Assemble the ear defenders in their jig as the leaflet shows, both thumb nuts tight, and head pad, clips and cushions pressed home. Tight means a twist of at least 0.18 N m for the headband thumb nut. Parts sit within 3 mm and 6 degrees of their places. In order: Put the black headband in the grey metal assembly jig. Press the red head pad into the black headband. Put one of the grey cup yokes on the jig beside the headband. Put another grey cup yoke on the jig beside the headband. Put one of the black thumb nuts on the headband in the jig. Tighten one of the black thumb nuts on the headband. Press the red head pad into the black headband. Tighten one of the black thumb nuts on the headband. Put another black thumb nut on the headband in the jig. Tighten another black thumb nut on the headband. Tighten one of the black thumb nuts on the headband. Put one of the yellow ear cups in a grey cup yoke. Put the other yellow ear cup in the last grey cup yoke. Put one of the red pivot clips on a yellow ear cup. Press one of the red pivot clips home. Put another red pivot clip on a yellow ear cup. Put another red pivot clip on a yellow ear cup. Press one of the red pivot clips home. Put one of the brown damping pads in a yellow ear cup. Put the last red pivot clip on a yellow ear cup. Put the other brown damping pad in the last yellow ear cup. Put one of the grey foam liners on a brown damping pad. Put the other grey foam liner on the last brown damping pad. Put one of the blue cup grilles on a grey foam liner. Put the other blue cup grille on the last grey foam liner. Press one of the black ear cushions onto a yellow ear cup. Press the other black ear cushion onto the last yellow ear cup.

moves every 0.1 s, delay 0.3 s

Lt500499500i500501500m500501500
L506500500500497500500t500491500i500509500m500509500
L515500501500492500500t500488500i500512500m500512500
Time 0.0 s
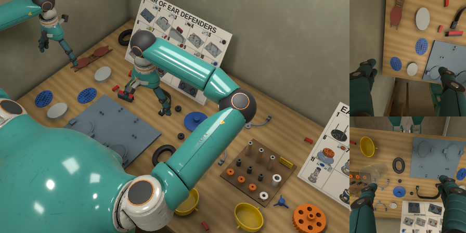C552 R481748457500600500415500553126t500425646i512574647m488574647e542704416 L397766528500600500585500447126t500575645i512426647m488426647e337716484

L524501501500487500500t500489500i500511500m500511500
L531501500500484500500t500492500i500511500m500511500
L535502500500482500500t500493500i500511500m500511500
L537502500500481500500t500494500i500511500m500511500
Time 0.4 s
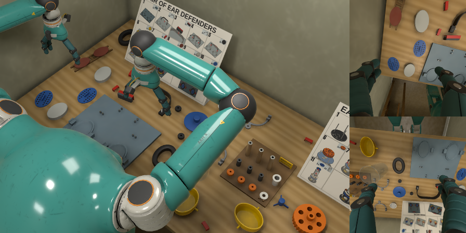C552 R481748457500600500415500553126t500425646i512574647m488574647e542704416 L401766528500600500589500454112t500565646i512436647m488436647e339717486

L538503500500481500500t500494500i500511500m500511500
L539503500500481500500t500494500i500511500m500511500
L538504500500481500500t500493500i500511500m500511500
L537506500501481500500t500492500i500511500m500511500
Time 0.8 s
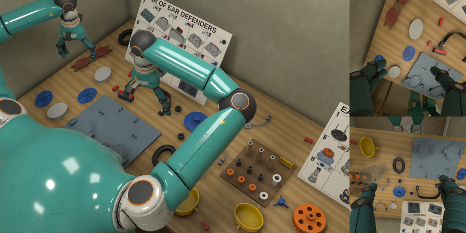C552 R481748457500600500415500553126t500425646i512574647m488574647e542704416 L417767528500600500598500480091t500557646i512449647m488449647e350722493

L539510500501481500500t500491500i500512500m500512500
L542512500500481500500t500491500i500512500m500512500
L543515501500481500500t500491500i500505500m500505500
L545519502501481500500t500491500i500505500m500505500
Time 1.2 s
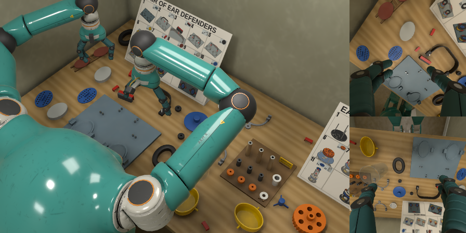C552 R481748457500600500415500553126t500425646i512574647m488574647e542704416 L433769528500600500600500509070t500548646i512462647m488462647e364726499

L545522501501482500500t500489500
L545522500500482499500t500496499i500505499m500505499
L544523500500482499500t500485496i500513497m500513497
L542523500501482500500t500496499i500502499m500502499
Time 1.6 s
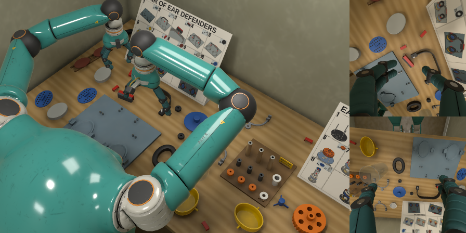C552 R481748457500600500415500553126t500425646i512574647m488574647e542704416 L452777529499600500593501537051t500537646i512470647m488470647e382731502

L542524500501481500500t500486497i500508498m500508498
L542525501501481499500t500503501i500494501m500494501
L538521502501484499500
L530515503501489500500t500506502
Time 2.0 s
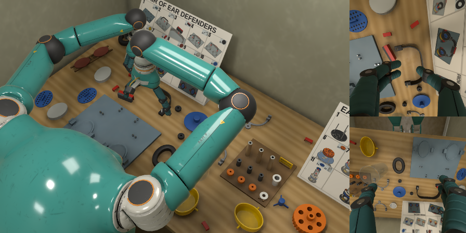C552 R481748457500600500415500553126t500425646i512574647m488574647e542704416 L471787529499600499579501561032t500527644i512478645m488478645e401736501

L519508502501493500500
hold
L501500501
hold
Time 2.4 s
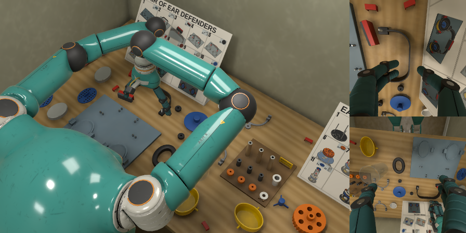C552 R482748457500600500415500553126t500425646i512574647m488574647e542704416 L486795530499600500565501576039t500529645i512473646m488473646e419738495

hold
L501504500
L500511500
L500518500
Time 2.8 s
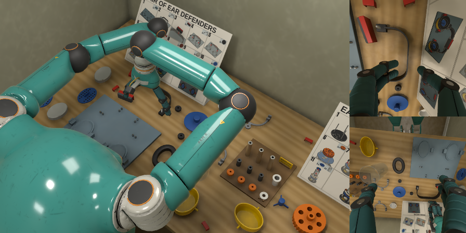C552 R481748457500600500415500553126t500425646i512574647m488574647e542704416 L487795530499600500563500577039t500529645i512473646m488473646e422738494

L500523500499500499500
L500525500
L500523501
L501519501
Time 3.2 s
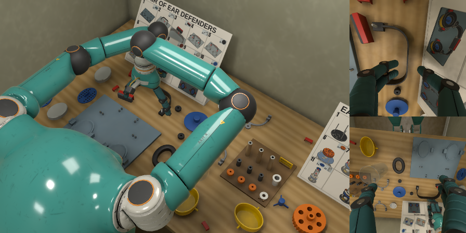C552 R481748457500600500415500553126t500425646i512574647m488574647e542704416 L487801530500600500563500577039t500529645i512473646m488473646e422740493

L500516500
L500511500
L500504500
hold
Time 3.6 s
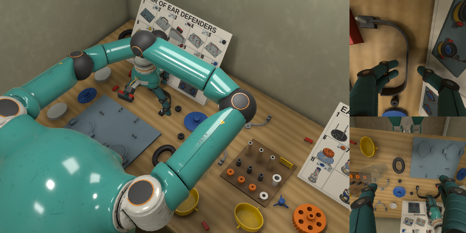C552 R482748457500600500415500553126t500425646i512574647m488574647e542704416 L487810530500600499563500577039t500529645i512473646m488473646e424744491

Lt500495500i500504500m500504500
hold
Lt500495500
Lt500495500i500504500m500504500
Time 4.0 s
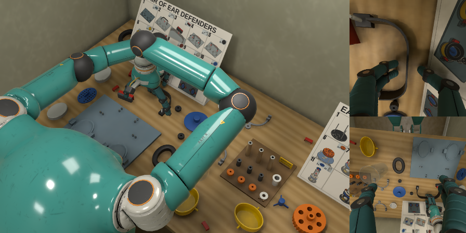C552 R481748457500600500415500553126t500425646i512574647m488574647e542704416 L487812530500600500563500577039t500529645i512473646m488473646e424745491

Lt500495500i500504500m500504500
Lt500495500i500504500m500504500
Lt500495500i500504500m500504500
Lt500495500i500504500m500504500
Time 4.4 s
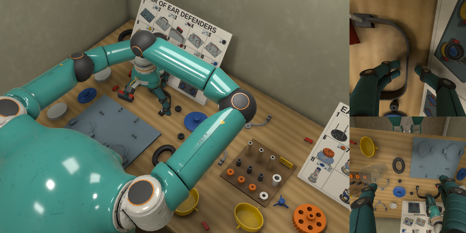C552 R481748457500600500415500553126t500425646i512574647m488574647e542704416 L487812530500600500563500577028t500522645i512478646m488478646e424745491

Lt500495500i500504500m500504500
Lt500495500i500504500m500504500
Lt500495500i500504500m500504500
Lt500495500i500504500m500504500
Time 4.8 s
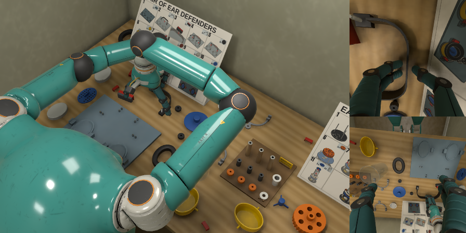C552 R481748457500600500415500553126t500425646i512574647m488574647e542704416 L487812530500600500563500577017t500516645i512482646m488482646e424745491

Lt500495500i500504500m500504500
Lt500495500i500504500m500504500
Lt500496500i500504500m500504500
Lt500499500i500504500m500504500
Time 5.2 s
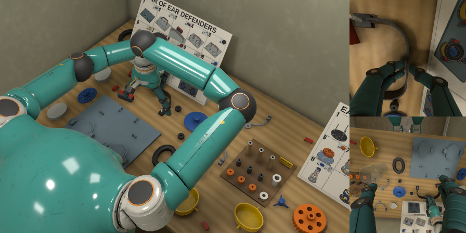C552 R481748457500600500415500553126t500425646i512574647m488574647e542704416 L487812530500600500563500577007t500510645i512487646m488487646e424745491

Lt500493496i500505498m500505498
Lt500481488i500514493m500514493
L500501500t500470480i500522488m500522488
Lt500470479i500523487m500523487
hold
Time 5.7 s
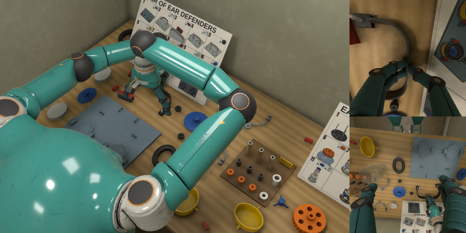C552 R481748457500600500415500553126t500425646i512574647m488574647e542704416 L487812530500600500563500577000t500507645i512490646m488490646e424745491

hold
L500493500t500471480
L500485500
L499478501
L497476500
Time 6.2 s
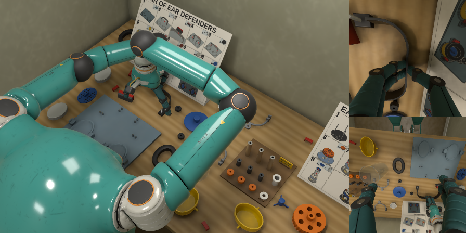C552 R481748457500600500415500553126t500425646i512574647m488574647e542704416 L487812530500600499563500577000t500505644i512491645m488491645e424745491

L493477494
L488480485
L480489476
L474497470
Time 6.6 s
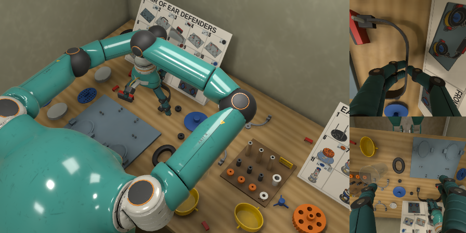C552 R482748457500600500415500553126t500425646i512574647m488574647e542704416 L486802530501600500563500577000t500505644i512491645m488491645e422742493

L472500467
L472500465
L473501467
L474502469
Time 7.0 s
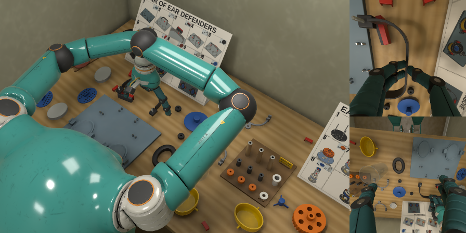C552 R481748457500600500415500553126t500425646i512574647m488574647e542704416 L477798519501600500563499577000t500505644i512491645m488491645e407742498

L474502469
L474504470e475509499
L481509478
L490515488
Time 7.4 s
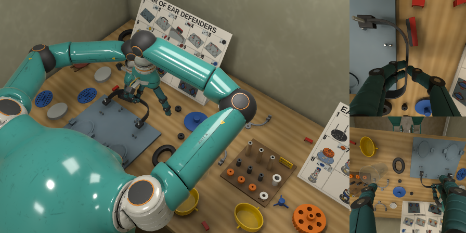C552 R481748457500600500415500553126t500425646i512574647m488574647e542704416 L466799505501600500563499577000t500505644i512491645m488491645e392745500

L497515494
L499511498
L500506500
hold
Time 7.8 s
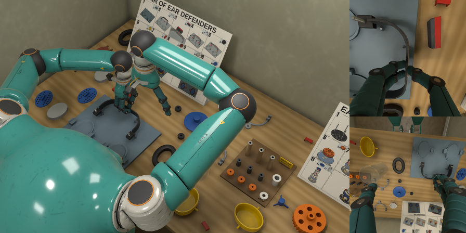C552 R481748457500600500415500553126t500425646i512574647m488574647e542704416 L459803496501600500563500577000t500505644i512491645m488491645e384749499

Lt500472481i500524487m500524487
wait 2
L501500500497500503500
L502501500495500505500
L502503499496500503500
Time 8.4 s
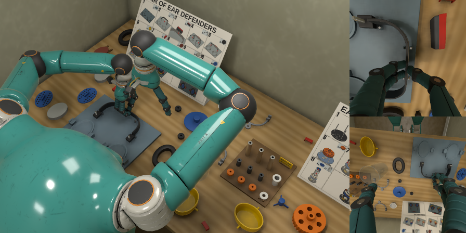C552 R481748457500600500415500553126t500425646i512574647m488574647e542704416 L459806496500600500563500577000t500505644i512491645m488491645e384750499

L500505499
L499506499
L499507500
L500507500
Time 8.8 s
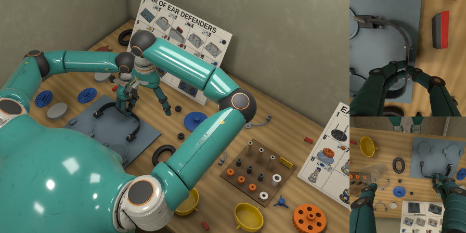C552 R482748457500600500415500553126t500425646i512574647m488574647e542704416 L459806496496600495563507577000t500505644i512491645m488491645e387751499

L500506500
hold
hold
hold
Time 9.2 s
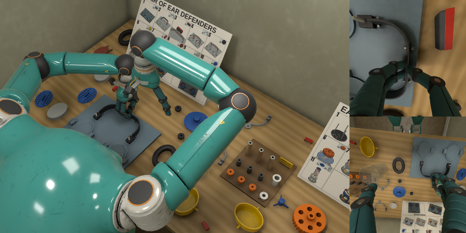C552 R481748457500600500415500553126t500425646i512574647m488574647e542704416 L459809496496600494563507577000t500505644i512491645m488491645e386752498

Lt500485492i500513494m500513494
Lt500501500i500501500m500501500
Lt500501500i500499500m500499500
Lt500502500i500497500m500497500
Lt500503500i500496500m500496500
Lt500510500i500492500m500492500
Lt500522500i500484500m500484500
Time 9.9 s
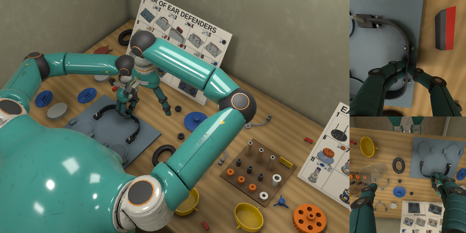C552 R481748457500600500415500553126t500425646i512574647m488574647e542705416 L459809496496600494563507577001t500507644i512489646m488489646e386752498

Lt500519501i500485501m500485501
hold
L500500500
hold
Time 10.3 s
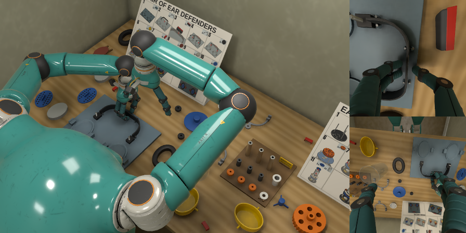C552 R481748457500600500415500553126t500425646i512574647m488574647e542705416 L459810496496600494563507577027t500522645i512478646m488478646e386752498

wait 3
L500492500
L500484501
L500478505
L498478509500498500500
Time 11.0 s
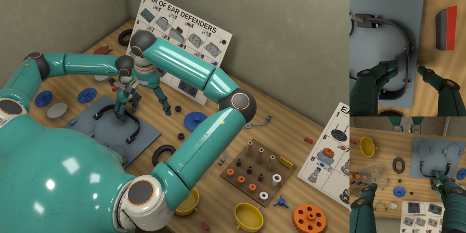C552 R481748457500600500415500553126t500425646i512574647m488574647e542704416 L459810496496600494563507577042t500530645i512471647m488471647e386752498

L495484517501495499500
L493495524502493499500
L493500529502492499500
L494502530502492499500
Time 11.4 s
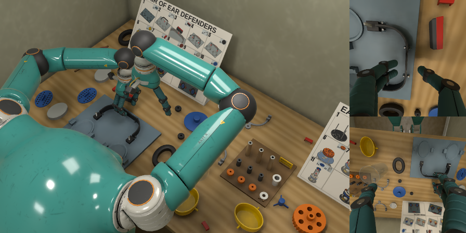C552 R482748457500600500415500553126t500425646i512574647m488574647e542704416 L459801498497600495562506578042t500530645i512471647m488471647e386748500

L495502530502492499500
L496501527502493499500
L497500522502494499500
L498500515502496499500
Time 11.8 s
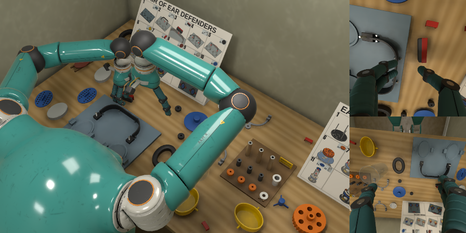C552 R481748457500600500415500553126t500425646i512574647m488574647e542704416 L456800510499600497553503585042t500530645i512471647m488471647e383746500

L499500508501498499500
hold
hold
hold
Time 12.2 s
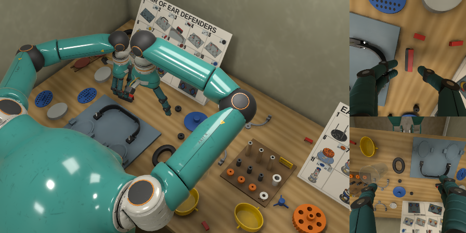C552 R481748457500600500415500553126t500425646i512574647m488574647e542704416 L454801519500600499546501589042t500530645i512471647m488471647e382745500

L499506499
L499513499
L500519499
L500522500
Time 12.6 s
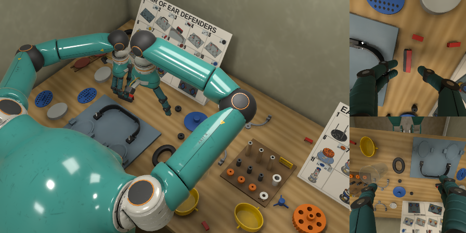C552 R482748457500600500415500553126t500425646i512574647m488574647e542704416 L454801520501600500545500589042t500530645i512471647m488471647e382746500

L500520500
L500515500501500501500
L500508500
hold
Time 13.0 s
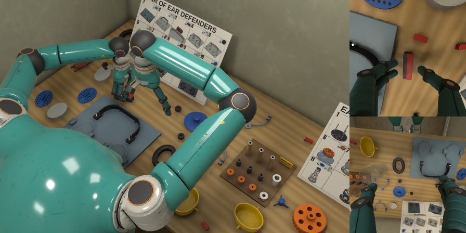C552 R482748457500600500415500553126t500425646i512574647m488574647e542704416 L454809520500600499545500589042t500530645i512471647m488471647e382749499

hold
Lt500496500i500505500m500505500
Lt500495500
Lt500495500i500505500m500505500
Lt500495500i500505500m500505500
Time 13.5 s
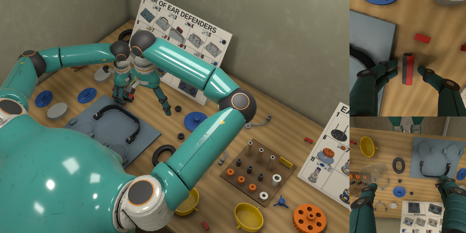C552 R481748457500600500415500553126t500425646i512574647m488574647e542704416 L454812520500600500545500589042t500530645i512471647m488471647e382751499

Lt500495500i500505500m500505500
Lt500495500i500505500m500505500
Lt500495500i500505500m500505500
Lt500495500i500505500m500505500
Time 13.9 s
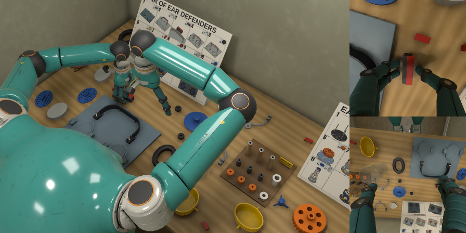C552 R481748457500600500415500553126t500425646i512574647m488574647e542704416 L454812520500600500545500589031t500524645i512477647m488477647e382750499

Lt500495500i500505500m500505500
Lt500499500i500501500m500501500
Lt500487495i500510496m500510496
Lt500475487i500520491m500520491
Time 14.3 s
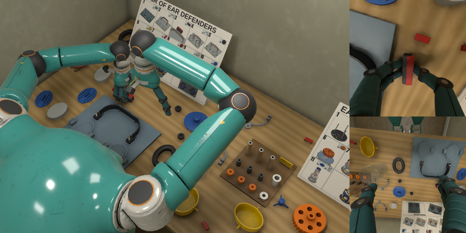C552 R481748457500600500415500553126t500425646i512574647m488574647e542704416 L454812520500600500545500589019t500518646i512482647m488482647e382750499

Lt500467480i500526487m500526487
Lt500469481
Lt500469482i500527488m500527488
Li500527487m500527487
hold
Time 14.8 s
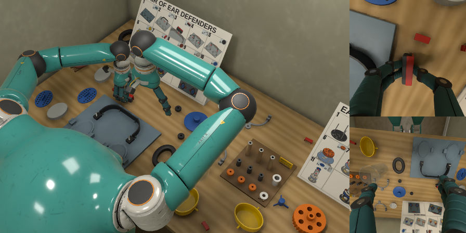C552 R481748457500600500415500553126t500425646i512574647m488574647e542705416 L454812520500600500545500589015t500516644i512484646m488484646e382750499

L500499500
L500493500
L500487501
L500481501
L501478498
L502480490500502500500
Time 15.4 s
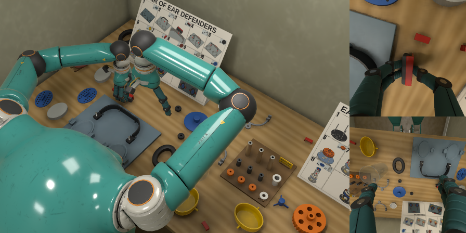C552 R481748457500600500415500553126t500425646i512574647m488574647e542705416 L454811520500600500545500589015t500515644i512484646m488484646e382750499

L503486482499505500500
L504493475499507500500
L505498470500507500500
L505500468500507500500
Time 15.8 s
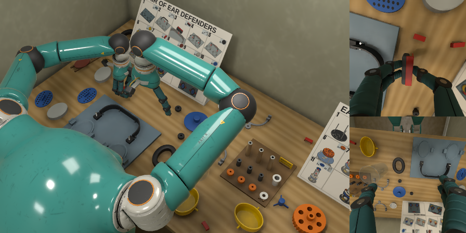C552 R481748457500600500415500553126t500425646i512574647m488574647e542704416 L454802518500600501546500589015t500515644i512484646m488484646e382746500

L504500468500508500500
L504500470500508500500
L504501472499507500500
L502504483499505500500
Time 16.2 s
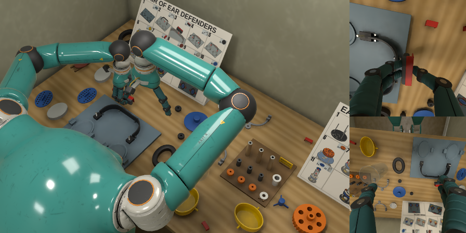C552 R481748457500600500415500553126t500425646i512574647m488574647e542705416 L456801506500600500555500583015t500515644i512484646m488484646e382747500

L500506494
L500505500
hold
hold
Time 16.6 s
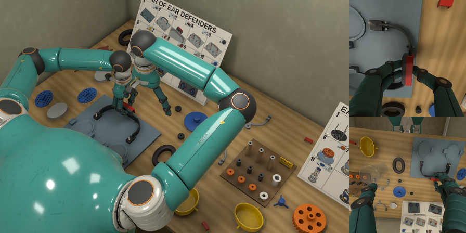C552 R482748457500600500415500553126t500425646i512574647m488574647e542704416 L458801495500600500563500577015t500515644i512484646m488484646e383748499

hold
L498501501
L497502501
L498504501
L500505501
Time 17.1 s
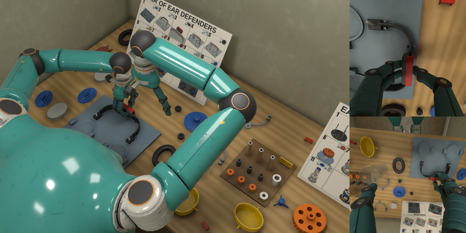C552 R481748457500600500415500553126t500425646i512574647m488574647e542704416 L458802495500600500564500577015t500515644i512484646m488484646e383749499

L501507501
L501507501
L501508500
L500508500
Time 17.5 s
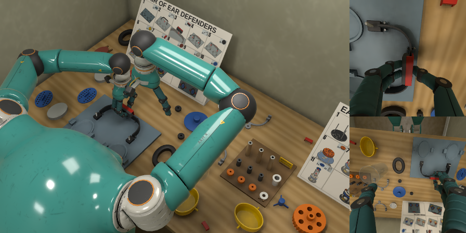C552 R481748457500600500415500553126t500425646i512574647m488574647e542704416 L457804495500600500564500577015t500515644i512484646m488484646e382750499

L499507500
L499506501
L500505500
L500505500t500470484
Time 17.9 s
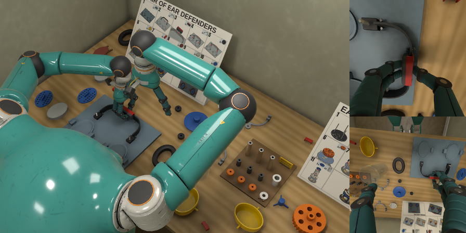C552 R481748457500600500415500553126t500425646i512574647m488574647e542704416 L457807495500600500564500577015t500515644i512484646m488484646e383751499

L500505500
L500505500
hold
hold
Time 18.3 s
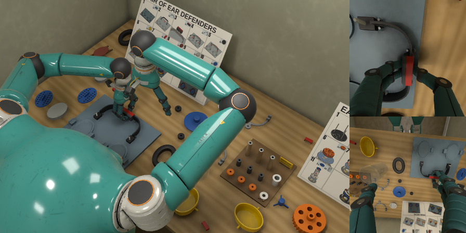C552 R481748457500600500415500553126t500425646i512574647m488574647e542704416 L457809496500600500564500577015t500515644i512484646m488484646e382752498

L500503500
L500502499
L501502499
L502501498
hold
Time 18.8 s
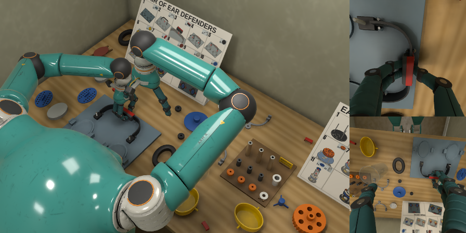C552 R481748457500600500415500553126t500425646i512574647m488574647e542705416 L457809495500600500564500577015t500516645i512484646m488484646e383752498

hold
hold
hold
hold
hold
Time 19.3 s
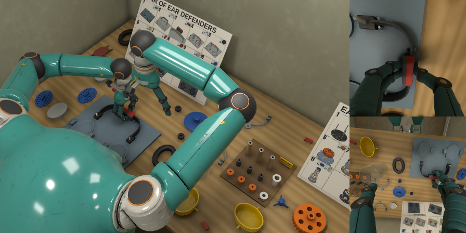C552 R481748457500600500415500553126t500425646i512574647m488574647e542705416 L458809495500600500564500577015t500516645i512484646m488484646e383752498

L501503499
L500505500
L500506500
L500507500
L500508500
L500509500
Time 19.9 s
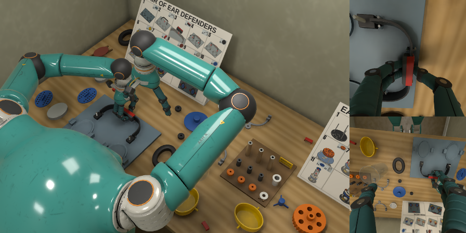C552 R481748457500600500415500553126t500425646i512574647m488574647e542704416 L458809495500600500564500577015t500516645i512484646m488484646e383752498

hold
Lt500469482i500526488m500526488
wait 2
L500505500
L499502500
L500499500
L500497500
L500497500
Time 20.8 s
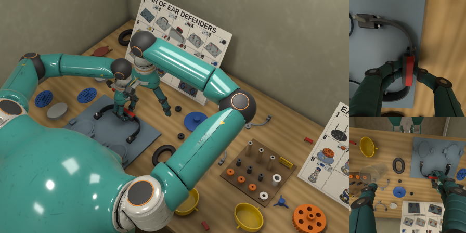C552 R481748457500600500415500553126t500425646i512574647m488574647e542705416 L458809495500600500564500577015t500516644i512484646m488484646e383752498

hold
hold
hold
L500502500
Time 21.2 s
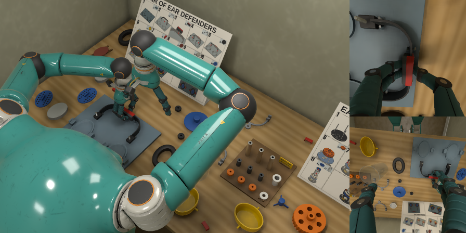C552 R481748457500600500415500553126t500425646i512574647m488574647e542704416 L458809495500600500564500577015t500516644i512484646m488484646e383752498

L501504500t500476488i500520492m500520492
Lt500491497i500507498m500507498
L500502500t500501500i500499500m500499500
Lt500502500i500498500m500498500
Lt500503500i500497500m500497500
Lt500503500i500496500m500496500
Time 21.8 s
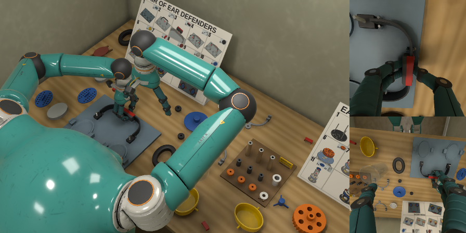C552 R481748457500600500415500553126t500425646i512574647m488574647e542704416 L458809495500600500564500577017t500516645i512483646m488483647e383752498

Lt500513500i500488500m500488500
Lt500514500i500487500m500487500
hold
hold
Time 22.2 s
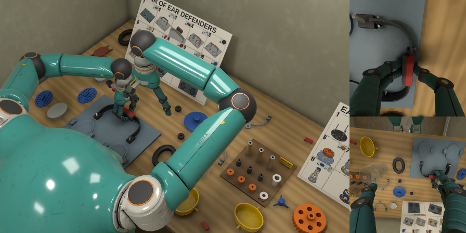C552 R482748457500600500415500553126t500425646i512574647m488574647e542704416 L458810495500600500564500577023t500520645i512480647m488480647e383752498

hold
hold
hold
Lt500501500
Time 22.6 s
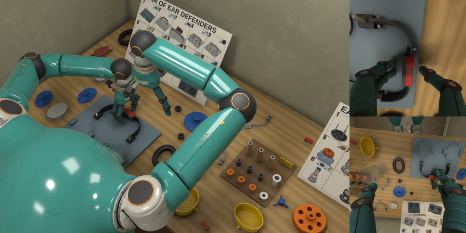C552 R481748457500600500415500553126t500425646i512574647m488574647e542704416 L458810495500600500564500577049t500533645i512468647m488468647e383752498

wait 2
L500493500t500509500i500491500m500491500
L499485500t500515500i500485500m500485500
L499478502
L499474502t500502500i500498500m500498500
L498472502500504500500t500505500i500494500m500495500
L496472500500509500500t500513500i500487500m500487500
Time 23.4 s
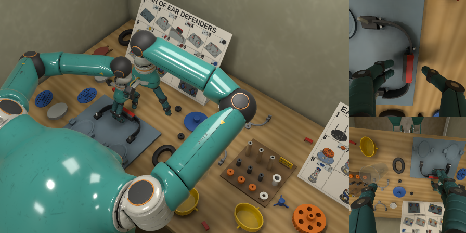C552 R481748457500600500415500553126t500425646i512574647m488574647e542704416 L458807495500600500564500577064t500541645i512460647m488460647e383751499

L495472499500514500500t500522500i500478500m500478500
L494473500500516501500t500518500i500481499m500480499
L494473501500516500500t500511500i500488499m500488499
L494474501500517500500t500505500e495478503
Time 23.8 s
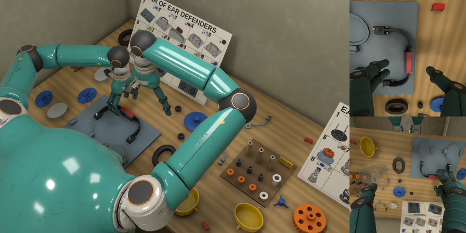C552 R482748457500600500415500553126t500425646i512574647m488574647e542704416 L457795496501600500568500573083t500551645i512450647m488451647e382745500

L494474501500517500500e495473503
L494473502500517500500
L494473502499517500500
L494475502499516501500e495480500
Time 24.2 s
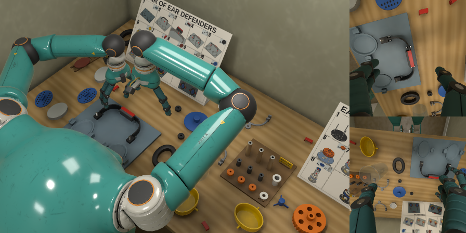C552 R481748457500600500415500553126t500425646i512574647m488574647e542705416 L454783496500600500584499554121t500569646i512432646m488432647e380737502

L494480502500512501500
L496485500500509500500e496484499
L498493499500505500500
hold
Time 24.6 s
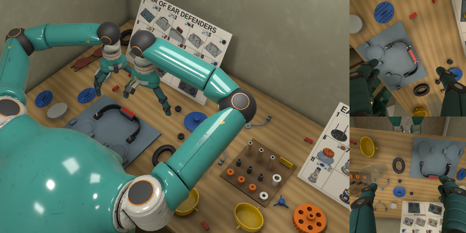C552 R481748457500600500415500553126t500425646i512574647m488574647e542704416 L451771496500600500595500531122t500570646i512431646m488431647e378728502

hold
hold
B501499500
B509496500
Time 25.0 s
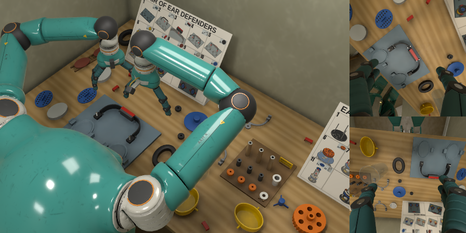C552 R481748457500600500415500553126t500425646i512574647m488574647e542704416 L450767496500600500597500523122t500570646i512431646m488431647e377723502

B522489501
B535483501
B541479501
B538480501
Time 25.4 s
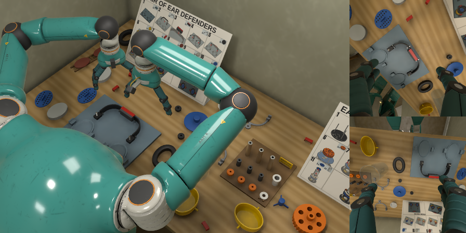C552 R483748458500600500415500553126t500425646i512574647m488574647e543704416 L452767497500600501597499523122t500570646i512431646m488431647e378724503

B528486501
B513494500
hold
hold
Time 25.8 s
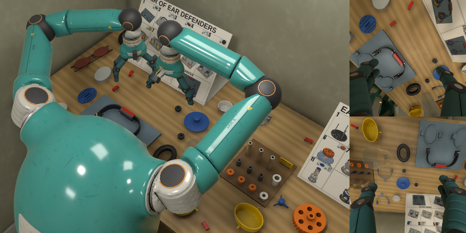C552 R500749469500600500415500552126t500425646i512574647m488574647e558704426 L469768508500600500597500523122t500570646i512431646m488431647e393724512

hold
hold
hold
hold
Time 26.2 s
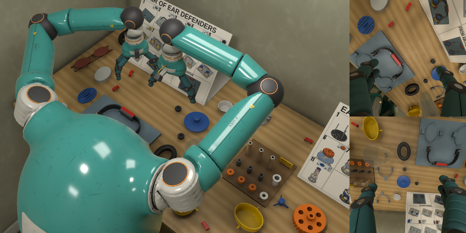C552 R500748469500600500415500552126t500425646i512574647m488574647e561704428 L469767508500600500597500523122t500570646i512431646m488431647e396724514

hold
hold
hold
R511506504t500503500i500497500m500497500
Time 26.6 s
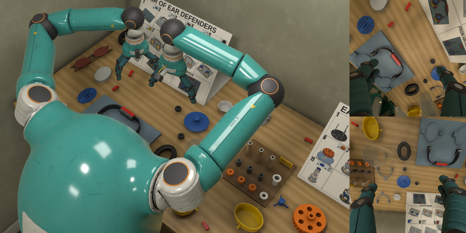C552 R501748469500600500415500552126t500425646i512574647m488574647e561704428 L469767509500600500597500523122t500570646i512431646m488431647e396724514

R523512507t500505502i500497501m500497501
R534517511500501500500t500517505i500487504m500487504
R539520515t500504501i500497501m500497501
R542522515500501500500t500515503i500487503m500487503
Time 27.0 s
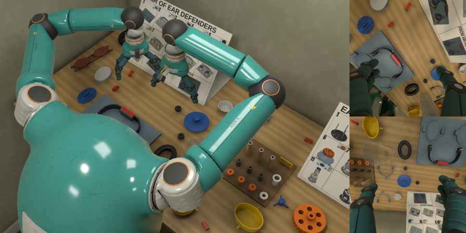C552 R504750471500600500415500552126t500427646i512572647m488572647e562705428 L469767509500600500597500523122t500570646i512431646m488431647e396724514

R542522514t500493496i500505497m500505497
R542521515t500505500i500496500m500496500
R543522515500501499500t500490496i500508497m500508497
R543523515t500493498
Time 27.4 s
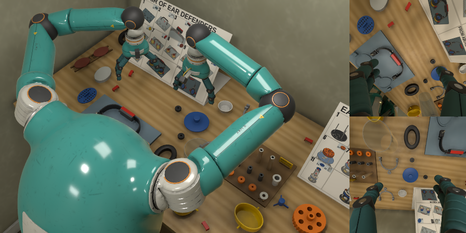C552 R521758477500600500416500554106t500439649i512562650m488562650e569712422 L469767509500600500597500523122t500570646i512431646m488431647e396724514

R543522515501501500500e506509492
R543522514501501500500
R542522512
R542523513500501500500
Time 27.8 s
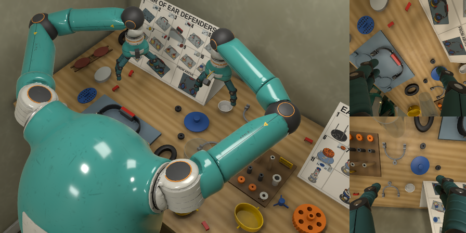C552 R539768483500600499416500554120t500431646i512568647m488568647e573718418 L469767509500600500597500523122t500570646i512431646m488431647e396724514

R542521515
R542521516500501499500
R543522516
R543522516501501499500
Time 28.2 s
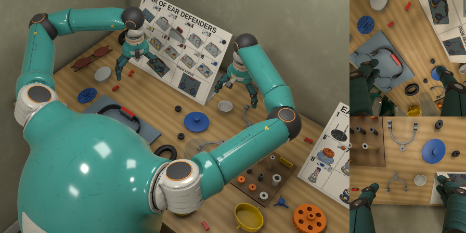C552 R560779490499600500417499556124t500429646i512570647m488570647e574724417 L469768509500600500597500523122t500570646i512431646m488431647e396723513

R541523516
R529524513
R517526510
R508528507
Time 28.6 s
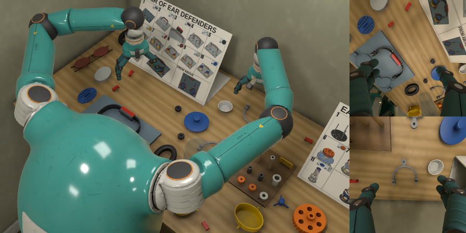C552 R577787496500600500418500557124t500429646i512570647m488570647e571727421 L469767509500600500597500523122t500570646i512431646m488431647e396723513

R503528505
R501523504
R501516502
R501508501
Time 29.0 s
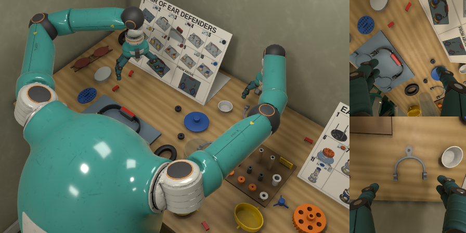C552 R584801500500600500418500557124t500429646i512570647m488570647e563735429 L469767509500600500597500523122t500570646i512431646m488431647e396723513

hold
hold
hold
R497505502
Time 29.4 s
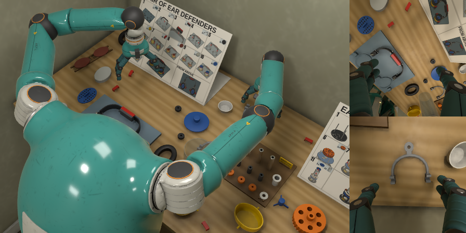C552 R584805501500600500418500557124t500429646i512570647m488570647e561737430 L469767509500600500597500523122t500570646i512431646m488431647e396723513

R494510504
R495514503
R498515501
R499514500
R498510500
R499505500
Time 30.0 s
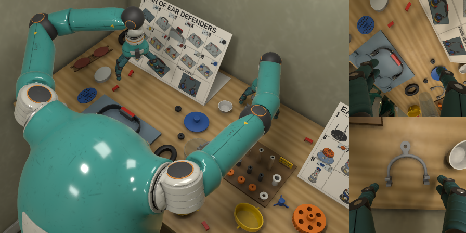C552 R583808502500600500418500557124t500429646i512570647m488570647e559739431 L469768509500600500597500523122t500570646i512431646m488431647e396723513

hold
hold
R500501500
R500502500t500505500i500496500m500496500
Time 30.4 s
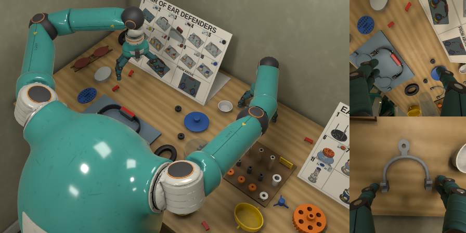C552 R582813502500600500418500557124t500429646i512570647m488570647e558742432 L469767509500600500597500523122t500570646i512431646m488431647e396723514

Rt500513500i500488500m500488500
hold
Ri500495500m500495500
Rt500506502i500495501m500495501
Rt500521502i500483502m500483502
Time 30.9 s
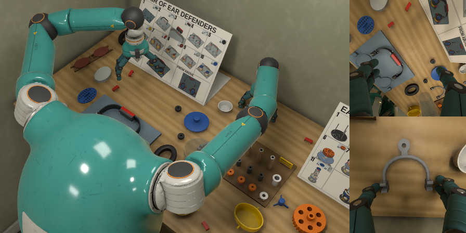C552 R582814502500600500418500557113t500434646i512565647m488565647e558742432 L469767509500600500597500523122t500570646i512431646m488431647e396723513

Rt500536499i500471501m500471501
Rt500536499i500472501m500472501
Rt500539496i500469499m500469499
Ri500469499m500469499
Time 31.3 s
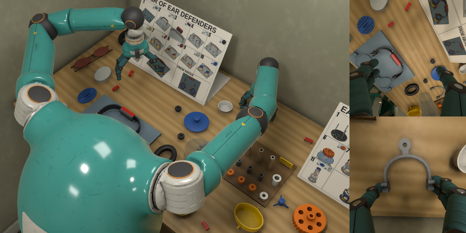C552 R582813502500600500418500557101t500441647i512559647m488559647e558742432 L469767509500600500597500523122t500570646i512431646m488431647e396723513

hold
Rt500538496m500470499
Rt500535497i500472499m500472499
R500500500t500529499i500476500m500477500
R500494500t500526499i500479500m500480500
R500487500t500523500i500482500m500483500e507490498
R500479500t500520501i500485501m500485501
R500474498t500518501i500486501m500487501
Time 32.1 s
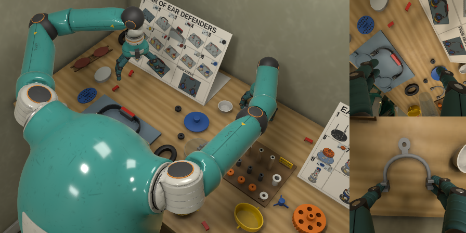C552 R582813502500600500418500557098t500441646i512557647m488557647e558742432 L469768509500600500597500523122t500570646i512431646m488431647e396723514

R500471492500495501500t500516501i500488501m500488501
R501470484500490501500t500516501m500489501
R501472475500486500500t500518501i500487501m500487501
R500474469500483500500t500519501i500486501m500486501
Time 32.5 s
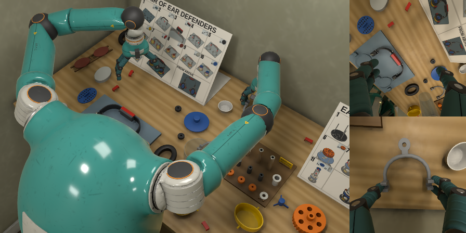C552 R582804501500600500417500556100t500441646i512557647m488557647e564735428 L469767509500600500597500523122t500570646i512431646m488431647e396723514

R500475468499481501500t500520501i500485501m500485501
R500474469499481501500t500521501
R499474469500481500500
R498476468500481500500e515483468
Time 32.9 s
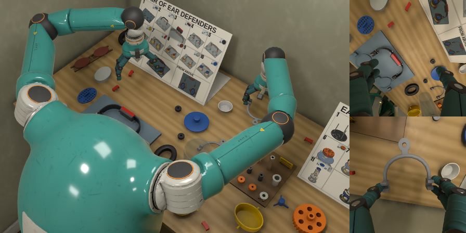C552 R582793492501600501408500539100t500441646i512557647m488557647e573730417 L469767509500600500597500523122t500570646i512431646m488431647e396723514

R498477466499481501500
R499478466499481501500
R500482467499481501500
R501486470499482500500
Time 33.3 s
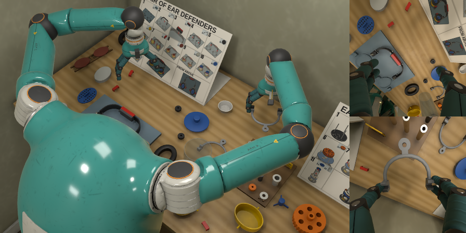C552 R582782478501600501401501511099t500441646i512557647m488557647e582724403 L469767509500600500597500523122t500570646i512431646m488431647e396723514

R501489473500482500500
R500491475500481501500
R500493476499481501500
R499494477499482500500
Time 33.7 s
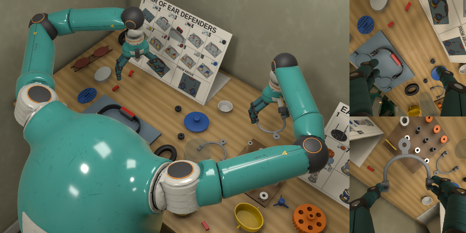C552 R582774464500600500402500483099t500441646i512557647m488557647e586719389 L469767509500600500597500523122t500570646i512431646m488431647e396723514

R499495476500482500500
R500495475500481500500
R501495476500481500500
R501495478500482500500
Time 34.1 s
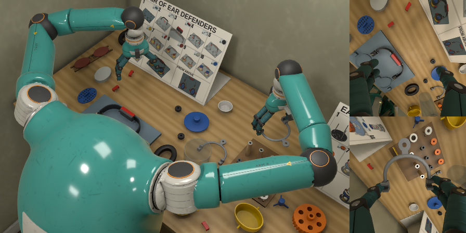C552 R582770453500600500410500456099t500441646i512557647m488557647e587716379 L469767509500600500597500523122t500570646i512431646m488431647e396723514

R500496482499485501500
R500497486499490501500
R500499493500495500500
hold
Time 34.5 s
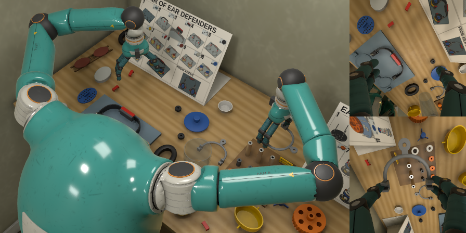C552 R582768443500600501426501432099t500441646i512557647m488557647e587714368 L469767509500600500597500523122t500570646i512431646m488431647e396723514

R500500500
hold
L502500499500501500500t500501500i500499500m500499500
L509500493500504500500
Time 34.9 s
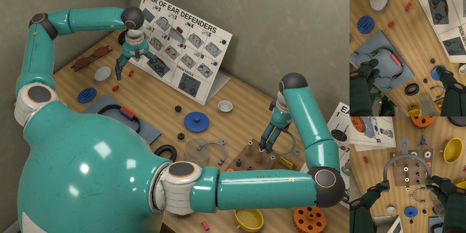C552 R582768439500600500433500425099t500441646i512557647m488557647e587713364 L469767509500600500597500523122t500570646i512431646m488431647e396723514

L518501486499508500500m500499500
L528501479499512500500
L535501474499515501500e539493500
L538502472498516501500
L538503473498516500500
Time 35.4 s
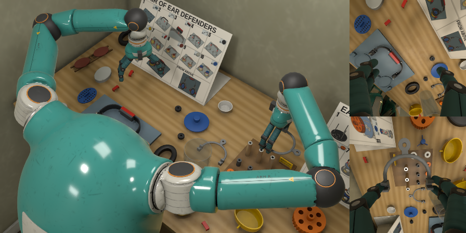C552 R582767439500600500433500426099t500441646i512557647m488557647e587713364 L473768506500600500598500517124t500571645i512430646m488430646e401724514

L538505473498516500500
L538505473499516500500
L537505471499516500500
L536503471498516499500
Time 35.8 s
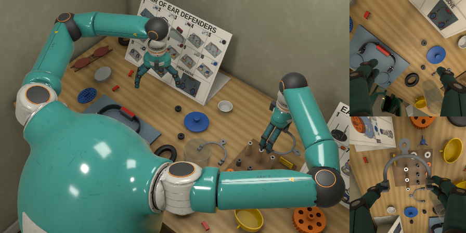C552 R582767439500600500433500426099t500441646i512557647m488557647e587713364 L489769494498600497600501494125t500571645i512430646m488430646e419723513

L537502471498516499500
L539502472498517500500
L540504472499516500500
L540505472499516500500
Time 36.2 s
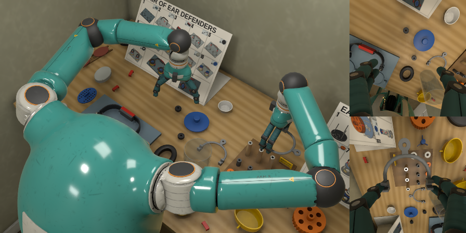C552 R582767439500600500433500426099t500441646i512557647m488557647e587713364 L506770482497600496595501470125t500571645i512430646m488430646e437724508

L538508473499516500500
L534512475499515499500
L525520477499509499500
L516528479
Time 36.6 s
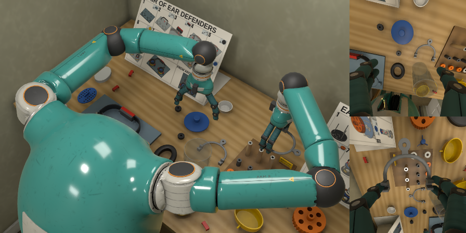C552 R582768439500600500433500426099t500441646i512557647m488557647e587713364 L523772470495600494585501447125t500571645i512430646m488430646e456724497

L509533482
L506533485
L503531490
L500529494
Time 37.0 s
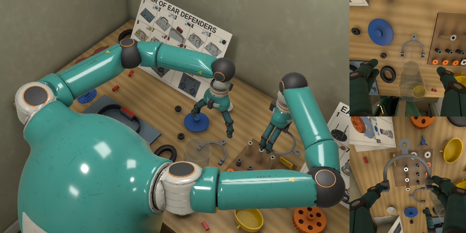C552 R582768439500600500433500426099t500441646i512557647m488557647e587713364 L534781459494600493576500436125t500571645i512430646m488430646e467728487

L498527497
L498526497
L498521498
L498515499
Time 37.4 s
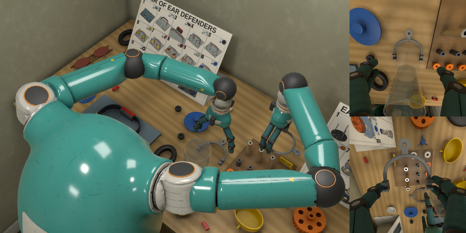C552 R582767439500600500433500426099t500441646i512557647m488557647e587713364 L536794455494600493577500436125t500571645i512430646m488430646e469735484

L499507500
hold
hold
L501505499498500502500
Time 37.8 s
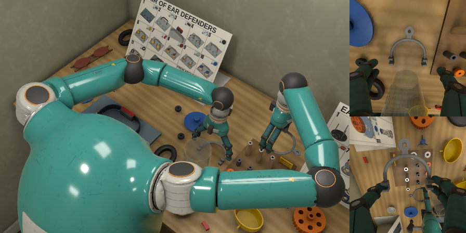C552 R582767439500600500433500426099t500441646i512557647m488557647e587713364 L535803454495600494577500436125t500571645i512430646m488430646e468740483

L501510499496499503500
L500515498
L500518498
L500518498
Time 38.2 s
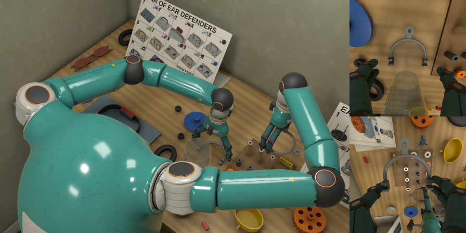C552 R582767439500600500433500426099t500441646i512557647m488557647e587713364 L535805454494599492577500436125t500571645i512430646m488430646e469741483

L500514498
L501507499
Rt500518499i500482500 L500506500
Rt500510500i500486501m500501500 Lt500499500
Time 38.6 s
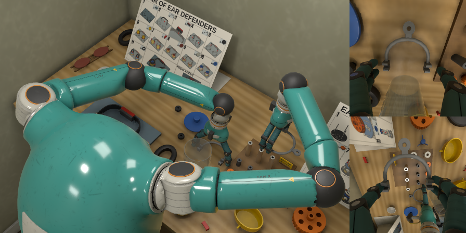C552 R582768439500600500433500426099t500441646i512557647m488557647e587713364 L535812453492599490577500437125t500571645i512430646m488430646e469745481

Rt500505500i500488501m500508500
Rt500501500i500490501m500512499 Lt500498501
Rt500499500i500493501m500510499 Lt500497501
Rt500499500i500494501m500505499 L499502500
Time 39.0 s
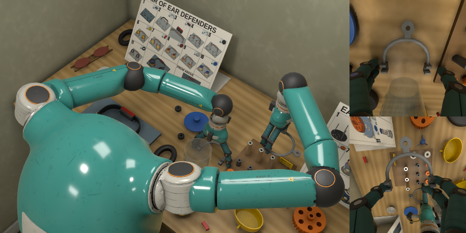C552 R581768439500600500433500426086t500448646i512559646m488544648e587713364 L535813453494599489577497436126t500573645i512430646m488430646e468746481

Rt500499500i500496501m500501500 L499500501t500493501i500505500m500505500
Rt500499500 Lt500486501i500512500m500512500
Ri500497500 Lt500494502i500503501m500502501
Lt500491502i500504501m500504501
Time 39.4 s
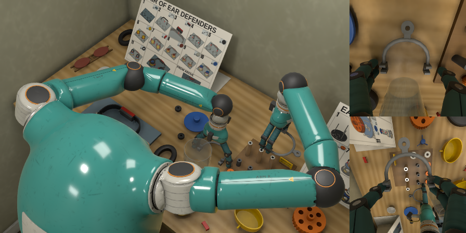C552 R582768439500600500433500426095t500444646i512557647m488555647e587713364 L535813452494599488577497437126t500573645i512430646m488430646e468746481

Rt500504500i500495500m500497500 L499502501t500488503i500505502m500505502
Rt500507500i500494500m500495500 Li500507501m500507501
Rm500496500
Rt500505500m500498500 Lt500490502i500503500m500503500
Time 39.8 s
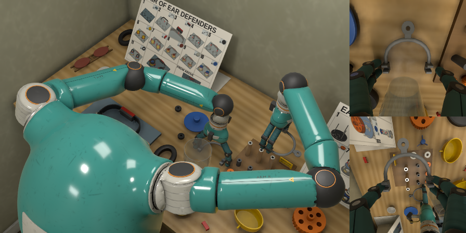C552 R582767439500600500433500426096t500442646i512556647m488555647e587713364 L535812453493599489577498436115t500568645i512437647m488436647e469745481

Rt500503500i500495501m500502500 Lt500490501i500502500m500503500
Rt500502500 Lt500489501i500503500m500503500
Rt500501500i500496500m500503499 Lt500489501i500503500m500504500
Lt500489501i500504500m500505500
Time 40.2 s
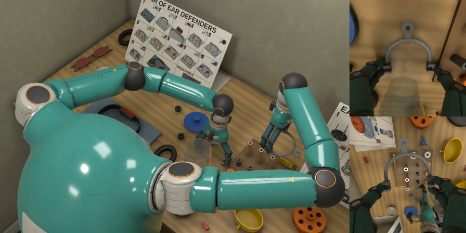C552 R582767439500600500433500426093t500444646i512557646m488551647e587713364 L536812452494599489577498436104t500564646i512443648m488443648e469745481

Rt500501500 Li500505500m500507500
Rt500501500m500501500 Li500506500m500508500
Ri500497500
L500500500
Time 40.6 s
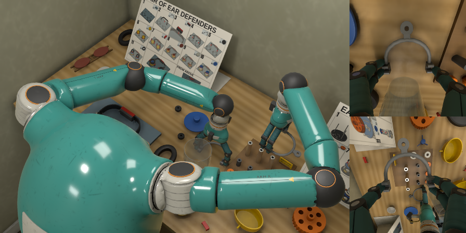C552 R582768439500600500433500426095t500443645i512557646m488554647e587713364 L535812453493599489577499437101t500560646i512443648m488442648e469745481

Rt500501500i500498500 L500496501
R499500500i500498501 L500490502
R495499503500498500500e500497503 L501483503
R489499506500496500500 L501479503t500489501i500506500m500509501
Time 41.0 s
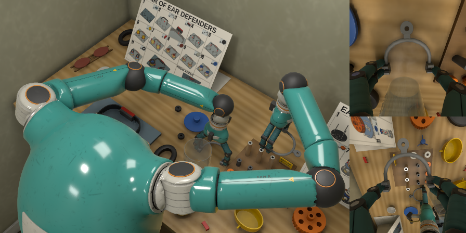C552 R582767439500600500433500426096t500442645i512556646m488555646e587713364 L535812453493599490577499437100t500561646i512444647m488442647e469745481

R483498509500494500500 L498480506
R480497511500493500500 L493480510t500490501
R478499512500493500500 L481487518500501501500t500492500i500503500m500506500
R478499512500493500500 L469493526t500494500i500502500m500505500
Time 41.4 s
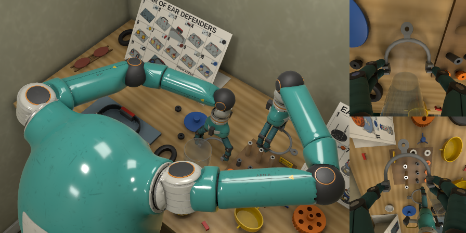C552 R578767441500600500436500423097t500442645i512557646m488555646e587712366 L536805454492599490577500436100t500560646i512445647m488443647e469742482

R478500511500493500500 L463497531500502500500t500495500i500501500m500504500
R479502511500493500500 L462498532t500496500i500501500m500503500
R479502512500493500500 L464498532t500497501i500500501m500503501
R479502512500493500500 L464499532499502501500i500499500m500503501
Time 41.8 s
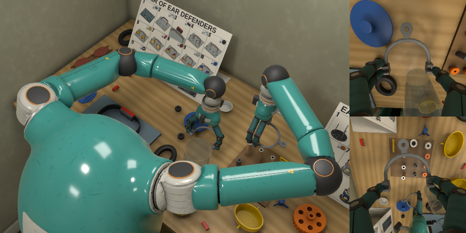C552 R569766446500600500445500416097t500442645i512557647m488555646e587713372 L526800463492599491577500436100t500560645i512444647m488442646e462739491

R479502512500492500500 L464498532t500498501m500503501
R479502511500492500500e497500519 L464498531500502501500t500496500i500502500m500506501
R478500511500493501500 L464499531t500493500i500506500m500509501
R478499511500493501500 L464499531500501500500t500490501i500508501m500512501
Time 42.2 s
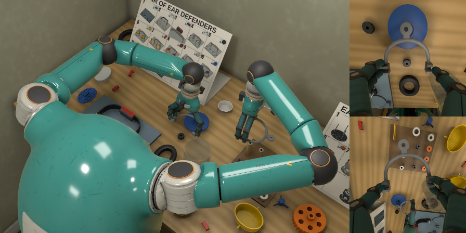C552 R560767451500600500454500411097t500442645i512557647m488555646e587715380 L510799477492599490575500434102t500560646i512443647m488441646e445738504

R479501512500493500500 L463500532500501500500
R479500512500493500500 L463500534500502501500t500492501i500505501m500507501
R479501512500493500500 L465503531t500494501i500502500m500505501
R479502511500492500500 L467506528t500495501i500501500m500504501
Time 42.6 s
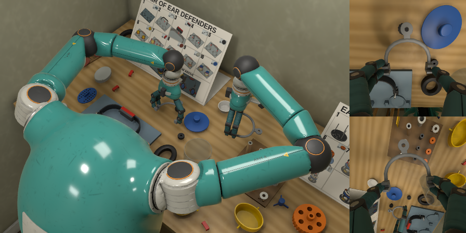C552 R550767455500600500464500407097t500442645i512557647m488555646e586716388 L494798490492599491574500432100t500560645i512445647m488442647e428737511

R478503511500492500500 L470509525t500496501i500500499
R478502512500492500500 L472512524m500503501
R479502513500492500500 L476515520t500497500i500499500m500503500
R480503512500492500500 L481517516
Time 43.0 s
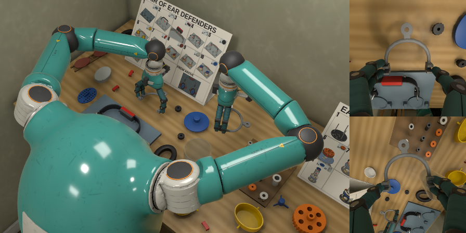C552 R541768460500600500475500403097t500442645i512557647m488555646e583717398 L479800503491599491572500431100t500560645i512444647m488442647e411736514

R480504511500492500500 L489518509m500503500
R480503511500492500500e490500519 L496517504i500501500m500504500
R479502511500492500500 L499514501t500496501i500502500m500506501
R478502511501492500500 L500510501t500497500m500505501
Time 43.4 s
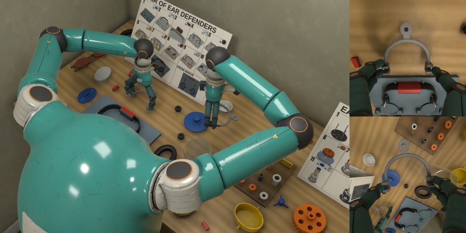C552 R532769466500600500487500401097t500442645i512557647m488555646e579719407 L469807511491599490572500431101t500560645i512443647m488441646e401737513

R478503512500492500500 L500506501t500499500i500501500m500501500
R477503513500492501500 L500502500t500501500i500498500m500499500
R478503512500492501500 Lt500502500i500497500m500497500
R480503511501492500500 Lt500503500i500495500m500496500
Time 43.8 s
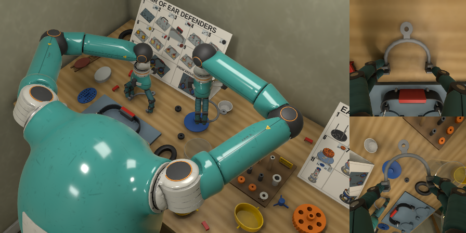C552 R522770470500600500500500400097t500442645i512557647m488555646e575719416 L469812512491599491572500431101t500560645i512444647m488441646e401740513

R484502509501494500500 Lt500504500i500495500m500495500
R488502506500495500500 L500498500t500509500i500489500m500491500
R493501503 L500492499
L500485499m500496500
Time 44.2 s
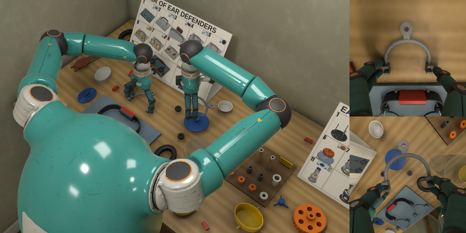C552 R513771476500600500511500401097t500442645i512557647m488555646e568721424 L468812512491599491572500431107t500563645i512440647m488438646e401740513

L500477502500500499500
L499471507
L498469520502499498500
L496471532504497497500
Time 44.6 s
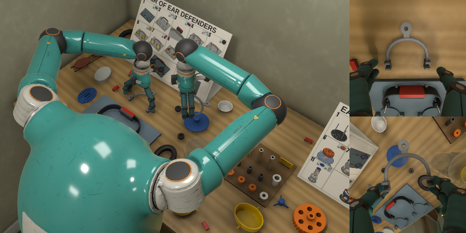C552 R511772477500600500514500401097t500442645i512557647m488555646e566721427 L468808512491599491572500431124t500571645i512430647m488430646e400738513

L495474537505496496500
L493477537505497496500
L494482531504497496500
L496487523503498497500
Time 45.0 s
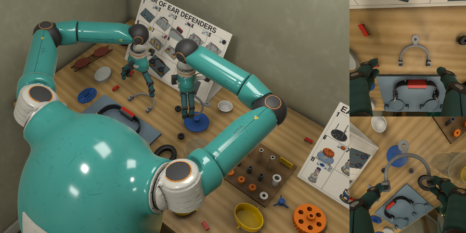C552 R511772477500600500514500401097t500442645i512557647m488555646e566721427 L467795522495600495574500433125t500571645i512430647m488430646e397732514

L498493513
hold
hold
hold
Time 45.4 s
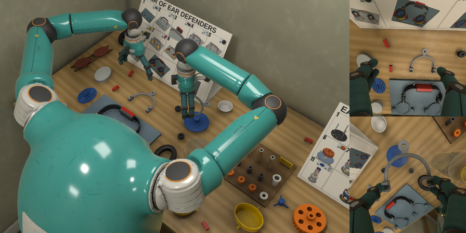C552 R511772477500600500514500401097t500442645i512557647m488555646e566721427 L465788534500600500577500436125t500571645i512430647m488430646e393728513

B495500500
B483499500
B468498501
B458497501
B458497501
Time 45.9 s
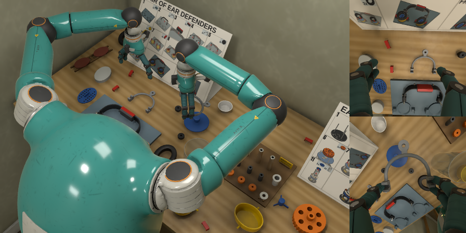C552 R511772477500600500514500401097t500442645i512557647m488555646e566721426 L465788534500600500577500436125t500571645i512430647m488430646e393727513

B467498500
B485499500
hold
hold
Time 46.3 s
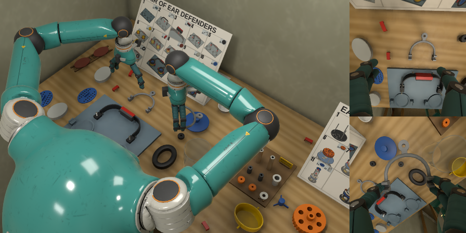C552 R503771462500600500515500401097t500442645i512557647m488555646e558721412 L457787519500600500577500436125t500571645i512430647m488430646e386727499

hold
hold
hold
hold
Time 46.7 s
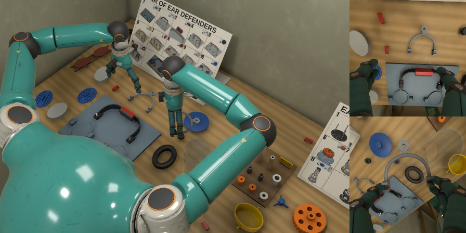C552 R501772459500600500515500401097t500442645i512557647m488555646e557721409 L456788517500600500577500436125t500571645i512430647m488430646e384727495

hold
hold
hold
R488503498500495500500
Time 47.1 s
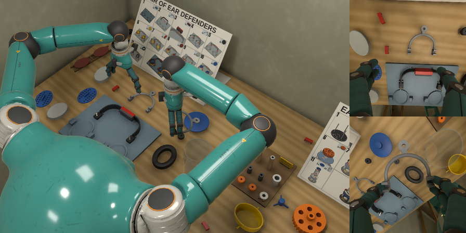C552 R501772459500600500515500401097t500442645i512557647m488555646e557721409 L455788516500600500577500436125t500571645i512430647m488430646e384727495

R476507496500490500500
R466510493500487500500
R461511491500484500500
R458512492500482500500
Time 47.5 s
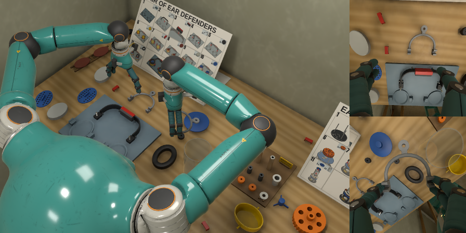C552 R499772459500600500517500402097t500442645i512557647m488555646e556722410 L455788516500600500577500436125t500571645i512430647m488430646e384727495

R457512493500482500500
R456511493500482500500
R457510494500482500500
R457510493500482501500
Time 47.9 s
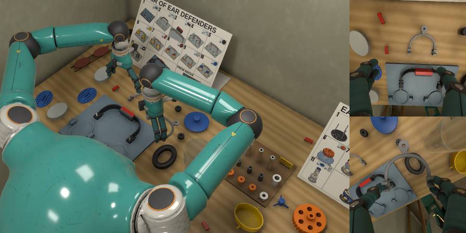C552 R483777455500600500540500408097t500442645i512557647m488555646e547725417 L455788516500600500577500436125t500571645i512430647m488430646e384727495

R458511493500483501500
R464513494501487500500
R471515496501491500500
R478516498
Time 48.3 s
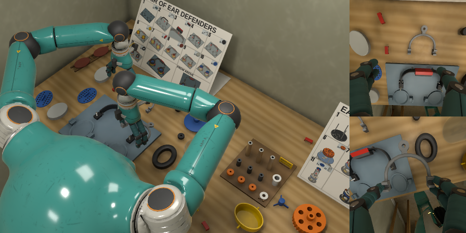C552 R464782452500600500563500422097t500442645i512557647m488555646e534727426 L455788516500600500577500436125t500571645i512430647m488430646e384727495

R483518498
R489515499500500500500
R493510500
R496505500
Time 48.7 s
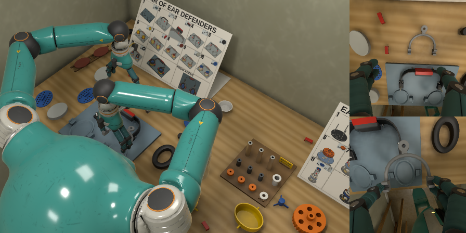C552 R451788450500600500574500432097t500442645i512557647m488555646e523731430 L455788516500600500577500436125t500571645i512430647m488430646e384727495

hold
hold
hold
R500503500503500498500
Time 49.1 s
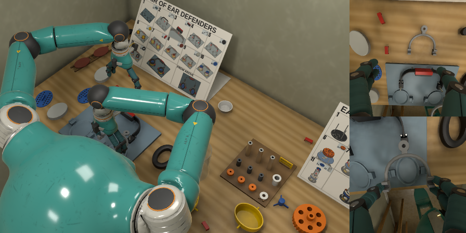C552 R447793450500600500574500432097t500442645i512557647m488555646e520734431 L455788516500600500577500436125t500571645i512430647m488430646e384727495

R501506500506500496500
R501508500509500493500
R501509501510501491500e487491504
R500510501507500494500
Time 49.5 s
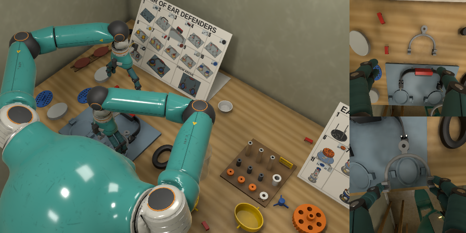C552 R447794450503600504574501432097t500442645i512557647m488555646e519733431 L455788516500600500577500436125t500571645i512430647m488430646e384727495

R500511501504500497500
R500511500
R500510500
R500508500
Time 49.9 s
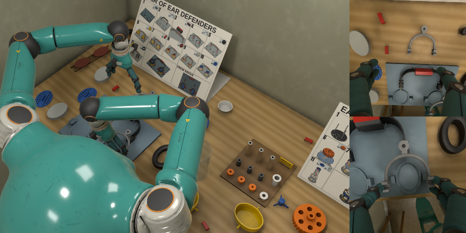C552 R448798451511598515573502432097t500442645i512557647m488555646e515731432 L455788516500600500577500436125t500571645i512430647m488430646e384727495

R501506499
R501503499
hold
R500500500
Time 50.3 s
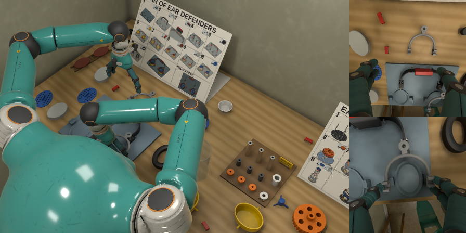C552 R448802451512598515573502432097t500442645i512557647m488555646e514733432 L455788516500600500577500436125t500571645i512430647m488430646e384727495

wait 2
R500500501
R501500502
R501502502
R500503501
R500504500
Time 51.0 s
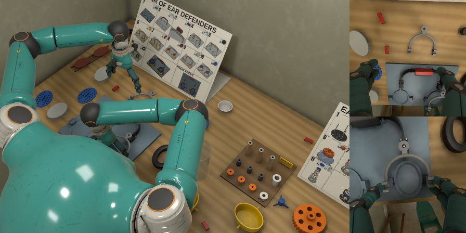C552 R448802451512598515573502432097t500442645i512557647m488555646e514734432 L455788516500600500577500436125t500571645i512430647m488430646e384727495

R500505500
R500505500
R500506499
R500506500
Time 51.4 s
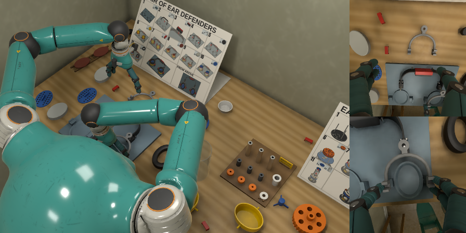C552 R448804451512598515573502432097t500442645i512557647m488555646e515735432 L455788516500600500577500436125t500571645i512430647m488430646e384727495

R500505500
R500503500
hold
hold
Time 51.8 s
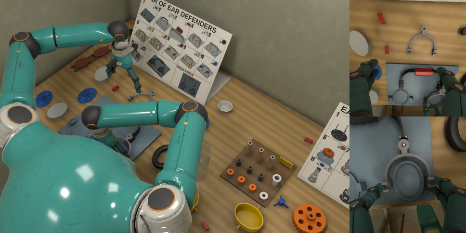C552 R448806451512598515573502432097t500442645i512557647m488555646e514736432 L455788516500600500577500436125t500571645i512430647m488430646e384727495

R500500500498500501500
R500500500497500503500
R501500501496500504500
R502500501495500504500
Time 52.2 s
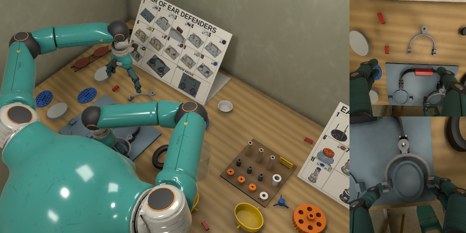C552 R448807451512598514573501432097t500442645i512557647m488555646e514736432 L455788516500600500577500436125t500571645i512430647m488430646e384727495

R502500501495500504500
R501500501496500503500
R501501500497500502500
R500501500
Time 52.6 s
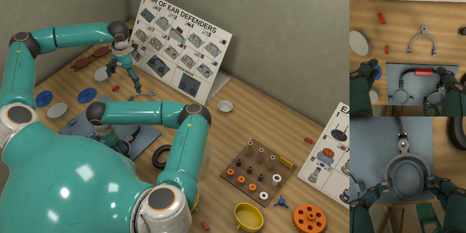C552 R449807451507599508573501432097t500441645i512557647m488555646e517737431 L455788516500600500577500436125t500571645i512430647m488430646e384727495

hold
R500500500
Ri500499500
Rt500501500
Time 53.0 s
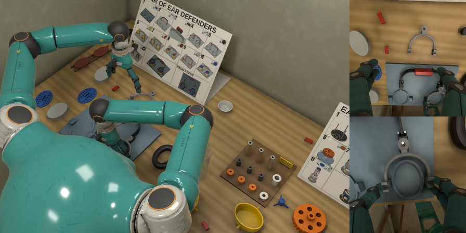C552 R449807451504600505573500432097t500441645i512557646m488555647e518738431 L455788516500600500577500436125t500571645i512430647m488430646e384727495

Rt500499500i500501500m500501500
Rt500497500i500502500m500502500
Rt500496500i500504500m500504500
Rt500495500i500505500m500505500
Rt500489500i500512500m500513500
Rt500492500i500510500
Ri500505500
hold
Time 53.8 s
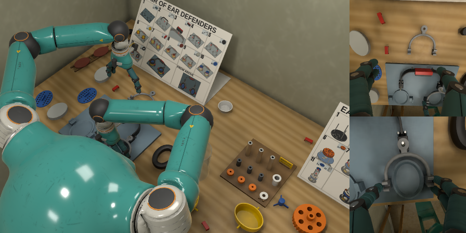C552 R449807451504600505573500432105t500437645i512560646m488558647e518738431 L455788516500600500577500436125t500571645i512430647m488430646e384727495

hold
hold
hold
hold
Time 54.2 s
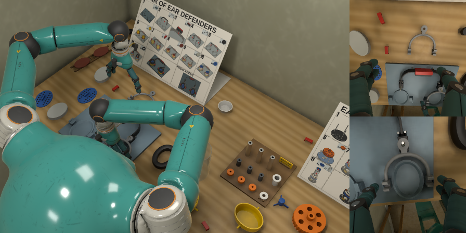C552 R449807451504600505573500432123t500430645i512569646m488569647e518738431 L455788516500600500577500436125t500571645i512430647m488430646e384727495

R500493500 L504503498t500499500i500501500m500501500
R500484499 L508507496
R501477499 L511510494500499500500
R504474501t500506500i500496500m500496500 L513511493
R517477505500499500500t500514500i500488500m500488500 L516512493
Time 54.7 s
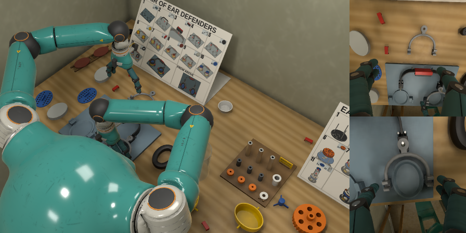C552 R449806451504600505573500432123t500429645i512569647m488569647e518738431 L456788516500600500577500436124t500571645i512430647m488430646e384728495

R530483510499498500500i500488500m500488500 L518512493
R538490513498498501500t500509500i500488500m500489500 L517513494500499500500
R542496514499498501500t500505500i500488500m500488500 L514514495
R541498514499498501500t500504500i500488500m500488500 L508516496
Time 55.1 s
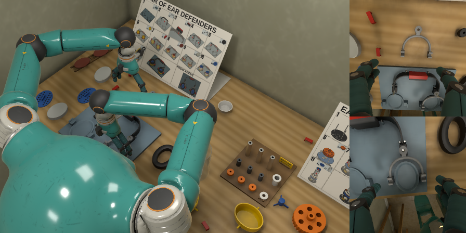C552 R454795452504600505574500433106t500439645i512561647m488561647e525731430 L462793513500600500577500437123t500570645i512431647m488431646e391731496

R541497514499498501500t500505500i500488500m500488500 L503515498
R542497515499498501500t500506500i500488500m500488500 L501515499
R542498516499498500500t500508500i500495500m500490500 L501514499
R535499513499498500500t500509500i500495500m500495500e516483490 L500511499
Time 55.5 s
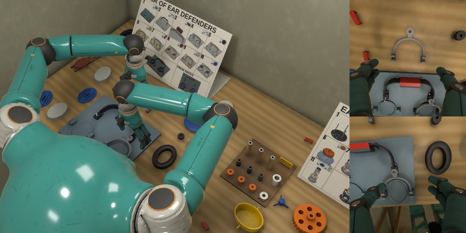C552 R469792458503600503576500435087t500445645i512549647m488549647e536730425 L468799511500600500578500437123t500570645i512431647m488431646e395734496

R520500507t500510500i500496500m500496500e507467495 L500507499
R507499502t500509500 L500505500
Rt500502500i500495499m500495499 L500503500
R500501500t500513498i500487498m500487498
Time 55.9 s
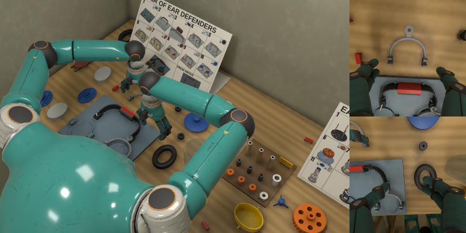C552 R486792464501600502578500437068t500454645i512539647m488538647e545727419 L468805511500600500578500437123t500570645i512431647m488431646e395737496

Rt500504500i500497500m500497500
Rt500501501i500503501m500503501
Rt500496501m500507501 L500500500
L500504501
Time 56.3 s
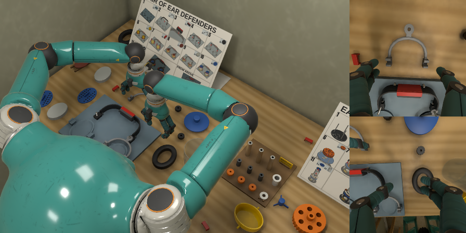C552 R488792465501600502578500437053t500462645i512532646m488532646e546721419 L468806511500600500578500437123t500570645i512431647m488431646e395738495

L501508502
L502512502
L501513501
L500512500
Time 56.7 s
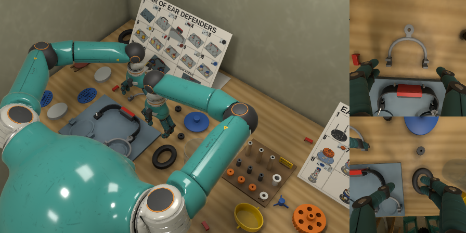C552 R488791465502600502578500437054t500463646i512535647m488535647e546721419 L468807511500600500578500437123t500570645i512431647m488431646e396738495

L500509500
L500505499
hold
L500500500
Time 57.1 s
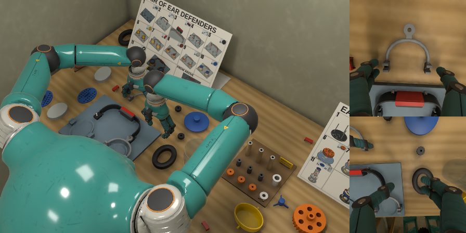C552 R488791465501600502578500437055t500463646i512535647m488535647e546721419 L468812511500600500578500437123t500570645i512431647m488431646e397741495

Lt500495500i500504500m500505500
Lt500488500i500511500m500512500
Lt500496502i500503501m500503501
Lt500500501i500501500m500502500
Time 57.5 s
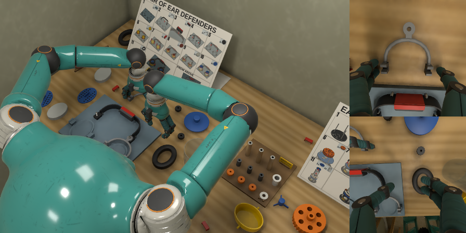C552 R488791465501600502578500437055t500463646i512535647m488535647e546721419 L468813511500600500578500437122t500570645i512431647m488431646e397741495

Lt500500499i500504500m500504500
Lt500498499i500503499m500504499
Lt500496499i500503499m500504499
Lt500498500i500499500m500501500
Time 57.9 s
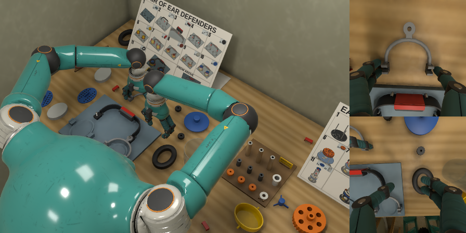C552 R488791465501600502578500437055t500463646i512535647m488535647e546721419 L468813511500600500578500437111t500565646i512437647m488438647e397741495

Lt500494501i500504501m500505501
Lt500489502i500508502m500509502
Lt500486502i500511501m500512502
Li500509501
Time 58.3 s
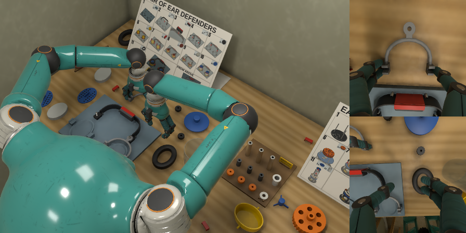C552 R488791465501600502578500437055t500463646i512535647m488535647e546721419 L468813511500600500578500437104t500562645i512440647m488441646e397741495

Lt500486501i500510501m500513501
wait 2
L500493500
L501484501
L502475500
L501470498t500488501i500509501m500511501
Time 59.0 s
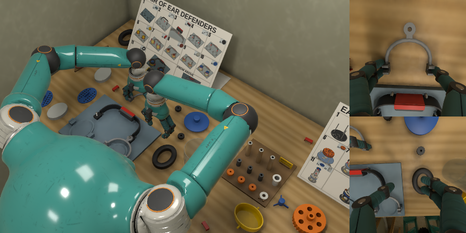C552 R488791465501600502578500437055t500463646i512535647m488535647e546721419 L468813511500600500578500437100t500560646i512443647m488443647e397741495

L495469495i500508501
L487472491
L475482485500501500500t500489501
L466491481
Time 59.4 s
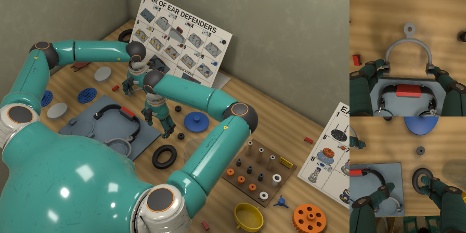C552 R488791465501600502578500437055t500463646i512535647m488535647e546721419 L469804511500600500578500437100t500560646i512443647m488443647e396737495

L462497480500501500500i500507500m500510500
L463499480
L463501479
L463502478500501499500t500491501i500506501m500508501
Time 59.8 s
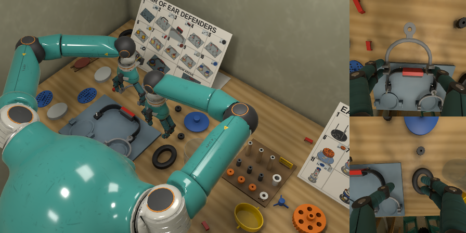C552 R488791465501600502578500437055t500463646i512535647m488535647e546721419 L459795505500600500577500437101t500560646i512443647m488443647e385731495

L462500477t500493501i500504501m500506501
L462498477t500495501i500502501m500505501
L462498477500501500500t500496500i500502500m500504500
L462499477t500495501i500504501m500506501
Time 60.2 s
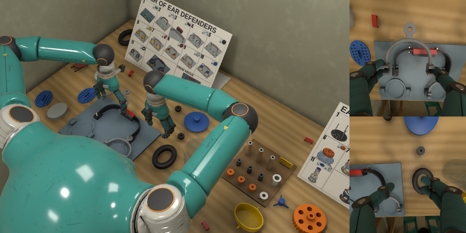C552 R488791465501600502578500437055t500463646i512535647m488535647e546721419 L443795496501600501577500436101t500560646i512443647m488443646e368728491

L462501477t500491501i500506501m500509501
L465503479499501500500
L477507486t500489501i500507500m500509501
L490512493m500510501
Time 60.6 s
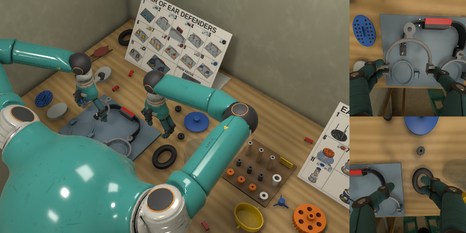C552 R488791465501600502578500437055t500463646i512535647m488535647e546721419 L426794486502600502576500435102t500561646i512442647m488442646e352721483

L498513498
L500510500t500490501m500508501
L501505500t500492501i500505501m500507501
Lt500494501i500503501m500506501
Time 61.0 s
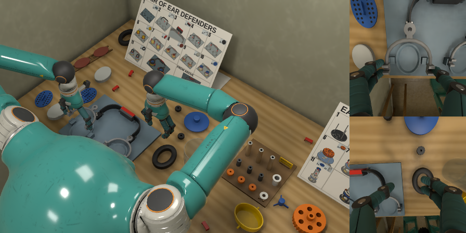C552 R488791465501600502578500437055t500463646i512535647m488535647e546721419 L416798479502600501575499434101t500560646i512443647m488443646e344717476

Lt500495501m500505501
Lt500496500i500503500
Lt500493501i500505501m500508501
L501501501t500490501i500507501m500510501e502497502
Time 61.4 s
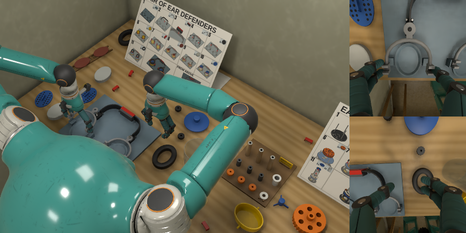C552 R488791465502600502578500437055t500463646i512535647m488535647e546721419 L416800479502600501575499434101t500560646i512442647m488442646e344718476

Re500498500 L502502501499500500500
L502504501
L500502502500499500500i500505500m500508500
L499508498t500491501
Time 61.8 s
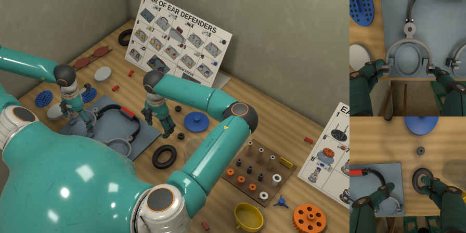C552 R488791465501600502578500437055t500463646i512535647m488535647e546722419 L416800479502600501575499434101t500561645i512443647m488443647e344718477

hold
Lt500493501i500504500m500506501
Lt500494501i500502500m500505501
Lt500496501m500504501
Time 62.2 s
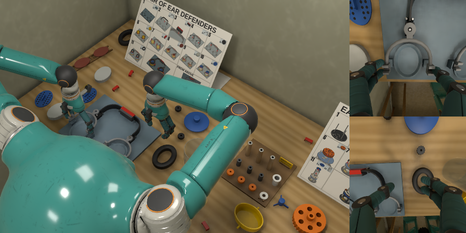C552 R488792465501600502578500437055t500463646i512535647m488535647e546721419 L416802479502600500576499435101t500561645i512443647m488443646e345718478

L500501500t500497500i500501500m500504500
L500503500m500503500
L500504500499500501500t500497500
L500505500m500503501
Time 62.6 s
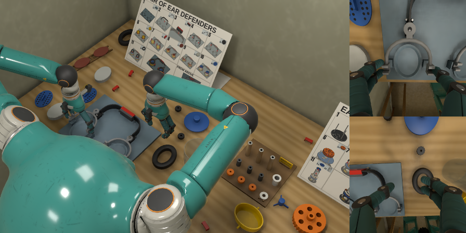C552 R488791465501600502578500437055t500463646i512535647m488535647e546721419 L417802479502600500576499435102t500561645i512442646m488442646e345718478

L500505501498500501500t500498501
L500505501498500502500
L500504501498500502500t500497501
L500503501t500493501i500503501m500505501
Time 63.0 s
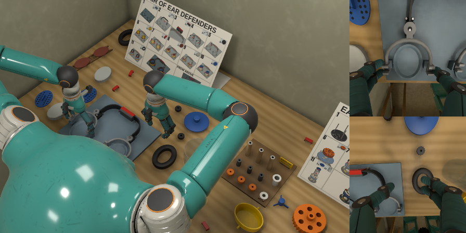C552 R488791465501600502578500437055t500463646i512535647m488535647e546721419 L417804479501600499576499435102t500561645i512442646m488442646e346719478

L500502500499500501500t500491501i500505501m500507501
Lt500490501i500506501m500508501
Lt500490501i500507501m500509501
hold
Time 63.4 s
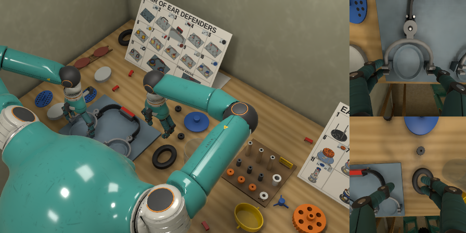C552 R488791465501600502578500437055t500463646i512535647m488535647e546721419 L416805480499600496576498435102t500562645i512442646m488443647e347721479

Lt500491501i500506501
L500500499m500508501
Lt500492501i500505501
L501500499498500501500m500507501
L501499500496500503500t500493501
L501499501495500504500t500492501
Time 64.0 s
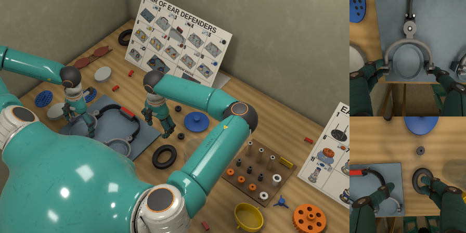C552 R488791465501600502578500437055t500463646i512535647m488535647e546721419 L417806479498600496576499435101t500560645i512443647m488443647e348722480

L502500501495501504500t500491501m500508500
L502500501495501505500i500506500
L501500500495500505500
Lt500492501
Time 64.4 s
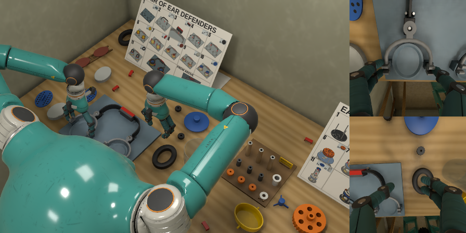C552 R488791465501600502578500437055t500463646i512535647m488535647e546721419 L417806479494599490576498435101t500560645i512443647m488443647e350723481

L500500500t500494501i500504501m500506501
Lt500495501i500503501m500505501
Lt500496501i500502501m500504501
Lt500497500m500504500
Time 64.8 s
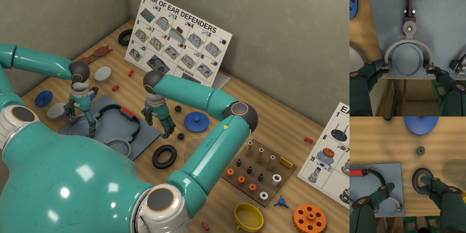C552 R488791465501600502578500437055t500463646i512535647m488535647e546721419 L417806479489598484576499435101t500561645i512443646m488443646e353725483

L500501500t500495501i500504501m500506501
L500502500m500505501
Lt500498500i500501500m500502500
Lt500501500i500499500m500499500
Lt500502500i500497500m500497500
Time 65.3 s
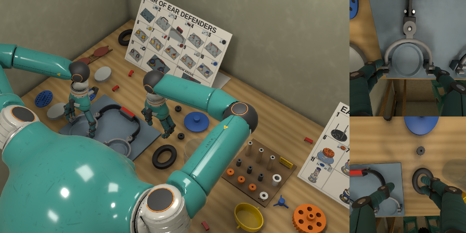C552 R488791465501600502578500437055t500463646i512535647m488535647e546721419 L417806479489598485576499435102t500561645i512442647m488442646e353725484

Lt500503500i500496500m500496500
Lt500504500i500495500m500495500
Lt500507500i500490500m500492500
Lt500505500
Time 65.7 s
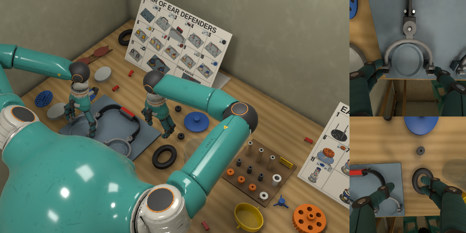C552 R488791465501600502578500437055t500463646i512535647m488535647e546721419 L417806479489598485576499435105t500563645i512441647m488440646e353725484

Li500496499
hold
Li500501500
hold
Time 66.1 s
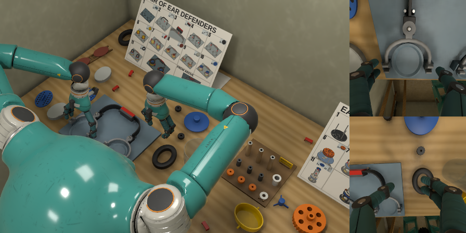C552 R488791465501600502578500437055t500463646i512535647m488535647e546721419 L417806479489598485576499435121t500569645i512431647m488432646e353725484

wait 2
L499492500
L499483501
L501475504
L505472509500499500500t500495500i500504500m500505500
L511476519502495499500t500488500i500512500m500513500
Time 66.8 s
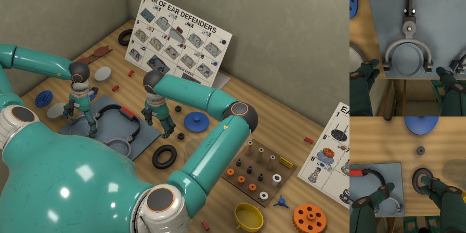C552 R488791465501600502578500437055t500463646i512535647m488535647e546721419 L417804479489598485576499435121t500570645i512432647m488432646e352723483

L517482530505491497500t500488500
L520489539506488497500t500491500i500511500m500512500
L521493543507487497500t500495500i500511500m500512500
L522497544507487497500t500496500i500511500m500513500
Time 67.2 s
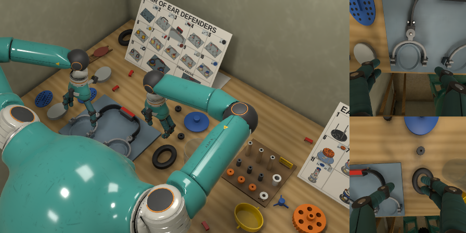C552 R488791465502600502578500437055t500463646i512535647m488535647e546721419 L419794484490598486578499437111t500564645i512436647m488437647e353720483

L521498542507488496500t500495500i500511500m500512500
L517498534506490497500t500493500i500511500m500505500
L513497523505493498500t500491500i500505500m500505500
L507499511503496499500t500491500i500505500m500504500
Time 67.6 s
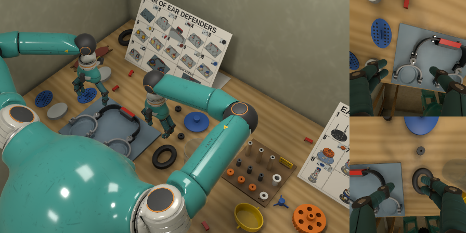C552 R488791465502600502578500437055t500463646i512535647m488535647e546721419 L428790502496600494588500453087t500555646i512451647m488452646e359722487

L502500503t500491500
Lt500501500i500503500
Lt500496500i500507499m500507500
R501501500500501500500t500504500i500496500m500496500 L500500500t500499500i500501500m500501500
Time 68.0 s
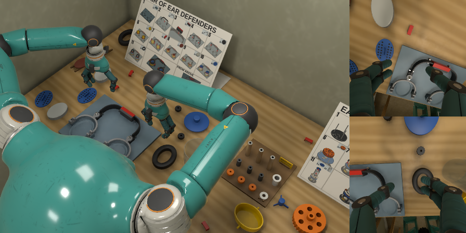C552 R488791465502600502578500437055t500463646i512535647m488535647e546721419 L434790513500600500593500463069t500546646i512459647m488460646e363724489

R508503503500504500500t500505500i500495500m500495500 Lt500492499i500504499m500504499
R516505506500507500500t500505500i500495500m500495500 Lt500498500i500498500m500497500
R522509508499511501500 Lt500499500i500498500
R526512509499514501500t500514497i500489498m500489498
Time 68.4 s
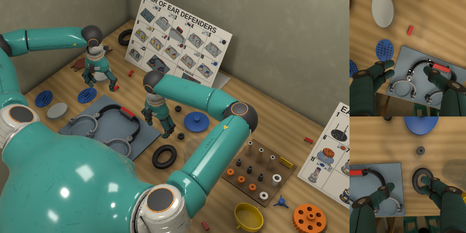C552 R488792465502600502577500437054t500464646i512535647m488535647e546721419 L434790513500600500593500463060t500542646i512464646m488465647e363724489

R528513510499515501500t500506499i500495499m500496499 Lm500499500
R527511511500514501500t500499500i500501500m500501500
R524513510500512500500m500504501
R518515507500510500500
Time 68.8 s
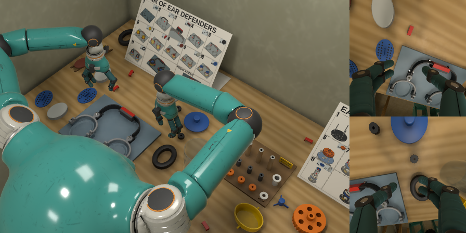C552 R497795468501600501567500425041t500471645i512528647m488529646e549724416 L434790513500600500593500463060t500539645i512463646m488462646e363724489

R510516504500506500500
R504515502
R500513501
R500510500
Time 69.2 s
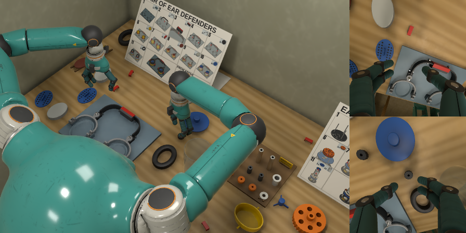C552 R507801472500600500552500414041t500470645i512529646m488528646e552727414 L434790513500600500593500463060t500539645i512463646m488462646e363724489

R500506500
hold
hold
hold
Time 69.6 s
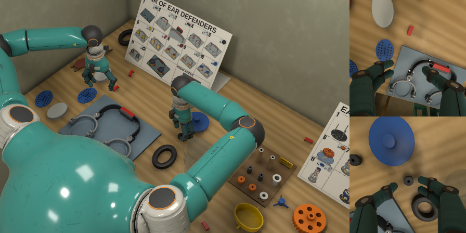C552 R508807473500600500550500414042t500470645i512529646m488529646e551731414 L434790513500600500593500463060t500539645i512462646m488462646e363724489

R500504499e500499501
R500509499
R500513499
R500513500
R500509500
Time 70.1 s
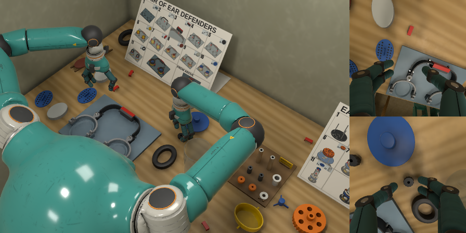C552 R508809472500600500550500414042t500470645i512529646m488529646e551731414 L434790513500600500593500463060t500539645i512462646m488462646e363724489

hold
hold
Rt500503500i500496500m500496500
Rt500504500i500495500m500495500
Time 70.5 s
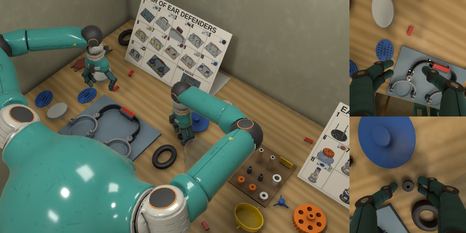C552 R508813472500600500550500414042t500470645i512529646m488529646e551734414 L434790513500600500593500463060t500539645i512462646m488462646e363724489

Rt500504500
Rt500504500i500495500m500495500
Rt500504500i500495500m500495500
Rt500504500i500495500m500495500
Rt500504500i500495500m500495500
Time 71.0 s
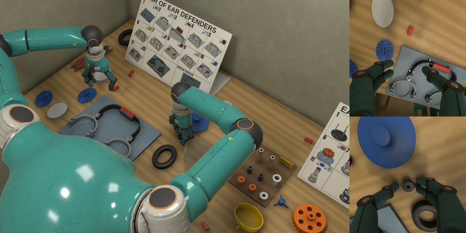C552 R508813472500600500550500414034t500473645i512525646m488525646e551734414 L434790513500600500593500463060t500539645i512462646m488462646e363724489

Rt500504500i500495500m500495500
Rt500504500i500495500m500495500
Rt500504500i500495500m500495500
Rt500500501i500499500m500499500
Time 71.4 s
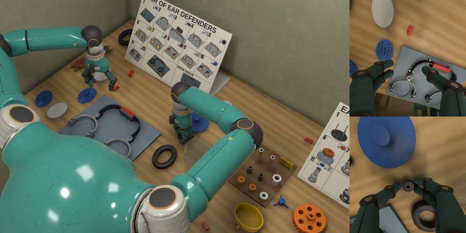C552 R508813472500600500550500414024t500478645i512520646m488519646e551734414 L434790513500600500593500463060t500539645i512462646m488462646e363724489

Rt500506498i500496498m500496498
Rt500512495i500491496m500491496
Rt500516493i500488495m500488495
Ri500489496m500489496
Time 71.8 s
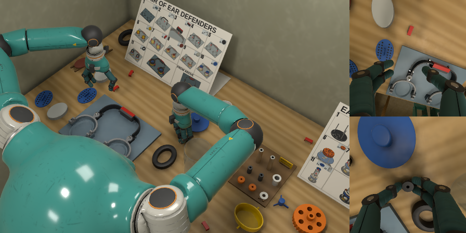C552 R508813472500600500550500414019t500480646i512516647m488516647e551734414 L434790513500600500593500463060t500539645i512462646m488462646e363724489

R500499500t500515494i500489496m500488496
R499492500
R498484500
R497475500
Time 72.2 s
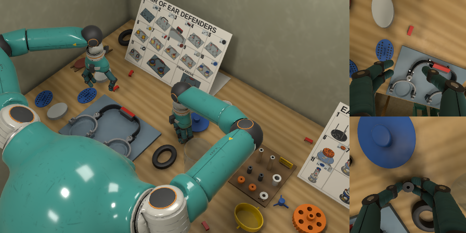C552 R508813472500600500550500414016t500482645i512515646m488515646e551734414 L434790513500600500593500463060t500539645i512462646m488462646e363724489

R495470501
R487472499500497500500
R477479496500494500500e492486507
R469488496499492500500
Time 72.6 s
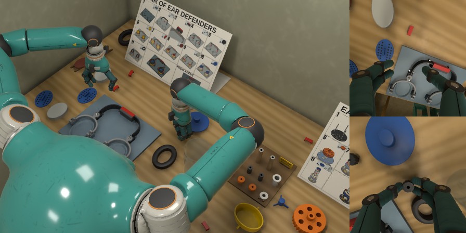C552 R507805472500600500550500414016t500482645i512515646m488515646e551729414 L434790513500600500593500463060t500539645i512462646m488462646e363724489

R466494497499491500500
R463497496500491500500
R463495495500491500500
R463495494500491500500
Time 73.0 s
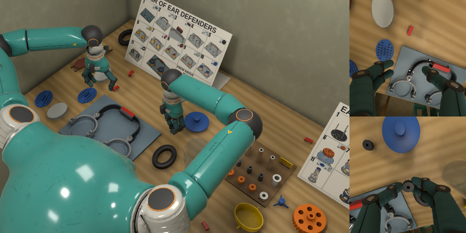C552 R498797471500600500557500418016t500482645i512515646m488515646e548725417 L434789513500600500593500463060t500539645i512462646m488462646e363724489

R463497495500491501500
R462497495500491501500e477497513
R462498496500491500500
R464500497500492500500
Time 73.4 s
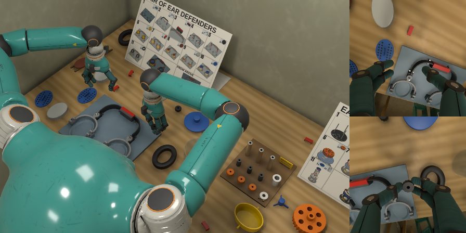C552 R482795469500600500567500426016t500482645i512515646m488515646e540725423 L434790513500600500593500463060t500539645i512462646m488462646e363724489

R469502498500493500500
R482507499
R493512499500498501500
R499512499
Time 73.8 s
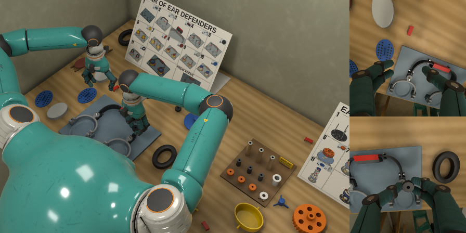C552 R466795467500600500577500436016t500482645i512515646m488515646e529724428 L434790513500600500593500463060t500539645i512462646m488462646e363724489

R501507500
R501504500
hold
hold
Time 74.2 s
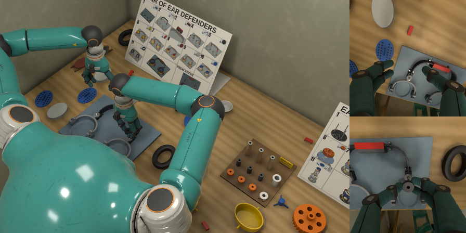C552 R461799467499600500579500439016t500482645i512515646m488515646e525727430 L434790513500600500593500463060t500539645i512462646m488462646e363724489

hold
R500503501
R500506501
R500507501
R500505501
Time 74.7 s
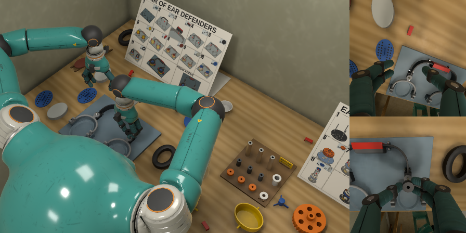C552 R461800467499600500579500439016t500482645i512515646m488515646e525728430 L434790513500600500593500463060t500539645i512462646m488462646e363724489

R500503500
hold
hold
R500501499500500499500
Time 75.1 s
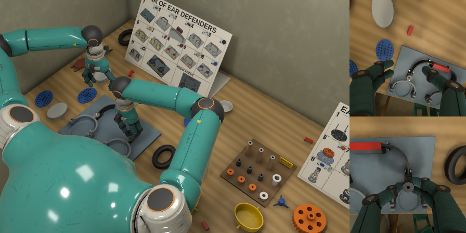C552 R461802467499600500579500439016t500482645i512515646m488515646e525729430 L434790513500600500593500463060t500539645i512462646m488462646e363724489

R500502499
R500503499
R500503499
R500503499
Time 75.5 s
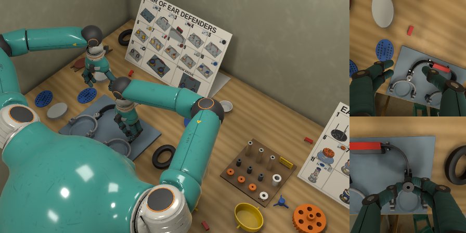C552 R461802467500600500579500439016t500482645i512515646m488515646e525729430 L434790513500600500593500463060t500539645i512462646m488462646e363724489

R500503500
hold
hold
hold
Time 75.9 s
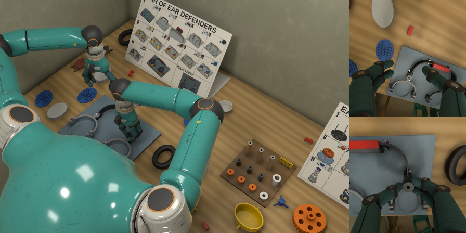C552 R461804466500600500579500439016t500482645i512515646m488515646e525730430 L434790513500600500593500463060t500539645i512462646m488462646e363724489

R500502500
R500504500
R500504500
R500504500
hold
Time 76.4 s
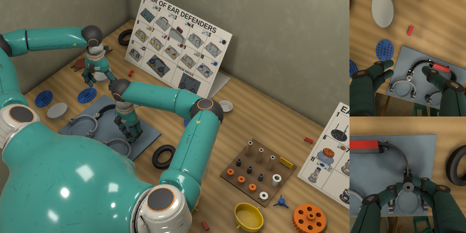C552 R461804467500600500579500439016t500482645i512515646m488515646e525730430 L434790513500600500593500463060t500539645i512462646m488462646e363724489

R500504500
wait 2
R501504500500523500500e501500500
R501504500500546500500
R501504499500554500500
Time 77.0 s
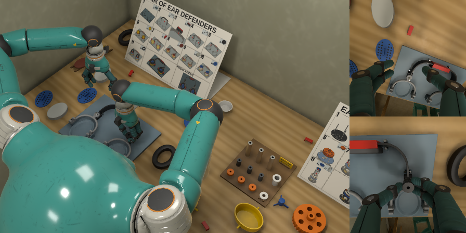C552 R461805467500600500579500439016t500482644i512515646m488515646e524731430 L434790513500600500593500463060t500539645i512462646m488462646e363724489

R501504499500555500500
R501504499500556500500e501502499
R501503499500555500500
R501503499500555500500
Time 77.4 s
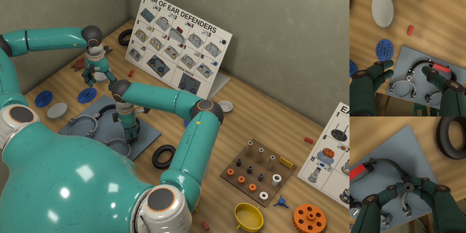C552 R462805467500600500528500404016t500482645i512515646m488515646e525731430 L434790513500600500593500463060t500539645i512462646m488462646e363724489

R502504499500555500500
R503504499499556499500e501503500
R505503496498557499500
R506503494498557499500
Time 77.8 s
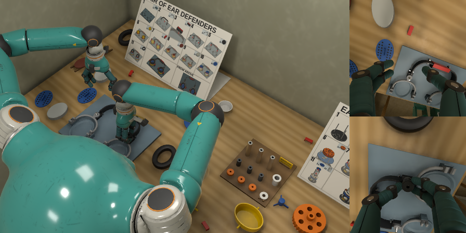C552 R461805467499600501450500413016t500481645i512516646m488513646e525732429 L434790513500600500593500463060t500539645i512462646m488462646e363724489

R506503492498558500500i500484495
R503502493499557500500e502503498
R500502495498552500500t500507498i500484495m500499500
R497502495499533500500
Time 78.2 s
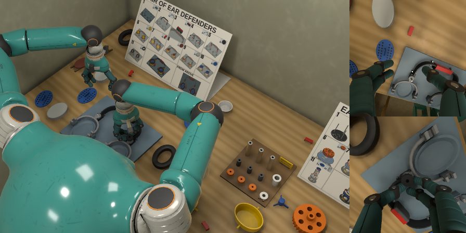C552 R462805467500600501403500478004t500489642i512518647m488504642e525734430 L434790513500600500593500463060t500539645i512462646m488462646e363724489

R497503495499512500500
Rt500509497m500499500
Ri500486495
hold
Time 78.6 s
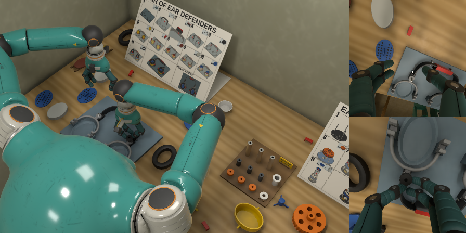C552 R463805467501600501407500537003t500489642i512515647m488503642e526734429 L434790513500600500593500463060t500539645i512462646m488462646e364724489

R495501495t500502499i500492497m500506502
R495499495t500489502i500505499m500518504
R495497495t500480503i500513500m500526504
R496496495t500481503i500515500m500522503
R498494498t500485501
R500494500t500494500i500505500m500506500
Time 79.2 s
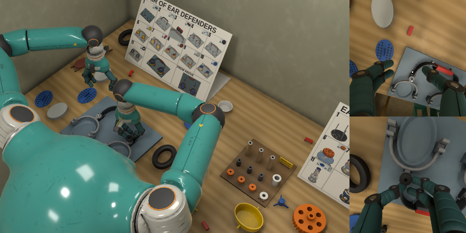C552 R463805467501600501407501537008t500487643i512516647m488508644e526734429 L434790513500600500593500463060t500539645i512462646m488462646e363724489

Rt500499500
Rt500502500
R500500500
hold
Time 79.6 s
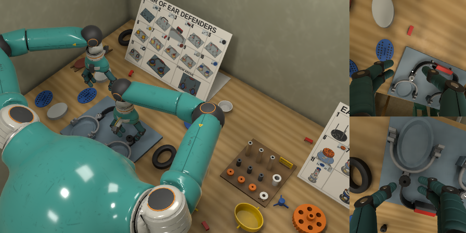C552 R462803466500600500407500537046t500467645i512530647m488529647e526733429 L434789513500600500593500463060t500539645i512462646m488462646e363724489

hold
R501501495
R503502490t500504500i500496500m500496500
R503503492t500505500i500495500m500495500
R501504498t500505500i500495500m500495500
Rt500502500i500498500m500498500
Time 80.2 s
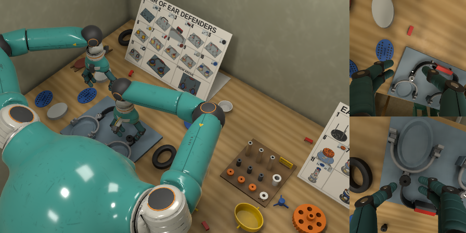C552 R462803465500600500407500537044t500469645i512530647m488530647e526733429 L434790513500600500593500463060t500539645i512462646m488462646e363724489

Rt500507498i500494499m500495499
Rt500504499i500497499m500497499
Rt500507498i500494499m500494499
Rt500502501i500496501m500497501
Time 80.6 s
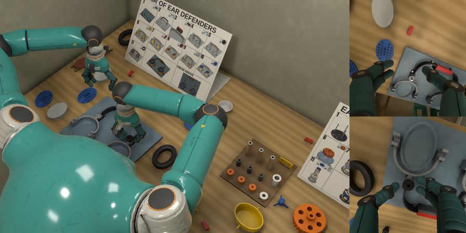C552 R463804463500600500407500537035t500474645i512525647m488525647e528734428 L434790513500600500593500463060t500539645i512462646m488462646e363724489

Rt500502501i500497501m500497501
Rt500502502i500497501m500497501
Rt500503501i500495500m500495500
Rt500499500i500495500m500495500
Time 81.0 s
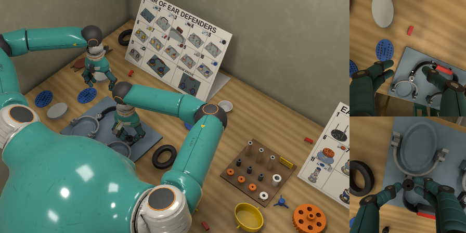C552 R463804463500600500407500537023t500480644i512520646m488520646e528734428 L434790513500600500593500463060t500539645i512462646m488462646e363724489

Ri500499500m500495500
Rt500505499i500497499m500498499
Rt500512496i500493497m500495497
Rt500517494i500489496m500491496
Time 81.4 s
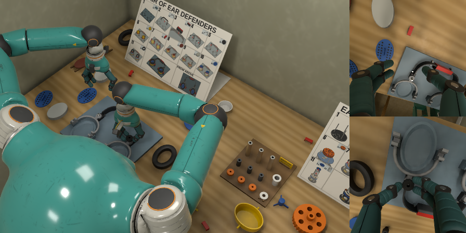C552 R463804464500600500407500537020t500479646i512517647m488516647e528734428 L434790513500600500593500463060t500539645i512462646m488462646e363724489

Rt500513495i500491496m500492497
Ri500490497
R500500500500512500500i500490496m500492497
R500500500500534500500
R499500500500549500500i500489496m500491497e500502500
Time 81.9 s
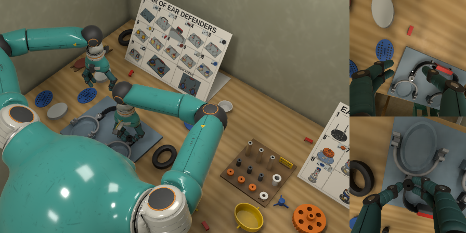C552 R463804463500600500407500537017t500482645i512517647m488516646e528734428 L434790513500600500593500463060t500539645i512462646m488462646e363724489

R499500500500554500500t500513495
R499500500500555500500
R499501500500554500500t500515495i500488496m500491497
R499500500500542500500t500515494m500490497e500502499
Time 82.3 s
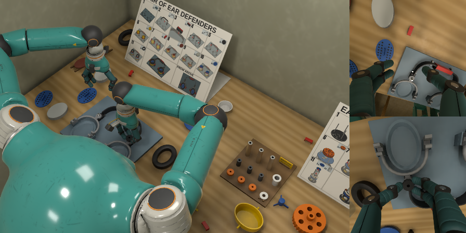C552 R463804463500600500439500579016t500482645i512516646m488515646e528735428 L434790513500600500593500463060t500539645i512462646m488462646e363724489

R500500500501521500500t500516493i500487495m500489496
hold
hold
hold
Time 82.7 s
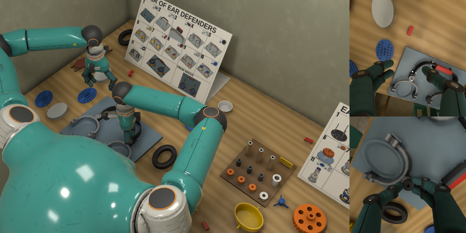C552 R462804463500600500501500600016t500483645i512516647m488515646e528737428 L434789513500600500593500463060t500539645i512462646m488462646e363724489

R500500500500523500500
R499500500500545500500
R499500500499554500500
R500500500500555500500e500504500
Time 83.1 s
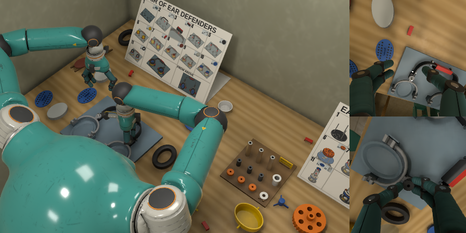C552 R463804463500600500507500600016t500483645i512516647m488515646e528737428 L434790513500600500593500463060t500539645i512462646m488462646e363724489

R500500500500555500500
R500500500500554500500
R500500500500555500500
R500501500500551500500e500505499
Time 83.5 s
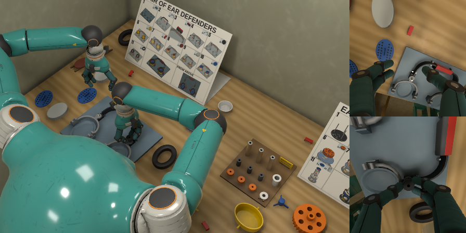C552 R462804463500600500577500564016t500483645i512516647m488515646e528739428 L434790513500600500593500463060t500539645i512462646m488462646e363724489

R500501500500532500500
hold
hold
R500500499500500500500
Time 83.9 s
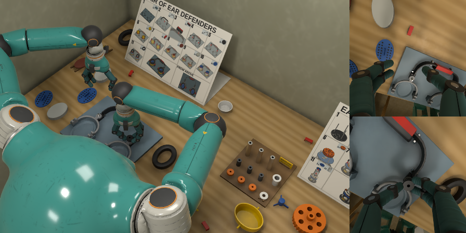C552 R462804463500600500600500494016t500483645i512516646m488515646e528742427 L434790513500600500593500463060t500539645i512462646m488462646e363724489

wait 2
Rt500511496i500490496m500492497
Rt500504499i500496499m500497499
Rt500499500i500501500m500501500
Rt500498500i500502500m500502500
R500500500t500497500i500503500m500503500
Rt500496500i500504500m500504500
Rt500492500i500510500m500510500
Ri500508500
Ri500505500
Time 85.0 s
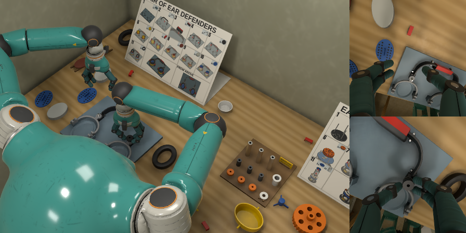C552 R462804463500600500599500490021t500480645i512519647m488517646e528742427 L434790513500600500593500463060t500539645i512462646m488462646e363724489

hold
R500500500500496500500
R500500500500478500500
R500500500500458500500
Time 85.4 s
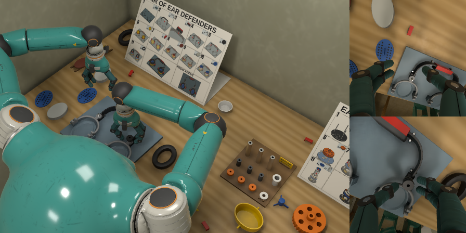C552 R462804463500600500599500490037t500472646i512527647m488526646e528742427 L434790513500600500593500463060t500539645i512462646m488462646e363724489

R500500500500448500500
R500500500500446500500
R500499499500445500500e500490501
R500500499500446500500
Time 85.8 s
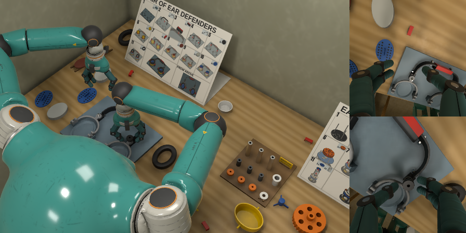C552 R462804463500600500597500523038t500472646i512527647m488527646e528742427 L434790513500600500593500463060t500539645i512462646m488462646e363724489

R501500500500447500500
R501500500500446500500
R500499500500446500500
R500500500500446500500e500493502
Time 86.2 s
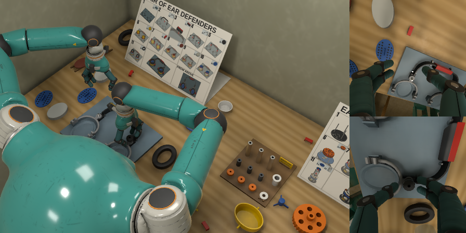C552 R462804463500600500551500586038t500472646i512527647m488527646e528738428 L434789513500600500593500463060t500539645i512462646m488462646e363724489

R501501501500446500500
R502500501500445500500
R501500501500446500500
R500500500500447500500e499494501
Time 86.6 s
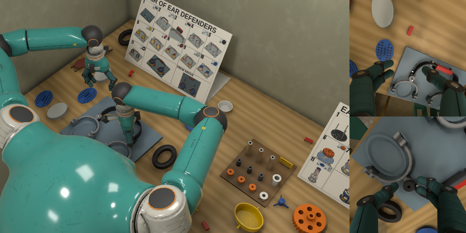C552 R463804463500600500463500593038t500472646i512527647m488527646e528736428 L434790513500600500593500463060t500539645i512462646m488462646e363724489

R500500500500446500500
R500500500500446500500
R500500500500446500500
R500500501500446500500
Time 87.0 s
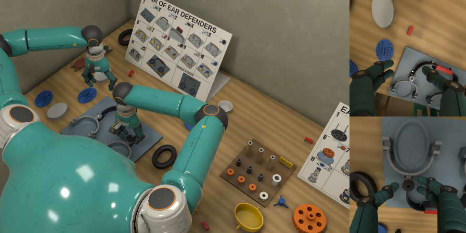C552 R463804463500600500412500547038t500472646i512527647m488527646e528734428 L434790513500600500593500463060t500539645i512462646m488462646e363724489

R500500501500446499500e497494502
R499500500500446499500
R499500500500446500500
R499500500500446500500
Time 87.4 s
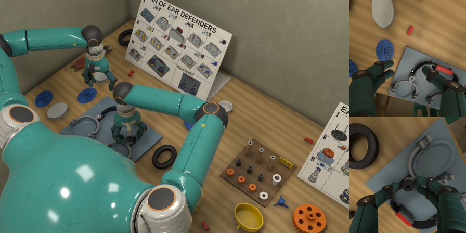C552 R463804464500600500405500468038t500472646i512527647m488527646e528733428 L434790513500600500593500463060t500539645i512462646m488462646e363724489

R499500500500446500500e499495501
R499500500500446500500
R500500500500446500500
R501500500500446500500
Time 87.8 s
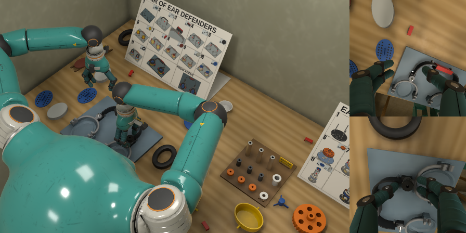C552 R463804464500600500458500409038t500472646i512527647m488527646e527732429 L434790513500600500593500463060t500539645i512462646m488462646e363724489

R500500500500446500500
R500501500500450500500e499496500
R500501500500469500500
R500500500500488500500
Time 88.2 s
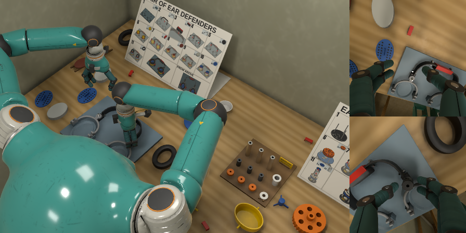C552 R462804464500600500536500407038t500472646i512527647m488527646e527730429 L434790513500600500593500463060t500539645i512462646m488462646e363724489

hold
Rt500504500i500495500m500497500
Rt500505500m500496500
Rt500505500i500495500m500496500
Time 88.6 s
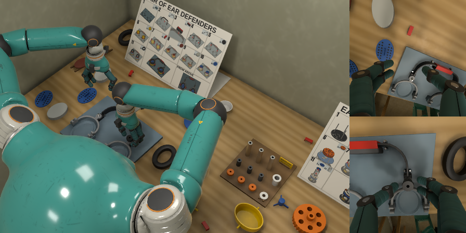C552 R462804463500600500576500435038t500472646i512527647m488527646e527729429 L434790513500600500593500463060t500539645i512462646m488462646e363724489

Rt500505500i500494500m500496500
Rt500505500i500495500m500496500
Rt500505500i500494500m500496500
Rt500501500i500494500m500496500
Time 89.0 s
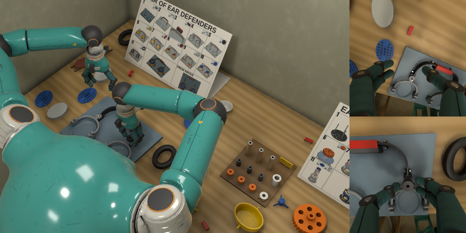C552 R462804463500600500576500435030t500476645i512523647m488524646e527729429 L434790513500600500593500463060t500539645i512462646m488462646e363724489

Ri500494500m500496501
Ri500500499m500496500
Ri500500499m500495500
Rm500495500
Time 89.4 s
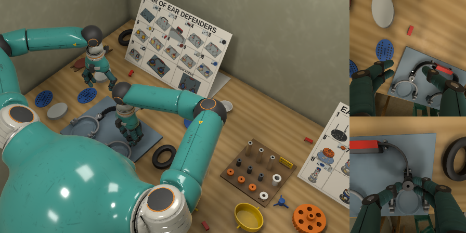C552 R462804464500600500576500435021t500480646i512517647m488519646e527729429 L434790513500600500593500463060t500539645i512462646m488462646e363724489

Rm500498500
Rt500507497i500494498m500496498
R500500500500504500500t500513495i500490496m500492496
R500500500500523500500t500517493i500487495m500488495
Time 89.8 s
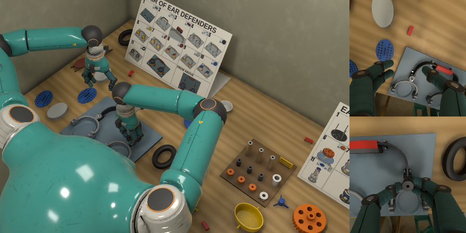C552 R462804463500600500576500435020t500479646i512517647m488515647e527729429 L434790513500600500593500463060t500539645i512462646m488462646e363724489

R500499500500543500500t500514495i500490496m500491496
R500499500500552500500t500511497i500492498m500493498
R501500500500553500500e500500500
R501500500500554500500t500512496m500492497
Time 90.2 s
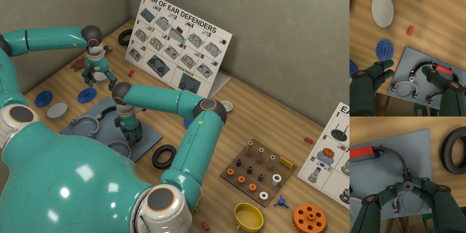C552 R462804464500600500559500419017t500481645i512516646m488514646e527730429 L434790513500600500593500463060t500539645i512462646m488462646e363724489

R501499500500554500500t500513495i500490497m500490497
R501500499500554500500t500511496i500491497m500491497
R501500499500555500500t500513495i500490496m500490496e501501500
R501500500500555500500t500515494i500490496m500489495
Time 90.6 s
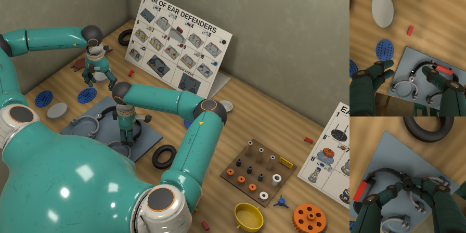C552 R462804464500600500483500401017t500481645i512516646m488515646e527730429 L434790513500600500593500463060t500539645i512462646m488462646e363724489

R501500499500554500500i500489496m500488495
R501500499500554500500
R501500499500554500500t500515494e501502499
R501500499500554500500
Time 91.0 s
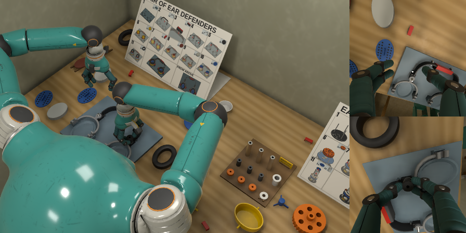C552 R463804464500600500417500445016t500481645i512515646m488514646e527732429 L434790513500600500593500463060t500539645i512462646m488462646e363724489

R501500499500555500500
R500501499499554500500
R500500499500554500500e500502500
R500500499500554500500
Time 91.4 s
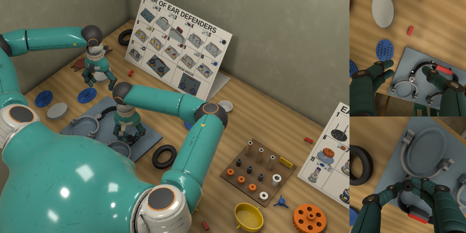C552 R463804463500600500403500522016t500482645i512515646m488515646e528733428 L434790513500600500593500463060t500539645i512462646m488462646e363724489

R500499499500554500500
R500500499500555500500
R500500499500553500500e500503499
R499500499500553500500
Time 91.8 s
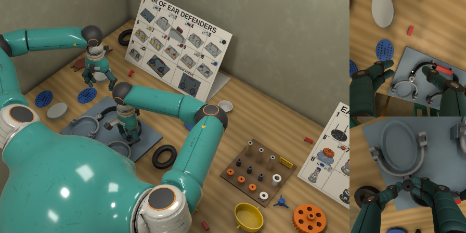C552 R463804463500600500449500586016t500482645i512515646m488515646e528735428 L434790513500600500593500463060t500539645i512462646m488462646e363724489

R499500499500555500500
R499500500500554500500
R499500500500554500500e500504500
R499500500500554500500
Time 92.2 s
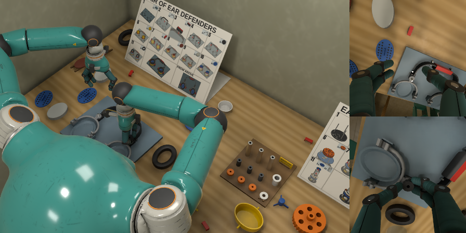C552 R462804463500600500527500596016t500482645i512515646m488515646e528737428 L434790513500600500593500463060t500539645i512462646m488462646e363724489

R499500500500554500500t500513495i500490496m500489496
R500500501500554500500t500515494i500489495m500488495
R500500500500550500500e500505499
R500500500500532500500t500510497i500493498m500492497
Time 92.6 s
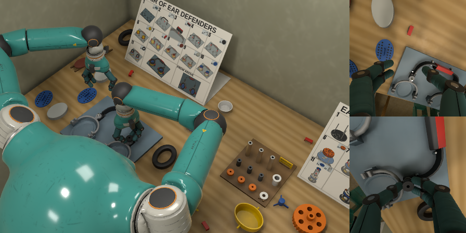C552 R462804463500600500588500547016t500482645i512515646m488515646e528740428 L434790513500600500593500463060t500539645i512462646m488462646e363724489

R500500500500512500500t500510496
L500500500
hold
Rt500508497i500494498m500494498
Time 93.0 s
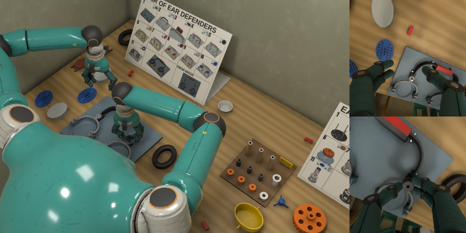C552 R462804463500600500600500490017t500481645i512515646m488515646e527742427 L434790513500600500593500463060t500539645i512462646m488462646e363724489

Rt500503499i500498499m500498499
Rt500499500i500501500m500501500
Rt500498500i500502500m500502500
Rt500497500i500503500m500503500
Rt500496500i500504500m500504500
Rt500493500i500510500m500510500
Ri500508500
hold
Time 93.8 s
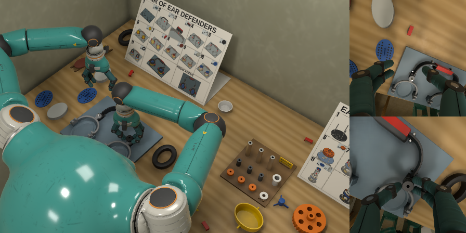C552 R462804463500600500600500490022t500479645i512518647m488517646e527743427 L434790513500600500593500463060t500539645i512462646m488462646e363724489

hold
R500500500500496500500
R500500500500478500500
R500500499500458500500
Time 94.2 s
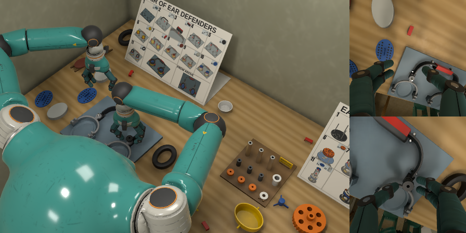C552 R462804463500600500600500490037t500472645i512526647m488526647e527743427 L434790513500600500593500463060t500539645i512462646m488462646e363724489

R501500499500448500500
R501499499500446500500e501490501
R498500502501446501500
R498501503500445501500
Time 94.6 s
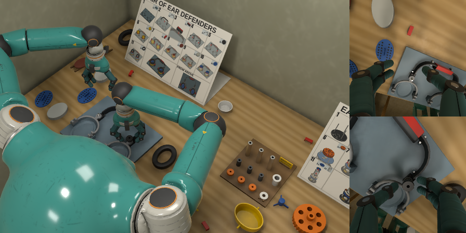C552 R462804463500600499595500532039t500472645i512528647m488527647e528741427 L434790513500600500593500463060t500539645i512462646m488462646e363724489

R500500501500445500500
R502498500500446500500
R500499500500445500500e500492501
R501500500500446500500
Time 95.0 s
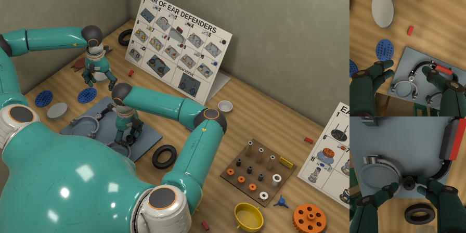C552 R462805463500600500551500586038t500472645i512527647m488527647e528739428 L434790513500600500593500463060t500539645i512462646m488462646e363724489

R501499501500446500500
R501500500500446500500
R500500500500446500500e499493502
R499500500500446500500
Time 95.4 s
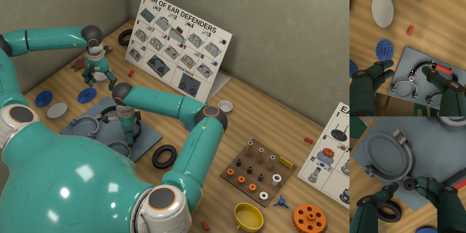C552 R463804463500600500473500596038t500472645i512527647m488527646e528736428 L434790513500600500593500463060t500539645i512462646m488462646e363724489

R499500501500446500500
R500499501500446500500
R500500501500446500500
R500500500500446500500e498495501
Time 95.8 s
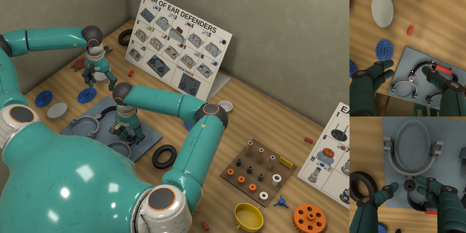C552 R463804463500600500411500546038t500472645i512527647m488527646e528734428 L434790513500600500593500463060t500539645i512462646m488462646e363724489

R500500500500446500500
R500500501500446500500
R500501501500446500500
R499501500500446500500e498496501
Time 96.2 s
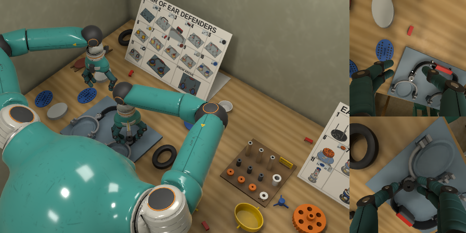C552 R463804464500600500405500468038t500472645i512527647m488527646e528732429 L434790513500600500593500463060t500539645i512462646m488462646e363724489

R499500500500446500500
R499500500500446500500
R500500499500446500500
R500500499500446500500e499496501
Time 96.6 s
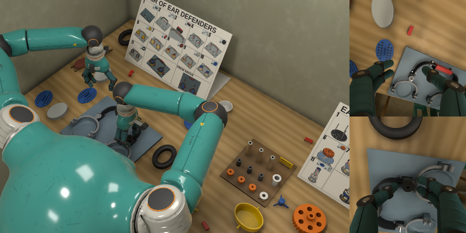C552 R463804464500600500458500409038t500472645i512527647m488527646e527731429 L434790513500600500593500463060t500539645i512462646m488462646e363724489

R500499500501446500500
R499500500501450500500
R499500500500469500500
R500500500500489500500
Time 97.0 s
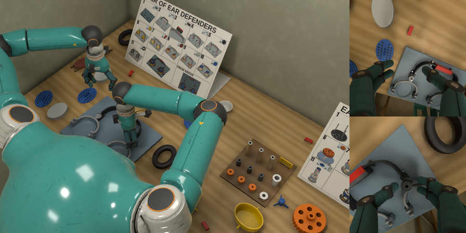C552 R462804463500600500537500407038t500472645i512527647m488527646e527730429 L434790513500600500593500463060t500539645i512462646m488462646e363724489

R500500500500498500500
Rt500504500i500496500m500496500
Rt500505500i500495500
Rt500505500i500495500m500495500
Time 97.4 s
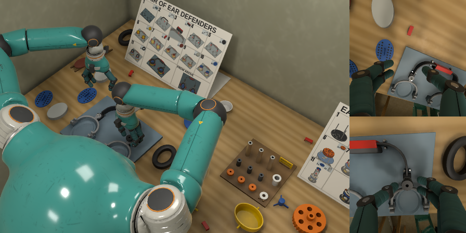C552 R462804463500600500576500435038t500472645i512527647m488527646e527730429 L434790513500600500593500463060t500539645i512462646m488462646e363724489

Rt500505500i500495500m500496500
Rt500505500i500495500m500496500
Rt500505500i500495500m500496500
Rt500499500i500495500m500496500
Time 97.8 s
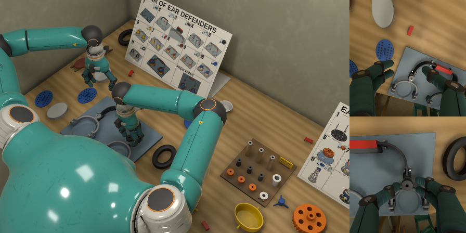C552 R462804463500600500576500435030t500476645i512523647m488523646e527730429 L434790513500600500593500463060t500539645i512462646m488462646e363724489

Rt500498500i500495500m500496500
Ri500499500m500496500
Ri500501500m500496500
Ri500501500m500496500
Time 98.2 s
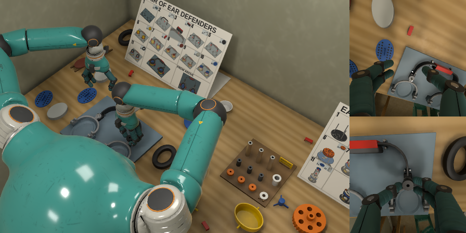C552 R462804463500600500576500435021t500480646i512518647m488519646e527730429 L434790513500600500593500463060t500539645i512462646m488462646e363724489

Rm500496500
Rt500502499i500498499m500499499
Rt500506499i500496499m500497499
Rm500498499
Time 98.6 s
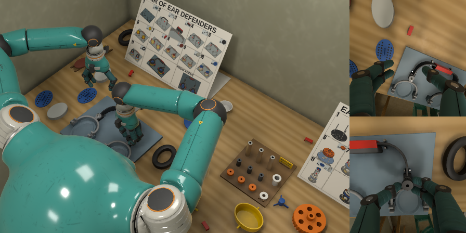C552 R462804463500600500576500435021t500478646i512518647m488514647e527730429 L434790513500600500593500463060t500539645i512462646m488462646e363724489

R500500500500504500500t500504499m500497499
R500500500500522500500t500505499i500496499m500496499
R501500500500542500500t500506498i500495498m500495498e500499500
R501500500500552500500
R501500500500554500500t500507497i500495498m500494498
R501500500500554500500i500495499
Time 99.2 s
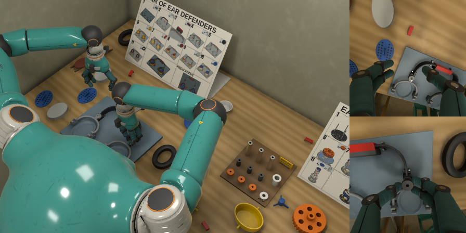C552 R462804463500600500566500425018t500480646i512516646m488514646e527730429 L434790513500600500593500463060t500539645i512462646m488462646e363724489

R501500500500554500500t500508497m500494498e500501500
R501501500500555500500t500509497i500494498
R502501500500554500500t500510497m500493498
R502500500500554500500i500493498
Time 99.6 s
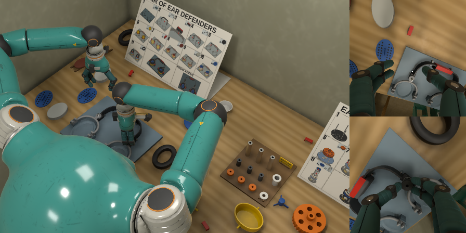C552 R462804464500600500493500400017t500480645i512515646m488513646e527731429 L434790513500600500593500463060t500539645i512462646m488462646e363724489

R502500499499554500500e501501500
R501500498499554500500m500492497
R501500498500554500500
R501500497500554500500
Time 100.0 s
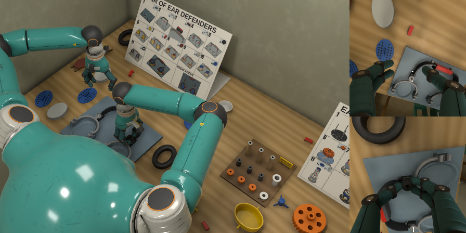C552 R463804464500600501422500437017t500480645i512515646m488514646e527732429 L434790513500600500593500463060t500539645i512462646m488462646e363724489

R501500497499554500500e500502499
R501500498499554499500
R500500498500554499500
R500500498500555500500
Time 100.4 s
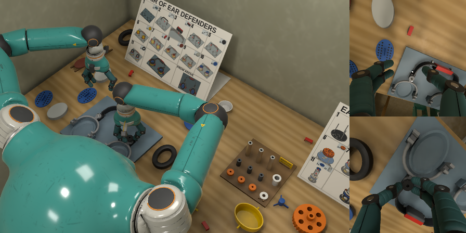C552 R463804464499600501401499512017t500481645i512515647m488514647e528734428 L434790513500600500593500463060t500539645i512462646m488462646e363724489

R500500498500554500500e501504500
R500500498500554500500
R499500498500554500500t500508497i500491496m500491497
R499500499499554500500e500504499
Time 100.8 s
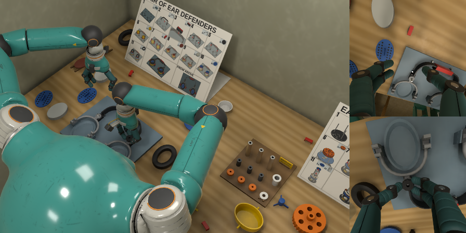C552 R463804463500600500441500581017t500481645i512516647m488514647e528735428 L434790513500600500593500463060t500539645i512462646m488462646e363724489

R499500499499554500500
R500500499500554500500
R499500499500554500500
R499500500500554500500e500505499
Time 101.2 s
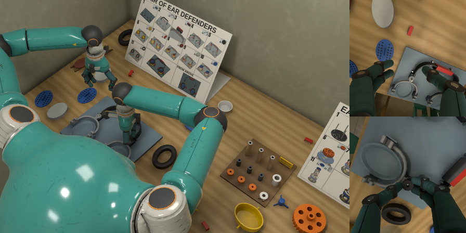C552 R463804463500600500517500598017t500481645i512515646m488514646e528737428 L434790513500600500593500463060t500539645i512462646m488462646e363724489

R499500500500554500500
R500500500500554500500
R500501501500550500500
R500500501500531500500
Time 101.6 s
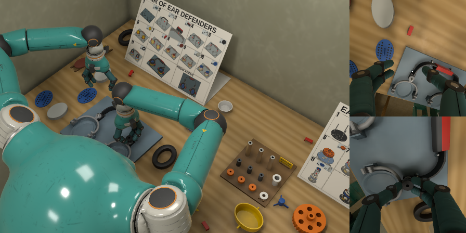C552 R462804463500600500583500555017t500480645i512515646m488513646e528740428 L434790513500600500593500463060t500539645i512462646m488462646e363724489

Rt500508497i500494498m500494498
hold
hold
Rt500504499i500497499m500497499
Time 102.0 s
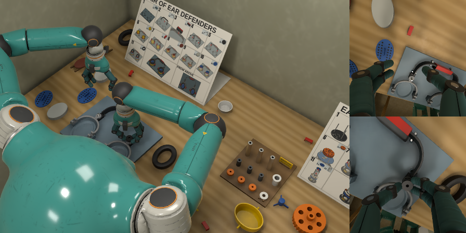C552 R462804463500600499600500491017t500480645i512515646m488513646e527743427 L434790513500600500593500463060t500539645i512462646m488462646e363724489

R500500500t500500501i500499500m500499500
Rt500499500i500501500m500501500
Rt500498500i500503500m500503500
Rt500496499i500504499m500504499
R500500500500501500500t500492500i500510500m500512500
hold
Rt500497500
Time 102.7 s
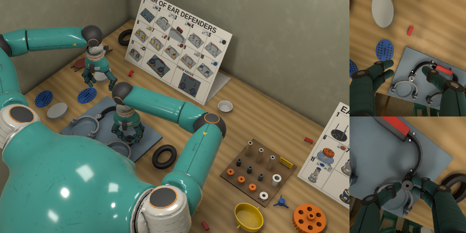C552 R462804463500600500600500491021t500478646i512517646m488516647e528743427 L434790513500600500593500463060t500539645i512462646m488462646e363724489

hold
Ri500502500
R500500500500488500500e500495501
R500500500500466500500
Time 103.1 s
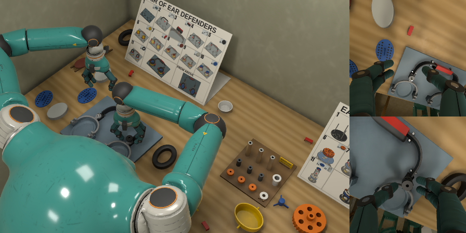C552 R462804463500600500599500490037t500471646i512526646m488526647e528743427 L434790513500600500593500463060t500539645i512462646m488462646e363724489

R500500500500451500500
R500501499500446500500
R501500499500446500500e502491501
R501500499500447500500
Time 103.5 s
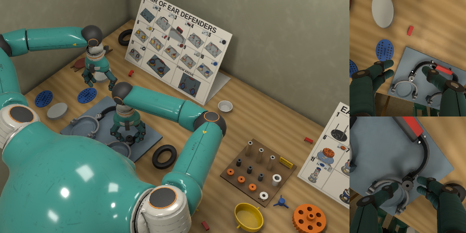C552 R462804463500600500597500523038t500472646i512527646m488527647e528741427 L434790513500600500593500463060t500539645i512462646m488462646e363724489

R501500500500446500500
R501500500500446500500
R501500500500446500500e501493501
R500500500500445500500
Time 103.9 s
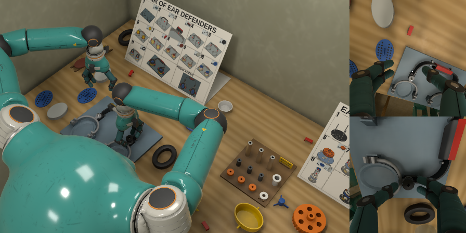C552 R463805463500600500551500586038t500472646i512527646m488527647e528738428 L434790513500600500593500463060t500539645i512462646m488462646e363724489

R500500500500446500500
R500500501499447500500
R501500501499446500500e499494501
R500500500500446500500
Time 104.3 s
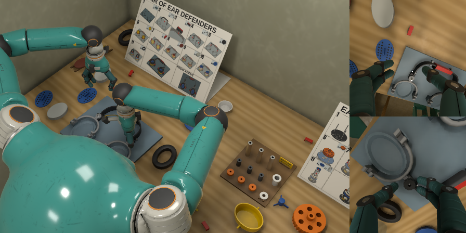C552 R463804463500600500473500596038t500472646i512527646m488527647e528736428 L434790513500600500593500463060t500539645i512462646m488462646e363724489

R500500500500446500500
R499500500500446500500
R499500501500445500500e499494501
R499500500500445500500
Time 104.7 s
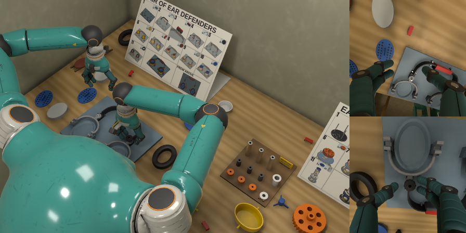C552 R463805463500600500408500538038t500472646i512527646m488527647e528734428 L434790513500600500593500463060t500539645i512462646m488462646e363724489

R500500500500446500500
R500500500500447500500
R500499501500446500500
R499499501500446500500e498494501
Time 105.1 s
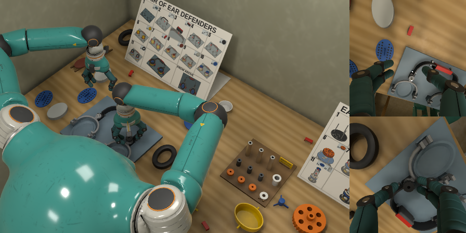C552 R463805463500600500405500468038t500472646i512527646m488527647e527732429 L434790513500600500593500463060t500539645i512462646m488462646e363724489

R499500500500446500500
R499500500500446500500
R500501500500446500500
R500500500500446500500
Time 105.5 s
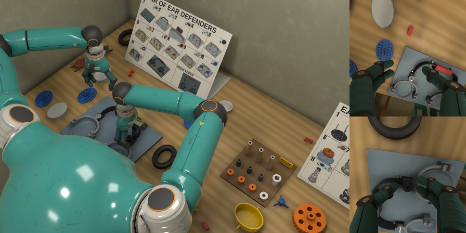C552 R462804464500600500458500409038t500472646i512527646m488527647e527731429 L434790513500600500593500463060t500539645i512462646m488462646e363724489

R499500500500447500500e498496501
R499500500500446500500
R499500500500458500500
R500500499500479500500
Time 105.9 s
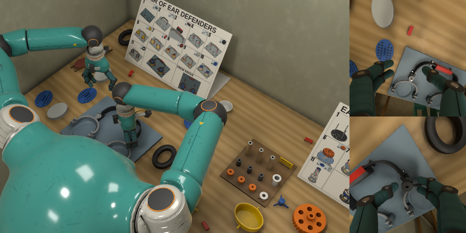C552 R462804463500600500536500407038t500472646i512527646m488527647e527731429 L434790513500600500593500463060t500539645i512462646m488462646e363724489

R500500500
hold
Rt500505500i500496500m500495500
hold
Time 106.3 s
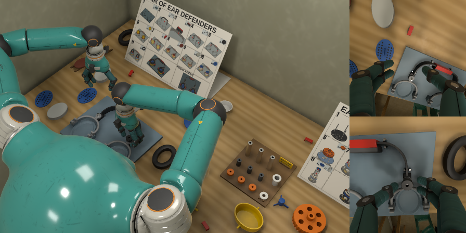C552 R462804463500600500576500435038t500472646i512527646m488527647e527730429 L434790513500600500593500463060t500539645i512462646m488462646e363724489

Rt500505500i500496500m500495500
Rt500505500i500496500m500495500
Rt500505500i500496500m500495500
Rt500505500i500496500m500495500
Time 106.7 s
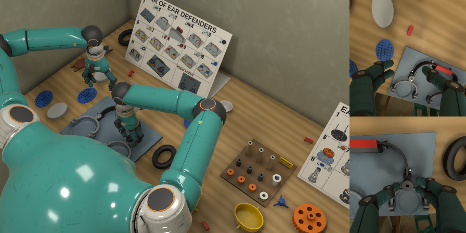C552 R462804463500600500576500435030t500476645i512524646m488522647e527730429 L434790513500600500593500463060t500539645i512462646m488462646e363724489

Rt500499500i500496500m500495500
Rt500499500i500496500m500495500
Ri500496501m500495500
Ri500496501m500500499
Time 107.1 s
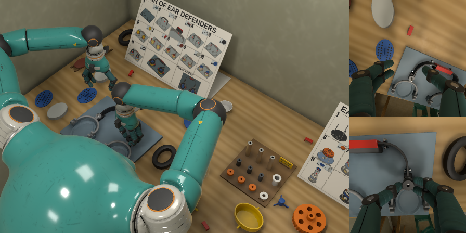C552 R462804463500600500576500435021t500480646i512519646m488517647e526730429 L434790513500600500593500463060t500539645i512462646m488462646e363724489

Ri500495500m500501500
Rt500504499i500498499m500497499
Rt500507498i500497498m500494499
Rt500506498i500498498m500495499
Ri500497498
R500500500500512500500t500507498i500495498m500495498
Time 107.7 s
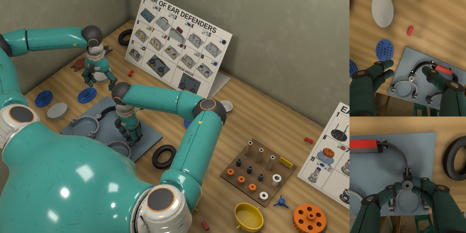C552 R462804463500600500576500435018t500480646i512516647m488514647e527730429 L434790513500600500593500463060t500539645i512462646m488462646e363724489

R500500500500534500500m500494498
R500500501500549500500e500499500
R501500500500553500500
R501500500500554500500t500507497i500494498m500494498
R501500500500554500500t500508497m500493498
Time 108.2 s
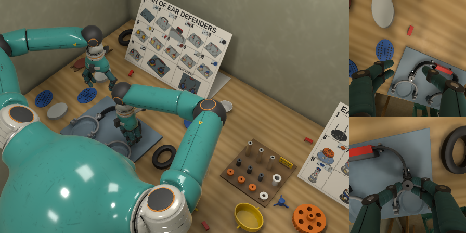C552 R462804463500600500559500419017t500481645i512516646m488514647e527730429 L434790513500600500593500463060t500539645i512462646m488462646e363724489

R501500500500554500500t500509497i500493498e500501500
R502500500500554500500
R502500499500554500500t500510497m500493497
R501500499499555500500
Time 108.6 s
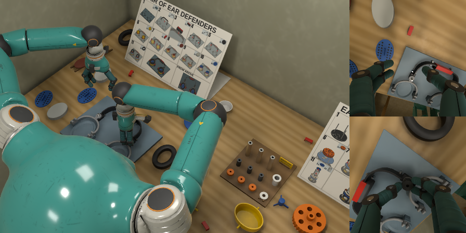C552 R462804464500600500483500401017t500480645i512516646m488514647e527731429 L434790513500600500593500463060t500539645i512462646m488462646e363724489

R501500498499554500500e500501500
R501500498500554500500
R501500498500554500500
R500500497499554500500
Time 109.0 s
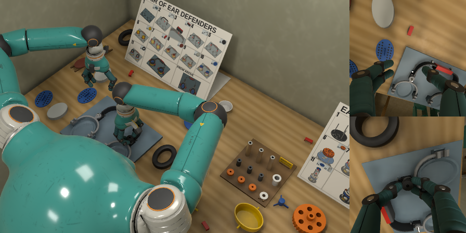C552 R462804464500600500416500445017t500481645i512516646m488514647e527732429 L434790513500600500593500463060t500539645i512462646m488462646e363724489

R500500497499554500500e500502500
R500500497500554500500
R500500497500554500500
R499500498500554500500
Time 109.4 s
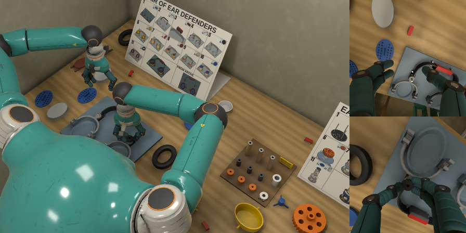C552 R463805464500600500402500522017t500481645i512516646m488514647e528734428 L434790513500600500593500463060t500539645i512462646m488462646e363724489

R499500498499554500500t500508497i500491497m500490497
R499500498499554500500e500503500
R499500498500553500500
R500500499500555500500t500508497i500494498
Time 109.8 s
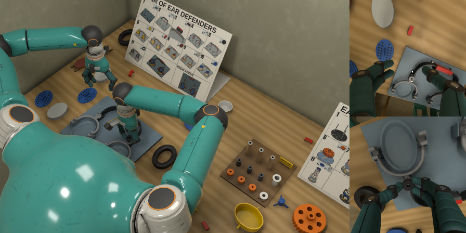C552 R463805463500600501449500586017t500482645i512516647m488514647e528735428 L434790513500600500593500463060t500539645i512462646m488462646e363724489

R503501499499555499500
R505502498499555499500t500508497i500498499e501505498
R505504496498556499500t500505499i500499500m500484495
R506506495498556500500i500500501
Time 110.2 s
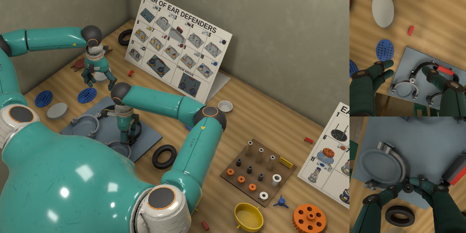C552 R461804463499600501526499597016t500483645i512510645m488521649e527737428 L433790513500600500593500463060t500539645i512462646m488462646e363724489

R502503497499555500500t500503499i500499500e501507499
R499502499499555500500t500504499i500498500m500492498
R498502499500543500500i500497499
R498502498500521500500t500503499
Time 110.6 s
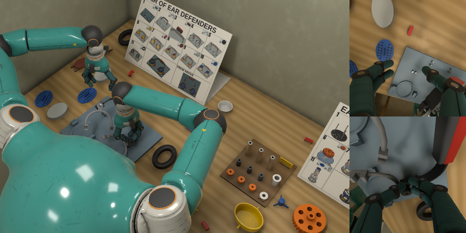C552 R462804463500600500588500547005t500488643i512509645m488511646e528740427 L434790513500600500593500463060t500539645i512462646m488462646e363724489

Rm500495499
R497503497t500502500i500499500m500496500
Rt500501500
hold
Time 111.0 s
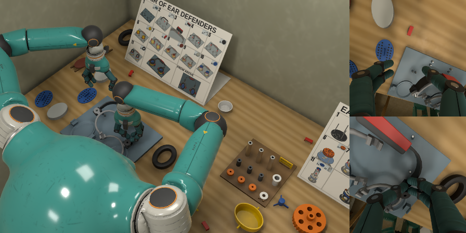C552 R463804464500600500599500490000t500492642i512506644m488506644e528742427 L434790513500600500593500463060t500539645i512462646m488462646e363724489

hold
Rm500496499
L501500498500498499500t500492500i500508500m500508500
L503499495499494499500t500498500i500502500m500501500
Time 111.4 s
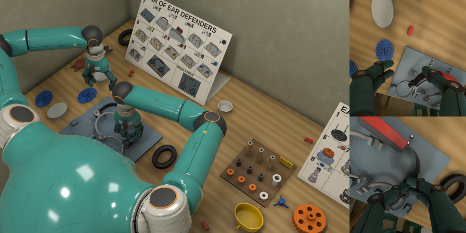C552 R463804464501600500599499489000t500493642i512505643m488506645e528742427 L434790513500600500593500463060t500539645i512462646m488462646e363724489

L505499492498489498500t500493499i500505499m500505499
L508499489498486497500t500495500i500505500m500505500
L509500487498484497500m500505500
L510500487497483497500t500496501i500504501m500504501e500498500
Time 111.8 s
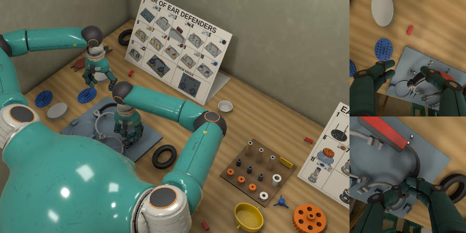C552 R463804464501600500599499489000t500493642i512505643m488506645e528742427 L435790512501600500594499467052t500535646i512466647m488466646e363724489

L509500487497483496500t500498500i500501500m500501500
L509500488498483496500t500492498i500505499m500506499
Rt500502500i500499501m500494499 L509500487497483497500t500499500i500501500m500502500
L509500487497484497500t500501500
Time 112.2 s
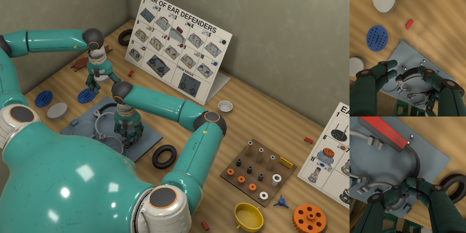C552 R463804464501600500599499489000t500493642i512505643m488506645e528742427 L439790507505600497599494490043t500530646i512471647m488470646e364724489

Ri500499500 L508500487498484496500
L508499488498483496500
Rm500495498 L508499488497483497500
L509500488497483497500
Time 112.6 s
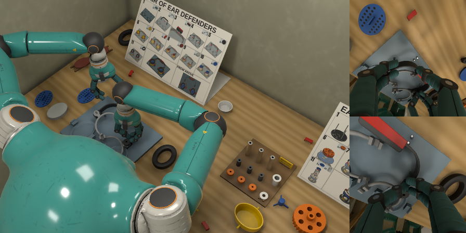C552 R463804464501600500599499489000t500494642i512504644m488506645e528742427 L443790501511599495598489515037t500527645i512473646m488473646e363724489

L509500488498483497500
L510501487498484496500
L510502487497484496500
L509502488497483497500
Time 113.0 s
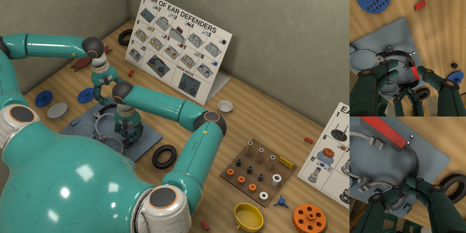C552 R463804464501600500599499489000t500494643i512504644m488505645e528742427 L447790496518598495590486541039t500528645i512472647m488473647e363725489

L512502488498486497500
L516504487499492498500e512504505
L517505487
L514504491500499500500
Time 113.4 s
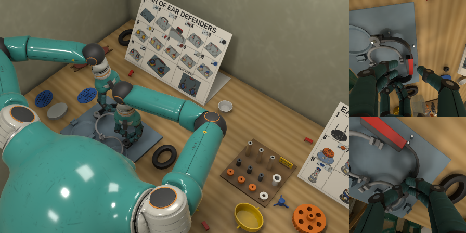C552 R463804464501600500599499489000t500494643i512504644m488505645e528742427 L451790491524597497576483562039t500529645i512472647m488473647e363727489

Rt500503499i500499500m500494498 L509503494
hold
hold
Rt500502499
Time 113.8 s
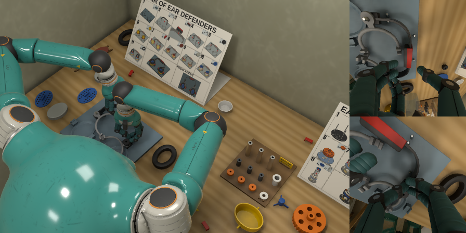C552 R463804464501600500599499489000t500494643i512504644m488505645e528742427 L458792486525597498571483568039t500529645i512472647m488473647e369729491

hold
L500503500499500499500
L500508501498501498500
Ri500498500m500493498 L500513501497501497500
L501517501496500496500
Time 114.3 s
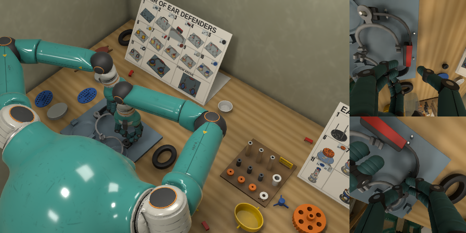C552 R463804464501600500599499489000t500494643i512504644m488505645e528742427 L459792485525597498571483568039t500529645i512472647m488473647e370729492

L502517500497500497500
L502515499
L502511498
L502508498
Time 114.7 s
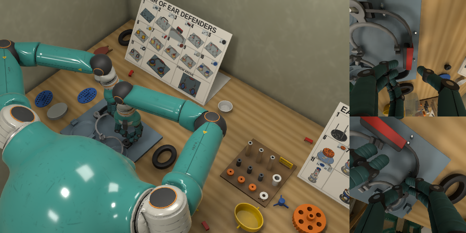C552 R463804464501600500599499489000t500494643i512503644m488505645e528742427 L460797486529595494571483568039t500529645i512472647m488473647e368733491

L501505499
hold
L499500500
hold
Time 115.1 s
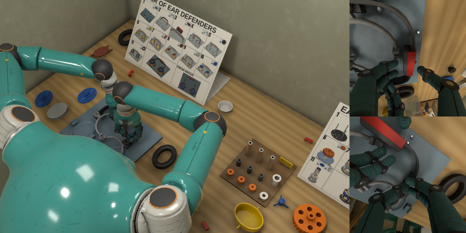C552 R463804464501600500599499489000t500494643i512503644m488505645e528741427 L461803485530595493571483568039t500529645i512472647m488473647e369736491

hold
L500501500503499502500
L501501500506499505500t500496500i500504500m500504500
Li500505500m500505500
L501500500t500496500i500505500m500505500
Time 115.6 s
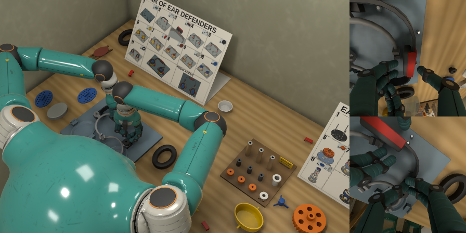C552 R463804464501600500599499489000t500494643i512503644m488505646e528741427 L461803485529595494571482568039t500529645i512472647m488473647e370736491

Rt500503499 Lt500496500i500505500m500505500
Lt500496500i500505500m500505500
Lt500496500i500505500m500505500
Lt500496500i500505500m500505500
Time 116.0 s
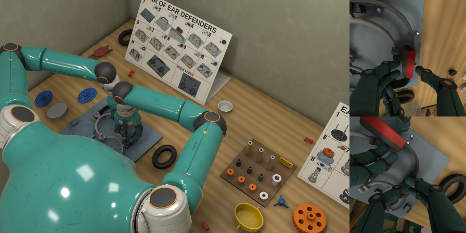C552 R463804464501600500599499489000t500494643i512503644m488505646e528742427 L461804485526596498571482568031t500524645i512477647m488477647e372736492

Lt500496500i500505500m500505500
Lt500496500i500502500m500501500
Lt500500501
Lt500492497i500508497m500507497
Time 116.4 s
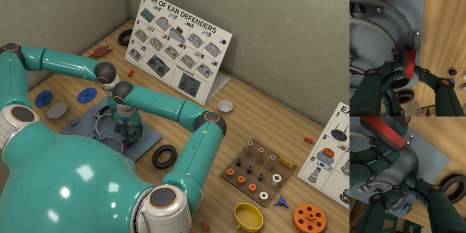C552 R463804464501600500599499489000t500494643i512503644m488505646e528742427 L461804485526596498571482568021t500520645i512482647m488482647e372736492

Lt500483492i500515494m500515494
Lt500478489i500519492m500519492
hold
Lt500479490
Li500518493
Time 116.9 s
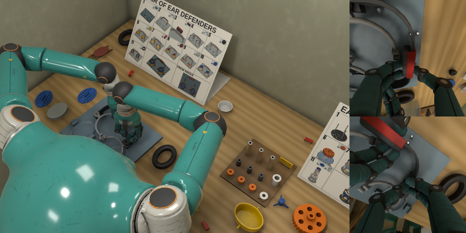C552 R463804464501600500599499489000t500494643i512503644m488505646e528742427 L461804485526596498571482568016t500517645i512484646m488484646e372736492

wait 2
R498500499
R499496500
R499489499m500493498
R498482498t500503499i500498499
R496479496500498501500i500497499
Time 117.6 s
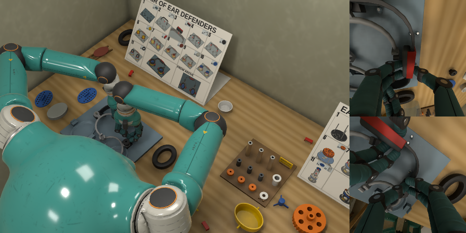C552 R463804464501600500599499489000t500494643i512503644m488505646e528741427 L461804485526597498571482568016t500517645i512484646m488484646e372736492

R494480495500496500500t500504499m500495498
R488485492500491500500m500495498 L500499499
R482489489500486500500 L500496499500499501500
R479493488500484500500t500505498i500497499 L500493501499499502500
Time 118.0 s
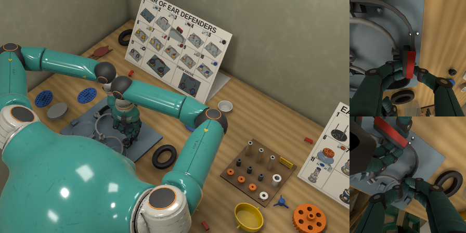C552 R462796463500600500600500491000t500494643i512503644m488502645e528738427 L461803485526596498571482568016t500517645i512484646m488484646e372736492

R478495488500484500500i500496499 L501491504496498503500
R482496491499487500500 L502492508492496504500
R488497493499491500500e491495504 L503495510490495506500
R494499497 L502498509491496505500
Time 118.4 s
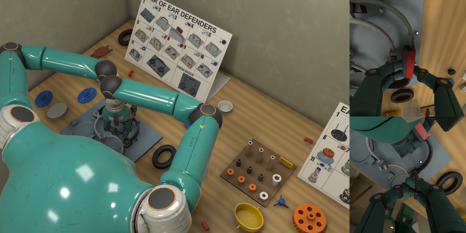C552 R454791458500600501599500512000t500495643i512503645m488502646e524735429 L461801486524597497571484569016t500517645i512484646m488484646e372736492

Rt500505498 L502498506494498504500
R500500500 L501498503497499502500
hold
R500500500500499500500
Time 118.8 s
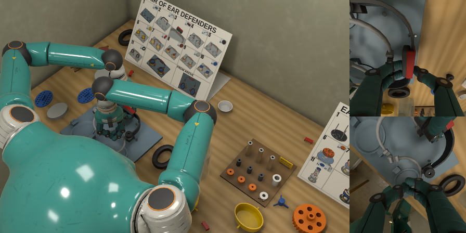C552 R450790456500600500597500522000t500495643i512503645m488502646e520734431 L462800489518597486567498574016t500517644i512484646m488484646e376735493

hold
R500500500500500500500
R500501500 L500501500499500500500
R496504499500498500500 L500501501497500499500
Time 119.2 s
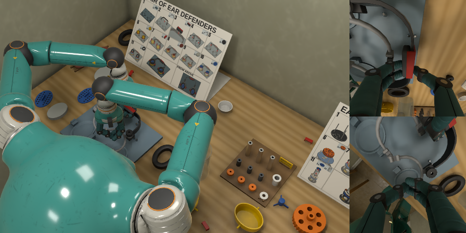C552 R450790456500600500597500523000t500495643i512503645m488502646e520734431 L462799489517597484566500575016t500517644i512484646m488484646e378735494

R491508497500496500500 L501501502496501498500
R488512495500495500500
R487515494500494500500
R491516496
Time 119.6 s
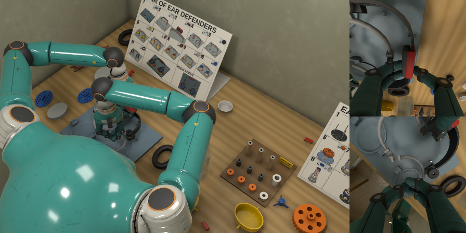C552 R449791455500600500597500525000t500495643i512503645m488502646e520734431 L462799490518597482567501575016t500517644i512484646m488484646e377735493

R496515498
R500511496500499500500
R502506493500498500500
R504502492500496500500
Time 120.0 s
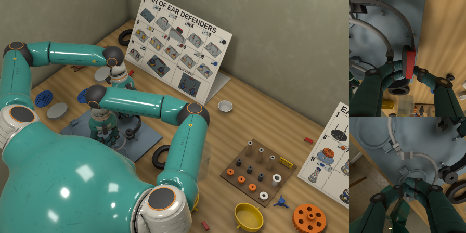C552 R444798453500600500595500531000t500495644i512503645m488502646e516738432 L462800490519596480567502574016t500517644i512484646m488484646e377736493

R505500493500495500500
R506500493500493500500
R506500493500491500500
R506500494500491500500
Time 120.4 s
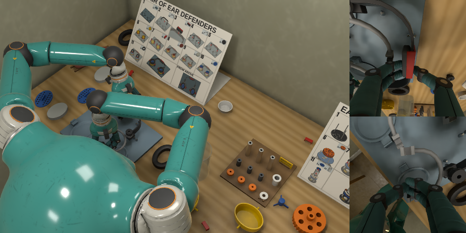C552 R445800451500600500594500535000t500495644i512503645m488502646e517739431 L462799490519596480567502574016t500517644i512484646m488484646e377736493

R506500494500491500500
R507500495500491500500
R508499496500491500500
R507500495500490500500
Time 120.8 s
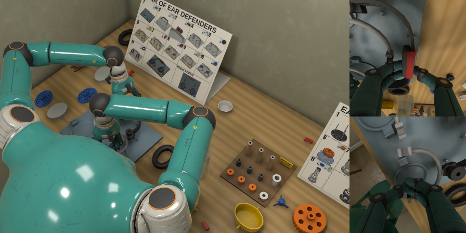C552 R448800448500600500588500547000t500495644i512503645m488502646e520739430 L462800490519596480567502574016t500517644i512484646m488484646e377736493

R506500495500491500500
R506500496499493500500
R505500497499495500500
R503500498500497500500
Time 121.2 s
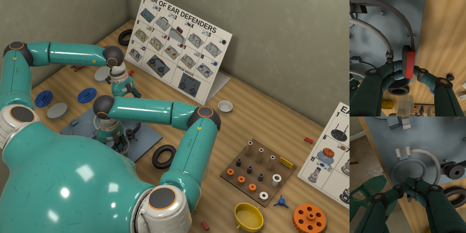C552 R451800446500600500581500559000t500495643i512503645m488502646e523739429 L462800490519596480567502574016t500517644i512484646m488484646e377736493

hold
hold
hold
R498492503500496500500
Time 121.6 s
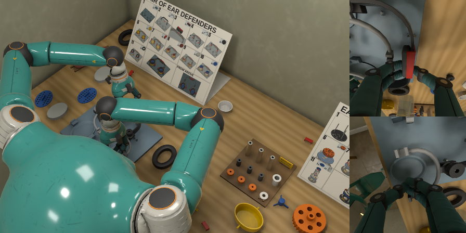C552 R453800444500600500577500564000t500495643i512503645m488502646e526739429 L462800490519596480567502574016t500517644i512484646m488484646e377736493

R497484505500491500500e496486503
R495482508500486500500
R494484512500483500500
R494491513500482500500
R495496514500481500500
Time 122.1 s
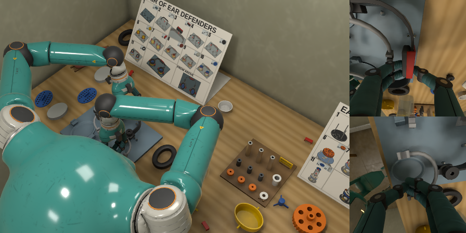C552 R452797445500600500572500569000t500495643i512503645m488502646e525736429 L462799490519596480567502574016t500517644i512484646m488484646e377736493

R495499514500481500500 Li500519492m500518493
R495499514500481500500
R495500514500481500500
R495501515500481500500
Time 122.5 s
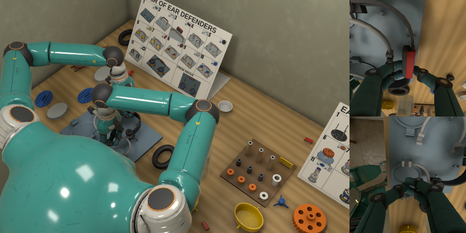C552 R450792451500600500551500586000t500495643i512503645m488502646e522732431 L462800490519596480567502574016t500517644i512484646m488484646e377736493

R495501515500481500500
R494500515500481500500
R495500515501481500500
R495500515501481501500
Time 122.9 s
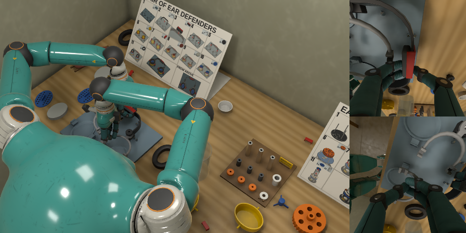C552 R448792457500600500525500597000t500495643i512503645m488502646e518732432 L462800490519596480567502574016t500517644i512484646m488484646e377736493

R495500514500481500500
R494500514500481500500
R494501514500481500500 L500500500
R495502514500481500500
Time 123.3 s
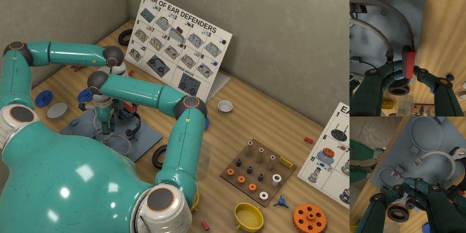C552 R445792464500600500496500600000t500495643i512503645m488502646e513731433 L462800490519596480567502574016t500517644i512484646m488484646e377736493

R496504513501482500500
R496508512501483500500
R497514508500485500500e492504501
R498519505500488500500
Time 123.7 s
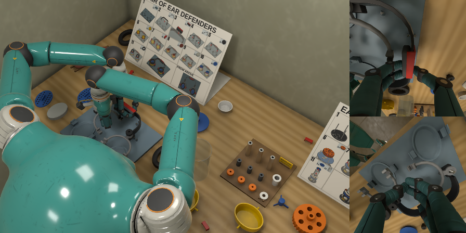C552 R443793471500600499465501594000t500495643i512503645m488502646e507731434 L462800490519596480567502574016t500517644i512484646m488484646e377736493

R497520502500491501500
R497518500500493500500
R494512497501500500500
R490504495501507500500
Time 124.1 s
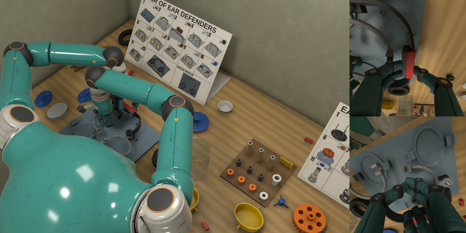C552 R441799474500600500446500584000t500495643i512503645m488502646e504735434 L462800490519596480567502574016t500517644i512484646m488484646e377736493

R488500494500513500500
R486500496500518500500
R486500497501519501500
R486499498502519501500
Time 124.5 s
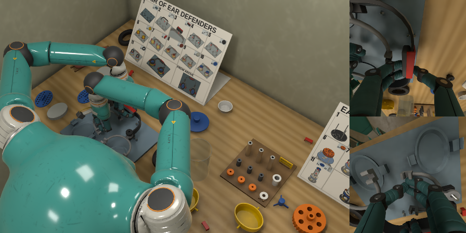C552 R439803473500600500447500585000t500495643i512503645m488502646e502736434 L462800490519596480567502574016t500517644i512484646m488484646e377736493

R486500498503518503500e494498500
R486500498505518504500
R487500499506517505500
R487501500507517506500
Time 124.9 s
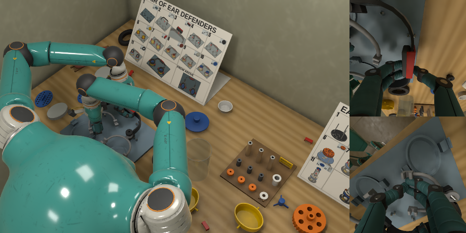C552 R433803471500600501472499596000t500495643i512503645m488502646e498737434 L462800490519596480567502574016t500517644i512484646m488484646e377736493

R488501502507517506500
R488502503506516506500
R488502503506516507500
R489501504506516508500
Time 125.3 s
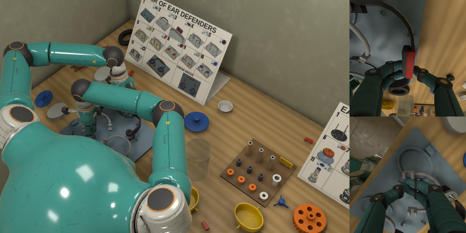C552 R427803471494599511498489599000t500495643i512503645m488502646e498737434 L462800490519596480567502574016t500516644i512484646m488484646e377736493

R491501504506516508500
R491501505505516508500
R491501506503515507500
R490501507501514506500
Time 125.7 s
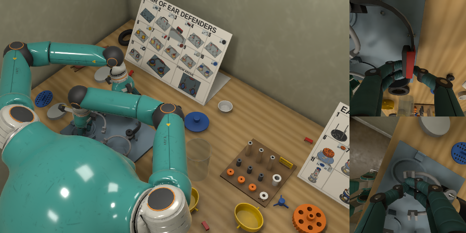C552 R421804473488597522524481595000t500495643i512503645m488502646e498740433 L462800490519596480567502574016t500516644i512484646m488484646e377736493

R492500507499513505500
R493500506498511504500
R495500506499510503500e492499501
R495500505499508502500
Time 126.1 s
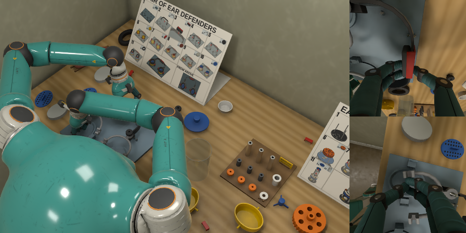C552 R417805476484594530547481586000t500495643i512503645m488502646e497743432 L462800490519596480567502574016t500516644i512484646m488484646e377736493

R497500504499506502500
R498500503499504502500
R499501502500503501500
R499500501500501500500
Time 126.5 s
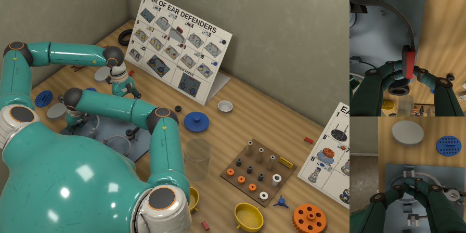C552 R415805478484594530560486578000t500495643i512503645m488502646e493744432 L462800490519596480567502574016t500516644i512484646m488484646e377736493

R500500500
hold
hold
R500500501
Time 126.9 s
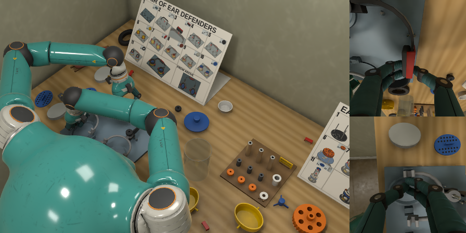C552 R414805479484594530564487576000t500495643i512503645m488502646e492744432 L462800490519596480567502574016t500516644i512484646m488484646e377736493

R499499501
R498499502
R498500502
hold
hold
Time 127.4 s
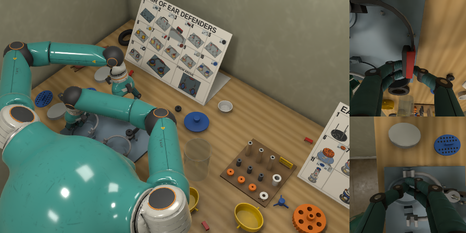C552 R414805479484594530564487576000t500495643i512503645m488502646e492744432 L462800490519596480567502574016t500516644i512484646m488484646e377736493

hold
R502493499
R505485498
R507479496
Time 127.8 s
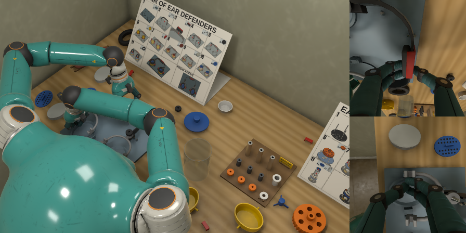C552 R413805480484594530564487576000t500495643i512503645m488502646e491744432 L462800490519596480567502574016t500516644i512484646m488484646e377736493

R508478494500499500500
R509483495500493498500 L500501500499500500500
R509491496499486496500 L499503500
R510496496498483496500 L500504500
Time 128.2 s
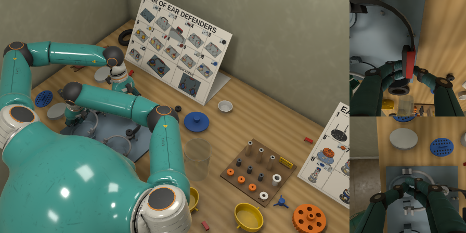C552 R416796478483594530564487576000t500495643i512503645m488502646e495741433 L462800490519596480567502574016t500516644i512484646m488484646e377736493

R512498495498482496500 L501505500
R512499495499481496500e511493501 L502505500499501500500
R512499495499481496500 L501505500
R511499495498482495500 L500504500
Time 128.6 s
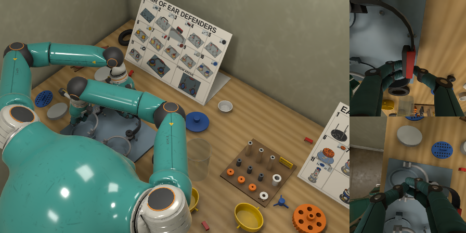C552 R420794476483595525546485587000t500495643i512503645m488502646e499739434 L462801490519596480567502574016t500516644i512484646m488484646e377737493

R512499495498482495500 L499503500
R512498495499481496500 L499503500
R512498495499481496500 L499503500
R512499495498482495500 L500504500
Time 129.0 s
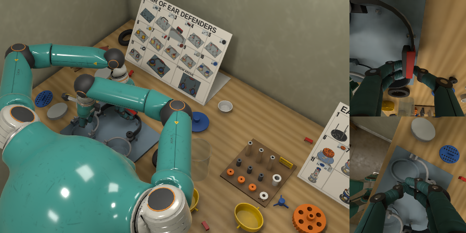C552 R425793474483597518519485597000t500495643i512503645m488502646e503736434 L463803490519596479568503573016t500516644i512484646m488484646e378738493

R511499496498482495500 L500504500
R512499497499482496500 L499503500
R512499496499482496500 L499503500
R512499495499481495500 L500503500
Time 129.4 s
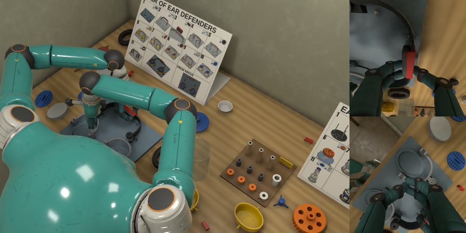C552 R431793472485598512490486599000t500495643i512503645m488502646e507735434 L462805490519596479568503573016t500516644i512484646m488484646e377739493

R511498495498481495500 L500503500
R512498496498482496500 L500503500
R513499496499482496500 L500503500
R513500495499482495500e505493500 L500503500
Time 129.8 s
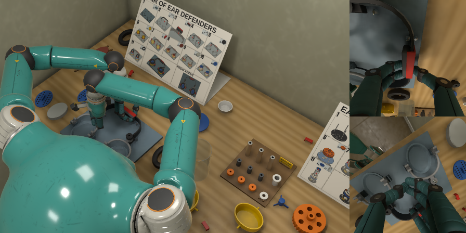C552 R436792470489599507462489592000t500495643i512503645m488502646e509734433 L462806490519596479568503573016t500516644i512484646m488484646e377739493

R512500495499482495500 L499503501e500498500
R511500495498481496500 L499503501
R511500495498481496500 L501501501
R512501495499482496500t500498500i500503500m500502500 L501502500
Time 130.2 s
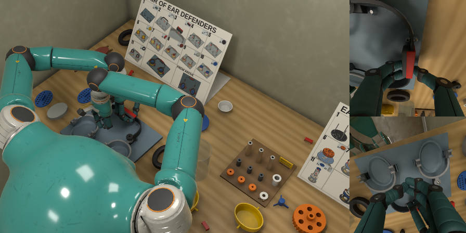C552 R441792468494600503438494579000t500495643i512503645m488502646e511732433 L462808490519596479568503573016t500517644i512484646m488484646e378740493

R513500496500482497500t500486501i500515501m500515501
R513502498500481499500t500478502i500523502m500519501
R513504498500481500500t500480502i500521502m500522501
R512505499500481500500i500513501
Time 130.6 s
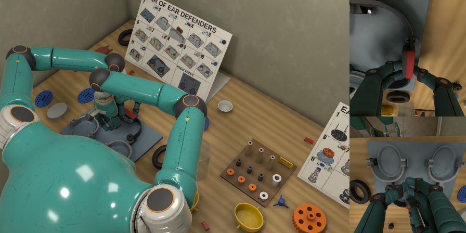C552 R447792466500600500419499558000t500494644i512504645m488503646e513730433 L462808490519596478568503574016t500516644i512484646m488484646e378740493

R512504499500481500500
R512504499500481500500
R512504498500481500500
R512505498499481500500
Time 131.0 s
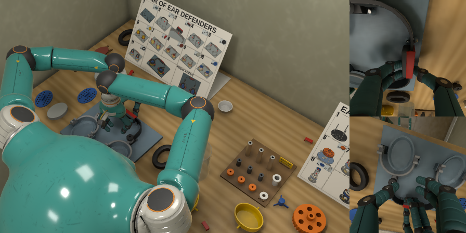C552 R452794465500600500405500532036t500473646i512526647m488525647e518730432 L462808490519596479568503573016t500517644i512484646m488484646e378740493

R513505498500481499500
R513505498500481500500
R512505498500482500500e511498496
R510505498500486500500
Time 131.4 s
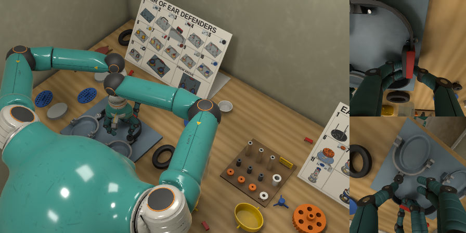C552 R458795464500600500400500504038t500472646i512527647m488527647e523731430 L462808490519596479568503573016t500516644i512484646m488484646e378740493

R507502499500490500500
R504501500500494500500
hold
hold
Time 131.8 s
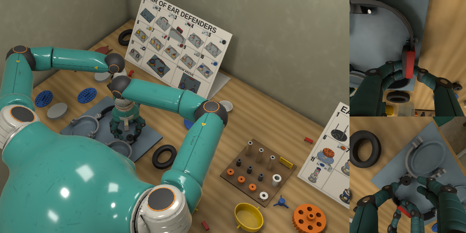C552 R462797464500600500402500480038t500472646i512527647m488527647e528731429 L462808490519596479568503573016t500517644i512484646m488484646e378740493

hold
L500500500
L500501500
L500502500
L500503500
hold
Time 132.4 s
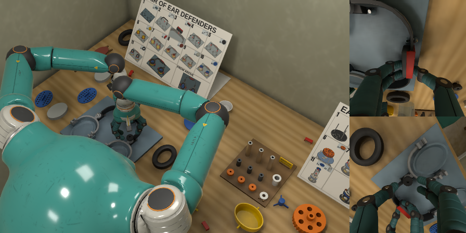C552 R463798464500600500403500476038t500472646i512527647m488527647e529731428 L462808490519596479568503573016t500516644i512484646m488484646e378740493

L500502499
hold
hold
R495501494
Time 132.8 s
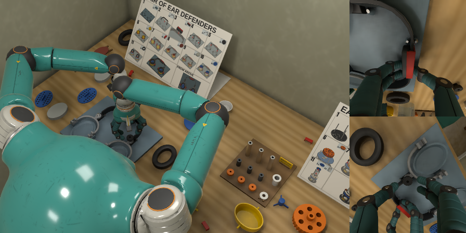C552 R463798464500600500403500476038t500472646i512527647m488527647e528731428 L462809490519596479568503573016t500517644i512484646m488484646e378740493

R490502488
R486504482
R483505480
R484508482
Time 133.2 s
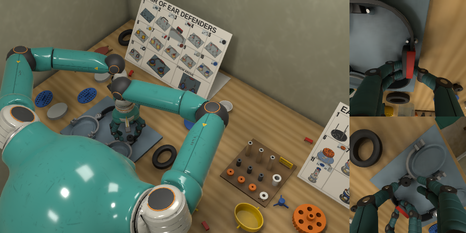C552 R462798462500600500403500476038t500472646i512527647m488527647e528732428 L462809490519596479568503573016t500517644i512484646m488484646e378740493

R488510487
R492513492
R495513496
R497509499
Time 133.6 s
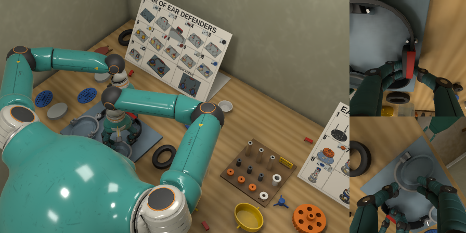C552 R455801454500600500403500476038t500472646i512527647m488527647e526734429 L462809490519596479568503573016t500517644i512484646m488484646e378740493

R498504501
R498501503
R498500503
R498500503
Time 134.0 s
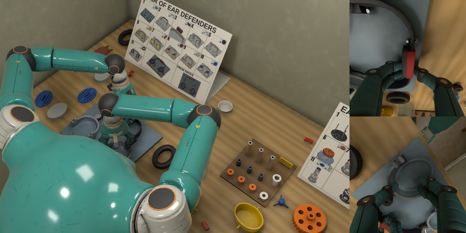C552 R453805453500600500403500476038t500472646i512527647m488527647e524737429 L462809490519596479568503573016t500517644i512484646m488484646e378740493

R498500502
R498500502 Lt500480491i500520491
hold
R499500501
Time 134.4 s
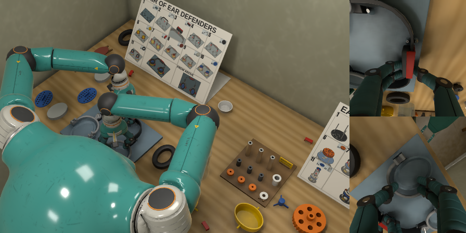C552 R452806454500600500403500476038t500472646i512527647m488527647e522737430 L462809490519596479568503573016t500516644i512484646m488484646e378740493

hold
hold
hold
R502495500t500501500i500499500m500499500
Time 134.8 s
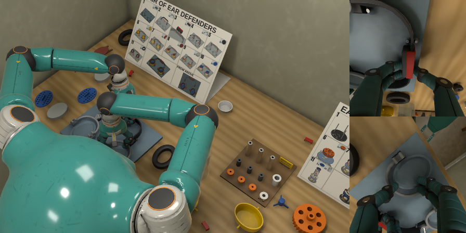C552 R452805454500600500403500476038t500472646i512527647m488527647e522737430 L462809490519596479568503573016t500517644i512484646m488484646e378740493

R504490501
R507487503 L500502500
R510486505
R512491510
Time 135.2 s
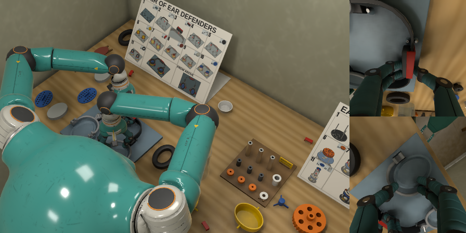C552 R452804454500600500403500476038t500472646i512527647m488527647e522737430 L462809490519596479568503573016t500517644i512484646m488484646e378740493

R514497514
R516501515
R515501514
R512501512e504496499
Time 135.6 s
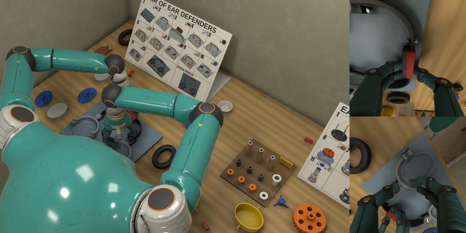C552 R456799458500600500403500476037t500473646i512526647m488526647e525734429 L462809490519596479568503573016t500517644i512484646m488484646e378740493

R509501509
R505501505
hold
hold
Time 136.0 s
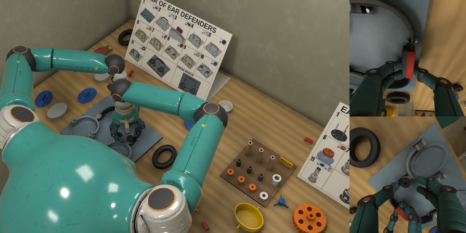C552 R462800463500600500403500476037t500473646i512526647m488526647e528733428 L462809490519596479568503573016t500517644i512484646m488484646e378740493

hold
R501502500
R501505501
R501508502
R500509502
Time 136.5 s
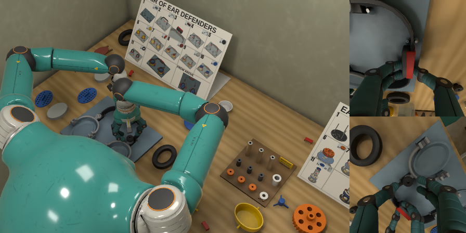C552 R463800464500600500403500476037t500473646i512526647m488526647e528733428 L462809490519596479568503573016t500517644i512484646m488484646e378740493

R500508501
R500507500
R500506500
R500504500
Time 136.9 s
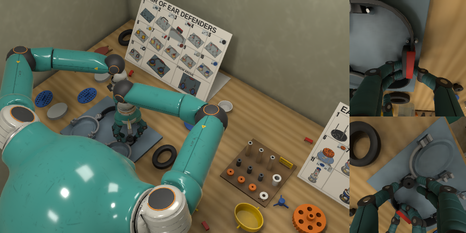C552 R463804465500600500403500476037t500473646i512526647m488526647e528735428 L462809490519596479568503573016t500517644i512484646m488484646e378740493

hold
hold
hold
R500502499
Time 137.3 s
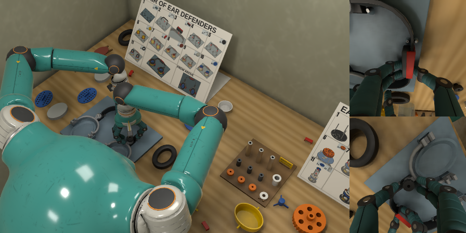C552 R463805464500600500403500476037t500473646i512526647m488526647e528736428 L462809490519596479568503573016t500517644i512484646m488484646e378740493

R500503498t500505500i500495500m500495500
Rt500506500i500494500
Rt500506500i500494500m500495500
Rt500506500i500499500m500494500
Rt500506500i500499499m500495500
Rt500501500m500494500
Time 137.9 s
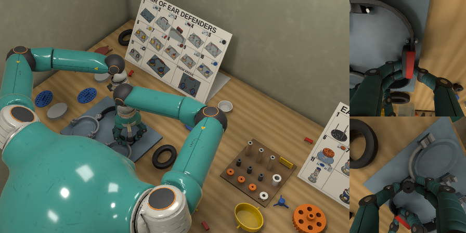C552 R463806464500600500403500476030t500476646i512524647m488523647e528736428 L462809490519596479568503573016t500517644i512484646m488484646e378740493

Rm500494500
Rt500505498i500495499m500497499
Rt500511496i500491498m500495497
Rt500512496m500494497
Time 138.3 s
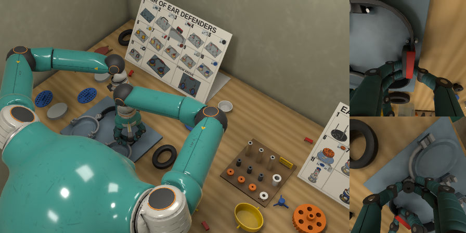C552 R463806464500600500403500476024t500480646i512524647m488517647e528736428 L462809490519596479568503573016t500517644i512484646m488484646e378740493

Ri500491497
Rt500511496i500489497m500493498
Rt500512495i500488496m500492497
Rt500514495i500487496m500491497
hold
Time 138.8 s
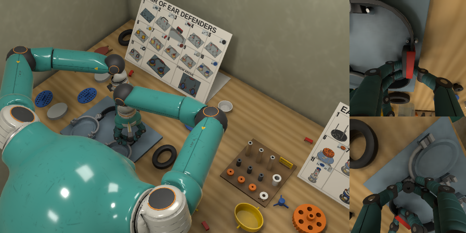C552 R463806464500600500403500476021t500482646i512524647m488517647e528736428 L462809490519596479568503573016t500517644i512484646m488484646e378740493

Rt500510496i500490497m500493497
Rt500503499i500497499m500498499
Rt500499500i500501500m500501500
Rt500498500i500502500m500502500
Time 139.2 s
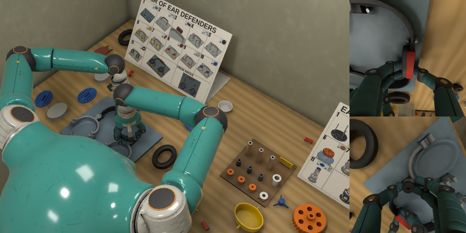C552 R463806464500600500403500476022t500481646i512524647m488517646e528736428 L462809490519596479568503573016t500517644i512484646m488484646e378740493

Rt500497500i500504500m500503500
Rt500497500i500504500m500503500
Rt500496500i500502500m500504500
Ri500498500
Ri500496500
R500500501
R499499501t500505500i500495500m500496500
Ri500499500m500495500
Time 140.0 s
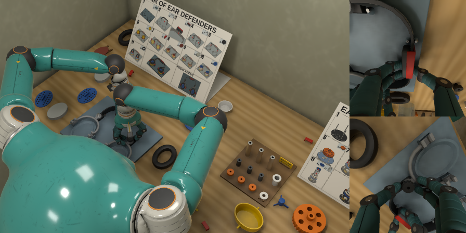C552 R463806464500600500403500476031t500476646i512527647m488522647e528736428 L462809490519596479568503573016t500517644i512484646m488484646e378740493

R500500501t500506500m500495500
Rt500501500m500495500
Rm500495500
Rm500495500
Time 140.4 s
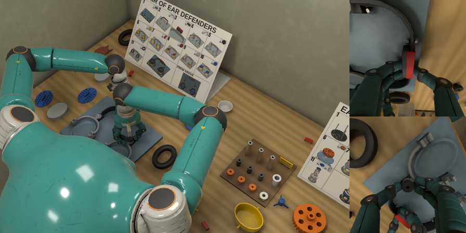C552 R463806464500600500403500476026t500479646i512523647m488520647e528736428 L462809490519596479568503573016t500517644i512484646m488484646e378740493

Rt500503499i500498499m500499500
Rt500508497i500494498m500497498
Rt500511496i500491497m500494497
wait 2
Rt500511497i500490498m500493498
Rt500512495i500489497m500492497
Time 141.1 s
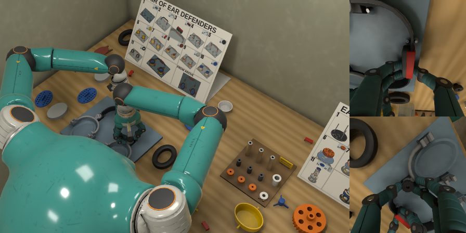C552 R463806464500600500403500476021t500481645i512524647m488515646e528736428 L462809490519596479568503573016t500517644i512484646m488484646e378740493

R501500501t500513495i500488497
hold
Rm500491497
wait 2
R500499501t500506498i500494499m500496499
R500497501t500499500i500500501m500500499
Rt500498500i500502500m500501500
Rt500497500i500504500m500502500
R500500500t500497500i500505500m500503500
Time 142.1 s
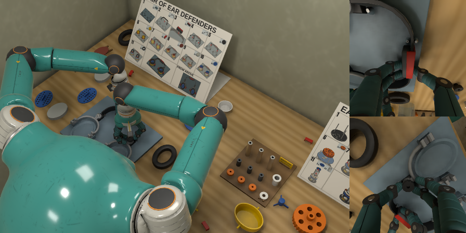C552 R463806464499600500403499476021t500482645i512523647m488516647e528736428 L462809490519596479568503573016t500517644i512484646m488484646e378740493

Rt500505500i500494500m500501500
Rt500505500i500495500
Rt500505500i500494500
Rt500499500i500494500
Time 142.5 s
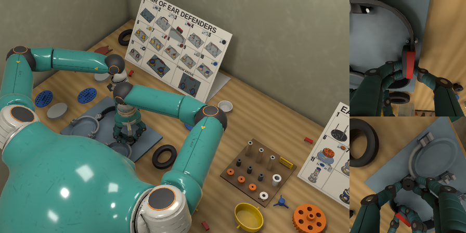C552 R463805465500600500403500476027t500478645i512526647m488518646e528736428 L462809490519596479568503573016t500517644i512484646m488484646e378740493

Ri500494500
Ri500494499
Rt500507498i500497498m500497499
Rt500511497i500496498m500495499
Rt500509497i500497498m500496499
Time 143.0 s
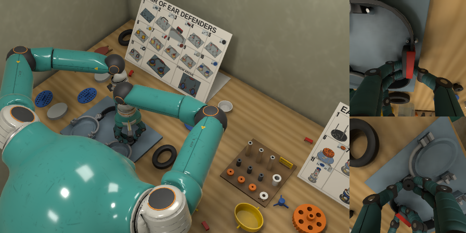C552 R463805465500600500403500476021t500481646i512519647m488518646e528736428 L462809490519596479568503573016t500517644i512484646m488484646e378740493

Rt500507498
Rt500507497i500494498m500496499
R499500500500510500500t500509497i500493498m500495498
R499500500500529500500
R500500500500542500500
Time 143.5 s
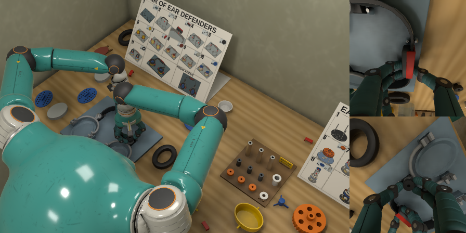C552 R463805465500600500403500476018t500483645i512519646m488516646e528736428 L462809490519596479568503573016t500517644i512484646m488484646e378740493

R500500500500546500500e500502500
R500500500500546500500
R499500500500547500500t500510496i500493498
R499500500500547500500t500511495i500492497m500495498
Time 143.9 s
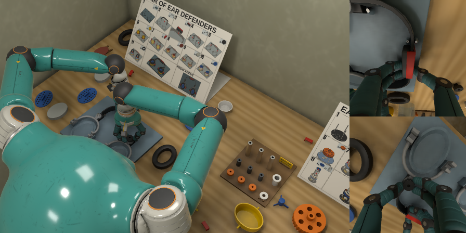C552 R463805464500600500401500513017t500483645i512518646m488515646e528737428 L462809490519596479568503573016t500517644i512484646m488484646e378740493

R499500500500546500500t500513495i500491497m500494498 L500502500
R499500501500536501500m500493498
R500500501500518501500
Rm500494498
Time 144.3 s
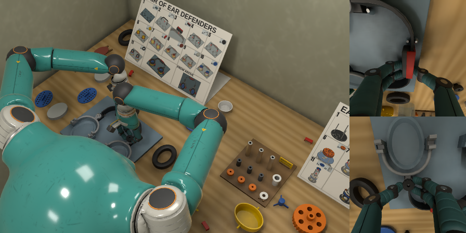C552 R463805464501600500432501574017t500483645i512518646m488515645e528739428 L462809490519596479568503573016t500517644i512484646m488484646e378740493

hold
hold
Rt500507498i500496499m500497499
Rt500499500i500499500m500499500
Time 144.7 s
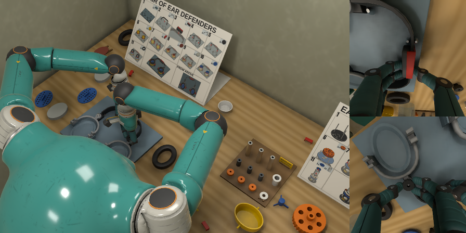C552 R463805464500600499460500592016t500483645i512518646m488515645e528741427 L462809490519596479568503573016t500517644i512484646m488484646e378740493

Rt500499500i500501500m500502500
Rt500498500i500503500m500503500
Rt500497500i500504500m500504500
Rt500494499i500506500m500506500
Ri500503500m500506501
Rt500497500i500502500
R500500500
hold
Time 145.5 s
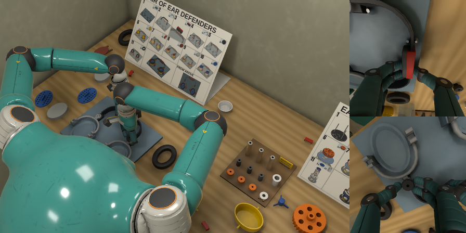C552 R463805464500600500460500592025t500478646i512522647m488519646e528741427 L462809490519596479568503573016t500517644i512484646m488484646e378740493

R500500500500490500500m500501500e499495501
R500500501500471500500
R500499501500458500500
R500500501500455500500
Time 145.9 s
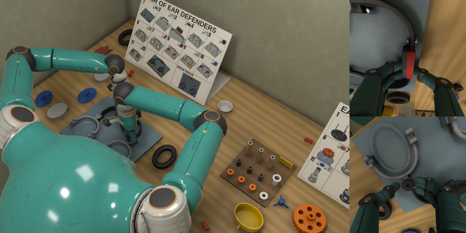C552 R463805464500600500458500591031t500475646i512524647m488523647e528741427 L462809490519596479568503573016t500517644i512484646m488484646e378740493

R500500501500454500500
R501500501500453500500
R501500500500453500500e500493501
R501500500500454500500
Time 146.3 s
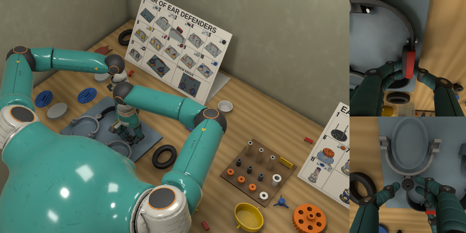C552 R463805464500600500410500543032t500475646i512524647m488524647e528738428 L462809490519596479568503573016t500517644i512484646m488484646e378740493

R500500501500464500500
R500500501500483500500
hold
hold
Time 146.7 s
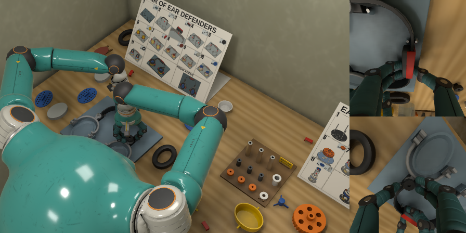C552 R463805464500600500402500480032t500475646i512524647m488524647e528736428 L462809490519596479568503573016t500517644i512484646m488484646e378740493

R500500500500500500500t500505500i500495500m500495500
hold
Rt500505500i500495500m500495500
Rt500505500i500495500m500495500
Rt500505500i500500499m500495500
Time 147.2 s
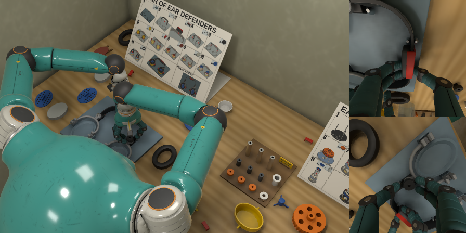C552 R463805465500600500403500477030t500476646i512523647m488523647e527736428 L462809490519596479568503573016t500517644i512484646m488484646e378740493

Rt500503500i500501500m500495500
Rt500500499m500495500
Rt500505498i500495499m500497499
Rt500510496i500492498m500494497
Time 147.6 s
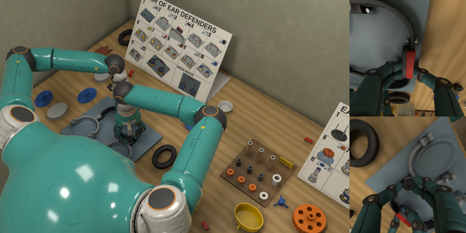C552 R463805465500600500403500477020t500481646i512519647m488517647e527736428 L462809490519596479568503573016t500517644i512484646m488484646e378740493

Rt500508498i500494499m500496498
Rt500508497i500494498m500495498
R500500500500510500500t500510497i500493498m500494498
R500501500500529500500
R500501499500542500500e501502500
R499501499500546500500i500493498m500493498
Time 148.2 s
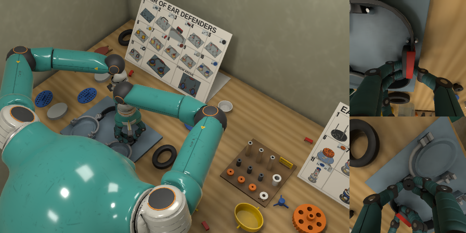C552 R463805465500600500402500478017t500483645i512519647m488515646e527736428 L462809490519596479568503573016t500517644i512484646m488484646e378740493

R499501500500536500500t500511496i500492498m500492497
R499500500500517500500t500513495m500491497
Ri500492497m500490496
hold
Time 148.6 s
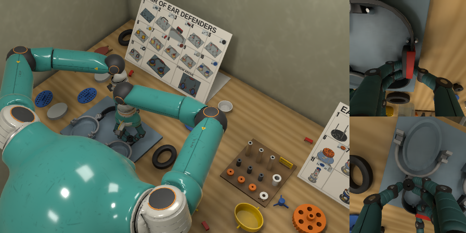C552 R463805464500600500407500537017t500483646i512518646m488515646e528737428 L462809490519596479568503573016t500517644i512484646m488484646e378740493

hold
R500501500500520500500
R500501500500539500500
R499500500500546500500
R499500501500543500500e500503499
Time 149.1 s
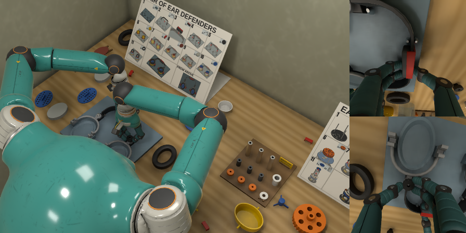C552 R463805464500600500410500544016t500483646i512517646m488515646e528737428 L462809490519596479568503573016t500517644i512484646m488484646e378740493

R500500501501528500500
hold
hold
hold
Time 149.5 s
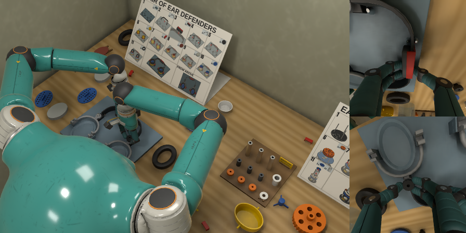C552 R463805464500600499452501588016t500483646i512517646m488515646e528740427 L462809490519596479568503573016t500517644i512484646m488484646e378740493

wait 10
Rt500508497i500496499m500495498
Rt500501500i500499500m500499500
Rt500499500i500501500m500501500
Rt500498500i500503500m500502500
Rt500497500i500504500m500504500
Rt500494499i500507500m500507500
Rt500494499i500504500
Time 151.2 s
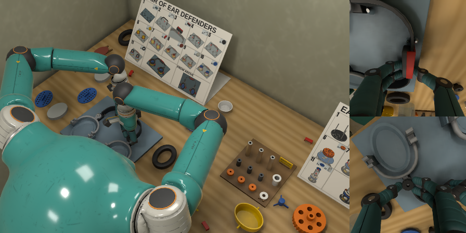C552 R463805464500600500460500592019t500480646i512518646m488516646e528740427 L462809490519596479568503573016t500517644i512484646m488484646e378740493

Rt500497499m500505500
Rt500499500
hold
R500501500499494500500
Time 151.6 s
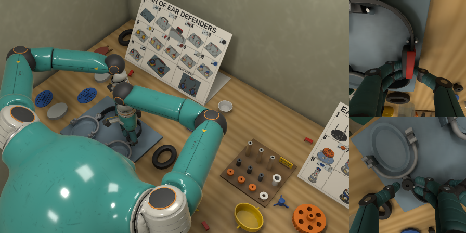C552 R463805464500600500460500592032t500474645i512523646m488523646e528740427 L462809490519596479568503573016t500517644i512484646m488484646e378740493

R500501500499477500500
R500500500500463500500
R500500501500458500500
R500500501500457500500
R500501501500458500500e501493501
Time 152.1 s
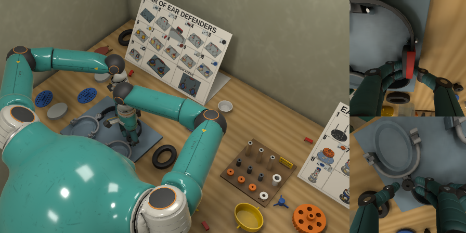C552 R463805464500600500447501585032t500474645i512523646m488524646e528739428 L462809490519596479568503573016t500517644i512484646m488484646e378740493

R501500500500464500500
R501500500500480500500
hold
hold
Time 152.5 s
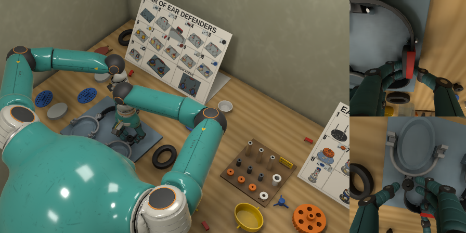C552 R463805464500600500405500530032t500474645i512523646m488524646e528737428 L462809490519596479568503573016t500517644i512484646m488484646e378741493

R500500501t500505500i500496500m500496500
hold
Rt500505500i500496500m500496500
Rt500505500i500496500m500496500
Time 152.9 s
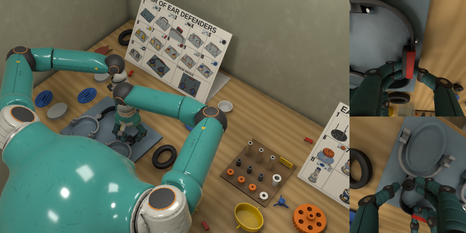C552 R463805464500600500402500520032t500474645i512523646m488524646e528737428 L462809490519596479568503573016t500517644i512484646m488484646e378740493

Rt500505500i500496500m500496500
Rt500505500i500501500m500496500
Rt500499500i500501500m500496500
Rm500496500
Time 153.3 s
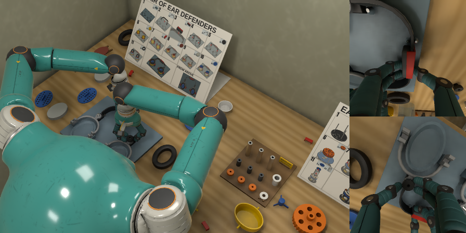C552 R463805464500600500402500520022t500480645i512520646m488519646e528737428 L462809490519596479568503573016t500517644i512484646m488484646e378740493

Rt500504499i500498500m500499500
Rt500515495i500490497m500492497
Rt500519492i500487495m500488495
R500500500500502500500t500514494i500490496m500490496
R499500500500507500500t500516493i500488495m500488495
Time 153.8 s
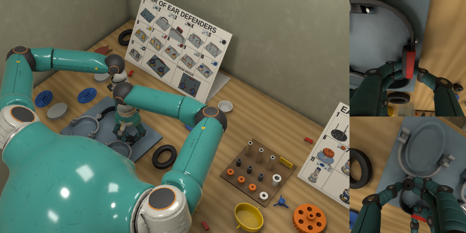C552 R463805464500600500402500520020t500481646i512520647m488516647e528737428 L462809490519596479568503573016t500517644i512484646m488484646e378740493

R499500500500512500500t500518492i500485495m500487495
R499500500500514501500t500521490i500483494m500485494
R500500500500512501500t500523488i500482493m500483493
R499500500500507500500t500526487i500480492m500482492
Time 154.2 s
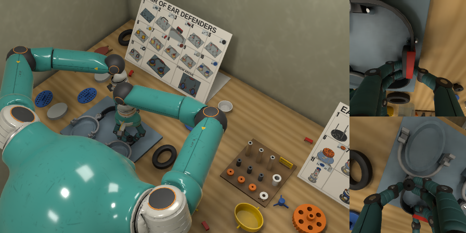C552 R463805464501600500403500524016t500484645i512519646m488514646e528737428 L462809490519596479568503573016t500517644i512484646m488484646e378740493

R499500500
hold
Ri500479492
hold
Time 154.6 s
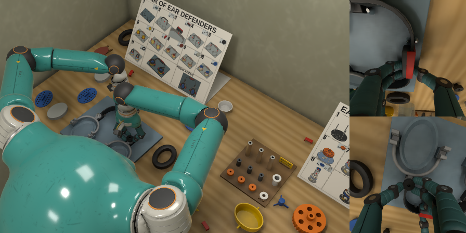C552 R464805464500600500408500539015t500484645i512518646m488513646e528738428 L462809490519596479568503573016t500517644i512484646m488484646e378740493

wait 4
R499500500500508500500
R499500500500515500500
R499500500500518500500
R499500500500517500500
R499500500500510500500
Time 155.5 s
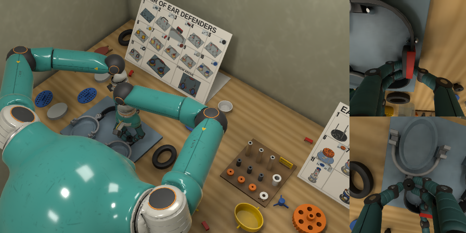C552 R464805464500600500410500543014t500484645i512518646m488513646e528738428 L462809490519596479568503573016t500517644i512484646m488484646e378740493

R499500501500504501500
hold
hold
hold
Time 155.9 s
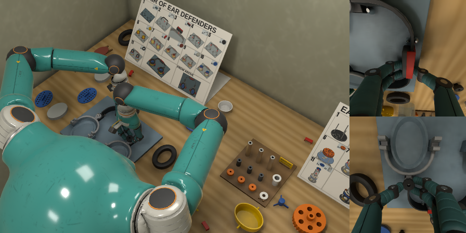C552 R464805464501600500421500561014t500484645i512518646m488513646e528739428 L462809490519596479568503573016t500517644i512484646m488484646e378740493

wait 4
R499500500500508500500
R499500500500516500500
R499500500500519500500
R499500501500520500500e499499501
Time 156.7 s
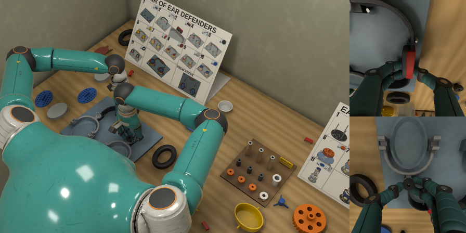C552 R464805464500600500422500563014t500484645i512518646m488513645e528739427 L462809490519596479568503573016t500517644i512484646m488484646e378740493

R499500501500520500500
R498500501500518500500
R498500501500511500500t500526486i500479491m500486494
R499500501500505500500
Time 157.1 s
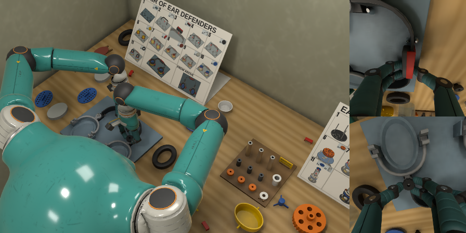C552 R464805464500600500442500582013t500484645i512518646m488511645e528739427 L462809490519596479568503573016t500517644i512484646m488484646e378741493

hold
hold
hold
hold
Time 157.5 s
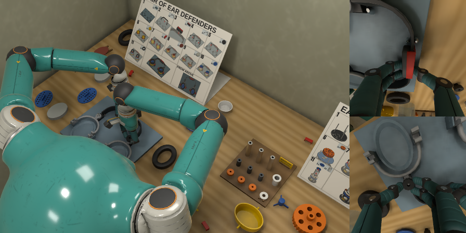C552 R464805464500600500452500588014t500484645i512518646m488513646e528740427 L462809490519596479568503573016t500517644i512484646m488484646e378741493

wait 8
R499500501500497500500 Lt500488496i500512496m500512496
R499500501500493500500 L500501500t500498499i500502499m500502499
R498500501500495500500 Lt500501500i500499500m500499500
L500500500t500502500i500498500m500498500
L499495501t500503500i500497500m500497500
L498488503t500506500i500493500m500493500
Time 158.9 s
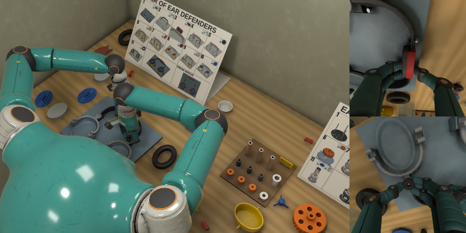C552 R464805464500600500447500585014t500484645i512518646m488512645e528739427 L462809490519596479568503573018t500518645i512483647m488483646e378741493

L499483506500498500500t500512500i500489500m500489500
L502482507500495501500t500509500
L509488506501490503500
L516494506501485504500
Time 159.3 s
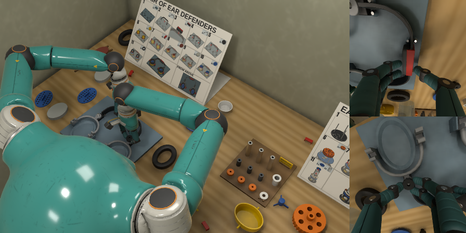C552 R464805464501600500446500584014t500484645i512518646m488512645e528739428 L462806491519596479568503574027t500523645i512478647m488478647e377739493

L520498505501483505500
L521499505502482505500t500501501
L522499505502482505500
L522499506502482505500
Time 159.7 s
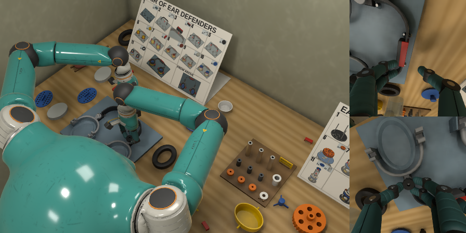C552 R464805464501600500446500584014t500484645i512518646m488512645e528739427 L467801493518597483554505584042t500530645i512471647m488471647e381737494

L521500506502483505500
L521500506502483505500
Rm500487494 L521500506502482505500
L522499506502482505500
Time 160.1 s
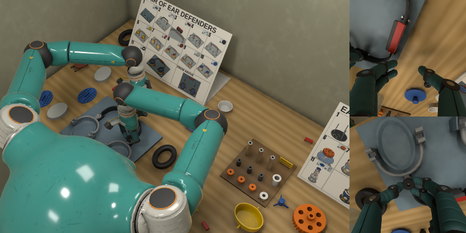C552 R464805464501600500446500584014t500484645i512518646m488512645e528739428 L476801496514598490529506596043t500531646i512471647m488471647e392737496

L522499506502483504500
L523499506502483504500
L523499505502483505500
L522499505502483505500
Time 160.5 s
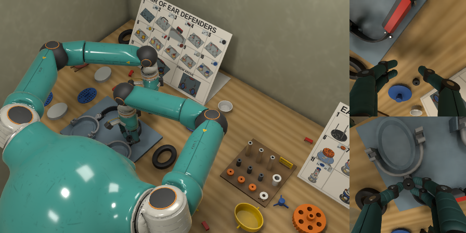C552 R464805464501600500446500584014t500484645i512518646m488512645e528739428 L486801499509600495502504600043t500531646i512471647m488471647e405737495

L521501506501482504500
L520505506501482503500
L519509506501482501500
L518512506501482500500
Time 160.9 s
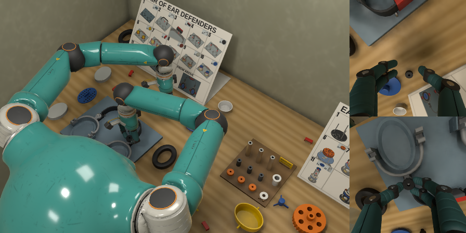C552 R464805464501600500446500584014t500484645i512518646m488512645e528739428 L495800501502600499476501597043t500531646i512471647m488471647e418736493

L515511505500486500500
L511509503500490500500
L505505502
hold
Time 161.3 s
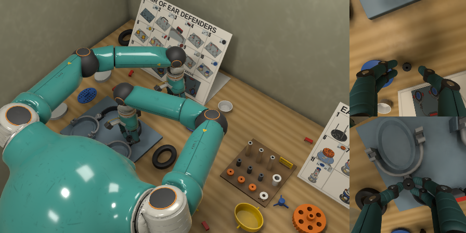C552 R464805464501600500446500584014t500484645i512518646m488512645e528739428 L503804504500600500451500587043t500531646i512471647m488471647e430738488

L500500500500499500500
hold
L500500500
hold
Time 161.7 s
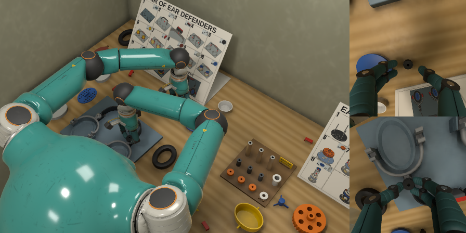C552 R464805464501600500446500584014t500484645i512518646m488512645e528739428 L506806505500600500446500584043t500531646i512471647m488471647e434739486

L499503501
Rm500488495 L499506502
L499509502
L500510502
L500510502
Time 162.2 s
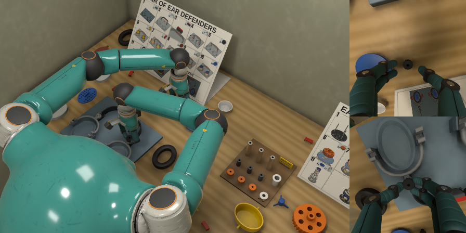C552 R464805464501600500446500584014t500484645i512518646m488512645e528739427 L506807505500600500445500583043t500531646i512471647m488471647e434739486

L499508501
L499506500
L499504500
hold
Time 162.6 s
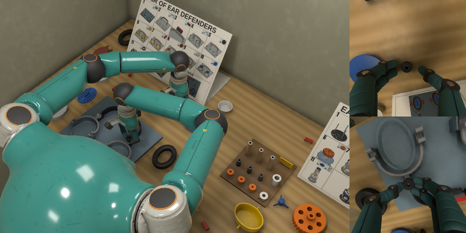C552 R464805464501600500446500584014t500484645i512518646m488512645e528739427 L506811505500600500445500584043t500531646i512471647m488471647e435741485

L499501501
Lt500495500i500504500m500504500
Lt500494500i500505500m500505500
L500500500t500494500i500505500m500505500
Lt500494500i500505500m500505500
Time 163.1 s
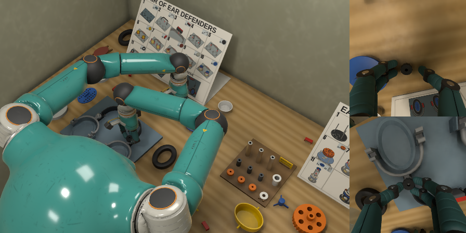C552 R464805464501600500446500584014t500484645i512518646m488512645e528739427 L505813505500600500445500584043t500531646i512471647m488471647e434742485

Lt500494500i500505500m500505500
Lt500494500i500505500m500505500
Lt500494500i500505500m500505500
Lt500494500i500505500m500505500
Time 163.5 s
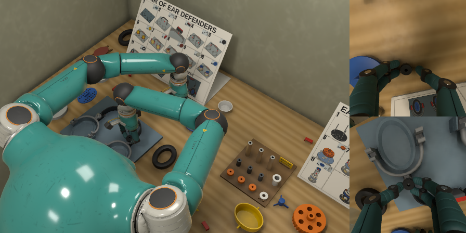C552 R464805464501600500446500584014t500484645i512518646m488512645e528739427 L505813505500600500445500583031t500524646i512476647m488476647e434742485

Lt500494500i500505500m500505500
Lt500497499i500502500m500502500
Lt500492497i500505498m500505498
Lt500488494i500509496m500509496
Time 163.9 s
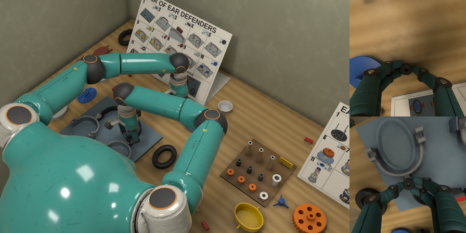C552 R464805464501600500446500584014t500484645i512518646m488512645e528739427 L505813505500600500445500583020t500518646i512481647m488481647e434742485

Lt500486494i500510496m500510496
Ri500478490m500489496 Lt500486494i500511496m500511496
hold
hold
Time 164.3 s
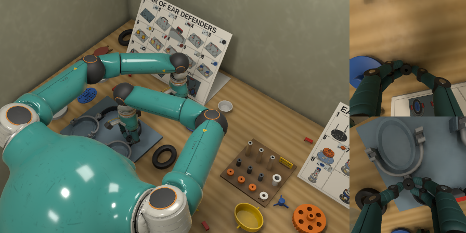C552 R464805464501600500446500584014t500484645i512518646m488512645e528739427 L505813505500600500445500583017t500516645i512482646m488482646e434742485

L499495500
L499489501
L498483501
L496481500
L487481501500498500500
L475483501500494500500
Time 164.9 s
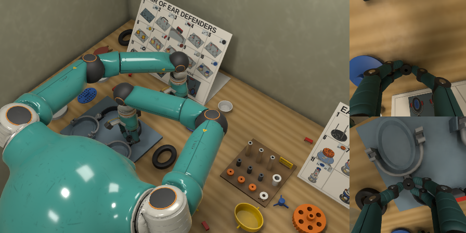C552 R464805464501600500446500584014t500484645i512518646m488512645e528739427 L505810506500600500445500583016t500516645i512482646m488482646e434741486

L465489502500492500500
L459493503500491500500
L457494503499490500500e456492512
L458494502499490500500
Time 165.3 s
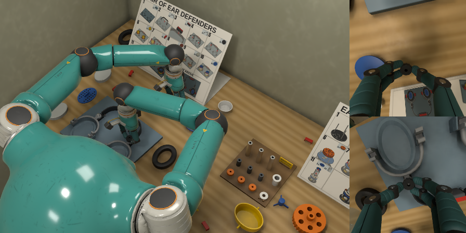C552 R464805464500600500446500584014t500484645i512518646m488512645e528739427 L499802506500600500442500581016t500516645i512482646m488482646e427737490

L458494502499490500500
R499501501 L457496502499490500500
L457495501500489501500
L458495498500489501500
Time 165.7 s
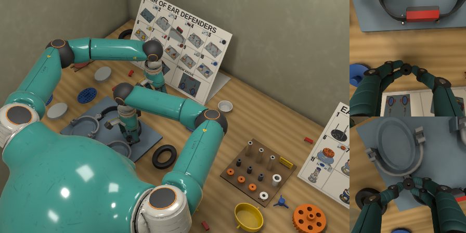C552 R464805464501600500446500584014t500484645i512518646m488512645e528739427 L481799507500600501431500572016t500516645i512482646m488482646e408734495

L459495494499490500500
L460497491499490500500
L463499489500490500500
L465501487500490501500
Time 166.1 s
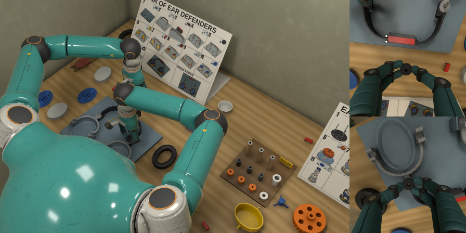C552 R464805464500600500446500584014t500484645i512518646m488512645e528739427 L461797506500600500419500558016t500516645i512482646m488482646e384731495

L466502485499490501500
L467503483499490500500
L468502483499490500500
L470501484500490500500
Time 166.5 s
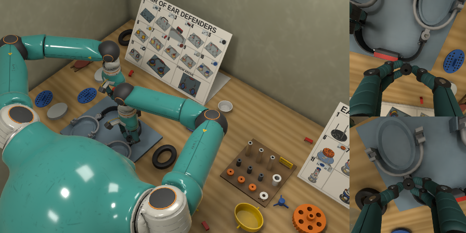C552 R464805464500600500446500584014t500484645i512518646m488512645e528739427 L447796502500600501412500547016t500516645i512482646m488482646e373728493

L479503488500493500500
L489506493
L496508497
L499506499
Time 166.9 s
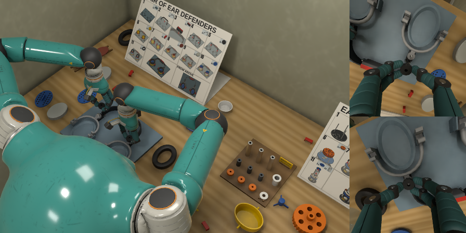C552 R464805464500600500446500584014t500484645i512518646m488512645e528739427 L433797494500600500406500533016t500515645i512482646m488482646e359725487

L499503500
hold
hold
hold
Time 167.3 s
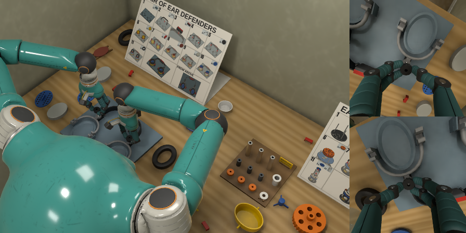C552 R464805464500600500446500584014t500484645i512518646m488512645e528739427 L430800492500600500405500531016t500515645i512482646m488482646e357725486

L501502501
L501504501
L501505501
L500504501
L500503501
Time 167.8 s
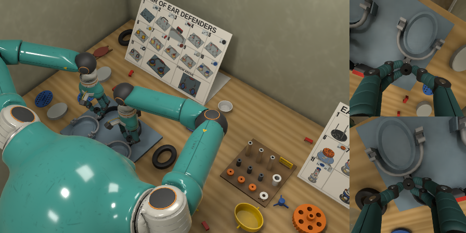C552 R464805464500600500446500584014t500484645i512518646m488512645e528739427 L430800492500600500405500531016t500515645i512482646m488482646e357725486

L501503501
hold
hold
hold
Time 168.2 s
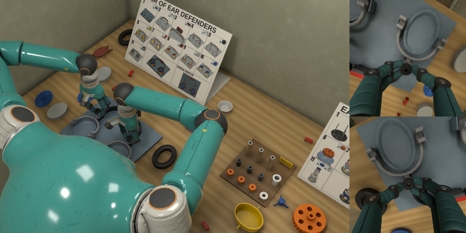C552 R464805464500600500446500584014t500484645i512518646m488512645e528739427 L430802492500600500405500531016t500515645i512482646m488482646e357726486

L500501500
Rt500527485i500477489m500490496 L500502500
L500503500
L500503501
L500503501
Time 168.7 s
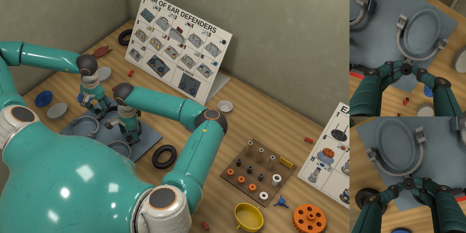C552 R464805464500600500446500584014t500484645i512518646m488512645e528739427 L430803492500600500405500531016t500516645i512482646m488482646e358727486

L500503500
L500502500
L500502500
hold
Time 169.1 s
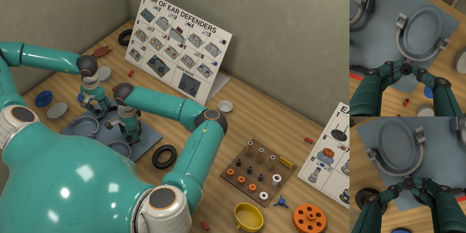C552 R464805464501600500446500584013t500485645i512518646m488512645e528739427 L430804492500600500405500531016t500516645i512482646m488482646e358727486

hold
L500501501500521500500e502496501
L501501501500542500500
L501501501500549500500
L501501501500550500500
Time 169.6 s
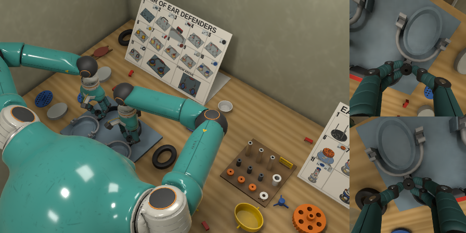C552 R464805464501600500446500584013t500485645i512518646m488512645e528739427 L430804492500600500405500531016t500516645i512483646m488483646e358727486

L501501501500550500500
L501501500500550500500
L501501500500550500500e503497501
L501501500500550500500
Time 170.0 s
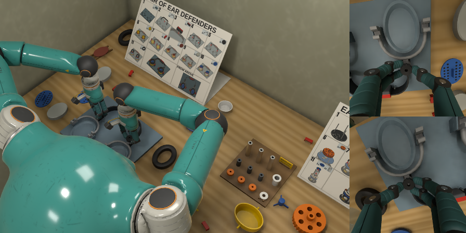C552 R464805464501600500446500584013t500485645i512518646m488512645e528739427 L430804493500600500446500584016t500516645i512483646m488483646e358726487

L501501500500551500500
L501501500500547500500
L500501500500529500500
Rm500491497 L502501498500511500500
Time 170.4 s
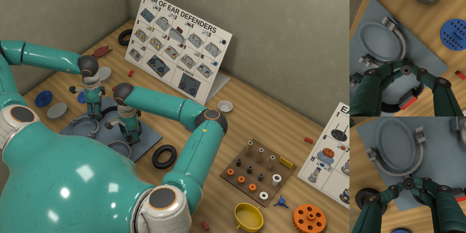C552 R464805464501600500446500584013t500485645i512518646m488512645e528739427 L431804493500600500517500599016t500516645i512483646m488483646e359726487

R498500501500500501500 Li500505499
hold
hold
L501501498499481499500t500490496i500503499m500510497
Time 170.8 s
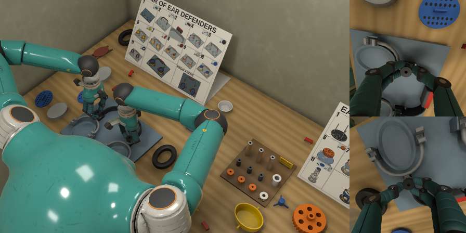C552 R464805464501600500446500584013t500484645i512518646m488512645e528739427 L431805493499600501557500582016t500516645i512486645m488481647e359726487

R498500502500500500500 L500500498499460499500t500497499i500501499m500503499
L499500499500452499500t500501500i500500499m500499500e499498499
L500500499500450500500t500502500i500499500m500497500
L500500499500450500500t500503500i500497500m500496500
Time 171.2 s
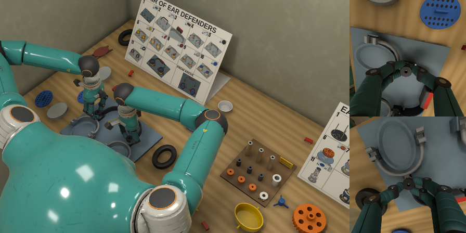C552 R464805463500600500446500584013t500485645i512518646m488512645e528739427 L431805493499600500548500588016t500516645i512485646m488481646e359726487

L500500500500449499500t500504500i500496500m500495500
L500500501500450499500t500508500i500491501m500495500
L499501500500451500500i500491501m500498500
L499500499500450500500t500504500i500492501e500499500
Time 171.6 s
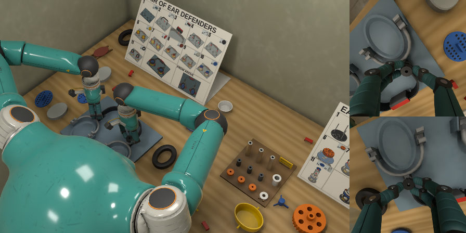C552 R464805464500600500446500584013t500485645i512518646m488512645e528739427 L430805493499600500478500598021t500519646i512484646m488479647e359726487

L499499499500454500500i500498500m500501500
L499500500500471500500
hold
hold
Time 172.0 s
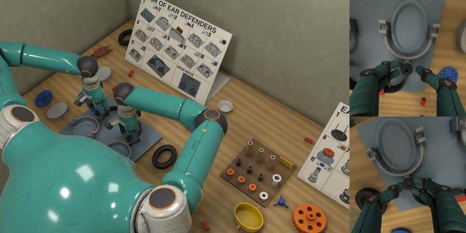C552 R464805464500600500446500584013t500485645i512518646m488512645e528739427 L430805492500600500418500557034t500526646i512475647m488475647e358727487

hold
Lt500494500i500505500m500505500
hold
Lt500494500m500505500
Lt500494500i500505500m500505500
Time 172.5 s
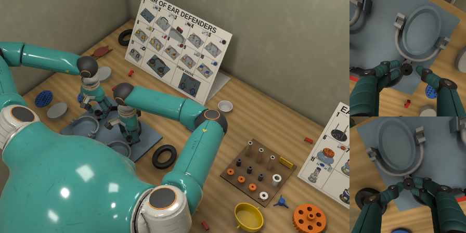C552 R464805464500600500446500584013t500485645i512518646m488512645e528739427 L430805492500600500406500534034t500526646i512475646m488475647e358727487

Lt500494500m500505500
Lt500494500i500505500m500505500
Lt500498499i500501500m500501500
Lt500493497i500504499m500505498
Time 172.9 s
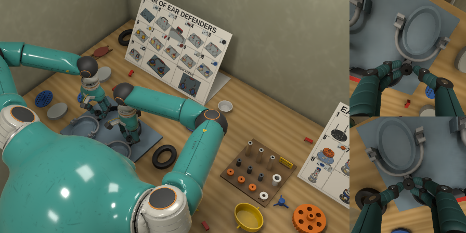C552 R464805464500600500446500584013t500485645i512518646m488512645e528739427 L430805492500600500406500534022t500519646i512480646m488481647e358727487

Lt500489495i500507497m500508497
Lt500486494i500510496m500511496
L500500500500509500500m500510496
L500500501500527500500m500511496
L500500501500540500500t500486495
L501499501500544500500m500510497
L501499501500544500500e502496501
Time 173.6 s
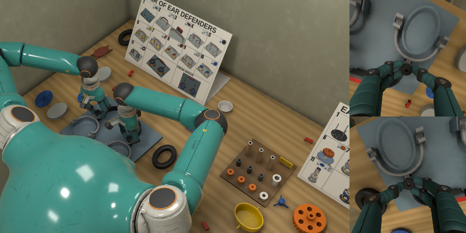C552 R464805464500600500446500584013t500485645i512518646m488512645e528739427 L430805492500600500408500539017t500516645i512483646m488483646e358727487

L501499500500544500500
L500500500500544500500
L501500500500544500500
L500500500500534500500
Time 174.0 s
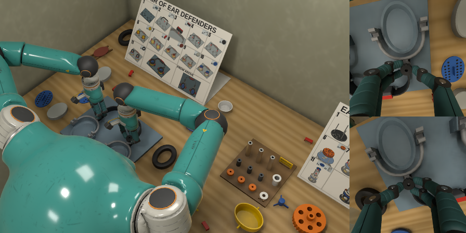C552 R464805464500600500446500584013t500485645i512518646m488512645e528739427 L430805493500600500449500586017t500516646i512482646m488483647e359726487

L500500499500517500500
hold
hold
Lt500490496i500507498m500508497
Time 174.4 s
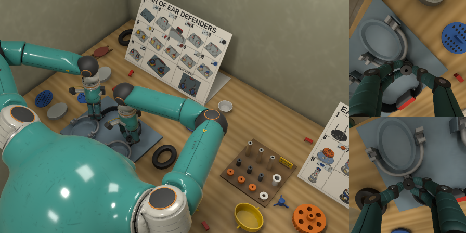C552 R464805464500600500446500584013t500485645i512518646m488512645e528739427 L431805493500600500506500600017t500516646i512482646m488483647e359726487

Lt500497499i500502499m500503499
Lt500501500i500499500m500499500
Lt500502500i500498500m500498500
Lt500503500i500496500m500496500
Lt500503500i500495500m500495500
Lt500507499i500495500m500495500
Lt500505499i500498500
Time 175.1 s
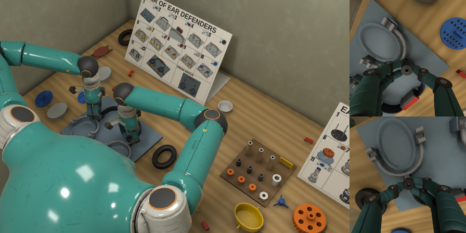C552 R464805464500600500446500584013t500485645i512518646m488512645e528739427 L431805493500600500510500599021t500519646i512481646m488482647e359726487

Li500499500
hold
L500500501500497500500
L499500501500481500500
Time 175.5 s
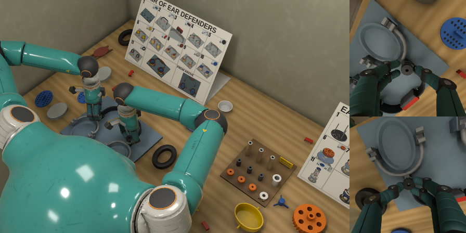C552 R464805464500600500446500584013t500485645i512518646m488512645e528739427 L431805492500600500510500599032t500525645i512476646m488477647e359726487

L499500501500465500500
L498500500500457500500e500498500
L498501500500456500500
L499500500500456500500
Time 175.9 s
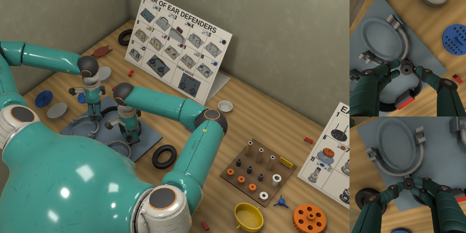C552 R464805464500600500446500584013t500485645i512518646m488512645e528739427 L431804493500600500491500600032t500525645i512476646m488476647e359726487

L499500500500456500500
Ri500476489m500492498 L500500500500456500500
L500500500500459500500
L500500500500474499500
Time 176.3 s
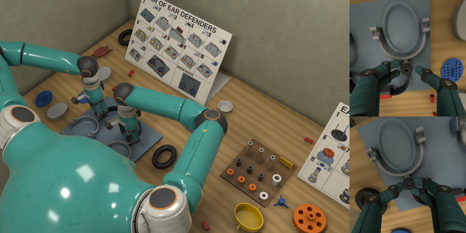C552 R464805464500600500446500584013t500485645i512518646m488512645e528739427 L430804493500600500426500568032t500525645i512476646m488476647e358727487

hold
L500500500500499500500
Lt500496500i500504500m500505500
hold
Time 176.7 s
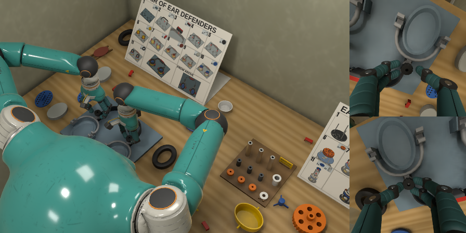C552 R464805464500600500446500584013t500485645i512518646m488512646e528739427 L430804492500600500406500534032t500525645i512476646m488476647e358727487

Lt500496500i500504500m500505500
Lt500496500i500504500m500505500
Lt500496500i500504500m500505500
Lt500496500i500504500m500505500
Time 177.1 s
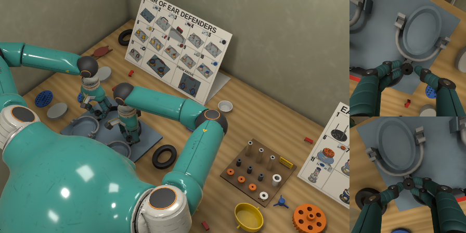C552 R464805464500600500446500584013t500485645i512518646m488512646e528739427 L430804492500600500406500534026t500522645i512479646m488480647e358727487

L499500501500503500500t500501500i500501500m500501499
L499501501500518500500t500496498i500503499m500504498e501496500
L500501501500535500500t500491497i500507498m500508497
R499501501 L500500501500542500500t500487495i500510496m500511496
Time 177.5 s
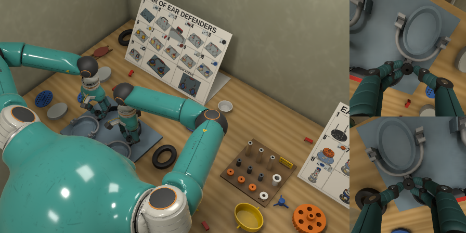C552 R464805464500600500446500584013t500485645i512518646m488512646e528739427 L430804492500600500406500534020t500519646i512482647m488483647e358727487

L500501500500544500500
L500501500500544500500i500510497
L499501500500544500500t500489496i500510497
L499500500500544501500
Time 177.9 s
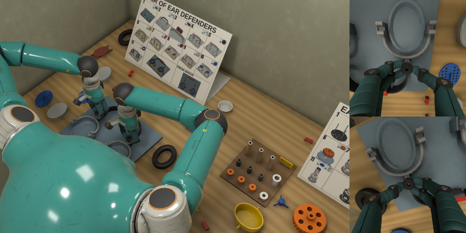C552 R464805464500600500446500584013t500485645i512518646m488512646e528739427 L431805493500600500435500576017t500517645i512483646m488485646e359727487

L499500500500542501500e502496501
L499501500500526500500
L499500500500509500500
hold
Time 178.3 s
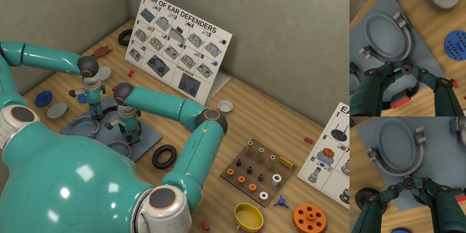C552 R464805464500600500446500584013t500485645i512518646m488512646e528739427 L431805493500600500495500600016t500517645i512483646m488485646e359727487

hold
Lt500491497i500507498m500507498
Lt500497499i500503499m500502499
Lt500501500i500499500m500499500
Lt500502500i500498500m500498500
Lt500503500i500497500m500497500
Lt500504500i500496500m500496500
Lt500505500i500495500m500493500
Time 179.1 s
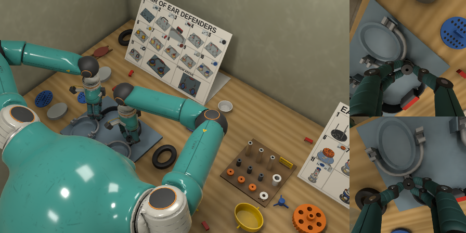C552 R464805464500600500446500584013t500485645i512518646m488512646e528739427 L431805492500600500510500599019t500519645i512482647m488484646e359726487

hold
Lm500496500
Lm500499500
L500500501500497500500
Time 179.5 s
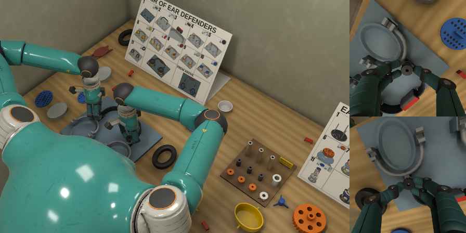C552 R464805464500600500446500584013t500485645i512518646m488512646e528739427 L431805492500600500510500599029t500524645i512478647m488478646e359726487

L499500501500482500500
L499500500500465500500
L499500500500457500500
L500500500500456500500
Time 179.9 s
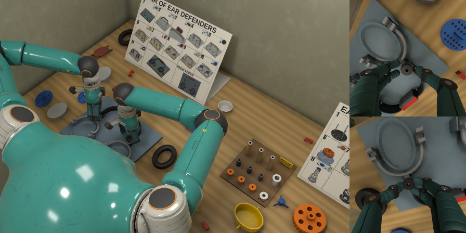C552 R464805464500600500446500584013t500485645i512518646m488512646e528739427 L431805493500600500505500600032t500525645i512476647m488476646e359726487

L499501500500456500500
L499501500500456500500e499498500
L499500500500456500500
L499499500500459500500
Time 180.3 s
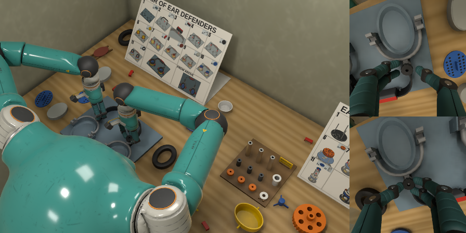C552 R464805464500600500446500584013t500485645i512518646m488512646e528739427 L431805492500600500445500583032t500525645i512476647m488476646e359727487

L499500500500475500500
L500500501500491500500
L500500501
Lt500497500i500504500m500504500
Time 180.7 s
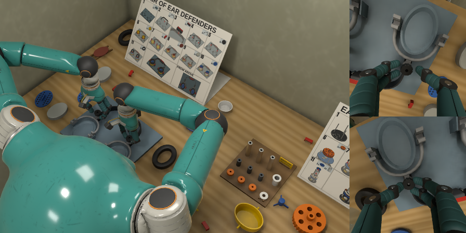C552 R464805464500600500446500584013t500485645i512518646m488512646e528739427 L430805492500600500407500537032t500525645i512476647m488476646e358727487

Lt500496500i500505500m500505500
Li500505500
Lt500496500i500505500m500505500
Lt500496500i500505500m500505500
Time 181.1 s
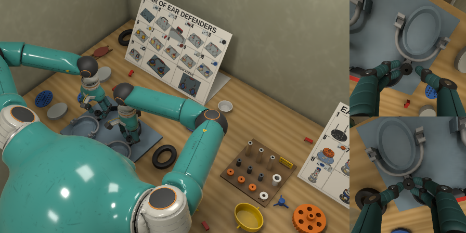C552 R464805464500600500446500584013t500485645i512518646m488512646e528739427 L430805492500600500406500534029t500524645i512478647m488478646e358727487

Lt500496500i500501500m500505500
Lt500496501m500499500
Lt500498499i500504499m500502499
Lt500494497i500508497m500507497
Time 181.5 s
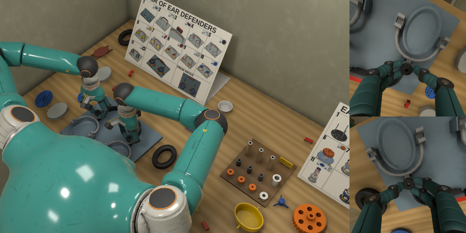C552 R464805464500600500446500584013t500485645i512518646m488512646e528739427 L430805492500600500406500534020t500519645i512482647m488483647e358727487

Lt500489495i500512496m500511496
L500501500500503500500
L500500500500519500500m500510497
L500500500500535500500t500489496
L500500501500542500500
L500500501500544500500
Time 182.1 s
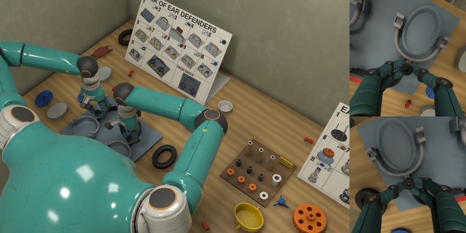C552 R464805464500600500446500584013t500485645i512518646m488512646e528739427 L430805492500600500408500539017t500517645i512483646m488484646e358727487

L500500500500544500500e501496501
L500500500500545500500
L500500500500544500500
L500501501500541500500
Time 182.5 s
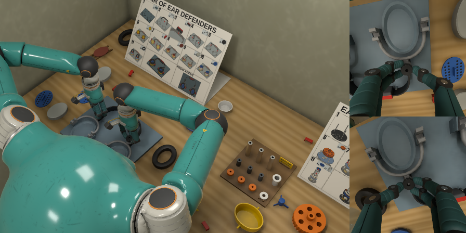C552 R464805464500600500446500584013t500485645i512518646m488512646e528739427 L430805493500600500448500585017t500517645i512483646m488484646e358727487

L500501501500526500500
hold
hold
hold
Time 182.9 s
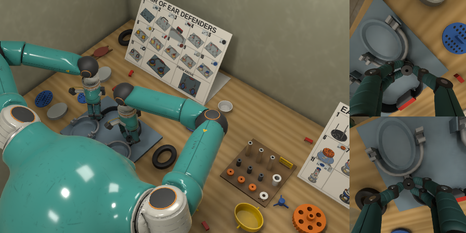C552 R464805464500600500446500584013t500485645i512518646m488512646e528739427 L431805493500600500507500600017t500518645i512484646m488484646e359726487

Lt500494498i500505499m500505499
Lt500501500i500501500m500501500
Lt500502500i500499500m500499500
Lt500503500i500497500m500497500
Lt500503500i500496500m500496500
Lt500505500i500494500m500494500
Lm500494500
Lm500496500
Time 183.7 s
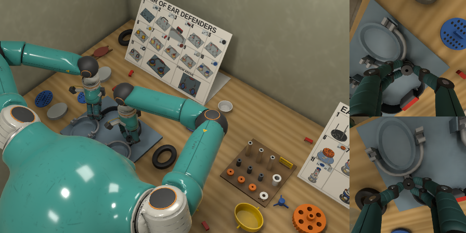C552 R464805464500600500446500584013t500485645i512518646m488512646e528739427 L431805493500600500510500600022t500520645i512481647m488482647e359726487

hold
hold
L500500500500491500500
L499499500500473500500
L499499499500460500500e500498499
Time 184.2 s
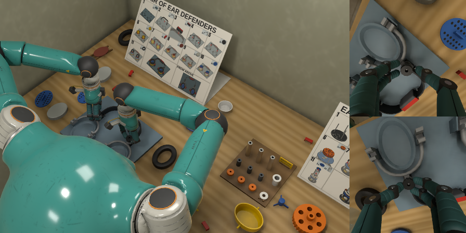C552 R464805464500600500446500584013t500485645i512518646m488512646e528739427 L431805493500600500510500600032t500525645i512476647m488476647e359726487

L500500499500456500500
L501500500500456500500
L500502500499456500500
L499500501500456500500
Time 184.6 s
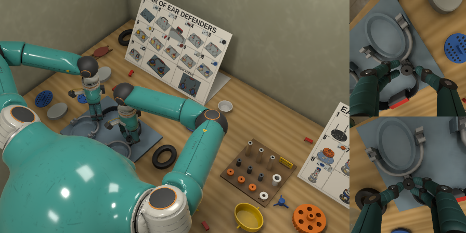C552 R464805464500600500446500584013t500485645i512518646m488512646e528739427 L430805492500600500475500597032t500525645i512476647m488476647e359726487

L499500500500456500500
L499500500500466499500e499498500
L499500500500484500500
L500500500500496500500
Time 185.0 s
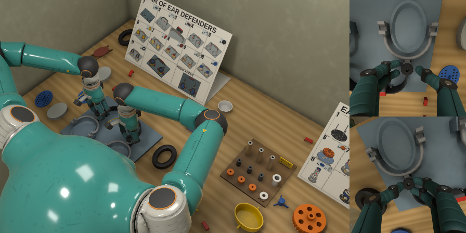C552 R464805464500600500446500584013t500485645i512518646m488512646e528739427 L430805492500600500421500561032t500525645i512476647m488476647e359727487

L500499501
Lt500496501i500506500m500505500
hold
Lt500496500m500505500
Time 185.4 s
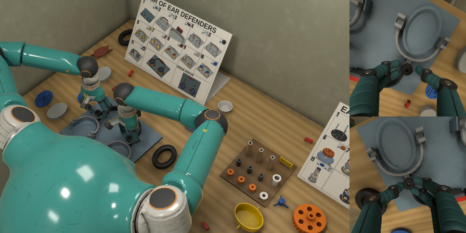C552 R464805464500600500446500584013t500485645i512518646m488512646e528739427 L430804492500600500406500534032t500525645i512476647m488476647e358727487

Lt500494500i500506500m500505500
Lt500494500i500506500m500505500
Lt500495500i500503500m500505500
Lt500497499i500503499m500502499
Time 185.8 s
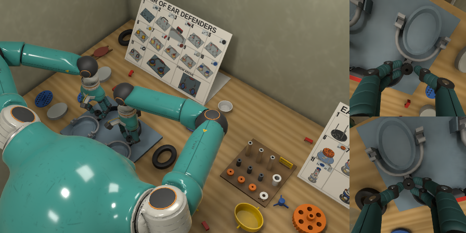C552 R464805464500600500446500584013t500485645i512518646m488512646e528739427 L430804492500600500406500534024t500521646i512481647m488480647e358727487

Lt500491496i500508497m500506498
Lt500486494i500512495m500510496
Lt500489495i500510496m500508497
L500500500500510500500
L500500501500527500500t500490496i500509497
L500500501500540500500
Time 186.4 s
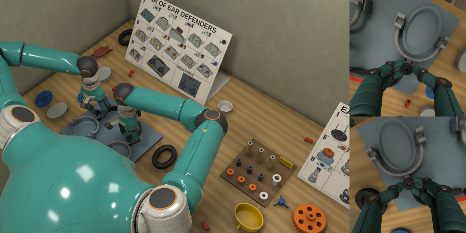C552 R464805464500600500446500584013t500485645i512518646m488512646e528739427 L430805492500600500406500534017t500517645i512484647m488483647e358727487

L500500501500543500500
L500500501500544500500
L500500501500545500500e502497501
L500500501500544500500
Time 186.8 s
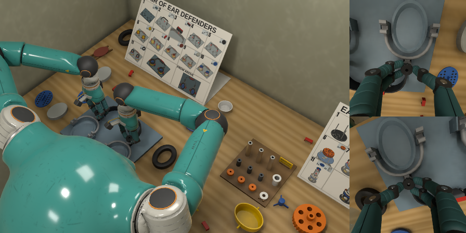C552 R464805464500600500446500584013t500485645i512518646m488512646e528739427 L430805493500600500429500570017t500517645i512484647m488484646e358727487

L501500501500544500500
L500500501500534500500
L500500500500517500500
hold
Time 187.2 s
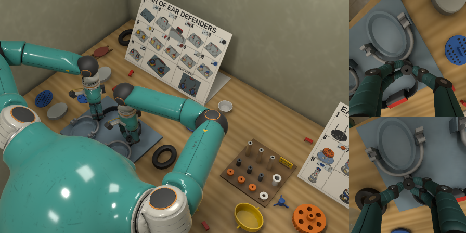C552 R464805464500600500446500584013t500485645i512518646m488512646e528740428 L431805493500600500487500599017t500517645i512484647m488483646e359726487

hold
Lt500492497i500507498m500505498
Lt500497499i500502499m500502499
Lt500501500i500499500m500499500
Lt500502500i500498500m500498500
Lt500503500i500497500m500497500
Lt500504500i500496500m500496500
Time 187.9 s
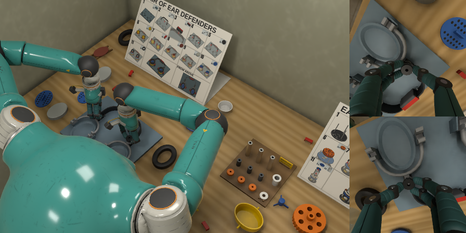C552 R464805464500600500446500584013t500485645i512518646m488512646e528740428 L431805493500600500510500599020t500519646i512482647m488482646e359726487

Lt500505500i500494500m500495500
Li500496500
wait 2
L500500501500497500500
L499500501500482500500
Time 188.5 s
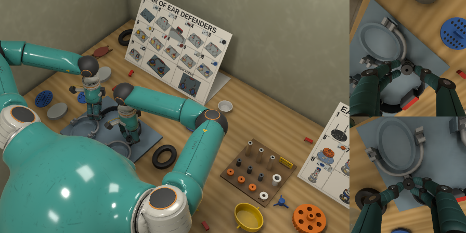C552 R464805464500600500446500584013t500485645i512518646m488512646e528740428 L431805493500600500510500599031t500524646i512476647m488477647e359726487

L499501500500465500500
L499501500500457500500e500498499
L499500500500456500500
L500500500500456500500
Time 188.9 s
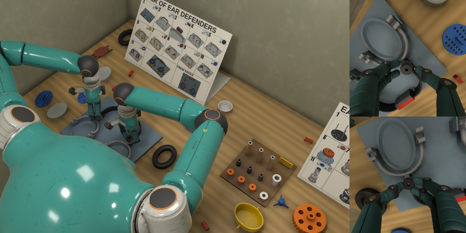C552 R464805464500600500446500584013t500485645i512518646m488512646e528740428 L431805493500600500484500599032t500525646i512476647m488476647e359727487

L499502499500456500500
L499500500500456500500
L499500500500459500500
L500500500500474500500
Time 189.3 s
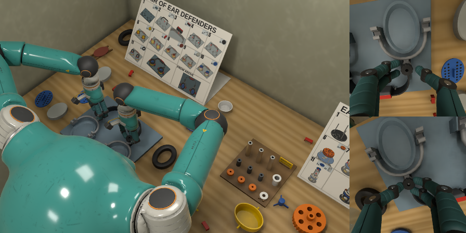C552 R464805464500600500446500584013t500485645i512518646m488512646e528739427 L431805493500600500432500573032t500525646i512476647m488476647e359726487

hold
hold
Lt500496500i500505500m500504500
Lt500495500i500506500m500505500
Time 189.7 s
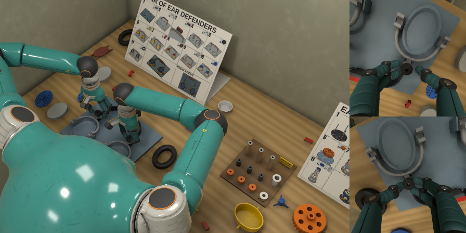C552 R464805464500600500446500584013t500485645i512518646m488512646e528739427 L430805492500600500406500534032t500525646i512476647m488476647e358727486

Lt500495500i500506500
Lt500495500i500506499m500505500
Lt500495500i500506499m500505500
Lt500499500i500501499m500505500
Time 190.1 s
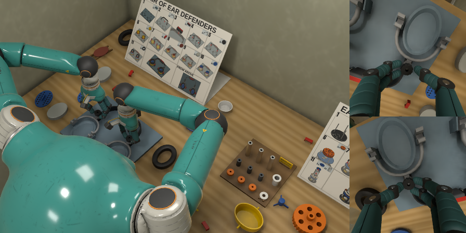C552 R464805464500600500446500584013t500485645i512518646m488512646e528739427 L430805492500600500406500534024t500521646i512480647m488480647e358727486

L500500501500503500500t500498499i500502499m500501499
L500500501500518500500t500493497i500506498m500504498
L500501501500535500500t500487495i500511497m500508497e501496501
L500501501500542500500t500488496i500510497m500507498
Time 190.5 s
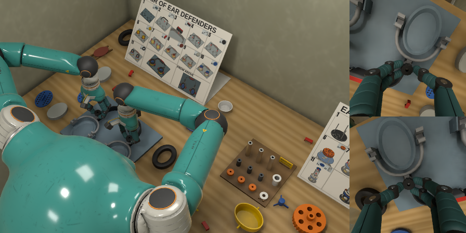C552 R464805464500600500446500584013t500485645i512518646m488512646e528739427 L430805492500600500406500535020t500519646i512482647m488483647e358727486

L501500501500544500500m500507498
L501500501500544500500t500490496
L501500500500544500500
L500500500500544500500
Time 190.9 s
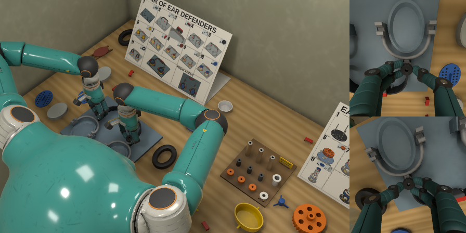C552 R464805464500600500446500584013t500485645i512518646m488512646e528739427 L431805493500600500435500576017t500517645i512483647m488484646e359727487

L500499500500541500500
L500500500500526500500e501496500
L499500500500510500500
hold
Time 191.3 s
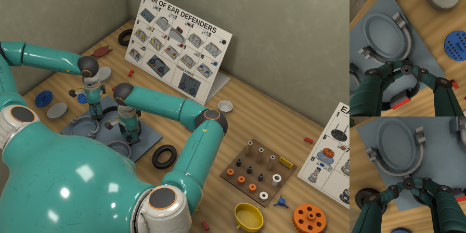C552 R464805464500600500446500584013t500485645i512518646m488512646e528739427 L431805493500600500494500600017t500517645i512483647m488484646e359727487

hold
Lt500489496i500510497
Lt500492497i500507497m500505498
Lt500497499i500502499m500502499
Lt500501500i500499500m500499500
Lt500502500i500498500m500498500
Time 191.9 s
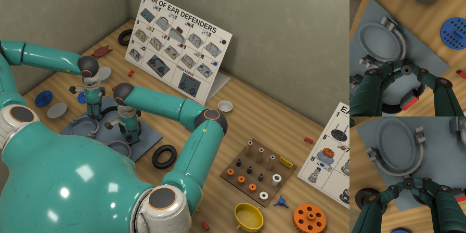C552 R464805464500600500446500584013t500485645i512518646m488512646e528739427 L431805493500600500510500599019t500518645i512482647m488483646e359726487

Lt500503500i500497500m500497500
Lt500504500i500496500m500496500
Lt500505500i500495500m500494500
hold
Lm500497500
hold
L500500501500497500500
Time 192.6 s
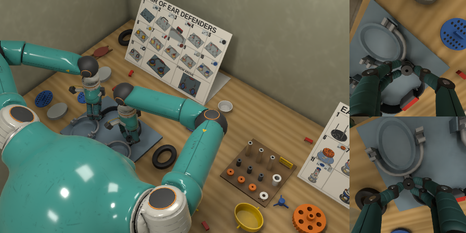C552 R464805464500600500446500584013t500485645i512518646m488512646e528739427 L431805493500600500510500600028t500523646i512478647m488479646e359726487

L501500501500482500500
L501500500500465500500
L500500500500458500500
L499500501500456500500
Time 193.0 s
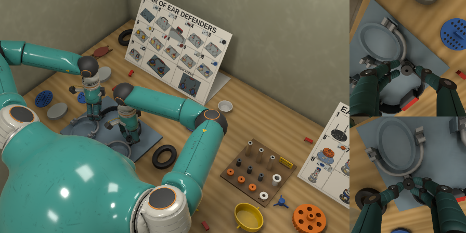C552 R464805464500600500446500584013t500485645i512518646m488512646e528739427 L431805493500600500508500600032t500525646i512476647m488476646e359726487

L499500501500456500500
L499500500500456500500e499498500
L499500499500456500500
L499500499500458500500
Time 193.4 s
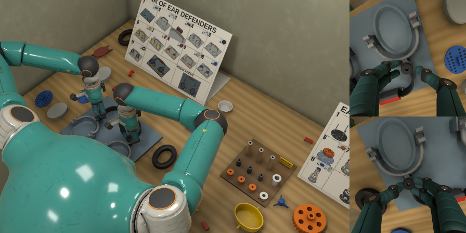C552 R464805464500600500446500584013t500485645i512518646m488512646e528739427 L431805493500600500452500588032t500525646i512476647m488476646e359727487

L499500500500474500500
L500500500500491500500
hold
Lt500496500i500505500m500504500
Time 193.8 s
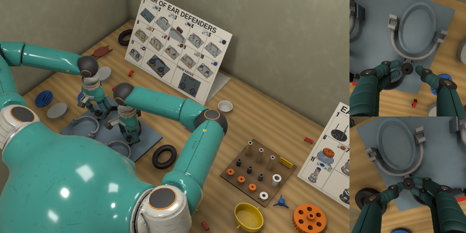C552 R464805464500600500446500584013t500485645i512518646m488512646e528739427 L430805492500600500409500541032t500525646i512476647m488476646e358727487

Lt500495500m500505500
Lt500495500i500506500
Lt500495500i500506500m500505500
Lt500495500i500506500m500505500
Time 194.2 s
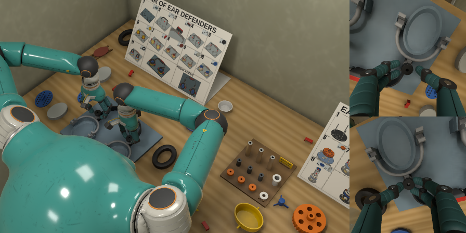C552 R464805464500600500446500584013t500485645i512518646m488512646e528739427 L430805492500600500406500534031t500524646i512477647m488476646e358727487

Lt500499500i500506500m500505500
L500500501500503500500i500501499m500505500
L500500501500519500500t500495498i500504498m500502499
L499501501500535500500t500488496i500508497m500505498
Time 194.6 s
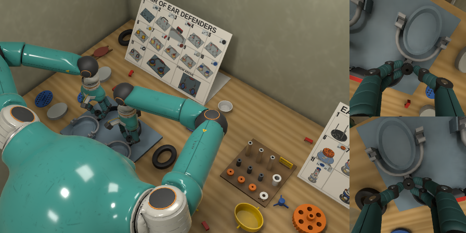C552 R464805464500600500446500584013t500485645i512518646m488512646e528739427 L430805492500600500406500534020t500519646i512483647m488482647e358727487

L499501501500543500500t500483493i500513495m500509496
L500501501500544500500i500514495m500510496
L500501500500544500500m500511496e502496501
L500500500500544500500
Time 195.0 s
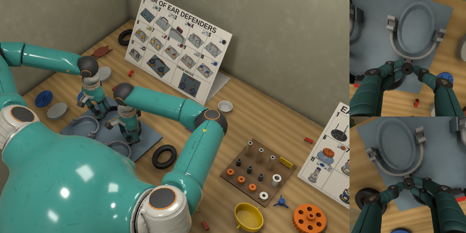C552 R464805464500600500446500584013t500485645i512518646m488512646e528739427 L431805493500600500418500558018t500518646i512483647m488484647e358727487

L501500500500544500500
L501500501500541500500
L500500501500526500500
hold
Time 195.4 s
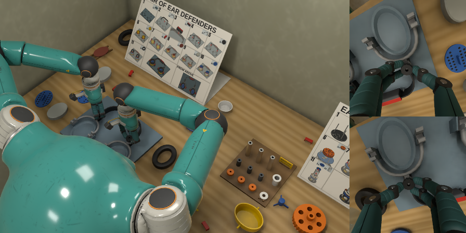C552 R464805464500600500446500584013t500485645i512518646m488512646e528739427 L431805493500600500471500596016t500517645i512484647m488484646e359726487

hold
hold
Lt500493497i500507498m500506498
Lt500501500i500501500m500501500
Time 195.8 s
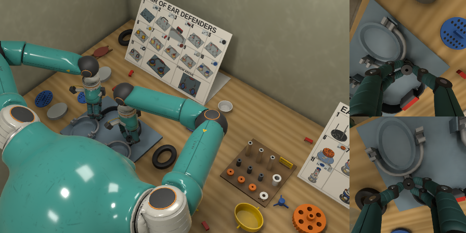C552 R464805464500600500446500584013t500485645i512518646m488512646e528739427 L431805493500600500510500599016t500517645i512484647m488484646e359726487

Lt500502500i500499500m500499500
Lt500502500i500497500m500497500
Lt500503500i500496500m500496500
Lt500505500i500494500m500494500
Li500495499m500494500
Lt500503500m500496500
Lt500502500i500499500
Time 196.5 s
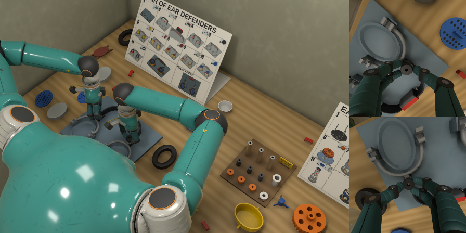C552 R464805464500600500446500584013t500485645i512518646m488512646e528739427 L431805493500600500510500600024t500521645i512480647m488480647e359726487

hold
L500500500500490500500
L500500499500473500500
L499500499500461500500
L499500500500457500500e499498500
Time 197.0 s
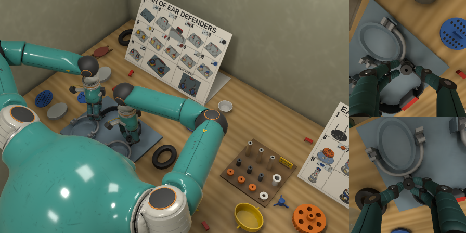C552 R464805464500600500446500584013t500485645i512518646m488512646e528739427 L431805493500600500510500600032t500525645i512476647m488476647e359726487

L499500500500456500500
L499499500500455500500
L498500500500455500500
L499501500500456500500
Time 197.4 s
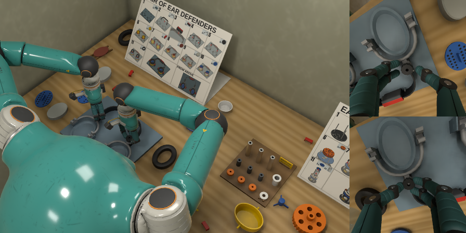C552 R464805464500600500446500584013t500485645i512518646m488512646e528739427 L431805493500600500453500588033t500525645i512476647m488476647e359726487

L499501500500466500500
L500500500500484500500
L500500500500496500500
hold
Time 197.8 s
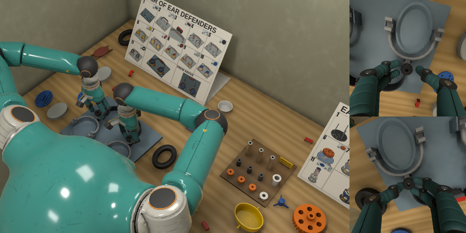C552 R464805464500600500446500584013t500485645i512518646m488512646e528739427 L430805492500600500412500547033t500525645i512476647m488476647e358727487

Lt500495500i500506500m500505500
hold
Lt500495500i500506500m500505500
Lt500495500i500506500m500505500
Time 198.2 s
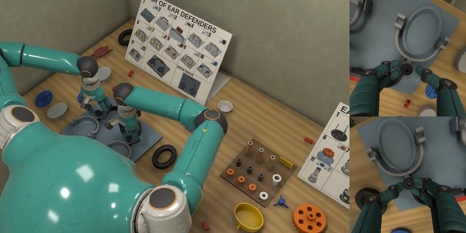C552 R464805464500600500446500584013t500485645i512518646m488512646e528739427 L430805492500600500406500534032t500525645i512476647m488476647e358727487

Lt500495500i500506500m500505500
Lt500501500i500506500m500506500
L500500501500510500500t500497499i500504499m500503499
L500500501500527500500t500490496i500507496m500506497e501496500
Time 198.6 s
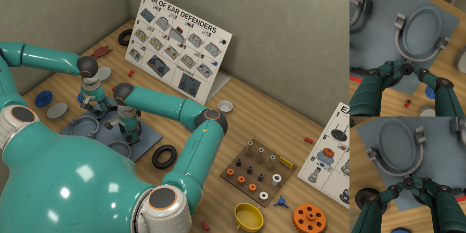C552 R464805464500600500446500584013t500485645i512518646m488512646e528739427 L430805492500600500406500534020t500519646i512483647m488481647e358727487

L499500502500539500500t500484494i500511495m500509496
L499500501500544500500t500484494i500512495m500510496
L500501500500545500500t500490497i500509497m500507498
L501500500500544500500
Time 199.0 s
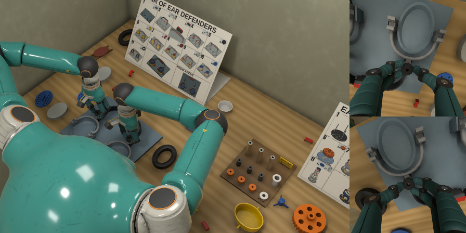C552 R464805464500600500446500584013t500485645i512518646m488512646e528739427 L431804492500600500418500557018t500518645i512484647m488483647e359727487

L501501500500544500500
L500501501500544500500t500490496
L500501501500535500500e501496501
L500501500500517500500
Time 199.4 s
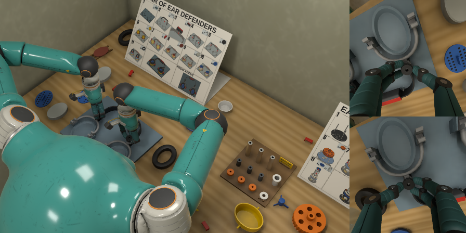C552 R464805464500600500446500584013t500485645i512518646m488512646e528739427 L431805493500600500471500596017t500518645i512484647m488483647e359727487

Li500510496m500508497
Lt500488495i500511496m500509497
Lt500490496i500510496m500507497
Li500509497
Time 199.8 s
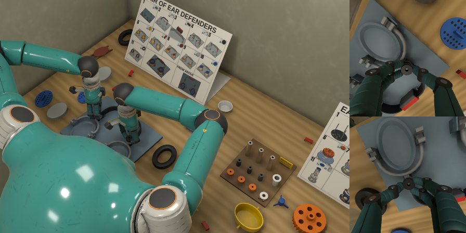C552 R464805464500600500446500584013t500485645i512518646m488512646e528739427 L431805493500600500510500599017t500517645i512484647m488483647e359726487

Lt500493497i500507497m500505498
L499500501t500497499i500502499m500502500
Lt500501500i500499500m500499500
Lt500502500i500498500m500498500
Lt500503500i500497500m500497500
Lt500504500i500496500m500496500
Lt500505500i500494500m500494500
Lm500496500
Li500497500
Li500499500
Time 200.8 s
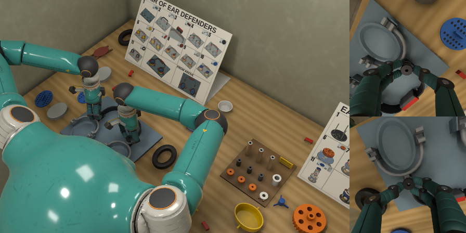C552 R464805464500600500446500584013t500485645i512518646m488512646e528739427 L431805493500600500510500600024t500521645i512480647m488480647e359726487

L500500500500497500500
L500500500500482500500
L500500500500466500500
L499500500500458500500
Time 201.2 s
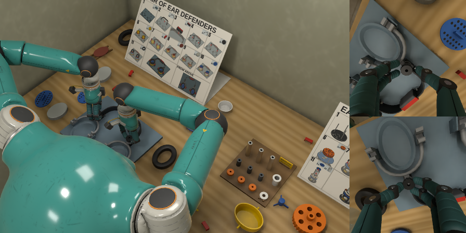C552 R464805464500600500446500584013t500485645i512518646m488512646e528739427 L431805493500600500509500600032t500525645i512476647m488476647e359726487

L499500500500456500500
L500500500500455500500
L500501499500456500500e501500500
L500501500500456500500
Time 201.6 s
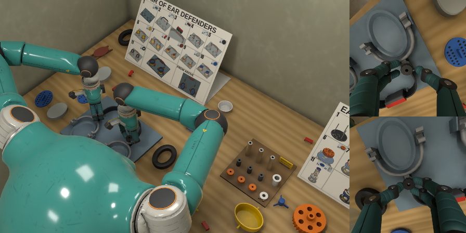C552 R464805464500600500446500584013t500485645i512518646m488512646e528739427 L430805493500600500460500592032t500525645i512476647m488476647e358727487

L500500500500459500500
L499501500499474500500
L500500500
hold
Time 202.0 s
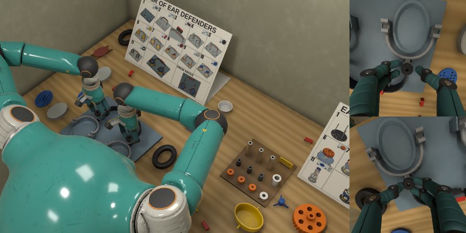C552 R464805464500600500446500584013t500485645i512518646m488512646e528739427 L431805493500600500416500555032t500525645i512476647m488476647e359727487

L500500500500500500500t500496500i500505500m500504500
Lt500495500i500506500m500505500
Lm500505500
Lt500495500i500506500m500505500
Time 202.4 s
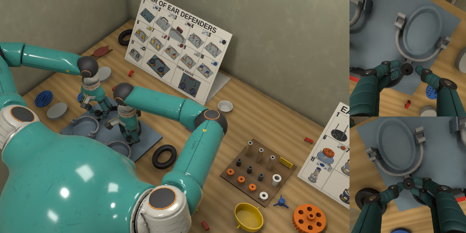C552 R464805464500600500446500584013t500485645i512518646m488512646e528739427 L430805492500600500406500534032t500525645i512476647m488476647e358727487

Lt500495500i500506500m500505500
Lt500501500i500506500m500505500
Rt500526486i500475488 L500500500500503500500t500499500i500502499m500501500
L500500500500518500500t500493497i500505497m500504498
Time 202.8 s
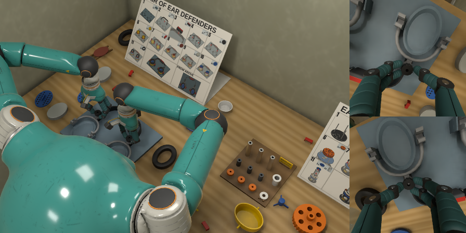C552 R464805464500600500446500584013t500485645i512518646m488512646e528739427 L430805492500600500406500534021t500520645i512482647m488481647e358727487

L500501501500535500500t500486495i500509496m500507497
L500501501500543500500t500483493i500512495m500511496
L500500501500544500500i500512496e500495501
L500500500500544500500t500485494
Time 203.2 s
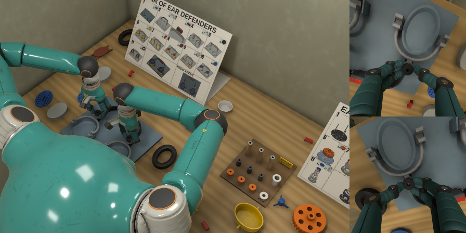C552 R464805464500600500446500584013t500485645i512518646m488512646e528739427 L431805492500600500410500544019t500520646i512483647m488484647e359727487

L501500500500544500500
L501500501500544500500
L500500501500541500500
L500500500500526500500
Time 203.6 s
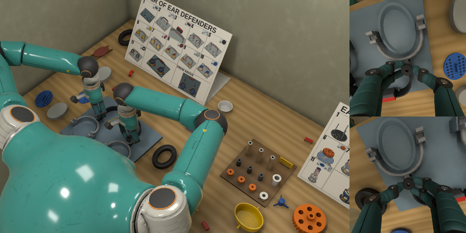C552 R464805464500600500446500584013t500485645i512518646m488512646e528739427 L431805492500600500456500590016t500518645i512485646m488484646e359726487

hold
hold
hold
Lt500493497i500506498m500505498
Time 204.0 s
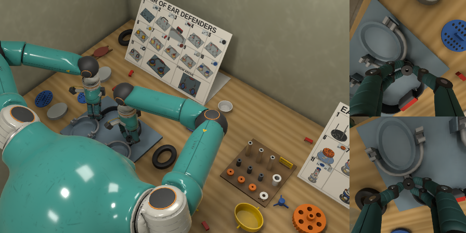C552 R464805464500600500446500584013t500485645i512518646m488512646e528739427 L431805493500600500509500600016t500518645i512484646m488484646e359726487

Lt500499500i500500501m500501500
Lt500501500i500498500m500498500
Lt500502500i500497500m500497500
Lt500503500i500496500m500496500
Lt500506500i500493500m500493500
Lm500495500
Lt500503500i500497500
hold
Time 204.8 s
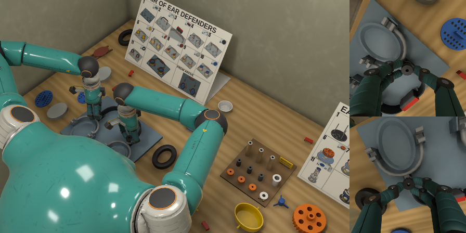C552 R464805464500600500446500584013t500485645i512518646m488512646e528739427 L431805493500600500510500600024t500521645i512480647m488481647e359726487

hold
L500500501500491500500
L499499501500473500500
L499499500500460500500e499497499
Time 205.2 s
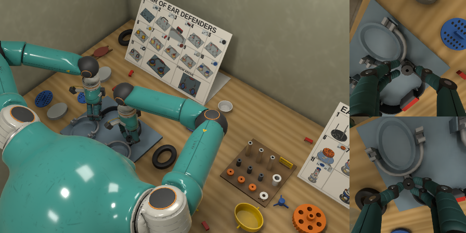C552 R464805464500600500446500584013t500485645i512518646m488512646e528739427 L431805493500600500510500600032t500525645i512476647m488476647e359726487

L499500500500456500500
L500500501500456500500
L499501500500456500500
L499500500500456500500
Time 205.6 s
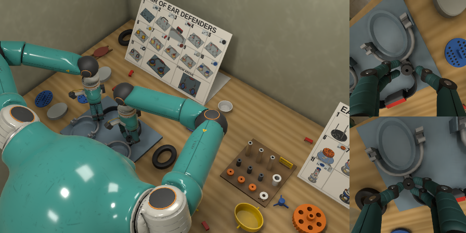C552 R464805464500600500446500584013t500485645i512518646m488512646e528739427 L430804493500600500467500595032t500525645i512476647m488476647e359726487

L499500500500456500500
L500500500500466499500
L500500500500483500500
hold
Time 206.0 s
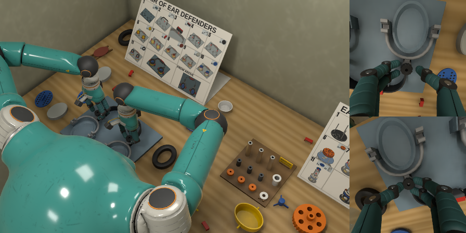C552 R464805464500600500446500584013t500485645i512518646m488512646e528739427 L430805493500600500416500555032t500525645i512476647m488476647e358727487

hold
Lt500495500i500506500m500505500
hold
Lt500495500i500506500m500505500
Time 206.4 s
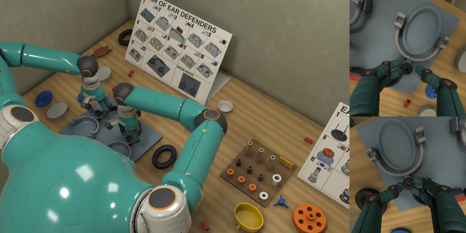C552 R464805464500600500446500584013t500485645i512518646m488512646e528739427 L430804493500600500406500534032t500525645i512476647m488476647e358728486

Lt500495500i500506499m500505500
Lt500495500i500506499m500505500
Lt500495500i500501499m500505500
Lt500497499i500504499m500503499
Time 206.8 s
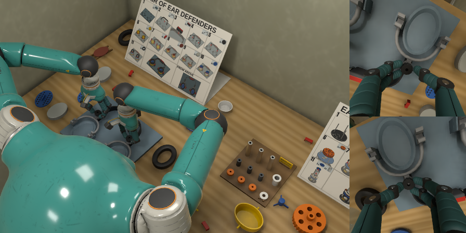C552 R464805464500600500446500584013t500485645i512518646m488512646e528739427 L430804493500600500406500534022t500520645i512482647m488481647e358728486

Lt500491496i500508497m500506497
Lt500490495i500510496m500508496
Li500510497
L500500500500510500500t500490496i500510497m500508497e500496501
L500500500500527500500m500508498
L500500500500539500500
L500500501500544500500
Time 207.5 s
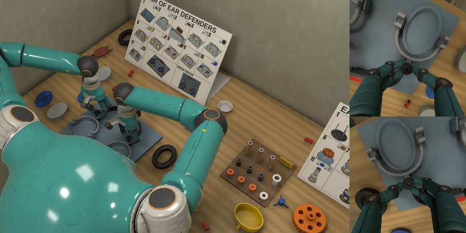C552 R464805464500600500446500584013t500485645i512518646m488512646e528739427 L430805493500600500408500539017t500517645i512483647m488484646e359727487

L500500501500545500500
L500500500500545500500
L500501500500544500500e501496501
L500501500500544500500
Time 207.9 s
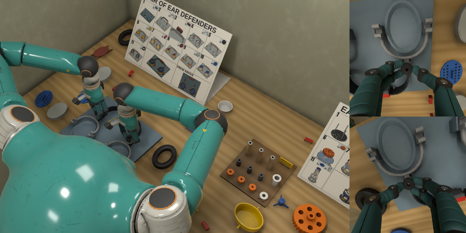C552 R464805464500600500446500584013t500485645i512518646m488512646e528739427 L431805493500600500442500581017t500517645i512483647m488484646e359727487

L499501500500534500500
L499501501500517500500
Lt500489496i500510497m500508497
Lt500487495i500511496m500509496
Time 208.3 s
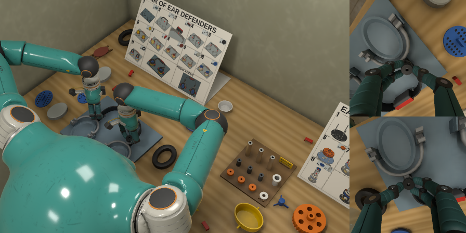C552 R464805464500600500446500584013t500485645i512518646m488512646e528739427 L431805493500600500502500600017t500517645i512484647m488484646e359726487

Lt500486495i500512496m500511496
Lt500493497i500506498m500505498
Lt500501500i500500501m500500501
Lt500502500i500498500m500498500
Lt500503500i500497500m500497500
Lt500504500i500496500m500496500
Lt500505500i500494500m500494500
L500500500m500495500
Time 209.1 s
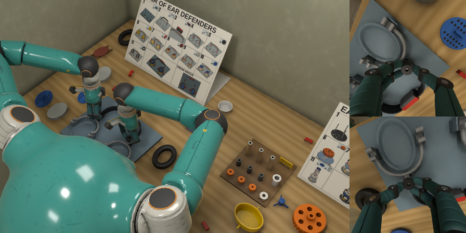C552 R464805464500600500446500584013t500485645i512518646m488512646e528739427 L431805493500600500510500599020t500519645i512482647m488482647e359726487

hold
Lm500499500
Lt500501500
L500500500500490500500
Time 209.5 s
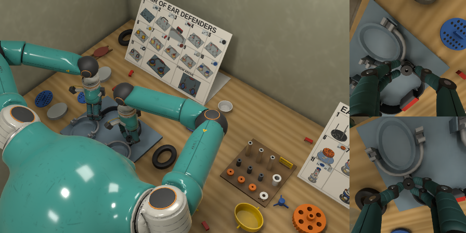C552 R464805464500600500446500584013t500485645i512518646m488512646e528739427 L431805493500600500510500599031t500524645i512477647m488477647e359726487

L500500500500473500500
L500500500500460500500
L500500501500456500500
L499500501500456500500e499499500
L499500500500457500500
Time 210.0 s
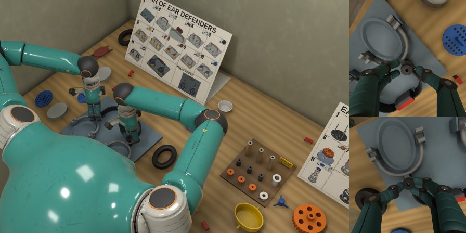C552 R464805464500600500446500584013t500485645i512518646m488512646e528739427 L431805493500600500491500600032t500525645i512476647m488476647e359726487

L499500499500456500500
L499500500500455500500
L499501500500465500500
L500501500500483500500
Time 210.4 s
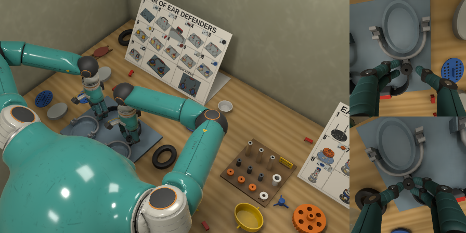C552 R464805464500600500446500584013t500485645i512518646m488512646e528740428 L430805493500600500433500574032t500525645i512476647m488476647e359727487

hold
L500500501
Lt500496500i500506499m500505500
hold
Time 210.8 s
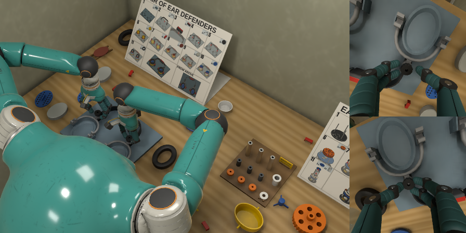C552 R464805464500600500446500584013t500485645i512518646m488512646e528740428 L430805492500600500406500534032t500525645i512476647m488476647e358728487

Lt500496500i500506500m500505500
Lt500496500i500505500m500505500
Lt500496500i500502500m500505500
Lt500496501i500499500m500505500
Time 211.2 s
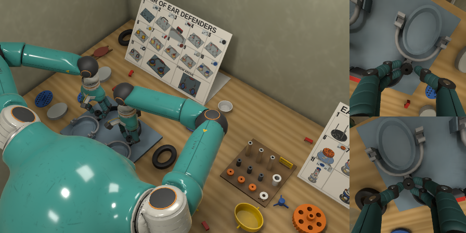C552 R464805464500600500446500584013t500485645i512518646m488512646e528740428 L430805493500600500406500534025t500522645i512480646m488480647e358728487

Lt500501500i500501499m500501499
Lt500495498i500506498m500504498
Lt500490496i500511497m500508497
Lt500490496i500510497
L500500500500510500500m500508497
L500500500500528500500t500490496i500509497
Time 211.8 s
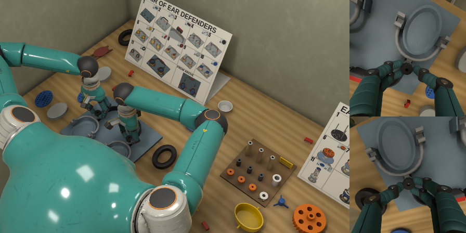C552 R464805464500600500446500584013t500485645i512518646m488512646e528740428 L430805493500600500406500534019t500518645i512482646m488483646e358728487

L500500500500540500500m500508497e500495500
L500500500500543500500i500510497
L500499500500544500500
L500500500500545500500t500489496
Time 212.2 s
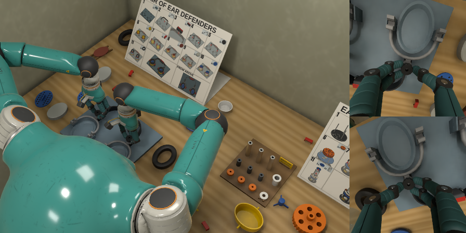C552 R464805464500600500446500584013t500485645i512518646m488512646e528740428 L430805493500600500418500558017t500518645i512483646m488484646e358728487

L500499501500545500500m500509497
L499499501500544500500i500510497
L499500500500534500500t500488495
L499500500500517500500t500487495i500512496m500511496
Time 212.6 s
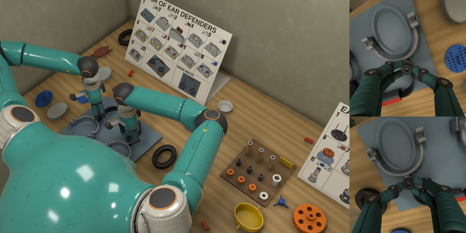C552 R464805464500600500446500584013t500485645i512518646m488512646e528739427 L431805493500600500471500596017t500518645i512483646m488484646e359726487

hold
Lt500486494
hold
Lt500493497i500506498m500505498
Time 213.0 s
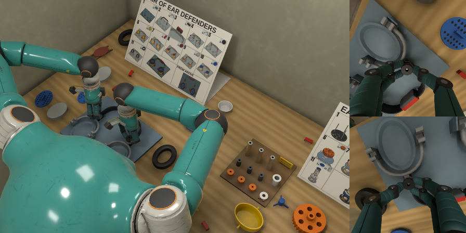C552 R464805464500600500446500584013t500485645i512518646m488512646e528739427 L431805493500600500511500599017t500518645i512483646m488485646e359727487

Lt500501500i500501500m500501500
Lt500502500i500498500m500498500
Lt500502500i500497500m500497500
Lt500503500i500496500m500496500
Lt500505500i500495500m500494500
Lt500504500m500494500
Li500497500m500496500
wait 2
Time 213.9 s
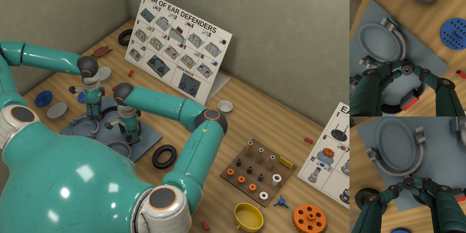C552 R464805464500600500446500584013t500485645i512518646m488512646e528739427 L431805493500600500510500599026t500522645i512479647m488480646e359726487

L500500501500490500500e501497501
L500500501500472500500
L500500500500460500500
L500500500500457500500
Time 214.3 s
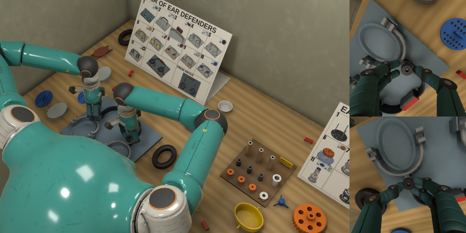C552 R464805464500600500446500584013t500485645i512518646m488512646e528739427 L431805493500600500508500600032t500525645i512476647m488476647e359726487

L500501500500456500500
L499501500500456500500
L499500500500456500500e500498499
L500499500500456500500
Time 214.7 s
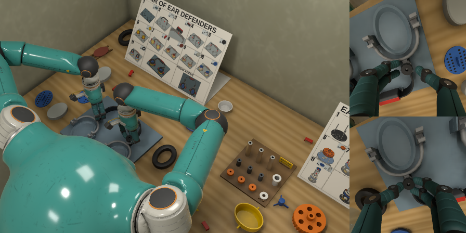C552 R464805464500600500446500584013t500485645i512518646m488512646e528740428 L431805493500600500452500588032t500525645i512476647m488476647e359727487

L500499500500466500500
L499502499499483500500
hold
hold
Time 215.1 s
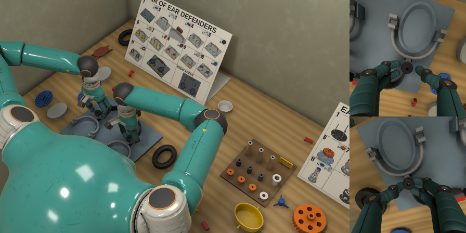C552 R464805464500600500446500584013t500485645i512518646m488512646e528739427 L431804493500600500409500542032t500525645i512476647m488476647e359726487

Lt500496500i500506500m500505500
hold
Lt500496500i500506500m500505500
Lt500496501i500506500m500505500
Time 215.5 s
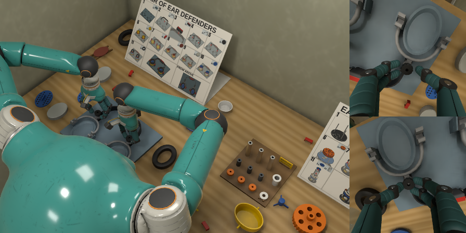C552 R464805464500600500446500584013t500485645i512518646m488512646e528739427 L430805492500600500406500534032t500525645i512476647m488476647e358727487

Lt500496500i500506500m500505500
Lt500495500i500501499m500505500
L500501501500510500500t500497499i500503498m500502499
L499501501500527500500t500492497i500508497m500505498
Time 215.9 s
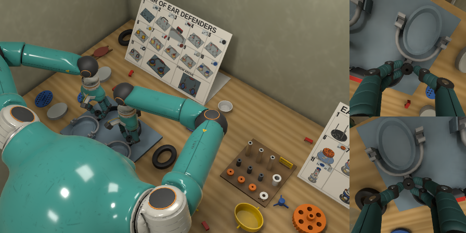C552 R464805464500600500446500584013t500485645i512518646m488512646e528739427 L430805492500600500406500534020t500519646i512483647m488482647e358727487

L500501500500540500500t500489496i500511497m500508497
L500500500500544500500
L500500500500544500500t500490496
L500500500500545500500e501496501
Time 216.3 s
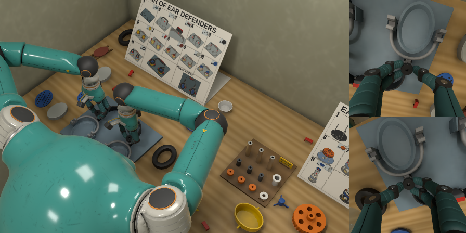C552 R464805464500600500446500584013t500485645i512518646m488512646e528739427 L430805493500600500418500557018t500518645i512483647m488483647e358727487

L500500500500544500500
L500500501500544500500
L500500501500534500500
L500500501500517500500
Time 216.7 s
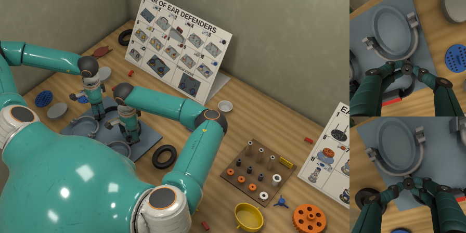C552 R464805464500600500446500584013t500485645i512518646m488512646e528739427 L431805493500600500471500596017t500518645i512484647m488484646e359726487

hold
hold
Lt500492497i500507497m500505498
Lt500497499i500503499m500502499
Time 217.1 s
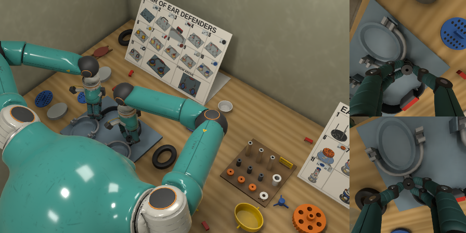C552 R464805464500600500446500584013t500485645i512518646m488512646e528739427 L431805493500600500510500599017t500518645i512484647m488484646e359726487

Lt500501500i500499500m500499500
L499500500t500502500i500498500m500498500
Lt500504500i500497500m500497500
Lt500504500i500496500m500496500
Lt500505500i500494500m500495500
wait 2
Li500499499
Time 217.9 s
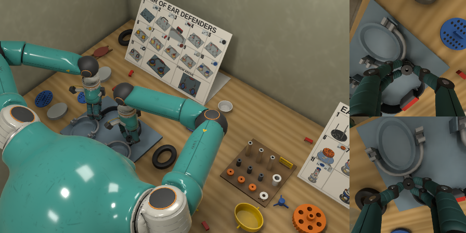C552 R464805464500600500446500584013t500485645i512518646m488512646e528739427 L431805493500600500510500599025t500522645i512480647m488480647e359726487

L500500500500497500500
L500500501500482500500
L500500501500465500500
L499500500500457500500e500499500
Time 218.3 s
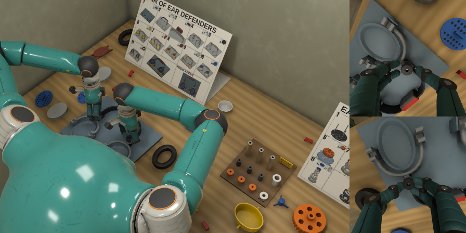C552 R464805464500600500446500584013t500485645i512518646m488512646e528739427 L431805493500600500510500599032t500525645i512476647m488476647e359726487

L499501500500456500500
L499500500500456500500
L499500499500456500500
L499500499500456500500
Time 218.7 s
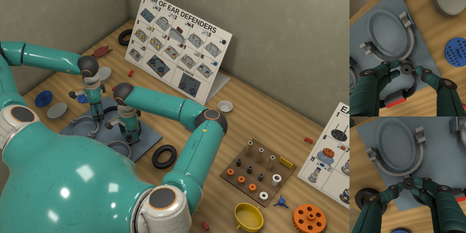C552 R464805464500600500446500584013t500485645i512518646m488512646e528739427 L431805493500600500467500595032t500525645i512476646m488476647e359726487

L499501500500459500500
L500501500500474500500e500498500
hold
hold
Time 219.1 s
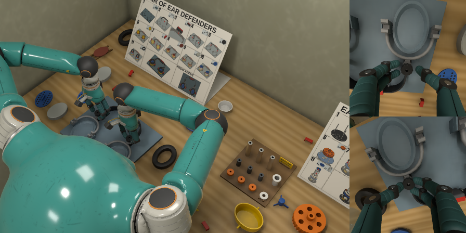C552 R464805464500600500446500584013t500485645i512518646m488512646e528739427 L430805492500600500416500555032t500525645i512476646m488476647e358727487

L499501500500500500500t500496500i500503500m500504500
Lt500495500i500504500m500505500
Lt500495500m500505500
Lt500495500i500504500m500505500
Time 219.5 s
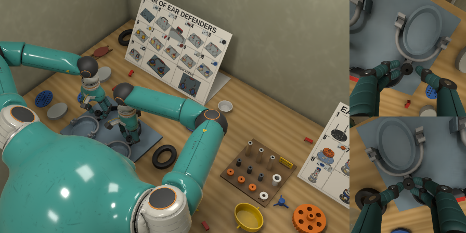C552 R464805464500600500446500584013t500485645i512518646m488512646e528739427 L430805492500600500406500534032t500525645i512476646m488476647e358727487

Lt500495500i500504500m500505500
Lt500495500i500504500m500505500
L500500501500503500500t500501500i500504501m500500499
L500500501500518500500t500497499i500501500m500503499
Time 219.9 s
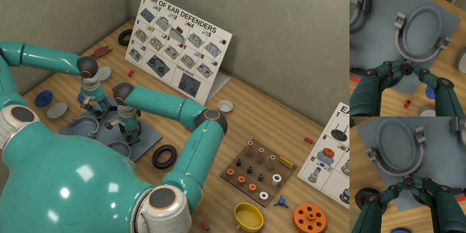C552 R464805464500600500446500584013t500485645i512518646m488512646e528739427 L430805492500600500406500534021t500519645i512480646m488482647e358727487

L500500501500535500500t500491496i500505498m500508497
L500500501500543500500t500485494i500509496m500512496
L500500501500544500500t500484493i500511495m500513495
L500499500500545500500t500485494i500510496
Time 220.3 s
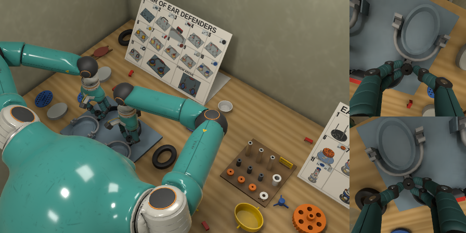C552 R464805464500600500446500584013t500485645i512518646m488512646e528739427 L430805492500600500410500544020t500519646i512482647m488482647e358727487

L500499500500545500500m500512496
L500499500500544500500e502496501
L500499500500541500500
L500499500500526500500
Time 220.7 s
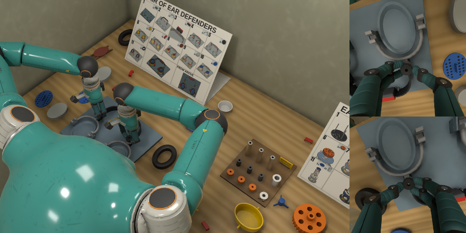C552 R464805464500600500446500584013t500485645i512518646m488512646e528739427 L430805493500600500456500590017t500517645i512483646m488483646e358727487

hold
hold
hold
Lt500493497i500505498m500506498
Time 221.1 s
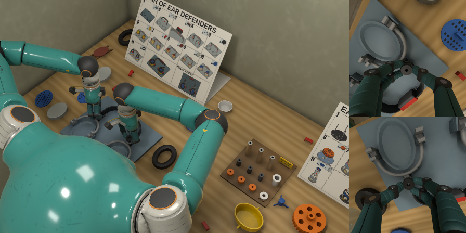C552 R464805464500600500446500584013t500485645i512518646m488512646e528739427 L431805493500600500509500600017t500517645i512483646m488484647e359726487

Lt500501500i500501500m500501500
Lt500502500i500499500m500499500
Lt500502500i500497500m500497500
Lt500503500i500496500m500496500
Lt500505500i500494500m500494500
Li500496500
hold
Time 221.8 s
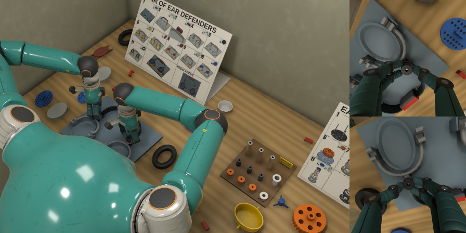C552 R464805464500600500446500584013t500485645i512518646m488512646e528739427 L431805493500600500510500600022t500520645i512481646m488481647e359726487

hold
Lt500501500
L500501500500491500500
L499501500500473500500
L499500499500460500500
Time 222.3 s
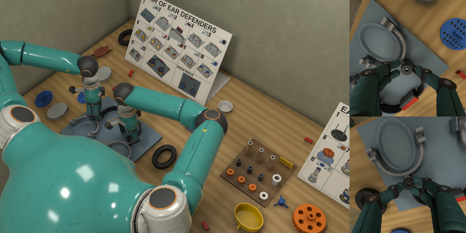C552 R464805464500600500446500584013t500485645i512518646m488512646e528739427 L431805493500600500510500600031t500524645i512476646m488476647e359726487

L500500500500456500500
L500500500500456500500e501499500
L500501500500456500500
L500500500500456500500
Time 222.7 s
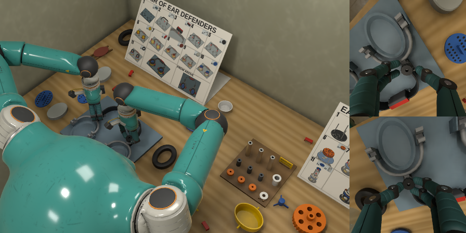C552 R464805464500600500446500584013t500485645i512518646m488512646e528739427 L430805493500600500475500597032t500525645i512476646m488476647e358726487

L499501500500456500500
L499500500500466500500
L500500500500483500500
hold
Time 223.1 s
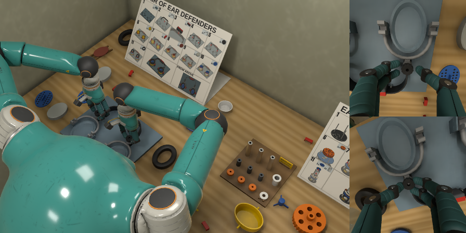C552 R464805464500600500446500584013t500485645i512518646m488512646e528739427 L431805492500600500421500561032t500525645i512476646m488476647e359727487

hold
Lt500495500i500504500m500506499
hold
Lt500495500i500504500m500506500
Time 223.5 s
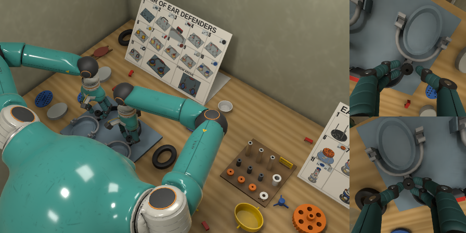C552 R464805464500600500446500584013t500485645i512518646m488512646e528739427 L430805492500600500406500534032t500525645i512476646m488476647e358728487

Lt500495500i500504500m500505500
Lt500495500i500504500m500504500
Lt500500499i500504500m500505500
Lt500501500i500504501m500501500
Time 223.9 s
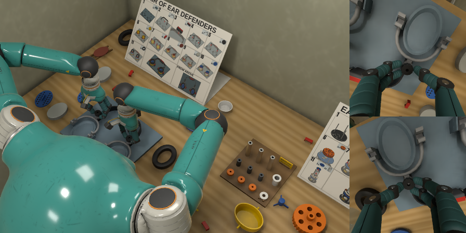C552 R464805464500600500446500584013t500485645i512518646m488512646e528739427 L430805492500600500406500534022t500520645i512480646m488482647e358728487

Lt500495499i500502500m500503499
Lt500488497i500505498m500506498
Lt500483494i500509496m500510496
L500500500500510500500t500484493i500510495m500512495
L500500500500527500500t500484493i500511495m500513495
L500500500500540500500i500511496e501496501
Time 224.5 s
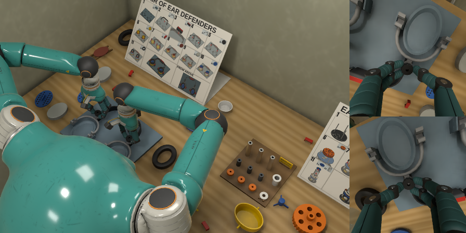C552 R464805464500600500446500584013t500485645i512518646m488512646e528739427 L430805492500600500406500534017t500518646i512483647m488484647e358728487

L501500500499544500500
L501500500499544500500
L500500500500544500500
L500500500500544500500
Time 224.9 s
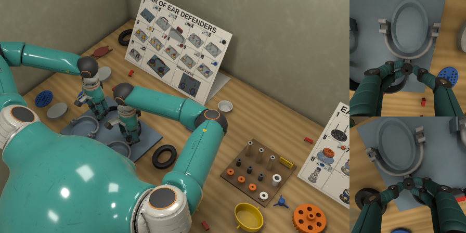C552 R464805464500600500446500584013t500485645i512518646m488512646e528739427 L430805493500600500429500570016t500517645i512484646m488484646e358727487

L500500500500544500500
L500500500500534500500e501496500
L500500500500517500500
Rm500491497
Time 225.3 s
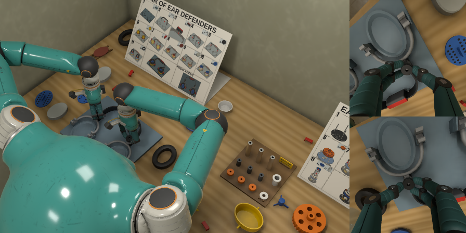C552 R464805464500600500446500584013t500485645i512518646m488512646e528739428 L431805493500600500487500599016t500517645i512484646m488484646e359727487

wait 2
Lt500492497i500506498m500506498
Lt500501500i500501500m500501500
Lt500501500i500498500m500499500
Lt500502500i500497500m500497500
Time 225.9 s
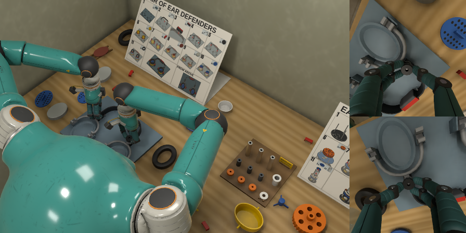C552 R464805464500600500446500584013t500485645i512518646m488512646e528739427 L431805493500600500510500599019t500519646i512483646m488484647e359726487

Lt500503500i500496500m500496500
Lt500506500i500494500m500493500
Li500496500
Li500497500
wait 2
L499500500500490500500
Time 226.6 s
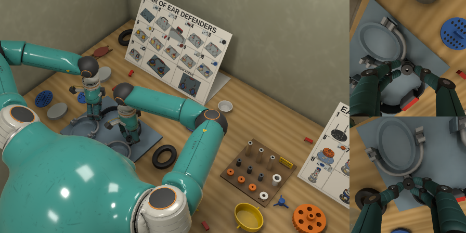C552 R464805464500600500446500584013t500485645i512518646m488512646e528739427 L431805493500600500510500599030t500524646i512477646m488477647e359726487

L499500500500473500500
L499500500500461500500
L499500500500456500500
L500499501500456500500
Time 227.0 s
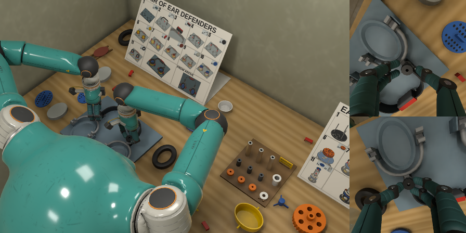C552 R464805464500600500446500584013t500485645i512518646m488512646e528739427 L431805493500600500499500600033t500525646i512476646m488476647e359726487

L500500501500456500500e500499500
L500501500500456500500
L499500499500456500500
L499500499500466500500
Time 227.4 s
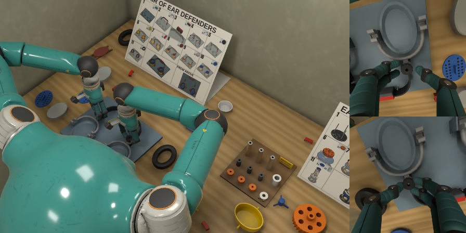C552 R464805464500600500446500584013t500485645i512518646m488512646e528739427 L430805493500600500432500573033t500525646i512476646m488476647e359727487

L500500500500483500500
hold
hold
Lt500494500i500505500m500505500
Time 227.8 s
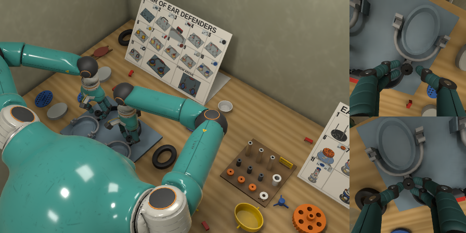C552 R464805464500600500446500584013t500485645i512518646m488512646e528739427 L430805492500600500406500535033t500525646i512476646m488476647e358727487

hold
Lt500494500m500505500
Lt500494500i500505500m500505500
Lt500499500i500505500m500505500
Li500505500m500505500
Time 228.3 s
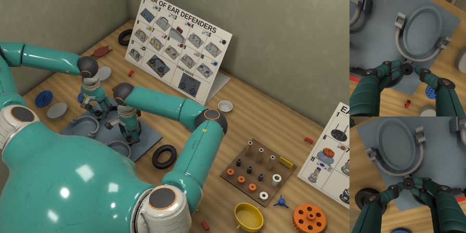C552 R464805464500600500446500584013t500485645i512518646m488512646e528739427 L430805492500600500406500534026t500521646i512479646m488479647e358727487

Lt500495498i500502499m500502499
Lt500488496i500505498m500506498
Lt500483493i500509496m500509496
Lt500482493i500510496m500511496
L500500500500510500500i500511496m500512495
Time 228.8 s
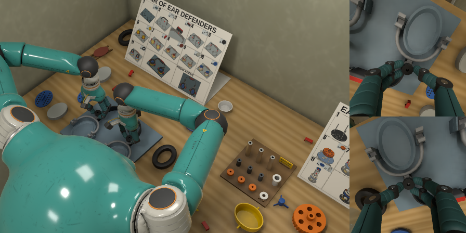C552 R464805464500600500446500584013t500485645i512518646m488512646e528739427 L430805492500600500406500534019t500519646i512483647m488483647e358727487

L500500500500527500500
L501500500500540500500t500484494m500511496
L501500500500544500500e501496501
L500499500500544500500
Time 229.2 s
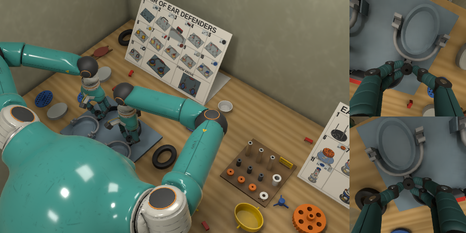C552 R464805464500600500446500584013t500485645i512518646m488512646e528739427 L430805493500600500410500544016t500517645i512484646m488484646e358727487

L500499500500544500500
L501500500500544500500
L500500500500544500500
L500500500500535500500t500486495i500509497m500509497
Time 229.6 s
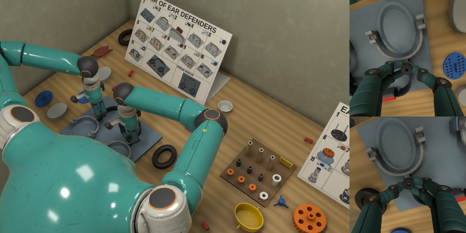C552 R464805464500600500446500584013t500485645i512518646m488512646e528739427 L431805493500600500456500590016t500517646i512484646m488484646e359726487

L500500500500517500500t500488495i500508497m500508497
Lt500489496m500507498
hold
hold
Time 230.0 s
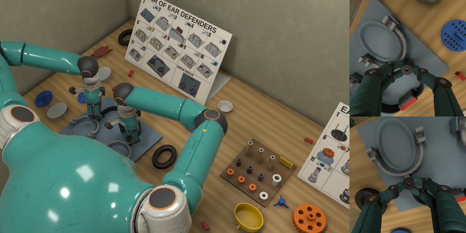C552 R464805464500600500446500584013t500485645i512518646m488512646e528739427 L431805493500600500509500600017t500517646i512484646m488484646e359726487

Lt500494498i500504499m500504499
Lt500500499i500501500m500501500
Lt500502500i500499500m500499500
Lt500502500i500497500m500497500
Lt500503500i500496500m500496500
Lt500506500i500493500m500493500
Li500496500m500495500
Li500497500
Lt500501500
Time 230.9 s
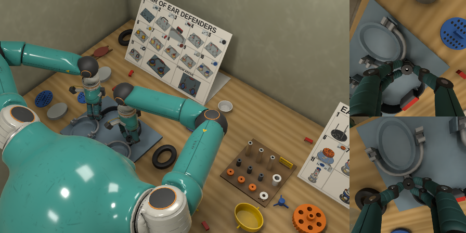C552 R464805464500600500446500584013t500485645i512518646m488512646e528739427 L431805493500600500510500599023t500520646i512481647m488481647e359726487

hold
L500500500500490500500
L500500500500473500500e501498500
L499500500500460500500
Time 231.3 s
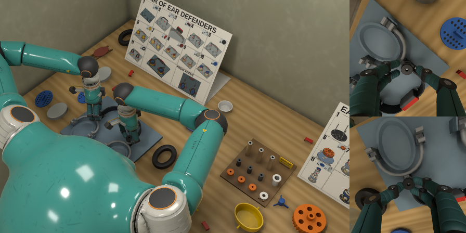C552 R464805464500600500446500584013t500485645i512518646m488512646e528739427 L431805493500600500510500599033t500525646i512476647m488476647e359726487

L500500500500456500500
L500501500499456500500
L500500500500456500500
L499500499500456500500e499499500
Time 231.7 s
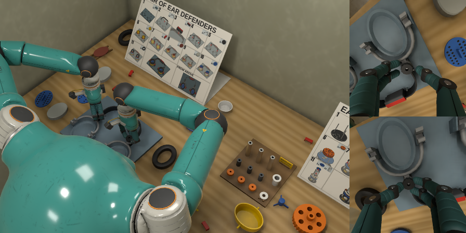C552 R464805464500600500446500584013t500485645i512518646m488512646e528739427 L431805493500600500467500594033t500526646i512476647m488476647e359726487

L499500499500456500500
L499500500500465500500
L499501500500483500500
hold
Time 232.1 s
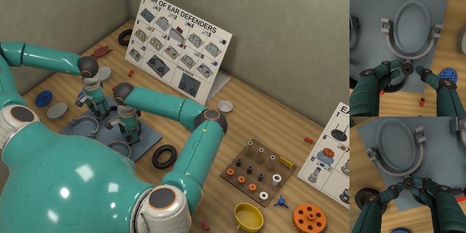C552 R464805464500600500446500584013t500485645i512518646m488512646e528739427 L431805492500600500412500547033t500526646i512476647m488476647e359727487

hold
Lt500494500i500505500m500506500
hold
Lt500494500i500505500m500506500
Lt500494500i500505500m500506500
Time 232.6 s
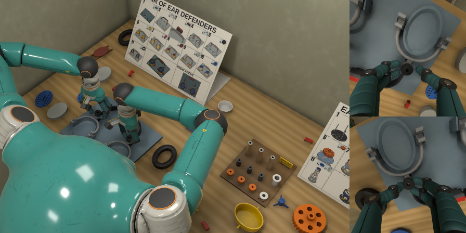C552 R464805464500600500446500584013t500485645i512518646m488512646e528739427 L430805492500600500406500534033t500526646i512476647m488476647e358727487

Lt500494500i500505500m500506500
Lt500499499i500505500m500503499
L500500501500510500500t500497499i500501500
L500500501500528500500t500489496i500506498m500508497
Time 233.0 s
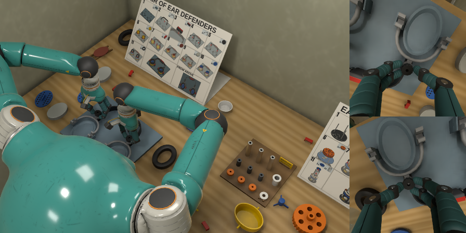C552 R464805464500600500446500584013t500485645i512518646m488512646e528739427 L430805492500600500406500534021t500519646i512481647m488482647e358727487

L500500501500540500500t500482493i500511496m500512496
L501500501500543500500t500478490i500515494m500516494
L501500500500544500500i500515494m500516494e502496501
L501500500500544500500
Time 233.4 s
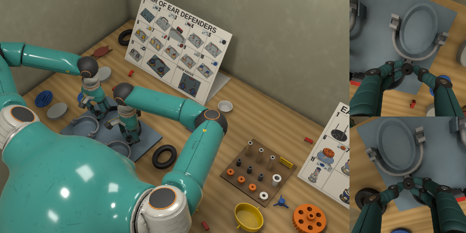C552 R464805464500600500446500584013t500485645i512518646m488512646e528739427 L430805492500600500414500551018t500518646i512483647m488483647e358727487

L501500500500545500500m500516494
L501500500500545500500
L501500500500534500500
L501500500500516500500
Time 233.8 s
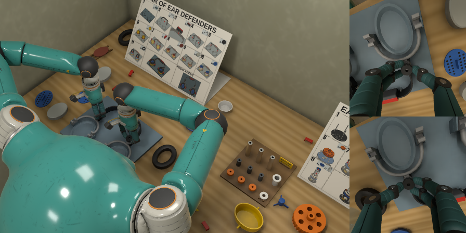C552 R464805464500600500446500584013t500485645i512518646m488512646e528739427 L430805493500600500463500593016t500517646i512484646m488484647e359726487

hold
hold
L500500500500500500500t500485494i500511496m500512496
Lt500495498i500504499m500504499
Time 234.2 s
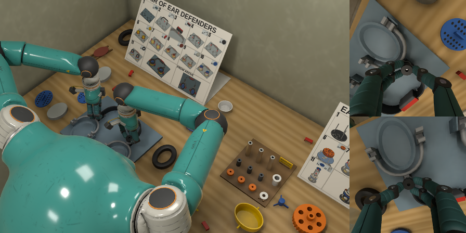C552 R464805464500600500446500584013t500485645i512518646m488512646e528739427 L431805493500600500510500600016t500517646i512484647m488484647e359726487

Lt500501500i500499500m500499500
Lt500502500i500498500m500498500
Lt500503500i500497500m500497500
Lt500504500i500496500m500496500
Lt500506500i500493500m500493500
Li500495500m500495500
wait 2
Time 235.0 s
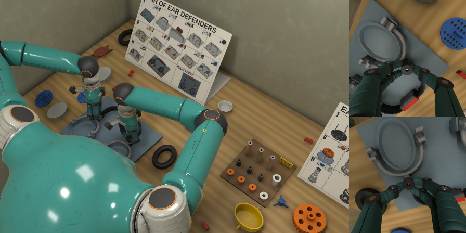C552 R464805464500600500446500584013t500485645i512518646m488512646e528739427 L431805493500600500510500599025t500522646i512480647m488480647e359726487

L500500500500497500500
L500500500500482500500
L499500500500465500500t500499500
L499501500500457500500e499499500
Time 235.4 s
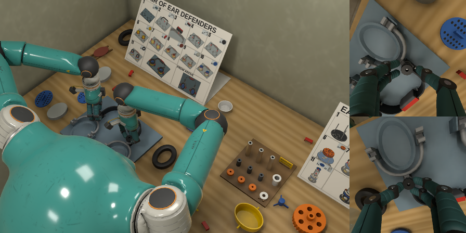C552 R464805464500600500446500584013t500485645i512518646m488512646e528739427 L431805493500600500510500600033t500526646i512476647m488476647e359726487

L498501500500456500500
L499500500500456500500
L499499500500456500500
L499500500500456500500
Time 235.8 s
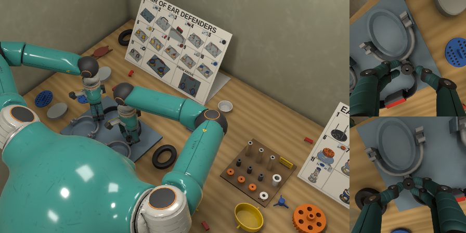C552 R464805464500600500446500584013t500485645i512518646m488512646e528739427 L431805493500600500459500591032t500525646i512476647m488476647e359726487

L499500500500459500500
L500500500500475499500
L500500500500491499500
hold
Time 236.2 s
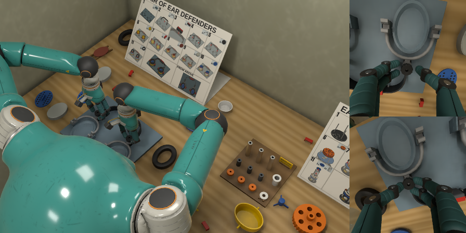C552 R464805464500600500446500584013t500485645i512518646m488512646e528739427 L430805493500600500416499554032t500525646i512476647m488476647e358727487

Lt500495500i500505500m500505500
Lt500494500i500506500m500506500
Lt500494500m500506500
Lt500494500i500506500m500506500
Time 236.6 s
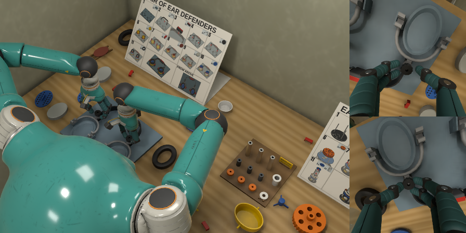C552 R464805464500600500446500584013t500485645i512518646m488512646e528739427 L430805492500600500406500534032t500525646i512476647m488476647e358728486

Lt500494500i500506500m500506500
Lt500499499i500506499m500501499
Lt500494497i500504498m500505497
Lt500486494i500509496m500511496
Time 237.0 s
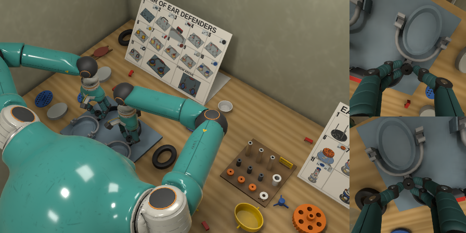C552 R464805464500600500446500584013t500485645i512518646m488512646e528739427 L430805492500600500406500534020t500519646i512482647m488481647e358728486

Lt500481492i500512495m500515495
Lt500485494i500510496m500512496
L500500500500503500500t500485494i500510496e502496501
L500500500500518500500i500511496
L500500501500535500500m500512496
L500500501500543500500t500484494
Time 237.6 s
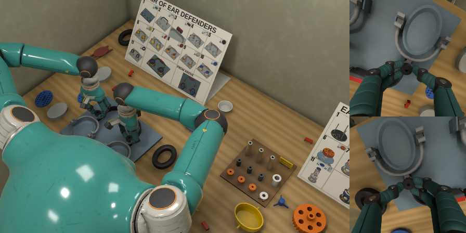C552 R464805464500600500446500584013t500485645i512518646m488512646e528739427 L430805493500600500406500534017t500517646i512484647m488483647e358728486

L501500500500544501500t500484493
L501500500500544501500i500512495m500513495
L501499500500544500500t500483492
L501500500500544500500t500482492i500513495m500514495e501496500
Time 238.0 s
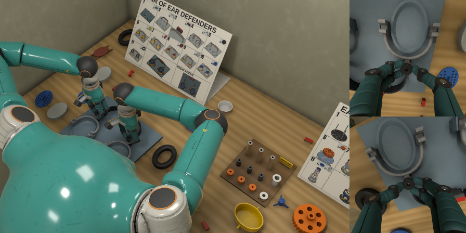C552 R464805464500600500446500584013t500485645i512518646m488512646e528739427 L430805493500600500429500571016t500517646i512484646m488483647e358727487

L500500500500541500500
L500500500500526500500t500481492i500514495
Lm500515495
Lt500481491
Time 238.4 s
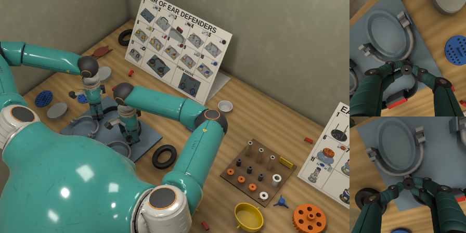C552 R464805464500600500446500584013t500485645i512518646m488512646e528739427 L431805493500600500487500599016t500517645i512484646m488484647e359726487

L500500500500500500500t500480491m500515494
Lt500485494i500511496m500511496
Lt500495498i500504499m500504499
Lt500501500i500499500m500499500
Lt500502500i500498500m500498500
L500500501t500503500i500497500m500497500
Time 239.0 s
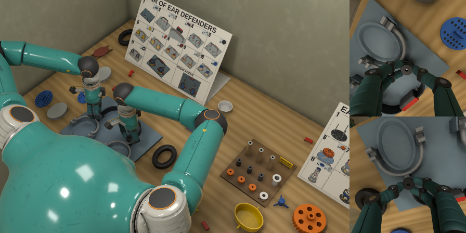C552 R464805464500600500446500584013t500485645i512518646m488512646e528739427 L431805493500600500510500600017t500517646i512483647m488483647e359726487

Lt500504500i500496500m500496500
Lt500506500i500493500m500493500
Li500495500m500495500
Li500497500m500497500
hold
L499500500500497500500
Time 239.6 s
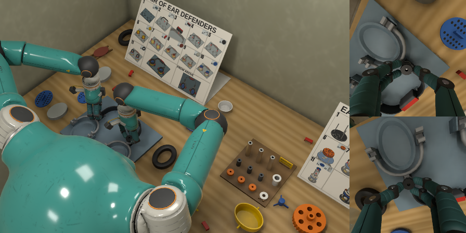C552 R464805464500600500446500584013t500485645i512518646m488512646e528739427 L431805493500600500510500600027t500523646i512479647m488478647e359726487

L499500500500482500500m500501500
L499500500500465500500
L500500500500457500500
L500500500500456500500
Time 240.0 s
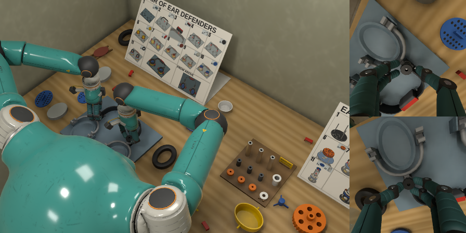C552 R464805464500600500446500584013t500485645i512518646m488512646e528739427 L431805493500600500508500600033t500525646i512476647m488476647e359726487

L499501500500456500500e500499501
L499501500500456500500
L499501500500457500500
L499499500500459500500
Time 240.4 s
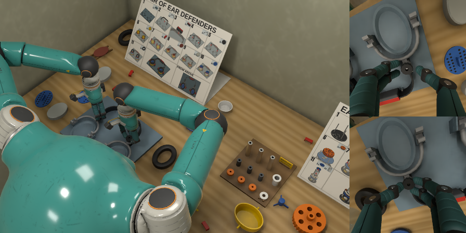C552 R464805464500600500446500584013t500485645i512518646m488512646e528739427 L431805493500600500452500588033t500525646i512476647m488476647e359727487

L499500500500474500500
hold
hold
Lt500495500i500504500m500505500
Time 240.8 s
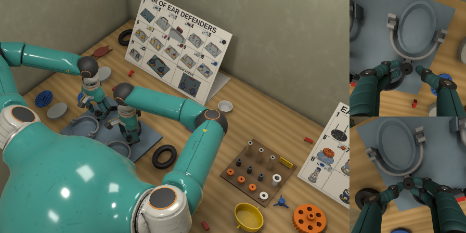C552 R464805464500600500446500584013t500485645i512518646m488512646e528739428 L430805493500600500409500542033t500525646i512476647m488476647e358727487

Lt500494500i500505500m500506500
Lt500494500i500505500m500506500
Lt500494500i500505500m500506500
Lt500494500i500505500m500506500
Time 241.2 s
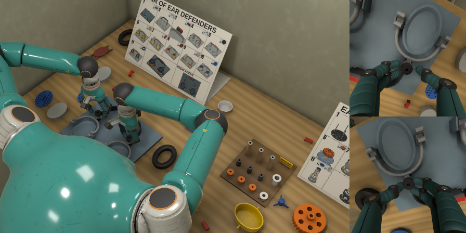C552 R464805464500600500446500584013t500485645i512518646m488512646e528739428 L430805493500600500406500534031t500525646i512476647m488477647e358727487

Lt500499500i500502500m500501500
Lt500490496i500507498m500508497
Lt500481491i500514494m500515493
Lt500474486i500520491m500520490
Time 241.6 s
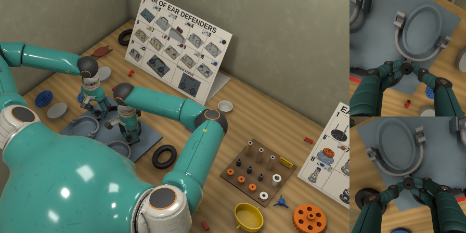C552 R464805464500600500446500584013t500485645i512518646m488512646e528739428 L430805493500600500406500534019t500518646i512482647m488483648e358727487

Lt500475487m500519491
L500500500m500520491
Lm500520492
hold
L500500500500502500500
L500500500500512500500
L500500500500523500500
L500500500500528500500
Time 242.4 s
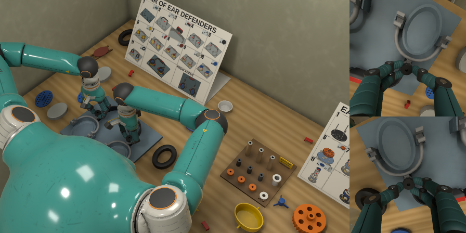C552 R464805464500600500446500584013t500485645i512518646m488512646e528739428 L430805493500600500406500534015t500516645i512483646m488485646e358728487

L500500500500529500500e501496500
L500500500500529500500
L500500500500527500500
L500500500500517500500
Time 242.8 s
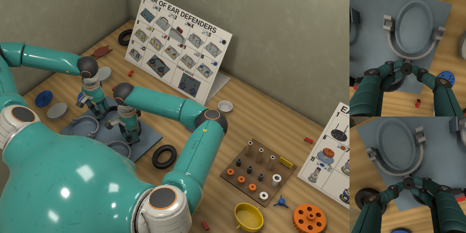C552 R464805464500600500446500584013t500485645i512518646m488512646e528739428 L430805493500600500419500559015t500516645i512483646m488485646e358728487

hold
L500500500500501500500
hold
hold
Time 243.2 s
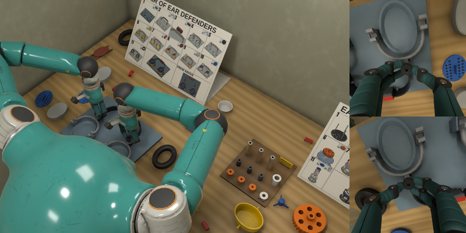C552 R464805464500600500446500584013t500485645i512518646m488512646e528739427 L431805493500600500446500584015t500516645i512483646m488485646e359727487

L500500500500512500500
L500500500500525500500
L500499500500529500500
L500499500500529501500
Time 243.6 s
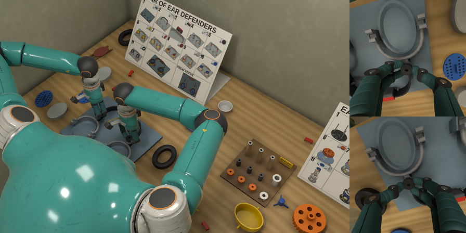C552 R464805464500600500446500584013t500485645i512518646m488512646e528739427 L431805493500600500449500586015t500516645i512483646m488485646e359727487

L500500500500529501500
L500500500500527500500
L500500500500517500500
L499500500500506500500
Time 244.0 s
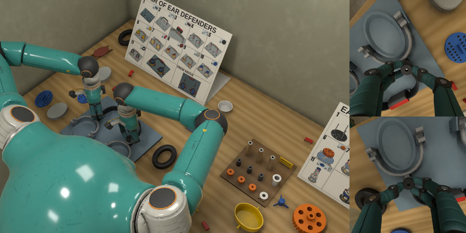C552 R464805464500600500446500584013t500485645i512518646m488512646e528739427 L431805493500600500489500599015t500516645i512483646m488485646e359727487

hold
hold
Lt500487495i500510497m500510497
Lt500499500i500501500m500501500
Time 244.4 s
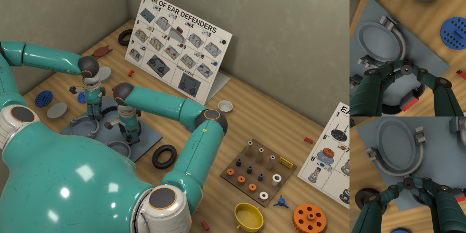C552 R464805464500600500446500584013t500485645i512518646m488512646e528739427 L431805493500600500510500599015t500516645i512483646m488485646e359727487

Lt500501500i500499500m500499500
Lt500502500i500497500m500497500
Lt500503499i500496499m500496499
Lt500506500i500494500m500493500
Lt500506500i500496500m500493500
Lt500504500m500496500
hold
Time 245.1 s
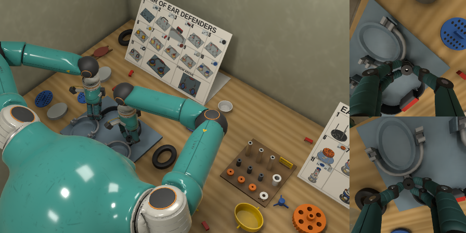C552 R464805464500600500446500584013t500485645i512518646m488512646e528739427 L431805493500600500510500600023t500520645i512479646m488481647e359727487

hold
L500500500500490500500e501497501
L500500500500473500500
L500500500500461500500
L499500500500457500500
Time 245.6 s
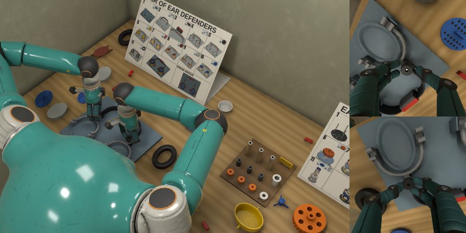C552 R464805464500600500446500584013t500485645i512518646m488512646e528739427 L431805493500600500510500600032t500525645i512476646m488476647e359727487

L499500500500455500500
L500500500500456500500
L500500500500456500500e500499499
L499500500500456500500
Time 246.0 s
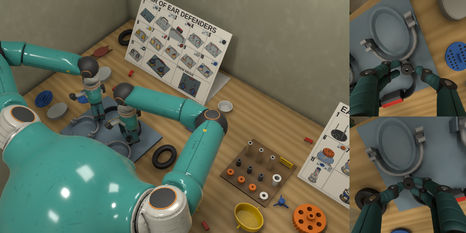C552 R464805464500600500446500584013t500485645i512518646m488512646e528739428 L431805493500600500460500592032t500525645i512476646m488476647e359727487

L499500500500466500500
L499502499500483500500
hold
hold
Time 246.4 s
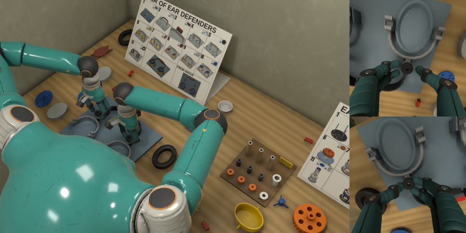C552 R464805464500600501446500584013t500485645i512518646m488512646e528739427 L431805493500600500412500548032t500525645i512476646m488476647e359727487

Lt500496500i500504500m500505500
hold
Lt500496500i500504500m500505500
Lt500496500i500504500m500505500
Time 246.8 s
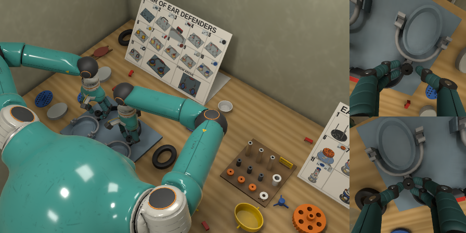C552 R464805464500600500446500584013t500485645i512518646m488512646e528739427 L430805492500600500406500534032t500525645i512476646m488476647e358727487

Lt500496500i500504500m500505500
Lt500496500i500504500m500505500
Lt500501500i500504500m500500499
L500501500t500495498i500503499m500504498
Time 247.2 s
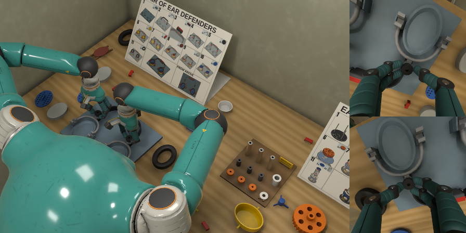C552 R464805464500600500446500584013t500485645i512518646m488512646e528739427 L430805492500600500406500534021t500520645i512481646m488482647e358727487

Rt500525487 Lt500485494i500510496m500512495
Lt500481492i500512495m500515495
hold
L500500500i500512496
hold
Li500513495
hold
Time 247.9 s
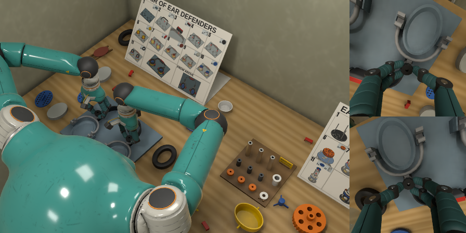C552 R464805464500600500446500584013t500485645i512518646m488511646e528739427 L430805493500600500406500534016t500517645i512484646m488485646e358727487

L500500500500506500500t500481492m500514495
L500500500500518500500i500514495
L500500500500527500500t500480491i500514494
L500500500500529500500i500515494m500515494
L500500500500529500500
L500500500500529500500t500479490
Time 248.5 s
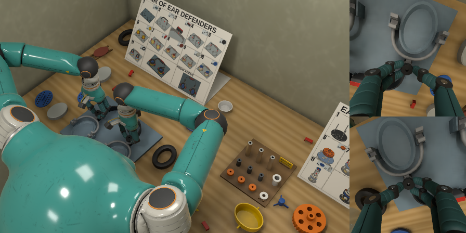C552 R464805464500600500446500584013t500485645i512518646m488511646e528739427 L430805493500600500413500550016t500517645i512484646m488485646e358727487

L499500500500523500500i500516494m500516494e501496501
L499500500500511500500t500478490
Lt500477489i500517493m500517493
Li500518493m500518493
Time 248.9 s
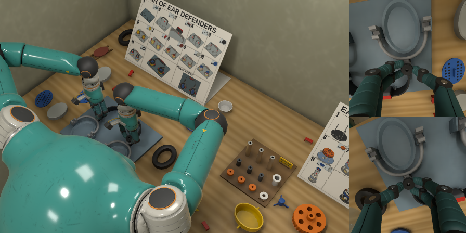C552 R464805464500600500446500584013t500485645i512518646m488511646e528739427 L431805493500600500442500582016t500517645i512484646m488485646e358727487

hold
L500500500500506501500
L500500500500518501500
L500500500500526500500
L500500500500529500500
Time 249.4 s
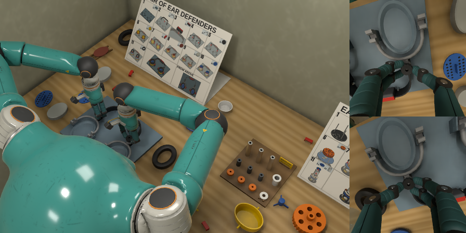C552 R464805464500600500446500584013t500485645i512518646m488512646e528739427 L431805493500600500447500585015t500517645i512484646m488485646e359726487

L500500500500529500500
L500500500500529500500
L499500500500523500500
L499500500500512500500
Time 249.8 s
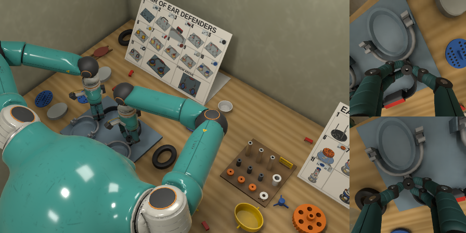C552 R464805464500600500446500584013t500485645i512518646m488512646e528739427 L431805493500600500479500598015t500517645i512484646m488485646e359727487

hold
hold
Lt500482492i500514494m500513495
Lt500494498i500505499m500505499
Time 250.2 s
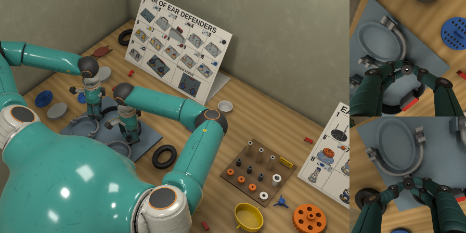C552 R464805464500600500446500584013t500485645i512518646m488512646e528739427 L431805493500600500510500599015t500517645i512484646m488485646e359727487

Lt500501500i500499500m500499500
Lt500502500i500498500m500498500
Lt500503500i500497500m500497500
Lt500503500i500496500m500496500
Lt500505500i500494500m500493500
hold
Lm500496500
Lm500499500
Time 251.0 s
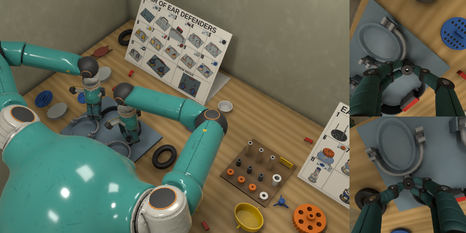C552 R464805464500600500446500584013t500485645i512518646m488511646e528739427 L431805493500600500510500599023t500521645i512481646m488481647e359726487

L500500501500497500500
L500500500500481500500
L500500500500465500500e501499500
L500500500500458500500
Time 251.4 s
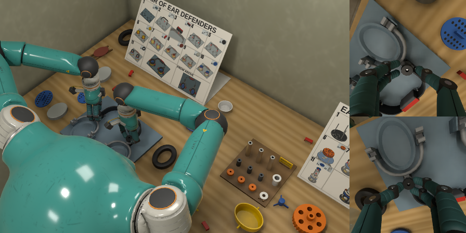C552 R464805464500600500446500584013t500485645i512518646m488512646e528739427 L431805493500600500510500599032t500525645i512476646m488476647e359726487

L500500500500456500500
L499501500500456500500
L499500500500456500500
L499501500500456500500e499499500
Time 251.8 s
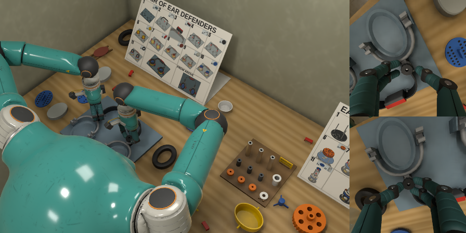C552 R464805464500600500446500584013t500485645i512518646m488512646e528739427 L431805493500600500468500595032t500525645i512476646m488476647e359726487

L500500500500458500500
L500500500500474500500
hold
hold
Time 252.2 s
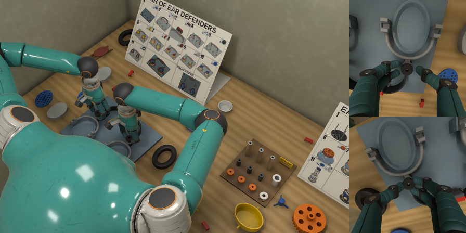C552 R464805464500600500446500584013t500485645i512518646m488512646e528739427 L430805493500600500412500548032t500525645i512476646m488476647e359727487

Lt500497500i500504500m500504500
Lt500496500m500505500
Lt500496500i500504500m500505500
Lt500496500i500504500m500505500
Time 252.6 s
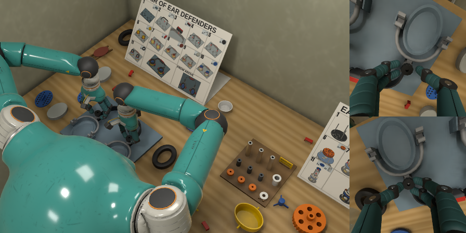C552 R464805464500600500446500584013t500485645i512518646m488512646e528739427 L430805493500600500406500534032t500525645i512476646m488476647e359727487

Lt500496500i500504500m500505500
Lt500496500i500504500m500505500
Lt500501500i500504500m500505500
Lt500495498i500503499m500504498
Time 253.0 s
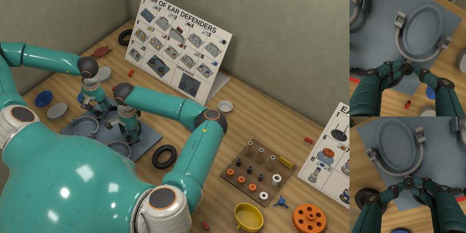C552 R464805464500600500446500584013t500485645i512518646m488512646e528739427 L430805493500600500406500534021t500520645i512482646m488482647e359727487

Lt500485494i500511496m500511495
Lt500475488i500518492m500518491
Lt500474487i500519491m500520491
Li500520491m500520491
Li500519492
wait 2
L500499501500509500500
L500499501500518500500
L500499501500522500500
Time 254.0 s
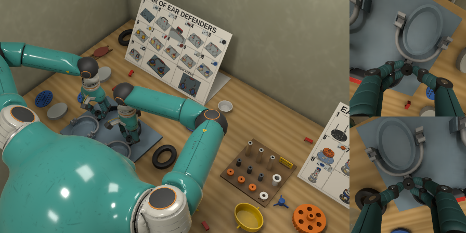C552 R464805464500600500446500584013t500485645i512518646m488511646e528739427 L430806493500600500406500534015t500517644i512484646m488485646e359727487

L500499500500521500500
L500499500500513500500
hold
hold
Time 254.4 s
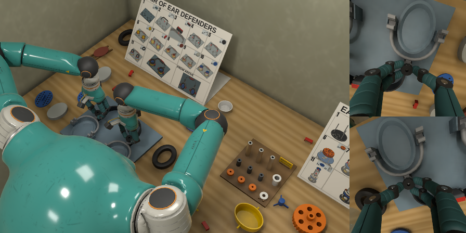C552 R464805464500600500446500584013t500485645i512518646m488511646e528739427 L430805493500600500416500553015t500517644i512484646m488485646e359727487

L500500500500509500500
L500500500500518500500
L500500500500522500500
L500500501500521500500
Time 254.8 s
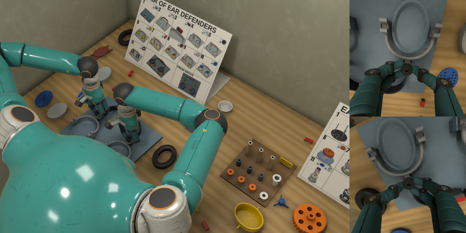C552 R464805464500600500446500584013t500485645i512518646m488511646e528739427 L430805493500600500422500563015t500517644i512484646m488485646e359727487

L500500501500513500500
L500500500
L500500500500501500500
hold
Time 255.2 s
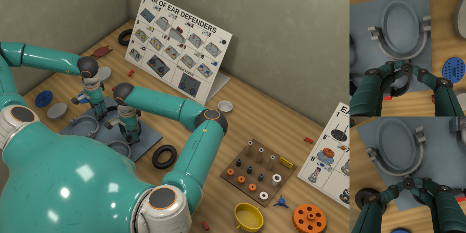C552 R464805464500600500446500584013t500485645i512518646m488511646e528739427 L431805493500600500443500582015t500517644i512484646m488485646e359727487

hold
L500500500500509500500
L500500501500519500500e501496501
L500500501500522500500
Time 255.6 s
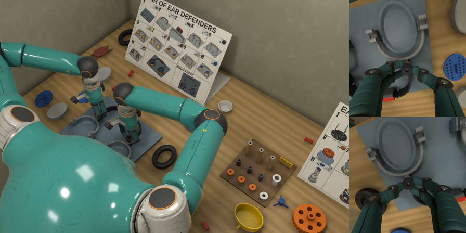C552 R464805464500600500446500584013t500485645i512518646m488511646e528739427 L431805493500600500447500585015t500517644i512484646m488485646e359727487

L500499500500521500500
L500499500500513500500
L500500500500505500500
hold
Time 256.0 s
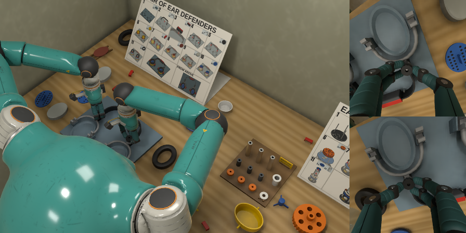C552 R464805464500600500446500584013t500485645i512518646m488511646e528739427 L431805493500600500469500595015t500517644i512484646m488485646e359726487

hold
L500500500500509500500
L500500500500519500500
L500500500500522500500
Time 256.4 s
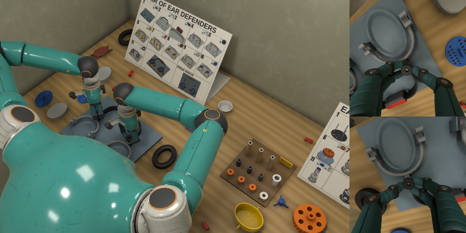C552 R464805464500600500446500584013t500485645i512518646m488511646e528739427 L431805493500600500477500597015t500517644i512484646m488485646e359726487

L500500500500521500500
L500500500500513500500
L499499500500505500500
hold
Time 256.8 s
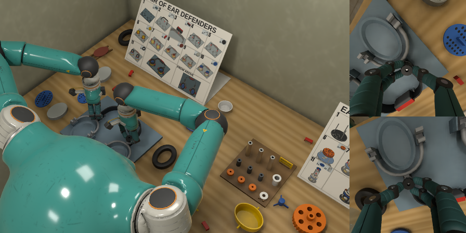C552 R464805464500600500446500584013t500485645i512518646m488511646e528739427 L431805493500600500502500600015t500517644i512484646m488485646e359726487

L499500500
hold
hold
hold
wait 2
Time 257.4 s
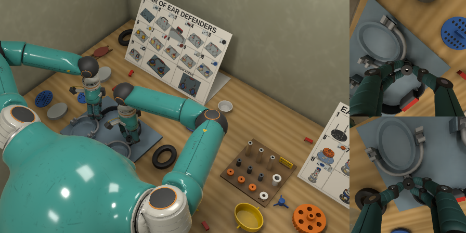C552 R464805464500600500446500584013t500485645i512518646m488511646e528739427 L431805493500600500510500600017t500518645i512483646m488485646e359726487

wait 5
Lt500479490i500517493m500517493
Lt500491497i500507498m500507498
Lt500501500i500499500m500499500
Lt500502500i500498500m500498500
Lt500503500i500498500m500497500
Lt500503500i500497500m500496500
Lt500505500i500495500m500493500
Lt500503500m500492500
Lt500502500m500495500
Lm500498500
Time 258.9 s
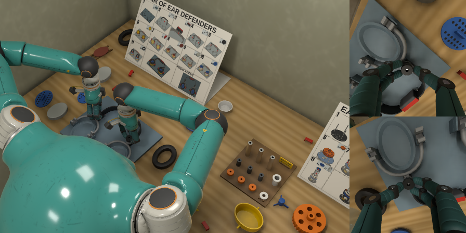C552 R464805464500600500446500584013t500485645i512518646m488511646e528739427 L431805493500600500510500599024t500522645i512480646m488481646e359726487

L500500501500499500500
L500499501500486500500
L500499500500470500500t500501500
L500499499500462500500e500498500
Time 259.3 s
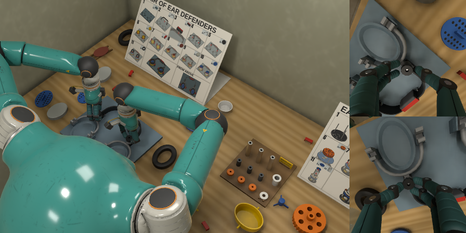C552 R464805464500600500446500584013t500485645i512518646m488511646e528739427 L431805493500600500510500599031t500524645i512477646m488476646e359726487

L500500500500460500500
L499500500500459500500
L499501499500459500500
L500500500500459500500
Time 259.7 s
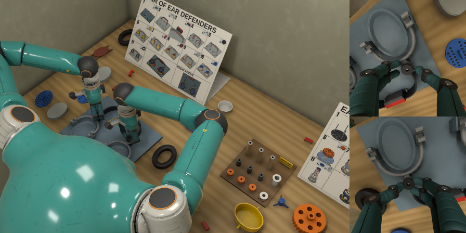C552 R464805464500600500446500584013t500485645i512518646m488511646e528739427 L431805493500600500467500594032t500525645i512476646m488476646e359726487

L500500500500460500500
L499500500500473500500
L500500500500490500500
L500500501
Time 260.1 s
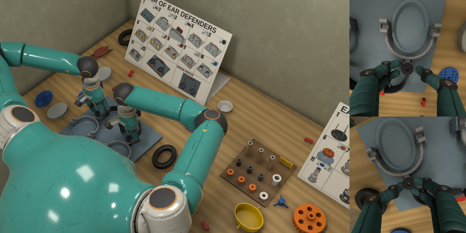C552 R464805464500600500446500584013t500485645i512518646m488511646e528739427 L431805493500600500418500558032t500525645i512476646m488476646e358727487

Lt500499500i500502500m500502500
Lt500496500i500504500m500504500
Li500504500m500504500
Lt500496500i500504500m500504500
Lt500496500i500504500m500504500
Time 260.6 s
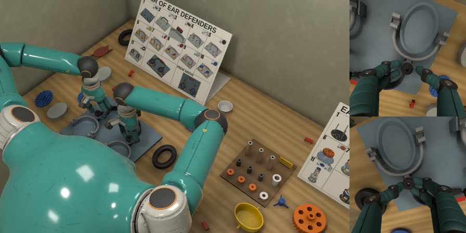C552 R464805464500600500446500584013t500485645i512518646m488511646e528739427 L431805493500600500410500544032t500525645i512477646m488476646e358728487

Li500504500m500504500
Lt500496500i500504500m500504500
Lt500501500i500499500m500504500
Li500499500m500505500
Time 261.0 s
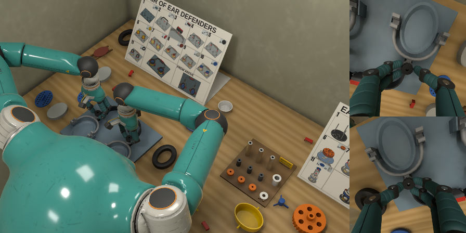C552 R464805464500600500446500584013t500485645i512518646m488511646e528739427 L431805493500600500410500544022t500520645i512481646m488481646e358728487

Lt500493498i500506498m500505498
Lt500483493i500514495m500511495
Lt500485495i500512496m500510496
Lt500486495i500511496m500510496
Lt500483493i500514495m500513495
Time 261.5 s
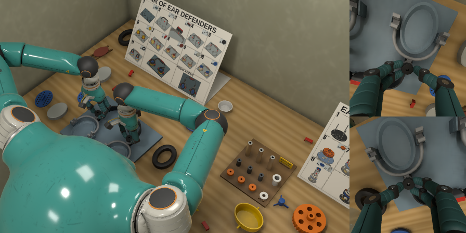C552 R464805464500600500446500584013t500485645i512518646m488511646e528739427 L431805493500600500410500544018t500519645i512483646m488484646e358728487

L500500500500506500500
L500500500500513500500t500482492i500515494m500514494
L500500500500516500500t500481491i500516494m500515494e501496500
L500500501500517500500t500478490i500518493m500516493
L500500500500512500500t500476488i500520492m500518492
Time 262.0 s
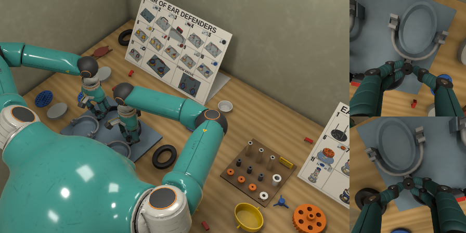C552 R464805464500600500446500584013t500485645i512518646m488511646e528739427 L430805493500600500413500549016t500518645i512484646m488485646e358728487

Lt500475487i500522490
Li500522491
hold
L499500499500501500500
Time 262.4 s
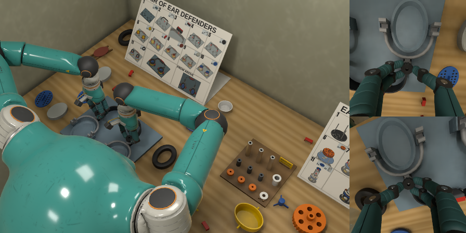C552 R464805464500600500446500584013t500485645i512518646m488511646e528739427 L431805493500600500424500565015t500517644i512484646m488487645e359727487

L499500499500506500500
L499501499500513500500
L499501499500517500500
L499500499500518501500
L499500499500512501500
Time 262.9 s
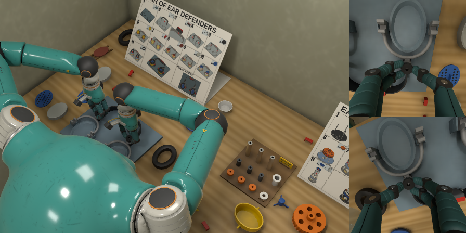C552 R464805464500600500446500584013t500485645i512518646m488511646e528739427 L431805493500600500428500569015t500517644i512484646m488487645e359727487

L499501499500505500500
hold
L498500499
hold
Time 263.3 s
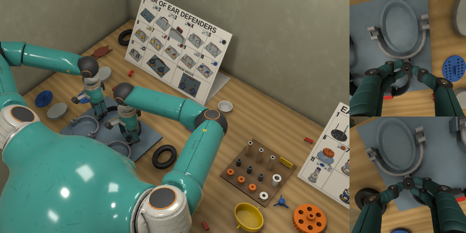C552 R464805464500600500446500584013t500485645i512518646m488511646e528739427 L431805493500600500443500582015t500517644i512483646m488487645e359727487

L498501499500507501500
L498501499500514501500
L498500499500517500500t500476488i500523490m500516494
L498500499499517500500
L498501499500512501500
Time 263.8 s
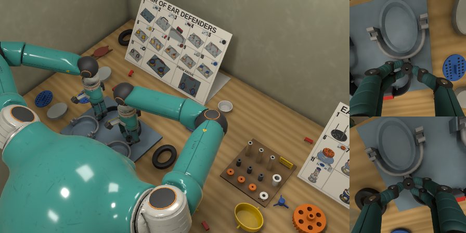C552 R464805464500600500446500584013t500485645i512518646m488512646e528739427 L431805493500600500446500584014t500516644i512483646m488487645e359727487

L498501499500506501500
hold
hold
L498501500500508500500
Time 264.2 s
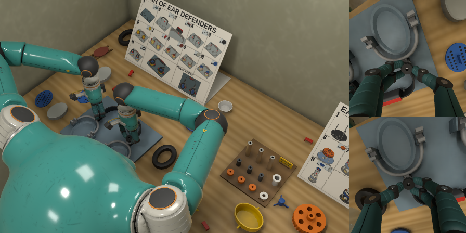C552 R464805464500600500446500584013t500485645i512518646m488511646e528739427 L431805493500600500465500594014t500517644i512483646m488487646e359727487

L498501500500515500500
L498500500500518501500
L498500500500517501500
L498501500500511500500
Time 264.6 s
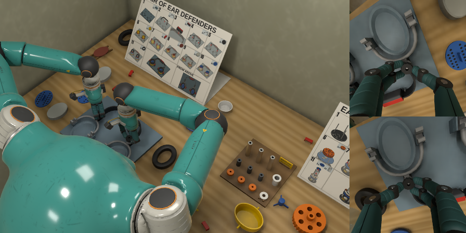C552 R464805464500600500446500584013t500485645i512518646m488512646e528739427 L431805493500600500471500596014t500517644i512483646m488487646e359727487

hold
L497500500
hold
hold
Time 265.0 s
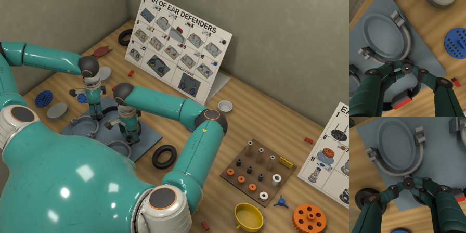C552 R464805464500600500446500584013t500485645i512518646m488512646e528739427 L431805493500600500492500600014t500517644i512483646m488488646e359727487

hold
hold
hold
hold
Li500524489m500514494
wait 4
Lt500479490i500521491m500512495
Lt500491497i500509497m500505498
Lt500501500i500499500m500499500
Lt500502500i500498500m500498500
Lt500503500i500498500m500497500
Lt500503500i500497500m500496500
Lt500506500i500495500m500490500
Lt500504501m500489501
Li500498500
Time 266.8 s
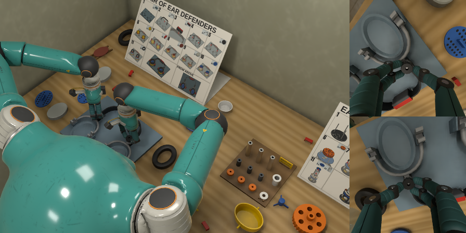C552 R464805464500600500446500584013t500485645i512518646m488512646e528739427 L431805493501600500493500600020t500519645i512480647m488486646e359727487

Lm500497501
L500500500500499500500t500501500
L500500500500485500500m500501500e501497501
L500500500500467500500
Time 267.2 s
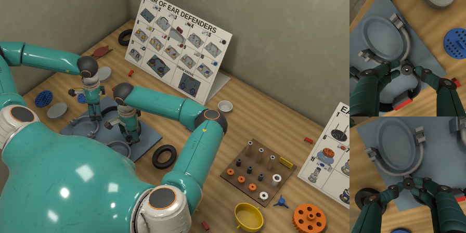C552 R464805464500600500446500584013t500485645i512518646m488511646e528739427 L430805493500600500493500600032t500524645i512476647m488476647e358727487

L500500500500458500500
L499500500500455500500
L500500500500455500500
L500500500500457500500
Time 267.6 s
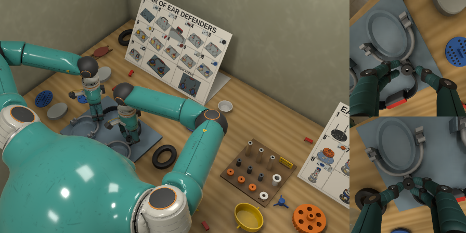C552 R464805464500600500446500584013t500485645i512518646m488511646e528739427 L431805493500600500469500595033t500525645i512476647m488475647e359726487

L500501500500470500500
L500501500500488500500
L500500500
Lt500498500i500503500m500503500
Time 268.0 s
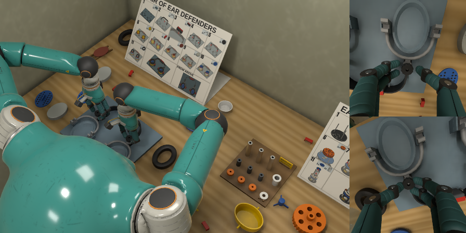C552 R464805464500600500446500584013t500485645i512518646m488511646e528739427 L430805493500600500417500556033t500525645i512476647m488475647e358727487

Lt500495500i500506500m500506500
hold
Lt500495500i500506500m500506500
Lt500495500i500506500m500506500
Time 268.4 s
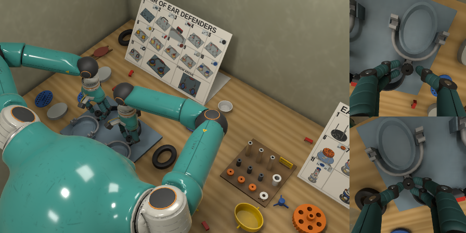C552 R464805464500600500446500584013t500485645i512518646m488511646e528739427 L430805492500600500412500547032t500525645i512477647m488476647e358728487

Lt500495500i500506500m500506500
Lt500501500i500501500m500503500
Lt500490496i500508497m500508497
Lt500478490i500517493m500516493
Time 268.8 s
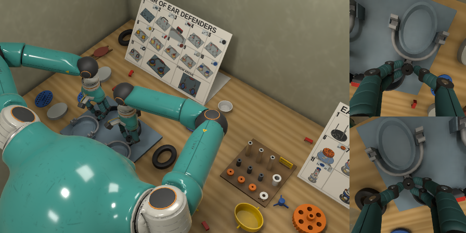C552 R464805464500600500446500584013t500485645i512518646m488511646e528739427 L430805492500600500412500547020t500520646i512483647m488483647e358728487

Lt500468483i500524488m500524488
hold
Li500524488m500524488
L500500500500505500500i500524489m500524489
L500500500500512500500e501496500
L500500501500516500500
L500500501500516500500
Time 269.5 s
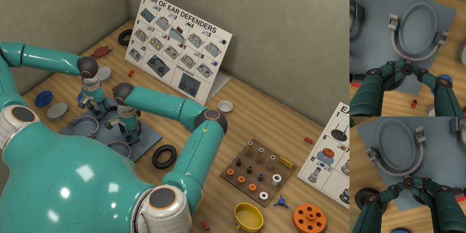C552 R464805464500600500446500584013t500485645i512518646m488511646e528739427 L430805492500600500412500548015t500517645i512486646m488485646e358728487

L500501500500511500500
hold
hold
L500500500500506500500
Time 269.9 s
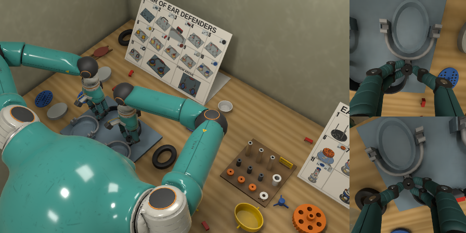C552 R464805464500600500446500584013t500485645i512518646m488511646e528739427 L430805493500600500424500565015t500517645i512486646m488485646e358727487

L500500500500512500500
L500500501500515500500
L500500501500514500500
L500500500500509501500
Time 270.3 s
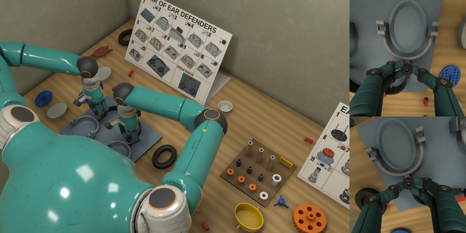C552 R464805464500600500446500584013t500485645i512518646m488511646e528739427 L430805493500600500429500570015t500517645i512486646m488485646e358727487

hold
L500500500500502500500
hold
hold
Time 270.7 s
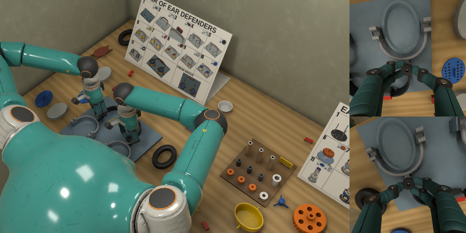C552 R464805464500600500446500584013t500485645i512518646m488511646e528739427 L430805493500600500440500580015t500517645i512486646m488485646e359727487

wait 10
L500501500500495500500
L500501500500490500500
L500501500500493500500
hold
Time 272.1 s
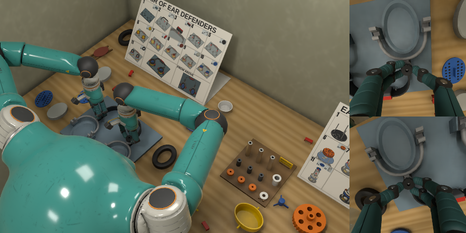C552 R464805464500600500446500584013t500485645i512518646m488511646e528739427 L430805493500600500439500580015t500517645i512486646m488485646e359727487

hold
Rt500519491i500481491m500493497
Rt500507498i500493498m500497499
Rt500499500i500501500m500501500
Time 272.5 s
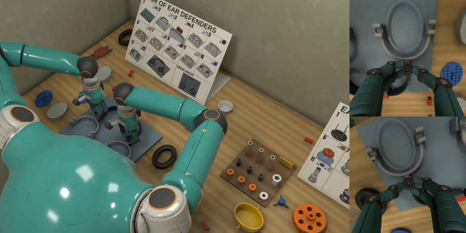C552 R464805464500600500446500584013t500485645i512518646m488511646e528739427 L430805492500600500433500574014t500517645i512487646m488485646e358727487

Rt500498500i500502500m500502500
Rt500497499i500503500m500504500
Rt500497499i500504500m500505500
Rt500494500i500506501m500512501
R500500500t500494501i500503501m500510501
Rt500496501i500500501m500507501
Ri500499500
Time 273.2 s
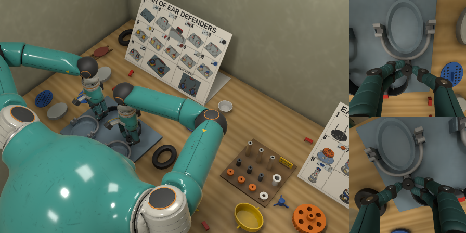C552 R463806464500600500446500584022t500480645i512523646m488515646e528739427 L430805492500600500433500574014t500517645i512486646m488485646e358727487

R500500500500498500500
R500500501500485500500
R500499501500472500500
R500499501500466500500
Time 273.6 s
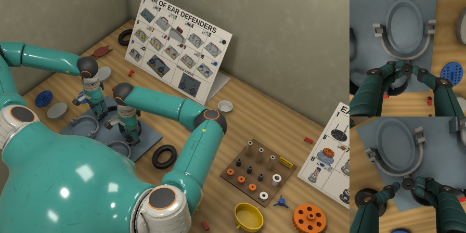C552 R463805464500600500446500584032t500475646i512524647m488524647e528739427 L430805492500600500433500574014t500517645i512486646m488485646e358727487

R500500500500464500500
R500500500500464500500
R500500501500467500500
R500500501500480500500
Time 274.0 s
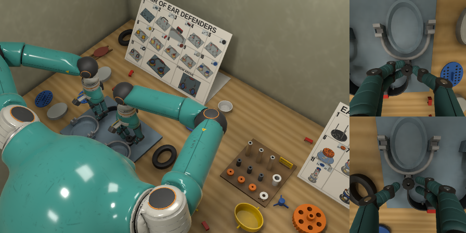C552 R463805464500600500417500555032t500475646i512524647m488524647e528738428 L430805492500600500433500574014t500517645i512486646m488485646e358727487

R500500500500493500500
hold
Rt500504500i500496500m500496500
Rt500505500i500495500m500495500
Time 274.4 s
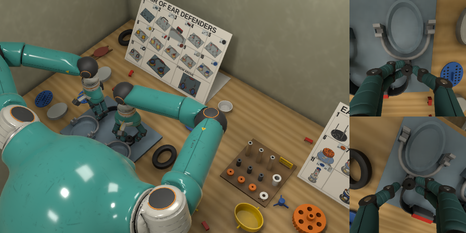C552 R463805464500600500402500520032t500475646i512524647m488524647e528737428 L430805492500600500433500574014t500517645i512486646m488485646e358727487

Rt500505500i500495500m500495500
Rt500505500i500499500m500495500
Rt500505500i500501500m500495500
Rt500505500m500495500
Rt500505500m500495500
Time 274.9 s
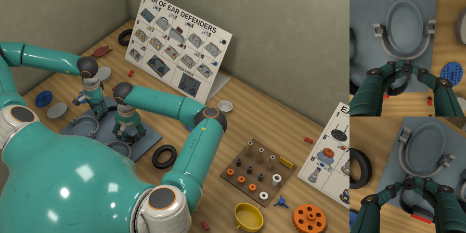C552 R463805464500600500402500520023t500480646i512521647m488519647e528737428 L430805492500600500433500574014t500517645i512486646m488485646e358727487

Rt500506498i500494498m500496498
Rt500517492i500485495m500487494
Rt500527485i500476491m500479490
Rt500527484m500479490
Rt500520490i500482494m500485494
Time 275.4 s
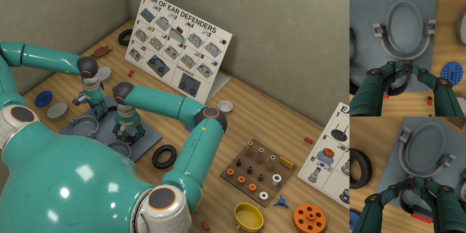C552 R463805464500600500402500520017t500484646i512521647m488515647e528737428 L430805492500600500433500574014t500517645i512486646m488485646e358727487

Rm500486494
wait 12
Rt500512495i500489497m500491497
Rt500502499i500498499m500498499
Rt500499500i500501500m500501500
Rt500498500i500503500m500502500
Rt500497500i500504500m500503500
Rt500494500i500506500m500507500
Rt500493500i500504500m500509500
Rt500495500i500501500m500507500
Ri500497500m500503500 Li500522489m500525488
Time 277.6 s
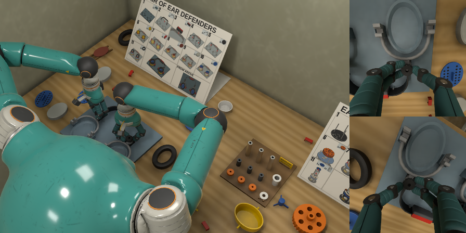C552 R463805464500600500402500520020t500482645i512523647m488516646e528737428 L430805493500600500433500574014t500517645i512486646m488485646e358727487

hold
R500500500
R499500499
R498500498t500505500i500495500m500496500
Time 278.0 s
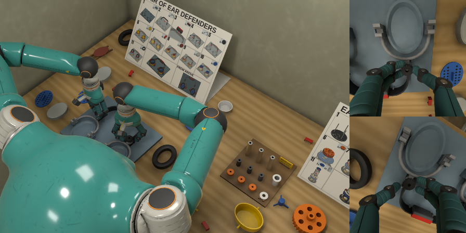C552 R463805464500600500402500520032t500476645i512526647m488524646e528737428 L430805493500600500433500574014t500517645i512486646m488485646e358727487

hold
Rt500505500i500495500m500496500
Rt500505500i500495500m500496500
Rt500505500i500495500m500496500
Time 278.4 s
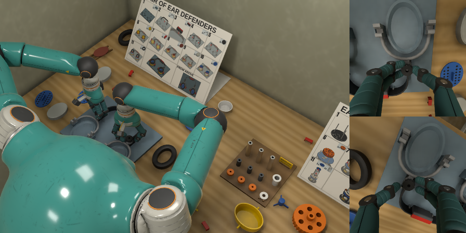C552 R463805464500600500402500520029t500476645i512523647m488523646e528737428 L430805492500600500433500574014t500517645i512487646m488485646e358727487

Rt500499500i500499500m500496500
Rt500499500m500496501
Rt500510496i500492497m500495498
Rt500523491i500483494m500487495
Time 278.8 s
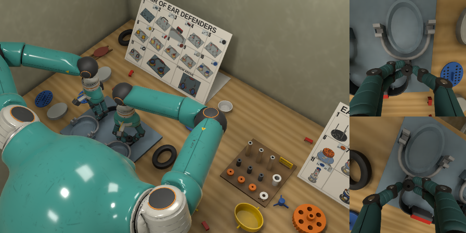C552 R463805464500600500402500520019t500482646i512518647m488518646e528737428 L430805492500600500433500574014t500517645i512487646m488485646e358727487

Rt500525489i500482493m500485493
Rt500523489
R500500500500502500500i500482493m500485494
R500499500500509500500e500497501
R500499500500514500500
R499500500500516500500t500523489i500481492m500484493
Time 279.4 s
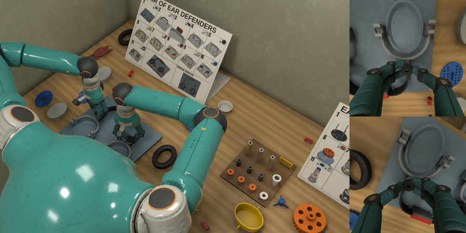C552 R463805464500600500402500521015t500484645i512517646m488516646e528738428 L430805492500600500433500574014t500517645i512487646m488485646e358727487

R499500500500514500500t500526487i500478491m500481492
R499500500500508500500t500529484i500476489m500479490
Rt500530483i500475489
Rm500479490
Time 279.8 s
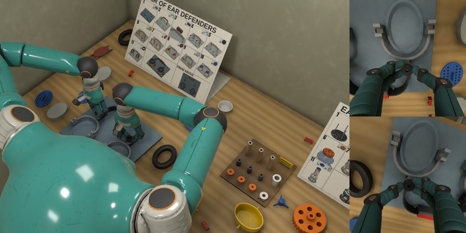C552 R463805464500600500408500539015t500484645i512516646m488516646e528737428 L430805493500600500433500574014t500517645i512487646m488485646e358727487

hold
R499500501500502500500
R499500500500508500500
R499500500500513500500
R499500500500515500500
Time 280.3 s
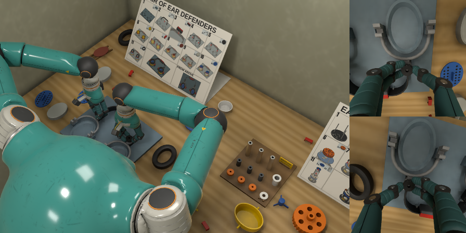C552 R463805464500600500410500543014t500484645i512516646m488515646e528738428 L430805493500600500433500574014t500517645i512487646m488485646e358727487

R499500500500512500500
R499500500500507500500
hold
hold
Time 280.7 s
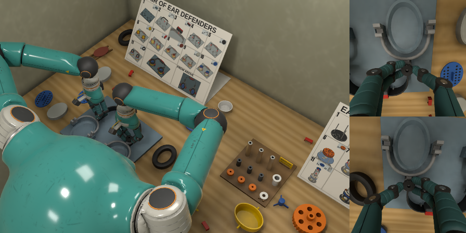C552 R463805463500600500418500557014t500484645i512516646m488515646e528738428 L430805492500600500433500574014t500517645i512487646m488485646e358727487

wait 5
R499500500500508500500
R500500500500515500500
R500500500500517500500
R500500501500516500500
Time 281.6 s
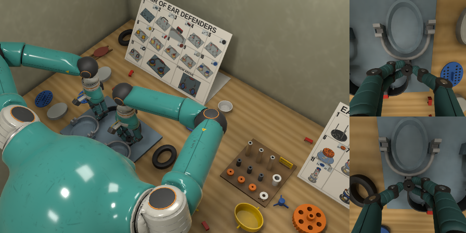C552 R463805463500600500420500560014t500484645i512516646m488515646e528738428 L430805493500600500433500574014t500517645i512487646m488485646e358727487

R499500501500510500500
hold
hold
hold
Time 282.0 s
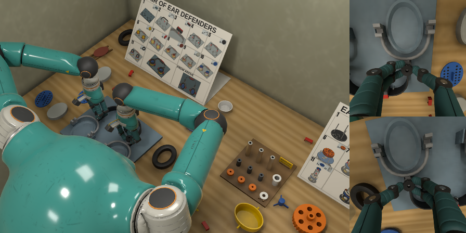C552 R463805463500600500435500576014t500484645i512516646m488515646e528739427 L430805492500600500433500574014t500517645i512487646m488485646e358727487

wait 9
Li500521490m500525487
hold
hold
hold
hold
Rt500527486i500478490m500481492 Lt500473486i500519491m500523489
Rt500513495i500490497m500491497 Lt500487495i500509497m500511496
Rt500499500i500501500m500501500 Lt500501500i500499500m500499500
Rt500498500i500502500m500502500 Lt500502500i500499500m500498500
R500500500t500498500i500503500m500503500 Lt500503500i500498500m500498500
Rt500498500i500504500m500503500 Lt500503500i500497500m500497500
Rt500492499i500509500m500509500 Lt500508500i500490500m500491500
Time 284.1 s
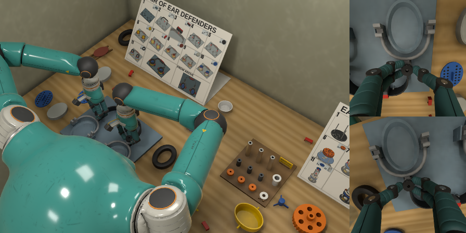C552 R463805463500600500437500578018t500482646i512517647m488516646e528740427 L430805493500600500433500574018t500519645i512485647m488484647e358727487

Rt500492500 Li500488500m500490500
Rt500494500i500505500m500505500 Lt500504500i500492500m500493500
Rt500498500 Lt500501500i500497500m500498500
hold
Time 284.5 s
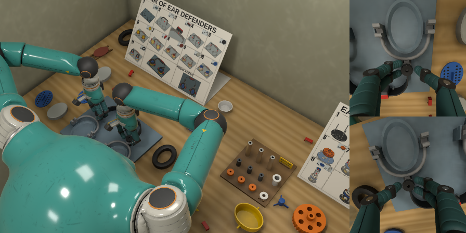C552 R463805463500600500437500578029t500476645i512523647m488522646e528740427 L430806493500600500433500574029t500524645i512479647m488478647e358727487

R500495500m500501501 L501495501
R500488500e501490502 L501488502t500502500i500498500m500498500
R501481498 L501482503500501500500t500504500i500497500m500496500
R502477494 L501480505500502500500i500497500
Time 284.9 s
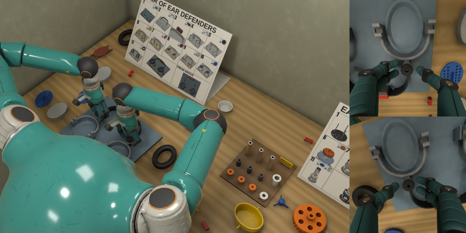C552 R463804463500600500437500578036t500473645i512526647m488526646e528739427 L431805493500600500433500574037t500527645i512473647m488474647e359727487

R507478485498504503500 L502483508500507501500
R514485472496508508500 L503491509500514503500
R519492463494510511500 L505498510499517503500e510499505
R520496459494512512500 L505501513499518503500
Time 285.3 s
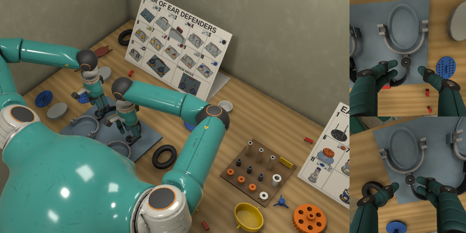C552 R463796461499600500438500578036t500473645i512526647m488526647e529735428 L431798495500600500435500576043t500530645i512471647m488470647e358724487

R520498458493512512500 L504501514500519502500
R521499457493512512500t500501500i500498500m500497500 L502502513500519502500
R522500457493512512500 L502501514500518503500
R523502455493512512500t500510497i500492498m500491497 L503501515500518503500
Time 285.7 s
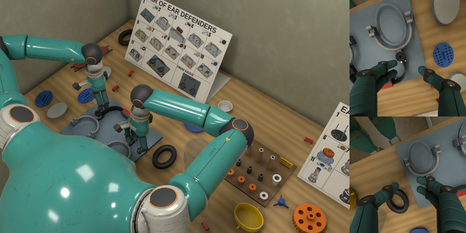C552 R471793445483598494452497588036t500473645i512526647m488526647e545737418 L433797500496600500457499590044t500531645i512470647m488470647e362724488

R525502459495509509500t500503500i500497500m500497500 L504502515500519503500
R527502464497505505500t500510497i500492498m500491498e528496450 L504503514500519502500
R529503467498502503500t500497502i500501501m500502501 L503503514500518502500
R532505468t500498502 L504503514500518503500
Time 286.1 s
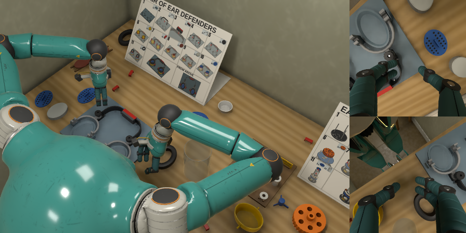C552 R481793426465593489469499595027t500478644i512522646m488521646e563743397 L434797506492600501483498599044t500531645i512470647m488470647e366725490

R534506468499500500500t500496502 L505502514500519503500
R534505469 L506501514500519502500
R533506471 L505502514500518502500
R533507473 L504503513500518503500
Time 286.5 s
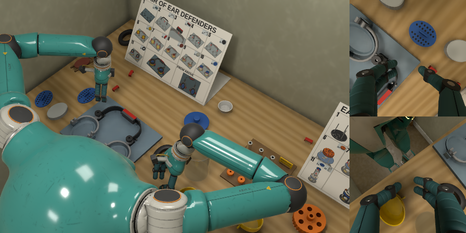C552 R496795410461591489472499596027t500477646i512521646m488521646e576740369 L436799513488599503515499599044t500531645i512470647m488470647e371727492

R528510476 L503503513500518503500
R521512481 L503503513500519502500
R512512488 L504503513500519502500
R505510496 L505503514500518503500
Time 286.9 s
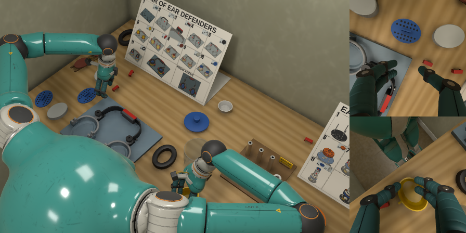C552 R508797399461591489472500596028t500477646i512522647m488522646e578733352 L437799518486599506539500592044t500531645i512470647m488470647e374728493

R501507500 L505503515500518503500
L504503515500519502500
L503503514500519502500e507498502
L503503513500518503500
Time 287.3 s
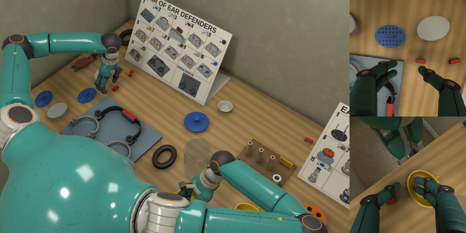C552 R513802395461591489472500596028t500477646i512522647m488522646e578731343 L439801524484598509563503578044t500531645i512470647m488470647e378729494

L504505512500513502500
L504509510500506501500
L503511507500502500500
L503509504
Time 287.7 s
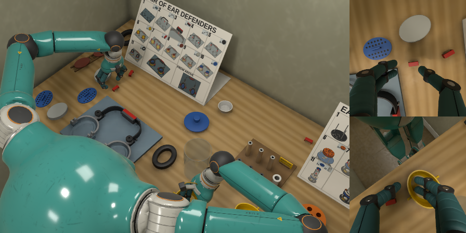C552 R513802395461591489472500596028t500477646i512522647m488522646e578731343 L441802530484598513581506558044t500531645i512470647m488470647e382729495

L502505503
hold
hold
R499504499
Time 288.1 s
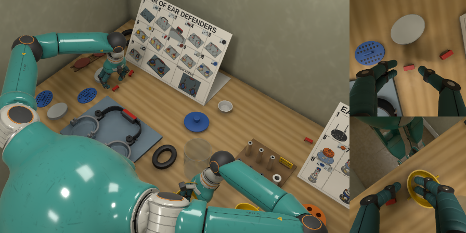C552 R513802395461591489472500596028t500477646i512522647m488522646e578731343 L442806533484598513583506555044t500531645i512470647m488470647e385731495

R499508499
R500511500
R500512501
R500511500
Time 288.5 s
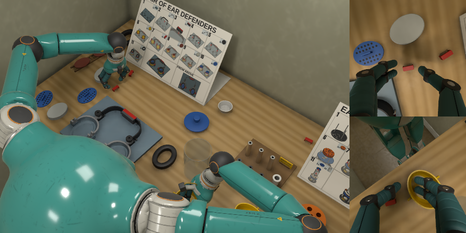C552 R512803395461591488472500596028t500477646i512522647m488522646e578732343 L442806533484598514583506555044t500531645i512470647m488470647e385731495

R500510500
R500508500
R501505500
R501502500
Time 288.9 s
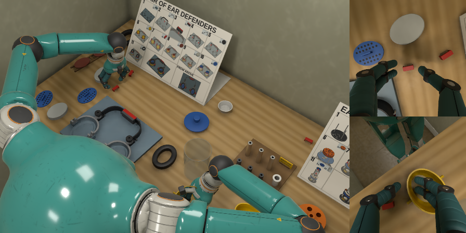C552 R512808395461591488472500596028t500477646i512522647m488522646e578735344 L442806533484598514583506555044t500531645i512470647m488470647e385732495

R500501500
Rt500505500i500496500m500496500
Ri500495500m500495500
Rt500505500i500495500
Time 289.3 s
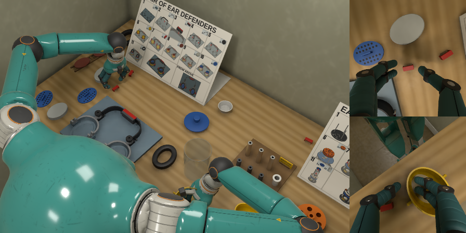C552 R513810395461591489472500596028t500477646i512522647m488522646e578736344 L442806533484598514583506555044t500531645i512470647m488470647e385731495

Rt500505500i500495500m500495500
Rt500505500i500495500m500495500
Rt500505500i500495500m500495500
Rt500505500i500495500m500495500
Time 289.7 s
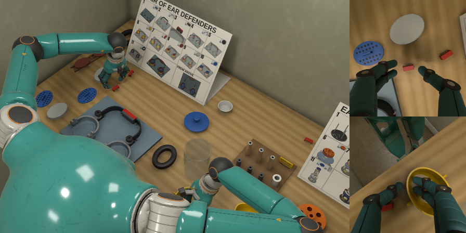C552 R513810395461591489472500596018t500482646i512517647m488517646e578737344 L442806533484598514583506555044t500531645i512470647m488470647e385731495

Rt500505500i500495500m500495500
Rt500505500i500495500m500495500
Rt500505500i500495500m500495500
Rt500501500i500499500m500499500
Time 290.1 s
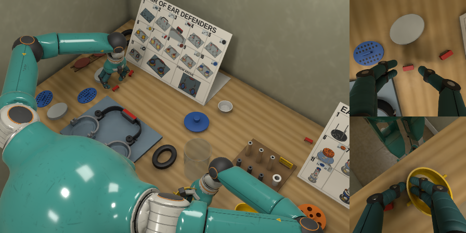C552 R513810395461591489472500596006t500488646i512512647m488512647e578737344 L442806533484598514583506555044t500531645i512470647m488470647e385731495

Rt500509496i500493497m500494497
Rt500517490i500487493m500487493
Rt500523486i500482491m500482491
Rm500483492
R500499500
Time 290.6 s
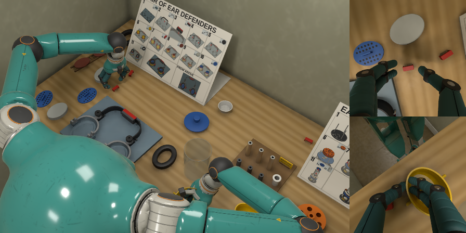C552 R513810395461591489472500596001t500491646i512509647m488509647e578737344 L442806533484598514583506555044t500531645i512470647m488470647e385731495

R500494499t500521488
R500488499
R500483500
R500480501
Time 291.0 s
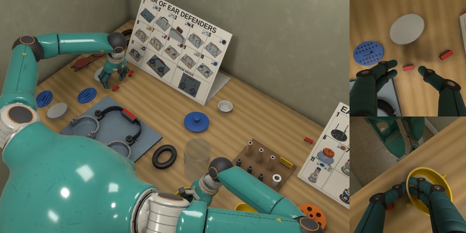C552 R513810395461591489472500596000t500493645i512508646m488508646e578736344 L442806533484598514583506555044t500531645i512470647m488470647e385732495

R499479502
R495479504e501489506
R486484510
R477489516
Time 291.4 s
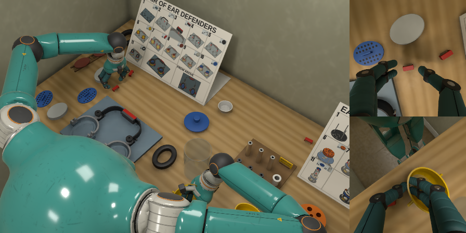C552 R513803395461591489472500596000t500493645i512508646m488508646e578732343 L442806533484598514583506555044t500531645i512470647m488470647e385731495

R471494522 L500501500
R467497524
R465499526500501500500
R465500526
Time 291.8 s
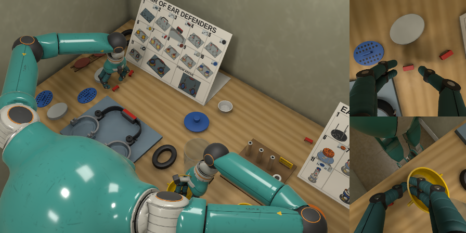C552 R507796399461591488472500596000t500493645i512508646m488508646e579732350 L442806533484598514583506555044t500531645i512470647m488470647e385732495

R465499525
R465499523e482510546
R466498523500501501500
R466498524i500482491
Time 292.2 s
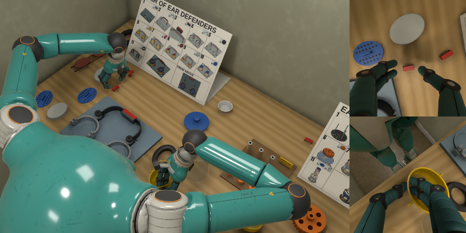C552 R492796410461591488472500596000t500493645i512508646m488508646e575742373 L442806533484598514583506555044t500531645i512470647m488470647e385732495

R466499524
R468499524501501500500
R468499524 L500499500
R467498524
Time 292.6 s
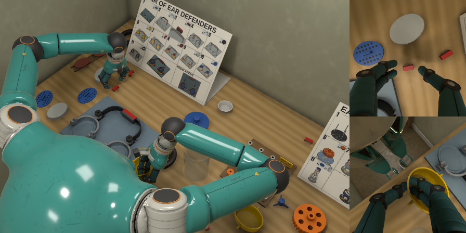C552 R477795420461591488473501596000t500493645i512508646m488508646e566747392 L442806533484598514583506555044t500531645i512470647m488470647e385731495

R466499525
R468501524
R476506518
R485510512501501500500
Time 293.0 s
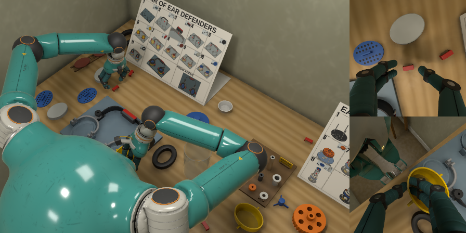C552 R462794431461591489474501596000t500493645i512508646m488508646e553749408 L442806533484598514583506555044t500531645i512470647m488470647e385731495

R492512506
R496512502
R499511500
R499508500
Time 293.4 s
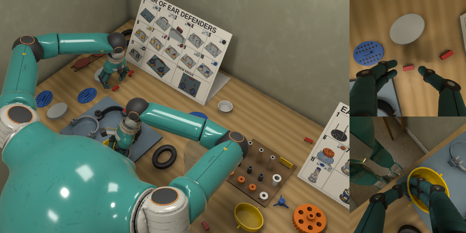C552 R451797439461591489474500597000t500493645i512508646m488508646e543750416 L442806533484598514583506555044t500531645i512470647m488470647e385731495

R500504500
hold
hold
R500500500
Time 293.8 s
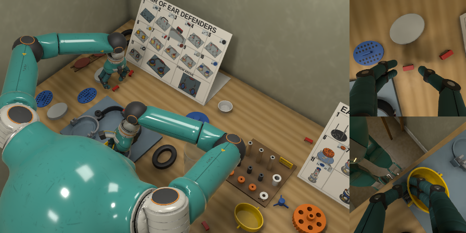C552 R450802439461591490475500597000t500493645i512508646m488508646e542753416 L442806533484598514583506555044t500531645i512470647m488470647e385731495

hold
R500501500501501501500
R500502499503501501500
R500503499505502502500
R500504499506502502500
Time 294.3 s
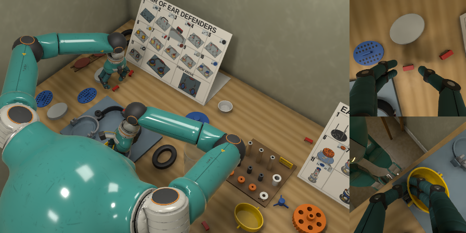C552 R450802439461591490475500597000t500493645i512508646m488508646e542753416 L442806533484598514583506555044t500531645i512470647m488470647e385731495

R500505498506502502500
R500504498505502502500
R500503499504502502500
R499502500503502502500
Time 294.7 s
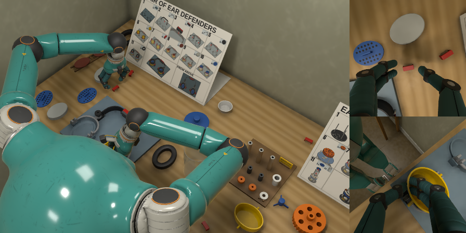C552 R450804439458591498477492597000t500493645i512508646m488508646e544755413 L442806533484598514583506555044t500531645i512470647m488470647e385731495

R499501500502501501500
Rt500520489i500481490m500483491
hold
hold
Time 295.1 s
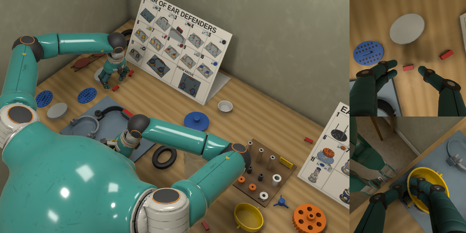C552 R450805439455589504481486597000t500493645i512508646m488508646e546757411 L442806533484598514583506555044t500531645i512470647m488470647e385731495

R500501500
R500502500
R500503500
R501504500
R501504499501500501500
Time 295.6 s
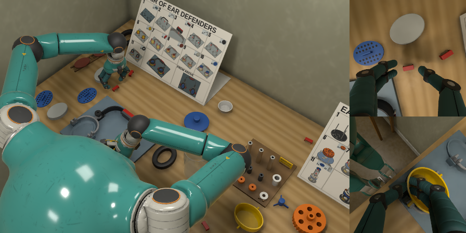C552 R450805439456589504480486597000t500493645i512508646m488508646e546757410 L442806533484598514583506555044t500531645i512470647m488470647e385731495

R501503499
R501503499
R501503500
R500503500
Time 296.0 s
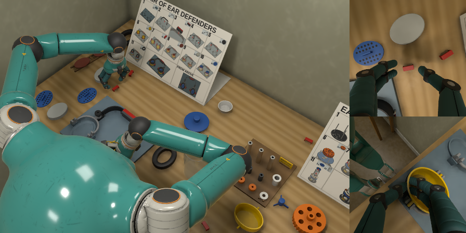C552 R450807438455589505480485597000t500493645i512508646m488508646e546759410 L442806533484598514583506555044t500531645i512470647m488470647e385731495

hold
R500501500
hold
hold
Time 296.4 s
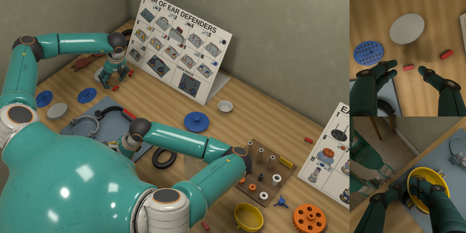C552 R450808438455589505480485597000t500493645i512508646m488508646e547759409 L442806533484598514583506555044t500531645i512470647m488470647e385731495

hold
R499501501
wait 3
Rt500515492i500486493m500487494
Rt500505498i500495498m500495498
Rt500499500i500501500m500501500
R500502501t500498500i500502500m500502500
Rt500497500i500503500m500503500
Rt500496500i500504500m500504500
Rt500489500i500510500m500510500
Rm500508500
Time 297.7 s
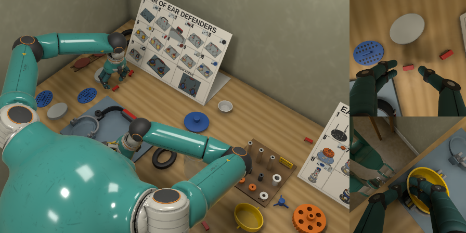C552 R450808439455589505480485597002t500491645i512509647m488510646e546759409 L442806533484598514583506555044t500531645i512470647m488470647e385731495

hold
hold
Rm500502500
hold
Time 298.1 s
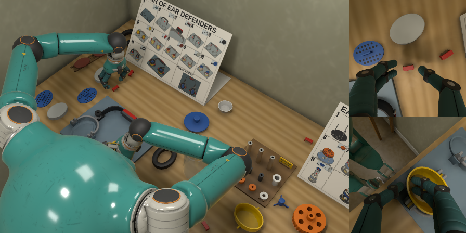C552 R450808439455589505480485597018t500482645i512517646m488517646e546760409 L442806533484598514583506555044t500531645i512470647m488470647e385731495

hold
R499492500t500499500i500501500
R499484500
R500479500
R503477498t500498500i500501500m500502500e505484504
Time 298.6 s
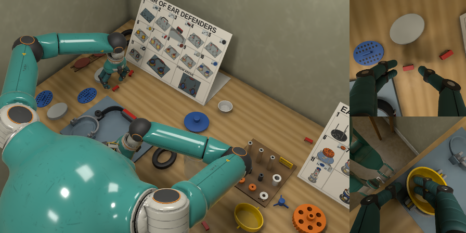C552 R450808439455589505480485597024t500479645i512520647m488520646e546760409 L442806533484598514583506555044t500531645i512470647m488470647e385731495

R514480491499495500500i500501500
R526486483498490499500
R533492478497487498500
R535496476497486497500
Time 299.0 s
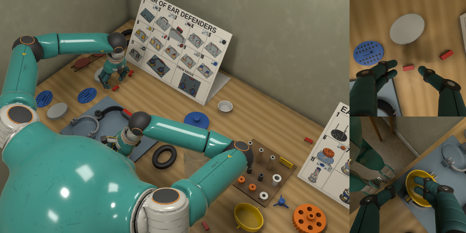C552 R451799438455589505480485597027t500477645i512521647m488521646e547755411 L442806533484598514583506555044t500531645i512470647m488470647e385731495

R537499476497486497500
R539501476497486498500
R541500476496486498500
R540498476496486497500
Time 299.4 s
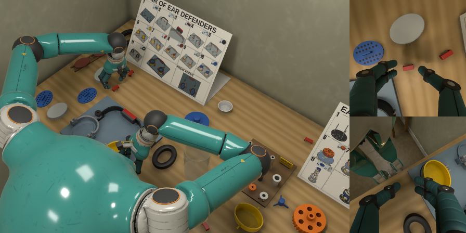C552 R466795428458590493461489591028t500476645i512522647m488522646e557749404 L442806533484598514583506555044t500531645i512470647m488470647e385731495

R538498475497486497500
R538498475497486497500
R539500476497486497500
R541501477497485497500
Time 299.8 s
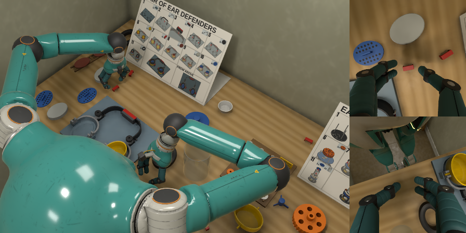C552 R483795418464591481443494582028t500476645i512522647m488522646e567744391 L442806533484598514583506555044t500531645i512470647m488470647e385731495

R542502478498484498500
R542502481499484499500
R544503484499484500500
R546504488500484500500e506485472
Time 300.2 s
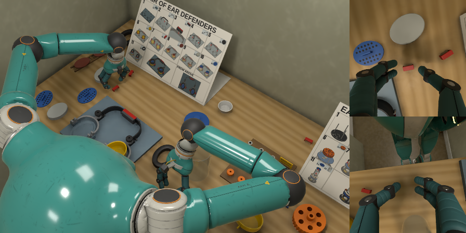C552 R501795407473592471426499567028t500476645i512522647m488522646e574739378 L442806533484598514583506555044t500531645i512470647m488470647e385731495

R546505489500484500500
R544504488500483499500
R542503487500483499500
R541501488500484499500
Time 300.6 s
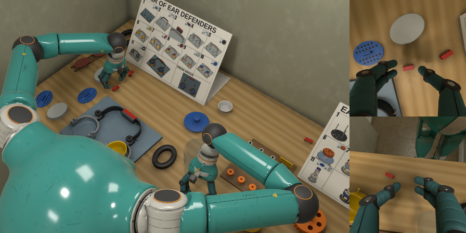C552 R521796400480591465412499548028t500476645i512522647m488522646e578733364 L442806533484598514583506555044t500531645i512470647m488470647e385731495

R541501490500484500500
R541501491500483500500
R542500490500483499500
R542500489500484499500
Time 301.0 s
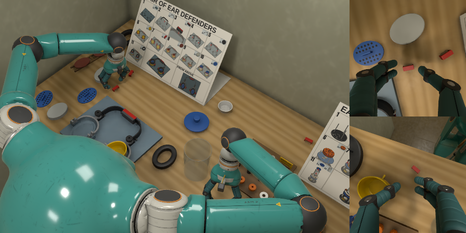C552 R539798395489591461403500525028t500476645i512522647m488522646e579729354 L442806533484598514583506555044t500531645i512470647m488470647e385731495

R542501489500484499500
R541502491500484500500
R532506496500488500500
R522510500500493499500
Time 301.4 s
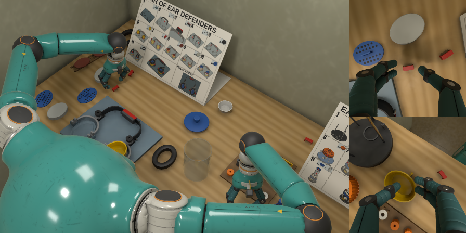C552 R561798390501592460400500498028t500476645i512522647m488522646e578724344 L442806533484598514583506555044t500531645i512470647m488470647e385731495

R512510503500496499500
R505508504
R502505503
hold
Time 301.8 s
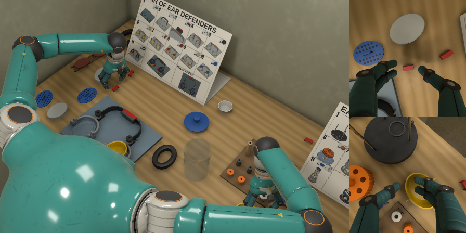C552 R571801389506591460401500486028t500476645i512522647m488522646e578724342 L442806533484598514583506555044t500531645i512470647m488470647e385731495

hold
hold
hold
R499503501
R499506501
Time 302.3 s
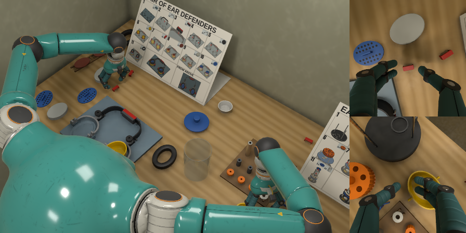C552 R572802390506591460401500485028t500476645i512522647m488522646e578725344 L442806533484598514583506555044t500531645i512470647m488470647e385731495

R499509501
R498511501e501503505
R498511501
R499509501
R500506500500500500500
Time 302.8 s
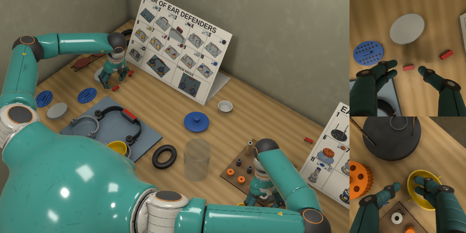C552 R571805391506591460401500485028t500476645i512522647m488522646e578727345 L442806533484598514583506555044t500531645i512470647m488470647e385732495

R501505499
hold
hold
Rt500503500i500496500m500497500
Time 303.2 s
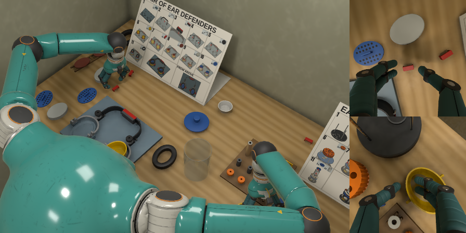C552 R571809391506591460401500485028t500476645i512522647m488522646e579728346 L442806533484598514583506555044t500531645i512470647m488470647e385732495

Rt500504500i500495500m500496500
Rt500504500i500495500
Rt500504500i500495500m500496500
Rt500504500i500495500m500496500
Rt500504500i500495500m500496500
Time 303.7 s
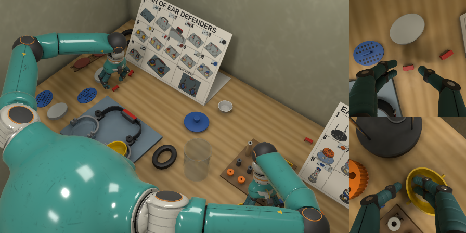C552 R571809391506591460401500485023t500479645i512518647m488520646e579728346 L442806533484598514583506555044t500531645i512470647m488470647e385732495

Rt500504500i500495500m500496500
Rt500504500i500495500m500496500
Rt500504501i500495500m500496501
Rt500504501i500495500m500496501
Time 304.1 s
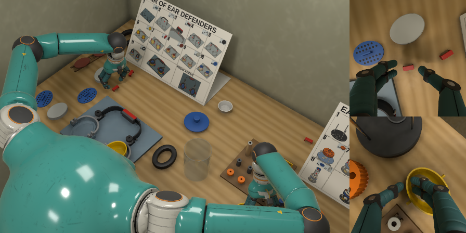C552 R571809391506591460401500485013t500484645i512513647m488515646e579728346 L442806533484598514583506555044t500531645i512470647m488470647e385732495

Rt500505500i500495500m500495500
Rt500506500m500494500
Rt500501499i500499499m500494499
Rt500509496i500493497m500493497
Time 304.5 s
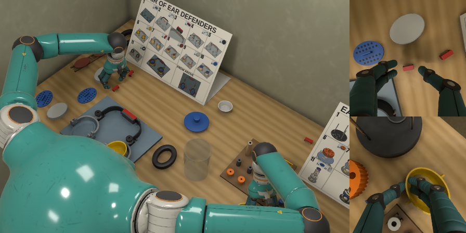C552 R571809391506591460401500485004t500488646i512508647m488511647e579728346 L442806533484598514583506555044t500531645i512470647m488470647e385732495

R500501500t500517491i500486493m500488494
Rt500524486i500481490m500484491
hold
Rt500518491i500486493m500488494
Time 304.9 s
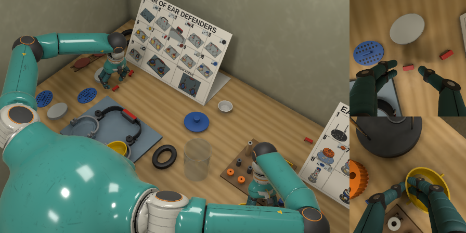C552 R571809391506591460401500485000t500490646i512506647m488507647e579728346 L442806533484598514583506555044t500531645i512470647m488470647e385732495

Rt500506498i500495499m500496499
Rt500499500i500501500m500501500
Rt500497500i500502500m500502500
Rt500497500i500503500m500503500
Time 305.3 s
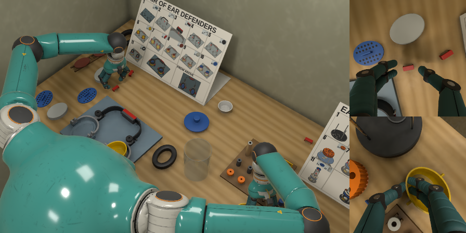C552 R571809391506591460401500485000t500491645i512506646m488507646e579728346 L442806533484598514583506555044t500531645i512470647m488470647e385732495

Rt500496500i500504500m500504500
hold
Rt500499500i500504500
hold
R500502500
R500503500t500505500i500495500m500496500
Rt500506500m500495500
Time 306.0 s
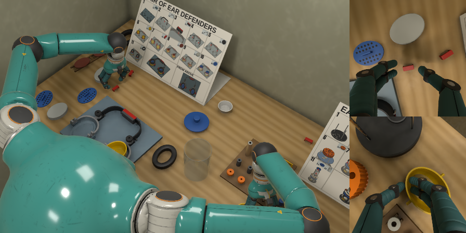C552 R571810391506591460401500485009t500485646i512511647m488512647e579728346 L442806533484598514583506555044t500531645i512470647m488470647e385732495

R499501500t500506500i500494500m500495500
Rt500506500i500495500m500494500
Rt500505497i500496498m500496498
Rt500514493i500490495m500490495
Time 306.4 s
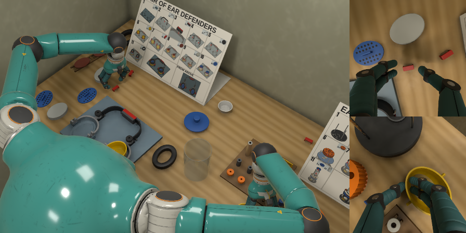C552 R571810391506591460401500485004t500489646i512509647m488510647e579729346 L442806533484598514583506555044t500531645i512470647m488470647e385732495

Rt500522487i500484491m500484491
Rt500523487i500483491m500483491
Ri500482491m500483491
hold
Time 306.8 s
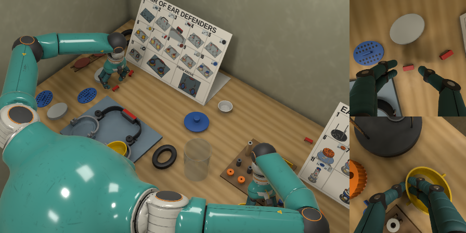C552 R571810391506591460401500485000t500491646i512507647m488508647e579729346 L442806533484598514583506555044t500531645i512470647m488470647e385732495

Rm500483492
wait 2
R500494499
R500487499
R499481500
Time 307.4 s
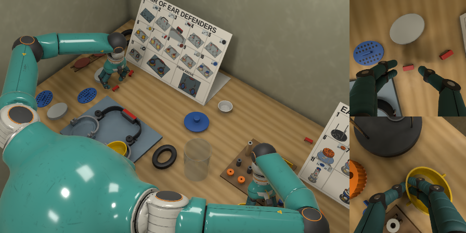C552 R571810391506591460401500485000t500492645i512507646m488507646e579729346 L442806533484598514583506555044t500531645i512470647m488470647e385732495

R497477500
R495475500
R494477500
R487482502500506501500
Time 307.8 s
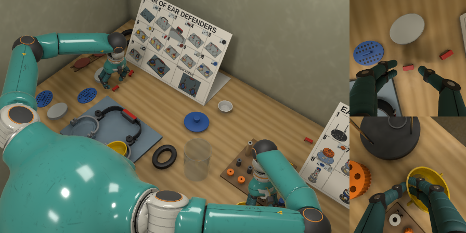C552 R570804391506591460401500485000t500492645i512507646m488507646e578726345 L442806533484598514583506555044t500531645i512470647m488470647e385732495

R478487503500512502500
R468491505500515503500
R461495507500517503500
R459498507500518503500
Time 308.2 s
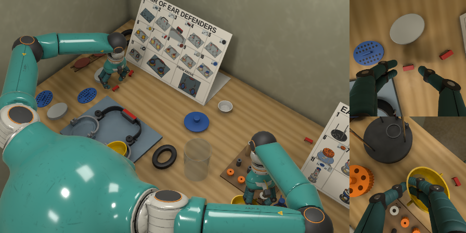C552 R566795391503592460400500491000t500492645i512507646m488507646e578722344 L442806533484598514583506555044t500531645i512470647m488470647e385732495

R460500506501519504500
R462500507501519504500e500502507
R463500509500518503500
R463500509501518503500
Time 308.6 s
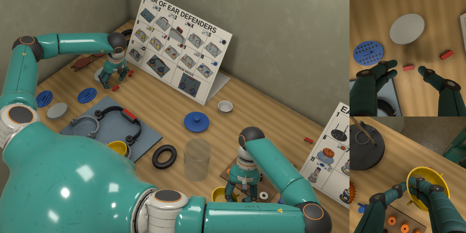C552 R549793394490592461401496516000t500492645i512507646m488507646e579724347 L442806533484598514583506555044t500531645i512470647m488470647e385732495

R463501508501518504500
R464500509501518504500
R463499511501519503500
R463499511500519503500
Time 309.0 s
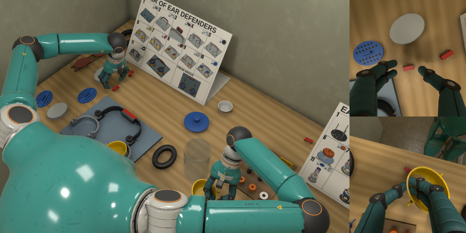C552 R532794397476591467410491543000t500492645i512507646m488507646e579726350 L442806533484598514583506555044t500531645i512470647m488470647e385732495

R464499511500517503500
R463499514501514502500e499508520
R461500519501510501500
R461501524500508501500
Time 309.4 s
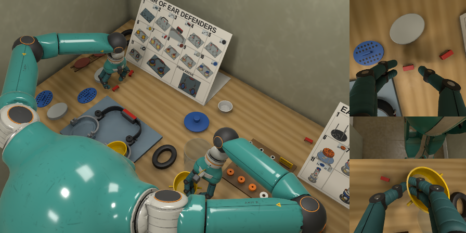C552 R516793402464590476425487565000t500492645i512507646m488507646e579729354 L442806533484598514583506555044t500531645i512470647m488470647e385732495

R461501527500508501500
R461501527501508500500
R461501526501508500500
R461500527500508500500
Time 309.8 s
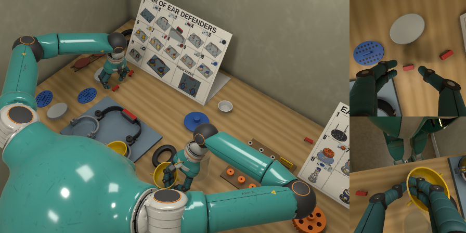C552 R497794412459590483437486577000t500492645i512507646m488507646e576737373 L442806533484598514583506555044t500531645i512470647m488470647e385732495

R462500528500507500500e478507542
R462500528501507500500
R461500526501508501500
R461500525500508501500
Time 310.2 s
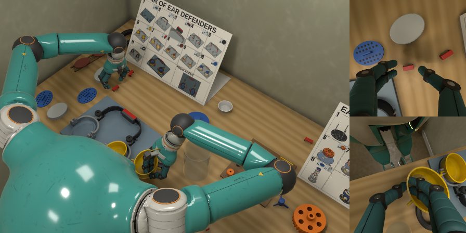C552 R481794422458590487445487583000t500492645i512507646m488507646e570741387 L442806533484598514583506555044t500531645i512470647m488470647e385732495

R462499525501507500500
R462500526501507500500
R462501528500508500500
R462500527500508500500
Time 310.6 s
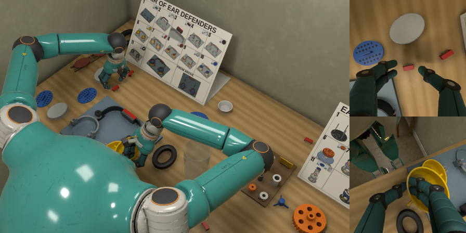C552 R465794434456590492455486588000t500492645i512507646m488507646e558744404 L442806533484598514583506555044t500531645i512470647m488470647e385731495

R460498527501508501500e465497527
R460498527501507501500
R461499527501507500500
R460500526501508500500
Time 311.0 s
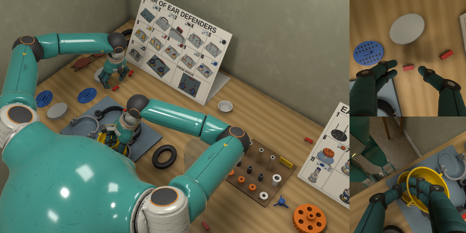C552 R447794446456590496465487593000t500492645i512507646m488507646e544745417 L442806533484598514583506555044t500531645i512470647m488470647e385731495

R462502525501508500500
R466504524501507500500
R471505521501506500500
R481508514
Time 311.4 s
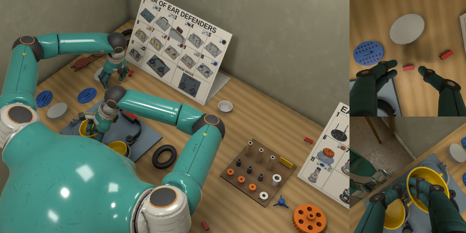C552 R430794457456590502476486596000t500492645i512507646m488507646e527744427 L442806533484598514583506555044t500531645i512470647m488470647e385731495

R491510508
R497512505
R498512503
R498511502
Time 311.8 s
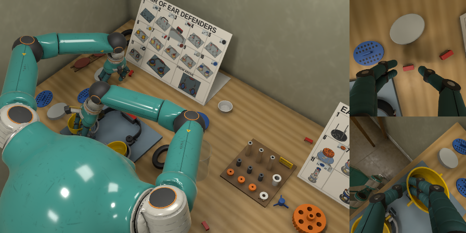C552 R419797465456590505482486597000t500492645i512507646m488507646e513745431 L442806533484598514583506555044t500531645i512470647m488470647e385731495

R499508502
hold
hold
R500500500
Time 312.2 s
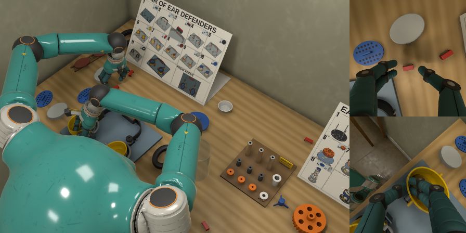C552 R418802466456590505482486597000t500492645i512507646m488507646e511748430 L442806533484598514583506555044t500531645i512470647m488470647e385731495

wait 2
R500501500
R500502501
R500503501
R500504501501499501500
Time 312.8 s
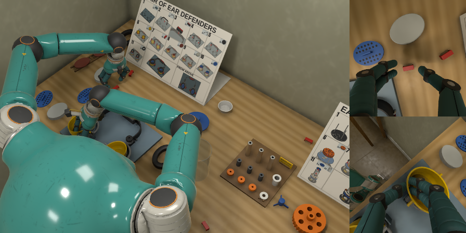C552 R418802467456590505482486597000t500492645i512507646m488507646e511748430 L442806533484598514583506555044t500531645i512470647m488470647e385731495

R500504502
R500504502
R499503501500499500500
R500502500
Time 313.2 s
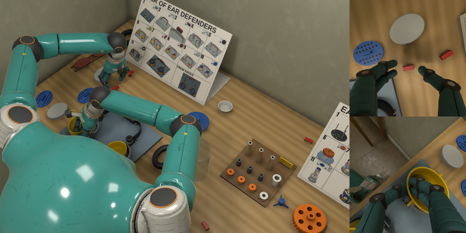C552 R418804467455589505481485597000t500492645i512507646m488507646e511749430 L442806533484598514583506555044t500531645i512470647m488470647e385731495

hold
hold
hold
hold
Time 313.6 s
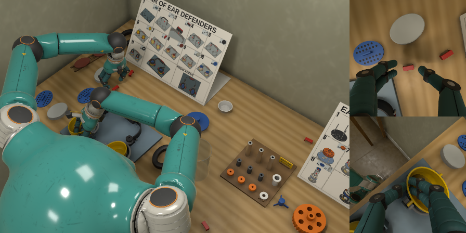C552 R418805467455589505481485597000t500492645i512507646m488507646e510750430 L442806533484598514583506555044t500531645i512470647m488470647e385731495

R500501500
R500502500
R500504500
R500504500
R500504500
R500504500
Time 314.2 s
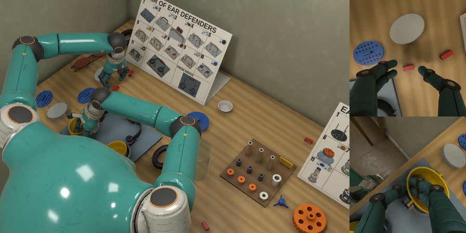C552 R418806467455589505481485597000t500492645i512507646m488507646e510751430 L442806533484598514583506555044t500531645i512470647m488470647e385731495

R500504500
R500503500
R500502500e501498500
hold
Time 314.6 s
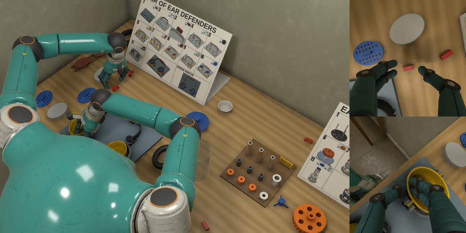C552 R418808467455589505480485597000t500492645i512507646m488507646e510751429 L442806533484598514583506555044t500531645i512470647m488470647e385731495

R500502500500500500500
hold
hold
hold
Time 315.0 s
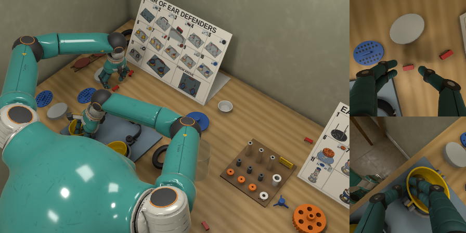C552 R418808467455589505480484597000t500492645i512507646m488507646e510751429 L442806533484598514583506555044t500531645i512470647m488470647e385731495

R501502499
R501502498
R501502498
hold
Rt500516492i500486493m500486493
Rt500505498i500495498m500495498
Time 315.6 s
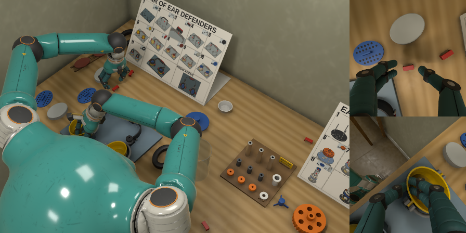C552 R418808467455589505480484597000t500492645i512507646m488508646e511751429 L442806533484598514583506555044t500531645i512470647m488470647e385731495

Rt500499500i500501500m500501500
Rt500498500i500502500m500502500
Rt500497500i500503500m500503500
Rt500496500i500504500m500503500
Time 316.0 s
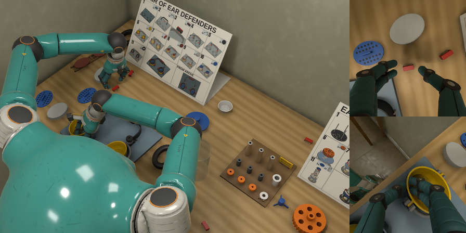C552 R418808467455589505481484597000t500491645i512508647m488509647e511751429 L442806533484598514583506555044t500531645i512470647m488470647e385731495

Rt500489500i500512499m500510499
Rm500509500
Ri500507500m500506500
hold
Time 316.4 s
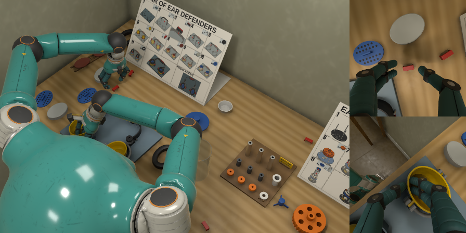C552 R419808467455589505481484597007t500488645i512512647m488512647e511751429 L442806533484598514583506555044t500531645i512470647m488470647e385731495

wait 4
R500499500
R500493500
R500485500
R501478499
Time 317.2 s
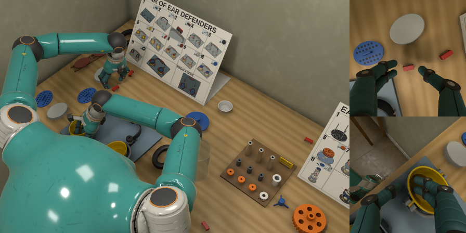C552 R419808467455589505480485597024t500479645i512520647m488519646e511751429 L442806533484598514583506555044t500531645i512470647m488470647e385731495

R504476498500499500500t500495500i500504500m500505500
R514481489500496500500t500490500i500510500m500511500
R526489480500493499500i500509500m500510500
R534495475499492499500e536496490
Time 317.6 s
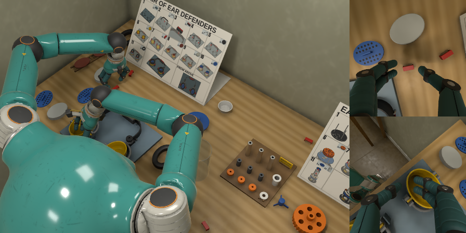C552 R419801467455589505480484597024t500479645i512520647m488520646e512749430 L442806533484598514583506555044t500531645i512470647m488470647e385731495

R537498474499491499500
R537500475499491499500
R536500475499491499500
R537499474499491499500
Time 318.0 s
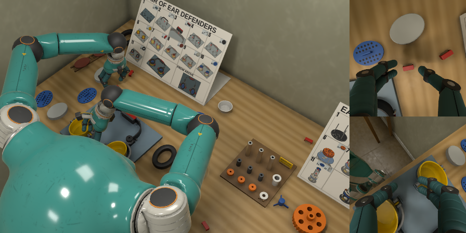C552 R431796458456590501471485594043t500470645i512529647m488530647e523746428 L442806533484598514583506555044t500531645i512470647m488470647e385731495

R538500472499491499500
R538500472499491499500
R538500471499491499500e533494476
R538499472499491499500
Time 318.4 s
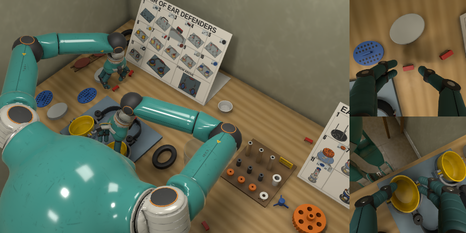C552 R447796446457590495458485590044t500469645i512530647m488530647e539746420 L442806533484598514583506555044t500531645i512470647m488470647e385731495

R539499471499491499500
R538499471499491498500
R537499471499491498500
R536499472499491499500
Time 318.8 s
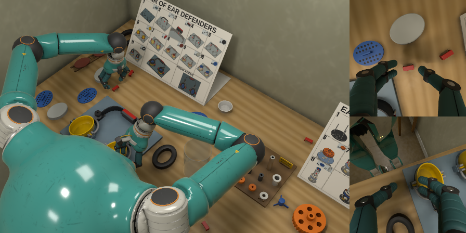C552 R464796434459591489446486583044t500469645i512530647m488530647e553744410 L442806533484598514583506555044t500531645i512470647m488470647e385732495

R536500473499491499500
R537502472499493499500
R537503472499495499500
R537504472 L500502500t500494499i500505499m500505499
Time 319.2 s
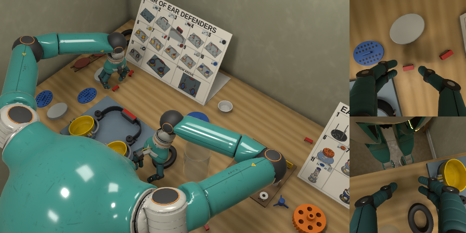C552 R480796421463591483436488575044t500469645i512530647m488530647e565741395 L442806533484598514583506555044t500531645i512470647m488470647e385731495

R536504472 L500505500t500498500i500502500m500502500
R535505472500499500500e512483451 L501507500t500492499i500507499m500507499
R535505472 L501508501t500501500i500499500m500500501
R536506471 L500509501m500499500
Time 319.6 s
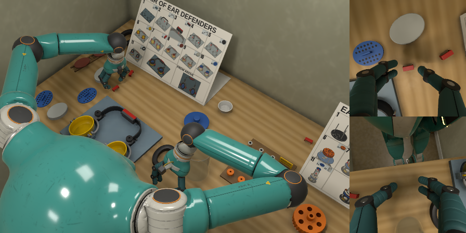C552 R497797409465591480431489572044t500469645i512530647m488530647e574738377 L442807533484598514583506555040t500528645i512472646m488472646e385732495

R535507471 L500509500t500504501
R536507472 L501507500
R536507474 L500506500
R529510479 L499505500
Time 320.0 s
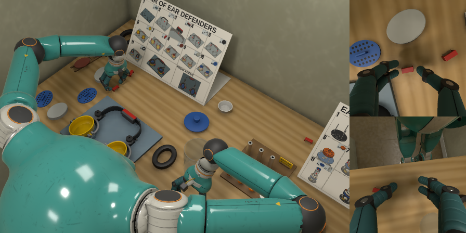C552 R512799397465591480431488571044t500469645i512530647m488530647e579730354 L442811533484598514583506555038t500528645i512473646m488473647e386733495

R519513485 L499503500
R509513492 L499502500
R503509498
R500505501 L500501500
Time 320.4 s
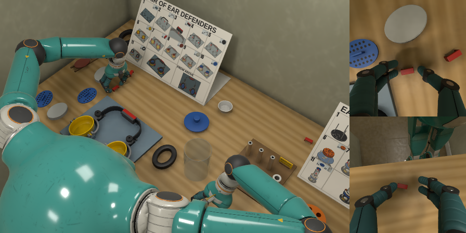C552 R526803387464591480431488571044t500469645i512530647m488530647e577722337 L442813533484598514583506555040t500529646i512472646m488472646e386735495

hold
R500500500
hold
hold
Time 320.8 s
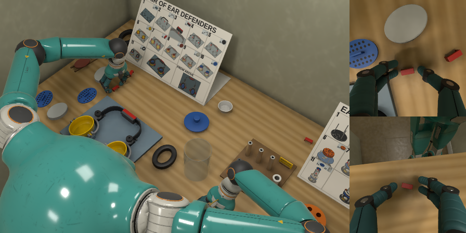C552 R527807385465591480430489571044t500469645i512530647m488530647e577723335 L442813533484598514583505555040t500529646i512472646m488472646e386735495

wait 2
L500502500t500496500i500503500m500504500
Lt500495500i500504500
Lt500495500m500504500
Lt500495500i500504500m500504500
Lt500495500i500504500m500504500
Lt500495500m500504500
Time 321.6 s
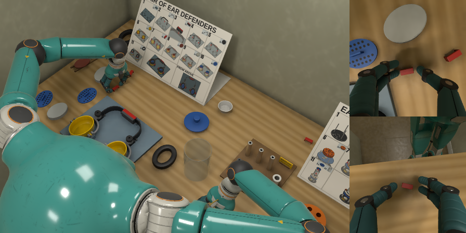C552 R527807385465591480430489571044t500469645i512530647m488530647e577723335 L442813533485598514583505555035t500527646i512475646m488475646e386735495

Lt500495500i500504500m500504500
Lt500495500i500504501m500504501
Lt500499500m500499500
Li500504501
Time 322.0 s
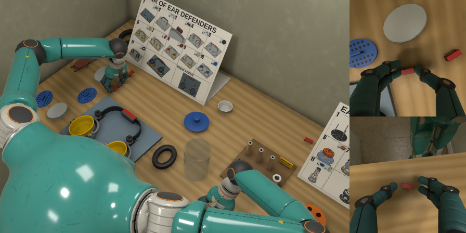C552 R527807385465591480430489571044t500469645i512530647m488530647e577723335 L442813533485598514583505555026t500522646i512479646m488479646e386735495

Li500506500
Li500506500
Li500506500
L499501500i500506500
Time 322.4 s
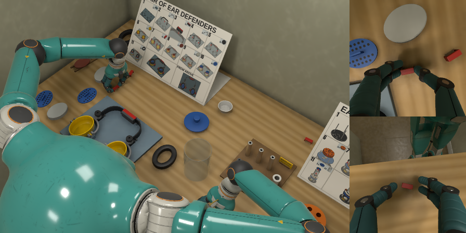C552 R527807385465591480430489571044t500469645i512530647m488530647e577723335 L442813533485598514583505555024t500522646i512483647m488478647e386735495

L500498500i500506500
L500494501i500507499
L501490501t500496499i500502499m500502500
L501489500t500493498i500503498m500505499
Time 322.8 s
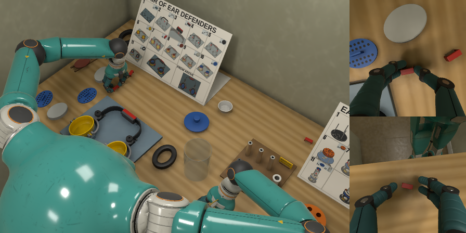C552 R527807385465591480430489571044t500469645i512530647m488530647e577723335 L442813533485598514583505555021t500522646i512490647m488478647e386735495

L500490500t500492498i500503498m500506499
L500491500m500507498
L501494500m500508498
hold
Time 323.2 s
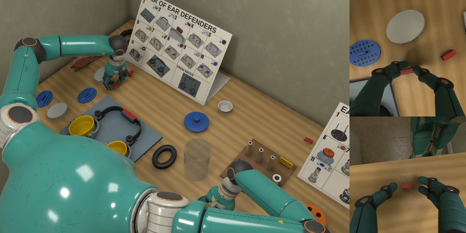C552 R527807385465591480430489571044t500469645i512530647m488530647e577722335 L443809534484598514583506555016t500519645i512495646m488478647e386733495

L500500500i500501500m500509498
hold
L499499499
L497494496
L495487492
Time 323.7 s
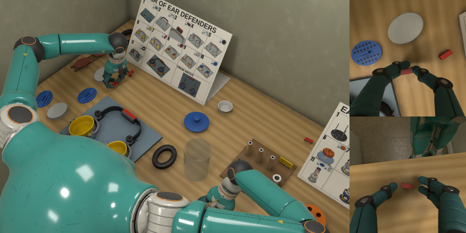C552 R527807385465591480430489571044t500469645i512530647m488530647e577722335 L443807534484598514583506555014t500518645i512497645m488478647e386732495

L492480488
L490477485
L485481480
L480488475
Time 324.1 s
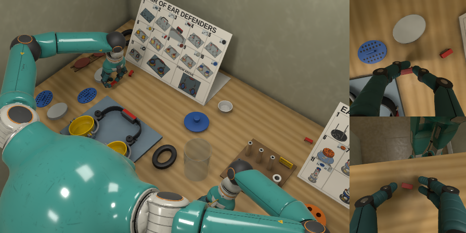C552 R527807385465591480430489571044t500469645i512530647m488530647e577722335 L441803531484598514583506555013t500518645i512498645m488478647e384730495

L476493471
L474497468
L474498466
L474498466499501500500
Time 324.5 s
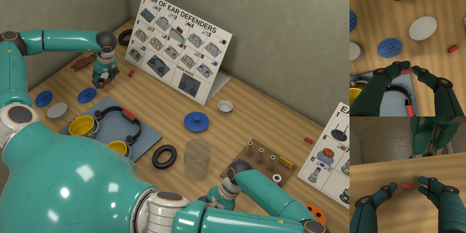C552 R527807385465591480430489571044t500469645i512530647m488530647e577722335 L434796522484598514583505555013t500518645i512498645m488478647e374725493

L475498467
L476500468
L476500468e478487486
L475500469
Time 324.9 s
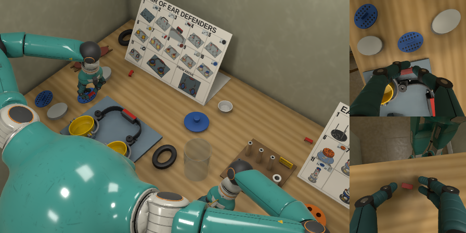C552 R527807385465591480430489571044t500469645i512530647m488530647e577722335 L423795507485598514584505554013t500518645i512498645m488478647e361721488

L478502472500500500500
L483504475
L490508482
L496510490
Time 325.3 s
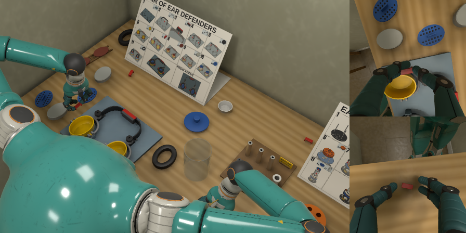C552 R527807385465591480430489571044t500469645i512530647m488530647e577723335 L412795493485598514584505554013t500518645i512498645m488478647e351716481

L498509495
L499506497
L499503498
hold
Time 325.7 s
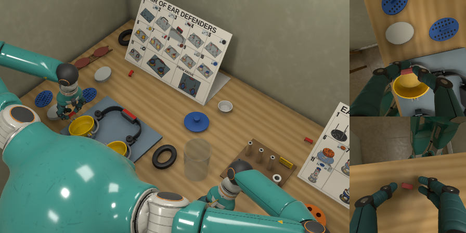C552 R527807385465591480430489571044t500469645i512530647m488530647e577723335 L409798486485598515584505554013t500518645i512498645m488478647e347715478

hold
hold
L502503501499500500500
L503505502497500501500
L502505502
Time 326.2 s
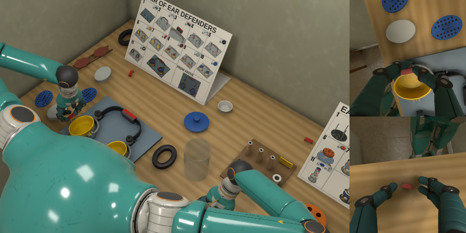C552 R527807385465591480430489571044t500469645i512530647m488530647e577723335 L408799486485598514584505554013t500518645i512498645m488478647e347716478

L502504502
L501504501499500500500
L500504500
L500503500
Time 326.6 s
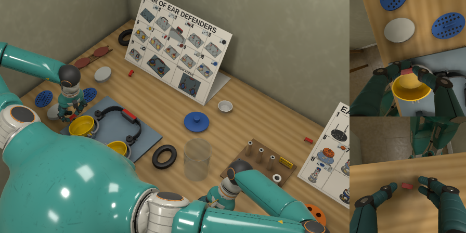C552 R527807385465591480430489571044t500469645i512530647m488530647e577723335 L409801486484598512584507554013t500518645i512498645m488478647e348717480

L500502500
hold
L500501500
Lt500496499m500509497
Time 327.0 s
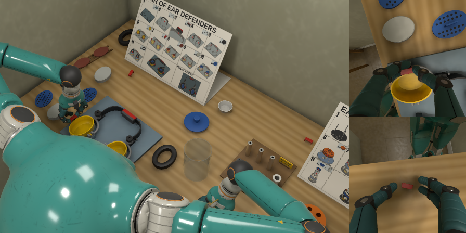C552 R527807385465591480430489571044t500469645i512530647m488530647e577723335 L409802487484598511584508554013t500518645i512498645m488478647e349718480

hold
hold
L500501500
L499502500
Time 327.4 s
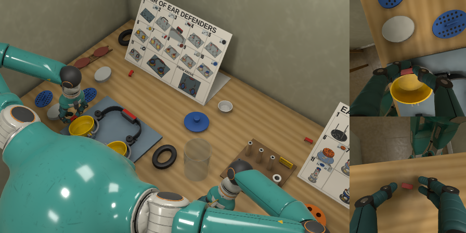C552 R527807385465591480430489571044t500469645i512530647m488530647e577723335 L409803487484598511584508554014t500518645i512498645m488478647e349718480

L500502500
L500502500
L500502500
L500502500
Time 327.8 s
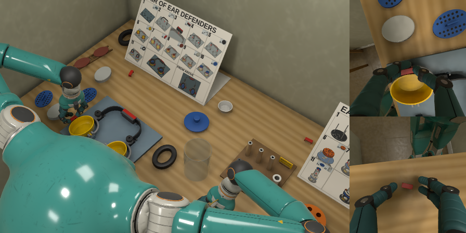C552 R527807385465591480430489571044t500469645i512530647m488530647e577723335 L409803487484598511584508554014t500519646i512498645m488479647e349719480

L500502501
L500502501
hold
hold
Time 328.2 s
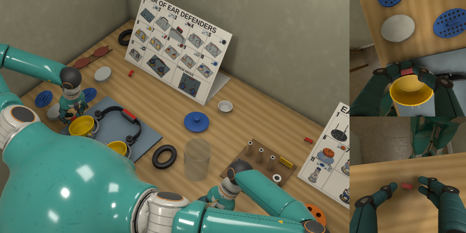C552 R527807385465591480430489571044t500469645i512530647m488530647e577723335 L409804486484598511584508554014t500519646i512498645m488479647e349719480

hold
L500500499
L500501499
hold
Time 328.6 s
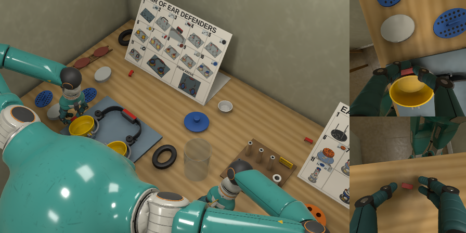C552 R527807385465591480430489571044t500469645i512530647m488530647e577723335 L409804487484598511584508554014t500519646i512498645m488479647e349719481

L499501499
hold
L499501499
L500502500
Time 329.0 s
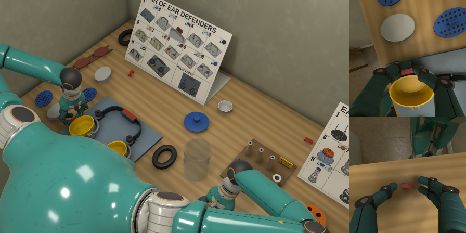C552 R527807385465591480430489571044t500469645i512530647m488530647e577723335 L409805486484598511584508554014t500519646i512498645m488479647e349719481

L500502500
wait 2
Lt500498499m500504499
Lt500501500m500501500
Lt500502500i500498500m500499500
Lt500503500i500497500m500497500
Lt500504500i500495500m500496500
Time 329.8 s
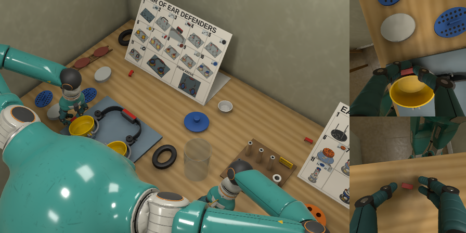C552 R527807385465591480430489571044t500469645i512530647m488530647e577723335 L409805486484598511584508554015t500520645i512498645m488478647e349720481

Lt500508500i500487501m500492500
Lt500513500i500478501m500492500
Lt500513501m500496500
Lt500512501i500487501m500501500
hold
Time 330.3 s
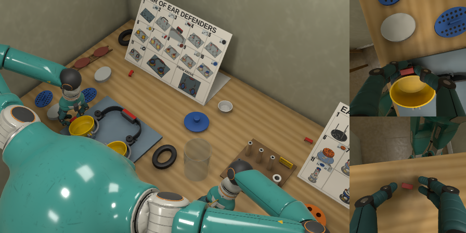C552 R527807385465591480430489571044t500469645i512530647m488530647e577723335 L409805486484598511584508554026t500524645i512489645m488473647e349720480

L500500501
L500497501
L500494501i500499500
L500493502t500497500
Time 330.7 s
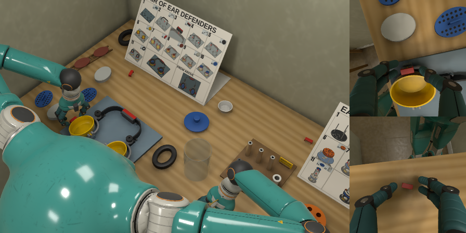C552 R527807385465591480430489571044t500469645i512530647m488530647e577723335 L409805486484598511584508554044t500533645i512473646m488472647e349719480

L499494503t500493500
L497496505t500493500
L497497505
hold
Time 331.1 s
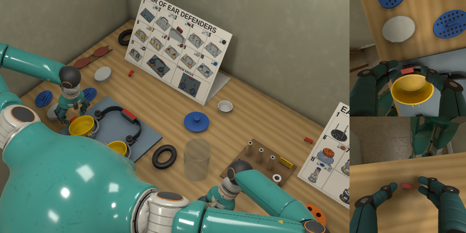C552 R527807385465591480430489571044t500469645i512530647m488530647e577723335 L409803487484598511584508554046t500535646i512472646m488472647e348718480

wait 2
Lt500494500i500505500m500505500
hold
Lt500494500m500505500
Lt500494500i500505500m500505500
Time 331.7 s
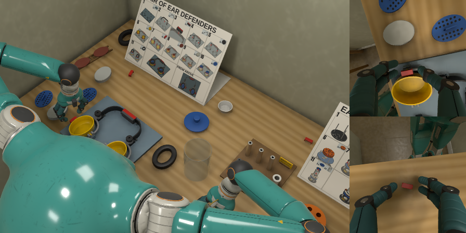C552 R527807385465591480430489571044t500469645i512530647m488530647e577723335 L408802488484598511584508554041t500530646i512472646m488472647e348717479

Lt500494500i500505500m500505500
Lt500494500m500505500
Lt500494500i500505500m500505500
Lt500494500i500505500m500505500
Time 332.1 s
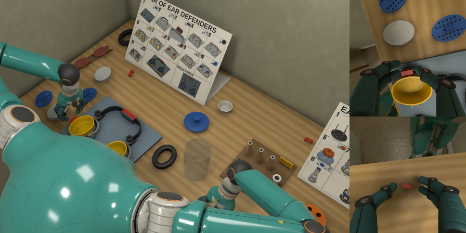C552 R527807385465591480430489571044t500469645i512530647m488530647e577723335 L408802488484598511584508554029t500523646i512477646m488478647e348717479

Lt500494500i500505500m500505500
Lt500494500i500505500m500505500
Lt500494500i500505500m500505500
Lt500494500i500505500m500506500
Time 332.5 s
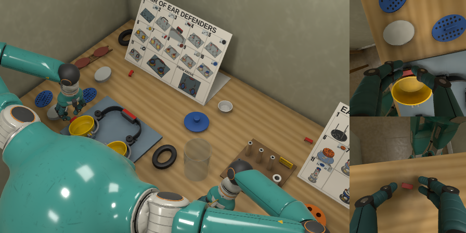C552 R527807385465591480430489571044t500469645i512530647m488530647e577723335 L408802488484598511584508554015t500515646i512483646m488483647e348717479

Lt500495500i500505500m500506500
Li500505500m500506500
Li500505500m500506500
Lt500499499i500501500m500502499
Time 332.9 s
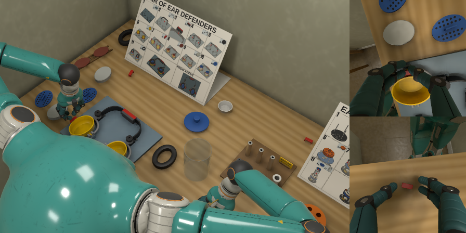C552 R527807385465591480430489571044t500469645i512530647m488530647e577723335 L408802488484598511584508554003t500508646i512489647m488489647e348717479

Lt500496498i500502499m500504498
Lt500495497i500503498m500505497
Lt500494497i500504498m500505498
Lt500487493i500510495m500511495
L501500501t500478486i500518491m500518490
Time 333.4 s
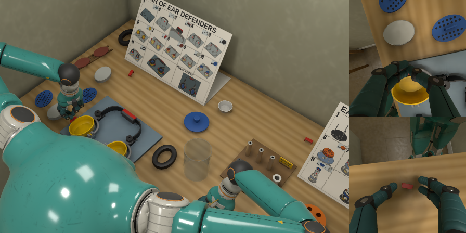C552 R527807385465591480430489571044t500469645i512530647m488530647e577723335 L408802488484598511584508554000t500504645i512494646m488495646e348717479

L502500502t500471479i500523487m500524486
L502501501t500473480
L501503500t500475482
L499503500t500480485i500516490m500517490
L499503500t500481486i500516491
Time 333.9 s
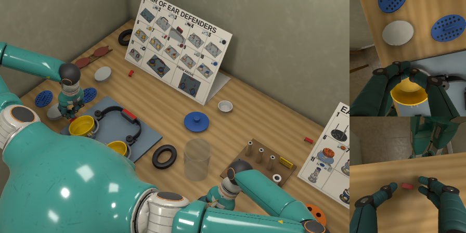C552 R527807385465591480430489571044t500469645i512530647m488530647e577723335 L408802489484598511584508554000t500497641i512499644m488500644e348718479

L500504500t500480485i500517490
L500505500t500479484m500517490
L500507500t500478483i500518489
Lm500517490
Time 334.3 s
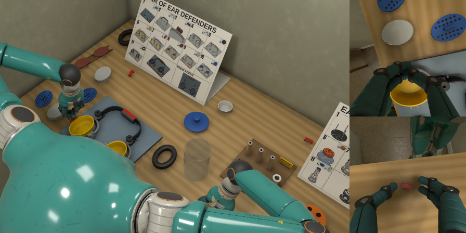C552 R527807385465591480430489571044t500469645i512530647m488530647e577723335 L408803488484598511584508554000t500497641i512500643m488501643e348718480

L501506500t500479484m500516491
Lt500479484
hold
hold
L502506501
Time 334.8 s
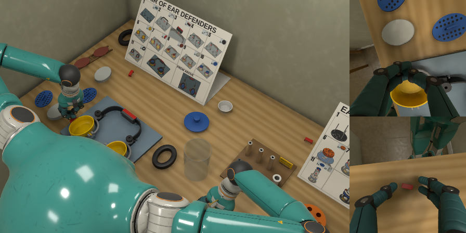C552 R527807385465591480430489571044t500469645i512530647m488530647e577723335 L408803488484598511584508554000t500496640i512500643m488503641e348718480

Lm500515492
L501507501
hold
L500507501m500515493
hold
L501507501t500480485m500514494
hold
L501507501
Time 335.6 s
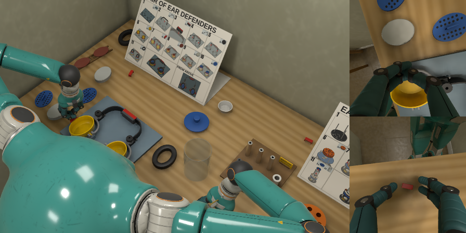C552 R527807385465591480430489571044t500469645i512530647m488530647e577723335 L408803488484598510584508554000t500495640i512500643m488504640e348718479

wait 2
L501508501
L501509501
L501510501
L501511501
L501511500
L502511500
L502512501m500512496
hold
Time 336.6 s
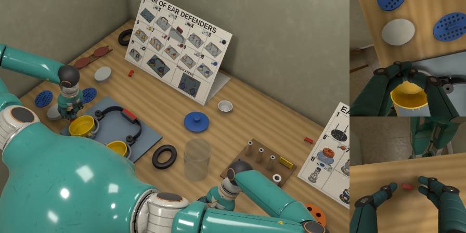C552 R527807385465591480430489571044t500469645i512530647m488530647e577723335 L407804488484598511584508554000t500495640i512500643m488505638e348718479

L502512502
Li500517490
hold
hold
R500502502 L503507502t500486490i500513493m500508500
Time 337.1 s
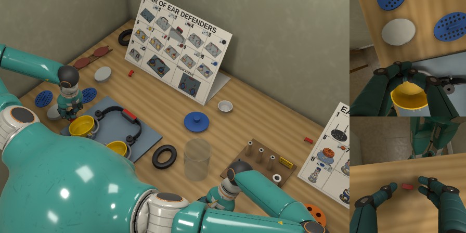C552 R527807385465591480430489571044t500469645i512530647m488530647e577723335 L407804488485598511584507554000t500494639i512500643m488506637e347718479

R500505502 L503502502t500491495i500509496m500504503
R500506502 L503499501t500496498i500505498m500501504
R500506502 L502496501t500497498i500504498m500500502
R500505501 L501492501t500505501i500496500m500492503
R500505500 L501489501t500522504i500482503m500479504
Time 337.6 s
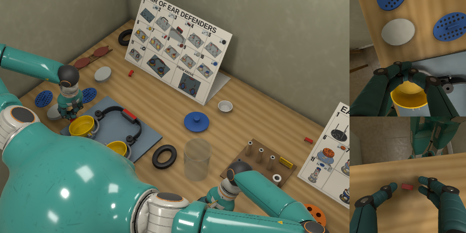C552 R527808385465591480430489571044t500469645i512530647m488530647e577723336 L408804488485598510584507554000t500494640i512500643m488505639e347718479

R499505499 L502487501t500529505i500478503m500469505
R499506499 L502487500i500473503
R500506500 L502488500t500528505m500472506
R501505500 L501491500m500487501e502493500
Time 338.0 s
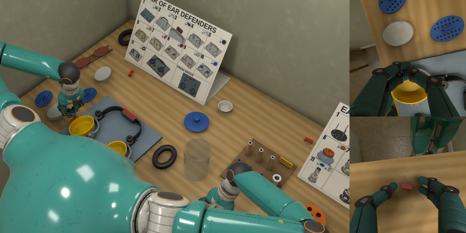C552 R527810386465592480430489571044t500469645i512530647m488530647e577725336 L408800489484598511584508554000t500497640i512497643m488503641e347717479

R500503500 L501495501m500494500
hold
hold
R500501500
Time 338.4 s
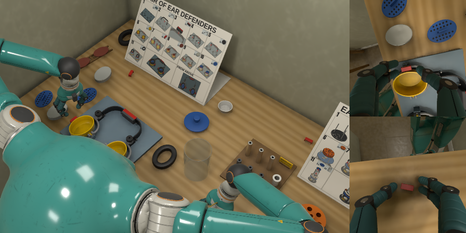C552 R527812386465591480430489571044t500469645i512530647m488530647e577726337 L409795489484598511584508554039t500528646i512472646m488473647e347714479

hold
hold
hold
R500501499 L500501500
hold
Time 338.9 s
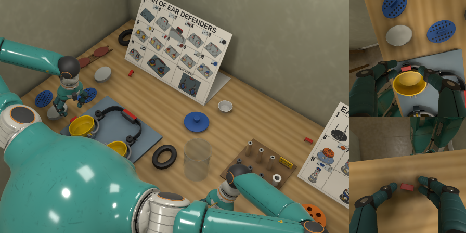C552 R527812386465591480430489571044t500469645i512530647m488530647e577727337 L409794489484598511584508554044t500531646i512470646m488470647e348714479

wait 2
R499500499 L507499511
R498501499 L515497523
L523494531
R499501500t500504500i500496500m500496500 L527493535
R499501500i500495500m500495500 L526495534499495498500
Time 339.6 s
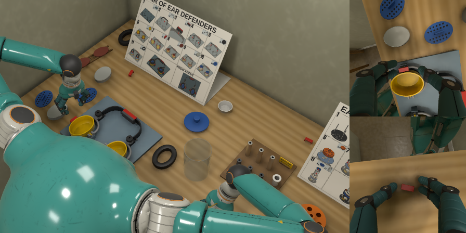C552 R527812385465592480430489571044t500469645i512530647m488530647e577727337 L411794492484598511584508554044t500531646i512470646m488470647e349714479

Rt500504500i500495500m500495500 L523499530498490496500
Rt500504500i500495500m500495500 L520501528498486495500
Rt500504500i500495500m500495500 L518503526498484494500
R500501500t500504500i500495500m500495500 L518503526498483494500e515504507
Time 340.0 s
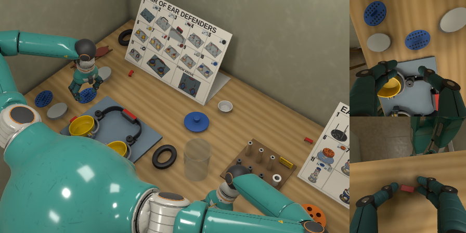C552 R527813385465591480430489571036t500473645i512526647m488526647e577727337 L423792508486599507580507560044t500531646i512470646m488470647e360719487

Rt500504500i500495500m500495500 L518503525497483494500
Rt500504500i500495500m500495500 L519503524497483493500
Rt500504500i500495500m500495500 L520504524497483493500
Rt500499500i500495500m500500499 L521504525497482494500
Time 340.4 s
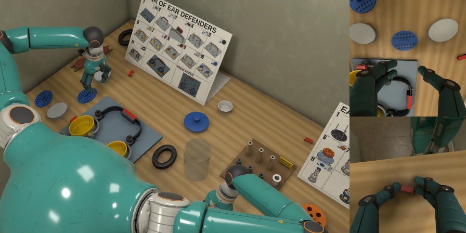C552 R526813385465591480430489571028t500476645i512521647m488521647e577727337 L430793518492600502565504576044t500531646i512470646m488470647e365721490

Ri500495500 L520504525497483494500
Ri500495500 L519504525498483493500
Ri500495500 L518503524498482493500
Ri500495500m500501501 L519504524497483494500
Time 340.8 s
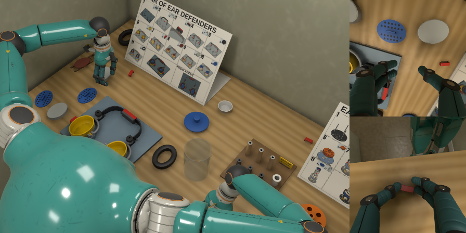C552 R526813385465591480430489571023t500478645i512515647m488520647e577727337 L439794528502600495543503590044t500531646i512470646m488470647e373725493

Ri500495500 L520505524497484494500
Ri500495500 L519508523498485495500
Rt500500501i500499499m500498499 L516510521499488496500
Rt500504499i500497498m500495498 L512512518500494497500
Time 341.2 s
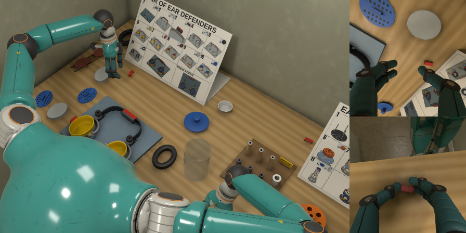C552 R526813385465591480430489571021t500477645i512510647m488521647e577727337 L448796539513599493519505598044t500531646i512470646m488470647e382729495

Rt500506498i500496498m500494498 L510513515
Rt500506498 L509515513
Rt500503500i500499500m500497500 L508515513
Rt500500501i500502501 L506513511
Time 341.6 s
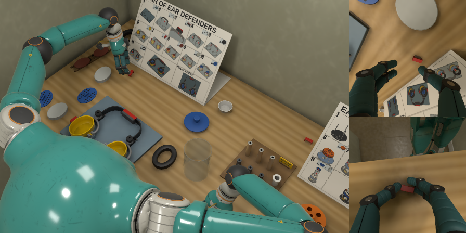C552 R527813385465591480430489571018t500478645i512506646m488520646e577727337 L454800548520598493505506600044t500531646i512470646m488470647e392734497

L505509507
Rt500501500i500501501m500495499 L503504504
hold
hold
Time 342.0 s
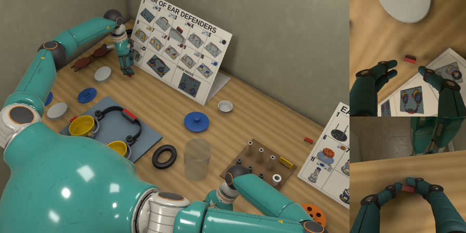C552 R526813385465591480430489571016t500479645i512504645m488521647e577727337 L457806553520598493506506600044t500531646i512470646m488470647e403738496

hold
R500498500 L500504500
R500495500 L500506500
R500493500t500503499i500499499 L500507500
R499491500 L500506500
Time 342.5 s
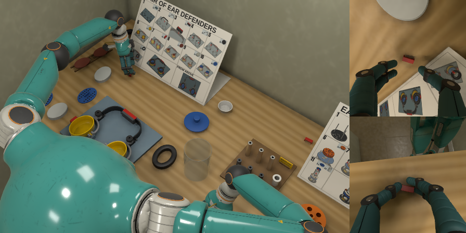C552 R526813385465591480430489571017t500479645i512505646m488520647e577727337 L458807554520598494506505600044t500531646i512470646m488470647e405739496

R499490501500499500500 L501505500
R497489503500497500500 L501505500
R491488510500491500500 L500505500
R486487517500485500500 L500505500
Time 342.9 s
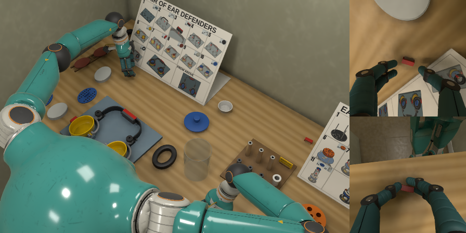C552 R526810385465591480430489571016t500479645i512504645m488520647e577725336 L458810553520598493506506600044t500531646i512470646m488470647e406740495

R484487521499482500500 L500505501
R483488521499482500500 L500505500
R482488520500482500500
R482489520500482500500
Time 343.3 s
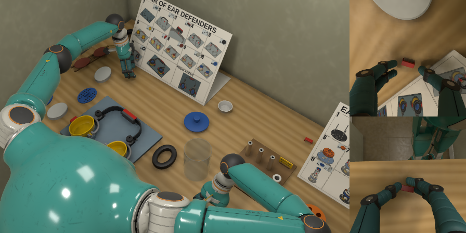C552 R523805389468592476422489561016t500479645i512504645m488520647e578728343 L458811553520598494506505600044t500531646i512470646m488470647e407741495

R482490520500482500500
R481492519500482501500
R480495517500482501500
R479497516500482500500
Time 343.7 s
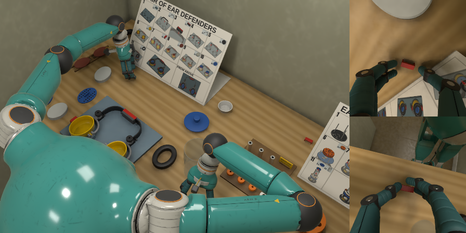C552 R515799398476591468408489538016t500479645i512504645m488520647e579735362 L458813553520598494506505600044t500531646i512470646m488470647e407742495

R479498517500482500500
R479498517500482500500e481504543
R478499517500482500500
R478498518500482500500
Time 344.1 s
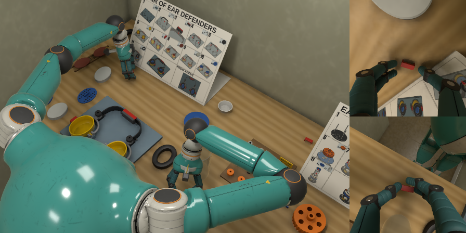C552 R507797406485591462401488511016t500479645i512504645m488520647e574739381 L458813553520598494506505600044t500531646i512470646m488470647e407742495

R478497518500482500500
R478497518501482500500e474492536
R479497518501482500500e473484534
R479496519500482500500
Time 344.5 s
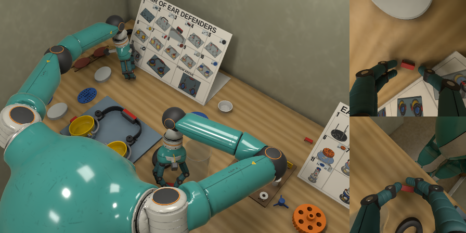C552 R498796413496591459402489484016t500479645i512504645m488520647e564741399 L458813554520598494506505600044t500531645i512470646m488470647e407742495

R479497518500482501500e471487528
R479499517500482501500e470483526
R479499518501482500500
R478499518501482500500e468487522
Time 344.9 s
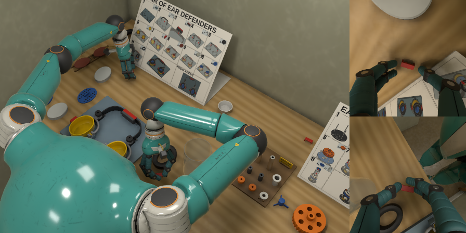C552 R489794421508591460410489458016t500479645i512504645m488520647e552737414 L458812554520598494506505600044t500531645i512470646m488470647e407742495

R477499516500484500500e467484520
R476498516500485500500
R475499515500485501500
R475500514500485501500e468497513
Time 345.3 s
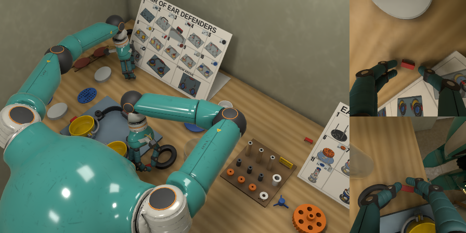C552 R479794429518591463425488435016t500479645i512504645m488520647e538731424 L458813553520598493506506600044t500531645i512470646m488470647e407742495

R474500515501485500500e465489512
R476502514501486500500e466486510
R481505510500490500500
R488507507500494500500
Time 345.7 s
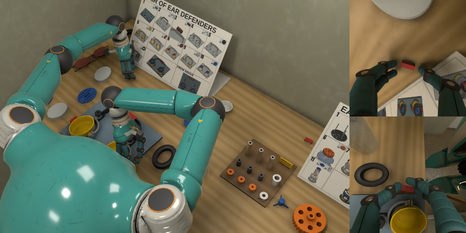C552 R469794436525591468442488420016t500479645i512504645m488520647e524728431 L458813553520598493506506600044t500531645i512470646m488470647e407742495

R495508504501497501500
R499510502
R501509501
R500506500500500500500
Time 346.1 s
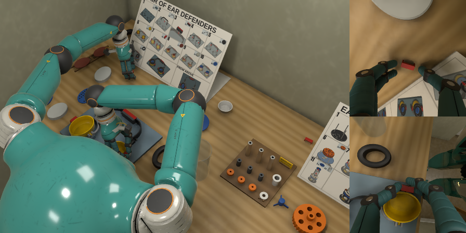C552 R460795440531591472455488411016t500479645i512504645m488520647e512726434 L458813553520598494506505600044t500531645i512470646m488470647e407742495

R500503500
hold
hold
R499501500 L500501500
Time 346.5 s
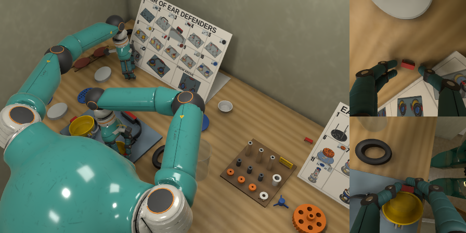C552 R460799441530591473456488411016t500479645i512504645m488520647e512728434 L458813553520598494506505600044t500531645i512470646m488470647e407742495

R498502499 L500502500t500496500i500504500m500504500
R498503499 Lt500495500m500505500
Lt500495500i500504500m500505500
R499502500 Lt500495500i500504500m500505500
Lt500495500i500504500m500505500
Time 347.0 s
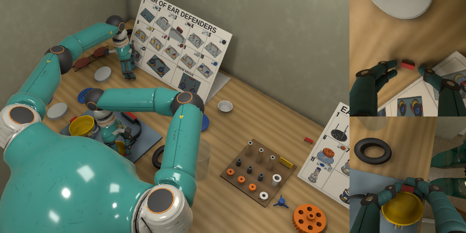C552 R460800441530591473456488411016t500479645i512504645m488520647e511728434 L458813554520598494506505600043t500530645i512471646m488471647e407742495

R499501500 Lt500495500i500504500m500505500
Lt500495500i500504500m500505500
R500501500 Lt500495500i500504500m500505500
R500501500 Lt500495500i500504500m500505500
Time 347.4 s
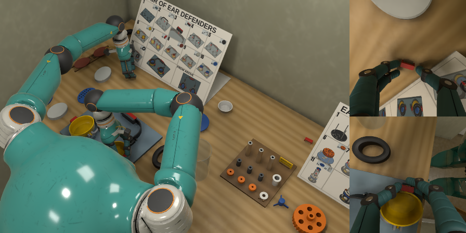C552 R459801441530591473456488411016t500479645i512504645m488520647e511729434 L458813554520598494506505600031t500525645i512476646m488477647e407742495

R500501500 Lt500501500i500499500m500505500
R500501500 Lt500501500m500505500
R500501500 Lm500505500
R500501501 Lm500505500
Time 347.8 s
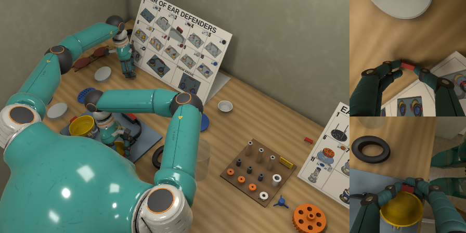C552 R459801441530591473456488411016t500479645i512504645m488520647e511729434 L458813554520598494506505600023t500521646i512479647m488483647e407742495

Lm500505500
Lm500505500
Lm500505500
Lt500498500i500501500m500501500
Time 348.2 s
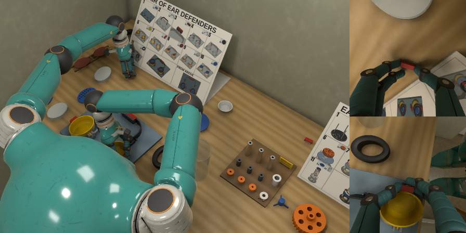C552 R459801441530591473456488411016t500479645i512504645m488520647e510729434 L458813553520598494506505600022t500521646i512478646m488488647e407742495

Lt500495498i500504499m500503498
Lt500492498i500506499m500504498
hold
hold
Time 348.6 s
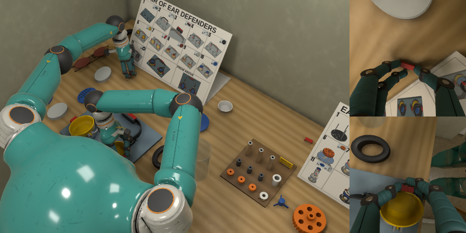C552 R459801441530591473456488411016t500479645i512504645m488520647e510729434 L458813554520598494506505600019t500521646i512478646m488493647e407742495

Li500506499
hold
R501501500
R501502500
R500503500 Lt500496499
R500503501 Lt500497499i500505499m500499500
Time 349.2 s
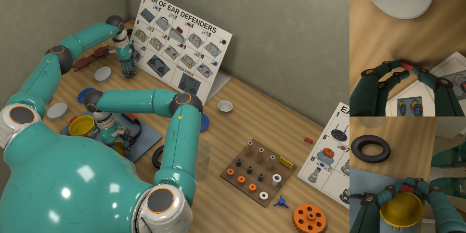C552 R459801441530591473456488411016t500479645i512504645m488520647e511729434 L458813553520598493506506600014t500518645i512478647m488497645e407742495

R500503501
R500503500 Li500506499
Lt500498500i500504499m500499501
R500502500 Lm500499501
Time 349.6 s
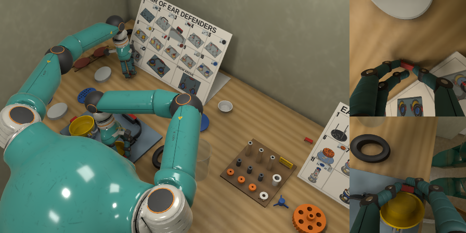C552 R459802441530591473456488411016t500479645i512504645m488520647e511730434 L458813553520598493506506600014t500518645i512478647m488497645e407742495

Lt500498499
hold
Li500505499
hold
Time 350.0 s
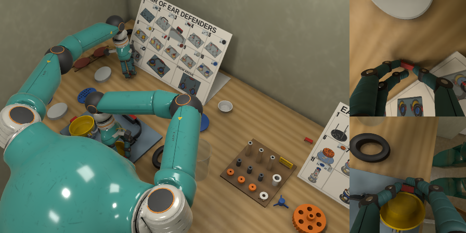C552 R459803441530591473456488411016t500479645i512504645m488520647e510731434 L458813553520598494506505600015t500519646i512478647m488495646e407742495

hold
Rt500501499m500498499
Rt500499500m500499500 Lt500496499m500501499
Rt500498500i500502500m500502500 Li500506498
Rt500497500i500503500m500503500
Rt500496500i500505500m500504500 Lt500498500i500504499m500499501
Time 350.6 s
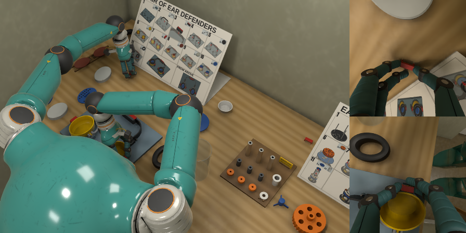C552 R459804441530591473456488411016t500479645i512504645m488520647e510731434 L458813553520598493506506600016t500519645i512478647m488495646e407742495

Rt500493500i500513501m500508500 Lm500499501
Ri500520501m500506500
Rt500498500m500503500
Ri500511501
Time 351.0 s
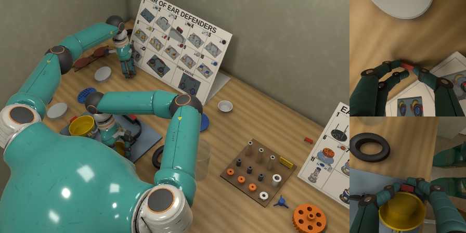C552 R459804441530591473456488411022t500476645i512506645m488523647e510731434 L458813553520598494506505600015t500519645i512478646m488496645e407742495

hold
R500498500i500503500
R500495500 Lt500497499i500506499
R501494499i500501500 Lt500496498i500506498m500501499
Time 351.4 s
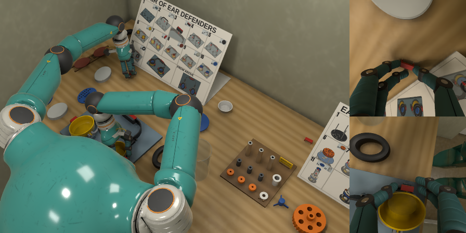C552 R459804441530591473456488411038t500471645i512525646m488528647e510731434 L458813553520598494506505600015t500519645i512478647m488495646e407742495

R503494497 Li500507498m500502499
R504495497e503493500 Lt500498500i500505499m500500499
Lm500499500
hold
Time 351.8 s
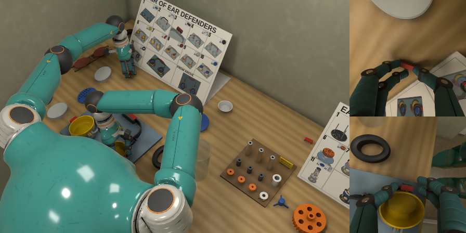C552 R460802441530591473456488411039t500471645i512527646m488528647e511730434 L458813553520598494506505600015t500519645i512478647m488495646e407742495

Lt500498499
Rt500505500i500495500m500494500 Lt500497499i500506498m500501500
Lt500496499i500507498
Ri500495500m500494500 Lm500502500
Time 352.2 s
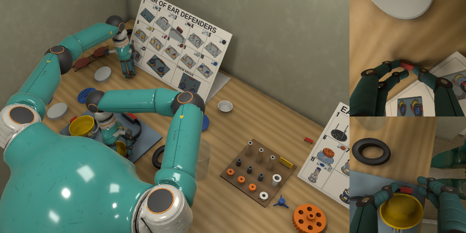C552 R461801440530591473456488411039t500471645i512528647m488528647e512728434 L458813553520598494506505600015t500518646i512478647m488495645e407742495

Rt500504500i500495500m500494500 Lt500498499i500505498m500500501
Rt500504500i500495500m500494500 Li500505499m500499501
Rt500504500i500495500m500494500
Rt500504500i500495500m500494500 Lm500499500
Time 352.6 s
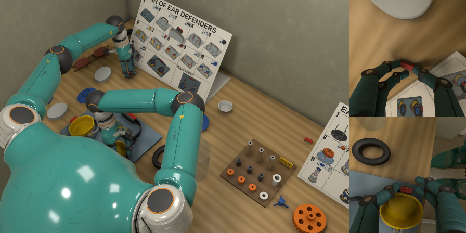C552 R461801440530591473456488411029t500476645i512523647m488522647e512728434 L458813554520598494506505600014t500518645i512478647m488497645e407742495

Rt500504500i500495500m500494500 Lt500498500
Rt500504500i500495500m500494500
Rt500504500i500495500m500494499
Rt500504500i500495500m500494499
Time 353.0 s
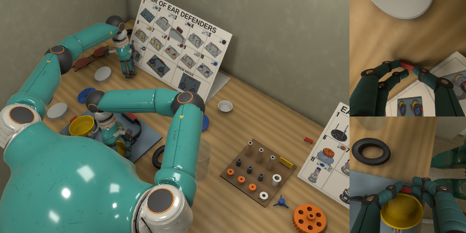C552 R461801440530591473456488411018t500481645i512517647m488515647e512728434 L458813553520598494506505600015t500519645i512478647m488495646e407742495

R500500500t500504500i500495500m500494500 Lt500497499m500501499
Rt500504500i500495500 Li500506498
Rt500504500i500495500m500497500 Lt500496498i500507498m500501499
Rt500504500i500495500 Lt500495498m500501499
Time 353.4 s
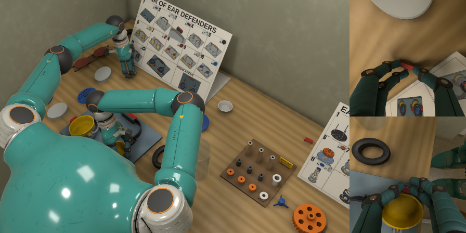C552 R461801440530591473456488411007t500486645i512511647m488508646e512728434 L458813553520598494506505600015t500519646i512478647m488495646e407742495

Rt500504500 Lt500497499i500505498m500499500
R500501500t500504500 Lt500499500i500505499m500498501
R500504500t500502499i500497499m500497499
R500505500t500512494i500489495m500489495 Lm500499501
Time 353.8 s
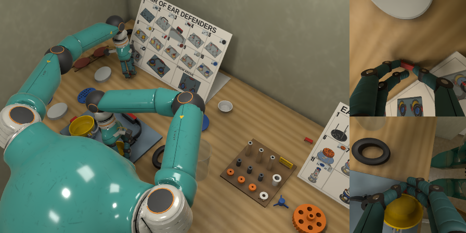C552 R461801440530591473456488411000t500490645i512506647m488505647e512728434 L458813553520598494506505600014t500518645i512478646m488497644e407742495

R500505500t500523486i500481489m500481490
R500506501t500529480i500476485m500475485
R501507502
R501509503t500523483i500479487m500477487
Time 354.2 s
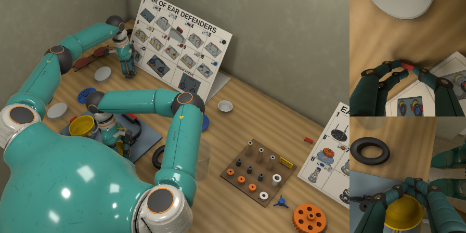C552 R460801440530591473456488411000t500495644i512502646m488503646e512729434 L458813553520598494506505600016t500519645i512478647m488495646e407742495

R501510503t500521485m500479488
R501512503
R501514504
R501515505m500480490
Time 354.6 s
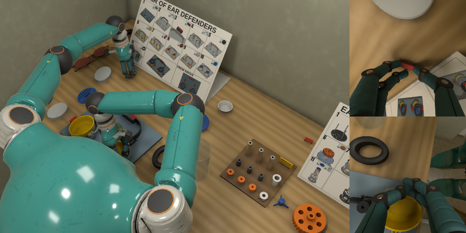C552 R460802439530591472457487411000t500501641i512498643m488500643e512729434 L458813553520598494506505600016t500520646i512479647m488495646e407742495

R501516505t500520485
R501516505
Rm500481492
Ri500482489
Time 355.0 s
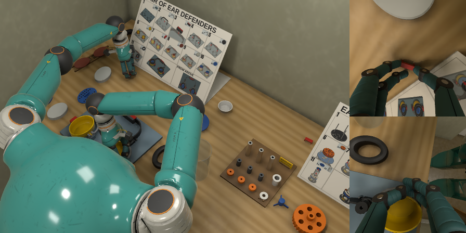C552 R460803439530591473457487411000t500502640i512498643m488499641e512730434 L458813553520598494506505600016t500520646i512479647m488495646e407742495

Rt500519486m500482493 Lt500496499i500504499
Lm500501500
R501513506
R500508506 Lt500497499
R500503505
R500499504i500482489m500481491 Lt500497499
R501494502t500515489i500486491m500486493 Lt500497499i500506498
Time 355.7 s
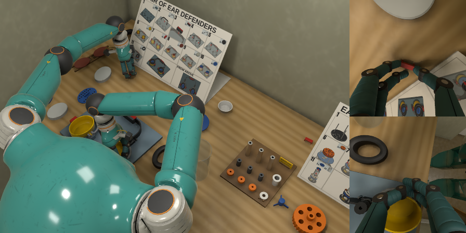C552 R460803439530592473457487411000t500502640i512498643m488499640e512730434 L458813553520598494506505600016t500519646i512479647m488495646e407742495

R503490500t500498499i500504499m500504500 Lt500496499m500501499
R503487499t500476504i500520502m500520503 Li500507498
R503487499t500474505i500526504m500526504 Lt500498500i500505499m500499500
R503487500t500471506i500523504m500523504
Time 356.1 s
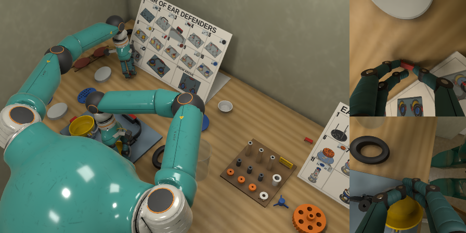C552 R460801440530591473456488411000t500501641i512497643m488498643e512729434 L458813554520598493506506600015t500519645i512478647m488496646e407742495

R504487500t500482502i500519502m500519502 Li500504499
R503490500
R502496499i500507500
Rt500499500
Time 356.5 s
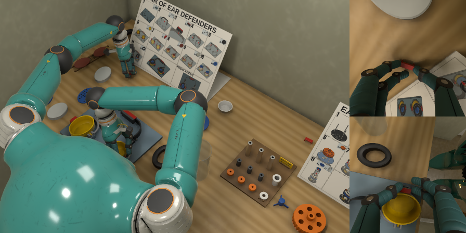C552 R462795440530591473456488411024t500477645i512519646m488519646e514726434 L458813554520598494506505600016t500519646i512478646m488496645e407742495

hold
hold
R506494499501503500500 L500499500
R513487498502507500500e515487496 L499496500
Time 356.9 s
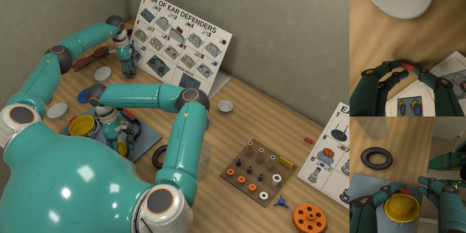C552 R463793439530591473456488411044t500469645i512530646m488530647e515724434 L458813554520598494506505600016t500519646i512478646m488495645e407742495

R519481498504510499500 L500492499
R522477497504511499500 L500490498
R525476497504512500500 L498489498
R527478498505513500500 L496489495
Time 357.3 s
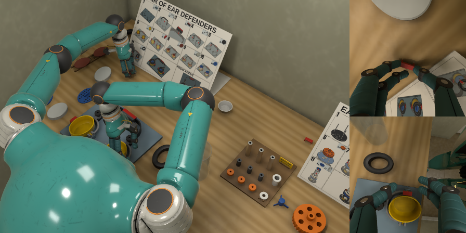C552 R466789439529592473450491414044t500469645i512530646m488530647e518721433 L458812554520598494506505600016t500520646i512478646m488495645e407741495

R528482499505514499500 L494486487499502500500
R530486499505515499500 L491482479499503500500
R532489499506516499500 L490479474500504500500
R533492499506517499500 L491479472500504500500
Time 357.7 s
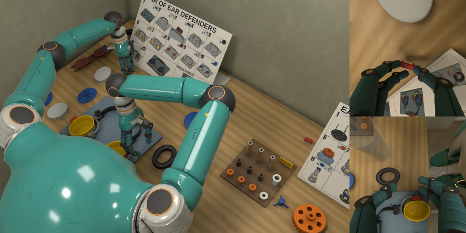C552 R479778438524594476433498426044t500469645i512530646m488530647e534712426 L456806551520598493507506600016t500520646i512478646m488495645e399738496

R535495500506517499500e530492475 L490483469499504500500t500496499
R536498502506516500500 L489487466499505500500i500505499m500501500
R536499502506516500500 L487490462499506500500t500495498
R535499501506517499500 L486493457499506500500t500495498i500506498m500502499
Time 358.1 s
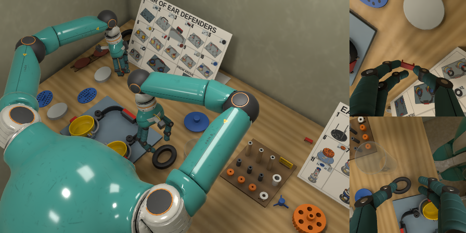C552 R491774438520596479418504443044t500469645i512530646m488530647e545710419 L453797540519598493512505599016t500519646i512478646m488495645e387733496

R535498501506517499500 L486496456499506500500t500495498i500507498m500502499e471487491
R535498501506516499500 L487497457499506500500
R536498500506516499500 L488499457499507500500i500508498
R537498499507517499500 L488500458499507500500m500501500
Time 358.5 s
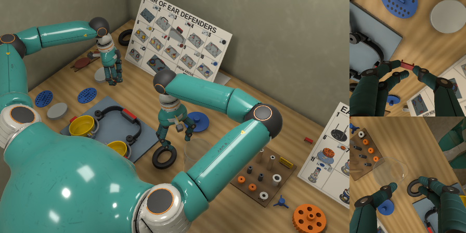C552 R507774439515597484407509466044t500469645i512530646m488530647e557708407 L447793523518598491520505598014t500518645i512478647m488496645e372728493

R537499499507517499500e517496468 L488499458499506500500i500507498
R536500501506516499500 L488498459499506500500
R536500504506516499500 L487499459499506500500t500497499i500506498m500499500
R536500506507517499500 L486499459499506500500t500498500i500505499m500498501
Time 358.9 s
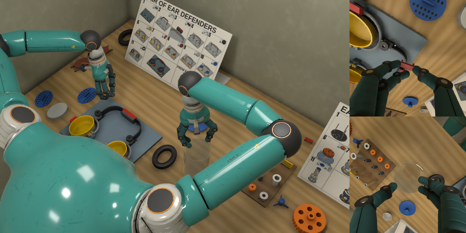C552 R523773439513599490401512491044t500469645i512530646m488530647e566707393 L442793504518598490529505596014t500518645i512478647m488497645e362723489

R537501507507517499500 L485500459499506500500
R538503506506517499500 L485501461500506500500
R538504507506516499500 L486504468499504500500t500497499
R537504508507516499500 L487506476499503500500
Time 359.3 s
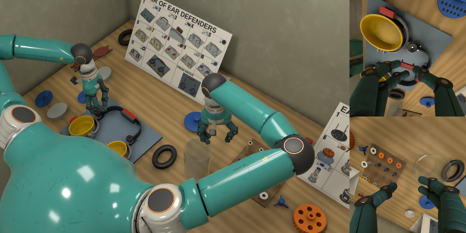C552 R539773441512599496402512517044t500469645i512530646m488530647e572707382 L436792486517598488537505593015t500519646i512478647m488497645e355720485

R537505508507517499500 L487508480
R538504507507517499500e503500487 L489509483500502500500
R538504506507517499500 L493509489
R538503507507516499500 L496509497
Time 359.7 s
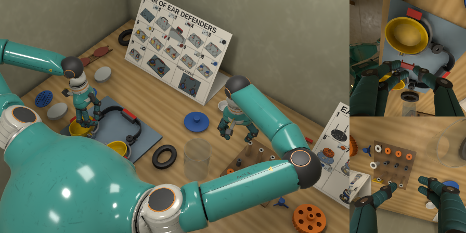C552 R555774444513599503410510542044t500469645i512530646m488530647e575709374 L430794473516598487543505590015t500519646i512478647m488496646e349718480

R538504507506516499500 L498508500499500501500
R536503506506516499500 L500506500
R529503505506514499500
R520503504504509500500
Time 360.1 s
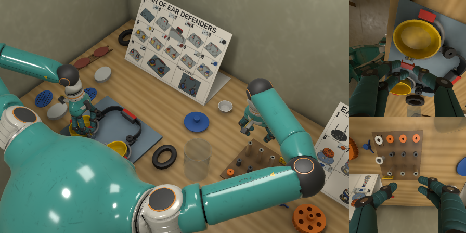C552 R572776447515598509423506564044t500469645i512530646m488530647e576710369 L427798469516598486544505590015t500519646i512478647m488496646e347718479

R509502502502504500500
hold
R500500500
hold
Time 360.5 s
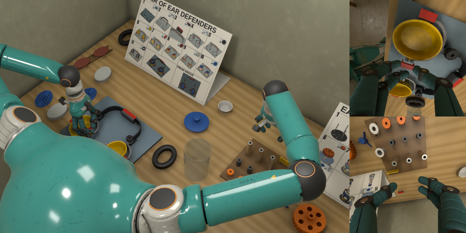C552 R583777450517598513436501577044t500469645i512530646m488530647e577712368 L427799469515598486544506590015t500519646i512478647m488496646e347719479

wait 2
L501502501501499500500
L503504502502499500500e504500503
L504505501502499501500
L504504501
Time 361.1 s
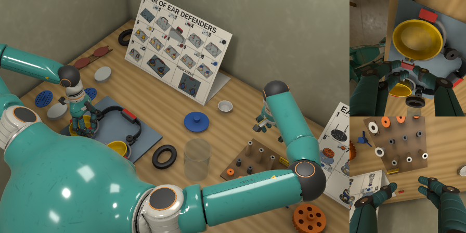C552 R583777450517598513436501577044t500469645i512530646m488530647e577712368 L427799469515598486544506590015t500519646i512478647m488496646e347719479

L502504501500499500500
L501503501
L500504500
L499504500
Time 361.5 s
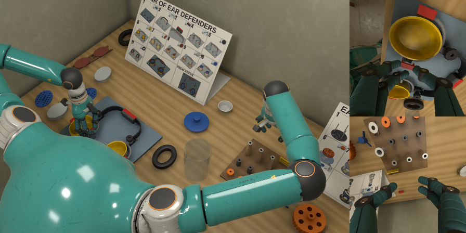C552 R583778450517598513436501577044t500469645i512530646m488530647e576712368 L429801470514598488543504590015t500519646i512478647m488496646e349720481

L499502500
hold
hold
hold
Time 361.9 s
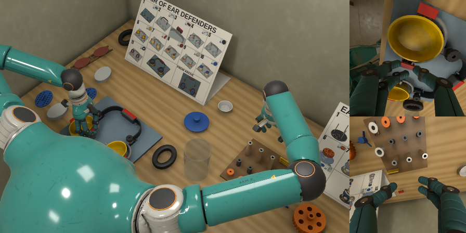C552 R583777450517598513436501577044t500469645i512530646m488530647e576712368 L429802470515598488542505591015t500519646i512478647m488496646e349721481

hold
L500499500
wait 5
L499501500
L498501500
L498502500
L500502500
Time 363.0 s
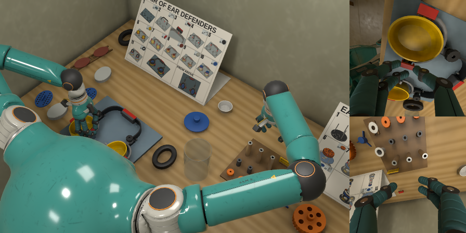C552 R583777450517598513436501577044t500469645i512530646m488530647e576712368 L429802470515598488542504591015t500519646i512478647m488496646e349721481

L500503501
L500503501
L500502500
L500502500
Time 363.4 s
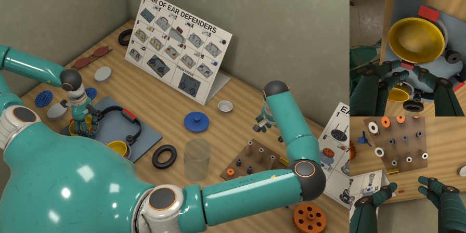C552 R583777450517598513436501577044t500469645i512530646m488530647e576712368 L428803470515598488542504591015t500519646i512478647m488496646e349721481

L500502500
L500502500
hold
hold
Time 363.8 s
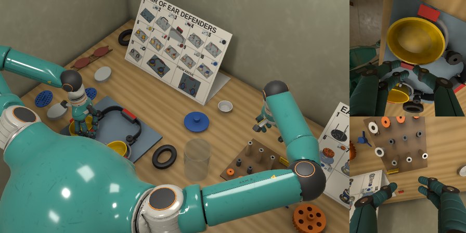C552 R583777450517598513436501577044t500469645i512530646m488530647e576712368 L428804470515598488542504591015t500519646i512478647m488496646e349722481

hold
Lt500494498i500507498m500502499
Lt500490496i500510497m500505498
L500501500t500489495i500511496m500506497
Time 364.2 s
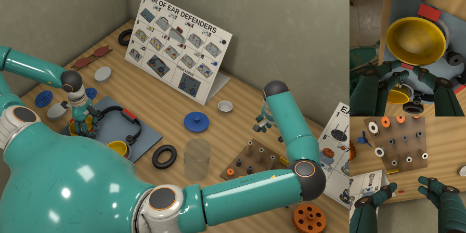C552 R583777450517598513436501577044t500469645i512530646m488530647e576712368 L428805470515598488542504591015t500519646i512478647m488496646e349722481

Lt500489496i500512496
L500502500t500491497i500513496
L500502500
L500503499
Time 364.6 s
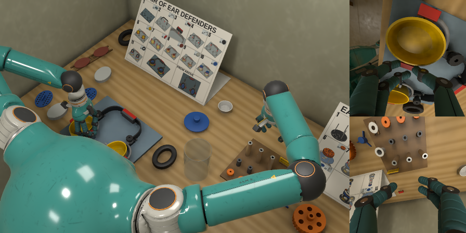C552 R583777450517598513436501577044t500469645i512530646m488530647e576712368 L428805470515598488542504591011t500517645i512478647m488501643e349722481

L501504499t500489496i500515495m500502499
Lt500486494i500517494m500504498
L500504499t500484493i500519493m500505497
L501505499t500481492i500521493m500506497
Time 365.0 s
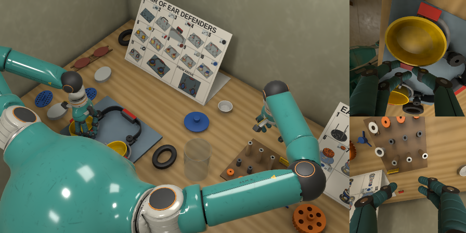C552 R583777450517598513436501577044t500469645i512530646m488530647e576712368 L428805470515598488542504591010t500517645i512478646m488502643e349722481

L501506499t500480491i500523492m500506497
Lt500479490i500524491
L500505498t500480491i500525491
hold
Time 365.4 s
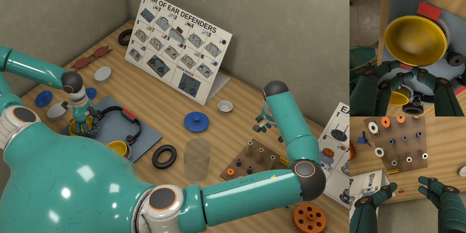C552 R583777450517598513436501577044t500469645i512530646m488530647e576712368 L428806470515598489542504591007t500515644i512477646m488506640e350723481

hold
L500506498
L500507498
L500509498
L500510498t500479490i500523493
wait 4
L500507497
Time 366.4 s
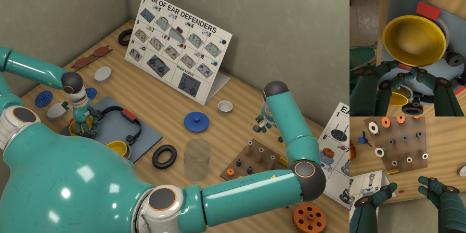C552 R583778450517598513436501577044t500469645i512530646m488530647e576712368 L429806470515598489542503591005t500514643i512476646m488507640e350723482

L500504497
L500502498
L500499499
L500498500
L500498500500500500500
L500497500t500485493i500520494m500501500
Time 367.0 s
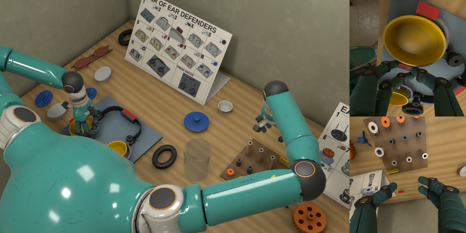C552 R583777450517598513436501577044t500469645i512530646m488530647e576712368 L429806470515598489542504591005t500514643i512476647m488507640e350723482

L501497500t500491497i500516496m500496502
L500498500t500493497i500514496m500495502
L499498500m500496502
hold
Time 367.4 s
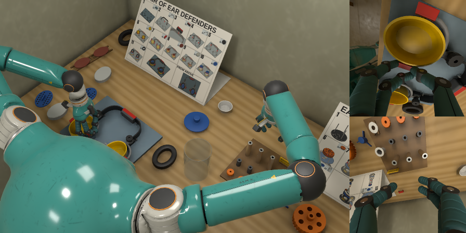C552 R583777450517598513436501577044t500469645i512530646m488530647e576712368 L429805470514598488542505591006t500514644i512475647m488507641e350723482

hold
hold
L500501500
L501502500
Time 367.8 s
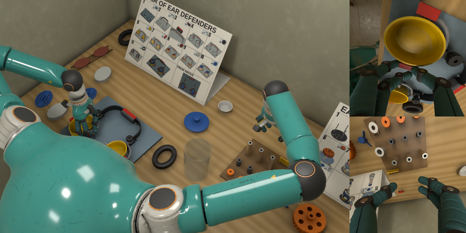C552 R583777450517598513436501577044t500469645i512530646m488530647e576712368 L429804470515598488542505591009t500515644i512476647m488503643e349722481

L501502500
L501502500
L500502499
Lt500493497i500510498
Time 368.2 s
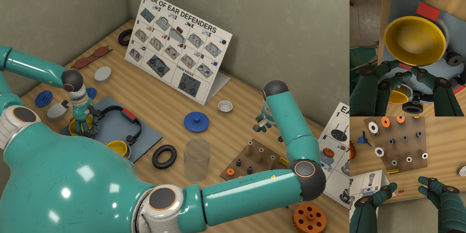C552 R583777450517598513436501577044t500469645i512530646m488530647e576712368 L429805470515598488542505591009t500515644i512476647m488502643e350722481

Lt500498499i500503499
Lt500501500i500499500m500499500
Lt500502500i500498500m500498500
Lt500503500i500497500m500496500
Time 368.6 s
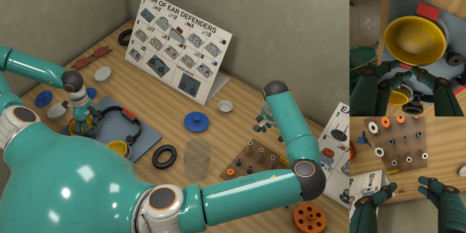C552 R583777450517598513436501577044t500469645i512530646m488530647e576712368 L429805470514598488542505591010t500516644i512475647m488502643e350723482

Lt500504500i500496500m500495501
Lt500512501i500489500m500476503
Li500493499m500474503
Li500497499m500478502
Li500503499m500488501
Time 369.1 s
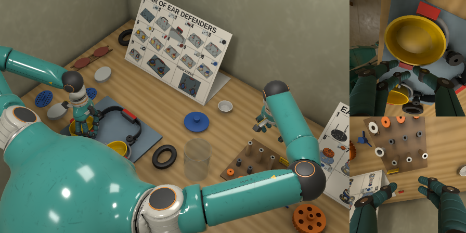C552 R583777450517598513436501577044t500469645i512530646m488530647e576712368 L429805470515598488542504591018t500520645i512472647m488498643e350723482

Lt500502500i500505500m500494501
Lt500502500
hold
hold
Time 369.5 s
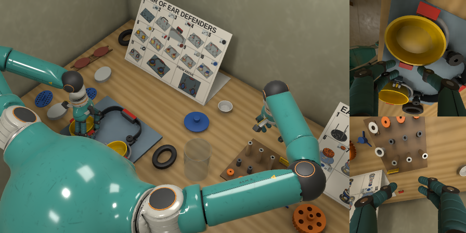C552 R583777450517598513436501577044t500469645i512530646m488530647e576712368 L429805470515598488542504591042t500529645i512468646m488473646e350723482

L501496500
L501492500
L501488499
L500486500t500504500i500496500m500495500
L500484503500503500500t500510500i500489500m500489500
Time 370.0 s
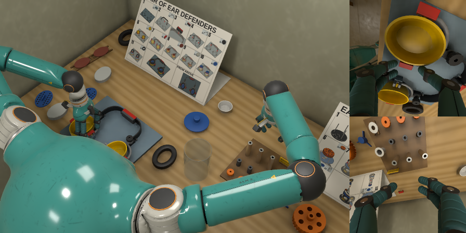C552 R583777450517598513436501577044t500469645i512530646m488530647e576712368 L429804470515598488542504591042t500531645i512471647m488472647e350723482

L500484507501506500500i500490500
L500486515501511500500
L500488522502516500500
L499490524502518500500
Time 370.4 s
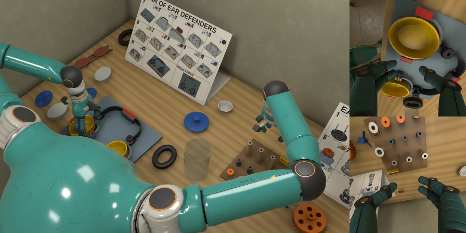C552 R583777450517598513436501577044t500469645i512530646m488530647e576712368 L429798470514598488544504590050t500534645i512468647m488467647e349719481

L499491524502519500500
L498492524502519500500
L498494524502518500500
L497496526502518500500
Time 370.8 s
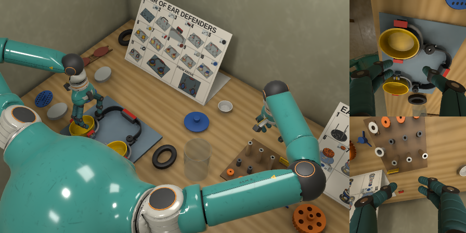C552 R583777450517598513436501577044t500469645i512530646m488530647e576712368 L429793479512599488562502579063t500540645i512461647m488461647e349717480

L496498530503519500500e504498503
L495500533503519500500
L495501534502518500500
L494503534502518500500
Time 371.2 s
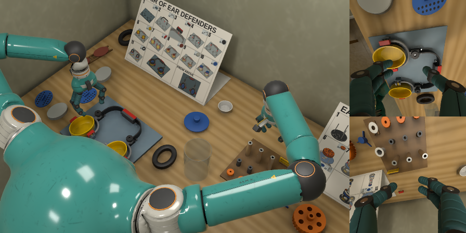C552 R583777450517598513436501577044t500469645i512530646m488530647e576712368 L427790491508599488583500556063t500540645i512461647m488461647e351717482

L493504534503519499500
L493504533503519500500
L493504533503518500500
L495505534502518500500
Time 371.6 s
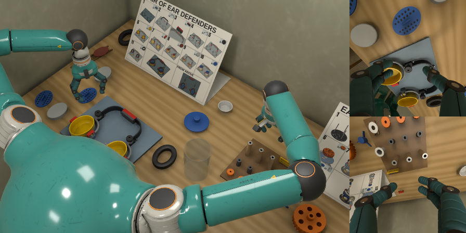C552 R583777450517598513436501577044t500469645i512530646m488530647e577712368 L425791504506599489594498534063t500540645i512461647m488461647e353719484

L495505535502519500500
L496505535503519500500
L495504534503519500500
L493503533503519500500
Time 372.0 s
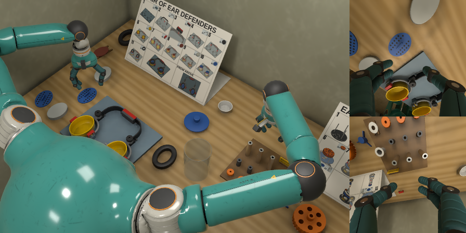C552 R583777450517598513436501577044t500469645i512530646m488530647e577712368 L422792519503599491600497507063t500540645i512461647m488461647e357722486

L491503533503518500500
L492503532503518500500
L494503533503519500500
L494502534502519500500
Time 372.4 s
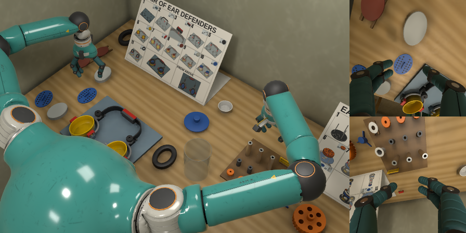C552 R583777450517598513436501577044t500469645i512530646m488530647e577712368 L419794534501600493597497478063t500540645i512461647m488461647e363725489

L494502535502518500500
L492503535503519500500
L492505532503518500500
L494504526502515500500
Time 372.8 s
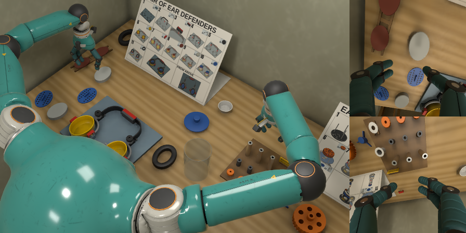C552 R583777450517598513436501577044t500469645i512530646m488530647e577712368 L416795548500600496588498452063t500540645i512461647m488461647e370728492

L496502519502511500500
L498501510502506500500
hold
hold
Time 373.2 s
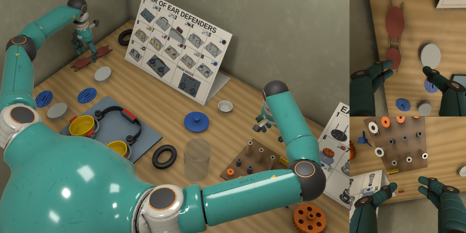C552 R583777450517598513436501577044t500469645i512530646m488530647e576712368 L413797562500600498573499431063t500540645i512461647m488461647e381732495

hold
B505500500
B517500500
B532500500
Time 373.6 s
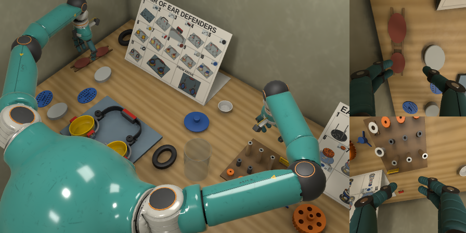C552 R583777450517598513436501577044t500469645i512530646m488530647e577712368 L413797565500600500569500427063t500540645i512461647m488461647e384732496

B541500499
B541500499
B531500500
B514500500
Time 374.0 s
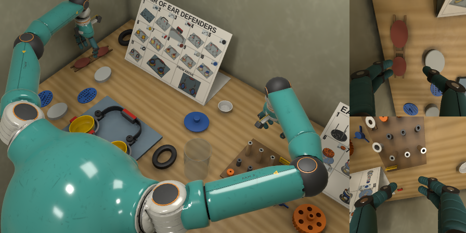C552 R586777455518597514436501577044t500469645i512530646m488530647e580712374 L415796570500600501569500428063t500540645i512461647m488461647e387732502

hold
hold
hold
hold
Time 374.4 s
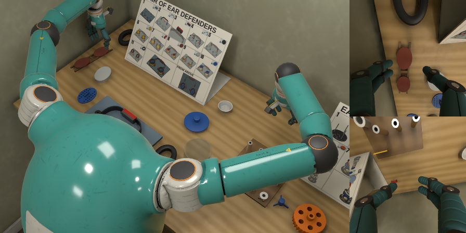C552 R594778468517598513436501577044t500469645i512530646m488530647e587712385 L424798583500600500569500427063t500540645i512461647m488461647e394732513

hold
hold
hold
hold
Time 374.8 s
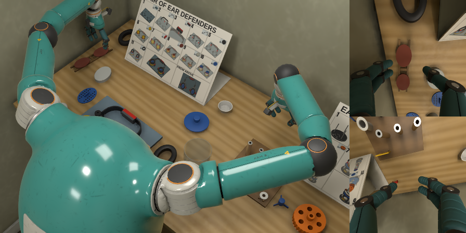C552 R593777466517598513436501577044t500469645i512530646m488530647e587712384 L423797581500600500569500427063t500540645i512461647m488461647e394732512

hold
R507505502m500499500 L500504502
R514509503 L499509504
R521514506 L498514505
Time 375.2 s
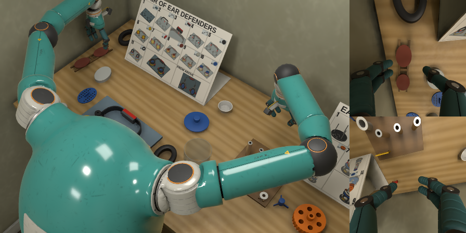C552 R593777466517598513436501577044t500469645i512530646m488530647e587712384 L423797581500600500569500427063t500540645i512461647m488461647e394732513

R524517508 L498516505
R525520508 L498516505
R525520507 L498515505
R526519507 L498512504
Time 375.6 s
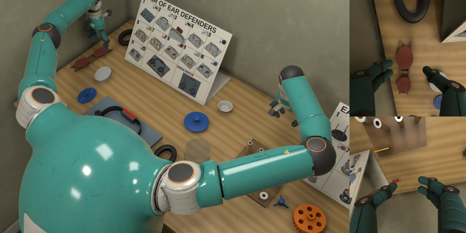C552 R599781468517598513436501577044t500469645i512530646m488529647e587714386 L423801583500600500569500427063t500540645i512461647m488461647e397734513

R526518507 L499510502
R525518506 L500508501
R522520503 L500507501
R518518501 L500507500
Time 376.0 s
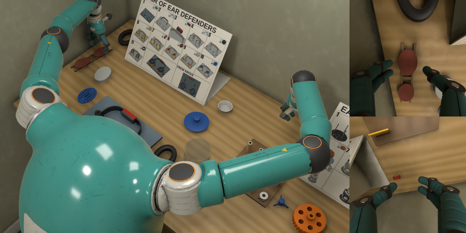C552 R610790471517598513436501577044t500469645i512530646m488529647e586720391 L422807585500600500569500427063t500540645i512461647m488461647e403738513

R514516499 L500508499
R512514497 L500507499
R511514496 L500504500
R511515496 L500502500
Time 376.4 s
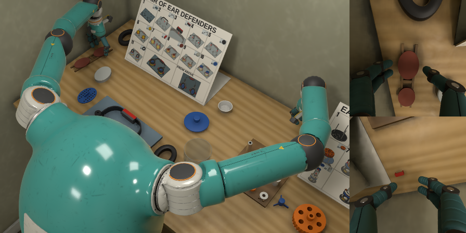C552 R620798473517598513436501577044t500469645i512530646m488529647e585726396 L422810585500600500569500427063t500540645i512461647m488461647e405740513

R510514496
R508513497
R505511499
R502509499e499501503
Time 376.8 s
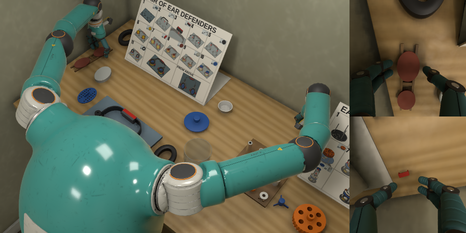C552 R625804471517598513436501577044t500469645i512530646m488529647e585730397 L422812585500600500569500427063t500540645i512461647m488461647e405741513

R500508499
R499507500
R499508500
R500506500
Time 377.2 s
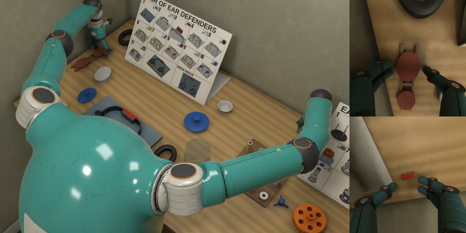C552 R627809470517598513436501577044t500469645i512530646m488529647e585732398 L422812585500600500569500427063t500540645i512461647m488461647e405741513

R500504500
hold
hold
hold
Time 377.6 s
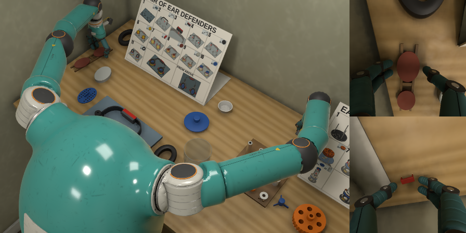C552 R627812470517598513436501577044t500469645i512530646m488529647e584734399 L422812585500600500569500427063t500540645i512461647m488461647e405741513

hold
hold
R500499500
hold
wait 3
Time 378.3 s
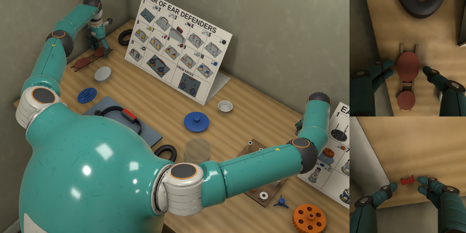C552 R627812470517598513436501577044t500469645i512530646m488529647e584734399 L422812585500600500569500427063t500540645i512461647m488461647e405741513

R499499500 L501501500
L501502500
R499500500 L501502499
R498501500
L499501500
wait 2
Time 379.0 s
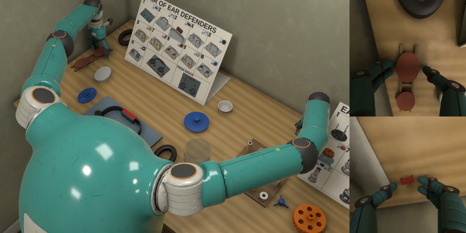C552 R626812470517598513436501577044t500469645i512530646m488529647e584733398 L422813584500600500569500427063t500540645i512461647m488461647e405741513

hold
Rt500504500i500495500m500495500 Lt500495500i500505500m500505500
hold
Rt500504500m500495500 Lt500495500i500505500m500505500
Rt500504500i500495500m500495500 Lt500495500i500505500m500505500
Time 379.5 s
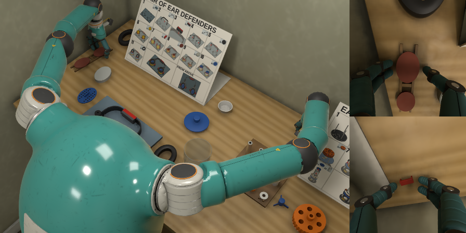C552 R626812470517598513436501577043t500469645i512530646m488529647e584733398 L422813584500600500569500427063t500540645i512461647m488461647e405741513

Rt500504500i500495500m500495500 Lt500495500i500505500m500505500
Rt500504500m500495500 Lt500495500i500505500m500505500
Rt500504500i500495500m500495500 Lt500495500i500505500m500506500
Rt500504500i500495500m500495500 Lt500499500i500501500m500506500
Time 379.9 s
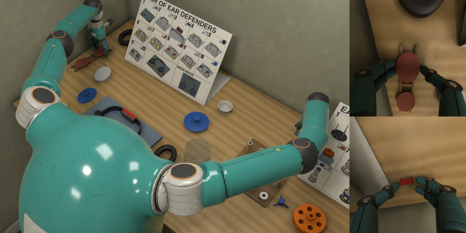C552 R626812470517598513436501577032t500474645i512524646m488523647e584733398 L422813584500600500569500427050t500534645i512467647m488467647e405741513

Rt500504500m500495500 Lt500498499i500502499m500502499
Rt500499500i500501500m500495500 Lt500494499i500504499m500503499
Ri500501500m500495500 Lt500492498i500505499m500504499
Rm500495500
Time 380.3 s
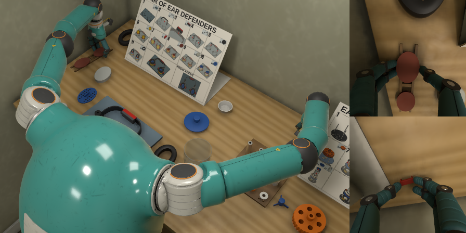C552 R626812470517598513436501577023t500478645i512519647m488517647e584733398 L422813584500600500569500427045t500532646i512470647m488471647e405741513

Rm500495500 Li500505499m500505499
Rm500495500
Rm500494500
Rt500501500i500498500m500499500
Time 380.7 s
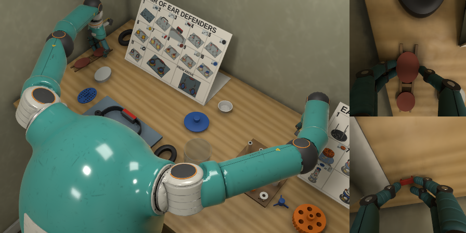C552 R626812470517598513436501577022t500477645i512520647m488511647e584733398 L422813584500600500569500427044t500531645i512470646m488470647e405741513

Rt500505499i500496499m500498499
R500499500t500505500i500494500m500497500 L501498501
R499496500t500501500i500498500m500499500 L501496501
R499494500t500503499i500496499m500497499 L501494500
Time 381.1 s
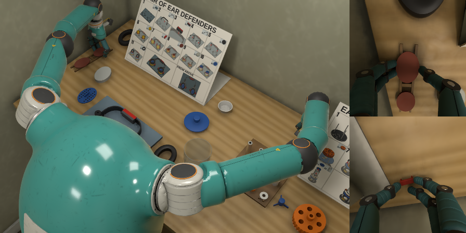C552 R626812470517598513436501577019t500477645i512520647m488507647e584733398 L422813584500600500569500427044t500531645i512470646m488470647e405741513

R500492500t500505498i500494498m500496498 L500493500
R500491500 L500492500
R499491500t500506498i500494498m500496499 L500492500
R496489501t500504499i500497499m500497499 L500489497
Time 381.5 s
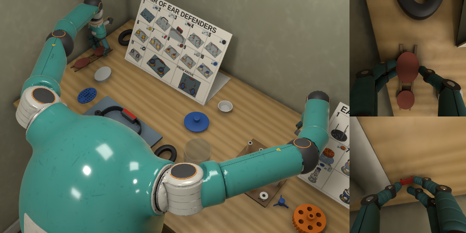C552 R626810470518598513436501577015t500479645i512518647m488504646e585732398 L422811585500600500569500427044t500531645i512470646m488470647e405740513

R490484503t500500502i500499501m500503502 L502486491
R485480505t500501502i500498501 L501482486
R482479506t500501502i500497501 L501481483
R482479507t500504500i500496500 L502481483
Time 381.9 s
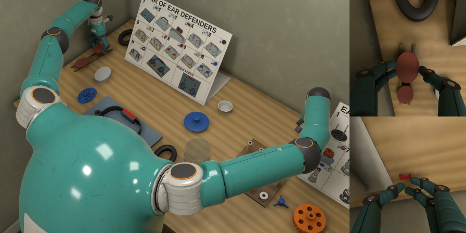C552 R624806471517598513436501577005t500485643i512513645m488500645e585730397 L423807584500600500569500427044t500531645i512470646m488470647e402738513

R482479506t500505500i500495500 L503481482
R480479506t500505500i500495500 L503484484
R479479506t500505500i500495500 L502488487
R477480505t500505500e499485500 L501493492
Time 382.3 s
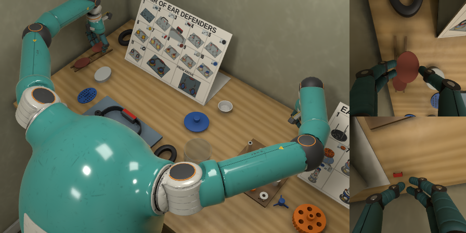C552 R617797473518598513436501577003t500487645i512510646m488504647e585725395 L423799577500600501569501427044t500531645i512470646m488470647e389732512

R472480504t500502499i500499499m500499499
R469479503t500504498i500497498m500496498 L500500499
R468478503t500506497i500495498m500495497
R472480502m500495498
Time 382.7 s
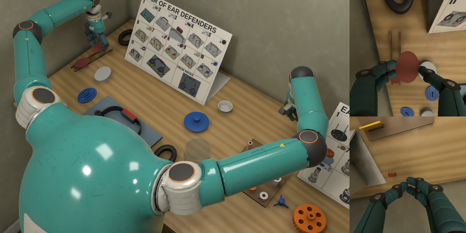C552 R607788475518597513436501577000t500493646i512505647m488504647e585720395 L424795572500600500569500427044t500531645i512470646m488470647e383729510

R477485502
R485491502t500504498i500497499
R494497501
hold
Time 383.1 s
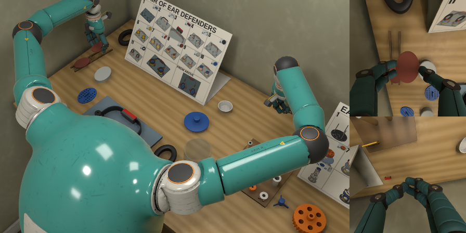C552 R594779476518597514436501577000t500494644i512503646m488503646e585715394 L424795572500600500569500427044t500531645i512470646m488470647e382729510

hold
R507505499500502500500t500501499i500500499m500499499
R514510498501504501500t500491501i500511501m500510501
R521516497501504501500t500480501i500520501m500523501
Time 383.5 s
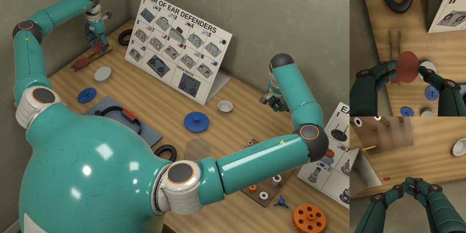C552 R591777477518598513436501577000t500494644i512503646m488502646e585713395 L424795572500600500569500427044t500531645i512470646m488470647e382729510

R525518496501505501500t500477501i500525501m500526501
R526519497501506501500m500519500
R527518497501506501500i500510500
R526519497501505501500e500508502
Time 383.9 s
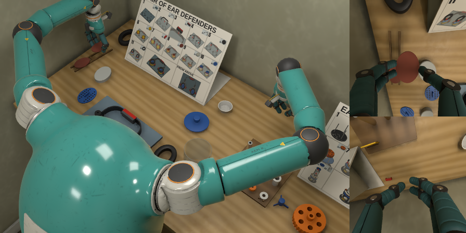C552 R598782476517598513440500580017t500482645i512515646m488515647e585716394 L424795572500600500569500427044t500531645i512470646m488470647e382729510

R525521497501505501500
R522520496501505501500
R520518495501504500500
R517516495501502500500
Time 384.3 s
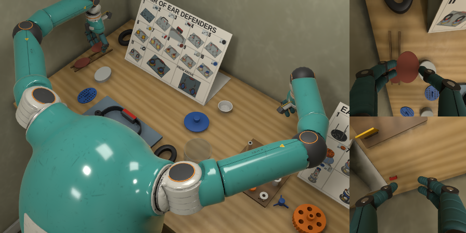C552 R610790475516598513447497585042t500470645i512529647m488529647e585720395 L424795572500600500569500427044t500531645i512470646m488470647e382729510

R514516495
R513515494
R513514495
R513514495
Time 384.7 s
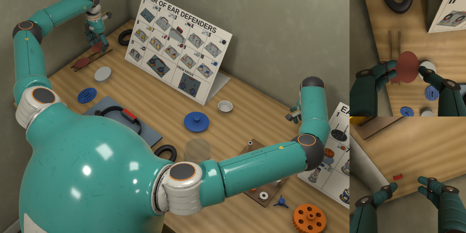C552 R618798473516598513452496587043t500470645i512529647m488529647e585725396 L424795572500600500569500427044t500531645i512470646m488470647e382729510

R512514495
R508512496
R505510499
R503508500
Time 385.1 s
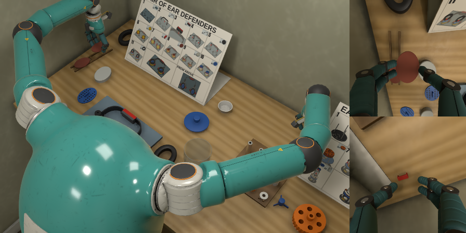C552 R624804470516598513452496587043t500470645i512529647m488529647e585729396 L424795572500600500569500427044t500531645i512470646m488470647e382729510

R501508500
R501507500
R500507500
R500506500
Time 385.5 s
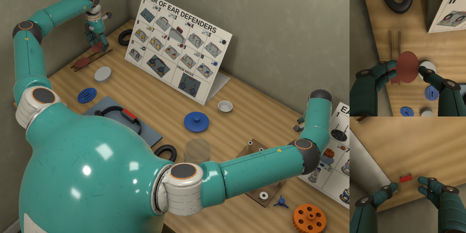C552 R626809470516598513452496587043t500470645i512529647m488529647e585732397 L424795572500600500569500427044t500531645i512470646m488470647e382729510

R500504500
hold
hold
hold
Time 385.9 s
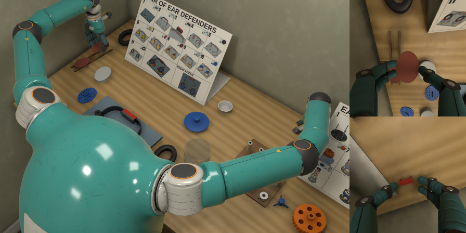C552 R626812470516598513452496587043t500470645i512529647m488529647e585734397 L424795572500600500569500427044t500531645i512470646m488470647e382729510

R500501499
R500502499
R500503499
R500503500
R501502500
R501501500
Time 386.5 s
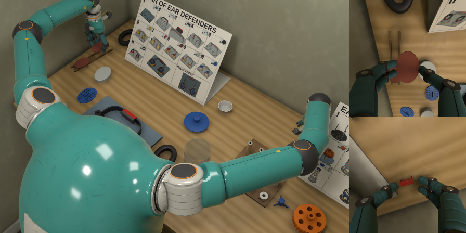C552 R626812469516598513452496587043t500470645i512529647m488529647e585734397 L424795572500600500569500427044t500531645i512470646m488470647e382729510

hold
hold
Rt500505500i500495500m500495500
hold
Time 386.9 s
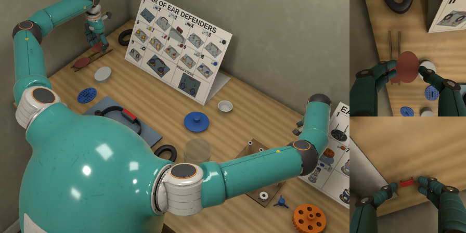C552 R626813469516598513452496587042t500470645i512529646m488529647e585735398 L424795572500600500569500427044t500531645i512470646m488470647e382729510

Rm500495500
Rt500505500i500495500m500495500
Rt500504500i500495500m500495500
Rt500504500i500495500m500495500
Rt500504500i500495500m500495500
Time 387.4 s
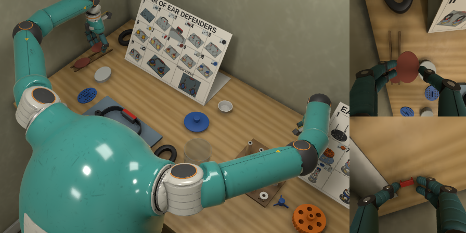C552 R626813470516598514452496587034t500474645i512526646m488525647e585735398 L424795572500600500569500427044t500531645i512470646m488470647e382729510

Rt500504500i500495500m500495500
Rt500504500i500495500m500495500
Rt500499500i500499500m500495500
Rm500495500
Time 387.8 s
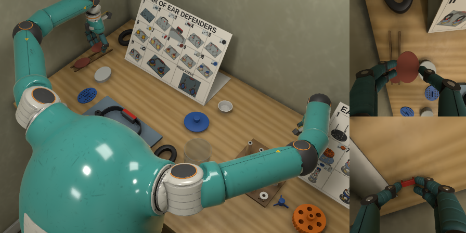C552 R626813470516598514452496587024t500479645i512522647m488519647e585735398 L424795572500600500569500427044t500531645i512470646m488470647e382729510

Rm500495500
Rm500495500
Rm500495500
Rm500495500
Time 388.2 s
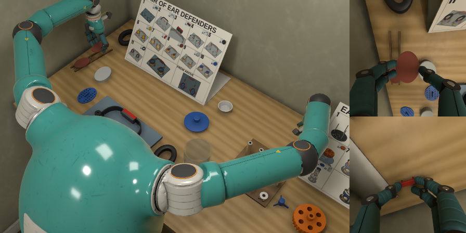C552 R626813470516598514452495587022t500479646i512522647m488513647e585735398 L424795572500600500569500427044t500531645i512470646m488470647e382729510

Rm500495500
Rt500503499i500497499m500499499
Rt500506498i500494498m500497498
Rt500509497i500492498m500496497
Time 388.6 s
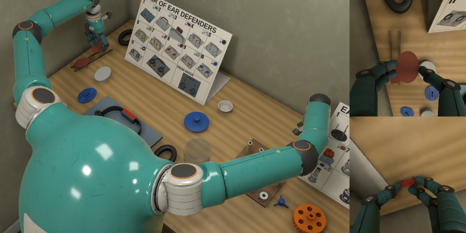C552 R626813470516598514452495587019t500478645i512522647m488508647e585735398 L424795572500600500569500427044t500531645i512470646m488470647e382729510

Ri500492498m500496498
hold
hold
Ri500491498
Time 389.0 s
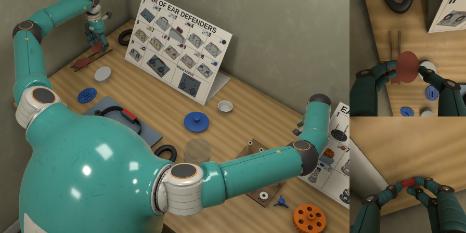C552 R626813469516598514452496587014t500482644i512522646m488504644e585735397 L424795572500600500569500427044t500531645i512470646m488470647e382729510

hold
R500499500i500492498
R500496500
R500493500t500504499m500501501
R500492500t500501500i500494499m500503502
R500494501i500495499
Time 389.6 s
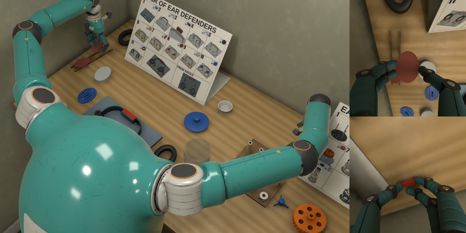C552 R626813469516598513452496587013t500482644i512522647m488502644e585735397 L424795572500600500569500427044t500531645i512470646m488470647e382729510

R500495501
R499495501m500501500
R499496501
R500498500
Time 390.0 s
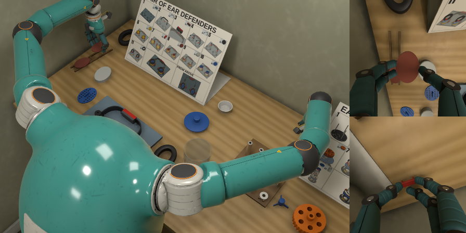C552 R626810469516598513452496587015t500481645i512522647m488504645e585733397 L424795572500600500569500427044t500531645i512470646m488470647e382729510

hold
hold
R500500500
R498497501e500494501
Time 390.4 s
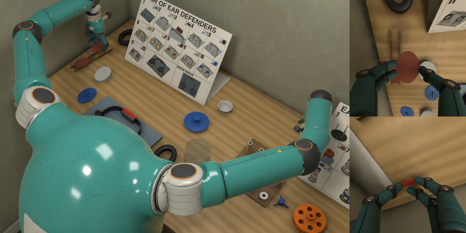C552 R626808469516598513452496587016t500481645i512522647m488505645e585732397 L424795572500600500569500427044t500531645i512470646m488470647e382729510

R494493502
R489488503
R486483503
R484481504
R484480505
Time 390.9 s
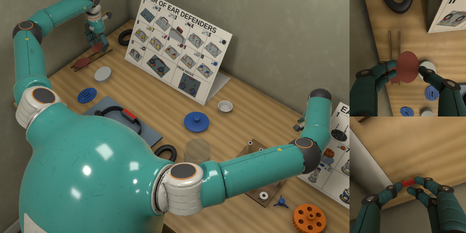C552 R625807470516598513452496587016t500481645i512522647m488505645e585730397 L424795572500600500569500427044t500531645i512470646m488470647e382729510

R484479505
R483479505
R480479505
R477480505
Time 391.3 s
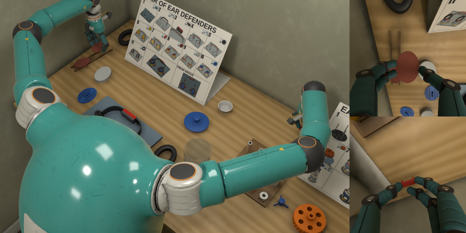C552 R618799472516598514452496587016t500481645i512522647m488505645e586726394 L424795572500600500569500427044t500531645i512470646m488470647e382729510

R475480505
R473480504
R472481503e498486500
R472482502
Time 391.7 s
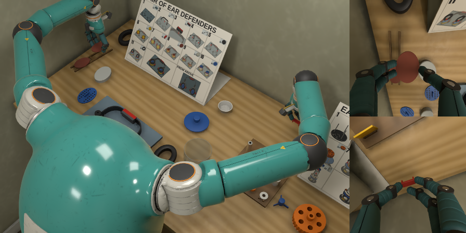C552 R610790474516598514452496587016t500481645i512522647m488505645e586721393 L424795572500600500569500427044t500531645i512470646m488470647e382729510

R475484502
R481489502
R488492502
R494497501
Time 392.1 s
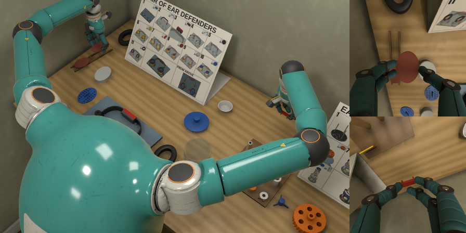C552 R598781475516598514452496587016t500481645i512522647m488505645e585715393 L424794572500600500569500427044t500531645i512470646m488470647e383728510

hold
hold
hold
B495500500
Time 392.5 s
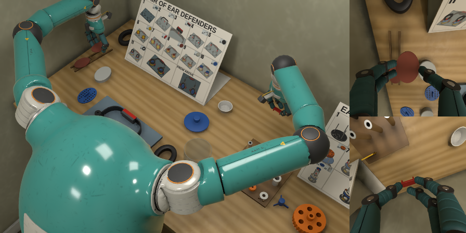C552 R592778476516598514452496587016t500481645i512522647m488505645e585713393 L424795572500600500569500427044t500531645i512470646m488470647e383729510

B483500500
B469500500
B460500500
B461500500
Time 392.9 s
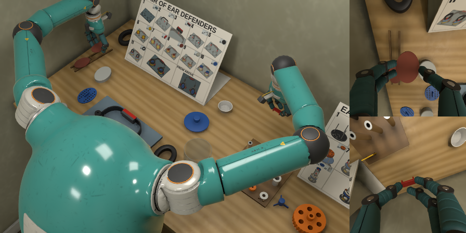C552 R591779475516598513452496587016t500481645i512522647m488505645e585714393 L424795571500600500569500427044t500531645i512470646m488470647e382729509

B472500500
hold
hold
hold
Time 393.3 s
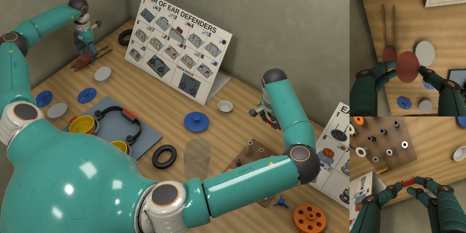C552 R582777460516598514452496587016t500481645i512522647m488505645e577714380 L414794556500600501569500427044t500531645i512470646m488470647e374729496

hold
hold
hold
hold
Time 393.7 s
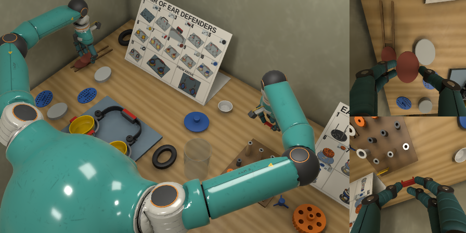C552 R583779461516598513452496587016t500481645i512522647m488505645e575714378 L415795557500600500569500427044t500531645i512470646m488470647e373729494

hold
hold
hold
R488499499500496500500 L499499493
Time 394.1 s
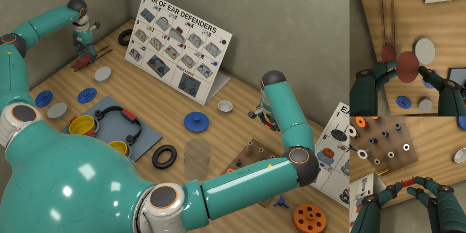C552 R582778460516598513452496587016t500481645i512522647m488505645e575714378 L415795556500600500569500427044t500531645i512470646m488470647e373729494

R475498498500492500500 L499499487500499500500
R464496496500488500500 L499499481
R458495495500486501500 L500499477500499500500
R455494494499485501500 L500499475
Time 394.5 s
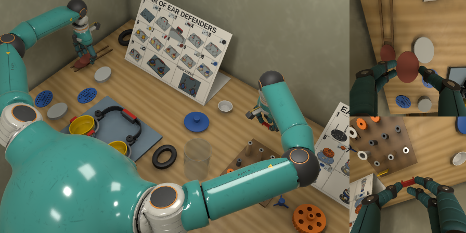C552 R579778460515598514448496585016t500481645i512522647m488505645e575713378 L414795554500600500569500428044t500531645i512470646m488470647e372728494

R454493494499484501500 L500499476499499500500
R454493494500484501500e497493504 L499498477499498500500
R455493494500484501500 L499498476
R455494494499485501500 L500497477500499499500
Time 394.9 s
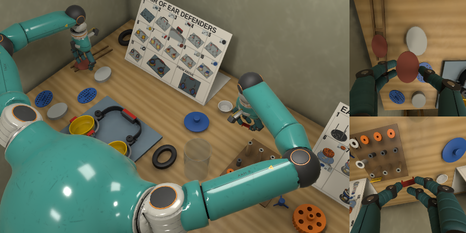C552 R558775457511598517429496570016t500481645i512522647m488505645e575712377 L414794543500600501570501429044t500531645i512470646m488470647e363725490

R452496494499484501500 L500499476499499500500
R453496494500484500500 L500498476499498500500
R454499495500484500500 L499499475
R455502496499484501500e492498522 L498498476500499500500
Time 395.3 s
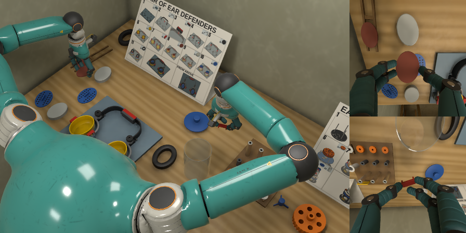C552 R540773455507598518416496554016t500481645i512522647m488505645e574710379 L414793534500600501572500430044t500531645i512470646m488470647e358723487

R454505498499484501500 L498498476500499500500t500494499m500506498
R454507501499485501500 L498497476500499500500
R454505503500485501500 L498494477500498500500
R454509503500484501500 L499497476
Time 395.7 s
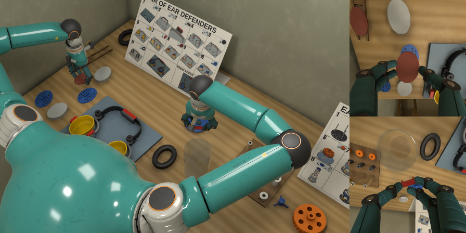C552 R520773453502598519406496532016t500481645i512522647m488505645e571709387 L414793523500600500573500432044t500531645i512470646m488471647e353720484

R454510505500484501500 L500497477499499500500
R453510505500484501500e475505532 L500497482
R453510503500484500500 L499498487
R454510503500484500500 L499499493
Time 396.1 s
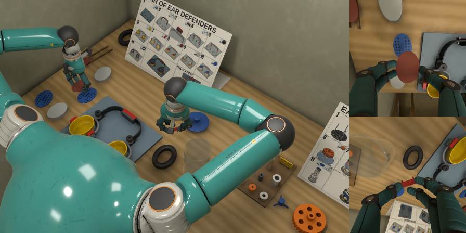C552 R500776454497598518401495509016t500481645i512522647m488505645e565711400 L413791513500600500574501433044t500531645i512470646m488471646e348717481

R454511502499484501500 L499502497499499500500
R456509502500485501500 L500500500
R457510502500485501500
R459512503500485501500
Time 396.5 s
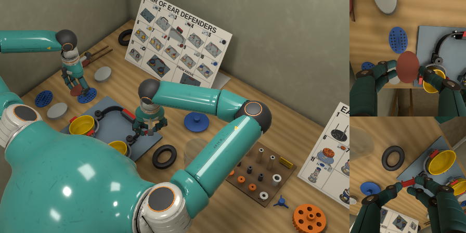C552 R479781455492598516401495485016t500481645i512522647m488505645e553714414 L413790508500600500575500433044t500531645i512470646m488471646e347715479

R462514504500487501500
R467516503500490501500e473508515
R472516503500492500500
R474514504500493500500
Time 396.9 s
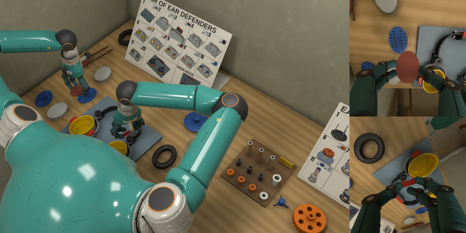C552 R460786456488598514407494463016t500481645i512522647m488505645e539718425 L413790508500600500575500434044t500531645i512470646m488471646e347715479

R475514504500493501500
R479514504501494501500
R482515502500495500500
R489513500500497500500
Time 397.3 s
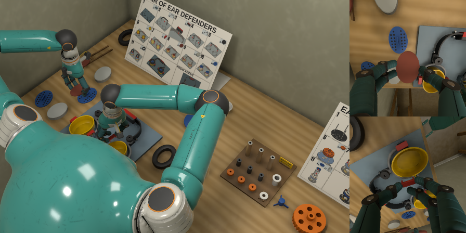C552 R448792457486598511412493452016t500481645i512522647m488505645e528722431 L413790508500600500575500434044t500531645i512470646m488471646e347715479

R496511500
R500508500
R500505500
hold
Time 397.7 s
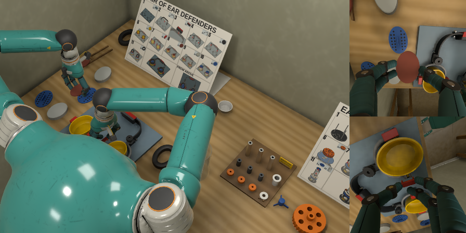C552 R441798458486598511416493447016t500481645i512522647m488505645e521727433 L413790508500600500575500434044t500531645i512470646m488471646e347715479

hold
hold
R500502501500499500500
R499503501500498501500
R499504500500498501500
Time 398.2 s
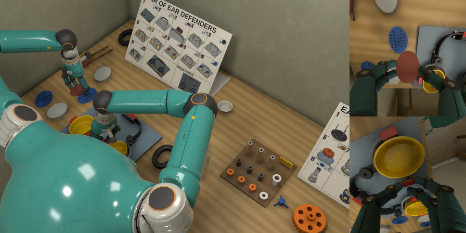C552 R441800458485598511416493447016t500481645i512522647m488505645e521728433 L413790508500600500575500434044t500531645i512470646m488471646e347715479

R499503500
R499503500
R499503500
R500503500
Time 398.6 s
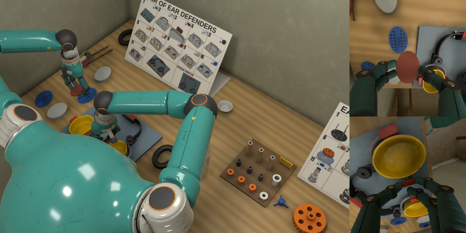C552 R441801458484598510417492445016t500481645i512522647m488505645e521729433 L413790508500600500575500434044t500531645i512470646m488471646e347715479

R500503500
hold
R499501500
hold
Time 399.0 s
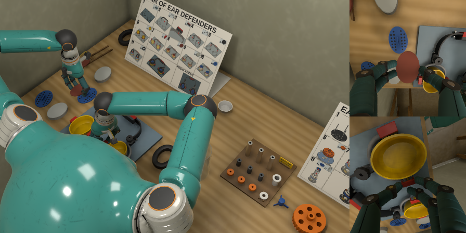C552 R441803458484598510417492445016t500481645i512522647m488505645e520730433 L413790508500600500575500434044t500531645i512470646m488471646e347715479

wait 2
R501501499 Lt500493499m500504500
R501502499
R500502500
R500502500
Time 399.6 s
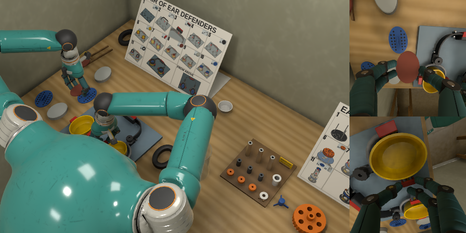C552 R440803458484598510417492445016t500481645i512522647m488505645e520730433 L413790508500600500575500434044t500531645i512470646m488471646e347715479

R500503500
R500503500
R500502500
R500501500
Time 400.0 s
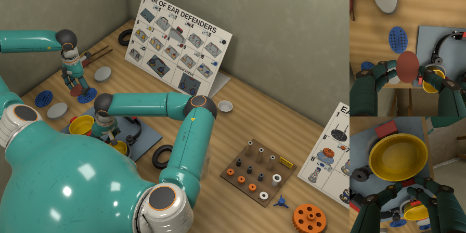C552 R441804458484598510417492445016t500481645i512521647m488505645e520731433 L413790508500600500575500434044t500531646i512470646m488470647e347715479

hold
hold
Rt500505499i500492498m500498499
Rt500509497i500489497m500495498
R500501500t500510497m500494498
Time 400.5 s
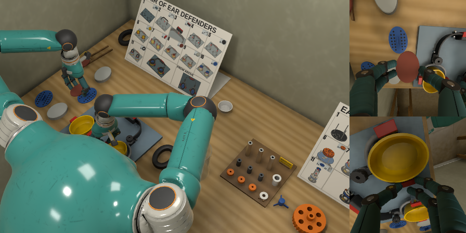C552 R441805458484598510417492445015t500481645i512521647m488505645e520732433 L413790508500600500575500434044t500531646i512470646m488470647e347715479

Ri500488496
R500501500t500510497m500497499
R499502500
R499503500
R499504500t500512496i500485495m500498499
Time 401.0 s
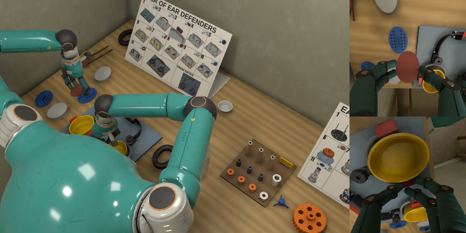C552 R441805458484598510417492445011t500482645i512521647m488499643e520732433 L413790508500600500575500434044t500531646i512470646m488470647e347715479

R499505500t500514495i500483495m500496498
R499506500t500516493i500481493m500495497
R499507500t500519492i500479492m500494496
R499508500t500520491i500477491m500494497
R498509500t500520491i500476490m500495497
R498510501t500522490i500478492
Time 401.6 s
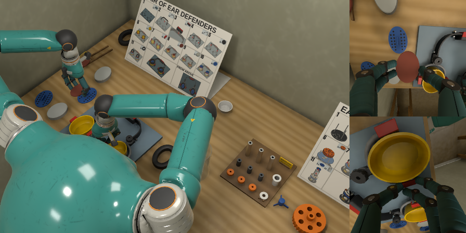C552 R441805459484598511417493445008t500483644i512522647m488495641e520732433 L413790508500600500575500434044t500531646i512470646m488470647e347715479

R498510500t500521490
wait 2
R498507499
R498505499
R498502499
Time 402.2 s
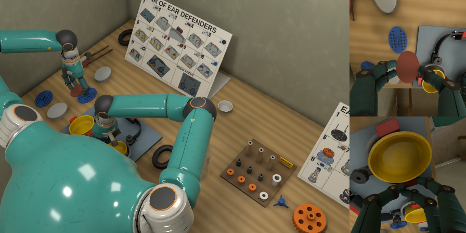C552 R441806459485598511417493445005t500485643i512523646m488492640e520732433 L413790508500600500575500434044t500531646i512470646m488470647e347715479

R498500499
R499499499
R499497499
R498497499
R498497500
R498497500
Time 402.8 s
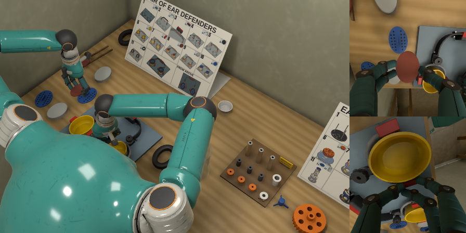C552 R441805459484598510417492445006t500485643i512523646m488492640e520732433 L413790508500600500575500434044t500531646i512470646m488470647e347715479

R498497499
hold
hold
R498499499
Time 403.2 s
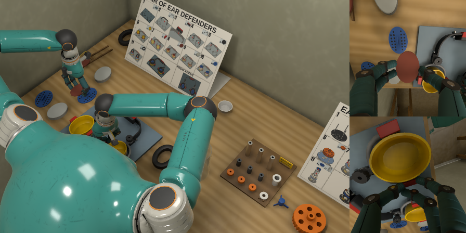C552 R441805459484598510417493445006t500485643i512523646m488492640e520732433 L413790508500600500575500434044t500531646i512470646m488470647e347715479

R498500499
R498501499
R498502499
hold
R499500499t500516493i500482495m500498499
Rt500506498i500494499m500499500
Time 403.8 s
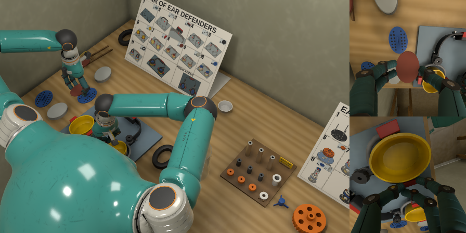C552 R441805459484598510417493445006t500485644i512523646m488492640e521732433 L413790508500600500575500434044t500531646i512470646m488470647e347715479

Rt500499500i500501500m500501500
Rt500498500i500502500m500502500
Rt500497499i500503499m500504500
Rt500497500i500504500m500505501
Rt500487501i500510500m500525505
Rt500485501i500507500m500528506
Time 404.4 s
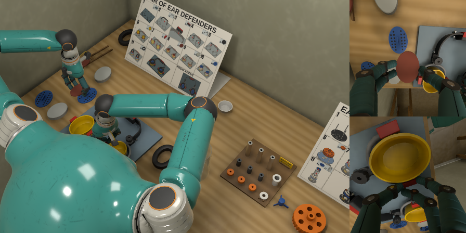C552 R441805458484598510417492445009t500482644i512525647m488493640e521732433 L413790508500600500575500434044t500531646i512470646m488470647e347715479

Rt500491501i500503500m500526505
Ri500497500m500516503
Rm500509501
Rt500499501
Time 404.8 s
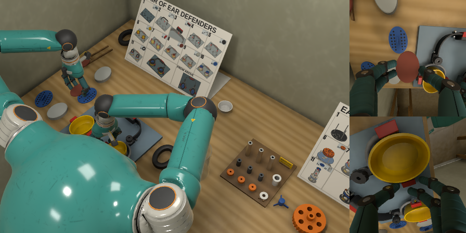C552 R441805458484598510417492445033t500472645i512532647m488512644e520732433 L413790508500600500575500434044t500531646i512470646m488470647e347715479

hold
hold
R499498501
R499494501
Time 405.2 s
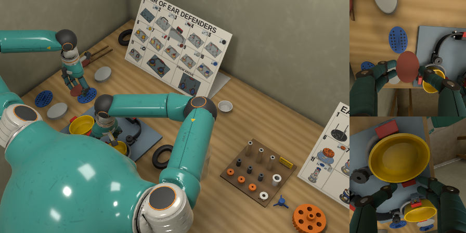C552 R441805458484598511417493445042t500470645i512529647m488528646e520732433 L413790508500600500575500434044t500531646i512470646m488470647e347715479

R499489502t500501500
R499485502t500497500i500504500m500505500
R501484501499502500500t500488500i500513500m500513500
R504485500499506501500t500487500i500513500m500514500e504488500
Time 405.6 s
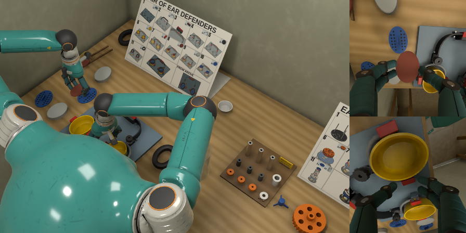C552 R440803459484598510417492445043t500469646i512529647m488528646e520731433 L413790508500600500575500434044t500531646i512470646m488470647e347715479

R508486499499512501500m500510500
R512486498498516500500
R513486498498518500500
R513486497498519501500
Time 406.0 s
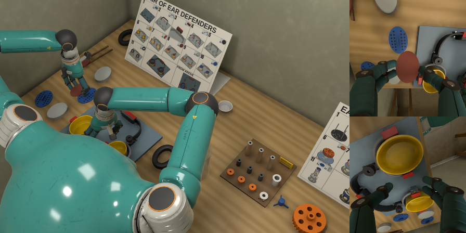C552 R441797459484598511414491451065t500458646i512540647m488540647e521727433 L413790508500600500575500434044t500531646i512470646m488470647e347715479

R514487497498519501500
R515487498498519500500
R516489498498519500500
R515491498498519501500t500496500i500505500m500504500
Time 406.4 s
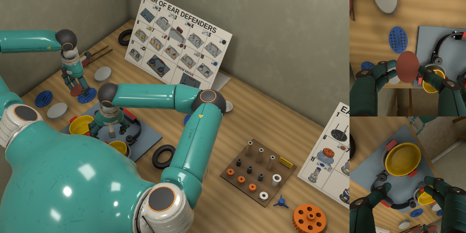C552 R447790458486598512403489476069t500456646i512542647m488543646e526723432 L413790508500600500575500434044t500531646i512470646m488470647e346715479

R515493498498519501500t500488500i500513500m500513500
R514495499498519500500t500481500i500521500m500521500
R512496499498518500500t500481500i500519500m500519500
R511495499498518501500t500486499
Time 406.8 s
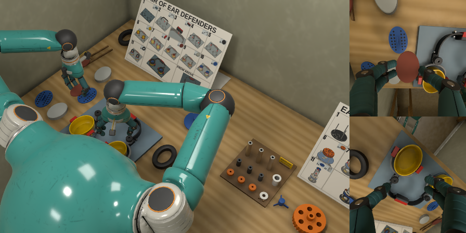C552 R454786457489599513401488505074t500454646i512545647m488544647e531720429 L413790508500600500575500434044t500531646i512470646m488470647e347715479

R510495498498519501500
R510496498499519500500t500498500e505493496 L501500499
R512496499499519500500 L501501495
R512496499498518501500 L501502489
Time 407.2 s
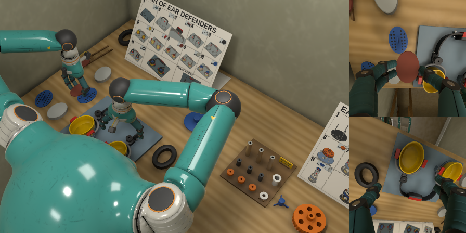C552 R459784456492599513406488533115t500433646i512565647m488565647e535719427 L413790508500600500575500434044t500531646i512470646m488470647e347715479

R512497498498518501500 L501503484
R512497498498519500500 L502502481
R512497497498519500500 L503503479
R512497497498518501500 L504503479
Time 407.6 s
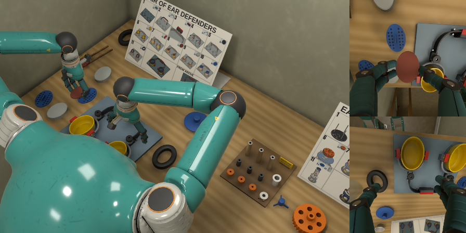C552 R464782456494599512420488558116t500432646i512566647m488565647e538717425 L414791505500600500575500434044t500531646i512470646m488470647e346715478

R512497498498518501500 L504503479500501500500
R512497498498519500500e506494495 L504503479
R513497498498519500500 L503504478
R513497498498519501500 L503504478
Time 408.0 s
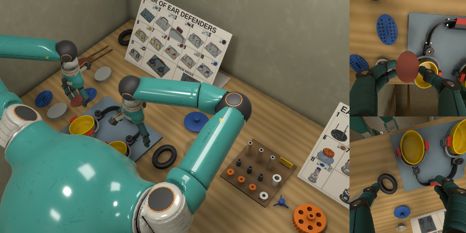C552 R470781455497599511439489579116t500432646i512566647m488565647e541716423 L415792496500600500575500434044t500531646i512470646m488470647e345715477

R513498498498519501500 L503504479
R512498498498518500500 L503503480
R512498498498518500500 L502503482
R512498498498519500500 L502504485
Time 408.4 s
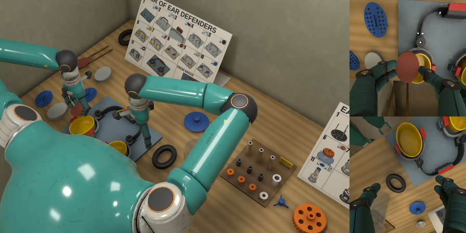C552 R475779454499600509465491593116t500432646i512566647m488565647e545714421 L416794486500600500575500433044t500531646i512470646m488470647e345715477

R511498498498519501500 L501506490
R511498498499519501500 L500507494
R512497498499519500500 L500507496
R512497497498519500500e507494493 L500506498
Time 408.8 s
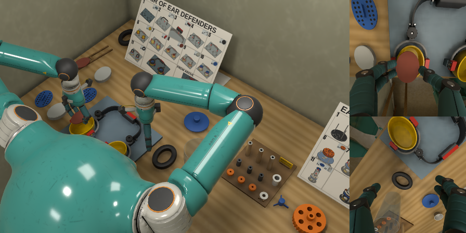C552 R481778453500600506492494600116t500432646i512566647m488565647e548713418 L417795479500600500575500433044t500531646i512470646m488470647e346716478

R512497497498518501500 L500504498
R512498498498518501500 L500503498
R512498499498518501500
R512497499498518500500
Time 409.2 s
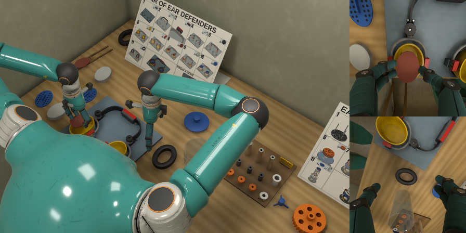C552 R486777451501600503521497598116t500432646i512566647m488565647e551712416 L417798478500600500575500433044t500531646i512470646m488470647e346718479

R511497499499515500500
R508499499499511500500
hold
R501500500
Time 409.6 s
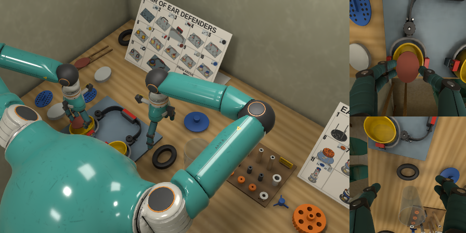C552 R491776451500600501546499589116t500432646i512566647m488565647e554711412 L417799477500600500575500433044t500531646i512470646m488470647e346718479

R500500500500500500500
hold
R500500500
hold
L501501500
L501502500
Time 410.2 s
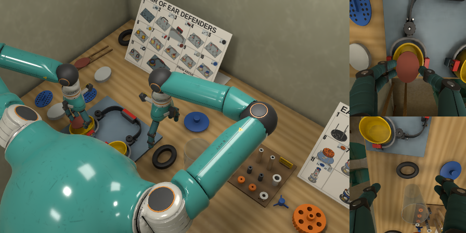C552 R493776451500600500553500585116t500432646i512566647m488565647e555711411 L417799477500600500575500433044t500531646i512470646m488470647e346718479

L500503500
L499503500
L499503500
L500503500500501500500
hold
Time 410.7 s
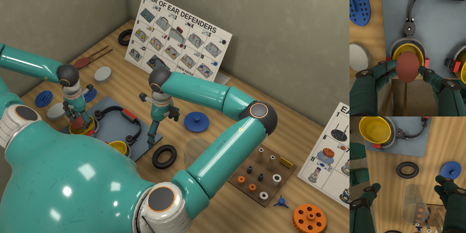C552 R493776451500600500552500585116t500432646i512566647m488565647e555711411 L418800477500600500575500433044t500531646i512470646m488470647e346719479

L500501500
Lt500494499i500503500m500504499
Lt500498500i500501500m500501500
Lt500501500i500499500m500499500
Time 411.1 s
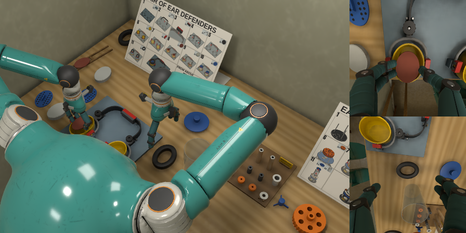C552 R493776451500600500552500585116t500432646i512566647m488565647e555711411 L417801477500600500574500433044t500531646i512470646m488470647e346719479

Lt500502500i500498500m500498500
Lt500503500i500497500m500497500
Lt500504500i500496500m500495500
Lt500507500i500493500m500492500
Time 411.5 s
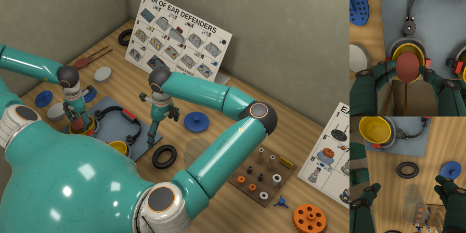C552 R493776451500600500552500585116t500432646i512566647m488565647e555711411 L417801477500600500574500433046t500532646i512469647m488469647e346719479

Lm500494500
hold
hold
hold
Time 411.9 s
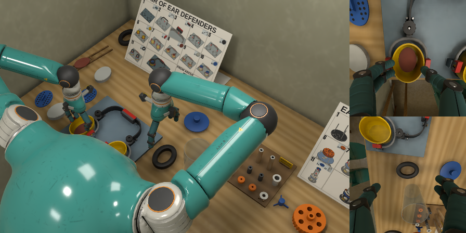C552 R493776451500600500552500585116t500432646i512566647m488565647e555711411 L417801477500600500574500433059t500538646i512463647m488463647e346719479

hold
L500496501
L500491503
L499487504
L498486508t500504500i500496500m500496500
L496488520t500508500i500492500m500492500
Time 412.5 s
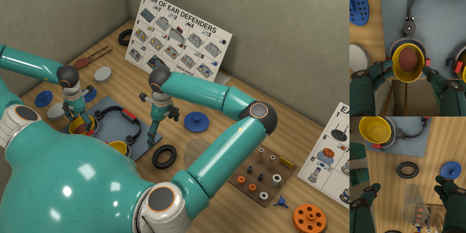C552 R493776451500600500552500585116t500432646i512566647m488565647e555711411 L417800477500600500574500433061t500540646i512461647m488462647e346719479

L493493533500501500500i500493500
L492498543e499494498
L491501549500501500500
L491502549500502500500
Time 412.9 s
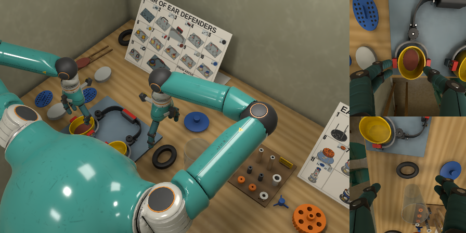C552 R493776451500600500552500585116t500432646i512566647m488565647e555711411 L416794482500600500574500433068t500543646i512458647m488458647e345716477

L491504546500502500500
L493502546
L494503545501501500500
L494503545501502500500
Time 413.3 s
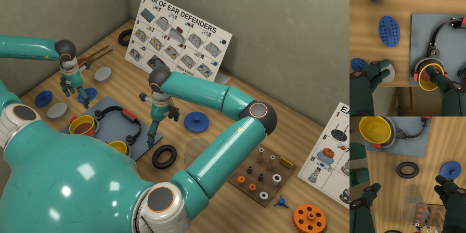C552 R493776451500600500552500585116t500432646i512566647m488565647e555710411 L413795502500600499573499431076t500547646i512454647m488454647e345715478

L493501546
L492501546501501500500
L493502545501501500500
L495504545501502501500
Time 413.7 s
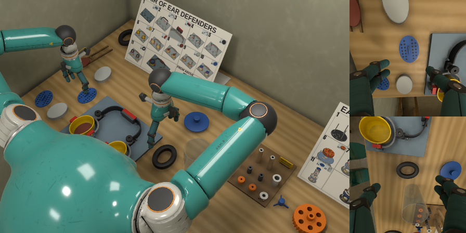C552 R492776451500600500552500585116t500432646i512566647m488565647e555710411 L409796522500600499571499430077t500547646i512454647m488454647e349719481

L497506546
L498508537
L500509526
L500510520
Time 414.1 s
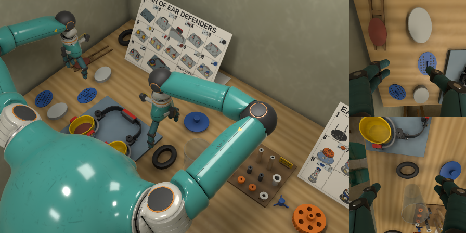C552 R492776451500600500552500585116t500432646i512566647m488565647e555710411 L406796542500600499569499428077t500547646i512454647m488454647e358725487

L501512518
L502512518
L502512518
L502510515
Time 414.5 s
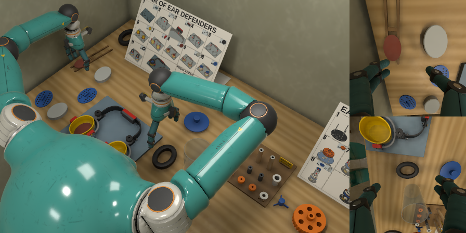C552 R493776451500600500552500585116t500432646i512566647m488565647e555710411 L406800555500600500569500428077t500547646i512454647m488454647e368730492

L501508510e513505505
L500504505
L500502502
hold
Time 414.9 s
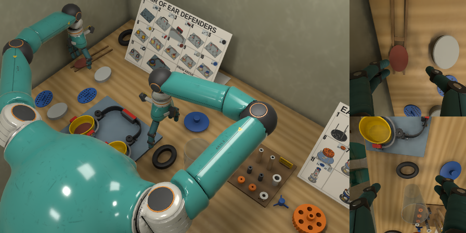C552 R493776451500600500552500585116t500432646i512566647m488565647e555710411 L407806562500600500569500428077t500547646i512454647m488454647e378735495

hold
hold
hold
L499502501
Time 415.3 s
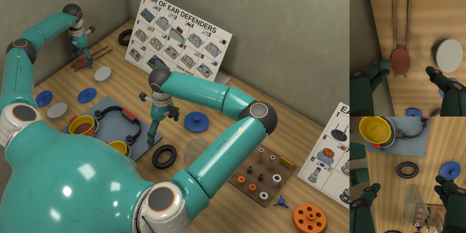C552 R492776451500600500552500585116t500432646i512566647m488565647e555711411 L407806564500600500569500428077t500547646i512454647m488454647e379735495

L499504503
L500505504
L500504504
L500505503
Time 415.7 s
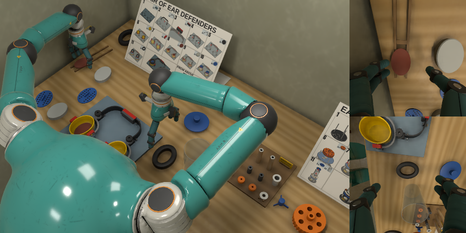C552 R493776451500600500552500585116t500432646i512566647m488565647e555711411 L406807564500600500569500428077t500547646i512454647m488454647e379736495

L500505502
L500505501
L500505500
L500506500
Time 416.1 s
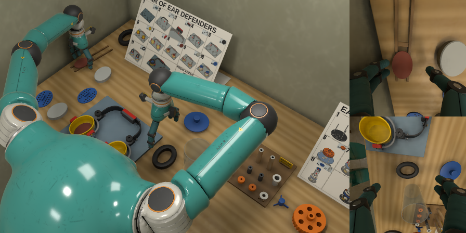C552 R493776451500600500552500585116t500432646i512566647m488565647e555711411 L407809566500600500569500428077t500547646i512454647m488454647e382737496

L499506501
L500505501
L501504500
hold
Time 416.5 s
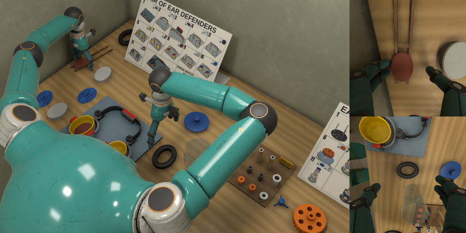C552 R492776451500600500552500585116t500432646i512566647m488565647e555711411 L407812566500600500569500428077t500547646i512454647m488454647e384739496

hold
hold
L499501500
hold
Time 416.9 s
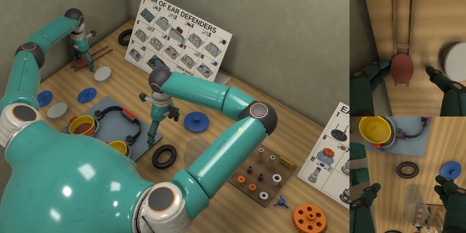C552 R493776451500600500552500585116t500432646i512566647m488565647e555711411 L407813566500600500569500428077t500547646i512454647m488454647e384740496

L499501500
Lt500496500i500504500m500504500
Lt500495500i500505500m500505500
Li500505500
Lt500496500i500505500m500505500
Lt500496500i500505500m500505500
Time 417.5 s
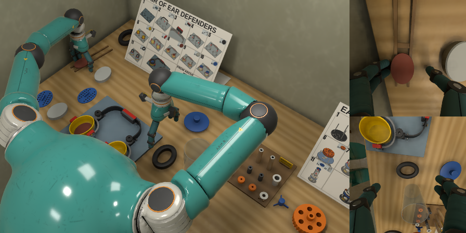C552 R493776451500600500552500585116t500432646i512566647m488565647e555711411 L406813566500600500569500428073t500546646i512455647m488455647e384740496

Lt500495500i500505500m500505500
Lt500495500i500505500m500505500
Lt500495500i500505500m500505500
Lt500495500i500505500m500505500
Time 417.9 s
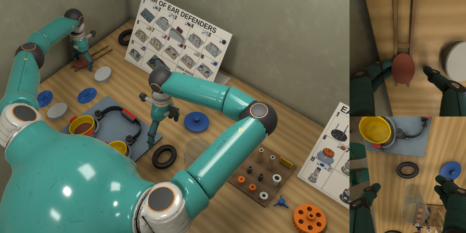C552 R493776451500600500552500585116t500432646i512566647m488565647e555711411 L406813566500600500569500428064t500541646i512460647m488460647e384740496

Lt500495500i500505500m500505500
Lt500495500i500505500m500505500
Lt500495500i500505500m500505500
Lt500494500i500505500m500506500
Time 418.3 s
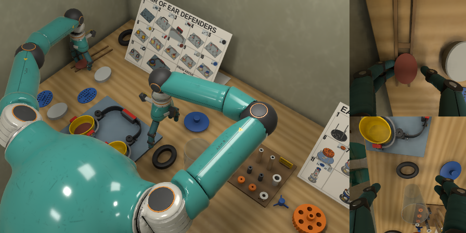C552 R493776451500600500552500585116t500432646i512566647m488565647e555711411 L406813566500600500569500428053t500535646i512466647m488465647e384740496

Lt500498500i500501500m500501500
Lt500495499i500503499m500503499
L500501500t500492497i500506498m500506498
Lt500490497i500508498m500507498
hold
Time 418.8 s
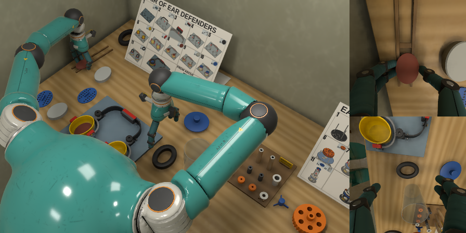C552 R493776451500600500552500585116t500432646i512566647m488565647e555711411 L406813566500600500569500428045t500531646i512470647m488469647e384740496

Lm500507499
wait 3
L500498500
L500496500
L500493500
L500492499
L500491499
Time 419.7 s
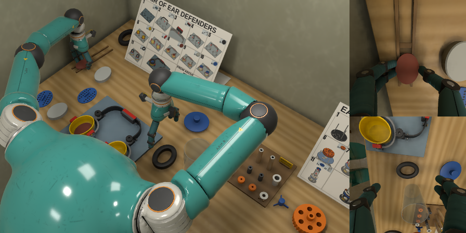C552 R493776451500600500552500585116t500432646i512566647m488565647e555711411 L406813566500600500569500428043t500530645i512470646m488470647e384740496

L500490498
L504486492
L507480485
L510478480
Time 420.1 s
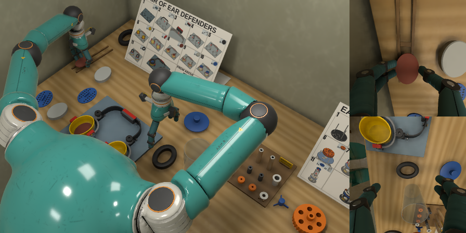C552 R492776451500600500552500585116t500432646i512566647m488565647e555711411 L406809565500600500569500428043t500530645i512470646m488470647e382738496

L511477477
L511479476
L510481475
L511484472499499499500
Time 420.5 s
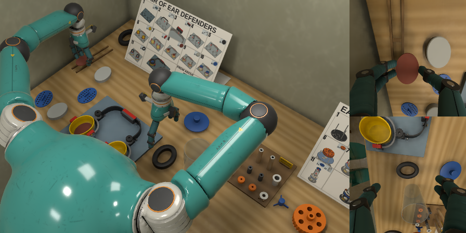C552 R492776451500600500552500585116t500432646i512566647m488565647e555711411 L410801559500600501569501428043t500530645i512470646m488470647e374732494

L512487467
L513494461
L515499457
L515501456499499500500
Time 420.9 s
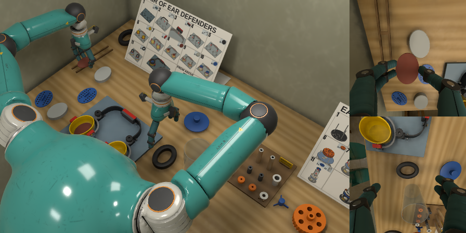C552 R493776451500600500552500585116t500432646i512566647m488565647e555711411 L415793547500600501570500428043t500530645i512470646m488470647e366726492

L514500457
L514500457500499500500
L515500457
L517501457499499500500e500496500
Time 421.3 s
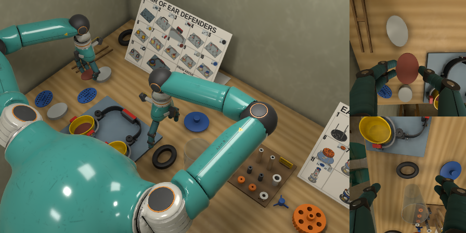C552 R493776451500600500552500585116t500432646i512566647m488565647e555711411 L422792526500600501570500429043t500530645i512470646m488470647e358723488

L517501457
L517500457499499499500
L516499456
L516499456
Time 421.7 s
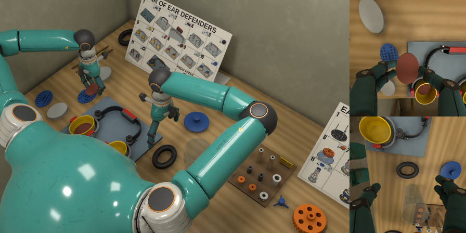C552 R492776451500600500552500585116t500432646i512566647m488565647e555711411 L428793510500600501571501430043t500530645i512470646m488470647e358722487

L516499455500499500500
L516499457
L515499458
L515499457499499500500
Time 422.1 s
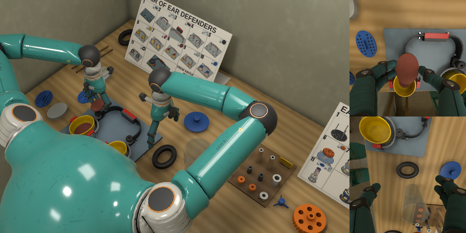C552 R492776451500600500552500585116t500432646i512566647m488565647e555711411 L435792490501600501572500431043t500530645i512470646m488470647e360722489

L515500456e531508511
L515502458
L514503463500499500500
L511504471
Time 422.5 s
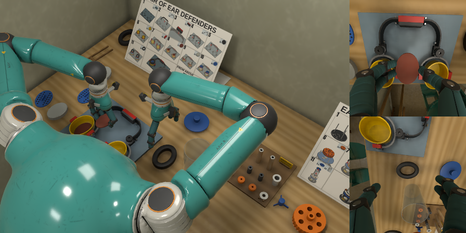C552 R492776451500600500552500585116t500432646i512566647m488565647e555711411 L442792471501600501573500432043t500530645i512470646m488470647e369726493

L509506477
L508508480
L508509481
L506510487
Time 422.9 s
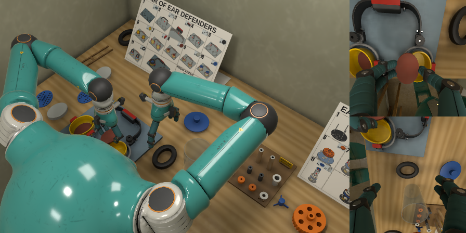C552 R493776451500600500552500585116t500432646i512566647m488565647e555711411 L448794455500600501574500433043t500530645i512470646m488470647e386732497

L503509494
L501506498
L500504499
hold
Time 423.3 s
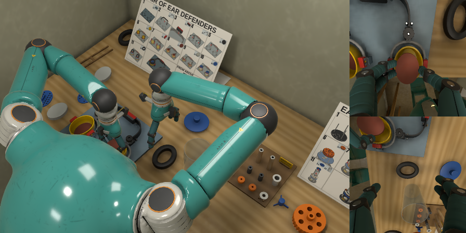C552 R493776451500600500552500585116t500432646i512566647m488565647e556711411 L450797450500600501574500433043t500530645i512470646m488470647e393736498

L500501500
hold
hold
L499501500
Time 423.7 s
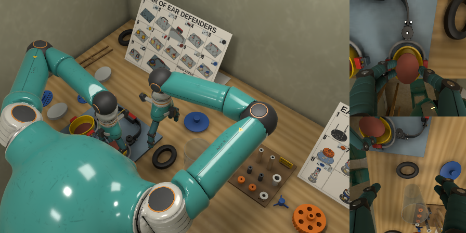C552 R493776451500600500552500585116t500432646i512566647m488565647e555711411 L451799449501600501574500433043t500530645i512470646m488470647e393738497

L499502499
L499502499
L499502499
L499502499
L500503499
L500503500
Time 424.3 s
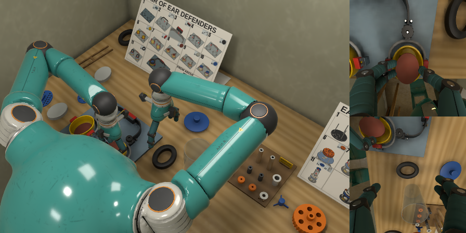C552 R493776451500600500552500585116t500432646i512566647m488565647e556711411 L450800449501600501574500433043t500530645i512470646m488470647e393739497

L499502500
hold
Lt500493499i500505499m500506499
Lt500498500i500502500m500502500
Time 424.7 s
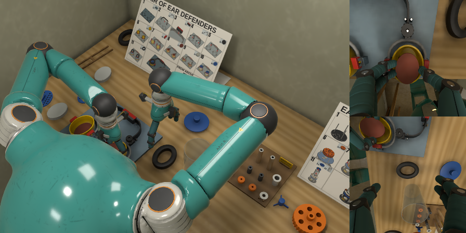C552 R493776451500600500552500585116t500432646i512566647m488565647e556711411 L450801449500600501574500433043t500530645i512470646m488470647e393739497

Lt500501500i500499500m500499500
Lt500502500i500498500m500498500
Lt500503500i500496500m500496500
Lt500504500i500496500m500495500
Lt500507500i500493500m500493500
Lt500506500
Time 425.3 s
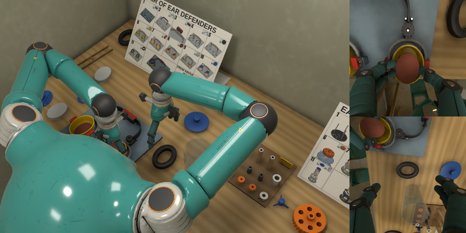C552 R493776451500600500552500585116t500432646i512566647m488565647e556711411 L450801449501600501574500433047t500532646i512469647m488469647e393740497

hold
hold
hold
hold
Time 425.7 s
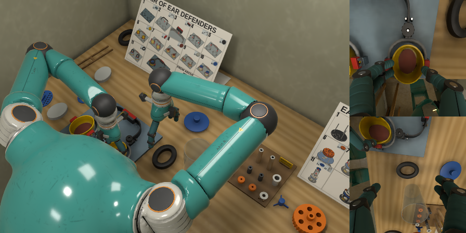C552 R493776451500600500552500585116t500432646i512566647m488565647e556711411 L450801449501600501574500433059t500538646i512463647m488462647e393740497

L500496502
L500492505
L500488508
L498487511t500504500i500496500m500496500
L490490522t500508500i500492500m500492500
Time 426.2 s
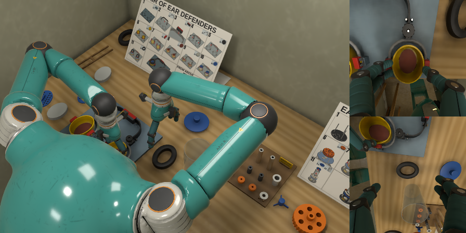C552 R493776451500600500552500585116t500432646i512566647m488565647e556711411 L450800450501600501574500432061t500540646i512461647m488461647e393739497

L481493533m500493500e456479494
L474497537
L470498538
L467499537
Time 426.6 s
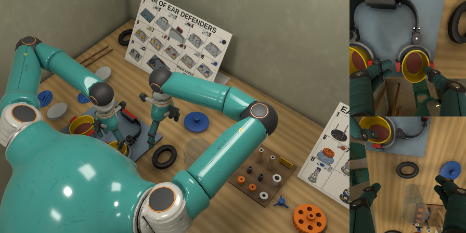C552 R493776451500600500552500585116t500432646i512566647m488565647e556711411 L447795457501600501574500433071t500545646i512457647m488456647e386734497

L466499535
L465501530
L463501527500499500500
L461500526
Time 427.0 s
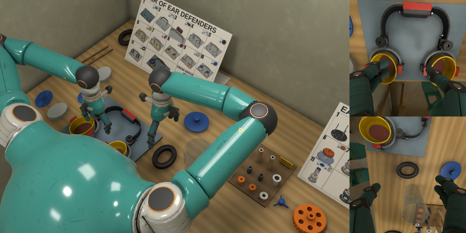C552 R493776451500600500552500585116t500432646i512566647m488565647e555711411 L433794473501600501574500433077t500547646i512454647m488454647e364725491

L460498526
L460497526500500501500
L461498524500499501500
L463503522
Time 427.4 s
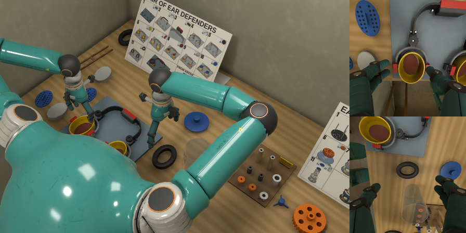C552 R493776451500600500552500585116t500432646i512566647m488565647e556711411 L417794485501600500574500433077t500547646i512454647m488454647e347716479

L466509520
L474514515
L481516511
L485517509
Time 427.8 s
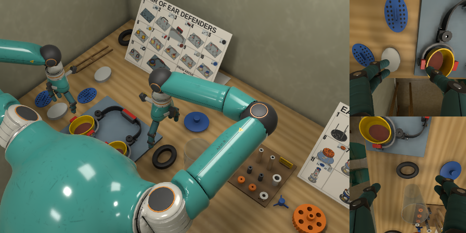C552 R493776451500600500552500585116t500432646i512566647m488565647e555711411 L400795495500600500575500434077t500547646i512454647m488454647e338707468

L486517509
L490516506
L495514503
L498511502500500500500
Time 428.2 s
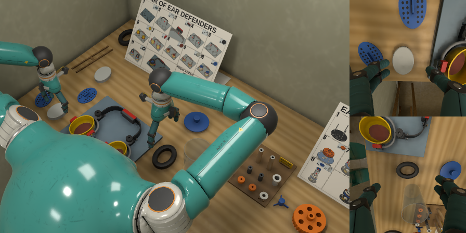C552 R493776451500600500552500585116t500432646i512566647m488565647e556711411 L392802500500600500575500434077t500547646i512454647m488454647e336706466

L499509501
L500509500
L501509500
L501507500
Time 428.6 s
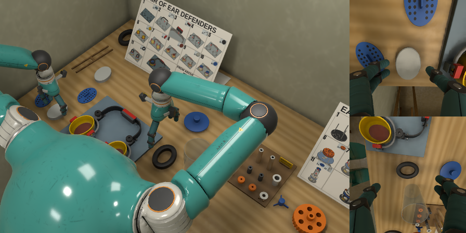C552 R493776451500600500552500585116t500432646i512566647m488565647e555711411 L389807502500600500575500434077t500547646i512454647m488454647e337709467

L500505500
hold
hold
hold
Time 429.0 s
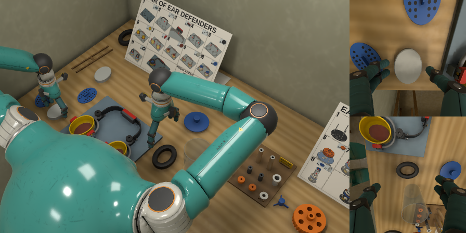C552 R493776451500600500552500585116t500432646i512566647m488565647e555711411 L390811502500600500575500434077t500547646i512454647m488454647e337711468

L500502500
L500503499
L500504499
L500503500
L500502500
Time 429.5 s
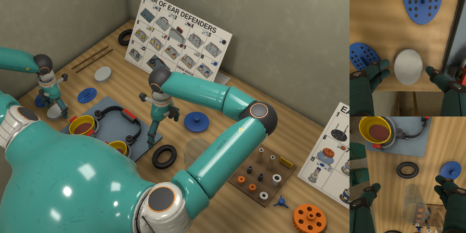C552 R493776451500600500552500585116t500432646i512566647m488565647e555711411 L390812502500600500575500434077t500547646i512454647m488454647e337711469

L500502500
hold
hold
Lt500496500i500504500m500504500
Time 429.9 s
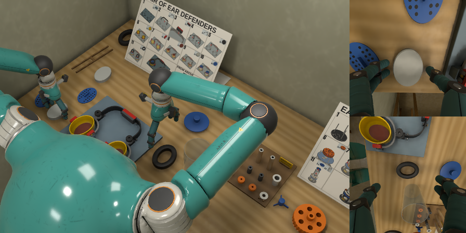C552 R493776451500600500552500585116t500432646i512566647m488565647e555711411 L390813501500600500575500434077t500547646i512454647m488454647e338712469

Lt500495500i500505500m500505500
Li500505500
Lt500496500i500505500m500505500
Lt500496500i500505500m500505500
Lt500495500i500505500m500505500
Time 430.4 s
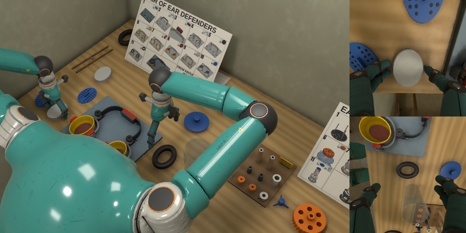C552 R493776451500600500552500585116t500432646i512566647m488565647e555711411 L390813501500600500575500434070t500544646i512457647m488457647e338712469

Lt500495500i500505500m500505500
Lt500495500i500505500m500505500
Lt500500499i500501500m500505500
Lt500497500i500502500m500502500
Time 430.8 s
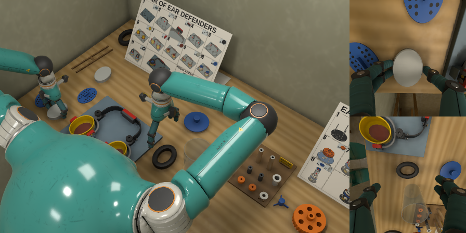C552 R493776451500600500552500585116t500432646i512566647m488565647e555711411 L390813501500600500575500434060t500539646i512462647m488462647e338712469

Lt500493499i500504499m500504499
Lt500489499i500506499m500505499
Lm500506499
Lt500490498i500507499m500507499
Li500508499
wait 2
L500497500
L500494500
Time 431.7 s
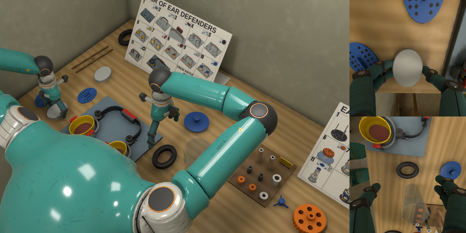C552 R493776451500600500552500585116t500432646i512566647m488565647e555711411 L390813501500600500575500434056t500537645i512464646m488464647e338712469

L500492500
L500491500
L501484499
L502477497
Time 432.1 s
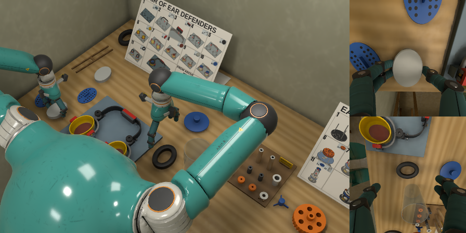C552 R493776451500600500552500585116t500432646i512566647m488565647e555711411 L390811501500600500575500434056t500537645i512464646m488464647e337711468

L504474495
L506475494
L512479489
L518484485
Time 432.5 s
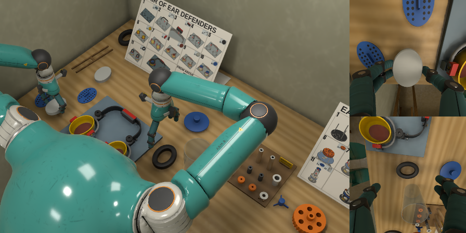C552 R493776451500600500552500585116t500432646i512566647m488565647e555711411 L390804501500600500575500434056t500537645i512464646m488464647e336708466

L524492481
L528499478
L528501477
L528501477
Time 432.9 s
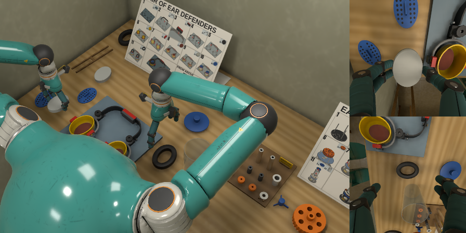C552 R493776451500600500552500585116t500432646i512566647m488565647e555711411 L396795495500600500575500434056t500537645i512464646m488464647e336705464

L527501477e513511518
L526501477
L523501480
L518504485499500499500
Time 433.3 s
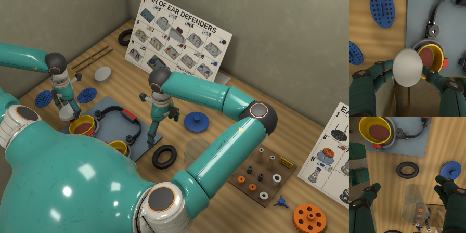C552 R492776451500600500552500585116t500432646i512566647m488565647e555711411 L409796485500600500575500434056t500537645i512464646m488464647e339710470

L510506491
L503507496
L500507499
L500505501
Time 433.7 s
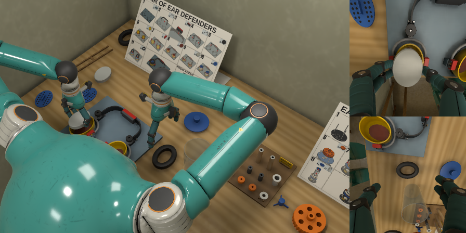C552 R493776451500600500552500585116t500432646i512566647m488565647e555711411 L418797478501600500575499434056t500537645i512464646m488464647e346715478

L500503501
hold
L500500500
hold
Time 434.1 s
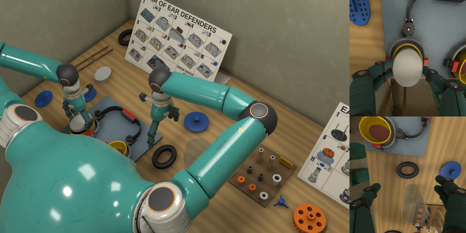C552 R492776451500600500552500585116t500432646i512566647m488565647e555711411 L418799477501600499575499434056t500537645i512464646m488464647e347717479

hold
L500501501
L500503501
L500504500
L500503500
L500503500
hold
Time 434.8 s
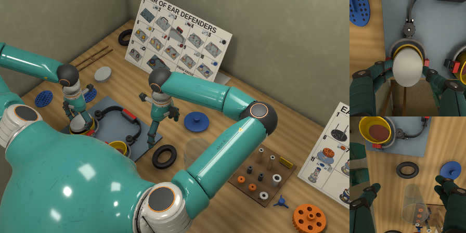C552 R493776451500600500552500585116t500432646i512566647m488565647e556711411 L418800478501600500575499434056t500537645i512464646m488464647e347718479

L500501500
Lt500493499i500506499m500506499
Lt500498500i500502500m500502500
Lt500501500i500499500m500499500
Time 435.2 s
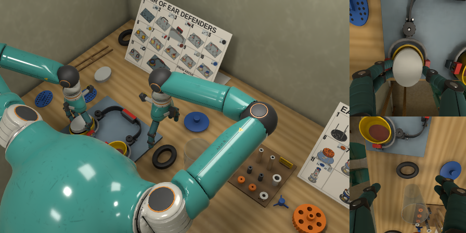C552 R493776451500600500552500585116t500432646i512566647m488565647e556711411 L418801478501600499575499434056t500537645i512464646m488464647e347718480

Lt500502500i500498500m500498500
Lt500503500i500496500m500496500
Lt500504500i500495500m500495500
Lt500507500i500493500m500492500
Lm500494500
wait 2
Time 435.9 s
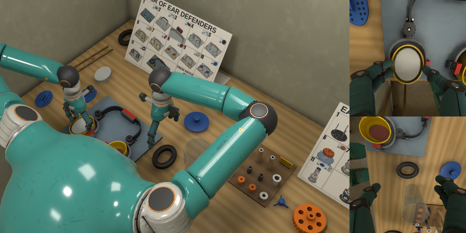C552 R493776451500600500552500585116t500432646i512566647m488565647e555711411 L418801478501600499575499434064t500541645i512460647m488460647e347718480

Li500499500
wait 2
L500496502
L500492504t500501500i500499500m500499500
L501489506
L502488511t500501500
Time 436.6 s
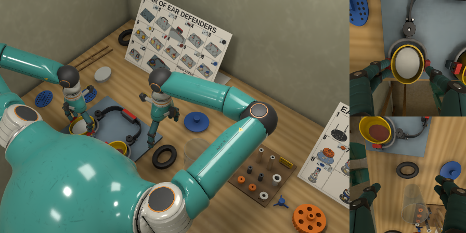C552 R493776451500600500552500585116t500432646i512566647m488565647e556711411 L418801478501600500575499434075t500546645i512455647m488455647e347718480

L504491525500498501500i500499500m500499500
L505497538500495501500
L506500545500494500500
L506501547501494500500
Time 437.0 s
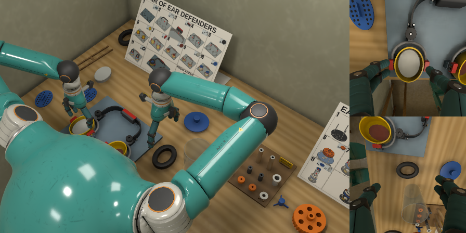C552 R493776451500600500552500585116t500432646i512566647m488565647e555711411 L418797481501600500575499434076t500547645i512454647m488454647e347716479

L506500547501494500500
L505500545500494500500
L505501544501494500500
L506502544501494500500e518507511
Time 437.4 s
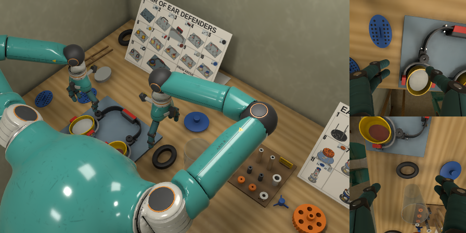C552 R493776451500600500552500585116t500432646i512566647m488565647e556711411 L421796499500600500580500440076t500547645i512454647m488454647e350719482

L506502544501494500500
L506501543501494500500
L506504543500494500500
L506505543501495500500
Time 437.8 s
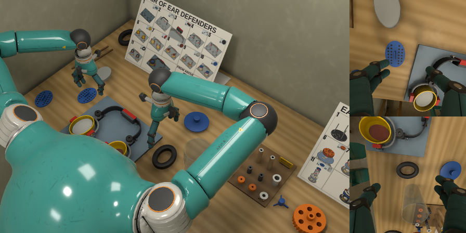C552 R492776451500600500552500585116t500432646i512566647m488565647e555711411 L423797519500600499585499448077t500547645i512454647m488454647e357723487

L505509535501497500500
L504511525
L504513520
L505515518
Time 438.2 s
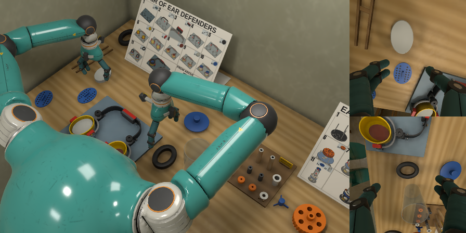C552 R492776451500600500552500585116t500432646i512566647m488565647e555711411 L425798537501600499589499455077t500547645i512454647m488454647e367728492

L504515515
L503513511
L502510506
L500508501
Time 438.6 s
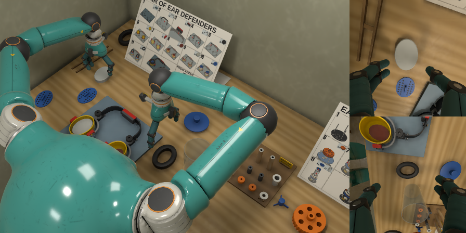C552 R492776451500600500552500585116t500432646i512566647m488565647e555711411 L427804547500600499590499456077t500547645i512454647m488454647e376732495

L500508499
L500509500
L500507500
L499505500
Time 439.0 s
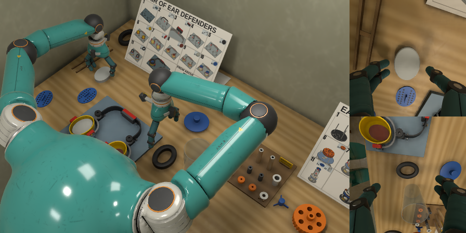C552 R493776451500600500552500585116t500432646i512566647m488565647e555711411 L428808550500600500590499456077t500547645i512454647m488454647e379735495

hold
L500501500
hold
hold
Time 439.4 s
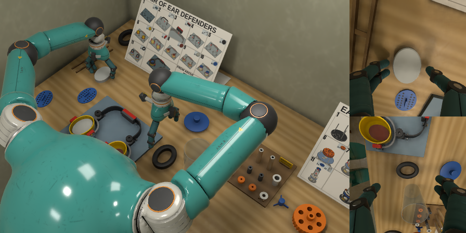C552 R493776451500600500552500585116t500432646i512566647m488565647e555711411 L428811550500600500590500456077t500547645i512454647m488454647e380737495

L500501501
L500502502
L500503501
L501503501
L501502500
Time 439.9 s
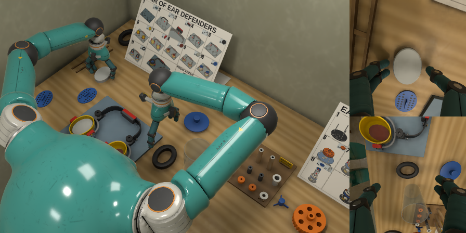C552 R493776451500600500552500585116t500432646i512566647m488565647e555711411 L428812550500600500590500456077t500547645i512454647m488454647e380737495

hold
Lt500496500i500504500m500504500
Lt500495500i500505500m500505500
Lt500495500i500505500
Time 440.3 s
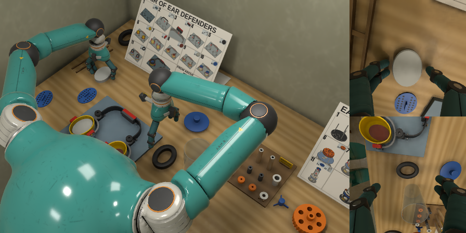C552 R493776451500600500552500585116t500432646i512566647m488565647e555711411 L428813551500600500590500456077t500547645i512454647m488454647e381738495

Lt500495500i500505500m500505500
Lt500495500i500505500m500505500
Lt500495500i500505500m500505500
Lt500495500i500505500m500505500
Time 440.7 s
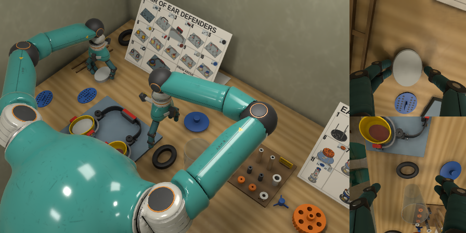C552 R493776451500600500552500585116t500432646i512566647m488565647e555711411 L428813551500600500590500456068t500543645i512458647m488458647e380738495

Lt500495500i500505500m500505500
Lt500499500i500501500m500501500
Lt500496499i500503499m500503499
Lt500492499i500505499m500505499
Lt500490498i500507499m500507499
hold
Li500507499m500508499
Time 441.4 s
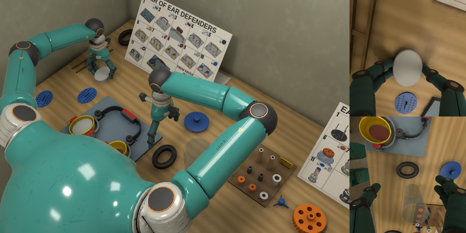C552 R493776451500600500552500585116t500432646i512566647m488565647e555711411 L428813551500600500590500456057t500537645i512464646m488463647e380738495

Lt500491499i500508499
hold
L500498500
L500495500
L499492500
L499490498
L501484494
L503477489
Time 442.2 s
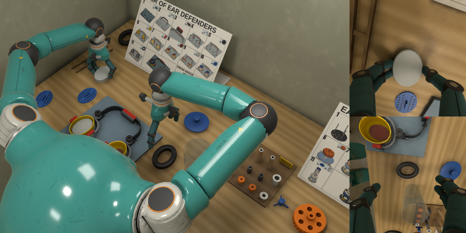C552 R493776451500600500552500585116t500432646i512566647m488565647e555711411 L428812551500600500590500456056t500537645i512464646m488464647e380737495

L504474485500501501500
L504474483500502501500
L505476478500502500500
L506479472499502499500
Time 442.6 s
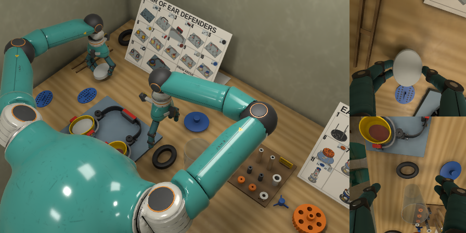C552 R493776451500600500552500585116t500432646i512566647m488565647e555711411 L429805548500600500590500456056t500537645i512464646m488464647e377733495

L507486465499503500500
L508493460500503500500
L509498457500503500500e489492496
L510500457499504500500
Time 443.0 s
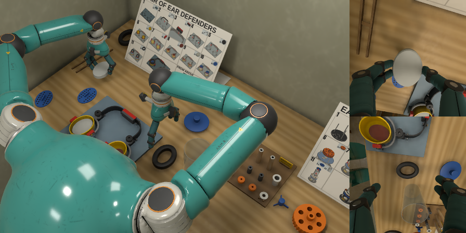C552 R493776451500600500552500585116t500432646i512566647m488565647e555711411 L431794538500600500588500453056t500537645i512464646m488464647e371727494

L510501456499504500500
L509500455499504500500
L509500454499504500500
L511501454499504500500
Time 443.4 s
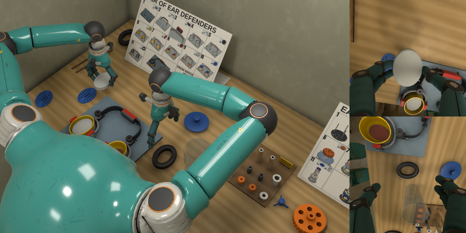C552 R492776451500600500552500585116t500432646i512566647m488565647e555711411 L435793520500600501586500449056t500537645i512464646m488464647e366724492

L512502454499504500500
L511502456499503500500
L509501456500503500500
L508500456500504500500e514502505
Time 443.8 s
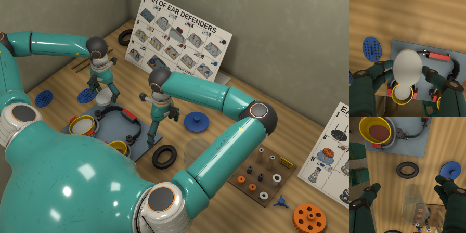C552 R492776451500600500552500585116t500432646i512566647m488565647e555711411 L439793500500600500583500444056t500537645i512464646m488464647e366724491

L508499456499504500500
L508499454499504500500
L508501453499504500500
L509503456499503500500
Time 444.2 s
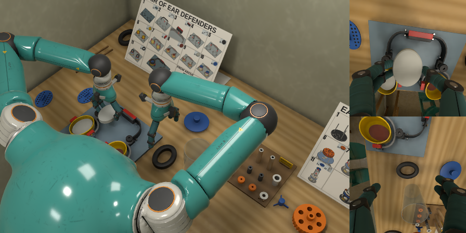C552 R492776451500600500552500585116t500432646i512566647m488565647e555711411 L444793481500600501579501439056t500537645i512464646m488464647e371726493

L507504464500502500500
L504505474
L503505482499500500500
L502505486
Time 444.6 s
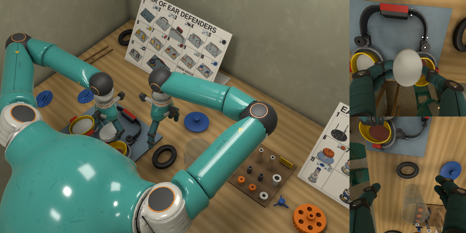C552 R492776451500600500552500585116t500432646i512566647m488565647e555711411 L447794461500600500576500435056t500537645i512464646m488464647e382730496

L503505488500502500500e511540496
L503505490500501500500e507575486
L500506494499499500500e502564484
L499506498
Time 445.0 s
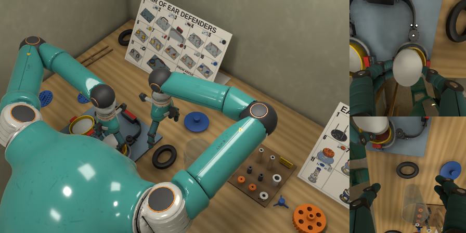C552 R492776451500600500552500585116t500432646i512566647m488565647e555711411 L449796452500600500576500435056t500537645i512464646m488464647e390734497

L500506499
L501504499501500500500e501498500
hold
L500501500
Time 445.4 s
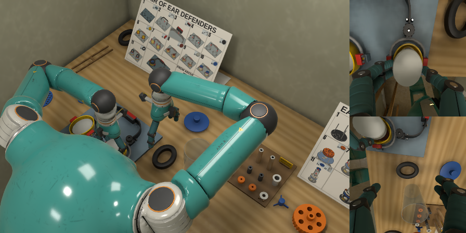C552 R492776451500600500552500585116t500432646i512566647m488565647e555711411 L449798449500600499575499434056t500537645i512464646m488464647e391757493

hold
hold
L500500501500499500500e500495502
L501501502e499491503
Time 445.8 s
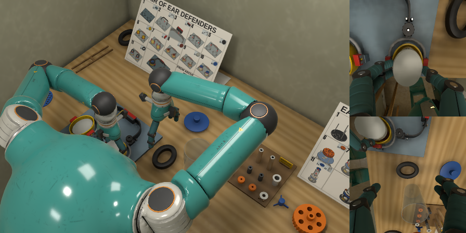C552 R493776451500600500552500585116t500432646i512566647m488565647e555711411 L450799448500600500575500434056t500537645i512464646m488464647e391756493

L501502501500499500500e499491503
L501503501
L500504501
L500504501e499498501
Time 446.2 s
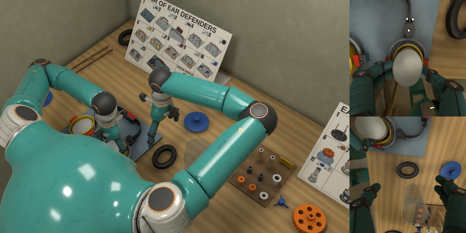C552 R493776451500600500552500585116t500432646i512566647m488565647e555711411 L450799449500600500576500435056t500537645i512464646m488464647e391754493

L500503500
hold
L500501500
Lt500493499i500505500m500505500
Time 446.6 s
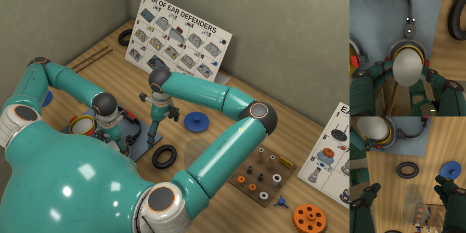C552 R492776451500600500552500585116t500432646i512566647m488565647e555711411 L450801449500600500576500435056t500537645i512464646m488464647e391753494

Lt500498500i500502500m500502500
Lt500501500i500499500m500499500
Lt500502500i500498500m500498500
Lt500503500i500497500m500496500
Lt500504500i500496500m500496500
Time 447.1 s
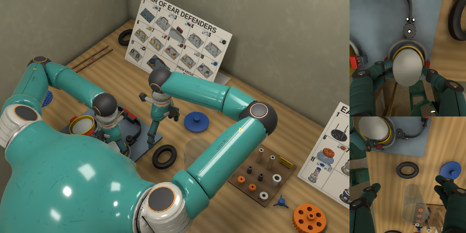C552 R493776451500600500552500585116t500432646i512566647m488565647e555711411 L450801449500600500576500435057t500537645i512463647m488463647e391753494

Lt500508500i500493500m500493500
Lt500506500
hold
Li500498500
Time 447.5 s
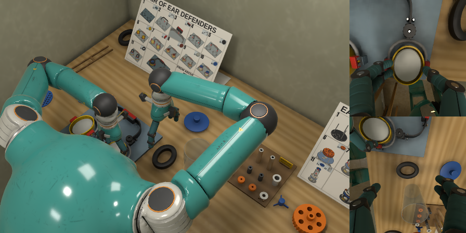C552 R493776451500600500552500585116t500432646i512566647m488565647e555711411 L450801449500600500576500435063t500540646i512461647m488460647e391753494

hold
hold
L500492502
L499484505t500496500i500504500m500504500
L495480515500499500500t500488500i500512500m500512500
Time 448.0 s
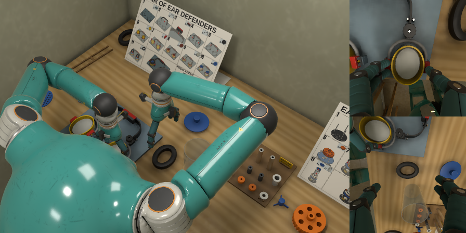C552 R493776451500600500552500585116t500432646i512566647m488565647e555711411 L450801449500600500576500435074t500546646i512455647m488455647e391753494

L490481526t500488500i500512500m500512500
L483487535t500488500i500512500m500512500
L477494539500499500500t500488500i500512500m500512500
L476498541t500488500i500512500m500512500
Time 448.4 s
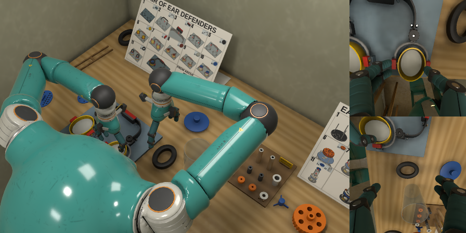C552 R493776451500600500552500585116t500432646i512566647m488565647e555711411 L449795454500600500577500436061t500539646i512462647m488461647e389748495

L479500541500499500500t500495500i500505500m500505500
L481502542500498500500t500495499i500504499m500504499
L481503541t500496500i500503500m500504500
L480503541501498500500t500497500i500502500m500502500
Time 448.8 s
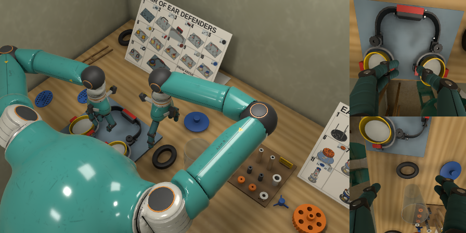C552 R492776451500600500552500585116t500432646i512566647m488565647e555711411 L439792471500600500578500437033t500525646i512475647m488475647e369739492

L479503540t500495498i500504499m500504499
L478503541500498500500t500499500i500501500m500501500
L478504541500498500500t500497499i500502499m500503499
L480504542501498500500t500501501i500502501m500501501
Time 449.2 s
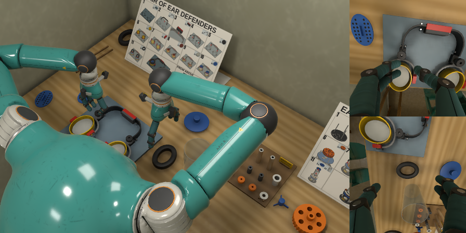C552 R493776451500600500552500585116t500432646i512566647m488565647e556711411 L430793489500600500579500439026t500521645i512478646m488478647e357733487

L481505542501498500500t500499500i500501500m500501500
L482508541t500501501i500501501
L484512538500498501500
L489519528
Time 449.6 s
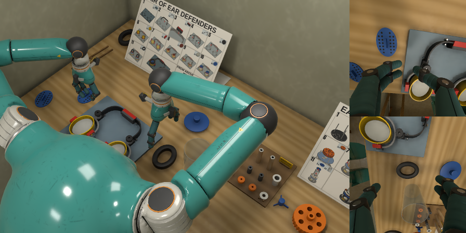C552 R493776451500600500552500585116t500432646i512566647m488565647e555711411 L421795507501600500581499441022t500519645i512480646m488480646e351729483

L493524517501500500500
L496523509
L498516506
L499508503
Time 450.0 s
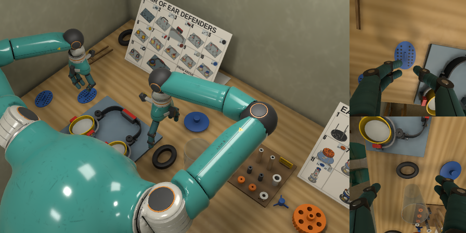C552 R493776451500600500552500585116t500432646i512566647m488565647e555711411 L415802521500600499582500443023t500520646i512481647m488481646e351732484

L500503501
hold
hold
L501502500t500496500i500504500m500503501
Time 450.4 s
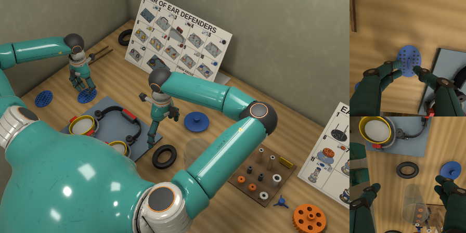C552 R493776451500600500552500585116t500432646i512566647m488565647e555711411 L414808523500600500582500443023t500520646i512481647m488481646e352735484

L501504501t500497499i500503499m500501500
L501506501t500494498i500505498m500504499
L501507501t500499500i500501500m500501500
L501507500t500497499i500503499m500503499
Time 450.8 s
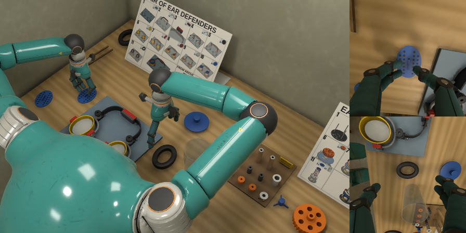C552 R493776451500600500552500585116t500432646i512566647m488565647e555711411 L414808523500600500582500443020t500518646i512482647m488482647e352736484

L502507499t500501501i500500501m500501501
L502506500t500499500i500501500m500501500
L502504500t500501501i500499501
L501502500500499500500
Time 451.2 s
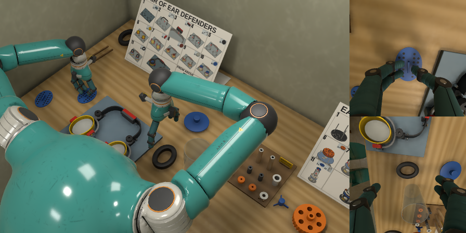C552 R492776451500600500552500585116t500432646i512566647m488565647e555711411 L415812524500600500582500443013t500515645i512486646m488485646e353738484

hold
hold
L500502499
L500503498
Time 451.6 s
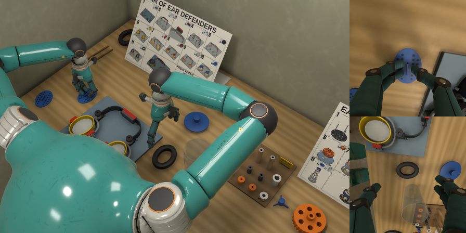C552 R493776451500600500552500585116t500432646i512566647m488565647e555711411 L415812524500600500582500443014t500515645i512485646m488485646e354738485

hold
Lt500502501
Lt500497500i500504500m500503500
Lt500496500i500505500m500504500
hold
Lt500496500i500505500m500504500
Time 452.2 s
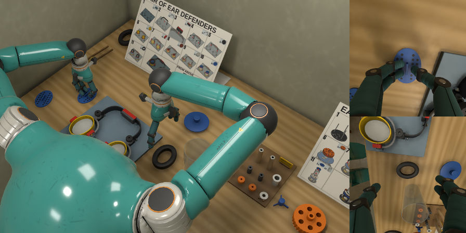C552 R493776451500600500552500585116t500432646i512566647m488565647e555711411 L416813523500600501582500443013t500515645i512485646m488485646e354738484

Lt500496500i500499500m500504500
Li500499500m500504500
Lt500496500m500499500
Lt500501500m500501500
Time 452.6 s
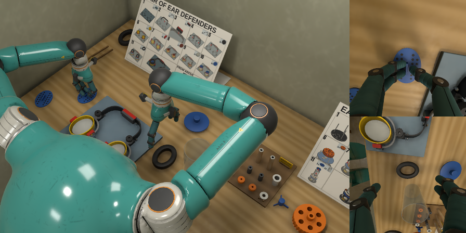C552 R493776451500600500552500585116t500432646i512566647m488565647e555711411 L416813523500600500582500443006t500511645i512489646m488488646e353738484

Lt500497499i500504499m500503499
Lt500494497i500507498m500508498
Lt500491496i500508497m500509497
hold
L500500499t500491496
L501496499
L501492500
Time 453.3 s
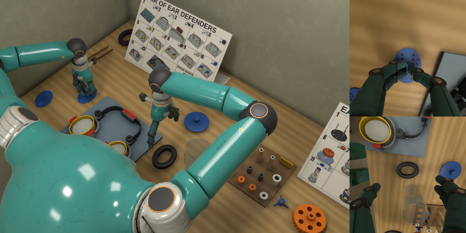C552 R492776451500600500552500585116t500432646i512566647m488565647e555711411 L415813523500600500582500443000t500508645i512491646m488491646e354738484

L500489501
L499487500
L499488499
L500493499
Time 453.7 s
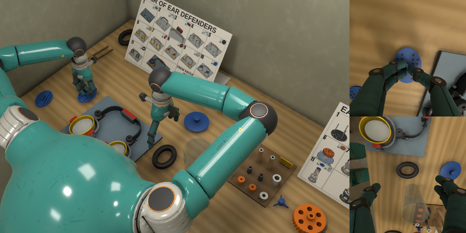C552 R493776451500600500552500585116t500432646i512566647m488565647e555711411 L416810523500600500582500443000t500507645i512491646m488491646e353738484

L500498499
hold
hold
L499492497
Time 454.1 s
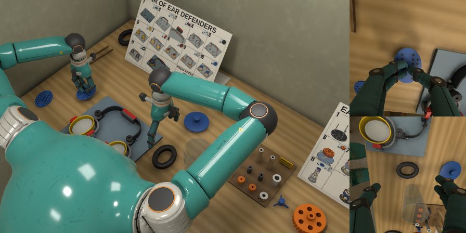C552 R493776451500600500552500585116t500432646i512566647m488565647e555711411 L415806523500600500582500443000t500507645i512491646m488491646e353735484

L498484493e496487498
L498478489
L497477485
L498482477499502500500
L500489469499503500500
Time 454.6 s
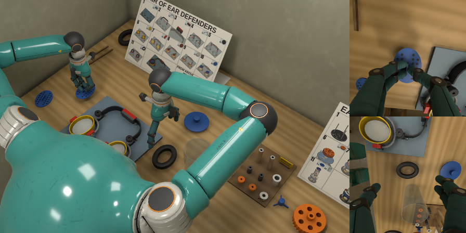C552 R493776451500600500552500585116t500432646i512566647m488565647e555711411 L415803521500600500582500443000t500507645i512491646m488491646e352733484

L502496464500504500500
L504500463500504500500
L504501463499504500500
L504500464499503500500
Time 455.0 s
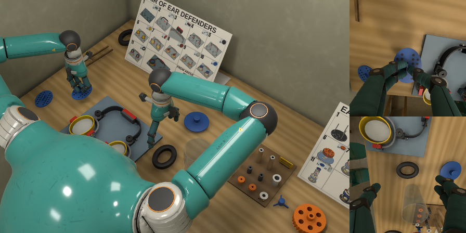C552 R493776451500600500552500585116t500432646i512566647m488565647e555711411 L414795512500600500581500441000t500507645i512491646m488491646e347726481

L505500463500503500500
L505501462500503500500
L503503465499503500500
L501506471499502500500
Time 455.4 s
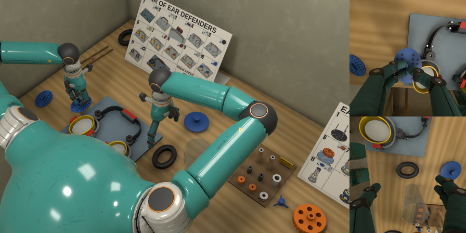C552 R493776451500600500552500585116t500432646i512566647m488565647e555711411 L416795496500600500578500437000t500507645i512491646m488491646e345723478

L500509481
L500509490
L500505496
hold
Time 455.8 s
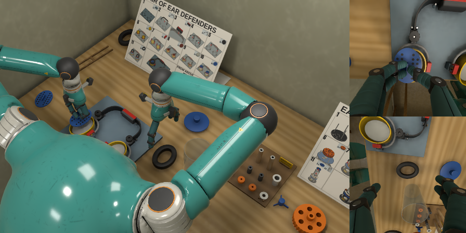C552 R493776451500600500552500585116t500432646i512566647m488565647e555711411 L418796481500600500575500434000t500507645i512491646m488491646e344724478

L500500500500501499500
hold
L500500500500500500500
hold
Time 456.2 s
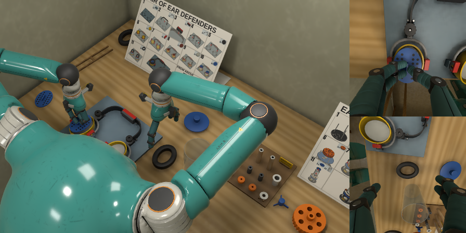C552 R493776451500600500552500585116t500432646i512566647m488565647e555711411 L418799478500600500575500434000t500507645i512491646m488491646e344725478

hold
L501500500
L502501500
L502503500
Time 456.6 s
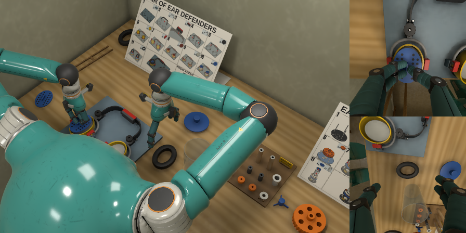C552 R493776451500600500552500585116t500432646i512566647m488565647e555711411 L418799478500600500575500433000t500507645i512491646m488491646e344725478

L500503500
hold
hold
hold
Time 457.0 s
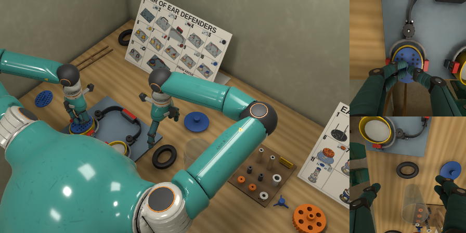C552 R493776451500600500552500585116t500432646i512566647m488565647e555711411 L418800478500600500575500433000t500507645i512491646m488491646e345727479

L501502500
L501504500
L500505500
L499505500
L500505500
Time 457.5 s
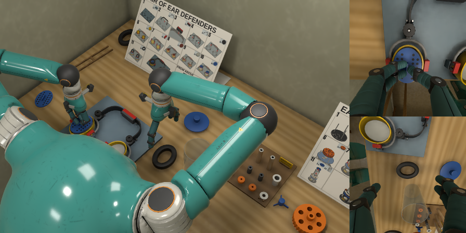C552 R493776451500600500552500585116t500432646i512566647m488565647e555711411 L418800478500600500575500433000t500507645i512491646m488491646e345727479

L500505500
hold
L500501500
hold
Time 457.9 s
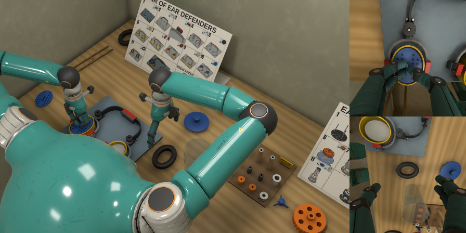C552 R492776451500600500552500585116t500432646i512566647m488565647e555711411 L418802478500600500575500433000t500507645i512491646m488491646e345728479

hold
L500501500
L501502500t500494497i500504498m500506497
Lt500498499i500501499m500502499
Lt500501500i500499500m500499500
Lt500502500i500498500m500498500
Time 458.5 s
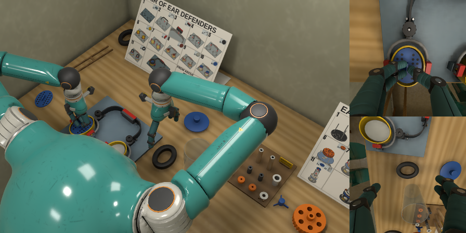C552 R493776451500600500552500585116t500432646i512566647m488565647e555711411 L418803478500600500575500433000t500507645i512491646m488491646e345729479

Lt500504500i500497500m500496500
Lt500505500i500496500m500495500
Lt500508501i500494501m500494501
Lt500509501i500493501m500494501
Lt500509502i500493502m500494502
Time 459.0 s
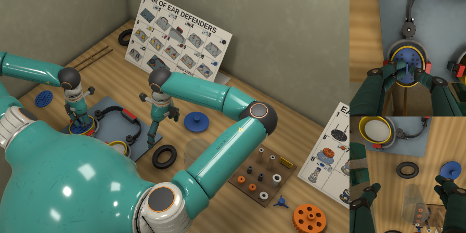C552 R493776451500600500552500585116t500432646i512566647m488565647e555711411 L418803478500600500575500433004t500510644i512488645m488489645e345729479

Li500494502m500494502
Li500496501m500496501
L499502500t500497499i500502499m500502499
Lt500491497i500506498m500506498
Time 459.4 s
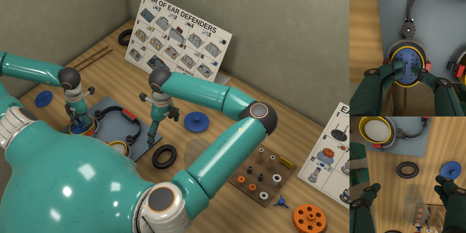C552 R493776451500600500552500585116t500432646i512566647m488565647e555711411 L419803478501600500575500433017t500517645i512483646m488485646e345729479

Lt500489496i500508498m500508498
hold
L500499500t500505503i500497502m500496502
L499492500i500494503m500493503
L497484502t500508503
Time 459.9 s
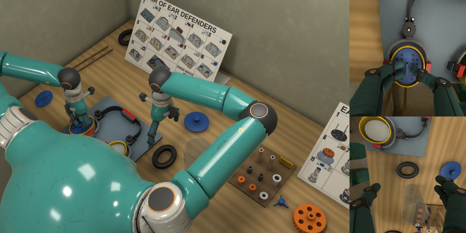C552 R493776451500600500552500585116t500432646i512566647m488565647e555711411 L418803478500600500575500433008t500512643i512487645m488488645e345729479

L492479508500498500500t500503501i500498501m500498501
L485479514500495500500
L476489522500492500500i500500499m500500499
L468500528500490500500
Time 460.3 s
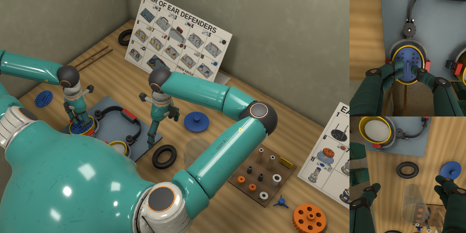C552 R493776451500600500552500585116t500432646i512566647m488565647e555711411 L418800478501600500575500433015t500516645i512484647m488484647e344726478

L464504530500488500500
L463504530500488500500
L465503529500488500500
L465502529500488501500
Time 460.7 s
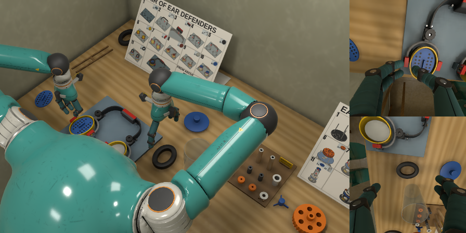C552 R493776451500600500552500585116t500432646i512566647m488565647e555711411 L408795487501600500581500442016t500517646i512484647m488484646e339713471

L466503531500488501500
L467505532500489500500
L470508529500490500500
L474511526501491500500
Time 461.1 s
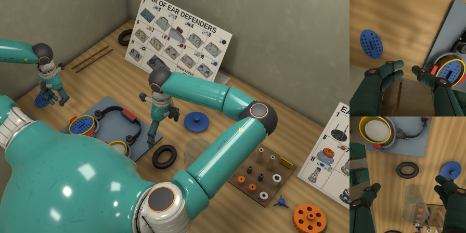C552 R493776451500600500552500585116t500432646i512566647m488565647e555711411 L392796500500600500591500458017t500517646i512484646m488484646e336704464

L479517521501494501500
L483520516500497501500
L487519511500498500500
L491514508
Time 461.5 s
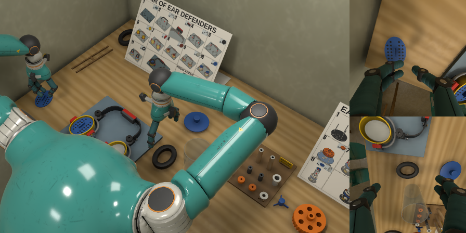C552 R493776451500600500552500585116t500432646i512566647m488565647e555711411 L378801514500600500596500474017t500517646i512484646m488484646e336706465

L496507504
L499502501
hold
hold
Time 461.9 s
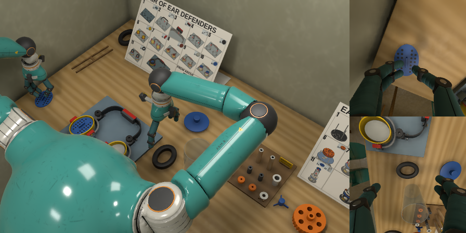C552 R492776451500600500552500585116t500432646i512566647m488565647e555711411 L373807518500600500597500476017t500517646i512484646m488484646e336710466

L500502501
L500504501
L500507501
L500507501500501500500
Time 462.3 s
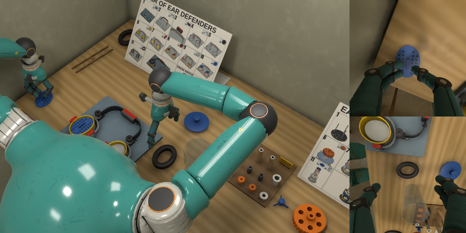C552 R493776451500600500552500585116t500432646i512566647m488565647e555711411 L373808518500600500597500476017t500517646i512484646m488484646e336710466

L500507501
L500507500500501500500
L500506500
L500505501
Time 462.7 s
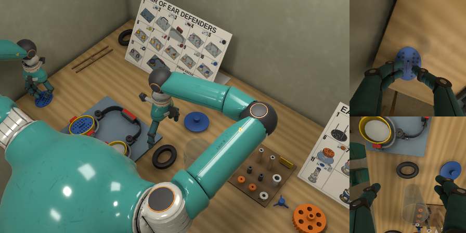C552 R493776451500600500552500585116t500432646i512566647m488565647e555711411 L373811519500600500597500475017t500517646i512484646m488484646e336712467

hold
hold
hold
Lt500496500i500503500m500503500
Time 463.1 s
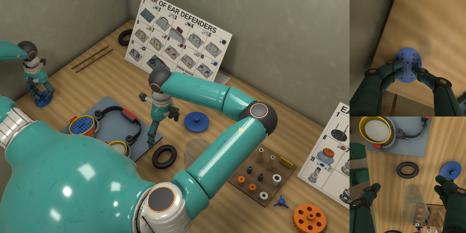C552 R493776451500600500552500585116t500432646i512566647m488565647e555711411 L373813519500600500597500475016t500516645i512484646m488484646e336714468

Li500504500m500504500
Lt500495500
Lt500496500i500504500m500504500
Lt500496500i500504500m500504500
Lt500496500i500504500m500504500
Lt500496500i500504500m500504500
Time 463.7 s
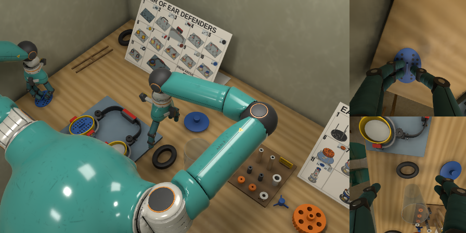C552 R493776451500600500552500585116t500432646i512566647m488565647e555711411 L373813519501600500597500475008t500512645i512487646m488487646e336714468

Lt500496500i500499500m500499500
Lt500499499i500501499m500501499
Lt500495497i500504498m500504498
Lt500492496i500509497m500509497
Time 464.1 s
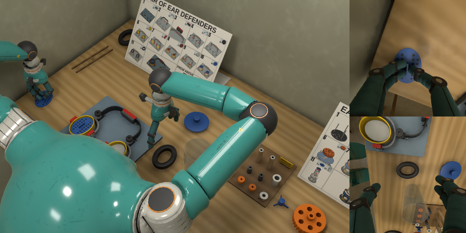C552 R493776451500600500552500585116t500432646i512566647m488565647e555711411 L373812519500600500597500475002t500509645i512490647m488490647e336714468

Lt500491496
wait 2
L500499499
L499495499
L500491500
L501488499
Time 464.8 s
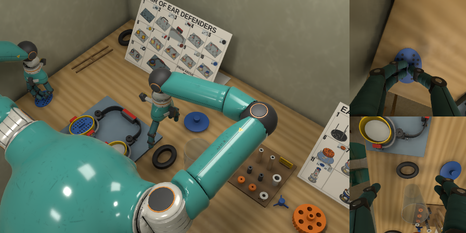C552 R493776451500600500552500585116t500432646i512566647m488565647e555711411 L373813519500600500597500475000t500508645i512491646m488491646e336714468

R500500500 L502486498
L501486498
L500491499
hold
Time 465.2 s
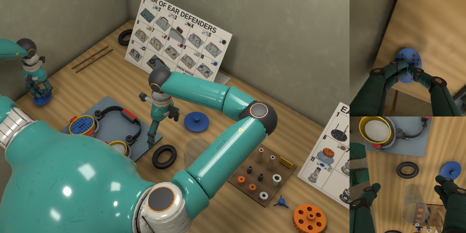C552 R493776451500600500552500585116t500432646i512566647m488565647e555711411 L373809519500600500597500475000t500508645i512491646m488491646e336712467

hold
L507493495500503500500
L516485488500505500500
L523478483500507500500
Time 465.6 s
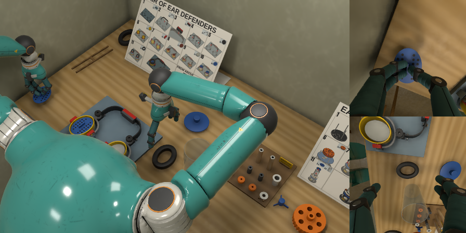C552 R493776451500600500552500585116t500432646i512566647m488565647e555711411 L373805518500600500597500475000t500508645i512491646m488491646e336709466

L528476479500509500500
L532481476500509500500
L536489473500508500500
L539497472499507499500
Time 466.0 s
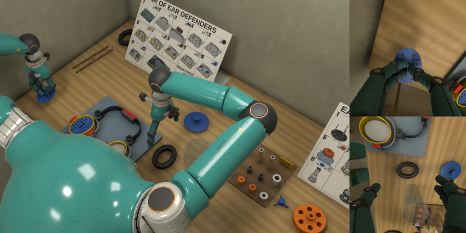C552 R493776451500600500552500585116t500432646i512566647m488565647e555711411 L382797511500600500594500465000t500508645i512491646m488491646e336704464

L541501472499507499500
L541502472500507499500e508524518
L541500473500507499500
L541499473500507499500
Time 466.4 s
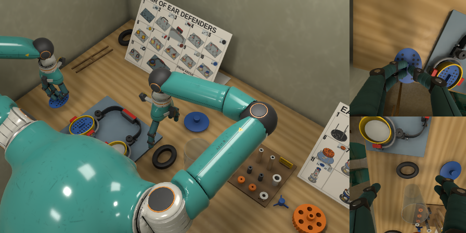C552 R492776451500600500552500585116t500432646i512566647m488565647e555711411 L397794501500600500589500455000t500508645i512491646m488491646e337706465

L540499472499507499500
L540499472499507499500
L540500472500507500500e532532527
L538500471500507500500
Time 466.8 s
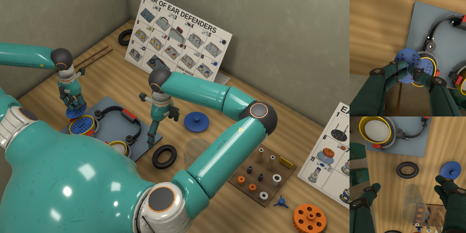C552 R493776451500600500552500585116t500432646i512566647m488565647e555711411 L415794489502600500584499446000t500508645i512491646m488491646e341718474

L536500469500507499500
L532501465
L527502463
L524503462
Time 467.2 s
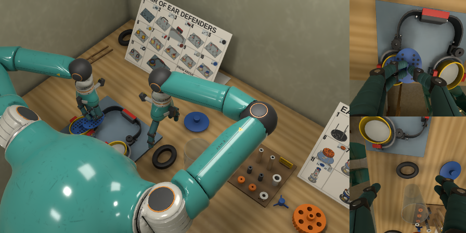C552 R493776451500600500552500585116t500432646i512566647m488565647e555711411 L432794477502600500578499437000t500508645i512491646m488491646e354732486

L521504463500501500500
L518506467e544554495
L515507472e541582478
L511508480499499500500e529563477
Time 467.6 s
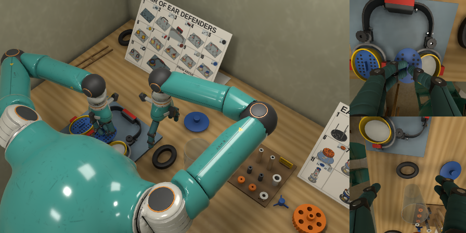C552 R492776451500600500552500585116t500432646i512566647m488565647e555711411 L444795461503600500576498436000t500508645i512491646m488491646e373743493

L507507488
L504505494
hold
hold
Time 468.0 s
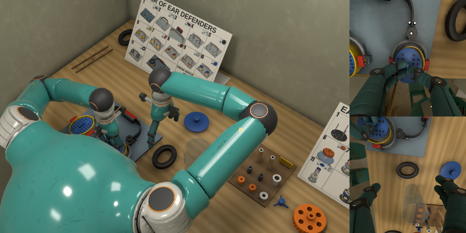C552 R492776451500600500552500585116t500432646i512566647m488565647e555711411 L450798450503600500576498435000t500508645i512491646m488491646e389768487

L500502500e499494503
L500504499e498492504
L500504500e498492504
L501504500
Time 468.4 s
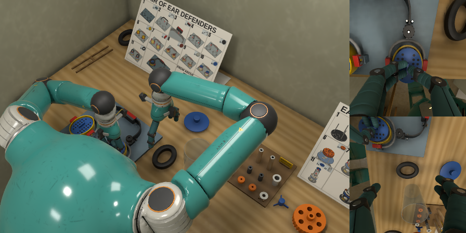C552 R493776451500600500552500585116t500432646i512566647m488565647e555711411 L450799449502600500576498435000t500508645i512491646m488491646e391770486

Le499496502
hold
hold
hold
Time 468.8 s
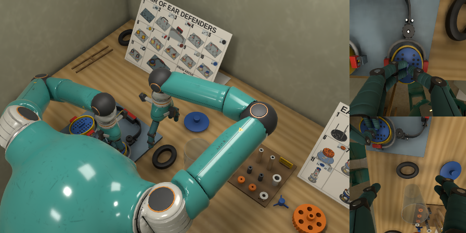C552 R492776451500600500552500585116t500432646i512566647m488565647e555711411 L450801449502600500576498435000t500508645i512491646m488491646e390767488

L499500501e498495502
L498501502
L499502501e497491504
L499503500
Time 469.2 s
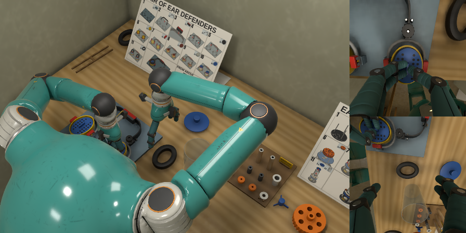C552 R492776451500600500552500585116t500432646i512566647m488565647e555711411 L450801449502600500576498435000t500508645i512491646m488491646e390766488

hold
L500501500
hold
hold
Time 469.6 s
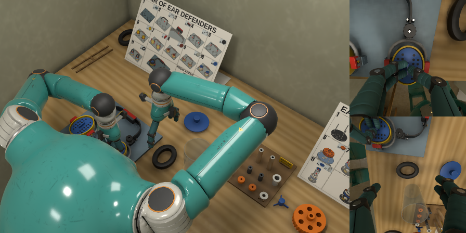C552 R493776451500600500552500585116t500432646i512566647m488565647e555711411 L450802449502600500576498435000t500508645i512491646m488491646e389763490

L500502500e500494503
L500504500e500491504
L500504501e499491503
L500503501
L500502500
Le500498501
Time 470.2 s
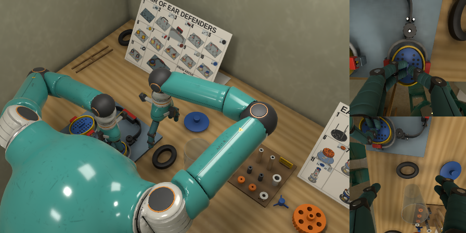C552 R492776451500600500552500585116t500432646i512566647m488565647e555711411 L450803449502600500576498435000t500508645i512491646m488491646e389762491

hold
hold
Lt500494498i500505498m500505498
Lt500498499i500502499m500502499
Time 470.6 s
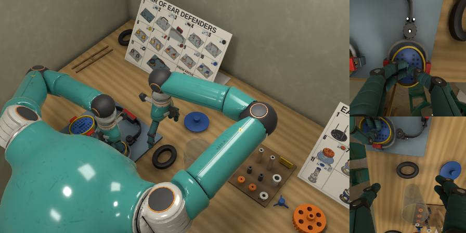C552 R492776451500600500552500585116t500432646i512566647m488565647e555711411 L450803449502600500576498435000t500508645i512491646m488492646e388760491

Lt500501500i500499500m500499500
Lt500502500i500498500m500498500
Lt500503500i500496500m500496500
Lt500504500i500495500m500495500
Lt500507501i500493501m500493501
Lt500508501i500493501m500493501
Lt500508501i500493501m500493502
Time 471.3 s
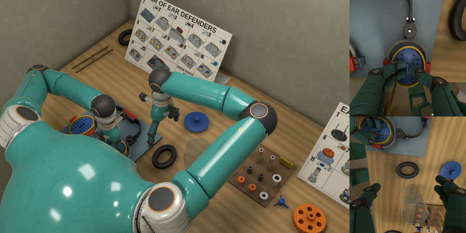C552 R492776451500600500552500585116t500432646i512566647m488565647e555711411 L450803449502600500576498435004t500510644i512489646m488490645e388760491

Lt500507501i500494501m500494502
Lm500494502
Lt500499500i500500501m500498501
L499501501t500493498i500504499m500503499
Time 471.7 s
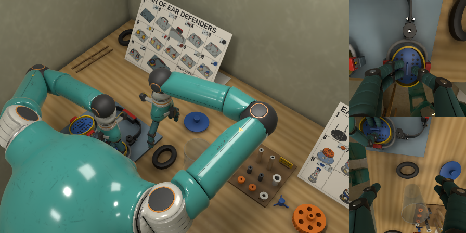C552 R493776451500600500552500585116t500432646i512566647m488565647e555711411 L450803449503600500576498435016t500517645i512484646m488485646e388760491

L498494502t500488496i500508498m500506498e500492503
L498485504m500506498e499498500
L497477510t500493498i500506499m500505499
L495475513500499500500t500507503i500496502m500495502e492478506
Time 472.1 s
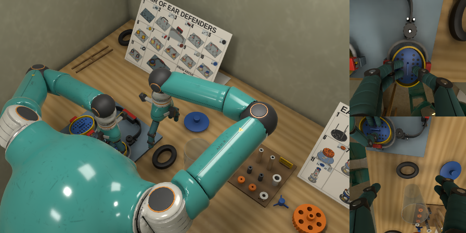C552 R492776451500600500552500585116t500432646i512566647m488565647e555711411 L450803450502600500576498435014t500516644i512484646m488485646e388759491

L496483510
hold
hold
hold
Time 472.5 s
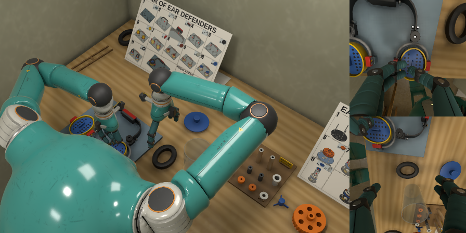C552 R492776451500600500552500585116t500432646i512566647m488565647e555711411 L448793454503600500577498436007t500512643i512488646m488488645e386754493

R500509500 L492497517500498501500e480477502
R501519501500501500500 L484493533500495501500
R501526500 L479490541500494501500
R501531499 L478491540499494501500
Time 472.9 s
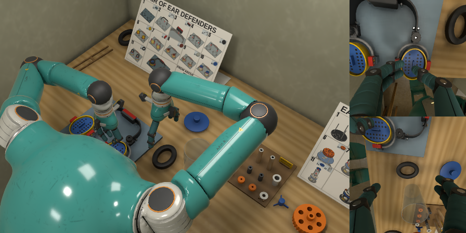C552 R493776451500600500552500585116t500432646i512566647m488565647e555711411 L448793455502600500577498436015t500517645i512485647m488484646e386752493

R502533498500501500500e501515502 L478490540500494501500e463474490
R502533497 L477492539500493501500
R501533497 L476493537500491500500
R500533497501501500500 L474493535500490500500
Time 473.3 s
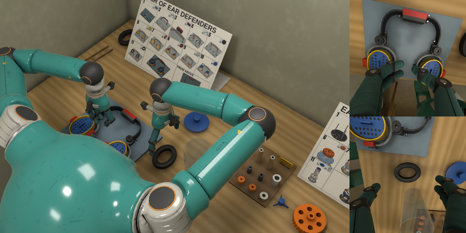C552 R493788451500600500553500585116t500432646i512566647m488565647e556717412 L439789472501600500583499444016t500517645i512485647m488484646e368740492

R501528498 L474493535501490501500
R501521499 L475493536501490501500
R501518500 L477492537500490500500
R501516501500500500500 L478491539500490500500
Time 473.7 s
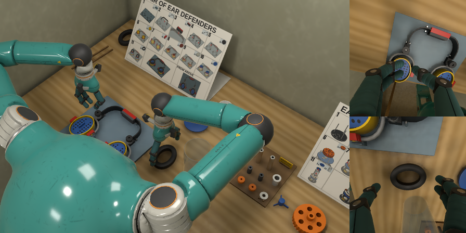C552 R493803449500600500555500584116t500432646i512566647m488565647e556725413 L428785488500600500589500455016t500517645i512485647m488484646e354730486

R500513500 L478491539500490500500
R500509500 L478493537501491500500
R500505500 L480494530501492500500
R500502500 L484496522500494500500
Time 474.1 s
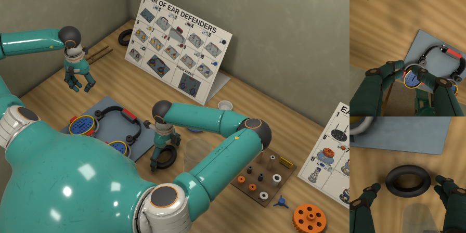C552 R494810449500600500555500584116t500432646i512566647m488565647e556730413 L418782504500600499595500469016t500517645i512485647m488484646e347723480

L491498512
hold
hold
hold
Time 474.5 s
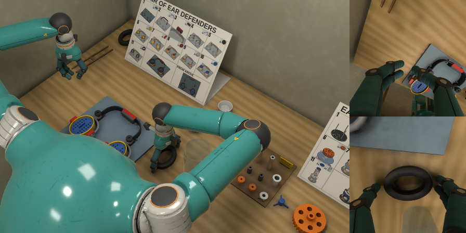C552 R494812449500600500555500584116t500432646i512566647m488565647e555732413 L410780516501600499598499479016t500517645i512485647m488484646e345721478

R500501501t500505500i500496500m500496500
Rt500509500i500492500m500491500
R500501501t500511500i500489500m500489500
Rt500509500i500489500m500490500
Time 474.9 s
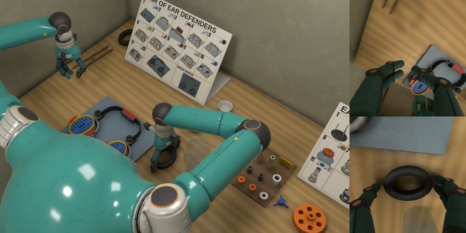C552 R494812449500600500555500584116t500433646i512566647m488565647e555732413 L409780516500600500598500479016t500517645i512485647m488484646e345721478

Rt500506500i500496500m500496500
Rt500500501i500497501m500496501
Rt500515502i500487501m500486501
Rt500529500i500476500m500476500
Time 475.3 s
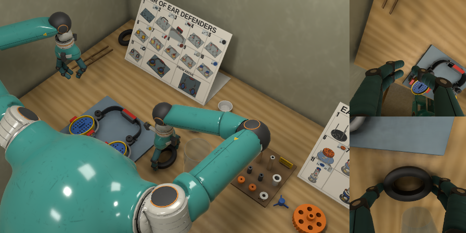C552 R494812450500600500555500584097t500442646i512556647m488555647e555732413 L409780516500600500598500479016t500517645i512485647m488484646e345721478

Rt500534498i500474499m500474499
Rt500536497i500471498m500471498
Rt500537496
hold
hold
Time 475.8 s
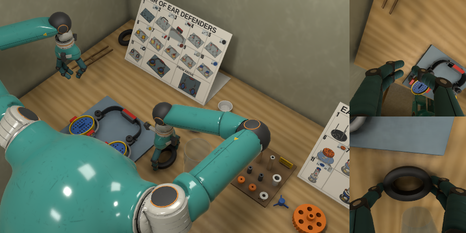C552 R494812450500600500555500584093t500443646i512554647m488553647e555732413 L409780516500600500598500479016t500517645i512485647m488484646e345721478

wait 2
R498493499
R496484499
R495475499e499482502
R494470499
R486471500
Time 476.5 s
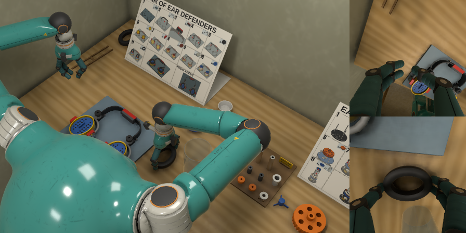C552 R493810449500600500555500584093t500444646i512554647m488553647e555732413 L409780516500600500598500479016t500517645i512485647m488484646e345721478

R476475500500501500500
R466485500500503500500
R460495500500504500500
R457499499499505500500
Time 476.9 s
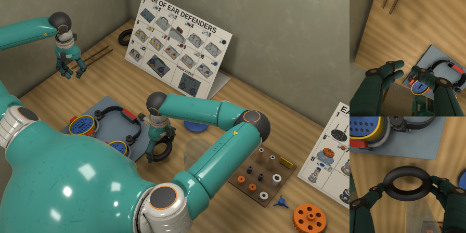C552 R488798449500600500555500583093t500444646i512554647m488553647e554724415 L409779516500600500598500479016t500517645i512485647m488484646e345721478

R456498499500505500500
R454498499501504500500e462499521
R455501500500504500500
R461504500500503501500
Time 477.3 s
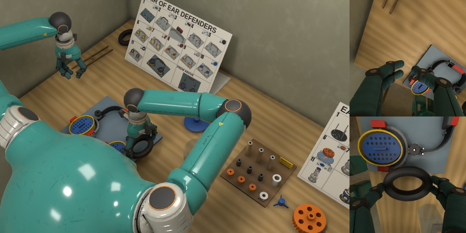C552 R471795449500600500560500580093t500444646i512554647m488553647e542724424 L409780516500600500598500479016t500517645i512485647m488484646e345721478

R471508499500503501500
R483509499
R491509499
R496505500
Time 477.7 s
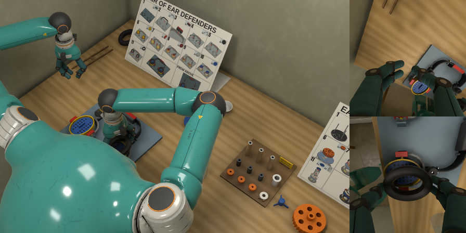C552 R453796449500600500564500577093t500444646i512554647m488553647e526725432 L409780516500600500598500479016t500517645i512485647m488484646e345721478

hold
hold
hold
hold
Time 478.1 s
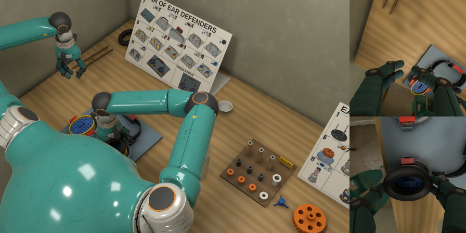C552 R449799448500600500565500576093t500444646i512554647m488553647e521727433 L409780516500600500598500479016t500517645i512485647m488484646e345721478

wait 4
R501501500
R502502500
R502503500
R500502500
hold
hold
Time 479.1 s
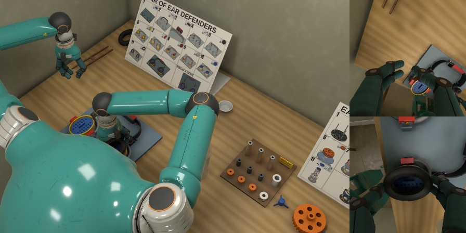C552 R450800448500600500565500576093t500444646i512554647m488553647e522727433 L409780516500600500598500479016t500517645i512485647m488484646e345721478

hold
R500502500
R501504500
R501505500
R500504500
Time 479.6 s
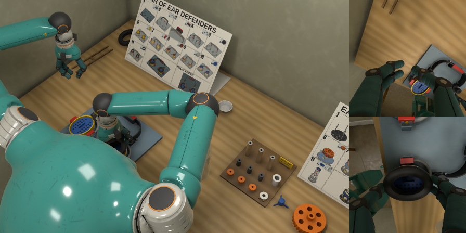C552 R450800448500600500565500576093t500444646i512554647m488553647e522728433 L409780516500600500598500479016t500517645i512485647m488484646e345721478

R500503500
hold
hold
R500505500
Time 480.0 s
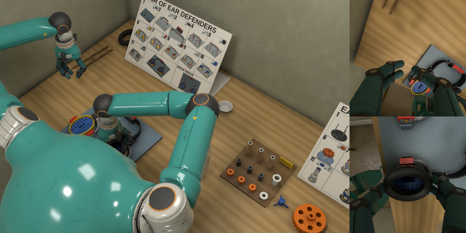C552 R450801448500600500565500576093t500444646i512554647m488553647e522728433 L409779516500600500598500479016t500517645i512485647m488484646e345721478

R500507500
R500509500
R500511499
R500511499500500499500t500535497i500471498m500470498
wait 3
R500511500
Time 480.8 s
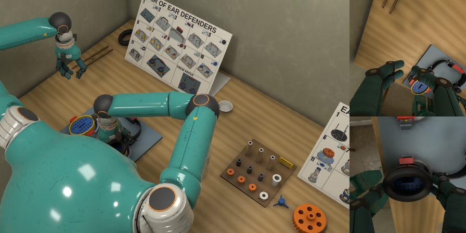C552 R450802448500600501565500576093t500444646i512554647m488553647e522729433 L409780516500600500598500479016t500517645i512485647m488484646e345721478

R500512500
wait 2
R500508499
R500505499
R500501499
R500499499e499495500
R499499499
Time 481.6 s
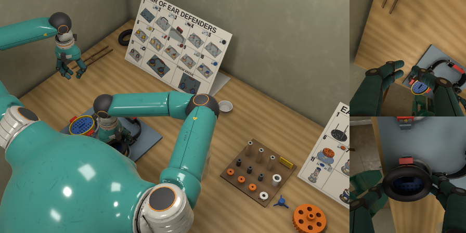C552 R450802449500600501565500576093t500443645i512553647m488552647e522729433 L409780516500600500598500479016t500517645i512485647m488484646e345721478

hold
R500499500
hold
hold
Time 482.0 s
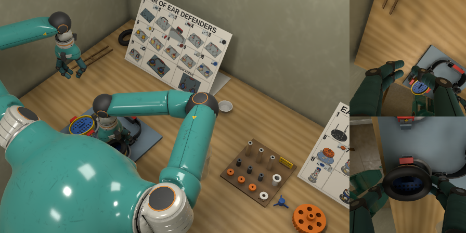C552 R450801448500600500565499576093t500443645i512553647m488552647e521727433 L409779517500600500598500479016t500517645i512485647m488484646e345721478

hold
R500499500
R501497500
hold
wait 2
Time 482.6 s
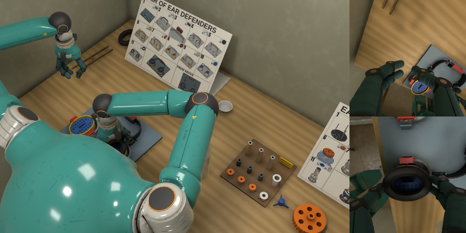C552 R450801448500600501565499576093t500443645i512553647m488552647e521727433 L409779516500600500598500479016t500517645i512485647m488484646e345721478

R499502500
R499504500
R500504500
R501503500t500527500i500478499m500478499
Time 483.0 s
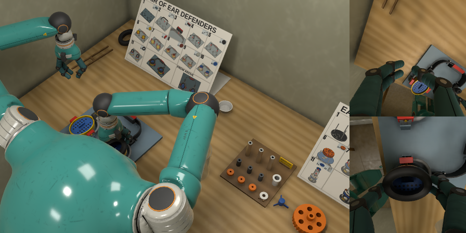C552 R450800448501600500565499576093t500443645i512553647m488552647e522727433 L409779516500600500598500479016t500517645i512485647m488484646e345721478

Rt500509501i500493500m500493500
Rt500499500i500501500m500501500
Rt500498500i500502500m500502500
Rt500497500i500503500m500503500
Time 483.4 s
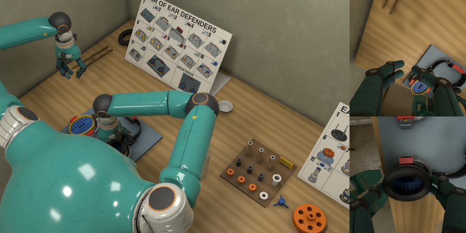C552 R450802449500600500565500576094t500442645i512553647m488552647e522728433 L409779516500600500598500479016t500517645i512485647m488484646e345721478

Rt500497500i500504500m500504500
R500501500t500495500i500507500m500507500
Rt500498500i500505500
hold
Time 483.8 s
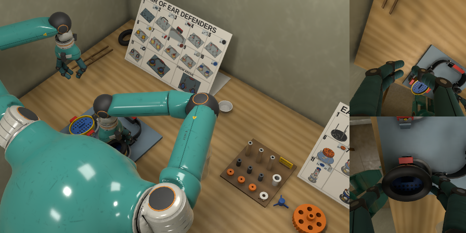C552 R450802448500600500565499576100t500439645i512556647m488555647e522728433 L409780516500600500598500479016t500517645i512485647m488484646e345721478

Rt500502500
Ri500503500
L500500500
R500498500
R500492500i500504499
R500484500
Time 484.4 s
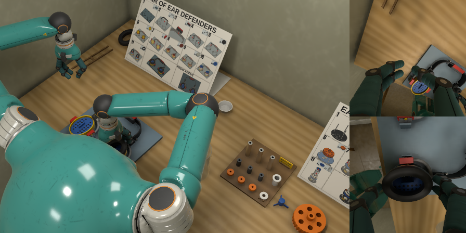C552 R450802448500600500565499576106t500437645i512560647m488561647e522728433 L409779516500600500598500479016t500517645i512485647m488484646e345721478

R501475500i500500499
R504470501i500499500
R517470500500498500500
R529471498500497500500
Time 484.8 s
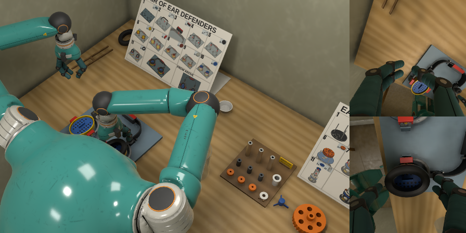C552 R450797448500600501565499576108t500437645i512563646m488561647e522726433 L409779516500600500598500479016t500517645i512485647m488484646e345721478

R538473497499497500500i500499500
R541475496499497500500
R542477496499496500500e536485477
R540477496500496500500
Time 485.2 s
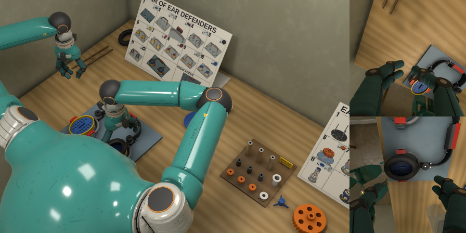C552 R459784448500600501563499578107t500437645i512562646m488561647e529719430 L409780516500600500598500479016t500517645i512485647m488484646e345721478

R538477496500497500500
R537478495499497500500
R530484496499497499500
R522490498
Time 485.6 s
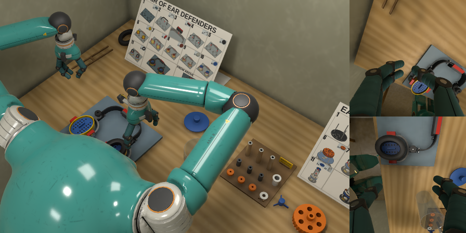C552 R477773446500600501559500581107t500437645i512561646m488561647e545712420 L409779516500600500598500479016t500517645i512485647m488484646e345721478

R511495499499499500500
hold
hold
hold
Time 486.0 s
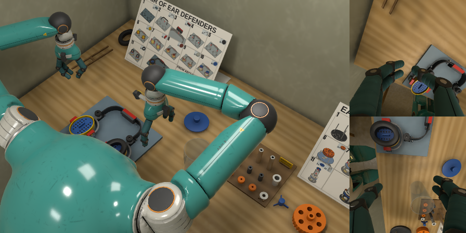C552 R489767445500600500556500583107t500437645i512561646m488561647e555709411 L409779516500600500598500479016t500517645i512485647m488484646e345721478

B501501496
B505505484
B509511468
B514517453
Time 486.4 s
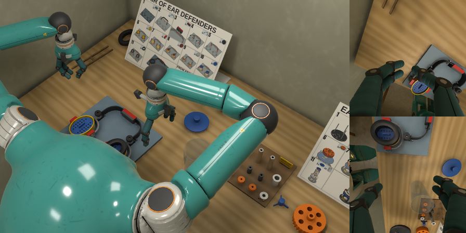C552 R489767445500600499556501583107t500437645i512561646m488561647e555709411 L409779516500600500598500479016t500517645i512485647m488484646e345721478

B517520442
B519522435
B520523432
B520522434
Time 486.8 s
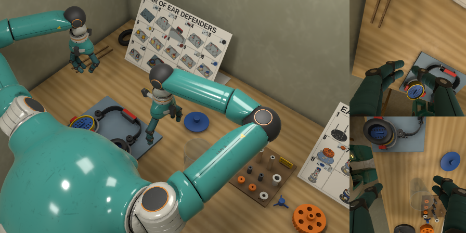C552 R494767446500600500564500577107t500437645i512561646m488561647e556709406 L423779526500600500595500469016t500517645i512485647m488484646e353721492

B517519441
B513515453
B509511467
B505506484
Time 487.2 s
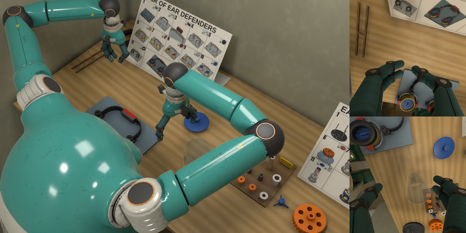C552 R504767447500600500578501562107t500437645i512561646m488561647e557709395 L450780539500600499587500450016t500517645i512485647m488484646e375721519

hold
hold
hold
hold
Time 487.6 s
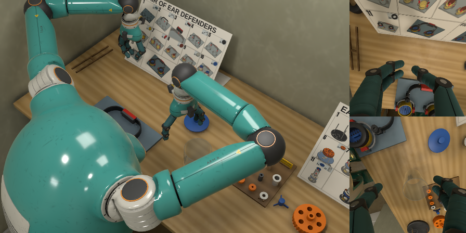C552 R508767446499600500583501555107t500437645i512561646m488561647e556709389 L462780543500600499582500443016t500517645i512485647m488484646e388721532

hold
L491503509t500502500i500498500m500498500
L481505518501499499500t500511500i500489500m500490500
L474507526502499499500t500512500i500488500m500488500
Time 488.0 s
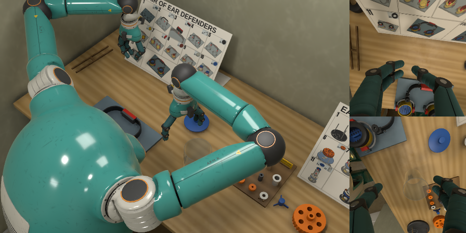C552 R508767446500600500583501556107t500437645i512561646m488561647e556709389 L462780543500600500582500443016t500517645i512485647m488484646e388721532

L469509530502499499500i500490500
L467511532502499499500
L467511533503498498500
L468511533
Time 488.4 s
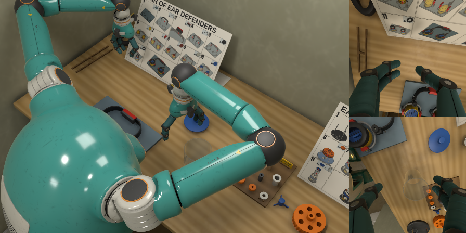C552 R508767446500600500583501556107t500437645i512561646m488561647e556709389 L453782551501600501583500444035t500527645i512475647m488475646e383717529

L468511534502499499500
L473512537503499499500
L480513541503498499500
L493517540502498499500
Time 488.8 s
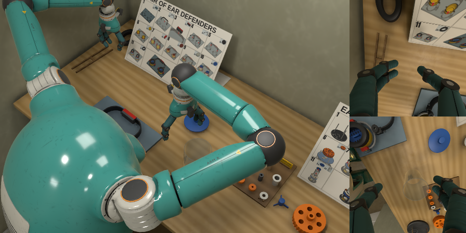C552 R508767446500600500583501556107t500437645i512561646m488561647e556709389 L439787565503600504584500446040t500529645i512472647m488472646e376709525

L504518539502498499500
L511519537503498499500
L516519536503498499500
L518516533
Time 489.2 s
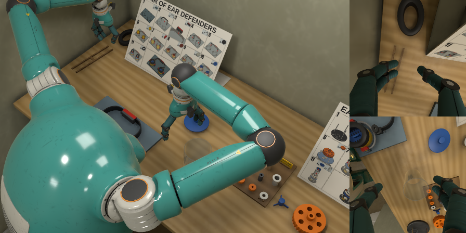C552 R508767446500600500583501556107t500437645i512561646m488561647e556709389 L433793583505600507585500448040t500529645i512472647m488472646e377714527

L519514530502499500500t500505500i500495500m500496500
L520512527t500513500i500487500m500487500
L520510523t500504500i500496500m500496500
L518507516t500508500i500491500m500491500
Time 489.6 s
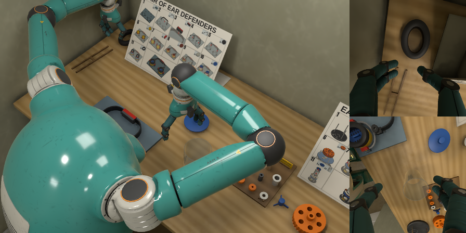C552 R508767446500600500583501556107t500437645i512561646m488561647e556709389 L439801598506599509587499450040t500529645i512472647m488472646e389730533

L516506510t500513500i500486500m500486500
L512505506t500518500i500482500m500482500
L509503504
L505501502
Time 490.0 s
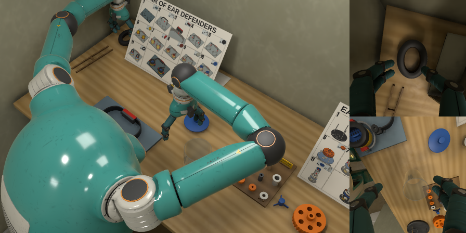C552 R508767446500600500583501556107t500437645i512561646m488561647e556709389 L446805607506599510587500450059t500538645i512462647m488462647e406738535

L503500500500500500500
L500500500
hold
hold
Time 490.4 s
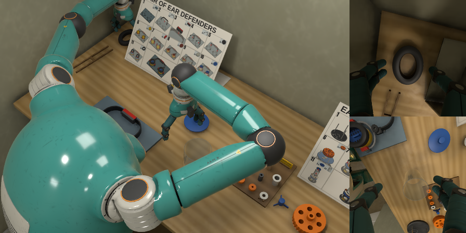C552 R508767446500600500583501556107t500437645i512561646m488561647e556709389 L450806608506599511587500450091t500554645i512447647m488447647e413740535

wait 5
L499503500
L499505500499500500500
L500507499
L501507499499500501500
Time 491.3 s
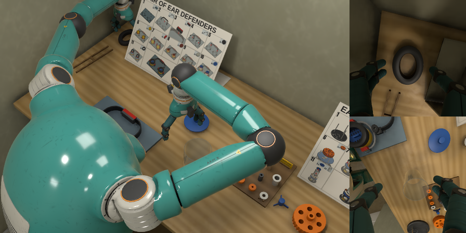C552 R508767446500600500583501556107t500437645i512561646m488561647e556709389 L450807608506599511587500450091t500555645i512447647m488446647e413740535

L500509499
L500509499
L500508500499500500500
L500506500
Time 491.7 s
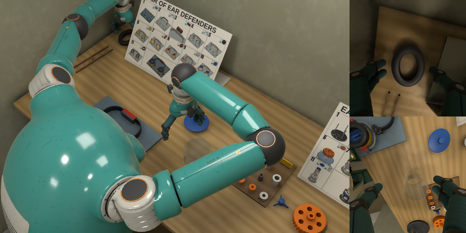C552 R508767446500600500583501556107t500437645i512561646m488561647e556709389 L450809608505599509587500450091t500555645i512447647m488446647e415741535

hold
hold
hold
Lt500490500i500508500m500509500
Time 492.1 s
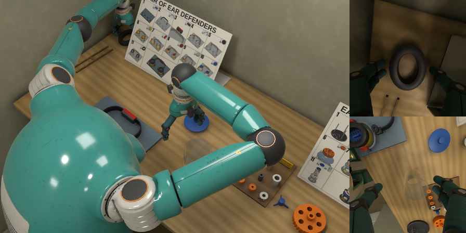C552 R508767446500600500583501556107t500437645i512561646m488561647e556709389 L449812607505600508587500450091t500555645i512447647m488446647e418743535

Lt500486500i500511500m500512500
Li500511500m500512500
Lt500494500i500504500m500505500
Lt500501500i500504500m500504500
Lt500487499i500513499m500514499
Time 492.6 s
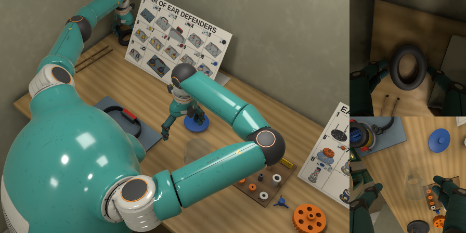C552 R508767446500600500583501556107t500437645i512561646m488561647e556709389 L449812607505600508587500450078t500547645i512452647m488453647e417743535

Lt500473496i500523497m500524497
Lt500468494i500524496m500525496
Lt500464492i500527495m500528495
Li500528495
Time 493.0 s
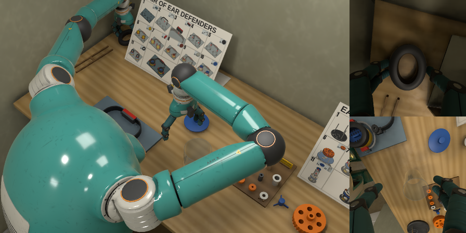C552 R508767446500600500583501556107t500437645i512561646m488561647e556709389 L449812607505600508587500450073t500546646i512456647m488456647e417743535

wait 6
L497495501
L495490502
L493485502
L492483499
L486484492
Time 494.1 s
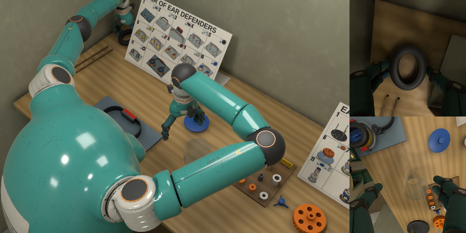C552 R508767446500600500583501556107t500437645i512561646m488561647e556709389 L449811608505600508587500450071t500545645i512457647m488458647e416742535

L481488484
L477490477
L476491472
L474489466
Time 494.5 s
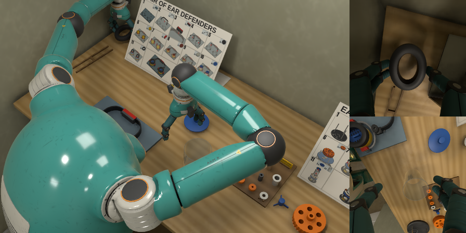C552 R508767446499600500583501556107t500437645i512561646m488561647e556709389 L445805607505600509587500450071t500545645i512457647m488458647e409739535

L475488461
L479489457
L486491455499501500500
L497494453499505500500
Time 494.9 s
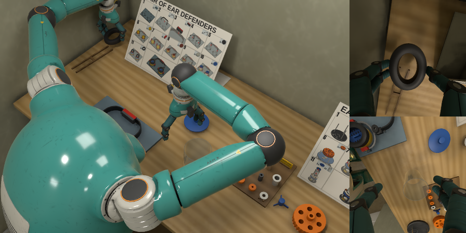C552 R508767446499600500583501556107t500437645i512561646m488561647e556709389 L435801595505599509587500450071t500545645i512457647m488458647e386729532

L509497451499508500500
L517498452499509500500
L520496455499509500500
L521494457499509499500
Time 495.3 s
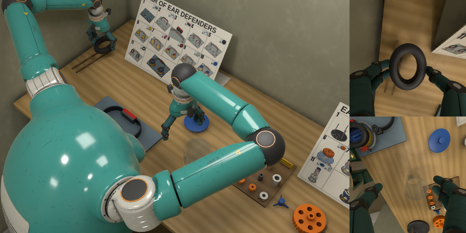C552 R508767446499600500583501556107t500437645i512561646m488561647e556709389 L429797575505599509585501448071t500545645i512457647m488458647e375709524

L520493458499509499500
L515493465500507500500
L510495476500505500500
L506498488
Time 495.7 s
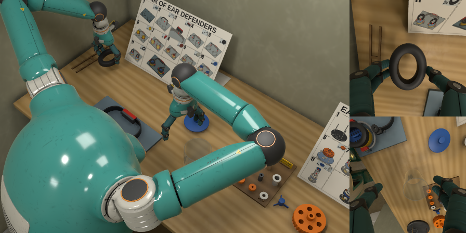C552 R508767446500600500583501555107t500437645i512561646m488561647e556709389 L437795555506600508577500437071t500545645i512457647m488458647e374702521

L502500496
L500500500499500500500
hold
hold
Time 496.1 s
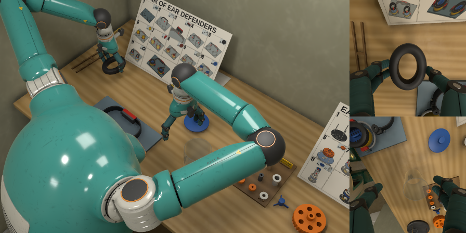C552 R508767446500600500583501556107t500437645i512561646m488561647e556709389 L442793544507599508572500431071t500545645i512457647m488458647e374700520

L500500500 B499499501
B496496509
B490489524
B483481541
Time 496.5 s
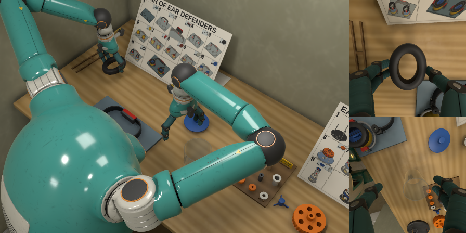C552 R508767446500600500583501556107t500437645i512561646m488561647e556709389 L442793544507600507572500431071t500545645i512457647m488458647e374700520

B477475554
B474471562
B473469566
B474469565
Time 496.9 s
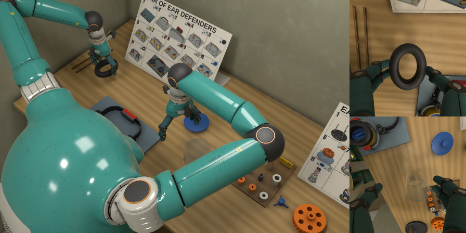C552 R504767446499600499579501561107t500437645i512561646m488561647e556709391 L432793539506600507577500436071t500545645i512457647m488458647e366701510

B476472560
B480478549
B486484535
B493492518
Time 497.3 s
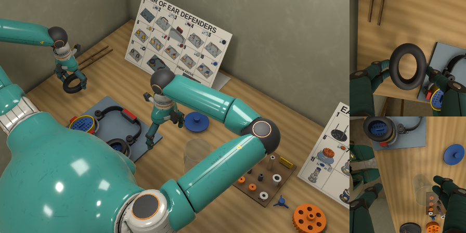C552 R493767440500600499566501575107t500437645i512561646m488561647e555709397 L404793517505600508588500452070t500545645i512457647m488458647e345700476

hold
hold
hold
hold
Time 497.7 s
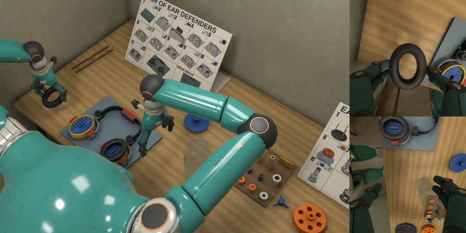C552 R488767435500600500557500582107t500437645i512561646m488561647e553709400 L390793502504599509592500462070t500545645i512457647m488458647e336700456

hold
hold
hold
L507501492500503500500
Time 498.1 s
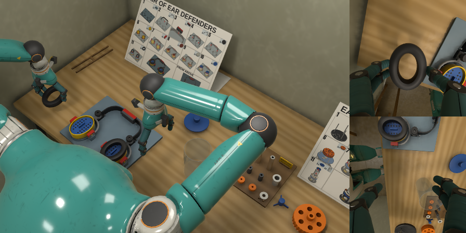C552 R488767436500600499557501582107t500437645i512561646m488561647e553709400 L390793503504600509592500462070t500545645i512457647m488458647e336700456

L515501484500506500500
L521501478499509500500
L524502475499512500500
L527502473499512500500
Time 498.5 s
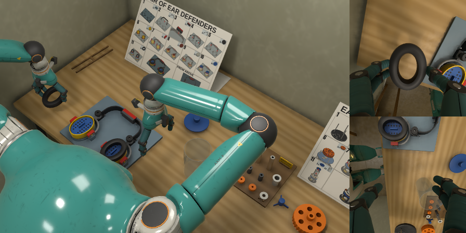C552 R488767436500600499557501582107t500437645i512561646m488561647e553709400 L391793501504600509592500460070t500545645i512457647m488458647e336701456

L529501472499512499500
L530502473499512499500
L530504474499512500500
L525508479500508500500
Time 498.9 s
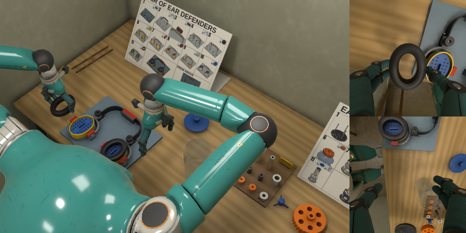C552 R488767436500600499557501582107t500437645i512561646m488561647e553709400 L402794491505600507584500446070t500545645i512457647m488458647e336706459

L517510485500504500500
L510509489
L506507493
L504504497
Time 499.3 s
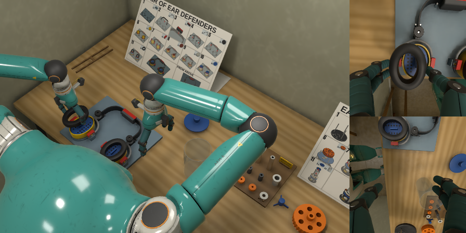C552 R488767436500600499557501582107t500437645i512561646m488561647e553709400 L414796480507600505575499434070t500545645i512457647m488458647e338722466

hold
hold
hold
L499500500500501500500
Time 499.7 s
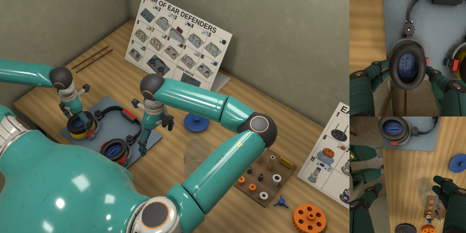C552 R488767436500600499557501582107t500437645i512561646m488561647e553709400 L417799477506600505574499433070t500545645i512457647m488458647e340728469

hold
L500502501
L501504501
L500505501
L499503501
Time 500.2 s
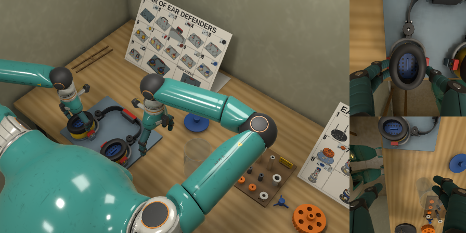C552 R488767436500600499557501582107t500437645i512561646m488561647e553709400 L417799477507600505573499432070t500545645i512457647m488458647e340728468

hold
L500500500
hold
hold
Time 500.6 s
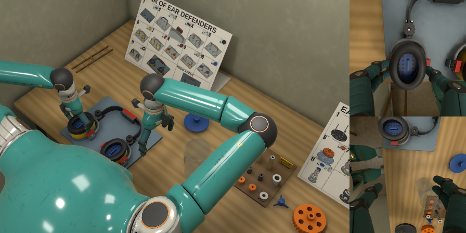C552 R488767436500600499557501582107t500437645i512561646m488561647e553709400 L417800477507600505573499432070t500545645i512457647m488458647e340729469

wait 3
L501500500
hold
L500500501
hold
L500500500
hold
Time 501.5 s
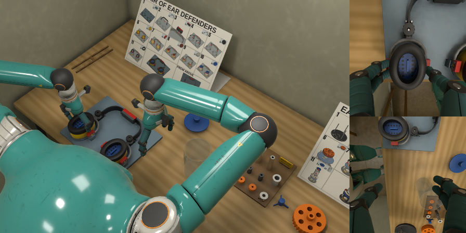C552 R488767436500600499557501582107t500437645i512561646m488561647e553709400 L417800477507600505573499432070t500545645i512457647m488458647e340730469

L500502499
L500503499
L501504500
L501503500
hold
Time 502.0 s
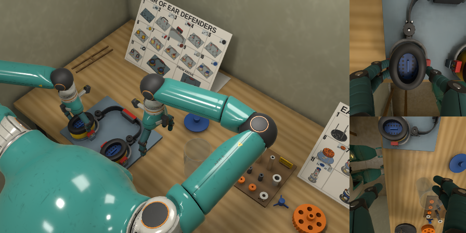C552 R488767436500600499557501582107t500437645i512561646m488561647e553709400 L417801477507600505573499432070t500545645i512457647m488458647e340730469

hold
L500505500
L500508501
L500510501
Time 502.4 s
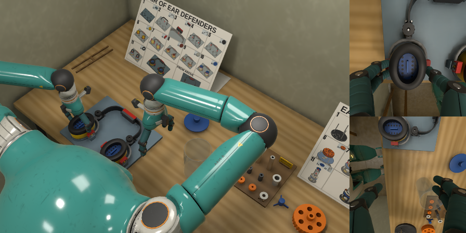C552 R488767436500600499557501582107t500437645i512561646m488561647e553709400 L418801477506600505573499432070t500545645i512457647m488458646e340731469

L500512500t500466492m500529494
L499512500
hold
hold
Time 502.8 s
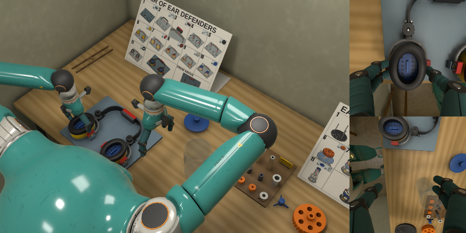C552 R488767435500600500557501582107t500437645i512561646m488561647e553709400 L418802477507600506573499432070t500544645i512457646m488458646e340731469

hold
L500507500
L500503500
L500499500
L500496500
L500496500
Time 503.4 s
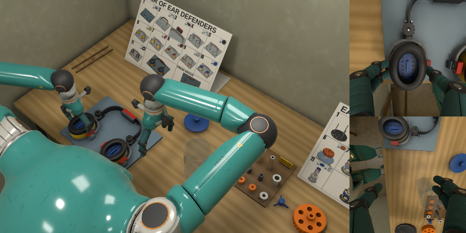C552 R488767436500600499557501582107t500437645i512561646m488561647e553709400 L418802477507600506573499432070t500545645i512458646m488458646e340731469

hold
hold
hold
L500502500
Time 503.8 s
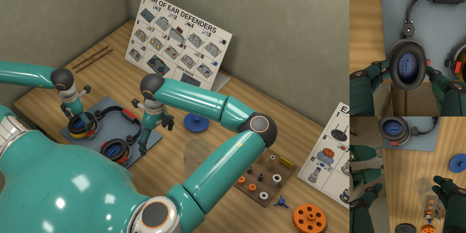C552 R488767436500600500557501582107t500437645i512561646m488561647e553709400 L418800477506600505573499432070t500545645i512458646m488458646e340730469

L500504499
L500504499
L501504500t500474496i500521497m500522497
Lt500491500i500507500m500507500
L501502501t500501500i500499500m500499500
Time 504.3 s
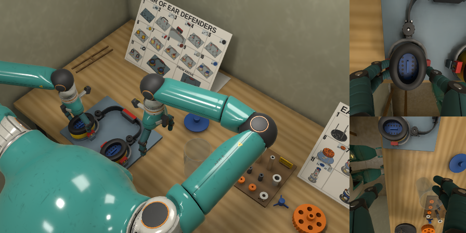C552 R488767436500600500557500582107t500437645i512561646m488561647e553709400 L417801477507600505573499432070t500545645i512458646m488458646e340731469

Lt500502500i500498500m500498500
Lt500503500i500497500m500497500
Lt500503500i500496500m500497500
L500501500t500508500i500491500m500490500
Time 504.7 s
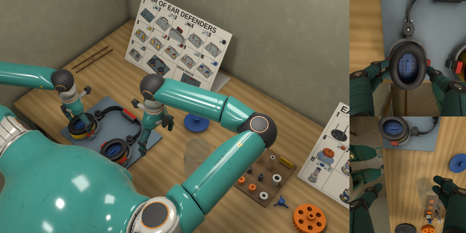C552 R488767436500600500557501582107t500437645i512561646m488561647e553709400 L418802477506600505573499432074t500547645i512456646m488456646e340731469

Lt500506500i500493500m500490500
Lm500490500
hold
Lm500500501
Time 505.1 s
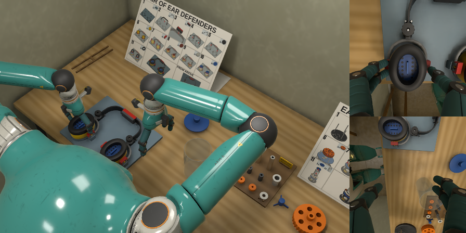C552 R488767436500600500557501582107t500437645i512561646m488561647e553709400 L418802477506600505573499432086t500553645i512450646m488451646e340731469

Lt500500501m500503500
hold
L500499500m500502500
L500497500
L500490500
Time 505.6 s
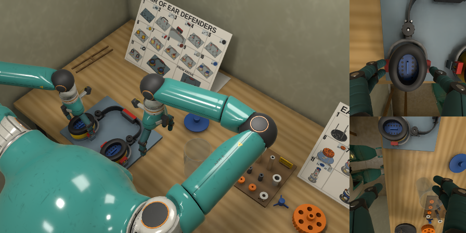C552 R488767436500600500557501582107t500437645i512561646m488561647e553709400 L418802477507600505573499432092t500555645i512447646m488445647e340731469

L500483501
L499476502
L496471505t500504499i500495500m500496500
L492470515499498501500t500512499i500487500m500487500
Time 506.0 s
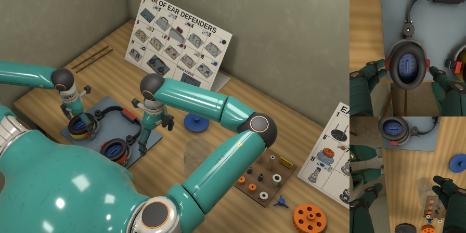C552 R488767436500600499557501582107t500437645i512561646m488561647e553709400 L418800477506600505573499432091t500555646i512447646m488447647e340730469

L488471526498496502500t500513500i500484500m500483500
L484473533498496502500i500487500
L481474536498496502500t500508500
L480474537498496503500
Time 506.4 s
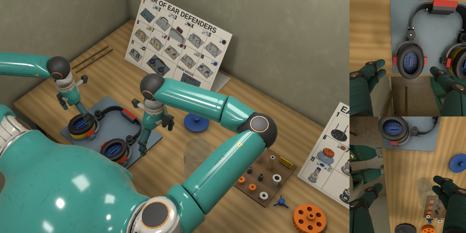C552 R488767436500600500557501582107t500437645i512561646m488561647e553709400 L416788481506600505574499433100t500559645i512442647m488442647e339721467

L481475536498497503500t500503500
L484480530498497502500
L489486521499498502500
L495493511
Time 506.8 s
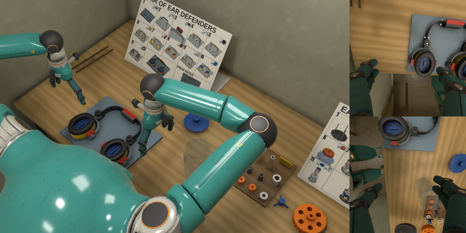C552 R488767436500600500557501582107t500437645i512561646m488561647e553709400 L408776496503600502578499438125t500571645i512429647m488429647e338714465

L499498504
hold
hold
L500500499500499500500
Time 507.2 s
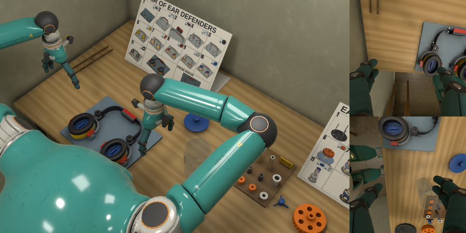C552 R488767436500600499557501582107t500437645i512561646m488561647e553709400 L403770505500600500580500440126t500572646i512429647m488429647e339715466

hold
hold
hold
hold
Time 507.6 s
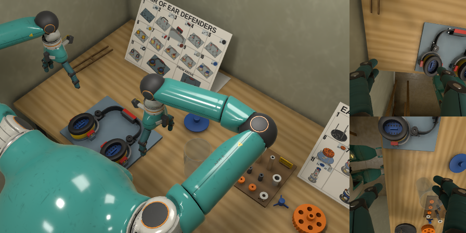C552 R488767436500600499557501582107t500437645i512561646m488561647e553709400 L403770505500600500580500440126t500572646i512429647m488429647e339715466

hold
hold
hold
hold
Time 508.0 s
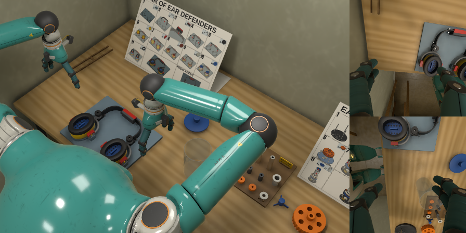C552 R488767436500600499557501582107t500437645i512561646m488561647e553709400 L403770505500600500580500440126t500572646i512429647m488429647e339715466

hold
hold
hold
hold
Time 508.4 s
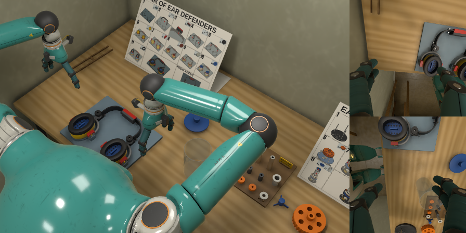C552 R488767436500600499557501582107t500437645i512561646m488561647e553709400 L403770505500600500580500440126t500572646i512429647m488429647e339715466

done
